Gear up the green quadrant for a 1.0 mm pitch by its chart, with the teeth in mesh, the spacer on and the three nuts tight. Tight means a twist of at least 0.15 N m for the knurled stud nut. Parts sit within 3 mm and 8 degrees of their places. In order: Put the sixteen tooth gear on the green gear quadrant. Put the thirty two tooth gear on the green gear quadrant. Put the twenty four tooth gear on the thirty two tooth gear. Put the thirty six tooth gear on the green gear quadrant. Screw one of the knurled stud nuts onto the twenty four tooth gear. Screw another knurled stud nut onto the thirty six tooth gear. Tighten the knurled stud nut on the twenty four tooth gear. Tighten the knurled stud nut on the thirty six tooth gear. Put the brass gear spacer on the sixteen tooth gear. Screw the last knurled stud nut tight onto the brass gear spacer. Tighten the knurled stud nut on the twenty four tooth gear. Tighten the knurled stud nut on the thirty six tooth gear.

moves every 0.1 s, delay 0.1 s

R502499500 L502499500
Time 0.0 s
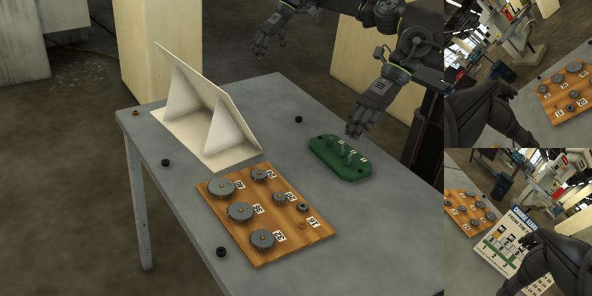C536 R541646577500600500419500442081t513490603i518589604m503589605r489590602l476588586e583628658 L582639466500600500581500558081t513510603i518411604m503410605r489410602l476412586e671607451

hold
Re500495500 Le500500500
hold
Re502490502 Le499500501
hold
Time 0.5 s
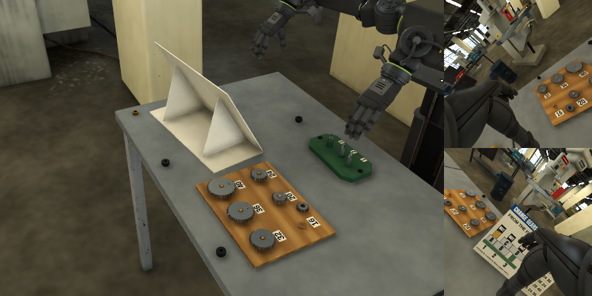C536 R541647577500600500419500442081t513490603i518589604m503589605r489590602l476588586e583626659 L582639467500600500581500558081t513510603i518411604m503410605r489410602l476412586e671607451

Re502491501 Le499500501
hold
R501499500e502493500
hold
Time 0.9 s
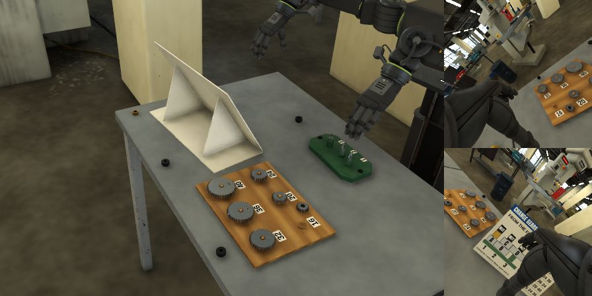C536 R541646577500600500419500442081t513490603i518589604m503589605r489590602l476588586e584624660 L582639467500600500581500558081t513510603i518411604m503410605r489410602l476412586e671607451

Re501493500 Le499499501
hold
Re501492500 Le500501501
hold
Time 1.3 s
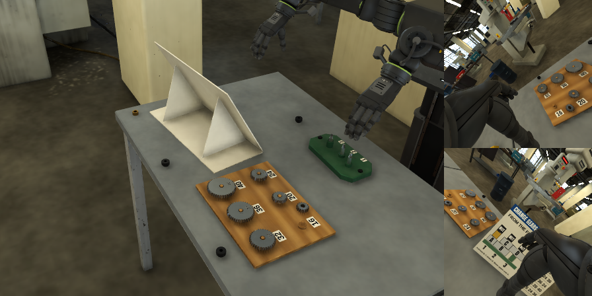C536 R541647577500600500419500442081t513490603i518589604m503589605r489590602l476588586e584622660 L582639467500600500581500558081t513510603i518411604m503410605r489410602l476412586e671606451

Re502492500
Le498503500
Re502490500 Le498503500
hold
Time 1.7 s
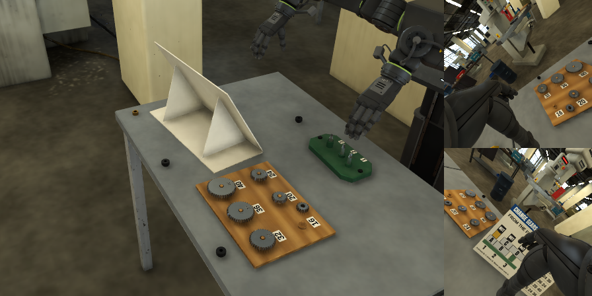C536 R541647577500600500419500442081t513490603i518589604m503589605r489590602l476588586e585620660 L582639467500600500581500558081t513510603i518411604m503410605r489410602l476412586e671606451

R500498503500503500500
R499499507500507500500
R497499513500512500500
R497499518500515501500
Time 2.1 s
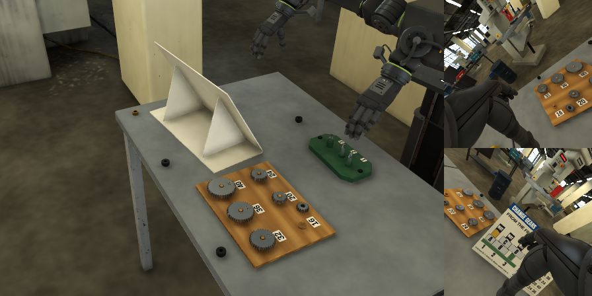C536 R541647578500600500416500445081t513490603i518589604m503589605r489590602l476588586e585619661 L582639466500600500581500558081t513510603i518411604m503410605r489410602l476412586e671607451

R496499521500517501500
R495499520500517500500
R496500515500514500500e503498502 Le499500501
hold
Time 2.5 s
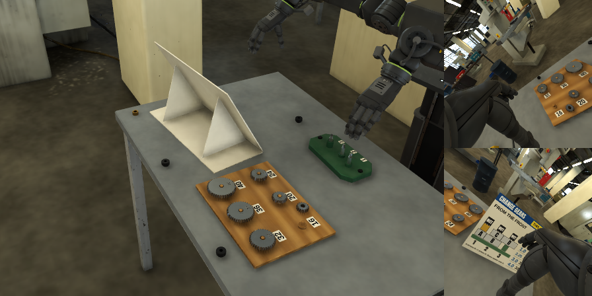C536 R539647585500600499407500462081t513490603i518589604m503589605r489590602l476588586e587622663 L582639467500600500581500558081t513510603i518411604m503410605r489410602l476412586e671607451

hold
hold
R502499500
hold
hold
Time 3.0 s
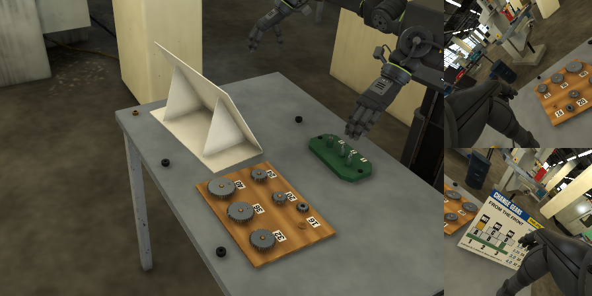C536 R538647586500600499406500467081t513490603i518589604m503589605r489590602l476588586e587621663 L582639467500600500581500558081t513510603i518411604m503410605r489410602l476412586e671607451

hold
hold
R502499499
R503498499
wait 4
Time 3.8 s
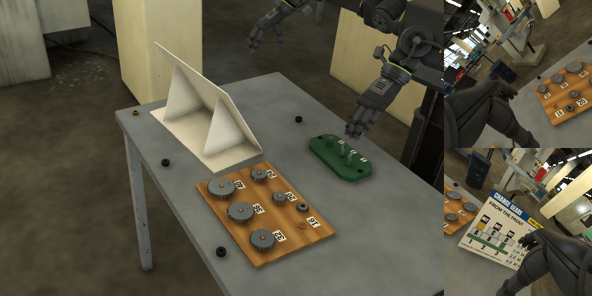C536 R538646586500600499406500467081t513490603i518589604m503589605r489590602l476588586e587621663 L582639467500600500581500558081t513510603i518411604m503410605r489410602l476412586e671607451

hold
Li501500500r500511501l500503502
Lm501500500r500539494l501520506
Li502500500m502500500r501551474l505547495
Lr502539459l506550470
Lr502517462l504530461
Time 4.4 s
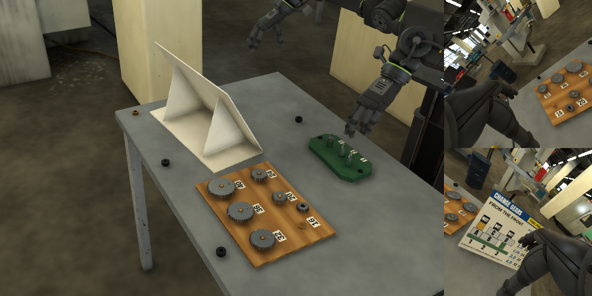C536 R538646586500600499406500467081t513490603i518589604m503589605r489590602l476588586e587621663 L582639467500600500581500558081t513510603i519411604m504411605r490450594l478438591e671607451

Lr500503480l501507471
Lr500500493
L501500500t500499500i500503501m500501500r500500497
L499505501500501500500t500495501i500506501m500505500
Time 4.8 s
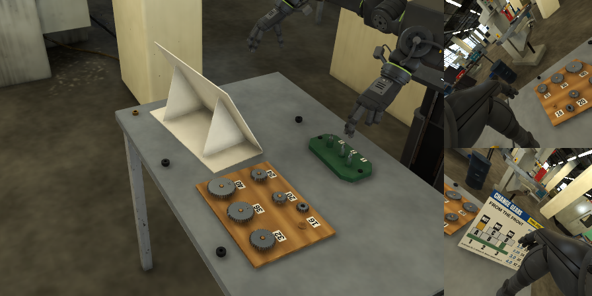C536 R538646586500600499406500467081t513490603i518589604m503589605r489590602l476588586e587621663 L582639467500600500581500558081t513511603i520411604m505411605r491466557l482467551e671607451

L496512502500503500500l500500499e498498502
L491521504500506500500t500496501i500502500m500501500e496495504
L487529505500508501500t500486502i500505501m500505501r500500499l500500499e493497505
L485535508500510501500t500499500i501500500m500502500r500500501
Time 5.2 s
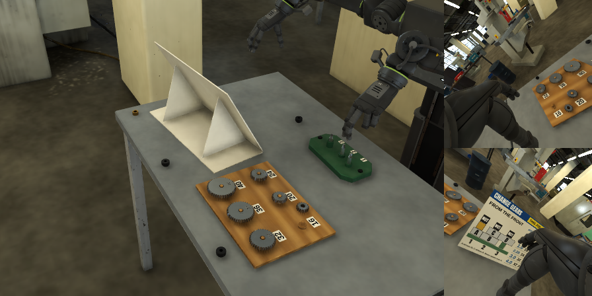C536 R538646586500600499406500467081t513490603i518589604m503589605r489590602l476588586e587621663 L581643467500600500583500556078t513506604i520417605m505415605r491466555l482467550e671606451

L484538509500510501500i500499500r500500501l501500500
L483538510500511500500
L483537509500511500500
L485533507500509500500
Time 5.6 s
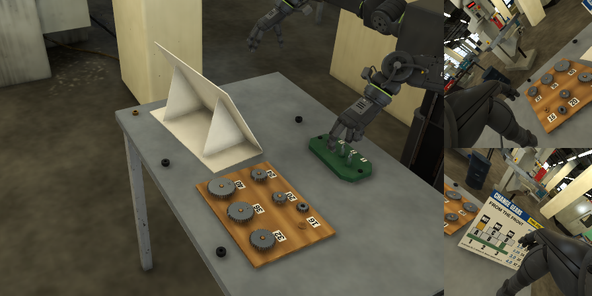C536 R538646586500600499406500467081t513490603i518589604m503589605r489590602l476588586e587622663 L574657470500600500590500544075t513504604i520417606m505417605r491466556l482467550e665611453

L488528506500507501500
L493519503500505501500
L498510502
hold
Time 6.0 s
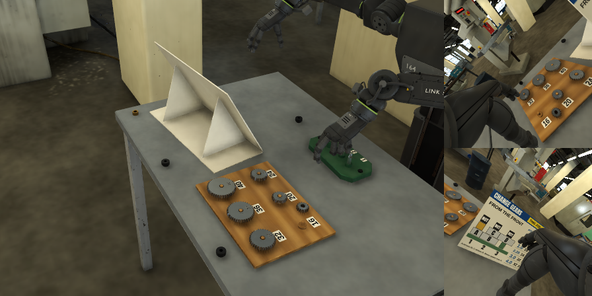C536 R538646586500600499406500467081t513490603i518589604m503589605r489590602l476588586e587622663 L569666473500600500593500537075t513505604i520417606m505417605r491466556l482467550e662616453

hold
hold
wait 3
L503499500
hold
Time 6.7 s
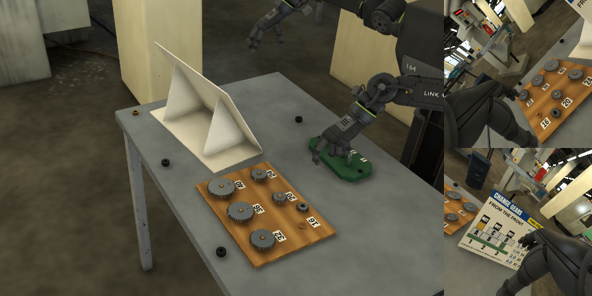C536 R538646586500600499406500467081t513490603i518589604m503589605r489590602l476588586e587622663 L569666473500600500593500536075t513505604i520417606m505417605r491466556l482467550e662616453

hold
hold
L498506500500502500500t500498500m500501500
L495514502500504500500t500492500i500506500m500507500
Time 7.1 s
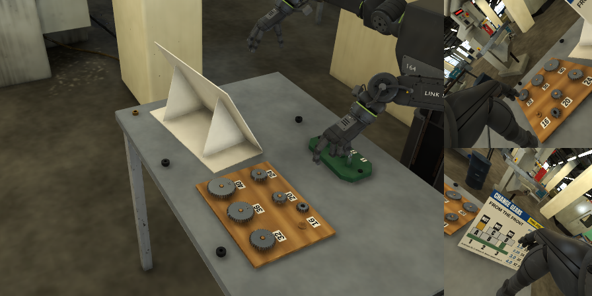C536 R538646586500600499406500467081t513490603i518589604m503589605r489590602l476588586e587622663 L570667473500600500593500536075t513504604i520417606m505417605r491466556l482467550e662616453

L490525504500508500500i500511500m500511500
L486532506500510500500m500505500
L484537506500512501500t500495500i500503500m500505500
L483539507500513501500t500494500r500500499
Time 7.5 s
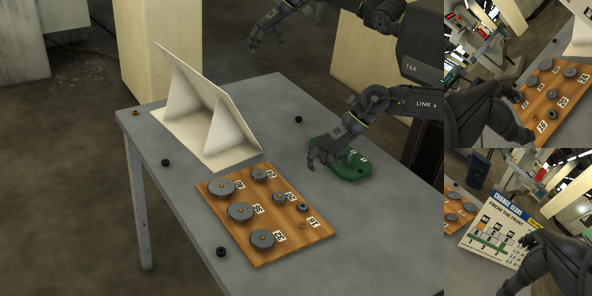C536 R538646586500600499406500467081t513490603i518589604m503589605r489590602l476588586e587622663 L566675474500600500596500528058t513497604i520427606m505425605r491466556l482467550e660620454

L483539506500513501500t501479499i499508500m500510499r500500498l500500499
L485538505500512501500t500495500i500501500m500502500r500500499l499500500
L488533504500510501500t500505500m500498500l500500501e487518510
L493526503500508501500r500500501l500500501
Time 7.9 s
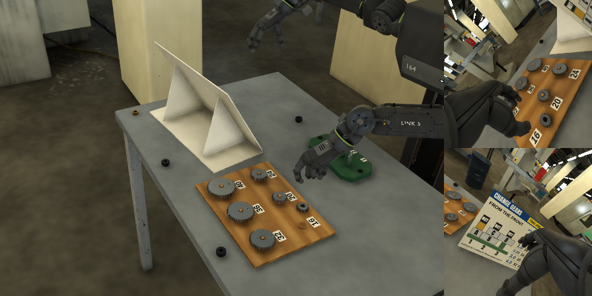C536 R538646586500600499406500467081t513490603i518589604m503589605r489590602l476588586e587622663 L559689476500600500599500512045t513487604i520429606m505430605r492466555l482467550e654630458

L497516502
hold
L501501500500501500500
hold
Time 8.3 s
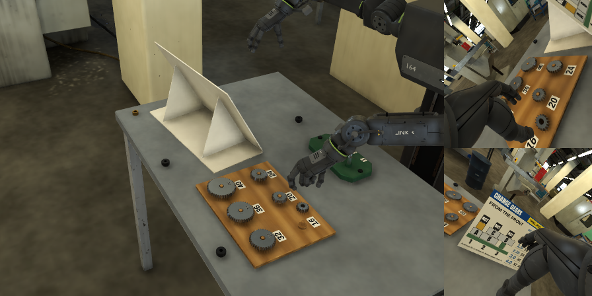C536 R538646586500600499406500467081t513490603i518589604m503589605r489590602l476588586e587622663 L558694477500600500600500508053t513493604i520428606m505428605r492466556l482467550e652632459

hold
hold
R505504496500497500500
R510509491500493500500
R515517483500487500500
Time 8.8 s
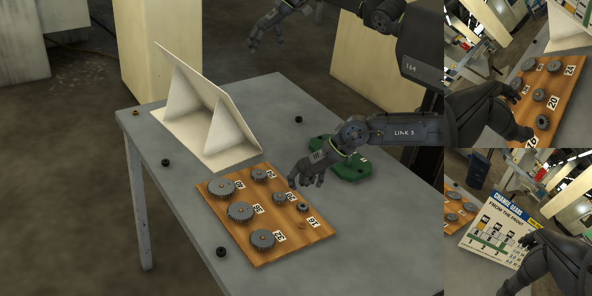C536 R539647585500600499406500465081t513490603i518589604m503589605r489590602l476588586e587622663 L558693477500600500600500507053t513493604i520428606m505428605r492466556l482467550e652632459

R518522477501482500500
R519526473500479500500
R520528472500478500500
R521527471499479500500e491497492
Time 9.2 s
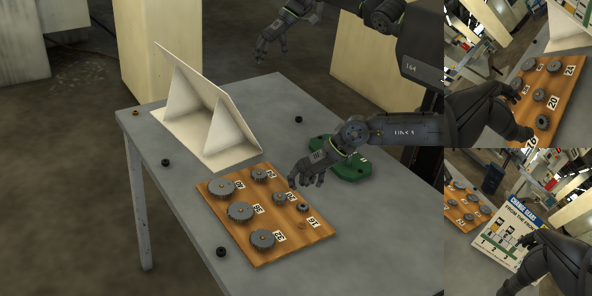C536 R544655578500600500415500447081t513490603i518589604m503589605r489590602l476588586e586621662 L558693477500600500600500507053t513493604i520428606m505428605r492466556l482467550e652632459

R522527471500479500500
R523527470500479500500
R524527469499478500500e486496484
R524526469499478500500e484499481
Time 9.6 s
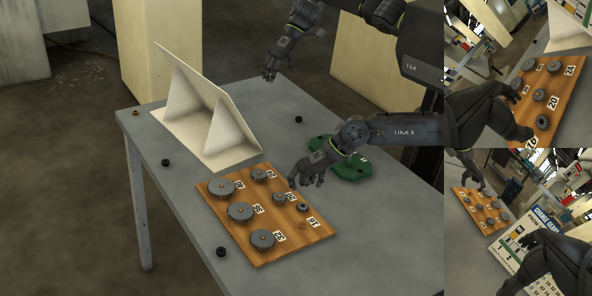C536 R551664568500600501431500428081t513490603i518589604m503590605r489590602l476588586e582619658 L558693477500600500600500507053t513493604i520428606m505428605r492466556l482467550e652632459

R523526469499478499500
R522528470499478499500
R521529471499479499500
R518526476499482500500
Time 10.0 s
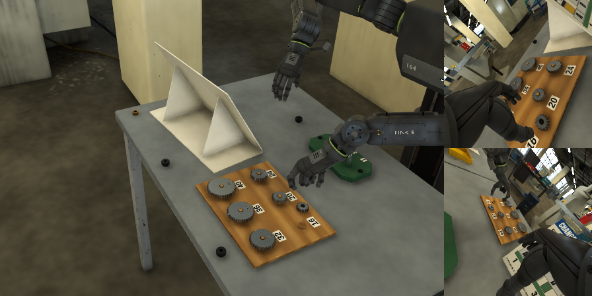C536 R557672559500600501449501414081t513490603i518589604m503590605r489590602l476588586e578618653 L558693477500600500600500507053t513493604i520428606m505428605r492466556l482467550e652632459

R514519481499486500500
R509511489
R505504495500496500500
hold
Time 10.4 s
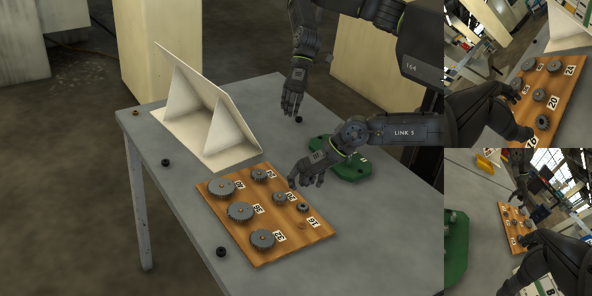C536 R562680551500600500465500406081t513490603i518589604m503590605r489590602l476588586e573618646 L558694477500600500600500507053t513493604i520428606m505428605r492466556l482467550e652632459

hold
hold
R505503495500497500500
R510507489500494500500
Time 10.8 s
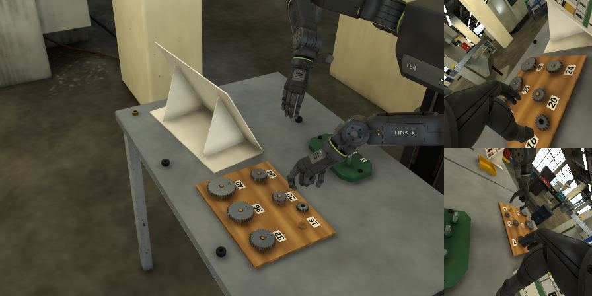C536 R562680551500600500466500406081t513490603i518589604m503590605r489590602l476588586e573617645 L558693477500600500600500507053t513493604i520428606m505428605r492466556l482467550e652632459

R516515480500490500500
R520520473500486500500
R523524470500484500500
R524525469499483500500
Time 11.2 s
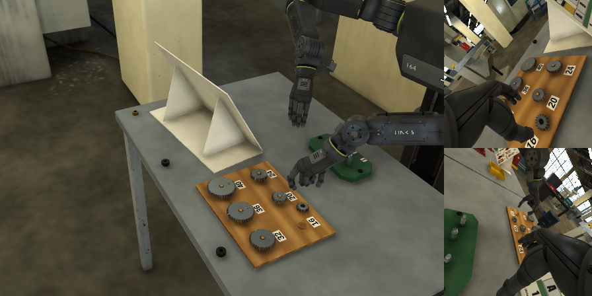C536 R566685544500600501478501403081t513490603i518589604m503590605r489590602l476588586e570617639 L558693477500600500600500507053t513493604i520428606m505428605r492466556l482467550e652632459

R523526469499483500500e485503457
R522525469499483500500
R518521474499486500500
R514515480499489500500
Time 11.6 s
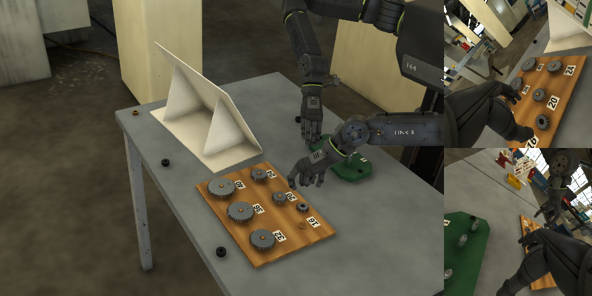C536 R574695533500600500500500400081t513490603i518589604m503590605r489590602l476588586e563619622 L558693477500600500600500507053t513493604i520428606m505428605r492466556l482467550e652632459

R509508488
R505503495
R502500499500499501500
hold
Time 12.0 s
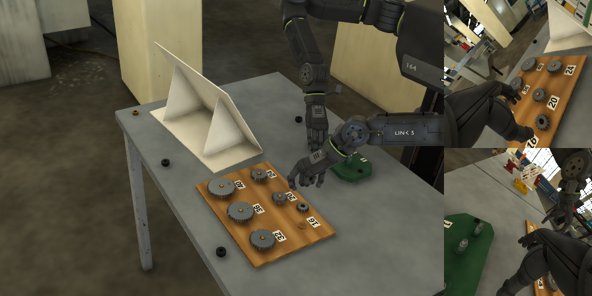C536 R576697530500600500505500400081t513490603i518589604m503590605r489590602l476588586e562619618 L558693477500600500600500507053t513493604i520428606m505428605r492466556l482467550e652632459

R501500500
R501500500500500500500
hold
hold
hold
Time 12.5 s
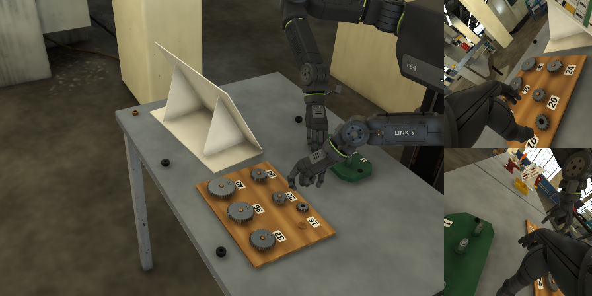C536 R576697530500600500505500400081t513490603i518589604m503590605r489590602l476588586e562619618 L558693477500600500600500507053t513493604i520428606m505428605r492466556l482467550e652632459

R497500506500502500500 L502505501
R490500513500505500500 L502512500
R481502522500508500500 L502521500
R474502529500510500500 L501527500
R470503534500512500500 L502532501
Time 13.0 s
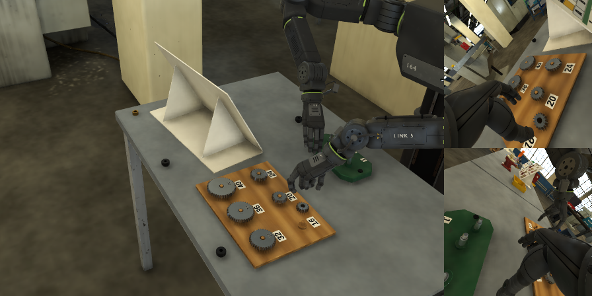C536 R571698534500600500499500400081t513490603i518589604m503590605r489590602l476588586e564620625 L558698476500600500600500507053t513493604i520428606m505428605r492466556l482467550e652635460

R470503535500512500500 L502533502
R476503530500511501500 L503529502
R482501523500508501500 L503521503
R490500513 L503512502
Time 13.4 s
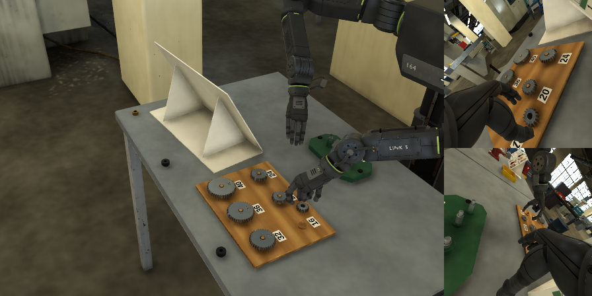C536 R563699544500600500487500401081t513490603i518589604m503590605r489590602l476588586e567621634 L558708477500600500600500507053t513493604i520428606m505428605r492466556l482467550e651640462

R496499506500502500500 L503505501500500501500
L502501500
hold
hold
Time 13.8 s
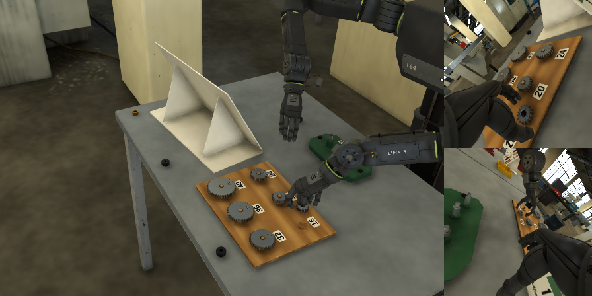C536 R560699548500600499483499401081t513490603i518589604m503590605r489590602l476588586e568622638 L559711477500600500600500507053t513493604i520428606m505428605r492466556l482467550e651642462

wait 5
L502501500
L502502500
L502504499
L502506499
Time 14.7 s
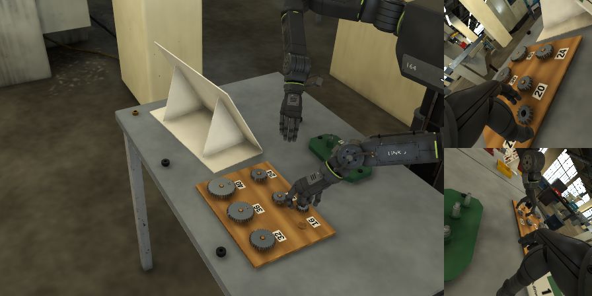C536 R560699548500600499483499401081t513490603i518589604m503590605r489590602l476588586e568622638 L559711477500600500600500507053t513493604i520428606m505428605r492466556l482467550e651642462

L502506499
L501505499
hold
hold
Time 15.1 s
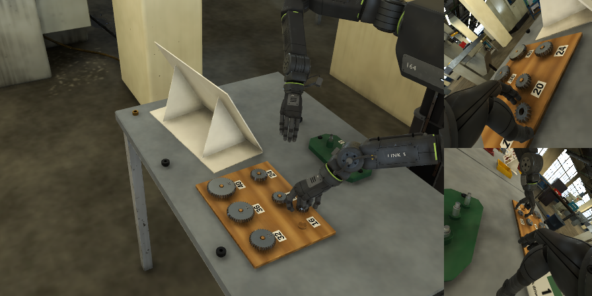C536 R560699548500600499483499401081t513490603i518589604m503590605r489590602l476588586e568622638 L559714477500600500600500507053t513493604i520428606m505428605r492466556l482467550e651643463

hold
Lt500496500i500501499m500503500
Lt500494500i500503500m500505500
Li500504500
Lt500495500i500505500m500505500
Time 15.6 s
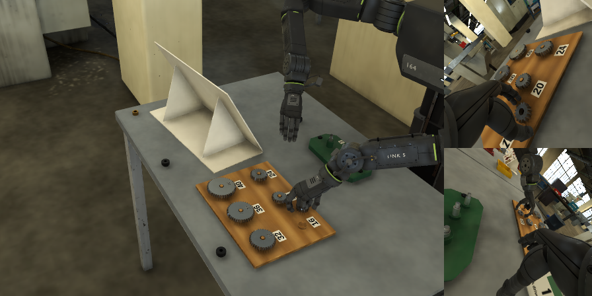C536 R560699548500600499483499401081t513490603i518589604m503590605r489590602l476588586e568622638 L559714477499600500600501507047t513489604i520430605m505431605r492466556l482467550e651644463

Lt500496500i500505500m500505500
Lt500496500i500505500m500505500
Lt500496500i500505500m500505500
Lt500496500i500505500m500505500
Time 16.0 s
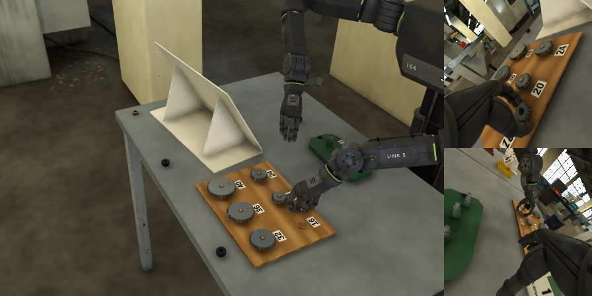C536 R560699548500600499483499401081t513490603i518589604m503590605r489590602l476588586e568622638 L559714477499600500600501507036t513485605i520435605m505437605r492466556l482467550e651644463

Lt500496500i500505500m500505500
Lt500495500i500505500m501500500
Lt500499500i500501500m500501500
L502495500t500490498i500504499m500504499r500500499l501500499
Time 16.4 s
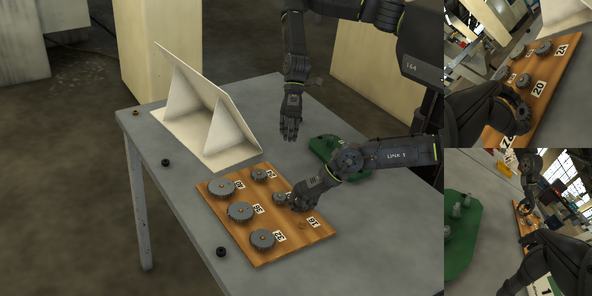C536 R560699548500600499483499401081t513490603i518589604m503590605r489590602l476588586e568622638 L559714477500600500600500507031t513484605i520440606m505440605r492466556l482467550e651644463

L502486500t501481495i499508498m499509497r500500497l501500498
L504474503t502477493i499511497m500510496e502484493
Re499497496 L508466506i498512497l501500498
L515463514t502482495m500508498r500500498l501500498
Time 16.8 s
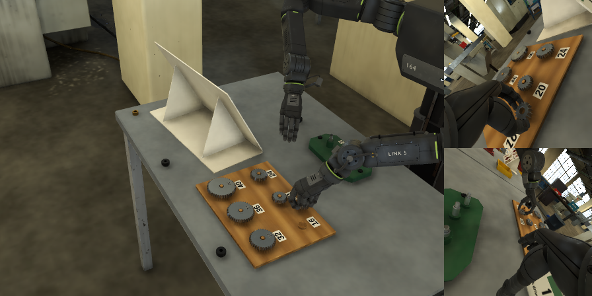C536 R560699548500600499483500401081t513490603i518589604m503590605r489590602l476588586e568622638 L559709477499600500600501507026t513480604i520440605m505443604r492466553l482467548e652639460

L522465523t502480495i498513497m500509498r500500498
L528469531t502479493i498514496m500509497r500500498l500500498
L533473536r500500498l500500498
L536477538r500500498e512486491
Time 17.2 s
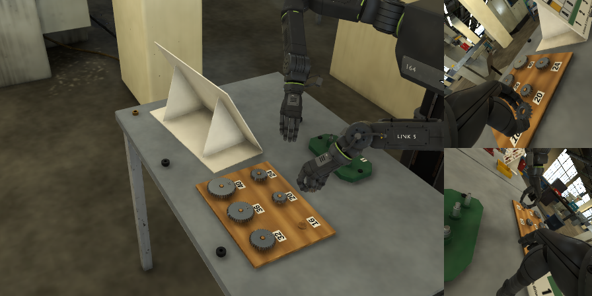C536 R560699548500600499483499401081t513490603i518589604m503590605r489590602l476588586e568621637 L566698485499600500600501507026t513480604i520440605m505443605r492467551l483467546e657634456

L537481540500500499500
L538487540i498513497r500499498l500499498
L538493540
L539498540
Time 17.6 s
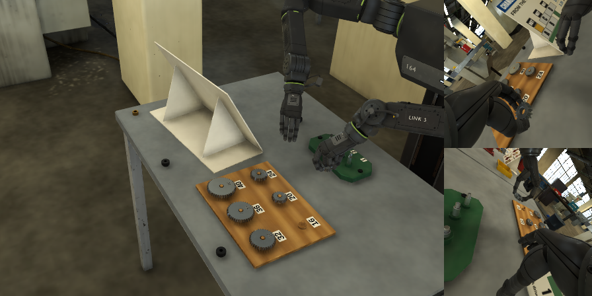C536 R560699548500600499483499401081t513490603i518589604m503590605r489590602l476588586e568621637 L578692498499600499600501508025t513480604i520440605m505443605r492466549l482467544e660631454

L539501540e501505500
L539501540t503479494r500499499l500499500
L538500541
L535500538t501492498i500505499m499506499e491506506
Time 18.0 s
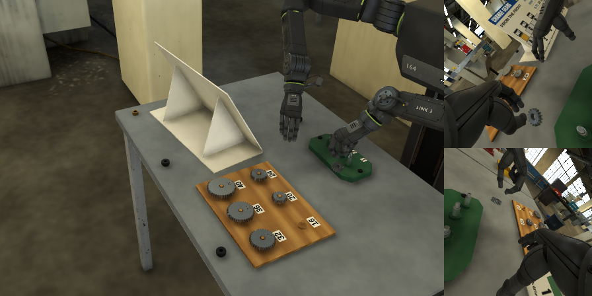C536 R560699548500600499483499401081t513490603i518589604m503590605r489590602l476588586e568620637 L590692509499600499600501508002t514465600i519451603m505450602r492465548l482466543e661632454

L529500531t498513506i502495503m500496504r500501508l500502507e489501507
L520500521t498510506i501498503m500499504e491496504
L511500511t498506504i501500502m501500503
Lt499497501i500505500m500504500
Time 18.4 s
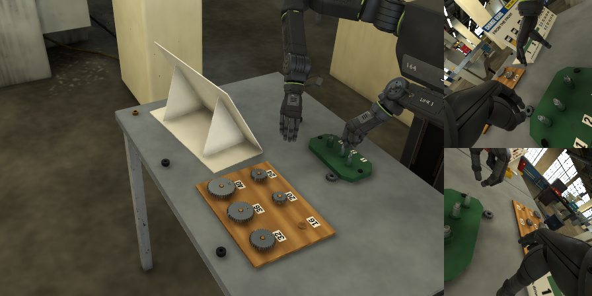C536 R560699548500600499483499401081t513490603i518589604m503590605r489590602l476588586e568621637 L600692521499600499600501507008t513470604i520449606m505450605r492466554l482468549e657633456

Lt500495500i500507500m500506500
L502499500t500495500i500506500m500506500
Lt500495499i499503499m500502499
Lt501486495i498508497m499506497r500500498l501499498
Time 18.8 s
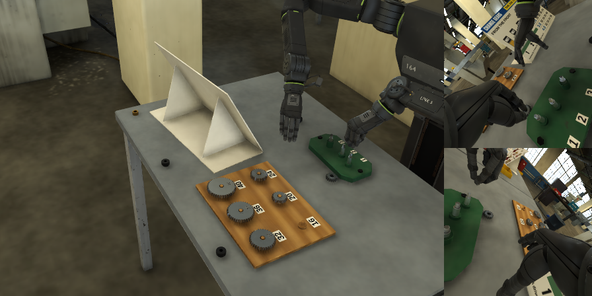C536 R560699548500600499483500401081t513490603i518589604m503590605r489590602l476588586e568621637 L601692521500600500600500507000t513465605i520456606m505457606r492466555l482468550e657633456

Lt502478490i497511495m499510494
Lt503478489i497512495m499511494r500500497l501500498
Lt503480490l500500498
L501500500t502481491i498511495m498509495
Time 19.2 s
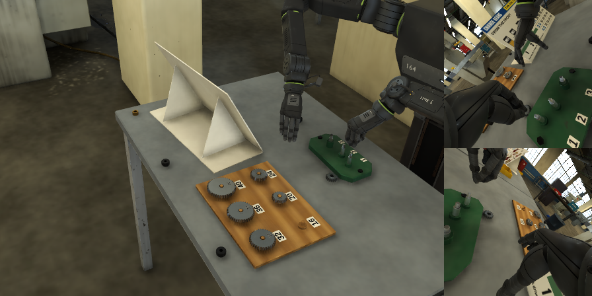C536 R560699548500600499483499401081t513490603i518589604m503590605r489590602l476588586e568621637 L601692521500600500600500507000t513461603i518456606m506459604r492466552l483467548e657633456

L498500499500503500500t501492496i501504498m499500498
L495501498500508500500t500515501i503487500m500483501r500500502l500500501
L492501495500513500500t499530501i502477500m500473501r500501502l500501502
L490502493500518500500t499531501i502476500m499475501r500500502l500501502e509492494
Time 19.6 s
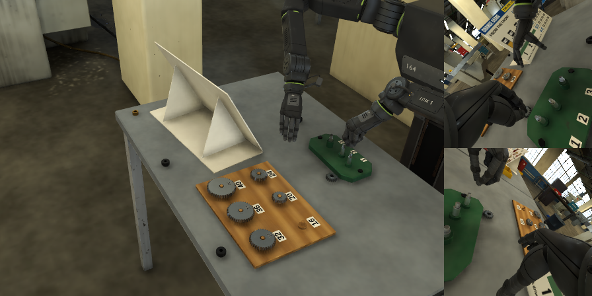C536 R560699548500600499483499401081t513490603i518589604m503590605r489590602l476588586e568621637 L599692521500600499600500500017t513473605i520445606m506443605r492466553l482467548e658632455

L487502491501520500500i499483499m499485500r500500502
L486503491501521500500l500500501
L485503491501521501500i499497500
L484502492500522501500
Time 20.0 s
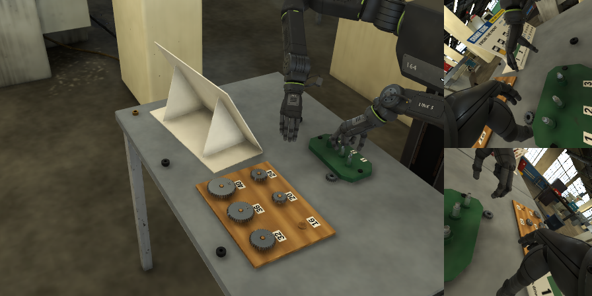C536 R560699548500600499483499401081t513490603i518589604m503590605r489590602l476588586e568620637 L595693518501600500598499479052t512493604i520428605m505429605r492466555l482468549e660630454

Re500500499 L484503492500522501500e496485502
L485504493500522500500
L488510493501521500500
L491514495501521501500
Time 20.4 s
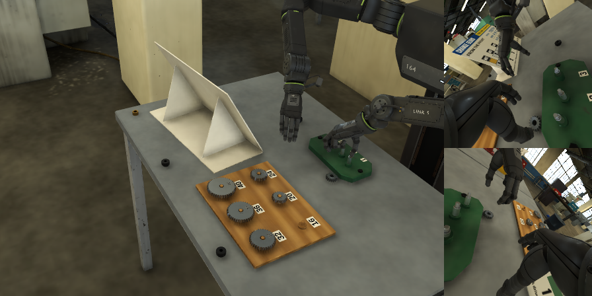C536 R560699548500600499483499401081t513490603i518589604m503590605r489590602l476588586e568621637 L589695516501600500588499452053t512493604i520428606m505428605r492466555l482468550e658624455

L494521496500521501500
L497524497500520501500e490508507
Re499502499 L499528498500516501500
L500529499500510501500
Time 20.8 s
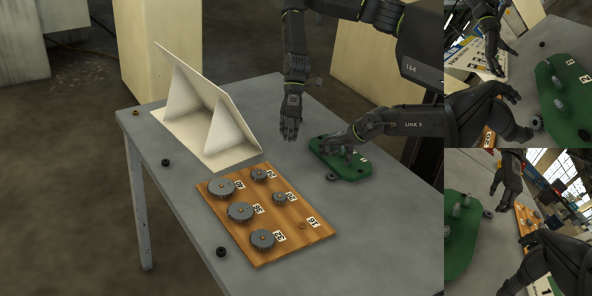C536 R560699548500600499483499401081t513490603i518589604m503590605r489590602l476588586e568620637 L586703515500600500574500433053t512493604i520428606m505428605r492466555l482468550e655626457

L501527499
L501521499
L501512499
L502506500500500500500
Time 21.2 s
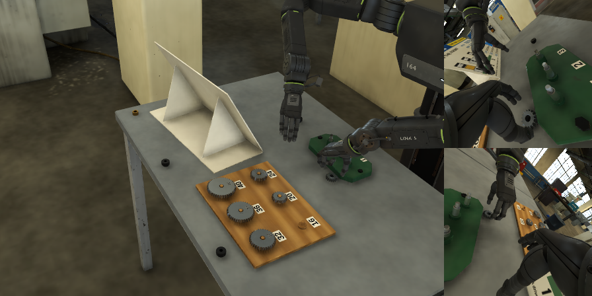C536 R560699548500600499483500401081t513490603i518589604m503590605r489590602l476588586e568621637 L586711514500600500571500430053t512493604i520428606m505428605r492466555l482468550e654632458

L502501500
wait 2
L501500500
L502501499
L502504499
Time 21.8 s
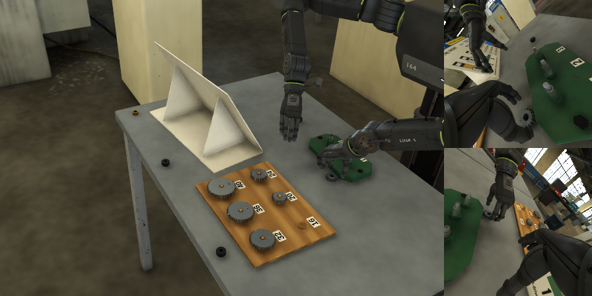C536 R560699548500600499483499401081t513490603i518589604m503590605r489590602l476588586e568621637 L586712514500600500571500430053t512493604i520428606m505428605r492466555l482468550e654632458

L502506498
L502508498
L502508499
L502508500
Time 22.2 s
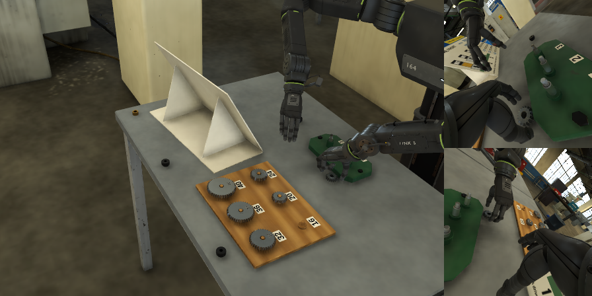C536 R560699548500600499483499401081t513490603i518589604m503590605r489590602l476588586e568621637 L586714514500600500571500430053t512493604i520428606m505428605r492466555l482468550e654634458

L501508500
L501507500
L501505500
hold
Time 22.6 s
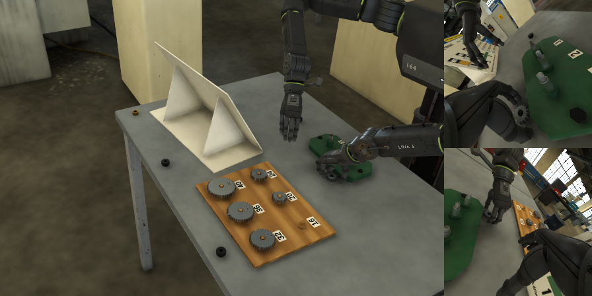C536 R560699548500600499483499401081t513490603i518589604m503590605r489590602l476588586e568621637 L586717514500600500571500430053t512493604i520428606m505429605r492466555l482468550e654636459

hold
Lt500496501i500502500m500503501
Lt500493501i500504500m500505501
Lt500494500i500504500m500505500
Li500505500m500505500
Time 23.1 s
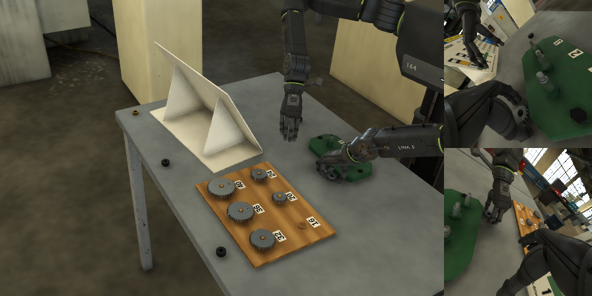C536 R560699548500600499483499401081t513490603i518589604m503590605r489590602l476588586e568621637 L586717514500600500571501430049t512491605i520430606m505430606r492466555l482468550e654636459

Lt500496500i500505500m500505500
Li500505500m500505500
Lt500496500i500505500m500505500
Lt500495500i500506500m500505500
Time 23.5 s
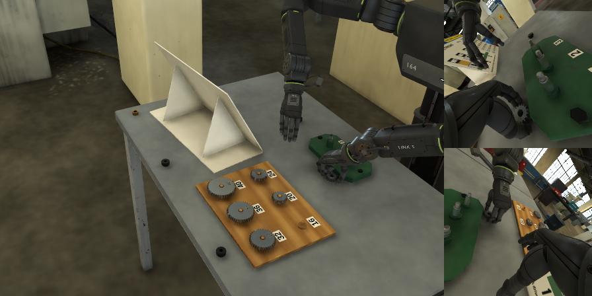C536 R560699548500600499483499401081t513490603i518589604m503590605r489590602l476588586e568621637 L586717514500600500571500430040t512487605i520435606m505435605r492466555l482468550e654636459

Li500506500m500505500
Lt500495500i500506500m500505500
Lt500494500i500507500m500505500
L502501500t500499500i500507500m500500499
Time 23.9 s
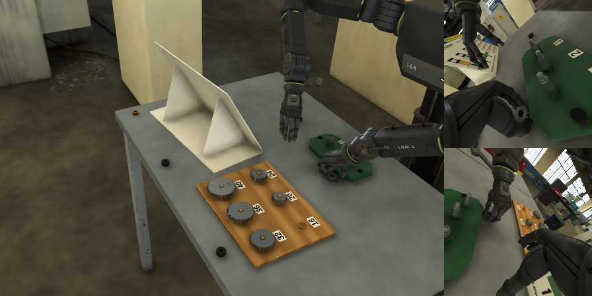C536 R560699548500600499483499401081t513490603i518589604m503590605r489590602l476588586e568621637 L586717514500600500571500430031t512485605i520441606m505442606r492466555l482468550e654636459

L503500500t501494499i499504499m500502499
L504498500t501487497i499506498m500505498r500500498l500499499
L503495500t502480495i499509497m500509497l501500498e500494499
L502492500t502481495i499510497m500509497r500500497l501500498
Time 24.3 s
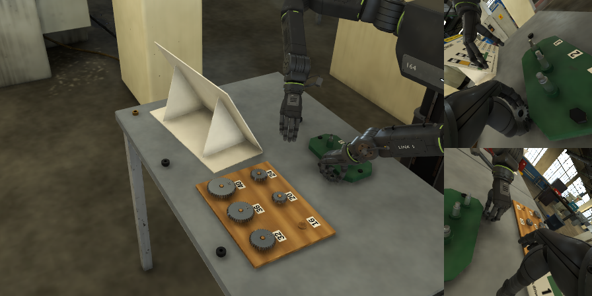C536 R560699548500600499483500401081t513490603i518589604m503590605r489590602l476588586e568621637 L587716513500600500571500430028t512482605i520443606m505442605r492466554l482467549e654635458

L501490500t502481495i498511497m500510497l501500498
L501490500r500500498l500500498
L502492501r500500498l500500498
L502495501
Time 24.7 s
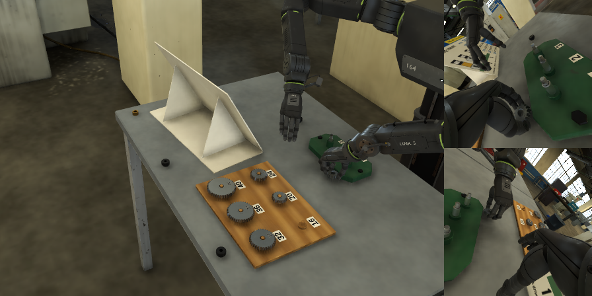C536 R560699548500600499483499401081t513490603i518589604m503590605r489590602l476588586e568621637 L586714513500600500571500430027t513482604i520443606m505443605r492466552l483467546e654633458

Lt501481495r499500498l500500498
L501498500
Lr500499498l500499499
hold
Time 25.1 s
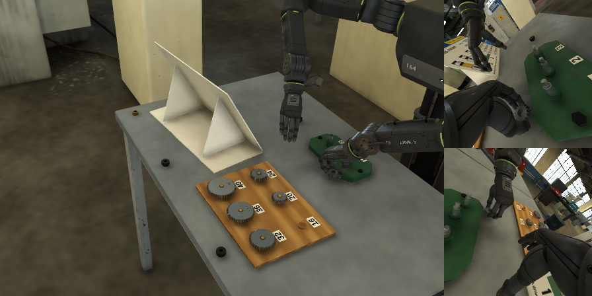C536 R560699548500600499483499401081t513490603i518589604m503590605r489590602l476588586e568621637 L586713514500600500571500430027t512482604i520443606m505443605r492466549l482467544e654633458

hold
hold
Lr499499499l500499499
hold
hold
hold
Lr500499499
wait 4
L502496500500498500500
L502494500500496500500
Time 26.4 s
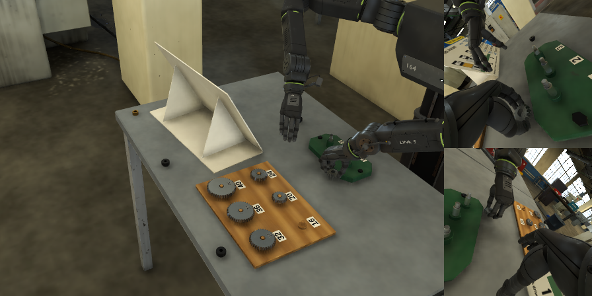C536 R560699548500600499483499401081t513490603i518589604m503590605r489590602l476588586e568621637 L586713514500600500572500430027t512482604i520443606m505443605r491464547l482465543e654632458

L502491500500492500500
L502491500500489500500
L502492501500486500500
L501494501500484500500
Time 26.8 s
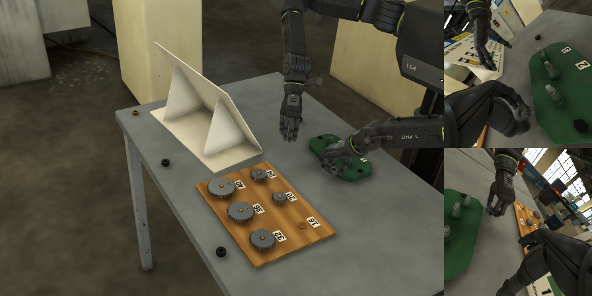C536 R560699548500600499483499401081t513490603i518589604m503590605r489590602l476588586e568621637 L587710513500600500579500439027t512482604i520443606m505443605r491464547l482465543e655631457

L501496501500483501500
L501496500500482501500
L501496500500482501500
L502497500500482500500
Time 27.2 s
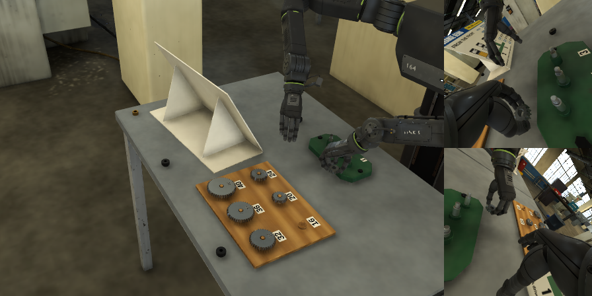C536 R560699548500600499483499401081t513490603i518589604m503590605r489590602l476588586e568621637 L587709514500600500590500456027t512482604i520443606m505443605r491464547l482465543e658635456

L501497500500482500500e502511500
L501496500500482500500
L501496500500482501500
L501496500500482501500
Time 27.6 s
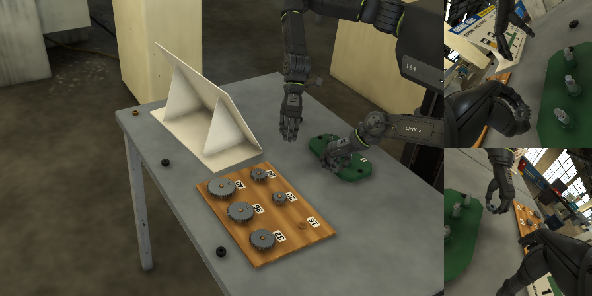C536 R560699548500600499483500401081t513490603i518589604m503590605r489590602l476588586e568622637 L587708514500600500597500476027t512482604i520443606m505443605r491464547l482465543e658639456

L501496500500482500500
L502497500500483500500
L502497500500486500500
L502498500500489500500
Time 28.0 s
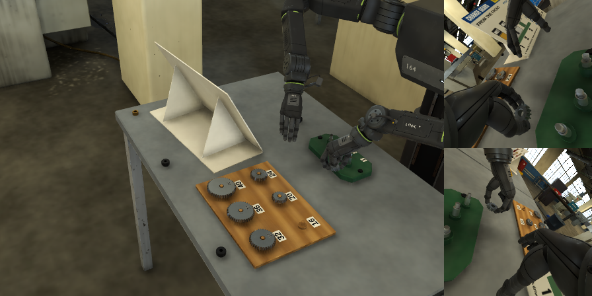C536 R560699548500600499483499401081t513490603i518589604m503590605r489590602l476588586e568622637 L587707514500600500600500496026t512482604i520443606m505443605r491464547l482465543e658643457

L501498500500493500500
hold
hold
hold
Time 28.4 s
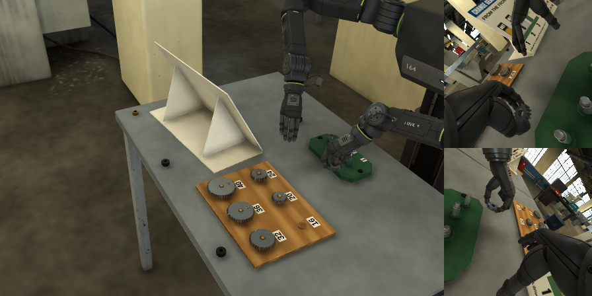C536 R560699548500600499483499401081t513490603i518589604m503590605r489590602l476588586e568622637 L586706514500600500600500503026t512482604i520443606m505443605r491464547l482465543e658643457

L502499500
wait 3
L502496501
L503491502
L504485503
L505480504499500500500e498487499
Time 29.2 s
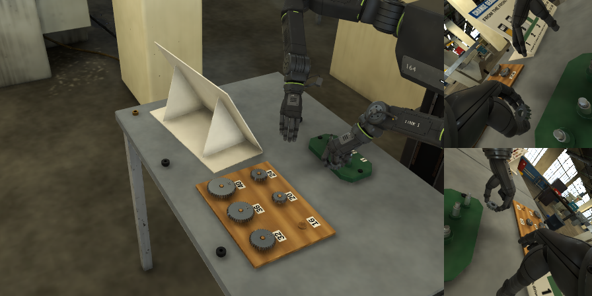C536 R560699548500600499483500401081t513490603i518589604m503590605r489590602l476588586e568622637 L587705514500600500600500502026t512482604i520443606m505443605r491464547l482465543e658643457

L507479505
L509481506
L513487508
L516491511
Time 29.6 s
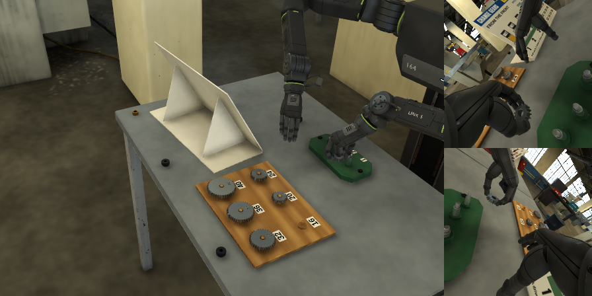C536 R560699548500600499483499401081t513490603i518589604m503590605r489590602l476588586e568621637 L589699516500600499600500503026t512482604i520443606m505443605r491464547l482465543e657639457

L519495513
L520498514e500501500
L520500513
L520502513
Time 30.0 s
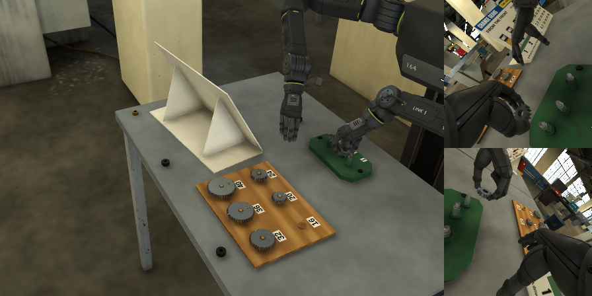C536 R560699548500600499483499401081t513490603i518589604m503590605r489590602l476588586e568621637 L596697520500600499600500503026t512482604i520443606m505443605r491464547l482465543e658639457

L517503511
L514504509
hold
L505501503
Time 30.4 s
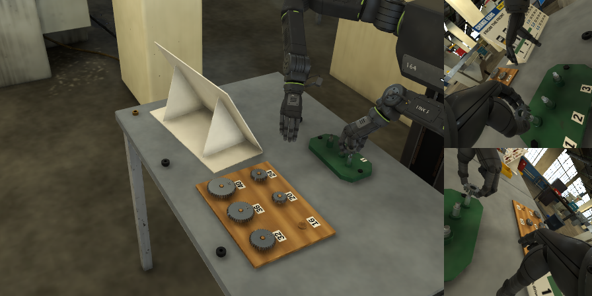C536 R560699548500600499483499401081t513490603i518589604m503590605r489590602l476588586e568621637 L600698523500600499600500502026t512482604i520443606m505443605r491464547l482465543e658641457

hold
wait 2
L501501499
L501502498500500501500
L501504498
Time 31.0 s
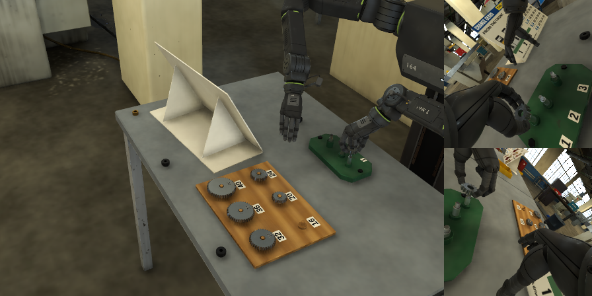C536 R560699548500600499483499401081t513490603i518589604m503590605r489590602l476588586e568621637 L601699524500600499600500502026t512482604i520443606m505443605r491464547l482465543e657641457

L501505498501500501500
L501506499
L501506500
L502505500
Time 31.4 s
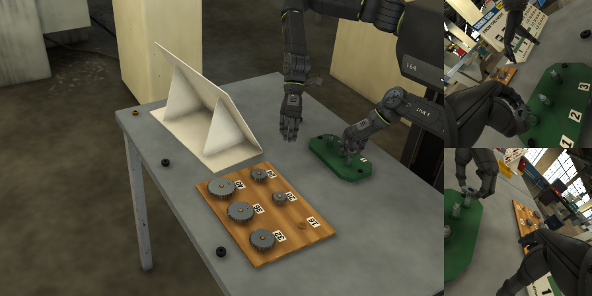C536 R560699548500600499483499401081t513490603i518589604m503590605r489590602l476588586e568621637 L600701523499600500600501502026t512482604i520443606m505443605r491464547l482465543e659643457

L502504500
hold
hold
hold
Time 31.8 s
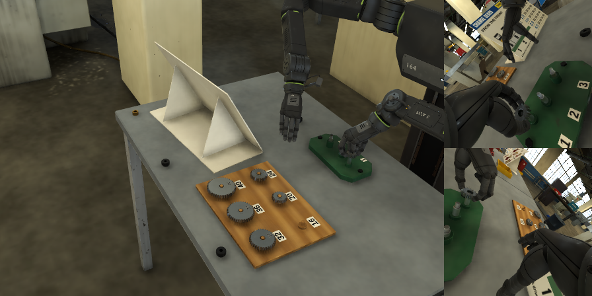C536 R560699548500600499483499401081t513490603i518589604m503590605r489590602l476588586e568621637 L600702523499600500600501502026t512482604i520443606m505443605r491464547l482465543e659644457

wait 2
L501501500
L501502500
L501504500
L501505500
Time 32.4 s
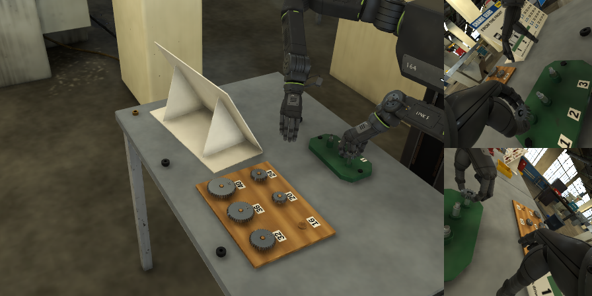C536 R560699548500600499483499401081t513490603i518589604m503590605r489590602l476588586e568621637 L600703523499600500600501502026t512482604i520443606m505443605r491464547l482465543e659644457

L501506500
L501506500e498501501
L501506500
L501506500
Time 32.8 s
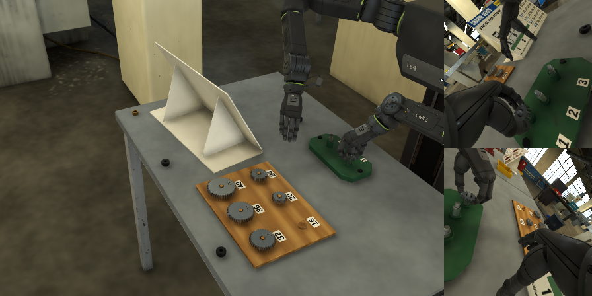C536 R560699548500600499483500401081t513490603i518589604m503590605r489590602l476588586e568621637 L600705523499600500600501503026t512482604i520443606m505443605r491464547l482465543e658645457

L501506500
L501507501
L501507500
L501506500
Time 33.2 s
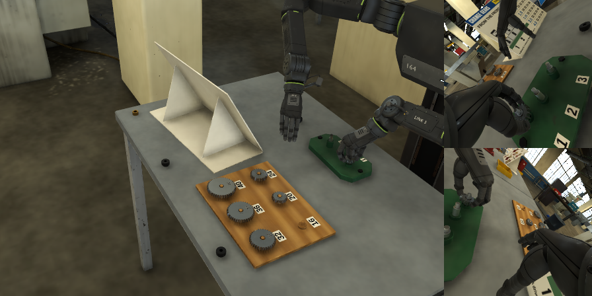C536 R560699548500600499483499401081t513490603i518589604m503590605r489590602l476588586e568621637 L600707523499600500600501503026t512482604i520443606m505443605r491464547l482465543e658646458

L501504500
L502503500
hold
L501501500
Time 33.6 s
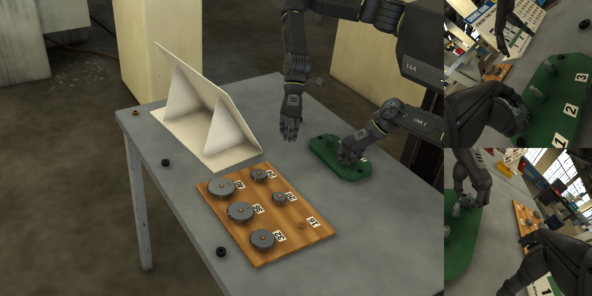C536 R560699548500600499483499401081t513490603i518589604m503590605r489590602l476588586e568621637 L600709523499600500600501502026t512482604i520443606m505443605r491464547l482465543e659648458

L501500500
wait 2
Lt501491499i499505499m500504499
Lt500501500i500501500m500501500
Li500499500m500499500
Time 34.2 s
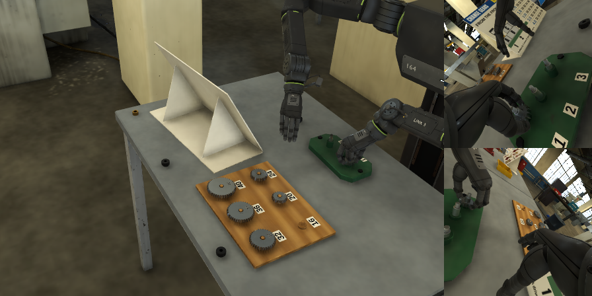C536 R560699548500600499483499401081t513490603i518589604m503590605r489590602l476588586e568621637 L600709523499600500600501502027t512483605i520443606m505443605r491464547l482465543e659648458

Lt500501500i500498500m500498500
Lt500501500i500498500m500497500
Lt500502500i500497500m500497500
Lt500507499i499489499m500490499r500500502l500500502
Lt501508500m500490500r500501503l500501503
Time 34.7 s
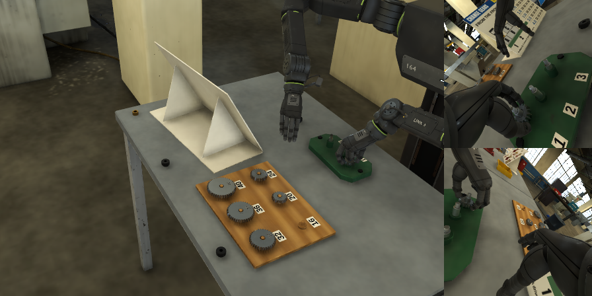C536 R560699548500600499483499401081t513490603i518589604m503590605r489590602l476588586e568621637 L600709523499600500600501502035t512486605i521439606m505439605r491464547l482465543e659648458

Lt501504500m500493500r500503504l501502503
Li500498500r500501505l500501504
Lr500500503
Lr500499503
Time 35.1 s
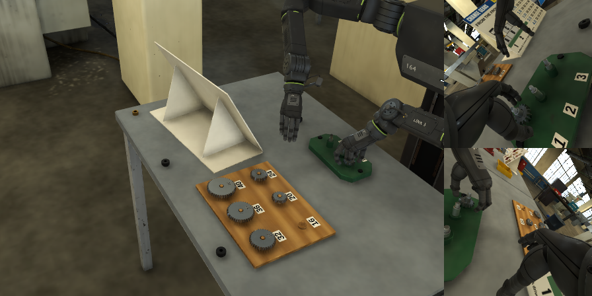C536 R560699548500600499483499401081t513490603i518589604m503590605r489590602l476588586e568621637 L600709523499600500600501502049t513491605i520430605m505430605r491466553l482467548e659648458

Lr500500502l500500501
hold
Ll501500501
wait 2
L501494499
L501488499
L501480500
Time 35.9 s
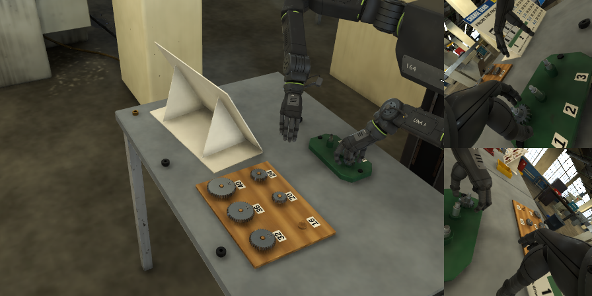C536 R560699548500600499483499401081t513490603i518589604m503590605r489590602l476588586e568621637 L600708523499600500600501502049t513491605i520430605m505430605r492466555l482467550e659647458

L502474501
L502469501e497479496
L502468500
L502472500e497476497
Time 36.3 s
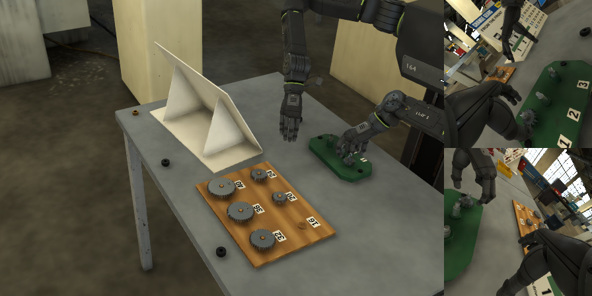C536 R560699548500600499483499401081t513490603i518589604m503590605r489590602l476588586e568621637 L600700524499600500600501502049t513491605i520430605m505430605r492466555l482467550e658641457

L501479500
L501487500
L501494500
hold
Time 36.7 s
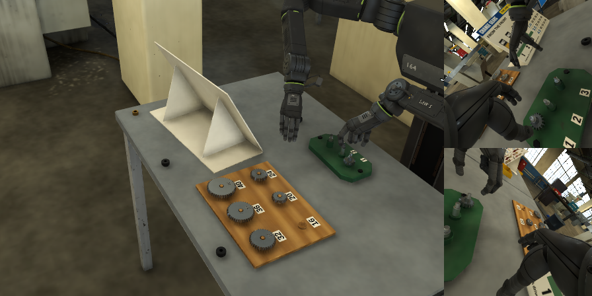C536 R560699548500600499483499401081t513490603i518589604m503590605r489590602l476588586e568621637 L600693524499600500600501502049t513491605i520430605m505430605r492466555l482467550e657637456

hold
hold
L498499491t500505500i500494500m500494500e504494496
L495498481500499500500t500511500i500489500m500489500
L491497468500497500500t500516500i500485500m500485500
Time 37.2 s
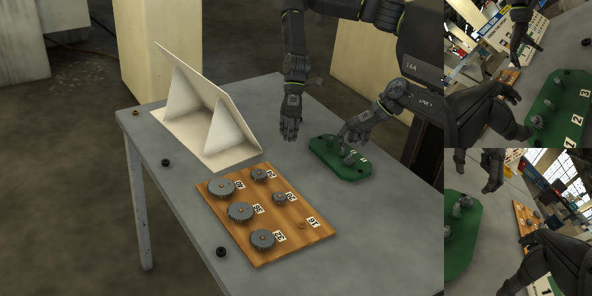C536 R560699548500600499483499401081t513490603i518589604m503590605r489590602l476588586e568621637 L600693522499600500600501502055t513494605i520427605m505427605r492466555l482467550e659635455

L488495459500495500500t500514499i500487499m500486500
L484494453499495500500t500508498i500492499
L482493451499494500500
L482493450499494500500e517488491
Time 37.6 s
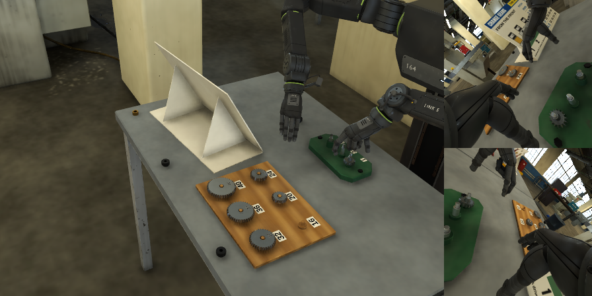C536 R560699548500600499483499401081t513490603i518589604m503590605r489590602l476588586e568621637 L595692509500600500600500507081t513509604i520411604m505411605r492466555l482467550e665632451

L483494450500494500500t500501500
L484497450500494500500
L484499450500493500500
L485502449500493500500
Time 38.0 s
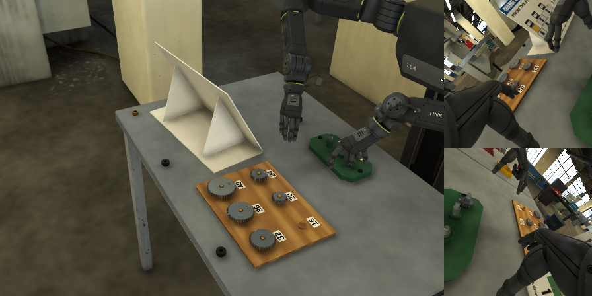C536 R560699548500600499483499401081t513490603i518589604m503590605r489590602l476588586e568621637 L589690494500600500599500513081t513511603i520411604m505411605r492466555l482467550e669630449

L486503448499493501500
L487503447499493501500e505498498
L487502446499493501500
L486502446500493500500
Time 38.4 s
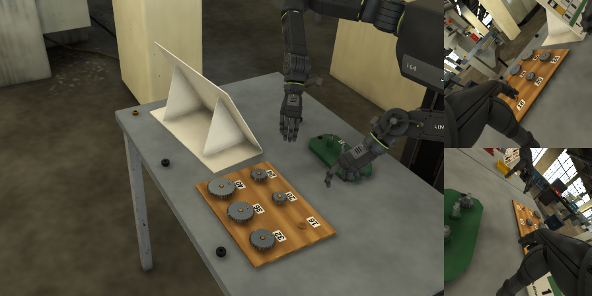C536 R560699548500600499483500401081t513490603i518589604m503590605r489590602l476588586e568621637 L583691474500600500597500522081t513510603i520411604m505411605r492466555l482467550e673629448

L486504446500493500500
L486505447500493501500
L486505448499493501500
L486504449499493501500
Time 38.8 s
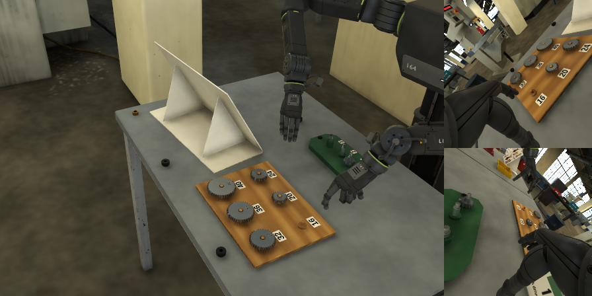C536 R560699548500600499483500401081t513490603i518589604m503590605r489590602l476588586e568621637 L577693456500600501595500530081t513510603i520411604m505411605r492466555l482467550e671631448

L486502452499493500500e484503507
L487501459499494500500
L490500468499495500500
L494500481
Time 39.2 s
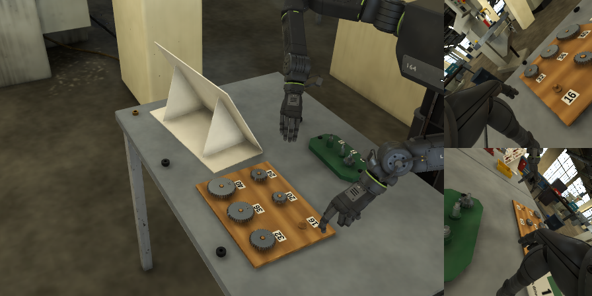C536 R560699548500600500483500401081t513490603i518589604m503590605r489590602l476588586e568621637 L572694440501600500593499537081t513510603i520411604m505411605r492466555l482467550e667632450

hold
hold
hold
hold
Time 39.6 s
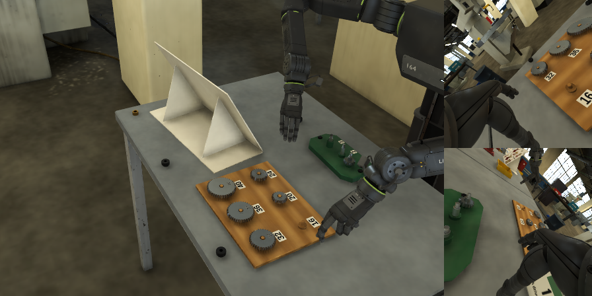C536 R560699548500600499483500401081t513490603i518589604m503590605r489590602l476588586e568621637 L571694437500600500592500539081t513510603i520411604m505411605r492466555l482467550e665632451

hold
L501500501
hold
L500500502
hold
L501499501
hold
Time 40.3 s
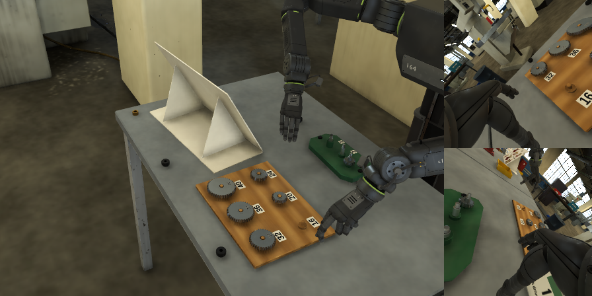C536 R560699548500600499483500401081t513490603i518589604m503590605r489590602l476588586e568621637 L570694437500600500592500539081t513510603i520411604m505411605r492466555l482467550e665632451

hold
R502500500
R504500499 B502500497
R506500498500499500500 B505500494
R508499497500498500500 B507501491
R510500496500497500500 B509501489
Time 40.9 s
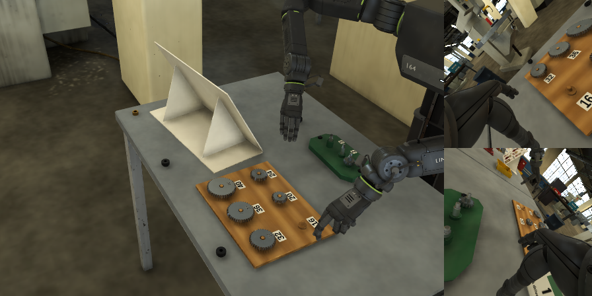C536 R560699548500600499483500402081t513490603i518589604m503590605r489590602l476588586e568621637 L568694437500600499593500538081t513510603i520411604m505411605r492466555l482467550e664632451

R514499496500497500500 B511501486
R517499495500496500500 B513500484
R518499495500496500500 B515500483
R519500494500496500500 B516501482
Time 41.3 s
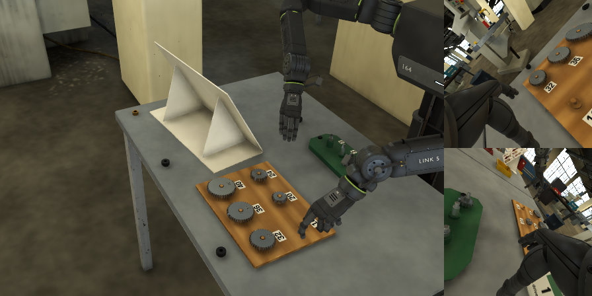C536 R559699548500600500483500402081t513490603i518589604m503590605r489590602l476588586e567622638 L559694439500600500594500534081t513510603i520411604m505411605r492466555l482467550e656632449

R520500493500496500500 B516501480
R521500493500495500500 B516501480
R521499493500495500500 B516501480
R521499494500495500500 B516501481
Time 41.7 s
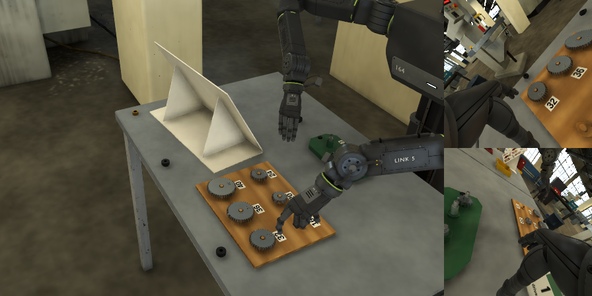C536 R559699548500600500482500402081t513490603i518589604m503590605r489590602l476588586e564622639 L545694442500600500596500528081t513510603i520411604m505411605r492466555l482467550e641632446

R519499494500496500500 B515501482
R518499494500496500500 B514500484
R516500495500496500500 B512500485
R514500496 B510500488
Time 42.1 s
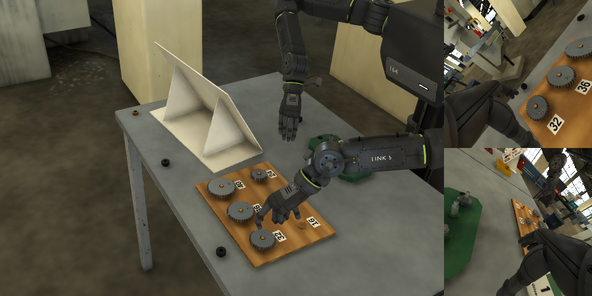C536 R559699548500600500482500402081t513490603i518589604m503590605r489590602l476588586e561623639 L534694446500600500597500523081t513510603i520411604m505411605r492466555l482467550e630632445

R512500497500498500500 B507501490
R509499498500498500500 B505501493
R506499498
hold
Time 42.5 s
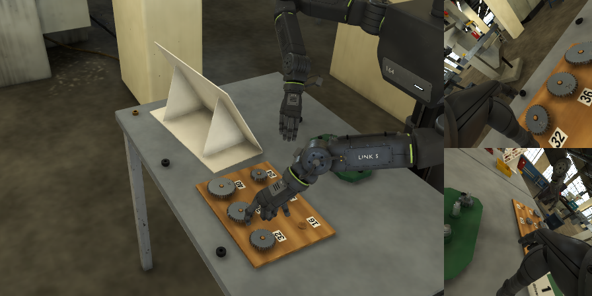C536 R560699549500600500482500402081t513490603i518589604m503590605r489590602l476588586e561624639 L530694448500600499598500521081t513510603i520411604m505411605r492466555l482467550e626632444

R502499500
hold
hold
R501500500
hold
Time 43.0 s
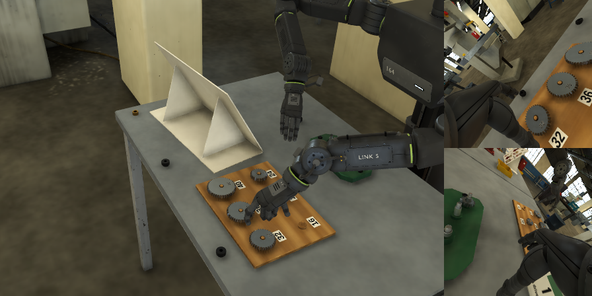C536 R560699548500600500483500401081t513490603i518589604m503590605r489590602l476588586e560623639 L530694447500600499598500521081t513510603i520411604m505411605r492466555l482467550e626632444

hold
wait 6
L501504499
L500509498
L499518497
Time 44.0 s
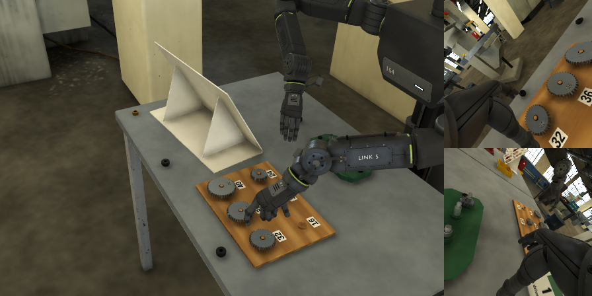C536 R560699548500600500483500401081t513490603i518589604m503590605r489590602l476588586e560624639 L530695447500600500598500521081t513510603i520411604m505411605r492466555l482467550e626633444

L499524497
L499528498
L499528499500500501500
L500525500
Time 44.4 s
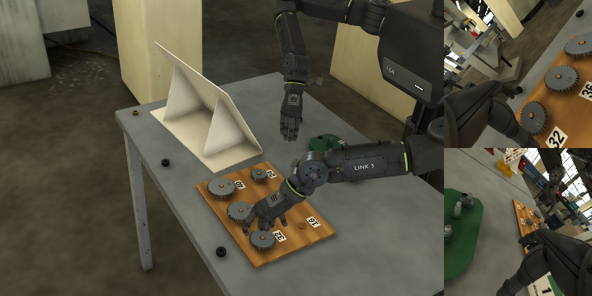C536 R560699548500600500483500401081t513490603i518589604m503590605r489590602l476588586e560624639 L529704446500600500598500521081t513510603i520411604m505411605r492466555l482467550e624638447

L501520502
L501511501
hold
hold
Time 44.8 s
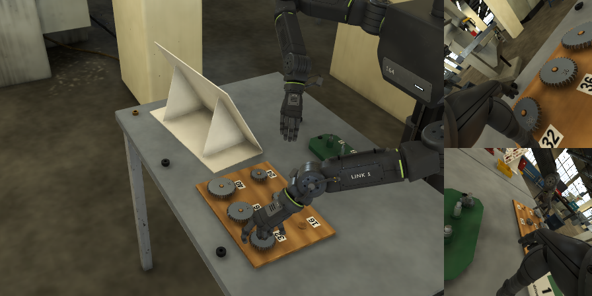C536 R560699548500600500483500401081t513490603i518589604m503590605r489590602l476588586e560624639 L529709446500600500598500521081t513510603i520411604m505411605r492466555l482467550e623641448

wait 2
L501501501
L500503500
L500505500
L500506500501500500500
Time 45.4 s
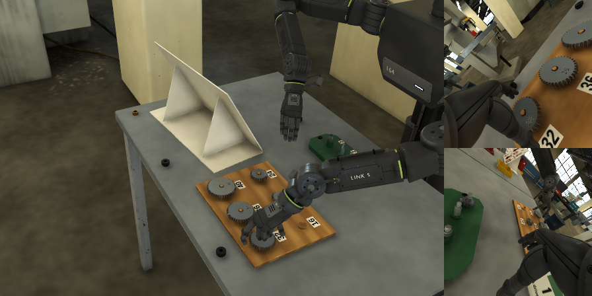C536 R560699548500600500483500401081t513490603i518589604m503590605r489590602l476588586e560624639 L528710446500600500598500521081t513510603i520411604m505411605r492466555l482467550e623642449

L501507500
L501508499
L502507499
L501505499
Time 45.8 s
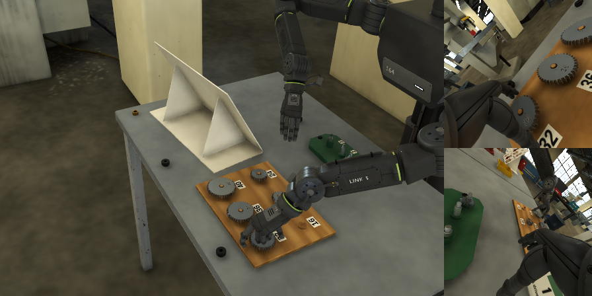C536 R560699548500600500483500401081t513490603i518589604m503590605r489590602l476588586e560624639 L528713446500600501598500521081t513510603i520411604m505411605r492466555l482467550e622644450

hold
hold
hold
Lt500498501i500503501m500503500
Lt500495501i500505501m500505500
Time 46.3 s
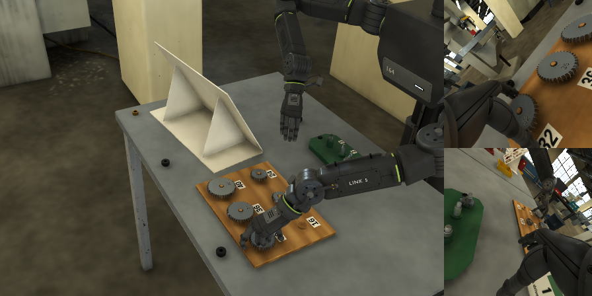C536 R560699548500600500483500401081t513490603i518589604m503590605r489590602l476588586e560624639 L528714446500600501598500521081t513510603i520412605m505411605r492466555l482467550e622644450

Lt500496501i500505501
Lt500495500m500505500
Lt500494500i500496499m500505500
Li500494498m500505500
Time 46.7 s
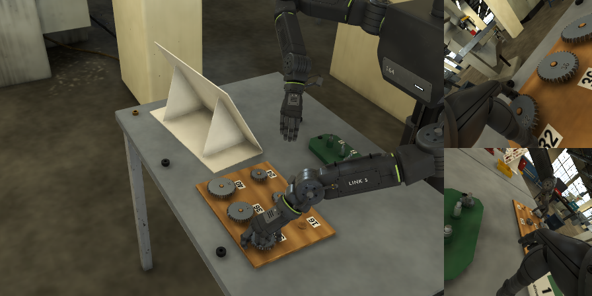C536 R560699548500600500483500401081t513490603i518589604m503590605r489590602l476588586e560624639 L528714446500600501598500521074t513504604i520419607m505416605r492466555l482467550e622644450

Lt500494500m500505500
Lt500499500m500505500
Lm500505500
Lm500505500
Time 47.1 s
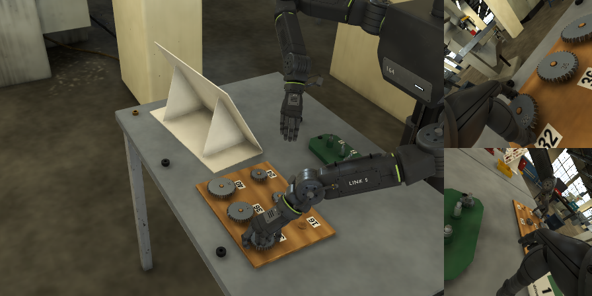C536 R560699548500600500483500401081t513490603i518589604m503590605r489590602l476588586e560624639 L528714446500600500598500521069t513501604i520416606m505423605r492466555l482467550e622644450

Lm500505500
Lm500505500
Lt500497500m500501500
L502500501t500488501i500501500m500504500r500500499
Lt500480500i500506501m500509499r500500497l500500498
Lt501475499i500508502m500513499
Ll500500498
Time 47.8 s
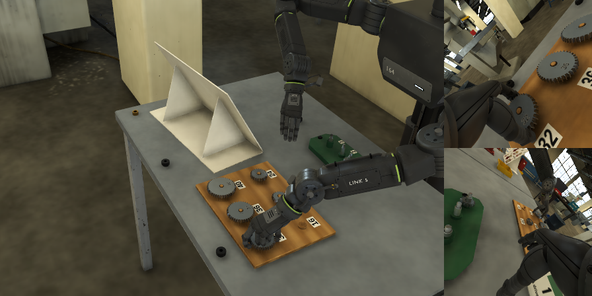C536 R560699548500600500483500401081t513490603i518589604m503590605r489590602l476588586e560624639 L528714446500600500598500521063t512497605i520418607m505426605r492466553l482467548e622644450

Lt502477498i500508501m500512498r500500498l500500498
Lr500500498
Lr500500498l501499498
hold
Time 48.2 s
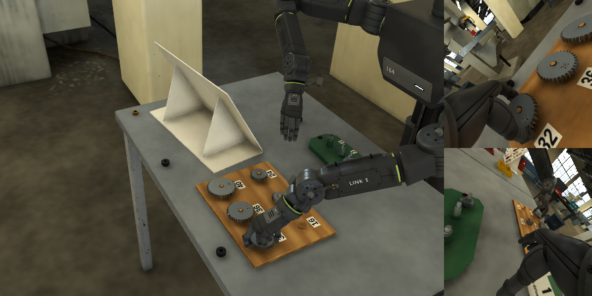C536 R560699548500600500483500401081t513490603i518589604m503590605r489590602l476588586e560624639 L528714446499600500598500521060t513496605i520421607m505426605r492466551l482467546e622644450

Li499505501m500513498r500500498l500500498
hold
L501499500
L501498500r500499499l500499499
L500497500
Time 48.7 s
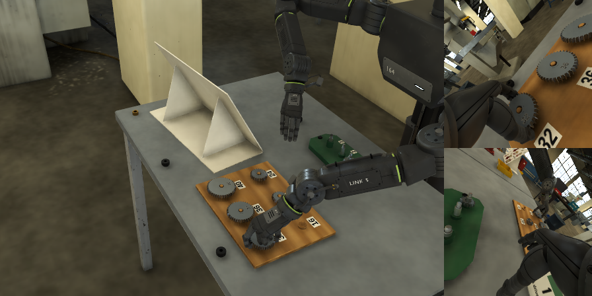C536 R560699548500600500483500401081t513490603i518589604m503590605r489590602l476588586e560624639 L528714446500600501598500521060t513496605i519420607m505426605r492466549l482466544e622644450

L500496500
L499495501
Lm500512499r500499499
hold
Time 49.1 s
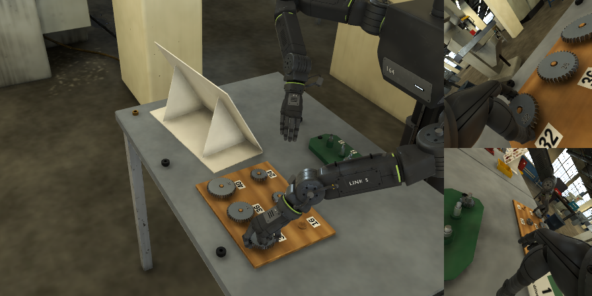C536 R560699548500600500483500401081t513490603i518589604m503590605r489590602l476588586e560624639 L528714446500600501598500521060t513496605i519421607m505427605r492465548l482465543e622644450

hold
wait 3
L500495501
L500494501
L500492501
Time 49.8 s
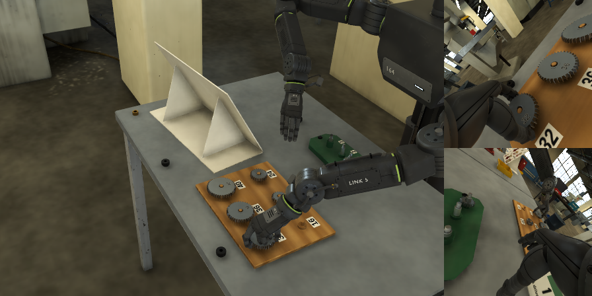C536 R560699548500600500483500401081t513490603i518589604m503590605r489590602l476588586e560624639 L528713446500600501598500521060t513496605i519421607m505427605r492464547l482465543e622644450

L500491502
L500490502
L501489501
L501489501e499492499
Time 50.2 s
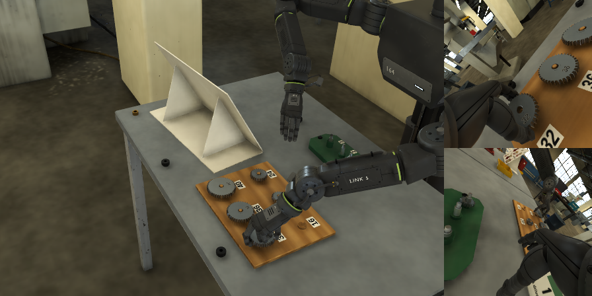C536 R560699548500600500483500401081t513490603i518589604m503590605r489590602l476588586e560624639 L528711446500600501598500521059t513496605i519421607m505428606r492464547l482465543e622643449

L501489500
L501491500
L502492499
L502493500
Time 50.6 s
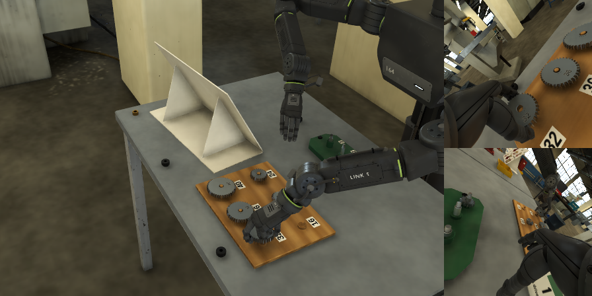C536 R560699548500600500483500401081t513490603i518589604m503590605r489590602l476588586e560623639 L528708446500600501598500521058t513494605i519419607m505429606r492464547l482465543e622640448

hold
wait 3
L502499501
L502500501
L503501501
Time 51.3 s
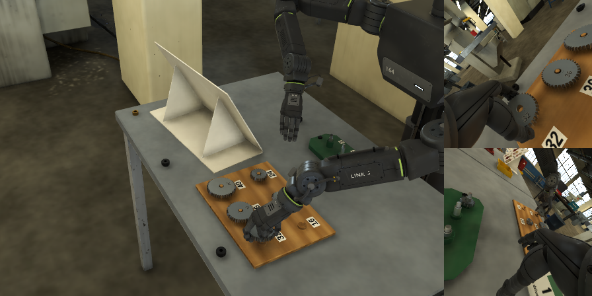C536 R560699548500600500483500401081t513490603i518589604m503590605r489590602l476588586e560623639 L528708446500600501598500521058t513494605i519419607m505429606r492464547l482465543e623640448

L504501502
L504501502
L503502502
L502503501
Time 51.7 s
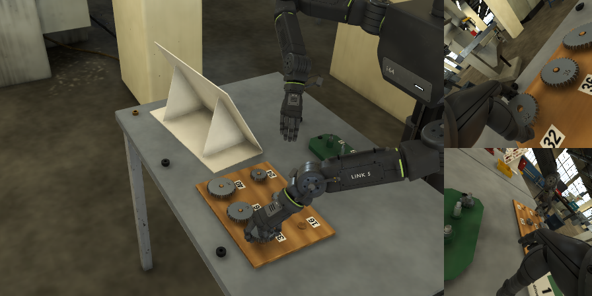C536 R560699548500600500483500401081t513490603i518589604m503590605r489590602l476588586e560623639 L529709446500600500598500521058t513494605i519419607m505429606r492464547l482465543e623640448

L502503501
L501502501
L501501500
hold
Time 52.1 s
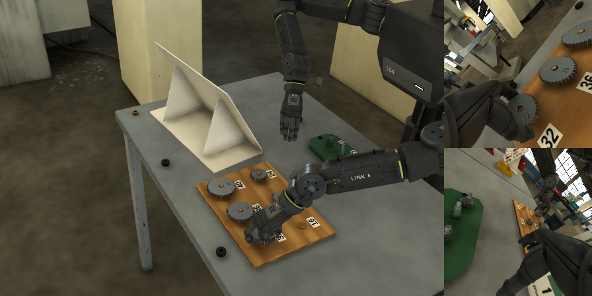C536 R560699548500600500483500401081t513490603i518589604m503590605r489590602l476588586e560623639 L529710446500600501598500521058t513494605i519419607m505429606r492464547l482465543e623641448

hold
L502498501
hold
hold
hold
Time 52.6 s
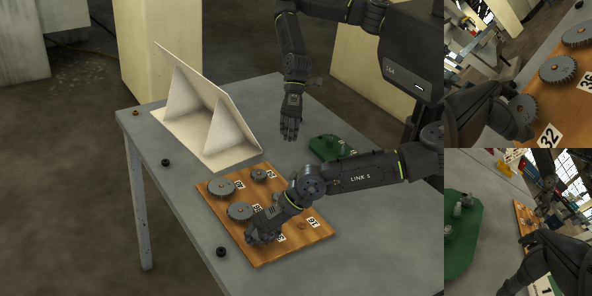C536 R560699548500600500483500401081t513490603i518589604m503590605r489590602l476588586e560623639 L529711446500600501598500521058t513494605i519419607m505429606r492464547l482465543e623641448

hold
L502499500
L502501501
L502502501
L501502501
L501502500
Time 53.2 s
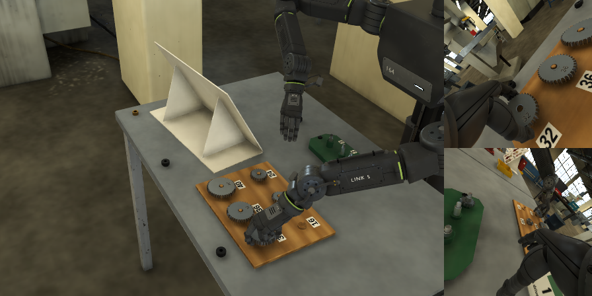C536 R560699548500600500483500401081t513490603i518589604m503590605r489590602l476588586e560623639 L529712446500600501598500521058t513494605i520419607m505429606r492464547l482465543e623642448

hold
L502501501
hold
L503500501
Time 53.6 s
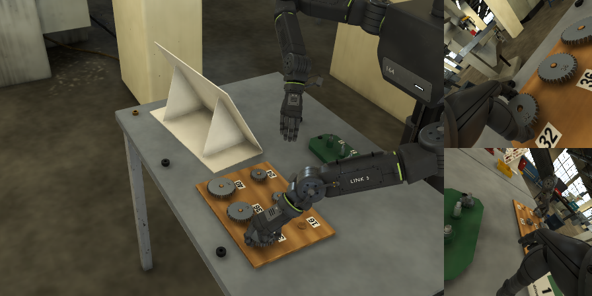C536 R560699548500600500483500401081t513490603i518589604m503590605r489590602l476588586e560623639 L529712446500600501598500521058t513494605i519419607m505429606r492464547l482465543e622642449

hold
L502499501
Lt501480498i499508501m500509498
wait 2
L501499501t500490500i500503501m501505500
Lt501500500i500499500m500500501
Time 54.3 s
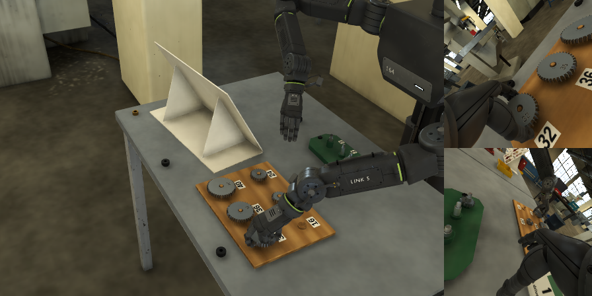C536 R560699548500600500483500401081t513490603i518589604m503590605r489590602l476588586e560623639 L529713446500600501598500521057t513494605i519420607m504429605r492464547l482465543e623643449

Lt500501500m500499500
Lt501501500i499500500m500499500
Lt501501500i500499500m500498500
Lt501501500m500497500
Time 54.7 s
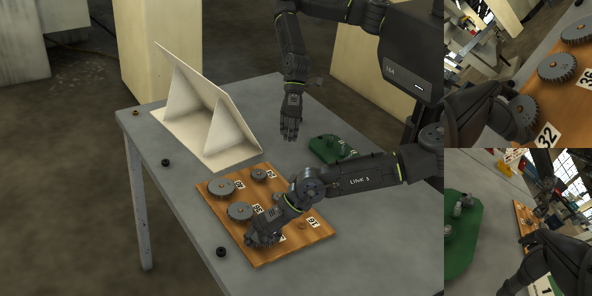C536 R560699548500600500483500401081t513490603i518589604m503590605r489590602l476588586e560623639 L529713446500600501598500521063t512497605i519417606m504427606r492464547l482465543e622643449

Lt501511499i500497499m501486499r500500501l500500501
Lt500512499i500495499m501485499r500502505l501502503
Lt500508499i500495498m501487498l500502504
Lt500501500m500498499r500501503l500501502
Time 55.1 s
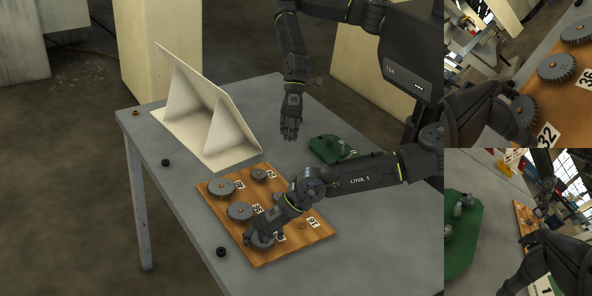C536 R560699548500600500483500401081t513490603i518589604m503590605r489590602l476588586e560623639 L529713446500600501598500521081t513508604i519413605m505413605r492466550l482467545e622643449

Lm500502500r500500502l500500501
Lm500503501l500500501
Lr500500502
Lm500501500l500500501
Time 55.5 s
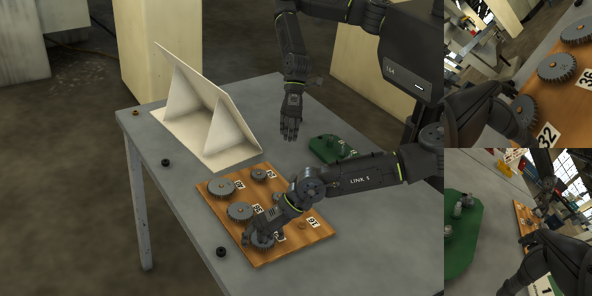C536 R560699548500600500483500401081t513490603i518589604m503590605r489590602l476588586e560623639 L529713446500600501598500521081t513507604i520411604m505413605r492466554l482467548e622643449

Li500501501r500500502l501500503
Li500503501
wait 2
L501500502499500500500
hold
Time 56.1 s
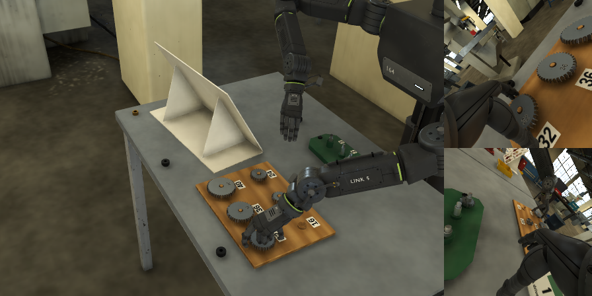C536 R560699548500600500483500401081t513490603i518589604m503590605r489590602l476588586e560623639 L529713446500600501598500521081t513507604i519414605m505414605r492466555l483467550e622643449

L500501503
hold
hold
hold
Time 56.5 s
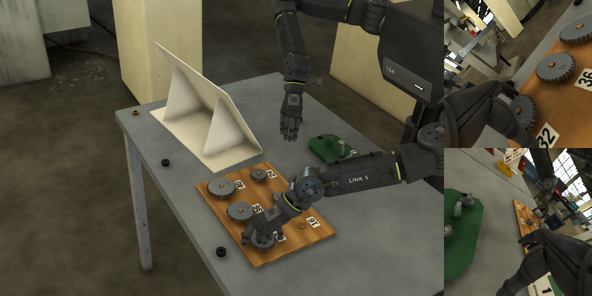C536 R560699548500600500483500401081t513490603i518589604m503590605r489590602l476588586e560623639 L529713447500600500598500521081t513507604i519414605m505414605r492466555l483467550e622643449

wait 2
L502498501
L502497501
L502496501
L502496501
hold
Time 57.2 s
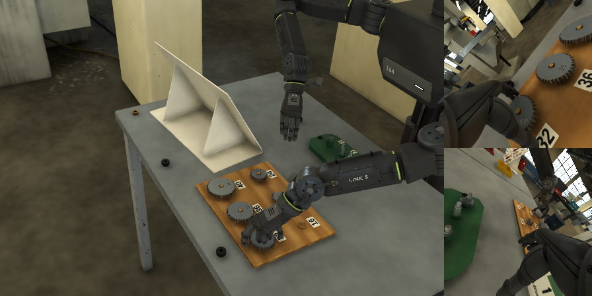C536 R560699548500600500483500401081t513490603i518589604m503590605r489590602l476588586e560623639 L529713447500600500598500521081t513507604i519414605m505414605r492466555l483467550e622642449

hold
hold
Lt500496500i500504500m500503500
Lt500493500i500506500m500505500
Li500506500m500505500
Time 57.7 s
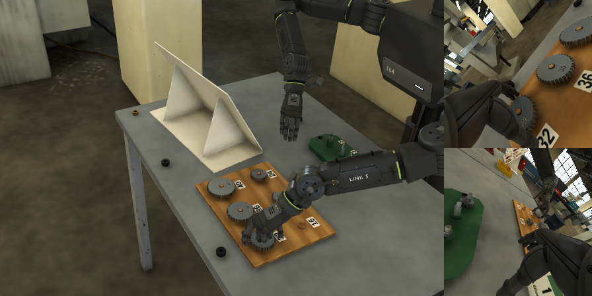C536 R560699548500600500483500401081t513490603i518589604m503590605r489590602l476588586e560623639 L529712447500600500598500521074t513503604i519418605m505416605r492466555l483467550e622642449

Lt500494500i501506500m500505500
Lt500494500i500503500m500505500
Lt500493500i500501500m500505500
Lt500498500i500502500m500501500
Lt500487500i500509501m500506500r500500499l500500499
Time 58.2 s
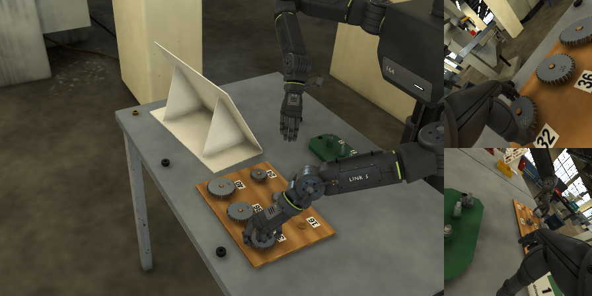C536 R560699548500600500483500401081t513490603i518589604m503590605r489590602l476588586e560623639 L529712447500600500598500521064t513497604i520422605m505421605r492466555l483467550e622642449

Lt501474498i499515500m500513499r500500497l500500498
Lt502465494i499520500m500518498
Ll500500498
Lt502465493i498519499m500518497r500500498l500500498
Lr500500498
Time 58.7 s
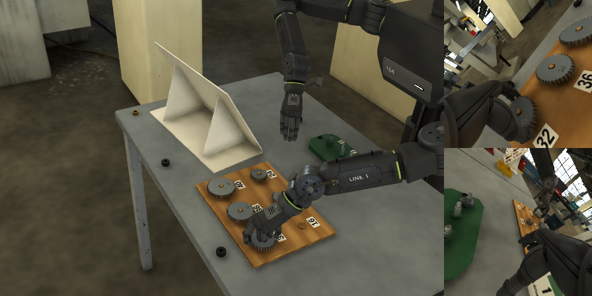C536 R560699548500600500483500401081t513490603i518589604m503590605r489590602l476588586e560623639 L529712447500600500598500521059t513495605i521425606m505422605r492466552l482467548e622642449

Lr500500498l501500498
hold
Lt502466493r500500498l500500498
hold
hold
Lr499499499l500499499
hold
hold
Lm501519498r500499499l500499499
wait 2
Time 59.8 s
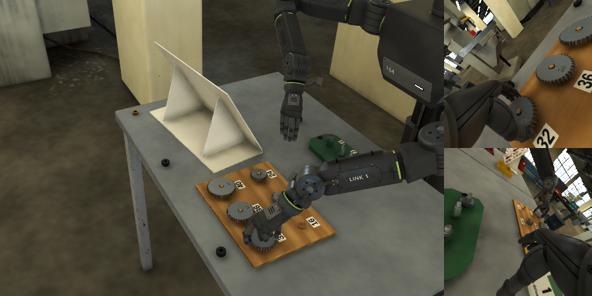C536 R560699548500600500483500401081t513490603i518589604m503590605r489590602l476588586e560623639 L529712447500600500598500521058t513494605i521425606m504422605r491465548l482466544e622642449

L501498500
L501497500
L501494500i498518499m499517497r500499499
L501492500
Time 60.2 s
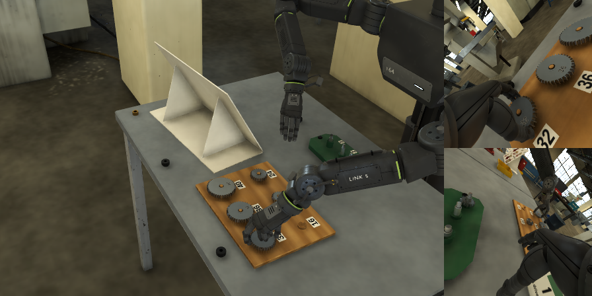C536 R560699548500600500483500401081t513490603i518589604m503590605r489590602l476588586e560623639 L529712447500600500598500521058t513494605i520425605m506423605r492465548l482465543e622642449

L501490500
L501490500
L502489500
L502489500
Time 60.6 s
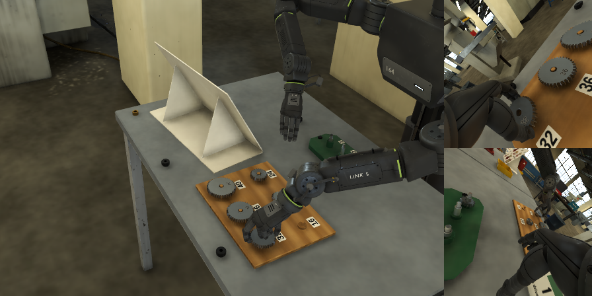C536 R560699548500600500483500401081t513490603i518589604m503590605r489590602l476588586e560623639 L528709447500600500598500521058t514494605i519425605m506423605r492464547l482465543e623641448

L502491500
L502493500
hold
L501496501
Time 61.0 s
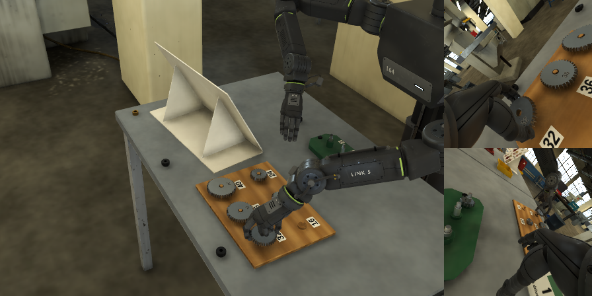C536 R560699548500600500483500401081t513490603i518589604m503590605r489590602l476588586e560623639 L529707447500600500598500521058t513494605i519425605m505424605r492464547l482465543e623640448

hold
hold
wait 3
L506494504
L511490509
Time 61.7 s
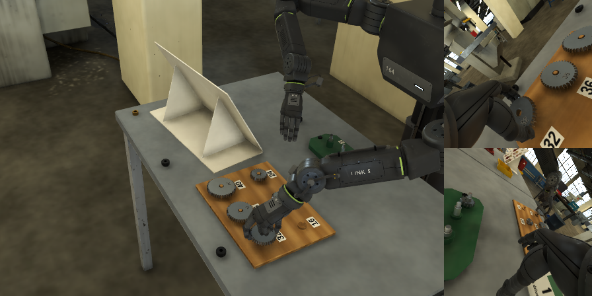C536 R560699548500600500483500401081t513490603i518589604m503590605r489590602l476588586e560623639 L528707447500600500598500521058t513494605i519425605m505424605r492464547l482465543e623640448

L519489516500501500500
L526490523500502500500e517489485
L530493527
L532495529500502500500
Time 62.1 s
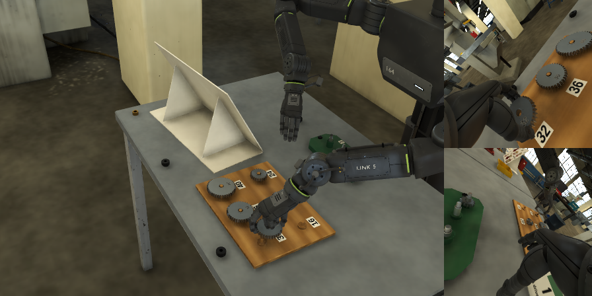C536 R560699548500600500483500401081t513490603i518589604m503590605r489590602l476588586e560624639 L534704452500600499598501520058t513494605i519425605m505424605r492464547l482465543e629636442

L532497531500503500500
L532499532
L532500533501503499500
L532500533e512500494
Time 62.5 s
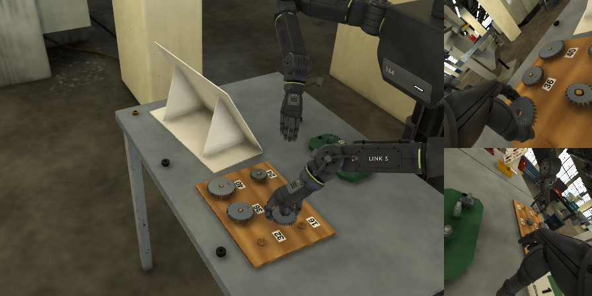C536 R560699548500600500483500401081t513490603i518589604m503590605r489590602l476588586e560624639 L545703462499600499598501517058t513494605i519425605m505424605r492464547l482465543e636636438

L531499533501503499500
L530499534500503500500
L528499535500503500500
L526499537500503500500t500466493i500518499
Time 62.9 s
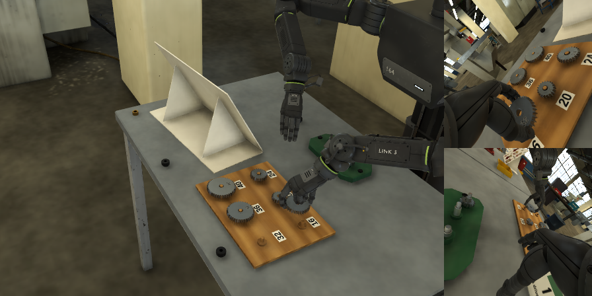C536 R560699548500600500483500401081t513490603i518589604m503590605r489590602l476588586e560624639 L554703472499600499599501515058t513494605i519425605m505424605r492464547l482465543e639636437

L525499537500503499500
L524499537500503499500e496503503
L523498537500503499500
L522498537501503500500
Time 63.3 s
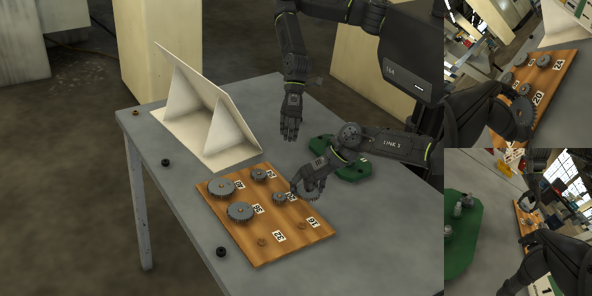C536 R560699548500600500483500401081t513490603i518589604m503590605r489590602l476588586e560624639 L563703484500600499599501512058t512494605i520425605m506423605r492464547l482465543e639638437

L523499537501503500500
L523498537t503466493i499517499e489507506
L523499537500503500500
L522499537
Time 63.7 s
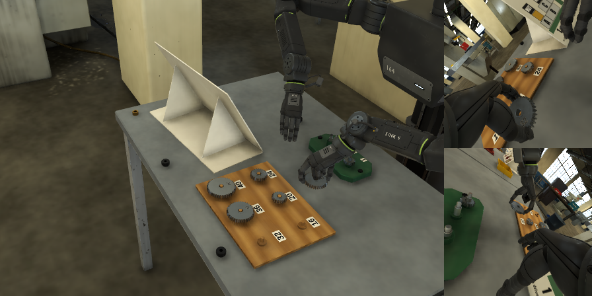C536 R560699548500600500483500401081t513490603i518589604m503590605r489590602l476588586e560624639 L571703498499600500600501508058t511494605i520425605m506423605r492464547l482465543e636641439

L519499532500503499500
L515500526
L510500515t504466493m498517498
L505499507
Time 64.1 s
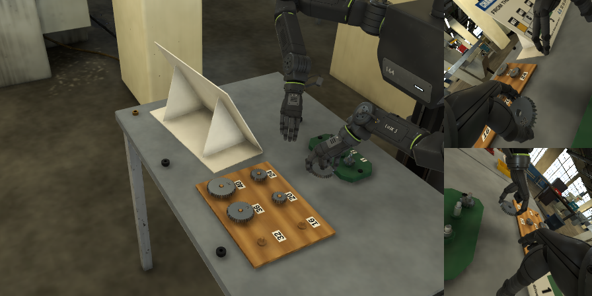C536 R560699548500600500483500401081t513490603i518589604m503590605r489590602l476588586e560624639 L577703507500600500600500506058t512494605i520425605m506423605r492464547l482465543e633643441

hold
hold
hold
L504495503
L507491505500501501500e497494501
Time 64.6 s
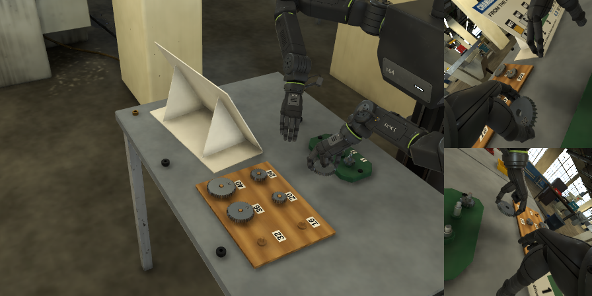C536 R560699548500600500483500401081t513490603i518589604m503590605r489590602l476588586e560624639 L578703509500600500600500505058t514494605i519425605m505424605r492464547l482465543e632644442

L509485510500502501500e493486502
L511482513e488479504
L512482516500503500500e484476507
L514486517e482477509
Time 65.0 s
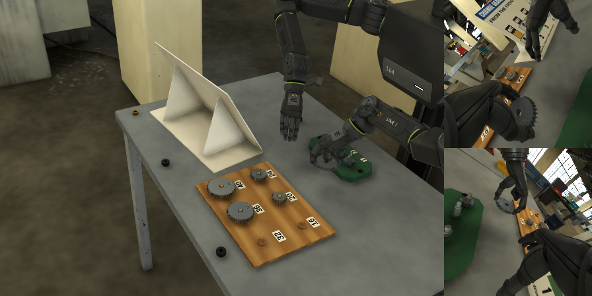C536 R560699548500600500483500401081t513490603i518589604m503590605r489590602l476588586e560623639 L580700512499600500600501504058t514494605i519425605m505424605r492464547l482465543e630640443

L515491519500503500500e481479510
L517494521e479482514
L519497523500502500500e477484517
L520498524500502500500e476485520
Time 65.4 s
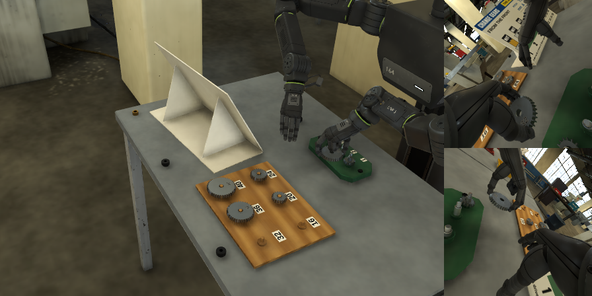C536 R560699548500600500483500401081t513490603i518589604m503590605r489590602l476588586e560624639 L585696519499600500600501501058t514494605i519425605m505424605r492464547l482465543e622632447

L519500524500502500500e475486522
L519501523500502499500e475485524
L518501522500502499500t501466493i500517499e476485526
L519499522500502499500e475479530
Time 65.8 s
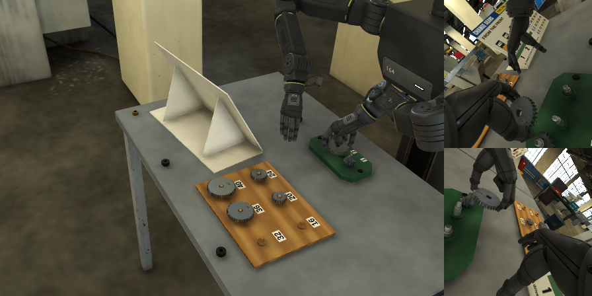C536 R560699548500600500483500401081t513490603i518589604m503590605r489590602l476588586e560624639 L592697527499600500600501498058t514494605i519425605m505424605r492464547l482465543e613628456

L518500522500502500500e474476536
L518502522500502500500e474475540
L515504518e479480536
L512505512e485485529
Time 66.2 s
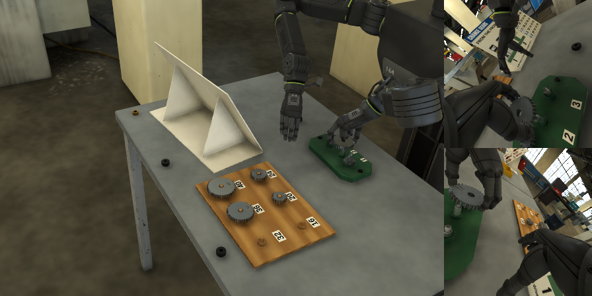C536 R560699549500600500483500401081t513490603i518589604m503590605r489590602l476588586e560623639 L597697534499600500600501496058t513494605i519425605m505424605r492464547l482465543e605620469

L507504506
hold
hold
hold
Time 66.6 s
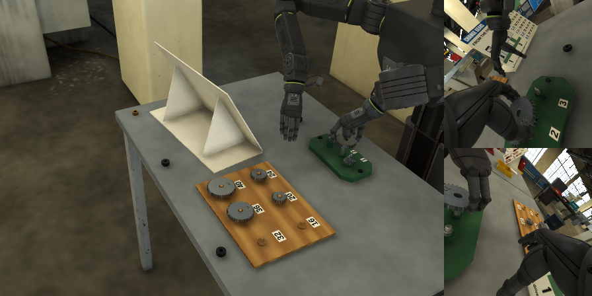C536 R560699549500600500483500401081t513490603i518589604m503590605r489590602l476588586e560623639 L599699537500600500600500496058t513494605i519425605m505424606r492464547l482465543e603619473

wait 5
L502499499
hold
hold
L501499499
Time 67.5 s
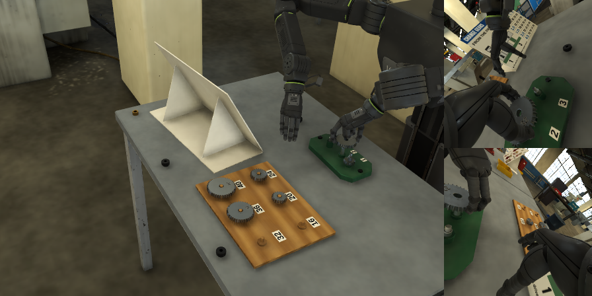C536 R560699549500600500483500401081t513490603i518589604m503590605r489590602l476588586e560623639 L600699537500600500600500496058t513494605i519425605m505424605r492464547l482465543e603619473

L501499498500501500500
L500500498500502500500t500466493i501517499
L500501498
L499501498500502500500
hold
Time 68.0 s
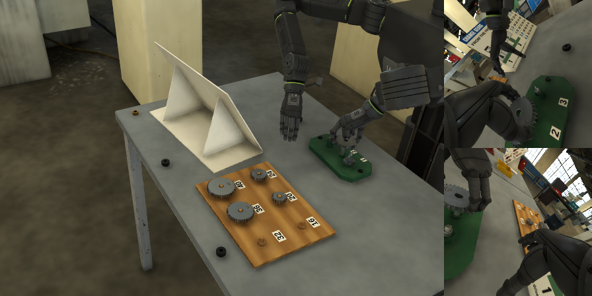C536 R560699549500600500483500401081t513490603i518589604m503590605r489590602l476588586e560623639 L599699536500600500600500494058t512494605i520425605m505423606r492464547l482465543e603618472

hold
hold
Lt504466493m498517497
hold
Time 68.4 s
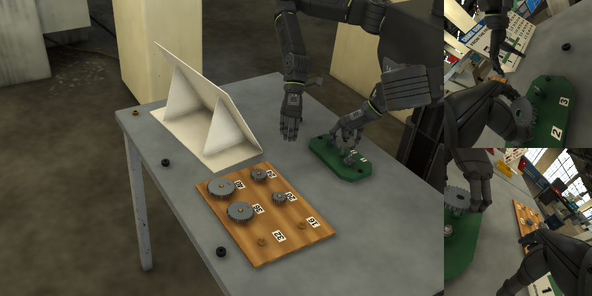C536 R560699549500600500483500401081t513490603i518589604m503590605r489590602l476588586e560623639 L599700536500600500600500493058t511494605i520425605m506423606r492464547l482465543e603618471

hold
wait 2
L501500500
hold
L501502501
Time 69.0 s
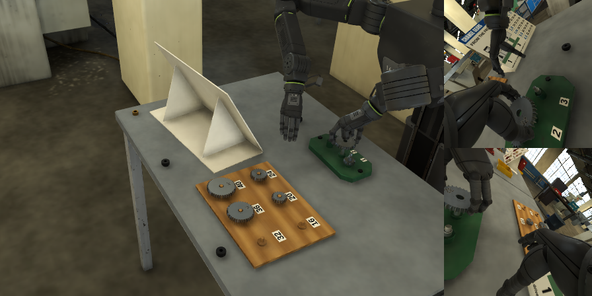C536 R560699549500600500483500401081t513490603i518589604m503590605r489590602l476588586e560623639 L599700536500600500600500493058t512494605i520425605m505424606r492464547l482465543e603618471

L501503501
L502504500
L502503500
L502502499
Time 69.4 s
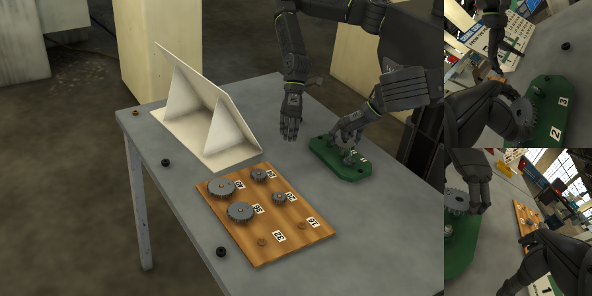C536 R560699549500600500483500401081t513490603i518589604m503590605r489590602l476588586e560623639 L599701536500600500600500493058t512494605i520425605m505424606r492464547l482465543e603620472

L501502499
hold
hold
Lt504466493
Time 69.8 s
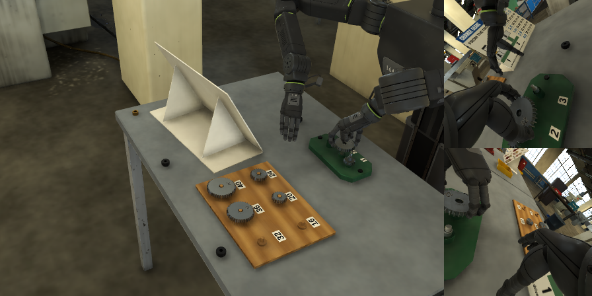C536 R560699549500600500483500401081t513490603i518589604m503590605r489590602l476588586e560623639 L599702536500600500600500493058t512494605i520425605m505424606r492464547l482465543e603621472

hold
hold
hold
L501500500
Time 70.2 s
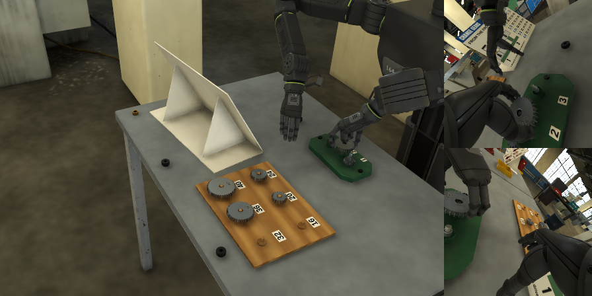C536 R560699549500600500483500401081t513490603i518589604m503590605r489590602l476588586e560623639 L599702536500600500600500493058t514494605i520425605m505424605r492464547l482465543e603621472

L501502500
L501504500
L501504500
L501504500
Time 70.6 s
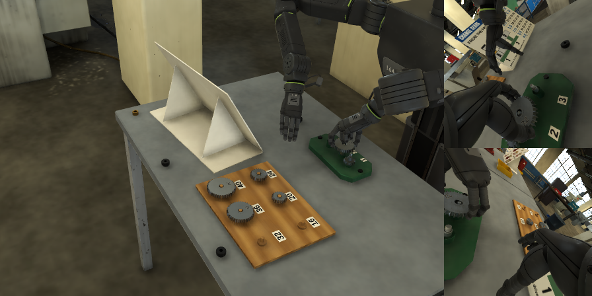C536 R560699549500600500483500401081t513490603i518589604m503590605r489590602l476588586e560623639 L599703536500600500600500493058t514494605i520425605m505424605r492464547l482465543e603621472

L502504500e499501502
L502505500
L502505500
L502504500
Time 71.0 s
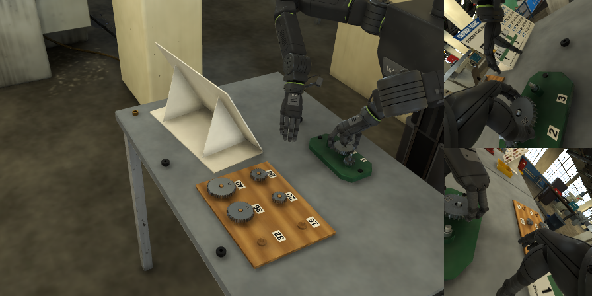C536 R560699548500600500483500401081t513490603i518589604m503590605r489590602l476588586e560624639 L598705536500600500600500493058t514494605i520425605m505424605r492464547l482465543e602623473

L502504500
L501504500
L501504500
L501504500
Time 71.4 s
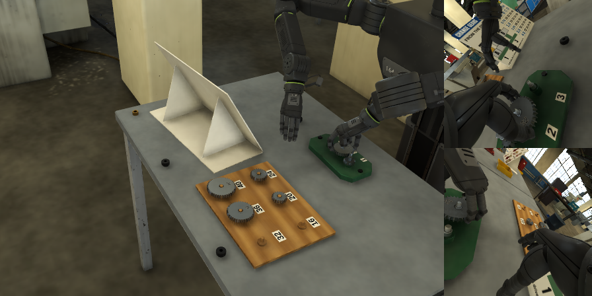C536 R560699549500600500483500401081t513490603i518589604m503590605r489590602l476588586e560624639 L598707536500600500600500493058t514494605i520425605m505424605r492464547l482465543e602624473

L501504500t501466493
L501504500
L501503500
L502502500
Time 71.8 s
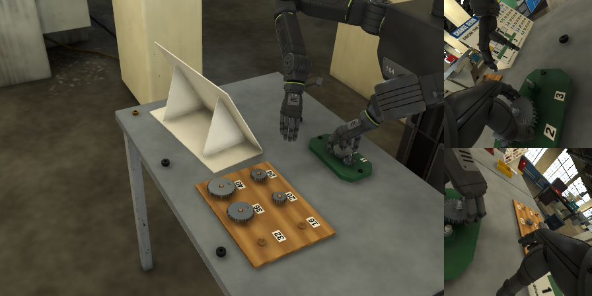C536 R560699549500600500483500401081t513490603i518589604m503590605r489590602l476588586e560624639 L598708536500600500600500493058t513494605i520425605m505424605r492464547l482465543e602625473

L502501500
hold
hold
hold
hold
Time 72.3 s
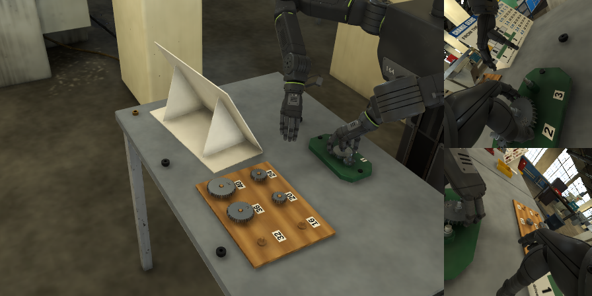C536 R560699549500600500483500401081t513490603i518589604m503590605r489590602l476588586e560624639 L598709536500600500600500493059t512495604i520424605m505423605r492464547l482465543e602626473

L501500499t501482498i500509500m499508499
Lt501500500i500501500m500501500
Lt500501500i500499500m500499500
Lt500501500i500498500m500499500
Li500498500m500499500
Lt500501500i500497500m500498500
Lt500509499i500492500m500492500r500500502l500500501
Lt500513499m500489500r500501503l500502505
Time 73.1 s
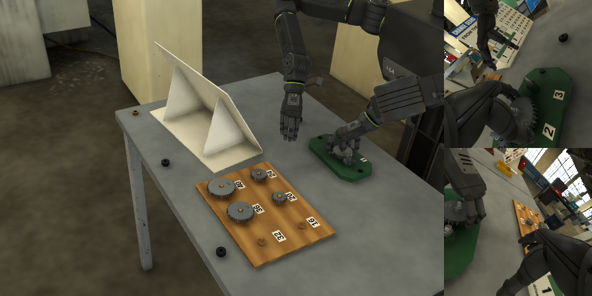C536 R560699549500600500483500401081t513490603i518589604m503590605r489590602l476588586e560624639 L598709536500600500600500493070t513500604i520418606m505418605r492464547l482465543e602626473

Lt500508500i500495500m500493500r500502506l500501503
Lt500501500i499500500m500499500
Lm500503500r500500503l500500501
Lr500500502
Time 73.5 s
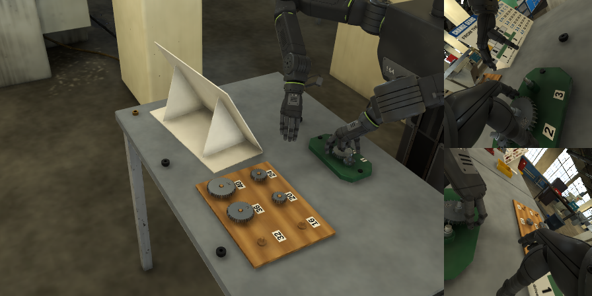C536 R560699549500600500483500401081t513490603i518589604m503590605r489590602l476588586e560624639 L598709536500600500600500493081t513508604i520416606m505412605r492466553l482466546e602626473

Lr500500502
Ll501500501
Lr500500501l501500501
Ll500500501
L501498500l500500501
L501493499l500500501
L501486499l500500501e501486498
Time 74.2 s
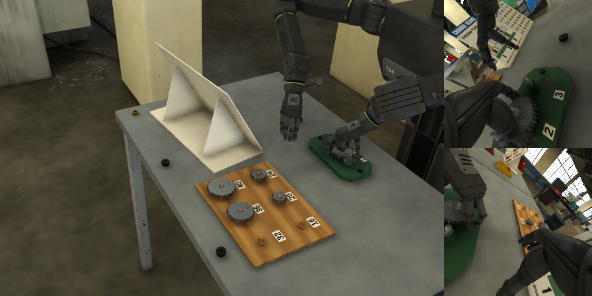C536 R560699549500600500483500401081t513490603i518589604m503590605r489590602l476588586e560624639 L598709536500600500600500493079t513507604i519417606m505414605r492466555l482467549e602626473

L500477498
L499471497
L496471492
L492474487e514470483
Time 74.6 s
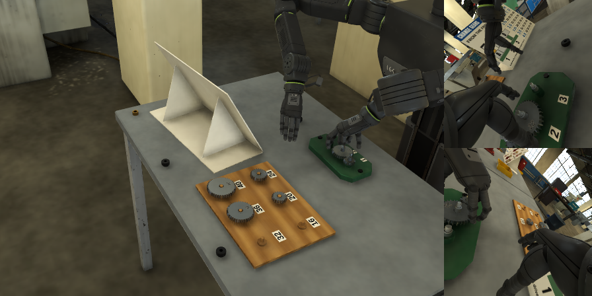C536 R560699549500600500483500401081t513490603i518589604m503590605r489590602l476588586e560623639 L598702535500600500600500493079t513507604i519417606m505414605r492466555l482467550e604618470

L488479481
L486482478
L487486478
L489490482
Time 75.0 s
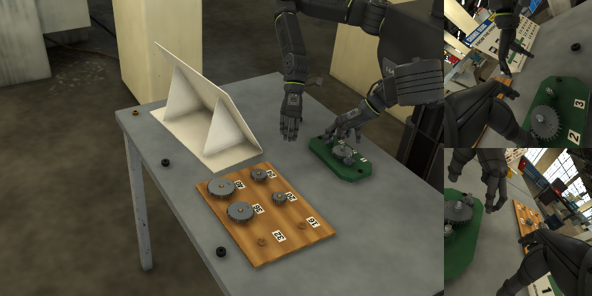C536 R560699549500600500483500401081t513490603i518589604m503590605r489590602l476588586e560624639 L594695530500600500600500493079t513507604i519417606m505414605r492466555l482467550e608611465

L493494489
L497497495
L500499498500500501500
hold
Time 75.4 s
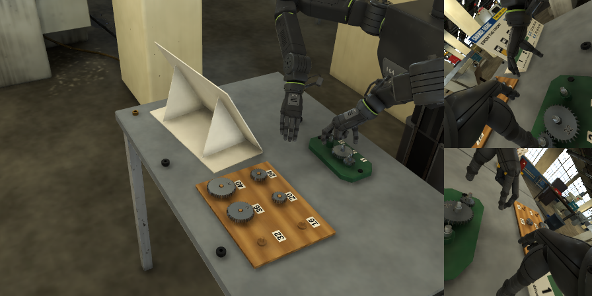C536 R560699548500600500483500401081t513490603i518589604m503590605r489590602l476588586e560624639 L591693526500600500600500493079t513507604i519417606m505414605r492466555l482467550e612608460

hold
hold
R501499504 L495500495500501500500t500495501m500502500e502495498
R500499509 L486500490t500494501i501500499m500505500
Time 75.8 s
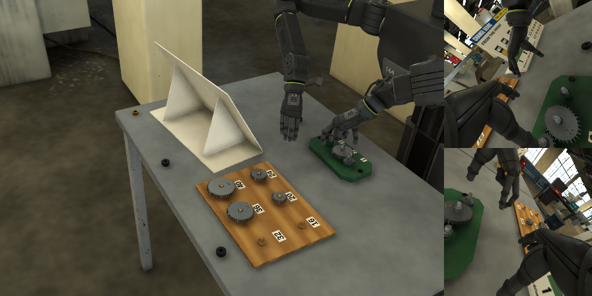C536 R560699549500600500483500401081t513490603i518589604m503590605r489590602l476588586e561624639 L590693525500600500600500493078t513506604i519417606m505415605r492466555l482467550e613608460

R500499516500499500500 L474500482500502500500i501500499
R500499521 L467501476500502500500t500498500i500500499m500504500
R500499524 L461500474500502500500i500498499
R499499524500499500500 L459499475500502500500i500497499e512501487
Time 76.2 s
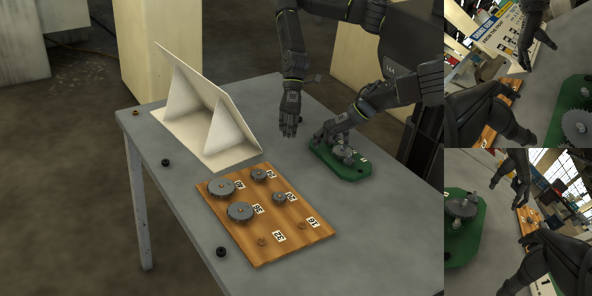C536 R560699554500600500484500401081t513490603i518589604m503590605r489590602l476588586e563623643 L582693520500600500600500491069t513501605i520421607m505420605r492466555l482467550e615606457

R500500521 L457499475500502501500t500498500i500493498m500501500e510506488
R500500516 L457500476500503501500t500487501i500499500m500507500r500500499l501500499e508512488
R501500509 L456501479500504501500t500501500i500497498m500499500r500500501l501500501
L455502483500505501500i501498499m500498500r500500501
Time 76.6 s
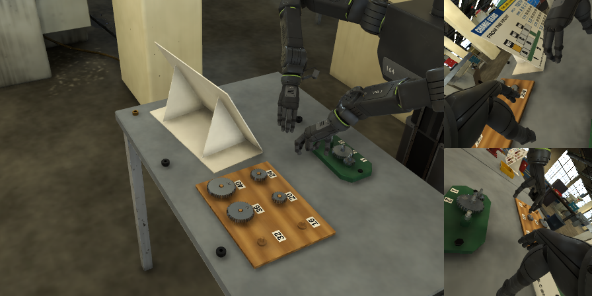C536 R559699561500600499484499401081t513490603i518589604m503590605r489590602l476588586e568623650 L567693512500600500599500488061t513495605i519420607m505424605r492466555l482467549e619607453

L454504490500506501500i501498498e489511508
L454506495500507501500i500497498e485515511
L454507497500508500500i500497498e484520512
L454509498500508500500i500497498
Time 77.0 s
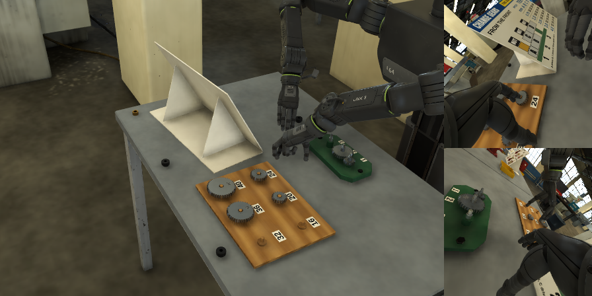C536 R559699562500600500485500401081t513490603i518589604m503590605r489590602l476588586e569623651 L551695508500600500598500480068t513501605i520421607m505420605r492466556l483467550e616610455

L454512500500507501500t500489501i500498500m500505500r500500499l500500499e479522520
L456515503500505502500t501476500i500504501m500512499r500500497l500500498e480529520
L465517504t502466496i499511501m500516498l500500498e484534516
L475516504500501501500t500510499i500497498m500494500r500500501l500501501e489533512
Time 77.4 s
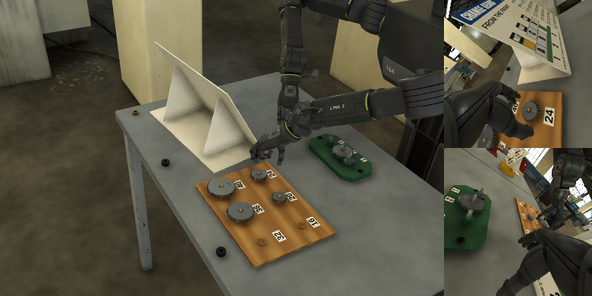C536 R559699562500600500485500401081t513490603i518589604m503590605r489590602l476588586e569623651 L533700509500600500596500473038t514479605i519426608m505432604r492466554l482467549e608619463

L487511502
Li501493498l500500501
L500501501t499504499i501504499m500502500
Lt500503499i500501500m500499500
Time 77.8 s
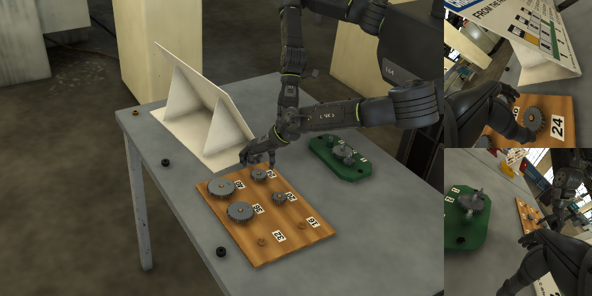C536 R559699562500600500485500401081t513490603i518589604m503590605r489590602l476588586e569624652 L530703509500600500596500472066t513499605i520420606m505421605r492466556l482467550e607625464

hold
hold
hold
hold
L503502500e500506498
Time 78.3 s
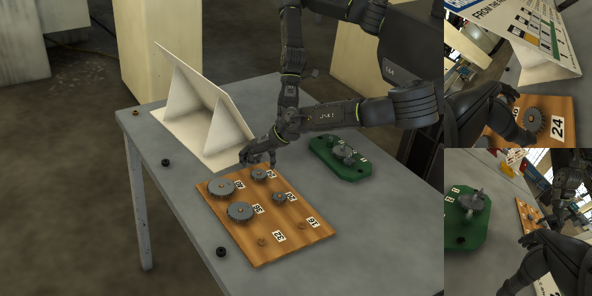C536 R559699562500600500485500401081t513490603i518589604m503590605r489590602l476588586e569624652 L530703510500600500596500472068t513501604i520421606m505420605r492466556l482467550e607625464

L503505500
L504509500e502516497
Re498498498 L505510500
L505512500e502515498
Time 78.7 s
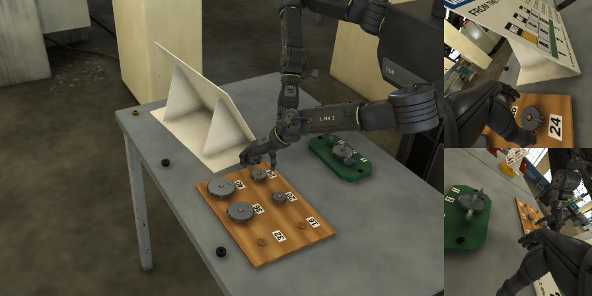C536 R559699562500600500485500401081t513490603i518589604m503590605r489590602l476588586e569624652 L530706510500600500596500472068t513501604i520421606m505420605r492466556l482467550e607629463

L504512500
L503514500
L502513500
L502511500
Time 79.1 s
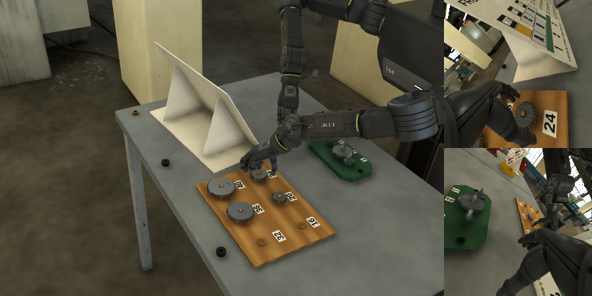C536 R559699562500600500485500401081t513490603i518589604m503590605r489590602l476588586e569624652 L531710510500600500596500472068t513501604i520421606m505420605r492466556l482467550e608632463

L502509500
hold
hold
hold
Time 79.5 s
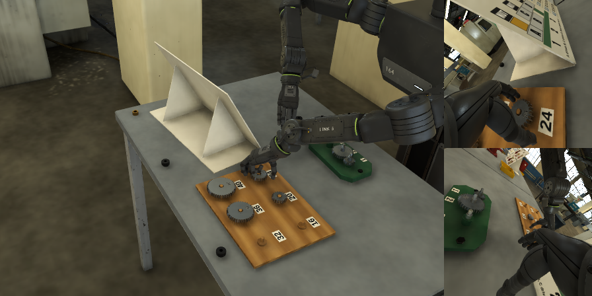C536 R559699562500600500485500401081t513490603i518589604m503590605r489590602l476588586e569624652 L531713510500600500596500472068t513501604i520421606m505420605r492466556l482467550e608634464

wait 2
L502500499
L502501498
hold
L501500499
hold
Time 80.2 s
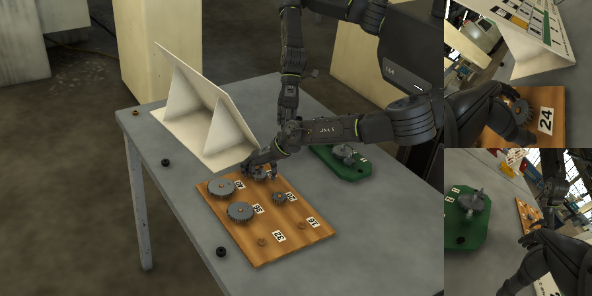C536 R559699562500600500485500401081t513490603i518589604m503590605r489590602l476588586e569624652 L531713509500600500596500472068t513501604i520421606m505420605r492466556l482467550e608634464

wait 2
Lt500496500i500501500m500503500
Lt500493500i500504500m500505500
Lm500505500
Lt500494500i500504500m500505500
Lt500494500i500503500m500505500
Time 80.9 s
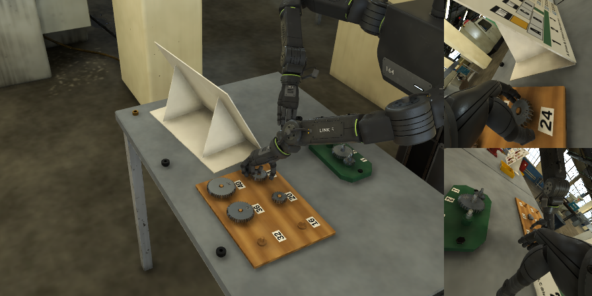C536 R559699562500600500485500401081t513490603i518589604m503590605r489590602l476588586e569624652 L531713510500600500596500472059t513495604i520424606m505425605r492466556l482467550e608634464

Lt500495500i500504500m500505500
Lt500495500m500505500
Lt499500500i500504500m501500500
Lt500501500i500504500
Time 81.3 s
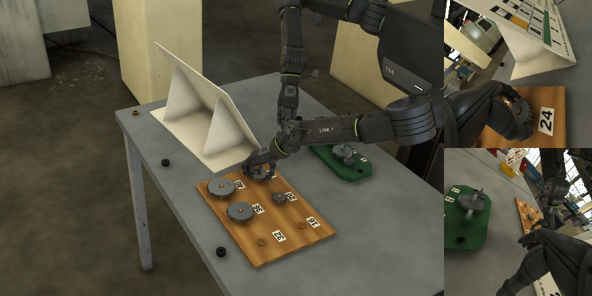C536 R559699562500600500485500401081t513490603i518589604m503590605r489590602l476588586e569624652 L531713510500600500596500472049t513490604i520429606m505429605r492466556l482467550e608634464

hold
Lt500493500i500501500m500504500
Lt501481497i500507499m499509498r500500498l500500498
Lt502471494i499513499m499514497
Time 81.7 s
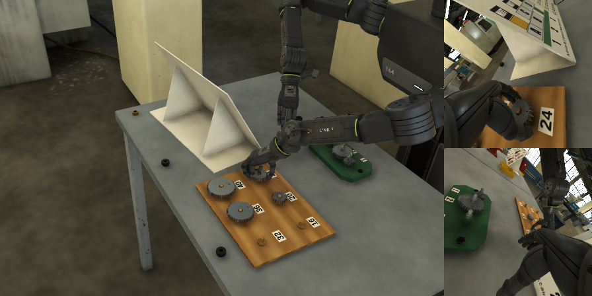C536 R559699562500600500485500401081t513490603i518589604m503590605r489590602l476588586e569624652 L531713510500600500596500472046t513489604i520430605m506430605r492466555l482467549e608634464

Lt502471493i499514498m499515496r500500497
Lt502471492i499517497m500517496l501500498
Lr500500498
L502497499r500500498l501500498
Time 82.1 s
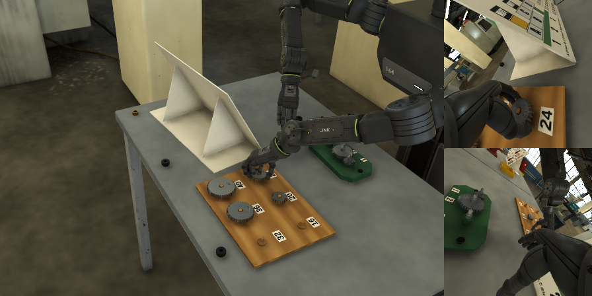C536 R559699562500600500485500401081t513490603i518589604m503590605r489590602l476588586e569624652 L531713510500600500596500472042t512487604i520432605m505432605r492466552l483467547e608634464

L503495499t503470491r500500498l500500498
L502493499
L502493500r500500498l500500498
L502492500
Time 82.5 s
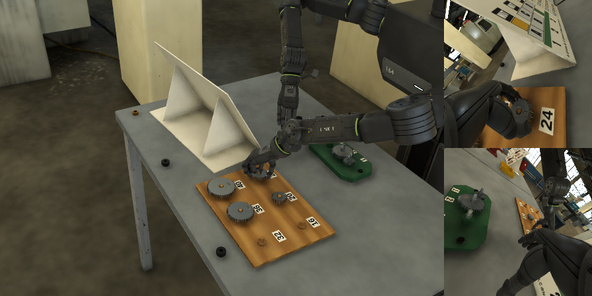C536 R559699562500600500485500401081t513490603i518589604m503590605r489590602l476588586e569624652 L531712509500600500596500472042t512487604i521432605m506432605r492466550l482467545e608633463

L502492500
L502492500r500499498l500499499
L502491500
L502491500
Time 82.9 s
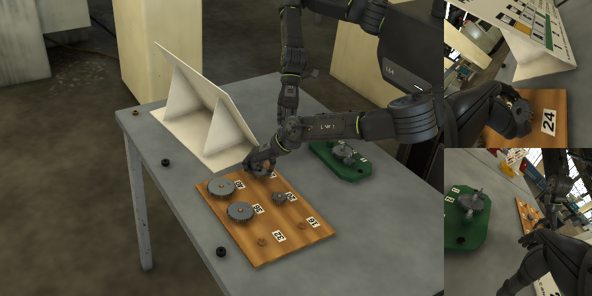C536 R559699562500600500485500401081t513490603i518589604m503590605r489590602l476588586e569624652 L531709510500600500596500472042t512487604i520432605m506432605r492466548l482466543e608632463

L502491499
L502493499r499499499l500499500
hold
hold
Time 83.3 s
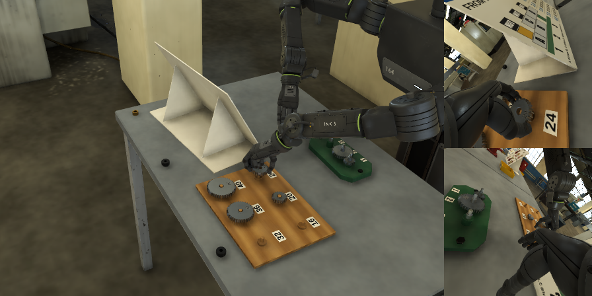C536 R559699562500600500485500401081t513490603i518589604m503590605r489590602l476588586e569624652 L531707509500600500596500473042t512487604i520432605m506432605r491465547l482465543e608631462

hold
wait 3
L507494498
L513489497501499500500
L521484497501498500500
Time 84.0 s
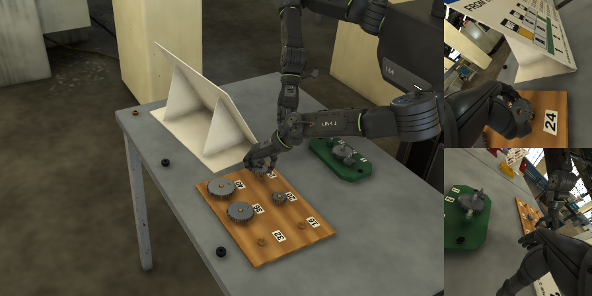C536 R559699562500600500485500401081t513490603i518589604m503590605r489590602l476588586e569624652 L533706509500600500596500473042t512487604i520432605m506432605r491465547l482465543e609630461

L528482498501497500500e514486482
L535484501500497500500
L540487503500497500500
L542492506500496500500
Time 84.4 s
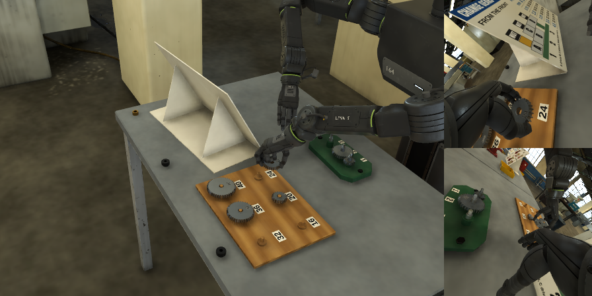C536 R559699562500600500485500401081t513490603i518589604m503590605r489590602l476588586e569623651 L543700509499600500597501476042t512487604i520432605m506432605r491465547l482465543e615626454

L542494506500496499500
L542495506500496499500e514500486
L541495506500497499500
L541496508500497499500
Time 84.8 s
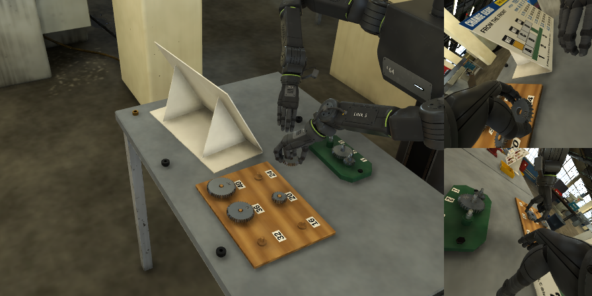C536 R559699562500600500485500401081t513490603i518589604m503590605r489590602l476588586e569623651 L557699511499600500598501481042t512486604i520432605m506432605r491465547l482465543e620626448

L540496511500497499500
L538496515500497499500t504470491i497516497m500515496r500499500e504503497
R501499500 L535496519500497500500
L534496523
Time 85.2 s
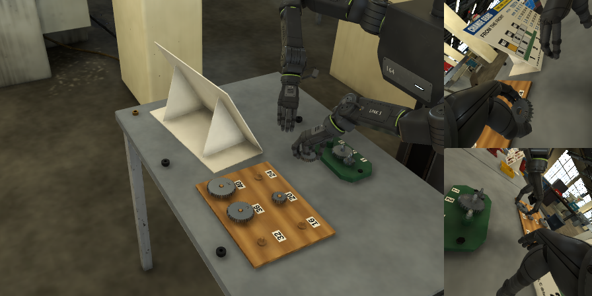C536 R559699561500600500485500401081t513490603i518589604m503590605r489590602l476588586e569623651 L569697515499600500599501484042t513486604i520432605m506432605r491464547l482465543e623628446

L534496525500498500500e492506507
L536497525500498499500
L536498525500497499500e487506512
L537499525e482500518
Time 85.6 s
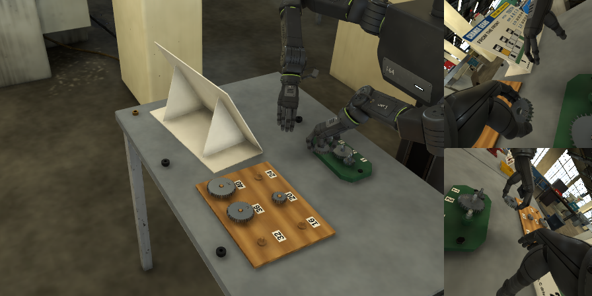C536 R559699562500600500485500401081t513490603i518589604m503590605r489590602l476588586e569623652 L581696523500600500599500487042t514486604i519432605m505432605r491464547l482465543e620630449

Re498498498 L537500526500497500500e475491523
L537501524e473485529
L534501523500498500500e472482533
L529504519e475484532
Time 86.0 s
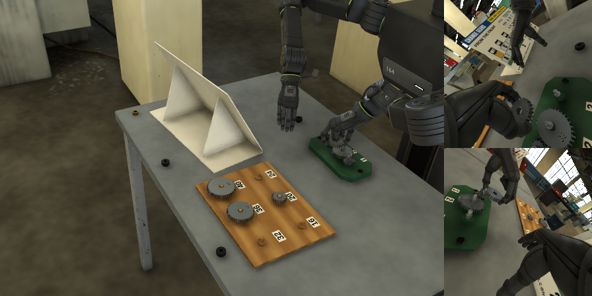C536 R559699562500600500485500401081t513490603i518589604m503590605r489590602l476588586e569623651 L593697532499600500599501490042t514486604i519432605m505432605r491464547l482465543e611627458

L522505515t501471491e480488529
Re499499499 L514504508
hold
hold
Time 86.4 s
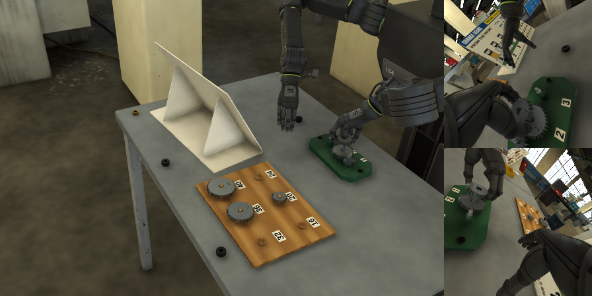C536 R559699562500600500485500401081t513490603i518589604m503590605r489590602l476588586e569623651 L598698536499600500600501490042t513486604i519432605m505432605r491464547l482465543e606624465

hold
L501499500
hold
hold
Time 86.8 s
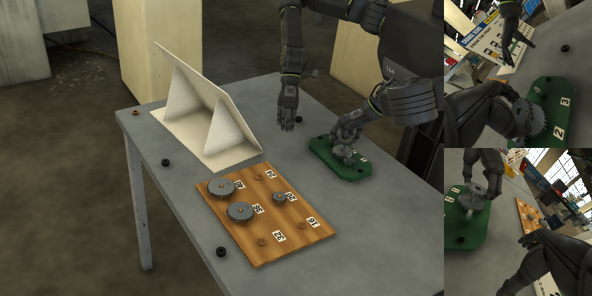C536 R559699562500600500485500401081t513490603i518589604m503590605r489590602l476588586e569623651 L598699536500600500600500490042t513486604i519432605m505432605r491464547l482465543e606624466

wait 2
L502500499
L501502499
L501503499
L501504499
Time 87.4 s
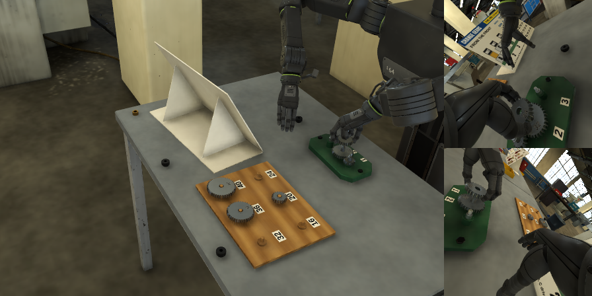C536 R559699562500600500485500401081t513490603i518589604m503590605r489590602l476588586e569623651 L598699535500600500600500490042t513486604i519432605m505432605r491464547l482465543e606624466

L502505499
L502506499
L501505499
L501505500
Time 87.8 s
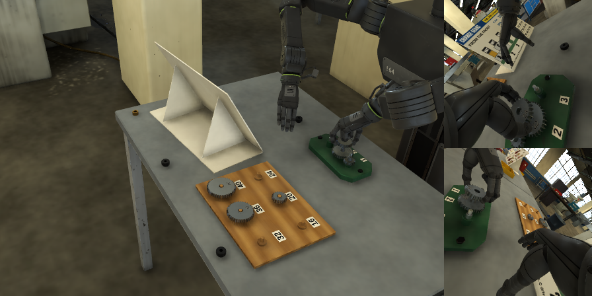C536 R559699562500600500485500401081t513490603i518589604m503590605r489590602l476588586e569623651 L598701535500600500600500490042t513486604i519432605m505432605r491464547l482465543e606626466

L501504500e499500502
hold
Lt501471492i499515498
hold
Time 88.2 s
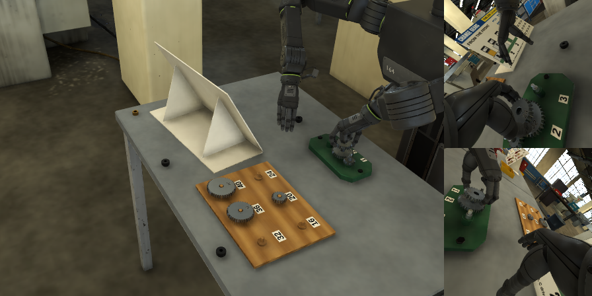C536 R559699562500600500485500401081t513490603i518589604m503590605r489590602l476588586e569623651 L598702535500600500600500490042t513486604i519432605m506432605r491464547l482465543e606626466

hold
hold
hold
L502500499
L502501499
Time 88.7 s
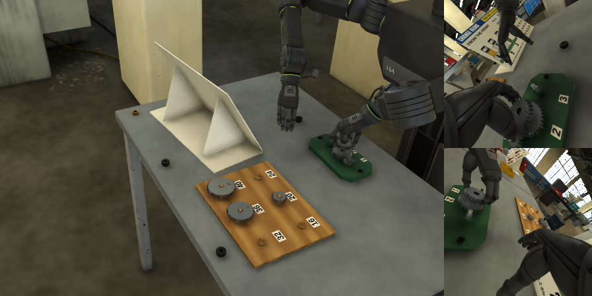C536 R559699562500600500485500401081t513490603i518589604m503590605r489590602l476588586e569623651 L598702535500600500600500490042t512486604i520433605m506432605r491464547l482465543e606626466

L503502500
L503502500
L502503500
L502503500
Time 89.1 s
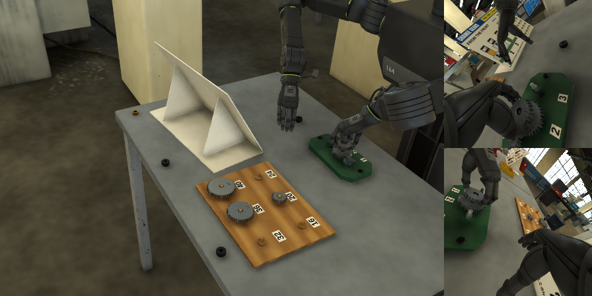C536 R559699562500600500485500401081t513490603i518589604m503590605r489590602l476588586e569623651 L599703535500600500600500490042t512486604i520433605m506432605r491464547l482465543e606627466

L502504500
L502503500
L501503499t503470491m500515497
L501504499
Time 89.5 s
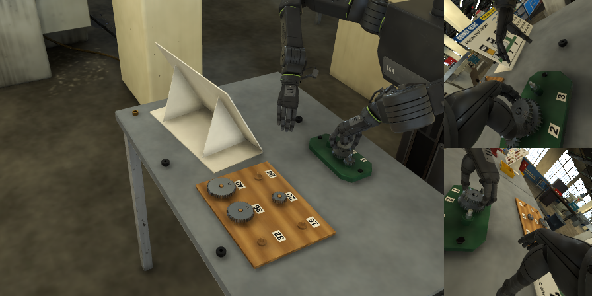C536 R559699562500600500485500401081t513490603i518589604m503590605r489590602l476588586e569623651 L599704535500600500600500490042t511486604i520433605m506432605r491464547l482465543e606628466

hold
L501502500
Lt505471491i497516497
hold
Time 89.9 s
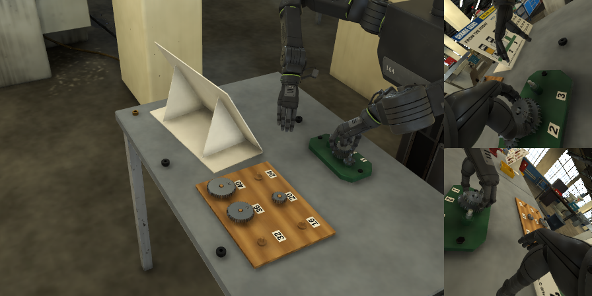C536 R559699562500600500485500401081t513490603i518589604m503590605r489590602l476588586e569623651 L599706535500600500600500490042t511486604i520432605m506432605r491464547l482465543e606629466

hold
hold
L502500500
hold
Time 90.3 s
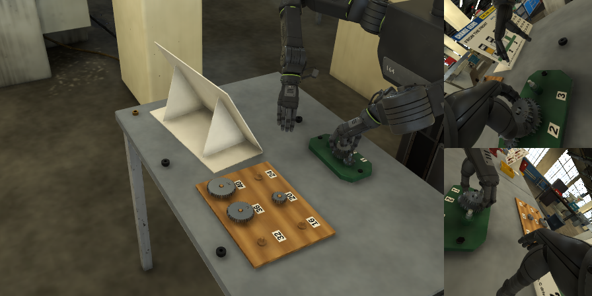C536 R559699562500600500485500401081t513490603i518589604m503590605r489590602l476588586e569623651 L599706535500600500600500490041t512486604i519432605m506432606r491464547l482465543e606629466

hold
hold
L501500500
L501501499
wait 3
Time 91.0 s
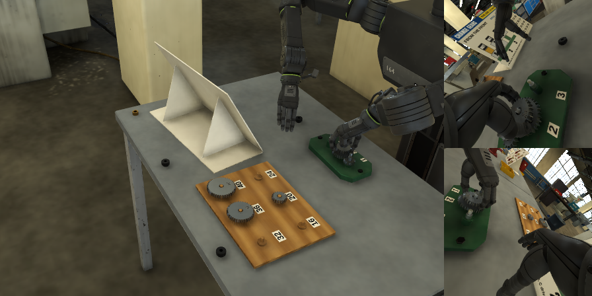C536 R559699562500600500485500401081t513490603i518589604m503590605r489590602l476588586e569623651 L599706535500600500600500490041t513486604i519432605m506432605r491464547l482465543e606630466

Lt502485497i499508499m500508498
Lt499500500i500501500m500501500
L501500500t500501500i500499500m500499500
Li500499500m500498500
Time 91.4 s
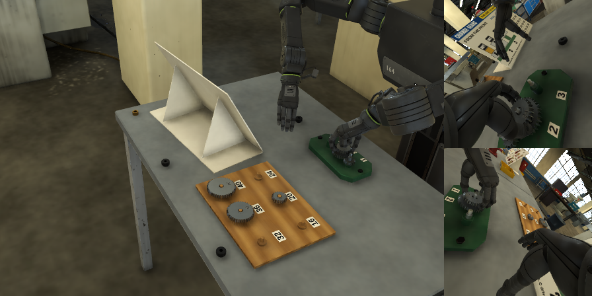C536 R559699562500600500485500401081t513490603i518589604m503590605r489590602l476588586e569623651 L598706535500600500600500490046t513489604i520431605m505431606r491464547l482465543e606630466

Lt500501500i499498500m500498500
Li499498500m500497500
Lt500509500i500492500m500492500r500502502l500500501
Lt500512500i500488500m500488500r500502503l500502504
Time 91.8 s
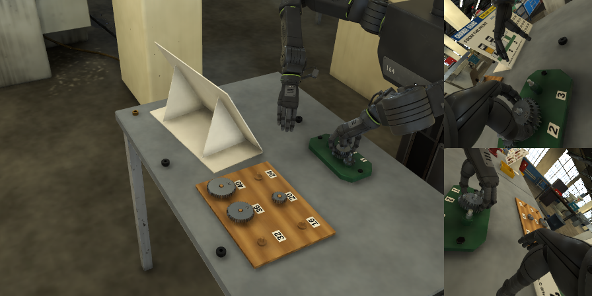C536 R559699562500600500485500401081t513490603i518589604m503590605r489590602l476588586e569623651 L598706535500600500600500490050t513490604i519428605m505428605r491464547l482465543e606630466

Lt500508500i500493500m500488500r500502504l500501503
Lt500502500i501500500m500498500r500501505
Li500504500m500504500l501501503
Li500503500r500499503
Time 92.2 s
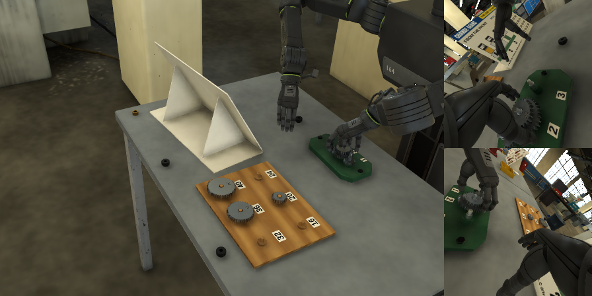C536 R559699562500600500485500401081t513490603i518589604m503590605r489590602l476588586e569623651 L598706535500600500600500490068t513499605i520421606m505418606r492467553l482466546e606630466

Lm500503500r500500502
Ll500500501
Lr500500501l500500501
hold
L502499499
L502494499
L501489499
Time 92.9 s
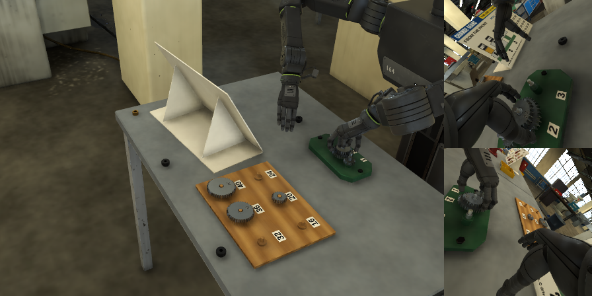C536 R559699562500600500485500401081t513490603i518589604m503590605r489590602l476588586e569623651 L599706535500600500600500490064t513499605i520423606m505422606r492466556l482467550e606629466

Re499500498 L500481499e502483497
L497475497
L493475492
L488478487e511468487
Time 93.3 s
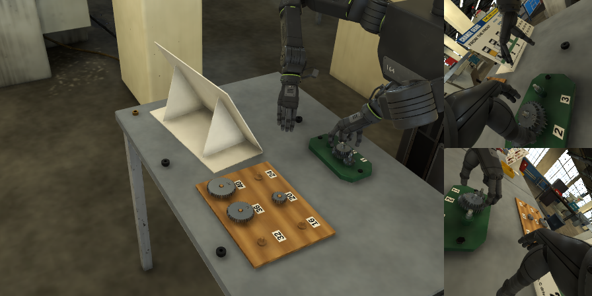C536 R559699562500600500485500401081t513490603i518589604m503590605r489590602l476588586e569623651 L598700535500600500600500490064t513499605i520423606m505422606r492466556l482467550e606625465

L485483481
L484486479e517472483
L486489481
L489492485
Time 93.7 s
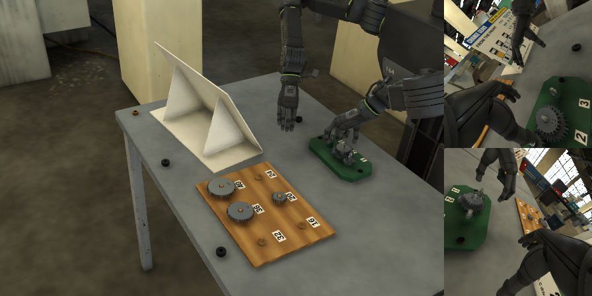C536 R559699562500600500485500401081t513490603i518589604m503590605r489590602l476588586e569623651 L592694529500600500600500490064t513499605i520423606m505422606r492466556l482467550e611616460

L493495491
hold
hold
hold
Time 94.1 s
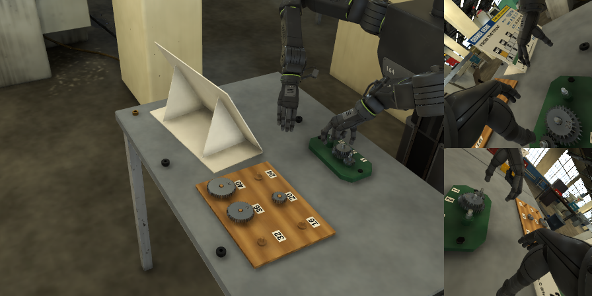C536 R559699562500600500485500401081t513490603i518589604m503590605r489590602l476588586e569623651 L590693526500600500600500490064t513499605i520423606m505422606r492466556l482467550e614612457

hold
L496499495500499500500t500506500i500494500m500494500
L490499489500498500500t500511499i500491500m500488500
L480499479500497500500t500510498i500492499e512492489
L472499472500496500500i500494499
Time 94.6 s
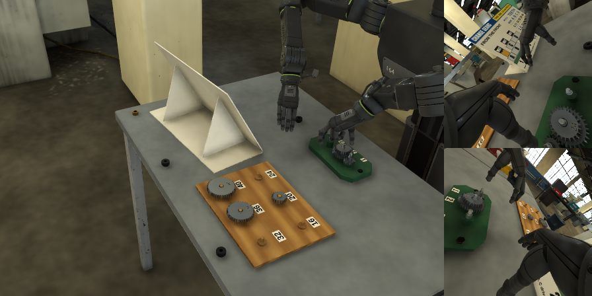C536 R559699562500600500485500401081t513490603i518589604m503590605r489590602l476588586e569623651 L587693524500600500600500491081t512507604i520415605m505414606r492466556l482467550e615612456

L467498468500495500500
L466498467500495501500t500501500
L466498466500495501500e512494491
L465499466500495501500
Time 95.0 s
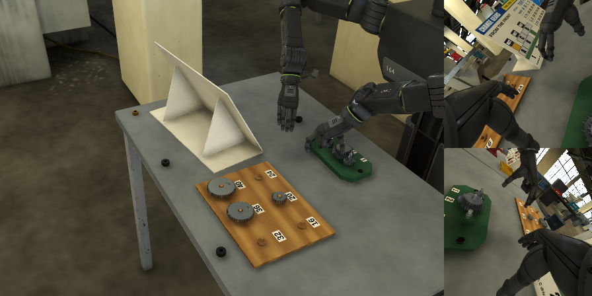C536 R559699562500600500485500401081t513490603i518589604m503590605r489590602l476588586e569623651 L575692512500600500600500497081t513511603i520411604m505411606r492466556l482467550e621609451

L465497467500494500500
L465497469500494500500e506506493
L464497470500494501500
L464500470500495501500
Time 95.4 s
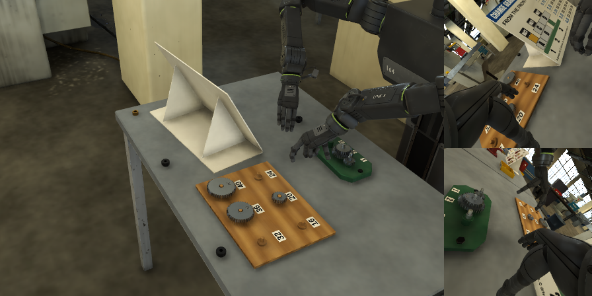C536 R559699562500600500485500401081t513490603i518589604m503590605r489590602l476588586e569623651 L564692503501600500600499503081t513511603i520411604m505411606r492466556l482467550e622608449

L464501470499495501500
L465502470499495501500
L464502471499496501500e493511503
L462502471500496501500
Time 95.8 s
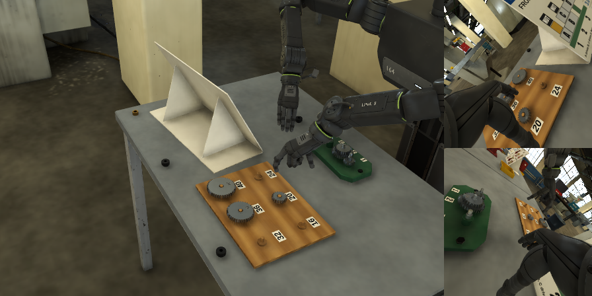C536 R559699562500600500485500401081t513490603i518589604m503590605r489590602l476588586e569623651 L551692493500600500600500509081t513511603i520411604m505411606r492466556l482467550e622611449

L462503472500496501500
L462504472500495501500
L462505473500495501500
L461506474500495501500
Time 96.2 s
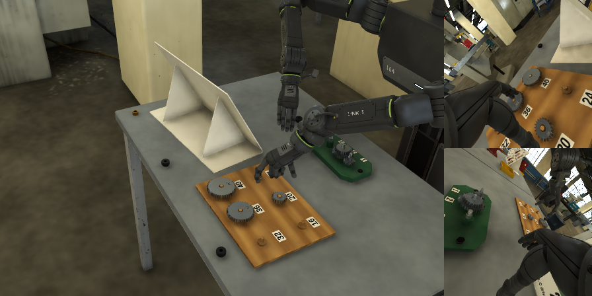C536 R559699562500600500485500401081t513490603i518589604m503590605r489590602l476588586e569623651 L537694483500600500599500514081t513511603i520411604m505411606r492466556l482467550e619614451

L462507475500496501500
L463509476499496501500
L467515479499496501500
L472522482499496501500
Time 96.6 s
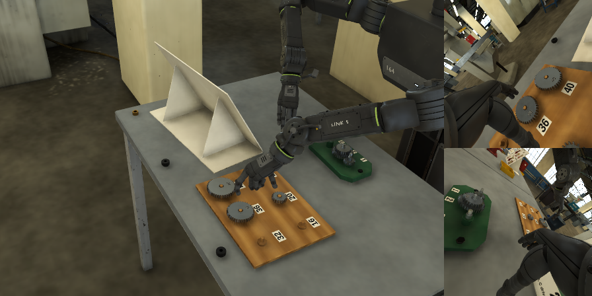C536 R559699562500600500485500401081t513490603i518589604m503590605r489590602l476588586e569623651 L522697474500600500598500519081t513511603i520411604m505411606r492466556l482467550e611622458

L480525488
L487523492500498501500
L494515497
hold
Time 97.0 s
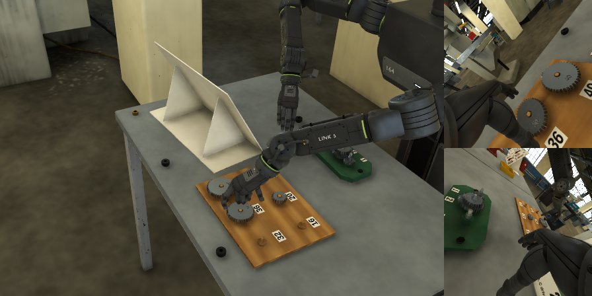C536 R559699562500600500485500401081t513490603i518589604m503590605r489590602l476588586e569623651 L516705471500600500598500522081t513511603i520411604m505411606r492466556l482467550e608631463

hold
hold
hold
hold
L501501500
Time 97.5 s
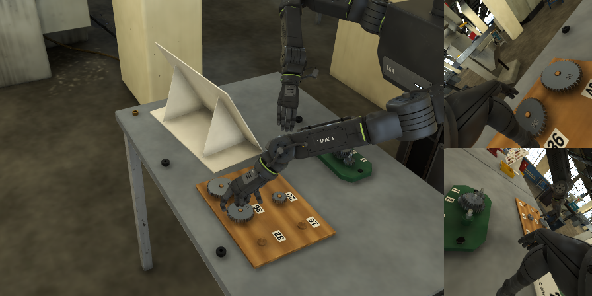C536 R559699562500600500485500401081t513490603i518589604m503590605r489590602l476588586e569623651 L516705471500600500597500522081t513511603i520411604m505411606r492466556l482467550e607632464

L500504499e499510503
L500508500
L500511500
L501513500
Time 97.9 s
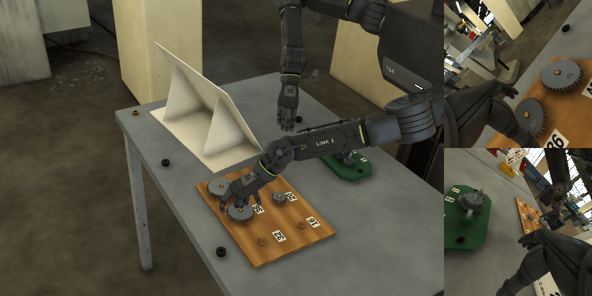C536 R559699562500600500485500401081t513490603i518589604m503590605r489590602l476588586e569623651 L515708471500600500598500522081t513511603i520411604m505411606r492466556l482467550e607634465

L502513501
L502511501
L503509500
hold
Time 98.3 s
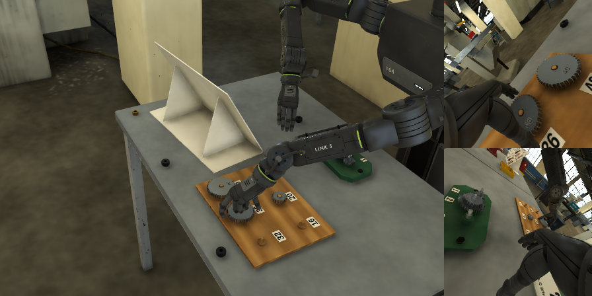C536 R559699562500600500485500401081t513490603i518589604m503590605r489590602l476588586e569623651 L515712471500600500598500522081t513511603i520411604m505411606r492466556l482467550e607637466

hold
L502500500
hold
hold
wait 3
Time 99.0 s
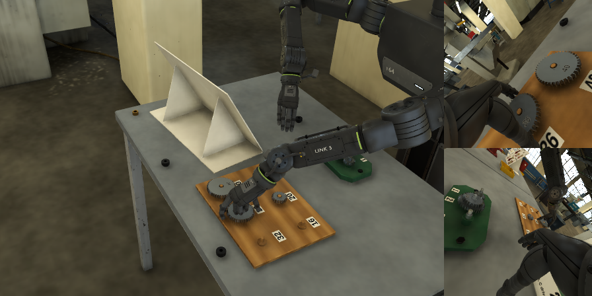C536 R559699562500600500485500401081t513490603i518589604m503590605r489590602l476588586e569623651 L515713471500600500598500522081t513511603i520411604m505411606r492466556l482467550e607638466

hold
L503498500
L504498500
hold
L504499500
hold
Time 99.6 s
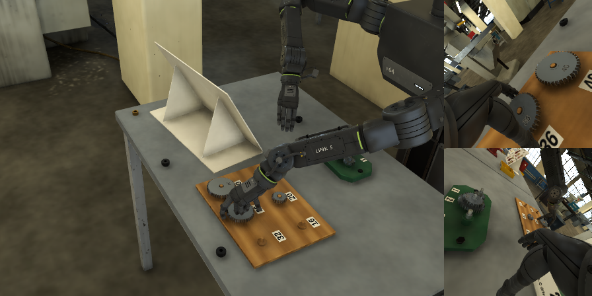C536 R559699562500600500485500401081t513490603i518589604m503590605r489590602l476588586e569623651 L516713471500600500597500522081t513511603i520411604m505411606r492466556l482467550e607638466

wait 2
Lt500497501i500506501m500503500
Lt500495501i500508501m500505500
Li500507501
Lt500495501i500500501m500504500
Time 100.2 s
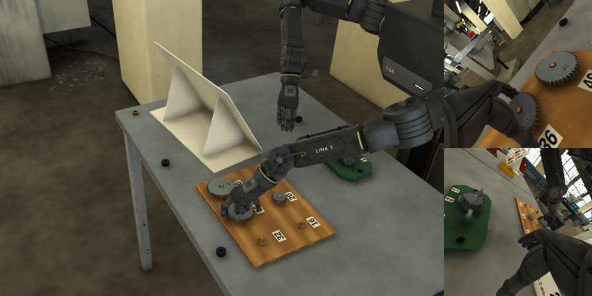C536 R559699562500600500485500401081t513490603i518589604m503590605r489590602l476588586e569623651 L516713471500600500598500522081t513508604i520415605m505413606r492466556l482467550e607637465

Lt500494500i500499500m500504500
Lm500504500
Lt500496500i500499500m500499500
Lt500495501i500503501m500503500
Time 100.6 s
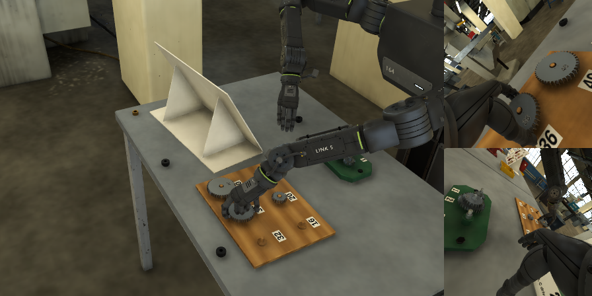C536 R559699562500600500485500401081t513490603i518589604m503590605r489590602l476588586e569623651 L516713471500600500598500522073t513501604i520416605m505417605r492466556l482467550e607637465

Lt500482501i499510502m500510500r500500498l500499499
Lt501469498i499517502m500517499l500500498
Lt501466497i499517502m500518499r500500497l501500498
Lt501466496i499517501m500518498l501500498
Lr500500498l501500498
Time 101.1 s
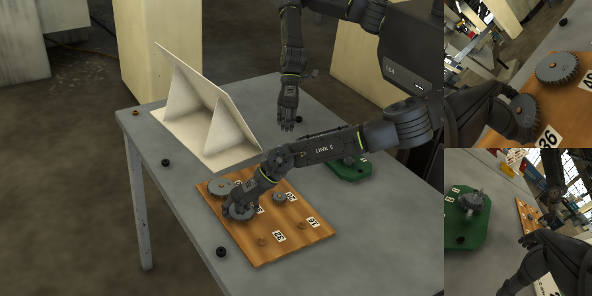C536 R559699562500600500485500401081t513490603i518589604m503590605r489590602l476588586e569623651 L516713471500600500597500522067t514499605i520419606m506419605r492466552l483467547e607637465

Li499516501m499518498r500500498l500500498
Lr500500498l500500498
hold
Lt500466496r500500498l500500498
hold
hold
Lr500499498l500499499
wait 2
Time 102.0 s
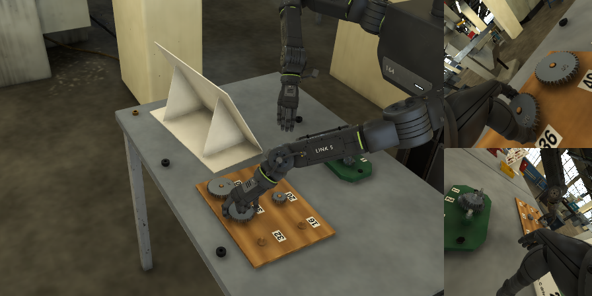C536 R559699562500600500485500401081t513490603i518589604m503590605r489590602l476588586e569623651 L516713471500600500597500522067t513498605i520419606m505419605r492466548l482466543e607637465

hold
L502498499
L502496499
L502494499
L501492499
L501491499
L502491499
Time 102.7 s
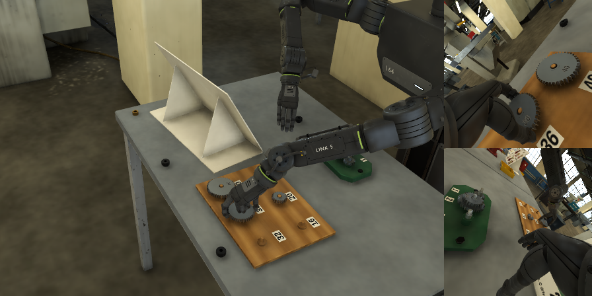C536 R559699562500600500485500401081t513490603i518589604m503590605r489590602l476588586e569623651 L516711471500600500598500522067t513498605i520419606m505419605r492466548l482466543e607636465

L503491499
L503491499
L503491500t499467496i500516501r500499499l500499500
L502490500
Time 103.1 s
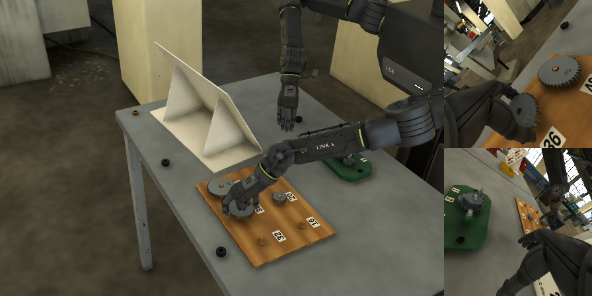C536 R559699562500600500485500401081t513490603i518589604m503590605r489590602l476588586e569623651 L516709470500600500597500522067t512498605i520419606m505419605r492465547l482466543e608635464

L502492501
L501493501
L502495501
Lt502466496i500515501r499499500
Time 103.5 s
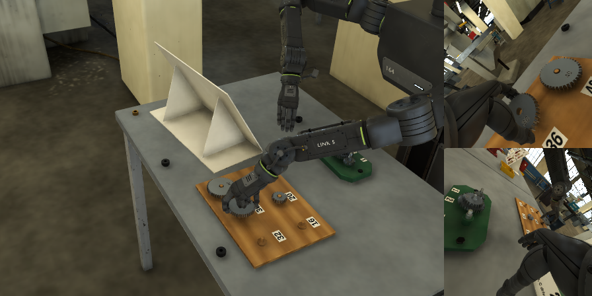C536 R559699562500600500485500401081t513490603i518589604m503590605r489590602l476588586e569623651 L516707471500600500597500522067t511499605i520419606m505419605r492465547l482465543e608634463

L502497500
hold
hold
Lt503466496
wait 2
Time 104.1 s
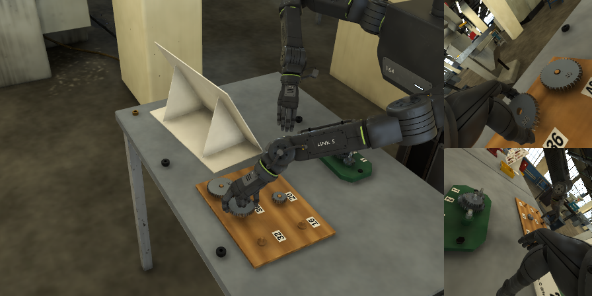C536 R559699562500600500485500401081t513490603i518589604m503590605r489590602l476588586e569623651 L516707471500600500597500522067t512498605i520419606m506419605r491464547l482465543e608634463

L507494504
L512489509
L519485516499501500500
L524484522499502499500
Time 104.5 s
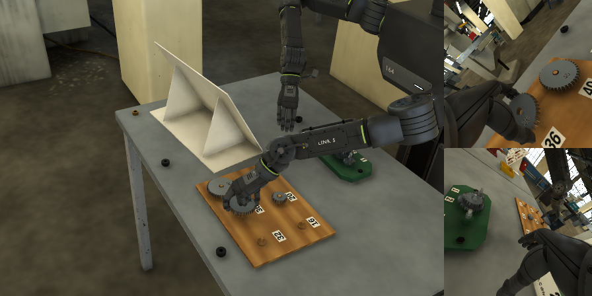C536 R559699562500600500485500401081t513490603i518589604m503590605r489590602l476588586e569623651 L517706472500600500598500522067t512499605i520419606m506419605r491464547l482465543e609632462

L528487528500503499500t503466496i499515501
L530491531500503499500
L532494532500504500500
L532495532
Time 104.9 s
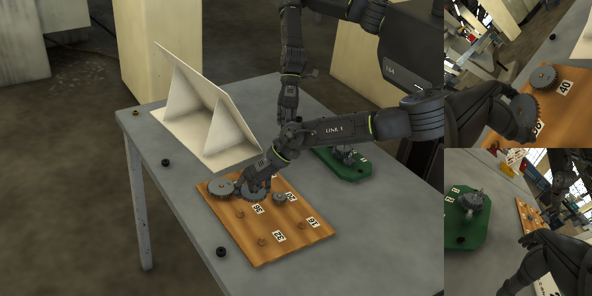C536 R559699562500600500485500401081t513490603i518589604m503590605r489590602l476588586e569623651 L527702481500600499598500519067t513499605i520419606m505419605r491464547l482465543e613626456

L532495531501503500500e506493493
L531495532501503499500
L532496533501504499500
L532498534500504499500
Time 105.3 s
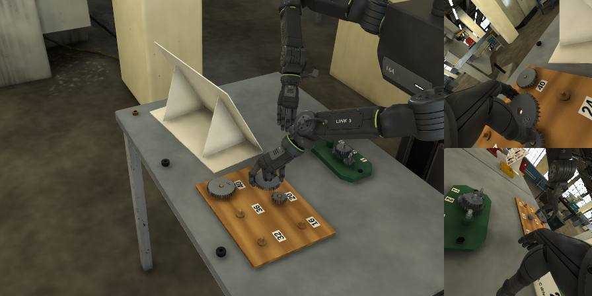C536 R559699562500600500485500401081t513490603i518589604m503590605r489590602l476588586e569623651 L536701490499600499599501516067t513499605i520419606m505419605r491464547l482465543e615624454

L532498533500504500500e501498499
L531497532500504500500
L530495532501505500500
L530494532501506500500e498498503
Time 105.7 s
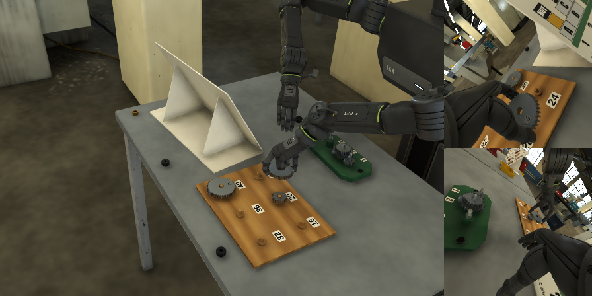C536 R559699562500600500485500401081t513490603i518589604m503590605r489590602l476588586e569623651 L547700503500600499599501511067t513499605i520419606m505419605r491464547l482465543e615623453

L530493532500506499500
L530493532500506499500
L530493533500506499500
L531495533500506500500e492499509
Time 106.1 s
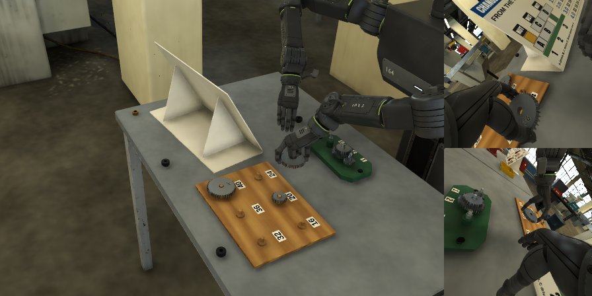C536 R559699562500600500485500401081t513490603i518589604m503590605r489590602l476588586e570624652 L557698514500600499600500504067t513499605i520419606m505419605r491464547l482465543e614623455

L532495533500506500500
L532495533500505500500
L531496533501505500500
L530497532501505500500e488503516
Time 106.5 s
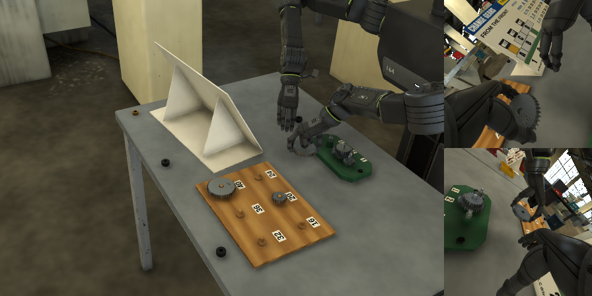C536 R559699562500600500485500401081t513490603i518589604m503590605r489590602l476588586e569623651 L566697524500600499600500498067t513499605i520419606m505419605r491464547l482465543e612623457

L529498532
L529499532
Re499499498 L529499532e483503526
L531498532e481492534
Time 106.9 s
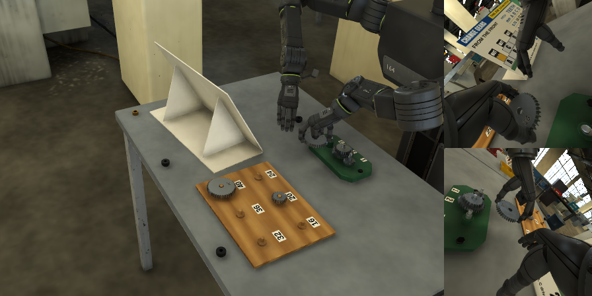C536 R559699562500600500484500401081t513490603i518589604m503590605r489590602l476588586e569622651 L577697536499600500600501494067t513499605i520419606m505419605r491464547l482465543e606625465

L532499531e479482541
Re500502500 L531501530e480481544
L527504524
L522507516e491507522
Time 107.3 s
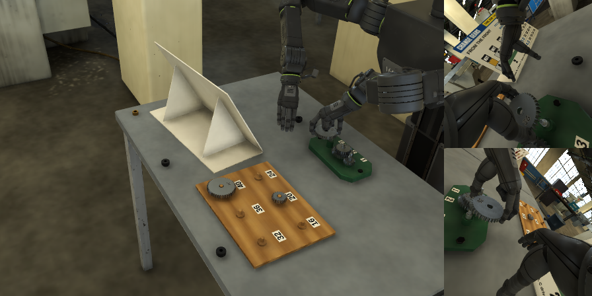C536 R559699562500600500485500401081t513490603i518589604m503590605r489590602l476588586e569622651 L586697545499600500600501494067t513499605i520419606m505419605r491464547l482465543e601621476

L514505508
L508502502500500499500
Lt501467496i500515501m499518499
hold
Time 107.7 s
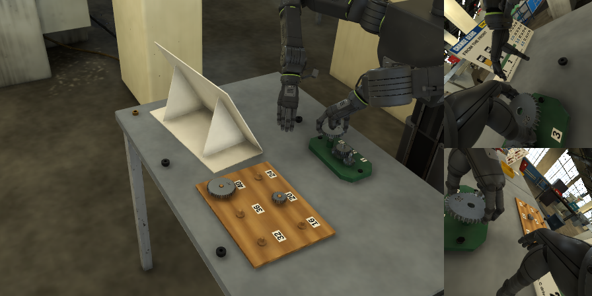C536 R559699562500600500485500401081t513490603i518589604m503590605r489590602l476588586e569623651 L592699549500600500600500494067t513499605i520419606m505419605r491464547l482465543e599623482

hold
hold
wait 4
L501498498500501500500
L501499497500502500500
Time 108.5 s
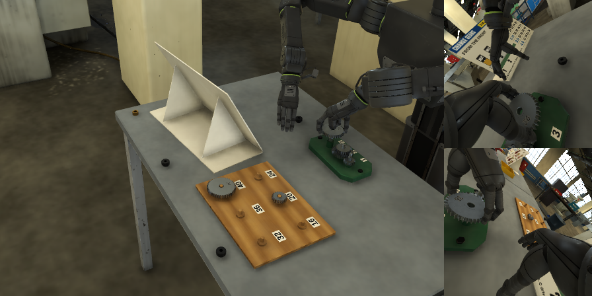C536 R559699562500600500485500401081t513490603i518589604m503590605r489590602l476588586e569623651 L592699549500600500600500494067t513498605i520419606m505419605r491464547l482465543e599623481

L501499496500503501500
L501499496500503501500
L501499497e501492499
L501499498500502500500
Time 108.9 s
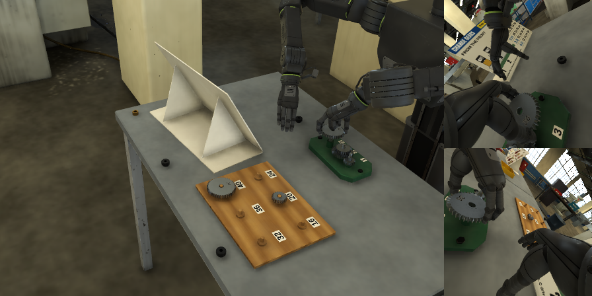C536 R559699562500600500485500401081t513490603i518589604m503590605r489590602l476588586e569623651 L592699548500600500600500491067t513498605i520419606m505419606r491464547l482465543e599622480

Lt500467496
hold
hold
hold
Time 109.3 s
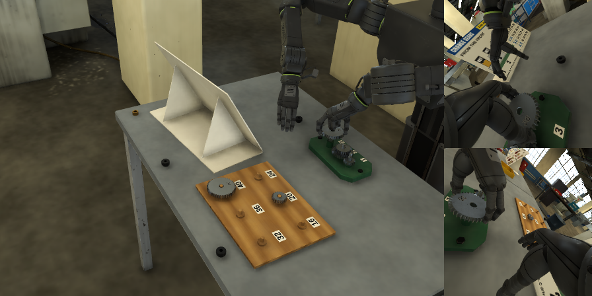C536 R559699562500600500485500401081t513490603i518589604m503590605r489590602l476588586e569624652 L592699548500600500599500490067t512498605i520419606m505419606r491464547l482465543e599621480

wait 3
L502500500
L502501500
L502503500
L502503500
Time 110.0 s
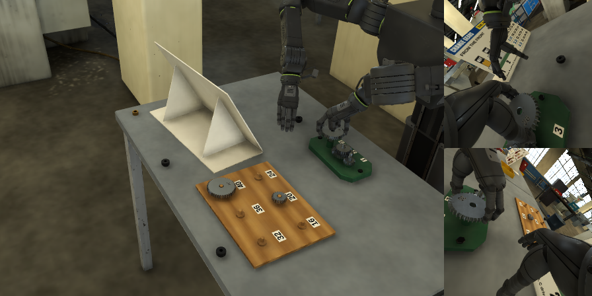C536 R559699562500600500485500401081t513490603i518589604m503590605r489590602l476588586e569624652 L592700548500600500599500490067t512498605i520419606m505419606r491464547l482465543e599621480

L501504500
L501504499
L501504499e501509497
Re498497498 L502503499
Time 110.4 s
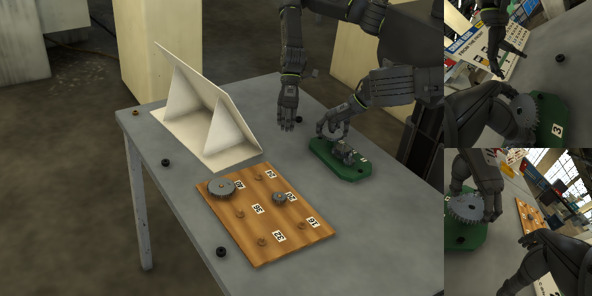C536 R559699562500600500485500401081t513490603i518589604m503590605r489590602l476588586e569624652 L592702548500600500599500490067t512498605i520419606m505419606r491464547l482465543e599622481

L502502499
hold
hold
hold
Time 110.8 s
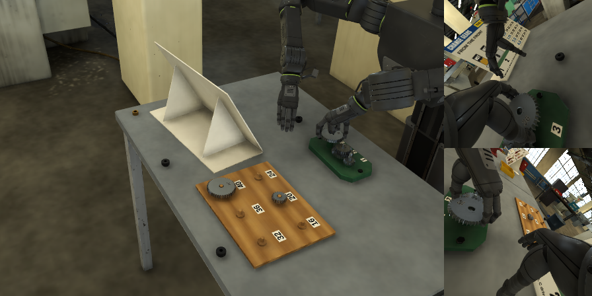C536 R559699562500600500485500401081t513490603i518589604m503590605r489590602l476588586e569623651 L592703548500600500599500490067t512498605i520419606m505419606r491464547l482465543e599624480

hold
hold
Lt502467496i501514501
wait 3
L501499500
L500500500
L500501501
L500501501
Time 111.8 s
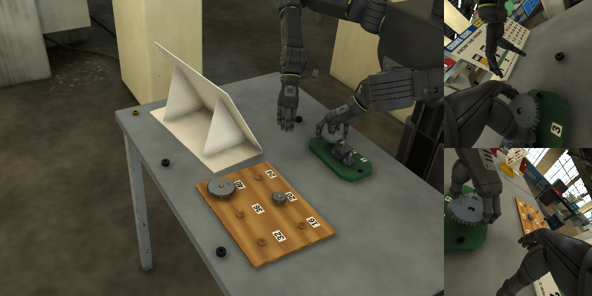C536 R559699562500600500485500401081t513490603i518589604m503590605r489590602l476588586e569623651 L592703548500600500599500490067t512498605i520419606m506419606r491464547l482465543e599625480

L501502500
L502502500t503467496m498519498
L502502500
L501501500
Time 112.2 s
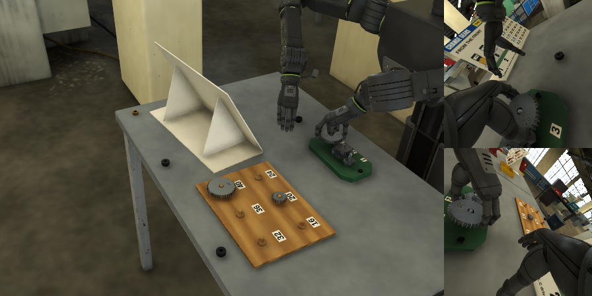C536 R559699562500600500485500401081t513490603i518589604m503590605r489590602l476588586e569623651 L592704548500600500599500490067t513498605i520419606m505419606r491464547l482465543e599626481

L501502500
L501502500
L501502500
L501502500
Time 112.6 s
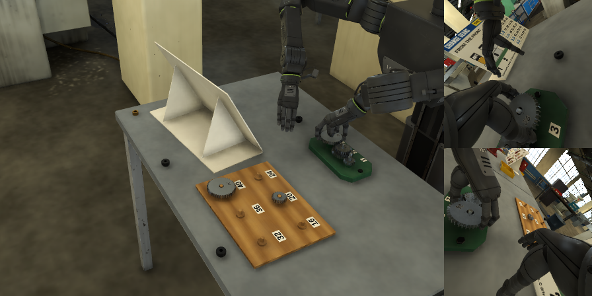C536 R559699562500600500485500401081t513490603i518589604m503590605r489590602l476588586e569623651 L591705548500600499599500490067t513499605i520419606m505419605r491464547l482465543e599626481

L501502500
hold
L501500499
hold
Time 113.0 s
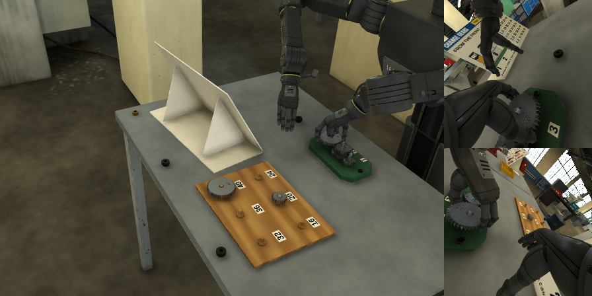C536 R559699562500600500485500401081t513490603i518589604m503590605r489590602l476588586e569623651 L591706548500600500599500490067t513499605i520419606m505419605r491464547l482465543e599627481

hold
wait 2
L501500500t500483500i500507501m499509500
Lt499500500i500501500m500501500
Lt500501500i500499500m500499500
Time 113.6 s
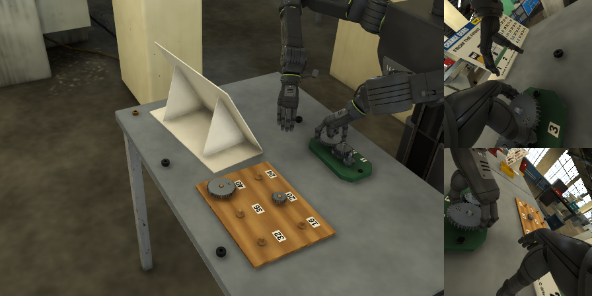C536 R559699562500600500485500401081t513490603i518589604m503590605r489590602l476588586e569623651 L591707548500600500599500490069t513500605i520418605m505419606r491464547l482465543e599627481

Lt500501500i500498500m500498500
Li500498500m500498500
Lt500501501i500498500m500497500
Lt500508499i500495499m500494500r500502502l500500501
Lt500508498r501502503l500502504
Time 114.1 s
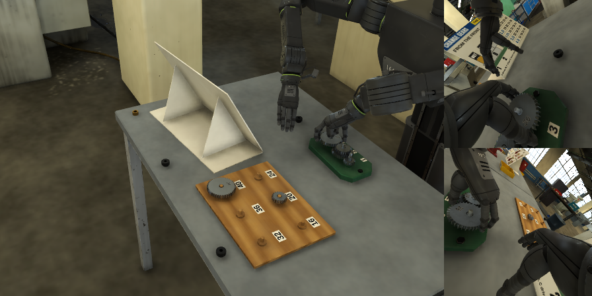C536 R559699562500600500485500401081t513490603i518589604m503590605r489590602l476588586e569623651 L591707548500600500599500490076t513503605i520415605m505415606r491464547l482465543e599627481

Lr500501505l500501503
hold
Lr500500502l501501503
Lr500500502
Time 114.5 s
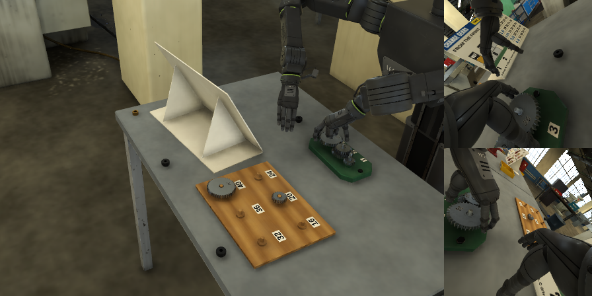C536 R559699562500600500485500401081t513490603i518589604m503590605r489590602l476588586e569623651 L591707548500600500599500490081t513510603i520411604m505411606r491466552l482467547e599627481

hold
Lr500500502l500500501
Ll500500501
hold
Lr500500501
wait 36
L501494499
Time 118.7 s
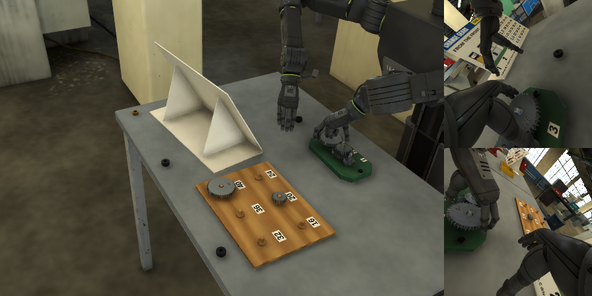C536 R559699562500600500485500401081t513490603i518589604m503590605r489590602l476588586e569623651 L591707548500600500599500490081t513511603i520411604m505411606r491466555l482468550e599627481

L501488499
L500480498
L500476497e502475497
L497476491
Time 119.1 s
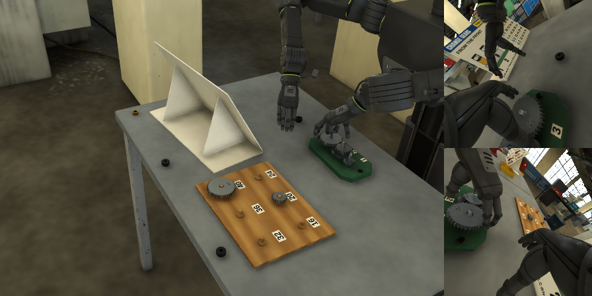C536 R559699562500600500485500401081t513490603i518589604m503590605r489590602l476588586e569623651 L591702548500600500599500490081t513511603i520411604m505411606r491466555l482468550e599625480

L495479486
L492484481
L490486478
L489488475e515482476
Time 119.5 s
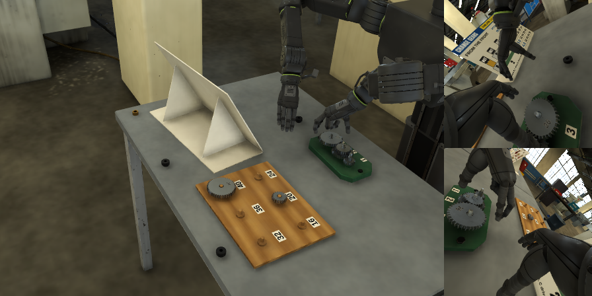C536 R559699562500600500485500401081t513490603i518589604m503590605r489590602l476588586e569623651 L588695543500600500599500490081t513511603i520411604m505411606r491466555l482468550e603616474

L490489474
L491491477
L493493482
hold
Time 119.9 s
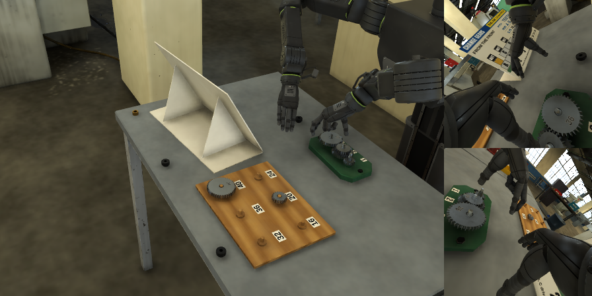C536 R559699562500600500485500401081t513490603i518589604m503590605r489590602l476588586e569623651 L585692535500600500599500490081t513511603i520411604m505411606r491466555l482468550e607612467

L499497495
hold
hold
hold
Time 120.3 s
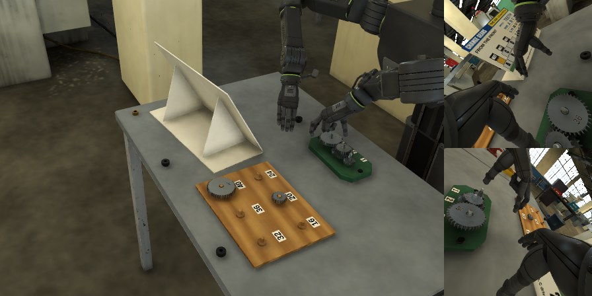C536 R559699562500600500485500401081t513490603i518589604m503590605r489590602l476588586e569623651 L584691534500600500599500490081t513511603i520411604m505411606r491466555l482468550e608610465

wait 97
R502499503500501501500 L495500492500498500500t499490502i500507501m500504500
R502498508500504501500 L489499483500497500500t499484502i500513501m500510500
R503498514500507500500 L481498469500495500500t500485501i500513500m500511500e516493480
R504497518500510500500e520510520 L476496459500494500500t500489500i500511500m500511500
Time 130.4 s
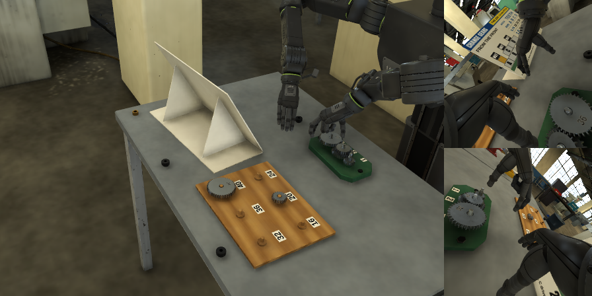C536 R559699563500600500482500402081t513490603i518589604m503590605r489590602l476588586e572624654 L581691531500600500600500492067t512499605i520422606m505418606r491466555l482468550e611610462

R506496520500511500500 L472495453500493501500t500491500i500510500m500512500
R506496521500512500500 L470495452500493501500t500494500i500505500m500510500e523492477
R506495521500511500500e526509521 L467495453500492501500i500503500m500505500
R506495521501511500500 L466496453500492500500t500496500i500502500
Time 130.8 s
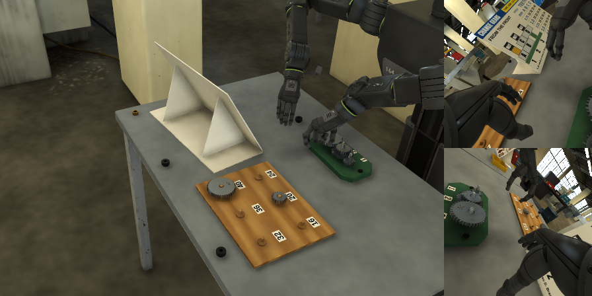C536 R561698570500600499470499405081t513490603i518589604m503590605r489590602l476588586e580627662 L571690515500600500600500500045t513489605i520432605m505431606r491466555l482468550e618607454

R505496518501510500500 L466497453500492500500t501486498i499507500m500505499r500500498l500499499e513496489
R503497513501508500500 L468497452500493501500t500497499i500503499m500503499r500501500l500499500e512503487
R502498508 L470499451500493501500t500504500i500499500m501500500r500500501l500500501e512510486
L471502451500493501500r500500501
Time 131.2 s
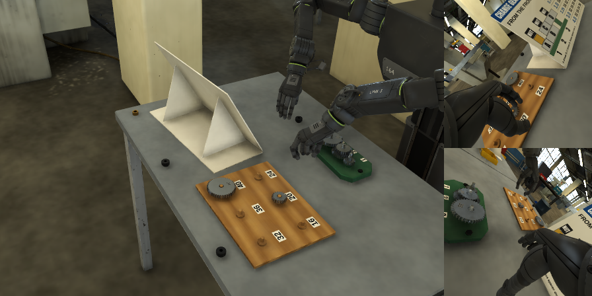C536 R562696576500600500459500409081t513490603i518589604m503590605r489590602l476588586e587629666 L559689500500600500600500508033t513481604i520437605m505435605r492466555l482467549e623607449

L471505451499493501500e507518490
L470507452499493501500t500502500i500499500e504520492
L469509454499494500500
L468509455500494500500
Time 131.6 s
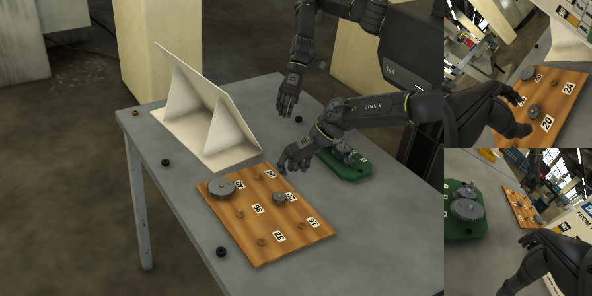C536 R562696576500600500459500409081t513490603i518589604m503590605r489590602l476588586e588629667 L549691484500600500599500516042t513487604i520434605m506433605r492466556l482467550e625613446

L468508457500494501500
L469508457500494501500
L470509456499494501500
L470509454499494501500e488523507
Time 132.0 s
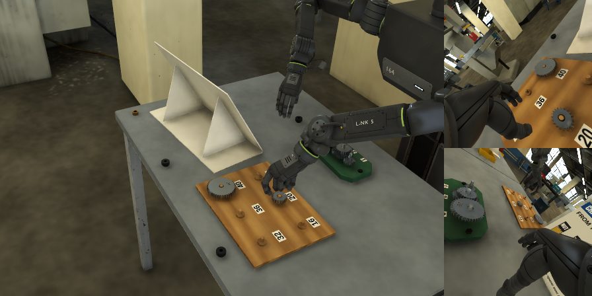C536 R562696577500600500459500409081t513490603i518589604m503590605r489590602l476588586e588629667 L539694471501600500597499522042t513488604i520433605m506433605r492466556l482467550e623616447

L469510454499494501500
L470511455500494501500
L475510462500495501500
L482507470
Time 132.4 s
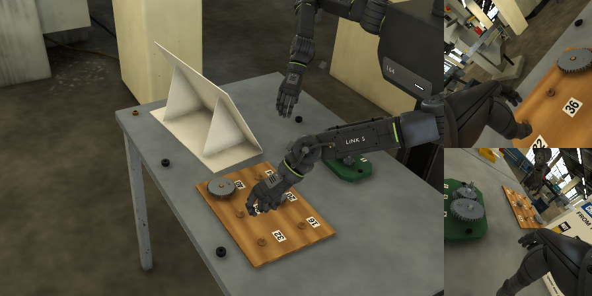C536 R562696576500600500459500409081t513490603i518589604m503590605r489590602l476588586e588629667 L526698453501600500595499530042t513488604i520433605m506433605r492466556l482467550e617626451

L490503483499498501500
hold
hold
L501499500
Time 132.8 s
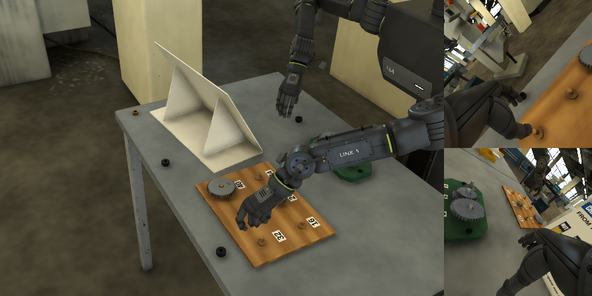C536 R562696576500600500459500409081t513490603i518589604m503590605r489590602l476588586e588629667 L522699447500600500595500532042t513488604i520433605m506433605r492466556l482467550e615629453

hold
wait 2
B501500500
B508500500
B520500500
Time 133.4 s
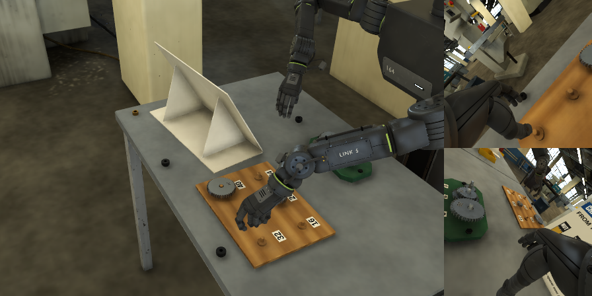C536 R562696576500600500459500409081t513490603i518589604m503590605r489590602l476588586e588629667 L522699447500600500595500532042t513488604i520433605m506433605r492466556l482467550e615629453

B533500501
R497502497500500500500 B540500501
B540500501
R501500499 B533500500
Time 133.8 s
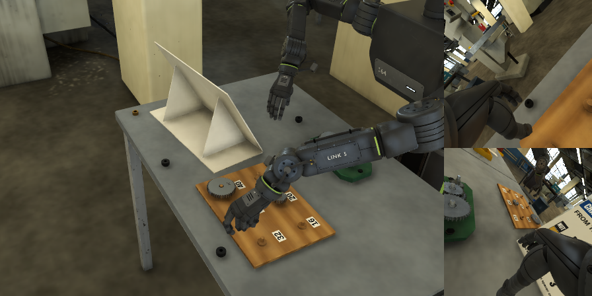C536 R549697570500600500459500409081t513490603i518589604m503590605r489590602l476588586e573629660 L510700441500600500595500532042t513488604i520433605m506433605r492466556l482467550e601630447

B520500500
hold
hold
hold
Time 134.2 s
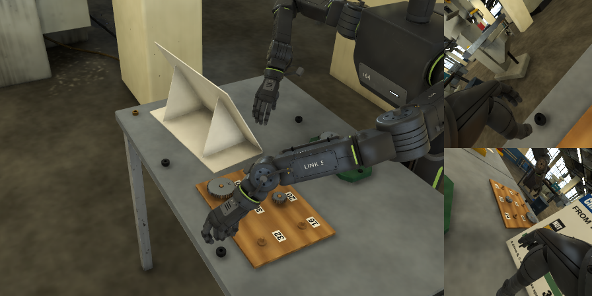C536 R542697567500600500459500409081t513490603i518589604m503590605r489590602l476588586e569629658 L503700438500600500595500532042t513488604i520433605m506433605r492466556l482467550e597628444

hold
hold
hold
hold
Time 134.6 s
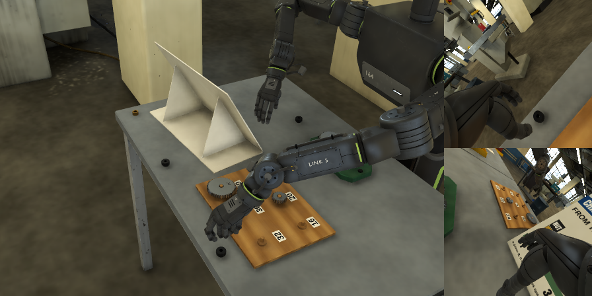C536 R543697567500600500459500409081t513490603i518589604m503590605r489590602l476588586e569629658 L503700438500600500595500532042t513488604i520433605m506433605r492466556l482467550e597629445

hold
hold
hold
hold
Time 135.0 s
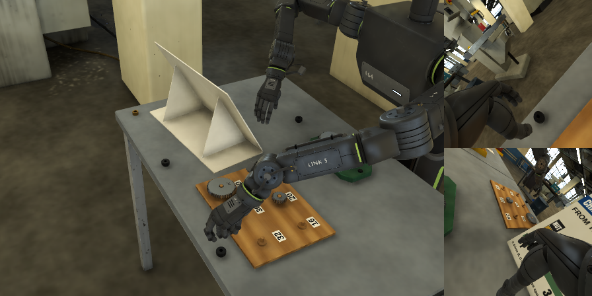C536 R544696567499600500459500409081t513490603i518589604m503590605r489590602l476588586e569629658 L504699438500600500595500532042t513488604i520433605m506433605r492466556l482467550e597629444

hold
hold
hold
hold
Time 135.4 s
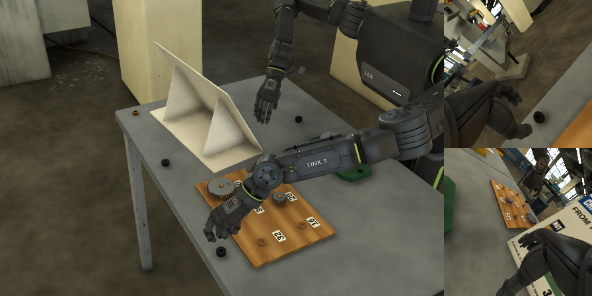C536 R543697567500600500459500409081t513490603i518589604m503590605r489590602l476588586e569629658 L504699438500600500595500532042t513488604i520433605m506433605r492466556l482467550e597629445

hold
hold
L501503500
L501507501
L500512501
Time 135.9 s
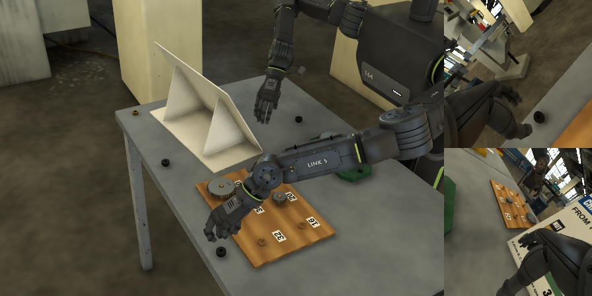C536 R543697567500600500459500409081t513490603i518589604m503590605r489590602l476588586e569629658 L504700438500600500595500532042t513488604i520433605m506433605r492466556l482467550e597630445

L499516501
L498520501
L498521501
L499519501
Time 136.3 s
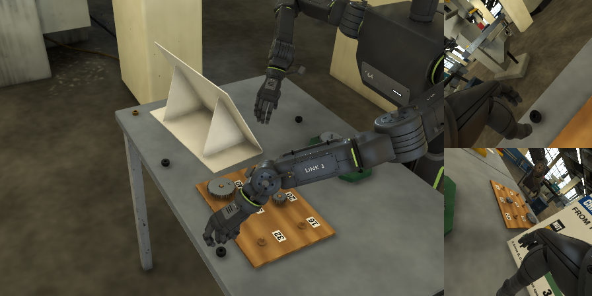C536 R543697567500600500459500409081t513490603i518589604m503590605r489590602l476588586e569629658 L503705439500600500595500532042t513488604i520433605m506433605r492466556l482467550e595633447

L500514501
L501509500
hold
hold
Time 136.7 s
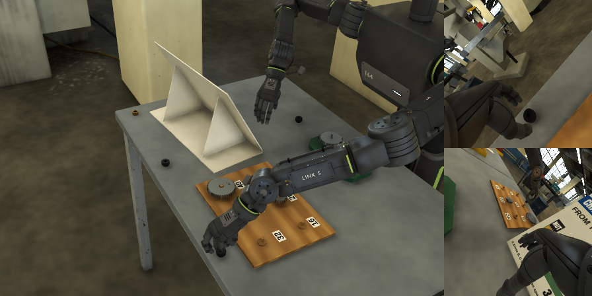C536 R543697567500600500459500409081t513490603i518589604m503590605r489590602l476588586e569629658 L502710439500600500595500532042t513488604i520433605m506433605r492466556l482467550e594638449

hold
hold
L503501500
L503504500
L504507501
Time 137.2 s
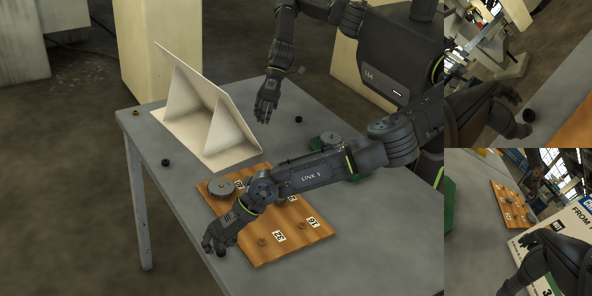C536 R543697567500600500459500409081t513490603i518589604m503590605r489590602l476588586e569629658 L502711439500600500595500532042t513488604i520433605m506433605r492466556l482467550e594638449

L503509501
L503511501
L503511501
L503510501
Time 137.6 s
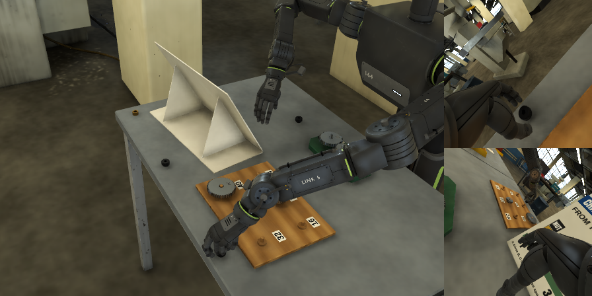C536 R543697567500600500459500409081t513490603i518589604m503590605r489590602l476588586e569629658 L503714439500600500595500532042t513488604i520433605m506433605r492466556l482467550e594640450

L502507501
L502504500
hold
hold
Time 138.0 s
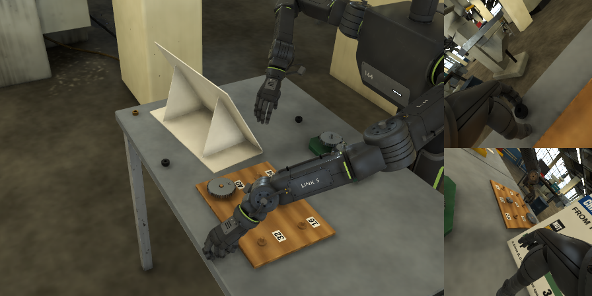C536 R543697567500600500459500409081t513490603i518589604m503590605r489590602l476588586e569629658 L503717439500600500595500532042t513488604i520433605m506433605r492466556l482467550e594642451

Lm499500500
hold
hold
L501500500
L501499500t500501500
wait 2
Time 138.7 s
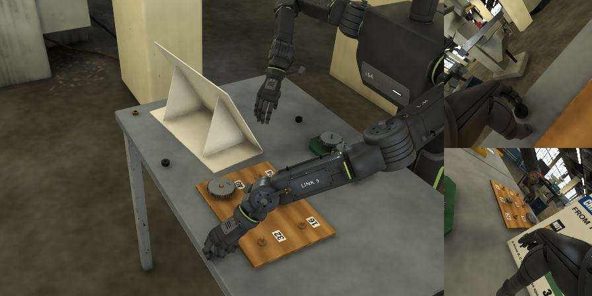C536 R543697567500600500459500409081t513490603i518589604m503590605r489590602l476588586e569629658 L503717439500600500595500532042t513488604i520434605m505433605r492466556l482467550e593642451

Lt500495500i500505500m500505500
hold
Lt500495500i500505500m501505500
Lt500496500i500505500m501505500
Lt500496500i500505500m500505500
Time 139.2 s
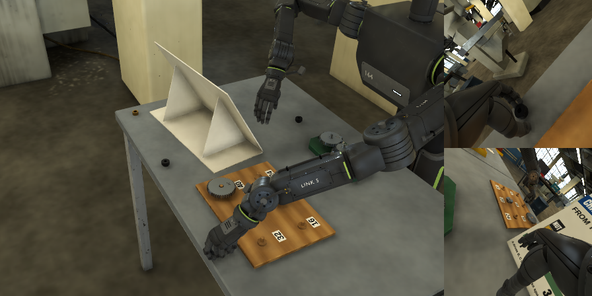C536 R543697567500600500459500409081t513490603i518589604m503590605r489590602l476588586e569629658 L503717439500600500595500532033t513484604i520438605m505438605r492466556l482467550e593642451

Lt500496500i500505500m500505500
Lt500496500i500505500m500505500
Lt500496500i500505500m500505500
Lt500496500i500506500m500505500
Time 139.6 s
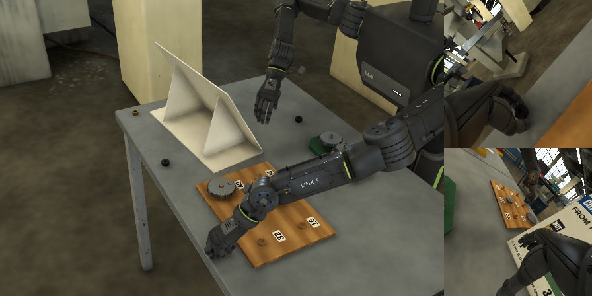C536 R543697567500600500459500409081t513490603i518589604m503590605r489590602l476588586e569629658 L503717439500600500595500532023t513479604i520444606m505444605r492466556l482467550e593642451

Lt499500500i500501500m500503500
Lt500493499i499504499m500502499l500500499
Lt501485496i499506498m500505498r500500497l501500498
Lt502480494i499509497m499507496
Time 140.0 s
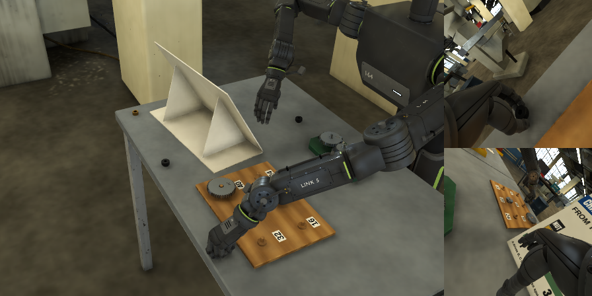C536 R543697567500600500459500409081t513490603i518589604m503590605r489590602l476588586e569629658 L503717439500600500595500532020t512479605i520446606m505447606r492466556l482467550e593642451

Ll501500498
Lt502481494i498511497m499509496r500500498l501500498
Lm500509497r500500498
Lr500500498l500500498
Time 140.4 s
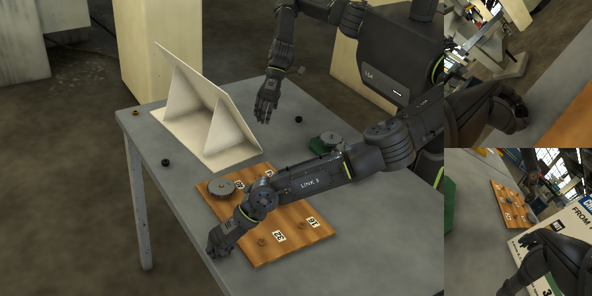C536 R543697567500600500459500409081t513490603i518589604m503590605r489590602l476588586e569629658 L503717439500600500595500532017t513477604i520447606m505448605r492466552l483467547e593642451

hold
Lr500500498l500500498
hold
Lr500499498l500499498
L502499500
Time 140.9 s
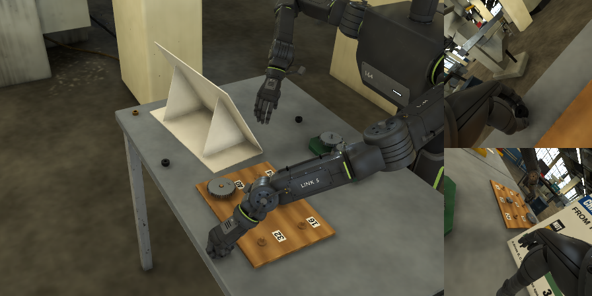C536 R543697567500600500459500409081t513490603i518589604m503590605r489590602l476588586e569629658 L503717439500600500595500532017t513477605i520447606m505448605r492466549l482467544e593642451

L502498500
L501495500
L501492500r500499499l500499499
L501489500
L502488500
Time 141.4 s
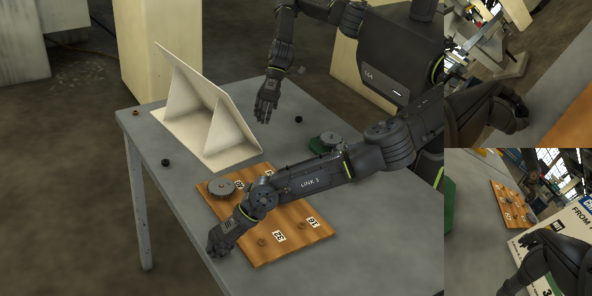C536 R543697567500600500459500409081t513490603i518589604m503590605r489590602l476588586e569629658 L502715439500600500595500532017t513477605i520447606m505448605r492465548l482466543e594641451

L502489500
L502491500
hold
L501496500
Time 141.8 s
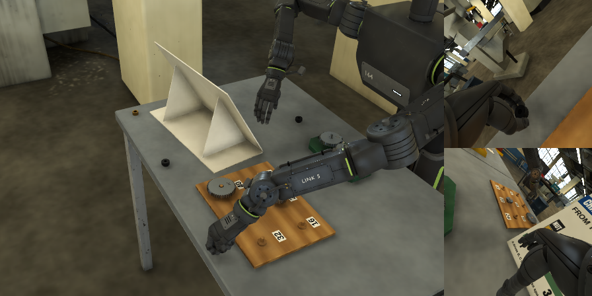C536 R543697567500600500459500409081t513490603i518589604m503590605r489590602l476588586e569629658 L502712439500600500595500532017t513477605i520447606m505448605r492465547l482465543e594639449

hold
hold
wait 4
L502499501
hold
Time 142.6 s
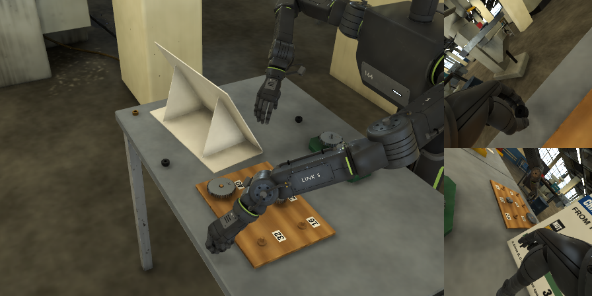C536 R543697567500600500459500409081t513490603i518589604m503590605r489590602l476588586e569629658 L502712439500600500595500532017t513477605i520447606m505448605r492465547l482465543e594639449

hold
hold
L504492501e501491497
L507484502
L513476507501501500500
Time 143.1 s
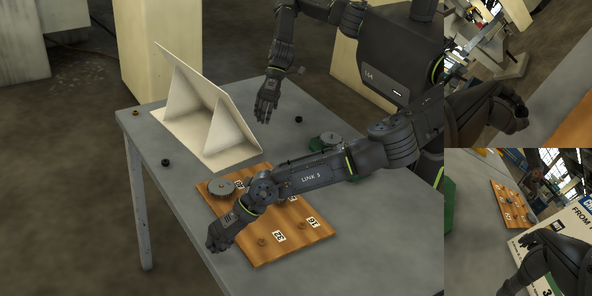C536 R543697567500600500459500409081t513490603i518589604m503590605r489590602l476588586e569629658 L502711440500600500595500532017t513477605i520447606m505448605r492465547l482465543e595636448

L518472511
L524474518
L529479522500500500500
L532486527e519477483
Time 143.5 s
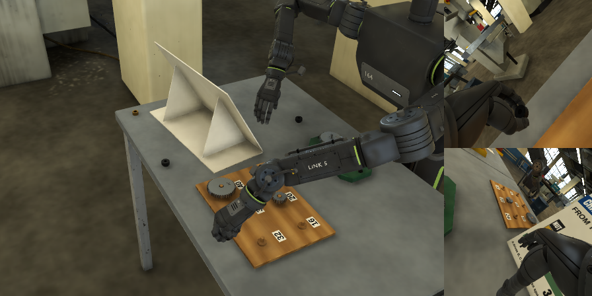C536 R543697567500600500459500409081t513490603i518589604m503590605r489590602l476588586e569629658 L507703443500600500595500531017t513477605i520447606m505448605r492465547l482465543e599629443

L534490529
L535492531501499499500
L536493532
L536491533e515490490
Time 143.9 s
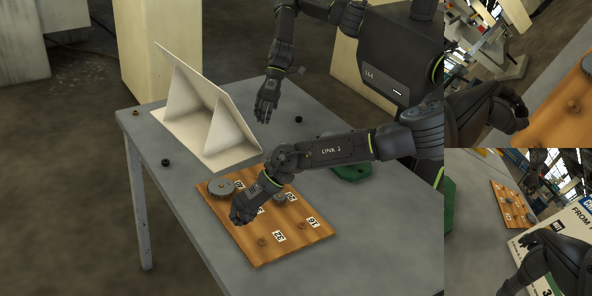C536 R543697567500600500459500409081t513490603i518589604m503590605r489590602l476588586e569628658 L519699453499600500595501532017t513477605i520447606m505448605r492465547l482465543e607622436

L537491533
L536492533
L535494532e509493495
L530494527
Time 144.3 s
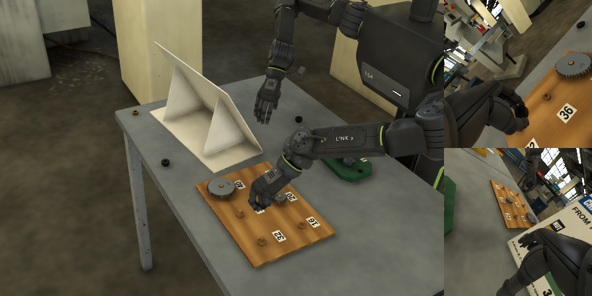C536 R543697567500600500459500409081t513490603i518589604m503590605r489590602l476588586e569629658 L530696463499600500595501532017t513477604i520447606m505448605r492465547l482465543e610620433

L525495520500499500500
L516496512
hold
hold
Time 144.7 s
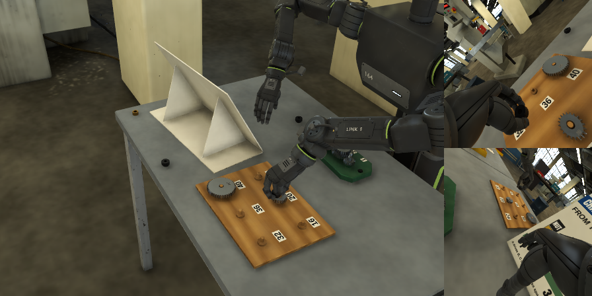C536 R543697567500600500459500409081t513490603i518589604m503590605r489590602l476588586e569629658 L539695470499600500594501533017t513477604i520447606m505448605r492465547l482465543e613618432

hold
hold
hold
B499500500
B493497504
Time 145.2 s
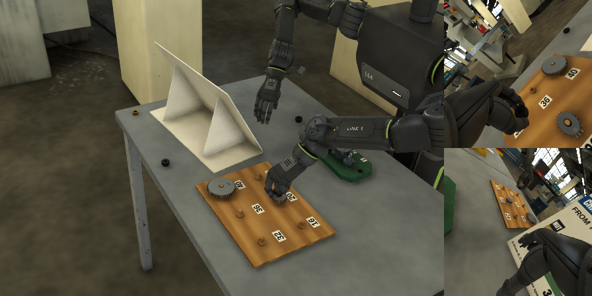C536 R543697567500600500459500409081t513490603i518589604m503590605r489590602l476588586e569629658 L539695470499600500594501533017t513477604i520447606m505448605r492465547l482465543e613618432

B482491510
L503498502500500500500 B469485518
B457479524
Lt503481494i498511496m500508497r499499499 B448475529
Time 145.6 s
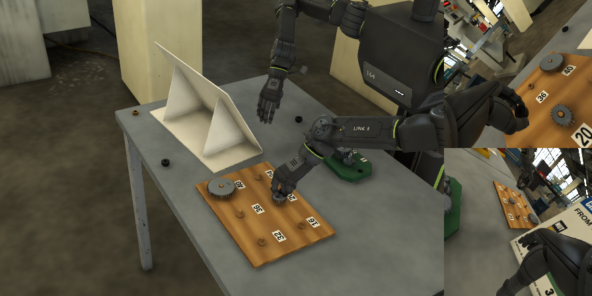C536 R549697570500600500462500408081t513490603i518589604m503590605r489590602l476588586e573630665 L548695474500600500593500537017t513477604i520447606m505448605r492465547l482465543e626618440

L502498502 B444472532
B443472533
B445473531
B451476528
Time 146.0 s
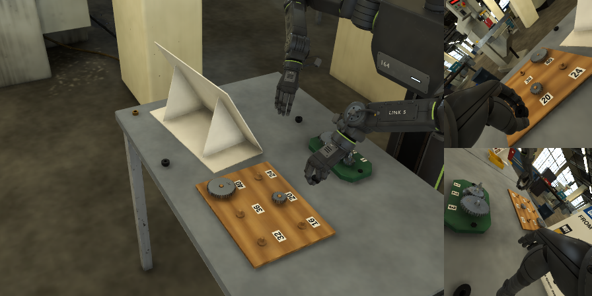C536 R562696581499600500469500405081t513490603i518589604m503590605r489590602l476588586e577630674 L569694485499600500590501544017t513477605i520447606m505448605r491464547l482465543e646618454

B460480523
B471486517
B484493509
hold
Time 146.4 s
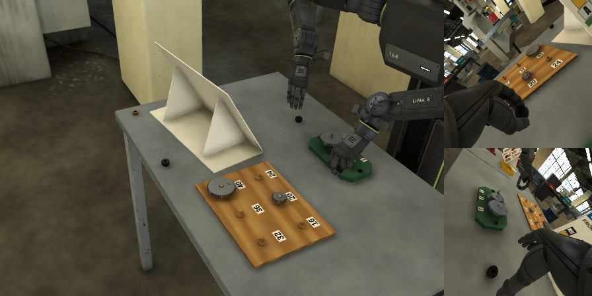C536 R572696592499600499476499403081t513490603i518589604m503590605r489590602l476588586e580629684 L586694496500600500587501550017t513477605i520447606m505448605r491464547l482465543e665618471

hold
hold
hold
hold
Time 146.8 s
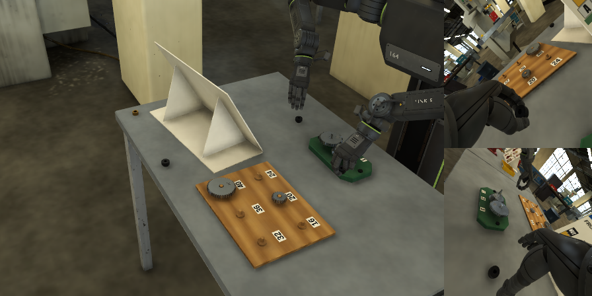C536 R572697590500600500477500403081t513490603i518589604m503590605r489590602l476588586e580629684 L585695494500600500586500550017t513477605i520447606m505448605r491464547l482465543e665618471

hold
hold
hold
hold
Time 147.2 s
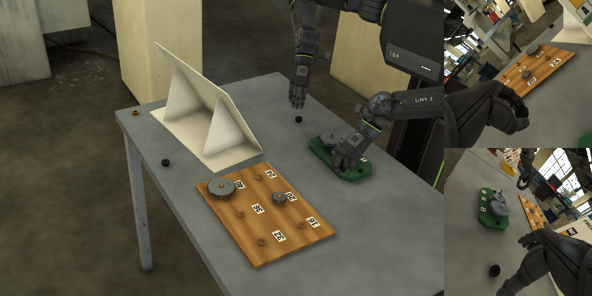C536 R572697591500600500476500403081t513490603i518589604m503590605r489590602l476588586e580629685 L586695495500600500586500550017t513477605i520447606m505448605r491464547l482465543e665618471

Rr500498500
Ri501500500m501500500r500479500l501492504
Ri502500500r501454487l503466504
Rm502500500r502451465l506448486
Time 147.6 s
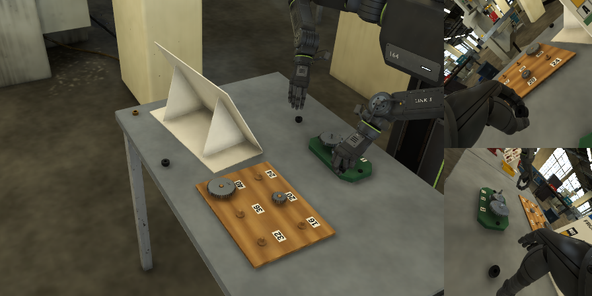C536 R572697591500600500477500403081t513490603i518589604m504590605r489583603l477586587e580629685 L586695495500600500586500550017t513477605i520447606m505448605r491464547l482465543e665618471

Rr502469455l505458464
Rr501491471l502481464
Rr500499488l500498478
Rr500500496l500500494
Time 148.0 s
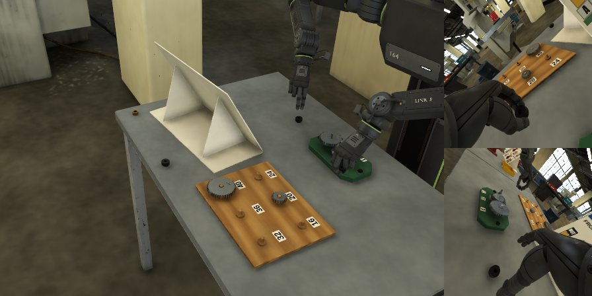C536 R572697591500600500476500403081t513490603i520589604m505589605r492534560l482532558e580629685 L586695495500600500586500550017t513477605i520447606m505448605r491464547l482465543e665618471

R501500501t500503501i500494501m500497500l501500497 Lt501481494
R501504501t500509501i500488501m500491500
R501510501t500511501i500486501m500488500
R501517501t500512500i500489500m500488500
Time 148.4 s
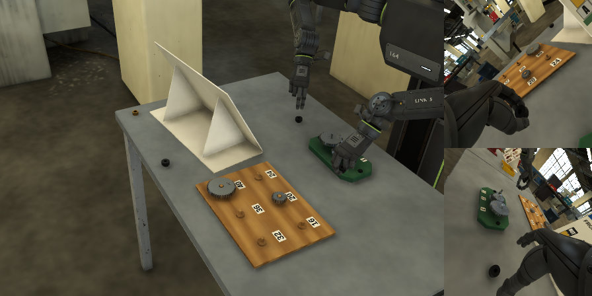C536 R572697591500600500476500403073t513496605i520579606m505583605r492534556l482532551e580630684 L586695495500600500586500550017t513477605i520447606m505448605r491464547l482465543e665618471

R501522501500501500500t500511500i500490500m500488500
R502525501t500511500i500496500m500490500
R502525502t500506500i500496500m500495500e492505492
R502522502t500501500i500499500m500499500
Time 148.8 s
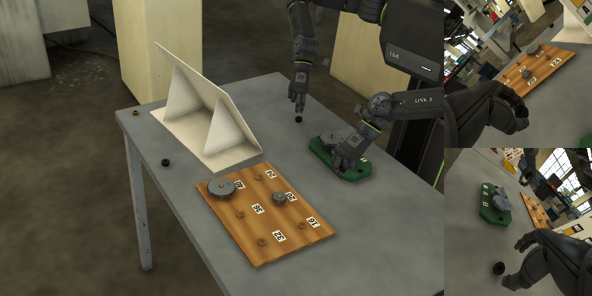C536 R572704591500600500476500403049t513508605i520569606m505570605r492534556l482532550e578630682 L586695495500600500586500550017t513477605i520447606m505448605r491464547l482465543e665618471

R502516501t501513499i500492499m500494499r500500499l500501499
R502509501t500502500i500499500m500498500r501500500
R502504500500500500500t500513498i500494499m500493499r500500499
Rt499495500i500503500m500502500r500500501l500500501
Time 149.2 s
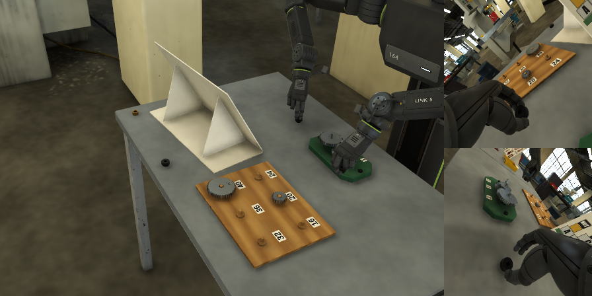C536 R572710592500600500476500403036t513516604i520565605m505565605r492534555l482533549e576631680 L586695495500600500586500550017t513477605i520447606m505448605r491464547l482465543e666618471

hold
hold
hold
hold
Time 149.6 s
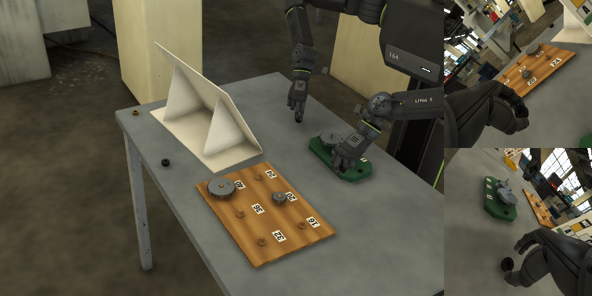C536 R572711592500600500476500403042t512512604i520567605m505567605r492534556l482533550e576631680 L586695495500600500586500550017t513477605i520447606m505448605r491464547l482465543e666618471

hold
hold
hold
R500499500
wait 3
R501501501
R500504501
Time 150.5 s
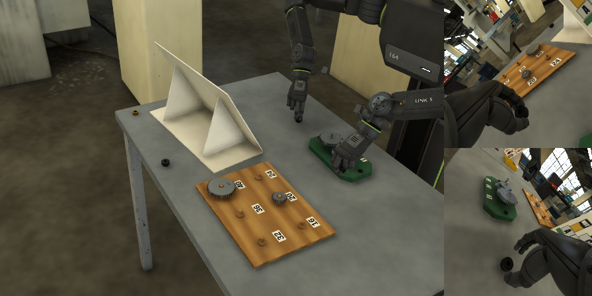C536 R572711592500600500476500403042t512512604i520567605m505567605r492534556l482533550e576631680 L586695495500600500586500550017t513477605i520447606m505448605r491464547l482465543e666618471

R500507500
R501509499
R501510498
R501510499e497506495
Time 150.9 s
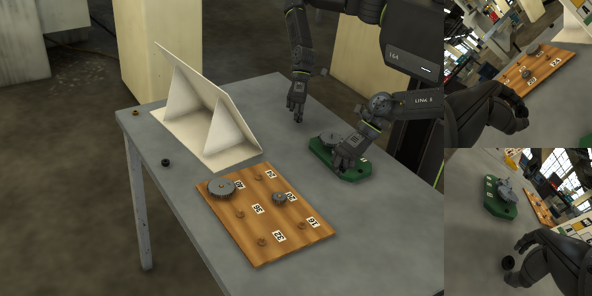C536 R572713592500600500476500403042t512512604i520567605m505567605r492534556l482533550e575632679 L586695495500600500586500550017t513477605i520447606m505448605r491464547l482465543e666618471

R501509499
R501507500
hold
hold
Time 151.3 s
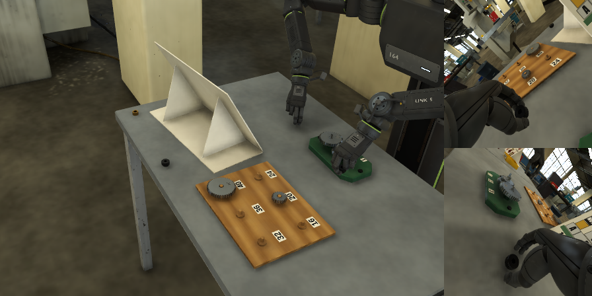C536 R572716591500600500476500403042t512512604i520567605m505567605r492534556l482533550e574633678 L586695495500600500586500550017t513477605i520447606m505448605r491464547l482465543e666618471

hold
Rt500504500i500498500m500498500
Rt500506500i500495500m500496500
Rm500496500
Rt500504500i500495500m500496500
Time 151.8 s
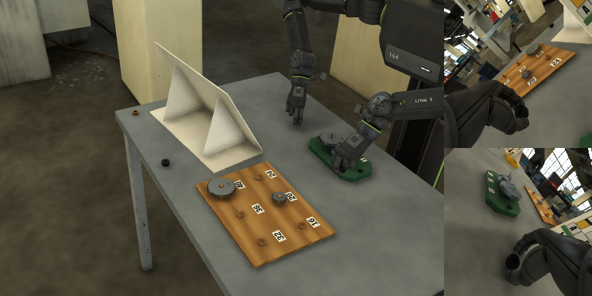C536 R572716591500600500476500403034t512517604i520563605m505564605r492534556l482533550e574633678 L586695495500600500586500550017t513477605i520447606m505448605r491464547l482465543e666618471

Rt500504500i500496500m500496500
Rt500504500i500496500m500496500
Rt500504500i500496500m500496500
Rt500504500i500496500m500496500
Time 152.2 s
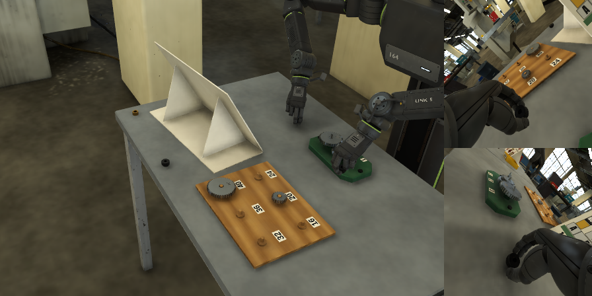C536 R572716591500600500476500403025t512521605i520558605m505559605r492534556l482533550e574633678 L586695495500600500586500550017t513477605i520447606m505448605r491464547l482465543e666618471

Rt500504500i500496500m500496500
Rt500499500m500496500
Rt500499500i500501500m500496501
Ri500501500m500496501
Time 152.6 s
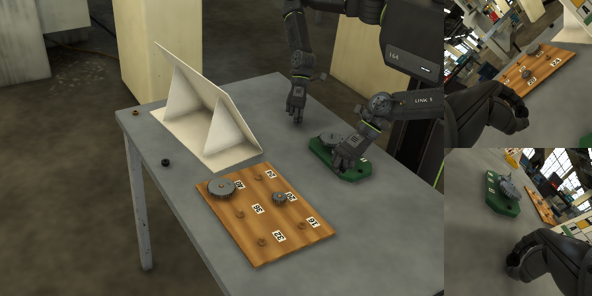C536 R572716591500600500476500403022t512521605i520556606m505554605r492534556l482533550e574633678 L586695495500600500586500550017t513477605i520447606m505448605r491464547l482465543e666618471

Rm500495500
Rt501502500i500499500m500498500 Lt503481494
Rt501508498i500496499m500497498r500500499l500500499
Rt501511498i500495499m500497498r500500497l500500498
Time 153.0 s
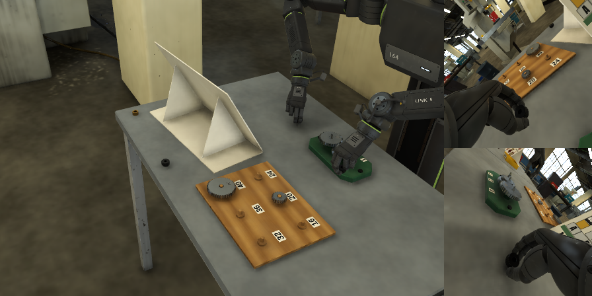C536 R572716591500600500476500403019t513522605i520556605m505551606r492534556l482533550e574633678 L586695495500600500586500550017t513477605i520447606m505448605r491464547l482465543e666618471

Rt500509498l501500498
Rt500510498i499495499m500495498r500500497l501500498
Rt501512497i499494498l501500498
Rr500500498l500500498
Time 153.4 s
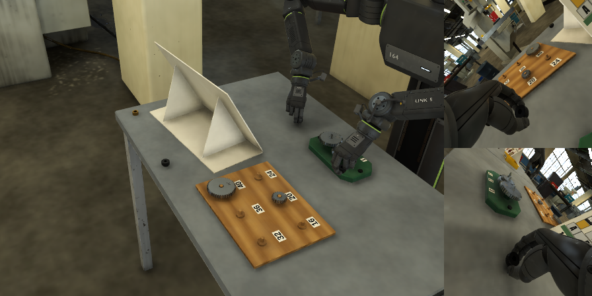C536 R572716591500600500476500403017t513523604i520555605m506551605r492534552l483533548e574633678 L586695495500600500586500550017t513477605i520447606m505448605r491464547l482465543e666618471

Rt501513496i499493498m499493497r500500498l500500498
Rm499494498r500500498l500500498
hold
Rt501512497r500500498l500500498
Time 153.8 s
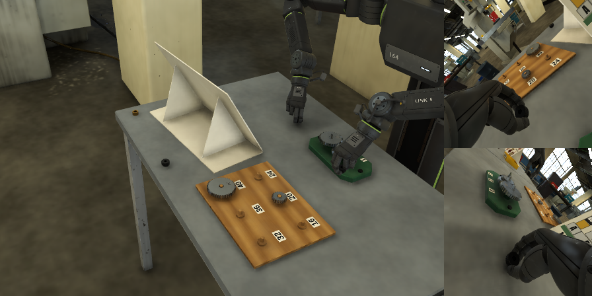C536 R572716591500600500476500403016t513524604i520555605m505550605r492534550l482533545e574633678 L586695495500600500586500550017t513477605i520447606m505448605r491464547l482465543e666618471

hold
hold
R501498501i499492498r500501499l500501499
R501496501
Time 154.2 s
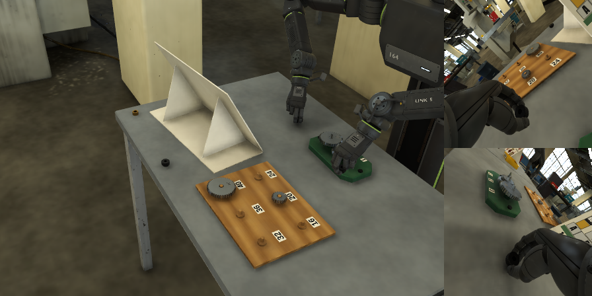C536 R572716591500600500476500403016t513524604i520555605m505550605r492534548l482534544e574633678 L586695495500600500586500550017t513477605i520447606m505448605r491464547l482465543e666618471

R501494501
R501492501
R501490501r499501499l500501499
R502489501
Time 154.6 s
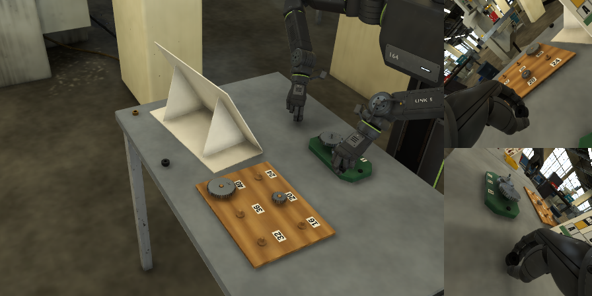C536 R572714592500600500476500403016t513524604i520555605m505550605r492535548l482534543e575633679 L586695495500600500586500550017t513477605i520447606m505448605r491464547l482465543e666618471

R502491500
R502493500
hold
hold
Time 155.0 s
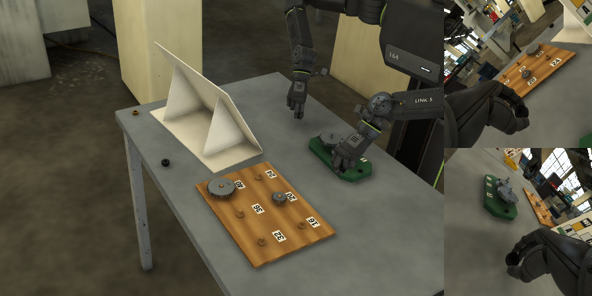C536 R572712592500600500476500403016t513524604i520555605m505550605r491535547l482535542e576632680 L586695495500600500586500550017t513477605i520447606m505448605r491464547l482465543e666618471

hold
R500496496 L504499507500502500500
R499493491 L506499514500504500500
R496488485500499500500e492501491 L509499525500506500500
R494485481500498500500 L511499532500508500500
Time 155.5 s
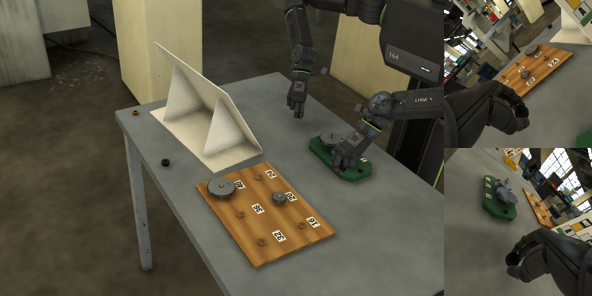C536 R571710590500600500476500403016t513524604i520555605m505550605r491535547l482535542e575632679 L587695498500600500588500548017t513477605i520447606m505448605r491464547l482465543e665619471

R493483479 L513500538500509500500t501481494
R493481477500498500500 L513501541500510500500
R493481477 L512502541500510500500e487501505
R493482478499498500500 L512502540500511500500
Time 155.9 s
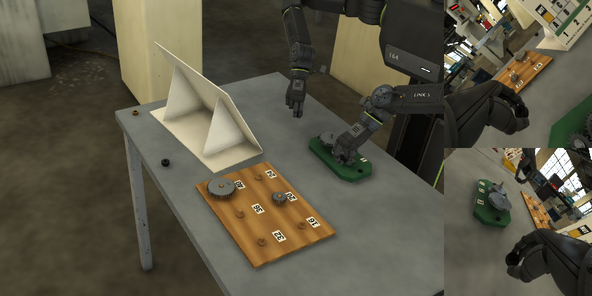C536 R569705583500600500478500402016t513524604i520555605m505550605r491535547l482535542e570632674 L591695510500600500592500539017t513477605i520447606m505448605r491464547l482465543e663619472

R494484481 L513501539500511500500
R497487485 L513501540500510500500
R499491490t500513496m500496498r500501500 L513503540501509500500e482504509
L511505538501507500500
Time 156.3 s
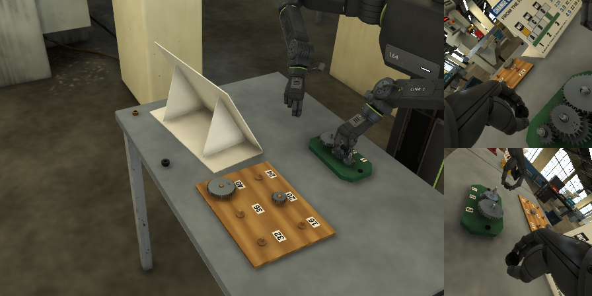C536 R566700577500600499479500402016t512524604i520555605m505550605r491535547l482535542e567630670 L595696524500600499596501527017t513477605i520447606m505448605r491464547l482465543e657620474

L509507532
L506507524
L505505515
hold
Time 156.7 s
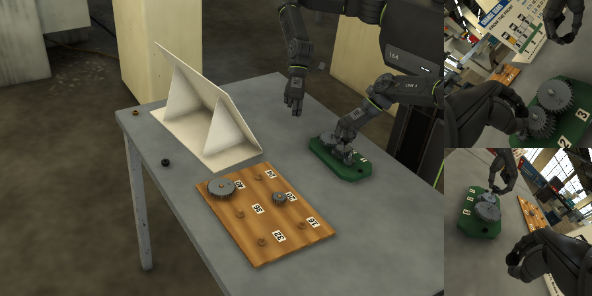C536 R566699576500600499479499402016t511524604i520555605m505550605r491536547l482535542e567630669 L597698534500600500597500522017t513477605i520447606m505448605r491464547l482465543e652623477

hold
hold
hold
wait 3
Rt502512497i498492498
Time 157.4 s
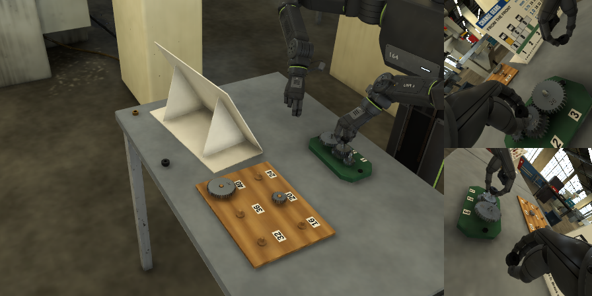C536 R566699576500600499479499402016t511524604i520555605m505550605r491536547l482535542e567630669 L598698535500600500597500522017t513477605i520447606m505448605r491464547l482465543e651623478

R501499500501499500500 L501500499
hold
hold
hold
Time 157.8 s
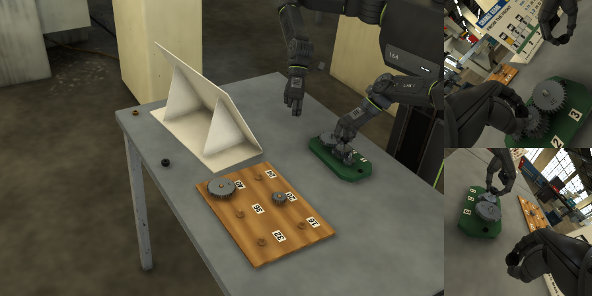C536 R566699576501600500480500402016t512524604i520555605m505550605r491536547l482535542e567630669 L598698535500600500597500522017t513477605i520447606m505448605r491464547l482465543e652624477

L501499500
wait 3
L502500500
L503501500
L503502500
L503502499
L502503499
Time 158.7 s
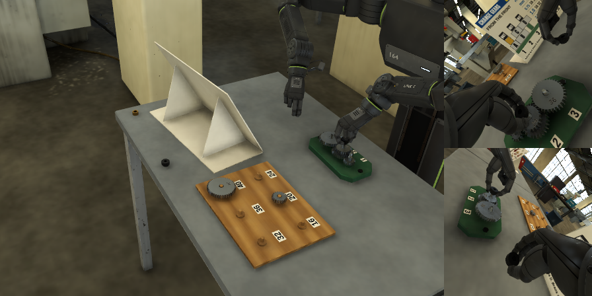C536 R566699576500600500480500402016t512524604i520555605m505550605r491536547l482535542e567630669 L598699535500600500597500522017t513477605i520447606m505448605r491464547l482465543e652624477

Rm500496499
hold
L502500500
hold
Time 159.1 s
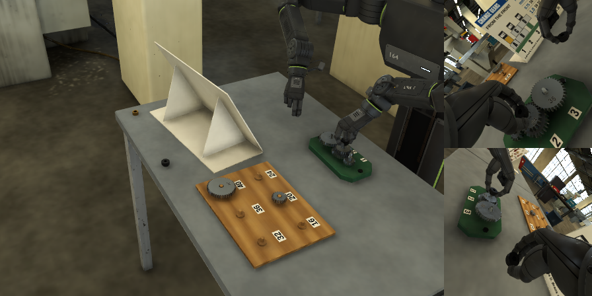C536 R566699576500600500480500402016t512524604i520555605m505550606r491536547l482535542e567630669 L598700535500600500597500522017t513477605i520447606m505448605r491464547l482465543e652625477

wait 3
L501500500
hold
L501501500
L502501500
L502502500
L501502500
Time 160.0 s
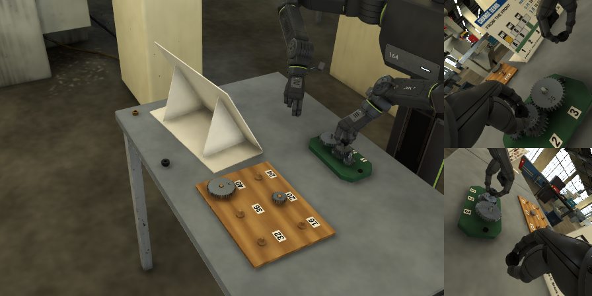C536 R566699576500600500480500402016t512524604i520555605m505550606r491536547l482535542e567630669 L598700535500600500597500522017t513477605i520447606m505448605r491464547l482465543e652625477

L501502500
L501503500
Lt503481494m500509496
L502501500
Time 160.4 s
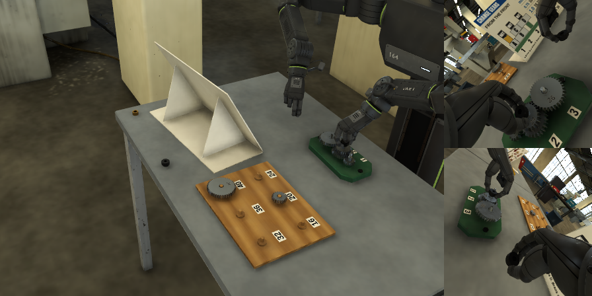C536 R566699576500600500480500402016t512524604i520555605m505550606r491536547l482535542e567630669 L598701535500600500597500522017t513477605i520447606m505448605r491464547l482465543e652626477

hold
hold
hold
hold
hold
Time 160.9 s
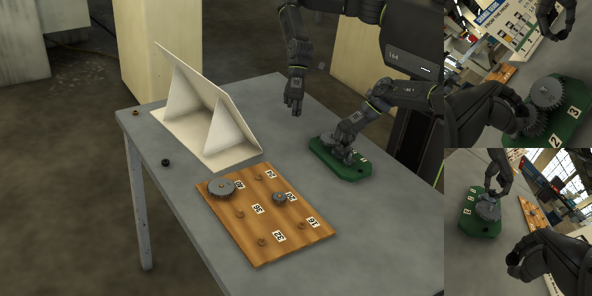C536 R566699576500600500480500402016t512524604i520555605m505550606r491536547l482535542e567630669 L598701535500600500597500522017t514477605i520447606m506448605r491464547l482465543e652626477

hold
L502500500
L502501500
L503502500
L503502501
L503502501
Ri499491497 L503502501
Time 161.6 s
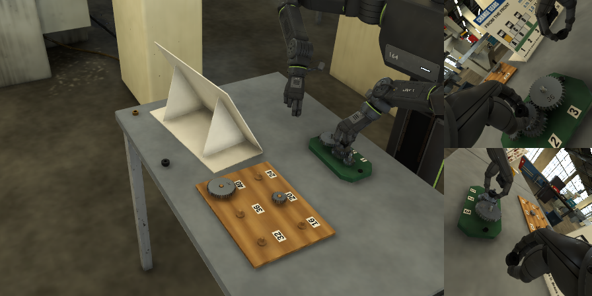C536 R566699576500600500480500402016t512524604i520555605m505550606r491536547l482535542e567630669 L598702535499600500597500522017t514477604i520446606m506448605r491464547l482465543e652626477

L503502501
Lt501482494m499509496
L503502501
hold
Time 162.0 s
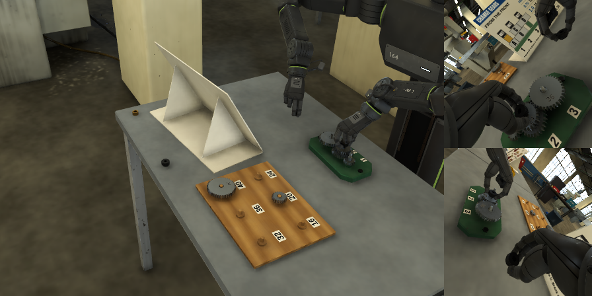C536 R566699576500600500480500402016t512523604i520555605m505550605r491536547l482535542e567630669 L598702535499600500597501522017t513476604i520446606m505447605r491464547l482465543e652627477

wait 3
L503501501500501500500
L503501500500506500500
L503501500500513500500e506493497
L502501500500522500500
L502501501500530499500
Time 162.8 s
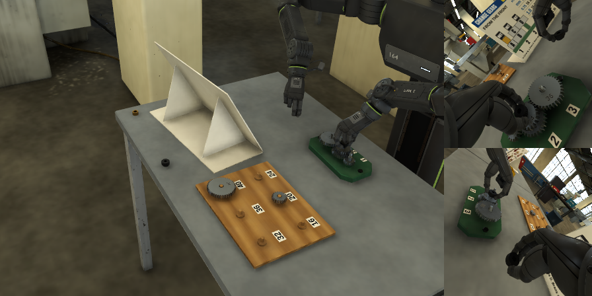C536 R566699576500600500480500402016t512523604i520555605m505550605r491536547l482535542e567630669 L598702535499600500599501517017t513476604i520446606m505447605r491464547l482465543e652626477

L502500501500535499500e511479495
L502500501500536500500
L503500501500537500500
L503500501500537500500e495468509
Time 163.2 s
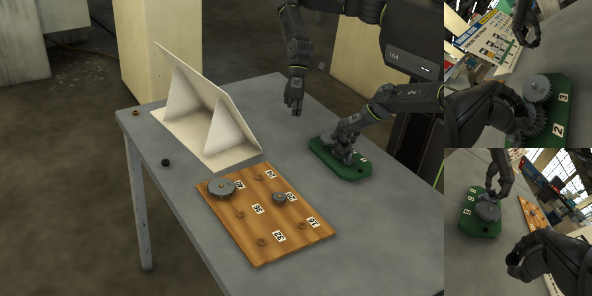C536 R566699576500600500480500402016t512523604i520555605m505550605r491536547l482535542e567630669 L598702535500600500597500475017t513476604i520446606m505447605r491464547l482465543e656618475

L503500501500537500500
L503501500500535500500
L503501500500528500500
L503500500500520500500
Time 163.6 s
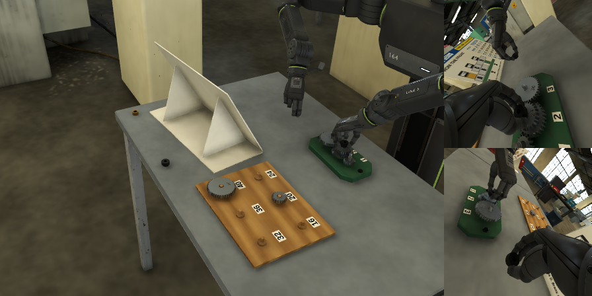C536 R566699576500600500480500402016t512523604i520555605m505550605r491536547l482535542e567630669 L598702535499600500578500438017t512476604i520446606m505447605r491464547l482465543e651605481

L503500500500514500500
L502500500501511500500
L503500500500511500500e491494509
L503500500500511500500
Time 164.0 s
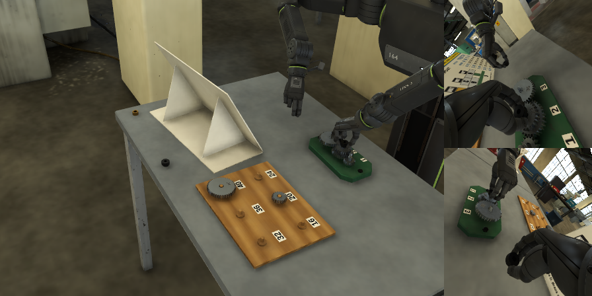C536 R566699576500600500480500402016t512523604i520555605m505550605r491536547l482535542e567630669 L598702535499600500568501426017t512476604i520446606m505447605r491464547l482465543e649601485

L504501500499513499500e495501503
L503501500499520499500
L504501500499528499500
L503500500500534500500
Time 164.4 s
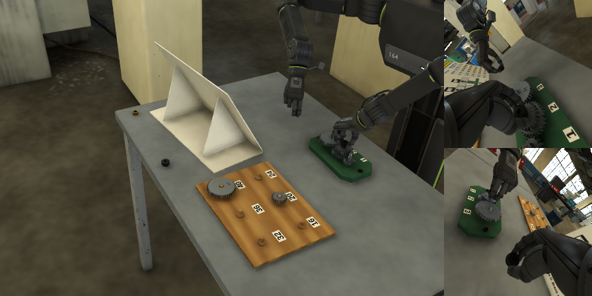C536 R566699576501600500480500402016t512523604i520555605m505550605r491536547l482535542e567630669 L598702535499600500553500415017t512476604i520447605m505447605r491464547l482465543e646601487

L503500500500536500500t504483495m500511495
L503500500500537500500e491517501
L503501500500537500500e492524498
L504501500500537500500e494530495
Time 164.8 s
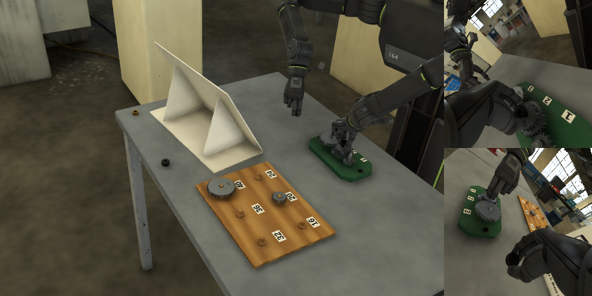C536 R566699576500600500480500402016t512523604i520555605m505550605r491536547l482535542e567630669 L598702535499600500519500402017t512477604i520447605m506447605r491464547l482465543e644604488

L504501500500537500500m499509496e494533495
L504501500500537500500e492533498
L504501500499537500500
L504500500499536500500e486524508
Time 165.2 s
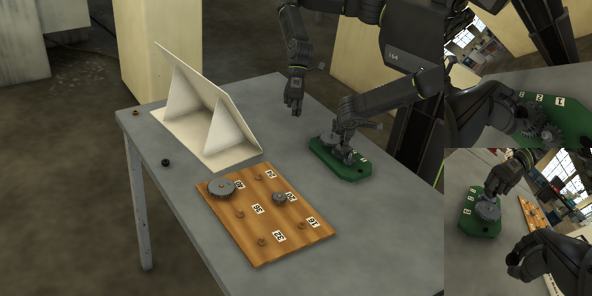C536 R566699576500600500480500402016t512523604i520555605m505550605r491536547l482535542e567630669 L598702535500600501471501404017t512478605i520448605m505448605r491464547l482465543e641615487

L503500500499537500500
L503500500500536500500
L502500499500537500500
L503500499500537500500
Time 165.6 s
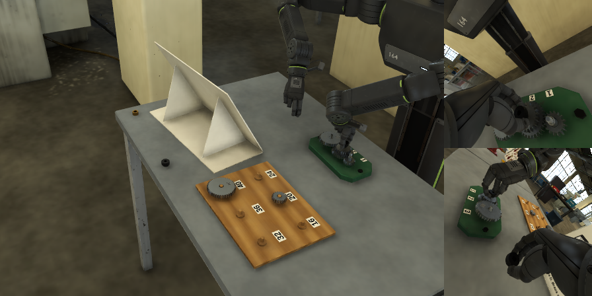C536 R566699576500600500480500402016t512523604i520555605m505550605r491536547l482535542e567630669 L598702535499600500438500421017t513478605i519449605m505449604r491464547l482465543e637619490

L503500499500537500500
L503500499499537500500e481499524
L503500499499535500500t502480494i499508498m500507498e480490529
L503500499499530500500e482485529
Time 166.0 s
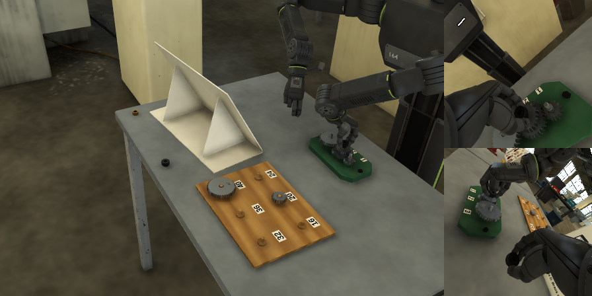C536 R566699576500600500480500402016t512523604i520555605m505550605r491536547l482535542e567630669 L598702535499600501411500454017t514479605i519449605m505449604r491464547l482465543e632621496

L502500499500523499500e486486526
L502500499500514499500
hold
hold
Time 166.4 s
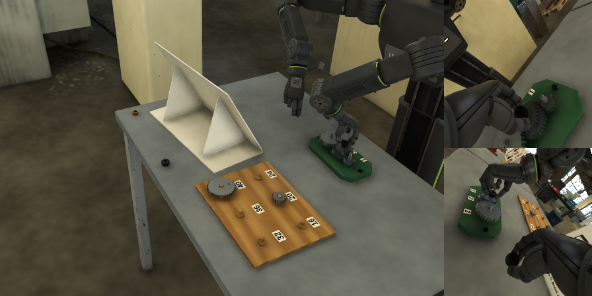C536 R566699576500600500480500402016t512523604i520555605m505550605r491536547l482535542e567630669 L598702535500600501402500482017t514479605i520448606m505450605r491464547l482465543e627616505

Lt500480494i499508497
Rt503513497
hold
hold
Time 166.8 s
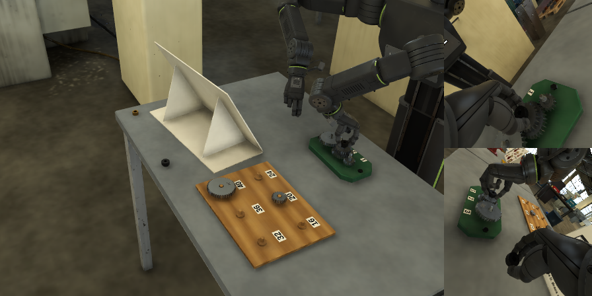C536 R566699576500600500480500402016t512523604i520555605m505550605r491536547l482535542e567630669 L598702535500600500401500483017t513479605i520449605m505449605r491464547l482465543e627615505

L503500499500506501500e497497506
L503500499500512501500e494494512
L503500499500521500500e491490520
L502500499500528500500e490489524
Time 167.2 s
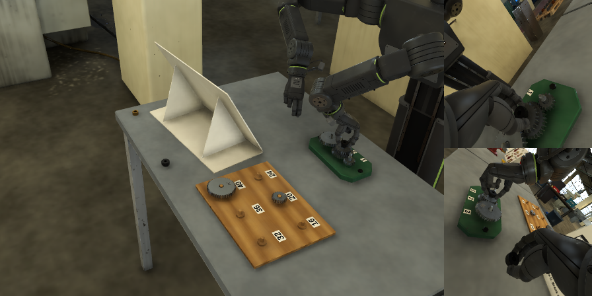C536 R566699576500600500480500402016t513523605i520555605m505550605r491536547l482535542e567630669 L598702535500600500400500491017t513479605i520449605m505449605r491464547l482465543e626613508

Rt501513496m500497499 L502500499499532500500
L503500500499534500500
L503500500499534500500
L503500499500534500500
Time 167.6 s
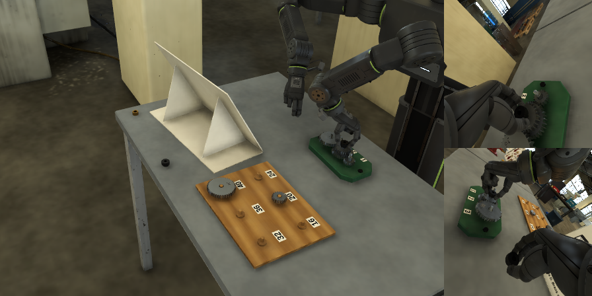C536 R566699576501600500480500402016t513524605i520555605m505550606r491536547l482535542e567630669 L598702535500600500404500527017t513479605i520449605m505450605r491464547l482465543e623610515

L503500498500535500500
L503500498500535500500e499495506
L502500498500535500500
L502500498500534500500t499479493m501505497e500499500
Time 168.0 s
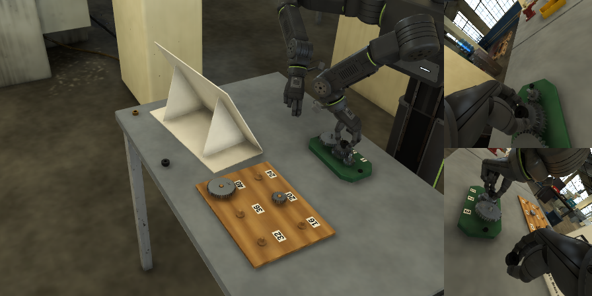C536 R566699576500600500480500402016t513524604i520555605m505550606r491536547l482535542e567630669 L599702535500600500419500559017t514479605i520449605m505450605r491464547l482465543e623608517

L502500498500534500500e501500497
L502500498500534500500e502501494
L502500499499534500500e503500493
L502499499499534500500e503500492
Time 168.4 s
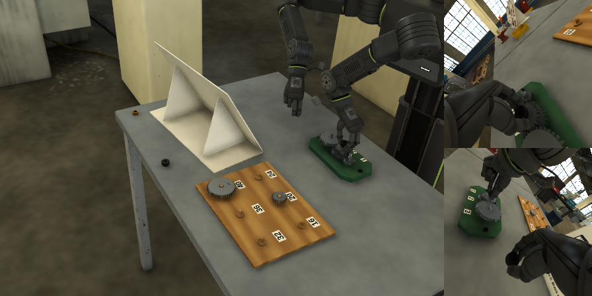C536 R566699576500600500480500402016t513524604i520555605m505550606r491536547l482535542e567630669 L598702535500600500448500586018t513479605i520449605m506449604r491464547l482465543e624607516

Rt500513496 L502499499500535500500e504501490
L502499499500535500500e505501487
L502500499500535500500e506503485
L502500499500533501500e507504484
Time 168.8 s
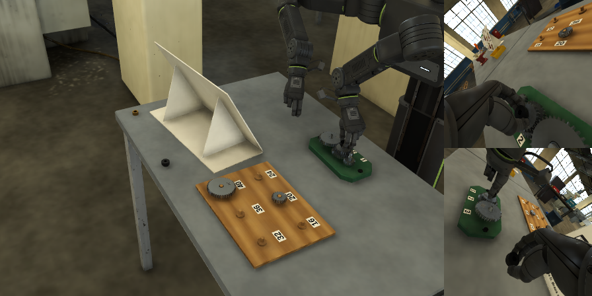C536 R566699576501600500480500402016t512524604i520555605m505550606r491536547l482535542e567630669 L598702535501600500486500599018t513478605i521448605m506449605r491464547l482465543e625607513

L502500499500528501500e507504484
L502499499500522500500e506504486
L503499499500514500500
hold
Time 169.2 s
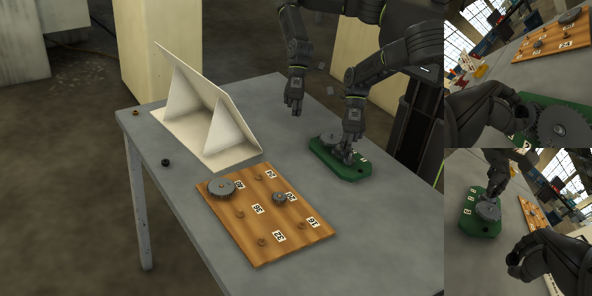C536 R566699576500600500480500402016t511524604i520555605m505550606r491536547l482535542e567630669 L598702535500600500523500597018t513478604i521448605m506448605r491464547l482465543e627608507

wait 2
Lt500485496i498507498m499505498
Lt500495499i499503499m500502499
Rt502512497m500496498 Lt500501500i500499500m500499500
L502500499t499501500i500499500
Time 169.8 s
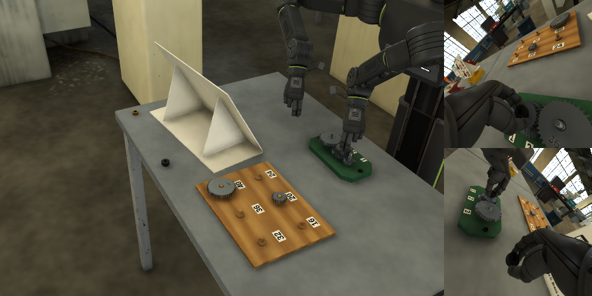C536 R566699576500600500480500402016t511524604i520555605m505550606r491536547l482535542e567630669 L598702535500600500526500596019t514479605i521447606m506448605r491464547l482465543e628608507

Lt499501500i500498500m500498500
Lt499502500i500498500m500497500
Lt499505499i500493499m500493500r500501501l500500501
Lt499509499i500490499m500489500l501502502
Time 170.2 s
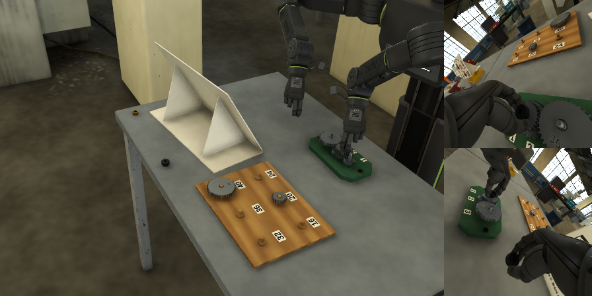C536 R566699576500600500480500402016t512524604i520555605m505550605r491536547l482535542e567630669 L599702534500600500526500597025t513481605i521444606m506445605r491464547l482465543e628608507

Lt500506500i499492500r500501505l500501503
Lt500502500m499495500r500501504
Ll500501505
Lr501502503l501501504
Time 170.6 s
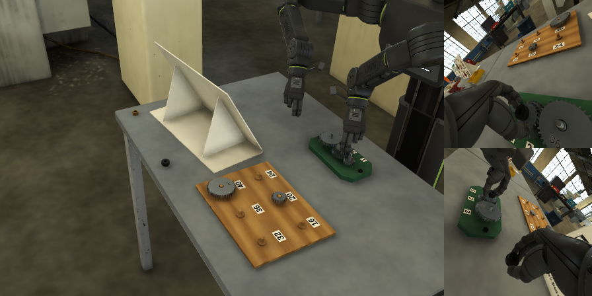C536 R566699576500600500480500402016t512524604i520555605m505550605r491536547l482535542e567630669 L598702534500600500526500597040t513488604i520435605m506435605r491466551l481466546e628608507

hold
Lr500500502
Ll500500501
Lr500499501
hold
L502499500500495500500r500500501
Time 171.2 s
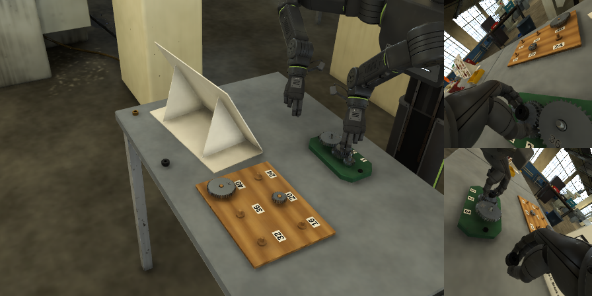C536 R566699576500600500480500402016t512524604i520555605m505550605r491536547l482535542e567630669 L598702534500600500526500597040t513487604i520435605m505435605r492467554l482467550e627608507

L502499500500486500500e496498509
L501499500500472500500e493496517
L500499499500457500500e490496523
Rt503513497 L500499500500447500500e490498524
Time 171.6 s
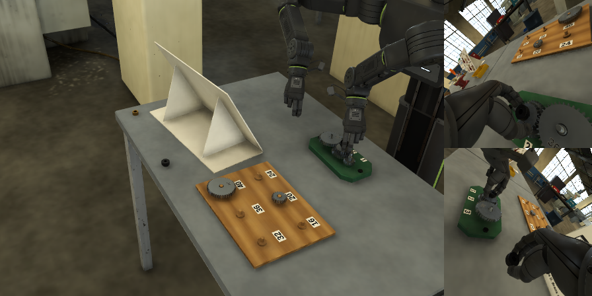C536 R566699576500600500480500402016t512524604i520555605m505550605r491536547l482535542e567630669 L599702534500600500513500599040t513487604i520435605m505435605r492467555l482467550e626608509

L501499500500442500500e491500521
L501500500500441500500e493502516
L501500500500441500500e495505510
L501500501500441500500e497507503
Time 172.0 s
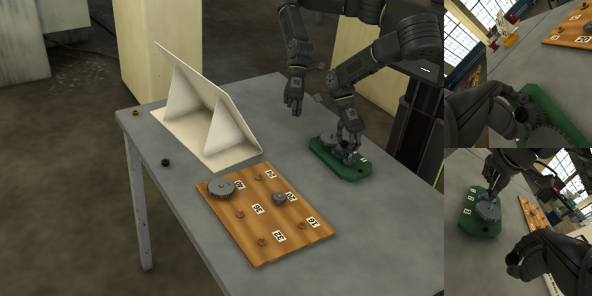C536 R566699576500600500480500402016t513523605i520555605m505550605r491536547l482535542e567630669 L598702534500600500450500587040t513487604i520435605m505435605r492467555l482467550e624607516

L501500501500441500500e499509495
L501499501500441500500
L501500500501441500500e507516474
Rt501513496m500497499 L501500500501442500500e514523461
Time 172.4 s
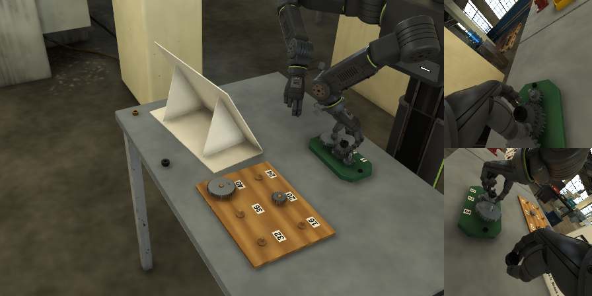C536 R566699576500600500480500402016t513523605i520555605m505550605r491536547l482535542e567630669 L598702535500600500403500526040t513487604i520435605m505435605r492467555l482467550e624611514

L502500499501442500500e520525454
L502499498500441500500
L503500498500441500500e527513457
L503499500501441500500e533515454
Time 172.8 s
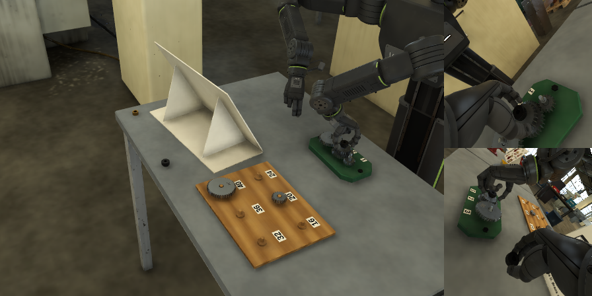C536 R566699576500600500480500402016t513524604i520555605m505550605r491536547l482535542e567630669 L598702534500600499409500459040t513487604i520435605m505435605r492467555l482467550e630617499

L502500500501441501500
L502499500501441501500
L502499499501441501500
L502499500501441501500
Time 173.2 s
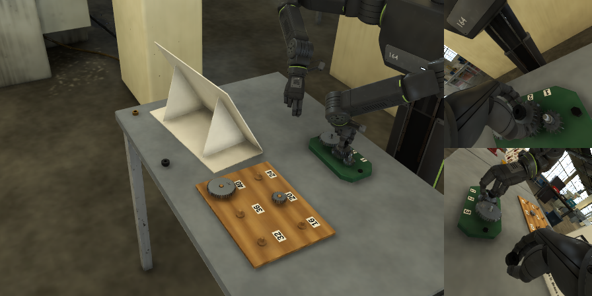C536 R566699576500600500480500402016t513524604i520555605m505550605r491536547l482535542e567630669 L598703534500600499457499410040t513487604i520435605m505435605r492467555l482467550e642618486

L502499500501440501500
L502498500501440501500
L502498501501441501500
L502498501501448501500
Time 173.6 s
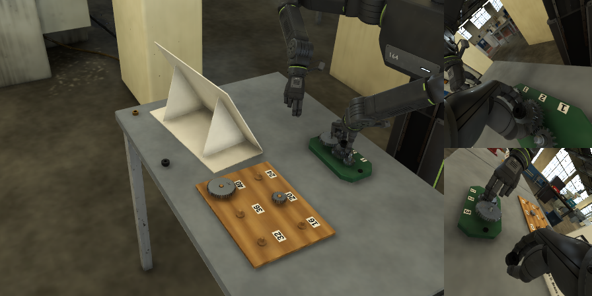C536 R566699576500600500480500402016t513524604i520555605m505550605r491536547l482535542e567630669 L598703534500600499517499401040t513487604i520435605m505435605r492467555l482467550e648612481

L502498502501460501500
Rt500513496 L501498501501470501500
L501499499500476501500e499491505
L502499498499477500500e503500498
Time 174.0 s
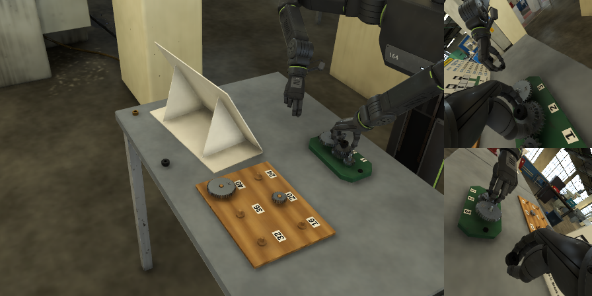C536 R566699576500600500480500402016t512524604i520555605m505550605r491536547l482535542e567630669 L598702535500600501564501424040t513487604i520435605m505435605r492467555l482467550e648602485

L504500498499474499500
L505501498499462499500
L503501500500452500500e508531483
L501500500500444500500e508548480
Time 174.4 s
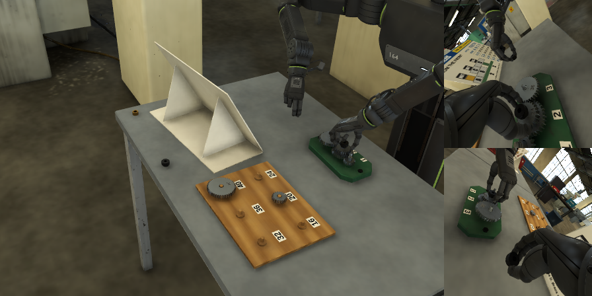C536 R566699576500600500480500402016t512524604i520555605m505550606r491536547l482535542e567630669 L598702535500600500585500447040t513487604i520435605m505435605r492467555l482467550e650603484

L502500499500442500500e500554487
L502500499500441500500e486545500
L502500500500440500500e470526517
L501500502500440501500e457506533
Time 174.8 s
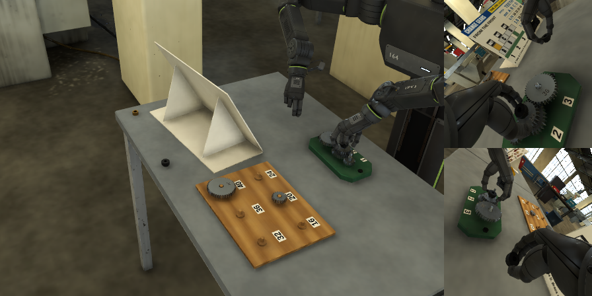C536 R566699576500600500480500402016t511524604i520555605m505550606r491536547l482535542e567630669 L599702534501600500598499519040t513487604i520435605m505435605r492467555l482467550e648620480

L500499502499440501500e450484548
Rt503512496m500496498 L500498502499441501500e450467560
L500498501499443501500e457464562
L500497500499451501500e470472551
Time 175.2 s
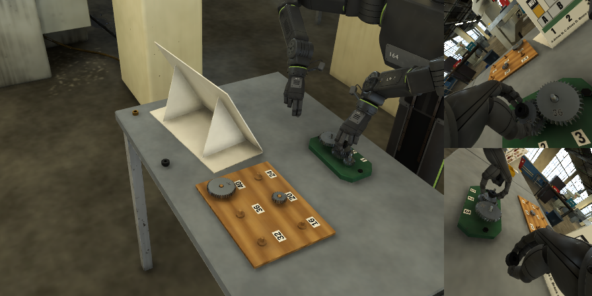C536 R566699576500600500480500402016t512524604i520555605m506550605r491536547l482535542e567630669 L599703534501600501563499577040t513487604i520435605m505435605r492467555l482467550e632613498

L500497500499463501500e481483536
L500498500499479501500
hold
L500499500500497500500
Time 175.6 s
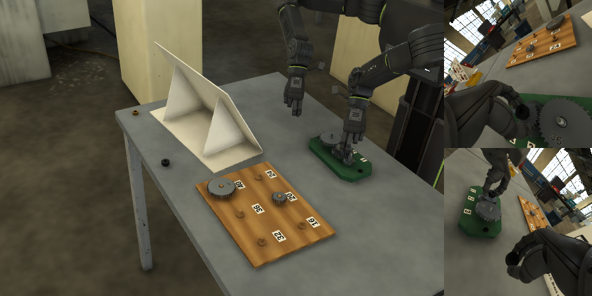C536 R566699576500600500480500402016t513524604i520555605m506550605r491536547l482535542e567630669 L599702534500600500528500596040t513487604i520435605m505435605r492467555l482467550e628609507

hold
hold
hold
L500500500
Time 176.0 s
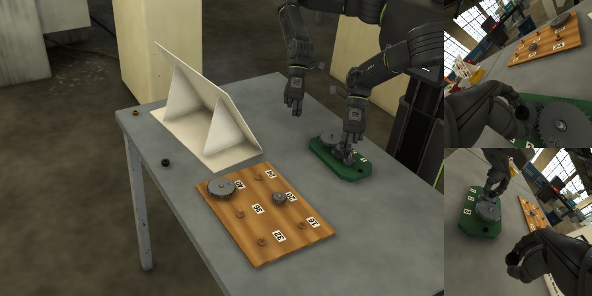C536 R566699576500600500480500402016t513524604i520555605m506550605r491536547l482535542e567630669 L598702535500600500526500597040t513487604i520435605m505435605r492467555l482467550e628609507

Rt500513497m500497499 L499501500
hold
hold
hold
Lt500497500i500503500m500502500
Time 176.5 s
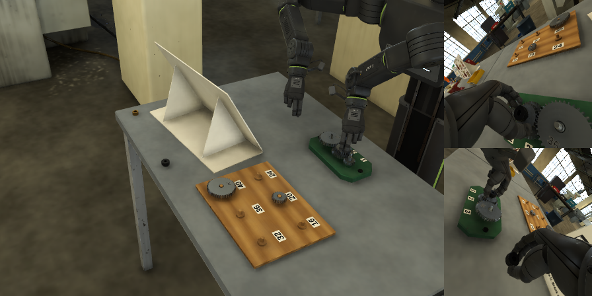C536 R566699576500600500480500402016t512524604i520555605m506550605r491536547l482535542e567630669 L598702535500600500526500597040t513487604i520435605m505435605r492467555l482467550e627609507

Lt500495500i500505500m500504500
Li500505500m500504500
Lt500496500i500505500m500504500
Lt500497500i500505500m500504500
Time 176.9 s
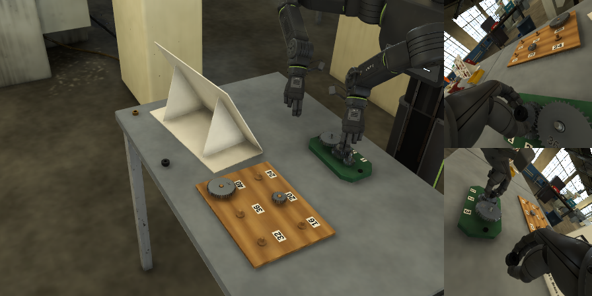C536 R566699576500600500480500402016t512524604i520555605m506550605r491536547l482535542e567630669 L598702535500600500526500597031t513483604i520440605m505439605r492467555l482467550e627609507

Lt500497500i500505500m500504500
Rt502513497 Lt500497500i500505500m500504500
Lt500496500i500505500m500504500
Lt500501500i500505500m500504500
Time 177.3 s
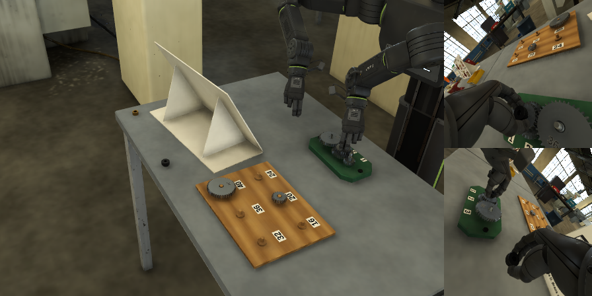C536 R566699576500600500480500402016t512524604i520555605m506550605r491536547l482535542e567630669 L598702535500600500526500597023t513480604i520446605m505444605r492467555l482467550e627609507

Li500506500m500504500
Li500501499m500504500
Lm500504500
Lt500496500i499505499m500501500
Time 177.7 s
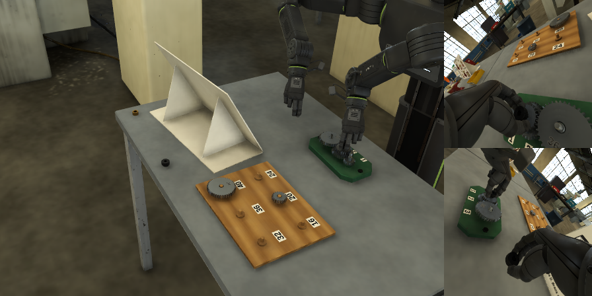C536 R566699576500600500480500402016t512524605i520555605m506550605r491536547l482535542e567630669 L598702534500600500526500597021t513482604i520448606m505448605r492467555l482467550e627609507

Lt500489498i499508498m500503498r500499498l500499498
Lt501486497i498510498m500505497r500500497l501500498
Ll501500498
Li498510497m500506498r500500498l501500498
L502499500500504500500r500500498
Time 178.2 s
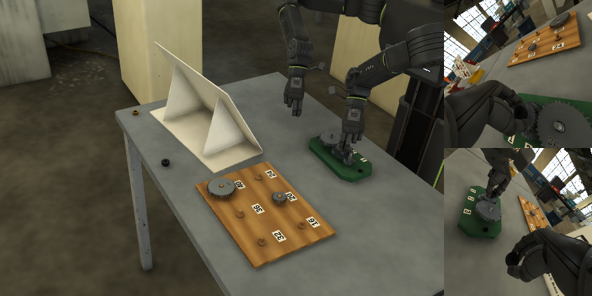C536 R566699576500600500480500402016t512524605i520555605m506550605r491536547l482535542e567630669 L598702535500600500526500597018t513479604i520450606m505448605r492466553l483467548e627609507

L502499500500510500500r500500498l500500498e504502493
L502499501500520500500r500500498l500500498
L502499501500529501500
Rt503513496 L502499501500537501500t501486496i498511496r500500498l500499498
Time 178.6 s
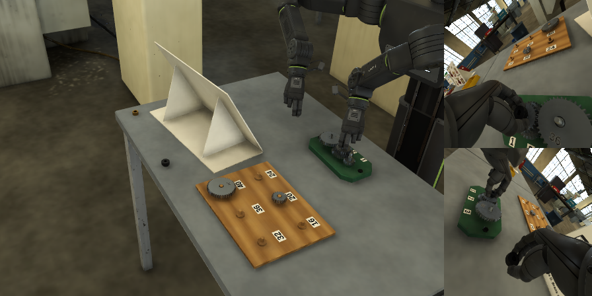C536 R566699576500600500480500402016t512524605i520555605m506550605r491536547l482535542e567630669 L598702535500600500544500590018t513479604i521450606m505449605r492466550l482467545e629608504

L502499501500540500500t501484496m500507497r500499498
L502499501500541500500t501482495i497512495e519499474
L502499501500541500500t501483495m499508496l500499499e525510462
L502499501501542500500i497513495r499499499e531518456
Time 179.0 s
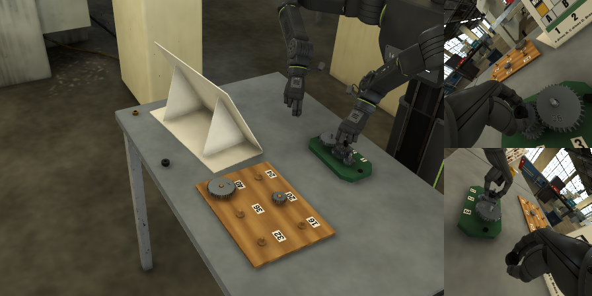C536 R566699576500600500480500402016t513524604i520555605m506550605r491536547l482535542e567630669 L597703535500600499580500560017t513478604i520450606m505448605r492466548l482466544e634607497

L502499500501542500500e534518457
L502499500500542501500e537519460
L502499500500541501500e539520463
L502499500500541501500e539520467
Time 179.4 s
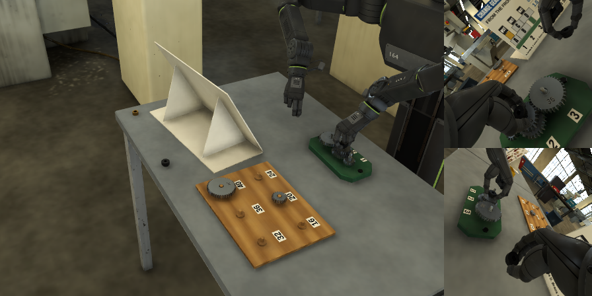C536 R566699576500600500480500402016t513524604i520555605m506550605r491536547l482535542e567629669 L597703535500600500598500522017t513478604i521450606m504449605r491465547l482465543e642612486

L501499499501541501500e533511476
L502499499501542501500e525501484
L502498500501542501500m501507497r500499499e513488494
Rt500513496 L502498500500541500500
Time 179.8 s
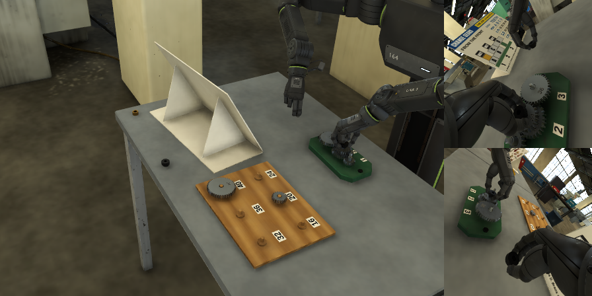C536 R566699576500600500480500402016t513524604i520555605m506550605r491536547l482535542e567630669 L598703535500600500597500474017t513478604i521450606m504449604r491465547l482465543e653616477

L502498501500541500500
L501498500500536500500
L501497500501528501500
L501498500501520501500
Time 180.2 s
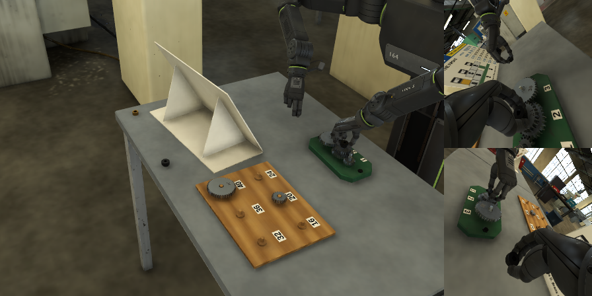C536 R566699576500600500480500402016t512524604i520555605m506550605r491536547l482535542e567630669 L598703536500600500573500431017t512479604i521450606m506448605r491464547l482465543e649604484

L501498500501516501500e491489513
L502498499500515500500t502488497i497511496m499504499e495496507
L502499499499516499500t502486497m499504499
L502499499499522499500t502484496i497512496m499505499
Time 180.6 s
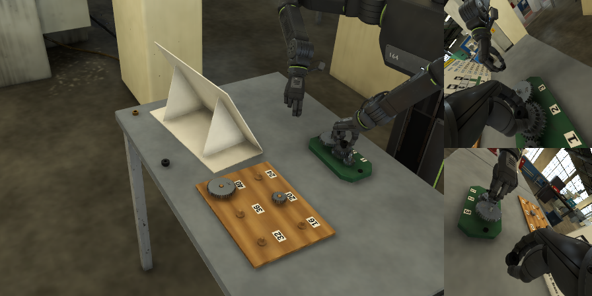C536 R566699576500600500480500402016t512524604i520555605m506550605r491536547l482535542e567630669 L598702536499600501558501419018t513479604i520450606m505448605r491464547l482465543e647601487

L502499499499530500500i498513495m500506498e496511498
L502499498500537500500t501483495i498514494m500506497
L502499498500540500500
L502499499500541500500e492523499
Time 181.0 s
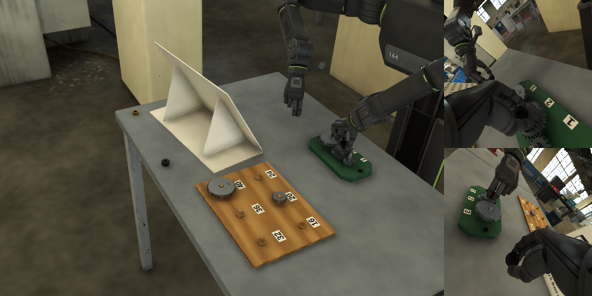C536 R566699576500600500480500402016t512524604i520555605m506550605r491536547l482535542e567630669 L598703535500600500523500403017t513478604i522450606m505448605r491464547l482465543e645605486

Rt502512497 L502499499500541500500m500507497e493530497
L502499499500541500500e492532498
L502499498500541500500
L502499499500541500500e484521510
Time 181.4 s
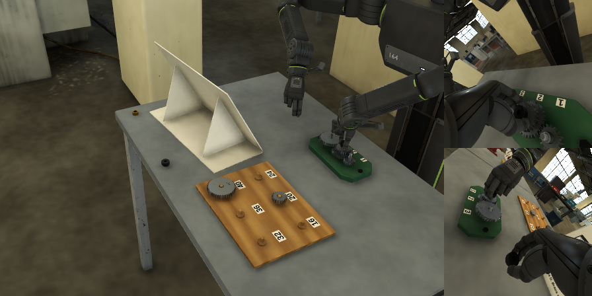C536 R566699576500600500480500402016t512524604i520555605m506550605r491536547l482535542e567630669 L598703535500600500481500402017t513478604i522450606m505448605r491464547l482465543e643613486

L501498500500541500500e483522512
L501498500500541500500
L501498499500541500500
L501499499500540500500t503484496i495515494m500508497
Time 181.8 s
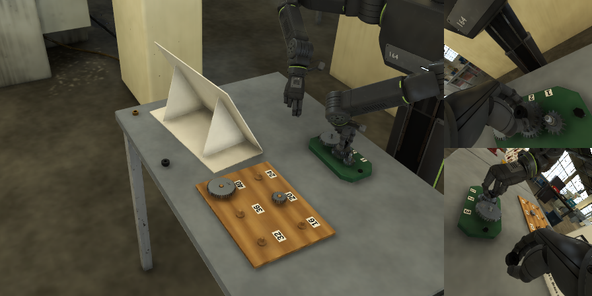C536 R566699576500600500480500402016t512524604i520555605m506550605r491536547l482535542e567630669 L598703535500600500433500426017t512478604i522450606m505448605r491464547l482465543e636621491

L501499499500541500500
L501499499500541500500e479495528
L501498499500541500500e477481536
L501498500500541500500e477473542
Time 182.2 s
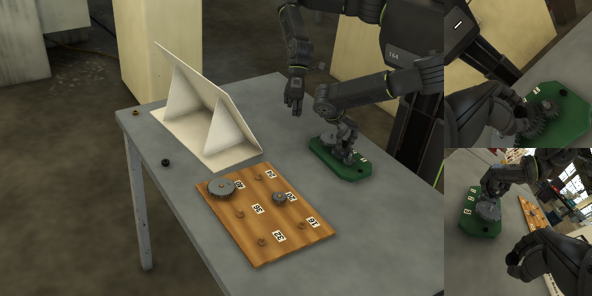C536 R566699576500600500480500402016t512524604i520555605m506550605r491536547l482535542e567630669 L598703535500600500406500465017t512478604i521450606m505448606r491464547l482465543e630620500

L501498500500541500500e480473543
L501498500500541500500e484478539
L501498500499541500500
L501499500499541500500
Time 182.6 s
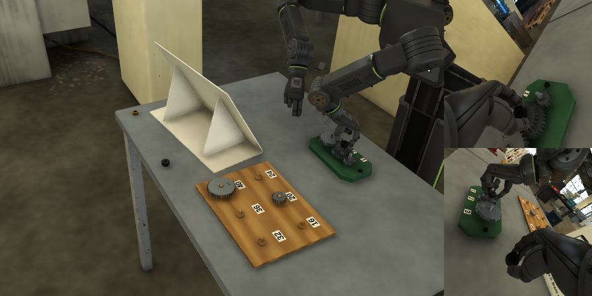C536 R566699576500600500480500402016t512524604i520555605m506550605r491536547l482535542e567630669 L598703535500600500401500513017t513478604i521450606m505448605r491464547l482465543e624612512

L501499500500541500500
L501499500500541500500
L501498500500541500500e499492510
L501498500500541500500e500494505
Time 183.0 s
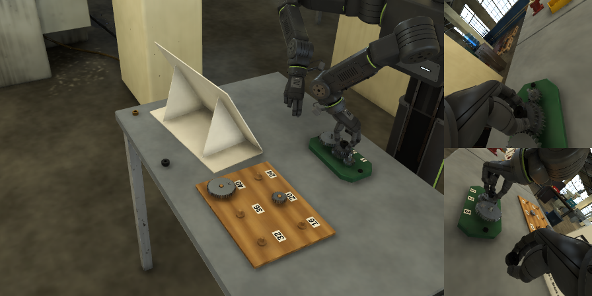C536 R566699576500600500480500402016t512524604i520555605m506550605r491536547l482535542e567630669 L598703535500600500418500557017t513478604i521450606m505448605r491464547l482465543e623609518

L502498500500541500500e502496499
L501498500500541500500e502497496
L501498500500541500500e503498493
L501498500500541500500e504498490
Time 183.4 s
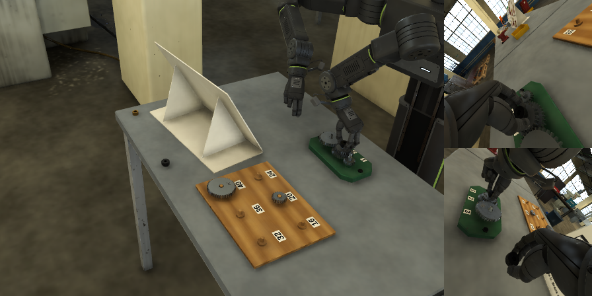C536 R566699576500600500480500402016t512524604i520555605m506550605r491536547l482535542e567630669 L598703534500600500449500586017t513479605i521450606m505448605r491464547l482465543e623608517

R502500500 L501499501500541500500e505500487
L502499501500541500500e507501484
L502499501500540501500t503483495m500506498e508503481
L502498501500535501500e508503481
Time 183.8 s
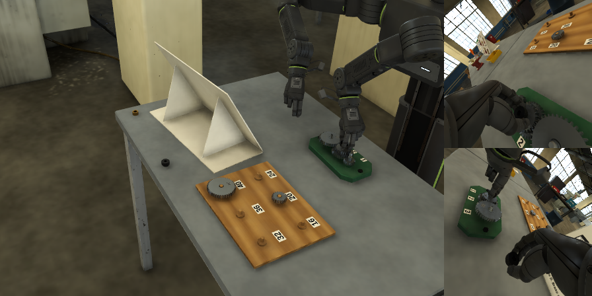C536 R566700576501600500480500402016t512524604i520555605m506550605r491536547l482535542e567630669 L598703534500600500501500600017t514479605i521450606m505449605r491464547l482465543e625608512

L502498500500527500500e508503483
L502499500500517500500
Lt500483495
hold
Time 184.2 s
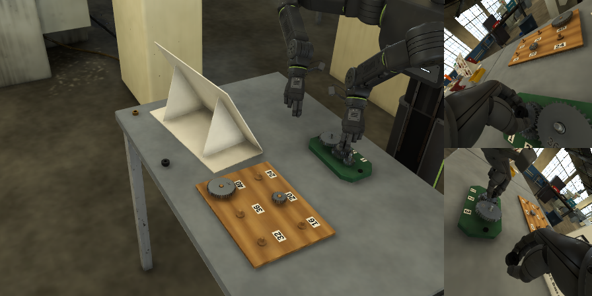C536 R566699576500600500480500402016t512524604i520555605m506550605r491536547l482535542e567630669 L598703534500600499526500597017t515479605i521450606m505449606r491464547l482465543e627609507

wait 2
Lt500490498i498509497m500503499
Lt500499500i500501500m500501500
Lt500501500i500499500m500499500
Lt500501500i500499500m500498500
L502499500t500502500i499499500m500498500
Lt500503500i499498500m500497500
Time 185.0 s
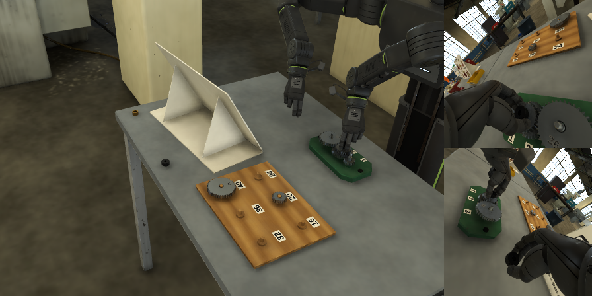C536 R566699576500600500480500402016t512524604i520555605m506550605r491536547l482535542e567630669 L598702535500600500526500597022t515481605i521447606m505447606r491464547l482465543e627608507

Lt499507500i500489499m500491500r500500501l500501502
Lt499508499i499485498m500488499r500502505l500501503
Lt499505500i500490499m500491499r500501504l501502503
Lt499500500r500501505l501501504
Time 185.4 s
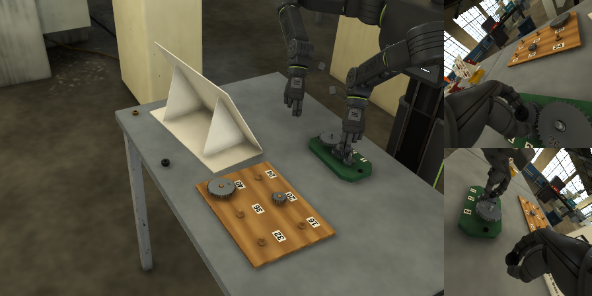C536 R566699576500600500480500402016t512524604i520555605m506550605r491536547l482535542e567630669 L598702535500600500526500597040t514488604i520435605m505437606r491466550l482466545e627608507

Lr500500504
Li500501500r500501504l500500502
Lr500500502l500500502
Lr500500501
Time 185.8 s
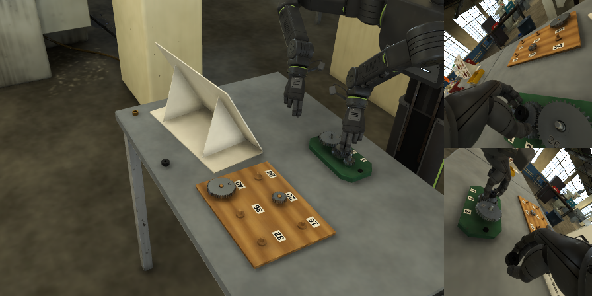C536 R566699576500600500480500402016t512524604i520555605m506550605r491536547l482535542e567630669 L598702535500600500526500597040t513487605i520435605m505434605r491466555l482467550e627608507

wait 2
L501499500500490500500e497500505
L501499500500478500500e494498512
L501500500500461500500e490497521
L501500500500449500500e489497524
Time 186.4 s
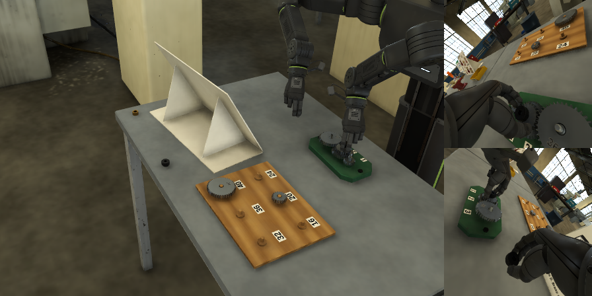C536 R566699576500600500480500402016t512524604i520555605m506550605r491536547l482535542e567630669 L598702534500600500517500599040t513487605i520435605m505434605r491466555l482467550e627608509

L501500501500441500500e490499523
L502499501500438500500e492501519
L502499501500437500500e495504512
L502499501500437500500e497506504
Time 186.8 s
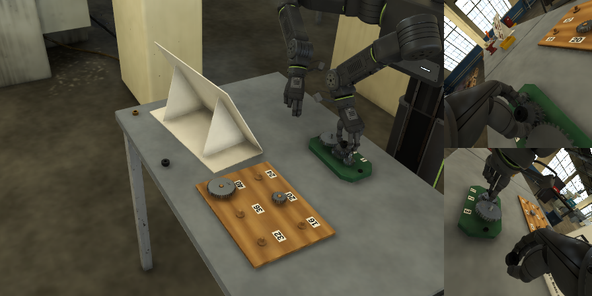C536 R566700576500600500480500402016t512524604i520555605m506550605r491536547l482535542e567630669 L598703535500600500455500589040t513487605i520435605m505434605r491466555l482467550e623608517

L502499501500437500500e500508495
L502499500500437500500
L502499500501437500500e509517470
L502499500501437500500e516524456
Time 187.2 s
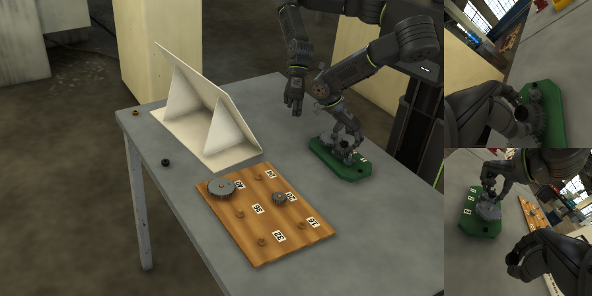C536 R566699576500600500480500402016t512524604i520555605m506550605r491536547l482535542e567630669 L598702535500600500406500535040t513487605i520435605m505434605r491466555l482467550e623610516

L502500500501437500500
L502500499500437500500e523516456
L502500500500437500500e530517453
L502500500501437500500e538522448
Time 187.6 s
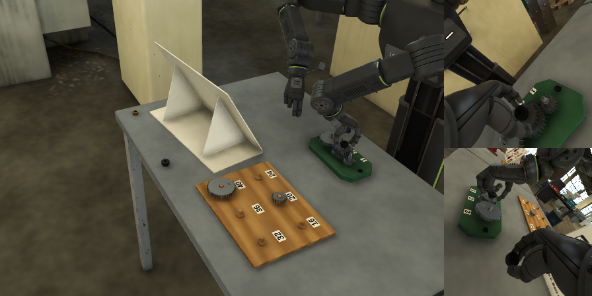C536 R566699576500600500480500402016t512524604i520555605m506550605r491536547l482535542e567630669 L598702535500600500407500462040t513487605i520435605m505434605r491466555l482467550e628616502

L501499500501437501500e541519450
L501499499501437501500
L501499499501437501500
L501500499501437501500
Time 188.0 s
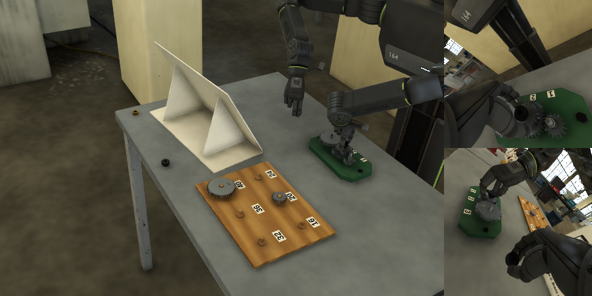C536 R566699576500600500480500402016t512524604i520555605m506550605r491536547l482535542e567629669 L598702535500600499466499406040t513487605i520435605m505434605r491466555l482467550e644619484

L500499500501437501500
L501499500501440501500
L502498500501453501500
L502498500501468501500
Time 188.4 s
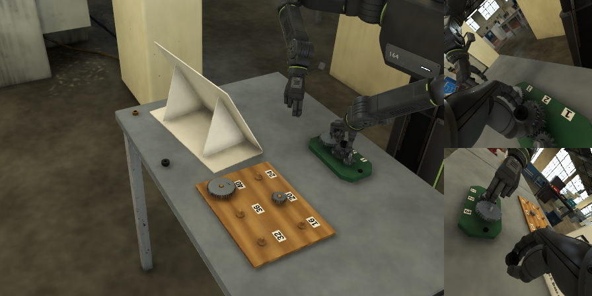C536 R566699576500600500480500402016t512524604i520555605m506550605r491536547l482535542e567629669 L598703535501600500536499407040t513487605i520435605m505434605r491466555l482467550e649609481

L502498500500480501500
L501499500500485501500
L501499500500486501500
L502499501500486500500
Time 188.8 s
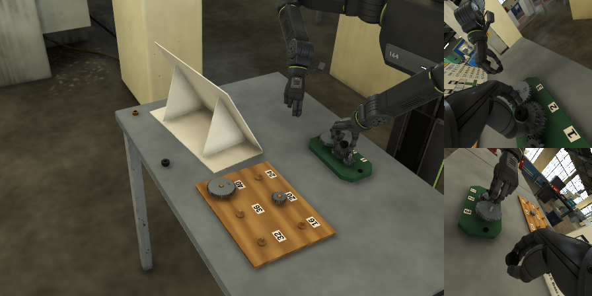C536 R566699576500600500480500402016t512524604i520555605m506550605r491536547l482535542e567629669 L598702535500600500560500420040t513487605i520435605m505434605r491466555l482467550e648603485

L501499500500486500500e496491508
L502499500500486500500
L501500499500479500500e502501499
L501500499500464500500
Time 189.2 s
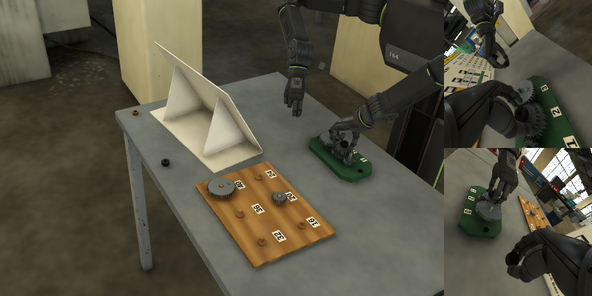C536 R566700576501600500480500402016t512524604i520555605m506550605r491536547l482535542e567630669 L597702536500600501570501429040t513487605i520435605m505434605r491466555l482467550e647600487

L501500499500450500500e501513493
Rt502513496 L501499499500441500500e503532485
L503499498500438500500e504552480
L504500497500437499500
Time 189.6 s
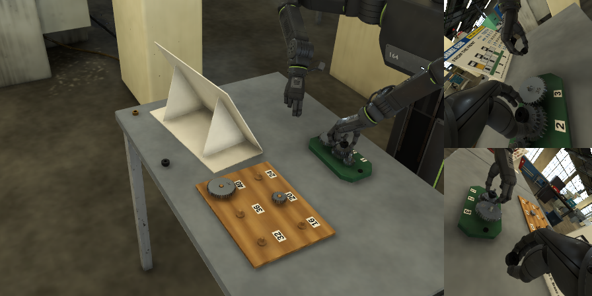C536 R566699576500600500480500402016t513524604i520555605m506550605r491536547l482535542e567630669 L597702536499600501598501480040t513487605i520435605m505434605r491466555l482467550e648608483

L504501497500436499500e479539508
L503500499500437500500e464517528
L502500500499437500500e456497543
L501499501499437501500e454479555
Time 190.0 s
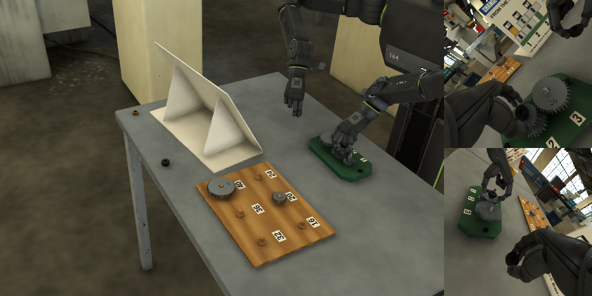C536 R566700576500600500480500402016t513524604i520555605m506550605r491536547l482535542e567630669 L598703534501600501590499543040t513487605i520435605m505434605r491466555l482467550e643617485

L500499500499436501500e458473561
L500498500498436501500e466475559
L501498500499439501500e476483549
L501498501499449501500e484490536
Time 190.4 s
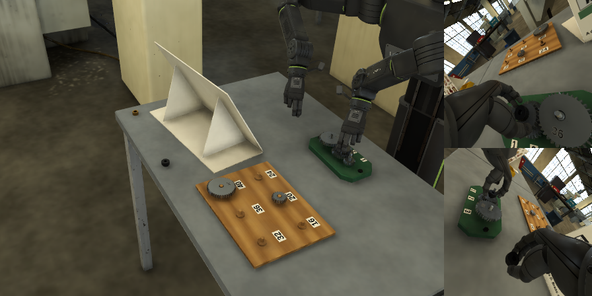C536 R566700576500600500480500402016t513524604i520555605m506550605r491536547l482535542e567630669 L598703534501600500529500596040t513487605i520435605m505434605r491466555l482467550e627609507

L501498502500463501500e490495523
L500499501500479501500
hold
hold
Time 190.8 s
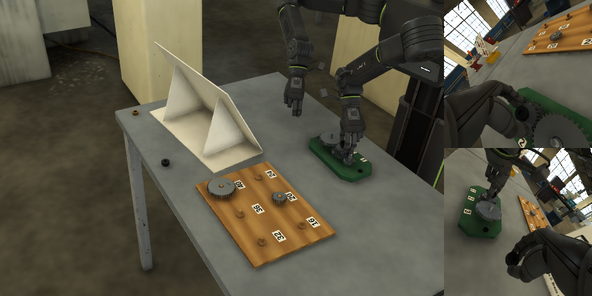C536 R566699576500600500480500402016t513524604i520555605m506550605r491536547l482535542e567630669 L598702535500600500488500599040t513487605i520435605m505434605r491466555l482467550e625607513

hold
L501499500500500500500
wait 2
Lt500498500i500501500m500501500
Lt500495500i500505500m500505500
Lt500495500
Lt500495500i500505500m500505500
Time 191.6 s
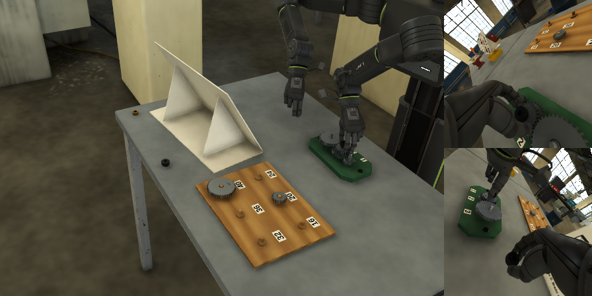C536 R566699576500600500480500402016t513524604i520555605m506550605r491536547l482535542e567630669 L598702535500600500487500599037t513485605i520436605m505436605r491466555l482467550e625607513

Lt500495500i500505500m500505500
Lt500495500i500505500m500505500
Lt499500500i500505500m500505500
Li500505500m500505500
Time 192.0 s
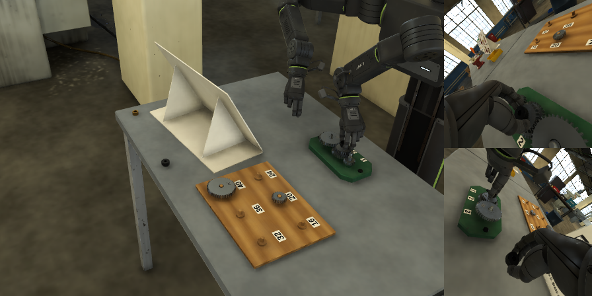C536 R566699576500600500480500402016t513524604i520555605m506550605r491536547l482535542e567630669 L598702535500600500487500599024t513480605i520444605m505443605r491466555l482467550e625607513

Li500505500m500505500
Li500505500m500505500
Lt500496500i500501500m500501500
Lt501489498i499503499m500503499r500500499l500500499
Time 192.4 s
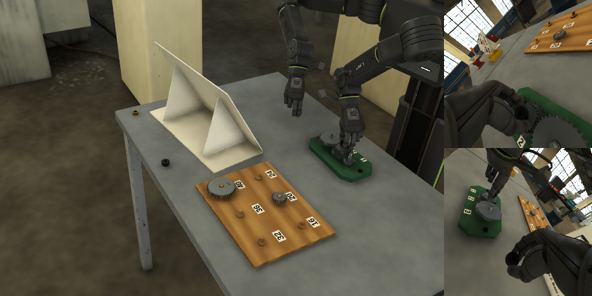C536 R566699576500600500480500402016t513524604i520555605m506550605r491536547l482535542e567630669 L598702534500600500487500599021t512482605i521448606m505448606r491466555l482467550e625607513

Lt501482496i498506498m500506497r500500497l500500498
Lt502480494i498509497m500508496l501500498
Lt501481494l501500498
Lt501480494i499511497m500510496r500500498l501500498
Lr500500498l500500498
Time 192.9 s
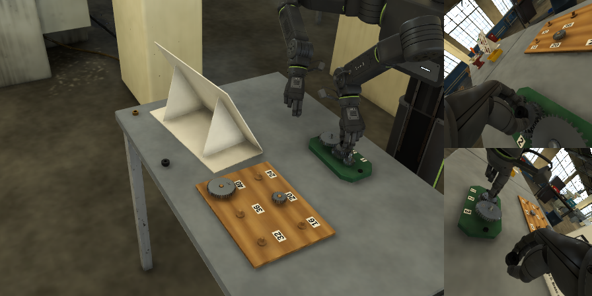C536 R566699576500600500480500402016t513524604i520555605m506550605r491536547l482535542e567630669 L598702535500600500487500599018t513478605i520448606m505448605r492466552l483467547e625607513

L502499500500503500500t500482495i498509497m499509496r500500498l500500498
L502500500500510500500t500486496i498507497m499507497r500500498l500500498e502501496
L501500499500520500500r500500498e504502491
L501499499500531500500t500485496i499508497r500499498l500499498e507504483
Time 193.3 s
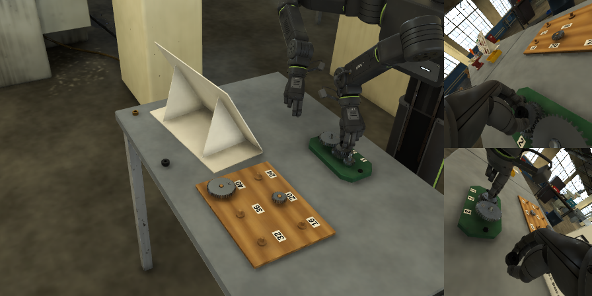C536 R566700576501600500480500402016t513524604i520555605m506550605r491536547l482535542e567630669 L598702535500600500493500600018t513479605i520448605m505448605r492466550l482467545e625607512

L501499499500540500500t500482495i499509497m500508497r500499498e511505477
L501499500500545500500t500480494m500509496
L501499500500547501500t501479494i498509497r500499499l500499499
L501499501500547501500e515493479
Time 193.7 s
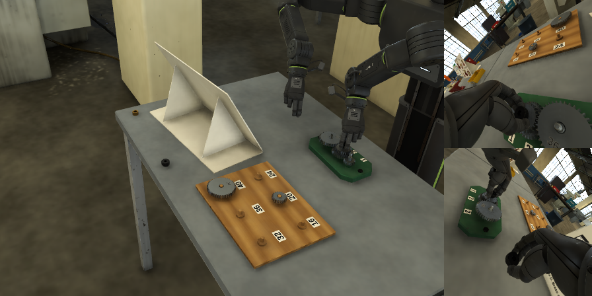C536 R566699576500600500480500402016t513524604i520555605m506550605r491536547l482535542e567630669 L598702535500600500538500593018t513479605i521449605m506448605r492465548l482466543e629607505

L501499501500547500500e518496473
L502499501500547500500e525506463
L502499500500547500500e532514455
L502499500501547501500e538521452
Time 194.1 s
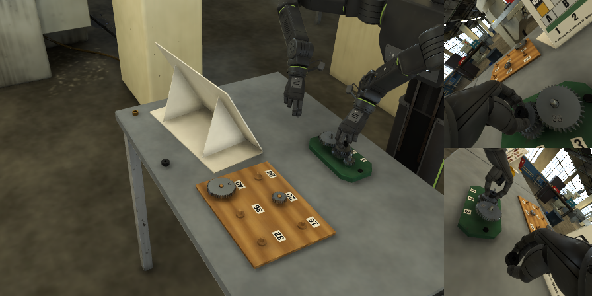C536 R566700576501600500480500402016t513524604i520555605m506550605r491536547l482535542e567630669 L597702535500600499581500559018t513478605i520448605m506448605r492465547l482465543e636608494

L502499501501547501500e542522453
L502499501500547501500e542521459
L502499501500548501500t500481494i498510497m499510496r500499499
L502499501500548501500
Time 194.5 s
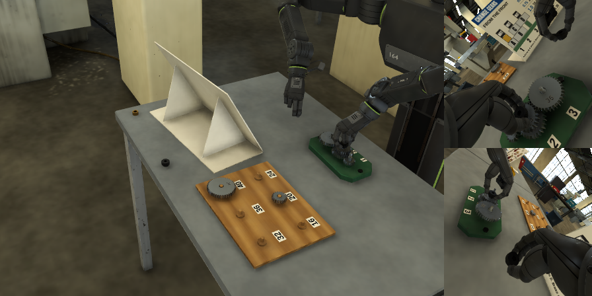C536 R566700576500600500480500402016t513524604i520555605m506550605r491536547l482535542e567630669 L598702535500600500599500515018t513478605i520448605m506448605r492465547l482465543e646613483

L502499500501548500500
L502499500501547500500
L501499500501544500500
L501499499500538500500
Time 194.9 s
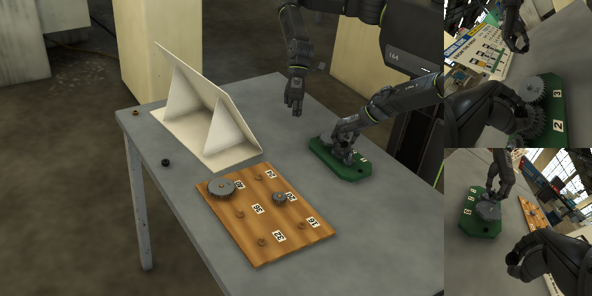C536 R566699576500600500480500402016t513524604i520555605m506550605r491536547l482535542e567630669 L598702536500600500589500455018t513478605i520449606m505447605r492464547l482465543e651607481

L502499499500532500500
L501498500500528501500
L501499500500531500500e489494511
L501499500500537500500t499483495i499508497
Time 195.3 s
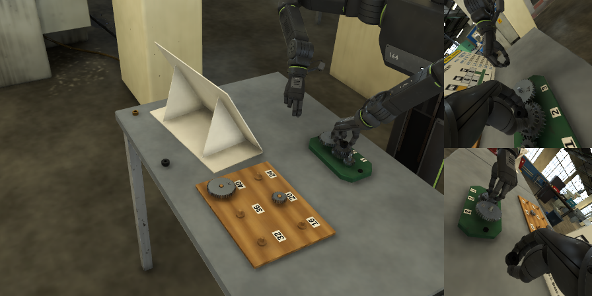C536 R566699576500600500480500402016t513524604i520555605m506550605r491536547l482535542e567630669 L598702536499600500565501424018t513479605i520449606m505448605r492464547l482465543e647601487

L502500499499544499500t499480494i499508497
L502500499499547499500
L502499499499547500500t499480494e487518504
L501500500500547500500e488526501
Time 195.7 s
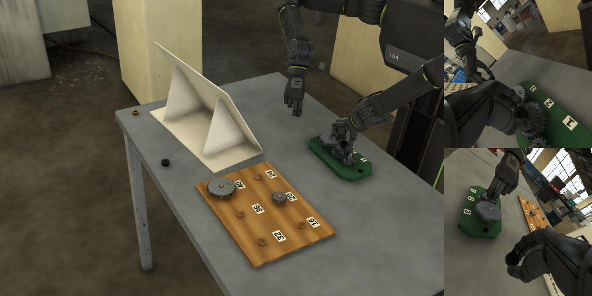C536 R566699576500600500480500402016t513524604i520555605m506550605r491536547l482535542e567630669 L598702536500600500521500402017t513479605i520450605m505449605r492464547l482465543e643604489

L501500499500547500500e489532499
L501499500500547500500e488535500
L501499500499547500500e488536503
L500499500499547500500e486533508
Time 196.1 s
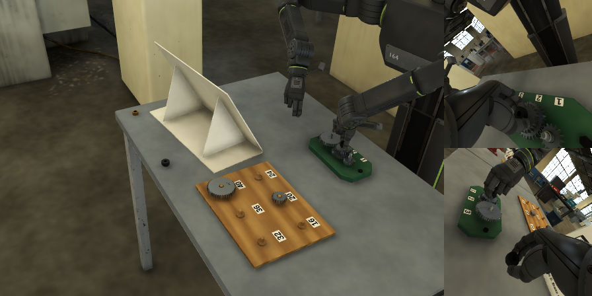C536 R566699576500600500480500402016t513524604i520555605m506550605r491536547l482535542e567630669 L599702535500600501467501406017t513479605i520450605m505448605r492464547l482465543e639615488

L500499500499547500500
L500499500500546500500
L501500500500546500500e477503527
L500500500500547500500e476495532
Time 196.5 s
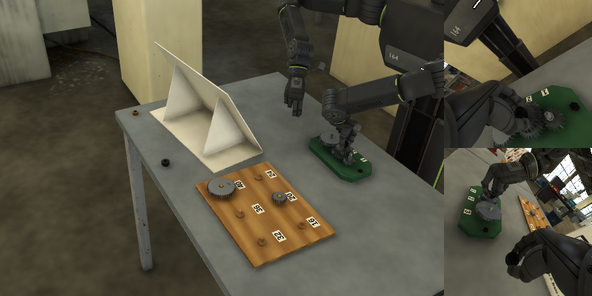C536 R566699576500600500480500402016t513524604i520555605m506550605r491536547l482535542e567630669 L599702535500600500422500437017t513478605i520450605m505448605r492464547l482465543e633621494

L500500501500547500500e474482541
L500499501500547500500e475475546
L501499501500547501500e479474546
L501499501500547501500e485479540
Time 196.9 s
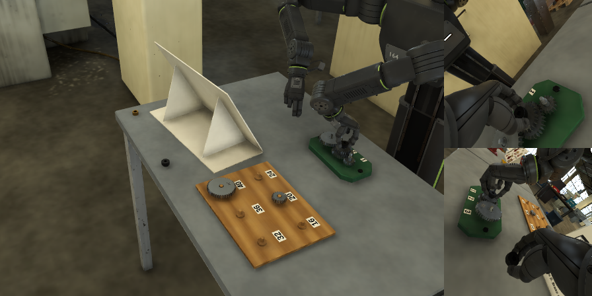C536 R566699576500600500480500402016t513524604i520555605m506550605r491536547l482535542e567630669 L598702535500600500402500480017t513478605i520450605m505448605r492464547l482465543e627616504

L501499501500547500500
L501499500499548500500
L501500500499548500500
L501500501500548500500e497493510
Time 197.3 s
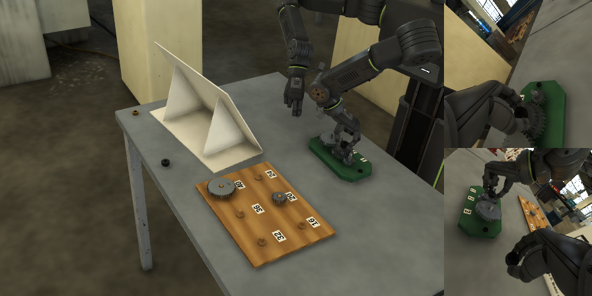C536 R566699576500600500480500402016t513524604i520555605m506550605r491536547l482535542e567630669 L598702534500600500406500534017t513478605i520450605m505448605r492464547l482465543e623610515

L502500501500547500500e499496503
L502500501500547500500e501498496
L502500501500547500500e503499493
L502499501500547500500e505500489
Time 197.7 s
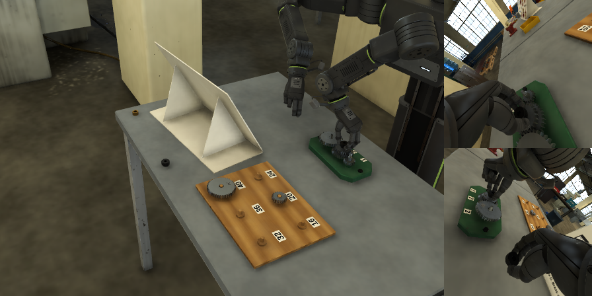C536 R566700576500600500480500402016t513524604i520555605m506550605r491536547l482535542e567630669 L598702534501600500438501578017t513478605i520450605m505448605r492464547l482465543e623608518

L502500501501547500500e506501486
L502500501501547501500t498481494m500510495e507502482
L502500501501547501500e509504478
L502500501500548500500e511506474
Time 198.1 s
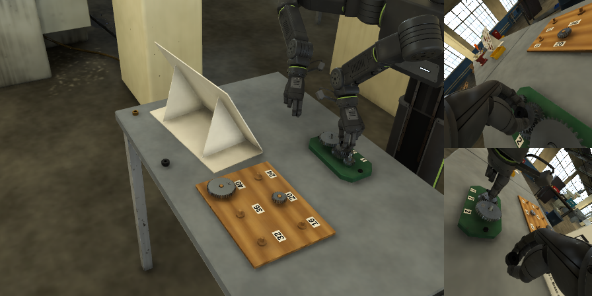C536 R566699576500600500480500402016t513524604i520555605m506550605r491536547l482535542e567630669 L597702535500600500495500600017t513478605i520450605m505448605r492464547l482465543e625608511

L502500501500548500500e513507472
L502499501500547500500e516504471
L502499501501547501500
L502499500501547500500
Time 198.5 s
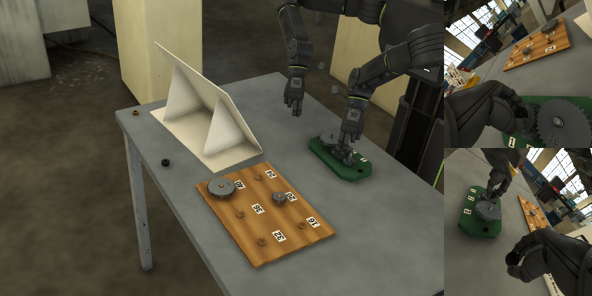C536 R566700576501600500480500402016t513524604i520555605m506550605r491536547l482535542e567630669 L597702535500600499548501588017t513479605i520450605m505448605r492464547l482465543e630609502

L503499500501548500500e522495472
L503499500500547500500e528506462
L503499500501547500500e536517454
L503500499501547500500e541521453
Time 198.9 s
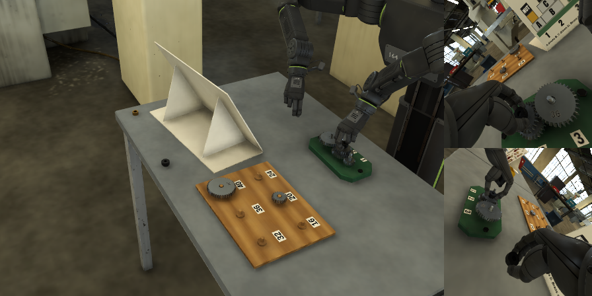C536 R566699576501600500480500402016t513524604i520555605m506550605r491536547l482535542e567630669 L597702535500600499587500549017t513478605i520450605m505448605r492464547l482465543e638609491

L503499499501542501500e539519460
L503499499501534501500e532516471
L503500499501523501500t497481494
hold
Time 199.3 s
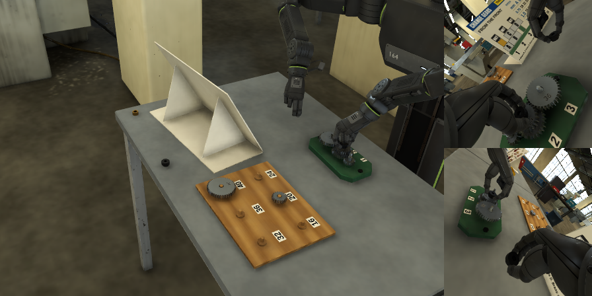C536 R566699576500600500480500402016t513524604i520555605m506550605r491536547l482535542e567630669 L598702535500600499600500509017t513478605i521450605m505448605r492464547l482465543e647614482

L502499498
hold
Rt501512497
hold
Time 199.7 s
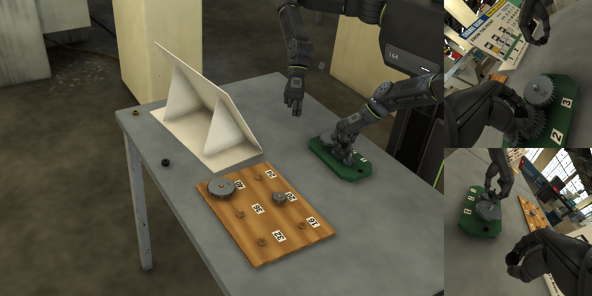C536 R566699576500600500480500402016t513524604i520555605m506550605r491536547l482535542e567630669 L598702535500600500600500498017t513478605i521450605m505448605r492464547l482465543e650615480

hold
Lt497488497i499505498m500507497
Lt499497500i500501500m500502500
Lt500501500i500499500m500499500
Lt500501500i500499500m500499500
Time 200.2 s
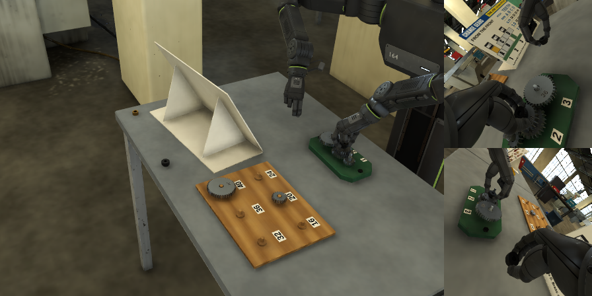C536 R566699576500600500480500402016t512524604i520555605m506550605r491536547l482535542e567630669 L598702535500600500600500498019t513479605i521449605m506447606r492464547l482465543e650615480

L502500499500500500500t499502499i499499499m500498499
Lt499502500i499498500m500498500
Lt499506500i500492500m500493500r500500501l500500501
Lt500508500i500487500m500490500r500502505l500501504
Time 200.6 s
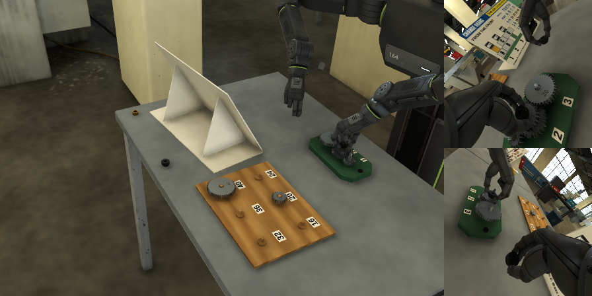C536 R566699576500600500480500402016t512524604i520555605m506550605r491536547l482535542e567630669 L598703535500600500600500498025t513481605i521445606m506444605r492464547l482465543e650615480

Lt500505500i499490500r500501504
Li499496500r500502503l500501502
Lr500501504l501502503
Lt500499500l501501503
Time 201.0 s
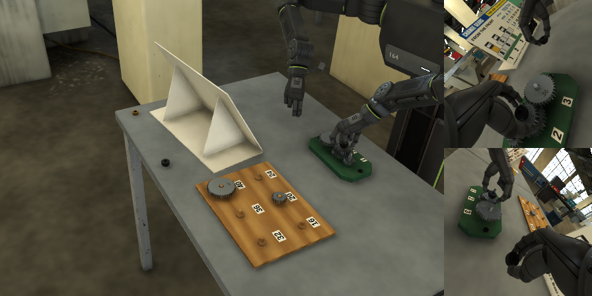C536 R566699576500600500480500402016t512524604i520555605m506550605r491536547l482535542e567630669 L598702535500600500600500498041t513488605i520434606m506435605r492466551l482467546e650615480

hold
Lr500500502
Ll500500501
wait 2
L501500500500490500500e501516497
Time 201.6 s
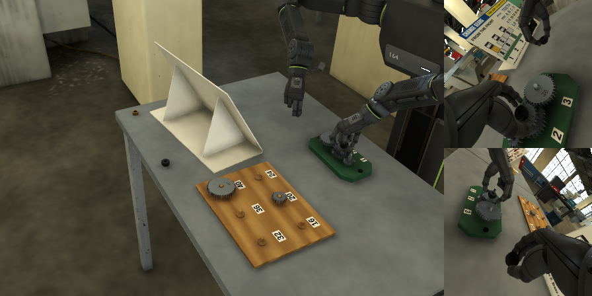C536 R566699576500600500480500402016t512524604i520555605m506550605r491536547l482535542e567630669 L598702535500600500600500498040t513487605i520435606m506435605r492467556l482468550e650615480

L501500500500478500500
L501500500500461500500
L502499500500450500500e467507524
L502499500500442500500e453487542
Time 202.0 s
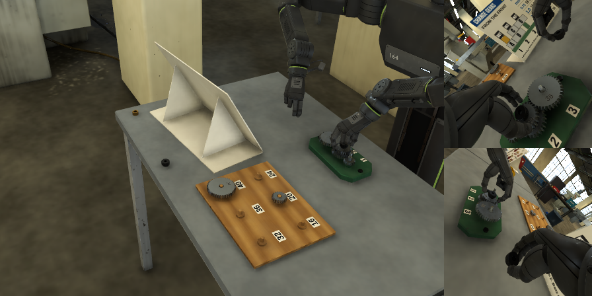C536 R566699576500600500480500402016t512524604i520555605m506550605r491536547l482535542e567630669 L598703535500600500596500526040t513487605i520435606m506435605r492467556l482468550e649620480

L501499499499439500500e449471555
L501499499499438500500e453466562
L501499499498438500500e461470562
L502498499498437500500e470476556
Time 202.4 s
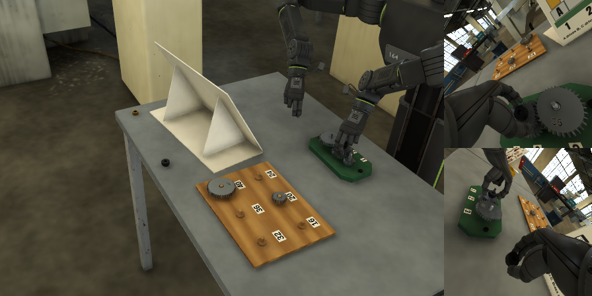C536 R566700576501600500480500402016t512524604i520555605m506550605r491536547l482535542e567630669 L598703535500600501549499587040t513487605i520435606m506435605r492467556l482468550e631612500

L503499499499437500500e477485547
L502499500499437500500e483492537
L502498501500438500500e487496529
L501499501500438500500e491500523
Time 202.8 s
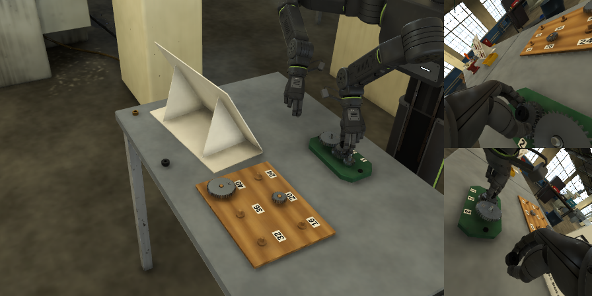C536 R566699576500600500480500402016t512524604i520555605m506550605r491536547l482535542e567630669 L598703534500600500478500598040t513487605i520435606m506435605r492467556l482468550e624608514

L501498501500438500500e494502516
L501498501500438500500e496505508
L502497501500438500500e499506499
L502499501500438500500
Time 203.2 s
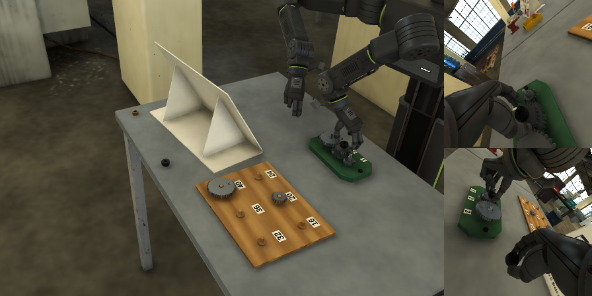C536 R566699576500600500480500402016t512524604i520555605m506550605r491536547l482535542e567630669 L598702535500600500424500565040t513487605i520435606m506435605r492467556l482468550e623608518

L502500501500438500500
L501500501501438500500e511522464
L501499500501438500500e518526453
L501500499501438500500e523524451
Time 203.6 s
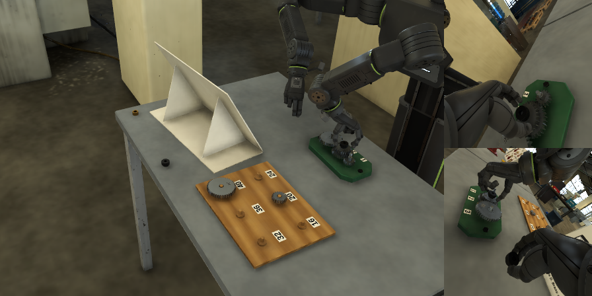C536 R566699576500600500480500402016t512524604i520555605m506550605r491536547l482535542e567630669 L598702536500600500401500490040t513487605i520435606m506435605r492467556l482468550e626614507

L502500499500438500500
L502501500500438500500e531514456
L501500500500438500500e537515454
L500500500501438501500
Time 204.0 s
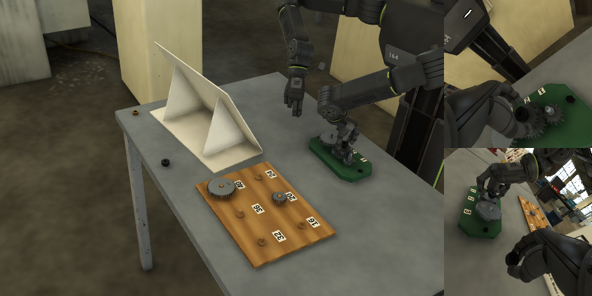C536 R566700576500600500480500402016t512524604i520555605m506550605r491536547l482535542e567630669 L599703536500600499433500426040t513487605i520435606m506435605r492467556l482468550e635619492

L500498499501438501500
L501499499501438501500
L501498500501438501500
L500498500501438501500
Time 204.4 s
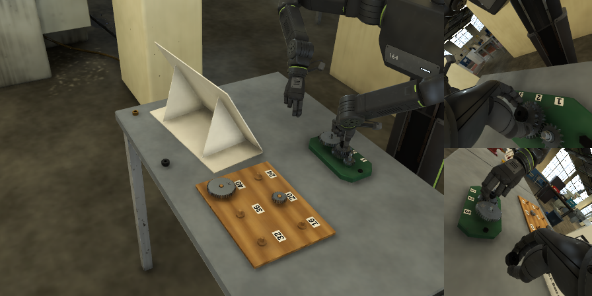C536 R566699576500600500480500402016t512524604i520555605m506550605r491536547l482535542e567630669 L598703535500600499489499401040t513487605i520435606m506435605r492467556l482468550e644618484

L500498500501440501500
L501499499501453501500
L501499499500469501500
L501499499500481501500
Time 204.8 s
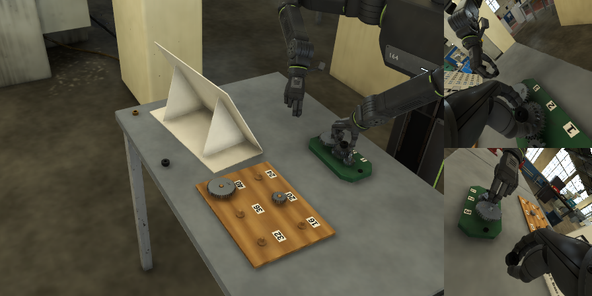C536 R566699576500600500480500402016t512524604i520555605m506550605r491536547l482535542e567630669 L598702536500600500554500416040t513487605i520435606m506435605r492467556l482468550e649605484

L501499500500486501500
L501499501500487501500
L501499500500488501500e496493506
L502499500500488500500e498496502
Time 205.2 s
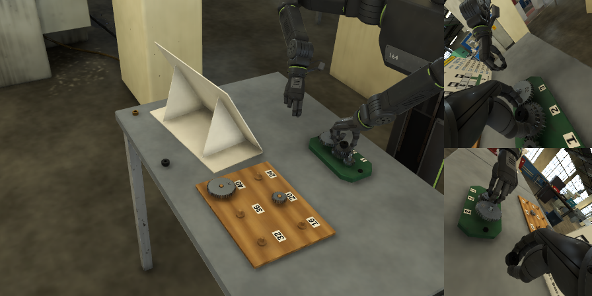C536 R566699576500600500480500402016t512524604i520555605m506550605r491536547l482535542e567630669 L598702536499600500566501425040t513487605i520435606m506435605r492467556l482468550e647601486

L502500499500487500500
L503501499499487499500
L501501499500478500500e500501500
L501500500500463500500e499505500
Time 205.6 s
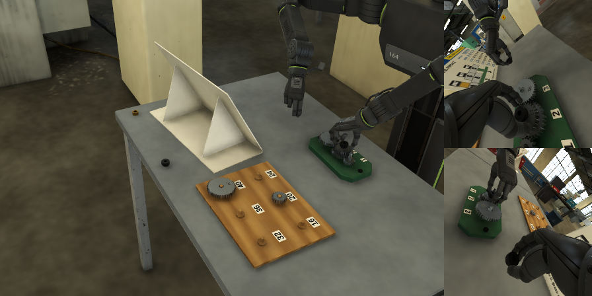C536 R566700576500600500480500402016t512524604i520555605m506550605r491536547l482535542e567630669 L598702535500600500576500436040t513487605i520435606m506435605r492467556l482468550e647600487

Rt503513496 L500499500500449501500e501519491
L501500499500441500500e503539483
L502500498500439500500e499550484
L504501497500438499500
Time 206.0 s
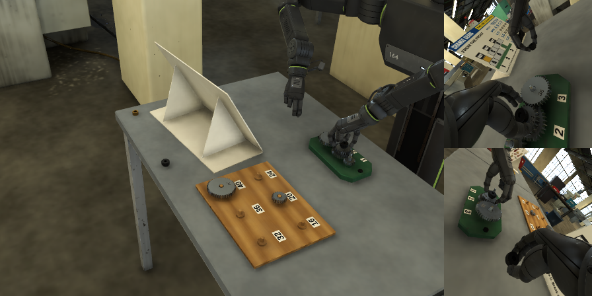C536 R566699576500600500480500402016t513524604i520555605m506550605r491536547l482535542e567630669 L597702536499600500600501496040t513487605i520435606m506435605r492467556l482468550e647610483

L503500497500438499500e473528515
L502499499500438500500e462510532
Rt501512496 L501499501499438501500e456492546
L502499501499438501500e457480556
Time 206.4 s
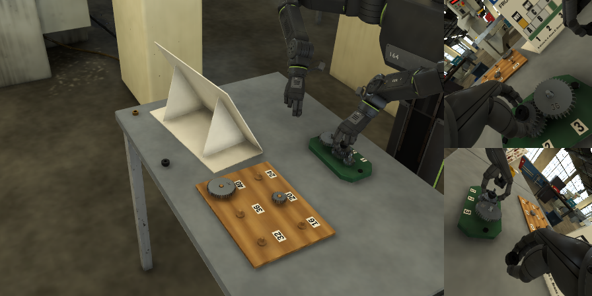C536 R566700576500600500480500402016t513524604i520555605m506550605r491536547l482535542e567630669 L598703535501600501577499564040t513487605i520435606m506435605r492467556l482468550e637616490

L501498501498438500500e462474559
L501498500499438500500e470477555
L501498500499443500500e479485545
L501499500499452501500e486492532
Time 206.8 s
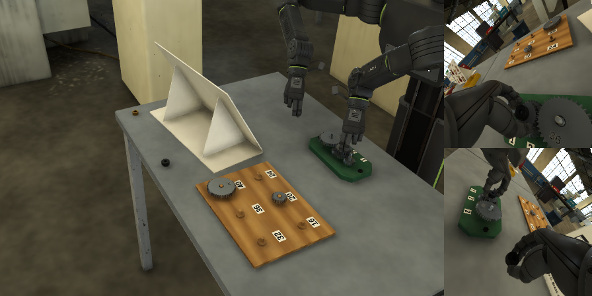C536 R566699576500600500480500402016t513524604i520555605m506550605r491536547l482535542e567630669 L598703535501600500525500597040t513487605i520435606m506435605r492467556l482468550e628610505

L501498501499467501500
L500499500500482501500
hold
hold
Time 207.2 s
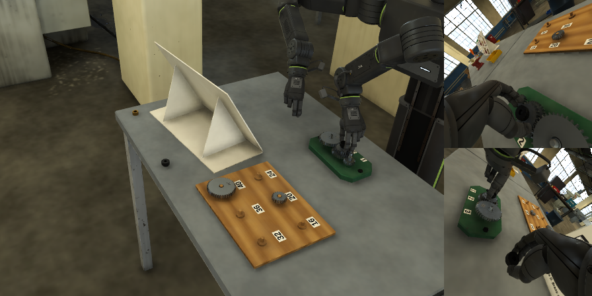C536 R566699576500600500480500402016t513524604i520555605m506550605r491536547l482535542e567630669 L598702535500600500488500599040t513487605i520435606m506435605r492467556l482468550e625608513

hold
Lt500497500i500504500m500503500
Lt500495500i500506500m500505500
Lt500495500i500506500m500505500
L502499500t500495500i500506500m500505500
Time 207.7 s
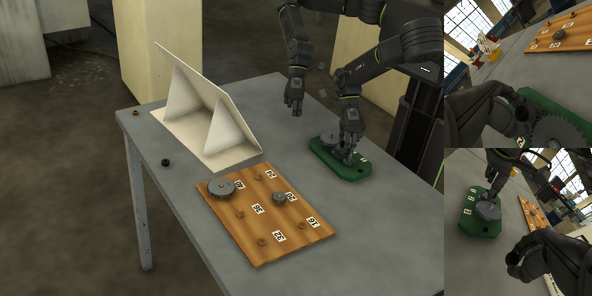C536 R566699576500600500480500402016t513524604i520555605m506550605r491536547l482535542e567630669 L598702535500600500488500599032t513483605i520439606m506438605r492467556l482468550e625608513

Lt500495500i500506500m500505500
Rt500512497 Lt499495500i500506500m500505500
Lt499499500i500506500m500505500
Li500507500m500505500
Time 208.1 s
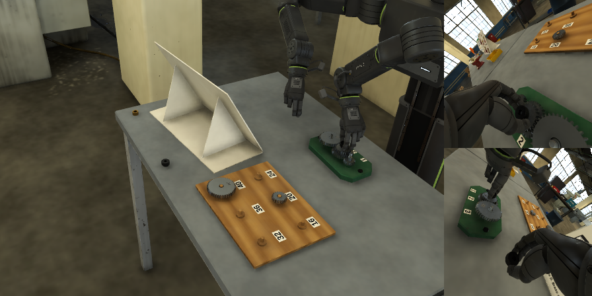C536 R566699576500600500480500402016t513524604i520555605m506550605r491536547l482535542e567630669 L598702535500600500488500599023t513480605i520445606m506444605r492467556l482468550e625608513

Li500501499m500505500
Lt500496499i499504499m500501500
Lt501488497i499506498m500502498r500500499l500500499
Lt501483495i498509497m499505497r500500497l500500498
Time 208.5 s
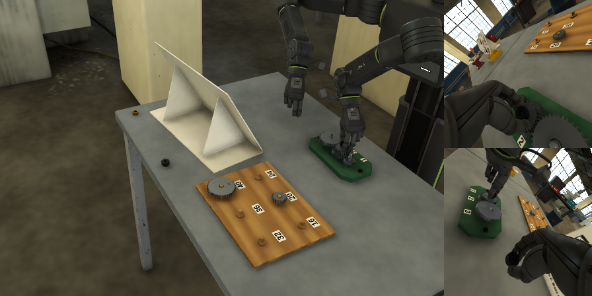C536 R566699576500600500480500402016t512524604i520555605m506550605r491536547l482535542e567630669 L598702535500600500488500599020t513480605i520447606m506447606r492467556l482468550e625608513

Lt501485496l501500498
Li498510497r500500497l501500498
Lm500506498l501500498
L502499500500504500500t501485496r500500498l500500498
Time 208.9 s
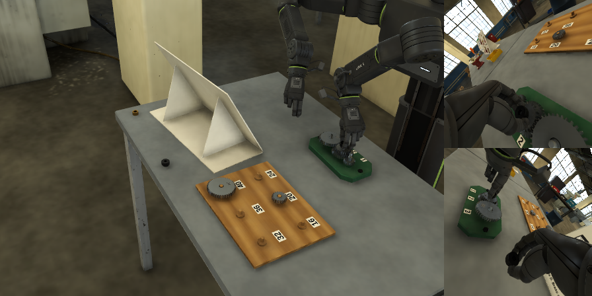C536 R566699576500600500480500402016t512524604i520555605m506550605r491536547l482535542e567630669 L598702535500600500488500599018t513478604i520448606m505448605r492467552l483468547e625608513

L501499500500511500500r500500498l500500498
Rt503512497 L501499500500522500500t500484496r500500498l500500498e504500492
L501500500500533500500i498511497r500500498e507503483
L501500500500542500500l500499499e511507475
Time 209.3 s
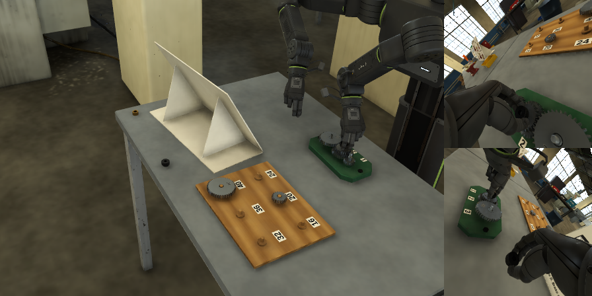C536 R566699576500600500480500402016t512524604i520555605m506550605r491536547l482535542e567630669 L598702535500600500503500600018t513478605i520448606m505448605r492467550l483467545e625607512

L500500500500546500500t501482495i498511496m500507497r499499498e513504474
L500500501500547501500t501481494i498512496l500499499
L501500501500547501500
L502500501500547500500r500499499l500499499e520498472
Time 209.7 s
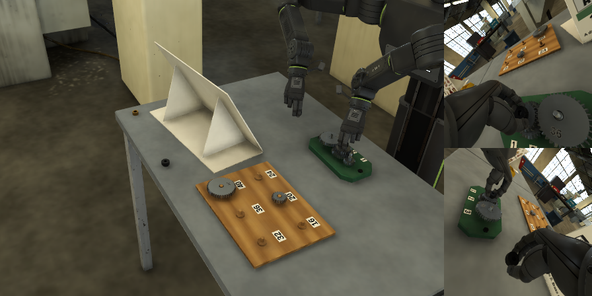C536 R566699576500600500480500402016t513524604i520555605m506550605r491536547l482535542e567630669 L598703535500600500559500581018t512478605i520448606m505448605r491466548l482466543e630607503

L502500500500547500500t503481494e528509460
L502499500500547500500e535518452
L502499500501547500500e540522451
L502499500501547500500e543522455
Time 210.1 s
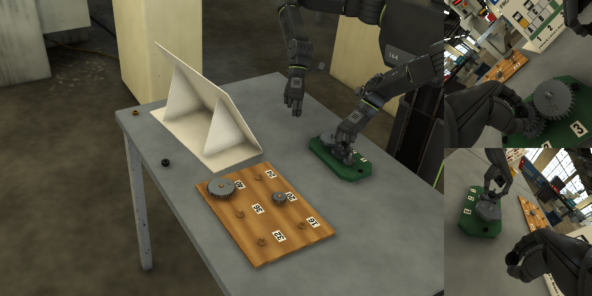C536 R566699576500600500480500402016t513524604i520555605m506550605r491536547l482535542e567630669 L598702535500600499590500544018t512478604i520448606m505448605r492465547l482465543e637609493

L502499500501547500500e543521462
L502499500500547501500e539516470
Rt500512497 L501499501500547501500
L502499501501547501500e511479498
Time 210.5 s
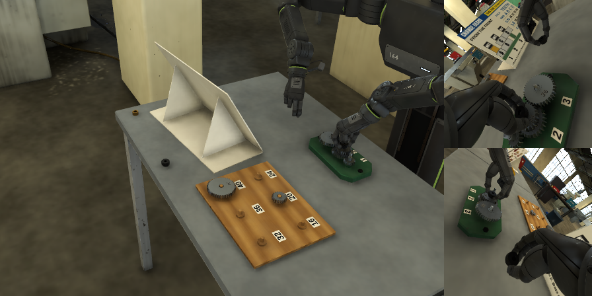C536 R566699576500600500480500402016t513524604i520555605m506550605r491536547l482535542e567630669 L598702535500600499600500491018t512477604i520448606m505447605r492465547l482465543e650616479

L502499501501547500500
L502499500501542500500
L502499500500533500500
L501499500500525500500
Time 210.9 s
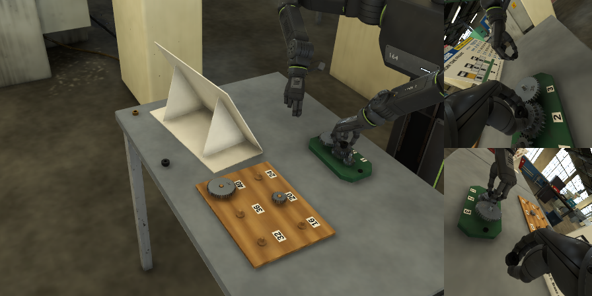C536 R566699576500600500480500402016t512524604i520555605m506550605r491536547l482535542e567630669 L598703535499600500579500438018t512477604i520448606m505447605r492465547l482465543e651605482

L501499500500520500500
L501499501501519500500t502487497i499510497m500506498r500499500l500499500e487489514
L501499501500525500500e490497509
L503499500500534500500
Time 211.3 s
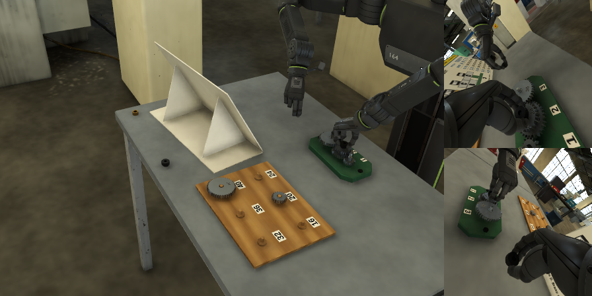C536 R566699576500600500480500402016t512524604i520555605m506550605r491536547l482535542e567630669 L598702536499600501561502421018t512479605i521449606m505448605r492465547l482465543e647601487

L504500500499542499500t502482495
Rt502512496 L503500500499546499500t503481494i498510496m500506497
L503499501500547500500t503480494i497511496m500507497e487519504
L503499501500547500500e489527499
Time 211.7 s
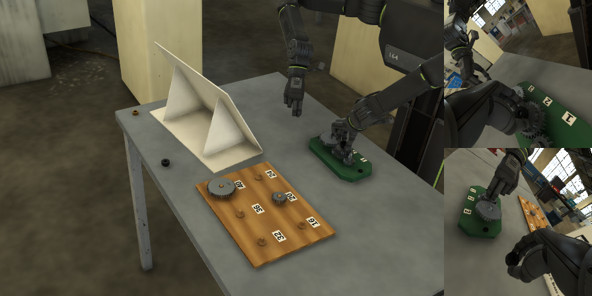C536 R566700576500600500480500402016t512524604i520555605m506550605r491536547l482535542e567630669 L598703536500600500514500401017t512479605i521449606m505448605r492464547l482464543e643604489

L503499500500547500500e490533497
L503499499500546500500t504480494e488535500
L502499499500546500500e487537503
L502499499500546500500e486534507
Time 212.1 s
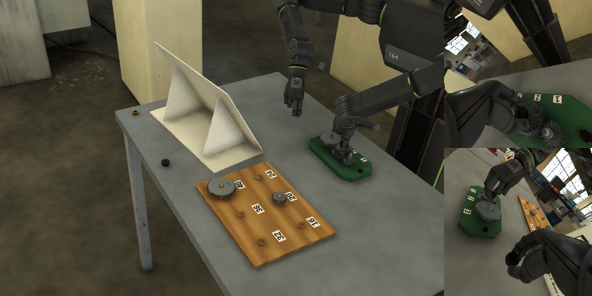C536 R566700576500600500480500402016t512524604i520555605m506550605r491536547l482535542e567630669 L598702535500600501460501408017t512478605i520449606m505448605r492464547l482464543e639615488

L502499499499547500500
L502499499499546500500
L502499499499547500500e477503527
L502499499500546500500t502484496i499509497m500506498e476494532
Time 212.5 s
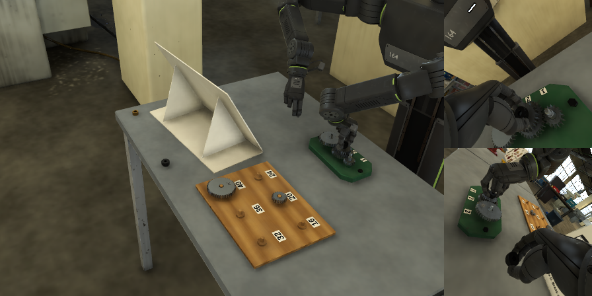C536 R566699576500600500480500402016t512524604i520555605m506550605r491536547l482535542e567630669 L598702535500600500418500443017t513478605i520449606m505448605r492464547l482464543e633621494

L502499499500547500500t501486496m500505498e475482540
L502499499500546500500e476475545
L502499500499547500500i498508497e479474546
L502499500499547500500e484479540
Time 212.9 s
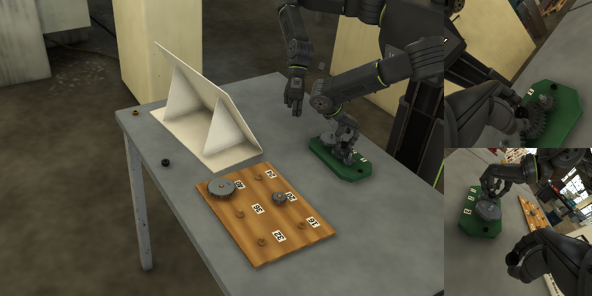C536 R566699576500600500480500402016t512524604i520555605m506550605r491536547l482535542e567630669 L598703535500600500400500494018t513479605i520449606m505448605r492464547l482464543e626614508

L501499500499547500500t502485496
Rt503512497 L501499499500546500500t502483495i498510496
L501498499500546500500t502481494i498511496m500507497
L501498499500547500500e499492510
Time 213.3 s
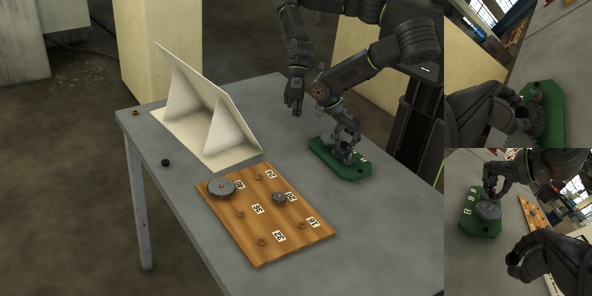C536 R566699576500600500480500402016t513524604i520555605m506550605r491536547l482535542e567630669 L598703535500600500412500547018t514478605i520449606m505448605r492464547l482464543e623609517

L501498499500547500500t500480494e500494504
L501498499500547500500t499481494e502497498
L501498500500546500500t497481494e503497493
L501498500500547501500t495482494e504499489
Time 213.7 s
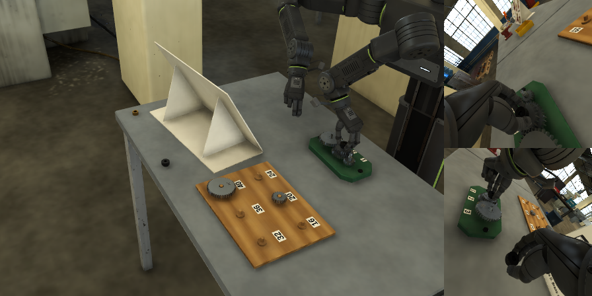C536 R566700576501600500480500402016t513524604i520555605m506550605r491536547l482535542e567630669 L598702535501600500450500587017t518478605i520449606m505449605r492464547l482464543e623607517

L501498500500547501500t493482495m500505498e506500486
L500499500500547501500t492481494m500506498e507502482
Rt500512497m500498499 L500500501500547500500e509505479
L502500501500547500500t491482494m500506497e511506474
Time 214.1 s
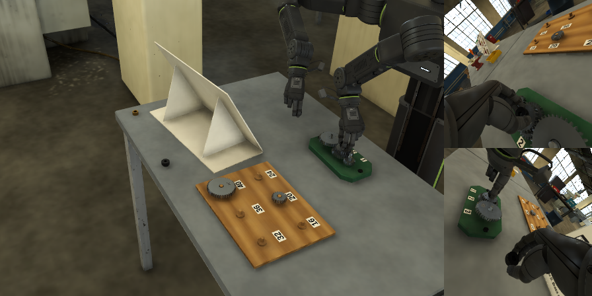C536 R566699576501600500480500402016t513524604i520555605m506550605r491536547l482535542e567630669 L597702534500600500503500600015t519476605i520450605m505448605r492464547l482464543e626607511

L503500501500547500500t490483494m500507496e513506472
L504500501500547500500e516504471
L504499500500547500500t488486494i499507497m500509496
L505499500501547500500
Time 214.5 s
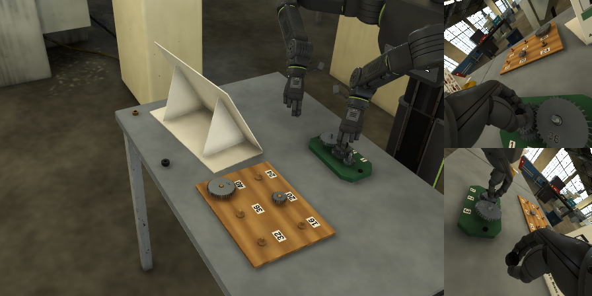C536 R566700576501600500480500402016t512524604i520555605m506550605r491536547l482535542e567630669 L596702535500600499555500583009t520472603i519453604m505448605r492464547l482464543e630609503

L506499499500547500500t495486496i499507498m499509497e522495471
L507499498501547500500e529506460
L507499497501547500500e537516453
L506500497501546500500t493491496i499508497m500510496e541521452
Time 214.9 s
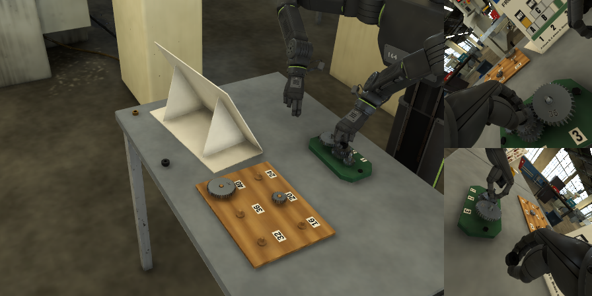C536 R566699576500600500480500402016t512524604i520555605m506550605r491536547l482535542e567630669 L597702536500600500591500542001t523465602i520454605m505448605r492464547l482464543e638609491

L505500497500541500500e539520461
L505499498500533500500e532516471
Rt503512497 L505500498501522500500
hold
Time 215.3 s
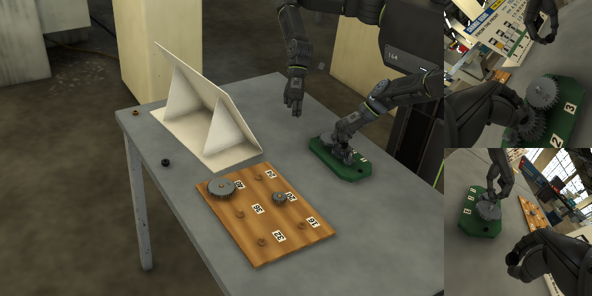C536 R566700576501600500480500402016t512524604i520555605m506550605r491536547l482535542e567630669 L597702536500600499600500501000t525461600i521454605m505450605r492464547l482464543e649615481

hold
L504499497
hold
hold
Lt493497500i497508498m500508497
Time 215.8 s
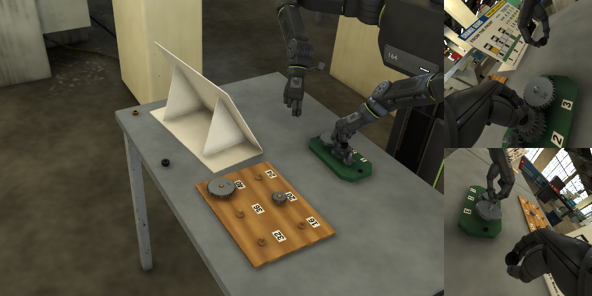C536 R566700576501600500480500402016t513524604i520555605m506550605r491536547l482535542e567630669 L597702536499600500600501497000t525461600i520454605m505450605r492464547l482464543e650615480

Lt493505503i499500500m500502499r500500501l500501501
Lt491518504i500489500m500492500r500501503l501502505
Lt491525504i501484500m500487500r500501505l501502506
L504500497500499500500t489528505i500484500m500487501r500501504l500501503
Lt487531505i499491500m500493501l500500501
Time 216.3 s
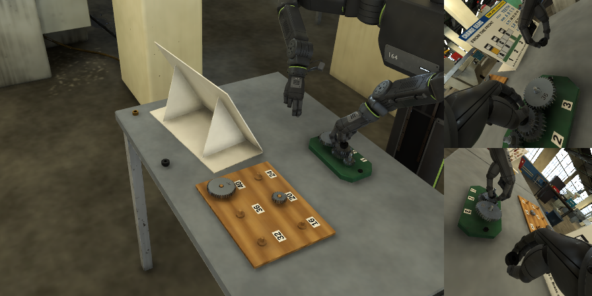C536 R566700576501600500480500402016t513524604i520555605m506550605r491536547l482535542e567630669 L597702536499600500600501497014t525465600i521439606m505438605r492466552l482467548e650615480

L505502496t485533504m500498500r500500502l500500502
Lt483536503
Lt481539502r500500502
Lt478537498
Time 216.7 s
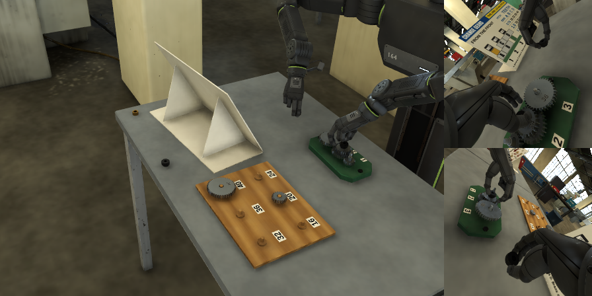C536 R566700576500600500480500402016t513524604i520555605m506550605r491536547l482535542e567630669 L597702536499600500600501498046t511494605i520436605m505436605r492466554l482467550e650615480

Rt501512497 Lt497500499
Lt505485502r500500501
Lt508482502
Lt505489501
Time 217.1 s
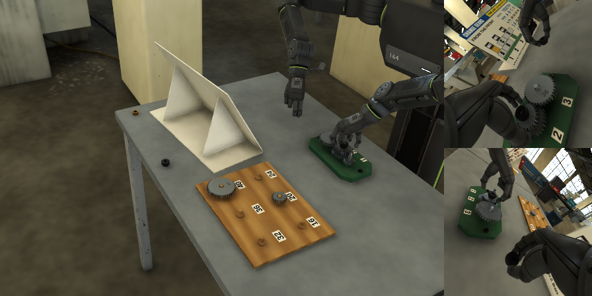C536 R566699576500600500480500402016t513524604i520555605m506550605r491536547l482535542e567630669 L598702535500600500600500498045t509493604i520436605m505436605r492466555l482467550e650615480

hold
hold
L501500500500490500500e500515497
L500500500500478500500
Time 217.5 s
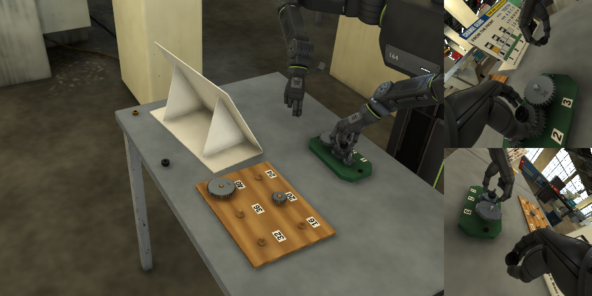C536 R566699576500600500480500402016t513524604i520555605m506550605r491536547l482535542e567630669 L598702535499600500600501500038t512486605i520436605m505436605r492466555l482467550e650616480

L501500500500462500500
L501500499500450500500
L502500500500442500500e459500534
L502500500500439500500e448470555
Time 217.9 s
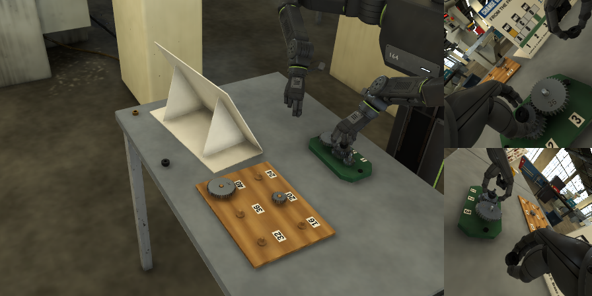C536 R566699576500600500480500402016t513524604i520555605m506550605r491536547l482535542e567630669 L597702535500600500591500541038t512486605i520436605m505436605r492466555l482467550e646622481

L502500499499438500500e447453568
L501499498498437500500e457459567
L501499498498437500500e469472558
L502498498499437500500e478484547
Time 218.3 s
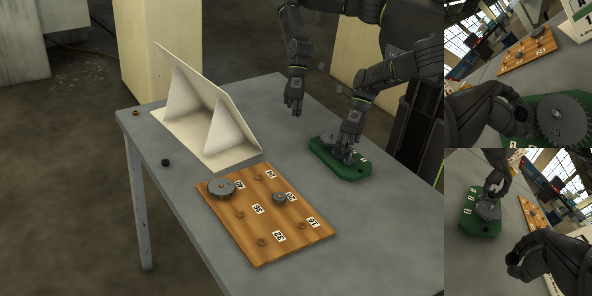C536 R566700576500600500480500402016t513524604i520555605m506550605r491536547l482535542e567630669 L597703535500600500533500595038t512486605i520436605m505436605r492466555l482467550e628610505

L502499498499437500500e484491537
L502499498500437500500e488496529
L502499499500438500500e491500522
L502499500500438500500e493502515
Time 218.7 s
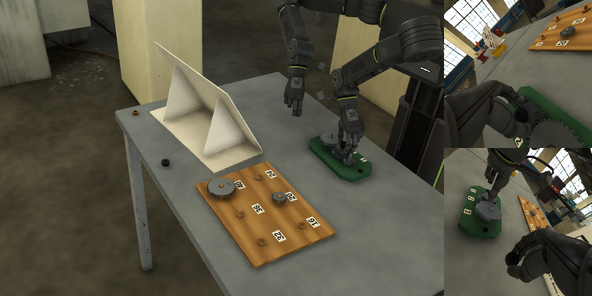C536 R566699576500600500480500402016t513524604i520555605m506550605r491536547l482535542e567630669 L598703534500600500461500592038t512486605i520436605m505436605r492466555l482467550e624608516

L502499500500438500500e495505508
L502499500500438500500e498507500
L502499500500438500500
L502499501500438500500
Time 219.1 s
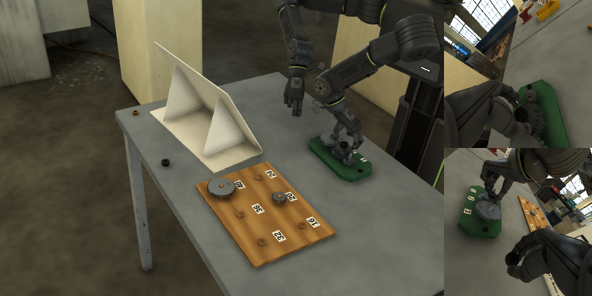C536 R566700576500600500480500402016t513524604i520555605m506550605r491536547l482535542e567630669 L598703534500600500414500551038t512486605i520436605m505436605r492466555l482467550e623609517

L502499501501438500500e512521464
L502500501501438500500e518526454
L502500500501438500500e523524451
L502500500501438500500
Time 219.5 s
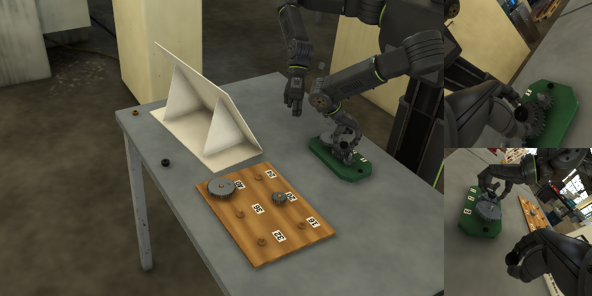C536 R566699576500600500480500402016t513524604i520555605m506550605r491536547l482535542e567630669 L598703535500600500402500481038t512486605i520436605m505436605r492466555l482467550e626614507

L502500500500438500500e532514455
L502499500500438500500e537514454
L502499500501438500500
L501499500501438501500
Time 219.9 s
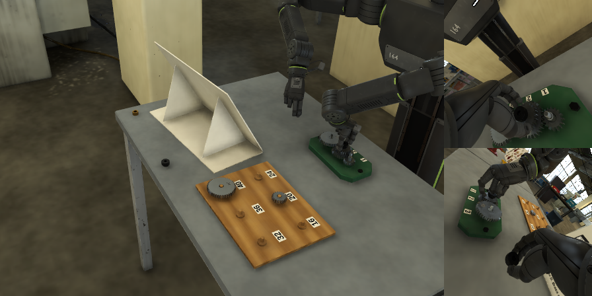C536 R566699576500600500480500402016t513524604i520555605m506550605r491536547l482535542e567630669 L598703535500600499439500421038t512486605i520436605m505436605r492466555l482467550e635619492

L501500500501438501500
L501500500500438501500
L501499501501438501500
L501499501501440501500
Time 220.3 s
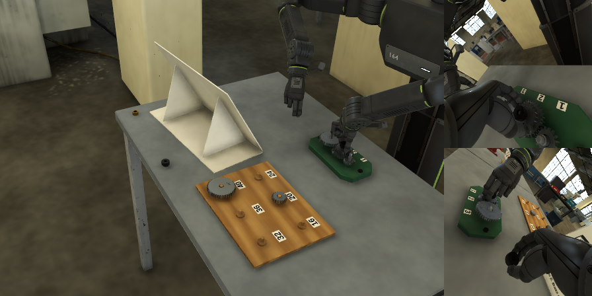C536 R566699576500600500480500402016t513524604i520555605m506550605r491536547l482535542e567630669 L598703535501600499507499400038t512486605i520436605m505436605r492466555l482467550e647616482

L501498500501454501500
L501498500500469501500
L501499500500482501500
L501499500500486501500
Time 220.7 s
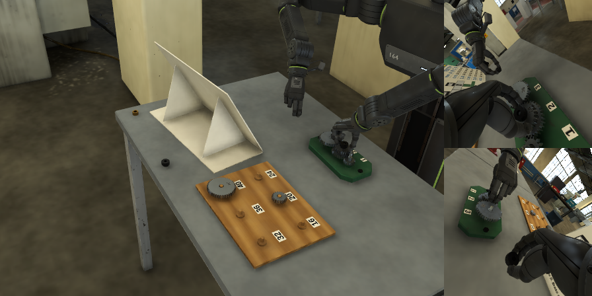C536 R566699576500600500480500402016t513524604i520555605m506550605r491536547l482535542e567630669 L598703535500600500556500417038t512486605i520436605m505436605r492466555l482467550e649605483

L501499500500488501500
L501499500500488501500e496493506
L501499500500487500500e498497502
L501500499500487500500
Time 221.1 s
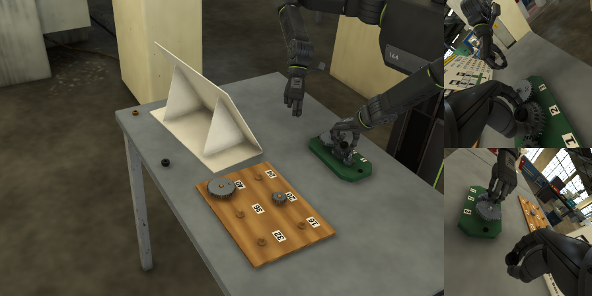C536 R566699576500600500480500402016t513524604i520555605m506550605r491536547l482535542e567630669 L598703536499600501569501428038t512486605i520436605m505436605r492466555l482467550e647601487

L502501499499487499500
L502500499500480500500
L500499500500465500500
L500498501500451501500e500516494
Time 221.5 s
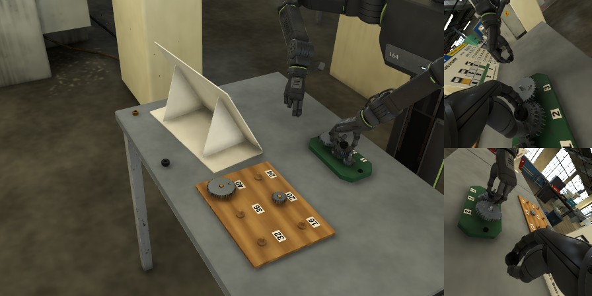C536 R566700576500600500480500402016t513524604i520555605m506550605r491536547l482535542e567630669 L598703535500600500584500446038t512486605i520436605m505436605r492466555l482467550e647601486

L500499500500442501500e502536486
L501500499500439500500e501555483
L502500498500438499500
L503500498500438499500e475534513
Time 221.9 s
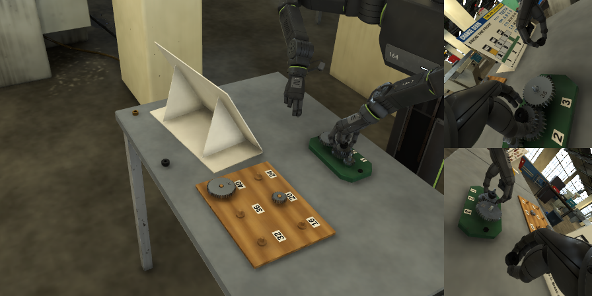C536 R566699576500600500480500402016t513524604i520555605m506550605r491536547l482535542e567630669 L597703535499600500600501503038t512486605i520436605m505436605r492466555l482467550e648610483

L503500499500438500500e462510533
L501500501499438501500e455489547
L500499501499437501500e455476558
L500498500499437500500e460471561
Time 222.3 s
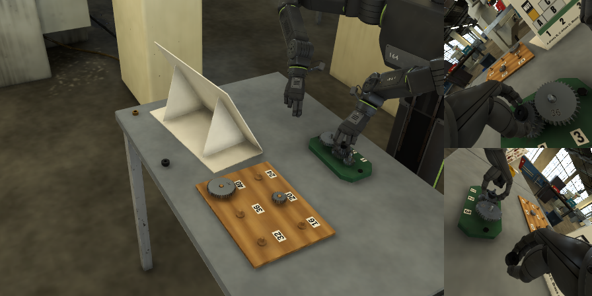C536 R566699576500600500480500402016t513524604i520555605m506550605r491536547l482535542e567630669 L598703535500600501566499575038t512486605i520436605m505436605r492466555l482467550e634615495

L500498499499437500500e469475556
L501498499499442500500e478484545
L501499499499452501500e485492533
L500499500499466501500
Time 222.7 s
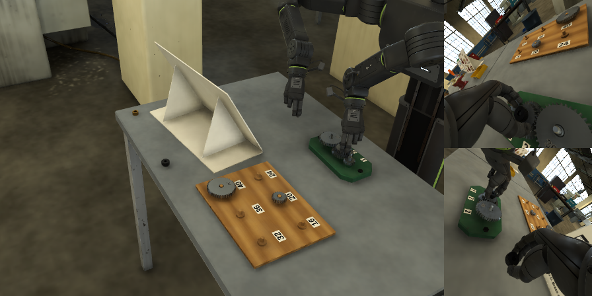C536 R566700576500600500480500402016t513524604i520555605m506550605r491536547l482535542e567630669 L598703535501600500511500599038t512486605i520436605m505436605r492466555l482467550e627609508

L500499500500481501500e495499511
L501500500500492500500
hold
hold
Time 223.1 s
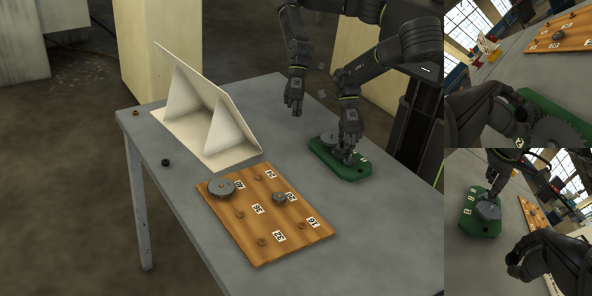C536 R566699576500600500480500402016t513524604i520555605m506550605r491536547l482535542e567630669 L597703534500600500488500599038t512486605i520436605m505436605r492466555l482467550e625608513

hold
L502499500
L504500500
L505500500
L505500500
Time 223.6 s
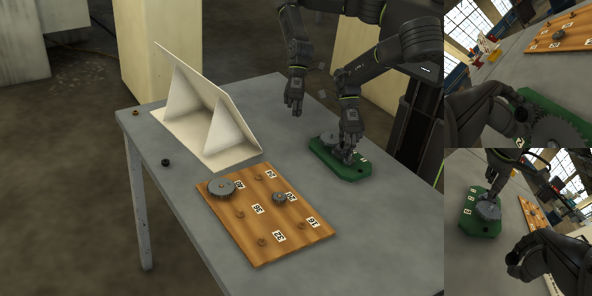C536 R566699576500600500480500402016t513524604i520555605m506550605r491536547l482535542e567630669 L598703535500600500488500599038t512486605i520436605m505436605r492466555l482467550e625608513

hold
hold
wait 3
Lt500496500i500505500m500505500
hold
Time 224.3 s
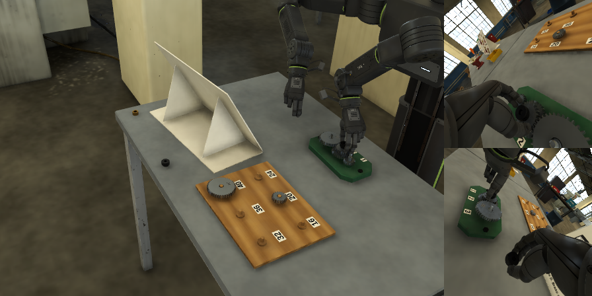C536 R566699576500600500480500402016t513524604i520555605m506550605r491536547l482535542e567630669 L599703535500600500488500599036t512485605i520437605m505437605r492466555l482467550e625608513

Lt500495500i500505500m500505500
Lt500495500i500505500m500505500
Lt500495500i500505500m500505500
Lt500497500i500505500m500505500
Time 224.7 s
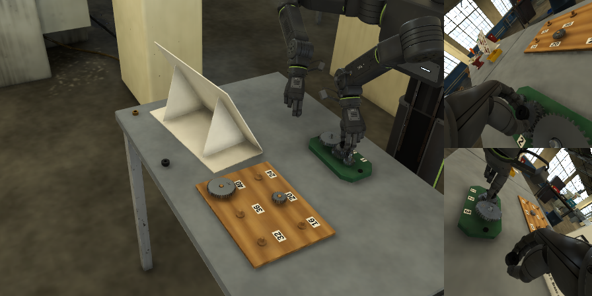C536 R566699576500600500480500402016t513524604i520555605m506550605r491536547l482535542e567630669 L599703535500600500488500599024t512480605i520444605m505444605r492466555l482467550e625608513

Lt500500499i500505500m500505500
Li500505500m500505500
Li500500499m500505500
Li500502500m500501500
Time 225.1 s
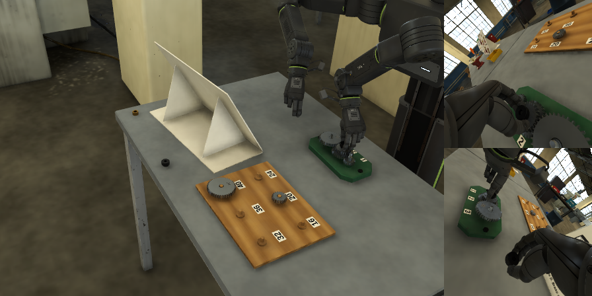C536 R566699576500600500480500402016t513524604i520555605m506550605r491536547l482535542e567630669 L599703534500600500488500599021t512481604i520447606m505449606r492466555l482467550e625608513

Lt501491499i500505499m500502499r500500499
Lt502486497i499508498m499505497r500500497l500500498
Lt501486497
Lt501486497i498509497m500507497
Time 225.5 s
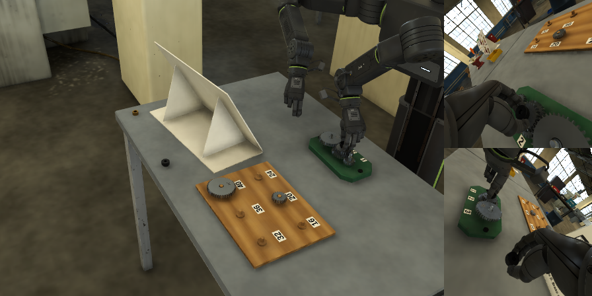C536 R566699576500600500480500402016t513524604i520555605m506550605r491536547l482535542e567630669 L599703535500600500488500599018t512479604i520448606m505450605r492466553l482467548e625608513

Lm500506498r500500498l501500498
Lr500500498
Lr500500498l500500498
hold
L502499500500501500500r500500498l500500498
L502499500500507500500
L502499499500516500500e503501492
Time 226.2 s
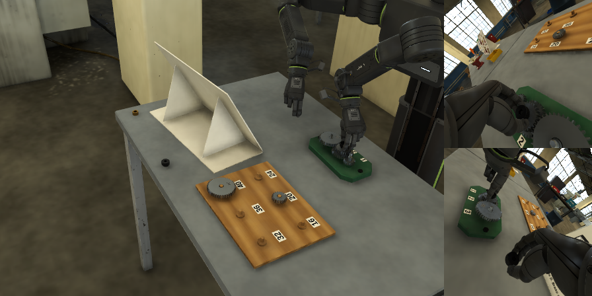C536 R566699576500600500480500402016t513524604i520555605m506550605r491536547l482535542e567630669 L599703535500600500490500599017t512479604i520448606m505451605r492466549l482467545e625608513

L501499499500527500500m500505498r500499498l500499498e506504485
L501499500500537500500e509507477
L500500501500543500500e512507475
L500500501500545501500t497486496m500503498r499499499l500499499
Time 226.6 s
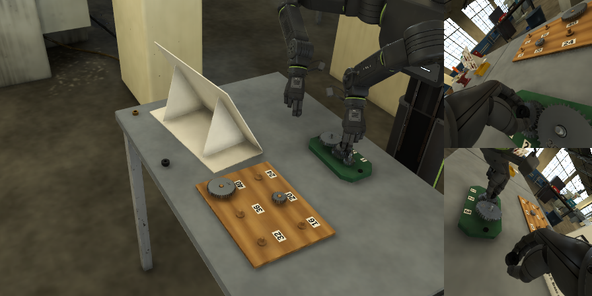C536 R566699576500600500480500402016t513524604i520555605m506550605r491536547l482535542e567630669 L599703534501600500527500596017t516479605i519447606m505452605r492465548l482466543e627609507

L500500502500545501500
L499499502500545501500t496485496i499512497m500503499
L499499503500546500500t496484495i499513496r500499500e520497473
L499499503501546500500t497483495i499515495m501503499e527508462
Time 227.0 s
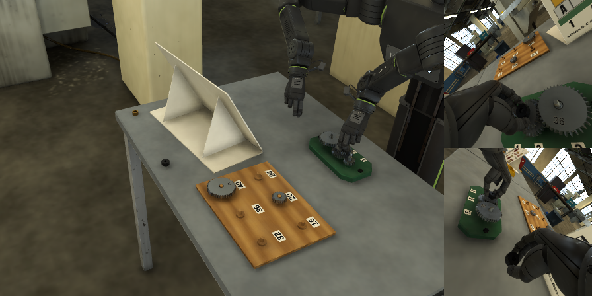C536 R566699576500600500480500402016t513524604i520555605m506550605r491536547l482535542e567630669 L599703534500600499572501570014t512476604i520445607m504454604r491464547l482465542e632607500

L499499504501546500500t500485495i498517494e534518454
L499499505501546500500i498514496m501500500e538522453
L499499506500546500500t503488497m500498501e541523457
L500499507500546500500e541521462
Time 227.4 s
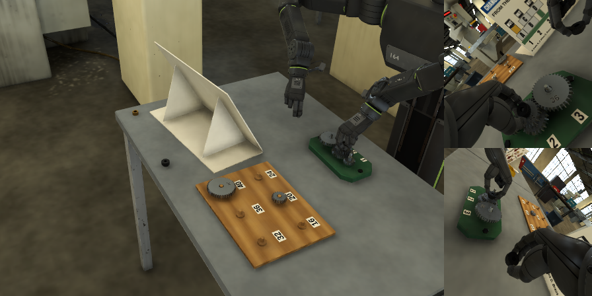C536 R566699575500600500480501402016t513524604i520555605m506550605r491536547l482535542e567630669 L599703533500600499595500530010t509473603i520445607m505456603r492464547l482465542e641611488

L500499507501547500500e537516471
L500499507501547500500t504489496i498515494m501497501e523497485
L501499507501547500500e507480500
L502499508501547500500m501494503
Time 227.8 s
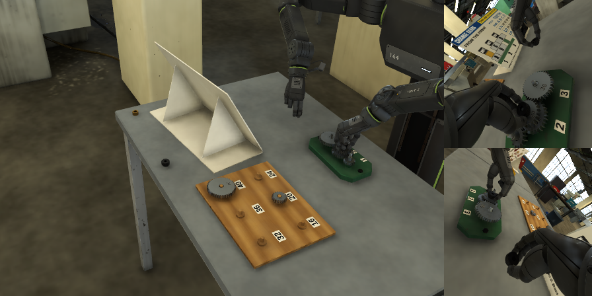C536 R566699575500600500480501402016t513524604i520555605m506550605r491536547l482535542e567630669 L598703533500600499596500471010t513473603i519443606m505459602r492464547l482465542e653614478

L503499509501546500500
L504498509501545500500m501492503
L505498509501538500500t503487496i499515496m500498500
L506498508501531499500e483486519
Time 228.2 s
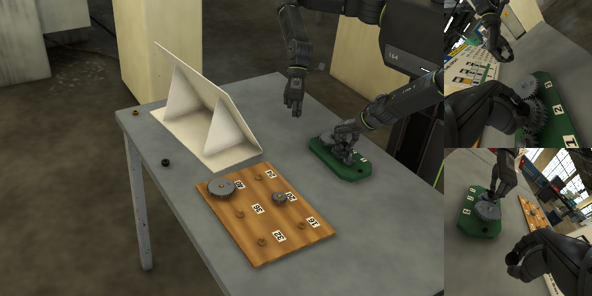C536 R566700575501600500480501402016t513524604i520555605m506550605r491536547l482535542e567630669 L597703533498600500570501428009t513473603i519443606m504461601r492464547l482465542e649603484

L507498508500526498500
L508498508499524498500e492502506
L508498508499530498500
L508498508499537499500
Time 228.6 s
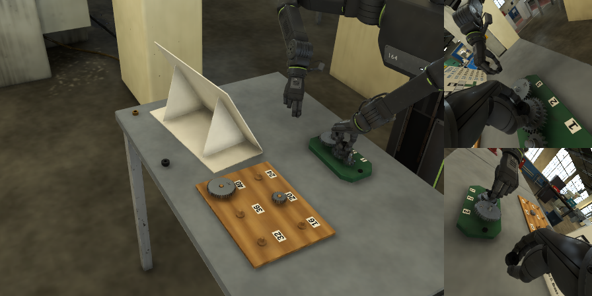C536 R566700576501600500480500402016t513524604i520555605m506550605r491536547l482535542e567630670 L597703534499600500550501413008t515473603i519443607m504463600r492464547l482465542e647602487

L509498508500543499500e487516505
L509498508500546499500e487522502
L510499507500546499500e489530500
L511500505499546499500e489535499
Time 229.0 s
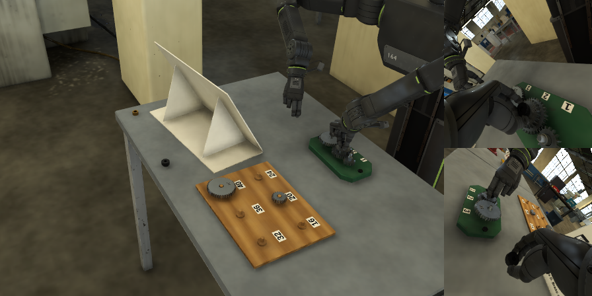C536 R565700576501600500480500402016t513524604i520555605m506550605r491536547l482535542e567630670 L596703535499600501497501400007t515475604i520444606m504467596r492464547l482465542e643608487

L511500504499546499500e487535503
L511500503499546499500e485534506
L510500502500540499500e486530508
L509500502500532499500e488525508
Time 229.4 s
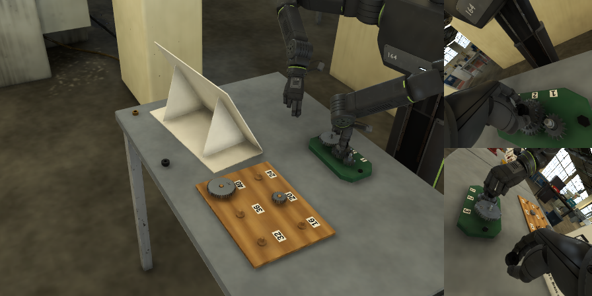C536 R566700576501600500480500402016t513524604i520555605m506550605r491536547l482535542e567630669 L597703535499600500447500415005t517475604i520445606m504472593r492464547l482465542e639619488

L508500502500520499500
L507500503500511500500
Lm501484510
hold
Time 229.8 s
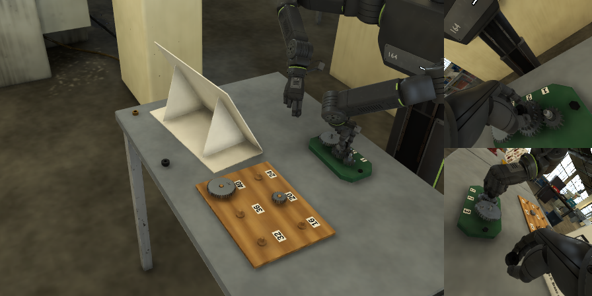C536 R566700576501600500480500402016t513524604i520555605m506550605r491536547l482535542e567629669 L598703535500600501433500426003t518474604i520446606m504472592r492464547l482465542e637622489

hold
Lt498491498i499508498m501491507
Lt500499500i500501500m500498501
Lt500501500i500499500m500499500
Lt500500499i500497500m501497501
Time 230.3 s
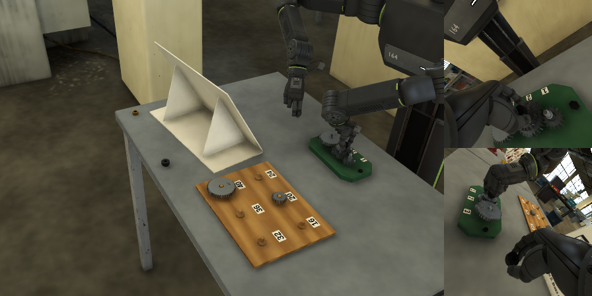C536 R566700576501600500480500402016t513524604i520555605m506550605r491536547l482535542e567629669 L598703535499600501433500426004t518476604i521446606m503474592r492464547l482465542e637622490

Lt500500499i500496500m501495503
Lt500499499i500496500m501495503
Lt498504500i500494500m501482509r500501502l500501502
Lt496511500i499491499m501467512r500502503
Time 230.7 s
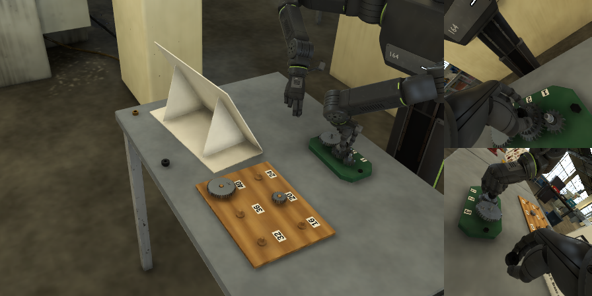C536 R566699576500600500480500402016t513524604i520555605m506550605r491536547l482535542e567629669 L599703535499600501432500426011t518480604i521442606m504472591r492464547l482465542e637622490

Lt495511500m501456513r500502505l500502505
Lt496505500i500496499m502458511r500500504l500500503
Lt498499500i500499500m502458508r500500502l500500502
Lm502460507r500500502l500500501
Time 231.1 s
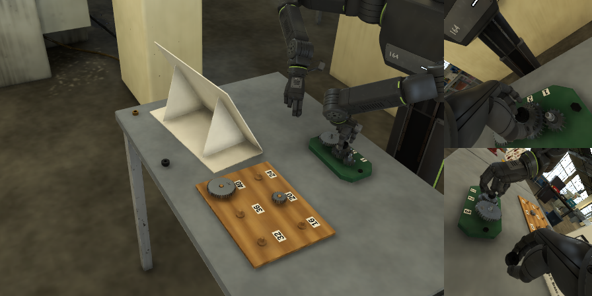C536 R566700576500600500480500402016t513524604i520555605m506550605r491536547l482535542e567629669 L598702535499600501433500426036t513490604i520434605m505448596r492465552l482466547e637622489

Lt500498500m501478505l500500501
Lm499510502r500500502l500500501
Lm499518502r500501502l501501502
Lm499515500l501501502
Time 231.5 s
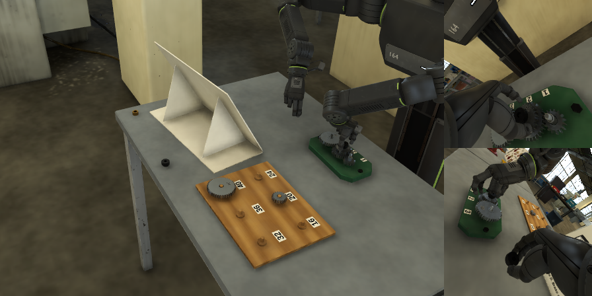C536 R566699576500600500480500402016t513524604i520555605m506550605r491536547l482535542e567629669 L599703536500600501433500426048t513487604i520434605m506419605r492466554l481466548e637622490

Lr500500501
Lm500503500
hold
L501499500
L500499499
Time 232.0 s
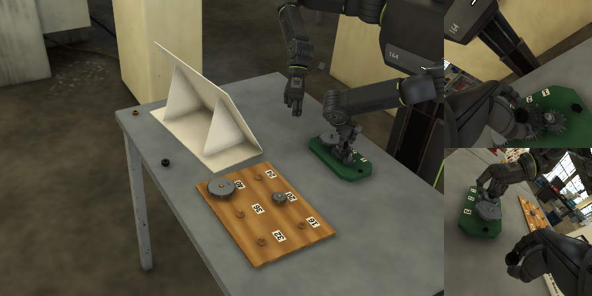C536 R566699576500600500480500402016t513524604i520555605m506550605r491536547l482535542e567629669 L599703536500600501433500426041t513487604i520434605m505434605r492466556l482467550e637622490

hold
L500499498
L500499498
hold
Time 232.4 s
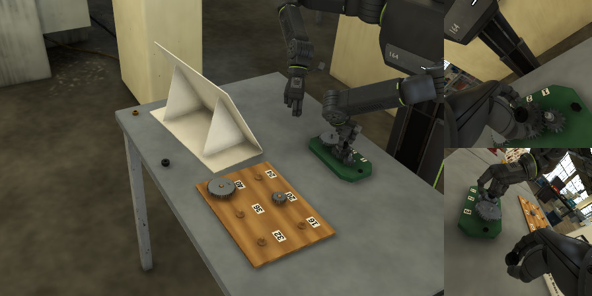C536 R566699576500600500480500402016t513524604i520555605m506550605r491536547l482535542e567629669 L598703535500600501433500426040t513487604i520434605m505435605r492466556l482467550e637622490

hold
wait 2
Lt500496500i500505500m500505500
hold
Lt500496500i500505500m500505500
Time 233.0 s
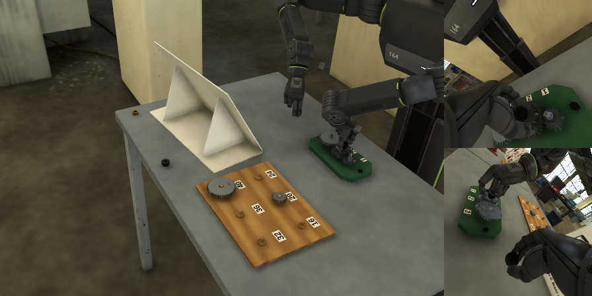C536 R566699576500600500480500402016t513524604i520555605m506550605r491536547l482535542e567629669 L598703535500600501433500426036t513485604i520437605m505437605r492466556l482467550e637622490

Lt500496500i500505500m500505500
Li500505500m500505500
Lt500497500i500505500m500505500
Lt500497500i500505500m500505500
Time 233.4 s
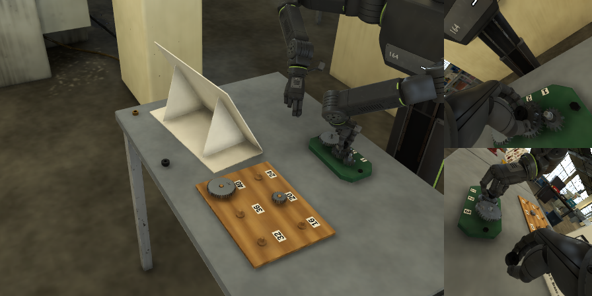C536 R566699576500600500480500402016t513524604i520555605m506550605r491536547l482535542e567629669 L598703535500600501433500426024t513481604i520444605m505444605r492466556l482467550e637622490

Lt500496500i500505500m500505500
Li500505500m500500499
Lt499500500i500502500m500502499
Lt500489497i499506498m500507497r500500499
Lt502477492i498511495m499513495r500500497l500500498
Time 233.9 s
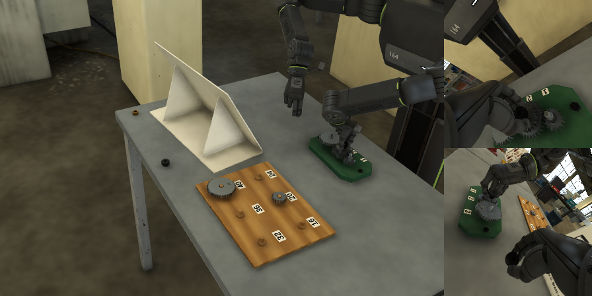C536 R566699576500600500480500402016t513524604i520555605m506550605r491536547l482535542e567629669 L598703535500600501433500426018t513478604i520448606m505447605r492466555l482467550e637622490

Lt503475491i498513495m499514494
Lt503475491l501500498
Lr500500498l501499498
Lr500500498
Lr500500498l500500498
hold
Lr500500498l500500498
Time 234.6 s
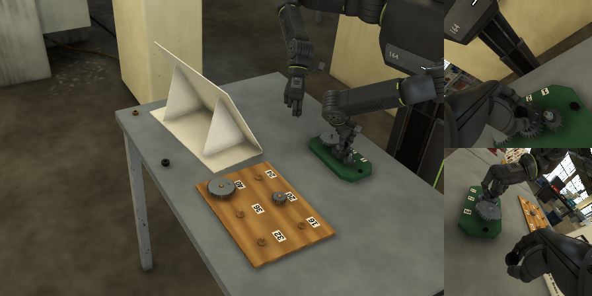C536 R566699576500600500480500402016t513524604i520555605m506550605r491536547l482535542e567629669 L598703535500600501433500426017t513477604i520449605m505447605r492466551l483467546e637622490

L502499500499502500500
L502499500500504500500
L502499500500508500500m500513495r500499498l500499499
L501499500500511500500
L501499500500513500500
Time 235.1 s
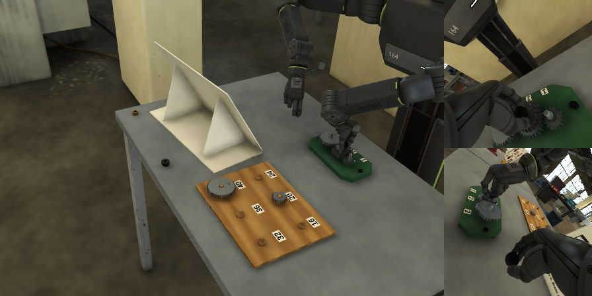C536 R566699576500600500480500402016t513524604i520555605m506550605r491536547l482535542e567629669 L598703535500600501429500430017t514477604i520449605m505448605r492466548l482466544e636623491

L502499499500514500500
L502499499500512500500t500472489i497515494m499514494r499499499l500499499
L502499499500510500500t500469486i497517493m499515493
Lt500466484i497518492m500516492
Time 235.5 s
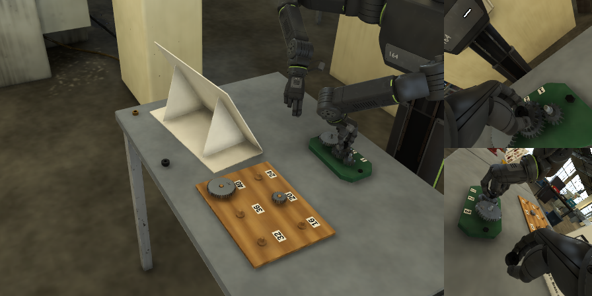C536 R566699576500600500480500402016t513524604i520555605m506550605r491536547l482535542e567629669 L598703535500600501420500440017t516477604i520448605m505448605r492465548l482465543e634623493

Lr500499500
Lt499467484m499517491
L501499500499501501500i496516493
hold
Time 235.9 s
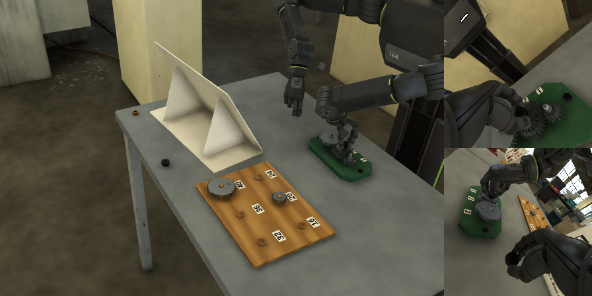C536 R566699576500600500480500402016t513524604i520555605m506550605r491536547l482535542e567629669 L599703535500600500417501444015t515476604i521451605m502448605r491464547l482465543e634623494

hold
L501499502500500500500m505517491
L500499502500501500500
L501499502500503500500
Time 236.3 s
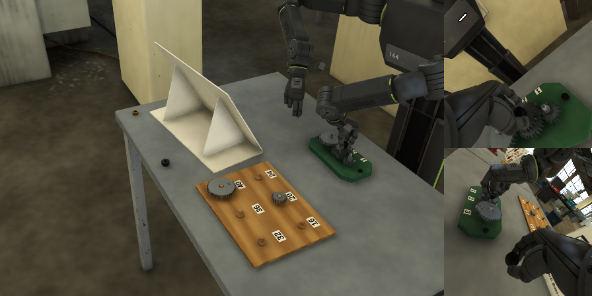C536 R566699576500600500480500402016t513524604i520555605m506550605r491536547l482535542e567629669 L599703534500600500417500445015t514476604i519450605m502448605r491464547l482465543e633623494

L501500502500506500500t500468484
L501500502500509500500
L500500502500512500500
L501499502500513500500t498467484e492496511
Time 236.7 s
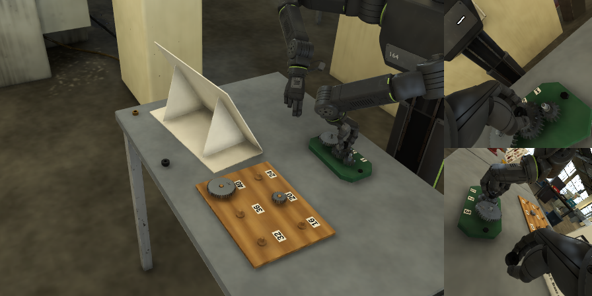C536 R566699576500600500480500402016t513524604i520555605m506550605r491536547l482535542e567629669 L599703535500600500414500450015t515476604i519450605m504448605r491464547l482465543e633623495

L501500502500513501500e491492513
L501500501500511501500
L501499501500509500500e494493510
Lt495468484m501517491
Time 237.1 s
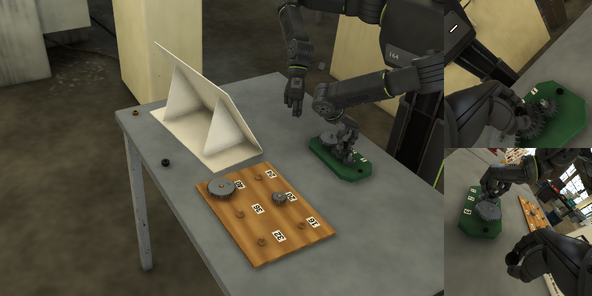C536 R566700576500600500480500402016t513524604i520555605m506550605r491536547l482535542e567630669 L599703535500600500407500463015t517476604i518450605m504449605r491464547l482465543e630621498

hold
hold
Lt494468484m505518490
hold
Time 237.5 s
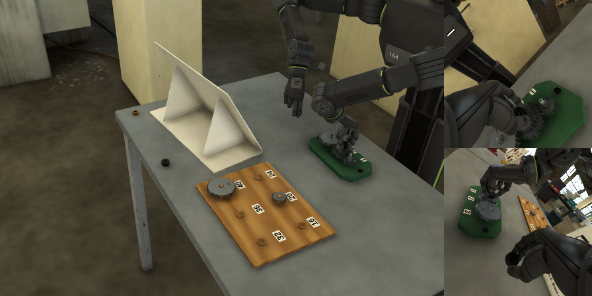C536 R566699576500600500480500402016t513524604i520555605m506550605r491536547l482535542e567630669 L599703534501600500406500467013t516475604i518450605m499450605r491464547l482465543e629620500

Lt494472488i499514494m504518490
Lt496488496i500506498m501507497
Lt499500500i499500500m498501500
Lt499500500i499499500m497499500
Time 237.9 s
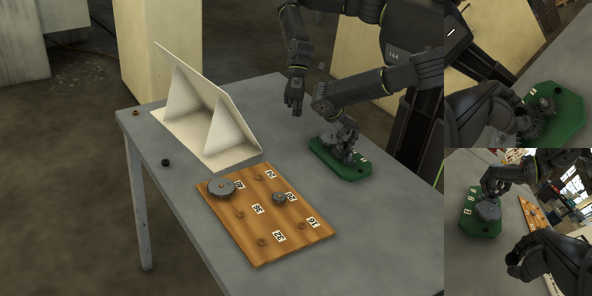C536 R566699576500600500480500402016t513524604i520555605m506550605r491536547l482535542e567630669 L599703535500600500406500467016t517477604i519449605m502449605r491464547l482465543e629620500

Lt499501500i499498500m498498500
L501500501i500498500
Lt498503500i500495500m500495500r500500501l500500501
Lt496509500i501488500m501489500r500502503l500501503
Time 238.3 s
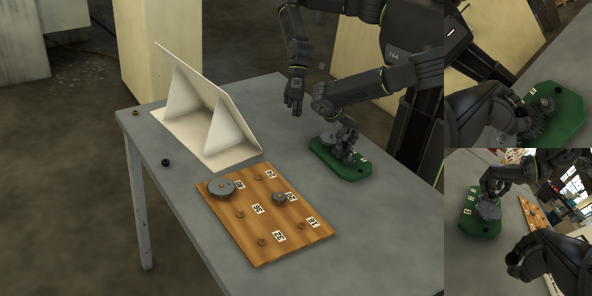C536 R566699576500600500480500402016t513524604i520555605m506550605r491536547l482535542e567630669 L598703535500600500406500467021t517479604i518445605m500446605r491464547l482465543e629620500

Lt495511500i501489500m503489500r500503504l501503504
Lt497507500i501493500r500501505l500501503
Lt499501500i501498500m503497500
Lm503499500r500499503l500500501
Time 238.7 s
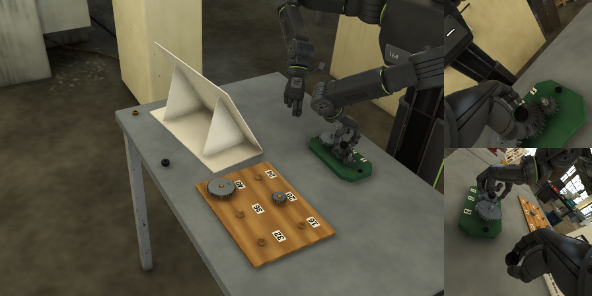C536 R566699576500600500480500402016t513524604i520555605m506550605r491536547l482535542e567630669 L598703535500600500406500467041t513488604i519435605m502435605r491466552l482467547e629620500

Lr500500502l500500501
Ll500500501
Ll500500501
Lr500500501l501501502
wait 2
L501492500l500500501e500493502
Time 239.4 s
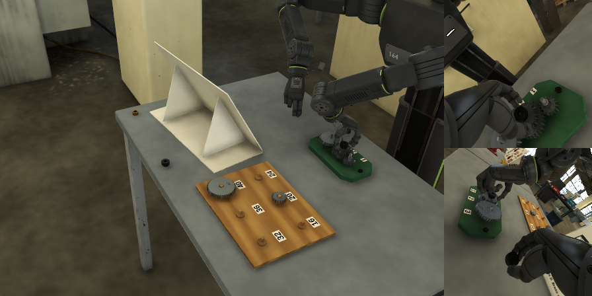C536 R566699576500600500480500402016t513524604i520555605m506550605r491536547l482535542e567630669 L598703535500600500406500467040t513487604i520435605m505435605r492466556l482467549e629620500

L501485500500501501500e500485504
L502481499500505501500e499478508
L504482498500510500500e497475512
L505488496500515500500e495477516
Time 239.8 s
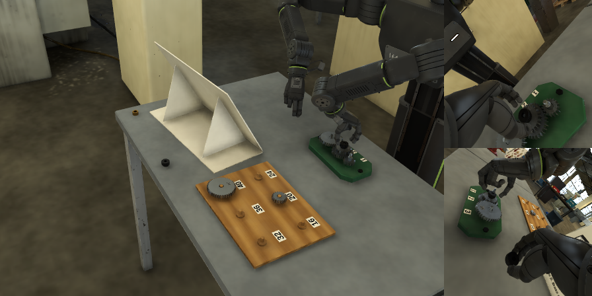C536 R566699576500600500480500402016t513524604i520555605m506550605r491536547l482535542e567630669 L599698535500600500404500472040t513487604i520435605m505435605r492466556l482467550e629613502

L506493494500519500500e493481518
L506498493500522500500e494486518
L506499493500523500500
L506499493500524500500e495491514
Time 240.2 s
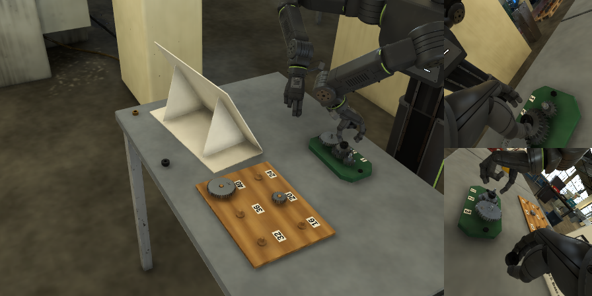C536 R566700576500600500480500402016t513524604i520555605m506550605r491536547l482535542e567630669 L600696533500600500400500495040t513487604i520435605m505435605r492466556l482467550e628607507

L505499494500523500500
L506499494500523500500
L505500494499523500500
L505499493499523500500
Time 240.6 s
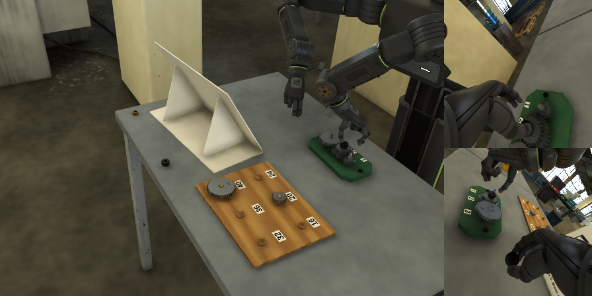C536 R566699576500600500480500402016t513524604i520555605m506550605r491536547l482535542e567630669 L601696531500600500403500522040t513487604i520435605m505435605r492466556l482467550e627605510

L505499494499523500500
L506499494500523500500
L506500494500523500500e501497499
L506499494500523500500
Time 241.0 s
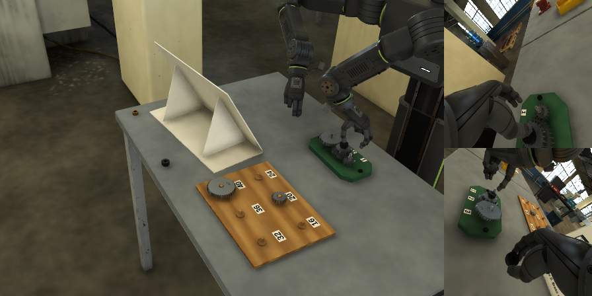C536 R566699576500600500480500402016t513524604i520555605m506550605r491536547l482535542e567630669 L603696529500600500411500545040t513487604i520435605m505435605r492466556l482467550e627603511

L506499494500523500500e503499495
L506499494500523500500
L505500494500524500500e504500493
L505500495500524500500
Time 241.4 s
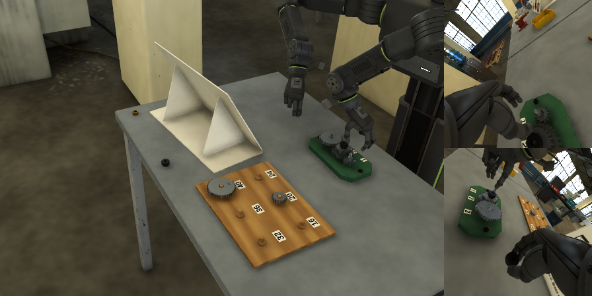C536 R566700576500600500480500402016t512524604i520555605m506550605r491536547l482535542e567630669 L604696527500600500426500568040t513487604i520435605m505435605r492466556l482467550e628602510

L505500495500523500500e504501492
L506500494500523501500e505500491
L506500494500523501500
L506499494500523501500e505497492
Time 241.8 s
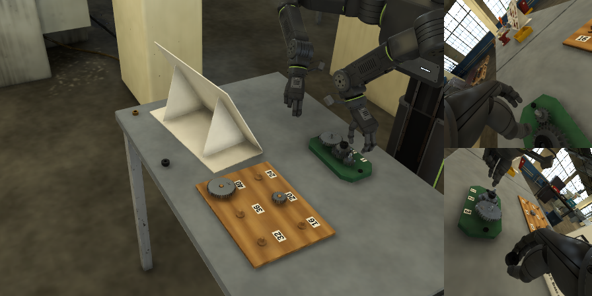C536 R566699576500600500480500402016t512524604i520555605m506550605r491536547l482535542e567630669 L605696524499600500451499587040t513487604i520435605m505435605r492466556l482467550e630601506

L505499494499523500500
L505499494499523500500e505490501
L506500494500523500500
L506500494500523500500
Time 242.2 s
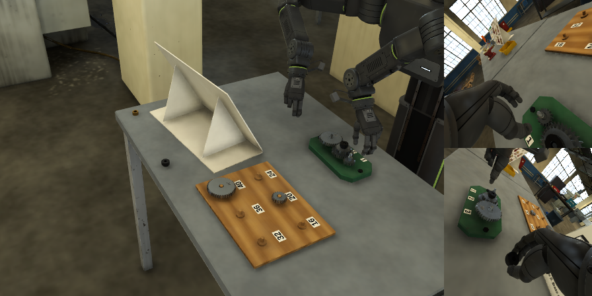C536 R566700576500600500480500402016t512524604i520555605m506550605r491536547l482535542e567630669 L607696523499600500473500596040t513487604i520435605m505435605r492466556l482467550e632599505

L506499494500523500500
L506500493500523500500
L506500493500522500500e506491497
L507500494500518501500
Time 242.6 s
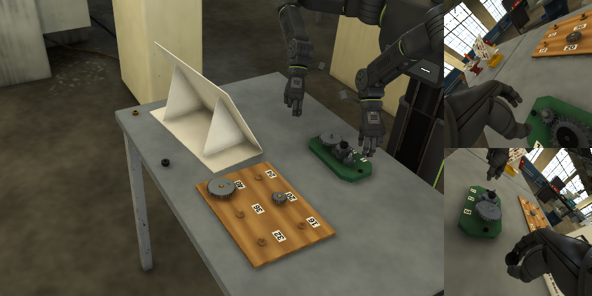C536 R566699576500600500480500402016t512524604i520555605m506550605r491536547l482535542e567630669 L608697520500600500503500600040t513487604i520435605m505435605r492466556l482467550e635595504

L507500494500511500500
L507501493500499500500
L507501491500488500500
L507501490500480500500
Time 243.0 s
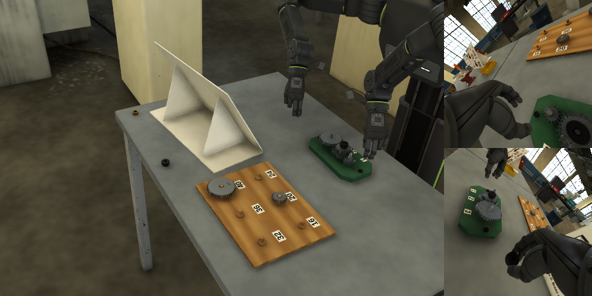C536 R566699576500600500480500402016t512524604i520555605m506550605r491536547l482535542e567630669 L610697518499600500508500600040t513487604i520435605m505435605r492466556l482467550e636594503

L507500491500477500500
L507499492500477500500
L507499492500477500500
L508499491500477500500e500500500
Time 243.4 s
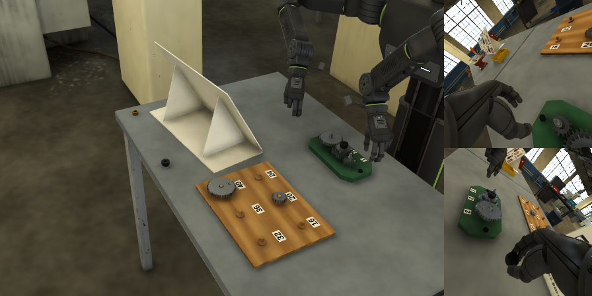C536 R566699576500600500480500402016t512524604i520555605m506550605r491536547l482535542e567630669 L612697515499600500481499598040t513487604i520435605m505435605r492466556l482467550e637596501

L508500490500477500500
L509500491500477500500
L508501491500477500500
L508501491500477500500
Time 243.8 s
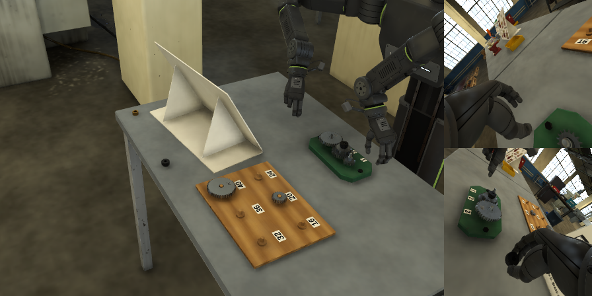C536 R566699576500600500480500402016t512524604i520555605m506550605r491536547l482535542e567630669 L614697512499600500455499589040t513487604i520435605m505435605r492466556l482467550e637596499

L508501490500477500500
L508501491500477500500
L509501491500476500500
L508501490500476500500
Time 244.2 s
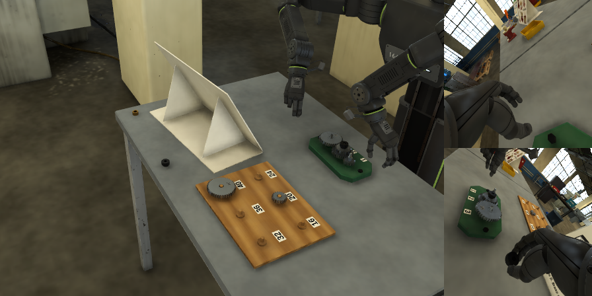C536 R566699576500600500480500402016t512524604i520555605m506550605r491536547l482535542e567630669 L616697509499600500435499576040t513487604i520435605m505435605r492466556l482467550e638598497

L508501490500477500500e505505491
L508501490500477500500
L508501491500478500500
L507501492500481500500
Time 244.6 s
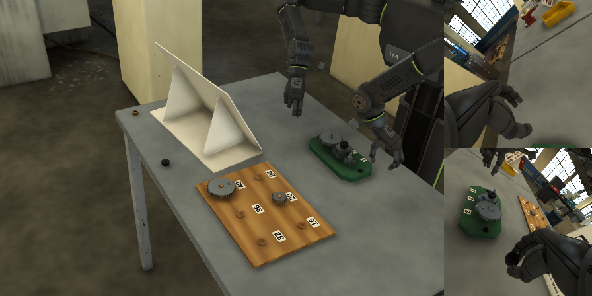C536 R566699576500600500480500402016t512524604i520555605m506550605r491536547l482535542e567630669 L619698505499600500415500553040t513487604i520435605m505435605r492466556l482467550e641600492

L505500494500485500500
L504499496500491500500
hold
hold
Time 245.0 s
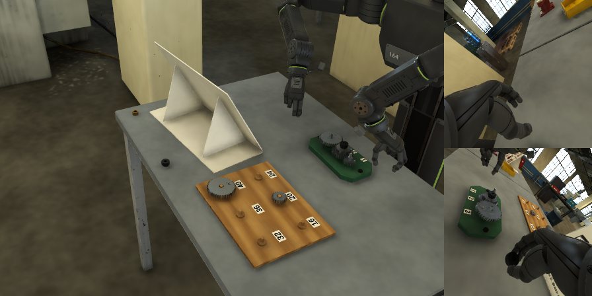C536 R566699576500600500480500402016t512524604i520555605m506550605r491536547l482535542e567630669 L620698504499600500409500541040t513487604i520435605m505435605r492466556l482467550e643601491

hold
L501500500500504499500
L502500499500508499500
L502500500501514499500
L502499500501518500500
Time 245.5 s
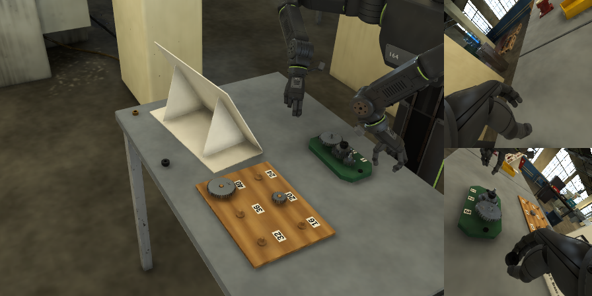C536 R566699576500600500480500402016t512524604i520555605m506550605r491536547l482535542e567630669 L620698503500600500411500545040t513487604i520435605m505435605r492466556l482467550e642600491

L502499500500522500500
L501499500500523500500
L502500500500523500500
L501500500500523500500e498493507
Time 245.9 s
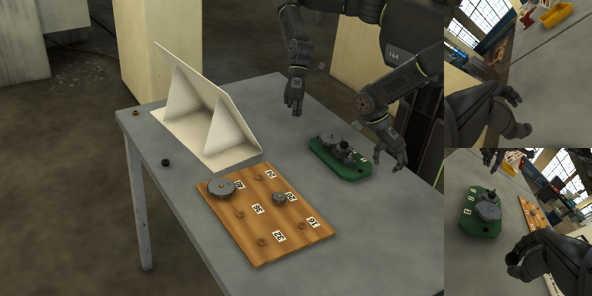C536 R566699576500600500480500402016t512524604i520555605m506550605r491536547l482535542e567630669 L620698504501600500425500566040t513487604i520435605m505435605r492466556l482467550e642598492

L502500500500523500500
L502500500500523500500
L502500500500522500500
L501499500500522501500
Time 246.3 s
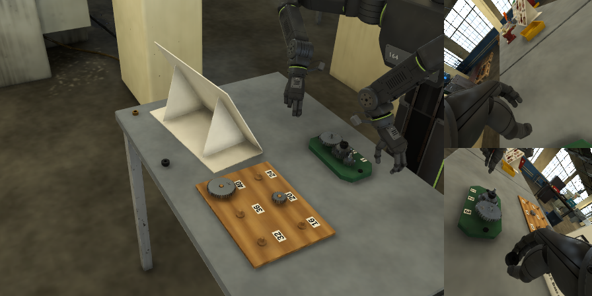C536 R566699576500600500480500402016t512524604i520555605m506550605r491536547l482535542e567630669 L620698504501600500442500582040t513487604i520435605m505435605r492466556l482467550e642597494

L501499500500522501500
L501499500500523500500e504498498
L502500500500523500500e507502492
L502500499500523500500
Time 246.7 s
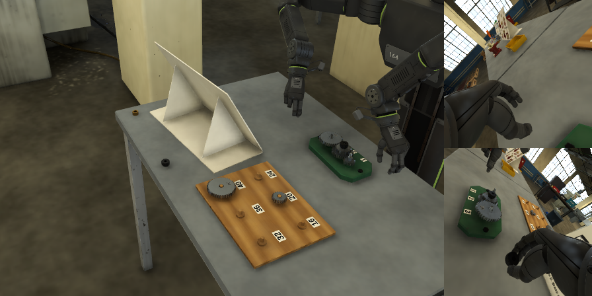C536 R566699576500600500480500402016t512524604i520555605m506550605r491536547l482535542e567630669 L620698504500600500466500594040t513487604i520435605m505435605r492466556l482467550e642595494

L502500499500522501500
L502500500500522500500
L501499501500522500500
L501499501500523500500e508500492
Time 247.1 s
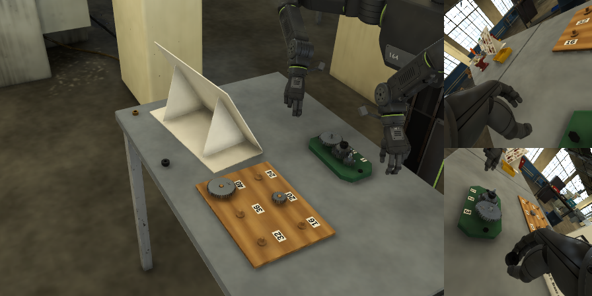C536 R566699576500600500480500402016t512524604i520555605m506550605r491536547l482535542e567630669 L620698504501600500495500600040t513487604i520435605m505435605r492466556l482467550e645594492

L501499500500523500500e513504486
R502499499 L502500499500523501500e516507482
R504499496 L502500499500522501500e519509480
R507498493 L502500499500522501500e521510479
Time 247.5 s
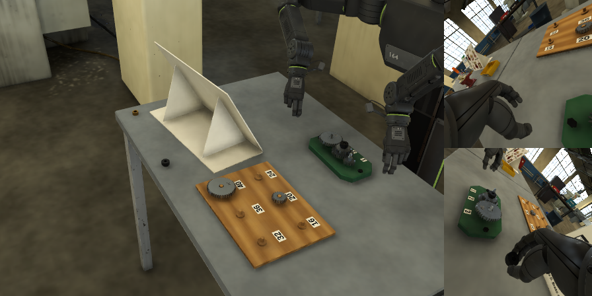C536 R566699576500600500480500402016t512524604i520555605m506550605r491536547l482535542e567630669 L620698504501600500522500597040t513487604i520435605m505435605r492466556l482467550e650595487

R511497490 L501499500500522500500e523511478
R513496487 L501499500500523500500e525511478
R515495484 L501500500500523500500e527512478
R517495483 L502500499500523501500e529513479
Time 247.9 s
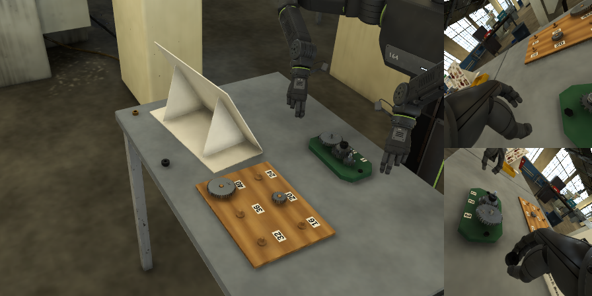C536 R569699572500600500480500402016t512524604i520555605m506550605r491536547l482535542e564630665 L620698504501600500547500588040t513487604i520435605m505435605r492466556l482467550e658599480

R517496483499500501500 L502500499500523501500e531514480
R516496484 L502500500501523501500e532513481
R516498485 L501500501501522500500e533514483
R516498486 L501500501500522500500e534514484
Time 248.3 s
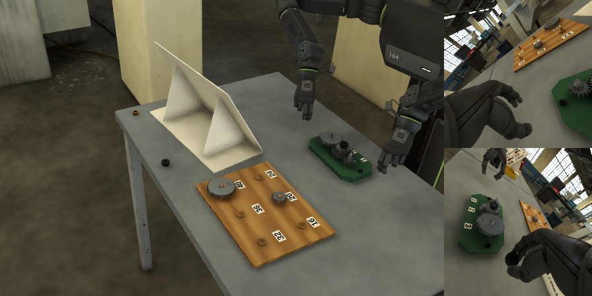C536 R574698567500600500480500402016t512524604i520555605m506550605r491536547l482535542e561631658 L620698503500600500569500572040t513487604i520435605m505435605r492466556l482467550e668603473

R516499485 L501500501500523500500e534513487
R515499484 L501499501500523501500e533512488
R515500483 L501499501500523501500e532511490
R515501483 L501499501501522501500e531510492
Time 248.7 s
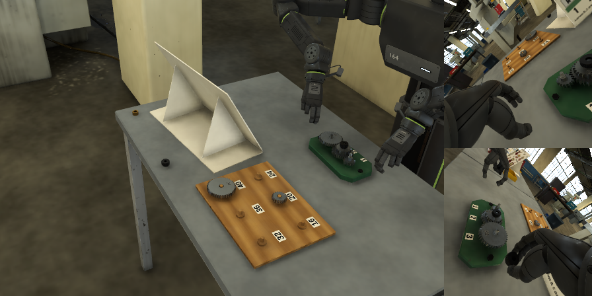C536 R579697561500600500480500402016t512524604i520555605m506550605r491536547l482535542e558632651 L620698504500600499586500551040t513487604i520435605m505435605r492466556l482467550e679608469

R516501484 L501500501501522500500e530509494
R516500484 L501499500501522500500e528508495
R516500485 L501499500500523500500e525507496
R515500484 L500499500500523501500e522506497
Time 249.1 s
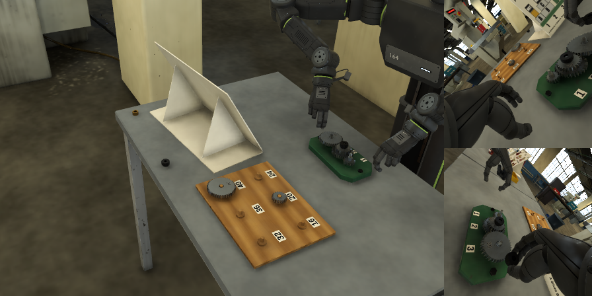C536 R584698555500600500480500402016t512524604i520555605m506550605r491536547l482535542e556634643 L620698504500600500596500527040t513487604i520435605m505435605r492466556l482467550e688610467

R515501485 L501500500500523501500e519506499
R515501485 L501500500500522500500e516505499
R513501487 L501500500500519500500
R510500490 L500499501500515500500e507502500
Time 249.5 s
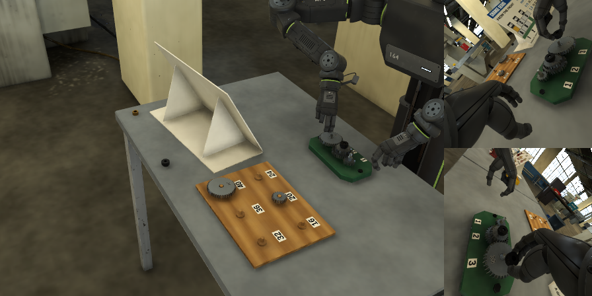C536 R589698550500600500480500402016t512524604i520555605m506550605r491536547l482535542e555636635 L620698503500600500600500501040t513487604i520435605m505435605r492466556l482467550e694612467

R506500495
L500499501
hold
hold
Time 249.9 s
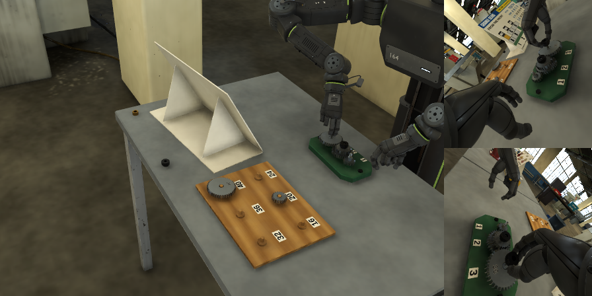C536 R591698548500600500480500402016t512524604i520555605m506550605r491536547l482535542e555636633 L620698503500600500600500490040t513487604i520435605m505435605r492466556l482467550e695612467

hold
hold
L501500501
hold
L500500502
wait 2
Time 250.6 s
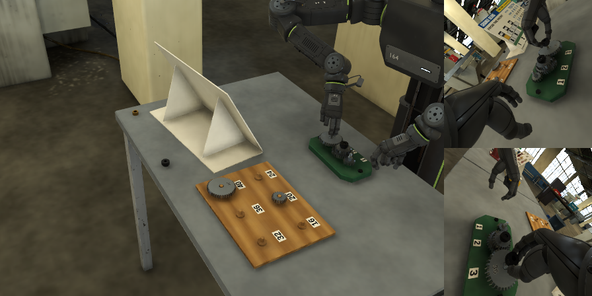C536 R591698548500600499480499402016t512524604i520555605m506550605r491536547l482535542e555636633 L620698504500600500600500491040t513487604i520435605m505435605r492466556l482467550e695613467

R500500501 L501499501
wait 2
R500500502
R499500502
R499501503
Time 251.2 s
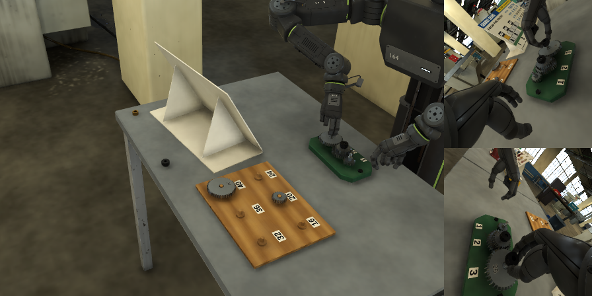C536 R590699548500600499480499402016t512524604i520555605m506550605r491536547l482535542e555636633 L620698504500600500600500491040t513487604i520435605m505435605r492466556l482467550e695613467

R498501503
R499501504
R499501503
hold
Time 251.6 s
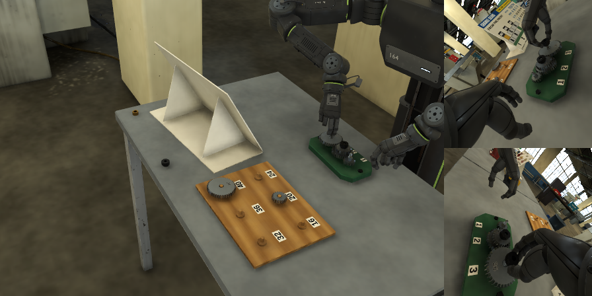C536 R590699549500600499480499402016t512524604i520555605m506550605r491536547l482535542e555637634 L620698504500600500600500491040t513487604i520435605m505435605r492466556l482467550e695613467

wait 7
R501500501
R501501501
R501502501
R501502500
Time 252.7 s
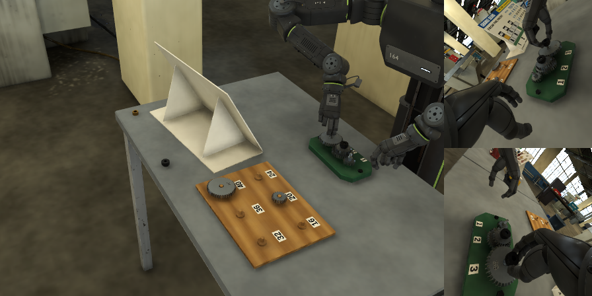C536 R590700549500600499480499402016t512524604i520555605m506550605r491536547l482535542e555637634 L620698504500600500600500491040t513487604i520435605m505435605r492466556l482467550e695613467

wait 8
R500500501
hold
R500502501
R501502501
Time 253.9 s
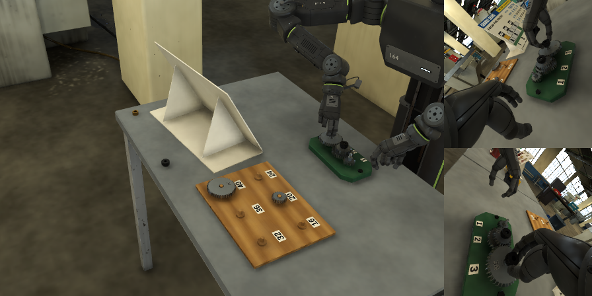C536 R590700549500600499480499402016t512524604i520555605m506550605r491536547l482535542e555637634 L620698504500600500600500491040t513487604i520435605m505435605r492466556l482467550e695613467

R501503501
hold
hold
Rt502513496m499496499
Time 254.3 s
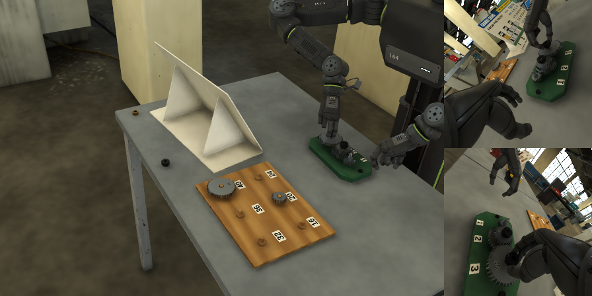C536 R590701549500600500480499402016t512524604i520555605m506550605r491536547l482535542e555638634 L620698504500600500600500491040t513487604i520435605m505435605r492466556l482467550e695613467

Rm499497499
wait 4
R500500501500506500500
R500500501500513500500
R501500501500523500500
R502499502500530500500
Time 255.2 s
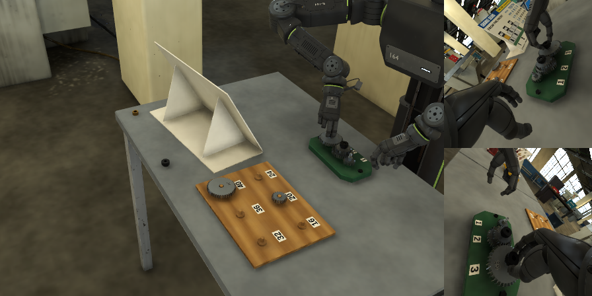C536 R590701549500600500472500404015t512524604i520555605m505550605r491536547l482535542e556640633 L620698504500600500600500491040t513487604i520435605m505435605r492466556l482467550e695613467

R503499502500534500500i498490497e501506471
R504499501500535500500t504514496i498489497m500497499e499486457
R505500500500536500500t505515495i498488496m500496499e500449435
R504500500500536500500t506516495e509426421
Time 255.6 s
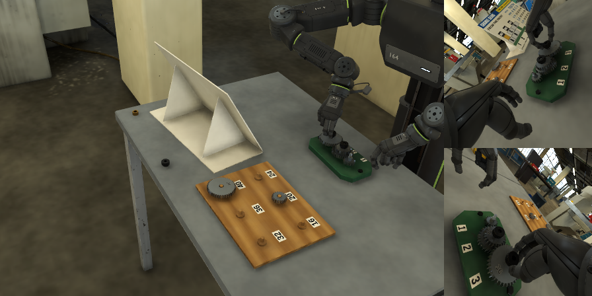C536 R590702549500600499438500422014t510525604i520555605m505549605r491536547l482535542e555637620 L620698504500600500600500491040t513487604i520435605m505435605r492466556l482467550e695613467

R502499501501536501500m500495498e521419417
R501499502501537501500t509515495e530432426
R502499501501537501500e534449437
R502499500501537501500e534463448
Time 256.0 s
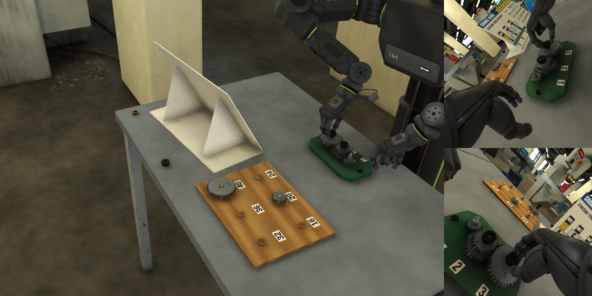C536 R590702549500600499414500449013t509526604i520555605m505549605r491536547l482535542e560618600 L620698504500600500600500491040t513487604i520435605m505435605r492466556l482467550e695612466

R502499500501536500500e534471455
R502499499501536500500e535474461
R502499499501537500500e534477466
R502499499500537501500
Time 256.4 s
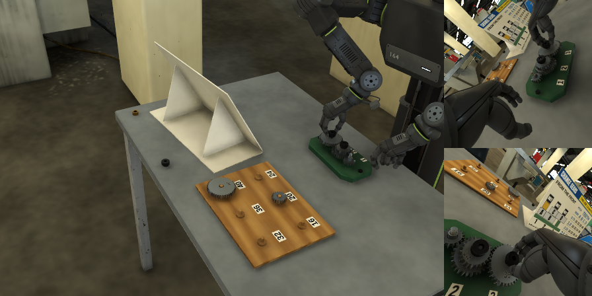C536 R591702550500600500400500495013t510525604i520555605m505548605r491536547l482535542e573605582 L620698504500600500600500491040t513487604i520435605m505435605r492466556l482467550e695612466

R502499499500537501500t508516495i498488496m500498499
R502499499500536500500e507507490
R502499498500536500500e507505491
R502499498500536500500e508502491
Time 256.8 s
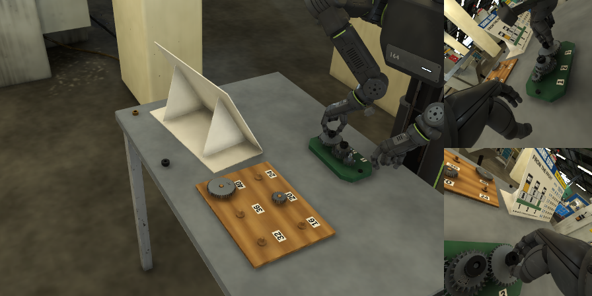C536 R592702550499600500407499537013t511525604i519555605m505548605r491536547l482535542e577605577 L620698504500600500600500491040t513487604i520435605m505435605r492466556l482467550e695613467

R502500498500537500500e507502492
R501500498499537500500e505502493
R501500498499537500500e503503495
R500500498499536500500e501504497
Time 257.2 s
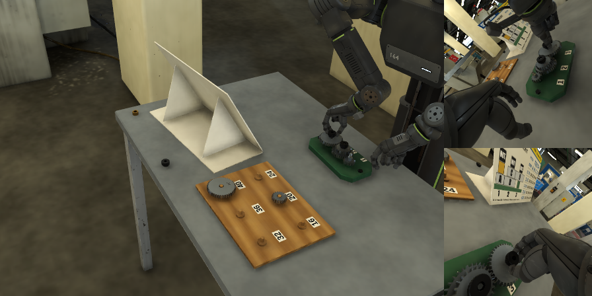C536 R592702549499600500430499572013t511526604i519555605m505548605r491536547l482535542e579606574 L620698504500600500600500491040t513487604i520435605m505435605r492466556l482467550e695612466

R499500498500536499500e499505499
R499500498500536499500
R499500498499537500500e496506502
R499500498499537500500
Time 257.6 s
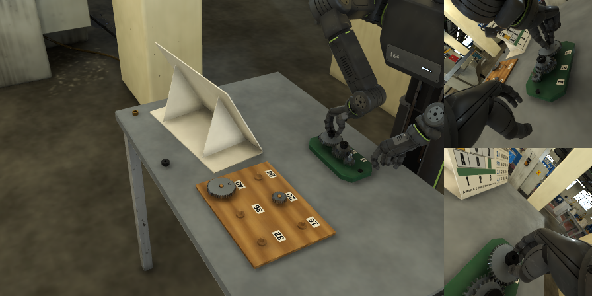C536 R592702549500600501466499594013t511526604i519555605m505548605r491536547l482535542e578608574 L620698503500600500600500491040t513487604i520435605m505435605r492466556l482467550e695612466

R499500498499537500500
R498500499499536500500
R498500499499536500500
R497500499499536500500
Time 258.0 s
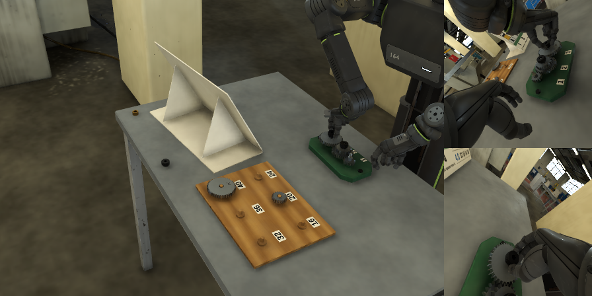C536 R593702548499600500508500600013t512526604i519556605m505548605r491536547l482535542e575610577 L620698503500600500600500491040t513487604i520435605m505435605r492466556l482467550e695612466

R497500499500537499500
R497500499500537499500
R497500500499537500500
R497500500499536500500i499486495
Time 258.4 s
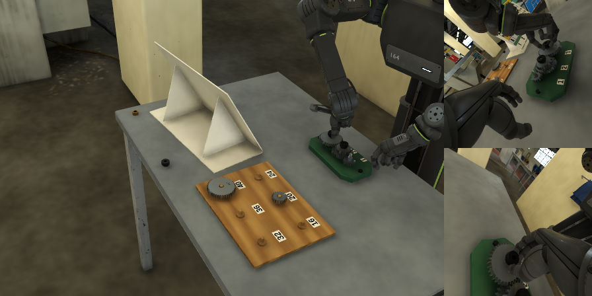C536 R592702547500600501548499588013t512526604i519556605m505548605r491536547l482535542e571613582 L620698503500600500600500491040t513487604i520435605m505435605r492466556l482467550e695612466

R497500500499536500500e481510524
R497500500499537500500e479513528
R497500501499537500500
R497500501499537500500
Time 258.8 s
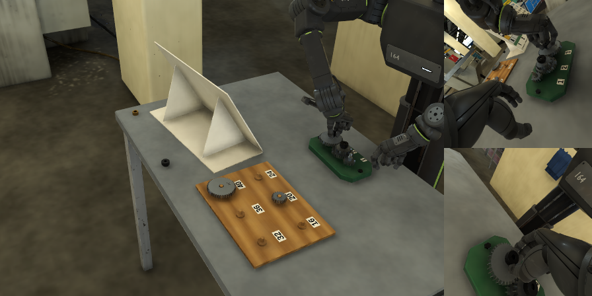C536 R592702547500600500580500560013t512526604i520556605m505548605r491536547l482535542e565615590 L620698503500600500600500491040t513487604i520435605m505435605r492466556l482467550e695612466

R497500502499537500500e485505528
R497500502500537500500
R498500502499536500500e487504531
R498500502499536499500
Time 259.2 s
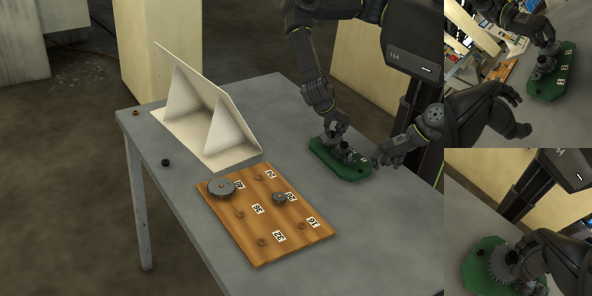C536 R591702547499600500596501527013t512526604i520555605m505547605r491536547l482535542e561616597 L620698503500600500600500491040t513487604i520435605m505435605r492466556l482467550e695612466

R499500502499537499500
R499500503499537499500
R499500503500537500500m500499500e493495526
R499500504500536500500e494498526
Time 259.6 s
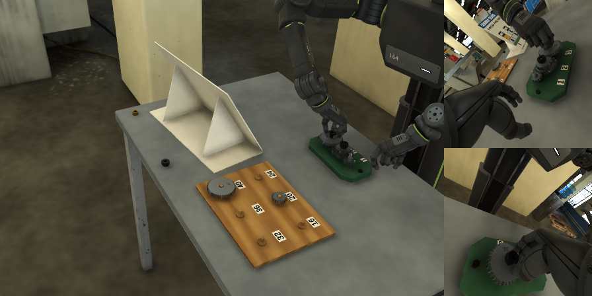C536 R591702547500600500599500485012t512526604i520555605m505547604r491536547l482535542e558615607 L620698503500600500600500491040t513487604i520435605m505435605r492466556l482467550e695613467

R500500503500536500500
R500500503499536500500
R500499503499531500500
R501500503499524500500
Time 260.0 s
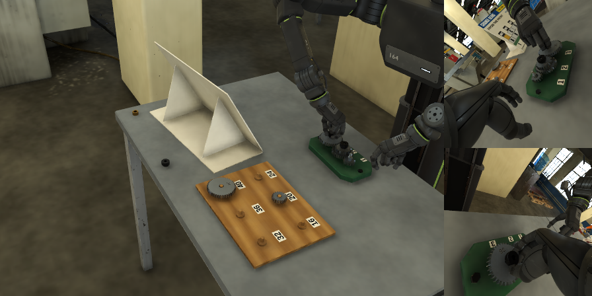C536 R590702547500600501584501446012t511526604i520555605m505547605r491536547l482535542e557612614 L620698503500600500600500491040t513487604i520435605m505435605r492466556l482467550e695613467

R501500503499515500500
hold
hold
hold
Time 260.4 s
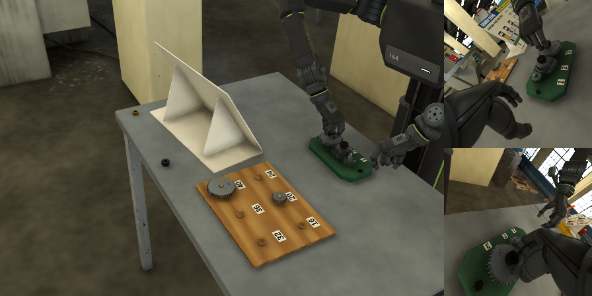C536 R590702547500600500570500429012t511526604i520555605m505547605r491536547l482535542e558608615 L620698503500600500600500491040t513487604i520435605m505435605r492466556l482467550e695613467

hold
Rt504508498i499493498m500499500
Rt500501500i500499500m500499500
Rt500499500i500501500m500501500
Rt501499500i500502500m500502500
Rt501498500i500502500m500503500
Rt501498500i500503500m500504500
Rt502491500i500508500m500515500r500498502l500499503
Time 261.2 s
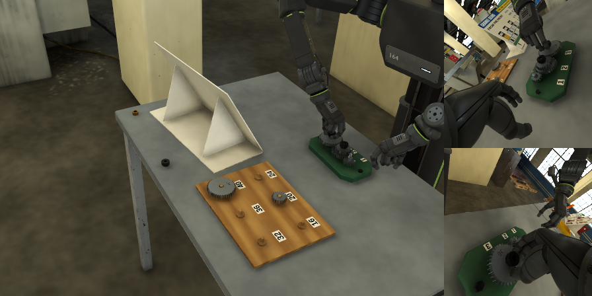C536 R590702548500600500570500429019t510523604i521558605m505550605r491536547l482535542e558608615 L620698504500600500600500491040t513487604i520435605m505435605r492466556l482467550e695613467

Rt502490500i500510500m500520499r500497503
Rt501493500i499506500m500514499r500499505l501498505
Ri499501500m501504500r500500504l500499502
Rr500500502l500500501
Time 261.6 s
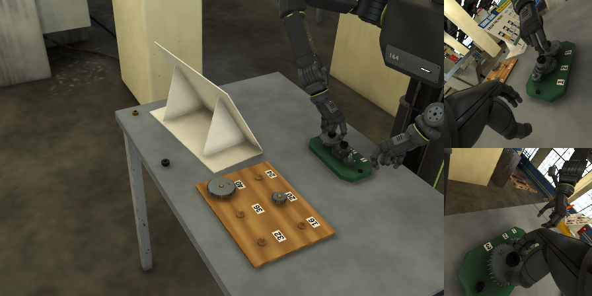C536 R590702548500600500570500429041t512514604i520566605m505568604r492534552l482533547e558608615 L620698504500600500600500491040t513487604i520435605m505435605r492466556l482467550e695613467

Rm500498501r500500502l500500501
hold
Rr500500502
Rr500500502l500500501
Rl500500501
Rl500500501
Rl501500502
hold
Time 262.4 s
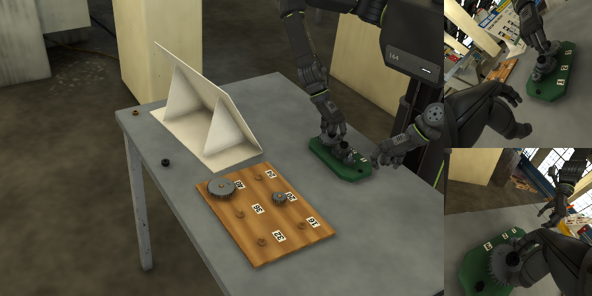C536 R590702548500600499570500429040t512513604i520565605m505566605r492534555l482533550e558608615 L620698504500600500600500491040t513487604i520435605m505435605r492466556l482467550e695613467

R503500501
R506501501500498500500
R506501502500490500500
R504500502500479500500
R501500502500463500500
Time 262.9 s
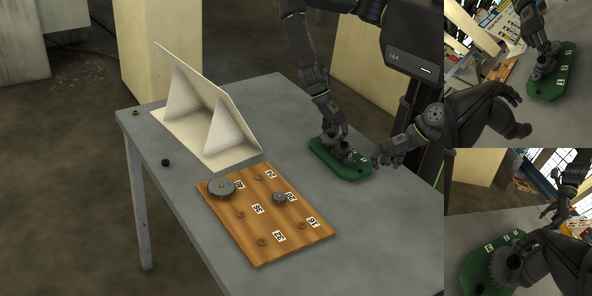C536 R592702548500600500577500436040t512513604i520565605m505566605r492534556l482533550e558610614 L620698504500600500600500491040t513487604i520435605m505435605r492466556l482467550e695613467

R501500502501451500500
R500500503501443500500
R500499502500440500500
R500499502500439500500
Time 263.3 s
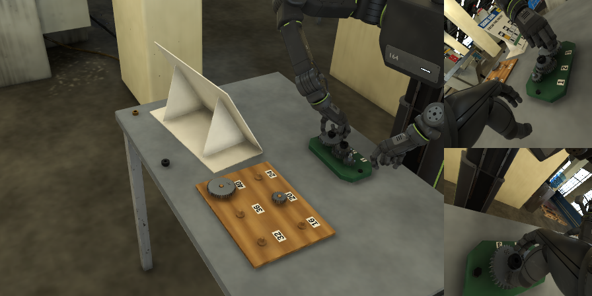C536 R591703548500600500600500492040t512513604i520565605m505566605r492534556l482533550e557618608 L620698504500600500600500491040t513487604i520435605m505435605r492466556l482467550e695613467

R501500502500438500500
R501500503501439500500e518504454
R500500503501439501500e523494452
R500500502501439501500e526487453
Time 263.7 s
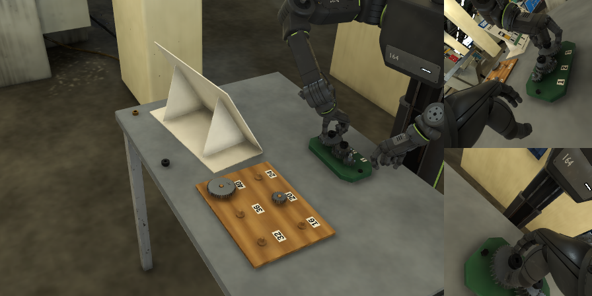C536 R591703549500600499581500559040t512513604i520565605m505566605r492534556l482533550e562620594 L620698504500600500600500491040t513487604i520435605m505435605r492466556l482467550e695613467

R500500502501438501500e532478453
R499500501501438501500e535473457
R498499502500439501500e534473463
R498499502500439501500
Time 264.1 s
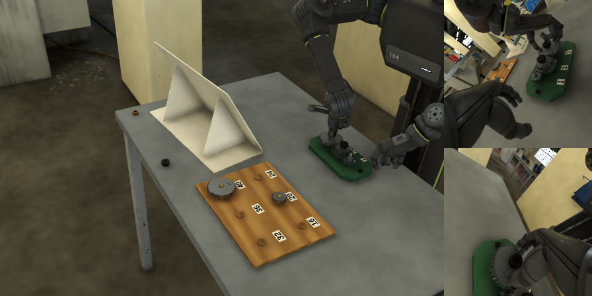C536 R591703549500600500521500598040t512513604i520565605m505566605r492534556l482533550e572613580 L620698503500600500600500491040t513487604i520435605m505435605r492466556l482467550e695613466

R498499503500439501500
R498499502500438501500
R498499502500438501500e509490494
R499499501500439501500e502494500
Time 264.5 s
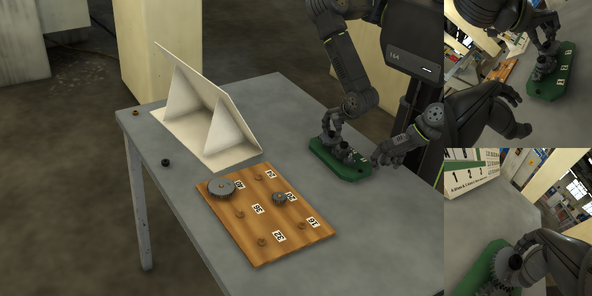C536 R590703549500600500460500592040t512513604i520565605m505566605r492534556l482533550e577608576 L620698503500600500600500491040t513487604i520435605m505435605r492466556l482467550e695612466

R500500500500439501500e496498506
R500500499500439501500e493496509
R500499499500439500500
R500499499500439500500
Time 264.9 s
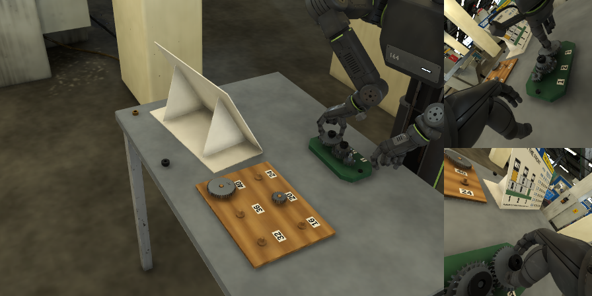C536 R590703548499600500409499542040t512513604i520565605m505566605r492534556l482533550e577607577 L620698503500600500600500491040t513487604i520435605m505435605r492466556l482467550e695613466

R501500500500439500500
R501500500500439500500e483492525
R502500501500440500500e466508542
R502500501500440499500e460514553
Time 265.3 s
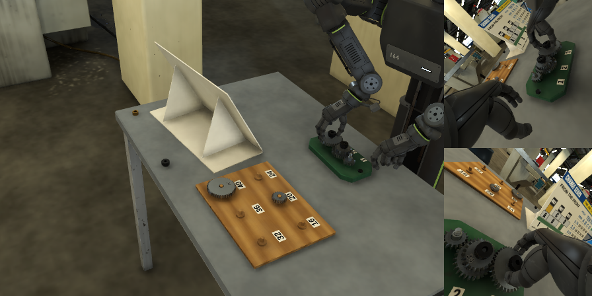C536 R590703548499600501407500463040t512513604i520565605m505566605r492534556l482533550e572603585 L620698503500600500600500491040t513487604i520435605m505435605r492466556l482467550e695613466

R501500502499440499500e458520564
R501500502499439499500e461523571
R502500502499439499500e466527575
R501500502499439500500e476524569
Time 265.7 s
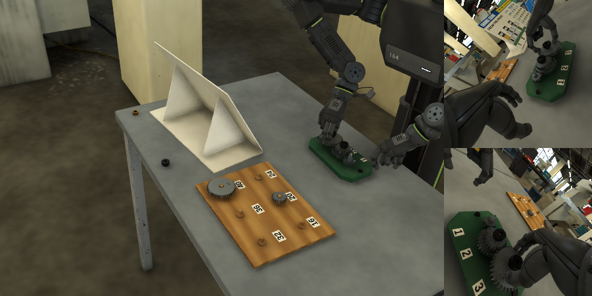C536 R591703548500600501446501416040t512513604i520565605m505566605r492534556l482533550e562607600 L620698504500600500600500491040t513487604i520435605m505435605r492466556l482467550e695613466

R501500502499441499500e487514552
R500499501499449499500e495502531
R500499500499460499500
R500498500499476499500e502490501
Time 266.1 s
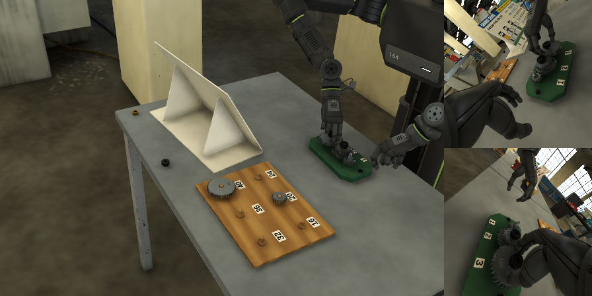C536 R591703548499600501515501401040t512513604i520565605m505566605r492534556l482533550e556612619 L620698504500600500600500491040t513487604i520435605m505435605r492466556l482467550e695613466

R500499500499489499500
hold
hold
hold
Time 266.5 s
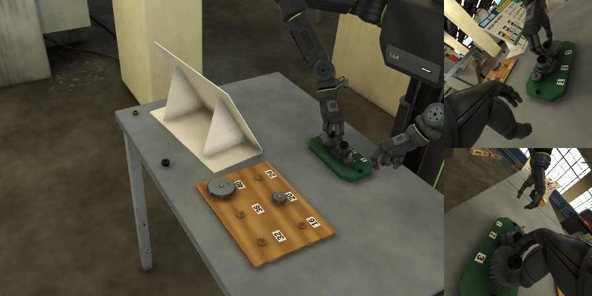C536 R591703548499600500524500403040t512513604i520565605m505566605r492534556l482533550e557610619 L620698504500600500600500491040t513487604i520435605m505435605r492466556l482467550e695613467

hold
hold
R501499501
R501498501
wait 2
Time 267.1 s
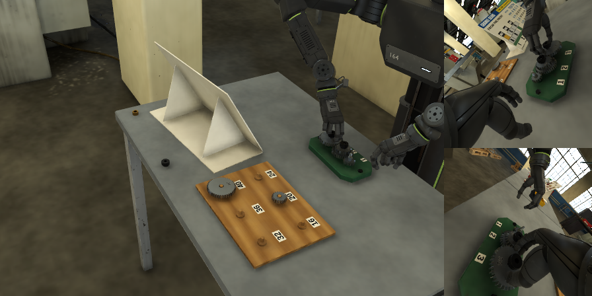C536 R591703548500600500524500403040t512513604i520565605m505566605r492534556l482533550e557610619 L620698504500600500600500491040t513487604i520435605m505435605r492466556l482467550e695613467

hold
Rt501502500i500498500m500497500
Rt501505500i500496500m500495500
Ri500496500m500495500
Rt500504500i500496500m500495500
Rt500503500i500496500m500495500
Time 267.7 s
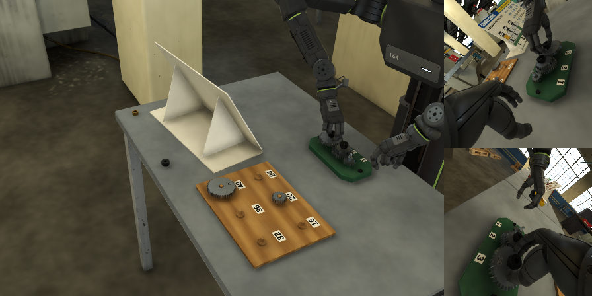C536 R591703548500600500524500403031t513518604i520561605m505561605r492534556l482533550e557610619 L620698504500600500600500491040t513487604i520435605m505435605r492466556l482467550e695613467

Rt500503500i500496500m500495500
Rt500501500i500497500m500495500
Rt500498500i500496500m500495500
Rm500495500
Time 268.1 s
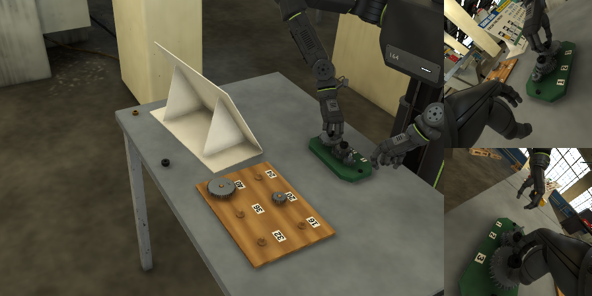C536 R591703548500600500524500403025t513519604i520557605m505555605r492534556l482533550e557610619 L620698504500600500600500491040t513487604i520435605m505435605r492466556l482467550e695613467

Ri500496500m500495500
Ri500496500m500495500
Rm500500499
Ri500496500
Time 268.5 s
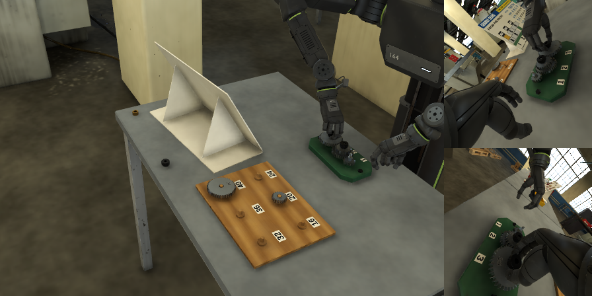C536 R591703548500600500524500403022t513517604i520552605m505551605r492534556l482533550e557610619 L620698503500600500600500491040t513487604i520435605m505435605r492466556l482467550e695613466

Rt500503500i500501500m500497499
Rt500508499i500498499m500494499r500500499l500500499
Rt501515497i499495498m500491497r500500497l500500498
Rt501515497i499493498m500491496
Rt501515497i499493498m500490496l501500498
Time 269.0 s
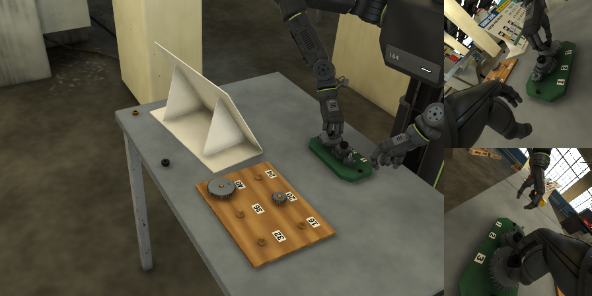C536 R591703548500600500524500403018t513520604i520551605m506550606r492534553l482533548e557610619 L620698504500600500600500491040t513487604i520435605m505435605r492466556l482467550e695613466

Rt501512497i499494498m499491496r500500498l501500498
Rr500500498
Rr500500498l500500498
Rr500500498l500500498
hold
R501500501500504500500r500500498l500500498e498508505
R500500501500510500500e495521513
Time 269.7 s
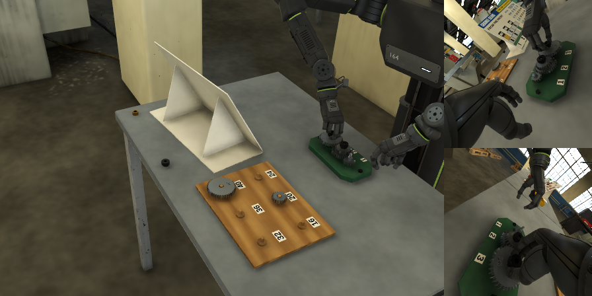C536 R591703548500600500523500403018t513520604i520551605m504549606r492534549l482533545e557611620 L620698503500600500600500491040t513487604i520435605m505435605r492466556l482467550e695613467

R500500501500520500500e492538523
R500499501499530500500t501514497i499495499r500501499l500501499e493554525
R499499501499538500500t502516496m500491496e496557520
R499499501499542500500t502517495i499494498m500490495
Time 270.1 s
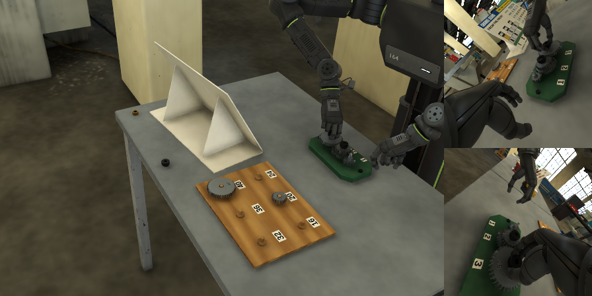C536 R591703548500600500494500400018t512520604i520551605m504549606r492534548l482534543e554625627 L620698504500600500600500491040t513487604i520435605m505435605r492466556l482467550e695613467

R499499501500543500500t503518495i499493498m500489495r500501499l500501499
R500499501499543500500e502519477
R500499501499543500500e503504464
R501499501499543500500e505488452
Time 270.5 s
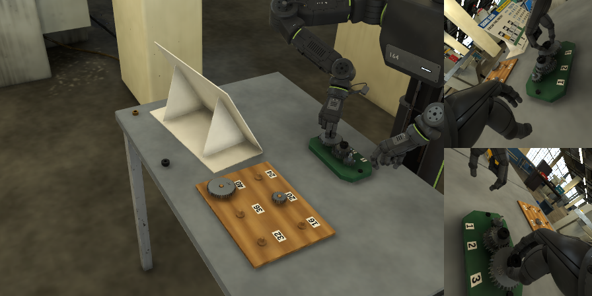C536 R590703548500600500447500415017t513520604i520551605m505549606r492535547l482535543e555634622 L620698504500600500600500491040t513487604i520435605m505435605r492466556l482467550e695613466

R502499500500542500500e513459433
R502499500500542501500e524439420
R501499501501543502500e533434420
R500498502501544502500e538446431
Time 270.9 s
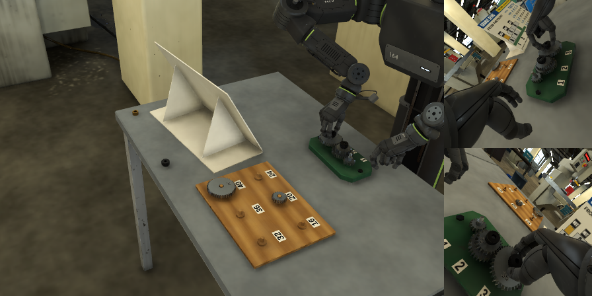C536 R591703548501600499416501445016t511521604i520551605m505549606r492535547l482535543e557624606 L620698504500600500600500491040t513487604i520435605m505435605r492466556l482467550e695612466

R500498502501544502500e537462446
R500498501500543501500e533474458
R500498501500543501500e529483467
R499498501500543500500e524488474
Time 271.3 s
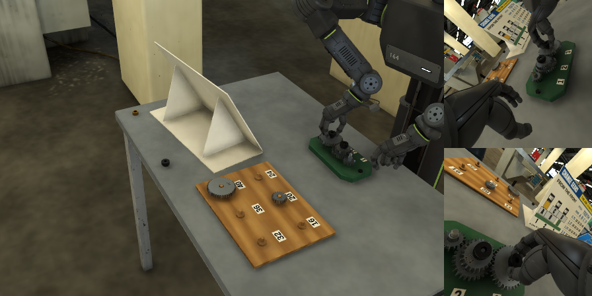C536 R591703548500600500400500493016t512521604i520551605m505549606r492535547l482535543e569610586 L620698503500600500600500491040t513487604i520435605m505435605r492466556l482467550e695613466

R500498501500543501500t503516496i498492497m500488494r499501500e520493479
R500498501500543501500e516496483
R500498501500543501500e513498487
R500498501500543500500e510499490
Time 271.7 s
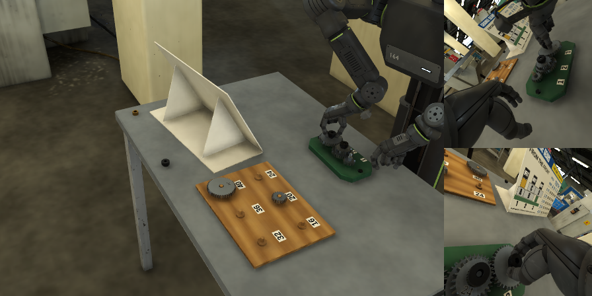C536 R590703549500600500412500547017t512521604i520551605m506549606r491536547l482535542e577607577 L620698503500600500600500491040t513487604i520435605m505435605r492466556l482467550e695612467

R500498501500543500500e507501492
R500498501500543500500e504502495
R501498501500543501500
R501498501500543501500e499505499
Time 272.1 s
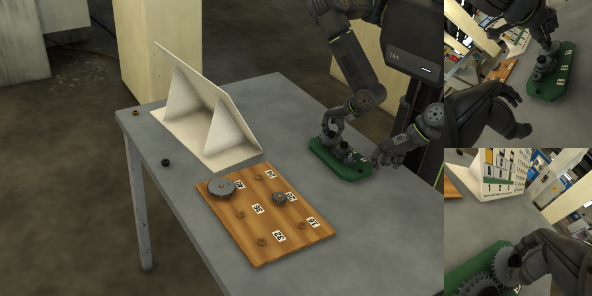C536 R591703549500600500445500583017t512521604i520551605m506549606r491536547l482535542e578608575 L620698503500600500600500491040t513487604i520435605m505435605r492466556l482467550e695613466

R500498500500543500500
R500498500499543500500t504517495m498487493e494505505
R500498500499543500500
R500497500500543501500
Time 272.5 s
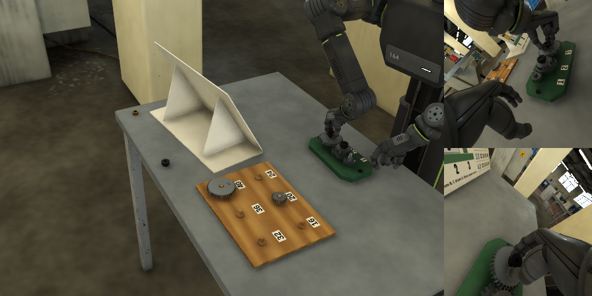C536 R591703549500600500492500600016t513521604i520551605m505549606r491536547l482535542e576610576 L620698503500600500600500491040t513487604i520435605m505435605r492466556l482467550e695613467

R500497500500543500500
R500497500500543500500
R499498500499543500500t501516496m500488493
R499498500500543500500
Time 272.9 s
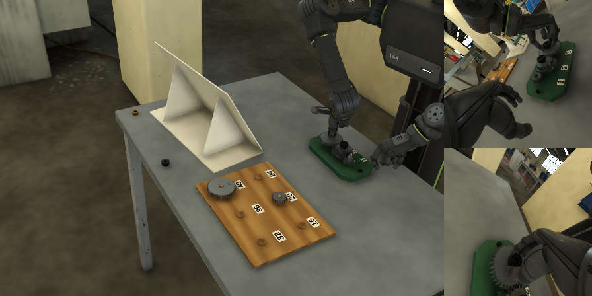C536 R591703549500600500534500594016t514521604i520552605m505549606r491536547l482535542e573612580 L620698503500600500600500491040t513487604i520435605m505435605r492466556l482467550e695613467

R500498500500544500500
R500497500500544500500e477512530
R499497500499543500500e476515535
R499498501499543500500
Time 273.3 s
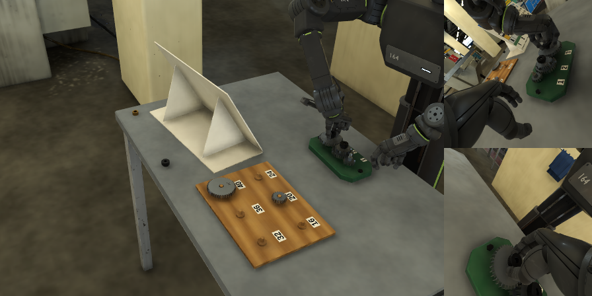C536 R592703548500600500579500561017t513521604i520552605m506549606r491536547l482535542e565616590 L620698503500600500600500491040t513487604i520435605m505435605r492466556l482467550e695612466

R499498501499543500500
R499498501500543500500e483506536
R499498501500543500500
R499498500499543499500
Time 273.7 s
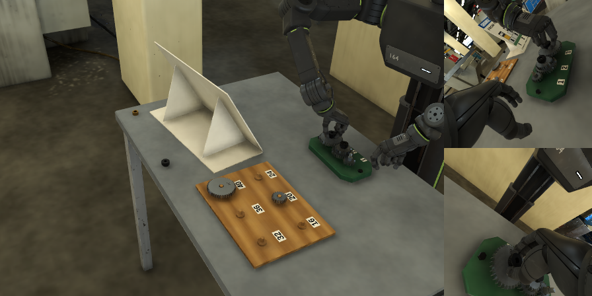C536 R591703548499600501598500522016t513521604i520551605m506549606r491536547l482535542e561617599 L620698503500600500600500491040t513487604i520435605m505435605r492466556l482467550e695613467

R499498500499544500500
R499497501499544500500
R499497501499543500500e495492528
R500497501499543500500
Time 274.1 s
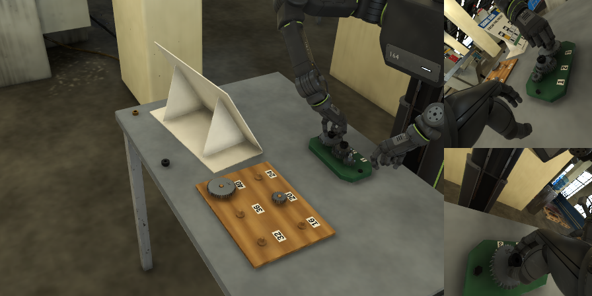C536 R591703548499600500594501466016t513521604i520551605m506549606r491536547l482535542e557615611 L620698503500600500600500491040t513487604i520435605m505435605r492466556l482467550e695612466

R499497501499539499500
R500497501499533499500
R499497501499523500500
hold
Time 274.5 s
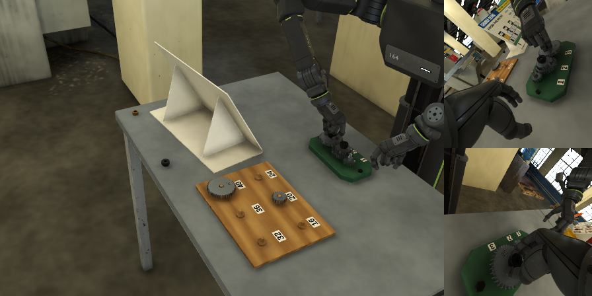C536 R591703548500600500573500432016t513521604i520551605m506549606r491536547l482535542e558609615 L620698503500600500600500491040t513487604i520435605m505435605r492466556l482467550e695613467

hold
R500497502500502500500i499493498m499487493
hold
hold
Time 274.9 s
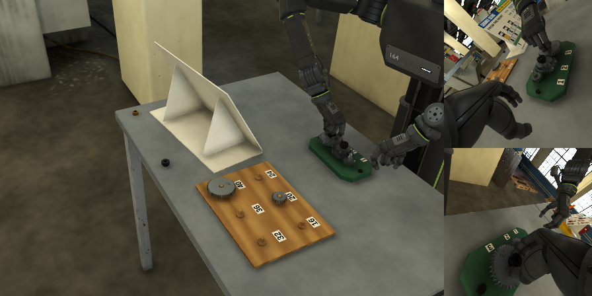C536 R591703548500600500570500429017t513521604i520552605m506549606r491536547l482535542e558608614 L620698503500600500600500491040t513487604i520435605m505435605r492466556l482467550e695613467

Rt501512497i499494498m498490495
Rt500504499i500498499m499496498
Rt500499500i500501500m500501500
Ri500501500
Rt500498500i499501500m501501499
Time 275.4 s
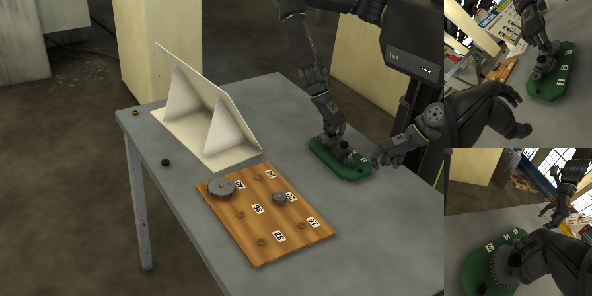C536 R591703548500600500570500429020t513520604i520554606m506552607r491536547l482535542e558608614 L620698504500600500600500491040t513487604i520435605m505435605r492466556l482467550e695613467

Rt500497500i499502500m500501499
Rt500495500i500507500m500506499r500499501l500500501
Rt500491500i500512499m500515498r500500503
Rt500494500i500509500m499513499r500499503l500499503
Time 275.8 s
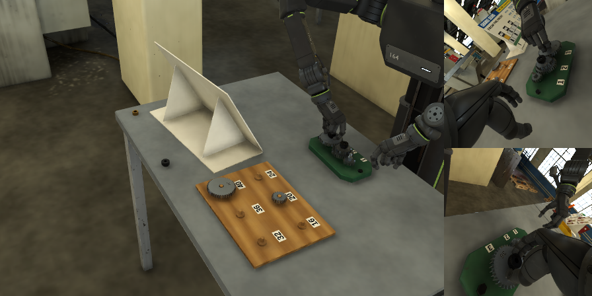C536 R591703548500600500570500429033t513515604i520561606m506560605r491535548l481535543e558608614 L620698504500600500600500491040t513487604i520435605m505435605r492466556l482467550e695613466

Rt500499500m499506500r501497504l501498505
Rr501498504
Rr500499503l500500503
Rm500499500l500500501
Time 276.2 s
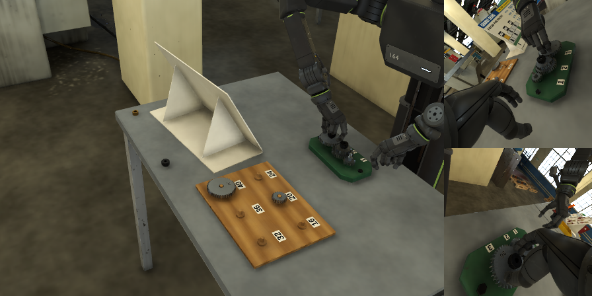C536 R591703548500600500570500429040t513513604i520566606m505566605r492533553l482533548e558608614 L620698504500600500600500491040t513487604i520435605m505435605r492466556l482467550e695613467

Rr500500502l500500501
Rl500500501
hold
Rr500501501
R501499501500494500500
R501499501500485500500
R501499501500471500500
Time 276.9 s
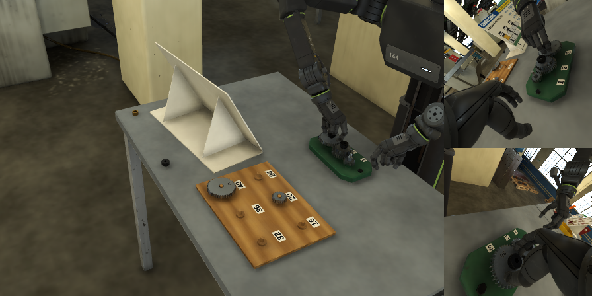C536 R591703548500600500574500433039t513513604i520566606m505565605r492534556l482533549e558609615 L620698504500600500600500491040t513487604i520435605m505435605r492466556l482467550e695613466

R501500501500457500500
R500500502500446500500
R500500502500441500500
R500499502500439500500
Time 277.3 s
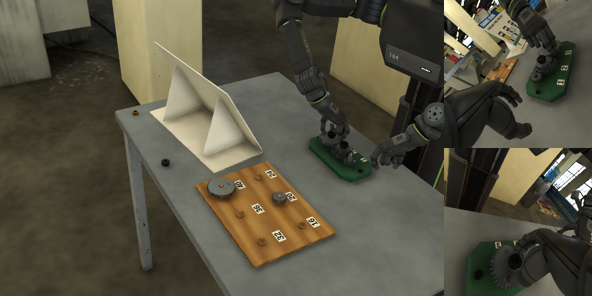C536 R591703548500600500597500474039t513513604i520566606m505565605r492534556l482533549e557616613 L620698504500600500600500491040t513487604i520435605m505435605r492466556l482467550e695613466

R501499502500439500500
R501499502500439500500
R501499502501439500500e521497452
R501499502501439501500e524490453
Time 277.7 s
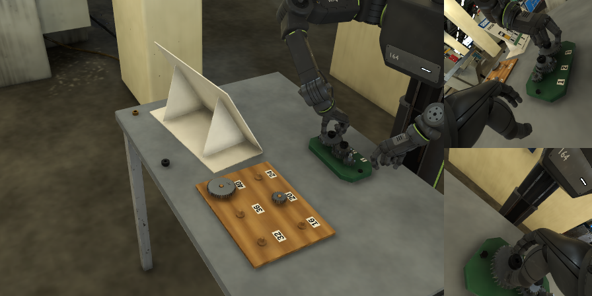C536 R591703549500600499590500544039t513513604i520566606m505565605r492534556l482533549e559621600 L620698503500600500600500491040t513487604i520435605m505435605r492466556l482467550e695613466

R500499502501439501500e530479452
R500499501500439501500e534473454
R499499501500438501500e536471459
R499499501500438501500e533474467
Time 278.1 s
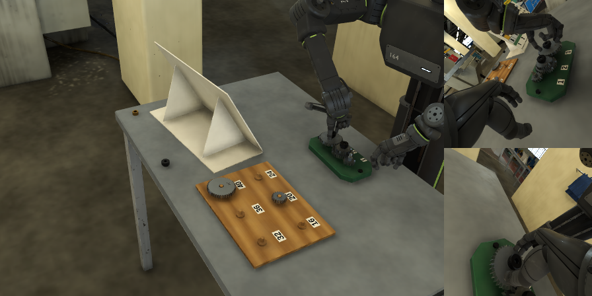C536 R591702549501600500539500592039t513513604i520566606m505565605r492534556l482533549e568616585 L620698503500600500600500491040t513487604i520435605m505435605r492466556l482467550e695613466

R498499502500438501500
R497499502500439501500
R498499502500439501500e512489492
R498499502500439501500e505492498
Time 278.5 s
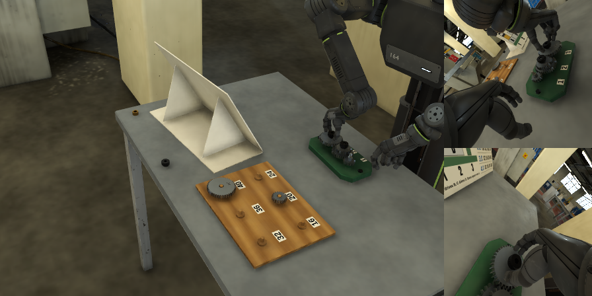C536 R590702549501600500460500592039t513513604i520566606m505565605r492534556l482533549e578607575 L620698503500600500600500491040t513487604i520435605m505435605r492466556l482467550e695612467

R499499501500439501500e498496503
R500500501500439501500e493497508
R501500500499439501500
R501500500499439500500
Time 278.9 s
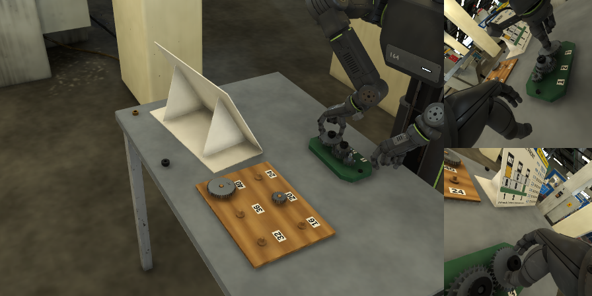C536 R590702549500600500409500542039t513513604i520566606m505565605r492534556l482533549e577606577 L620698503500600500600500491040t513487604i520435605m505435605r492466556l482467550e695613466

R501500500500439500500
R501500500500439500500e490487518
R501500500500439500500e473502533
R501500500500439500500e461513548
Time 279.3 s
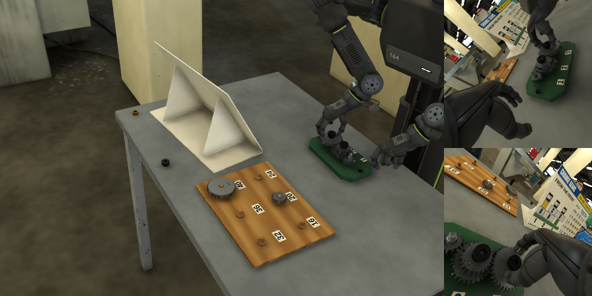C536 R590702548499600500402499480039t513513604i520566606m505565605r492534556l482533549e576602580 L620698503500600500600500491040t513487604i520435605m505435605r492466556l482467550e695613467

R501500501500440500500e457518559
R501500502499440499500e459522569
R501499502499440499500e464525575
R501499502499439499500e471525574
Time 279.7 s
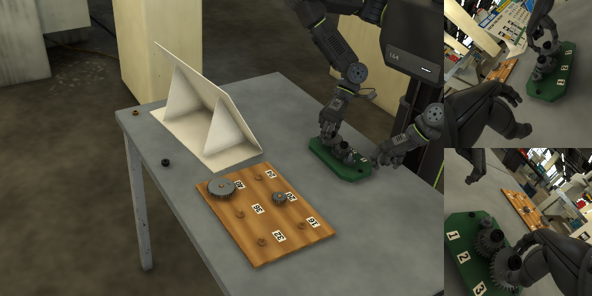C536 R591703548500600501446501416039t513513604i520566606m505565605r492534556l482533549e561608604 L620698504500600500600500491040t513487604i520435605m505435605r492466556l482467550e695612466

R500499501499439500500e482519562
R500499501499444499500e491508541
R500499500499454499500e498496519
R501498500498468499500
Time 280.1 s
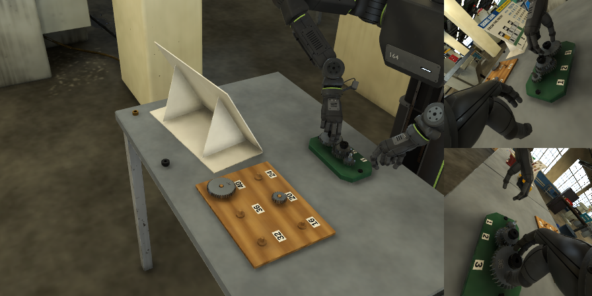C536 R591703548499600501510501400039t513513604i520566606m505565605r492534556l482533549e556612619 L620698504500600500600500491040t513487604i520435605m505435605r492466556l482467550e695612466

hold
R501499500499494499500
R500500501500499499500
R500500501
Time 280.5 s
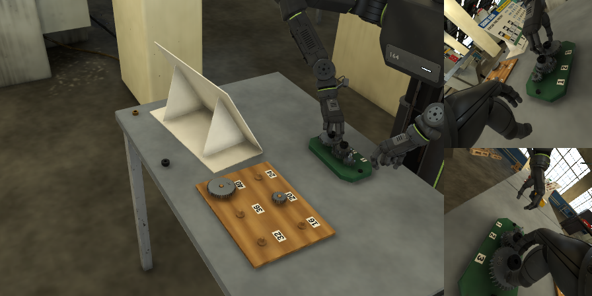C536 R591702548499600499525500403039t513513604i520566606m505565605r492534556l482533549e557610619 L620698504500600500600500491040t513487604i520435605m505435605r492466556l482467550e695612466

hold
hold
Rt500502500i500496500m500497500
Rt500505500i500494500m500495500
Ri500494500m500495500
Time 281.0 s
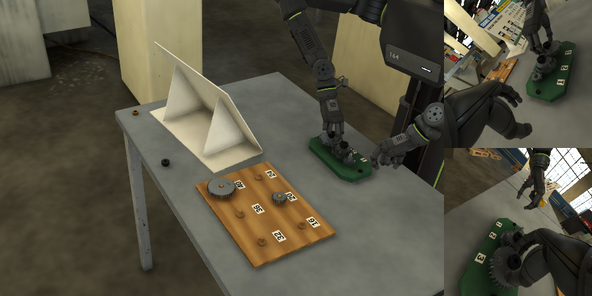C536 R591702548500600500524500403038t513514604i520565606m505564605r492534556l482533549e557610619 L620698504500600500600500491040t513487604i520435605m505435605r492466556l482467550e695612466

Rt500504500i500494500m500495500
Rt500504500i500494500m500495500
Rt500504500i500493500m500495500
Rt500499500i500493500m500495500
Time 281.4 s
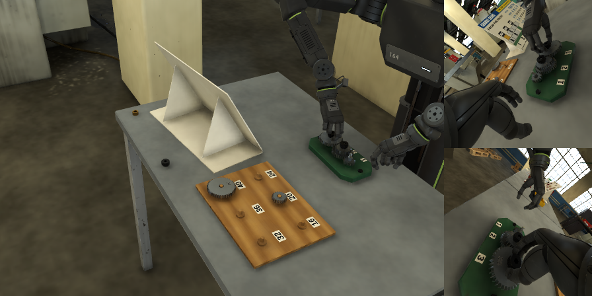C536 R591702548500600500524500403024t513519604i520555606m505557605r492534556l482533549e557610619 L620698504500600500600500491040t513487604i520435605m505435605r492466556l482467550e695612466

Ri500493500m500495500
Ri500498499m500495500
Rm500495500
hold
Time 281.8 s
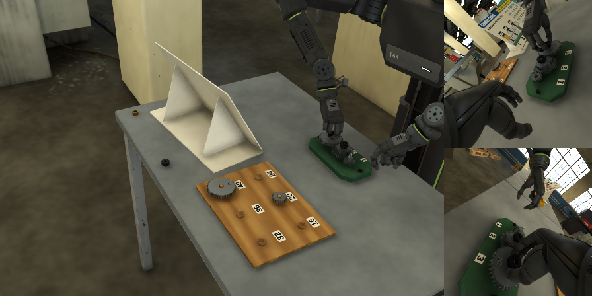C536 R591702548500600500524500403021t513518604i520552606m505551606r492534556l482533549e557610619 L620698503500600500600500491040t513487604i520435605m505435605r492466556l482467550e695612466

Rt500508499i499493499m500497498r500500499
Rt501515497i499490498m500494497r500500497l501500498
Rt501519495i498488496m499492495
Rt501515496i498490496m499493496r500500498
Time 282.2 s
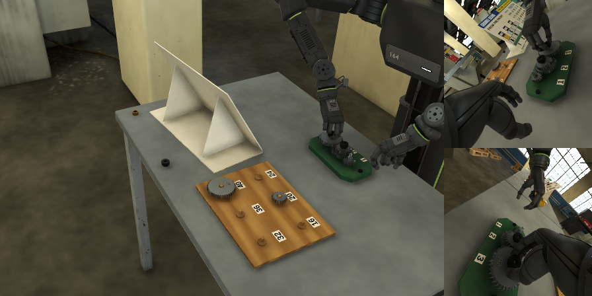C536 R591702548500600500524500403018t513520604i521550606m505550605r492534554l482533548e557610619 L620698503500600500600500491040t513487604i520435605m505435605r492466556l482467550e695612466

R500500501500504500500t501512497i498491497m500494497r500500498l500500498
R500499501500510500500r500500498e495519512
R500499501500520500500m500495498r500500498l500500498e492537523
R500499501500530500500i498492497r500500498l500501498e492554527
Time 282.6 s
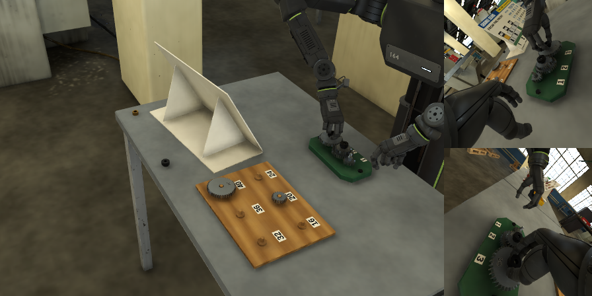C536 R591702548500600500520500402018t512519604i521549606m505550605r492534552l482533546e556611620 L620698503500600500600500491040t513487604i520435605m505435605r492466556l482467550e695612466

R499499502500538500500t503514497r500500498e496557521
R499499502499542500500r500500498l500501498
R499499502499543500500t504515496i498491496m500494497r500501498
R499500501499543501500t503516496i498489496m500492497e502521477
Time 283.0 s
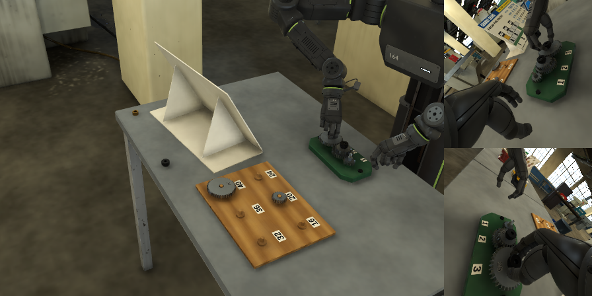C536 R591702548500600500475500403017t512520604i521550606m505551605r492534549l482535544e555632627 L620698504500600500600500491040t513487604i520435605m505435605r492466556l482467550e695613467

R500500501500543501500t503517496i497488496e503509465
R501500501500542500500i497488496r499501499e506491452
R502500500500542500500t502517495e512460433 Le498499500
R501500501500542500500e523437421
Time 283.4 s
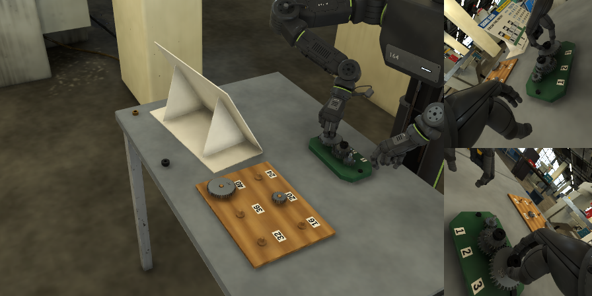C536 R591702548500600500437500423017t513520604i520550606m505550605r492535548l482535543e555633618 L620698504500600500600500491040t513487604i520435605m505435605r492466556l482467550e695612466

R500499501500543501500e533433421
R500499502501544502500e538446432
R500499502501544502500e538463445
R500499502501543501500t505517495r500501499e534475457
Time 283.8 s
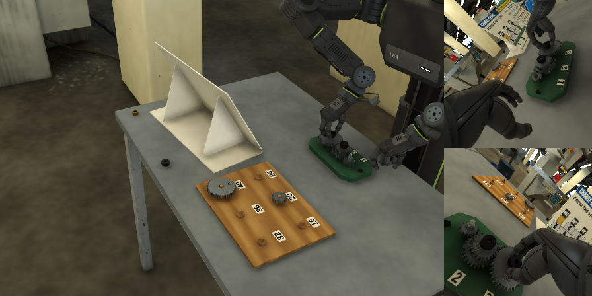C536 R590703548500600499405500468017t511521604i520550606m505551605r491535547l482535543e566612589 L620698503500600500600500491040t513487604i520435605m505435605r492466556l482467550e695612467

R500499502500543500500e529482465
R500500501500543500500e527486471
R500500501500543500500e521493478
R500499501500543500500e516498484
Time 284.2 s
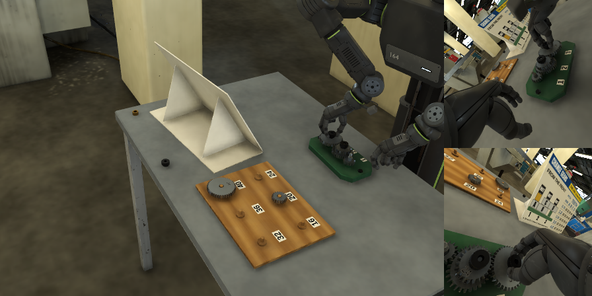C536 R590703548500600500402500517017t512520604i520550606m505550605r491536547l482535543e575606579 L620698504500600500600500491040t513487604i520435605m505435605r492466556l482467550e695612467

R501499501500543500500e511500488
R501499501500543500500e509501490
R501499501500543500500e507502492
R501499501500543500500e504503494
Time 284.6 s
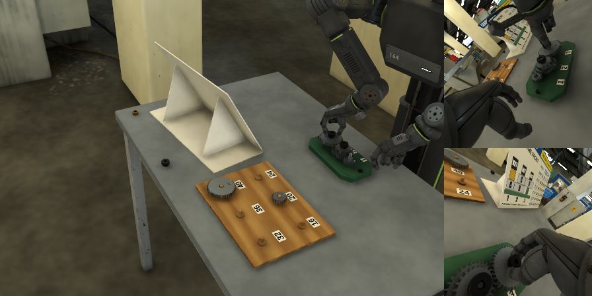C536 R590703549500600500422500562017t512520604i520550606m505550605r491536547l482535543e578607576 L620698504500600500600500491040t513487604i520435605m505435605r492466556l482467550e695612467

R502500501500543500500e502504497
R501500500500543500500
R501500500499543500500t504517496i498487495m500493497e496507502
R501499500499543500500
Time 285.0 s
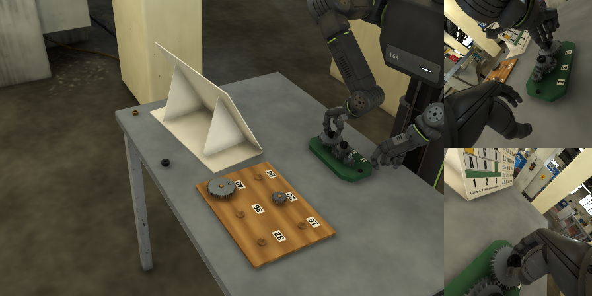C536 R591703549500600501462499592017t513521604i520550606m505550605r491536547l482535543e578609575 L620698503500600500600500491040t513487604i520435605m505435605r492466556l482467550e695612467

R500499500499543500500
R500500500499543500500
R500500500499543500500
R500499501500543500500
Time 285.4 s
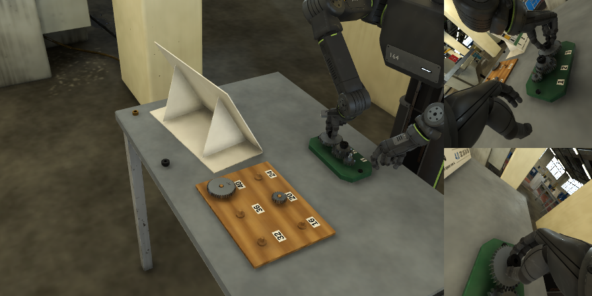C536 R591703549500600500504500600017t513521604i522550606m506551605r491536547l482535543e575610577 L620698503500600500600500491040t513487604i520435605m505435605r492466556l482467550e695612467

R500499501500543500500
R500500501500543500500
R500500500499543501500
R499499500499543501500e479511529
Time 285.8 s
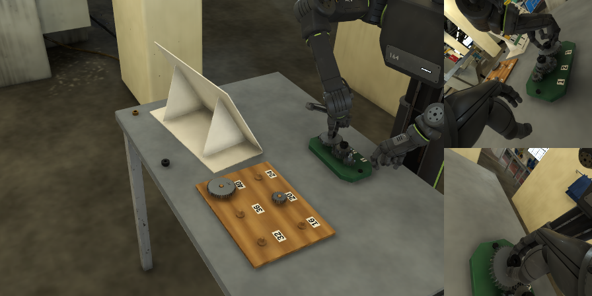C536 R591703549500600501557499582017t513520605i521550606m506550605r491536547l482535543e569613585 L620698503500600500600500491040t513487604i520435605m505435605r492466556l482467550e695612467

R499499500499543500500e477514534
R499499500499543500500
R499499500499543500500
R499499500500543500500e483507536
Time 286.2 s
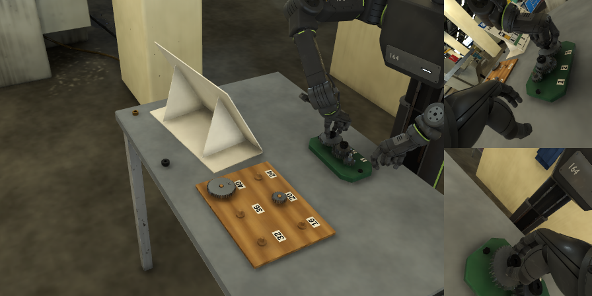C536 R592703549500600500586500551017t513520605i521550606m506550605r491536547l482535543e563616593 L620698503500600500600500491040t513487604i520435605m505435605r492466556l482467550e695612467

R499499500500544500500
R499500500499544500500i496487495m499494498
R499500500499543500500
R499499500499543500500
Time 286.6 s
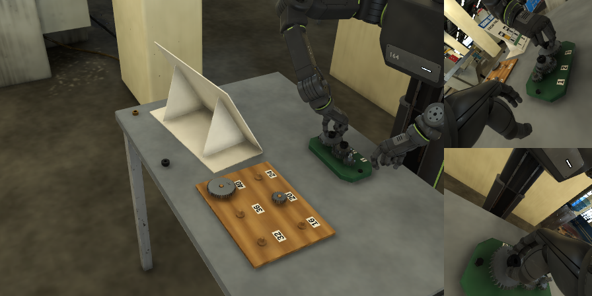C536 R592703548500600501600500497017t513520605i521550606m505550606r491536547l482535543e558616607 L620698504500600500600500491040t513487604i520435605m505435605r492466556l482467550e695612466

R498499500499543500500e495493528
R499499500499543500500
R499499500499540500500
R499500500499533500500
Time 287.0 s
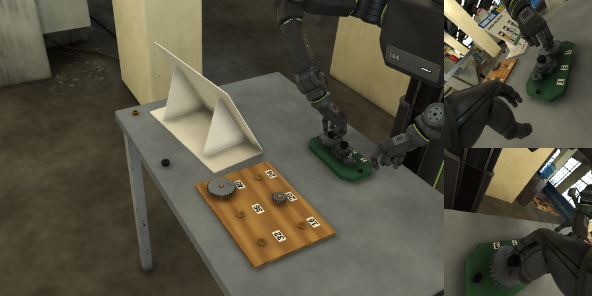C536 R592703548500600500586500450017t514520605i520550606m505550606r491536547l482535543e557612614 L620698503500600500600500491040t513487604i520435605m505435605r492466556l482467550e695612467

R499500501499523500500
hold
R499500501500505500500t502515496i498487495m500496498
Rt501513497i498488496m501497499
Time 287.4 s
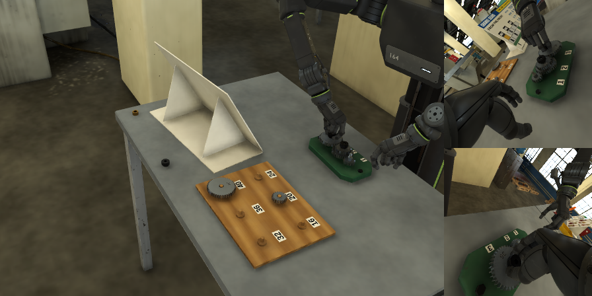C536 R591703548500600499571499430017t514520605i520550606m505550606r491536547l482535543e558608615 L620698504500600500600500491040t513487604i520435605m505435605r492466556l482467550e695612467

Rt501512497i497489496
Rt501513496i497488495m500496498
Rt501511497i498490496m500496498
Rt500504499i500496499m500499499
Rt500499500i500501500m500501500
Rt500499500i500501500m500501500
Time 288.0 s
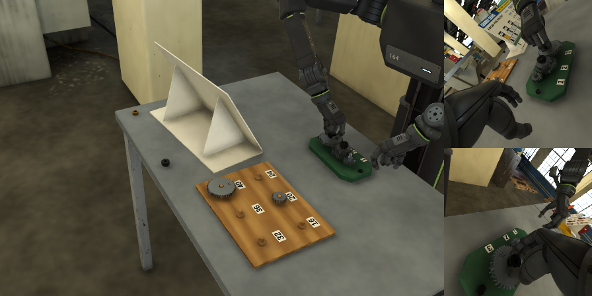C536 R591703548500600500570500429020t514519604i521552606m505552606r491536547l482535543e558608614 L620698504500600500600500491040t513487604i520435605m505435605r492466556l482467550e695612467

Rt500498500i500502500m500502500
Rt500497500i500502500m500502500
Rt500495500i500506499m500507500r500499501l500500501
Rt500491500i499514499m500513500l500499503
R501499501t499494500i499511499m500510499r500498505
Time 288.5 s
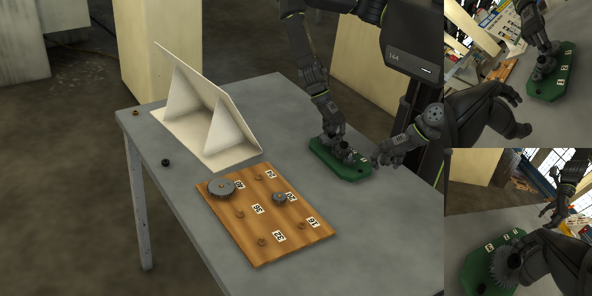C536 R591703548500600500570500429033t514514604i521559606m505560606r491535548l482534544e558608615 L620698504500600500600500491040t513487604i520435605m505435605r492466556l482467550e695612467

Rt499499500r500499504l501499504
Rt499502500i499501500m500501500
Rr500500502l500499503
Rl500499502
Rt500501500r500500502
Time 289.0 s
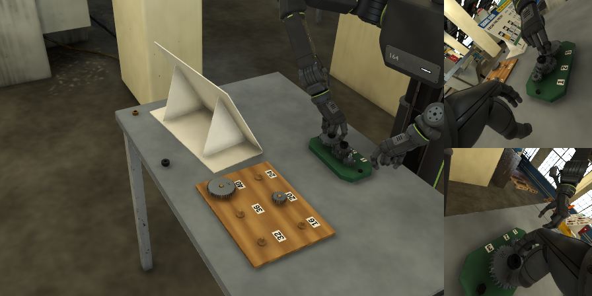C536 R591703548500600500570500429039t513513604i520565605m505565605r492534554l482532549e558608614 L620698504500600500600500491040t513487604i520435605m505435605r492466556l482467550e695612467

hold
Rr500500502
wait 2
R501500501500490500500
R501500501500478500500
R501500502500462501500
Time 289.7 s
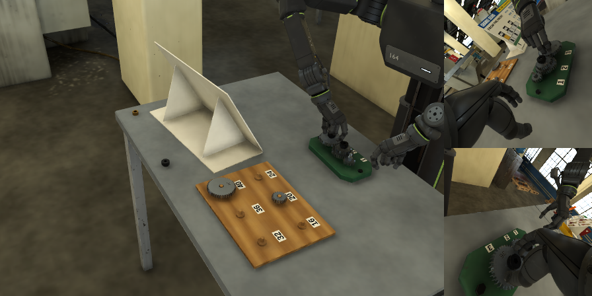C536 R591703548500600500574500433039t513513604i520565605m505565605r492534555l482532550e558609615 L620698504500600500600500491040t513487604i520435605m505435605r492466556l482467550e695612467

R501500502500451500500
R501499502500443500500
R501499502500440500500
R501499502500439500500
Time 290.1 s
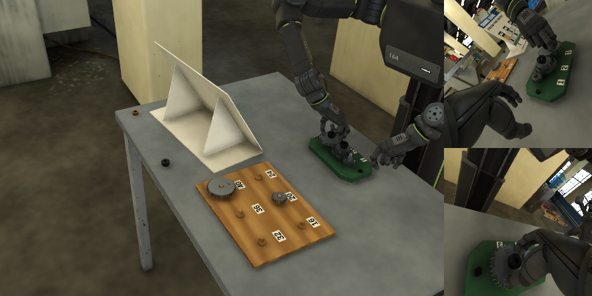C536 R591703548500600500600500492039t513513604i520565605m505565605r492534555l482532550e557619609 L620698504500600500600500491040t513487604i520435605m505435605r492466556l482467550e695612467

R501499502500439500500
R501499502501439500500e518504454
R500499502501439501500e523493452
R500499501501439501500e527485452
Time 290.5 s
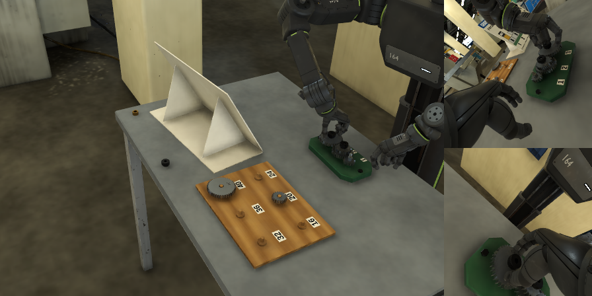C536 R591703549501600500580500560039t513513604i520565605m505565605r492534555l482532550e562621594 L620698504500600500600500491040t513487604i520435605m505435605r492466556l482467550e695612467

R499499501500439501500e532475453
R499500501500438501500e535472456
R499500502500438501500e535473463
R499500502500438501500
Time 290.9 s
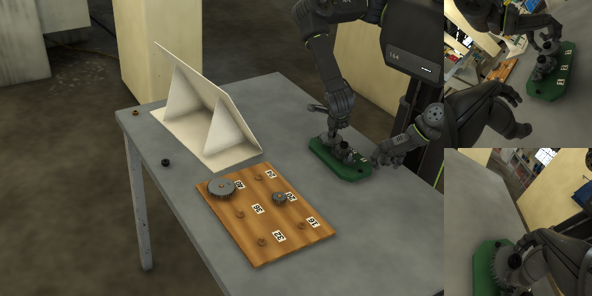C536 R591703548501600500521500598039t513513604i520565605m505565605r492534555l482532550e572612580 L620698503500600500600500491040t513487604i520435605m505435605r492466556l482467550e695612466

R498499502500439501500
R497499502500439501500
R498499502500439501500e509490494
R499499501500439501500e502493500
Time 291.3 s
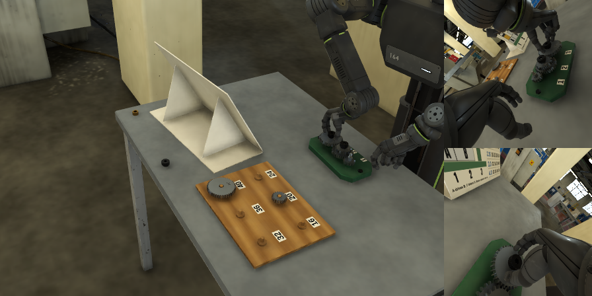C536 R590703549500600500451500587039t513513604i520565605m505565605r492534555l482532550e578607575 L620698503500600500600500491040t513487604i520435605m505435605r492466556l482467550e695612467

R500499500500439501500e496497505
R501499500500439501500e493496509
R501499500500439501500
R501498500499439500500
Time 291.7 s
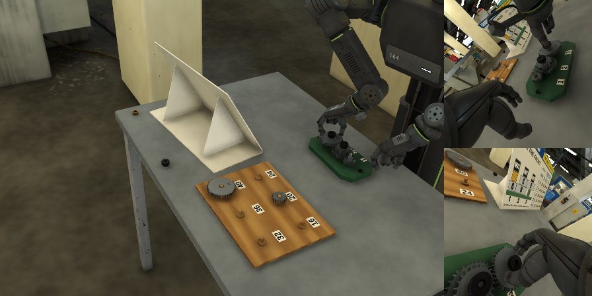C536 R590703548499600500406499533039t513513604i520565605m505565605r492534555l482532550e577605578 L620698503500600500600500491040t513487604i520435605m505435605r492466556l482467550e695612467

R501499500499439500500
R501499501500439500500e482492525
R501500501500440500500e466508541
R501500501500440499500e459515553
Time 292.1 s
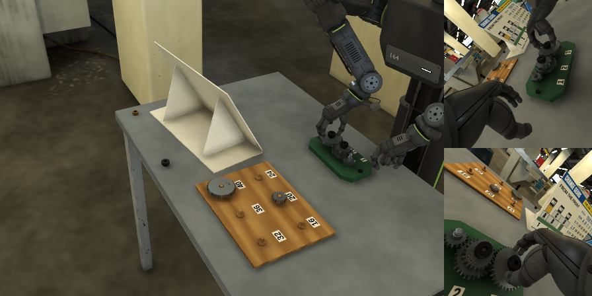C536 R591702548499600500407500463039t513513604i520565605m505565605r492534555l482532550e572602585 L620698503500600500600500491040t513487604i520435605m505435605r492466556l482467550e695612467

R501501501500440499500e458520564
R501500502499439499500e462523572
R501499502499439500500e467526576
R500499502499439500500e476523570
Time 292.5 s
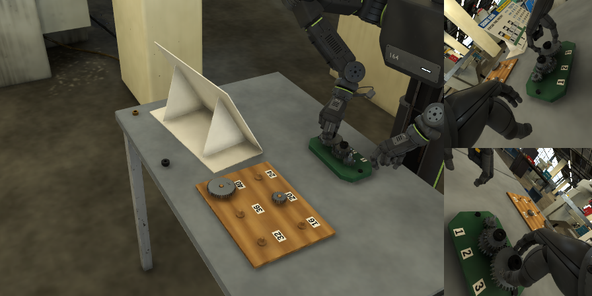C536 R591703548500600501454501411039t513513604i520565605m505565605r492534555l482532550e559609607 L620698504500600500600500491040t513487604i520435605m505435605r492466556l482467550e695612467

R499500501499441500500e487514552
R499500501499449499500e495502530
R500499500498460498500e500492510
R500498500499476498500
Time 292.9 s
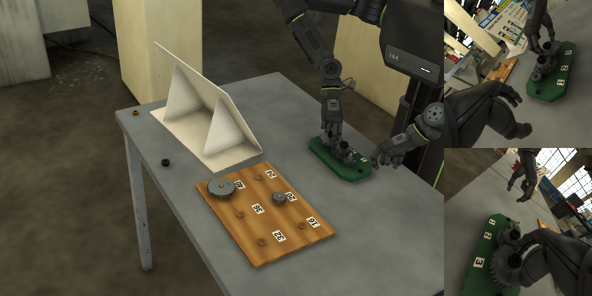C536 R591703548499600500515501401039t513513604i520565605m505565605r492534555l482532550e556611620 L620698504500600500600500491040t513487604i520435605m505435605r492466556l482467550e695612467

hold
R500499500
hold
hold
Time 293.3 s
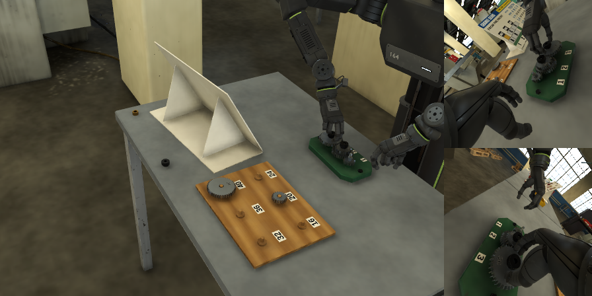C536 R591702548500600500525500403039t513513604i520565605m505565605r492534555l482532550e557609619 L620698504500600500600500491040t513487604i520435605m505435605r492466556l482467550e695612466

Rt500503500i500497500m500497500
Rt500505500i500495500m500495500
Ri500495500m500495500
Rt500504500i500495500m500495500
Rt500504500i500495500m500495500
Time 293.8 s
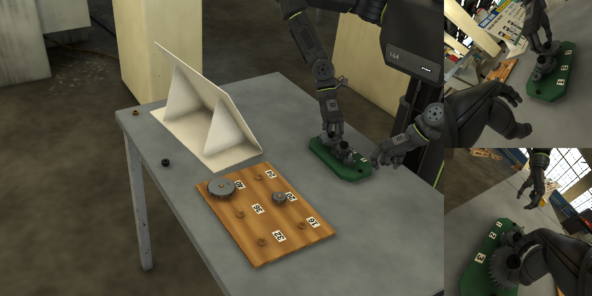C536 R591702548500600500524500403030t513518604i520560605m505560605r492534555l482532550e557609619 L620698504500600500600500491040t513487604i520435605m505435605r492466556l482467550e695612466

Rt500504500i500495500m500495500
Rt500499500i500495500m500495500
Ri500495500m500495500
Ri500495500m500494500
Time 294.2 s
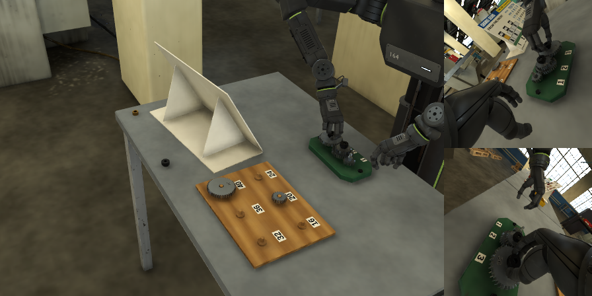C536 R591702548500600500524500403022t513519605i520554605m505553606r492534555l482532550e557609619 L620698504500600500600500491040t513487604i520435605m505435605r492466556l482467550e695612466

Ri500498500m500494500
Rt500505499i500498499m500498499
Rt501512498i499495498m500496497r500500499l500501499
Rt501517496i499493497m499493496r500500497l501500498
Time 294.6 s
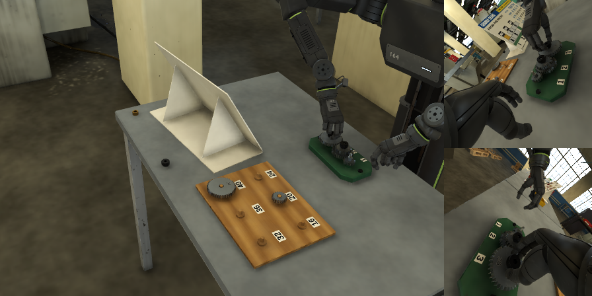C536 R591702548500600500524500403020t513518604i520552606m506550606r492534555l482532550e557609619 L620698503500600500600500491040t513487604i520435605m505435605r492466556l482467550e695612466

Rt501513497i499494498m499494497l501500498
Ri499493498m499493497r500500498l501500498
Rt501513497r500500498l501500498
Rr500500498l500500498
Ri498492498r500500498l500500498
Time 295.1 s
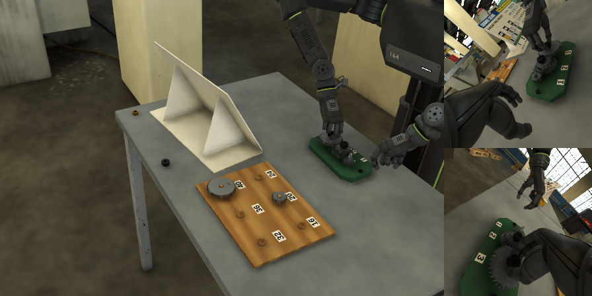C536 R591702548500600500524500403018t513521604i520551605m504550605r492534551l483533546e557609619 L620698504500600500600500491040t513487604i520435605m505435605r492466556l482467550e695612466

Rt501514497r500500498l500500498
Rm500493497r500500498l500501498
Rt501515496i499492497r500501498
R500500501499504500500m500492497e497510507
R500500501499510500500t501516496r500501499l500501499e494522515
R501500501500520500500i498492497e492539523
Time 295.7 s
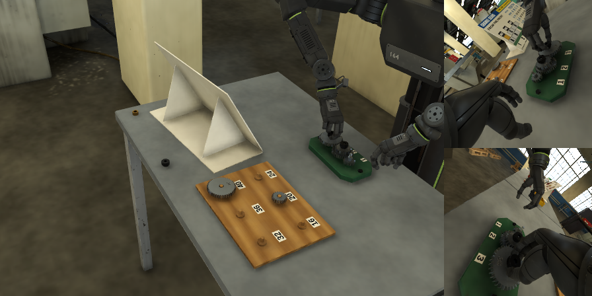C536 R591702548500600500522500403017t512520604i520551605m505550605r492535548l482534543e557610619 L620698504500600500600500491040t513487604i520435605m505435605r492466556l482467550e695612466

R500500501500530500500t502517495r500501499e493555526
R499500501500538500500l500501500e496557520 Le498500501
R499499501500542500500t504518495i499492497m500492496
R499499501499543501500
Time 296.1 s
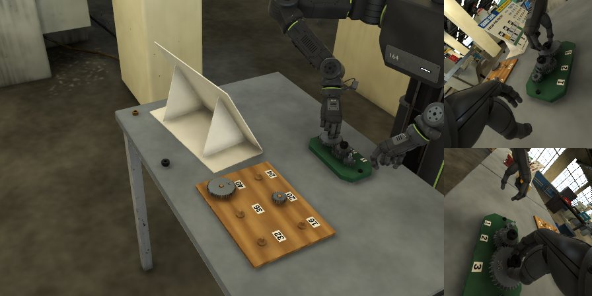C536 R591702548500600500488500401017t511521604i520551605m505550605r492536547l482535543e554625627 L620698504500600500600500491040t513487604i520435605m505435605r492466556l482467550e695612467

R500499501499543501500i499491497e502522477
R501499501499543501500e503511467
R501500501500543500500e505492453
R502499500500542500500e513462434
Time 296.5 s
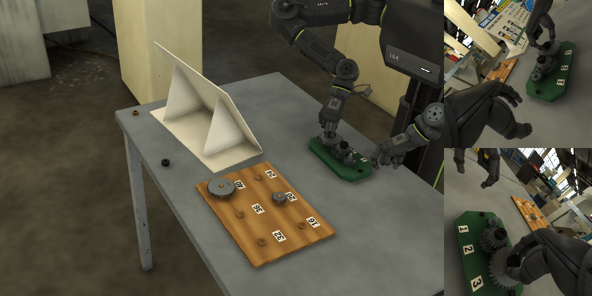C536 R591702548500600500442500419017t512521604i521551605m505550605r492536547l482535543e555634622 L620698504500600500600500491040t513487604i520435605m505435605r492466556l482467550e695612467

R501499500500542500500e523437422
R500498501500543501500e533432421
R499499501500544502500e538445431
R500499501501544502500e538462444
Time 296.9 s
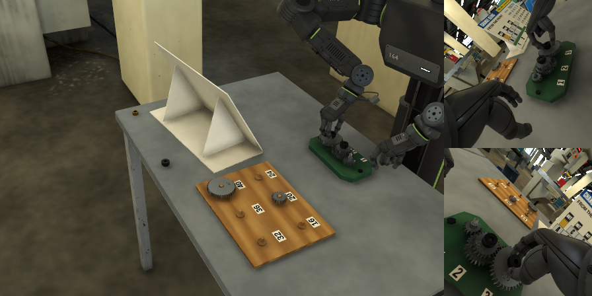C536 R591703548501600499408500462017t511521604i521551605m505551605r492536547l482535543e563614594 L620698504500600500600500491040t513487604i520435605m505435605r492466556l482467550e695612467

R499499501501543501500e534475457
R499499501501543500500e529482466
R499499501500543500500e527486472
R500500501500543501500e520493478
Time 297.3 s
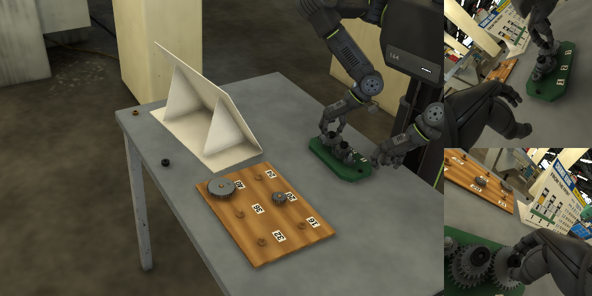C536 R590703548500600500401500511017t511521604i521550605m505550605r492536547l482535543e573607581 L620698504500600500600500491040t513487604i520435605m505435605r492466556l482467550e695612467

R500499501500543501500t505518495e515498484
R500499501500543500500e511501488
R500499502500543500500e509501490
R501499502500543500500e507501492
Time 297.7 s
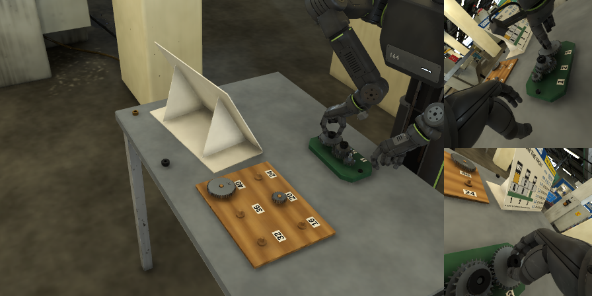C536 R591703549500600500418500557017t511521604i521550605m505550605r492536547l482535543e578607576 L620698503500600500600500491040t513487604i520435605m505435605r492466556l482467550e695612467

R501499501500543500500e504503494
R500500501499543500500e502504497
R500499501499543500500
R500499501499543500500t505518495i497490497m500492497e496506502
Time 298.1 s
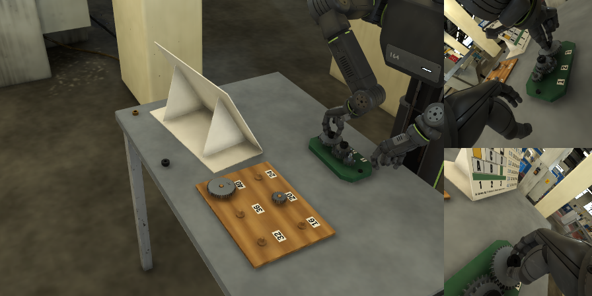C536 R591703549500600500455500589017t512521604i521551605m505550605r492536547l482535543e578608575 L620698503500600500600500491040t513487604i520435605m505435605r492466556l482467550e695612467

R500499500500543500500
R500499500500543500500
R500499500500544500500
R500500500499544500500
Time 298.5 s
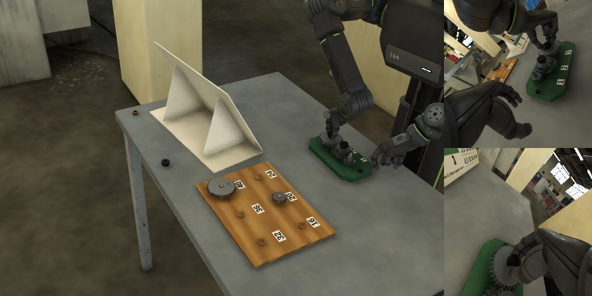C536 R591702549500600501504499600017t514521604i519552606m505550606r492536547l482535543e575610577 L620698503500600500600500491040t513487604i520435605m505435605r492466556l482467550e695612467

R500500500499543500500t502517495
R500500500499543500500
R500500500499543500500e486503518
R500500500500543500500e483506522
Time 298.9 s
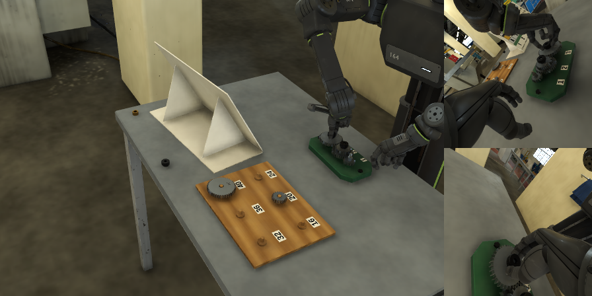C536 R591702549500600500546500589017t514521604i519552606m505550606r492536547l482535543e571612581 L620698503500600500600500491040t513487604i520435605m505435605r492466556l482467550e695612467

R500500500500543500500e478513530
R500500500500543500500t500518495m500493497e475517536
R500499501499543500500
R500499501499543500500
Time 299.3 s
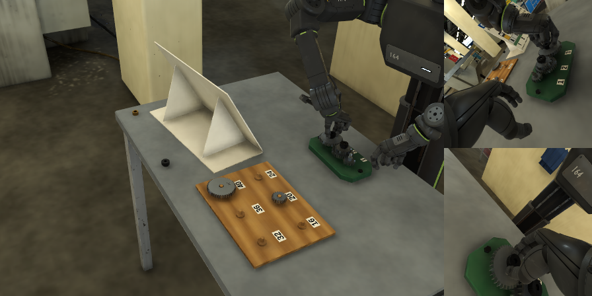C536 R592703548500600501583500556017t514521604i519552606m505550605r492536547l482535543e565616590 L620698503500600500600500491040t513487604i520435605m505435605r492466556l482467550e695612467

R500499501499543500500e484505535
R501499501499543500500
R501499501499543500500
R500499501499543500500
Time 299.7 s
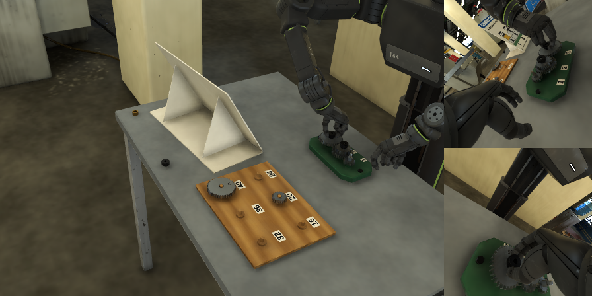C536 R592703548500600500600500503017t512521604i519551606m505550606r492536547l482535543e558617605 L620698504500600500600500491040t513487604i520435605m505435605r492466556l482467550e695612466

R500499500500543500500
R500500500500542500500e495495527
R500499500499542500500
R500499500499539499500
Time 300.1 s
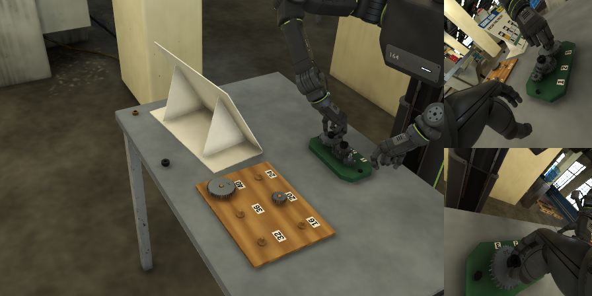C536 R592703548499600500589501455017t511521604i519551606m505551606r492536547l482535543e557614613 L620698503500600500600500491040t513487604i520435605m505435605r492466556l482467550e695612467

R499499500499532499500
R499500500500522500500
R500500500500512500500
hold
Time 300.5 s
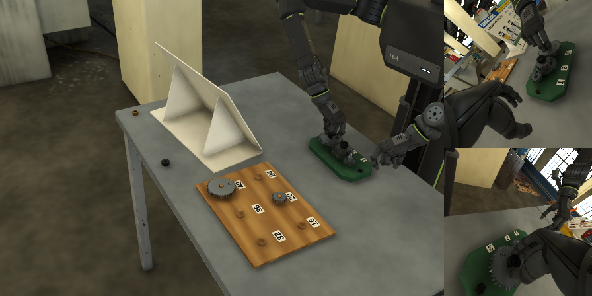C536 R591703548500600500571500430017t512521604i519551606m505550606r492536547l482535543e558608615 L620698504500600500600500491040t513487604i520435605m505435605r492466556l482467550e695612467

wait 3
Rt503514496i499492497m500495498
Rt501505499i500497499m500498499
Rt500499500i500501500m500501500
Ri499501500m500501500
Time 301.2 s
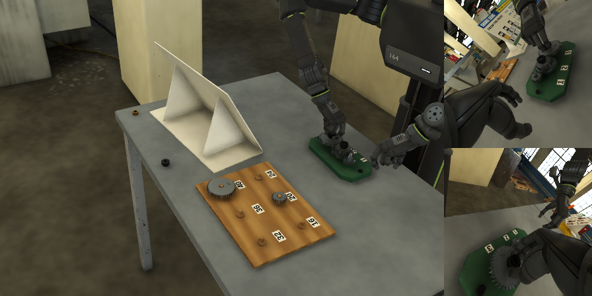C536 R591703548500600500570500429021t512519605i520553606m505552606r492536547l482535543e558608615 L620698504500600500600500491040t513487604i520435605m505435605r492466556l482467550e695612467

Rt500499500i499502500m500502500
Rt500498500i500502500m500503500
Rt500495500i500507500m500507500r500500501l500499501
Rt500491500i500512500m500512500r500498503l500500502
Rt500495500i500510500r500499505l500499503
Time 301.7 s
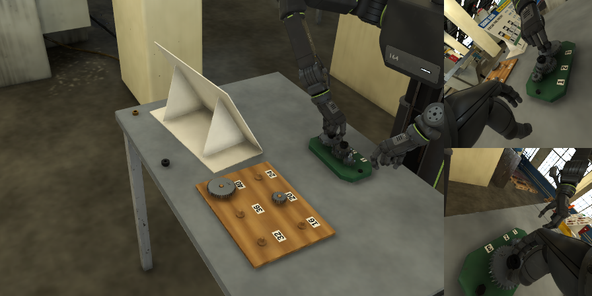C536 R591703548500600500570500429033t512514605i519560606m505559606r492535548l482535544e558608614 L620698504500600500600500491040t513487604i520435605m505435605r492466556l482467550e695612467

Rt501499500r500499503l501498503
Rt501502500r500500502l501498504
Rr500500502
Rt500501500i500499500l500500502
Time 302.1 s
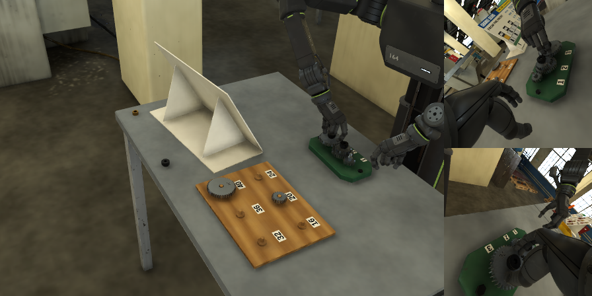C536 R591703548500600500570500429040t513513605i519566606m505565606r492534552l482533548e558608614 L620698504500600500600500491040t513487604i520435605m505435605r492466556l482467550e695612467

Rr500500502
Rl500500501
Rr500500502l500500501
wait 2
R501499501500490501500
R501499501500478501500
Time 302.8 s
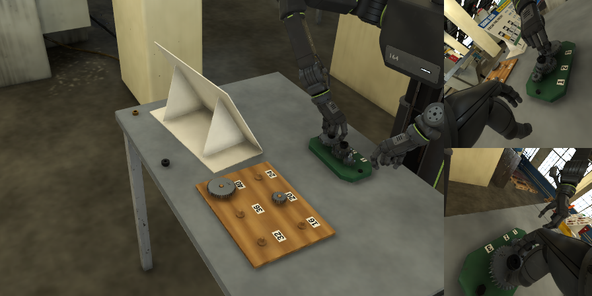C536 R591703548500600500571500429039t513513605i519565606m505565606r492534555l482533550e558608614 L620698504500600500600500491040t513487604i520435605m505435605r492466556l482467550e695612467

R501499502500462500500
R501500502500450500500
R500500502500443500500
R500500502500440500500
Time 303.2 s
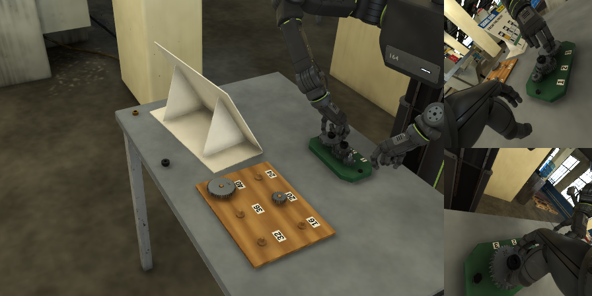C536 R591703548500600500594500467039t513513605i519565606m505565606r492534555l482533550e557615614 L620698504500600500600500491040t513487604i520435605m505435605r492466556l482467550e695612467

R501499502500439500500
R501499502501439500500
R501499502501439500500e518503454
R501500502501439500500e523493452
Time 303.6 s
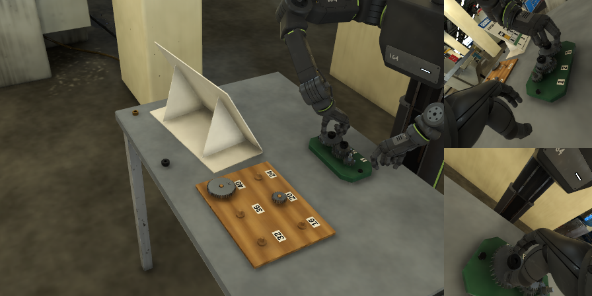C536 R591703548500600499593500536039t513513605i519565606m505565606r492534555l482533550e559621602 L620698503500600500600500491040t513487604i520435605m505435605r492466556l482467550e695612467

R501500502501439501500e527484452
R500499502500438501500e532475453
R499498502500438501500e535470457
R499498502500438501500e535471463
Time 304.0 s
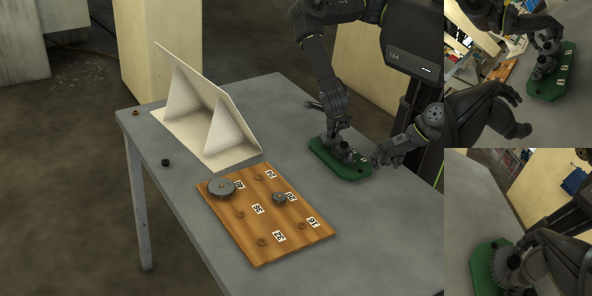C536 R591703549501600499538500593039t513513605i519565606m505565606r492534555l482533550e570615583 L620698503500600500600500491040t513487604i520435605m505435605r492466556l482467550e695612467

R499499502500439501500
R499499502501439501500
R499500502500439501500
R498499501500439501500e510490494
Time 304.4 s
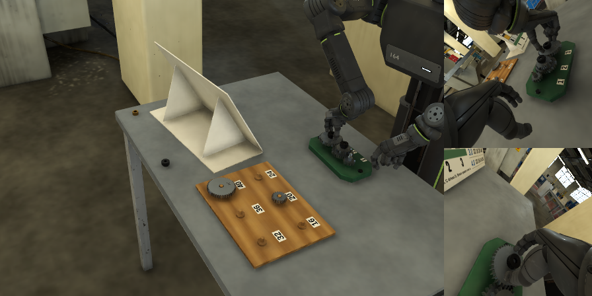C536 R591702549501600500476500597039t513513605i519565606m505565606r492534555l482533550e576609576 L620698503500600500600500491040t513487604i520435605m505435605r492466556l482467550e695612467

R498500501500439501500e502494500
R498499500500439501500e495498506
R499500500500439501500e492497509
R500500499499439500500
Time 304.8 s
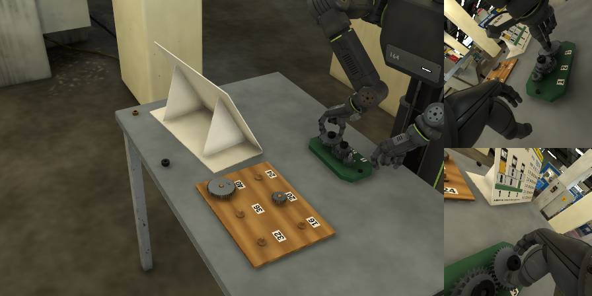C536 R590702548500600500418499557039t513513605i519565606m505565606r492534555l482533550e578606576 L620698503500600500600500491040t513487604i520435605m505435605r492466556l482467550e695612467

R501500500499439500500
R501499500500439500500
R501499501500439500500e483492525
R501499501500439500500e466508543
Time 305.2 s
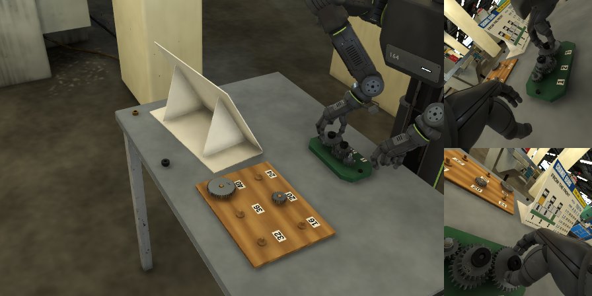C536 R590702548499600500402499480039t513513605i519565606m505565606r492534555l482533550e575601581 L620698503500600500600500491040t513487604i520435605m505435605r492466556l482467550e695612467

R502499501500440499500e459514554
R501499502499440499500e458520565
R501500501499440499500e462523571
R501500501499439500500e467527574
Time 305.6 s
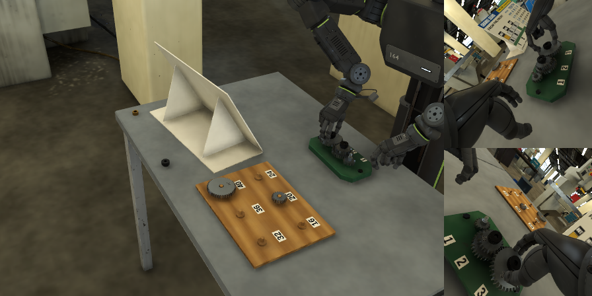C536 R591702548500600501432501427039t513513605i519565606m505565606r492534555l482533550e565605595 L620698504500600500600500491040t513487604i520435605m505435605r492466556l482467550e695612467

R500501501499439500500e476524568
R500500501499440500500e486514552
R500500502499449499500e495502530
R501499501499460498500e501492510
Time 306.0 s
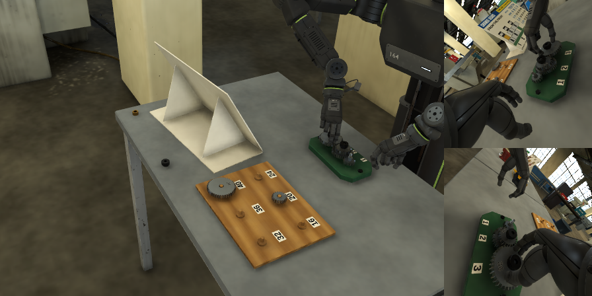C536 R591703548499600501497501400039t513513605i519565606m505565606r492534555l482533550e557612616 L620698504500600500600500491040t513487604i520435605m505435605r492466556l482467550e695612466

R501499500499476498500
hold
hold
hold
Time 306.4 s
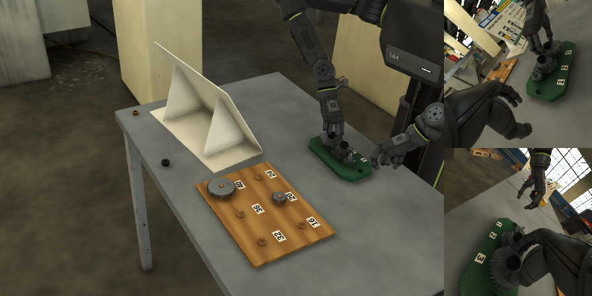C536 R591703548500600500525500403039t513513605i519565606m505565606r492534555l482533550e557610619 L620698503500600500600500491040t513487604i520435605m505435605r492466556l482467550e695612467

hold
R500500501
hold
hold
R500500501
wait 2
Rt500505500i500493500m500494500
hold
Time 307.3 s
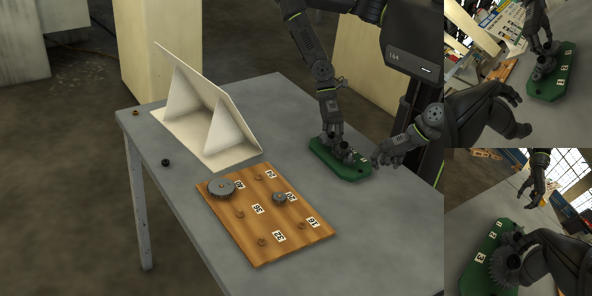C536 R591703548500600500525500403036t513514605i519563606m505564606r492534555l482533550e557610619 L620698504500600500600500491040t513487604i520435605m505435605r492466556l482467550e695612467

Rt500505500i500493500m500494500
Rt500505500i500493500m500494500
Rt500505500i500493500m500494500
Rt500499500i500493500m500494500
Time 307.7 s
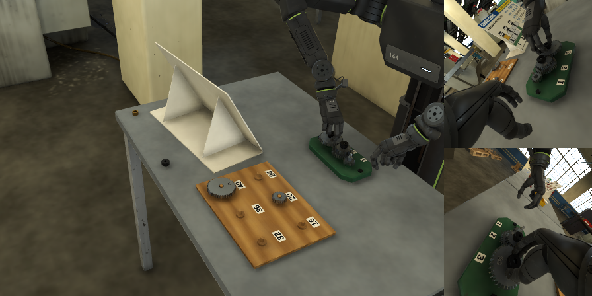C536 R591703548500600500525500403022t513519605i520554606m505555606r492534555l482533550e557610619 L620698504500600500600500491040t513487604i520435605m505435605r492466556l482467550e695612467

Ri500496499m500494499
Ri500498499m500494500
Rm500494500
Rt500509498i499494498m500497498
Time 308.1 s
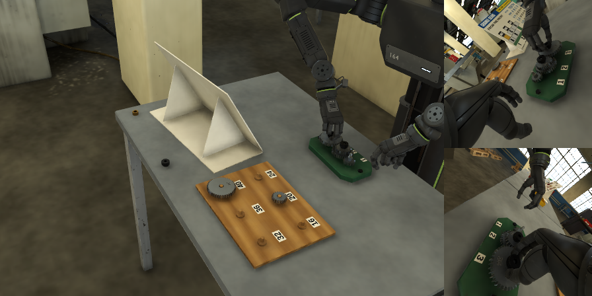C536 R591703547500600500525500403020t513517605i520552606m505549606r492534555l482533550e557610619 L620698503500600500600500491040t513487604i520435605m505435605r492466556l482467550e695612467

Rt502522494i498488496m499492495r500500498l500500498
Rt503532488i497483493m499486491
Rt503527491i498485495m499488494r500500497l501500498
Rt503525491i498485494l501501498
R501499501500501500500r500500498e498505503
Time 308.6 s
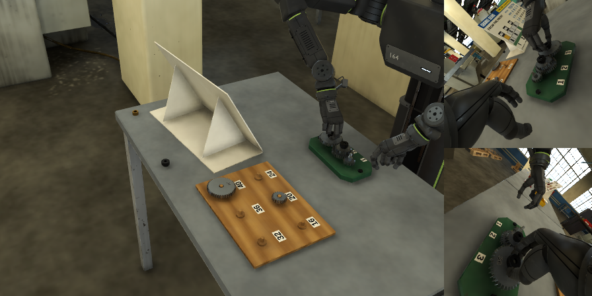C536 R591703548500600500525500403017t512521604i520551606m506549605r492534553l482533548e557610619 L620698504500600500600500491040t513487604i520435605m505435605r492466556l482467550e695612467

R501499501500505500500m500489494r500500498l500500498
R500499501499511500500e494525517
R501500501499519500500t503526491r500500498l500500498e493539523
R501499501500526500500e494550525
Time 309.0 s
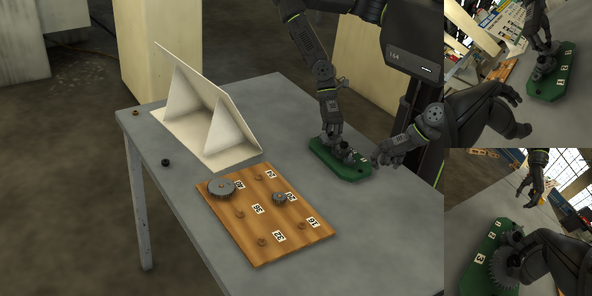C536 R591703548500600500517500402016t512520604i520550605m505549605r492534551l483533545e555617624 L620698504500600500600500491040t513487604i520435605m505435605r492466556l482467550e695612466

R500499501500530500500t504528490i497486494r500500498l500501498
R500499502500532500500t506531488i497484493m499487493r499501498
R500499502499532501500t507534485i496482492m499485492
R500499502499532501500t507535484m499484491l500501499
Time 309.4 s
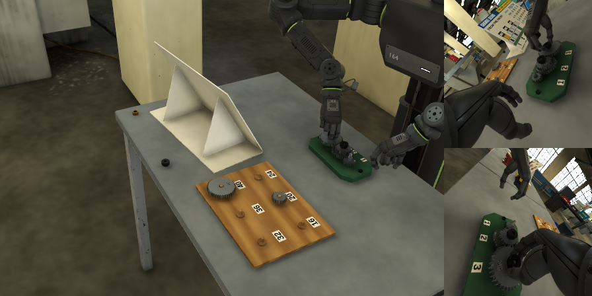C536 R591703548500600500488500401016t511521604i521550605m505549605r492534549l482534543e554628628 L620698504500600500600500491040t513487604i520435605m505435605r492466556l482467550e695612467

R501499501499532501500i496481491r500501499
R501499501500532500500i498479491m500485492e502512477
R502499501500532500500e503503469
R502500501500532500500e504491462
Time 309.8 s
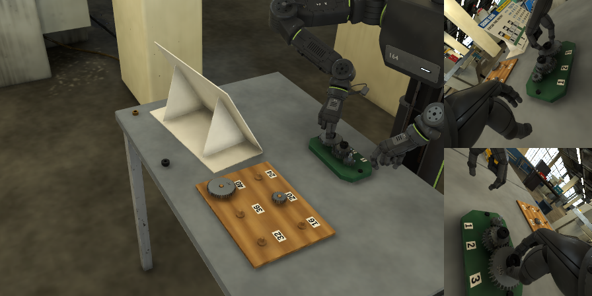C536 R590703548500600500448500414014t512521604i521551606m503546604r492536547l482535543e555635622 L620698504500600500600500491040t513487604i520435605m505435605r492466556l482467550e695612467

R503499499500532500500i493479490m503492496e506471450
R503499499500532500500e514452438
R502499499501532500500t512531486i492478489m502491495e521443434
R502499498501531501500e527448438
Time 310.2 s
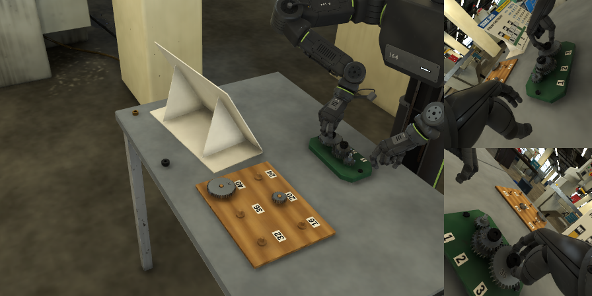C536 R590703549501600499421500439011t506524603i521551606m504546604r492536547l482535543e558623604 L620698504500600500600500491040t513487604i520435605m505435605r492466556l482467550e695612467

R502499498501527501500e526462451
R502498498500521501500t514531485m501491496e521475466
R502498498500513500500
hold
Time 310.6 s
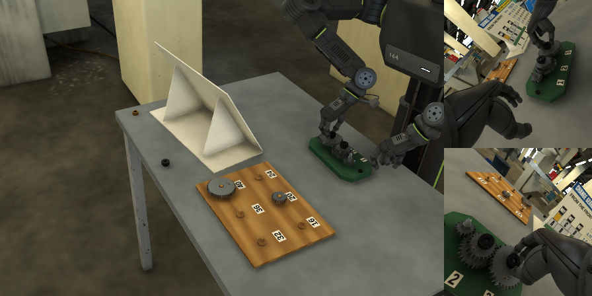C536 R590703549500600499406499465011t506524603i520551606m503545603r492536547l482535543e565613591 L620698504500600500600500491040t513487604i520435605m505435605r492466556l482467550e695612467

Rt516532485i496476488
hold
hold
Rt516532484i495476487m501493496
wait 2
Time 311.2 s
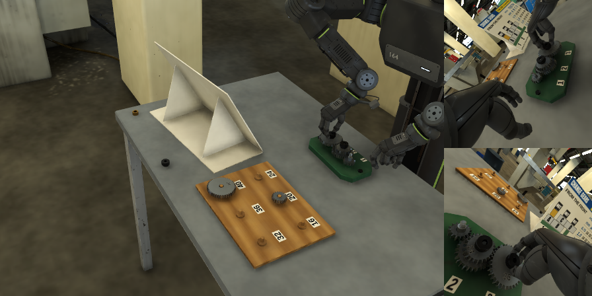C536 R590703549500600500405500469011t507524603i521550606m504545604r492536547l482535543e565613591 L620698504500600500600500491040t513487604i520435605m505435605r492466556l482467550e695612467

R502499496500500500500t509518495i497487495m500496498
Rt499500500i501500500m499500500
Rt500499500i500501500m500501500
Rt501499500i500502500m500501500
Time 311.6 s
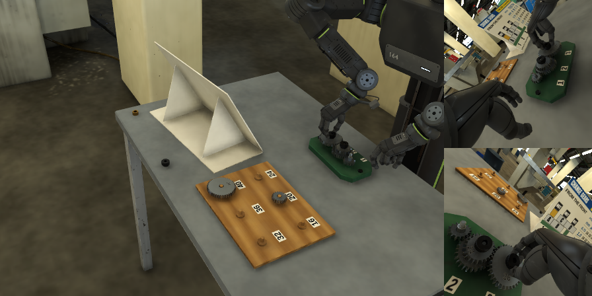C536 R590703549500600500405500469014t506522603i521551606m504546604r492536547l482535543e565613591 L620698504500600500600500491040t513487604i520435605m505435605r492466556l482467550e695612467

R502499498t502499500i500502500m500502500
Rt502499500i500503500m500502500
Rt505494500i500508499m500512500r500500501l500499503
Rt507489500i499512499m501519500r500498505
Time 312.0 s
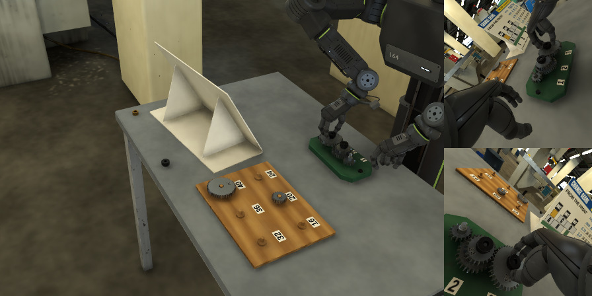C536 R590703548500600500405500469020t506519603i521554606m503550604r492536547l482535543e565613590 L620698504500600500600500491040t513487604i520435605m505435605r492466556l482467550e695612467

Rt507490501m502518500l500498505
Rt503497501m501507501r500499503l500499503
Rt501502501m501500501r500500502l500500502
Rr500500502l500500501
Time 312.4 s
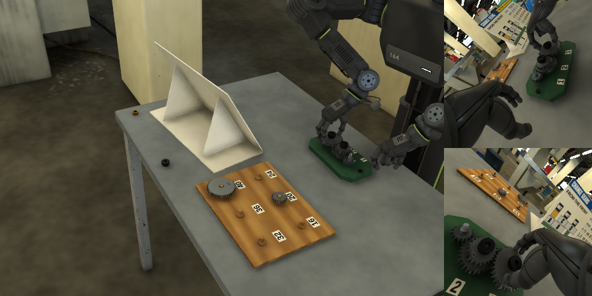C536 R590703548500600500405500469044t513510604i520565605m505568605r492534552l482533547e565613590 L620698503500600500600500491040t513487604i520435605m505435605r492466556l482467550e695612467

Rl500500501
Rr500500502l500500501
Rr500500502l501500502
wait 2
R500499502e503495498
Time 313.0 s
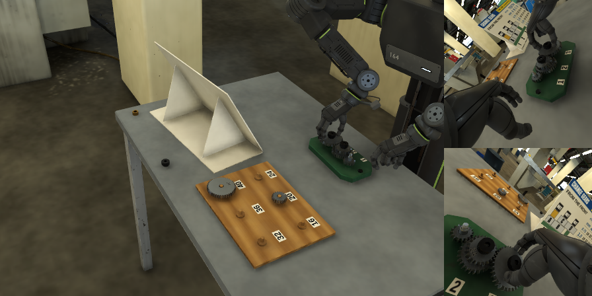C536 R590703548500600500405500469040t513513605i520566605m505566605r492534556l482533550e565613590 L620698503500600500600500491040t513487604i520435605m505435605r492466556l482467550e695612467

R499499502
Re504492497
hold
hold
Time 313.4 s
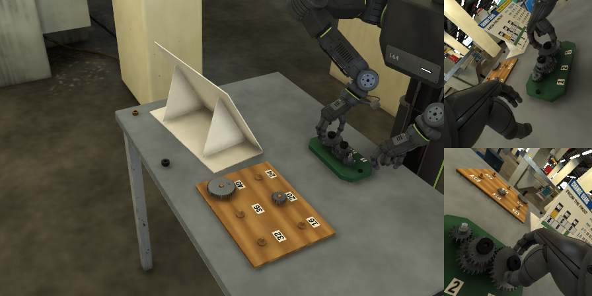C536 R590703548500600500405500468040t513513605i520566605m505566605r492534556l482533550e566610590 L620698503500600500600500491040t513487604i520435605m505435605r492466556l482467550e695612467

R500500502
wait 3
Rt500503500i500498501m500497500
Rt500505500i500496501m500495500
Rt500505500i500495500m500495500
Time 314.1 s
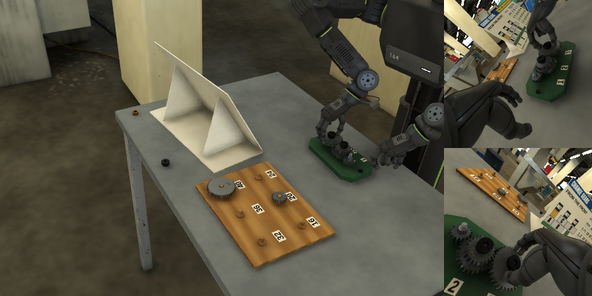C536 R590703548500600500405500469038t513514605i520565605m505564605r492534556l482533550e566610589 L620698503500600500600500491040t513487604i520435605m505435605r492466556l482467550e695612467

Rt500505500i500494500m500495500
Rt500505500i500494500m500495500
Rt499500500i500495500m500495500
Ri500494500m500495500
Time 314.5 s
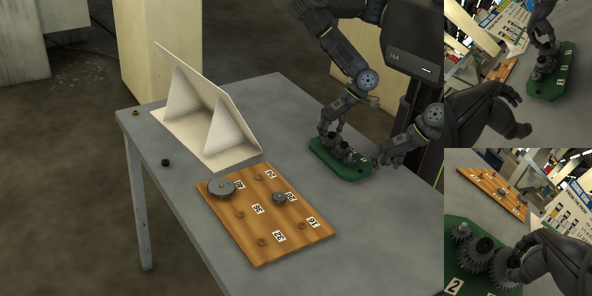C536 R590703548500600500405500469026t513518605i520557606m505557605r492534556l482533550e566610589 L620698503500600500600500491040t513487604i520435605m505435605r492466556l482467550e695612467

Ri500494500m500495500
Ri500494500m500495500
Ri500494500m500494500
Ri500494500m500494500
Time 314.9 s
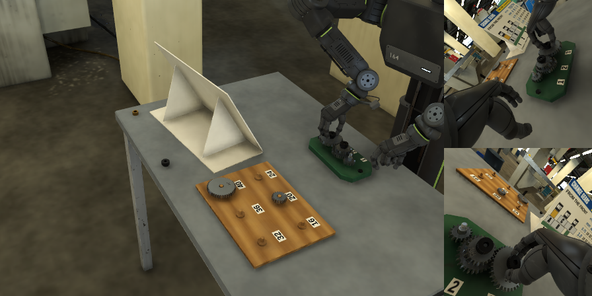C536 R590703548500600500405500469022t512517605i520551606m505551606r492534556l482533550e566610589 L620698503500600500600500491040t513487604i520435605m505435605r492466556l482467550e695612467

Rt500504499i500497499m500498499
Rt501512498i499495498m500497498r500500499l500500499
Rt502520495i498492496m499493496r500500497l500500498
Rt502524493i497488495m499490495
Rl500500498
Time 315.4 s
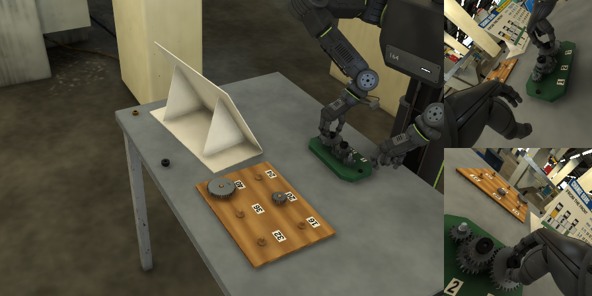C536 R590703548500600500405500469018t512519604i520550606m505549605r492534554l482533549e566610589 L620698503500600500600500491040t513487604i520435605m505435605r492466556l482467550e695612467

Ri498487495m500489495r500500498l501500498
Rr500500498
Rt503523493r500500498l500500498
hold
Rr500500498l500500498
R501499501500502500500e502498497
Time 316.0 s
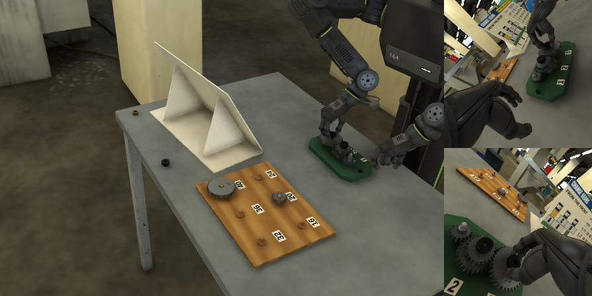C536 R590703548500600500405500469017t512519604i522549605m506549605r492533551l482533545e566610589 L620698504500600500600500491040t513487604i520435605m505435605r492466556l482467550e695612467

R501499502500507500500e507493491
R501499502500513500500t503523493r500501498l500501499e514488484
R501500502500520500500e520485478
R501500501500525500500e523485476
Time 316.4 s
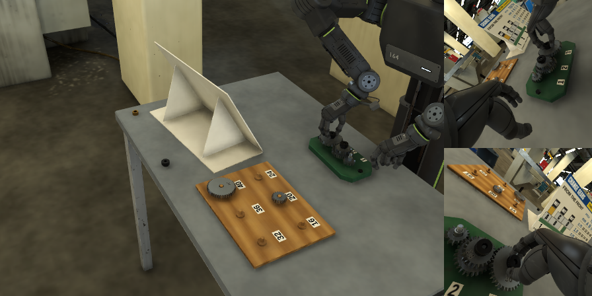C536 R590703548500600500402500481017t512519604i522549605m506549605r492534548l482534544e570607585 L620698503500600500600500491040t513487604i520435605m505435605r492466556l482467550e695612467

R501499502500528500500e521489478
R501499501500526500500e517493483
R501499501500522500500
R501499501500515500500t505523493r500501499l500501499
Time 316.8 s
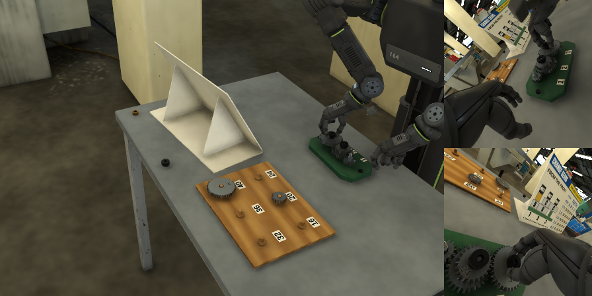C536 R590703548500600500401500511017t511520604i522548605m506549606r492534548l482534544e576604579 L620698503500600500600500491040t513487604i520435605m505435605r492466556l482467550e695612466

hold
hold
hold
R501499500500504500500
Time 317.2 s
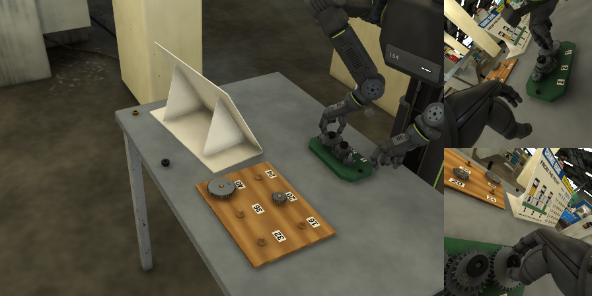C536 R590703549500600500402500518017t512519604i522548605m506549606r492535547l482535543e576604578 L620698504500600500600500491040t513487604i520435605m505435605r492466556l482467550e695612467

R501499500500508500500
R501499501500514500500
R501499501499519500500
R501499501499522500500e501506497
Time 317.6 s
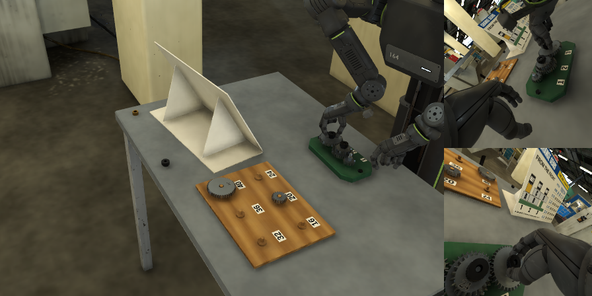C536 R590703549500600500405499531017t512519604i522548605m506549606r492535547l482535543e576606578 L620698504500600500600500491040t513487604i520435605m505435605r492466556l482467550e695612467

R501499500500522500500
R501499500500519500500e504501495
R501499500500514500500t506523493i496487495m498488494r499501500
R501499500499509500500
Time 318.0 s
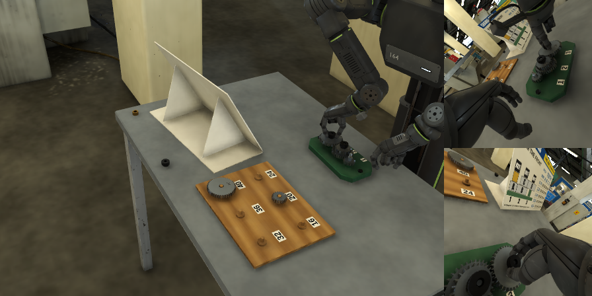C536 R590703549500600500413499550017t512520604i522548605m506549606r492535547l482535543e577607577 L620698504500600500600500491040t513487604i520435605m505435605r492466556l482467550e695612467

hold
hold
R500499500500500500500
hold
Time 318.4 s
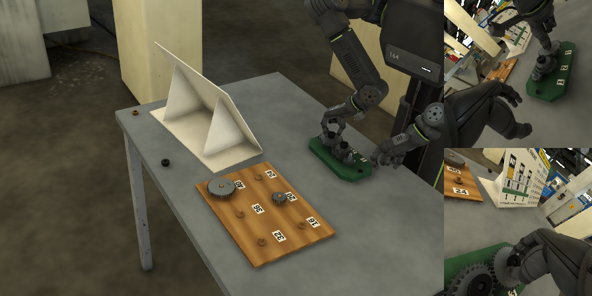C536 R590703549499600500416499555016t514520605i521549606m504549605r491536547l482535543e577607576 L620698504500600500600500491040t513487604i520435605m505435605r492466556l482467550e695612467

Rt503522493i496486494m501489494
hold
hold
R500499500500504500500
R500498500500508500500e502499499
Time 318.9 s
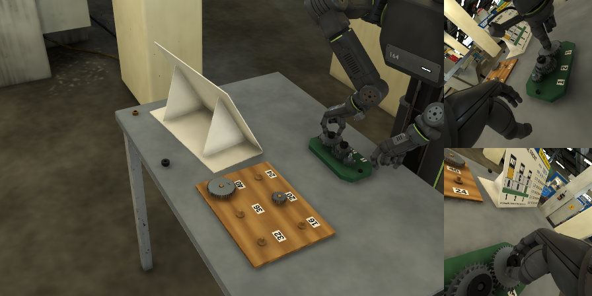C536 R590703549499600500417499555017t514520605i520549606m505549605r491536547l482535543e577607576 L620698504500600500600500491040t513487604i520435605m505435605r492466556l482467550e695612467

R500498500500514500500t502522493
R500499500499518500500e503499497
R501499501499521500500
R501499501499522500500e503500497
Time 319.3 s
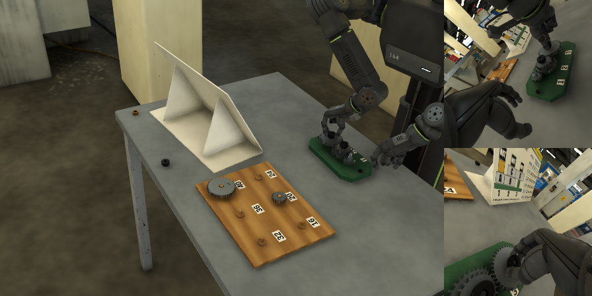C536 R590703549499600500429500570017t513520604i520549606m505549605r491536547l482535543e578607575 L620698504500600500600500491040t513487604i520435605m505435605r492466556l482467550e695612467

R501499501500519500500
R500499501500515500500
R500499500500509500500
hold
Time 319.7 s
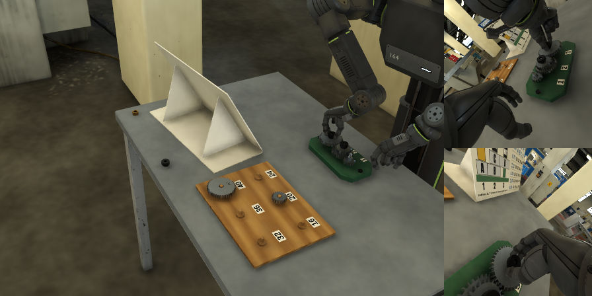C536 R590703549499600500442499582017t513520604i520549606m505549605r491536547l482535543e578607575 L620698503500600500600500491040t513487604i520435605m505435605r492466556l482467550e695612467

hold
hold
R500499500500504500500
R500499501500508500500e501500499
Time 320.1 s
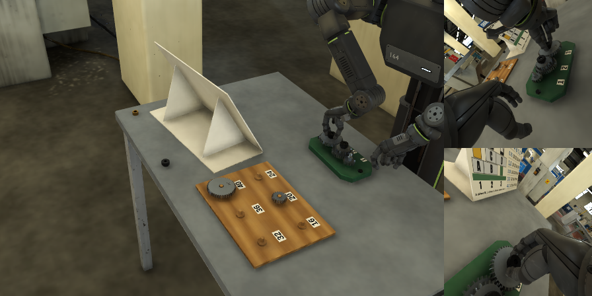C536 R590703549499600500444499583017t513520604i520549606m505549605r491536547l482535543e578608575 L620698504500600500600500491040t513487604i520435605m505435605r492466556l482467550e695612467

R500499501499514500500
R500500501499518500500e499501500
R500500501499521499500
R500500501500522499500
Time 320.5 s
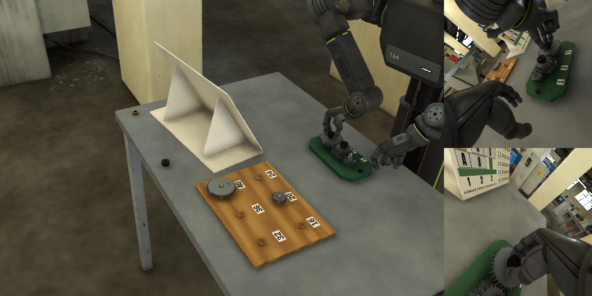C536 R591703549499600500461500592017t512520604i520549606m505549605r491536547l482535543e578608575 L620698504500600500600500491040t513487604i520435605m505435605r492466556l482467550e695612467

R500499501500519500500e497504502
R500499500500515500500
R500499500500509500500
hold
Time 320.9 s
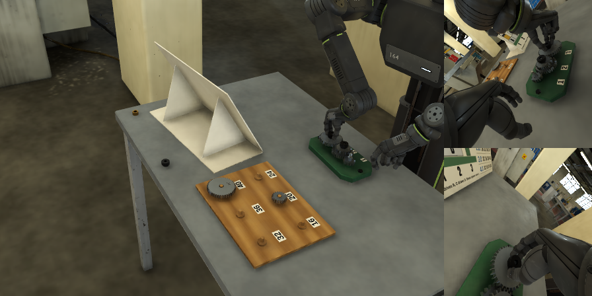C536 R590703549500600501479499598017t510520604i520549606m505550606r491536547l482535543e577609576 L620698503500600500600500491040t513487604i520435605m505435605r492466556l482467550e695612467

hold
R500499501499501500500
hold
hold
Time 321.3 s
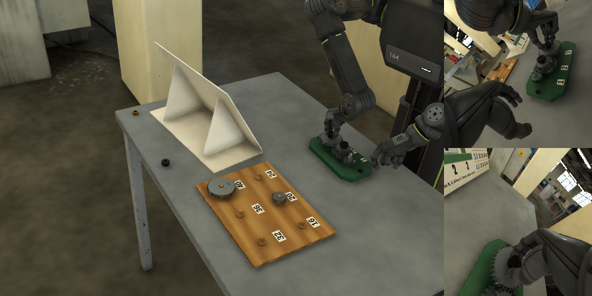C536 R590703549500600500481500598017t510520604i520549606m505550605r491536547l482535543e577609576 L620698503500600500600500491040t513487604i520435605m505435605r492466556l482467550e695612467

Rt507522494
hold
R500499500500502500500
R500499500500506500500
R500499500500511500500t508522494m499487494
R500499501500517500500
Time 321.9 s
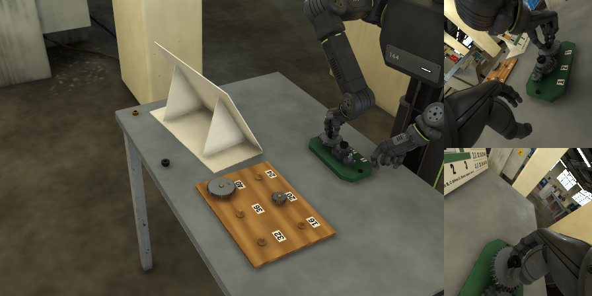C536 R590703549500600500484500599017t510520604i520549606m505550606r491536547l482535543e576610576 L620698504500600500600500491040t513487604i520435605m505435605r492466556l482467550e695612467

R501500501500520500500
R501500501499522500500e495503505
R502500501499521500500
R502499501499518500500
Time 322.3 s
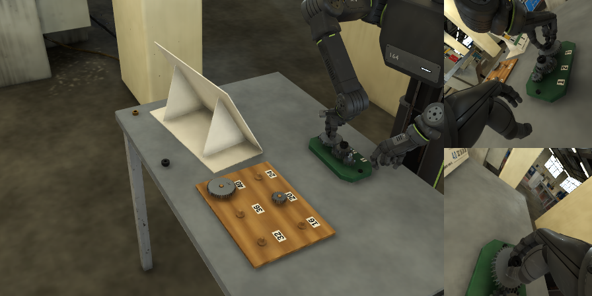C536 R590703549499600501503499600016t513520605i520548605m505551606r491536547l482535543e575611577 L620698504500600500600500491040t513487604i520435605m505435605r492466556l482467550e695612467

R502499500500513500500
hold
hold
Rt506522493i497488495m499485492
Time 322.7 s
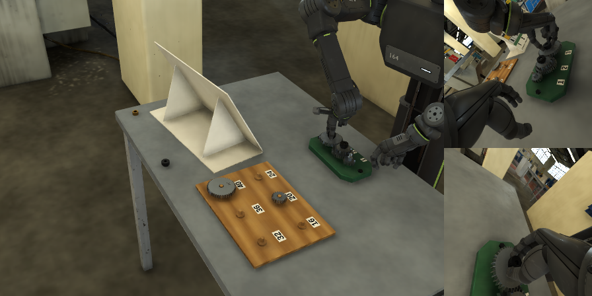C536 R590703549499600500520500598016t512520605i520547605m505551606r491536547l482535543e574611579 L620698504500600500600500491040t513487604i520435605m505435605r492466556l482467550e695612467

hold
hold
R502499500500504500500
R502499501500508500500
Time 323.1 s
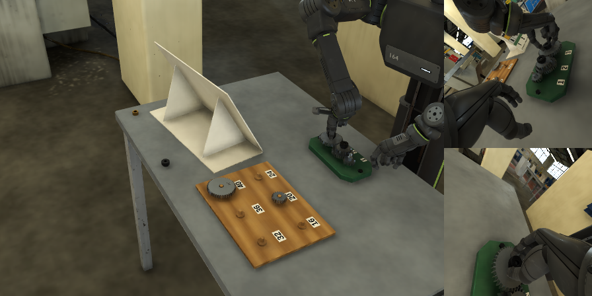C536 R590703549499600500520500598016t512520605i520548605m502550605r491536547l482535543e574611579 L620698504500600500600500491040t513487604i520435605m505435605r492466556l482467550e695612467

R502500501499515499500
R502500501499519499500
R502499500499522500500
R502499500500522500500
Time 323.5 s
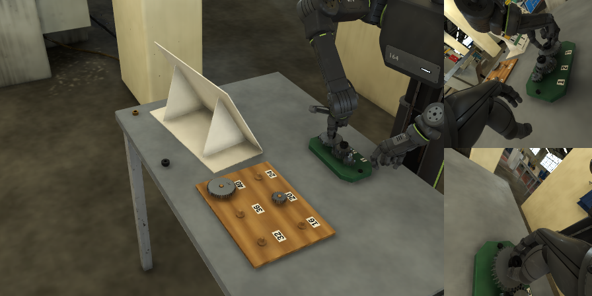C536 R590703549500600500536500593016t511520605i520548605m502550605r491536547l482535543e571612581 L620698504500600500600500491040t513487604i520435605m505435605r492466556l482467550e695612467

R502499500500520500500
R502499499500516499500
R503499498500510500500t502520494i498490496m502484492
hold
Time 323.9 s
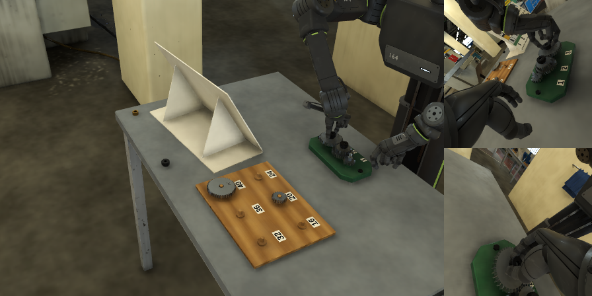C536 R590703550500600501555500584014t514521604i519546605m502551605r491536547l482535543e569613584 L620698504500600500600500491040t513487604i520435605m505435605r492466556l482467550e695612467

hold
Rt502520494m500485493
hold
hold
R502499499499504500500
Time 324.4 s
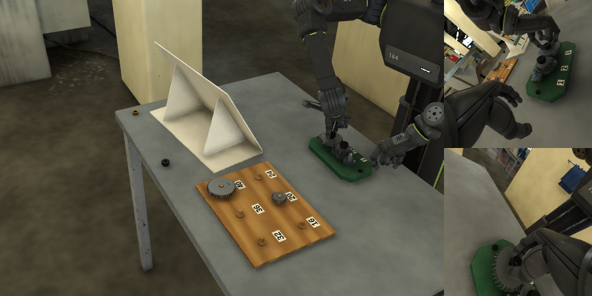C536 R590703550499600501557500582015t514521604i520546605m507552606r491536547l482535543e569613584 L620698504500600500600500491040t513487604i520435605m505435605r492466556l482467550e695612467

R502499499499508500500
R502499498499514500500
R503499498500519500500
R503499498500522500500e488509516
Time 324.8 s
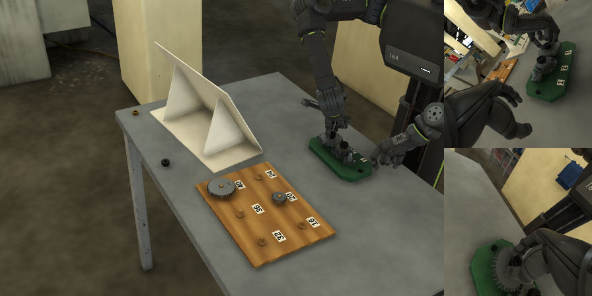C536 R590703550499600500563500578015t513521604i520546605m507552606r491536547l482535543e569613585 L620698504500600500600500491040t513487604i520435605m505435605r492466556l482467550e695612467

R503499498499522500500e485513519
R503500497499519499500t501519494i498492497m497483492
R503499497499516499500e490511514
hold
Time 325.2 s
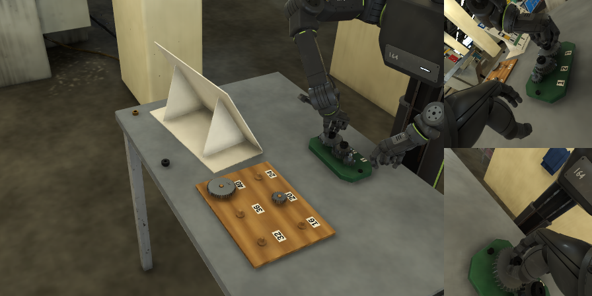C536 R590703550500600501581500559013t514523604i520544605m508552606r491536547l482535543e564616592 L620698504500600500600500490040t513487604i520435605m505435605r492466556l482467550e695612467

Ri498494497m496484492
hold
hold
Ri499496498m499483491
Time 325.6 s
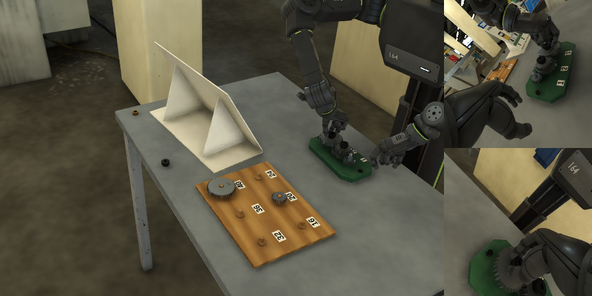C536 R590703550500600501584499554013t512523604i519543604m505553607r491536547l482535543e563617594 L620698504500600500600500491040t513487604i520435605m505435605r492466556l482467550e695612467

Rm500481490
hold
Rm501480489
Rt501509498i499497499m504489495
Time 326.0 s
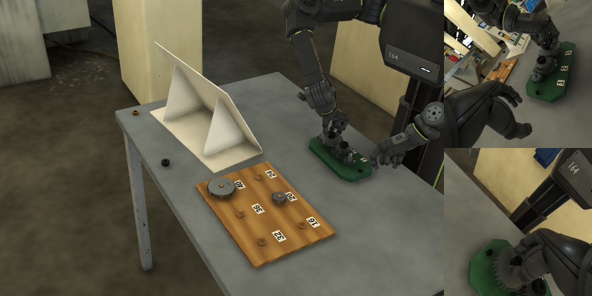C536 R590703550500600501584499554012t513523604i520545604m500552606r491536547l482535543e563617593 L620698504500600500600500491040t513487604i520435605m505435605r492466556l482467550e695612467

Rt499500500i500499500m501500500
R503499497t499499500i499500500m499501500
Rt499499500i499501500m499501500
Rt500498500i499502500m499501500
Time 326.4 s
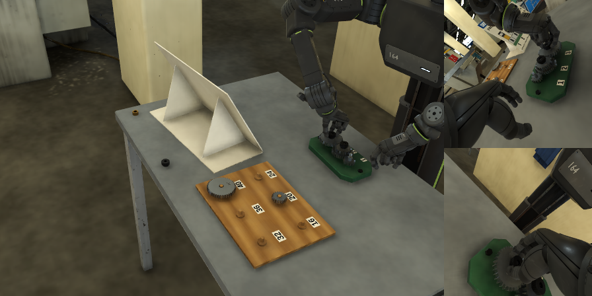C536 R590703550500600500584500554016t513522604i521546605m503555607r491536547l482535543e563617593 L620698504500600500600500491040t513487604i520435605m505435605r492466556l482467550e695612467

Rt500497499i499502499m499502499
Rt500492500i499512499m500508499r500500502l500499503
Rt499488500i499518499m502510500r500499503
Rt500493500i499518498m502508499r501497504l501498505
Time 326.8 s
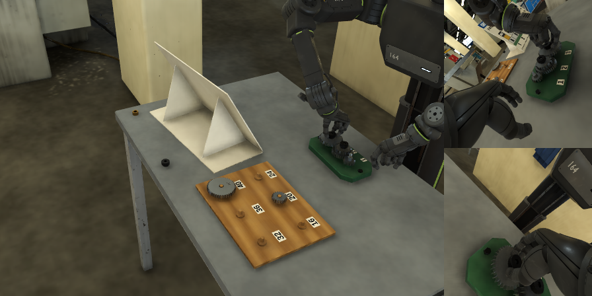C536 R591703549500600500584500554025t513518604i520553605m502558606r491536548l482535543e563617593 L620698503500600500600500491040t513487604i520435605m505435605r492466556l482467550e695612467

Rt500499500i500507500m502503499r500499505l500500503
Ri500500501r500500503l500500502
Ri500497501m501500500r500501503l500500501
Rt500501500r500500502l500500501
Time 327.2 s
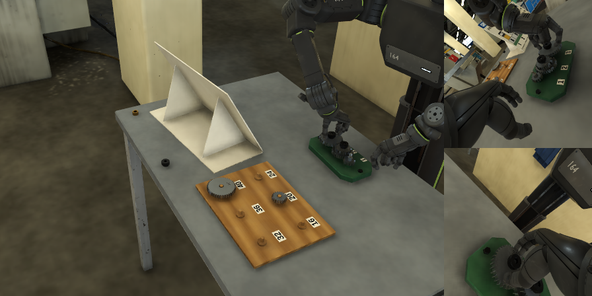C536 R591703549500600500584500554041t513512604i520567605m505565605r492534553l482534548e563617593 L620698503500600500600500491040t513487604i520435605m505435605r492466556l482467550e695612467

hold
Rl500500501
Rl501499501
Rl501499501
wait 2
R500500502
R501501502
hold
R502501501
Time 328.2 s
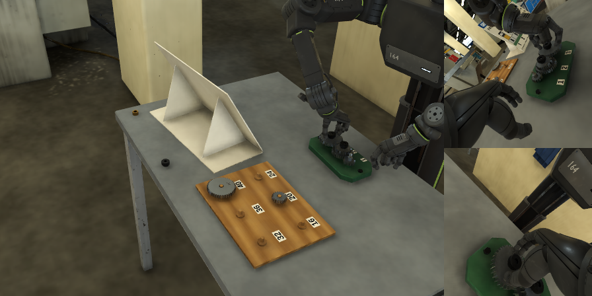C536 R591703549500600500584500554040t513513604i520566605m505565605r492534555l482533550e563617593 L620698503500600500600500491040t513487604i520435605m505435605r492466556l482467550e695612467

hold
hold
hold
Rt500503500i500498500m500498500
Rt500505500i500495500m500495500
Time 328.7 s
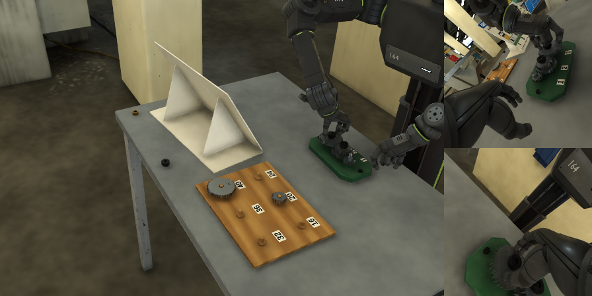C536 R591703549500600500584500554040t513513604i520566605m505565605r492534555l482533550e563617593 L620698503500600500600500491040t513487604i520435605m505435605r492466556l482467550e695612467

hold
Rt500504500i500496500m500495500
Rt500504500i500496500m500495500
Ri500496500m500495500
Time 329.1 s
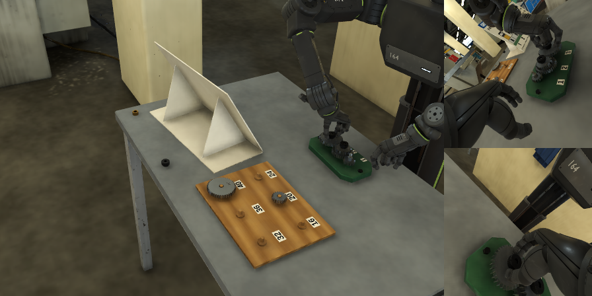C536 R591703549500600500584500554030t513518604i520561605m505560605r492534555l482533550e563617593 L620698503500600500600500491040t513487604i520435605m505435605r492466556l482467550e695612467

Rt500499500i500496500m500495500
Ri500496500m500495500
Ri500496500m500495500
Ri500496500m500495500
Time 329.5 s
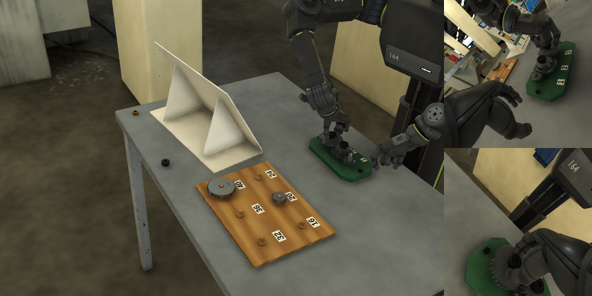C536 R591703549500600500584500554024t513518604i520555605m505553605r492534555l482533550e563617593 L620698503500600500600500491040t513487604i520435605m505435605r492466556l482467550e695612467

Ri500496500m500499500
Ri500496500m500501500
hold
Rt501515497i499495498m500492497l500500499
Rt502527492i498489495m499486494r500500497l500500498
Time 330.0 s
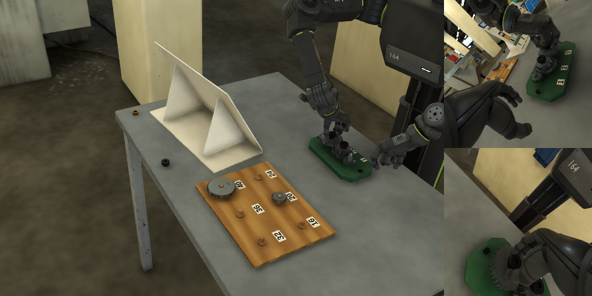C536 R592703549500600500584500554022t513517604i520552606m505552606r492534555l482533550e563617593 L620698504500600500600500491040t513487604i520435605m505435605r492466556l482467550e695612467

Rt502526491i498488495
Rt503526491i498487495m499487494l501500498
Rr500500498l501501498
Rr500500498
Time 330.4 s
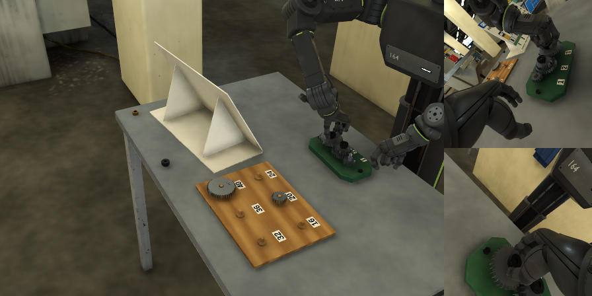C536 R591703549500600500584500554017t512521604i520551605m503549605r492534552l482533547e563617593 L620698503500600500600500491040t513487604i520435605m505435605r492466556l482467550e695612467

Rr500500498l500500498
hold
R500499502r500500498l500500498
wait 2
R501499503500503501500r500501498l500501499
R501499503500507501500
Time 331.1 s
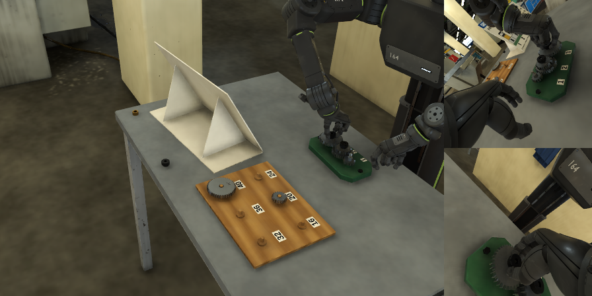C536 R591703549500600500585500553017t512521604i520551605m503549605r492534548l482534544e563617593 L620698503500600500600500491040t513487604i520435605m505435605r492466556l482467550e695612467

R501499502500511500500t503527490i498486494m501487494
R501499502500514500500t505530488i497485494m501486493r500501499l500501499
R501499502500516500500t506533486i497483493m501484492
R501499502500517500500t507535484m500484491
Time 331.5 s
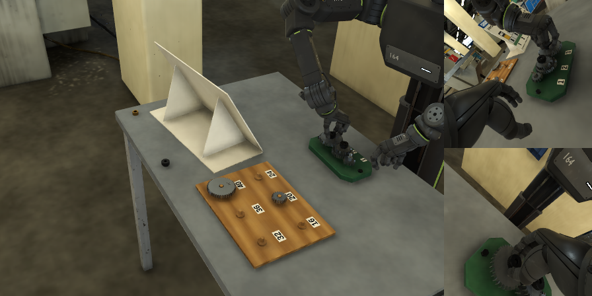C536 R592703549500600500591500540016t509521604i519550605m503549605r492535547l482535543e562617596 L620698503500600500600500491040t513487604i520435605m505435605r492466556l482467550e695612467

R501499502499517500500m501484491e493504515
R500499502499517500500e491508518
R500499503500515500500
R499499503500512500500t511535484r499501500
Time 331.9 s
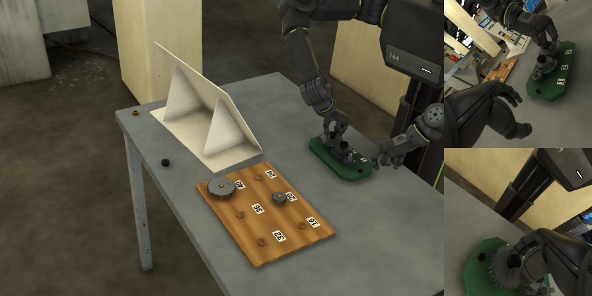C536 R592703548500600500597500524015t508521604i521549605m507549605r492536547l482535542e560618600 L620698503500600500600500491040t513487604i520435605m505435605r492466556l482467550e695612467

R500499502
hold
Rt514534484i496484492m497482490
hold
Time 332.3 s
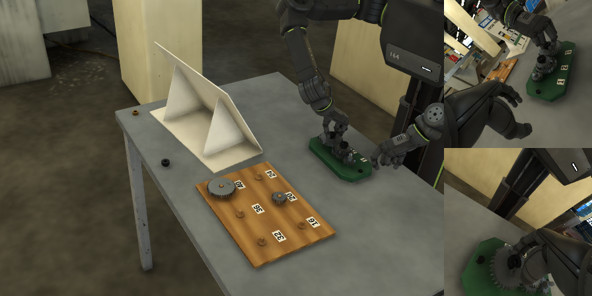C536 R592703548500600500599500517014t507522604i523548604m507550605r491536547l482535542e559618602 L620698503500600500600500491040t513487604i520435605m505435605r492466556l482467550e695612466

Rt515535484
Rt515535483i491485492
hold
Rt516535483i492484492
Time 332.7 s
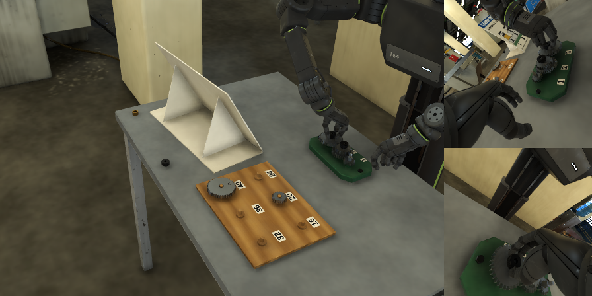C536 R592703548500600500599500517015t509521604i523548604m506550605r491536547l482535542e559618602 L620698503500600500600500491040t513487604i520435605m505435605r492466556l482467550e695612466

Rt507520494i497491496m499490495
Rt498501500i503498500m500499500
Rt497500500i505499500m500501500
Rt498500499i503501499
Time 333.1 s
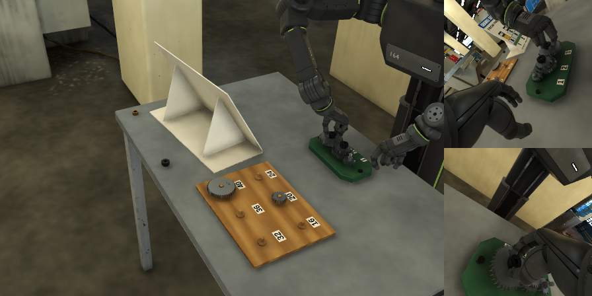C536 R592703549500600500599500517019t509519604i524549605m506551606r491536547l482535542e559618602 L620698503500600500600500491040t513487604i520435605m505435605r492466556l482467550e695612466

Rt499500499i501502499m500502499
Rt500499500i501504500m500503500
Rt502495500i500510501m500510500r500500501l500499501
Rt504492500i499514501m499514500r500498505l501498505
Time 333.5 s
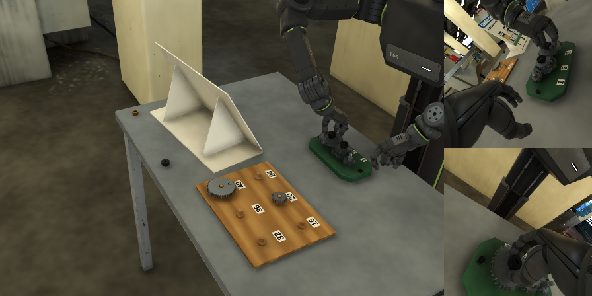C536 R592703549500600500599500516025t508517604i525554604m506556605r491536547l482535543e559618602 L620698504500600500600500491040t513487604i520435605m505435605r492466556l482467550e695612466

Rt504495501i497511501m499510500r500499503l500499503
Rt502499501r500499505l500499505
Rt501501500i496502500r500499504
Rl501499503
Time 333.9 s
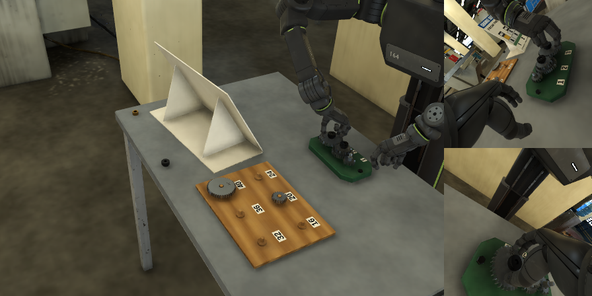C536 R592703549500600500599500516040t512512605i522564605m505566605r491535552l482533548e559618602 L620698504500600500600500491040t513487604i520435605m505435605r492466556l482467550e695612466

Ri498501500
Rr500500501
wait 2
R500499503
R500499504
R500499505
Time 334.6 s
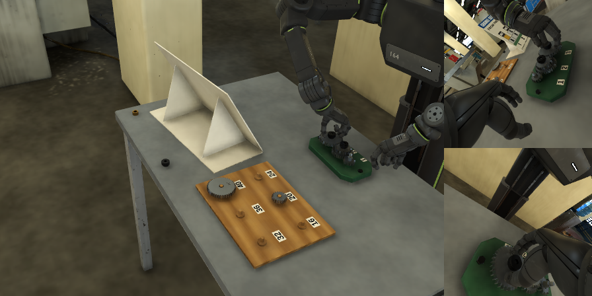C536 R592703549500600500599500516040t512513604i520565605m505566605r491534555l482533550e559618603 L620698503500600500600500491040t513487604i520435605m505435605r492466556l482467550e695612466

R500499506
R500499506
R500500505
R500500504
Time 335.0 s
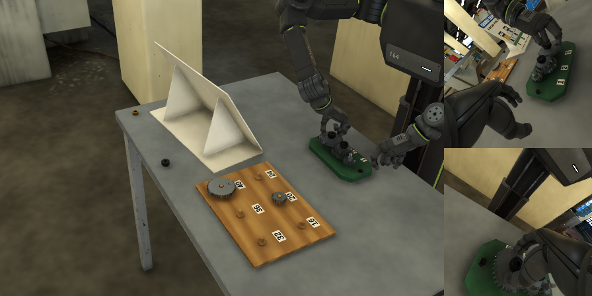C536 R592703551500600500599500516040t512513604i520565605m505566605r491534555l482533550e559618604 L620698504500600500600500491040t513487604i520435605m505435605r492466556l482467550e695612466

hold
hold
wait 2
Rt501505500i500495500m500495500
hold
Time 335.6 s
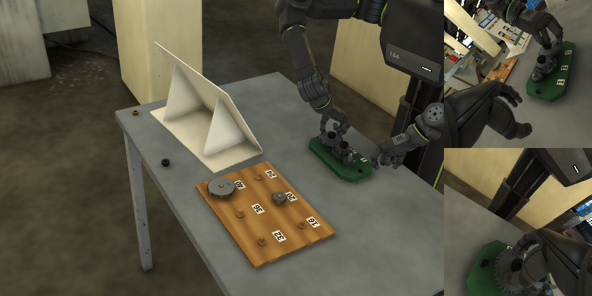C536 R591703551500600500599500516040t512513604i520565605m505566605r491534555l482533550e558618604 L620698504500600500600500491040t513487604i520435605m505435605r492466556l482467550e695612466

Ri500495500m500495500
Rt500504500i500495500m500495500
Ri500495500m500495500
Rt500503500i500495500m500495500
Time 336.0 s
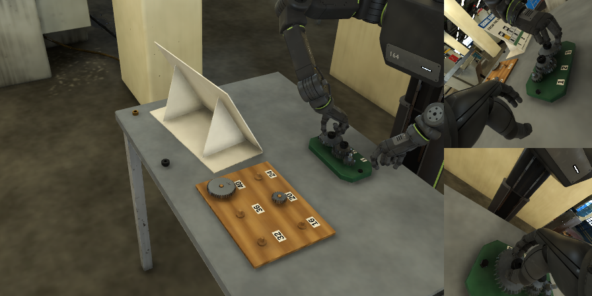C536 R591703551500600500599500516027t513519604i520558605m505559605r491534555l482533550e558618604 L620698504500600500600500491040t513487604i520435605m505435605r492466556l482467550e695612466

Rt500504500i500495500m500495500
Rt500504500i500495500m500495500
Rt500499500i500495500m500495500
Ri500495500m500494500
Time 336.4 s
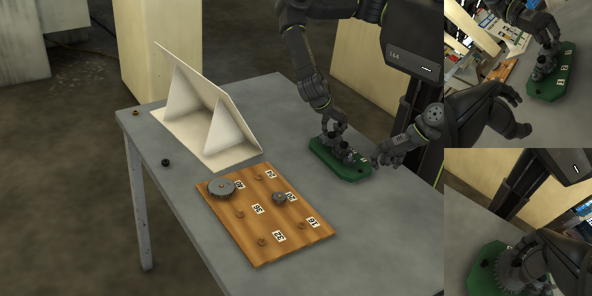C536 R591703551500600500599500516019t513521604i520553605m505553606r491534555l482533550e558618604 L620698504500600500600500491040t513487604i520435605m505435605r492466556l482467550e695612466

Ri500495500m500500499
Ri500494500
Ri500494500
Rt500509498i499496498m500495498
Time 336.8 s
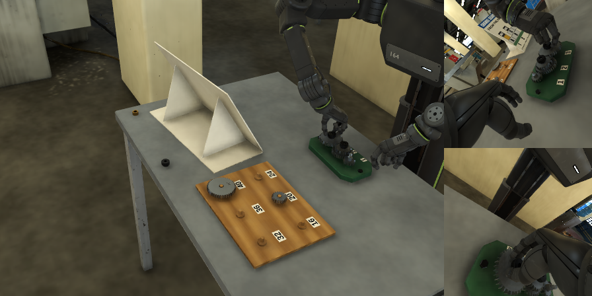C536 R591703551500600500599500516017t513519604i520545606m505553605r491534555l482533550e558618604 L620698504500600500600500491040t513487604i520435605m505435605r492466556l482467550e695612466

Rt502526491i497490494m499486494r500500498l500501499
Rt505538482i496485490m499480490l500500498
R501499500499501500500t504537481m498479489r500500498
R501499499499504500500t502531481i497487492m500480489r500500498l501500498
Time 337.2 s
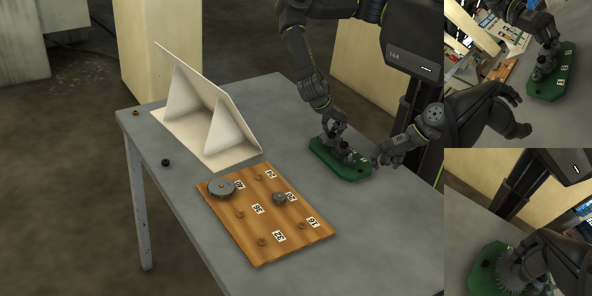C536 R592703552500600500599500516000t517537600i518540603m504549604r491534553l482533548e558618604 L620698504500600500600500491040t513487604i520435605m505435605r492466556l482467550e695612466

R499499498500507500500t501523485r500500498l501501498
R499499498500512500500t501525483i495481490m499479488r500500498
R499498497500516500500t501525483i494480490r500500498l500500498
R499498497499519500500t502525483m499479488r500500498l500500498
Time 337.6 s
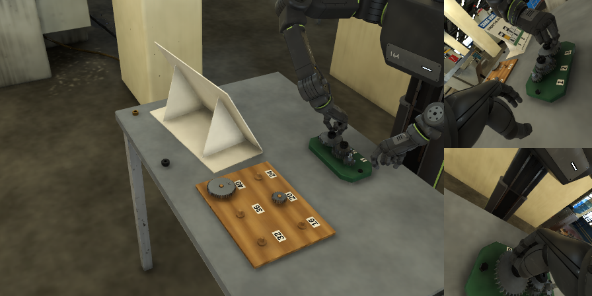C536 R592703552500600501599500510000t517540599i519541604m504547604r491534551l483533546e558618605 L620698504500600500600500491040t513487604i520435605m505435605r492466556l482467550e695612466

R498499496499519500500t502526482i493479489m499478488r500501498
R497499496499517500500t503527481i492479488m498478487r500501498l500501498
R497500496499513500500t503528480m498478486r500501498
R496500496499509500500t503529479i491479487m497477485
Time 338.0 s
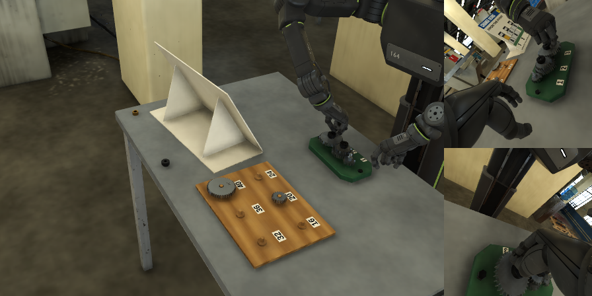C536 R593703552501600500599500488000t516540600i520539605m506544605r491535548l482534544e557617610 L620698504500600500600500491040t513487604i520435605m505435605r492466556l482467550e694612466

Rr500501499l500501499
Rt505523483m497476485r500501499
Ri492484489
Rm497476484
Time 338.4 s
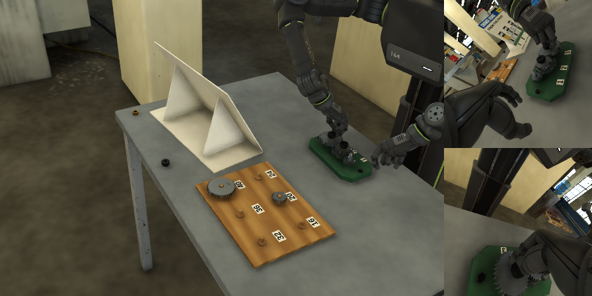C536 R594703551501600500599499483000t514546598i519535603m506545606r492536547l482535543e557616610 L621698504500600500600500491040t513487604i520435605m505435605r492466556l482467550e694612466

Rt505522483
R495500498t504518487i494488492m497479486r500500501l500500501
Rt501499500i500502500m499495495r500499503
Rt499474506i502523503m500515499r500498507l501498504
Rt499464507i502528503m500520499r500499505l501498506
Ri501526502m500520499
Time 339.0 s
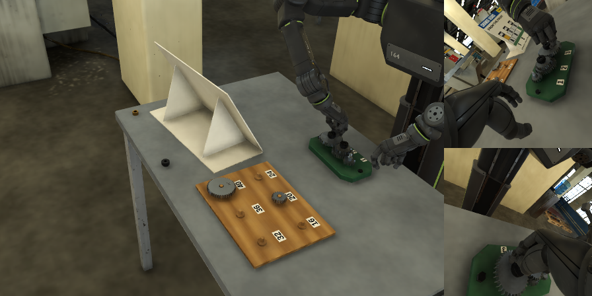C536 R593703551501600500598499483000t514547596i520543603m505553605r492534552l482534545e557616610 L620698504500600500600500491040t513487604i520435605m505435605r492466556l482467550e694612466

Rt499458509i500518501m500510500r500500502
Rt497453507i499507500l500500502
Rt496449505r500500502
Rt496446503m500499500r500500501
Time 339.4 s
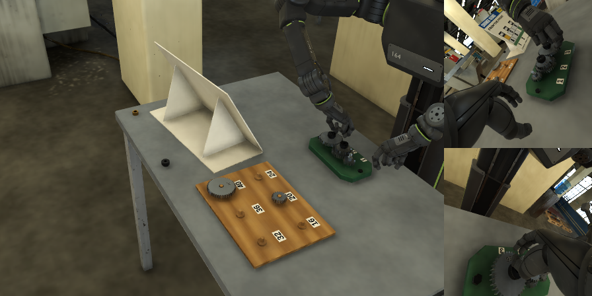C536 R595702550501600500598499483015t516539598i520566605m505567605r492534554l482533550e557616610 L621698503500600500600500491040t513487604i520435605m505435605r492466556l482467550e694612466

Rt497445502
R495504500500500500500t495471498
Rt500511501
Rt501521503
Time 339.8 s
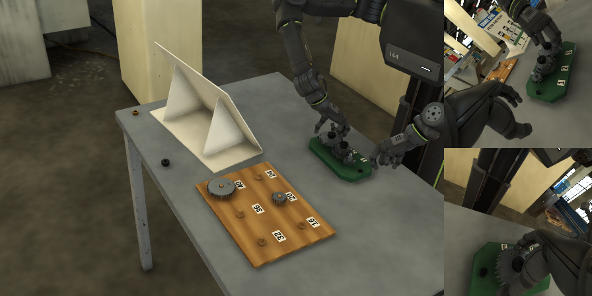C536 R591704551501600500598499482065t513489602i520567605m505567605r492534555l482533550e557616611 L619698504500600500600499490040t513487604i520435605m505435605r492466556l482467550e694612466

Rt499518501
Rt499510500
R499500501
hold
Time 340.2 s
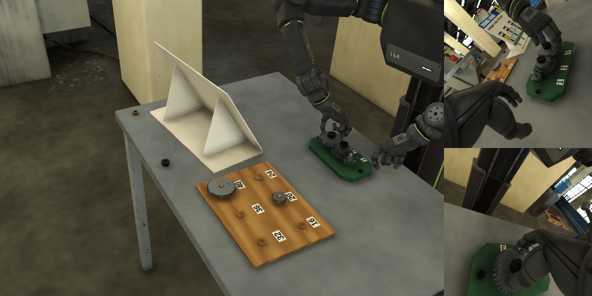C536 R592703550500600500598500482043t513511604i520567605m505567605r492534555l482533550e557616610 L620698504500600500600500491040t513487604i520435605m505435605r492466556l482467550e695612466

hold
hold
hold
hold
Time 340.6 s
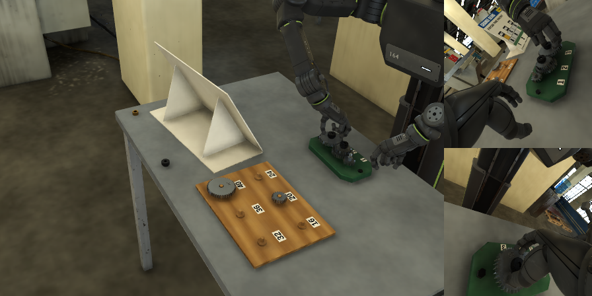C536 R592703550500600500598500482042t513512604i520567605m505567605r492534555l482533550e557616610 L620698504500600500600500491040t513487604i520435605m505435605r492466556l482467550e695612466

R500500500
R500500499
R500500498
R500500497
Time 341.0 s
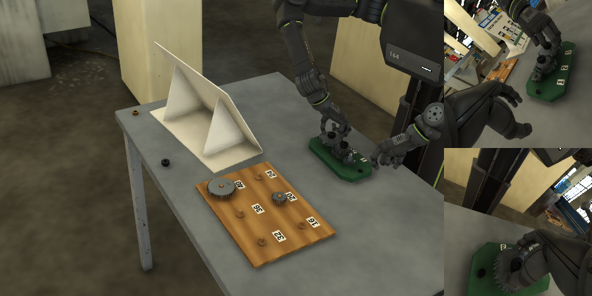C536 R592703550500600500598500482042t513512604i520567605m505567605r492534555l482533550e557616610 L620698504500600500600500491040t513487604i520435605m505435605r492466556l482467550e695612466

R500500497
R500500498
hold
hold
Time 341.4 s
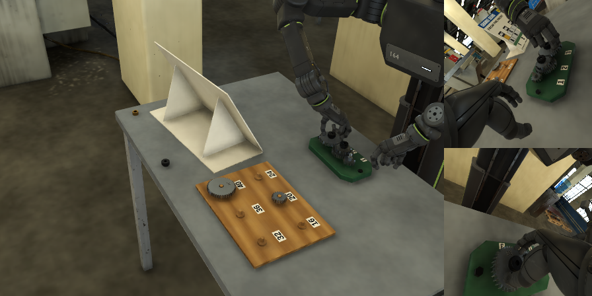C536 R592703549500600500598500482042t513512604i520567605m505567605r492534555l482533550e557616609 L620698504500600500600500491040t513487604i520435605m505435605r492466556l482467550e695612466

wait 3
Rt500504500i500495500m500495500
hold
Rt500504500i500495500m500495500
Rt499504500i500495500m500495500
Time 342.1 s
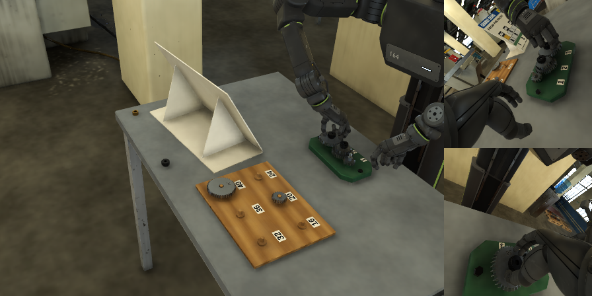C536 R592703549500600500598500482034t513515604i520562605m505562605r492534555l482533550e557616609 L620698504500600500600500491040t513487604i520435605m505435605r492466556l482467550e695612466

Rt499504500i500495500m500495500
Rt500504500i500495500m500495500
Rt500504500i500495500m500495500
Rt500499500i500495500m500495500
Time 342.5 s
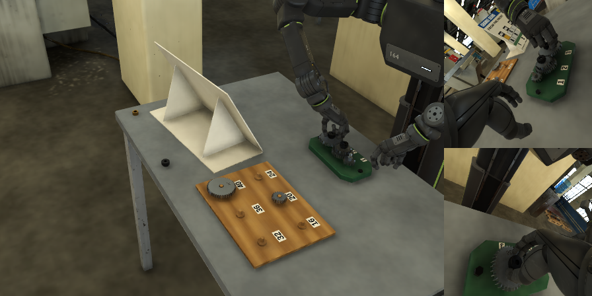C536 R592703549500600500598500482024t513519605i520555605m505555605r492534555l482533550e557616609 L620698504500600500600500491040t513487604i520435605m505435605r492466556l482467550e695612466

Ri500495500m500495500
Ri500495500m500495500
Ri500495500m500501500
Ri500494500m500501500
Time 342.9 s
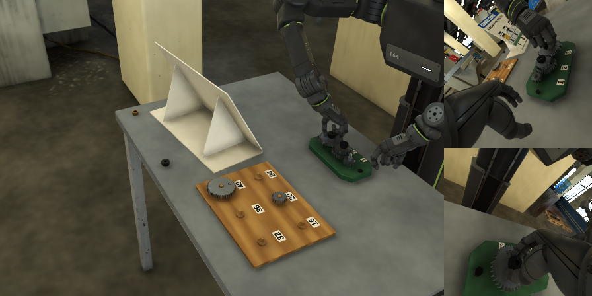C536 R592703549500600500598500482021t512517605i520550606m505552606r492534555l482533550e557616609 L620698504500600500600500491040t513487604i520435605m505435605r492466556l482467550e695612466

Rt500503500i500498500m500498500
Rt501517497i498493497m499491497r500500499l500500499
Rt503530490i497487493m499485493r500500497l500500498
Rt504538483i496481490m499482490
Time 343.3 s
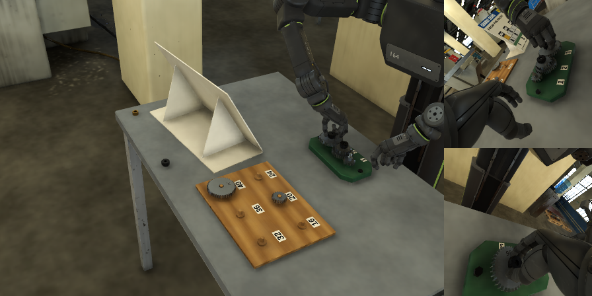C536 R592703549500600500598500482017t513520605i520548605m505551605r492534554l482533549e557616609 L620698504500600500600500491040t513487604i520435605m505435605r492466556l482467550e695612466

Rt504533486i497483492m499484491r500500498l501500498
Rt502525491i497487495m500487494r500500498l501500498
Rt503528489i497485493m502486493r500500498
R501499500500503500500t504532487i498482492m502485492r500500498l500500498
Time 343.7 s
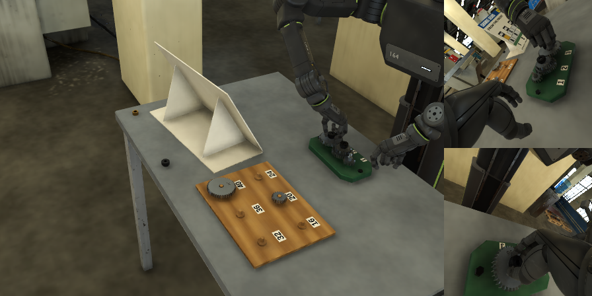C536 R592703549500600500598500482016t513521604i519549605m505551605r492534551l483533547e557617609 L620698504500600500600500491040t513487604i520435605m505435605r492466556l482467550e695612466

R501500500500507500500t502525491i498486494m500487494r500500498l500500498
R500500500500512500500t502527490i499485494m500487494r500500498
R500499499500516500500t504531487i500483492m502486492r500501498l500500498
R500499500500518500500t503529489i499484493m500486493r500501498
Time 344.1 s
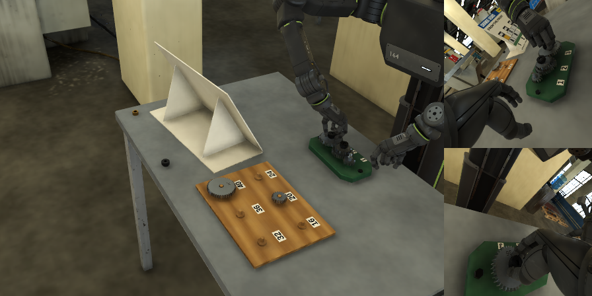C536 R592703549500600500596500471016t511520604i517549605m503550605r492534549l482533545e557616611 L620698504500600500600500491040t513487604i520435605m505435605r492466556l482467550e695612466

R500500499499519500500t505531487i500483492m501485492l500501499
R500500499499517500500t507534485i499483492m501483491r500501499l500501499
R500499500500513500500t506527490i495490496m500486493
R500499500500508500500l500501499
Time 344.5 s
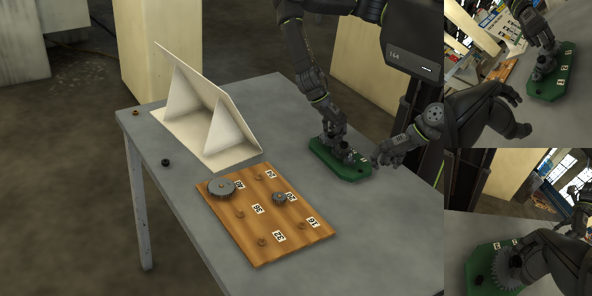C536 R592703549500600500589500455016t508521604i520547605m507551605r492535547l482534543e557614613 L620698504500600500600500491040t513487604i520435605m505435605r492466556l482467550e695612466

Rt509531488i498486494m497484492r499501499
Rt510534485i496485492m497482490
Rt510535484i495484492m499481489
hold
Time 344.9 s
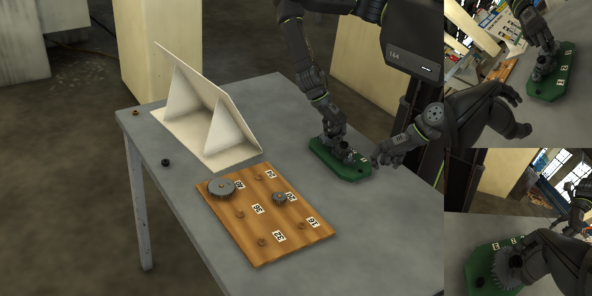C536 R592703549500600500587500450015t508521604i522547605m505551605r491536547l482535543e557613613 L620698504500600500600500491040t513487604i520435605m505435605r492466556l482467550e695612466

Rt510535484
Rt505519495i497492497m498490496
Rt499500500i500499500m499500500
Rt500499500i500501500m500501500
Rt500499500i500501500m501501500
Rt500499499i500502499m500502499
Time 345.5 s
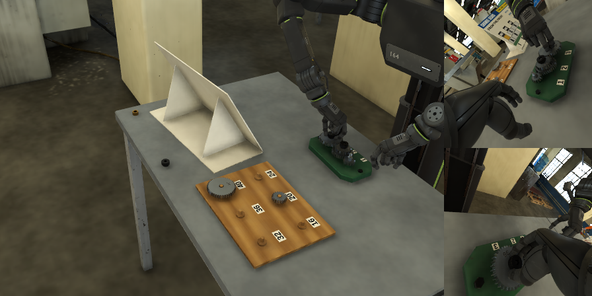C536 R592703548500600500587500450019t508519604i522549605m506552606r491536547l482535543e557613613 L620698504500600500600500491040t513487604i520435605m505435605r492466556l482467550e695612466

Rt500498499i500502499m500502499
Rt502494500i499512500m500509500r500499503l500499503
Rt503490501i500519500m500513501
Rt503494501i499515500m500511500r500498506l500499505
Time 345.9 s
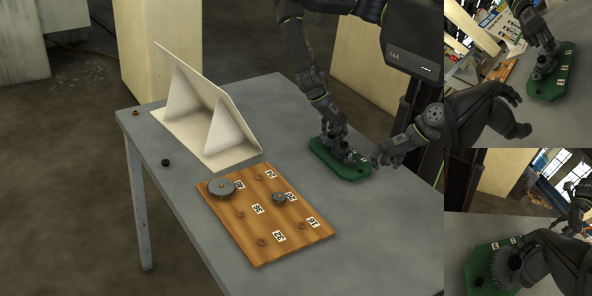C536 R592703548500600500587500450030t509515604i522557605m506559605r491535548l482534544e557613613 L620698504500600500600500491040t513487604i520435605m505435605r492466556l482467550e695612466

Rt502499501i498506500r500500503
Rr500500503
Rt501501500l500500501
Rr500500502l500500501
Rt501500500
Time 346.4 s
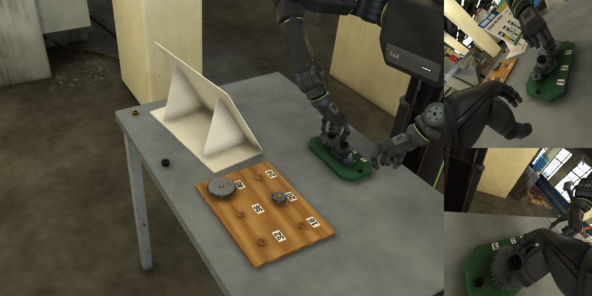C536 R592703548500600500587500450043t512512605i520567605m506567605r491535554l481534548e557613613 L620698504500600500600500491040t513487604i520435605m505435605r492466556l482467550e695612466

Rl501500501
Rr500499501
hold
Rl500499501
Lt500502500i500498500m500497500
R501496502
R501492502 Li500498500m500498500
R501487502
R500484502500499500500
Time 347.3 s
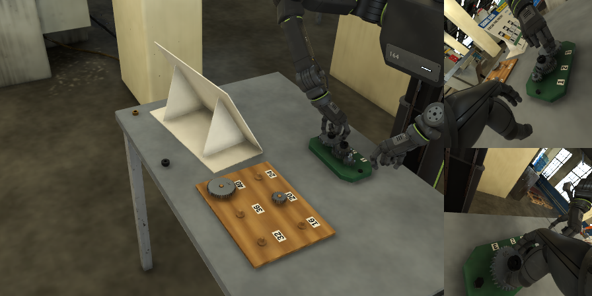C536 R592702549500600500587500450043t513511605i520567605m506567605r491534555l482533550e557611614 L620698504500600500600500491044t513489604i520433605m505432605r492466556l482467550e695612466

R499485502500493500500
R497488503500486500500
R497493503500480500500
R496496504500477500500
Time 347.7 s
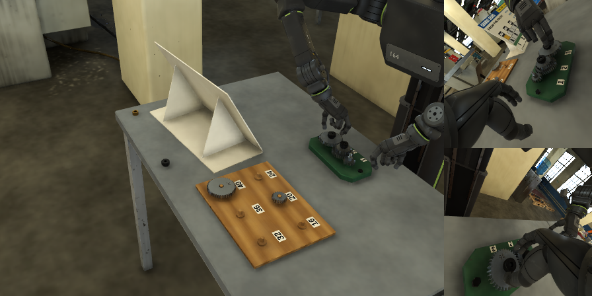C536 R591698549500600500590500456043t513512605i520567605m506567605r491534555l482533550e557610615 L620698504500600500600500491044t513489604i520433605m505432605r492466556l482467550e695612466

R497497504500476500500
R497497505500475500500
R497497505500475500500
R497497505500475500500
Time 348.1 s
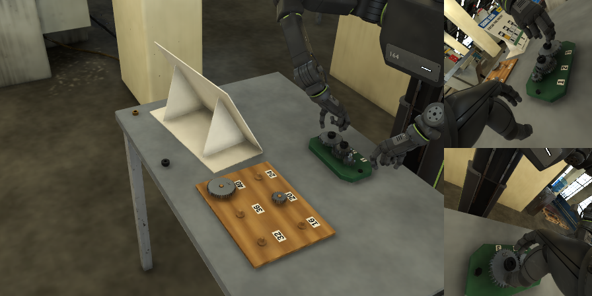C536 R590696550500600500598500482043t513512605i520567605m506567605r491534555l482533550e557613613 L620698504500600500600500491044t513489604i520433605m505432605r492466556l482467550e695612466

R497497505501475500500
R497498505501475500500
R496498504500475501500
R496498504500476501500
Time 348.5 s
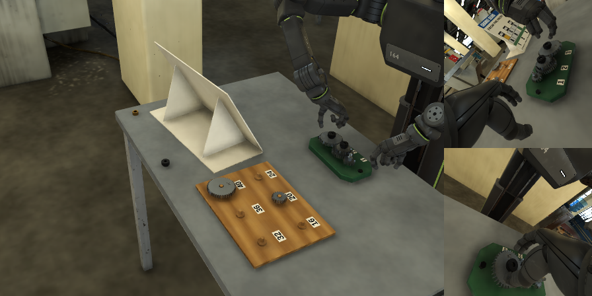C536 R589696552500600500599500516043t513512605i520567605m506567605r491534555l482533550e558614607 L620698504500600500600500491044t513489604i520433605m505432605r492466556l482467550e695612466

R497498504500476500500
R497498504500476500500
R497498504500475500500
R496497504500475501500
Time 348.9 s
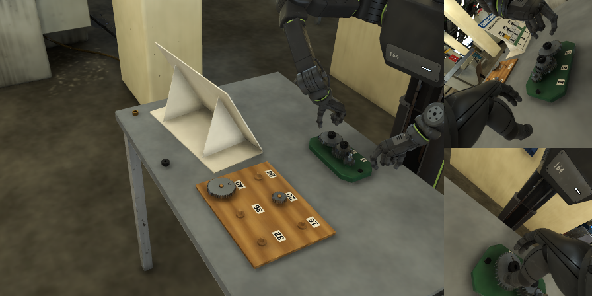C536 R587695552500600500590500543043t513512605i520567605m506567605r491534555l482533550e559615603 L620698504500600500600500491044t513489604i520433605m505432605r492466556l482467550e695612466

R496497505500475501500e510490481
R496497505500475501500e511486480
R496498506501475500500e514482479
R496497506501475500500
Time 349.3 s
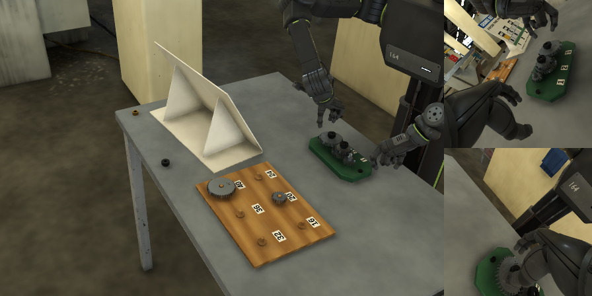C536 R586694554500600500576500565043t513512605i520567605m506567605r491534555l482533550e561612598 L620698504500600500600500491044t513489604i520433605m505432605r492466556l482467550e695612467

R496498506500476500500e512487484
R496497506500476500500e512486485
R496498506500475501500e514484484
R495498506500475501500e513485485
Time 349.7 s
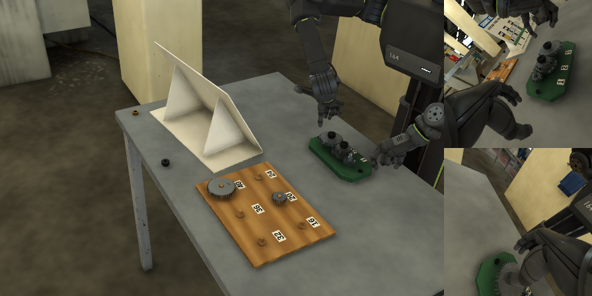C536 R584694555500600500554500584043t513512605i520567605m506567605r491534555l482533550e565607593 L620698503500600500600500491044t513489604i520433605m505432605r492466556l482467550e695612467

R495498506500475501500
R495498506500476500500e510489490
R496499506500475500500
R496499506500475500500
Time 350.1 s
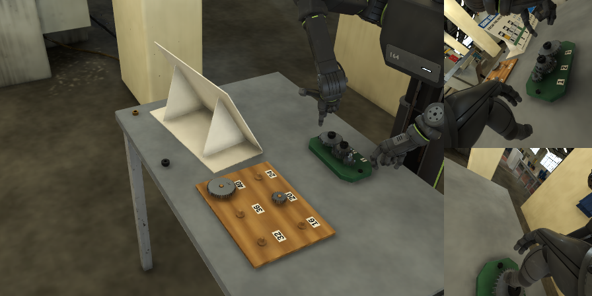C536 R583693557500600500524500597043t513512605i520567605m506567605r491534555l482533550e570602588 L620698503500600500600500491044t513489604i520433605m505432605r492466556l482467550e695612467

R496499506500475500500
R495499507500475500500
R495499507500475501500
R495498506500476501500
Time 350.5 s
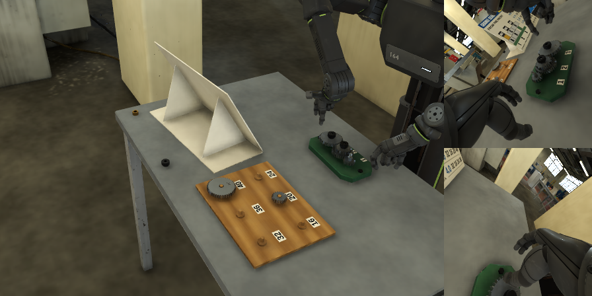C536 R581693559500600500495500600043t513512605i520567605m506567605r491534555l482533550e571599588 L620698503500600500600500491044t513489604i520433605m505432605r492466556l482467550e695612467

R495498506500476501500e506491498
R496499506500476500500
R496499506500475500500
R496499506500475500500
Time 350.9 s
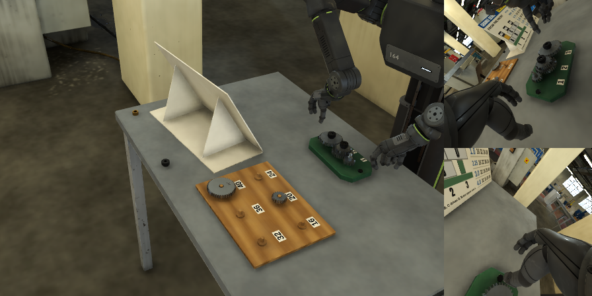C536 R579693560500600500470500595043t513512605i520567605m506567605r491534555l482533550e573597588 L620698503500600500600500491044t513489604i520433605m505432605r492466556l482467550e695612467

R495498505500475500500
R495498505500475500500
R496499505500475500500
R496499506500476501500
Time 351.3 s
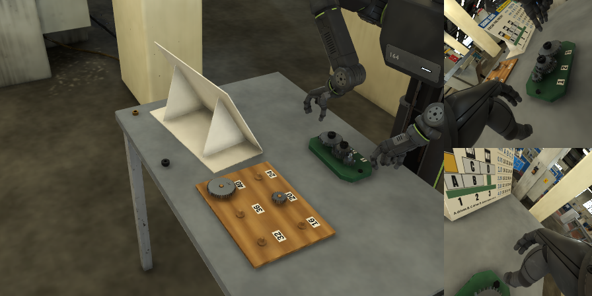C536 R578692561500600500440500580043t513512605i520567605m506567605r491534555l482533550e573594589 L620698503500600500600500491044t513489604i520433605m505432605r492466556l482467550e695612467

R496498506500476501500
R495498507500476500500
R495499507500475500500
R495499507500475500500
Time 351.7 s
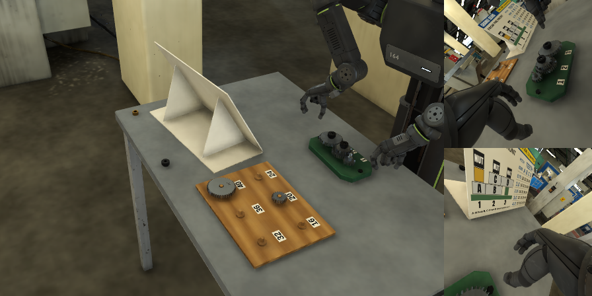C536 R576692563500600500422500563043t513512605i520567605m506567605r491534555l482533550e573592591 L620698503500600500600500491044t513489604i520433605m505432605r492466556l482467550e695612467

R496499506500475500500 L499497502e500501500
R496499506500476500500 L498494502
R496498505500476500500 L496489503e501498500
R496498505500475500500 L495486504
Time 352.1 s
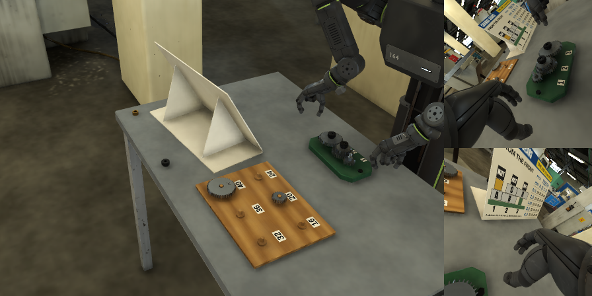C536 R575692565500600500407500537043t513512605i520567605m506567605r491534555l482533550e573589595 L620698504500600500600500491044t513489604i520433605m505432605r492466556l482467550e695612467

R496498505500475501500 L494485505e499497500
R497499505500475501500e493498518 L493487506500499500500
R497499505500476500500e487504525 L492490509500496500500
R497500505500476500500e481511533 L491493511500493500500e490508498
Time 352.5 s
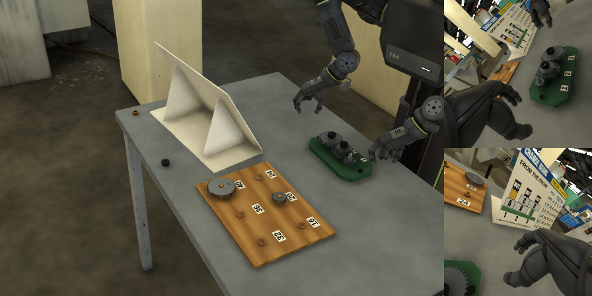C536 R573691566499600500400499505043t513512605i520567605m506567605r491534555l482533550e571587602 L618693505500600500600500491044t513489604i520433605m505432605r492466556l482467550e694611467

R496499506500476500500e478515539 L490495514500490500500
R496500506499475500500e477518543 L490497515500489500500e483514497
R496499506499475500500e479519547 L490498515500489500500
R497499505499475500500e482520548 L490498515500489501500e479512499
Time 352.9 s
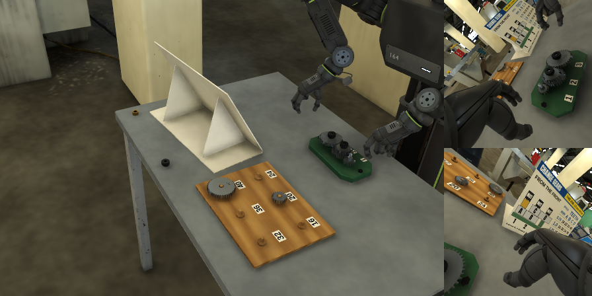C536 R572691568500600500403500476043t513512605i520567605m506567605r491534555l482533550e564592615 L614691509501600500600499502044t513489604i520433605m505432605r492466556l482467550e689615466

R497499505500475500500e486522549 L490498515500489501500
R497499505500475500500e489522550 L491498515500489501500
R496499505500476500500e493521550 L491498514500489500500
R497500505499476500500e496521549 L490499514500489500500
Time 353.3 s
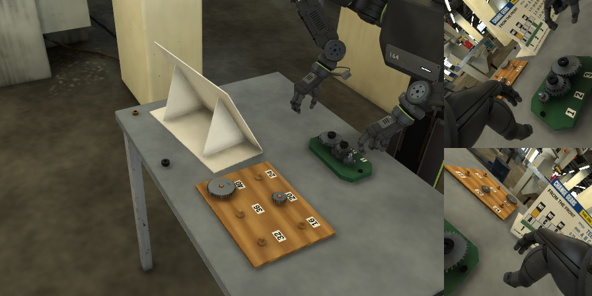C536 R571691569500600500414500449043t513512605i520567605m506567605r491534555l482533550e560599632 L611691514500600500599500515044t513489604i520433605m505432605r492466556l482467550e681617467

R497500505499475500500e500521547 L490499515500489500500
R497499505499476500500e502519544 L490498514500490501500
R497498504500479500500e503517538 L492498513500491501500
R497498503500484500500e504515529 L494498510500493501500
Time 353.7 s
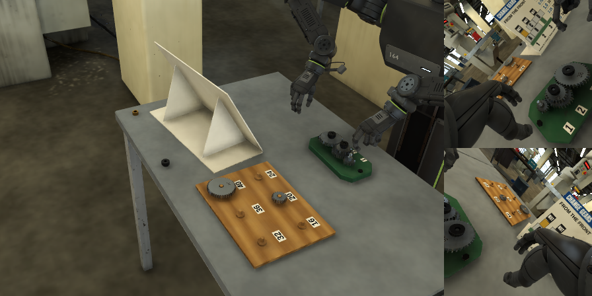C536 R570691570500600500430500429043t513512605i520567605m506567605r491534555l482533550e560604644 L608690518500600500596500526044t513489604i520433605m505432605r492466556l482467550e673618468

R498499501500490500500 L497499506
R500499500
hold
L501499500500500500500
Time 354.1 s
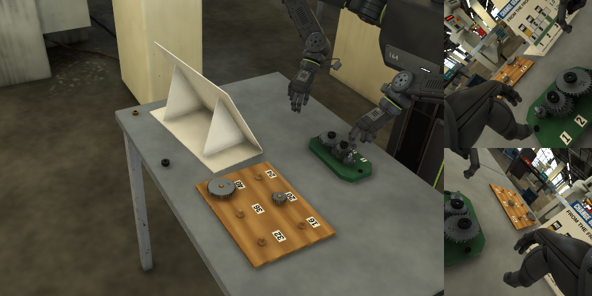C536 R568691571500600500441500419043t513512605i520567605m506567605r491534555l482533550e561608651 L606690521499600500595500532044t513489604i520433605m505432605r492466556l482467550e669618470

hold
hold
L501500501
hold
hold
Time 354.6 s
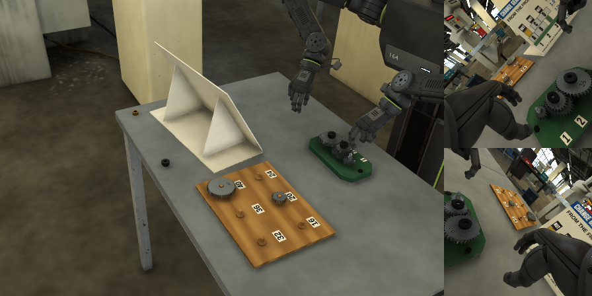C536 R569691571500600500441500419043t513512605i520567605m506567605r491534555l482533550e561608652 L606690521500600500595500532044t513489604i520433605m505432605r492466556l482467550e668618470

hold
R502500499
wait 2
R501499500
hold
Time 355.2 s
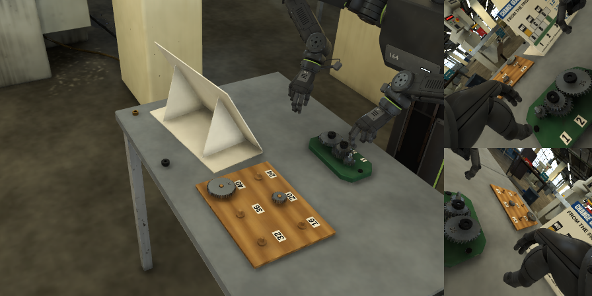C536 R569691571500600500441500419043t513512605i520567605m506567605r491534555l482533550e561608651 L606690521500600500595500532044t513489604i520433605m505432605r492466556l482467550e668618470

hold
B499499500
B497494501
B493488502
B488480503
B484474504
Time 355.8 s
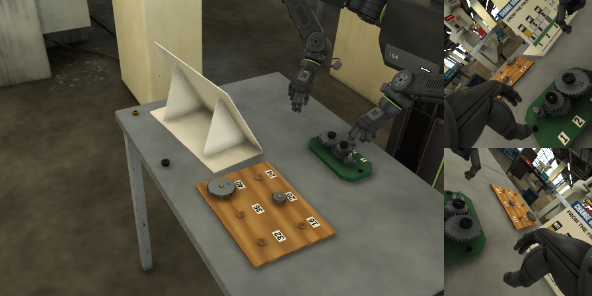C536 R569691573500600500441500419043t513512605i520567605m506567605r491534555l482533550e560608656 L606690523500600501594500533044t513489604i520433605m505432605r492466556l482467550e669618475

B481467506
B478462506
B474456507
B471452508
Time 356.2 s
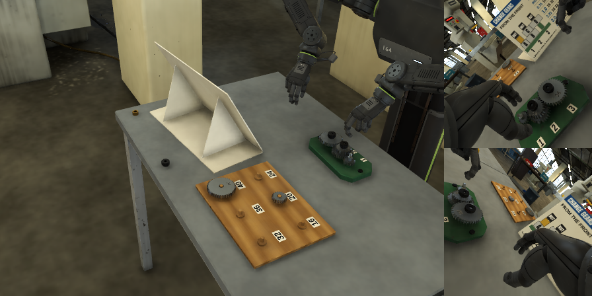C536 R567691588500600500443500418043t513512605i520567605m506567605r491534555l482533550e557608671 L605690539499600500594500534044t513489604i520433605m505432605r492466556l482467550e669618492

B469447509
B467443509
B465440510
B463438511
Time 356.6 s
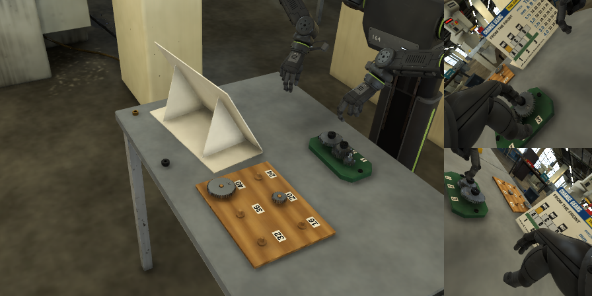C536 R565691608500600500444500417043t513512605i520567605m506567605r491534555l482533550e554608688 L604690560499600500593500536044t513489604i520433605m505432605r492466556l482467550e669618511

B462436511
B462434511
B462434511
B462435511
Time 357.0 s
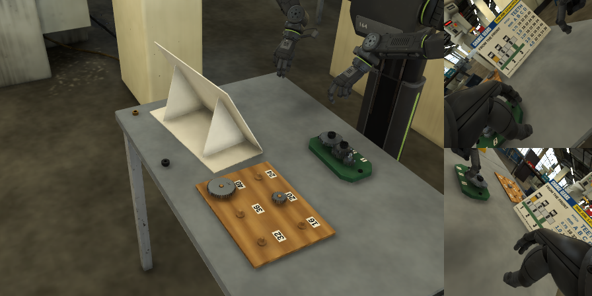C536 R561691638500600500447500415043t513512605i520567605m506567605r491534555l482533550e546608721 L602690591499600500592500540044t513489604i520433605m505432605r492466556l482467550e668618549

B462436510
B463438510
B465440510
B467444509
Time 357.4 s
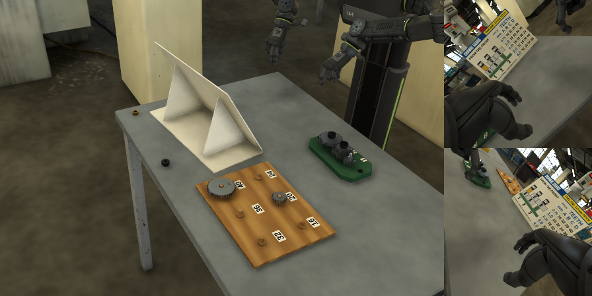C536 R557691665500600500450500413043t513512605i520567605m506567605r491534555l482533550e540608747 L599690620500600500591500542044t513489604i520433605m505432605r492466556l482467550e666618579

B470448508
B472452508
B475457507
B478463506
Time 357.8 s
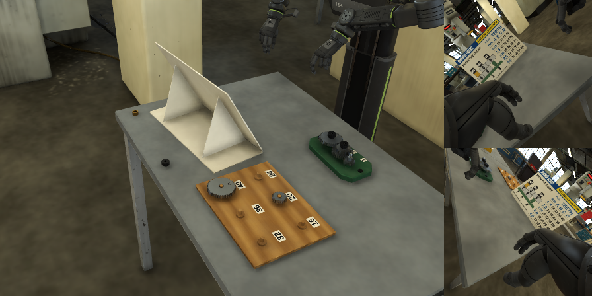C536 R552691687500600500452500412043t513512605i520567605m506567605r491534555l482533550e534608767 L595690642500600500590500544044t513489604i520433605m505432605r492466556l482467550e664618602

B482469505
B485475505
B489481503
B493488502
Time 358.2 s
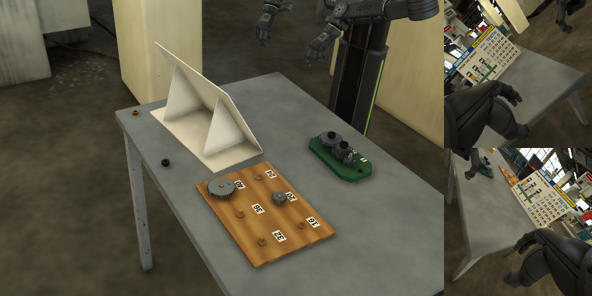C536 R550691699500600500453500412043t513512605i520567605m506567605r491534555l482533550e530608778 L593690655500600500589500546044t513489604i520433605m505432605r492466556l482467550e663618614

hold
B499497501
B501495503
B501490506
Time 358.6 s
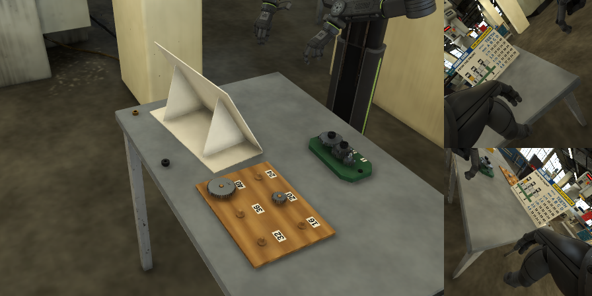C536 R549691701500600500454500411043t513512605i520567605m506567605r491534555l482533550e529608779 L593690657499600500589500546044t513489604i520433605m505432605r492466556l482467550e662618617

B502485508
B502481510
B503477513
B503472515
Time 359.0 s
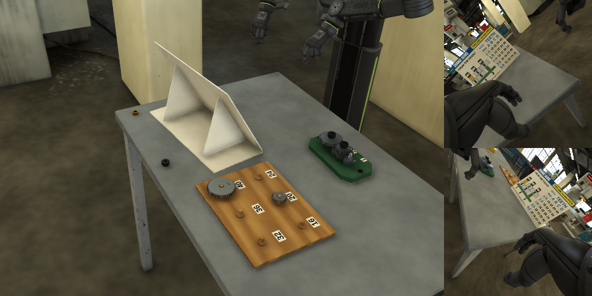C536 R546691702500600500455500410043t513512605i520567605m506567605r491534555l482533550e524608780 L591690659499600500588500548044t513489604i520433605m505432605r492466556l482467550e661618620

B503468518
B504464520
B505460522
B505456523
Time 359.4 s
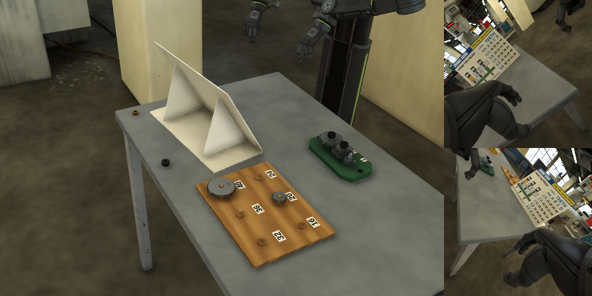C536 R538691705500600500460500408043t513512605i520567605m506567605r491534555l482533550e513608782 L585690664499600500585500552044t513489604i520433605m505432605r492466556l482467550e657618628

B505453525
B506450527
B507447530
B507444531
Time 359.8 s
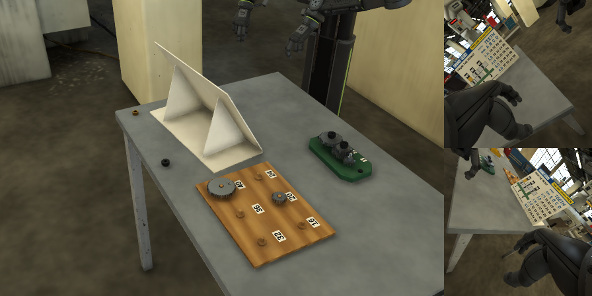C536 R525691709500600500467500406043t513512605i520567605m506567605r491534555l482533550e495608784 L575690672499600500581500558044t513489604i520433605m505432605r492466556l482467550e650618641

B508441532
B508438534
B508435536
B508433536
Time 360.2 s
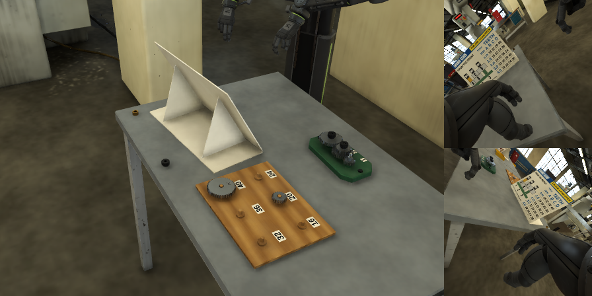C536 R510691712500600500476500403043t513512605i520567605m506567605r491534555l482533550e472608783 L563690679499600500576500565044t513489604i520433605m505432605r492466556l482467550e640618656

B509432537
B510431538
B510429539
B510427540
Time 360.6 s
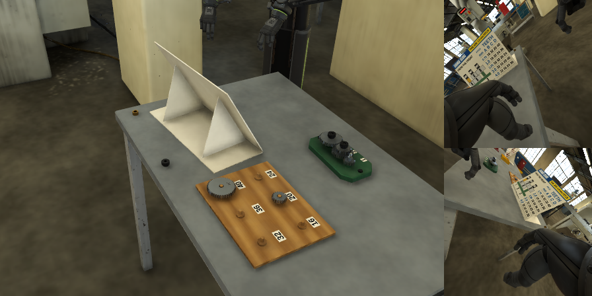C536 R488691714500600500487500401043t513512605i520567605m506567605r491534555l482533550e439608780 L545690688499600500567500574044t513489604i520433605m505432605r492466556l482467550e622618676

B510427540
B510426540
B510426540
B510426541
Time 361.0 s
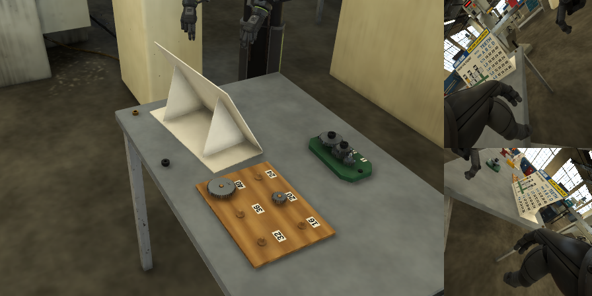C536 R470691714500600500497500400043t513512605i520567605m506567605r491534555l482533550e418608775 L529690693499600500559500580044t513489604i520433605m505432605r492466556l482467550e610618687

B510426541
B509426540
B509427540
B510429539
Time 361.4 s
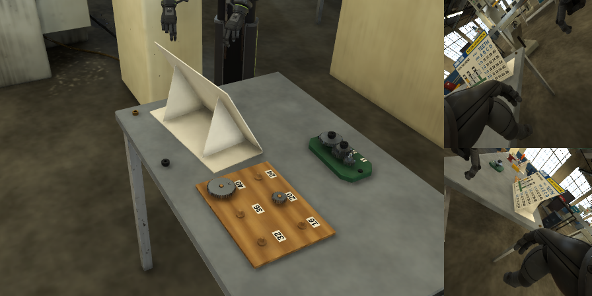C536 R448691711500600500511500401043t513512605i520567605m506567605r491534555l482533550e385608763 L508690698499600500548500588044t513489604i520433605m505432605r492466556l482467550e587618704

B510430539
B509431538
B508433537
B508435535
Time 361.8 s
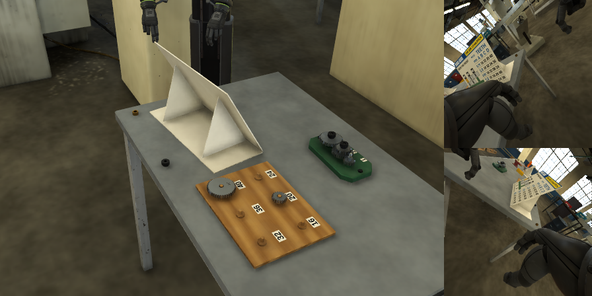C536 R431691706500600500520500402043t513512605i520567605m506567605r491534555l482533550e366608754 L493690700500600500540500592044t513489604i520433605m505432605r492466556l482467550e573618712

B508437534
B508439533
B508442532
B507445530
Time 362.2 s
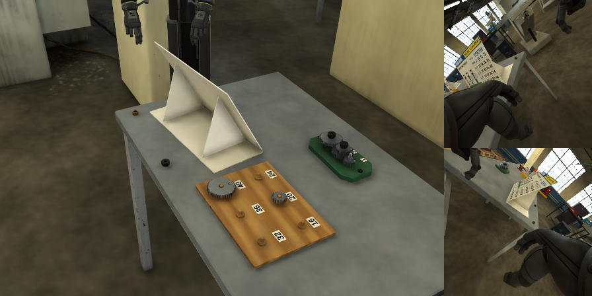C536 R414691700500600500530500405043t513512605i520567605m506567605r491534555l482533550e345608742 L476690700500600500530500595044t513489604i520433605m505432605r492466556l482467550e555618720

B506448528
B506452527
B506455525
B505459523
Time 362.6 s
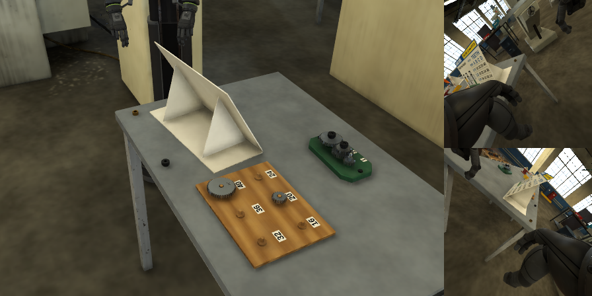C536 R400691693500600500539500408043t513512605i520567605m506567605r491534555l482533550e326608727 L462690699500600500521500598044t513489604i520433605m505432605r492466556l482467550e536618727

B504462520
B504467518
B503470516
B503475514
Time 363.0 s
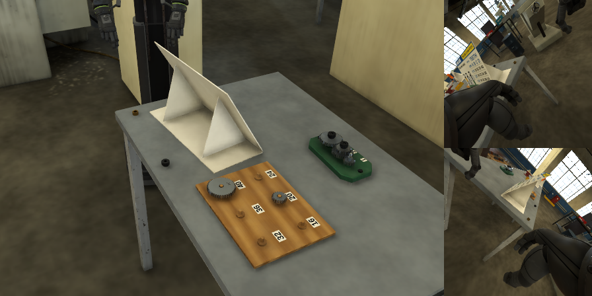C536 R391691688500600500544500410043t513512605i520567605m506567605r491534555l482533550e316608718 L452690697500600500516500599044t513489604i520433605m505432605r492466556l482467550e526618729

B502479512
B502483509
B501487507
B501492504
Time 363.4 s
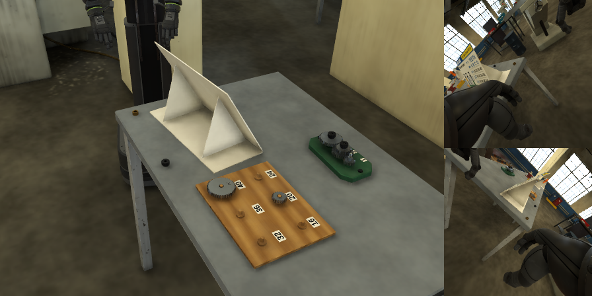C536 R387691685500600500546500411043t513512605i520567605m506567605r491534555l482533550e312608714 L448690696500600500513500599044t513489604i520433605m505432605r492466556l482467550e522618730

hold
hold
hold
B500499501
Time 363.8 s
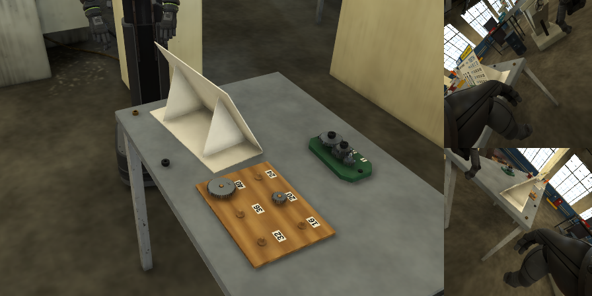C536 R386691685500600500547500412043t513512605i520567605m506567605r491534555l482533550e310608713 L447690696500600500512500599044t513489604i520433605m505432605r492466556l482467550e520618730

B502495504
B505490509
B508483514
B510477518
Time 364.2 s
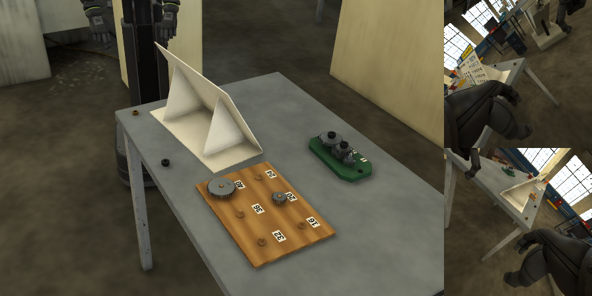C536 R386691683500600500548500413043t513512605i520567605m506567605r491534555l482533550e309608708 L446690695499600500510501599044t513489604i520433605m505432605r492466556l482467550e518618730

B512472523
B515467528
B518461533
B521456537
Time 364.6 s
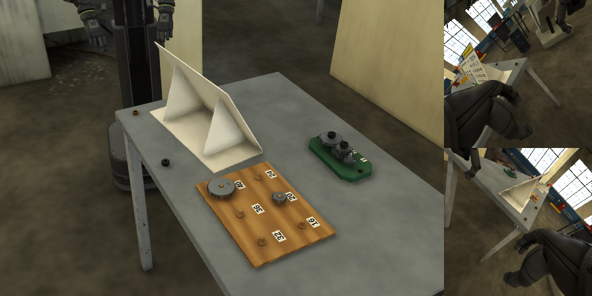C536 R382691674500600500554500416043t513512605i520567605m506567605r491534555l482533550e303608692 L442690690499600500503500600044t513489604i520433605m505432605r492466556l482467550e510618730

B523452541
B525448544
B527444548
B529441551
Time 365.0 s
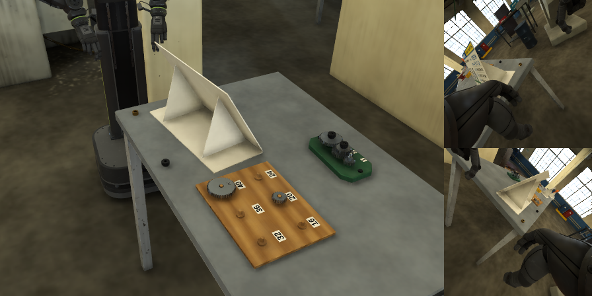C536 R379691660500600500563500422043t513512605i520567605m506567605r491534555l482533550e299608673 L437690682500600500493500600044t513489604i520433605m505432605r492466556l482467550e502618730

B530438553
B531435555
B533433557
B534432558
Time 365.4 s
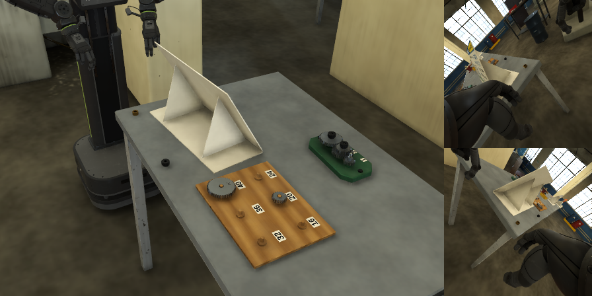C536 R377691636500600500575500434043t513512605i520567605m506567605r491534555l482533550e296608631 L430690669500600499476500597044t513489604i520433605m505432605r492466556l482467550e484618726

B534431559
B534431559
B535431559
B534431559
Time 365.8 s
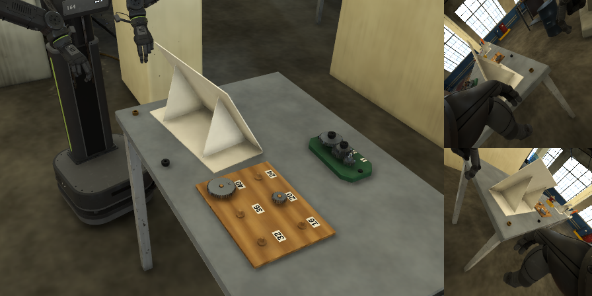C536 R378691616500600500584500446043t513512605i520567605m506567605r491534555l482533550e299608603 L426690656500600500462500593044t513489604i520433605m505432605r492466556l482467550e473618721

B534432559
B533434557
B532436555
B530438553
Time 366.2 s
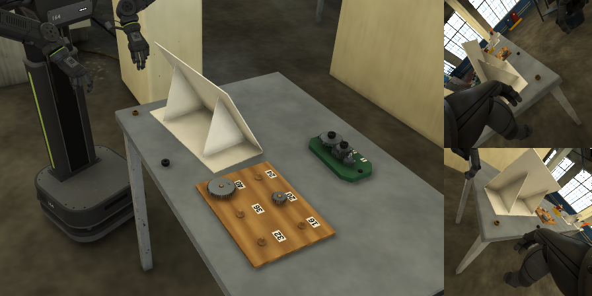C536 R385691591500600500593500463043t513512605i520567605m506567605r491534555l482533550e310608560 L424690639500600500445500584044t513489604i520433605m505432605r492466556l482467550e457618711

B528440550
B527444547
B525448544
B523453541
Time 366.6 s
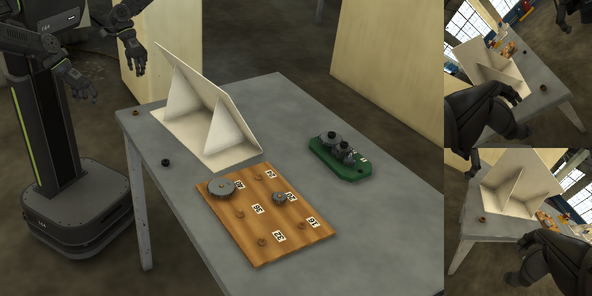C536 R391691575500600500597500475043t513512605i520567605m506567605r491534555l482533550e320608538 L424690627500600500435500576044t513489604i520433605m505432605r492466556l482467550e449618704

B520457537
B518462532
B515467528
B512472523
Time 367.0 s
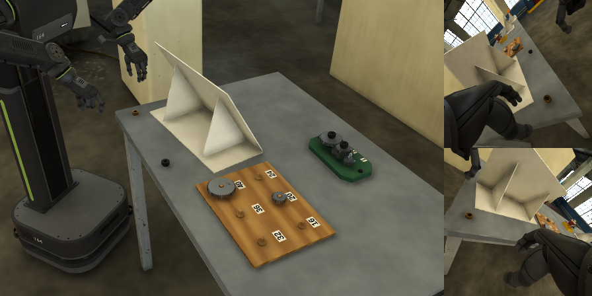C536 R400691561500600500599500486043t513512605i520567605m506567605r491534555l482533550e334608514 L426690617500600500427500568044t513489604i520433605m505432605r492466556l482467550e441618696

B510478519
B507484514
B505490509
hold
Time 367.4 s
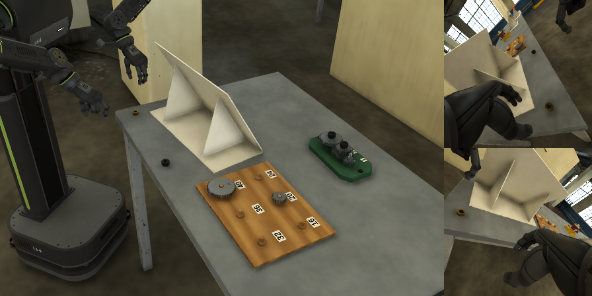C536 R403691555500600500600500491043t513512605i520567605m506567605r491534555l482533550e339608508 L427690613500600500424500565044t513489604i520433605m505432605r492466556l482467550e439618693

hold
hold
hold
hold
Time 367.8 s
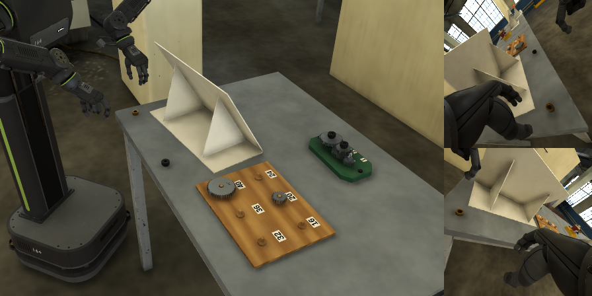C536 R404691555500600500600500492043t513512605i520567605m506567605r491534555l482533550e339608507 L428690613500600499423500564044t513489604i520433605m505432605r492466556l482467550e438618693

hold
hold
hold
hold
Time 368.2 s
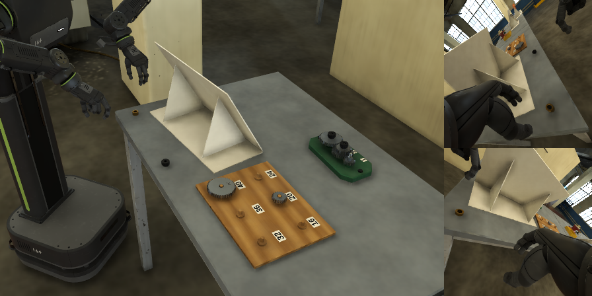C536 R404691555500600500600500492043t513512605i520567605m506567605r491534555l482533550e339608507 L428690612500600500423500564044t513489604i520433605m505432605r492466556l482467550e439618692

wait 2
R505500498500501500500e502505499 L499502499t500497500i500501500m500502500
R512502495500502500500e504510499 L499504497t500488499i500505500m500505499r500500498l500500499
R522504491500504500500e508516498 L499508494t500495500i500502500m500502500r500501500
R529507487500505500500e511520499 L499510492t500502500l501500500
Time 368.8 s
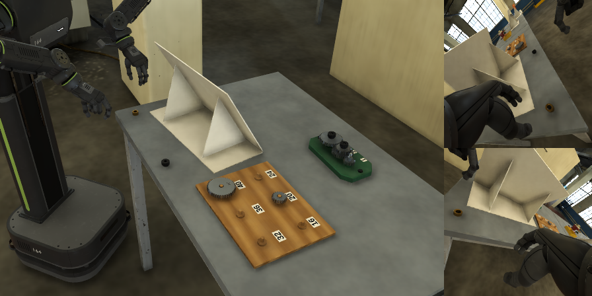C536 R406691554500600500600500490043t513512605i520567605m506567605r491534555l482533550e340610506 L427691612500600500423500564035t513482604i520435605m505435605r492466555l482467550e439619691

R533508484500505499500e512522499 L499511491r500500501l500500501
R534508482500505499500e511522499 L498512491i500499500m500499500
R534506483500506499500e513522500 L498512491
R534505484500506499500 L497512490
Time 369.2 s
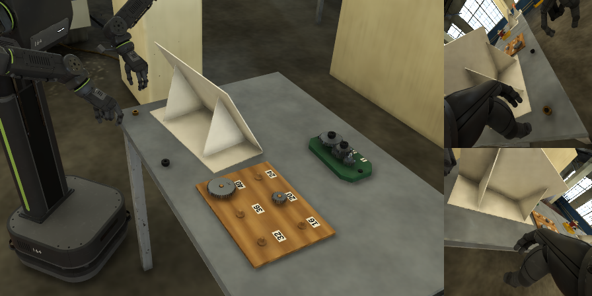C536 R418694548500600500599500484043t513512605i520567605m506567605r491534555l482533550e345617506 L427695609500600500423500564040t513486604i520435605m505434605r492466556l482467550e440622687

R535506485500506499500 L498512491
R536506485500506499500 L498512491
R537505485499506499500 L498512491
R536504484499506499500 L498512491
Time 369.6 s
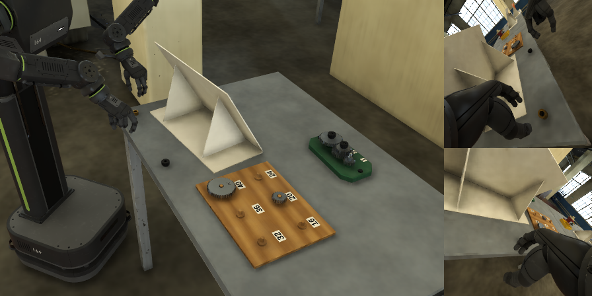C536 R428696543500600501598500478043t513512605i520567605m506567605r491534555l482533550e350620507 L427699605500600500423500564040t513487604i520434605m505434605r492466556l482467550e440624683

R536504483499506499500 L498511492
R536505483500506499500 L497511492
R536506484500506499500 L498512494
R536506485500506499500 L499513496
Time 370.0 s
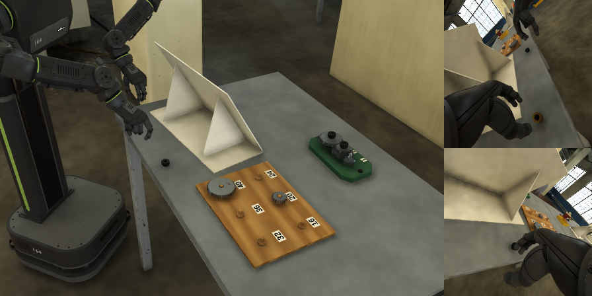C536 R442698537500600500596500471043t513512605i520567605m506567605r491534555l482533550e360621512 L426703602500600500423500564040t513487604i520434605m505434605r492466556l482467550e441628678

R535508486499506500500 L500514498
R533510487499505499500 L500514499
R530515488499504499500 L500512500
R525518489499503499500 L500510500
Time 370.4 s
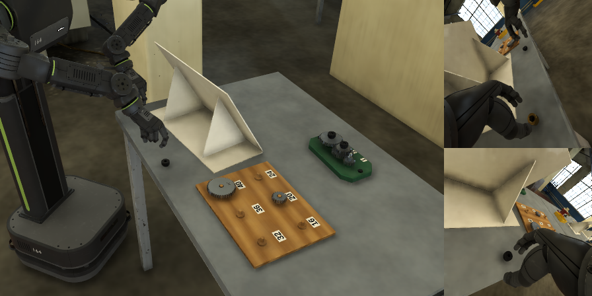C536 R454702532500600500594501465043t513512605i520567605m506567605r491534555l482533550e369625517 L426708601500600500423500564040t513487604i520434605m505434605r492466556l482467550e441632677

R518519492
R511518494
R505512497
hold
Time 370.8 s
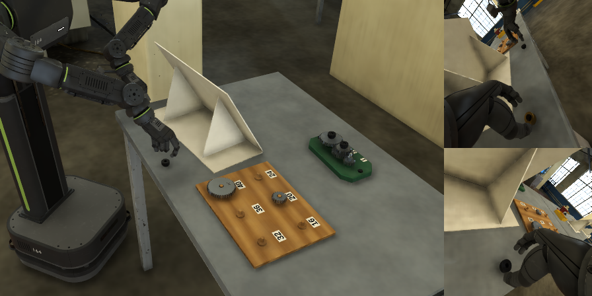C536 R460707529500600500593500463043t513512605i520567605m506567605r491534555l482533550e373629520 L427710601500600500423500564040t513487604i520434605m505434605r492466556l482467550e441633676

hold
hold
hold
R499501500 L499501502
R499503499 L499503502
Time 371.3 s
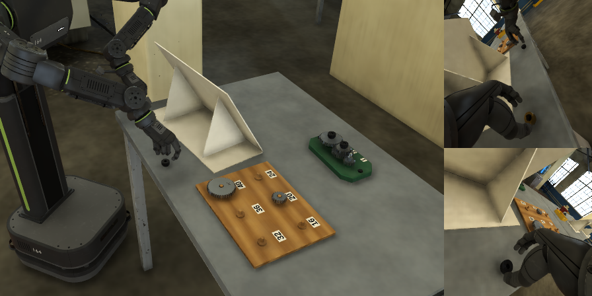C536 R460709528500600500593500463043t513512605i520567605m506567605r491534555l482533550e373630521 L427710601500600499423500564040t513487604i520434605m505434605r492466556l482467550e441633676

R499506499 L499505503
R499509498 L498507503
R499510498 L498508503
R499510498 L498509503
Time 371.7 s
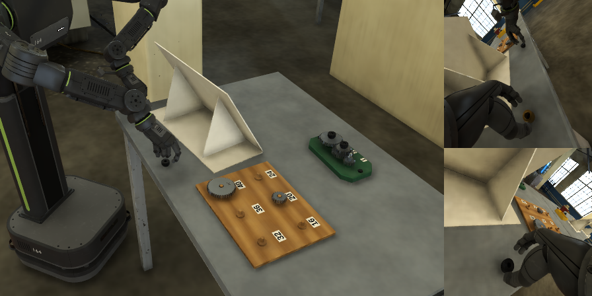C536 R460712528500600500593500463043t513512605i520567605m506567605r491534555l482533550e374632521 L426713601500600499423500564040t513487604i520434605m505434605r492466556l482467550e440635677

R498509500 L498509502
R498510501 L499509501
R499509502 L499508501
R500507502 L499506501
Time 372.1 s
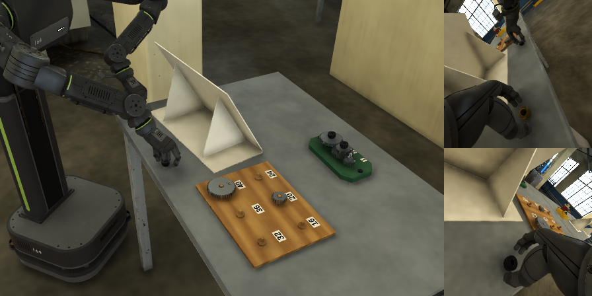C536 R460715527500600500593500463043t513512605i520567605m506567605r491534555l482533550e374633522 L426715602500600500423500564040t513487604i520434605m505434605r492466556l482467550e440636677

hold
R499501501
hold
hold
hold
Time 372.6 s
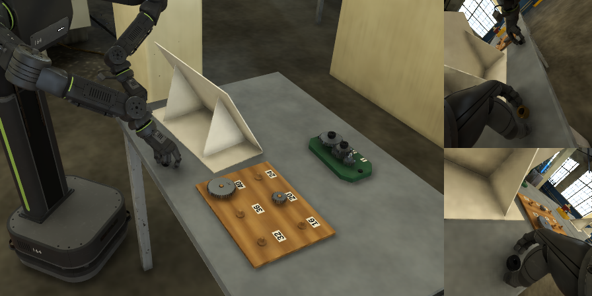C536 R461717528500600500593500463043t513512605i520567605m506567605r491534555l482533550e375635522 L426717602500600499423500564040t513487604i520434605m505434605r492466556l482467550e440637676

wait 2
L500500500
L500501499
hold
L499501500501500500500
L499501500
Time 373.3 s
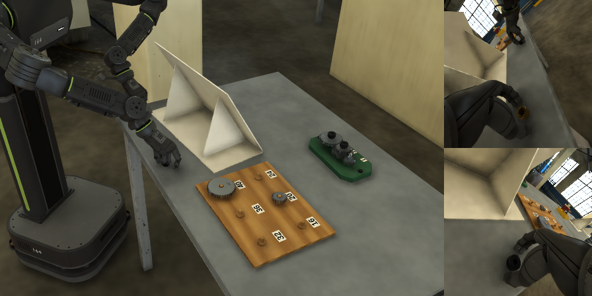C536 R460717528500600500593500463043t513512605i520567605m506567605r491534555l482533550e375635522 L426717602500600500423500564040t513487604i520434605m505435605r492466556l482467550e440637676

hold
hold
Rt500503500i500497500m500497500 Lt500497500i501502500m500502500
Rt500505500i500495500m500495500 L499501501500500500500t500495500i500505500m500504500
Rt500505500i500495500
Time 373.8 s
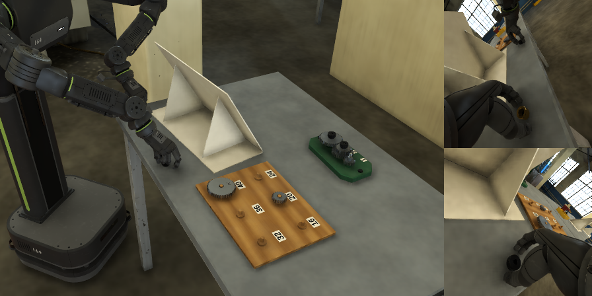C536 R461717528500600500593500463038t513514605i520564605m506564605r491534555l482533550e375635522 L426717601500600500423500564037t513485604i520436605m505436605r492466556l482467550e440637676

Rt500505500i500495500m500495500 L499501501t500496500i500505500m500504500
Rt500505500i500495500m500495500 Lt500496500i500505500m500504500
Rt500505500i500496500m500495500 Li500505500m500504500
Rt500505499i500495500m500495500 Lt500496500i500505500m500504500
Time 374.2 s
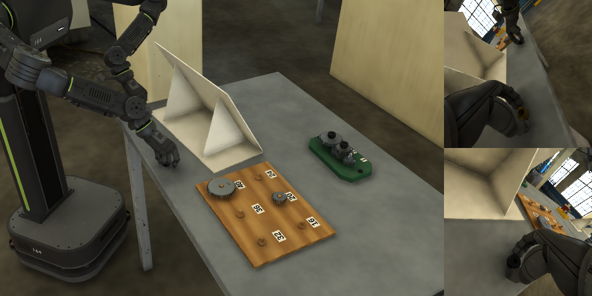C536 R460717528500600500593500463026t513519605i520558605m506558605r491534555l482533550e375635522 L426717601500600500423500564028t513482604i520441605m505442605r492466556l482467550e440637676

Rt500506499i500496500m500495500 Lt500496500i500505500m500504500
Rt500505500i500495500m500495500 Lt500496500i500505500m500504500
Rt500499500i500501500m500495500 Lt500496500i500506500m500504500
Rt500503499i499498499m499499499 Lt500496500i500506500m500504500
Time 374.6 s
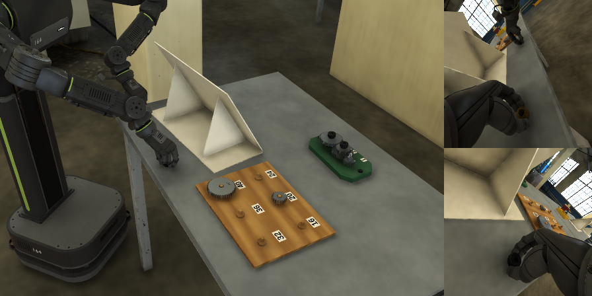C536 R461717527500600500593500463020t513521605i520555606m506554606r491534555l482533550e375635522 L426717601500600500423500564020t513478604i520445606m505447605r492466556l482467550e440637676

Rt501511497i499495498m499497498r500500498l501501498 Lt500496500i500506500m500504500
Rt501514496i499494498m499496498 Lt500501500i500502499m500505500
Rr500500497l501500498 Lt500495498i499504498m500501499
Ri499493499m500495498l500500498 Lt501487497i499507498m500503498r500500498l501500498
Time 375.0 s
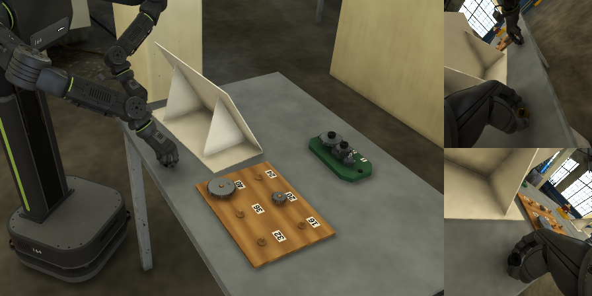C536 R460717528500600500593500463018t513524604i520555605m505554605r491534553l482533548e375635522 L426717601500600500423500564017t513478605i520448605m505450605r492466556l482467550e440637676

Rt501512497m500494498r500500498l500500498 Lt502481494i498509497m500506496
Ri499492498r500500498l500500498 Lt502481494i498510497m500507497r500500497l501500498
Rr500500498l500500498 Ll501500498
Rt501513497r500500498 Lm500507497r500500498
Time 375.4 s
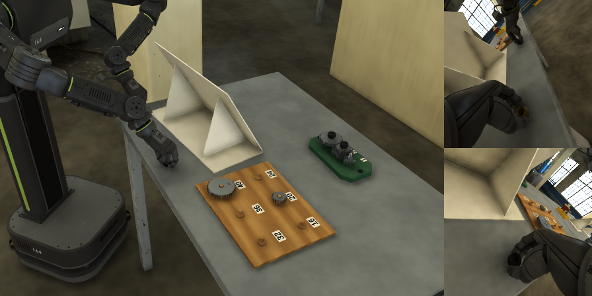C536 R460717527500600500593500463018t513523604i520554605m505553605r491534551l482533546e375635522 L426717601500600500423500564014t513475604i520448605m505449605r492466553l483467548e440637676

R499498501t501514496r500501498l500501498 Lr500500498l500500498
R499496500r500501498 L499499502
R499494500t501515496i499492498 L499497502r500500498l500500498
R499492501r500501499l500501499 L499494501
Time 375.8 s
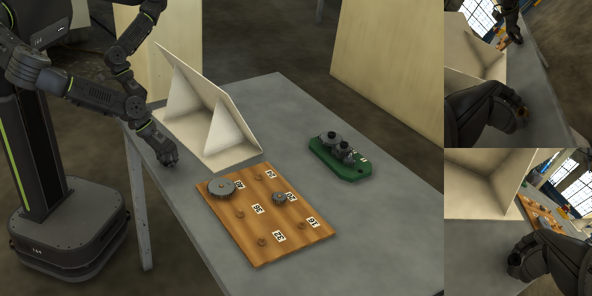C536 R460716527500600500593500463018t513523604i520554605m505553605r492534548l482534544e374635522 L426717601500600500423500564015t513475604i520448606m505449605r492466551l483467546e440637676

R499491502t501515495m500494497r500501499 L499491500r500500498l500499498
R499490502 L499490500
R499490501t501516495i498491497m500493497r500501499 L499491500
R499490501 L499491500r500499499l500499499
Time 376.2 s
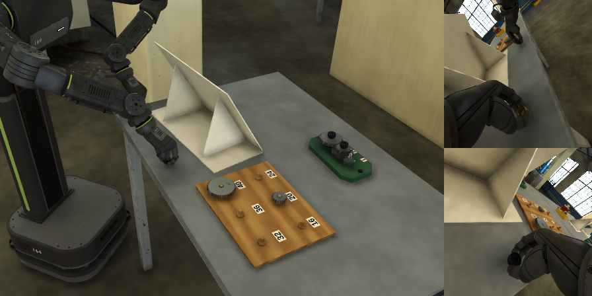C536 R461713528500600500593500463017t513524604i520555606m505553605r492536547l482535543e374632521 L426714601500600500423500564015t513475604i520448606m505449605r492466549l482466544e440635676

R499491501 L499492500
R499493501 L498493500
R499494501 L498495501
Lr500499499l500499500
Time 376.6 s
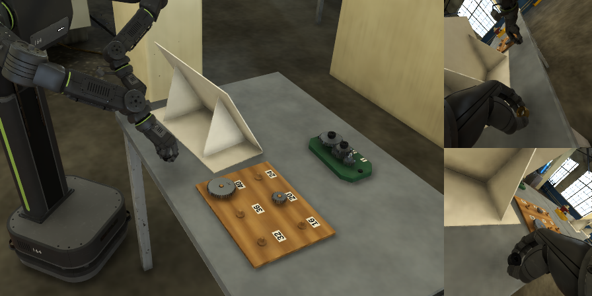C536 R461711528500600500593500463017t513524604i520555605m505553605r492536547l482535543e373631521 L426712601500600500423500564015t513475604i520448606m505449605r492466548l482466543e440634676

hold
hold
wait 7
Rt500516495i499490497
hold
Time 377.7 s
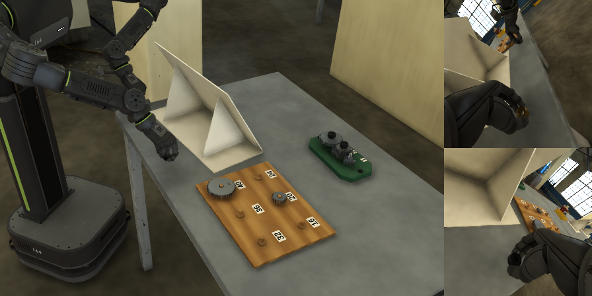C536 R461711528500600500593500463017t512524604i520555605m505553605r492536547l482535543e373631521 L426711601500600500423500564015t513475604i520448606m505449605r492465547l482465543e440634676

hold
hold
hold
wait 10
R496494503 L499496500
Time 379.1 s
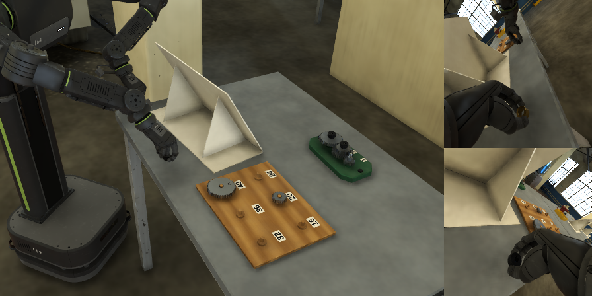C536 R461711528500600500593500463017t512524604i520554605m505553605r492536547l482535543e373631521 L426711601500600500423500564015t513475604i520448606m505449605r492465547l482465543e440634676

R493488505 L499493500
R488480507 L499488501
R484475508 L499486501
R481474508 L499484502
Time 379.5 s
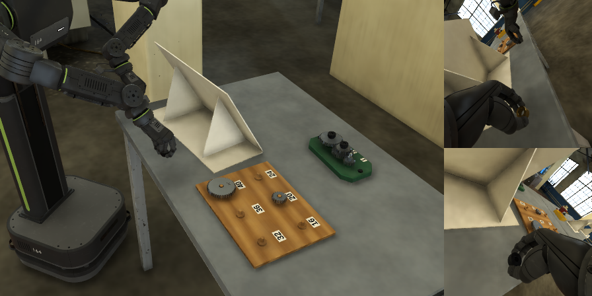C536 R458705529501600500593499463017t512524604i520554605m505553605r492536547l482535543e370627518 L426708601500600500423500564015t513475604i520448606m505449605r492465547l482465543e441632677

R478476509501498500500t503516495e484482489 L499484501
R474481510501495500500 L499483502e501486502
R471484512500492500500 L500484503
R469489514500490501500 L501483505
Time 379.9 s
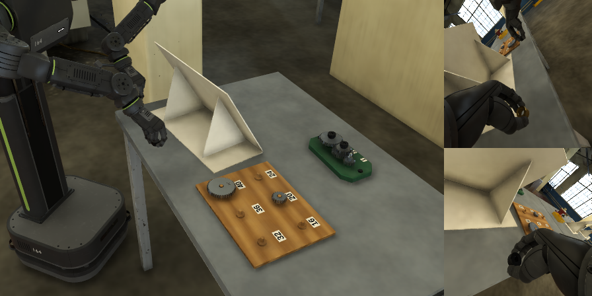C536 R451699532501600500594499466017t513524604i520554605m505553605r492536547l482535543e366623515 L426704601500600500423500564014t513475604i520448606m505449605r492465547l482465543e441629678

R467493516500489501500 L501485506500501500500
R467495518500488501500 L502485507500502500500
R466494519500488501500 L503485508500502500500
R467494519500488501500 L503484508500502500500
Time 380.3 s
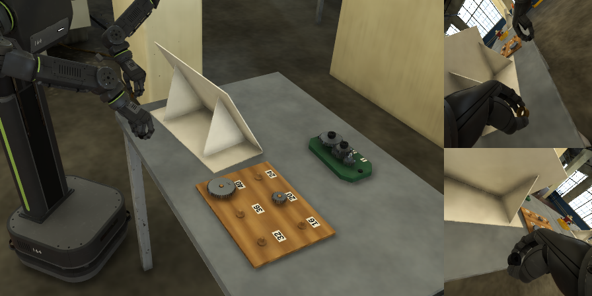C536 R439696538501600500598499480017t513524604i520554605m505553605r492536547l482535543e356620510 L427698604500600500424500565014t513475604i520448606m505449605r492465547l482465543e441624681

R467493518501488501500 L502485509500502500500
R467494518501488500500 L503485509500502500500
R467495518501488500500e475506490 L503486509500502500500
R466495518500488500500t501516495i498489496 L503487507
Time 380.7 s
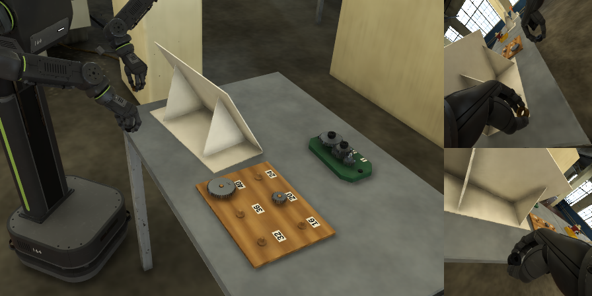C536 R428694544501600500600499493017t513524604i520554605m505553605r492536547l482535543e347620507 L428693606500600500426500567014t513475604i520448606m505449605r492465547l482465543e440620686

R465495517500489501500 L502490506500501500500
R465495516500489501500
R465495515500488501500
R465495516500488500500
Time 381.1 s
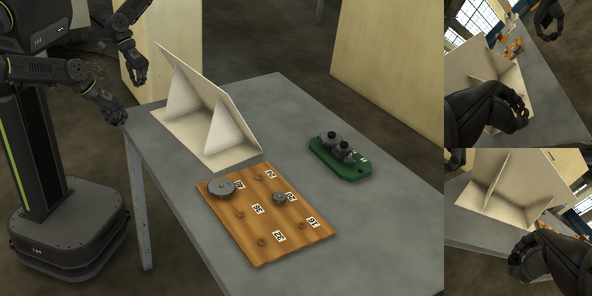C536 R417693549501600500600499506017t512524604i520554605m505553605r492536547l482535543e338621504 L429690608500600500426500568014t513475604i520448606m505449605r492465547l482465543e439618689

R466494518500488500500e474508495
R471494516500490500500
R478495513500492501500
R487496507
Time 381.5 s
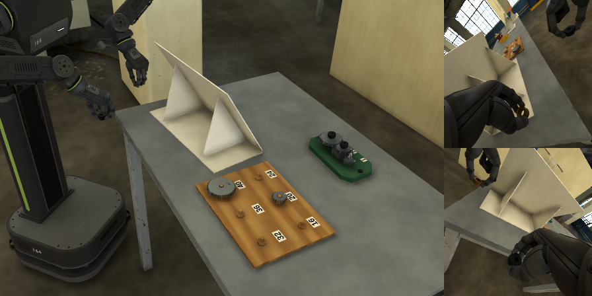C536 R407691554501600500598499518017t512524604i520554605m505553605r492536547l482535543e330623503 L429690608500600500426500568014t513475604i520448606m505449605r492465547l482465543e439618689

R494498504
hold
hold
hold
L499499501 B499503498
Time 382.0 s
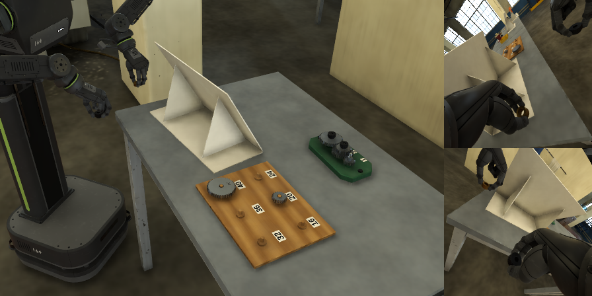C536 R406691555500600500598500520017t512524604i520554605m505553605r492536547l482535543e329623503 L429691608500600500426500568014t513475604i520448606m505449605r492465547l482465543e439618689

B497507494
R499499502 B494513488
R499499503500500500500 B491519484
B489525479
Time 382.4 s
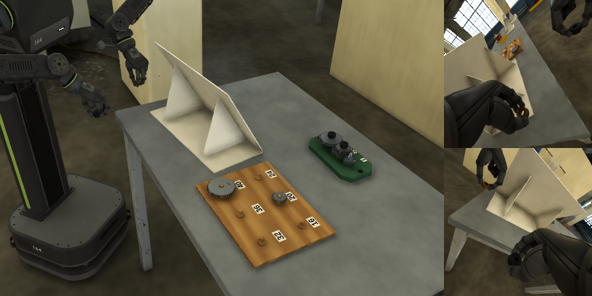C536 R403691558500600500598500517017t512524604i520554605m505553605r492536547l482535543e325623508 L428690609500600500428500570014t513475604i520448606m505449605r492465547l482465543e441618691

B487531475
B485536470
B482541466
B481545462
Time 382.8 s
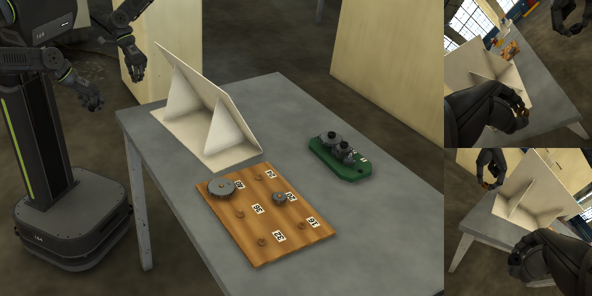C536 R397691567500600500600500509017t512524604i520554605m505553605r492536547l482535543e315623524 L426690617500600500434500575014t513475604i520448606m505449605r492465547l482465543e445618697

B479550458
B478554455
R500499502 B476558452
B475561449
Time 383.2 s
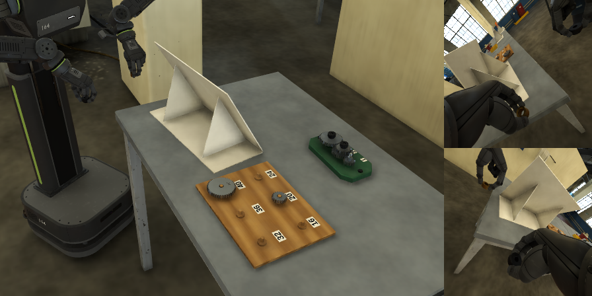C536 R389691581500600500600500498017t512524604i520554605m505553605r492536547l482535543e305623543 L423690627500600500443500582014t513475604i520448606m505449605r492465547l482465543e450618703

B474564446
B473567444
B472569443
B472570442
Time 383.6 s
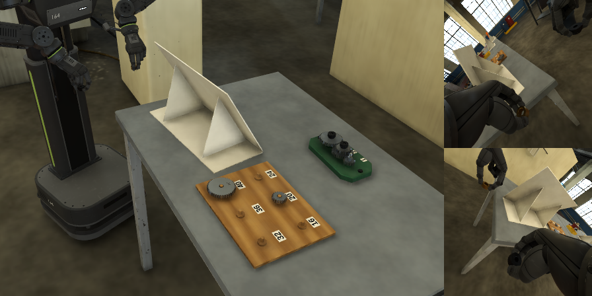C536 R380691603500600500598500481017t512524604i520554605m505553605r492536547l482535543e290623585 L422690643500600500458500591014t513475604i520448606m505449605r492465547l482465543e463618714

B472571441
B471573440
B471573440
B472572440
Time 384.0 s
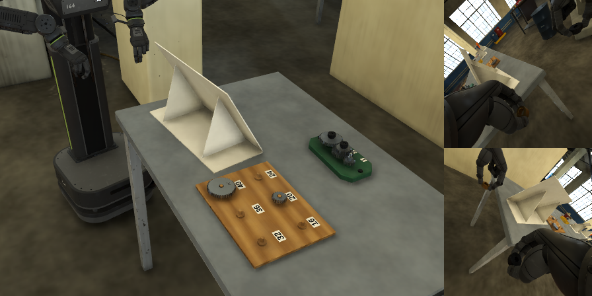C536 R376691624500600500594500466017t512524604i520554605m505553605r492536547l482535543e284623614 L423690656500600500472500596014t513475604i520448606m505449605r492465547l482465543e473618719

B472571441
B472570442
B473568443
B474565445
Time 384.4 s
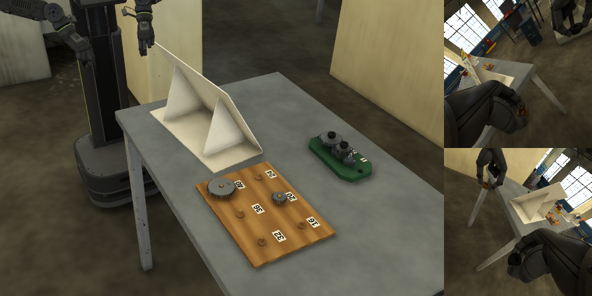C536 R375691650500600500586500449017t512524604i520554605m505553605r492536547l482535543e284623662 L428690673500600500491500600014t513475604i520448606m505449605r492465547l482465543e490618726

B474563447
B475560450
B477556453
B479552457
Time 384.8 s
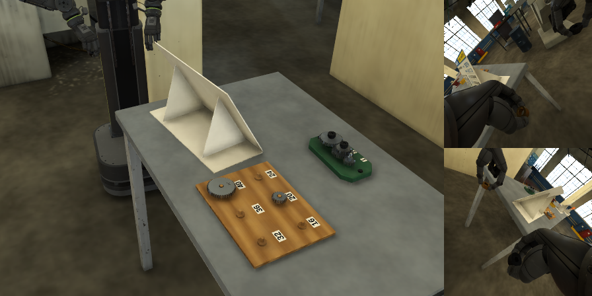C536 R378690670500600500578500437017t512524604i520554605m505553605r492536547l482535543e289623695 L433690685500600500505500600014t513475604i520448606m505449605r492465547l482465543e502618728

B480548460
B482543464
B484538468
B486533472
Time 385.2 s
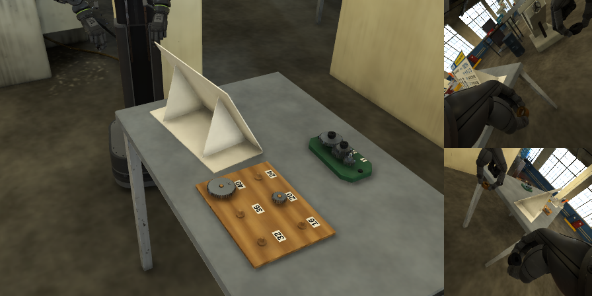C536 R382691682500600500571500430017t512524604i520554605m505553605r492536547l482535543e294623714 L438690693500600500515500599014t513475604i520448606m505449605r492465547l482465543e510618729

B487528476
B490522481
B493517486
B495511491
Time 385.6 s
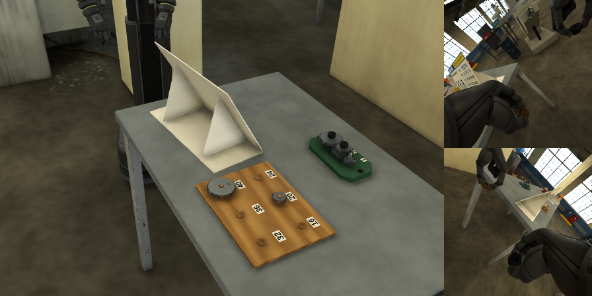C536 R385690691500600500566500425017t512524604i520554605m505553605r492536547l482535543e301623731 L442690698500600500522500598014t513475604i520448606m505449605r492465547l482465543e517618729

Li499509497m499508496r499499499 B497505496
B499503498
B500505497
B499510494
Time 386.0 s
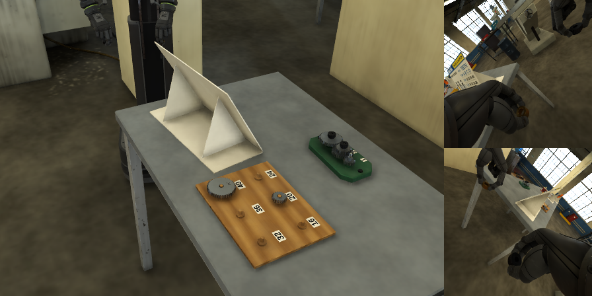C536 R385691692500600500566500424017t512524604i520554605m505553605r492536547l482535543e302623733 L442690698500600500523500597014t513475604i521448606m505449604r491464547l482465543e518618729

B499516492
B499521489
B498525486
B498530484
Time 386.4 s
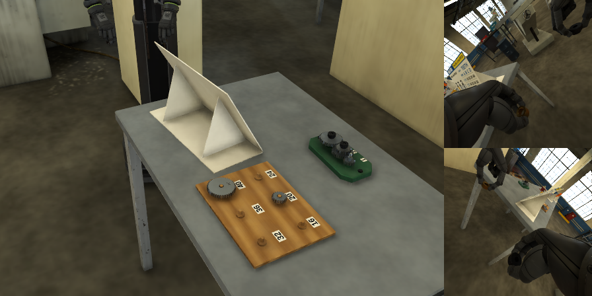C536 R390691695500600500563500423017t512524604i520554605m505553605r492536547l482535543e308623738 L447690699500600500526500597014t513475604i521448606m504449604r491464547l482465543e524618727

B498535481
B498539479
B497543476
B497547474
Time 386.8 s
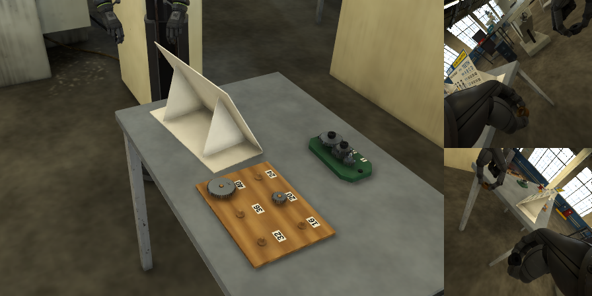C536 R399691699500600500559500419017t512524604i520554605m505553605r492536547l482535543e320623747 L456690700500600500531500595014t513475604i521448606m504449604r491464547l482465543e535618724

B497551472
Lm500507497 B496555471
B496559469
B496562466
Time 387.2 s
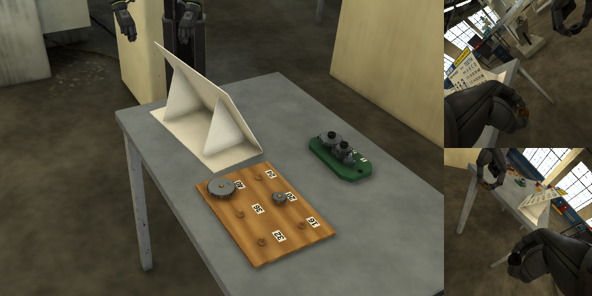C536 R411691704500600500553500415017t512524604i520554605m505553605r492536547l482535543e333623756 L468690700500600500538500592014t513475604i521448606m504449604r491464547l482465543e546618719

B497565464
B497567463
B497570462
B496572461
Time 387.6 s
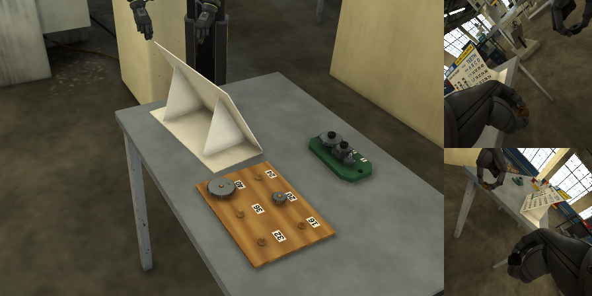C536 R428691709500600500543500410017t512524604i520554605m505553605r492536547l482535543e355623769 L484690700500600500547500588014t513475604i521448606m504449604r491464547l482465543e563618711

B496574460
B496576459
B497577458
B497578458
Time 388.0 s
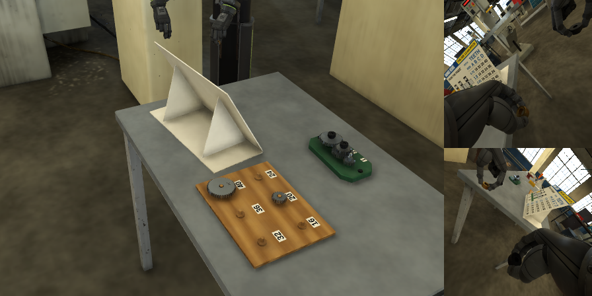C536 R450691713500600500531500405017t512524604i520554605m505553605r492536547l482535543e390623783 L505690697500600500559500581014t513475604i521448606m504449604r491464547l482465543e587618695

B496579458
B496579457
B496579457
B497579457
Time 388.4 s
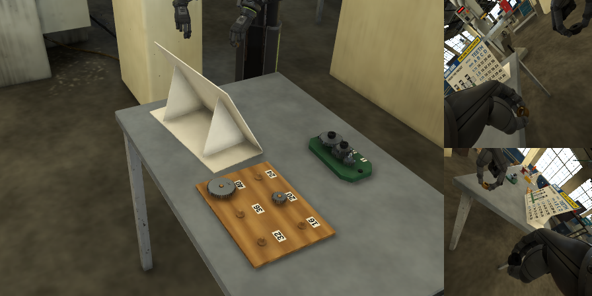C536 R472691714500600500519500402017t512524604i520554605m505553605r492536547l482535543e420623791 L524690691500600500568500573014t513475604i521448606m504449604r491464547l482465543e605618679

B496578457
B496577458
B496576459
B497575460
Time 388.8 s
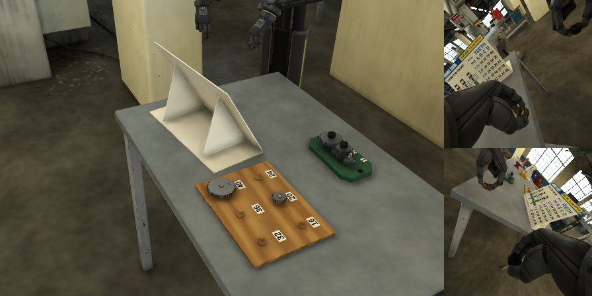C536 R493691713500600500507500400017t512524604i520554605m505553605r492536547l482535543e451623795 L542690683500600500576500564014t513475604i521448606m504449604r491464547l482465543e621618662

B497573460
B497570461
B496568463
B496565465
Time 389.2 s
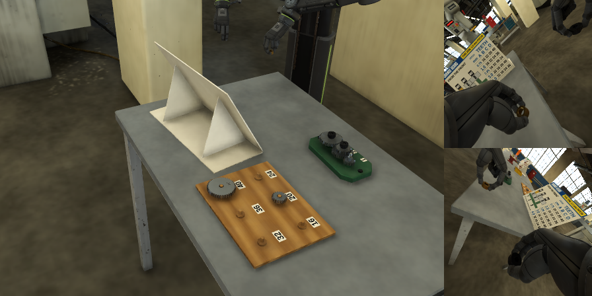C536 R512691709500600500496500400017t512524604i520554605m505553605r492536547l482535543e479623796 L557690674500600500583500555014t513475604i521448606m504449604r491464547l482465543e633618644

B497562466
B497559468
B497556470
B497553472
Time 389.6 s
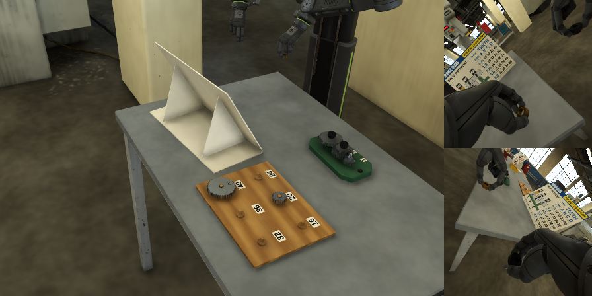C536 R527691704500600500487500401017t512524604i520554605m505553605r492536547l482535543e503623793 L569690665500600500588500547014t513475604i521448606m504449604r491464547l482465543e642618629

Li498510497 B497549473
B497544475
B497539478
B498535481
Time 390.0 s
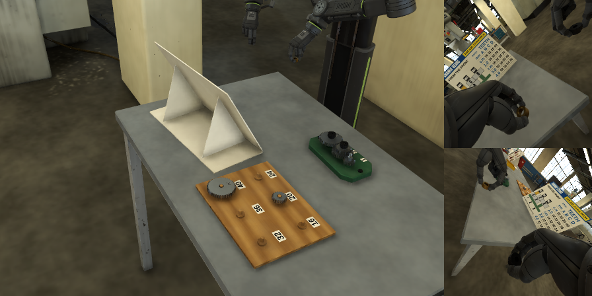C536 R539690699500600500480500402017t512524604i520554605m505553605r492536547l482535543e521623791 L578690658500600500591500541014t513475604i521448606m504449604r491464547l482465543e648618616

B498531483
B498527486
B498522488
B499517491
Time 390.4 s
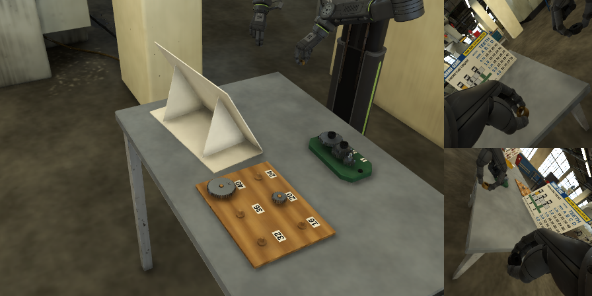C536 R546691696500600500476500403017t512524604i520554605m505553605r492536547l482535543e531623788 L583690653500600500593500537014t513475604i521448606m504449604r491464547l482465543e651618608

B499512494
B499507496
hold
hold
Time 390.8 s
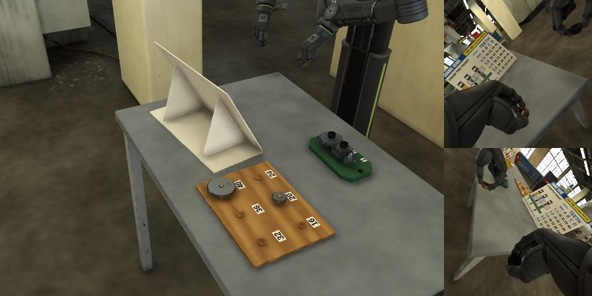C536 R548691695500600500474500403017t512524604i520554605m505553605r492536547l482535543e534623787 L584690651500600500593500536014t513475604i521448606m504449604r491464547l482465543e652618606

hold
hold
hold
hold
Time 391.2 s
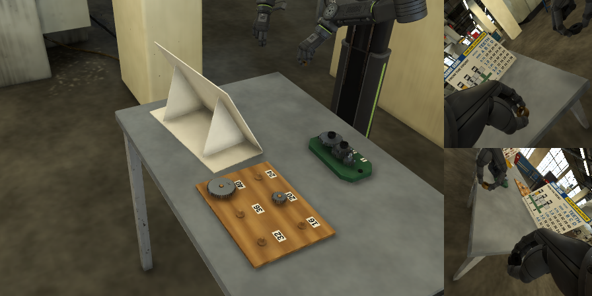C536 R547691696500600500474500403017t512524604i520554605m505553605r492536547l482535543e535623787 L584690652500600500593500536014t513475604i521448606m504449604r491464547l482465543e652618606

B501502500
B504507499
B507514498
B510521498
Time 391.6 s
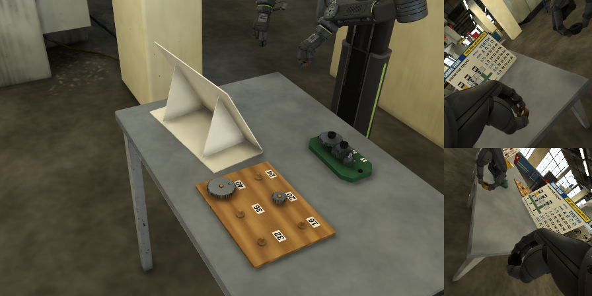C536 R548691694500600499474500403017t512524604i520554605m505553605r492536547l482535543e535623785 L584690650500600500593500536014t513475604i521448606m504449604r491464547l482465543e652618603

Li497511496m500506498 B513527497
B516533496
B519539496
B521544496
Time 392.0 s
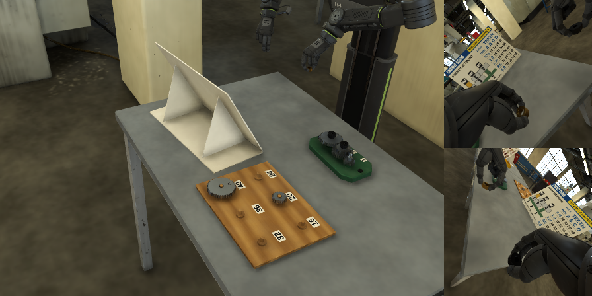C536 R551691680500600500473500404017t512524604i520554605m505553605r492536547l482535543e540623772 L587690636500600500594500535014t513475604i520448606m504449605r491464547l482465543e655618589

B524549495
B526553494
B528557494
B530561493
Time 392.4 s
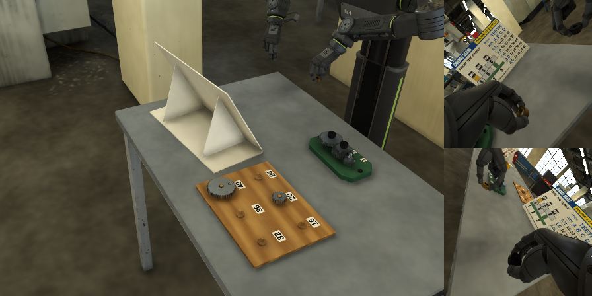C536 R556691662500600500472500404017t512524604i520554605m505553605r492536547l482535543e544623756 L591690617500600500594500533014t513475604i520448606m504449605r491464547l482465543e658618572

B532564493
B533566493
B533567493
B533569492
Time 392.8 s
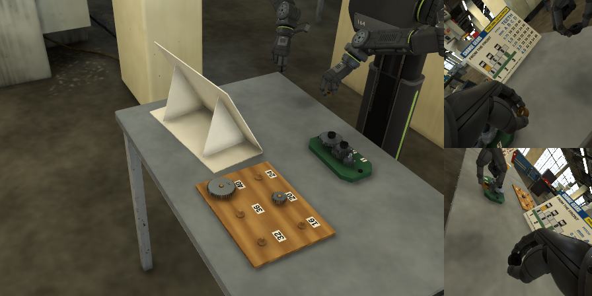C536 R562691631500600500470500405017t512524604i520554605m505553605r492536547l482535543e554623723 L597690585500600500595500531014t513475604i520448606m504449605r491464547l482465543e662618537

B534569492
B534569493
B533567493
B532566493
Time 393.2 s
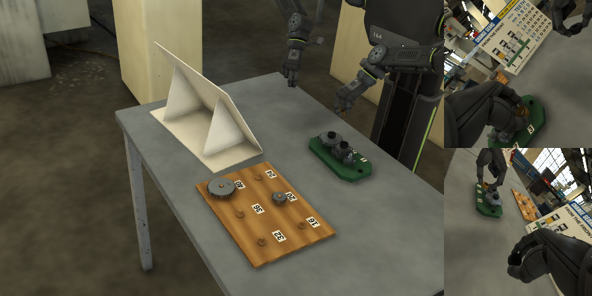C536 R568691606500600500468500405017t512524604i520554605m505553605r492536547l482535543e560623702 L601690560500600500596500529014t513475604i520448606m504449605r491464547l482465543e665618513

B532564493
B531562493
B529558494
B526554494
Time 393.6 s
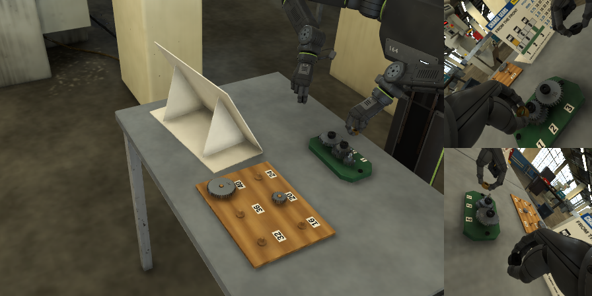C536 R573691576500600500466500406017t512524604i520554605m505553605r492536547l482535543e568623669 L605690529500600500596500527014t513475604i520448606m504449605r491464547l482465543e669618478

B524549495
B522544495
B519539496
B516534496
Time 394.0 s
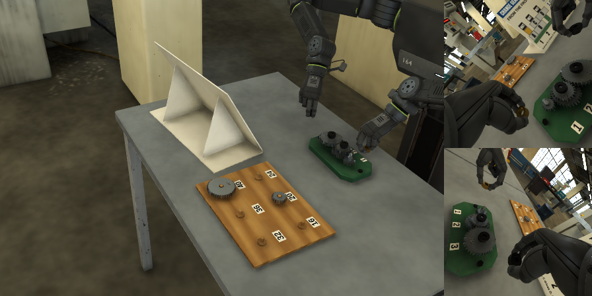C536 R576691559500600500465500406017t512524604i520554605m505553605r492536547l482535543e572623654 L608690512500600500597500526014t513475604i520448606m504449605r491464547l482465543e670618462

B513528497
B511522498
B508515499
B504508499
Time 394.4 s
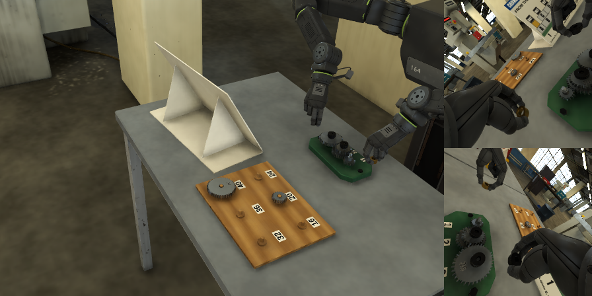C536 R578690547500600500464500407017t512524604i520554605m505553605r492536547l482535543e575623640 L609690499500600500597500525014t513475604i520448606m504449605r491464547l482465543e671618447

hold
Lt501484495m500507497
hold
hold
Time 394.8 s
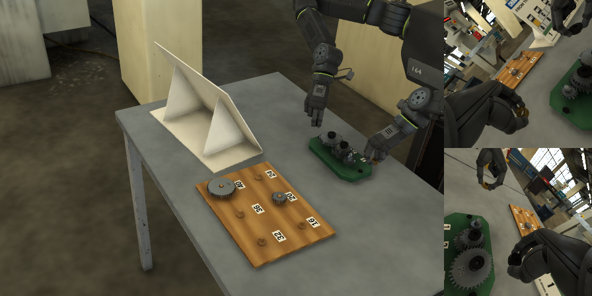C536 R578691548500600500464500407017t512524604i520554605m505553605r492536547l482535543e575623640 L609690500500600500597500525014t513475604i520448606m504449605r491464547l482465543e671618447

hold
hold
hold
hold
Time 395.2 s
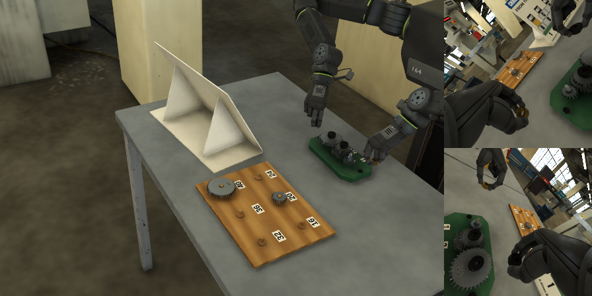C536 R578691547500600500464500407017t512524604i520554605m505553605r492536547l482535543e575623640 L609690499500600500597500525014t512475604i520448606m504449605r491464547l482465543e671618447

hold
hold
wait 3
L500500503
L498501507
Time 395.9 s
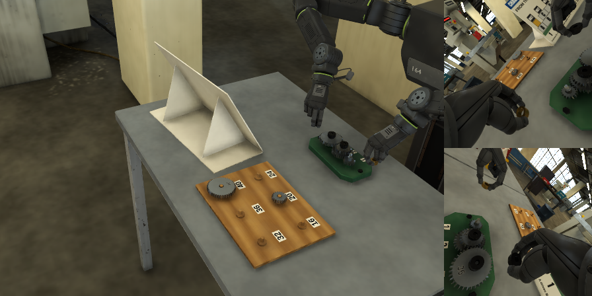C536 R578691547500600500464500407017t512524604i520554605m505553605r492536547l482535543e575623640 L609690500500600500597500525014t512475604i520448606m504449605r491464547l482465543e671618447

L496502512
L495503516
L495504518500501500500
L494504519
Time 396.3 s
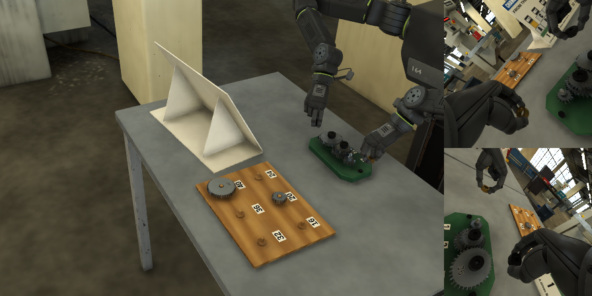C536 R578691547500600500464500407017t512524604i520554605m505553605r492536547l482535543e575623640 L607692504500600500597500525014t512475604i520448606m504449605r491464547l482465543e666619449

L494505519
L494505518
L495504517500501501500
L495504517
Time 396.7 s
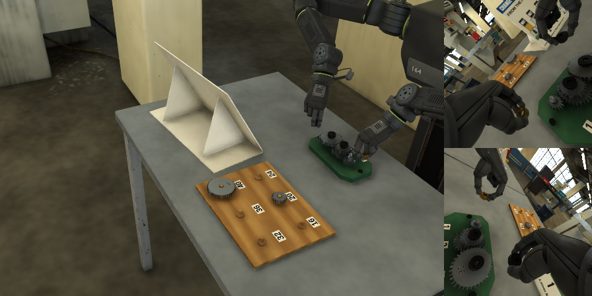C536 R577691547500600500464500407017t512524604i520554605m505553605r492536547l482535543e575623640 L605693510500600500597500524014t512475604i520448606m504449605r491464547l482465543e659621453

L495504518
L494504518
L495504518e481497515
L495505518e479492518
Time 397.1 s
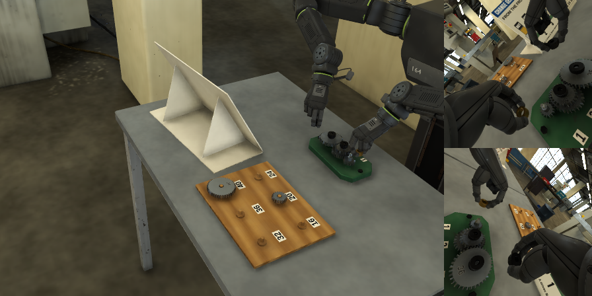C536 R578691547500600500464500407017t512524604i520554605m505553605r492536547l482535543e575623640 L603695516500600500597500524014t512475604i520448605m504449605r491464547l482465543e655623456

L496507517
L495507516
L496508512
L497507509
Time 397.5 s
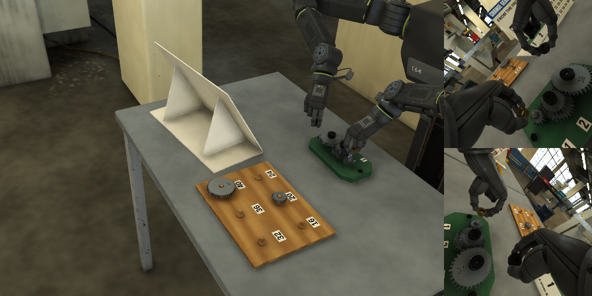C536 R577691547500600500464500407017t512524604i520554605m505553605r492536547l482535543e575623640 L601698522500600500597500524014t512475604i520448605m504449605r491464547l482465543e648622462

hold
hold
hold
L502499500500501500500
hold
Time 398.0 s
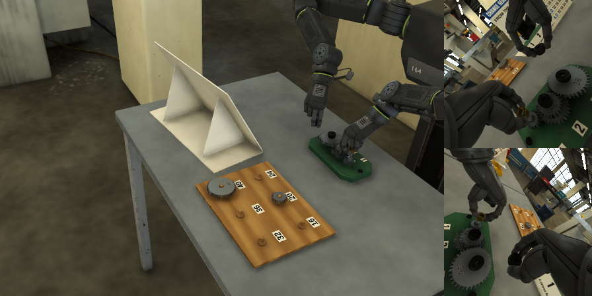C536 R578691547500600500464500407017t512524604i520554605m505553605r492536547l482535543e575623640 L600699523500600500597500523014t512475604i520448605m504449605r491464547l482465543e646624463

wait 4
L502500499
hold
hold
hold
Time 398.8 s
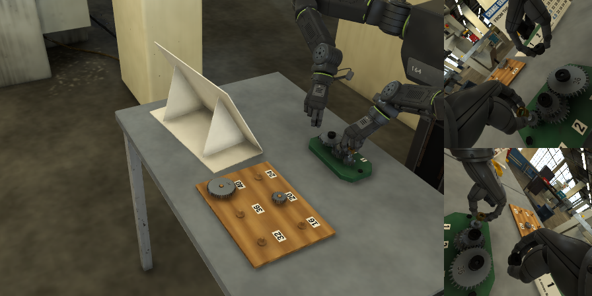C536 R577691547500600500464500407017t512524604i520554605m505553605r492536547l482535543e575623640 L600699523500600500597500523014t512475604i520448605m504449605r491464547l482465543e647623463

hold
L503501499
L503502499
L504503499
L502504500
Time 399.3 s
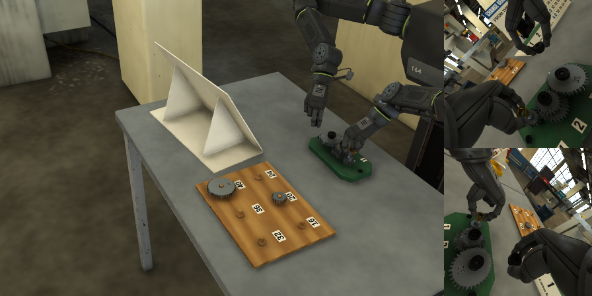C536 R577691547500600500464500407017t512524604i520554605m505553605r492536547l482535543e575623640 L601699523500600500597500523014t512475604i520448605m504449605r491464547l482465543e647624463

L502504500
L501505500
L502505500
L501504500
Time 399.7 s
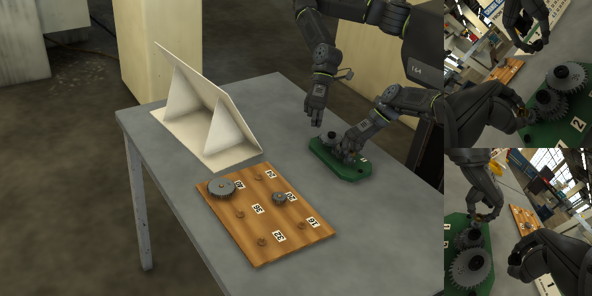C536 R577691547500600500464500407017t512524604i520554605m505553605r492536547l482535543e575623640 L601701523500600500597500523014t512475604i520448605m504449605r491464547l482465543e647625463

L501503500
hold
hold
hold
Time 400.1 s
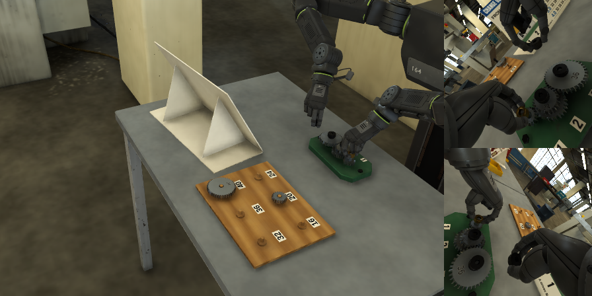C536 R577691547500600500464500407017t512524604i520554605m505553605r492536547l482535543e575623640 L601702523500600500597500523014t512475604i520448605m504449605r491464547l482465543e646626463

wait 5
L502501499
L502502499
L502503499
L501503499
L501503500
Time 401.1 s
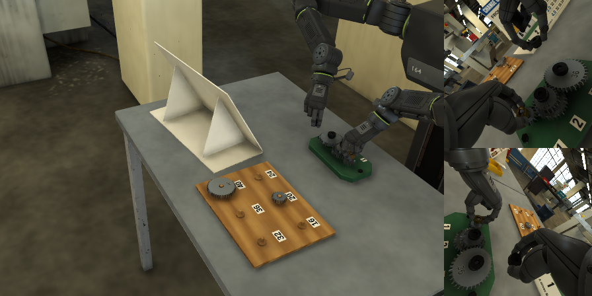C536 R577691547500600500464500407017t512524604i520554605m505553605r492536547l482535543e575623640 L601703523500600500597500523014t512475604i520448605m504449605r491464547l482465543e647626463

L501503500
L502503500
hold
hold
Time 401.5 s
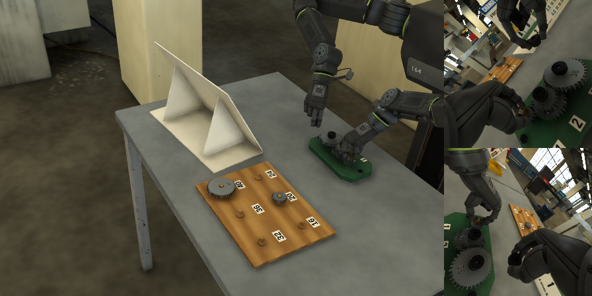C536 R577691547500600500464500407017t512524604i520554605m505553605r492536547l482535543e575623640 L601704523500600500597500523014t512475604i520448605m504449605r491464547l482465543e646627463

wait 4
L502500499
L502502499t502483494m500508496
L501503499
L501504499
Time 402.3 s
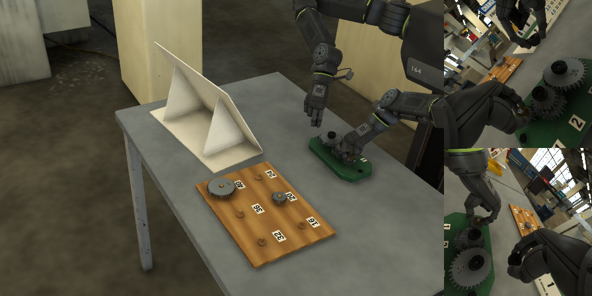C536 R577691547500600500464500407017t512524604i520554605m505553605r492536547l482535543e575623640 L601705523500600500597500523014t513475604i520448606m504450605r491464547l482465543e646628463

L501503500
hold
L501501500
hold
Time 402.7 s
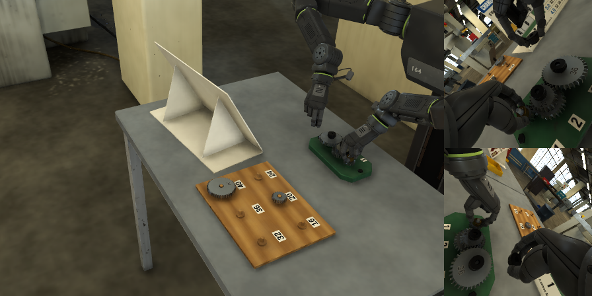C536 R577691547500600500464500407017t512524604i520554605m505553605r492536547l482535543e575623640 L601706523500600500597500523014t513475604i520448606m504450604r491464547l482465543e646629464

hold
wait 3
Lt500491498i499506499m500504499
Lt500499500i500501500m500501500
Lt500501500i500499500m500499500
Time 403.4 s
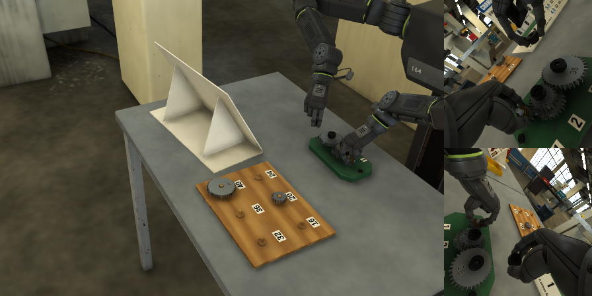C536 R577691547500600500464500407017t512524604i520554605m505553605r492536547l482535543e575623640 L601706523500600500597500523015t513476604i520447606m504449605r491464547l482465543e646629464

Lt500501500i500498500m500498500
Lt500501499i500498499m500498499
Lt500502500i500497500m500497500
Lt500508500i500491500m500491500r500501503l500502502
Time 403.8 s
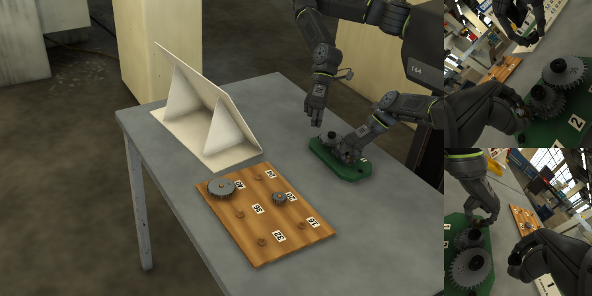C536 R577691547500600500464500407017t512524604i520554605m505553605r492536547l482535543e575623640 L601706523500600500597500523019t513478604i521445605m504447604r491464547l482465543e646629464

Lt500508500i499491500m500490501l500501502
Lm501492500r500502506l501502504
Lt500502500r500500503l500500503
Lr500500503l500500502
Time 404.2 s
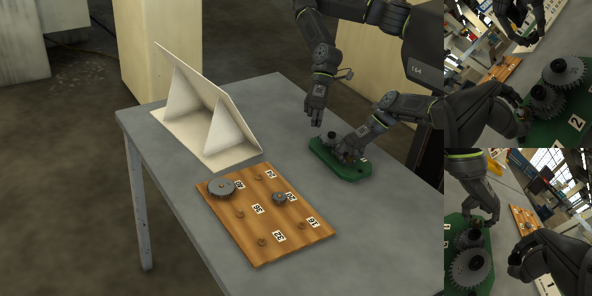C536 R577691547500600500464500407017t512524604i520554605m505553605r492536547l482535543e575623640 L601706523500600500597500523037t513485604i520436606m505436605r491466552l482467547e646629464

Ll500500501
Lr500500502l500500501
Ll500500501
Ll500500501
Lr500501501l501501502
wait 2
L502495500
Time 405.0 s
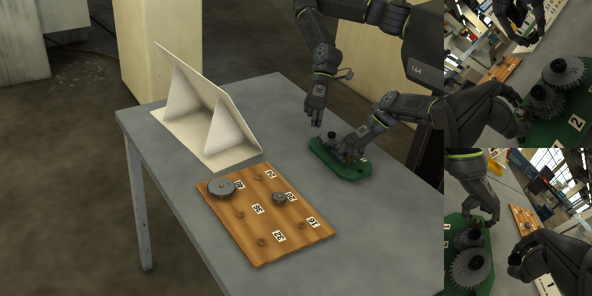C536 R577691547500600500464500407017t512524604i520554605m505553605r492536547l482535543e575623640 L601706523500600500597500523037t513485604i520436605m505436605r491466555l482467550e646629464

L502490500
L501486500
L501485500
L503484498
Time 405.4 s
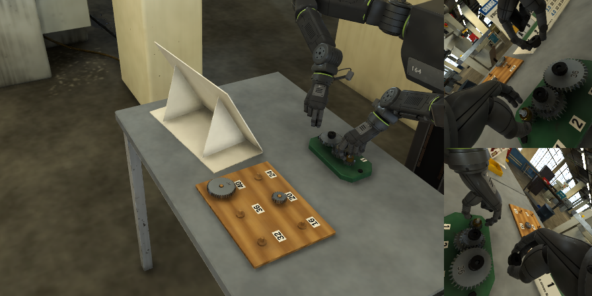C536 R578691547500600500464500407017t512524604i520554605m505553605r492536547l482535543e575623640 L601702523500600500597500523037t513485604i520436605m505436605r491466555l482467550e646626463

L506485495
L510487488500502500500
L515490479500504500500
L520494472500506500500
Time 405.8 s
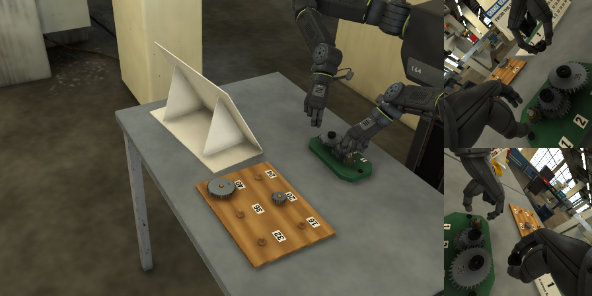C536 R577691547500600500464500407017t512524604i520554605m505553605r492536547l482535543e575623640 L602698521500600500598500522037t513485604i520436605m505436605r491466555l482467550e648623461

L523498467500507500500e537489473
L524499466500508500500
R502499499 L524499466500507500500
R505499497 L524499467500507500500e550501474
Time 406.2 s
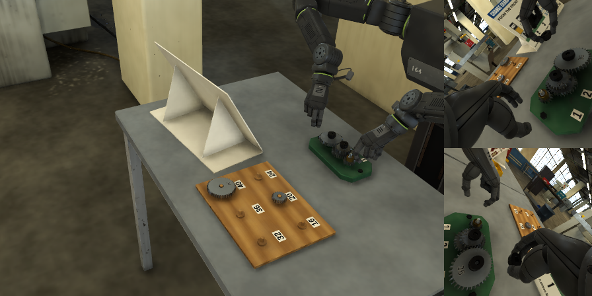C536 R578691547500600500464500407017t512524604i520554605m505553605r492536547l482535543e575623640 L609697510499600500599501513037t513485604i520436605m505436605r491466555l482467550e660620453

R508500493 L524500467500507500500e556511475
R513501488 L524501467500507500500e561519477
R516502484500499500500 L524501466500507500500e563518481
R519502482 L524501466500507500500e563517486
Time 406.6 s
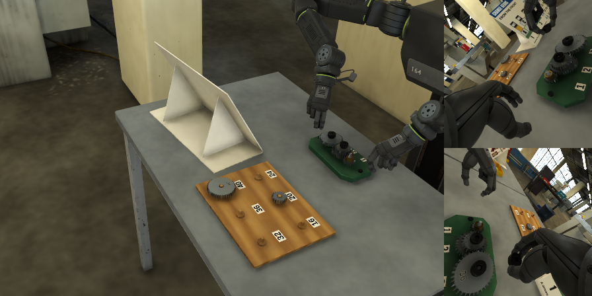C536 R580691545500600500464500407017t512524604i520554605m505553605r492536547l482535543e574623637 L617697498499600500600501505037t513485604i520436605m505436605r491466555l482467550e678622444

R520503482 L524500466500507500500e561512492
R520503483500499500500 L524500467500507500500e559510496
R519503484 L522500468500507500500
R519502484 L518500473500506500500
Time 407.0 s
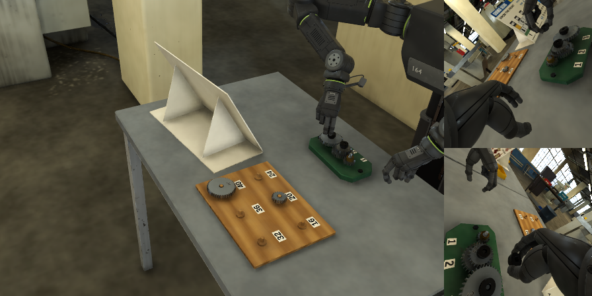C536 R586692538500600500465500406017t512524604i520554605m505553605r492536547l482535543e570623629 L625698487499600500600501497037t513485604i520436605m505436605r491466555l482467550e699627440

R519503483499499500500 L514500478500505500500
R519503482 L508500487
R519504483
R519504483500499500500
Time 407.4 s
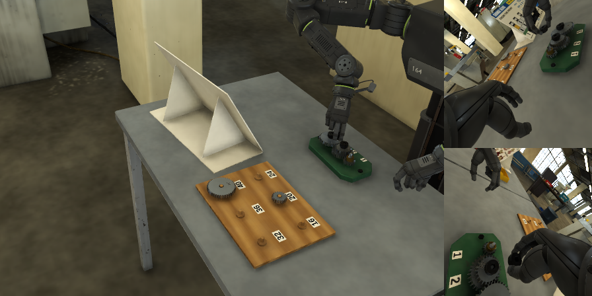C536 R593693531500600500466500406017t512524604i520554605m505553605r492536547l482535543e567626617 L629698479499600500600501491037t513485604i520436605m505436605r491466555l482467550e712627440

R518505484
R517507485500499500500
R516509487
R514509489
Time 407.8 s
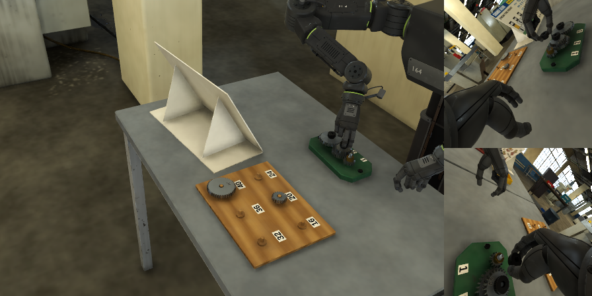C536 R599696526500600500467500406017t512524604i520554605m505553605r492536547l482535543e566628608 L629698479499600500600501491037t513485604i520436605m505436605r491466555l482467550e712626440

R512507492
R508504496
R504502499
hold
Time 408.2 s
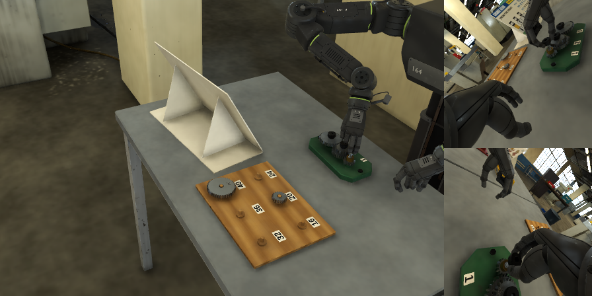C536 R602698523500600500467500406017t512524604i520554605m505553605r492536547l482535543e566630604 L629698479499600500600501491037t513485604i520436605m505436605r491466555l482467550e712626440

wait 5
R500499501
hold
R499499501 L500500502
hold
hold
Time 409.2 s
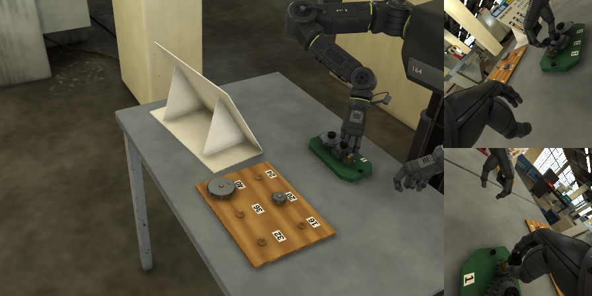C536 R601698523500600500467500406017t512524604i520554605m505553605r492536547l482535543e566631604 L629698479499600500600501491037t513485604i520436605m505436605r491466555l482467550e712626440

hold
R501501502 L501499501
R500502502
R499503502
R498504502
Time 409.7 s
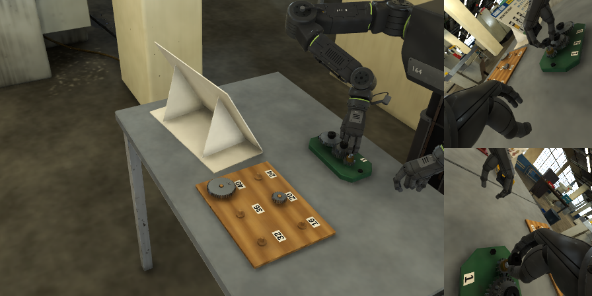C536 R601699524500600500467500406017t512524604i520554605m505553605r492536547l482535543e566631604 L629698479499600500600501491037t513485604i520436605m505436605r491466555l482467550e712627440

R498504502
R499503502
hold
hold
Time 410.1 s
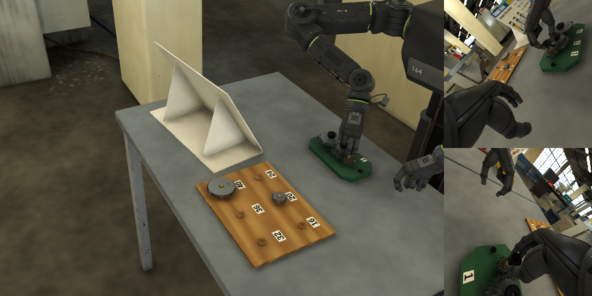C536 R600700524500600500467500406017t512524604i520554605m505553605r492536547l482535543e566632604 L629698479499600500600501491037t513485604i520436605m505436605r491466555l482467550e712627440

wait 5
R500500500
hold
R501501500
R501502500
R501502500
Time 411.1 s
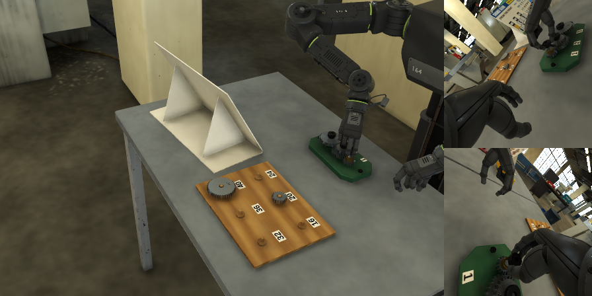C536 R600700524500600500467500406017t512524604i520554605m505553605r492536547l482535543e566632604 L629698479499600500600501491037t513485604i520436605m505436605r491466555l482467550e712627440

R501502501
R501501501
hold
hold
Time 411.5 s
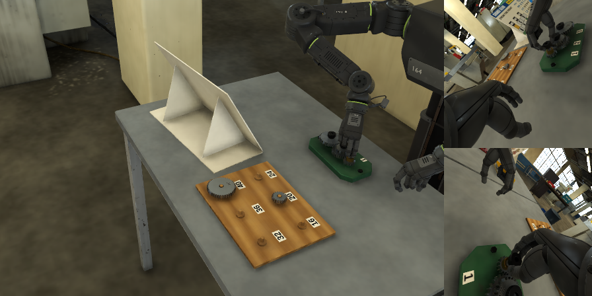C536 R600701524500600500467500406017t512524604i520554605m505553605r492536547l482535543e566632604 L629698479499600500600501491037t513485604i520436605m505436605r491466555l482467550e712627440

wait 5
R501501501
hold
R501502501
R500502501
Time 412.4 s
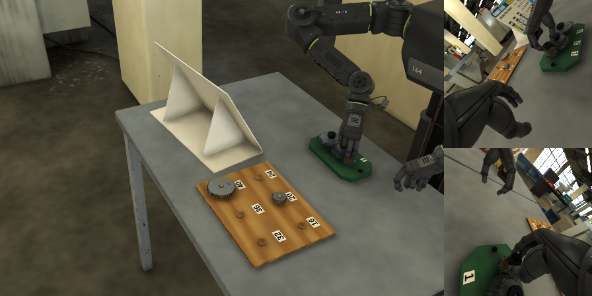C536 R601701524500600500467500406017t512524604i520554605m505553605r492536547l482535543e566633604 L629698479499600500600501491037t513485604i520436605m505436605r491466555l482467550e712627440

R500502501
hold
hold
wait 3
R500500501500506500500e500500495
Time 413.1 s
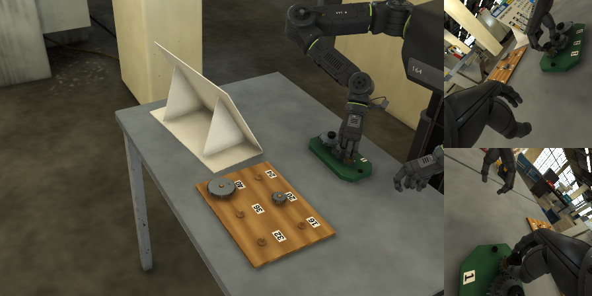C536 R601702524500600500467500406017t512524604i520554605m505553605r492536547l482535543e566633604 L629698479499600500600501491037t513485604i520436605m505436605r491466555l482467550e712627440

R500500501500513500500
R500500500500522500500
R501500500500530500500e502508475
R501501500500534500500e503499465
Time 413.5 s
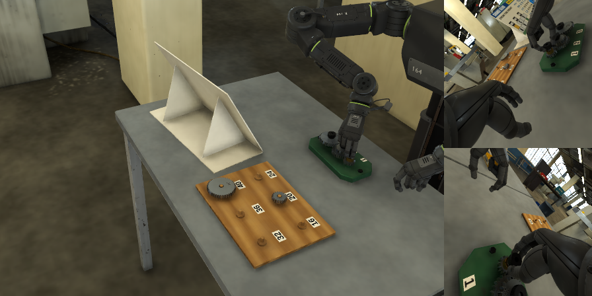C536 R600702523500600500452500412017t512523604i520553605m505553605r492536547l482535543e566634602 L629698480499600500600501491037t513485604i520436605m505436605r491466555l482467550e712627440

R502501500500536500500e506476449
R501501500500536500500e514452435
R501500501501537501500e522439429
R500500501501537501500t504517495i498491498m501493498e530442432
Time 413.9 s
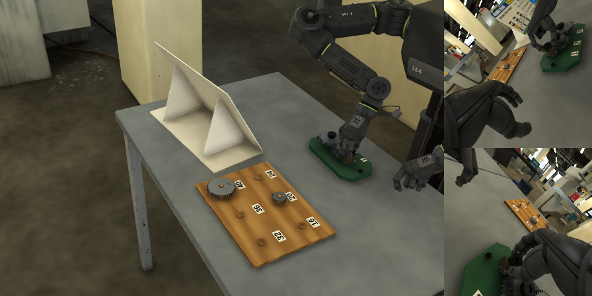C536 R601702523501600499418500443017t510524604i520553605m505553605r492536547l482535543e569623581 L628698480499600500600501491037t513485604i520436605m505436605r491466555l482467550e711627440

R500500501501538501500e533454441
R500500501501537501500e533466451
R501500501501537501500e530477460
R501500501501537500500e527484467
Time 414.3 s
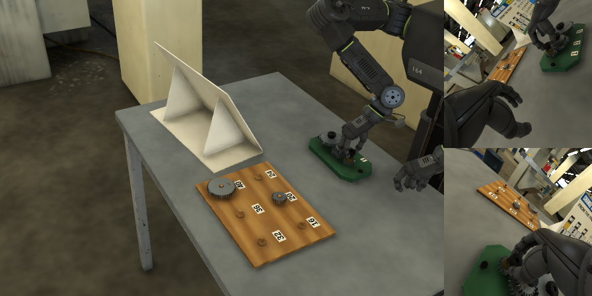C536 R601702523500600500401500483017t510524604i520553605m506554605r492536547l482535543e579610563 L629698479499600500600501491037t513485604i520436605m505436605r491466555l482467550e712627440

R501500501500537500500t506517495i498491497e523489473
R501500501500537500500e520493478
R501500500500537500500e517496481
R501500500500537500500e515498484
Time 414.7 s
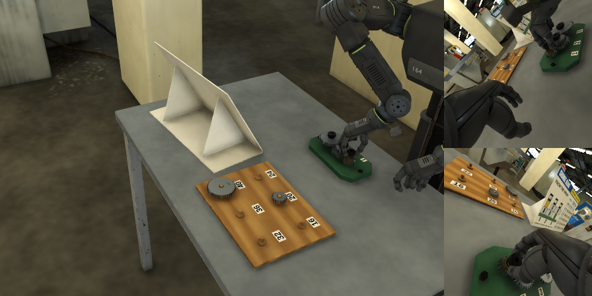C536 R601702523500600500402500521018t511524604i519554605m506554605r492536547l482535543e585607557 L629698479499600500600501491037t513485604i520436605m505436605r491466555l482467550e712626440

R501500499500537500500e512499487
R501500499500537500500e510501489
R501500499500536499500e508502491
R501500499500536499500e506502493
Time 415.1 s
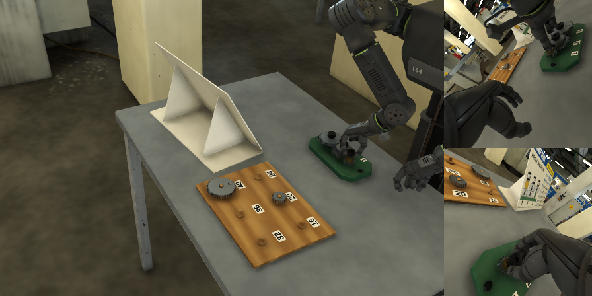C536 R601702523499600500423499564018t512524604i519554605m506554605r492536547l482535543e590606551 L629698479499600500600501491037t513485604i520436605m505436605r491466555l482467550e712626440

R501501500499536499500e504503495
R501501500499537500500e502504497
R500501500499537500500
R500501500500537500500e498507500
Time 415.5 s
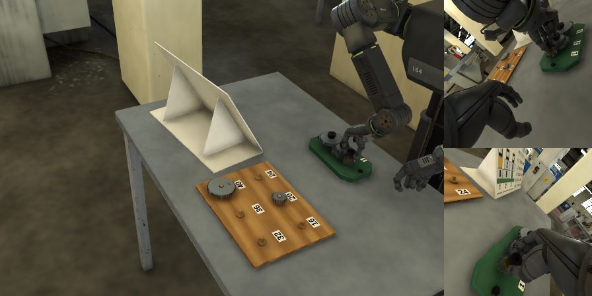C536 R601702523499600500452500588018t512524604i519555605m506554605r492536547l482535543e591607550 L629698479499600500600501491037t513485604i520436605m505436605r491466555l482467550e712626440

R500501500500537499500
R500501500500537500500
R500501500499537500500
R500501500499537500500
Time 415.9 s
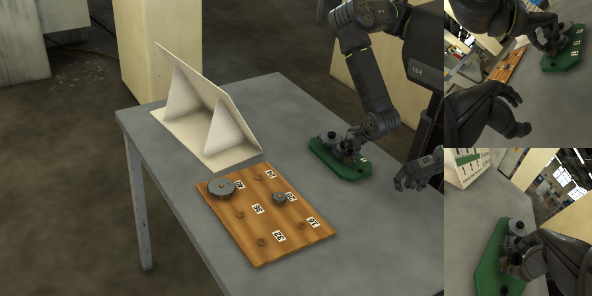C536 R601702523499600501498499600018t513524604i519555606m506554605r492536547l482535543e588610552 L629698479499600500600501491037t513485604i520436605m505436605r491466555l482467550e712627440

R500501500499537499500
R500501500499537499500
R500501500499537500500
R500501500499537500500
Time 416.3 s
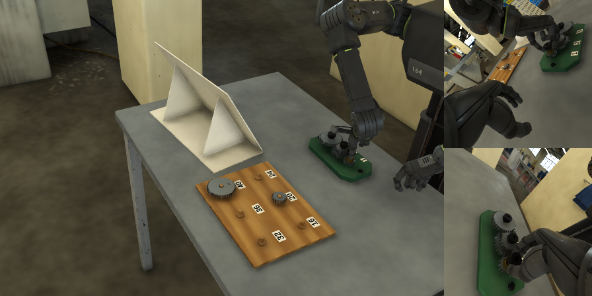C536 R601702523500600501540499592018t514524604i519555606m506554605r492536547l482535543e584612556 L629698479499600500600501491037t513485604i520436605m505436605r491466555l482467550e712627440

R499501500499537500500
R499501500499537499500e482509522
R499501500499537499500t501516495i499489496m499492497e480513526
R500501500500537500500e478517531
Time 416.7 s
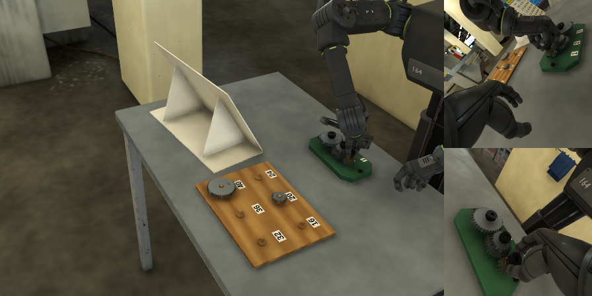C536 R601702523500600501570500571018t514524604i519555606m506554605r492536547l482535543e580613561 L629698479499600500600501491037t513485604i520436605m505436605r491466555l482467550e712627440

R500501501500537500500
R500501501499537500500
R500500501499537500500
R499501501499537500500e487503529
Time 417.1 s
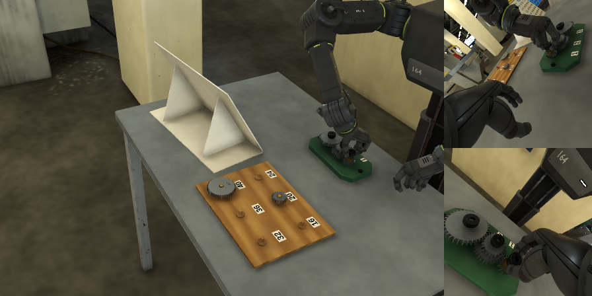C536 R600702523500600501594500535017t514524604i520554605m506553605r492536547l482535543e574617571 L629698479499600500600501491037t513485604i520436605m505436605r491466555l482467550e712627440

R499501501499537500500e487506532
R499501501499537499500t500516495
R499501501499537499500
R499501501499537500500
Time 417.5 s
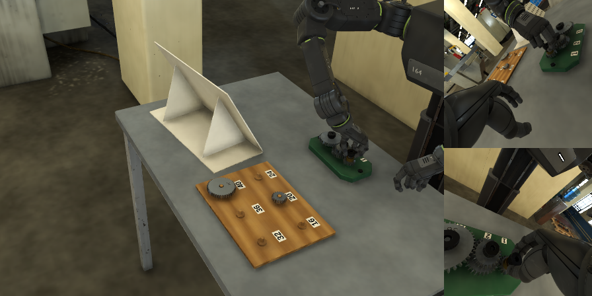C536 R600702523500600500599500488017t513524604i520554605m506553605r492536547l482535543e569617583 L629698480499600500600501491037t513485604i520436605m505436605r491466555l482467550e712627440

R499501500499537500500
R499501501500537500500
R499501501500536500500
R499501501499531500500
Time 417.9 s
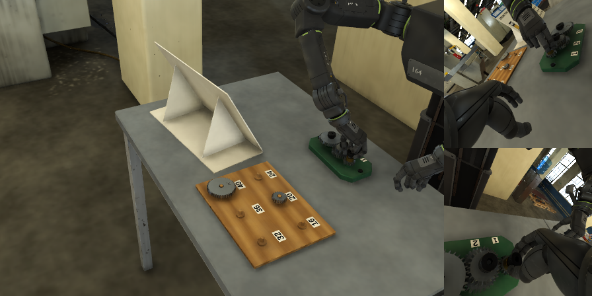C536 R600703523500600501585500448017t512524604i520554605m506553605r492536547l482535543e569612589 L629698480499600500600501491037t513485604i520436605m505436605r491466555l482467550e712627440

R499501501499524500500
R499501501499515500500
hold
hold
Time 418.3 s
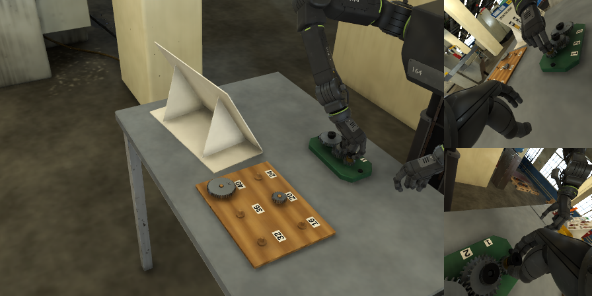C536 R600703523500600500572500431017t512524604i520554605m506553605r492536547l482535543e569609590 L629698479499600500600501491037t513485604i520436605m505436605r491466555l482467550e712627440

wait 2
Rt501508498i499495499m500496499
Rt500499500i500499500m500499500
Ri500501500m500501500
Rt500499500i500502500m500502500
Rt500498500i500502500m500502500
Rt500497500i500502500m500503500
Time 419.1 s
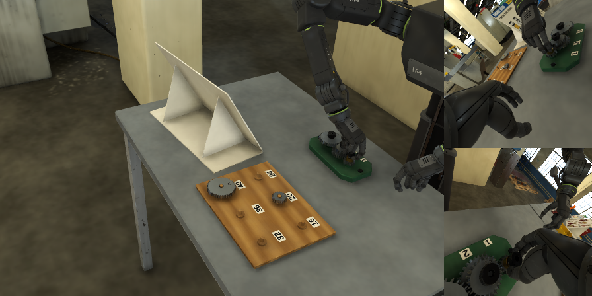C536 R600703523500600500571500430022t512522604i520557605m506555606r492536547l482535543e569609590 L629698479499600500600501491037t513485604i520436605m505436605r491466555l482467550e712627440

Rt500492500i500509500m500509500r500499503l500499502
Rm500509500l501498503
Ri500505500r500498504l501498505
Rr500499504l500500503
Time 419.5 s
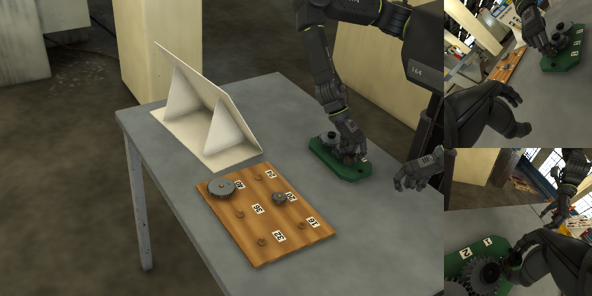C536 R600703523500600500571500430038t512514604i520565605m506565606r492535550l482533546e569609590 L629698479499600500600501491037t513485604i520436605m505436605r491466555l482467550e712627440

Rr500499504l500500503
Rr500500504
Rr500500502
Rr500500501l500500501
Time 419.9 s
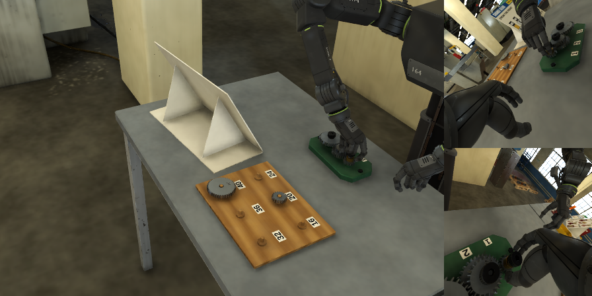C536 R600703523500600500571500430039t512514604i520565605m506565606r492534555l482533549e569609590 L629698479499600500600501491037t513485604i520436605m505436605r491466555l482467550e712627440

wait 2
R502497501500496500500
R503495500500492500500
R503493500500485500500
R502493501500481500500
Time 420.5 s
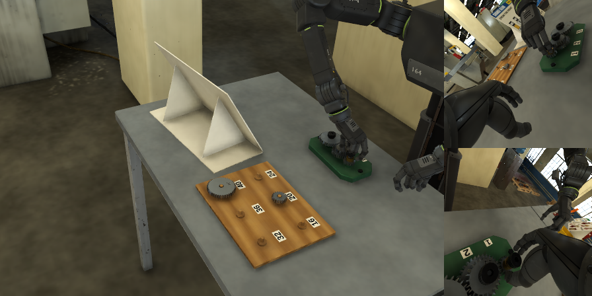C536 R600702523500600500577500436039t512514604i520565605m506565606r492534555l482533550e569609590 L629698479499600500600501491037t513485604i520436605m505436605r491466555l482467550e712627440

R502493502500478500500
R501494502500475500500
R501496502500465500500
R501498502500454500500
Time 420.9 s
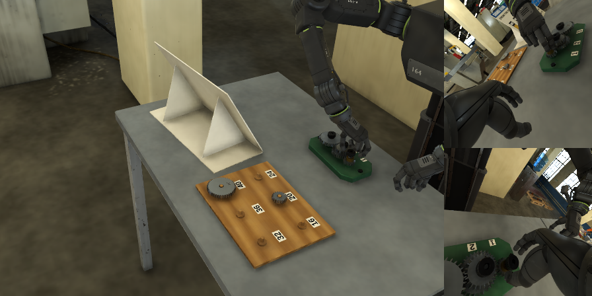C536 R601700523500600500592500462039t512514604i520565605m506565606r492534555l482533550e569613589 L629698480499600500600501491037t513485604i520436605m505436605r491466555l482467550e712627440

R501499501500446500500
R501499501500443500500
R501500501500442500500
R501500501500442500500
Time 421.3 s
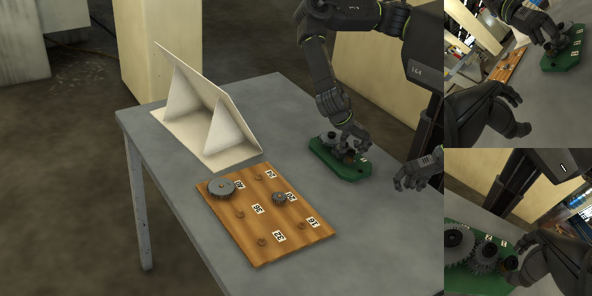C536 R601700523500600500599500517039t512514604i520565605m506565606r492534555l482533550e570617581 L629698479499600500600501491037t513485604i520436605m505436605r491466555l482467550e712627440

R500500501501442501500e519502458
R499499502501442501500e526486454
R499499502500442501500e534472452
R500499502500441501500e539467454
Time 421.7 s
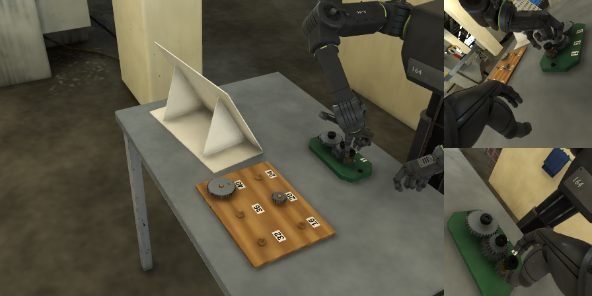C536 R600700523501600500559500580039t512514604i520565605m506565606r492534555l482533550e578615563 L629698479499600500600501491037t513485604i520436605m505436605r491466555l482467550e712626440

R500499501500441501500e538471462
R499498501500441501500
R498498502500442501500
R498499502500442501500
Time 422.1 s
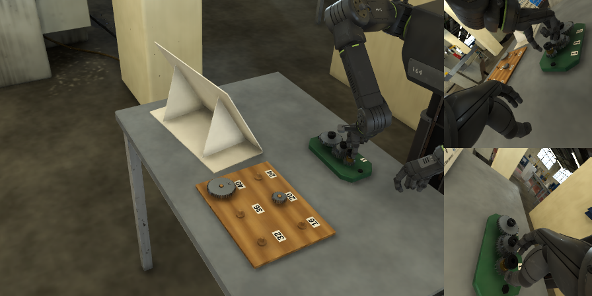C536 R601699523501600500503500600039t512514604i520565605m506565606r492534555l482533550e587608554 L629698479499600500600501491037t513485604i520436605m505436605r491466555l482467550e712627440

R499500502500442501500e510491494
R499500501500442501500e503494499
R500499500500442500500e496497505
R500499500500442500500e491499509
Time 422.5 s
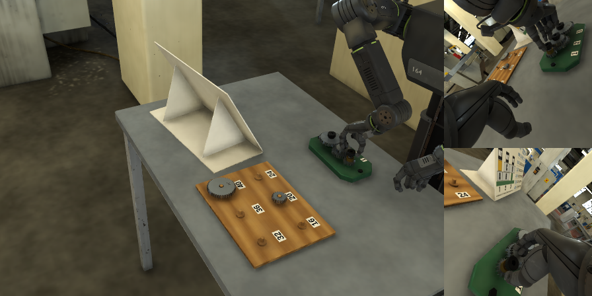C536 R600699523500600500439500579039t512514604i520565605m506565606r492534555l482533550e591604552 L629698479499600500600501491037t513485604i520436605m505436605r491466555l482467550e712627440

R501499500500442500500e488499513
R501499500499442500500
R501499500499442500500
R501500501499442500500
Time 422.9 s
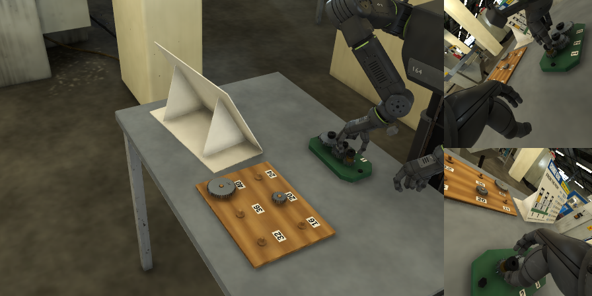C536 R600699523500600500403500523039t512514604i520565605m506565606r492534555l482533550e587603555 L629698479499600500600501491037t513485604i520436605m505436605r491466555l482467550e712627440

R501500501500443500500e484492525
R501500502500443500500e470506540
R501499502499443500500e461516552
R500500502499444500500e461521560
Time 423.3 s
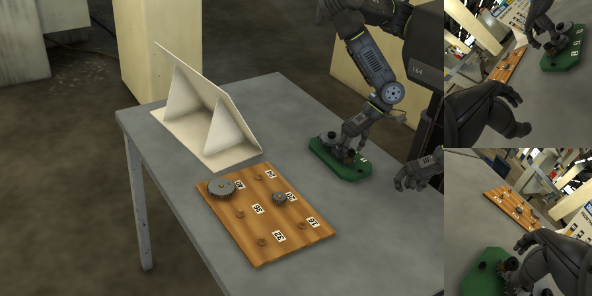C536 R600699523500600501414500449039t512514604i520565605m506565606r492534555l482533550e579602568 L629698479499600500600501491037t513485604i520436605m505436605r491466555l482467550e712627440

R500501502499453500500e469520553
R500504501499464500500e477520543
R500506501499472499500e483518534
R500508500499477499500e487518529
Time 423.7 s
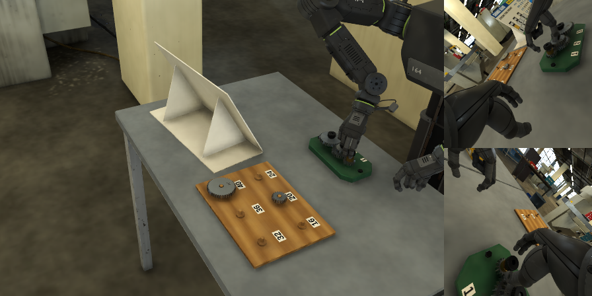C536 R601700523499600500448500414039t512514604i520565605m506565606r492534555l482533550e571608583 L629698480499600500600501491037t513485604i520436605m505436605r491466555l482467550e712626440

R499508501500481499500e491516523
R500507501500485500500
R500504502500491500500
hold
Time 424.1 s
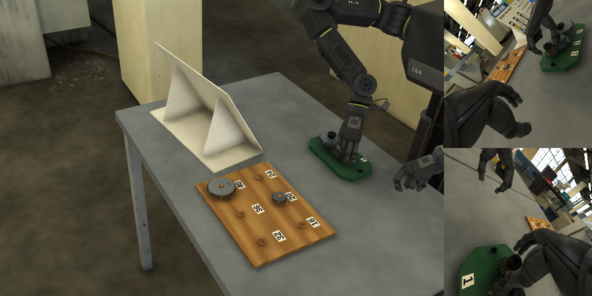C536 R600703523500600500465500406039t512514604i520565605m506565606r492534555l482533550e569612589 L629698480499600500600501491037t513485604i520436605m505436605r491466555l482467550e712627440

R500500501
hold
hold
hold
R501499501e498505504
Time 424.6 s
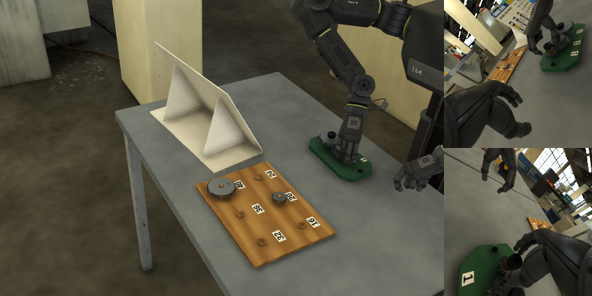C536 R600703523500600500467500406039t512514604i520565605m506565606r492534555l482533550e569612589 L629698479499600500600501491037t513485604i520436605m505436605r491466555l482467550e712627440

R501498500
hold
hold
hold
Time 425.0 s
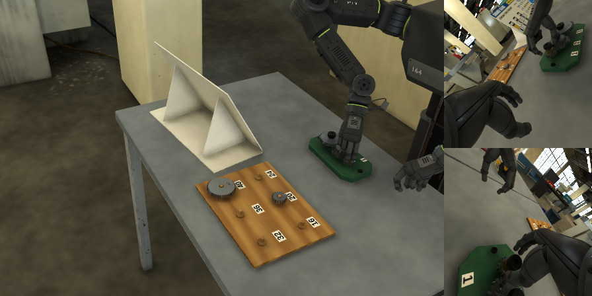C536 R600703523500600500467500406039t512514604i520565605m506565606r492534555l482533550e568613590 L629698479499600500600501491037t513485604i520436605m505436605r491466555l482467550e712627440

Rt500503500i500497500m500497500
Rt500505500i500495500m500494500
Ri500495500
Rt500504500i500495500m500494500
Rt500504500i500495500m500494500
Rt500499500i500495500m500494500
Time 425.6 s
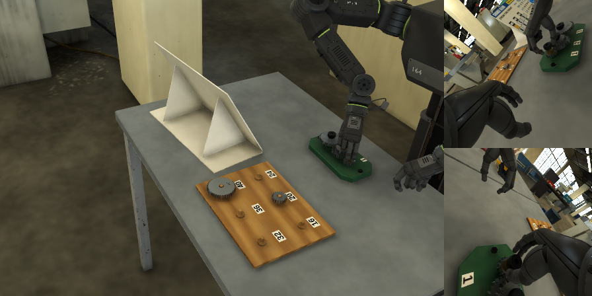C536 R600703523500600500467500406028t512518604i520559605m506558606r492534555l482533550e568613590 L629698479499600500600501491037t513485604i520436605m505436605r491466555l482467550e712627440

Ri500495500m500494500
Ri500495500m500494500
Ri500495500m500494500
Ri500495500
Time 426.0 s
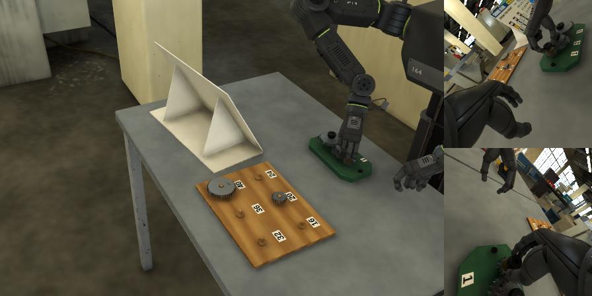C536 R600703522500600500467500406022t512517604i520552605m506551606r492534555l482533550e568613590 L629698479499600500600501491037t513485604i520436605m505436605r491466555l482467550e712627440

Ri500494500m500499499
Rt501505499i499498499m499496498
Rt501513498i499495498m499493497r500500498l500500499
Rt502518496i498492496m499490495l501500498
Rt501513498i499494498m500492497r500500497
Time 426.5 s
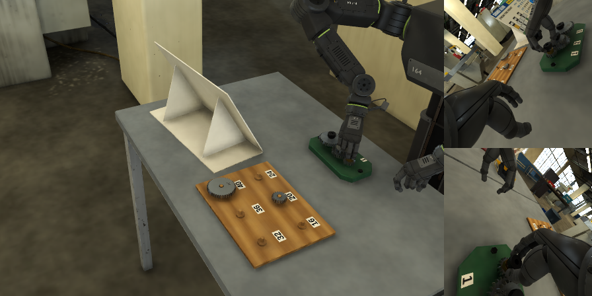C536 R600703522500600500467500406019t512518604i520550606m505550606r492534555l482533550e568613590 L629698479499600500600501491037t513485604i520436605m505436605r491466555l482467550e712627440

Rl501500498
Rt501511498r500500498l500500498
R500499502499504500500m499492496r500500498l500500498e498507504
R500499502499511500500e497513502
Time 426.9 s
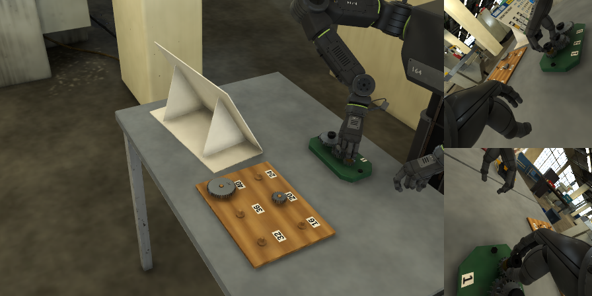C536 R600703523500600500466500406018t512519604i520550605m505549606r492534551l482533546e568614590 L629698479499600500600501491037t513485604i520436605m505436605r491466555l482467550e712627440

R500499502500521500500r500500498l500500498
R500499502500531500500t501512497i498493497r500500498
R500499502500538500500t501514496i498492497m500491495l500501498
R500499502500542500500t501516496m500490495r500501498e509506465
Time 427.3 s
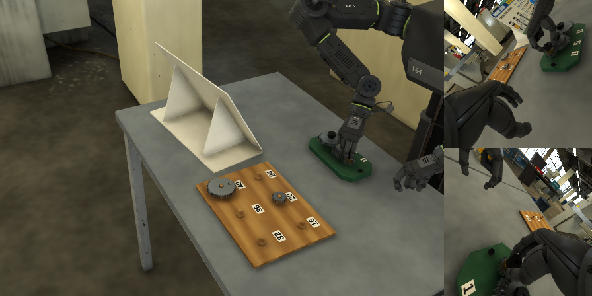C536 R600703523500600500439500421017t512519604i520550605m505549606r492533549l482533544e568619587 L629698479499600500600501491037t513485604i520436605m505436605r491466555l482467550e712627440

R501498502500544500500t501517496i498491497e516491454
R501498501500544501500m499489495l500501499e523478447
R501497501500544501500r499501499e529472446
R501498502500544501500e532471449
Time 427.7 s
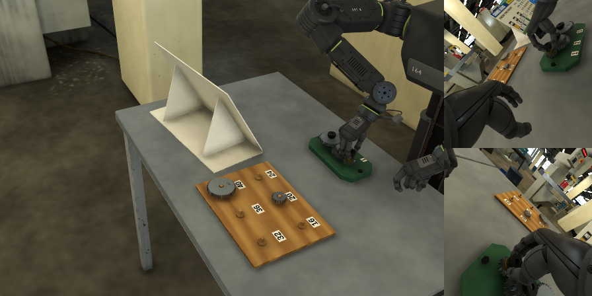C536 R600703523501600500408501461017t511520604i520550605m505549606r492535547l482535543e574615571 L629698479499600500600501491037t513485604i520436605m505436605r491466555l482467550e712627440

R500498502500544501500e532475456 Le498501500
R500498502500544501500e530481463
R500498501500544501500e526487471
R500498501500544501500e522491477
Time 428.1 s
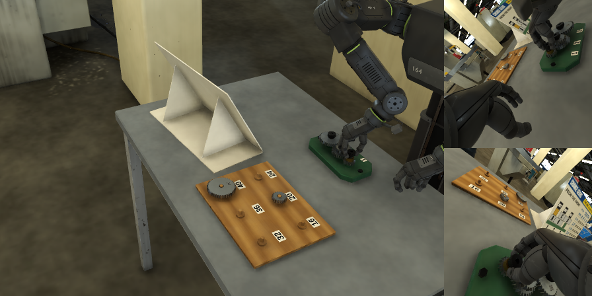C536 R600703523500600500401500511017t511520604i520550605m505549606r491535547l482535543e583608558 L629698479499600500600501491037t513485604i520436605m505436605r491466555l482467550e712627440

R501498501500544501500e519495481
R501497501501544500500e516497484
R501497500500545500500e513498487
R501497500500545500500e510500490
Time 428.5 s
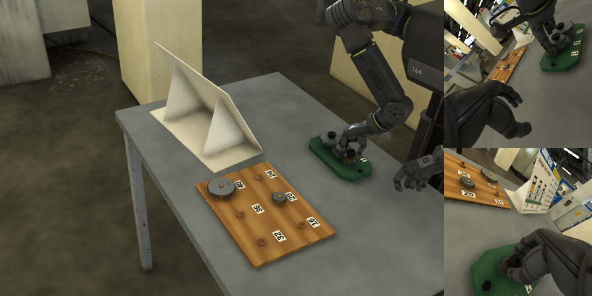C536 R600703523500600500419500558017t510521604i520550605m505550606r491535547l482535543e589607552 L629698479499600500600501491037t513485604i520436605m505436605r491466555l482467550e712627440

R502497500500544500500e507501493
R502497500500544500500e503503496
R502497500500544500500t504515496m500488493r500501500e500504498
R501497500500544500500
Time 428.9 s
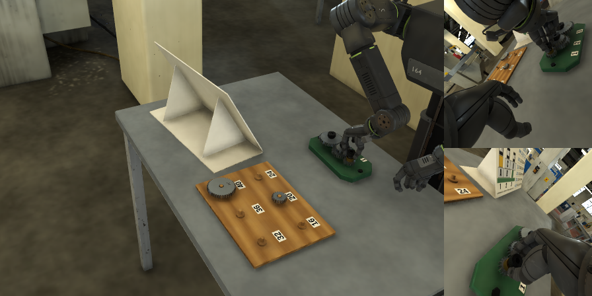C536 R600703524500600500453500588016t511521604i520551606m505550607r491535547l482535543e590607551 L629698479499600500600501491037t513485604i520436605m505436605r491466555l482467550e712627440

R501497500500544500500e494506504
R501497500500544500500
R500497500500544501500
R500497500500544501500
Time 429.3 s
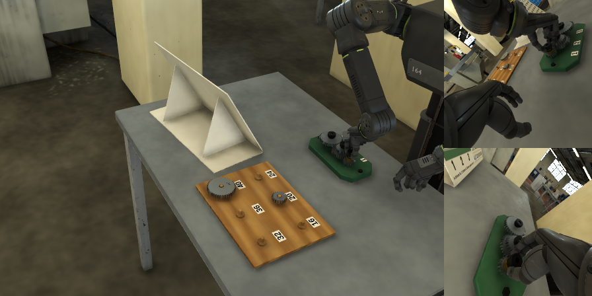C536 R601703524500600501508499600017t512521604i520551606m506550606r491536547l482535543e587610553 L629698479499600500600501491037t513485604i520436605m505436605r491466555l482467550e712627440

R500497500499545500500
R500498499499545500500
R500498499499545500500
R501498499500544500500e479509526
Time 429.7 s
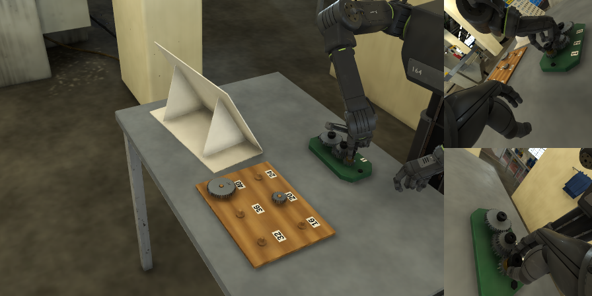C536 R601703524500600500556500583016t512522604i520551606m506550606r491536547l482535543e582612558 L629698479499600500600501491037t513485604i520436605m505436605r491466555l482467550e712627440

R501497500500544500500e475514533
R500497500499544500500e473519539
R500497500499544500500
R500497500499544499500
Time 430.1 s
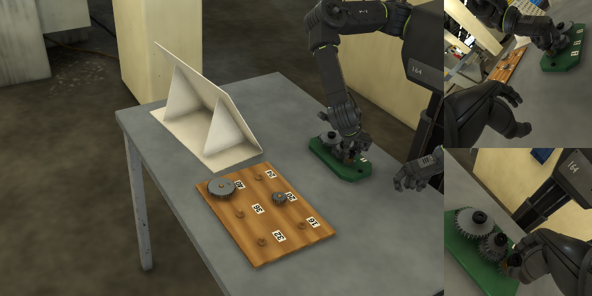C536 R601703523499600501587500550016t513521604i520551606m506550606r491536547l482535543e576616567 L629698479499600500600501491037t513485604i520436605m505436605r491466555l482467550e712627440

R500496500499545499500t500514496m499487494
R500496500499545499500
R499496500500544500500e488499535
R499497500500544500500
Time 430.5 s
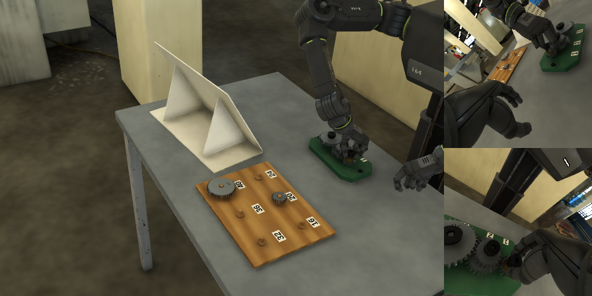C536 R601703523500600501600500494017t512521604i520551606m506550606r491536547l482535543e570616581 L629698479499600500600501491037t513485604i520436605m505436605r491466555l482467550e712627440

R499497499499544500500
R499497500499544500500
R499497500499540500500
R499497500499534500500
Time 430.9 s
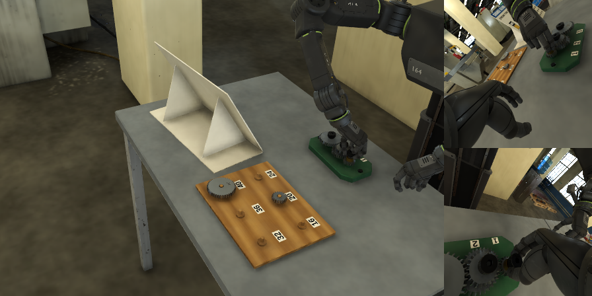C536 R601703523500600501587500452016t512521604i520551606m506550606r491536547l482535543e568614588 L629698479499600500600501491037t513485604i520436605m505436605r491466555l482467550e712627440

R499497500499524500500
hold
hold
hold
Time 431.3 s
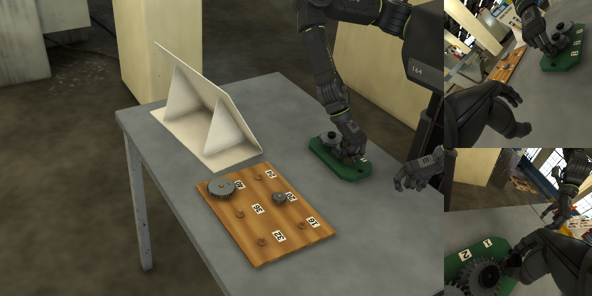C536 R601703523500600501571500430016t512521604i520551606m506549606r491536547l482535543e569609589 L629698479499600500600501491037t513485604i520436605m505436605r491466555l482467550e712627440

hold
Rt501507499i499495499m499494497
Rt499500500i500499500m500499500
Rt500499500i500501500m500501500
Rt500499500i500501500m500501500
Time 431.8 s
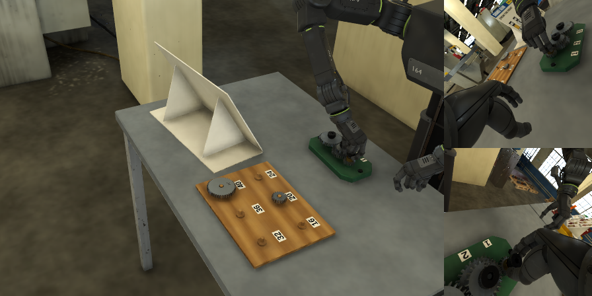C536 R601703523500600500571500430018t512520604i520551606m506550607r491536547l482535543e569608589 L629698479499600500600501491037t513485604i520436605m505436605r491466555l482467550e712627440

Rt500498499i499502499m500501499
Rt500497500i499502499m500502499
Rt500493500i500510499m500512498r500500502l500499503
Rt501492500i500513499m500515498r500499503
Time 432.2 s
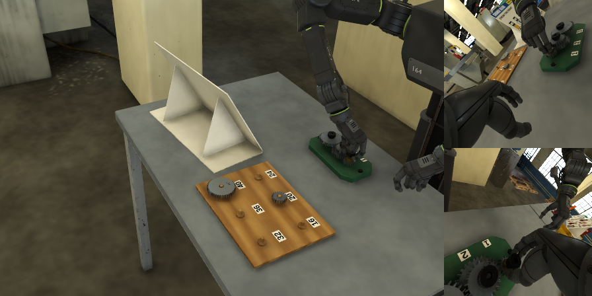C536 R601703523500600500571500430025t512517604i520555605m506554606r491536547l482535543e569608590 L629698479499600500600501491037t513485604i520436605m505436605r491466555l482467550e712627440

Rt501495500i500509500m500510499r500499506l501498503
Rt501500500l501499504
hold
Rr500500502
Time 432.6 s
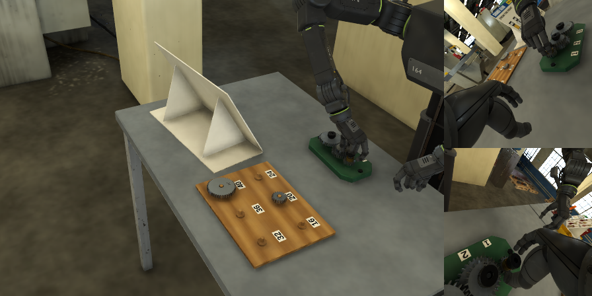C536 R601703523500600500572500430042t513511604i520566605m506566605r491534553l482533547e569608590 L629698479499600500600501491037t513485604i520436605m505436605r491466555l482467550e712627440

Rl500500502
hold
Rr500499501
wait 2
R501497501500496500500
R500495501500492500500
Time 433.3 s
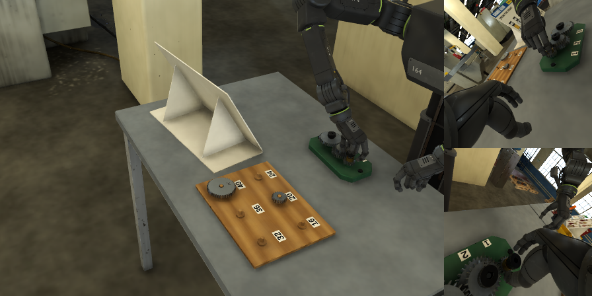C536 R601703523500600500572500430040t513513604i520566605m506566605r491534555l482533550e569608590 L629698479499600500600501491037t513485604i520436605m505436605r491466555l482467550e712627440

R500494501500485500500
R500493501500481500500
R501493501500478500500
R501493502500475500500
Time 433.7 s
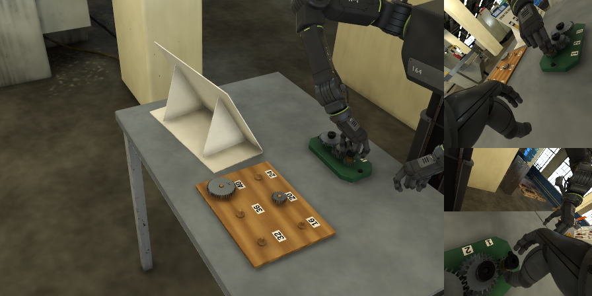C536 R600700523500600500584500446040t513513604i520566605m506566605r491534555l482533550e569611590 L629698479499600500600501491037t513485604i520436605m505436605r491466555l482467550e712627440

R501496502500465500500
R501498502500454500500
R501499502500446500500
R501499502500443500500
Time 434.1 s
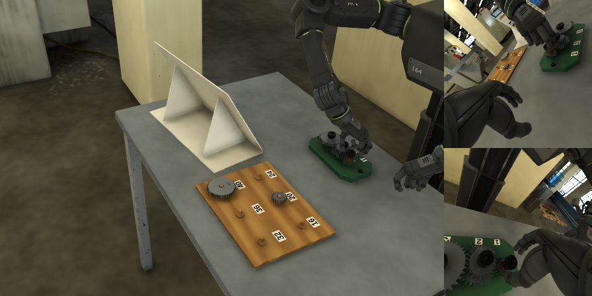C536 R601699523500600500600500491040t513513604i520566605m506566605r491534555l482533550e569616584 L629698480499600500600501491037t513485604i520436605m505436605r491466555l482467550e712627440

R501499502500442500500
R501499502500442500500
R501499502501442500500e519501458
R501499501501442501500e527485454
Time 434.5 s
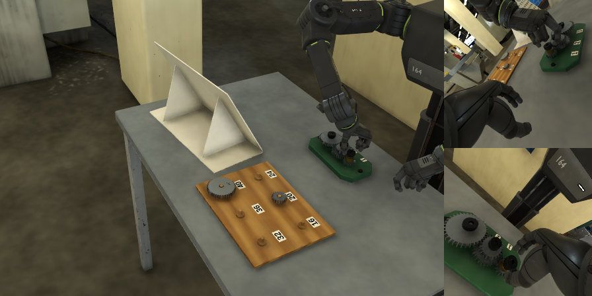C536 R601699523501600499583500556040t513513604i520566605m506566605r491534555l482533550e573619571 L629698479499600500600501491037t513485604i520436605m505436605r491466555l482467550e712627440

R500499501501442501500e536471450
R500500501500441501500e540466453
R499499502500441501500e538470462
R499499502500441501500
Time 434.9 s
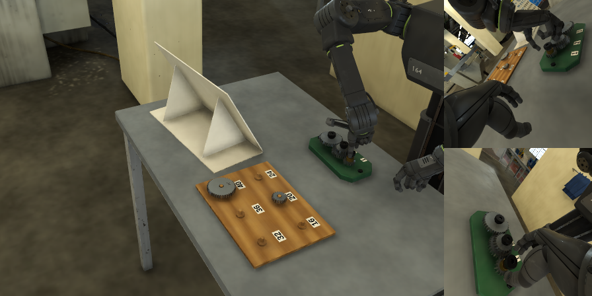C536 R601699523501600500537500593040t513513604i520566605m506566605r491534555l482533550e582612559 L629698479499600500600501491037t513485604i520436605m505436605r491466555l482467550e712627440

R498499503500442501500
R498499502500442501500
R499499501500442501500e510491494
R499500500500442501500e503495499
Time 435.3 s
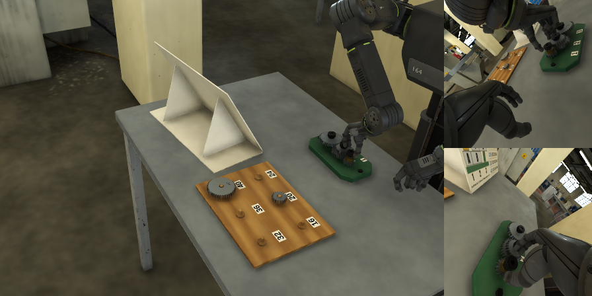C536 R600699523500600500461500592040t513513604i520566605m506566605r491534555l482533550e591604551 L629698479499600500600501491037t513485604i520436605m505436605r491466555l482467550e712627440

R500500500500442500500e496498505
R500499500500442500500e491499510
R500499500500442500500e488499514
R500499501499442500500
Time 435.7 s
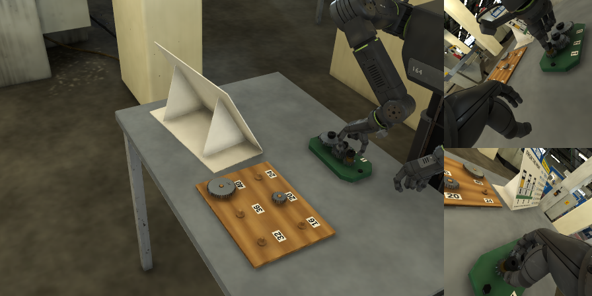C536 R600699523500600501412500547040t513513604i520566605m506566605r491534555l482533550e589603554 L629698479499600500600501491037t513485604i520436605m505436605r491466555l482467550e712627440

R501500501499442500500
R502500501499443500500
R502500501500443500500e484492524
R501499501500442500500e469506539
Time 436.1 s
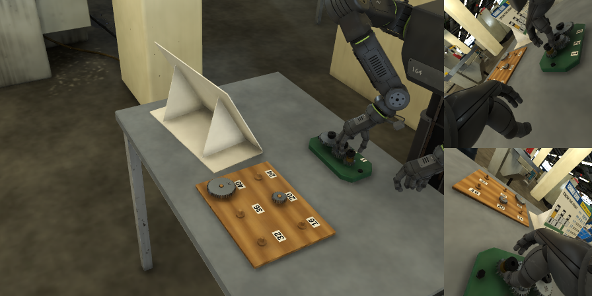C536 R600699523500600500401500489040t513513604i520566605m506566605r491534555l482533550e587600558 L629698479499600500600501491037t513485604i520436605m505436605r491466555l482467550e712627440

R501499501500442500500e460516552
R500500502499444500500e460521560
R499502502499454500500e469521554
R499504502499464500500e477520544
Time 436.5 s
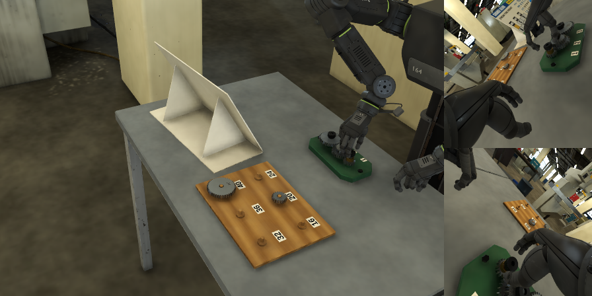C536 R600699523499600501434500425040t513513604i520566605m506566605r491534555l482533550e574605577 L629698480499600500600501491037t513485604i520436605m505436605r491466555l482467550e712627440

R500506501499473499500e484519534
R500506500499477499500e487517529
R500507501499481499500
R500505501499485500500e494511517
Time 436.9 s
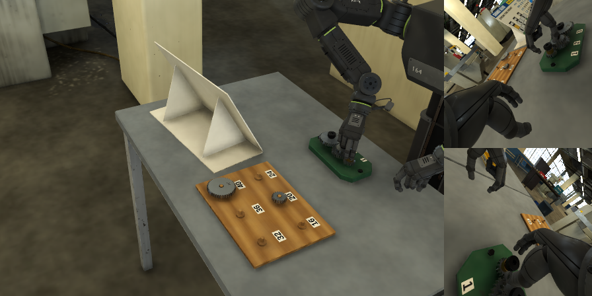C536 R600701523500600500457500410040t513513604i520566605m506566605r491534555l482533550e570609586 L629698479499600500600501491037t513485604i520436605m505436605r491466555l482467550e712627440

R500504502500491500500
hold
hold
hold
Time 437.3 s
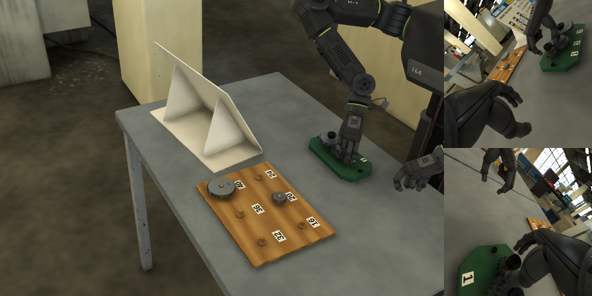C536 R600702523500600500467500406040t513513604i520566605m506566605r491534555l482533550e569612590 L629698479499600500600501491037t513485604i520436605m505436605r491466555l482467550e712627440

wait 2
Rt500505500i500495500m499495500
hold
Ri500495500m500495500
Rt500504500i500495500m500495500
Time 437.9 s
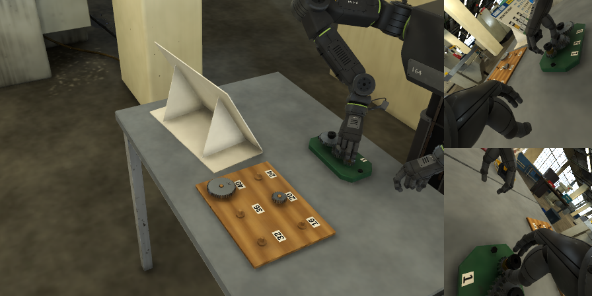C536 R600702523500600500467500406031t513517604i520561605m505561605r491534555l482533550e569612590 L629698479499600500600501491037t513485604i520436605m505436605r491466555l482467550e712627440

Ri500495500m500496500
Rt500503500i500495500m500495500
Rt500499500i500494500m500495500
Ri500494500m500495500
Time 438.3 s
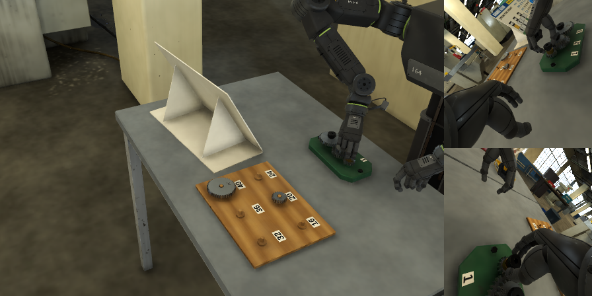C536 R600702523500600500467500406023t513519604i520554606m505555605r491534555l482533550e569612590 L629698479499600500600501491037t513485604i520436605m505436605r491466555l482467550e712627440

Ri500494500m500495500
Ri500499499m500495500
Ri500500499m500495500
Rt500507499i499495498m500498498l500500499
Rt501513498i499492498m500496497r500500498l500500498
Rt501515497i499491498m500494497l501500498
Rt501512498m500494498r500500497l501500498
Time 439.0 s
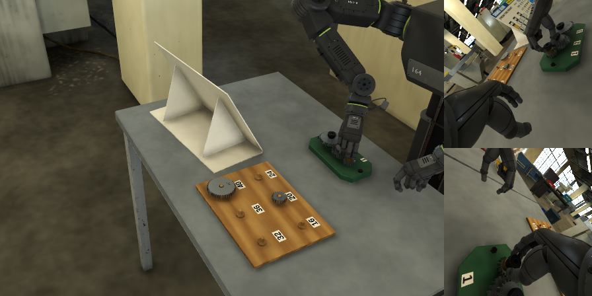C536 R600702523500600500467500406018t513520604i521551606m506551605r492534554l482533548e569612590 L629698479499600500600501491037t513485604i520436605m505436605r491466555l482467550e712627440

Rl501500498
R501499501500501500500r500500498l500500498
R501499501499507500500r500500498l500500498e497511502
R501500501499515500500e495522503
R500500502500526500500t502513496r500500498l500500498e495530498
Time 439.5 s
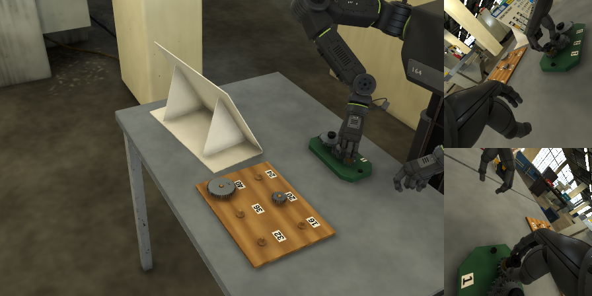C536 R600702523500600500460500408018t511519605i521550605m506551605r492533551l482533546e568615590 L629698479499600500600501491037t513485604i520436605m505436605r491466555l482467550e712627440

R500500502500535500500t503515496i498491497m499493497r500500498
R500499502500541500500t504516496r500501498l500501498e505517472
R501500502500544500500t504517495i497490496m499492496e512500458
R501500501500544500500r500501499e520483448
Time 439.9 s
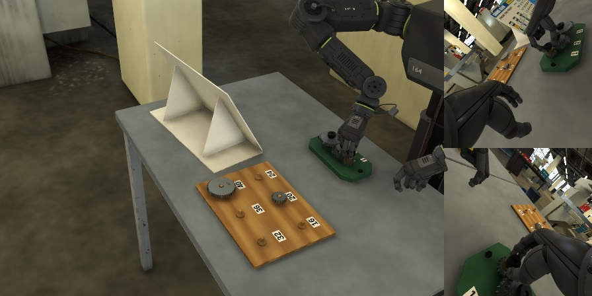C536 R600702523501600500425500434018t512520604i520551606m505551605r492534548l482534544e568621583 L629698479499600500600501491037t513485604i520436605m505436605r491466555l482467550e712627440

R501499501500544501500i498489496r500501499l500501499e528470442
R501499501500544501500e533467443
R501500501500544501500e534470449
R501500501501545501500e534476457
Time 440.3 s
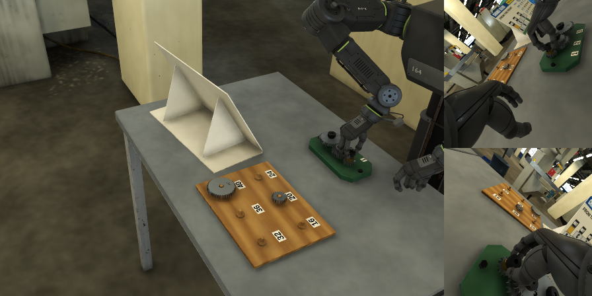C536 R600703523500600499402500479018t512520604i521550605m505551605r492535548l482535543e578611565 L629698479499600500600501491037t513485604i520436605m505436605r491466555l482467550e712627440

R501499501501545500500m500493497r500501499e532481465
R501499501500545500500e525490474
R501499501500544500500e518496480
R501499501500544501500e514500484
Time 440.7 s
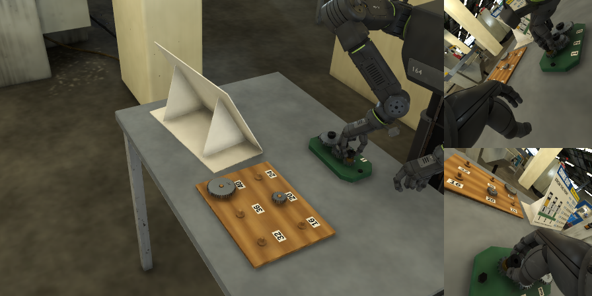C536 R600703524500600500405500530018t511520604i521550605m505551605r492536547l482535543e586607555 L629698479499600500600501491037t513485604i520436605m505436605r491466555l482467550e712627440

R501499501500544500500t506517496e512501487
R501499501500544500500e510501489
R501499501500544500500e507502492
R501499501500544500500e504503494
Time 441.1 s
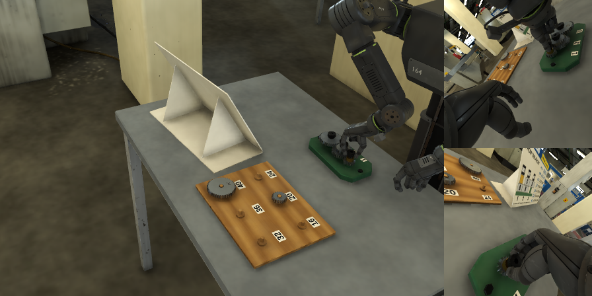C536 R600702524500600500431500573017t513521604i521550605m505551605r492536547l482535543e590607552 L629698479499600500600501491037t513485604i520436605m505436605r491466555l482467550e712627440

R501499501500544500500e502504497
R501499500500544500500
R501499500500545500500t503516495i497488495e496507502
R501499499499545500500
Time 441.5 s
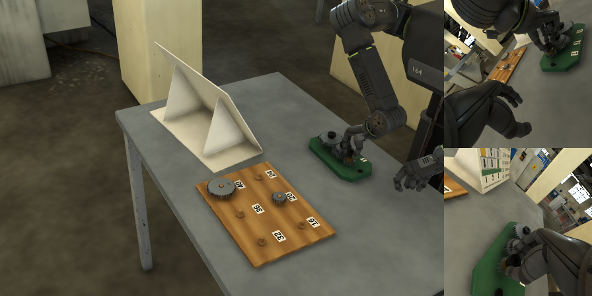C536 R600702524500600501470499595017t514521604i521551606m505551605r492536547l482535543e590608551 L629698479499600500600501491037t513485604i520436605m505436605r491466555l482467550e712627440

R501499499499544500500
R501499499499544500500
R500499499500544500500
R500499499500544500500
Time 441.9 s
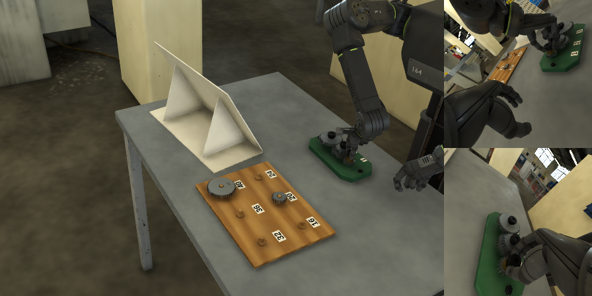C536 R601702524500600500521500598017t514521604i520551606m505551605r492536547l482535543e587610553 L629698479499600500600501491037t513485604i520436605m505436605r491466555l482467550e712627440

R500499500500544500500
R500499500499545500500e480507524
R500499500499545500500t502515496i497486495m500493497e477511530
R500499500499545500500e473517537
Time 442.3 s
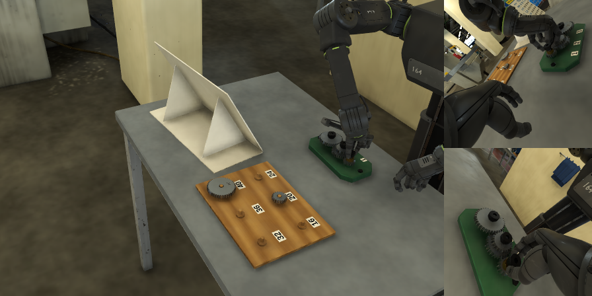C536 R601702523500600501571500570017t514521604i520552606m505551605r492536547l482535543e579613562 L629698479499600500600501491037t513485604i520436605m505436605r491466555l482467550e712627440

R500499500500544500500e475517539
R500499500500544500500
R500499500499544500500
R500499500499545500500
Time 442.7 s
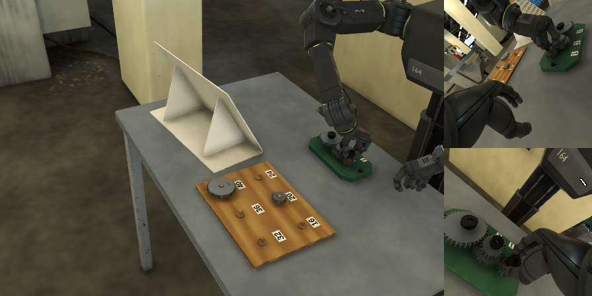C536 R601702523500600501596500527018t514521604i520551606m505551605r492536547l482535543e572617574 L629698479499600500600501491037t513485604i520436605m505436605r491466555l482467550e712627440

R499499500499545500500t501516496i498487495m500494498
R499499500499545500500e489498534
R499499499499544500500
R499499499499544499500
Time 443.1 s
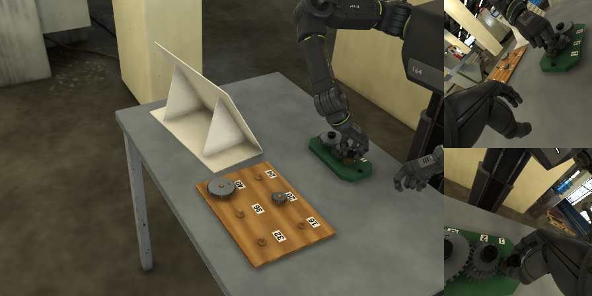C536 R601702523500600500597501475018t513521604i520551605m505551605r492536547l482535543e569615585 L629698479499600500600501491037t513485604i520436605m505436605r491466555l482467550e712627440

R499499500499543499500
R499499500499537500500
R499499500500529500500
R499499500500517500500
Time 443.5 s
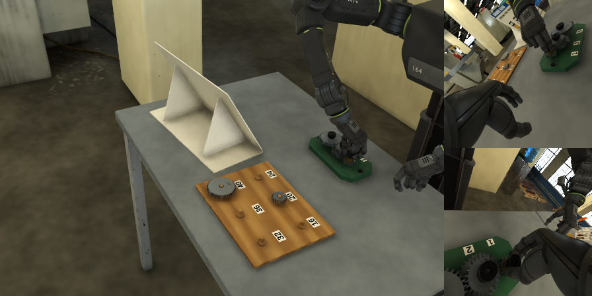C536 R601702523500600500579500438018t513521604i520551605m505551605r492536547l482535543e568611590 L629698480499600500600501491037t513485604i520436605m505436605r491466555l482467550e712627440

R500499501500508500500
hold
hold
hold
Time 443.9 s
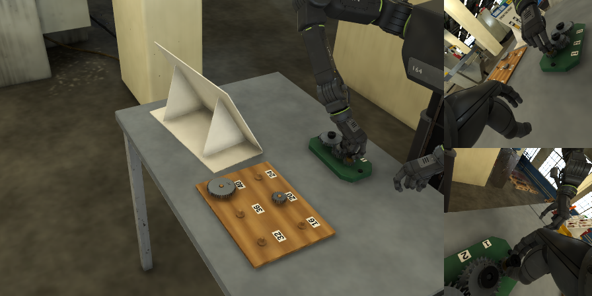C536 R601702523500600500571500430018t513521604i520551605m505551605r492536547l482535543e569608590 L629698479499600500600501491037t513485604i520436605m505436605r491466555l482467550e712627440

Rt501512497i498490497m500496499
Rt500504499i499497499m500499499
Rt500499500i500501500m500501500
Rt500499500i500501500
Rt500498500i500501500m500502500
R500500501t500498500i500502500m500502500
Rt500495500i500507500m500507500r500499501l500500501
Rt500492500i500513499m500512500r500498503l501498502
Rt500495500i500510499r500499505l500499503
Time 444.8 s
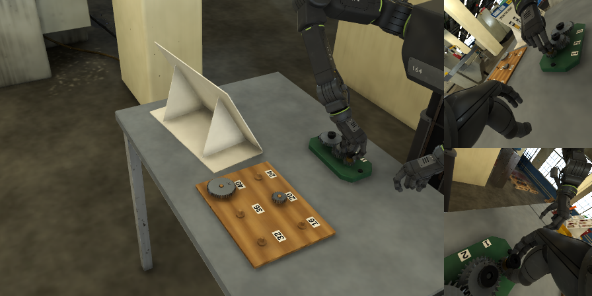C536 R601702523500600500572500430029t513515604i520557606m505557606r492535547l482535543e569608590 L629698479499600500600501491037t513485604i520436605m505436605r491466555l482467550e712627440

Rt500499500
Rr500500502l500499505
Rr500500502
hold
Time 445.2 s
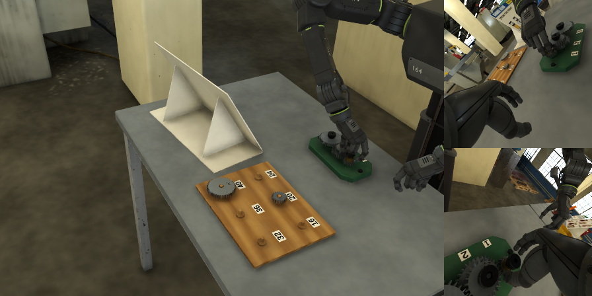C536 R601703523500600500572500430040t513513604i520565605m505565606r492534552l482533548e569608590 L629698479499600500600501491037t513485604i520436605m505436605r491466555l482467550e712627440

Rr500500502
hold
Rr500500502
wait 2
R501497501500496500500
R501495502500492500500
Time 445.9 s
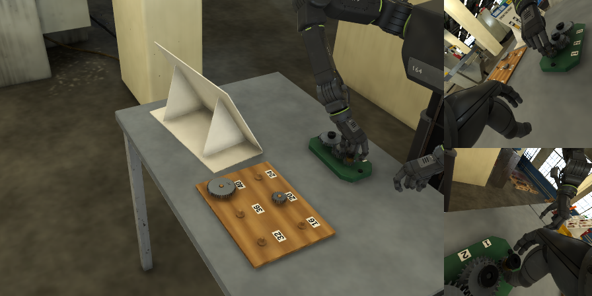C536 R601702523500600500572500430040t513513604i520565605m505566606r492534555l482532550e569608590 L629698479499600500600501491037t513485604i520436605m505436605r491466555l482467550e712627440

R501493502500486500500
R501493502500481500500
R501493502500478500500
R501494501500475500500
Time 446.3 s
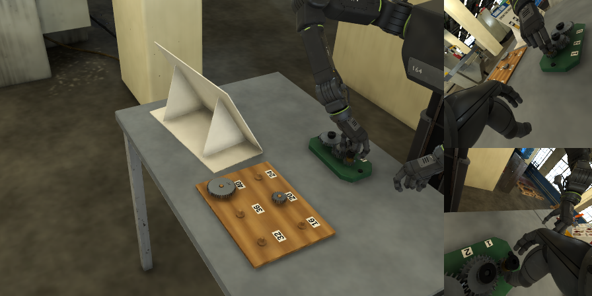C536 R601700523500600500582500443040t513513604i520565605m505566606r492534555l482532550e569610590 L629698479499600500600501491037t513485604i520436605m505436605r491466555l482467550e712627440

R501496501500465500500
R501498501500454500500
R501499502500446500500
R501499502500443500500
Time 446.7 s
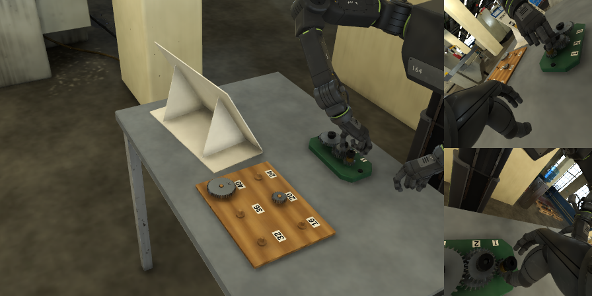C536 R601699523500600500597500475040t513513604i520565605m505566606r492534555l482532550e569614587 L629698480499600500600501491037t513485604i520436605m505436605r491466555l482467550e712627440

R501499501500442500500
R500499501500442500500
R500500501501442500500e520502458
R500500501501442501500e528486453
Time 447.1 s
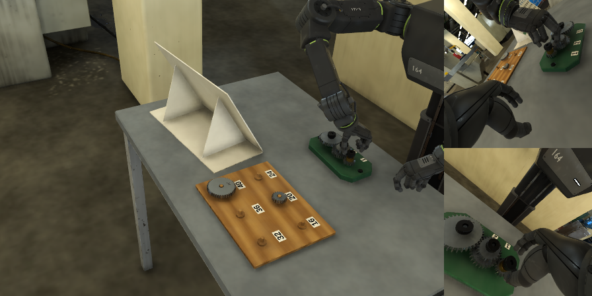C536 R601699523501600499587500549040t513513604i520565605m505566606r492534555l482532550e573619571 L629698479499600500600501491037t513485604i520436605m505436605r491466555l482467550e712627440

R500500501500441501500e536472450
R500498501500441501500e540466454
R500499502500441501500e538470462
R499499503500442501500
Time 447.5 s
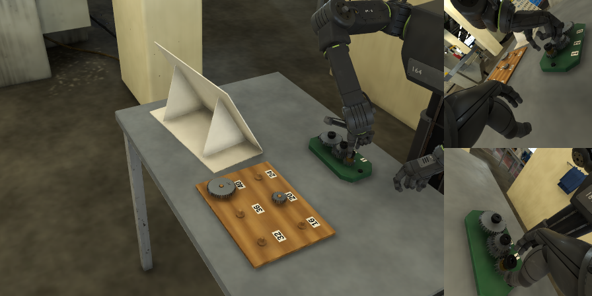C536 R601699523501600500544500590040t513513604i520565605m505566606r492534555l482532550e582612559 L629698479499600500600501491037t513485604i520436605m505436605r491466555l482467550e712627440

R498499502500442501500
R498499502500442501500
R498499501500442501500e510491494
R499499501500442501500e502494500
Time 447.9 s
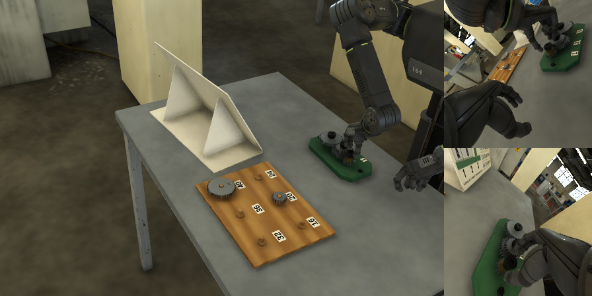C536 R600699523500600500470500595040t513513604i520565605m505566606r492534555l482532550e591604551 L629698479499600500600501491037t513485604i520436605m505436605r491466555l482467550e712627440

R499499501500442501500e495497506
R499499501500442500500e490499511
R500499501500442500500e488499514
R501499501499442500500
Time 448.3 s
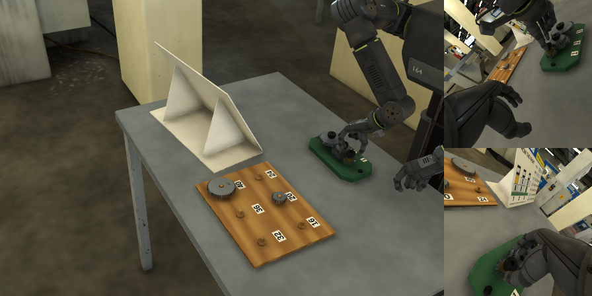C536 R600699523500600501421500561040t513513604i520565605m505566606r492534555l482532550e590603553 L629698479499600500600501491037t513485604i520436605m505436605r491466555l482467550e712627440

R501499500499442500500
R501499500499442500500
R501499501500442500500e488488522
R501499502500442500500e474500536
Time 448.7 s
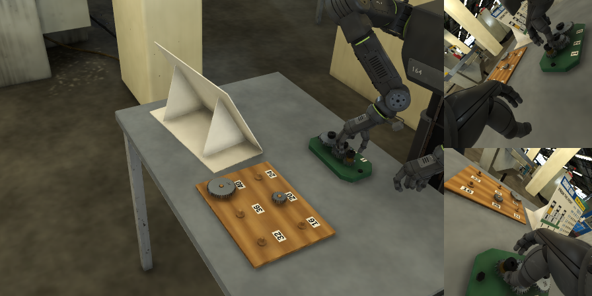C536 R600699523500600500400500497040t513513604i520565605m505566606r492534555l482532550e587600558 L629698479499600500600501491037t513485604i520436605m505436605r491466555l482467550e712627440

R501500502500443499500e461515551
R501501502499445499500e457526562
R500502502499454500500e465527557
R499504502498464500500e475524546
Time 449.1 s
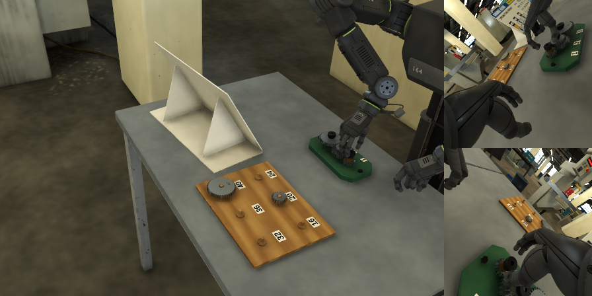C536 R601699523500600501424501435040t513513604i520565605m505566606r492534555l482532550e577602573 L629698479499600500600501491037t513485604i520436605m505436605r491466555l482467550e712627440

R499506502499472500500e483520536
R499507501499476499500e487517530
R500507501500481499500e491515523
R500505501499485500500
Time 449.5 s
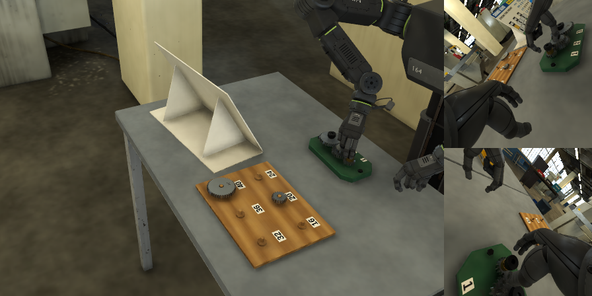C536 R600701523500600500454500411040t513513604i520565605m505566606r492534555l482532550e570609586 L629698479499600500600501491037t513485604i520436605m505436605r491466555l482467550e712627440

R501503502499491500500
hold
R501500501
hold
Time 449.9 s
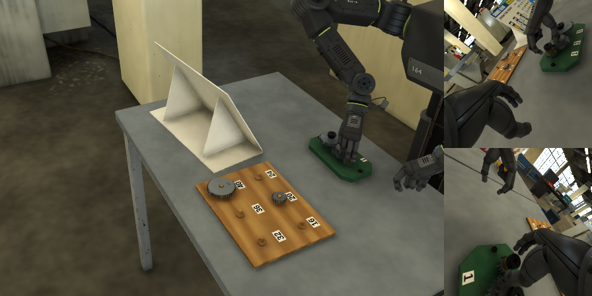C536 R600702523500600499467499405040t513513604i520565605m505566606r492534555l482532550e568612590 L629698479499600500600501491037t513485604i520436605m505436605r491466555l482467550e712627440

hold
Rt500503500i500498500m500497500
Rt500505500i500495500m500494500
hold
Rt500504500i500496500m500494500
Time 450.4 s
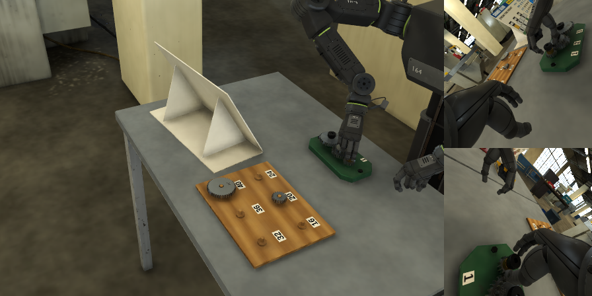C536 R600702523500600499467499406033t513516604i520562605m505561606r492534555l482532550e568612590 L629698479499600500600501491037t513485604i520436605m505436605r491466555l482467550e712627440

Rt500504500i500496500m500494500
Rt500504500m500494500
Rt500504500i500496500m500494499
Rt500504500i500496501m500494500
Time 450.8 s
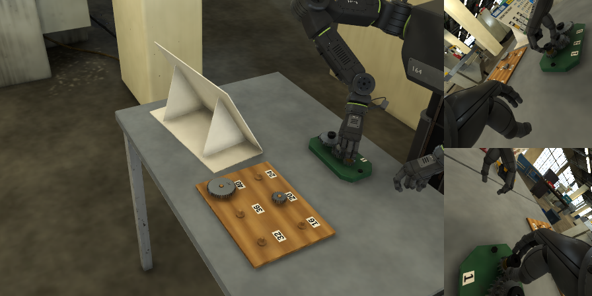C536 R600702523500600499467499406022t513521605i520557605m505554606r492534555l482532550e568612590 L629698479499600500600501491037t513485604i520436605m505436605r491466555l482467550e712627440

Rt500499500m500499500
Ri500495500
Ri500493500
Rt500502499i500496499m500498499
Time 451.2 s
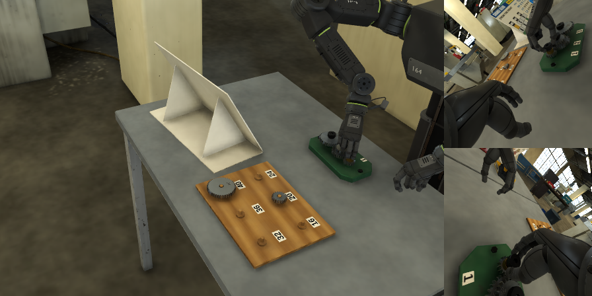C536 R600702523500600499467499406021t513519605i520553606m505553606r492534555l482532550e568612590 L629698479499600500600501491037t513485604i520436605m505436605r491466555l482467550e712627440

Rt500509498i499496498m500495498
Rt501516496i498493497m500492497r500500497l501501498
Rt501519495i498490497m499491496
R500500501500504500500t501513497i499493497m499493497e499506501
R500500500500511500500r500500498l500500498e497515501
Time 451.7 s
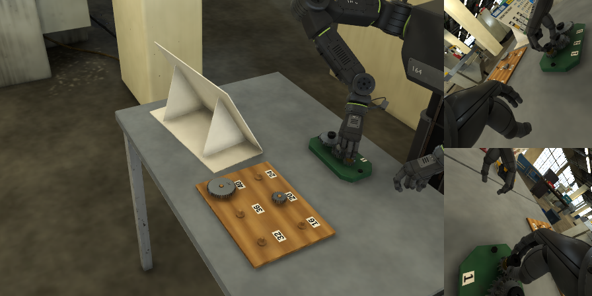C536 R600702523500600499467499406017t513522604i520552606m505552605r492534553l483533548e568612590 L629698479499600500600501491037t513485604i520436605m505436605r491466555l482467550e712627440

R500500500500521500500i499493498r500500498e496527500
R500500500500531500500m500494498r500500498l500500498
R500500501500539500500
R500500501500542500500t502515496i498493498r500500498l500500498e506516469
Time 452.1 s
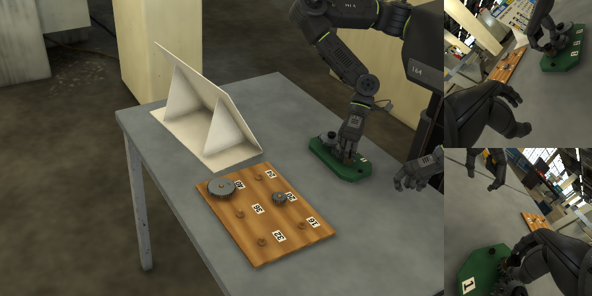C536 R600702523500600500444500417017t512521604i521551605m505551605r492534551l482533546e567621588 L629698480499600500600501491037t513485604i520436605m505436605r491466555l482467550e712627440

R500500501500544500500t502517495i498492497m500493497e513496456
R500500502500544500500t502519495i498491497m500492497r499500498l500501498e524473443
R500500502500544501500r499501498e532461439
R500499502501544501500m500492496e536463444
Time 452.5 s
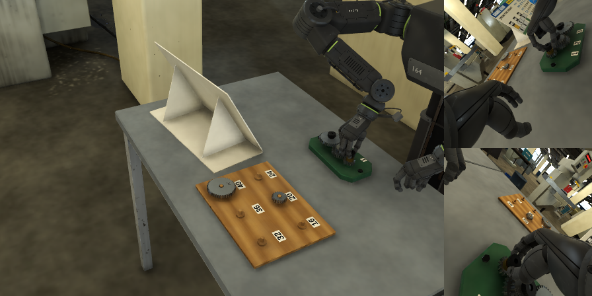C536 R600702523501600499411501455017t512522604i520551605m505552605r492534548l482534543e573616572 L629698479499600500600501491037t513485604i520436605m505436605r491466555l482467550e712627440

R500499501501544501500r500501499l500501499e535472453
R500499501501544501500e531480462
R500500501500544501500e527487469
R500500502500544501500t505518494r500501500e522493476
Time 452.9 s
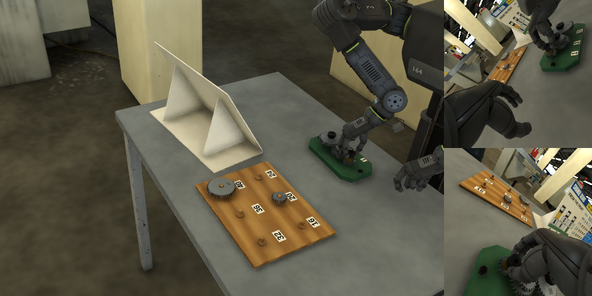C536 R600702523500600500400500504017t511522604i520551605m505552605r492535547l482535542e584608558 L629698479499600500600501491037t513485604i520436605m505436605r491466555l482467550e712627440

R501500501500544500500e518496481
R501500501500544500500e515499485
R501500501500545500500e512500488
R501499502500545500500e509501490
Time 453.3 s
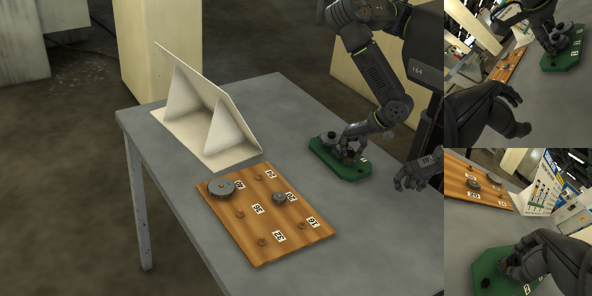C536 R600702523500600500415500553017t512522604i521552605m505552605r492536547l482535542e589607553 L629698479499600500600501491037t513485604i520436605m505436605r491466555l482467550e712627440

R501499502500544500500e505502493
R501500501500544500500e502504496
R500500501500544500500e500506498
R500499501500544500500
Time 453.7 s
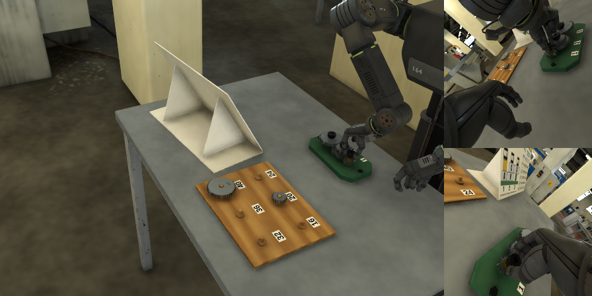C536 R601702524500600500447500585017t513522604i521552606m505552605r492536547l482535542e590607551 L629698479499600500600501491037t513485604i520436605m505436605r491466555l482467550e712627440

R500499501500543500500e493507504
R500499501500543500500
R500500501499543500500
R500500501499544500500
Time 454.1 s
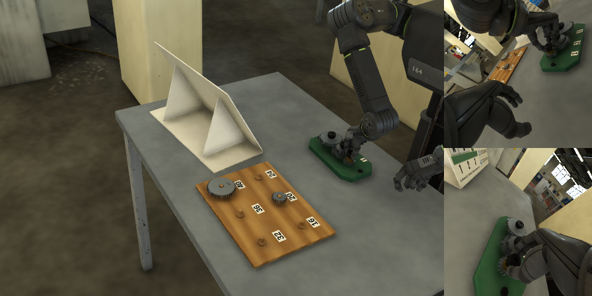C536 R601702524500600501496499600017t513522604i521552606m505552605r492536547l482535542e588609552 L629698479499600500600501491037t513485604i520436605m505436605r491466555l482467550e712627440

R500500501500544500500e481513519
R500500501500544500500
R500499501500544500500
R501499501499544500500
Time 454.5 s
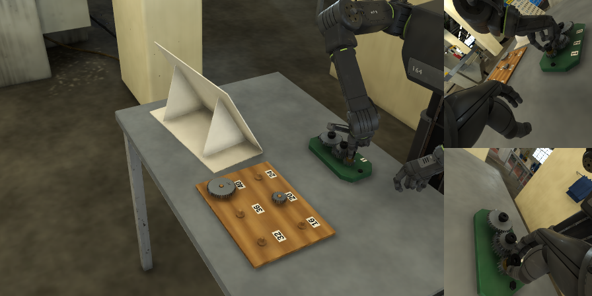C536 R601702523500600501551500586017t513522604i521552606m505552605r492536547l482535542e581613559 L629698479499600500600501491037t513485604i520436605m505436605r491466555l482467550e712627440

R501500501499543500500e478512531
R501500501499543500500e475518537
R500499501500543499500t501515496i498492497m499493497
R500499501500544499500t501517495i498491497m499493497
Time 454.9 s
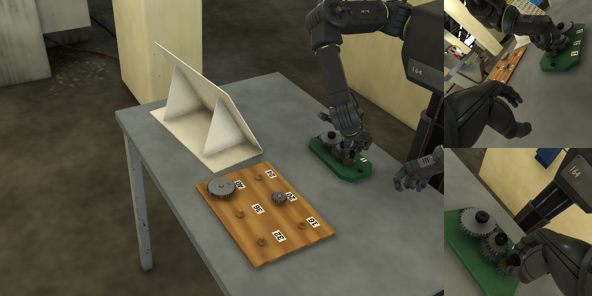C536 R601703523500600500583500555017t514522604i521552606m505551605r492536547l482535542e576616567 L629698479499600500600501491037t513485604i520436605m505436605r491466555l482467550e712627440

R500499501500544500500t501515496i498492497m500493498
R501499500499544500500t502517495i498491497
R501499500499544500500t502518495m500492497
R500500500499543500500t502516495i498492497m500493497e491498531
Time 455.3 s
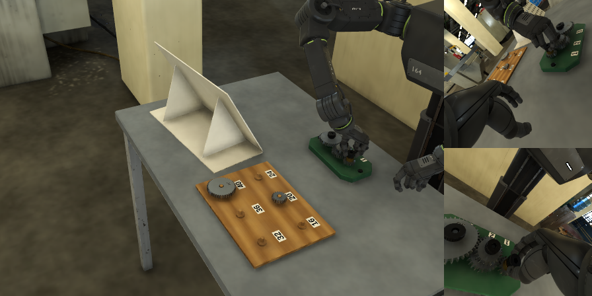C536 R601702523500600501600500506017t513522604i520552605m505552605r492536547l482535542e571616578 L629698479499600500600501491037t513485604i520436605m505436605r491466555l482467550e712627440

R500500500500543500500t501514496i499493498m500494498
R500500500499543500500t501516496i499492498
R500499500499540500500t501518495i498491497m499493497
R501499501499533499500t502519494m499492496
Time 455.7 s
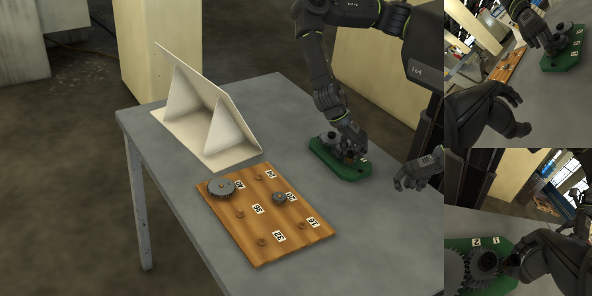C536 R601703523500600500590501457017t513522604i521552605m506551605r492536547l482535542e569614588 L629698480499600500600501491037t513485604i520436605m505436605r491466555l482467550e712627440

R501499501500523499500
hold
R501499501500505500500t502516496i499493498m500494498
Rt501513496i499494498m500495498
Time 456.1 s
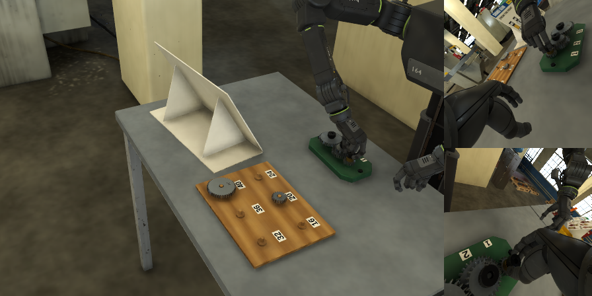C536 R601702523501600500572500430017t513522604i520552605m505551605r492536547l482535542e569608590 L629698479499600500600501491037t513485604i520436605m505436605r491466555l482467550e712627440

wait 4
R501499500
hold
R502499500
Rt501515496
Rt502517496i499493498m500494498
Rt502519495m500493497
Rt502520494i499492498
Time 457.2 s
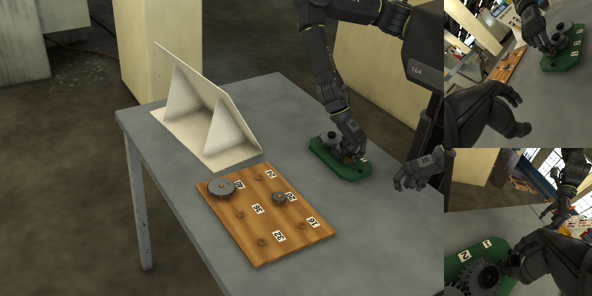C536 R601702523501600500571500430017t512521604i520551605m505551605r492536547l482535542e569608590 L629698480499600500600501491037t513485604i520436605m505436605r491466555l482467550e712627440

Rt501515496i499494498m500495498
Rt500505499i499498499m500498499
Rt500499500i500501500m500501500
Rt500499500i500502500m500502500
Rt500499500i500502500m500502500
Rt500499500i500503500m500503500
Rt500496499i500507500m500507500r500499501l500499501
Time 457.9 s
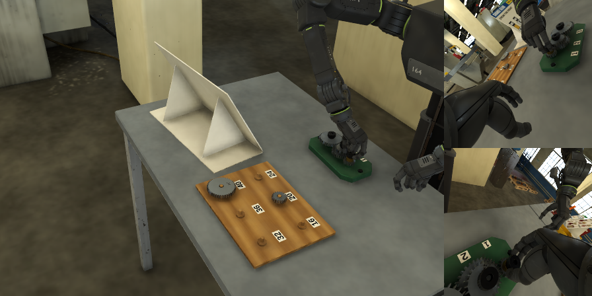C536 R601702523500600500571500430022t512518605i520553605m505553605r492536547l482535542e569608590 L629698479499600500600501491037t513485604i520436605m505436605r491466555l482467550e712627440

Rt501491499i500511500m500512500r500499504l501498502
Rt501493500r500499503l500499503
Rt500498500m501506500r500499506l500499503
Rt500502500i500502500r500499504l500499505
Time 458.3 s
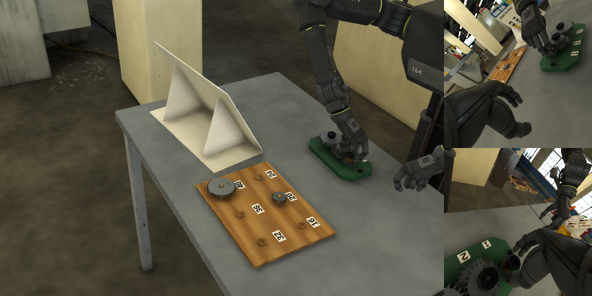C536 R601702523501600500571500430040t513511604i520563605m505564605r492535550l482533544e569608590 L629698479499600500600501491037t513485604i520436605m505436605r491466555l482467550e712627440

Rr500499504
Rr500500502
hold
Rl500500501
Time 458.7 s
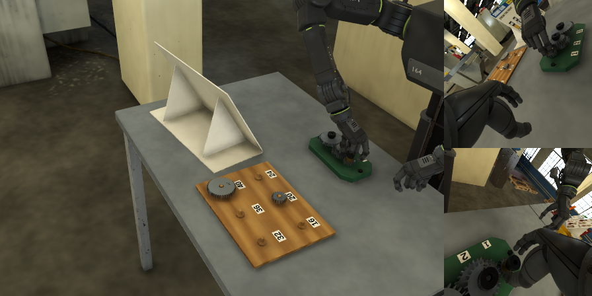C536 R601702523501600500571500430040t513513604i520565605m506566605r492534555l482532550e569608590 L629698479499600500600501491037t513485604i520436605m505436605r491466555l482467550e712627440

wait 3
R501498501500496500500
R501495502500491500500
R501493501500485500500
R500492501500481500500
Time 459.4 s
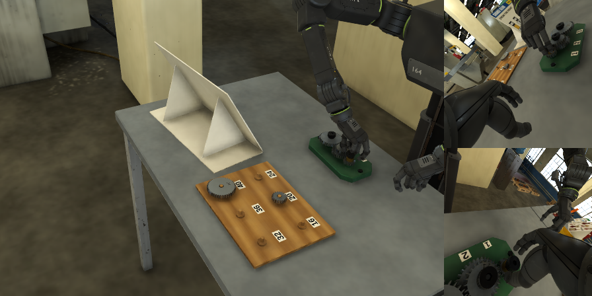C536 R601701523501600500575500434040t513513604i520565605m506566605r492534555l482532550e569608590 L629698479499600500600501491037t513485604i520436605m505436605r491466555l482467550e712627440

R500492501500478500500
R500492501500475500500
R501494501500465500500
R501497501500454500500
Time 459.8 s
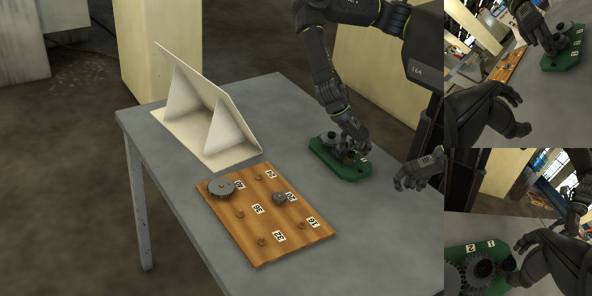C536 R601699523500600500592500462040t513513604i520565605m506566605r492534555l482532550e569612589 L629698480499600500600501491037t513485604i520436605m505436605r491466555l482467550e712627440

R501499502500446500500
R501500502500443500500
R501500502500442500500
R501500502500442500500
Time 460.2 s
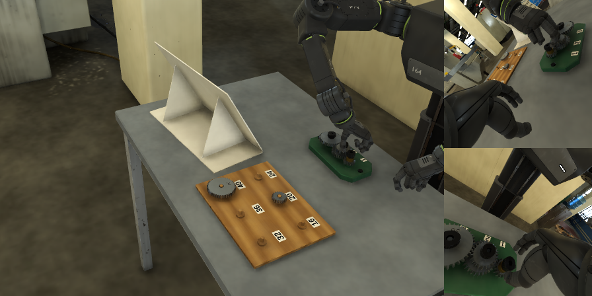C536 R601699523500600500599500517040t513513604i520565605m506566605r492534555l482532550e570617581 L629698479499600500600501491037t513485604i520436605m505436605r491466555l482467550e712627440

R500499502500442501500e519501458
R500499501500442501500e527485454
R499499501500441501500e536470451
R499500501500441501500e541466453
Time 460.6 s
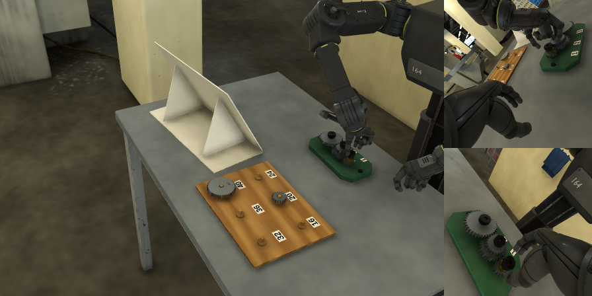C536 R601699523501600500559500581040t513513604i520565605m506566605r492534555l482532550e578614563 L629698479499600500600501491037t513485604i520436605m505436605r491466555l482467550e712627440

R499499501500442501500e539470461
R499499502501442501500
R498499503501442501500
R498500502500442501500
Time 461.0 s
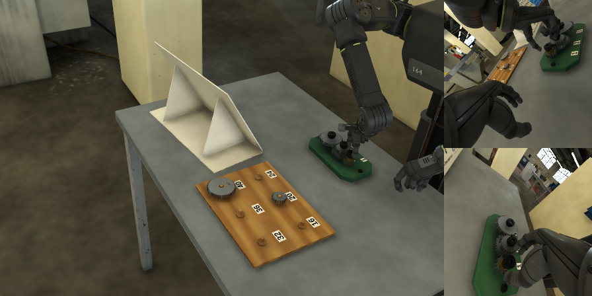C536 R601699523501600500503500600040t513513604i520565605m506566605r492534555l482532550e587607554 L629698479499600500600501491037t513485604i520436605m505436605r491466555l482467550e712627440

R499500501500442501500e509491495
R500499500500442500500e502494501
R500499501500442500500e495497506
R500499501499442500500e490499510
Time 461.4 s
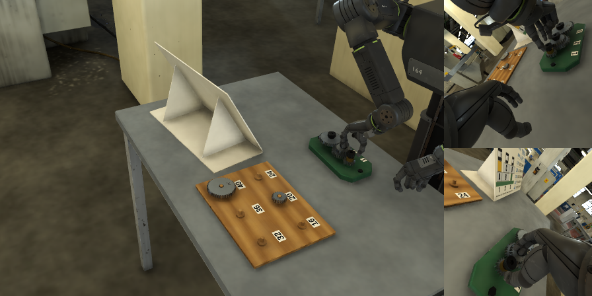C536 R600699523500600501433500574040t513513604i520565605m506566605r492534555l482532550e591603552 L629698479499600500600501491037t513485604i520436605m505436605r491466555l482467550e712627440

R500499501499442500500e486500514
R501500500499442500500
R501500500499442500500e495486514
R501500501499442500500
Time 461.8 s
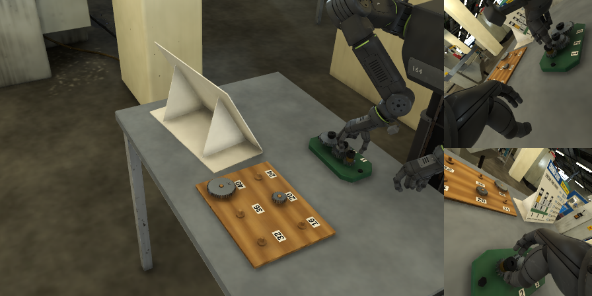C536 R600699523500600500401500514040t513513604i520565605m506566605r492534555l482532550e587601556 L629698479499600500600501491037t513485604i520436605m505436605r491466555l482467550e712627440

R501499502500442500500e487489525
R501499502500442500500e470505540
R500499501499443500500e460516552
R500500501499445500500e459522559
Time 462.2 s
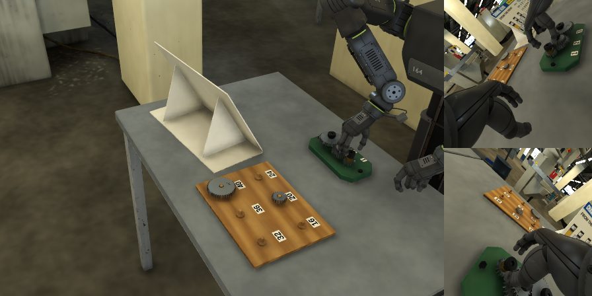C536 R601699523500600501414500448040t513513604i520565605m506566605r492534555l482532550e580600568 L629698479499600500600501491037t513485604i520436605m505436605r491466555l482467550e712627440

R500502502499454500500e468522553
R500505502499464500500e476521543
R500507501499472500500e483520534
R500508500499476499500e486519528
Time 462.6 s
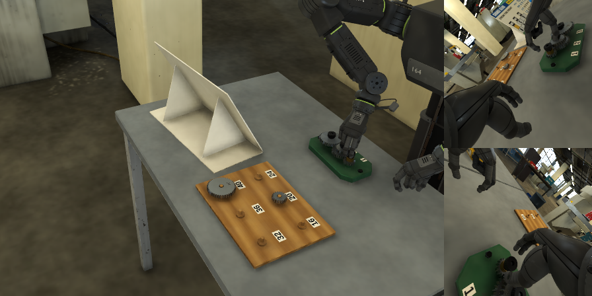C536 R601700523499600500448500414040t513513604i520565605m506566605r492534555l482532550e571607583 L629698480499600500600501491037t513485604i520436605m505436605r491466555l482467550e712627440

R500508500499481499500e490516522
R500506501500485499500e493512516
R500504502500491500500
hold
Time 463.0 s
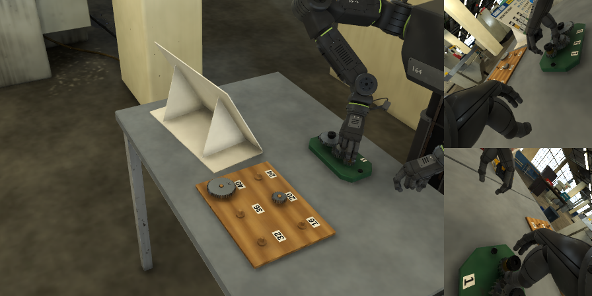C536 R601702523500600500466500406040t513513604i520565605m506566605r492534555l482532550e569611589 L629698479499600500600501491037t513485604i520436605m505436605r491466555l482467550e712627440

hold
hold
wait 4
R500500500
hold
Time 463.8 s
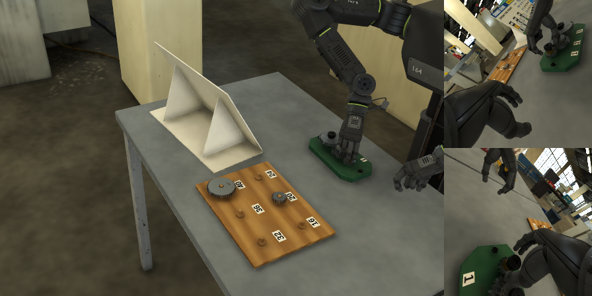C536 R601702523500600500467500406040t513513604i520565605m506566605r492534555l482532550e569612589 L629698479499600500600501491037t513485604i520436605m505436605r491466555l482467550e712627440

hold
hold
R500500501
R499501501e498507504
R499502501
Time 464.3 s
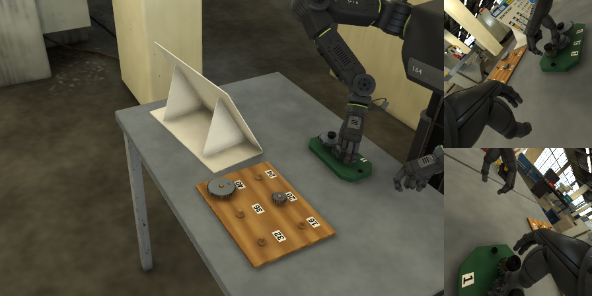C536 R600703522500600500467500406040t513513604i520565605m506566605r492534555l482532550e568612589 L629698479499600500600501491037t513485604i520436605m505436605r491466555l482467550e712627440

hold
hold
hold
Rt500503500i500497500m500497500
Rt500505500i500495500m500495500
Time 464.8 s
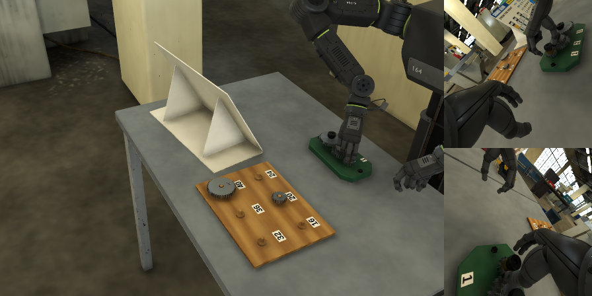C536 R600703522500600500467500406039t513514604i520564605m506565605r492534555l482532550e568614590 L629698479499600500600501491037t513485604i520436605m505436605r491466555l482467550e712627440

Ri500495500m500495500
Rt500504500i500495500m500495500
Rt500503500i500495500m500495500
Rt500498500i500495500m500495500
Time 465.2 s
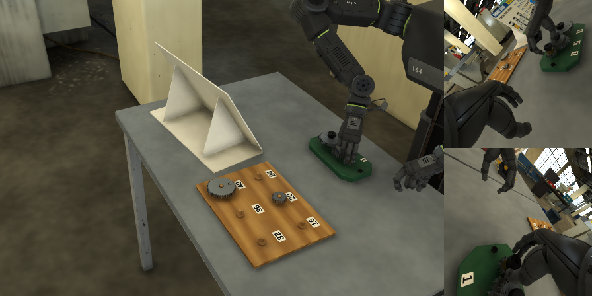C536 R600703523500600500467500406029t513517604i520559605m506559605r492534555l482532550e568614590 L629698479499600500600501491037t513485604i520436605m505436605r491466555l482467550e712627440

Ri500495500m500495500
Ri500495500m500495500
Ri500494500m500495500
Ri500494500m500495500
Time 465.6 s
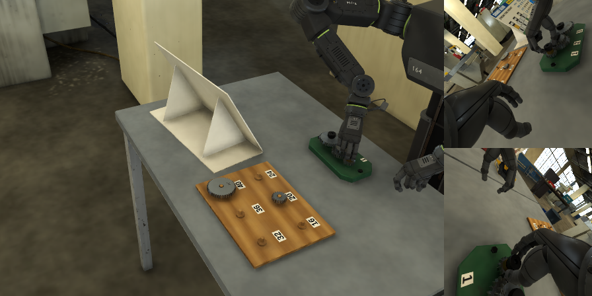C536 R600703522500600500467500406024t513515604i520551606m506552605r492534555l482532550e568614590 L629698479499600500600501491037t513485604i520436605m505436605r491466555l482467550e712627440

Rm500495500
Ri499500499m500497500
Rt500507499i499496498m500498498
Rt501515498i498492497m499495497r500500498l501501498
Rt502521495i498488496m499491495
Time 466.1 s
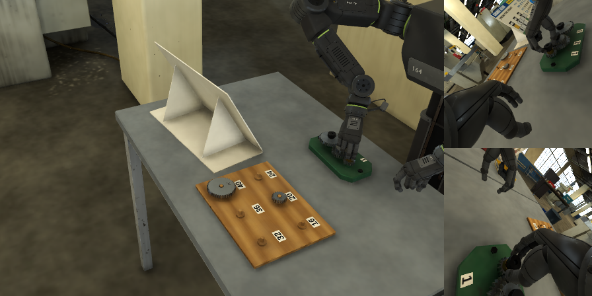C536 R600703522500600500467500406019t513517604i520550605m506549605r492534555l482532550e568614590 L629698479499600500600501491037t513485604i520436605m505436605r491466555l482467550e712627440

Rt502521494i497488495m499490495r500500497l501500498
Rt502522494i497486495m499488495l500500498
Rt502521494r500500498l500500498
Rm500489495r500500498l500500498
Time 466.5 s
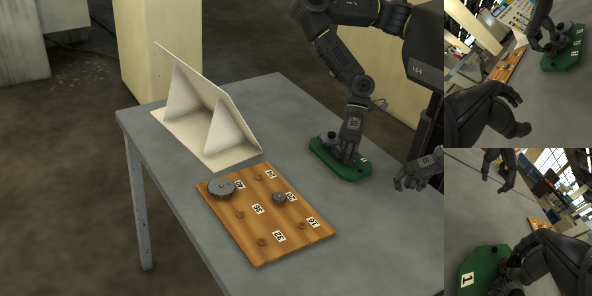C536 R600703522500600500467500406017t513519604i520549605m504548605r492534552l482533547e568614590 L629698479499600500600501491037t513485604i520436605m505436605r491466555l482467550e712627440

Rm501490495r500500498l500500498
hold
Rt502522493r500500498l500501498
hold
R501499502500504500500
R500499502500510500500r500501498l500501499e498510501
R500499502500519500500
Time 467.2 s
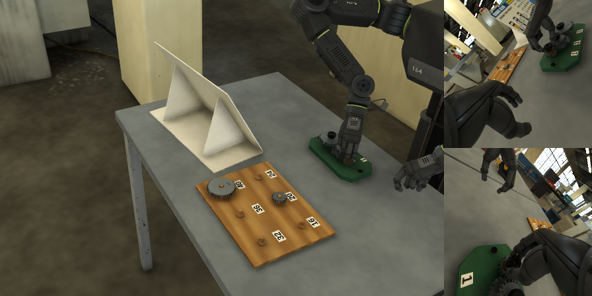C536 R600703522500600500465500406017t513519604i520549606m506548605r492534549l482534544e568615590 L629698479499600500600501491037t513485604i520436605m505436605r491466555l482467550e712627440

R500500502500528500500
R500500502500535500500
R501500503500539500500r499501499e507509469
R501499503500540500500e513496460
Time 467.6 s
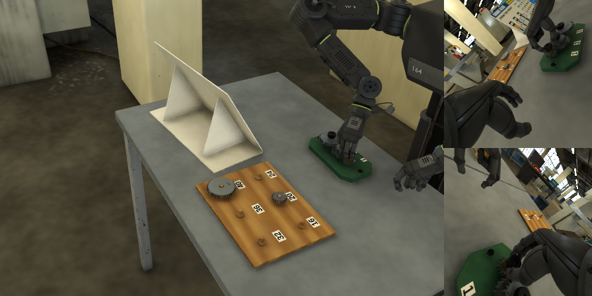C536 R600703523500600500442500419017t512519604i520549606m506548605r492535547l482535543e568619587 L629698479499600500600501491037t513485604i520436605m505436605r491466555l482467550e712627440

R501499502500540500500e519483453
R501499502500540501500e523479452
R501499501500540501500e527476452
R501499501500540501500e529477456
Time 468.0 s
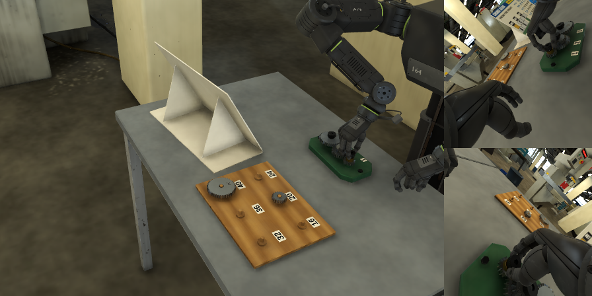C536 R600703523500600500409500459017t512519604i520549606m506549605r491535547l482535543e575614570 L629698479499600500600501491037t513485604i520436605m505436605r491466555l482467550e712627440

R501499501500540501500e529479461
R501499501500540500500e526484468
R501499501500540500500t505521494r500501500e523489473
R501499500500540500500e520492478
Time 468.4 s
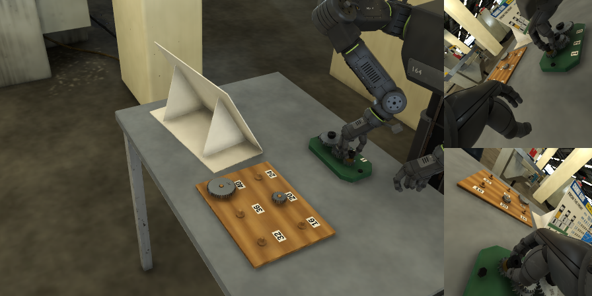C536 R600703523500600500400500504017t511519604i520548606m506549605r491535547l482535543e583608558 L629698479499600500600501491037t513485604i520436605m505436605r491466555l482467550e712627440

R501499500500540500500e518496481
R502499500500540500500e515498485
R502499499500540500500e512499487
R502499499500540500500e510501490
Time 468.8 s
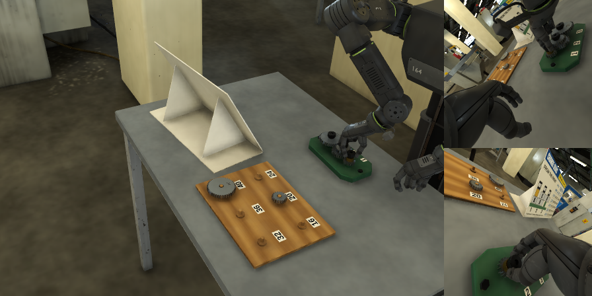C536 R600703524500600500413500549017t511519604i520548606m506549605r491536547l482535543e588607553 L629698480499600500600501491037t513485604i520436605m505436605r491466555l482467550e712627440

R502499499500540500500t506521494i497486494e507501492
R502499499499540500500e505503495
R502499499499540500500e502503497
R501499498499540500500e500504499
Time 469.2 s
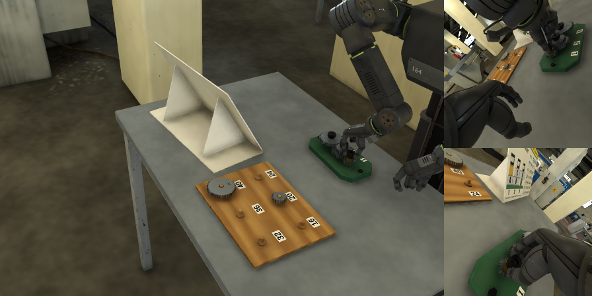C536 R600703524499600501444499583017t512520604i520549606m506550606r491536547l482535543e590608551 L629698480499600500600501491037t513485604i520436605m505436605r491466555l482467550e712627440

R501499498499540500500
R501500498499540500500e494507503
R500500498499540500500
R500500498499540500500
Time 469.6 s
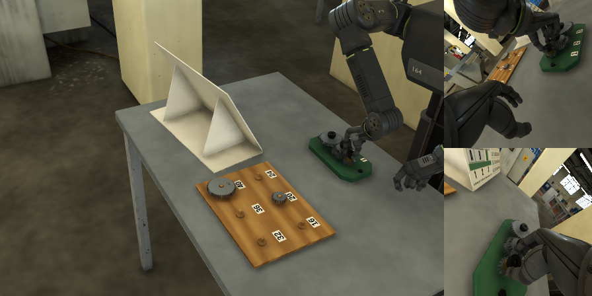C536 R600703524499600501481499598017t513520604i520550606m506550606r491536547l482535543e589609551 L629698480499600500600501491037t513485604i520436605m505436605r491466555l482467550e712627440

R500499498499540500500
R499499498499540500500i497484493m499487494
R499499498499540500500e481511519
R499499498499537500500
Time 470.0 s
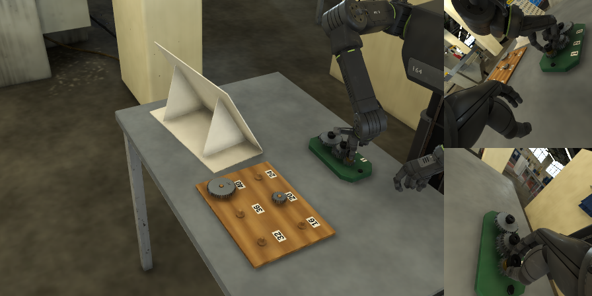C536 R601703524500600501527499596017t513520604i521550606m506550606r491536547l482535543e585612555 L629698480499600500600501491037t513485604i520436605m505436605r491466555l482467550e712627440

R498499499499531500500
R498499499499522500500
hold
hold
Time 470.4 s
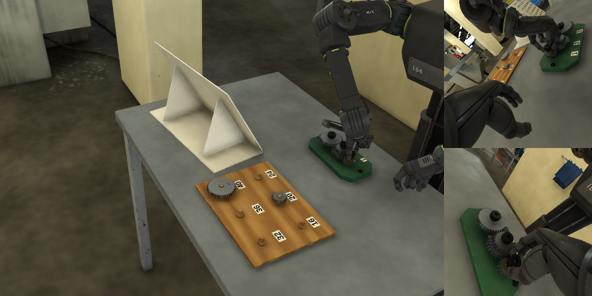C536 R601703524500600501562499578016t513521604i523549606m506550606r491536547l482535543e580615561 L629698479499600500600501491037t513485604i520436605m505436605r491466555l482467550e712627440

hold
hold
R498499500499505500500t506520494i494484493
R498500500499511500500
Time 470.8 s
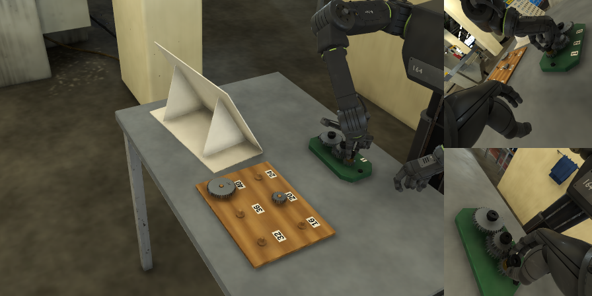C536 R601703524500600501564499577016t513521604i523549606m506550606r491536547l482535543e579615561 L629698479499600500600501491037t513485604i520436605m505436605r491466555l482467550e712627440

R498499499499518500500
R498499499499523501500e489507516
R497499499499523501500
R497499500499519501500t501520494m499489494e488510518
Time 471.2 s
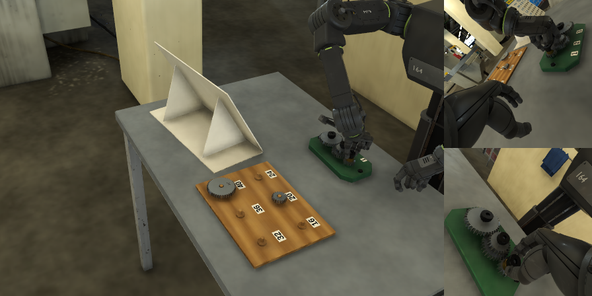C536 R601703524500600501578499563017t516520604i520550606m506549606r491536547l482535543e576616566 L629698479499600500600501491037t513485604i520436605m505436605r491466555l482467550e712627440

R497499500499512500500
hold
hold
hold
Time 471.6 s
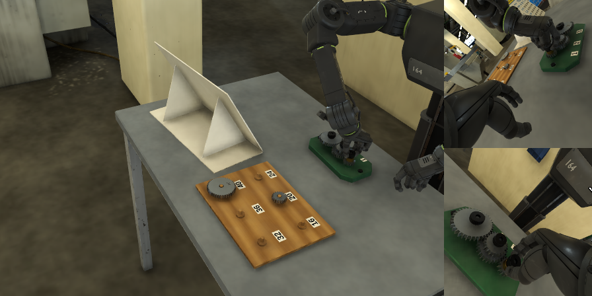C536 R601703524501600501586499552017t515520604i520550606m506550606r491536547l482535543e574618569 L629698479499600500600501491037t513485604i520436605m505436605r491466555l482467550e712627440

R497499500499505501500
R497500500500511501500
R497499500500518501500
R498499500499523500500
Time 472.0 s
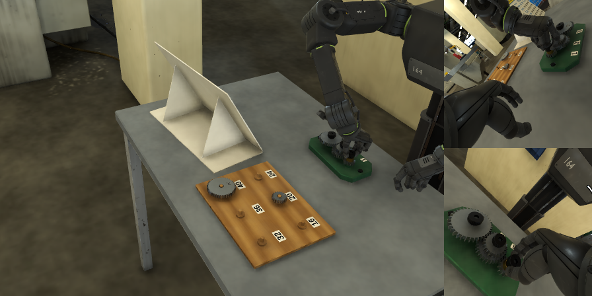C536 R601703524500600501589499545017t514520604i520550606m506550606r491536547l482535543e574618570 L629698479499600500600501491037t513485604i520436605m505436605r491466555l482467550e712627440

R498499500499523500500
R497500500499519500500t501520494
R497499500499512501500e495503511
hold
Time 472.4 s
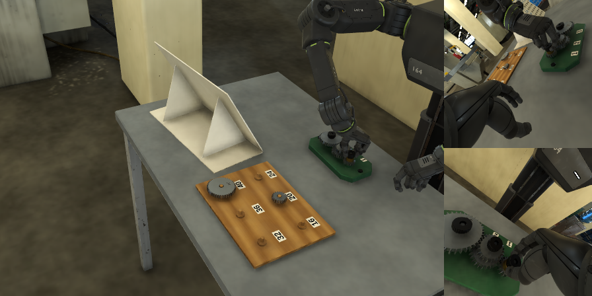C536 R601703523501600501597499523017t514520604i520550606m506550606r491536547l482535543e572617575 L629698479499600500600501491037t513485604i520436605m505436605r491466555l482467550e712627440

hold
hold
hold
R498500500500505500500
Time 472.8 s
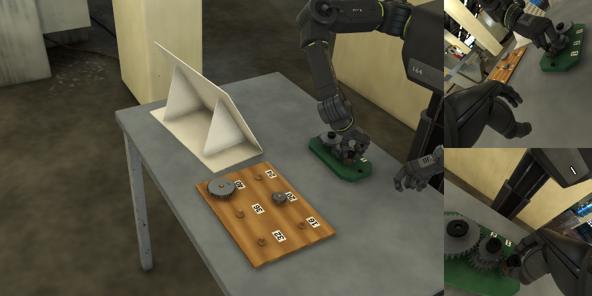C536 R601703523500600500598500520017t514520604i520550606m506550606r491536547l482535543e571618576 L629698479499600500600501491037t513485604i520436605m505436605r491466555l482467550e712627440

R498500500500511500500
R498499501499518500500
R498499501499523501500
R498498501499523501500
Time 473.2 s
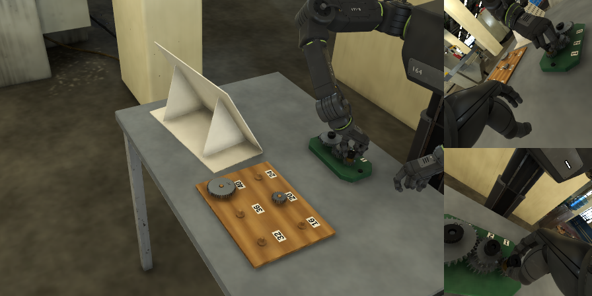C536 R601703523501600501600499507017t513520604i520550606m506550606r491536547l482535543e571618578 L629698479499600500600501491037t513485604i520436605m505436605r491466555l482467550e712627440

R498498500499519501500
R498498500499512500500
hold
hold
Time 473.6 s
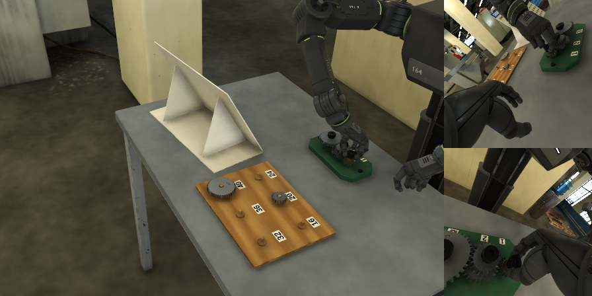C536 R601703524501600500599499487017t510520604i520549606m507551606r491536547l482535543e569616583 L629698479499600500600501491037t513485604i520436605m505436605r491466555l482467550e712627440

Rt507520494i497484494m498487494
hold
hold
R498499499500506501500
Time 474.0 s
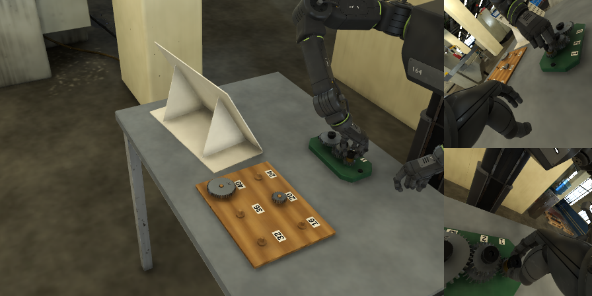C536 R601703524501600500599499486017t511520604i519549606m506550606r491536547l482535543e569616583 L629698479499600500600501491037t513485604i520436605m505436605r491466555l482467550e712627440

R498499499500511501500
R498499499499519501500e497498513
R498499499499523501500
R497499499499523501500t508520494i498483493
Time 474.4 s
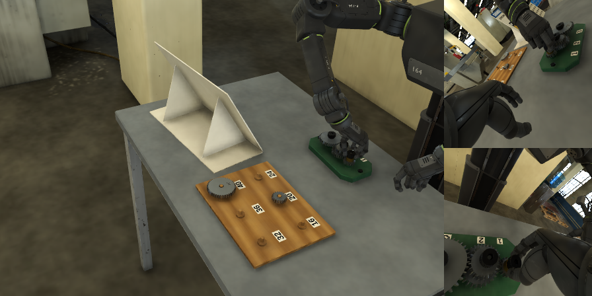C536 R601703523501600501595500470017t510520604i519549606m506550606r491536547l482535543e569616586 L629698479499600500600501491037t513485604i520436605m505436605r491466555l482467550e712627440

R497499500499519500500
R497499500499513500500
Rt510521494
hold
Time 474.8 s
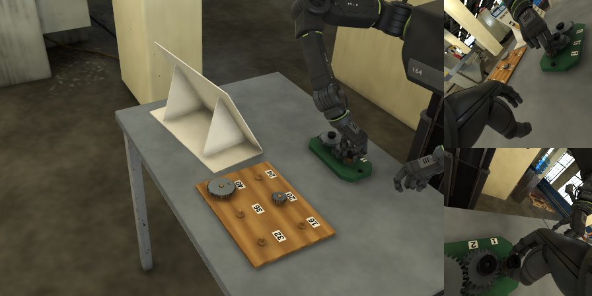C536 R601703523501600500589499455016t510520604i522548606m506549606r491536547l482535543e568614588 L629698479499600500600501491037t513485604i520436605m505436605r491466555l482467550e712627440

hold
R499499501500505501500
R499499501500511501500t511521494i494484493
R499499501500518501500
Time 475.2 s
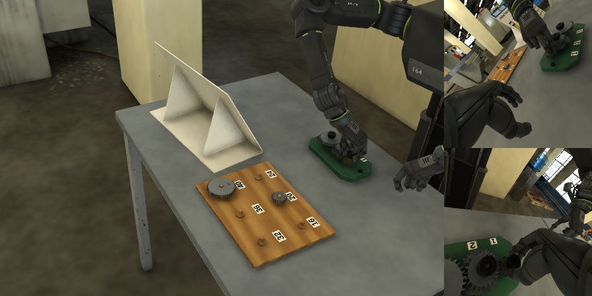C536 R601703523501600500588499452016t510520604i522548606m506549606r491536547l482535543e568614589 L629698479499600500600501491037t513485604i520436605m505436605r491466555l482467550e712627440

R498499501499523501500
R497499500499523501500
R497499500499520500500
Rt503520494
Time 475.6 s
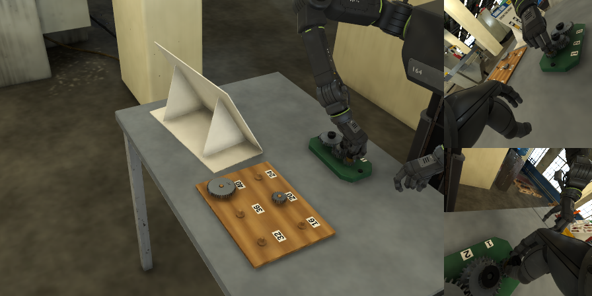C536 R602703523501600500572500431015t519521604i519548606m506550606r491536547l482535543e569609589 L629698479499600500600501491037t513485604i520436605m505436605r491466555l482467550e712627440

hold
R495499499500503501500t498518494
Rt494514495m499487494
hold
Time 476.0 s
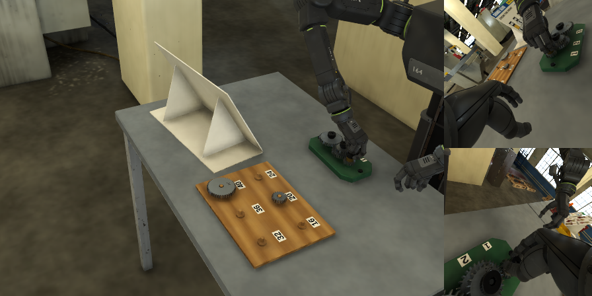C536 R602703523501600501568500427011t521524604i518547605m506550606r491536547l482535543e570608589 L629698479499600500600501491037t513485604i520436605m505436605r491466555l482467550e712627440

Rt493514496
Rt492515496
hold
R495499500499500501500t496508498i500493497m498493497
Rt501500500i500499500m500499500
Rt500499500i499501500m500501500
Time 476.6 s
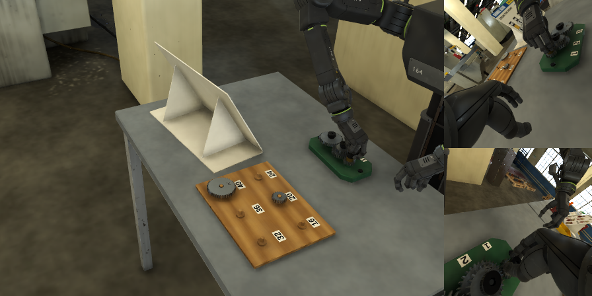C536 R602703523501600501568500427013t521523604i520547606m506551606r491536547l482535543e570607589 L629698479499600500600501491037t513485604i520436605m505436605r491466555l482467550e712627440

Rt500498500i499501500m501501500
Rt499497500i499501499m500501499
Rt499497500i499500499m500501499
R498499500t495491500i500510499m500510499r500498502l500500501
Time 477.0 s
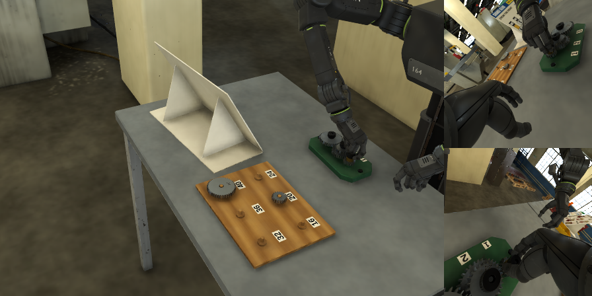C536 R601703523501600500568500427019t522521604i519552606m507553606r491536547l482535543e570607589 L629698479499600500600501491037t513485604i520436605m505436605r491466555l482467550e712627440

Rt493488500i500516498m499514499r500498503l500498505
Rt494492500i500515498m499510499r500499505l500499503
Rt496498500i501506500m499504500
Rt497502500i501499501m499500500r500500502l501499502
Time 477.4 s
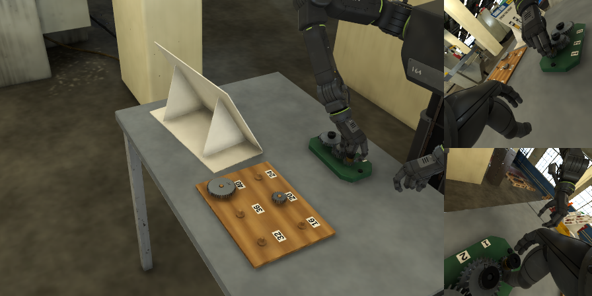C536 R601703523500600500568500427043t515511604i519568604m506566605r491534552l481534546e570607589 L629698479499600500600501491037t513485604i520436605m505436605r491466555l482467550e712627440

Rt498503500r500500502l501499503
hold
Rr500500502
Rl500500501
Rr500500501
hold
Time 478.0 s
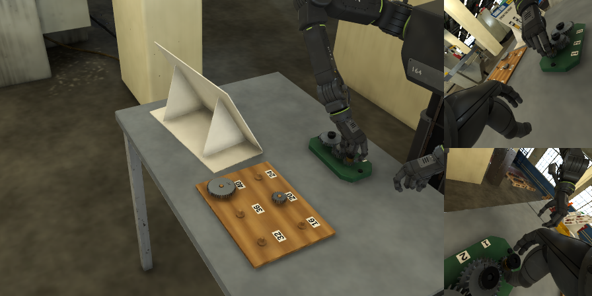C536 R601703523500600500568500427039t513514604i520565605m505565605r491534555l482533550e570607589 L629698479499600500600501491037t513485604i520436605m505436605r491466555l482467550e712627440

hold
R501497501500496500500
R501495501500492500500
R501492501500485500500
R500491501500481500500e495513505
R500490501499478500500
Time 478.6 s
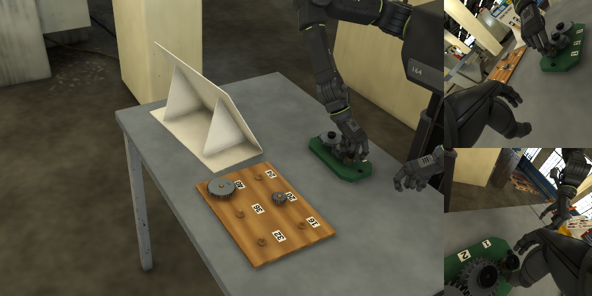C536 R601701523500600500576500435039t513514604i520565605m505565605r491534555l482533550e569609590 L629698479499600500600501491037t513485604i520436605m505436605r491466555l482467550e712627440

R501492502500475500500
R501495502500465500500
R502497501500454500500
R502499501500445500500
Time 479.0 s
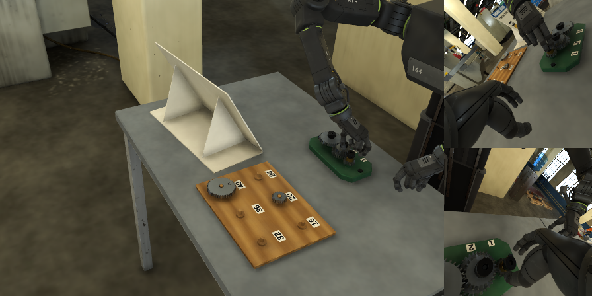C536 R601699523500600500593500463039t513514604i520565605m505565605r491534555l482533550e568614588 L629698480499600500600501491037t513485604i520436605m505436605r491466555l482467550e712627440

R502499501500442500500
R501499501500441500500
R500499501500441500500
R500499502500441500500e519502457
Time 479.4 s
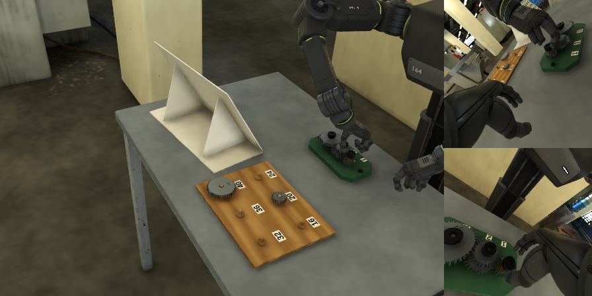C536 R601699523500600500596500530039t513514604i520565605m505565605r491534555l482533550e571619575 L629698479499600500600501491037t513485604i520436605m505436605r491466555l482467550e712627440

R500500502501441501500e527486453
R500500501501441501500e536471449
R500499501500441501500e541465451
R500499501500441501500e540468459
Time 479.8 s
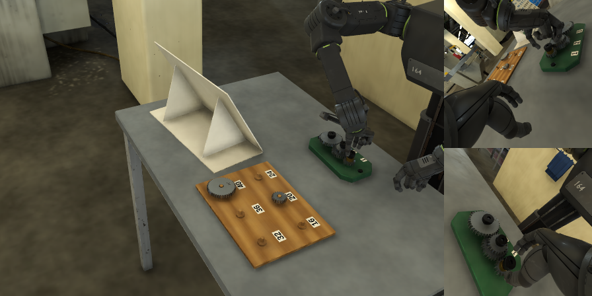C536 R601699523501600500562500579039t513514604i520565605m505565605r491534555l482533550e578615564 L629698479499600500600501491037t513485604i520436605m505436605r491466555l482467550e712627440

R499499502500441501500
R498499502500442501500
R497499502500442501500
R498499501500441501500e511491494
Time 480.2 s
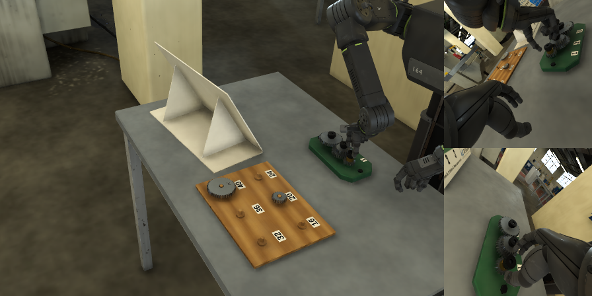C536 R601699523501600500497500600039t513514604i520565605m505565605r491534555l482533550e589606553 L629698479499600500600501491037t513485604i520436605m505436605r491466555l482467550e712627440

R499499500500441501500e504493499
R500499500500441501500e497497505
R500499501500442500500e491498510
R500500501500442500500e487499514
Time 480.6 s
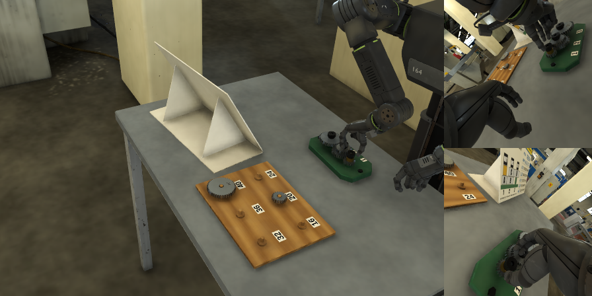C536 R600699523500600500428500569039t513514604i520565605m505565605r491534555l482533550e590603553 L629698479499600500600501491037t513485604i520436605m505436605r491466555l482467550e712627440

R500500501499442500500
R500500501499441500500
R500499501499441500500
R501499502500441500500e483491527
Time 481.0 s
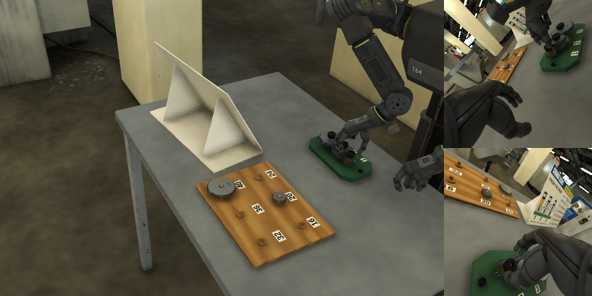C536 R600699523500600500400500507039t513514604i520565605m505565605r491534555l482533550e587600558 L629698479499600500600501491037t513485604i520436605m505436605r491466555l482467550e712627440

R502498502500442500500e469506541
R502499502500442500500e461517553
R501501501499444500500e460522560
R500503501499453500500e469522553
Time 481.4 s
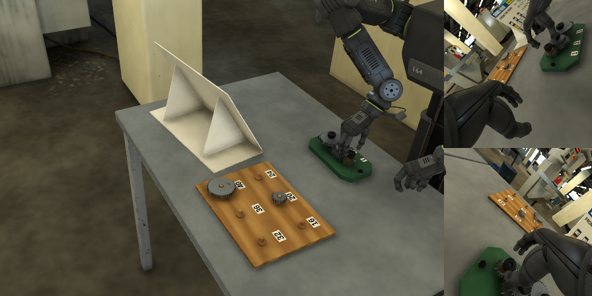C536 R600698523500600501419500442039t513514604i520565605m505565605r491534555l482533550e576603573 L629698479499600500600501491037t513485604i520436605m505436605r491466555l482467550e712627440

R500505502499464500500e477521542
R500507502499472499500e484520533
R501509501499476499500e487519528
R501510501500481499500e490518522
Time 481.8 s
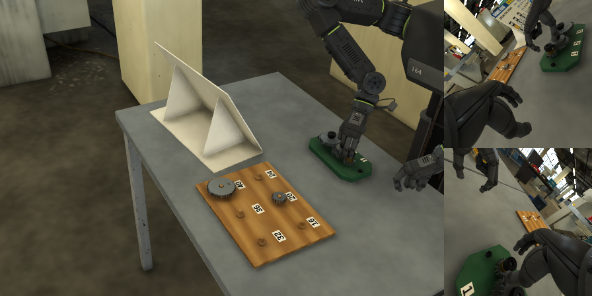C536 R600700523499600500448500414039t513514604i520565605m505565605r491534555l482533550e571608584 L629698480499600500600501491037t513485604i520436605m505436605r491466555l482467550e712627440

R501509502500485500500
hold
R500503502499496500500
hold
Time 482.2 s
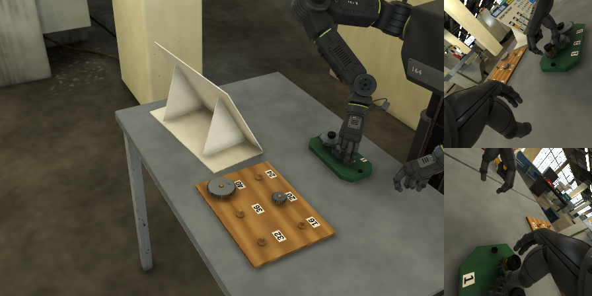C536 R601703523499600500467500406039t513514604i520565605m505565605r491534555l482533550e568613589 L629698480499600500600501491037t513485604i520436605m505436605r491466555l482467550e712627440

hold
hold
Rt500502500i500497500m500498500
Rt500504500i500495500m500495500
Ri500495500
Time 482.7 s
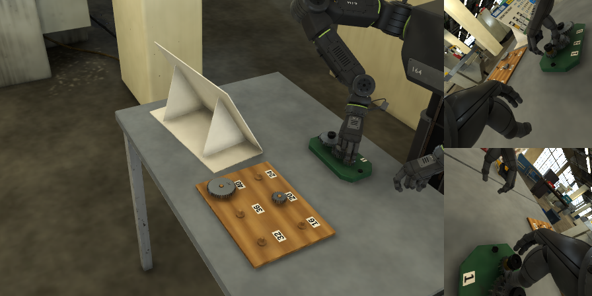C536 R601703523500600499467499406037t513515604i520563605m505564605r491534555l482533550e568613590 L629698479499600500600501491037t513485604i520436605m505436605r491466555l482467550e712627440

Rt500504500i500495500m500495500
Rt500503500i500495500m500496500
Rt500503500i500495500m500496500
Rt500503500i500495500m500496500
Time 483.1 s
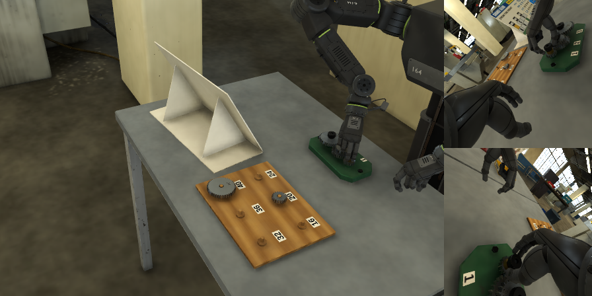C536 R601703523500600499467499406027t513518604i520557605m505559605r491534555l482533550e568613590 L629698479499600500600501491037t513485604i520436605m505436605r491466555l482467550e712627440

Rt500504500i500494500m500496500
Rt500499500i500494500m500496500
Ri500499499m500496500
Ri500500499m500495500
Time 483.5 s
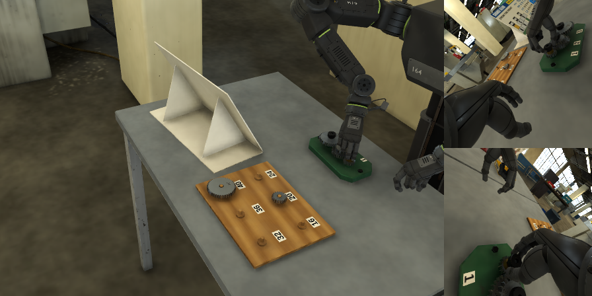C536 R601703523500600499467499406021t513520604i520553606m505554605r491534555l482533550e568613590 L629698479499600500600501491037t513485604i520436605m505436605r491466555l482467550e712627440

Rt500502500i499497499m500500499
Rt501520495i498488497m500492496r500500499l500500499
Rt504536485i497480492m499484491r500500498l500500498
Rt505539480i496477490m499481490l501500498
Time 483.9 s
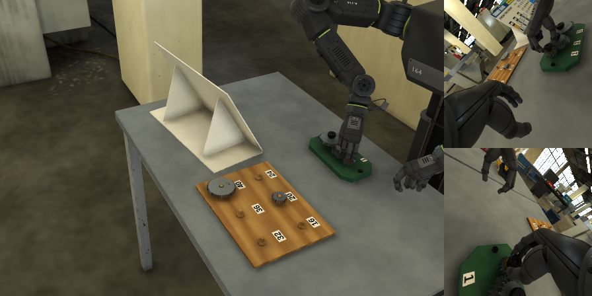C536 R601703523500600499467499406018t513521604i520551606m505552605r491534554l482533549e568613590 L629698479499600500600501491037t513485604i520436605m505436605r491466555l482467550e712627440

Rt503532486i495483492m500485492r500500498l501501498
Ri494486493m501485492r500500498l501501498
R499499501500502500500t504536482i494481491m499481490r500500498l500500498e499503501
R500499500500504500500t503533484i494484492m497483491r500500498l500500498
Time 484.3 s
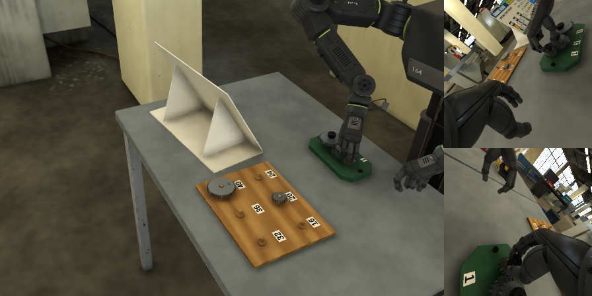C536 R601703523500600500467500406015t514522604i523548605m507552604r491534551l483533546e568613590 L629698479499600500600501491037t513485604i520436605m505436605r491466555l482467550e712627440

R500499500500508500500t504537481i494482491m497482490r500500498l500500498e497513503
R498499500500512500500t505540477i496478488m498479488r500500498e496519505
R496499502500515500500t507542475i499476488r500501498l500501498e496524506
R496499502500517500500i497479489m500478488r500501498
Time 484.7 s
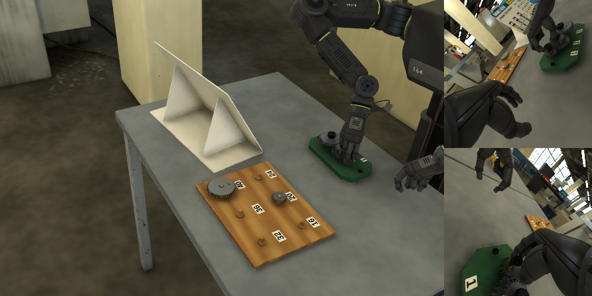C536 R601703523500600500456500410015t511523604i520548604m504552604r492534549l482534544e567619591 L629698479499600500600501491037t513485604i520436605m505436605r491466555l482467550e712627440

R496499501500516500500
R496499501500514501500t509542475m499477487r500501499l500501499
R496499501500510501500
hold
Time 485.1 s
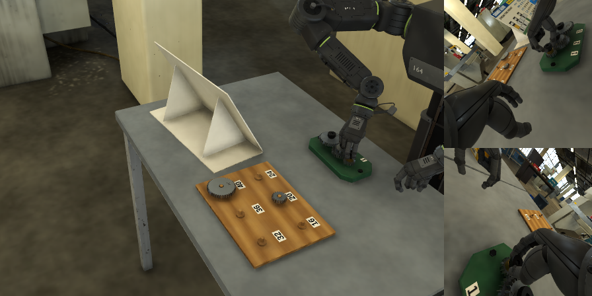C536 R601703522500600500443500418014t509523604i520546604m506553605r492536547l482535543e567622589 L629698479499600500600501491037t513485604i520436605m505436605r491466555l482467550e712627440

hold
R496499502
Rt512542474m498477486
hold
hold
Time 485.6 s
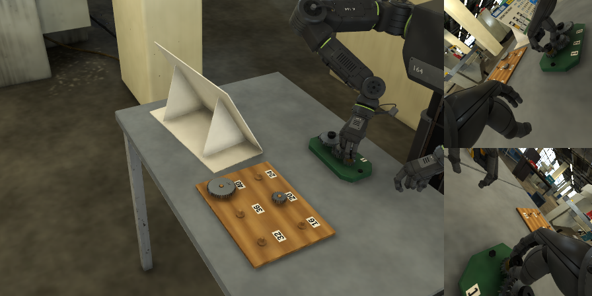C536 R601703522500600500441500419014t509523604i520546604m505553605r492536547l482535542e567623589 L629698479499600500600501491037t513485604i520436605m505436605r491466555l482467550e711627440

R496499502499503500500t513542474
R496499502499506500500
R496499502500509500500
R496499502500511500500
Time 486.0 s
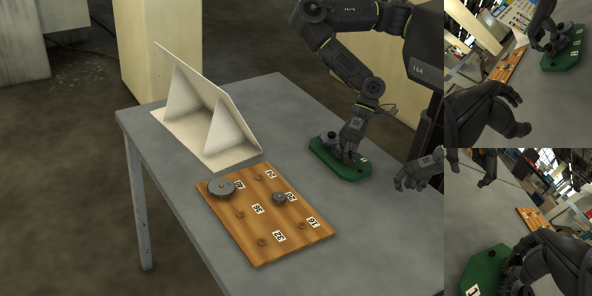C536 R601703523500600500439500421014t510523604i521547604m504552605r492536547l482535542e567623588 L629698479499600500600501491037t513485604i520436605m505436605r491466555l482467550e711627440

R496499502500511501500
R496499502500509501500
R496499502500506501500
hold
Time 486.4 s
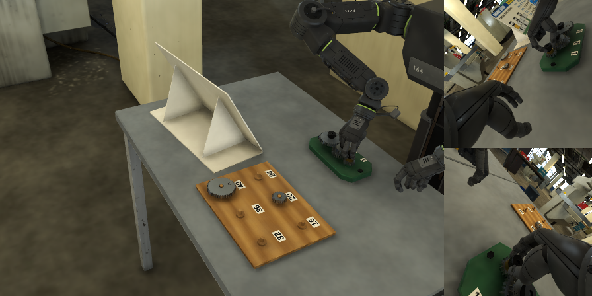C536 R601703522500600500431500427014t510523603i521547604m504552605r492536547l482535542e567624587 L629698479499600500600501491037t513485604i520436605m505436605r491466555l482467550e711627440

hold
hold
R496499502500505500500t513542474i495479488m500478487
R497499502500508500500e502498493
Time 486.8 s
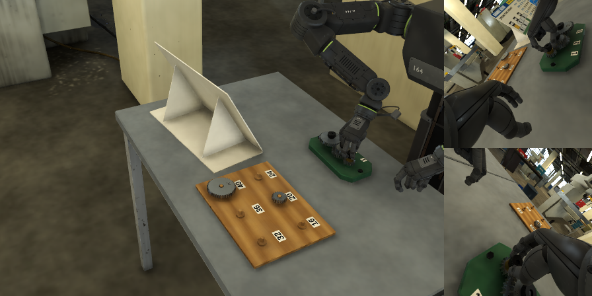C536 R601703522500600500430500429014t510523604i521547604m504552605r492536547l482535542e568625586 L629698479499600500600501491037t513485604i520436605m505436605r491466555l482467550e711627440

R497499502500511500500e503496489
R497499502500511500500e504493487
hold
hold
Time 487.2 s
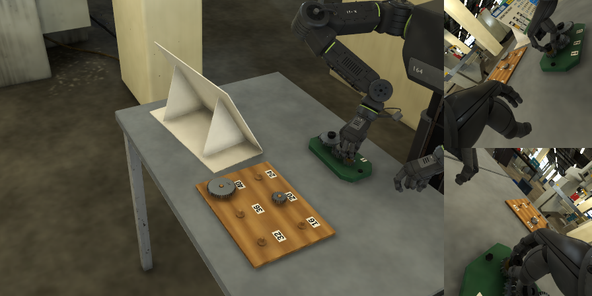C536 R601703522501600500422500437014t509523603i520547604m504552605r492536547l482535542e569623582 L629698479499600500600501491037t513485604i520436605m505436605r491466555l482467550e711627440

R496499502500502501500t515543473
hold
hold
R496499502500505500500e502498496
R496499502500508500500e503495492
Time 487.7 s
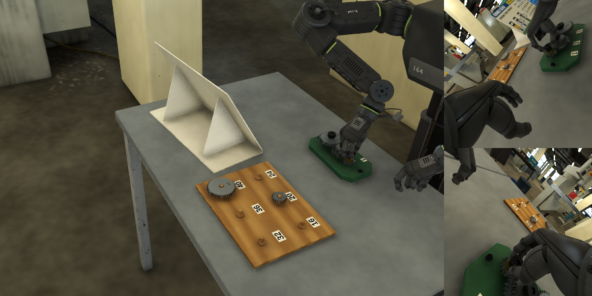C536 R601703522500600500422500438014t510523604i520547604m504552605r492536547l482535542e569623582 L629698479499600500600501491037t513485604i520436605m505436605r491466555l482467550e711627440

R496499503500511500500e504494490
R496499503500511501500e505493488
R497499502500509501500
hold
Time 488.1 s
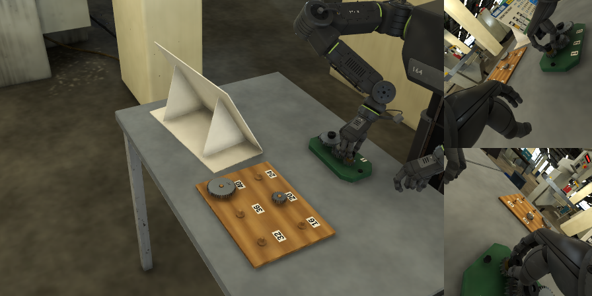C536 R601703522500600500416500445015t510522604i520548605m505552604r492536547l482535542e570622579 L629698479499600500600501491037t513485604i520436605m505436605r491466555l482467550e712627440

hold
Rt516544472i496477487m499479488
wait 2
R498499502t510525491i497488495m499489495
Rt500501500i500499500m499500500
Rt500499500i500501500m500501500
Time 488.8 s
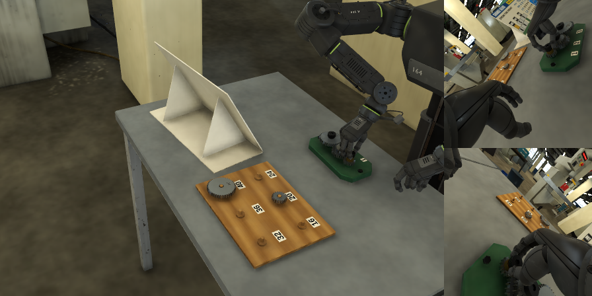C536 R600703522500600500415500448016t509521604i520548605m505552604r492536547l482535542e570621578 L629698479499600500600501491037t513485604i520436605m505436605r491466555l482467550e712627440

Rt501499500i500501500m500502500
Ri500502500m500502500
Rt501499499i500502499m500503500
Rt502496499i500510499m500508500r500500501l500499503
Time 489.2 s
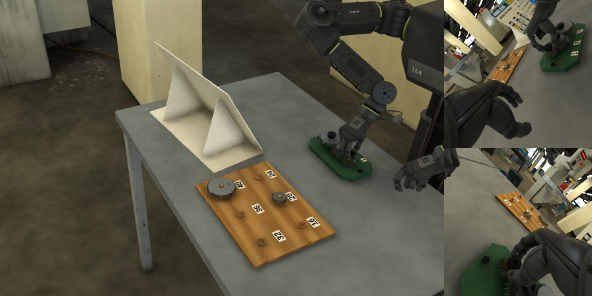C536 R600703523500600500414500448022t509518604i520551605m505554605r492536547l482535542e570621578 L629698479499600500600501491037t513485604i520436605m505436605r491466555l482467550e712627440

Rt503492500i500517499m500512500r500497503
Rt503495501i500512501m500509501r500498505l500498505
Rt501498501r500499503l500500503
Rr500500502l500500502
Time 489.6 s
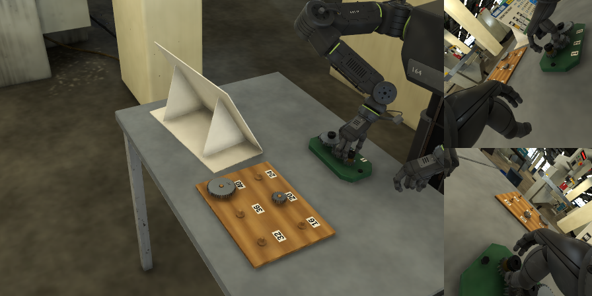C536 R600703523499600500414500448040t512512604i520565605m505565605r492534551l482534546e570621577 L629698479499600500600501491037t513485604i520436605m505436605r491466555l482467550e712627440

Rt500501500r500500502l500500501
Rl500500501
Rr500500503l501499502
Rt500501500
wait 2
R500497502e501494499
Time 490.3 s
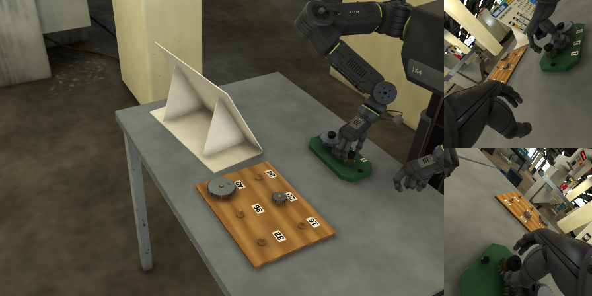C536 R600703523500600500414500448040t512513604i520566606m505566606r492534555l482533550e570621577 L629698479499600500600501491037t513485604i520436605m505436605r491466555l482467550e712627440

R500495502
R501491502e503484497
R501488501e504481497
R501487502e504478497
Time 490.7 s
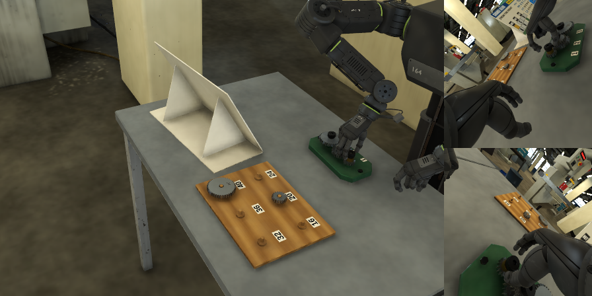C536 R600701523499600500414499448040t512513604i520566606m505566606r492534555l482533550e571619577 L629698479499600500600501491037t513485604i520436605m505436605r491466555l482467550e712627440

R501488503e504480499
R500492507e503483501
R499495509e502485503
R498497512e501486504
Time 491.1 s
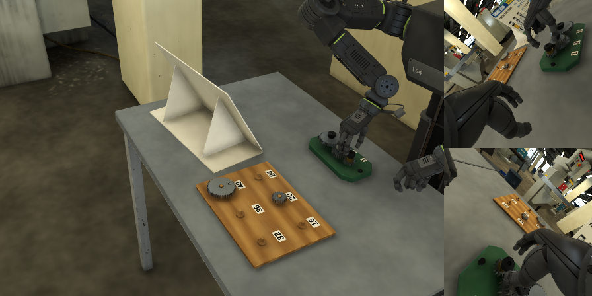C536 R600698524500600500414499448040t512513604i520566606m505566606r492534555l482533550e573611577 L629698479499600500600501491037t513485604i520436605m505436605r491466555l482467550e712627440

R496499514e501487505
R496499514e501487505
R497500515
R497499515500500500500e499491508
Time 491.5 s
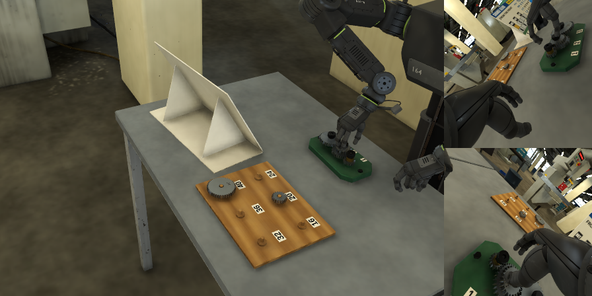C536 R599697528500600500414499448040t512513604i520566606m505566606r492534555l482533550e573608578 L629698479499600500600501491037t513485604i520436605m505436605r491466555l482467550e712627440

R497499515
R497500515
R497502513
R498505510
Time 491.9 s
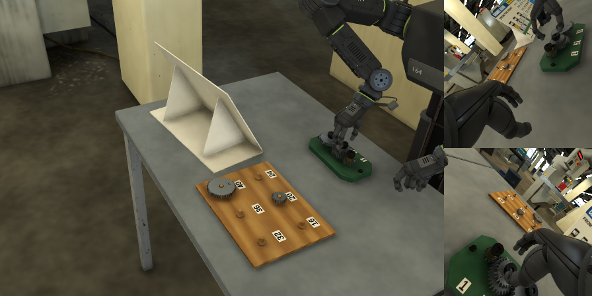C536 R598697533500600500414500448040t512513604i520566606m505566606r492534555l482533550e572606581 L629698479499600500600501491037t513485604i520436605m505436605r491466555l482467550e712627440

R498508507
R499508504
R499507502
hold
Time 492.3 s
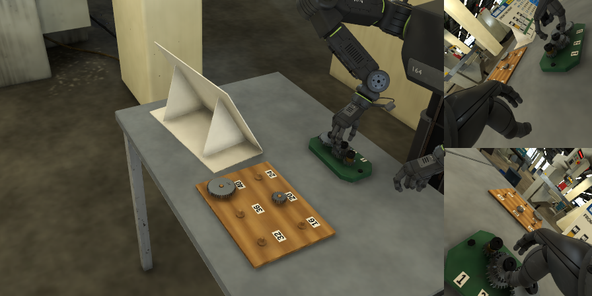C536 R597700535500600500414500448040t512513604i520566606m505566606r492534555l482533550e571607582 L629698479499600500600501491037t513485604i520436605m505436605r491466555l482467550e712627440

R500502501
hold
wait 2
R500501501
R500502501
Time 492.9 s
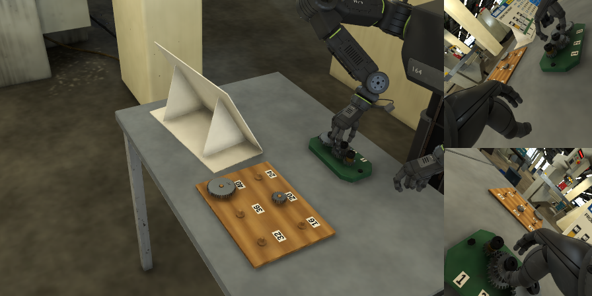C536 R597701535500600500414500448040t512513604i520566606m505566606r492534555l482533550e571608582 L629698479499600500600501491037t513485604i520436605m505436605r491466555l482467550e712627440

R501503502
R502504502
R503504502
R503504501
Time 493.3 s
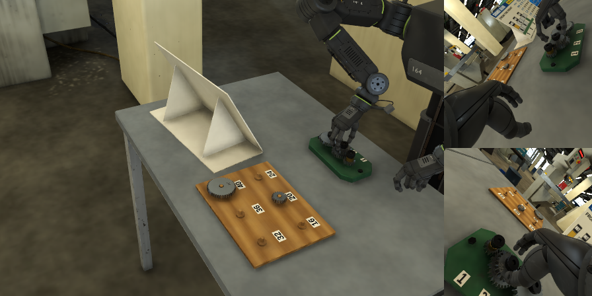C536 R597702535500600500414500448040t512513604i520566606m505566606r492534555l482533550e571610581 L629698479499600500600501491037t513485604i520436605m505436605r491466555l482467550e712627440

R503504501
R502503501
R501502501
hold
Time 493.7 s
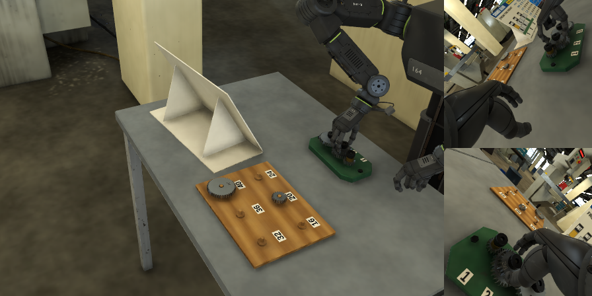C536 R598703535500600500414500448040t512513604i520566606m505566606r492534555l482533550e571611580 L629698479499600500600501491037t513485604i520436605m505436605r491466555l482467550e712627440

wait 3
Rt500505500i500494500m500494500
hold
Ri500494500m500494500
Rt500504500i500494500m500500499
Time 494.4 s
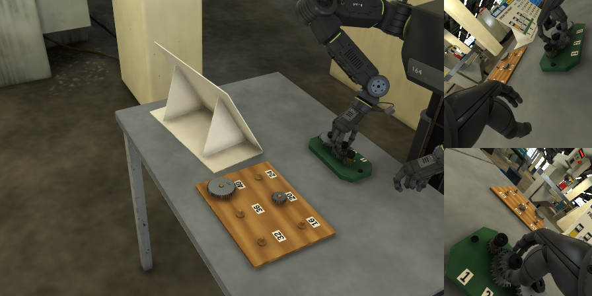C536 R598703535500600500414500448032t512517604i520561606m505563606r492534555l482533550e571611580 L629698479499600500600501491037t513485604i520436605m505436605r491466555l482467550e712627440

Ri500494500m500500499
Rt500504500i500494500
Rt500504500i500494500
Rt500504499i499497499m500498499
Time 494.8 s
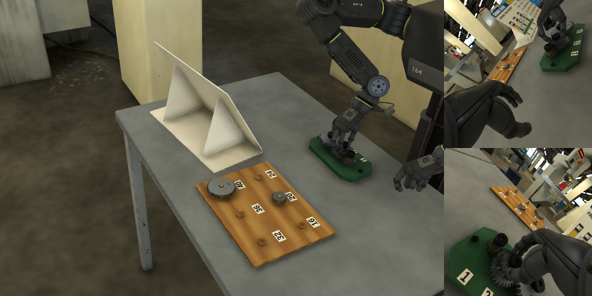C536 R598703535500600500414500448026t512520604i520554606m505563605r492534555l482533550e571611580 L629698479499600500600501491037t513485604i520436605m505436605r491466555l482467550e712627440

Rt501508498i499496498m500495499r500500499l500500499
Rt501511497i499494498m500494499r500500498
Rt501511497m500495499l500500498
Rt501512497i499493498m500497499r500500498
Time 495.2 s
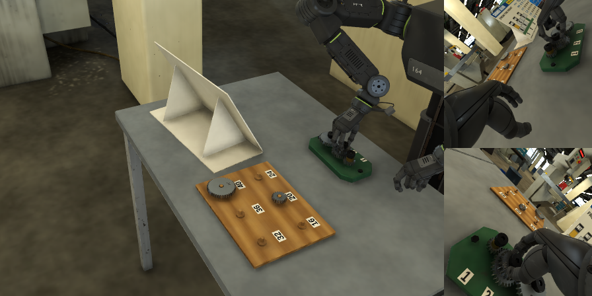C536 R598704535500600500414500448020t513522604i520553605m505557604r492534554l482533549e571611580 L629698479499600500600501491037t513485604i520436605m505436605r491466555l482467550e712627440

Rt501513497i499492498m500497499l500501498
Rt501514497r500501498
Rt501516496i498491498m500497500
Rt501518495i498490497m500496499
Rt501519494i498489496m500495499
R500500501500503500500t502520493i498488496m500495498
R499500502500506500500t502521493m500494498r500500499l500500499
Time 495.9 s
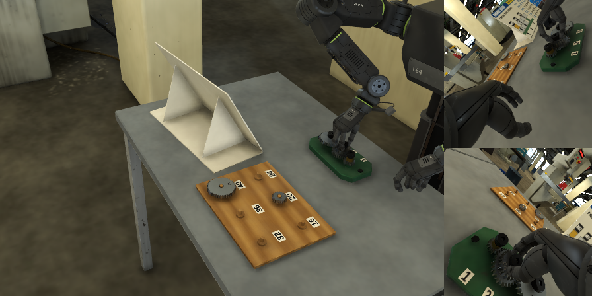C536 R598703535500600500414500448017t513523604i521551605m505554604r492534552l482534547e571611580 L629698479499600500600501491037t513485604i520436605m505436605r491466555l482467550e712627440

R500500502500510500500t502523492i497488496e505497489
R499500502500514500500e509492482
R499500502500516500500t503524491i497487495m499492497e512488477
R499500502500517500500t504525491e512488478
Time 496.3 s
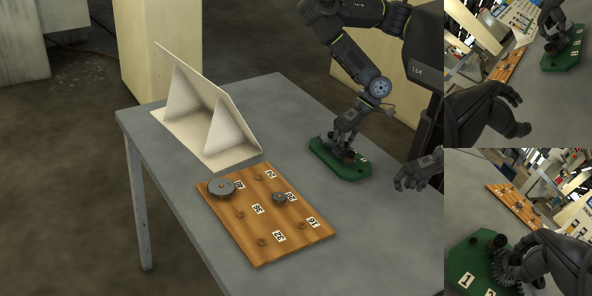C536 R598703534500600500409500459017t511523604i521551606m505554604r492534551l482534546e573609575 L629698479499600500600501491037t513485604i520436605m505436605r491466555l482467550e712627440

R499500502500514500500t505527490i497486495m500491496r500501499
R499500502500511500500t506528489m500491496
R499500502500507500500t507528488i496485494m500490496
Rt508530488l500500499
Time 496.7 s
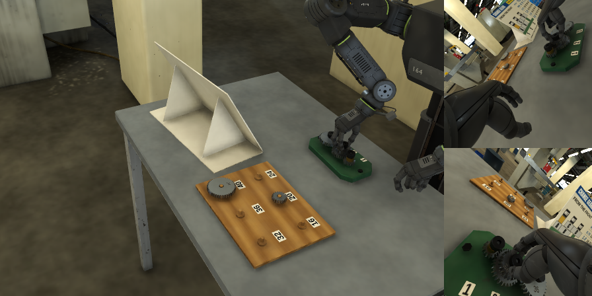C536 R598703534500600500404500473016t509523604i521550606m505554604r492535550l482534546e575608571 L629698479499600500600501491037t513485604i520436605m505436605r491466555l482467550e712627440

Rt509530487i496484493m499489495
Rt509531486
Rt510533485i497483493m500488495r500500499
hold
Rt511534483i498482492m500487494l500501499
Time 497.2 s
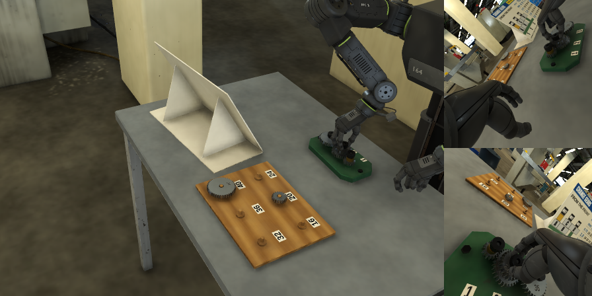C536 R598703534500600499403500475016t509524604i519551606m505554604r492535549l482534545e576608571 L629698479499600500600501491037t513485604i520436605m505436605r491466555l482467550e712627440

Rt511535482i498481491m499486493
R499500503500502500500t511536482i497481491
R499500502500504500500t510537481m499485493
R498500501500506500500t510537480m499484492e504497495
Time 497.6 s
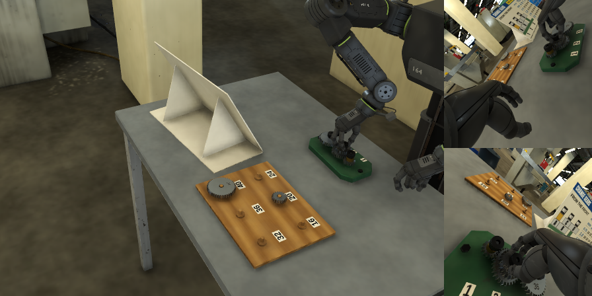C536 R598704535500600500403500477013t510525604i525547604m505554604r492535549l482535544e576608571 L629698479499600500600501491037t513485604i520436605m505436605r491466555l482467550e712627440

R499500501500509500500t511538479i492483492r500501499e508493489
R499500502500510500500t512539478i492482491m499483491e510491487
R498500503500510500500
R499500504500508500500t515541476i498477489
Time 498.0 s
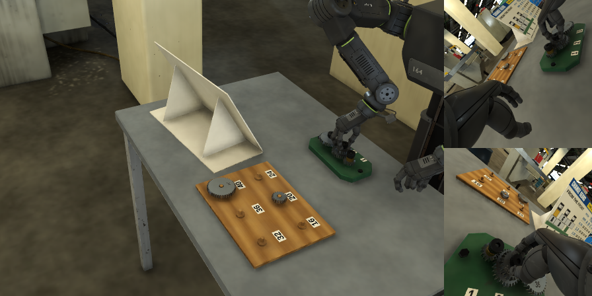C536 R598703534500600499401500486015t508524604i518551605m503553603r492536548l482535544e578606567 L629698479499600500600501491037t513485604i520436605m505436605r491466555l482467550e712627440

Rt515542474l500500499
Ri497477488m502483491
Rt515543473i496476488r499500499
Rt515543472i495475487m500481490
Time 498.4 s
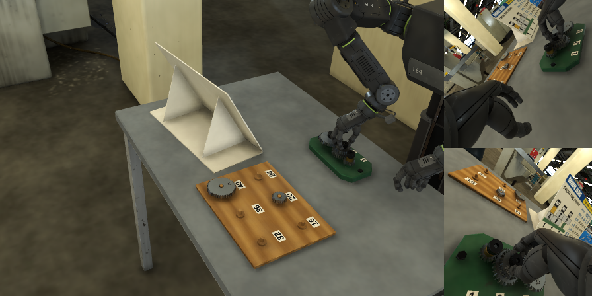C536 R598703535500600499400500490015t509525604i521550605m506554603r492536548l482535543e578606567 L629698479499600500600501491037t513485604i520436605m505436605r491466555l482467550e712627440

hold
hold
R500500502501502500500e502498497
R500500502501504500500e505496494
R500500502500507500500t515544471m497481489e507494491
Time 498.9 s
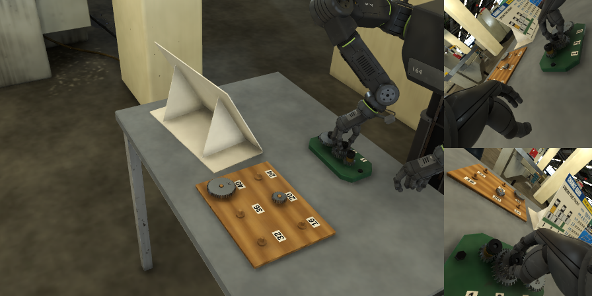C536 R598703535500600500400500492015t509524604i521550605m507554603r491536547l481535543e579606566 L629698479499600500600501491037t513485604i520436605m505436605r491466555l482467550e712627440

R500500502500509500500
R500500502500509500500e506497493
R499500502500508500500
Rt518543471m500481490
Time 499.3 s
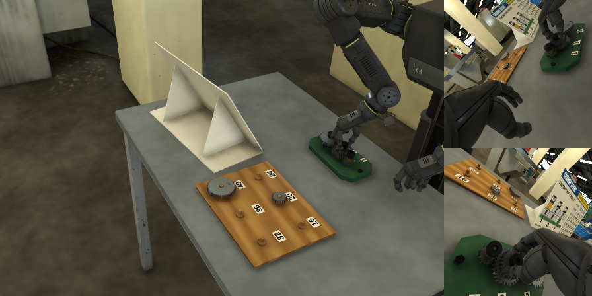C536 R598703534500600500400500501014t508525604i521550605m504554603r491536547l481535543e581604563 L629698479499600500600501491037t513485604i520436605m505436605r491466555l482467550e712627440

hold
R500500503500502500500
R500500502m497480489
hold
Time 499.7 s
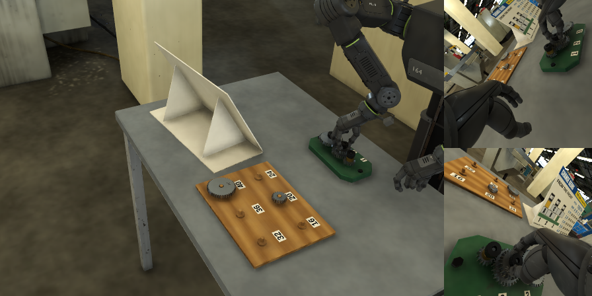C536 R598703535500600500400500503015t508525604i521550605m506554603r491536547l481535543e581604563 L629698479499600500600501491037t513485604i520436605m505436605r491466555l482467550e712627440

hold
Rm501481490
Ri494474486m503484491
Rt511525490i496486494m500491496
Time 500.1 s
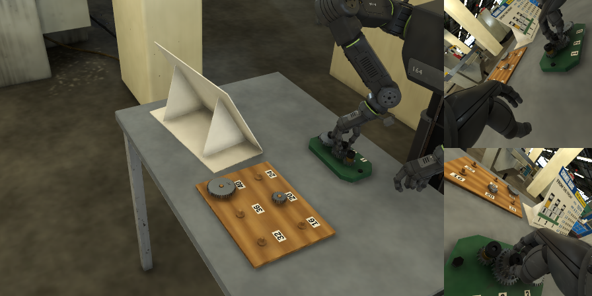C536 R598703535500600500400500503015t509525604i522550605m507554603r491536547l481535543e581604563 L629698480499600500600501491037t513485604i520436605m505436605r491466555l482467550e712627440

Rt499500500i499500500m495497499
Ri500501500m496499500
Rt501499500i500502500m499500500
Rt502499500i500502500m499501500
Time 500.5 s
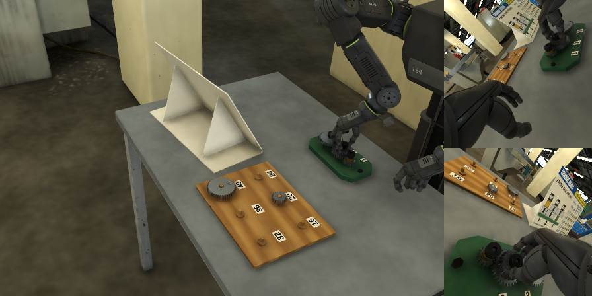C536 R598703535500600500400500503018t506522604i522551606m502554604r491536547l481535543e581604563 L629698479499600500600501491037t513485604i520436605m505436605r491466555l482467550e712627440

Rt502499500i500503500m499502500
Rt503492500i500511500m499510501r500500501l500500502
Rt505488500i498516499m501514501r501497503l500499503
Rt504492500i498516499m503510501r500498505l501499505
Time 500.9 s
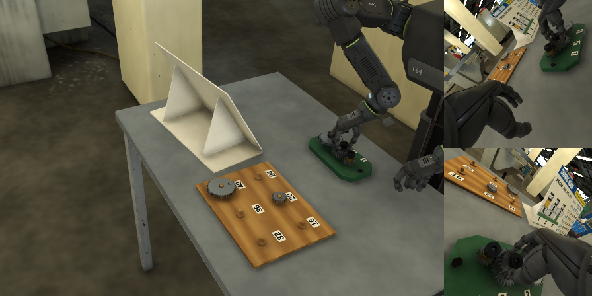C536 R598704535500600500400500504035t510515604i521562605m501563605r491535549l481534545e581605563 L629698479499600500600501491037t513485604i520436605m505436605r491466555l482467550e712627440

Rt502498500i498508499r500499503l501499504
Ri499499500m502499500r500500502l500500502
Rm501498500r500500502l500500501
Ri500496500l500500501
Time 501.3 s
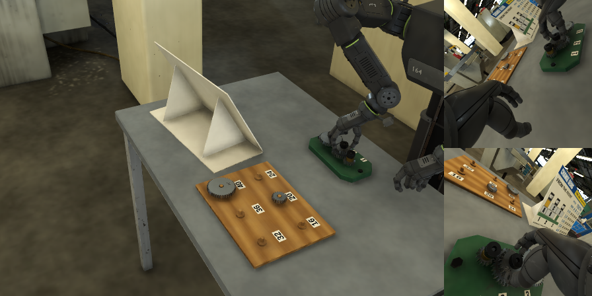C536 R598704535500600500400500504042t512513604i520568605m504567605r492534552l482533548e581605563 L629698479499600500600501491037t513485604i520436605m505436605r491466555l482467550e712627440

Ri500498500r500500502
Rr500500502
Rl501500501
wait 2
R500497501
R500494501
R499490501e502489503
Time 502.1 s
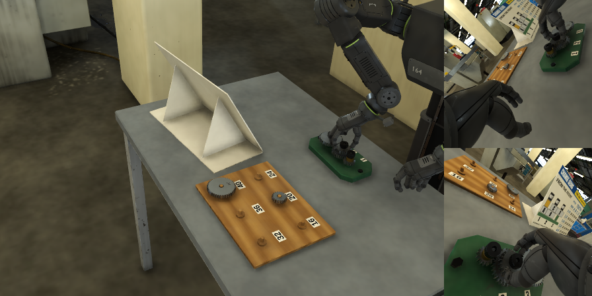C536 R598703535500600500400500504040t512513604i519565605m505566605r492534555l482533550e581604563 L629698479499600500600501491037t513485604i520436605m505436605r491466555l482467550e712627440

R500488502e505484502
R499487503e507481501
R499489505
R497492508e504487505
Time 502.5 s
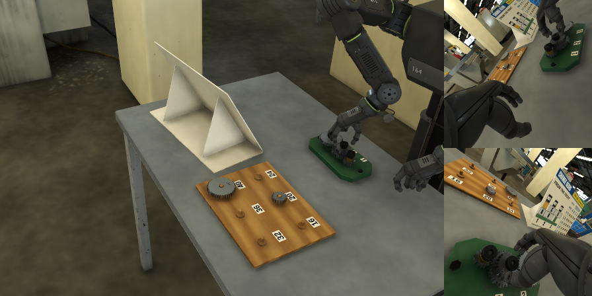C536 R598699535500600500400500504040t512513604i519565605m505566605r492534555l482533550e583598564 L629698479499600500600501491037t513485604i520436605m505436605r491466555l482467550e712627440

R496496512
R494497514
R494498514
R493499513
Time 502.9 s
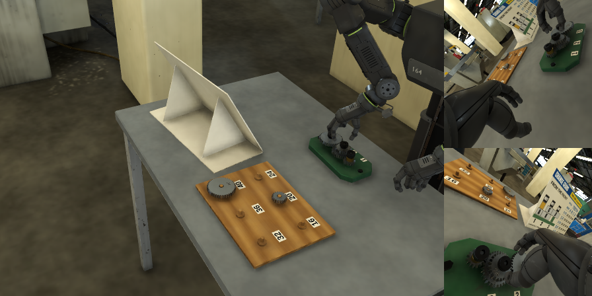C536 R596698538500600500400500504040t512513604i519565605m505566605r492534555l482533550e583596566 L629698479499600500600501491037t513485604i520436605m505436605r491466555l482467550e712627440

R492500513
R492500513
R493500513
R493499513
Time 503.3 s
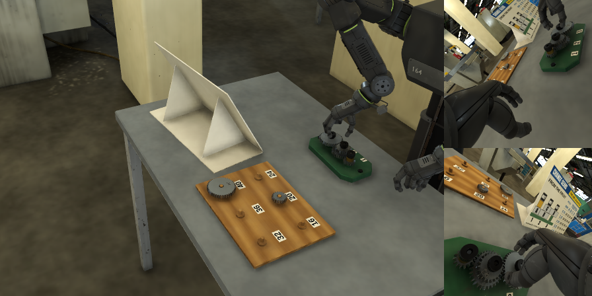C536 R594698542500600500400500504040t512513604i519565605m505566605r492534555l482533550e581596570 L629698479499600500600501491037t513485604i520436605m505436605r491466555l482467550e712627440

R493499513
R492500513
R494502513
R495504510
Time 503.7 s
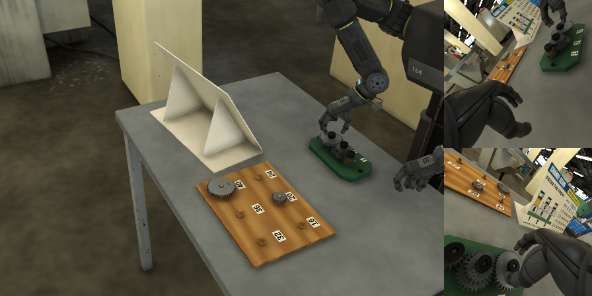C536 R591698546500600500400500504040t512513604i519565605m505566605r492534555l482533550e580595574 L629698479499600500600501491037t513485604i520436605m505436605r491466555l482467550e712627440

R497507507
R499508504
R500507503
hold
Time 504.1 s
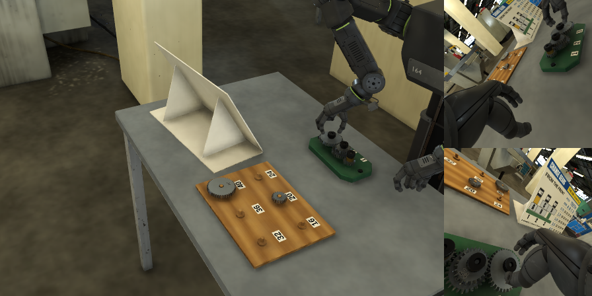C536 R590700548500600500400500504040t512513604i519565605m505566605r492534555l482533550e578596575 L629698479499600500600501491037t513485604i520436605m505436605r491466555l482467550e712627440

hold
hold
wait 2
R500501501
R500502501
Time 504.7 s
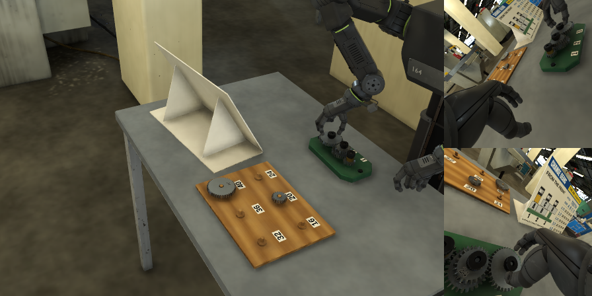C536 R590701549500600500400500504040t512513604i519565605m505566605r492534555l482533550e578598574 L629698479499600500600501491037t513485604i520436605m505436605r491466555l482467550e712627440

R501504500
R502505500
R502505500
R501504501
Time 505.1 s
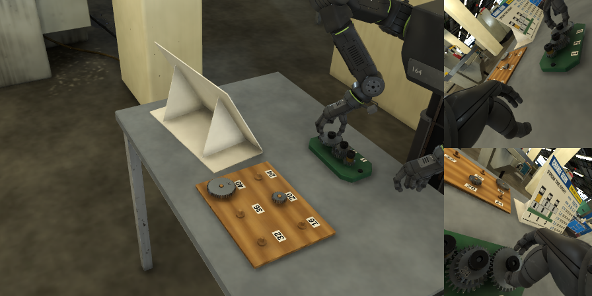C536 R590702548500600500400500504040t512513604i519565605m505566605r492534555l482533550e578599573 L629698479499600500600501491037t513485604i520436605m505436605r491466555l482467550e712627440

hold
R500501501
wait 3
Rt500505500i500496500m500496500
hold
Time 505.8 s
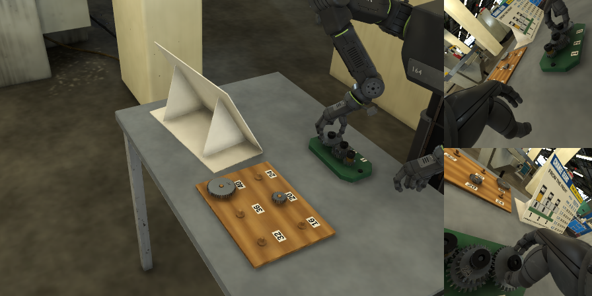C536 R590703548500600500400500504040t512513604i519565605m505566605r492534555l482533550e578600573 L629698479499600500600501491037t513485604i520436605m505436605r491466555l482467550e712627440

Ri500496500m500496500
Rt500504500i500496500m501496500
Rm501496500
Rt500499500i500497500m500496500
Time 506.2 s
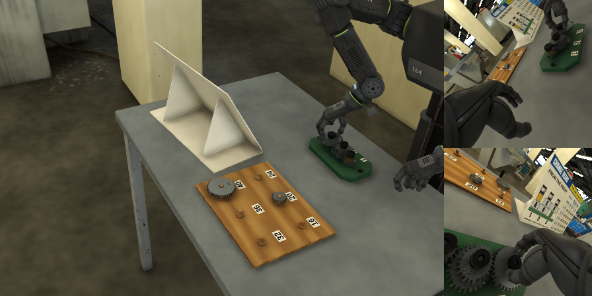C536 R590703548500600500400500504029t512518604i519560605m505560605r492534555l482533550e578600573 L629698479499600500600501491037t513485604i520436605m505436605r491466555l482467550e712627440

Ri500497500m500496500
Ri500497500m500496500
Ri500497500m500496500
Ri500497500m500496500
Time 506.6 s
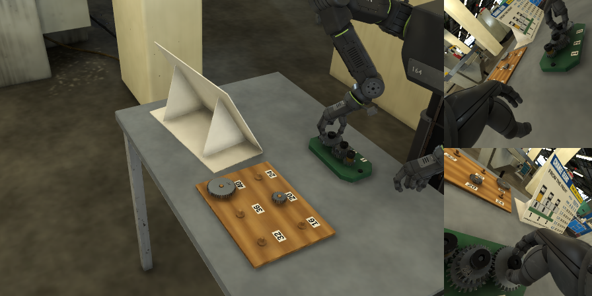C536 R590703548500600500400500504026t512517604i519556605m505555605r492534555l482533550e578600573 L629698479499600500600501491037t513485604i520436605m505436605r491466555l482467550e712627440

Ri500497500m500496500
Ri500497500m500496500
Ri500497500m500499500
Ri500497500m500501500
Ri500497501
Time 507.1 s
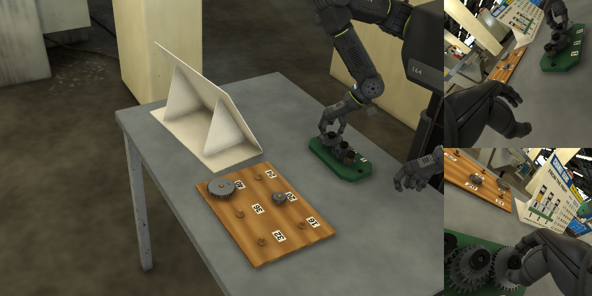C536 R590703548500600500400500504022t512516604i519551605m506552605r492534555l482533550e578600573 L629698479499600500600501491037t513485604i520436605m505436605r491466555l482467550e712627440

Ri500496500
Rt502518497i499494498m499492497r500500499l500500499
Rt503529491i498489495m499486494r500500497l500500498
Rt502525492m499488495
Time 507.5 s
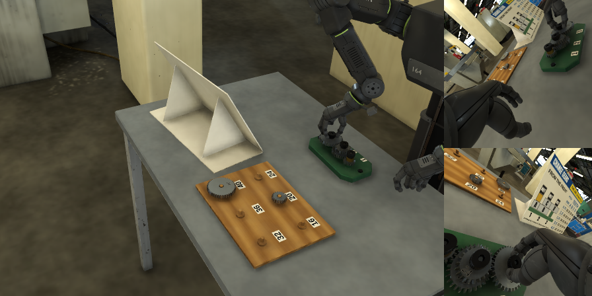C536 R590703548500600500400500504018t513519604i520550605m505551605r492534555l482533549e578600573 L629698479499600500600501491037t513485604i520436605m505436605r491466555l482467550e712627440

Rt503528489i498487494m499487493l500500498
Rt503532487i498485493m499484492r500500498l500500498
Rr500500498
R500499502500502500500t503533485i497484492m502485492r500500498l501501498
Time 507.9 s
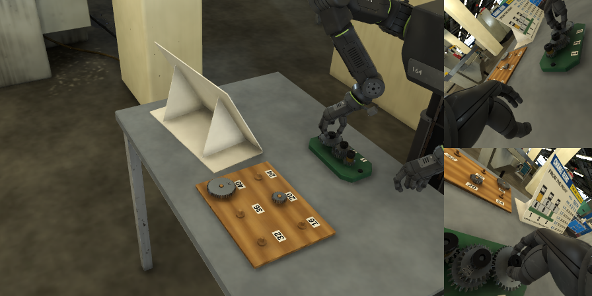C536 R590703548500600500400500504014t513521604i521549605m500548604r492534551l482533546e578600573 L629698479499600500600501491037t513485604i520436605m505436605r491466555l482467550e712627440

R500499502500504500500t504537482i496482491m504485491r500500498
R500499502500508500500t504540478i495480490m504482489r500500498l500500498
R500499502500512500500t505542476i496478489m502481488r500501498l500500498
R500499502500515500500t503536482i497481491m501484491r500501498
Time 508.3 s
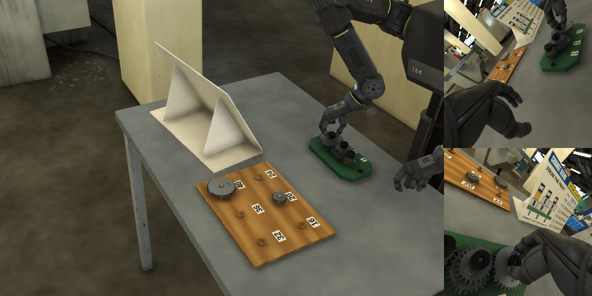C536 R590703548500600500400500509015t513521604i520550605m503549604r492534549l482534544e578600573 L629698479499600500600501491037t513485604i520436605m505436605r491466555l482467550e712627440

R500499502500517500500t502535483i496482491
R500499502500516500500t503534484i495483492r500501499l500501499
R500499502500513500500i493487493m502483490
R500499503500509500500t507538480i493485492m502480488
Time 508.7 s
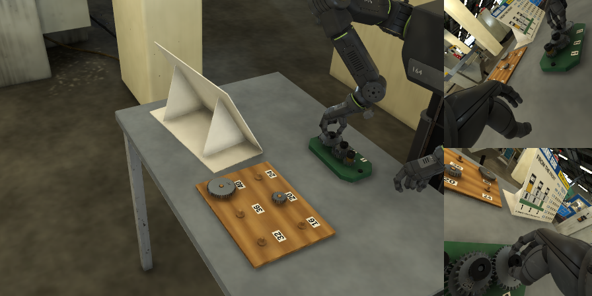C536 R590703548500600500404500527013t509522604i523546604m502550605r492535548l482535543e577602572 L629698479499600500600501491037t513485604i520436605m505436605r491466555l482467550e712627440

Rt509541476i494482490m501478486r500501499
Rt510539479i497481490m500479487
Rt510540478i499479490m499480488
Rt510542476i497479489m499479487
hold
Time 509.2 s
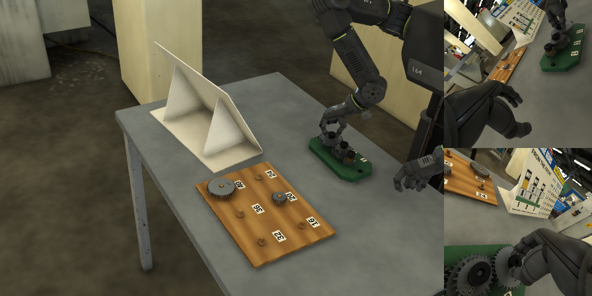C536 R590703548500600500406500533015t509522604i520549604m505550605r492536547l482535543e577602572 L629698479499600500600501491037t513485604i520436605m505436605r491466555l482467550e712627440

hold
R501499502500502500500
R501499502500505500500
R501499502500508500500
R501500502499510500500
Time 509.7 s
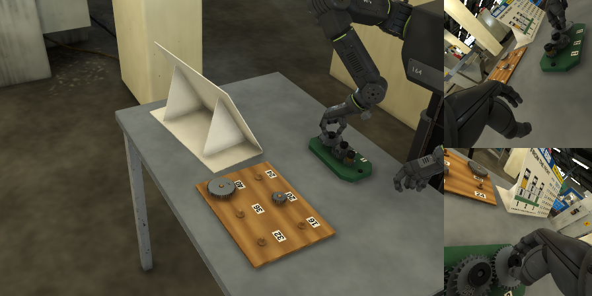C536 R590703548500600501407499537015t509522603i520549604m505550605r492536547l482535543e577603571 L629698479499600500600501491037t513485604i520436605m505436605r491466555l482467550e712627440

R501499503499510500500
R501499503500508500500t512541477i496479489
R500499503500505500500
hold
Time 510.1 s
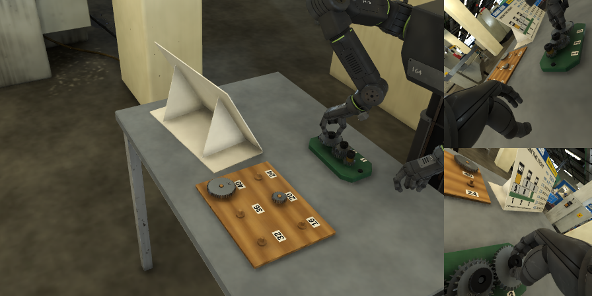C536 R590703548499600500411499545015t507522603i520549604m505551605r492536547l482535543e577604571 L629698479499600500600501491037t513485604i520436605m505436605r491466555l482467550e712627440

R501499503t514541476
hold
hold
R501499503500503499500
R501499503500505499500
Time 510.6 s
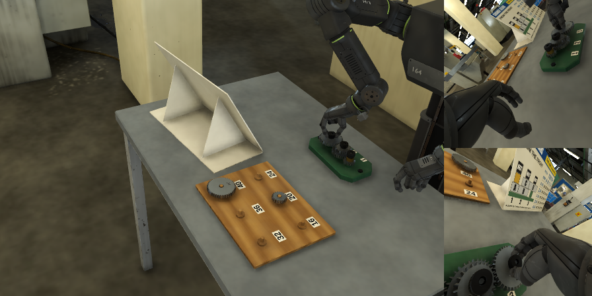C536 R590703548499600500411499546015t507522603i519549604m505550605r492536547l482535543e577604571 L629698479499600500600501491037t513485604i520436605m505436605r491466555l482467550e712627440

R501499503500508500500e502498497
R502499503500509500500t515542475m499478486e504496494
R501499503500509500500e506494493
R501499502500508500500
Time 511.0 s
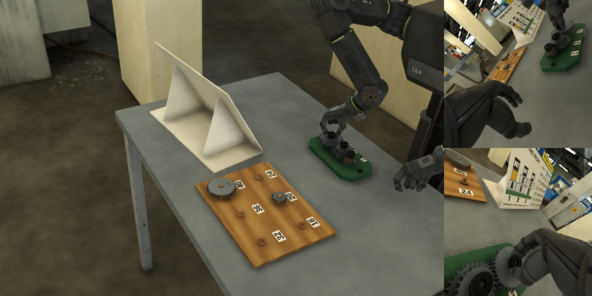C536 R590703548499600500415499553015t508522603i519549604m505551605r492536547l482535543e578603570 L629698479499600500600501491037t513485604i520436605m505436605r491466555l482467550e712627440

Re504496496
hold
hold
Rt516542474
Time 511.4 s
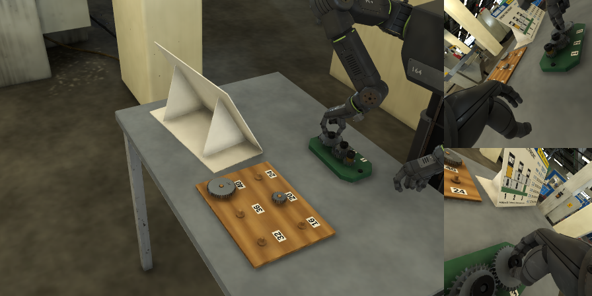C536 R590703548499600500418499557015t508522603i519549604m505551605r492536547l482535543e579602569 L629698479499600500600501491037t513485604i520436605m505436605r491466555l482467550e712627440

hold
hold
Rt510524491i498489495m499488494
Rt499500500i500499500m500499500
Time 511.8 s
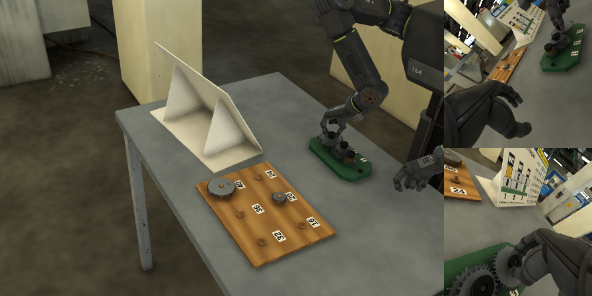C536 R590703548499600500418499557015t508522603i519549604m505551605r492536547l482535543e579602569 L629698479499600500600501491037t513485604i520436605m505436605r491466555l482467550e712627440

Rt499499500i500501500m500501500
Rt500499500i500501500m501501500
Rt501499500i499502500m500502500
R501500502t501498500i499502500m500502500
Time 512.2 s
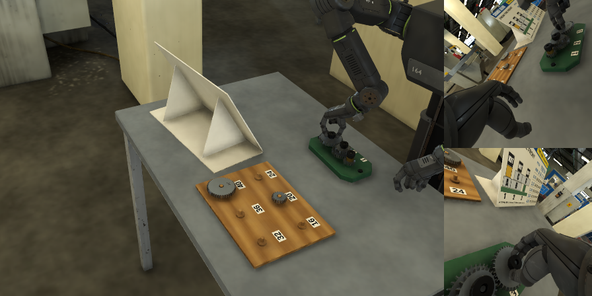C536 R590703548499600500418499558020t507519604i520552605m505553605r492536547l482535543e579602569 L629698479499600500600501491037t513485604i520436605m505436605r491466555l482467550e712627440

Rt503494500i500509500m500509500r500500502l500499503
Rt503493501i500515500m500511500r500499503
Rt503495501i500511500m500509500r500498506l500498505
Rt502498500i500505500r500499503
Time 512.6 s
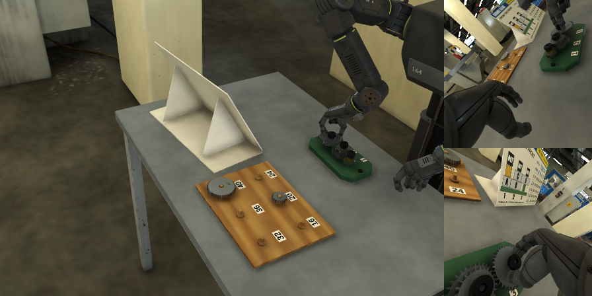C536 R590703549499600500418499558037t510513604i520564605m505562605r492535549l482534545e579602569 L629698479499600500600501491037t513485604i520436605m505436605r491466555l482467550e712627440

Rt502500500l500500502
Rr500500502l500500501
Rt501501500l501500501
hold
Rr500500502l500500501
Rl500500501
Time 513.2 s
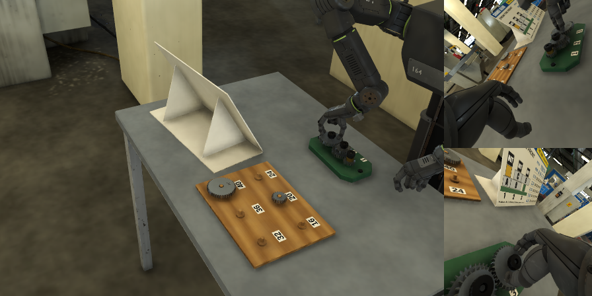C536 R590703549499600500418499558040t512513604i520566605m505565605r492534555l482533549e579602569 L629698479499600500600501491037t513485604i520436605m505436605r491466555l482467550e712627440

hold
hold
R500500501
R500501501
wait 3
Rt500503500i500498500m500497500
Rt500505500i500495500m500495500
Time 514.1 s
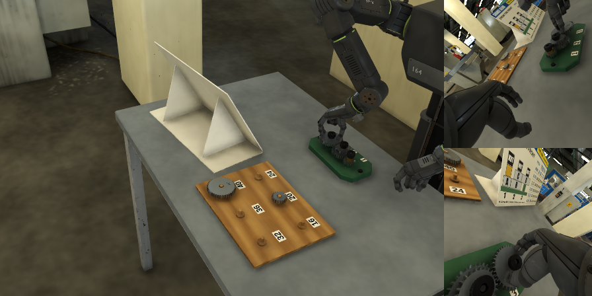C536 R590703549499600500418499558039t512513604i520566605m505565605r492534555l482533550e579602569 L629698479499600500600501491037t513485604i520436605m505436605r491466555l482467550e712627440

Rm500495500
Rt500504500i500496500m500495500
Rt500503500i500496500m500495500
Rt500503500i500496500m500495500
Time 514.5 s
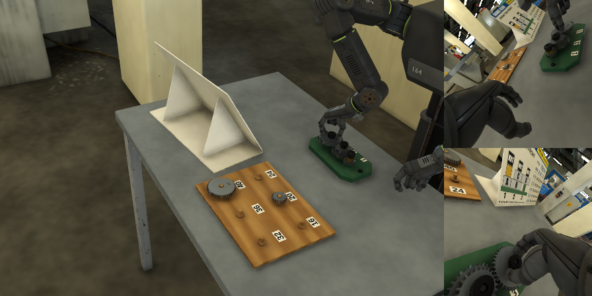C536 R590703548499600500418499558028t512518604i520560605m505558605r492534555l482533550e579602569 L629698479499600500600501491037t513485604i520436605m505436605r491466555l482467550e712627440

Rt500499500i500496500m500495500
Ri500496500m500495500
Ri500496500m500495500
Ri500496500m500495500
R500500501i500496500m501500500
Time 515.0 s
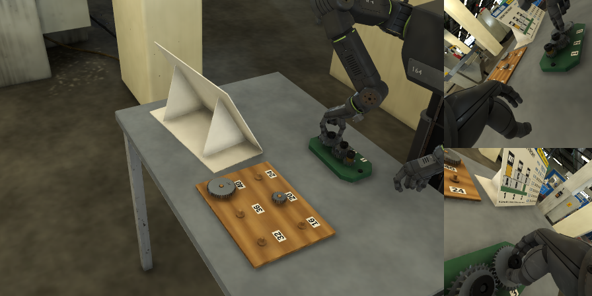C536 R590703549499600500418499558022t512517604i520553605m505551606r492534555l482533550e579602569 L629698479499600500600501491037t513485604i520436605m505436605r491466555l482467550e712627440

R500500501500502500500i500496500
R501500501500505500500i500496500
R501500501500509500500t501510498i499497499m499495498
R501500501499514500500t503529491i498488495m499486494r500500498l500500498
R500501501499517500500t505542480i497480490m498479488
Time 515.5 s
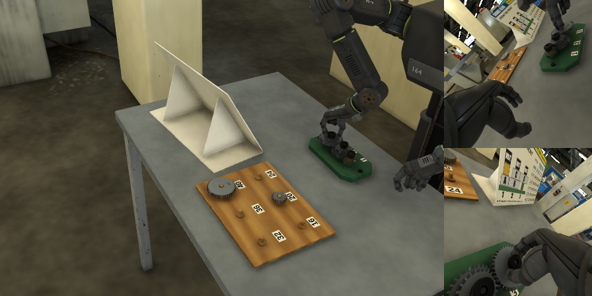C536 R590703549499600500422499563019t513519604i520551605m505551605r492534555l482533550e578603569 L629698479499600500600501491037t513485604i520436605m505436605r491466555l482467550e712627440

R501500501500519500500t504536484i497483492m498481490r500500498l501500498
R501500501500518499500t504532487i499485493m498483491r500500498l501501498
R502500502500515499500t507536483i500482492m498481490r500500498
R502500502500511500500t508539480i499481491m497478488r500500498l500500498
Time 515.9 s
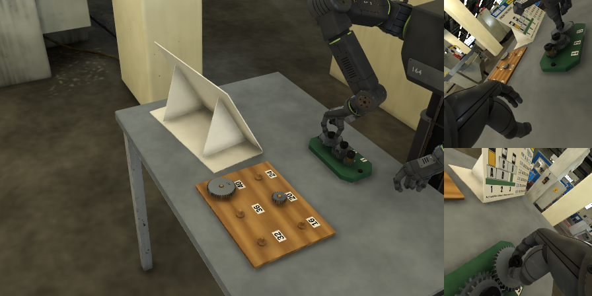C536 R590703548500600500435499576017t510521604i518550604m507551605r492534553l483533547e578604569 L629698479499600500600501491037t513485604i520436605m505436605r491466555l482467550e712627440

Rt510543476i499479490m498476486r500500498l500500498
Ri500478489m500477486r500500498
Ri499479490r499500498l500500498
Rt511542476i497480490r499500498
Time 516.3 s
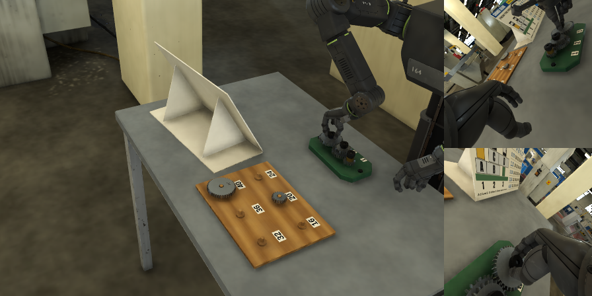C536 R590703548500600501443499582015t509522604i520549604m505551605r492534550l482534545e577605570 L629698479499600500600501491037t513485604i520436605m505436605r491466555l482467550e712627440

hold
hold
R500500502499502500500r500501499l500501499
R500500502499505500500
R500500502500508500500
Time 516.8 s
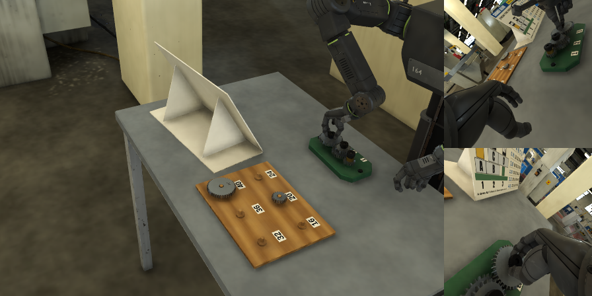C536 R590703548500600500443499582015t510522604i521549605m505551605r491534548l482534543e577605570 L629698479499600500600501491037t513485604i520436605m505436605r491466555l482467550e712627440

R501500502500510500500
R500500502500510500500
R500500502500509500500
Rt513541475r500501499l500501500
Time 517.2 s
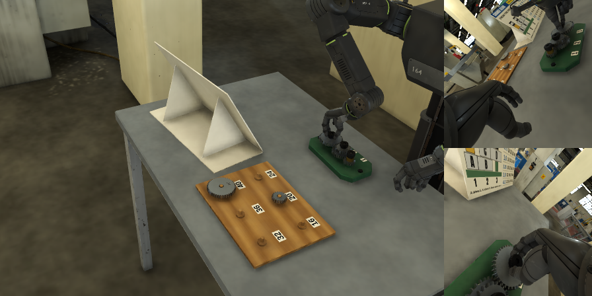C536 R590703549500600500453499588015t508522603i521549604m505551605r491535547l482535543e576606571 L629698479499600500600501491037t513485604i520436605m505436605r491466555l482467550e712627440

hold
hold
R500500502499503500500
R500500502499505500500
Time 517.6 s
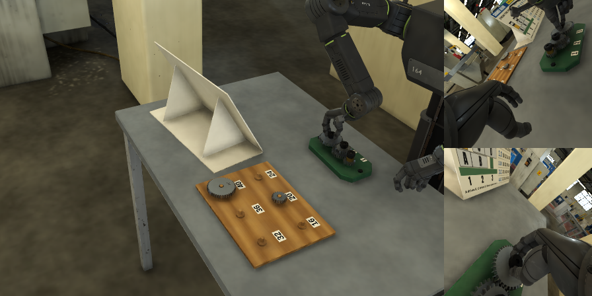C536 R590703549500600501456499590015t508522603i521548604m505551605r492536547l482535543e576606571 L629698479499600500600501491037t513485604i520436605m505436605r491466555l482467550e712627440

R500500502499508500500
R500500501500510500500t515542475i495480489m499476485r500501500
R500500501500511500500
R500500501500509500500e500500500
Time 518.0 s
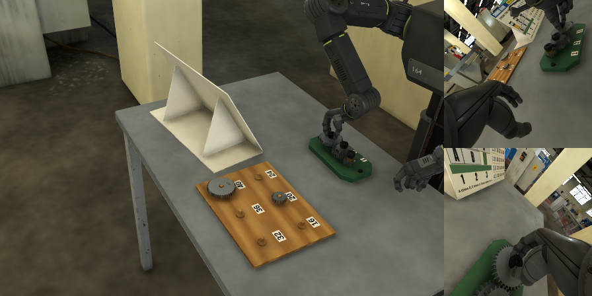C536 R590704549499600501464499593014t507522603i521548604m505551605r492536547l482536543e576607571 L629698479499600500600501491037t513485604i520436605m505436605r491466555l482467550e712627440

hold
R501499501499503500500t518542475
hold
hold
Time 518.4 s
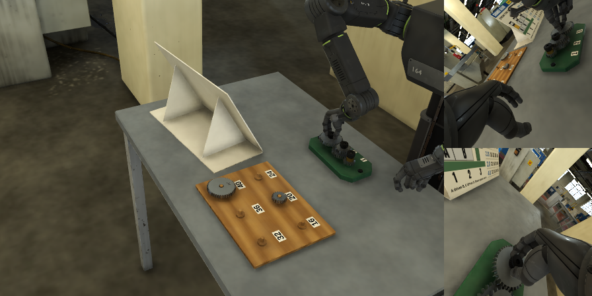C536 R590703549499600500469500595014t506523603i521548604m504551605r492536547l482536543e576607571 L629698479499600500600501491037t513485604i520436605m505436605r491466555l482467550e712627440

Rt516536483i496485493m500481490
Rt506513497i498495498m500493497
Rt500499500i500501500m501500500
Rt500499500i500501500m500501500
Rt501499500i500501500m500501500
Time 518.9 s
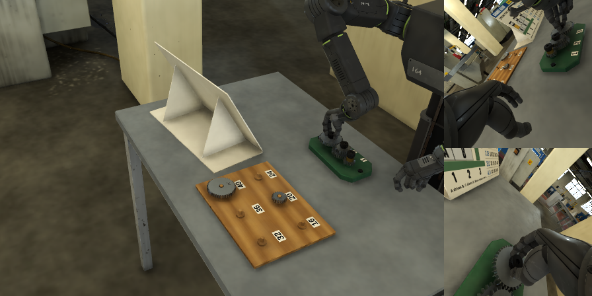C536 R590703549500600500469500595017t506521603i521549604m504552605r492536547l482536543e576607571 L629698479499600500600501491037t513485604i520436605m505436605r491466555l482467550e712627440

Rt501498500i500502500m500502500
Rt502496500i500506500m500505500r500499501l500499501
Rt504492500i501514500m500512499r500500503l500498504
R500500501t505492501i499515501m500512500r500499504l500499503
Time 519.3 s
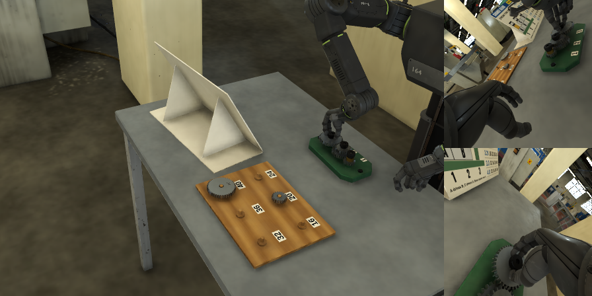C536 R590703548500600500470500595023t507519603i522552605m504556605r492536547l482535543e576607571 L629698479499600500600501491037t513485604i520436605m505436605r491466555l482467550e712627440

Rt504496501i498510501m501507500r500497504l501499504
Ri498503500r500498503l501499503
Rr500499504l501499503
Rt501500500
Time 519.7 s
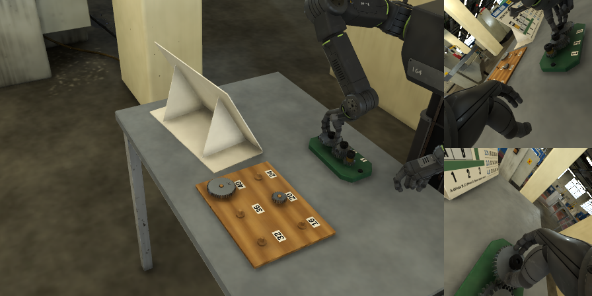C536 R590703548500600500470500595042t511512604i520566605m505566605r492533552l482533548e576607571 L629698479499600500600501491037t513485604i520436605m505436605r491466555l482467550e712627440

Rt501500500
Rl500500501
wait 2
R500496501 L500498502t500506500i500494500m500494500
R501491502e504489499 L501496502t500511500i500489500m500488500
R501484502e508480498 L501494502t500516500i500485500m500484500
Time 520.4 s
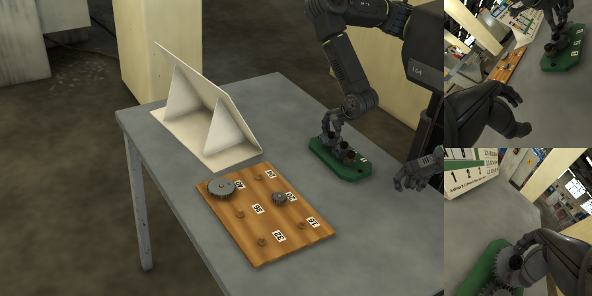C536 R590703548500600500470500595041t512512604i520566605m505566605r492534555l482533550e576606572 L629698479499600500600501491044t513488604i520432606m506433605r491466555l482467550e712627440

R501478502 L501492501t500517499i500483499m500483500
R500477503500499500500 L501492501t500515498i500486498m500486500
R497479505500497500500t500498500i500503500m500503500 L500491501t500509499i500492499
R493483507500493499500t500492500i500509500m500508500e506480507 L500491502
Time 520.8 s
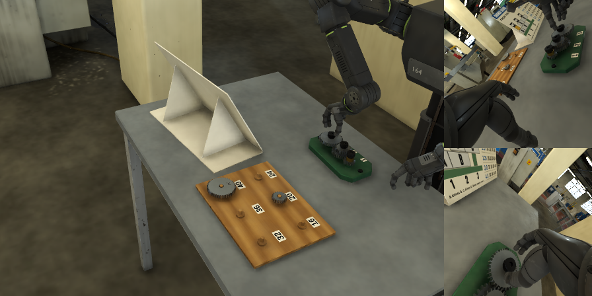C536 R590697549499600500470500595041t512512604i520566605m505566605r492534555l482533550e578600572 L629696479499600500600501491080t513506604i520414605m506414605r491466555l482467550e713626440

R490485509500488500500t500487500i500514500m500513500e510476505 L500491502
R489488512500484500500t500483500i500516500m500516500 L500491502
R488489515500483500500t500485499i500512500m500515500e506481511 L501492501
R488490516500482500500i500507499e506482512 L500493501
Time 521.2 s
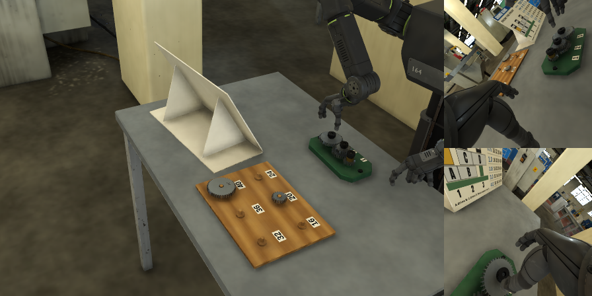C536 R587691552500600500456500590075t512496605i520583605m505583606r492534555l482533550e581591576 L629693480499600500600501491081t513510603i520411604m506411605r491466555l482467550e714625440

R487490516501482500500i500504499 L500494501
R487491515501482500500
R486490514500483500500m500501500
R486490514500483501500e496494526
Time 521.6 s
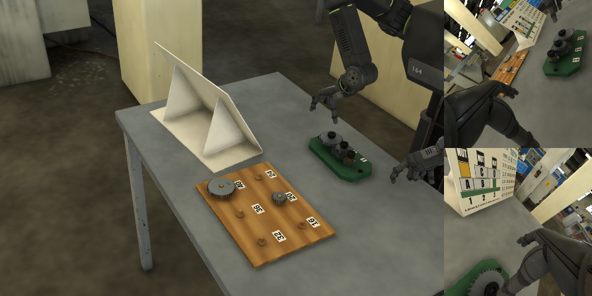C536 R583688557500600500438500579081t512490603i520589605m505589605r492534555l482533550e582585582 L629691479499600500600501491081t513510603i520411604m506411605r491466555l482467550e714624441

R486490514500483501500e491499532
R486491515500483501500e488504537
R485491515500482500500e487507542
R486491515500482500500e488509544
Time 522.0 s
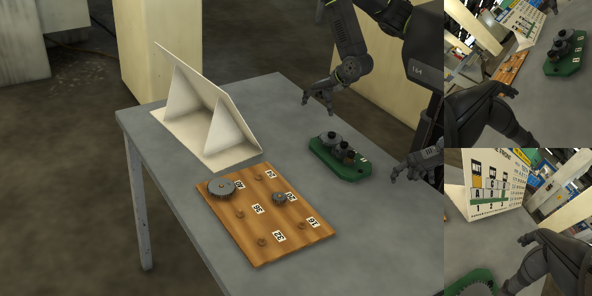C536 R578685561500600500424500565081t512490603i520589604m505590605r492534555l482533550e579585594 L629691479499600500600501491081t513510603i520411604m506411605r491466555l482467550e714624441

R487491514500483500500e490511545
R490492512500486500500e493511540
R492494509500489500500
R496496506500493500500e498506519
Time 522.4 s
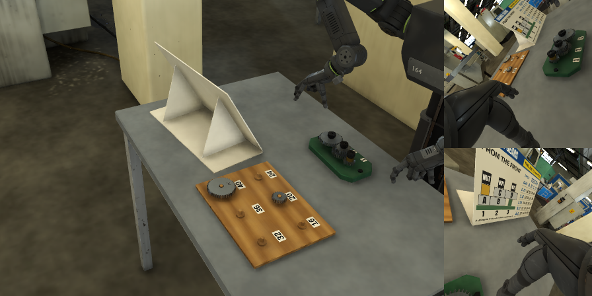C536 R573682566501600500413500549081t512490603i520589604m506590605r492534555l482533550e576589608 L629691480499600500600501491081t513510603i520411604m506411605r491466555l482467550e714624441

hold
hold
hold
hold
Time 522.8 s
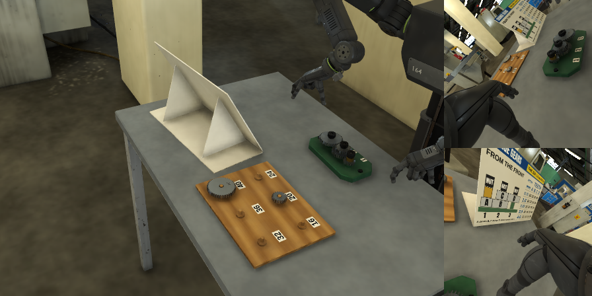C536 R573681566501600500411500545081t512490603i520589604m506590605r492534555l482533550e576589611 L629691480499600500600501491081t513510603i520411604m506411605r491466555l482467550e714624441

hold
hold
hold
hold
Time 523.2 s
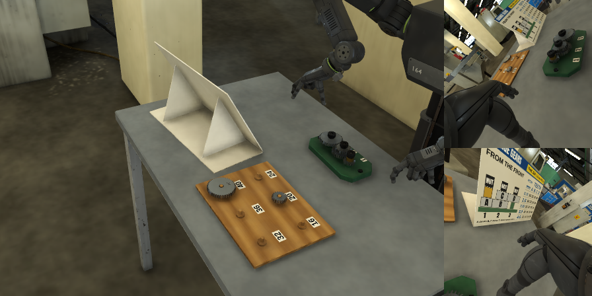C536 R573681566500600500411500545081t512490603i520589604m506590605r492534555l482533550e576589611 L629691480499600500600501491081t513510603i520411604m506411605r491466555l482467550e714624441

hold
hold
hold
hold
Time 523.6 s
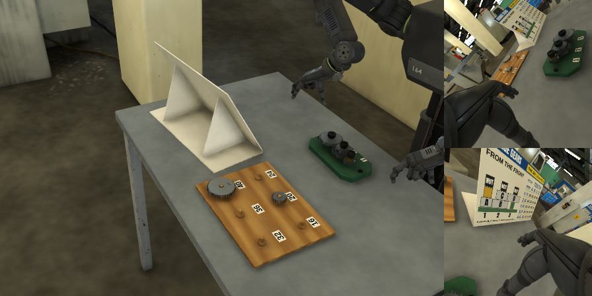C536 R573681566500600500411500545081t512490603i520589604m506590605r492534555l482533550e576589611 L629691480499600500600501491081t513510603i520411604m506411605r491466555l482467550e714624441

done
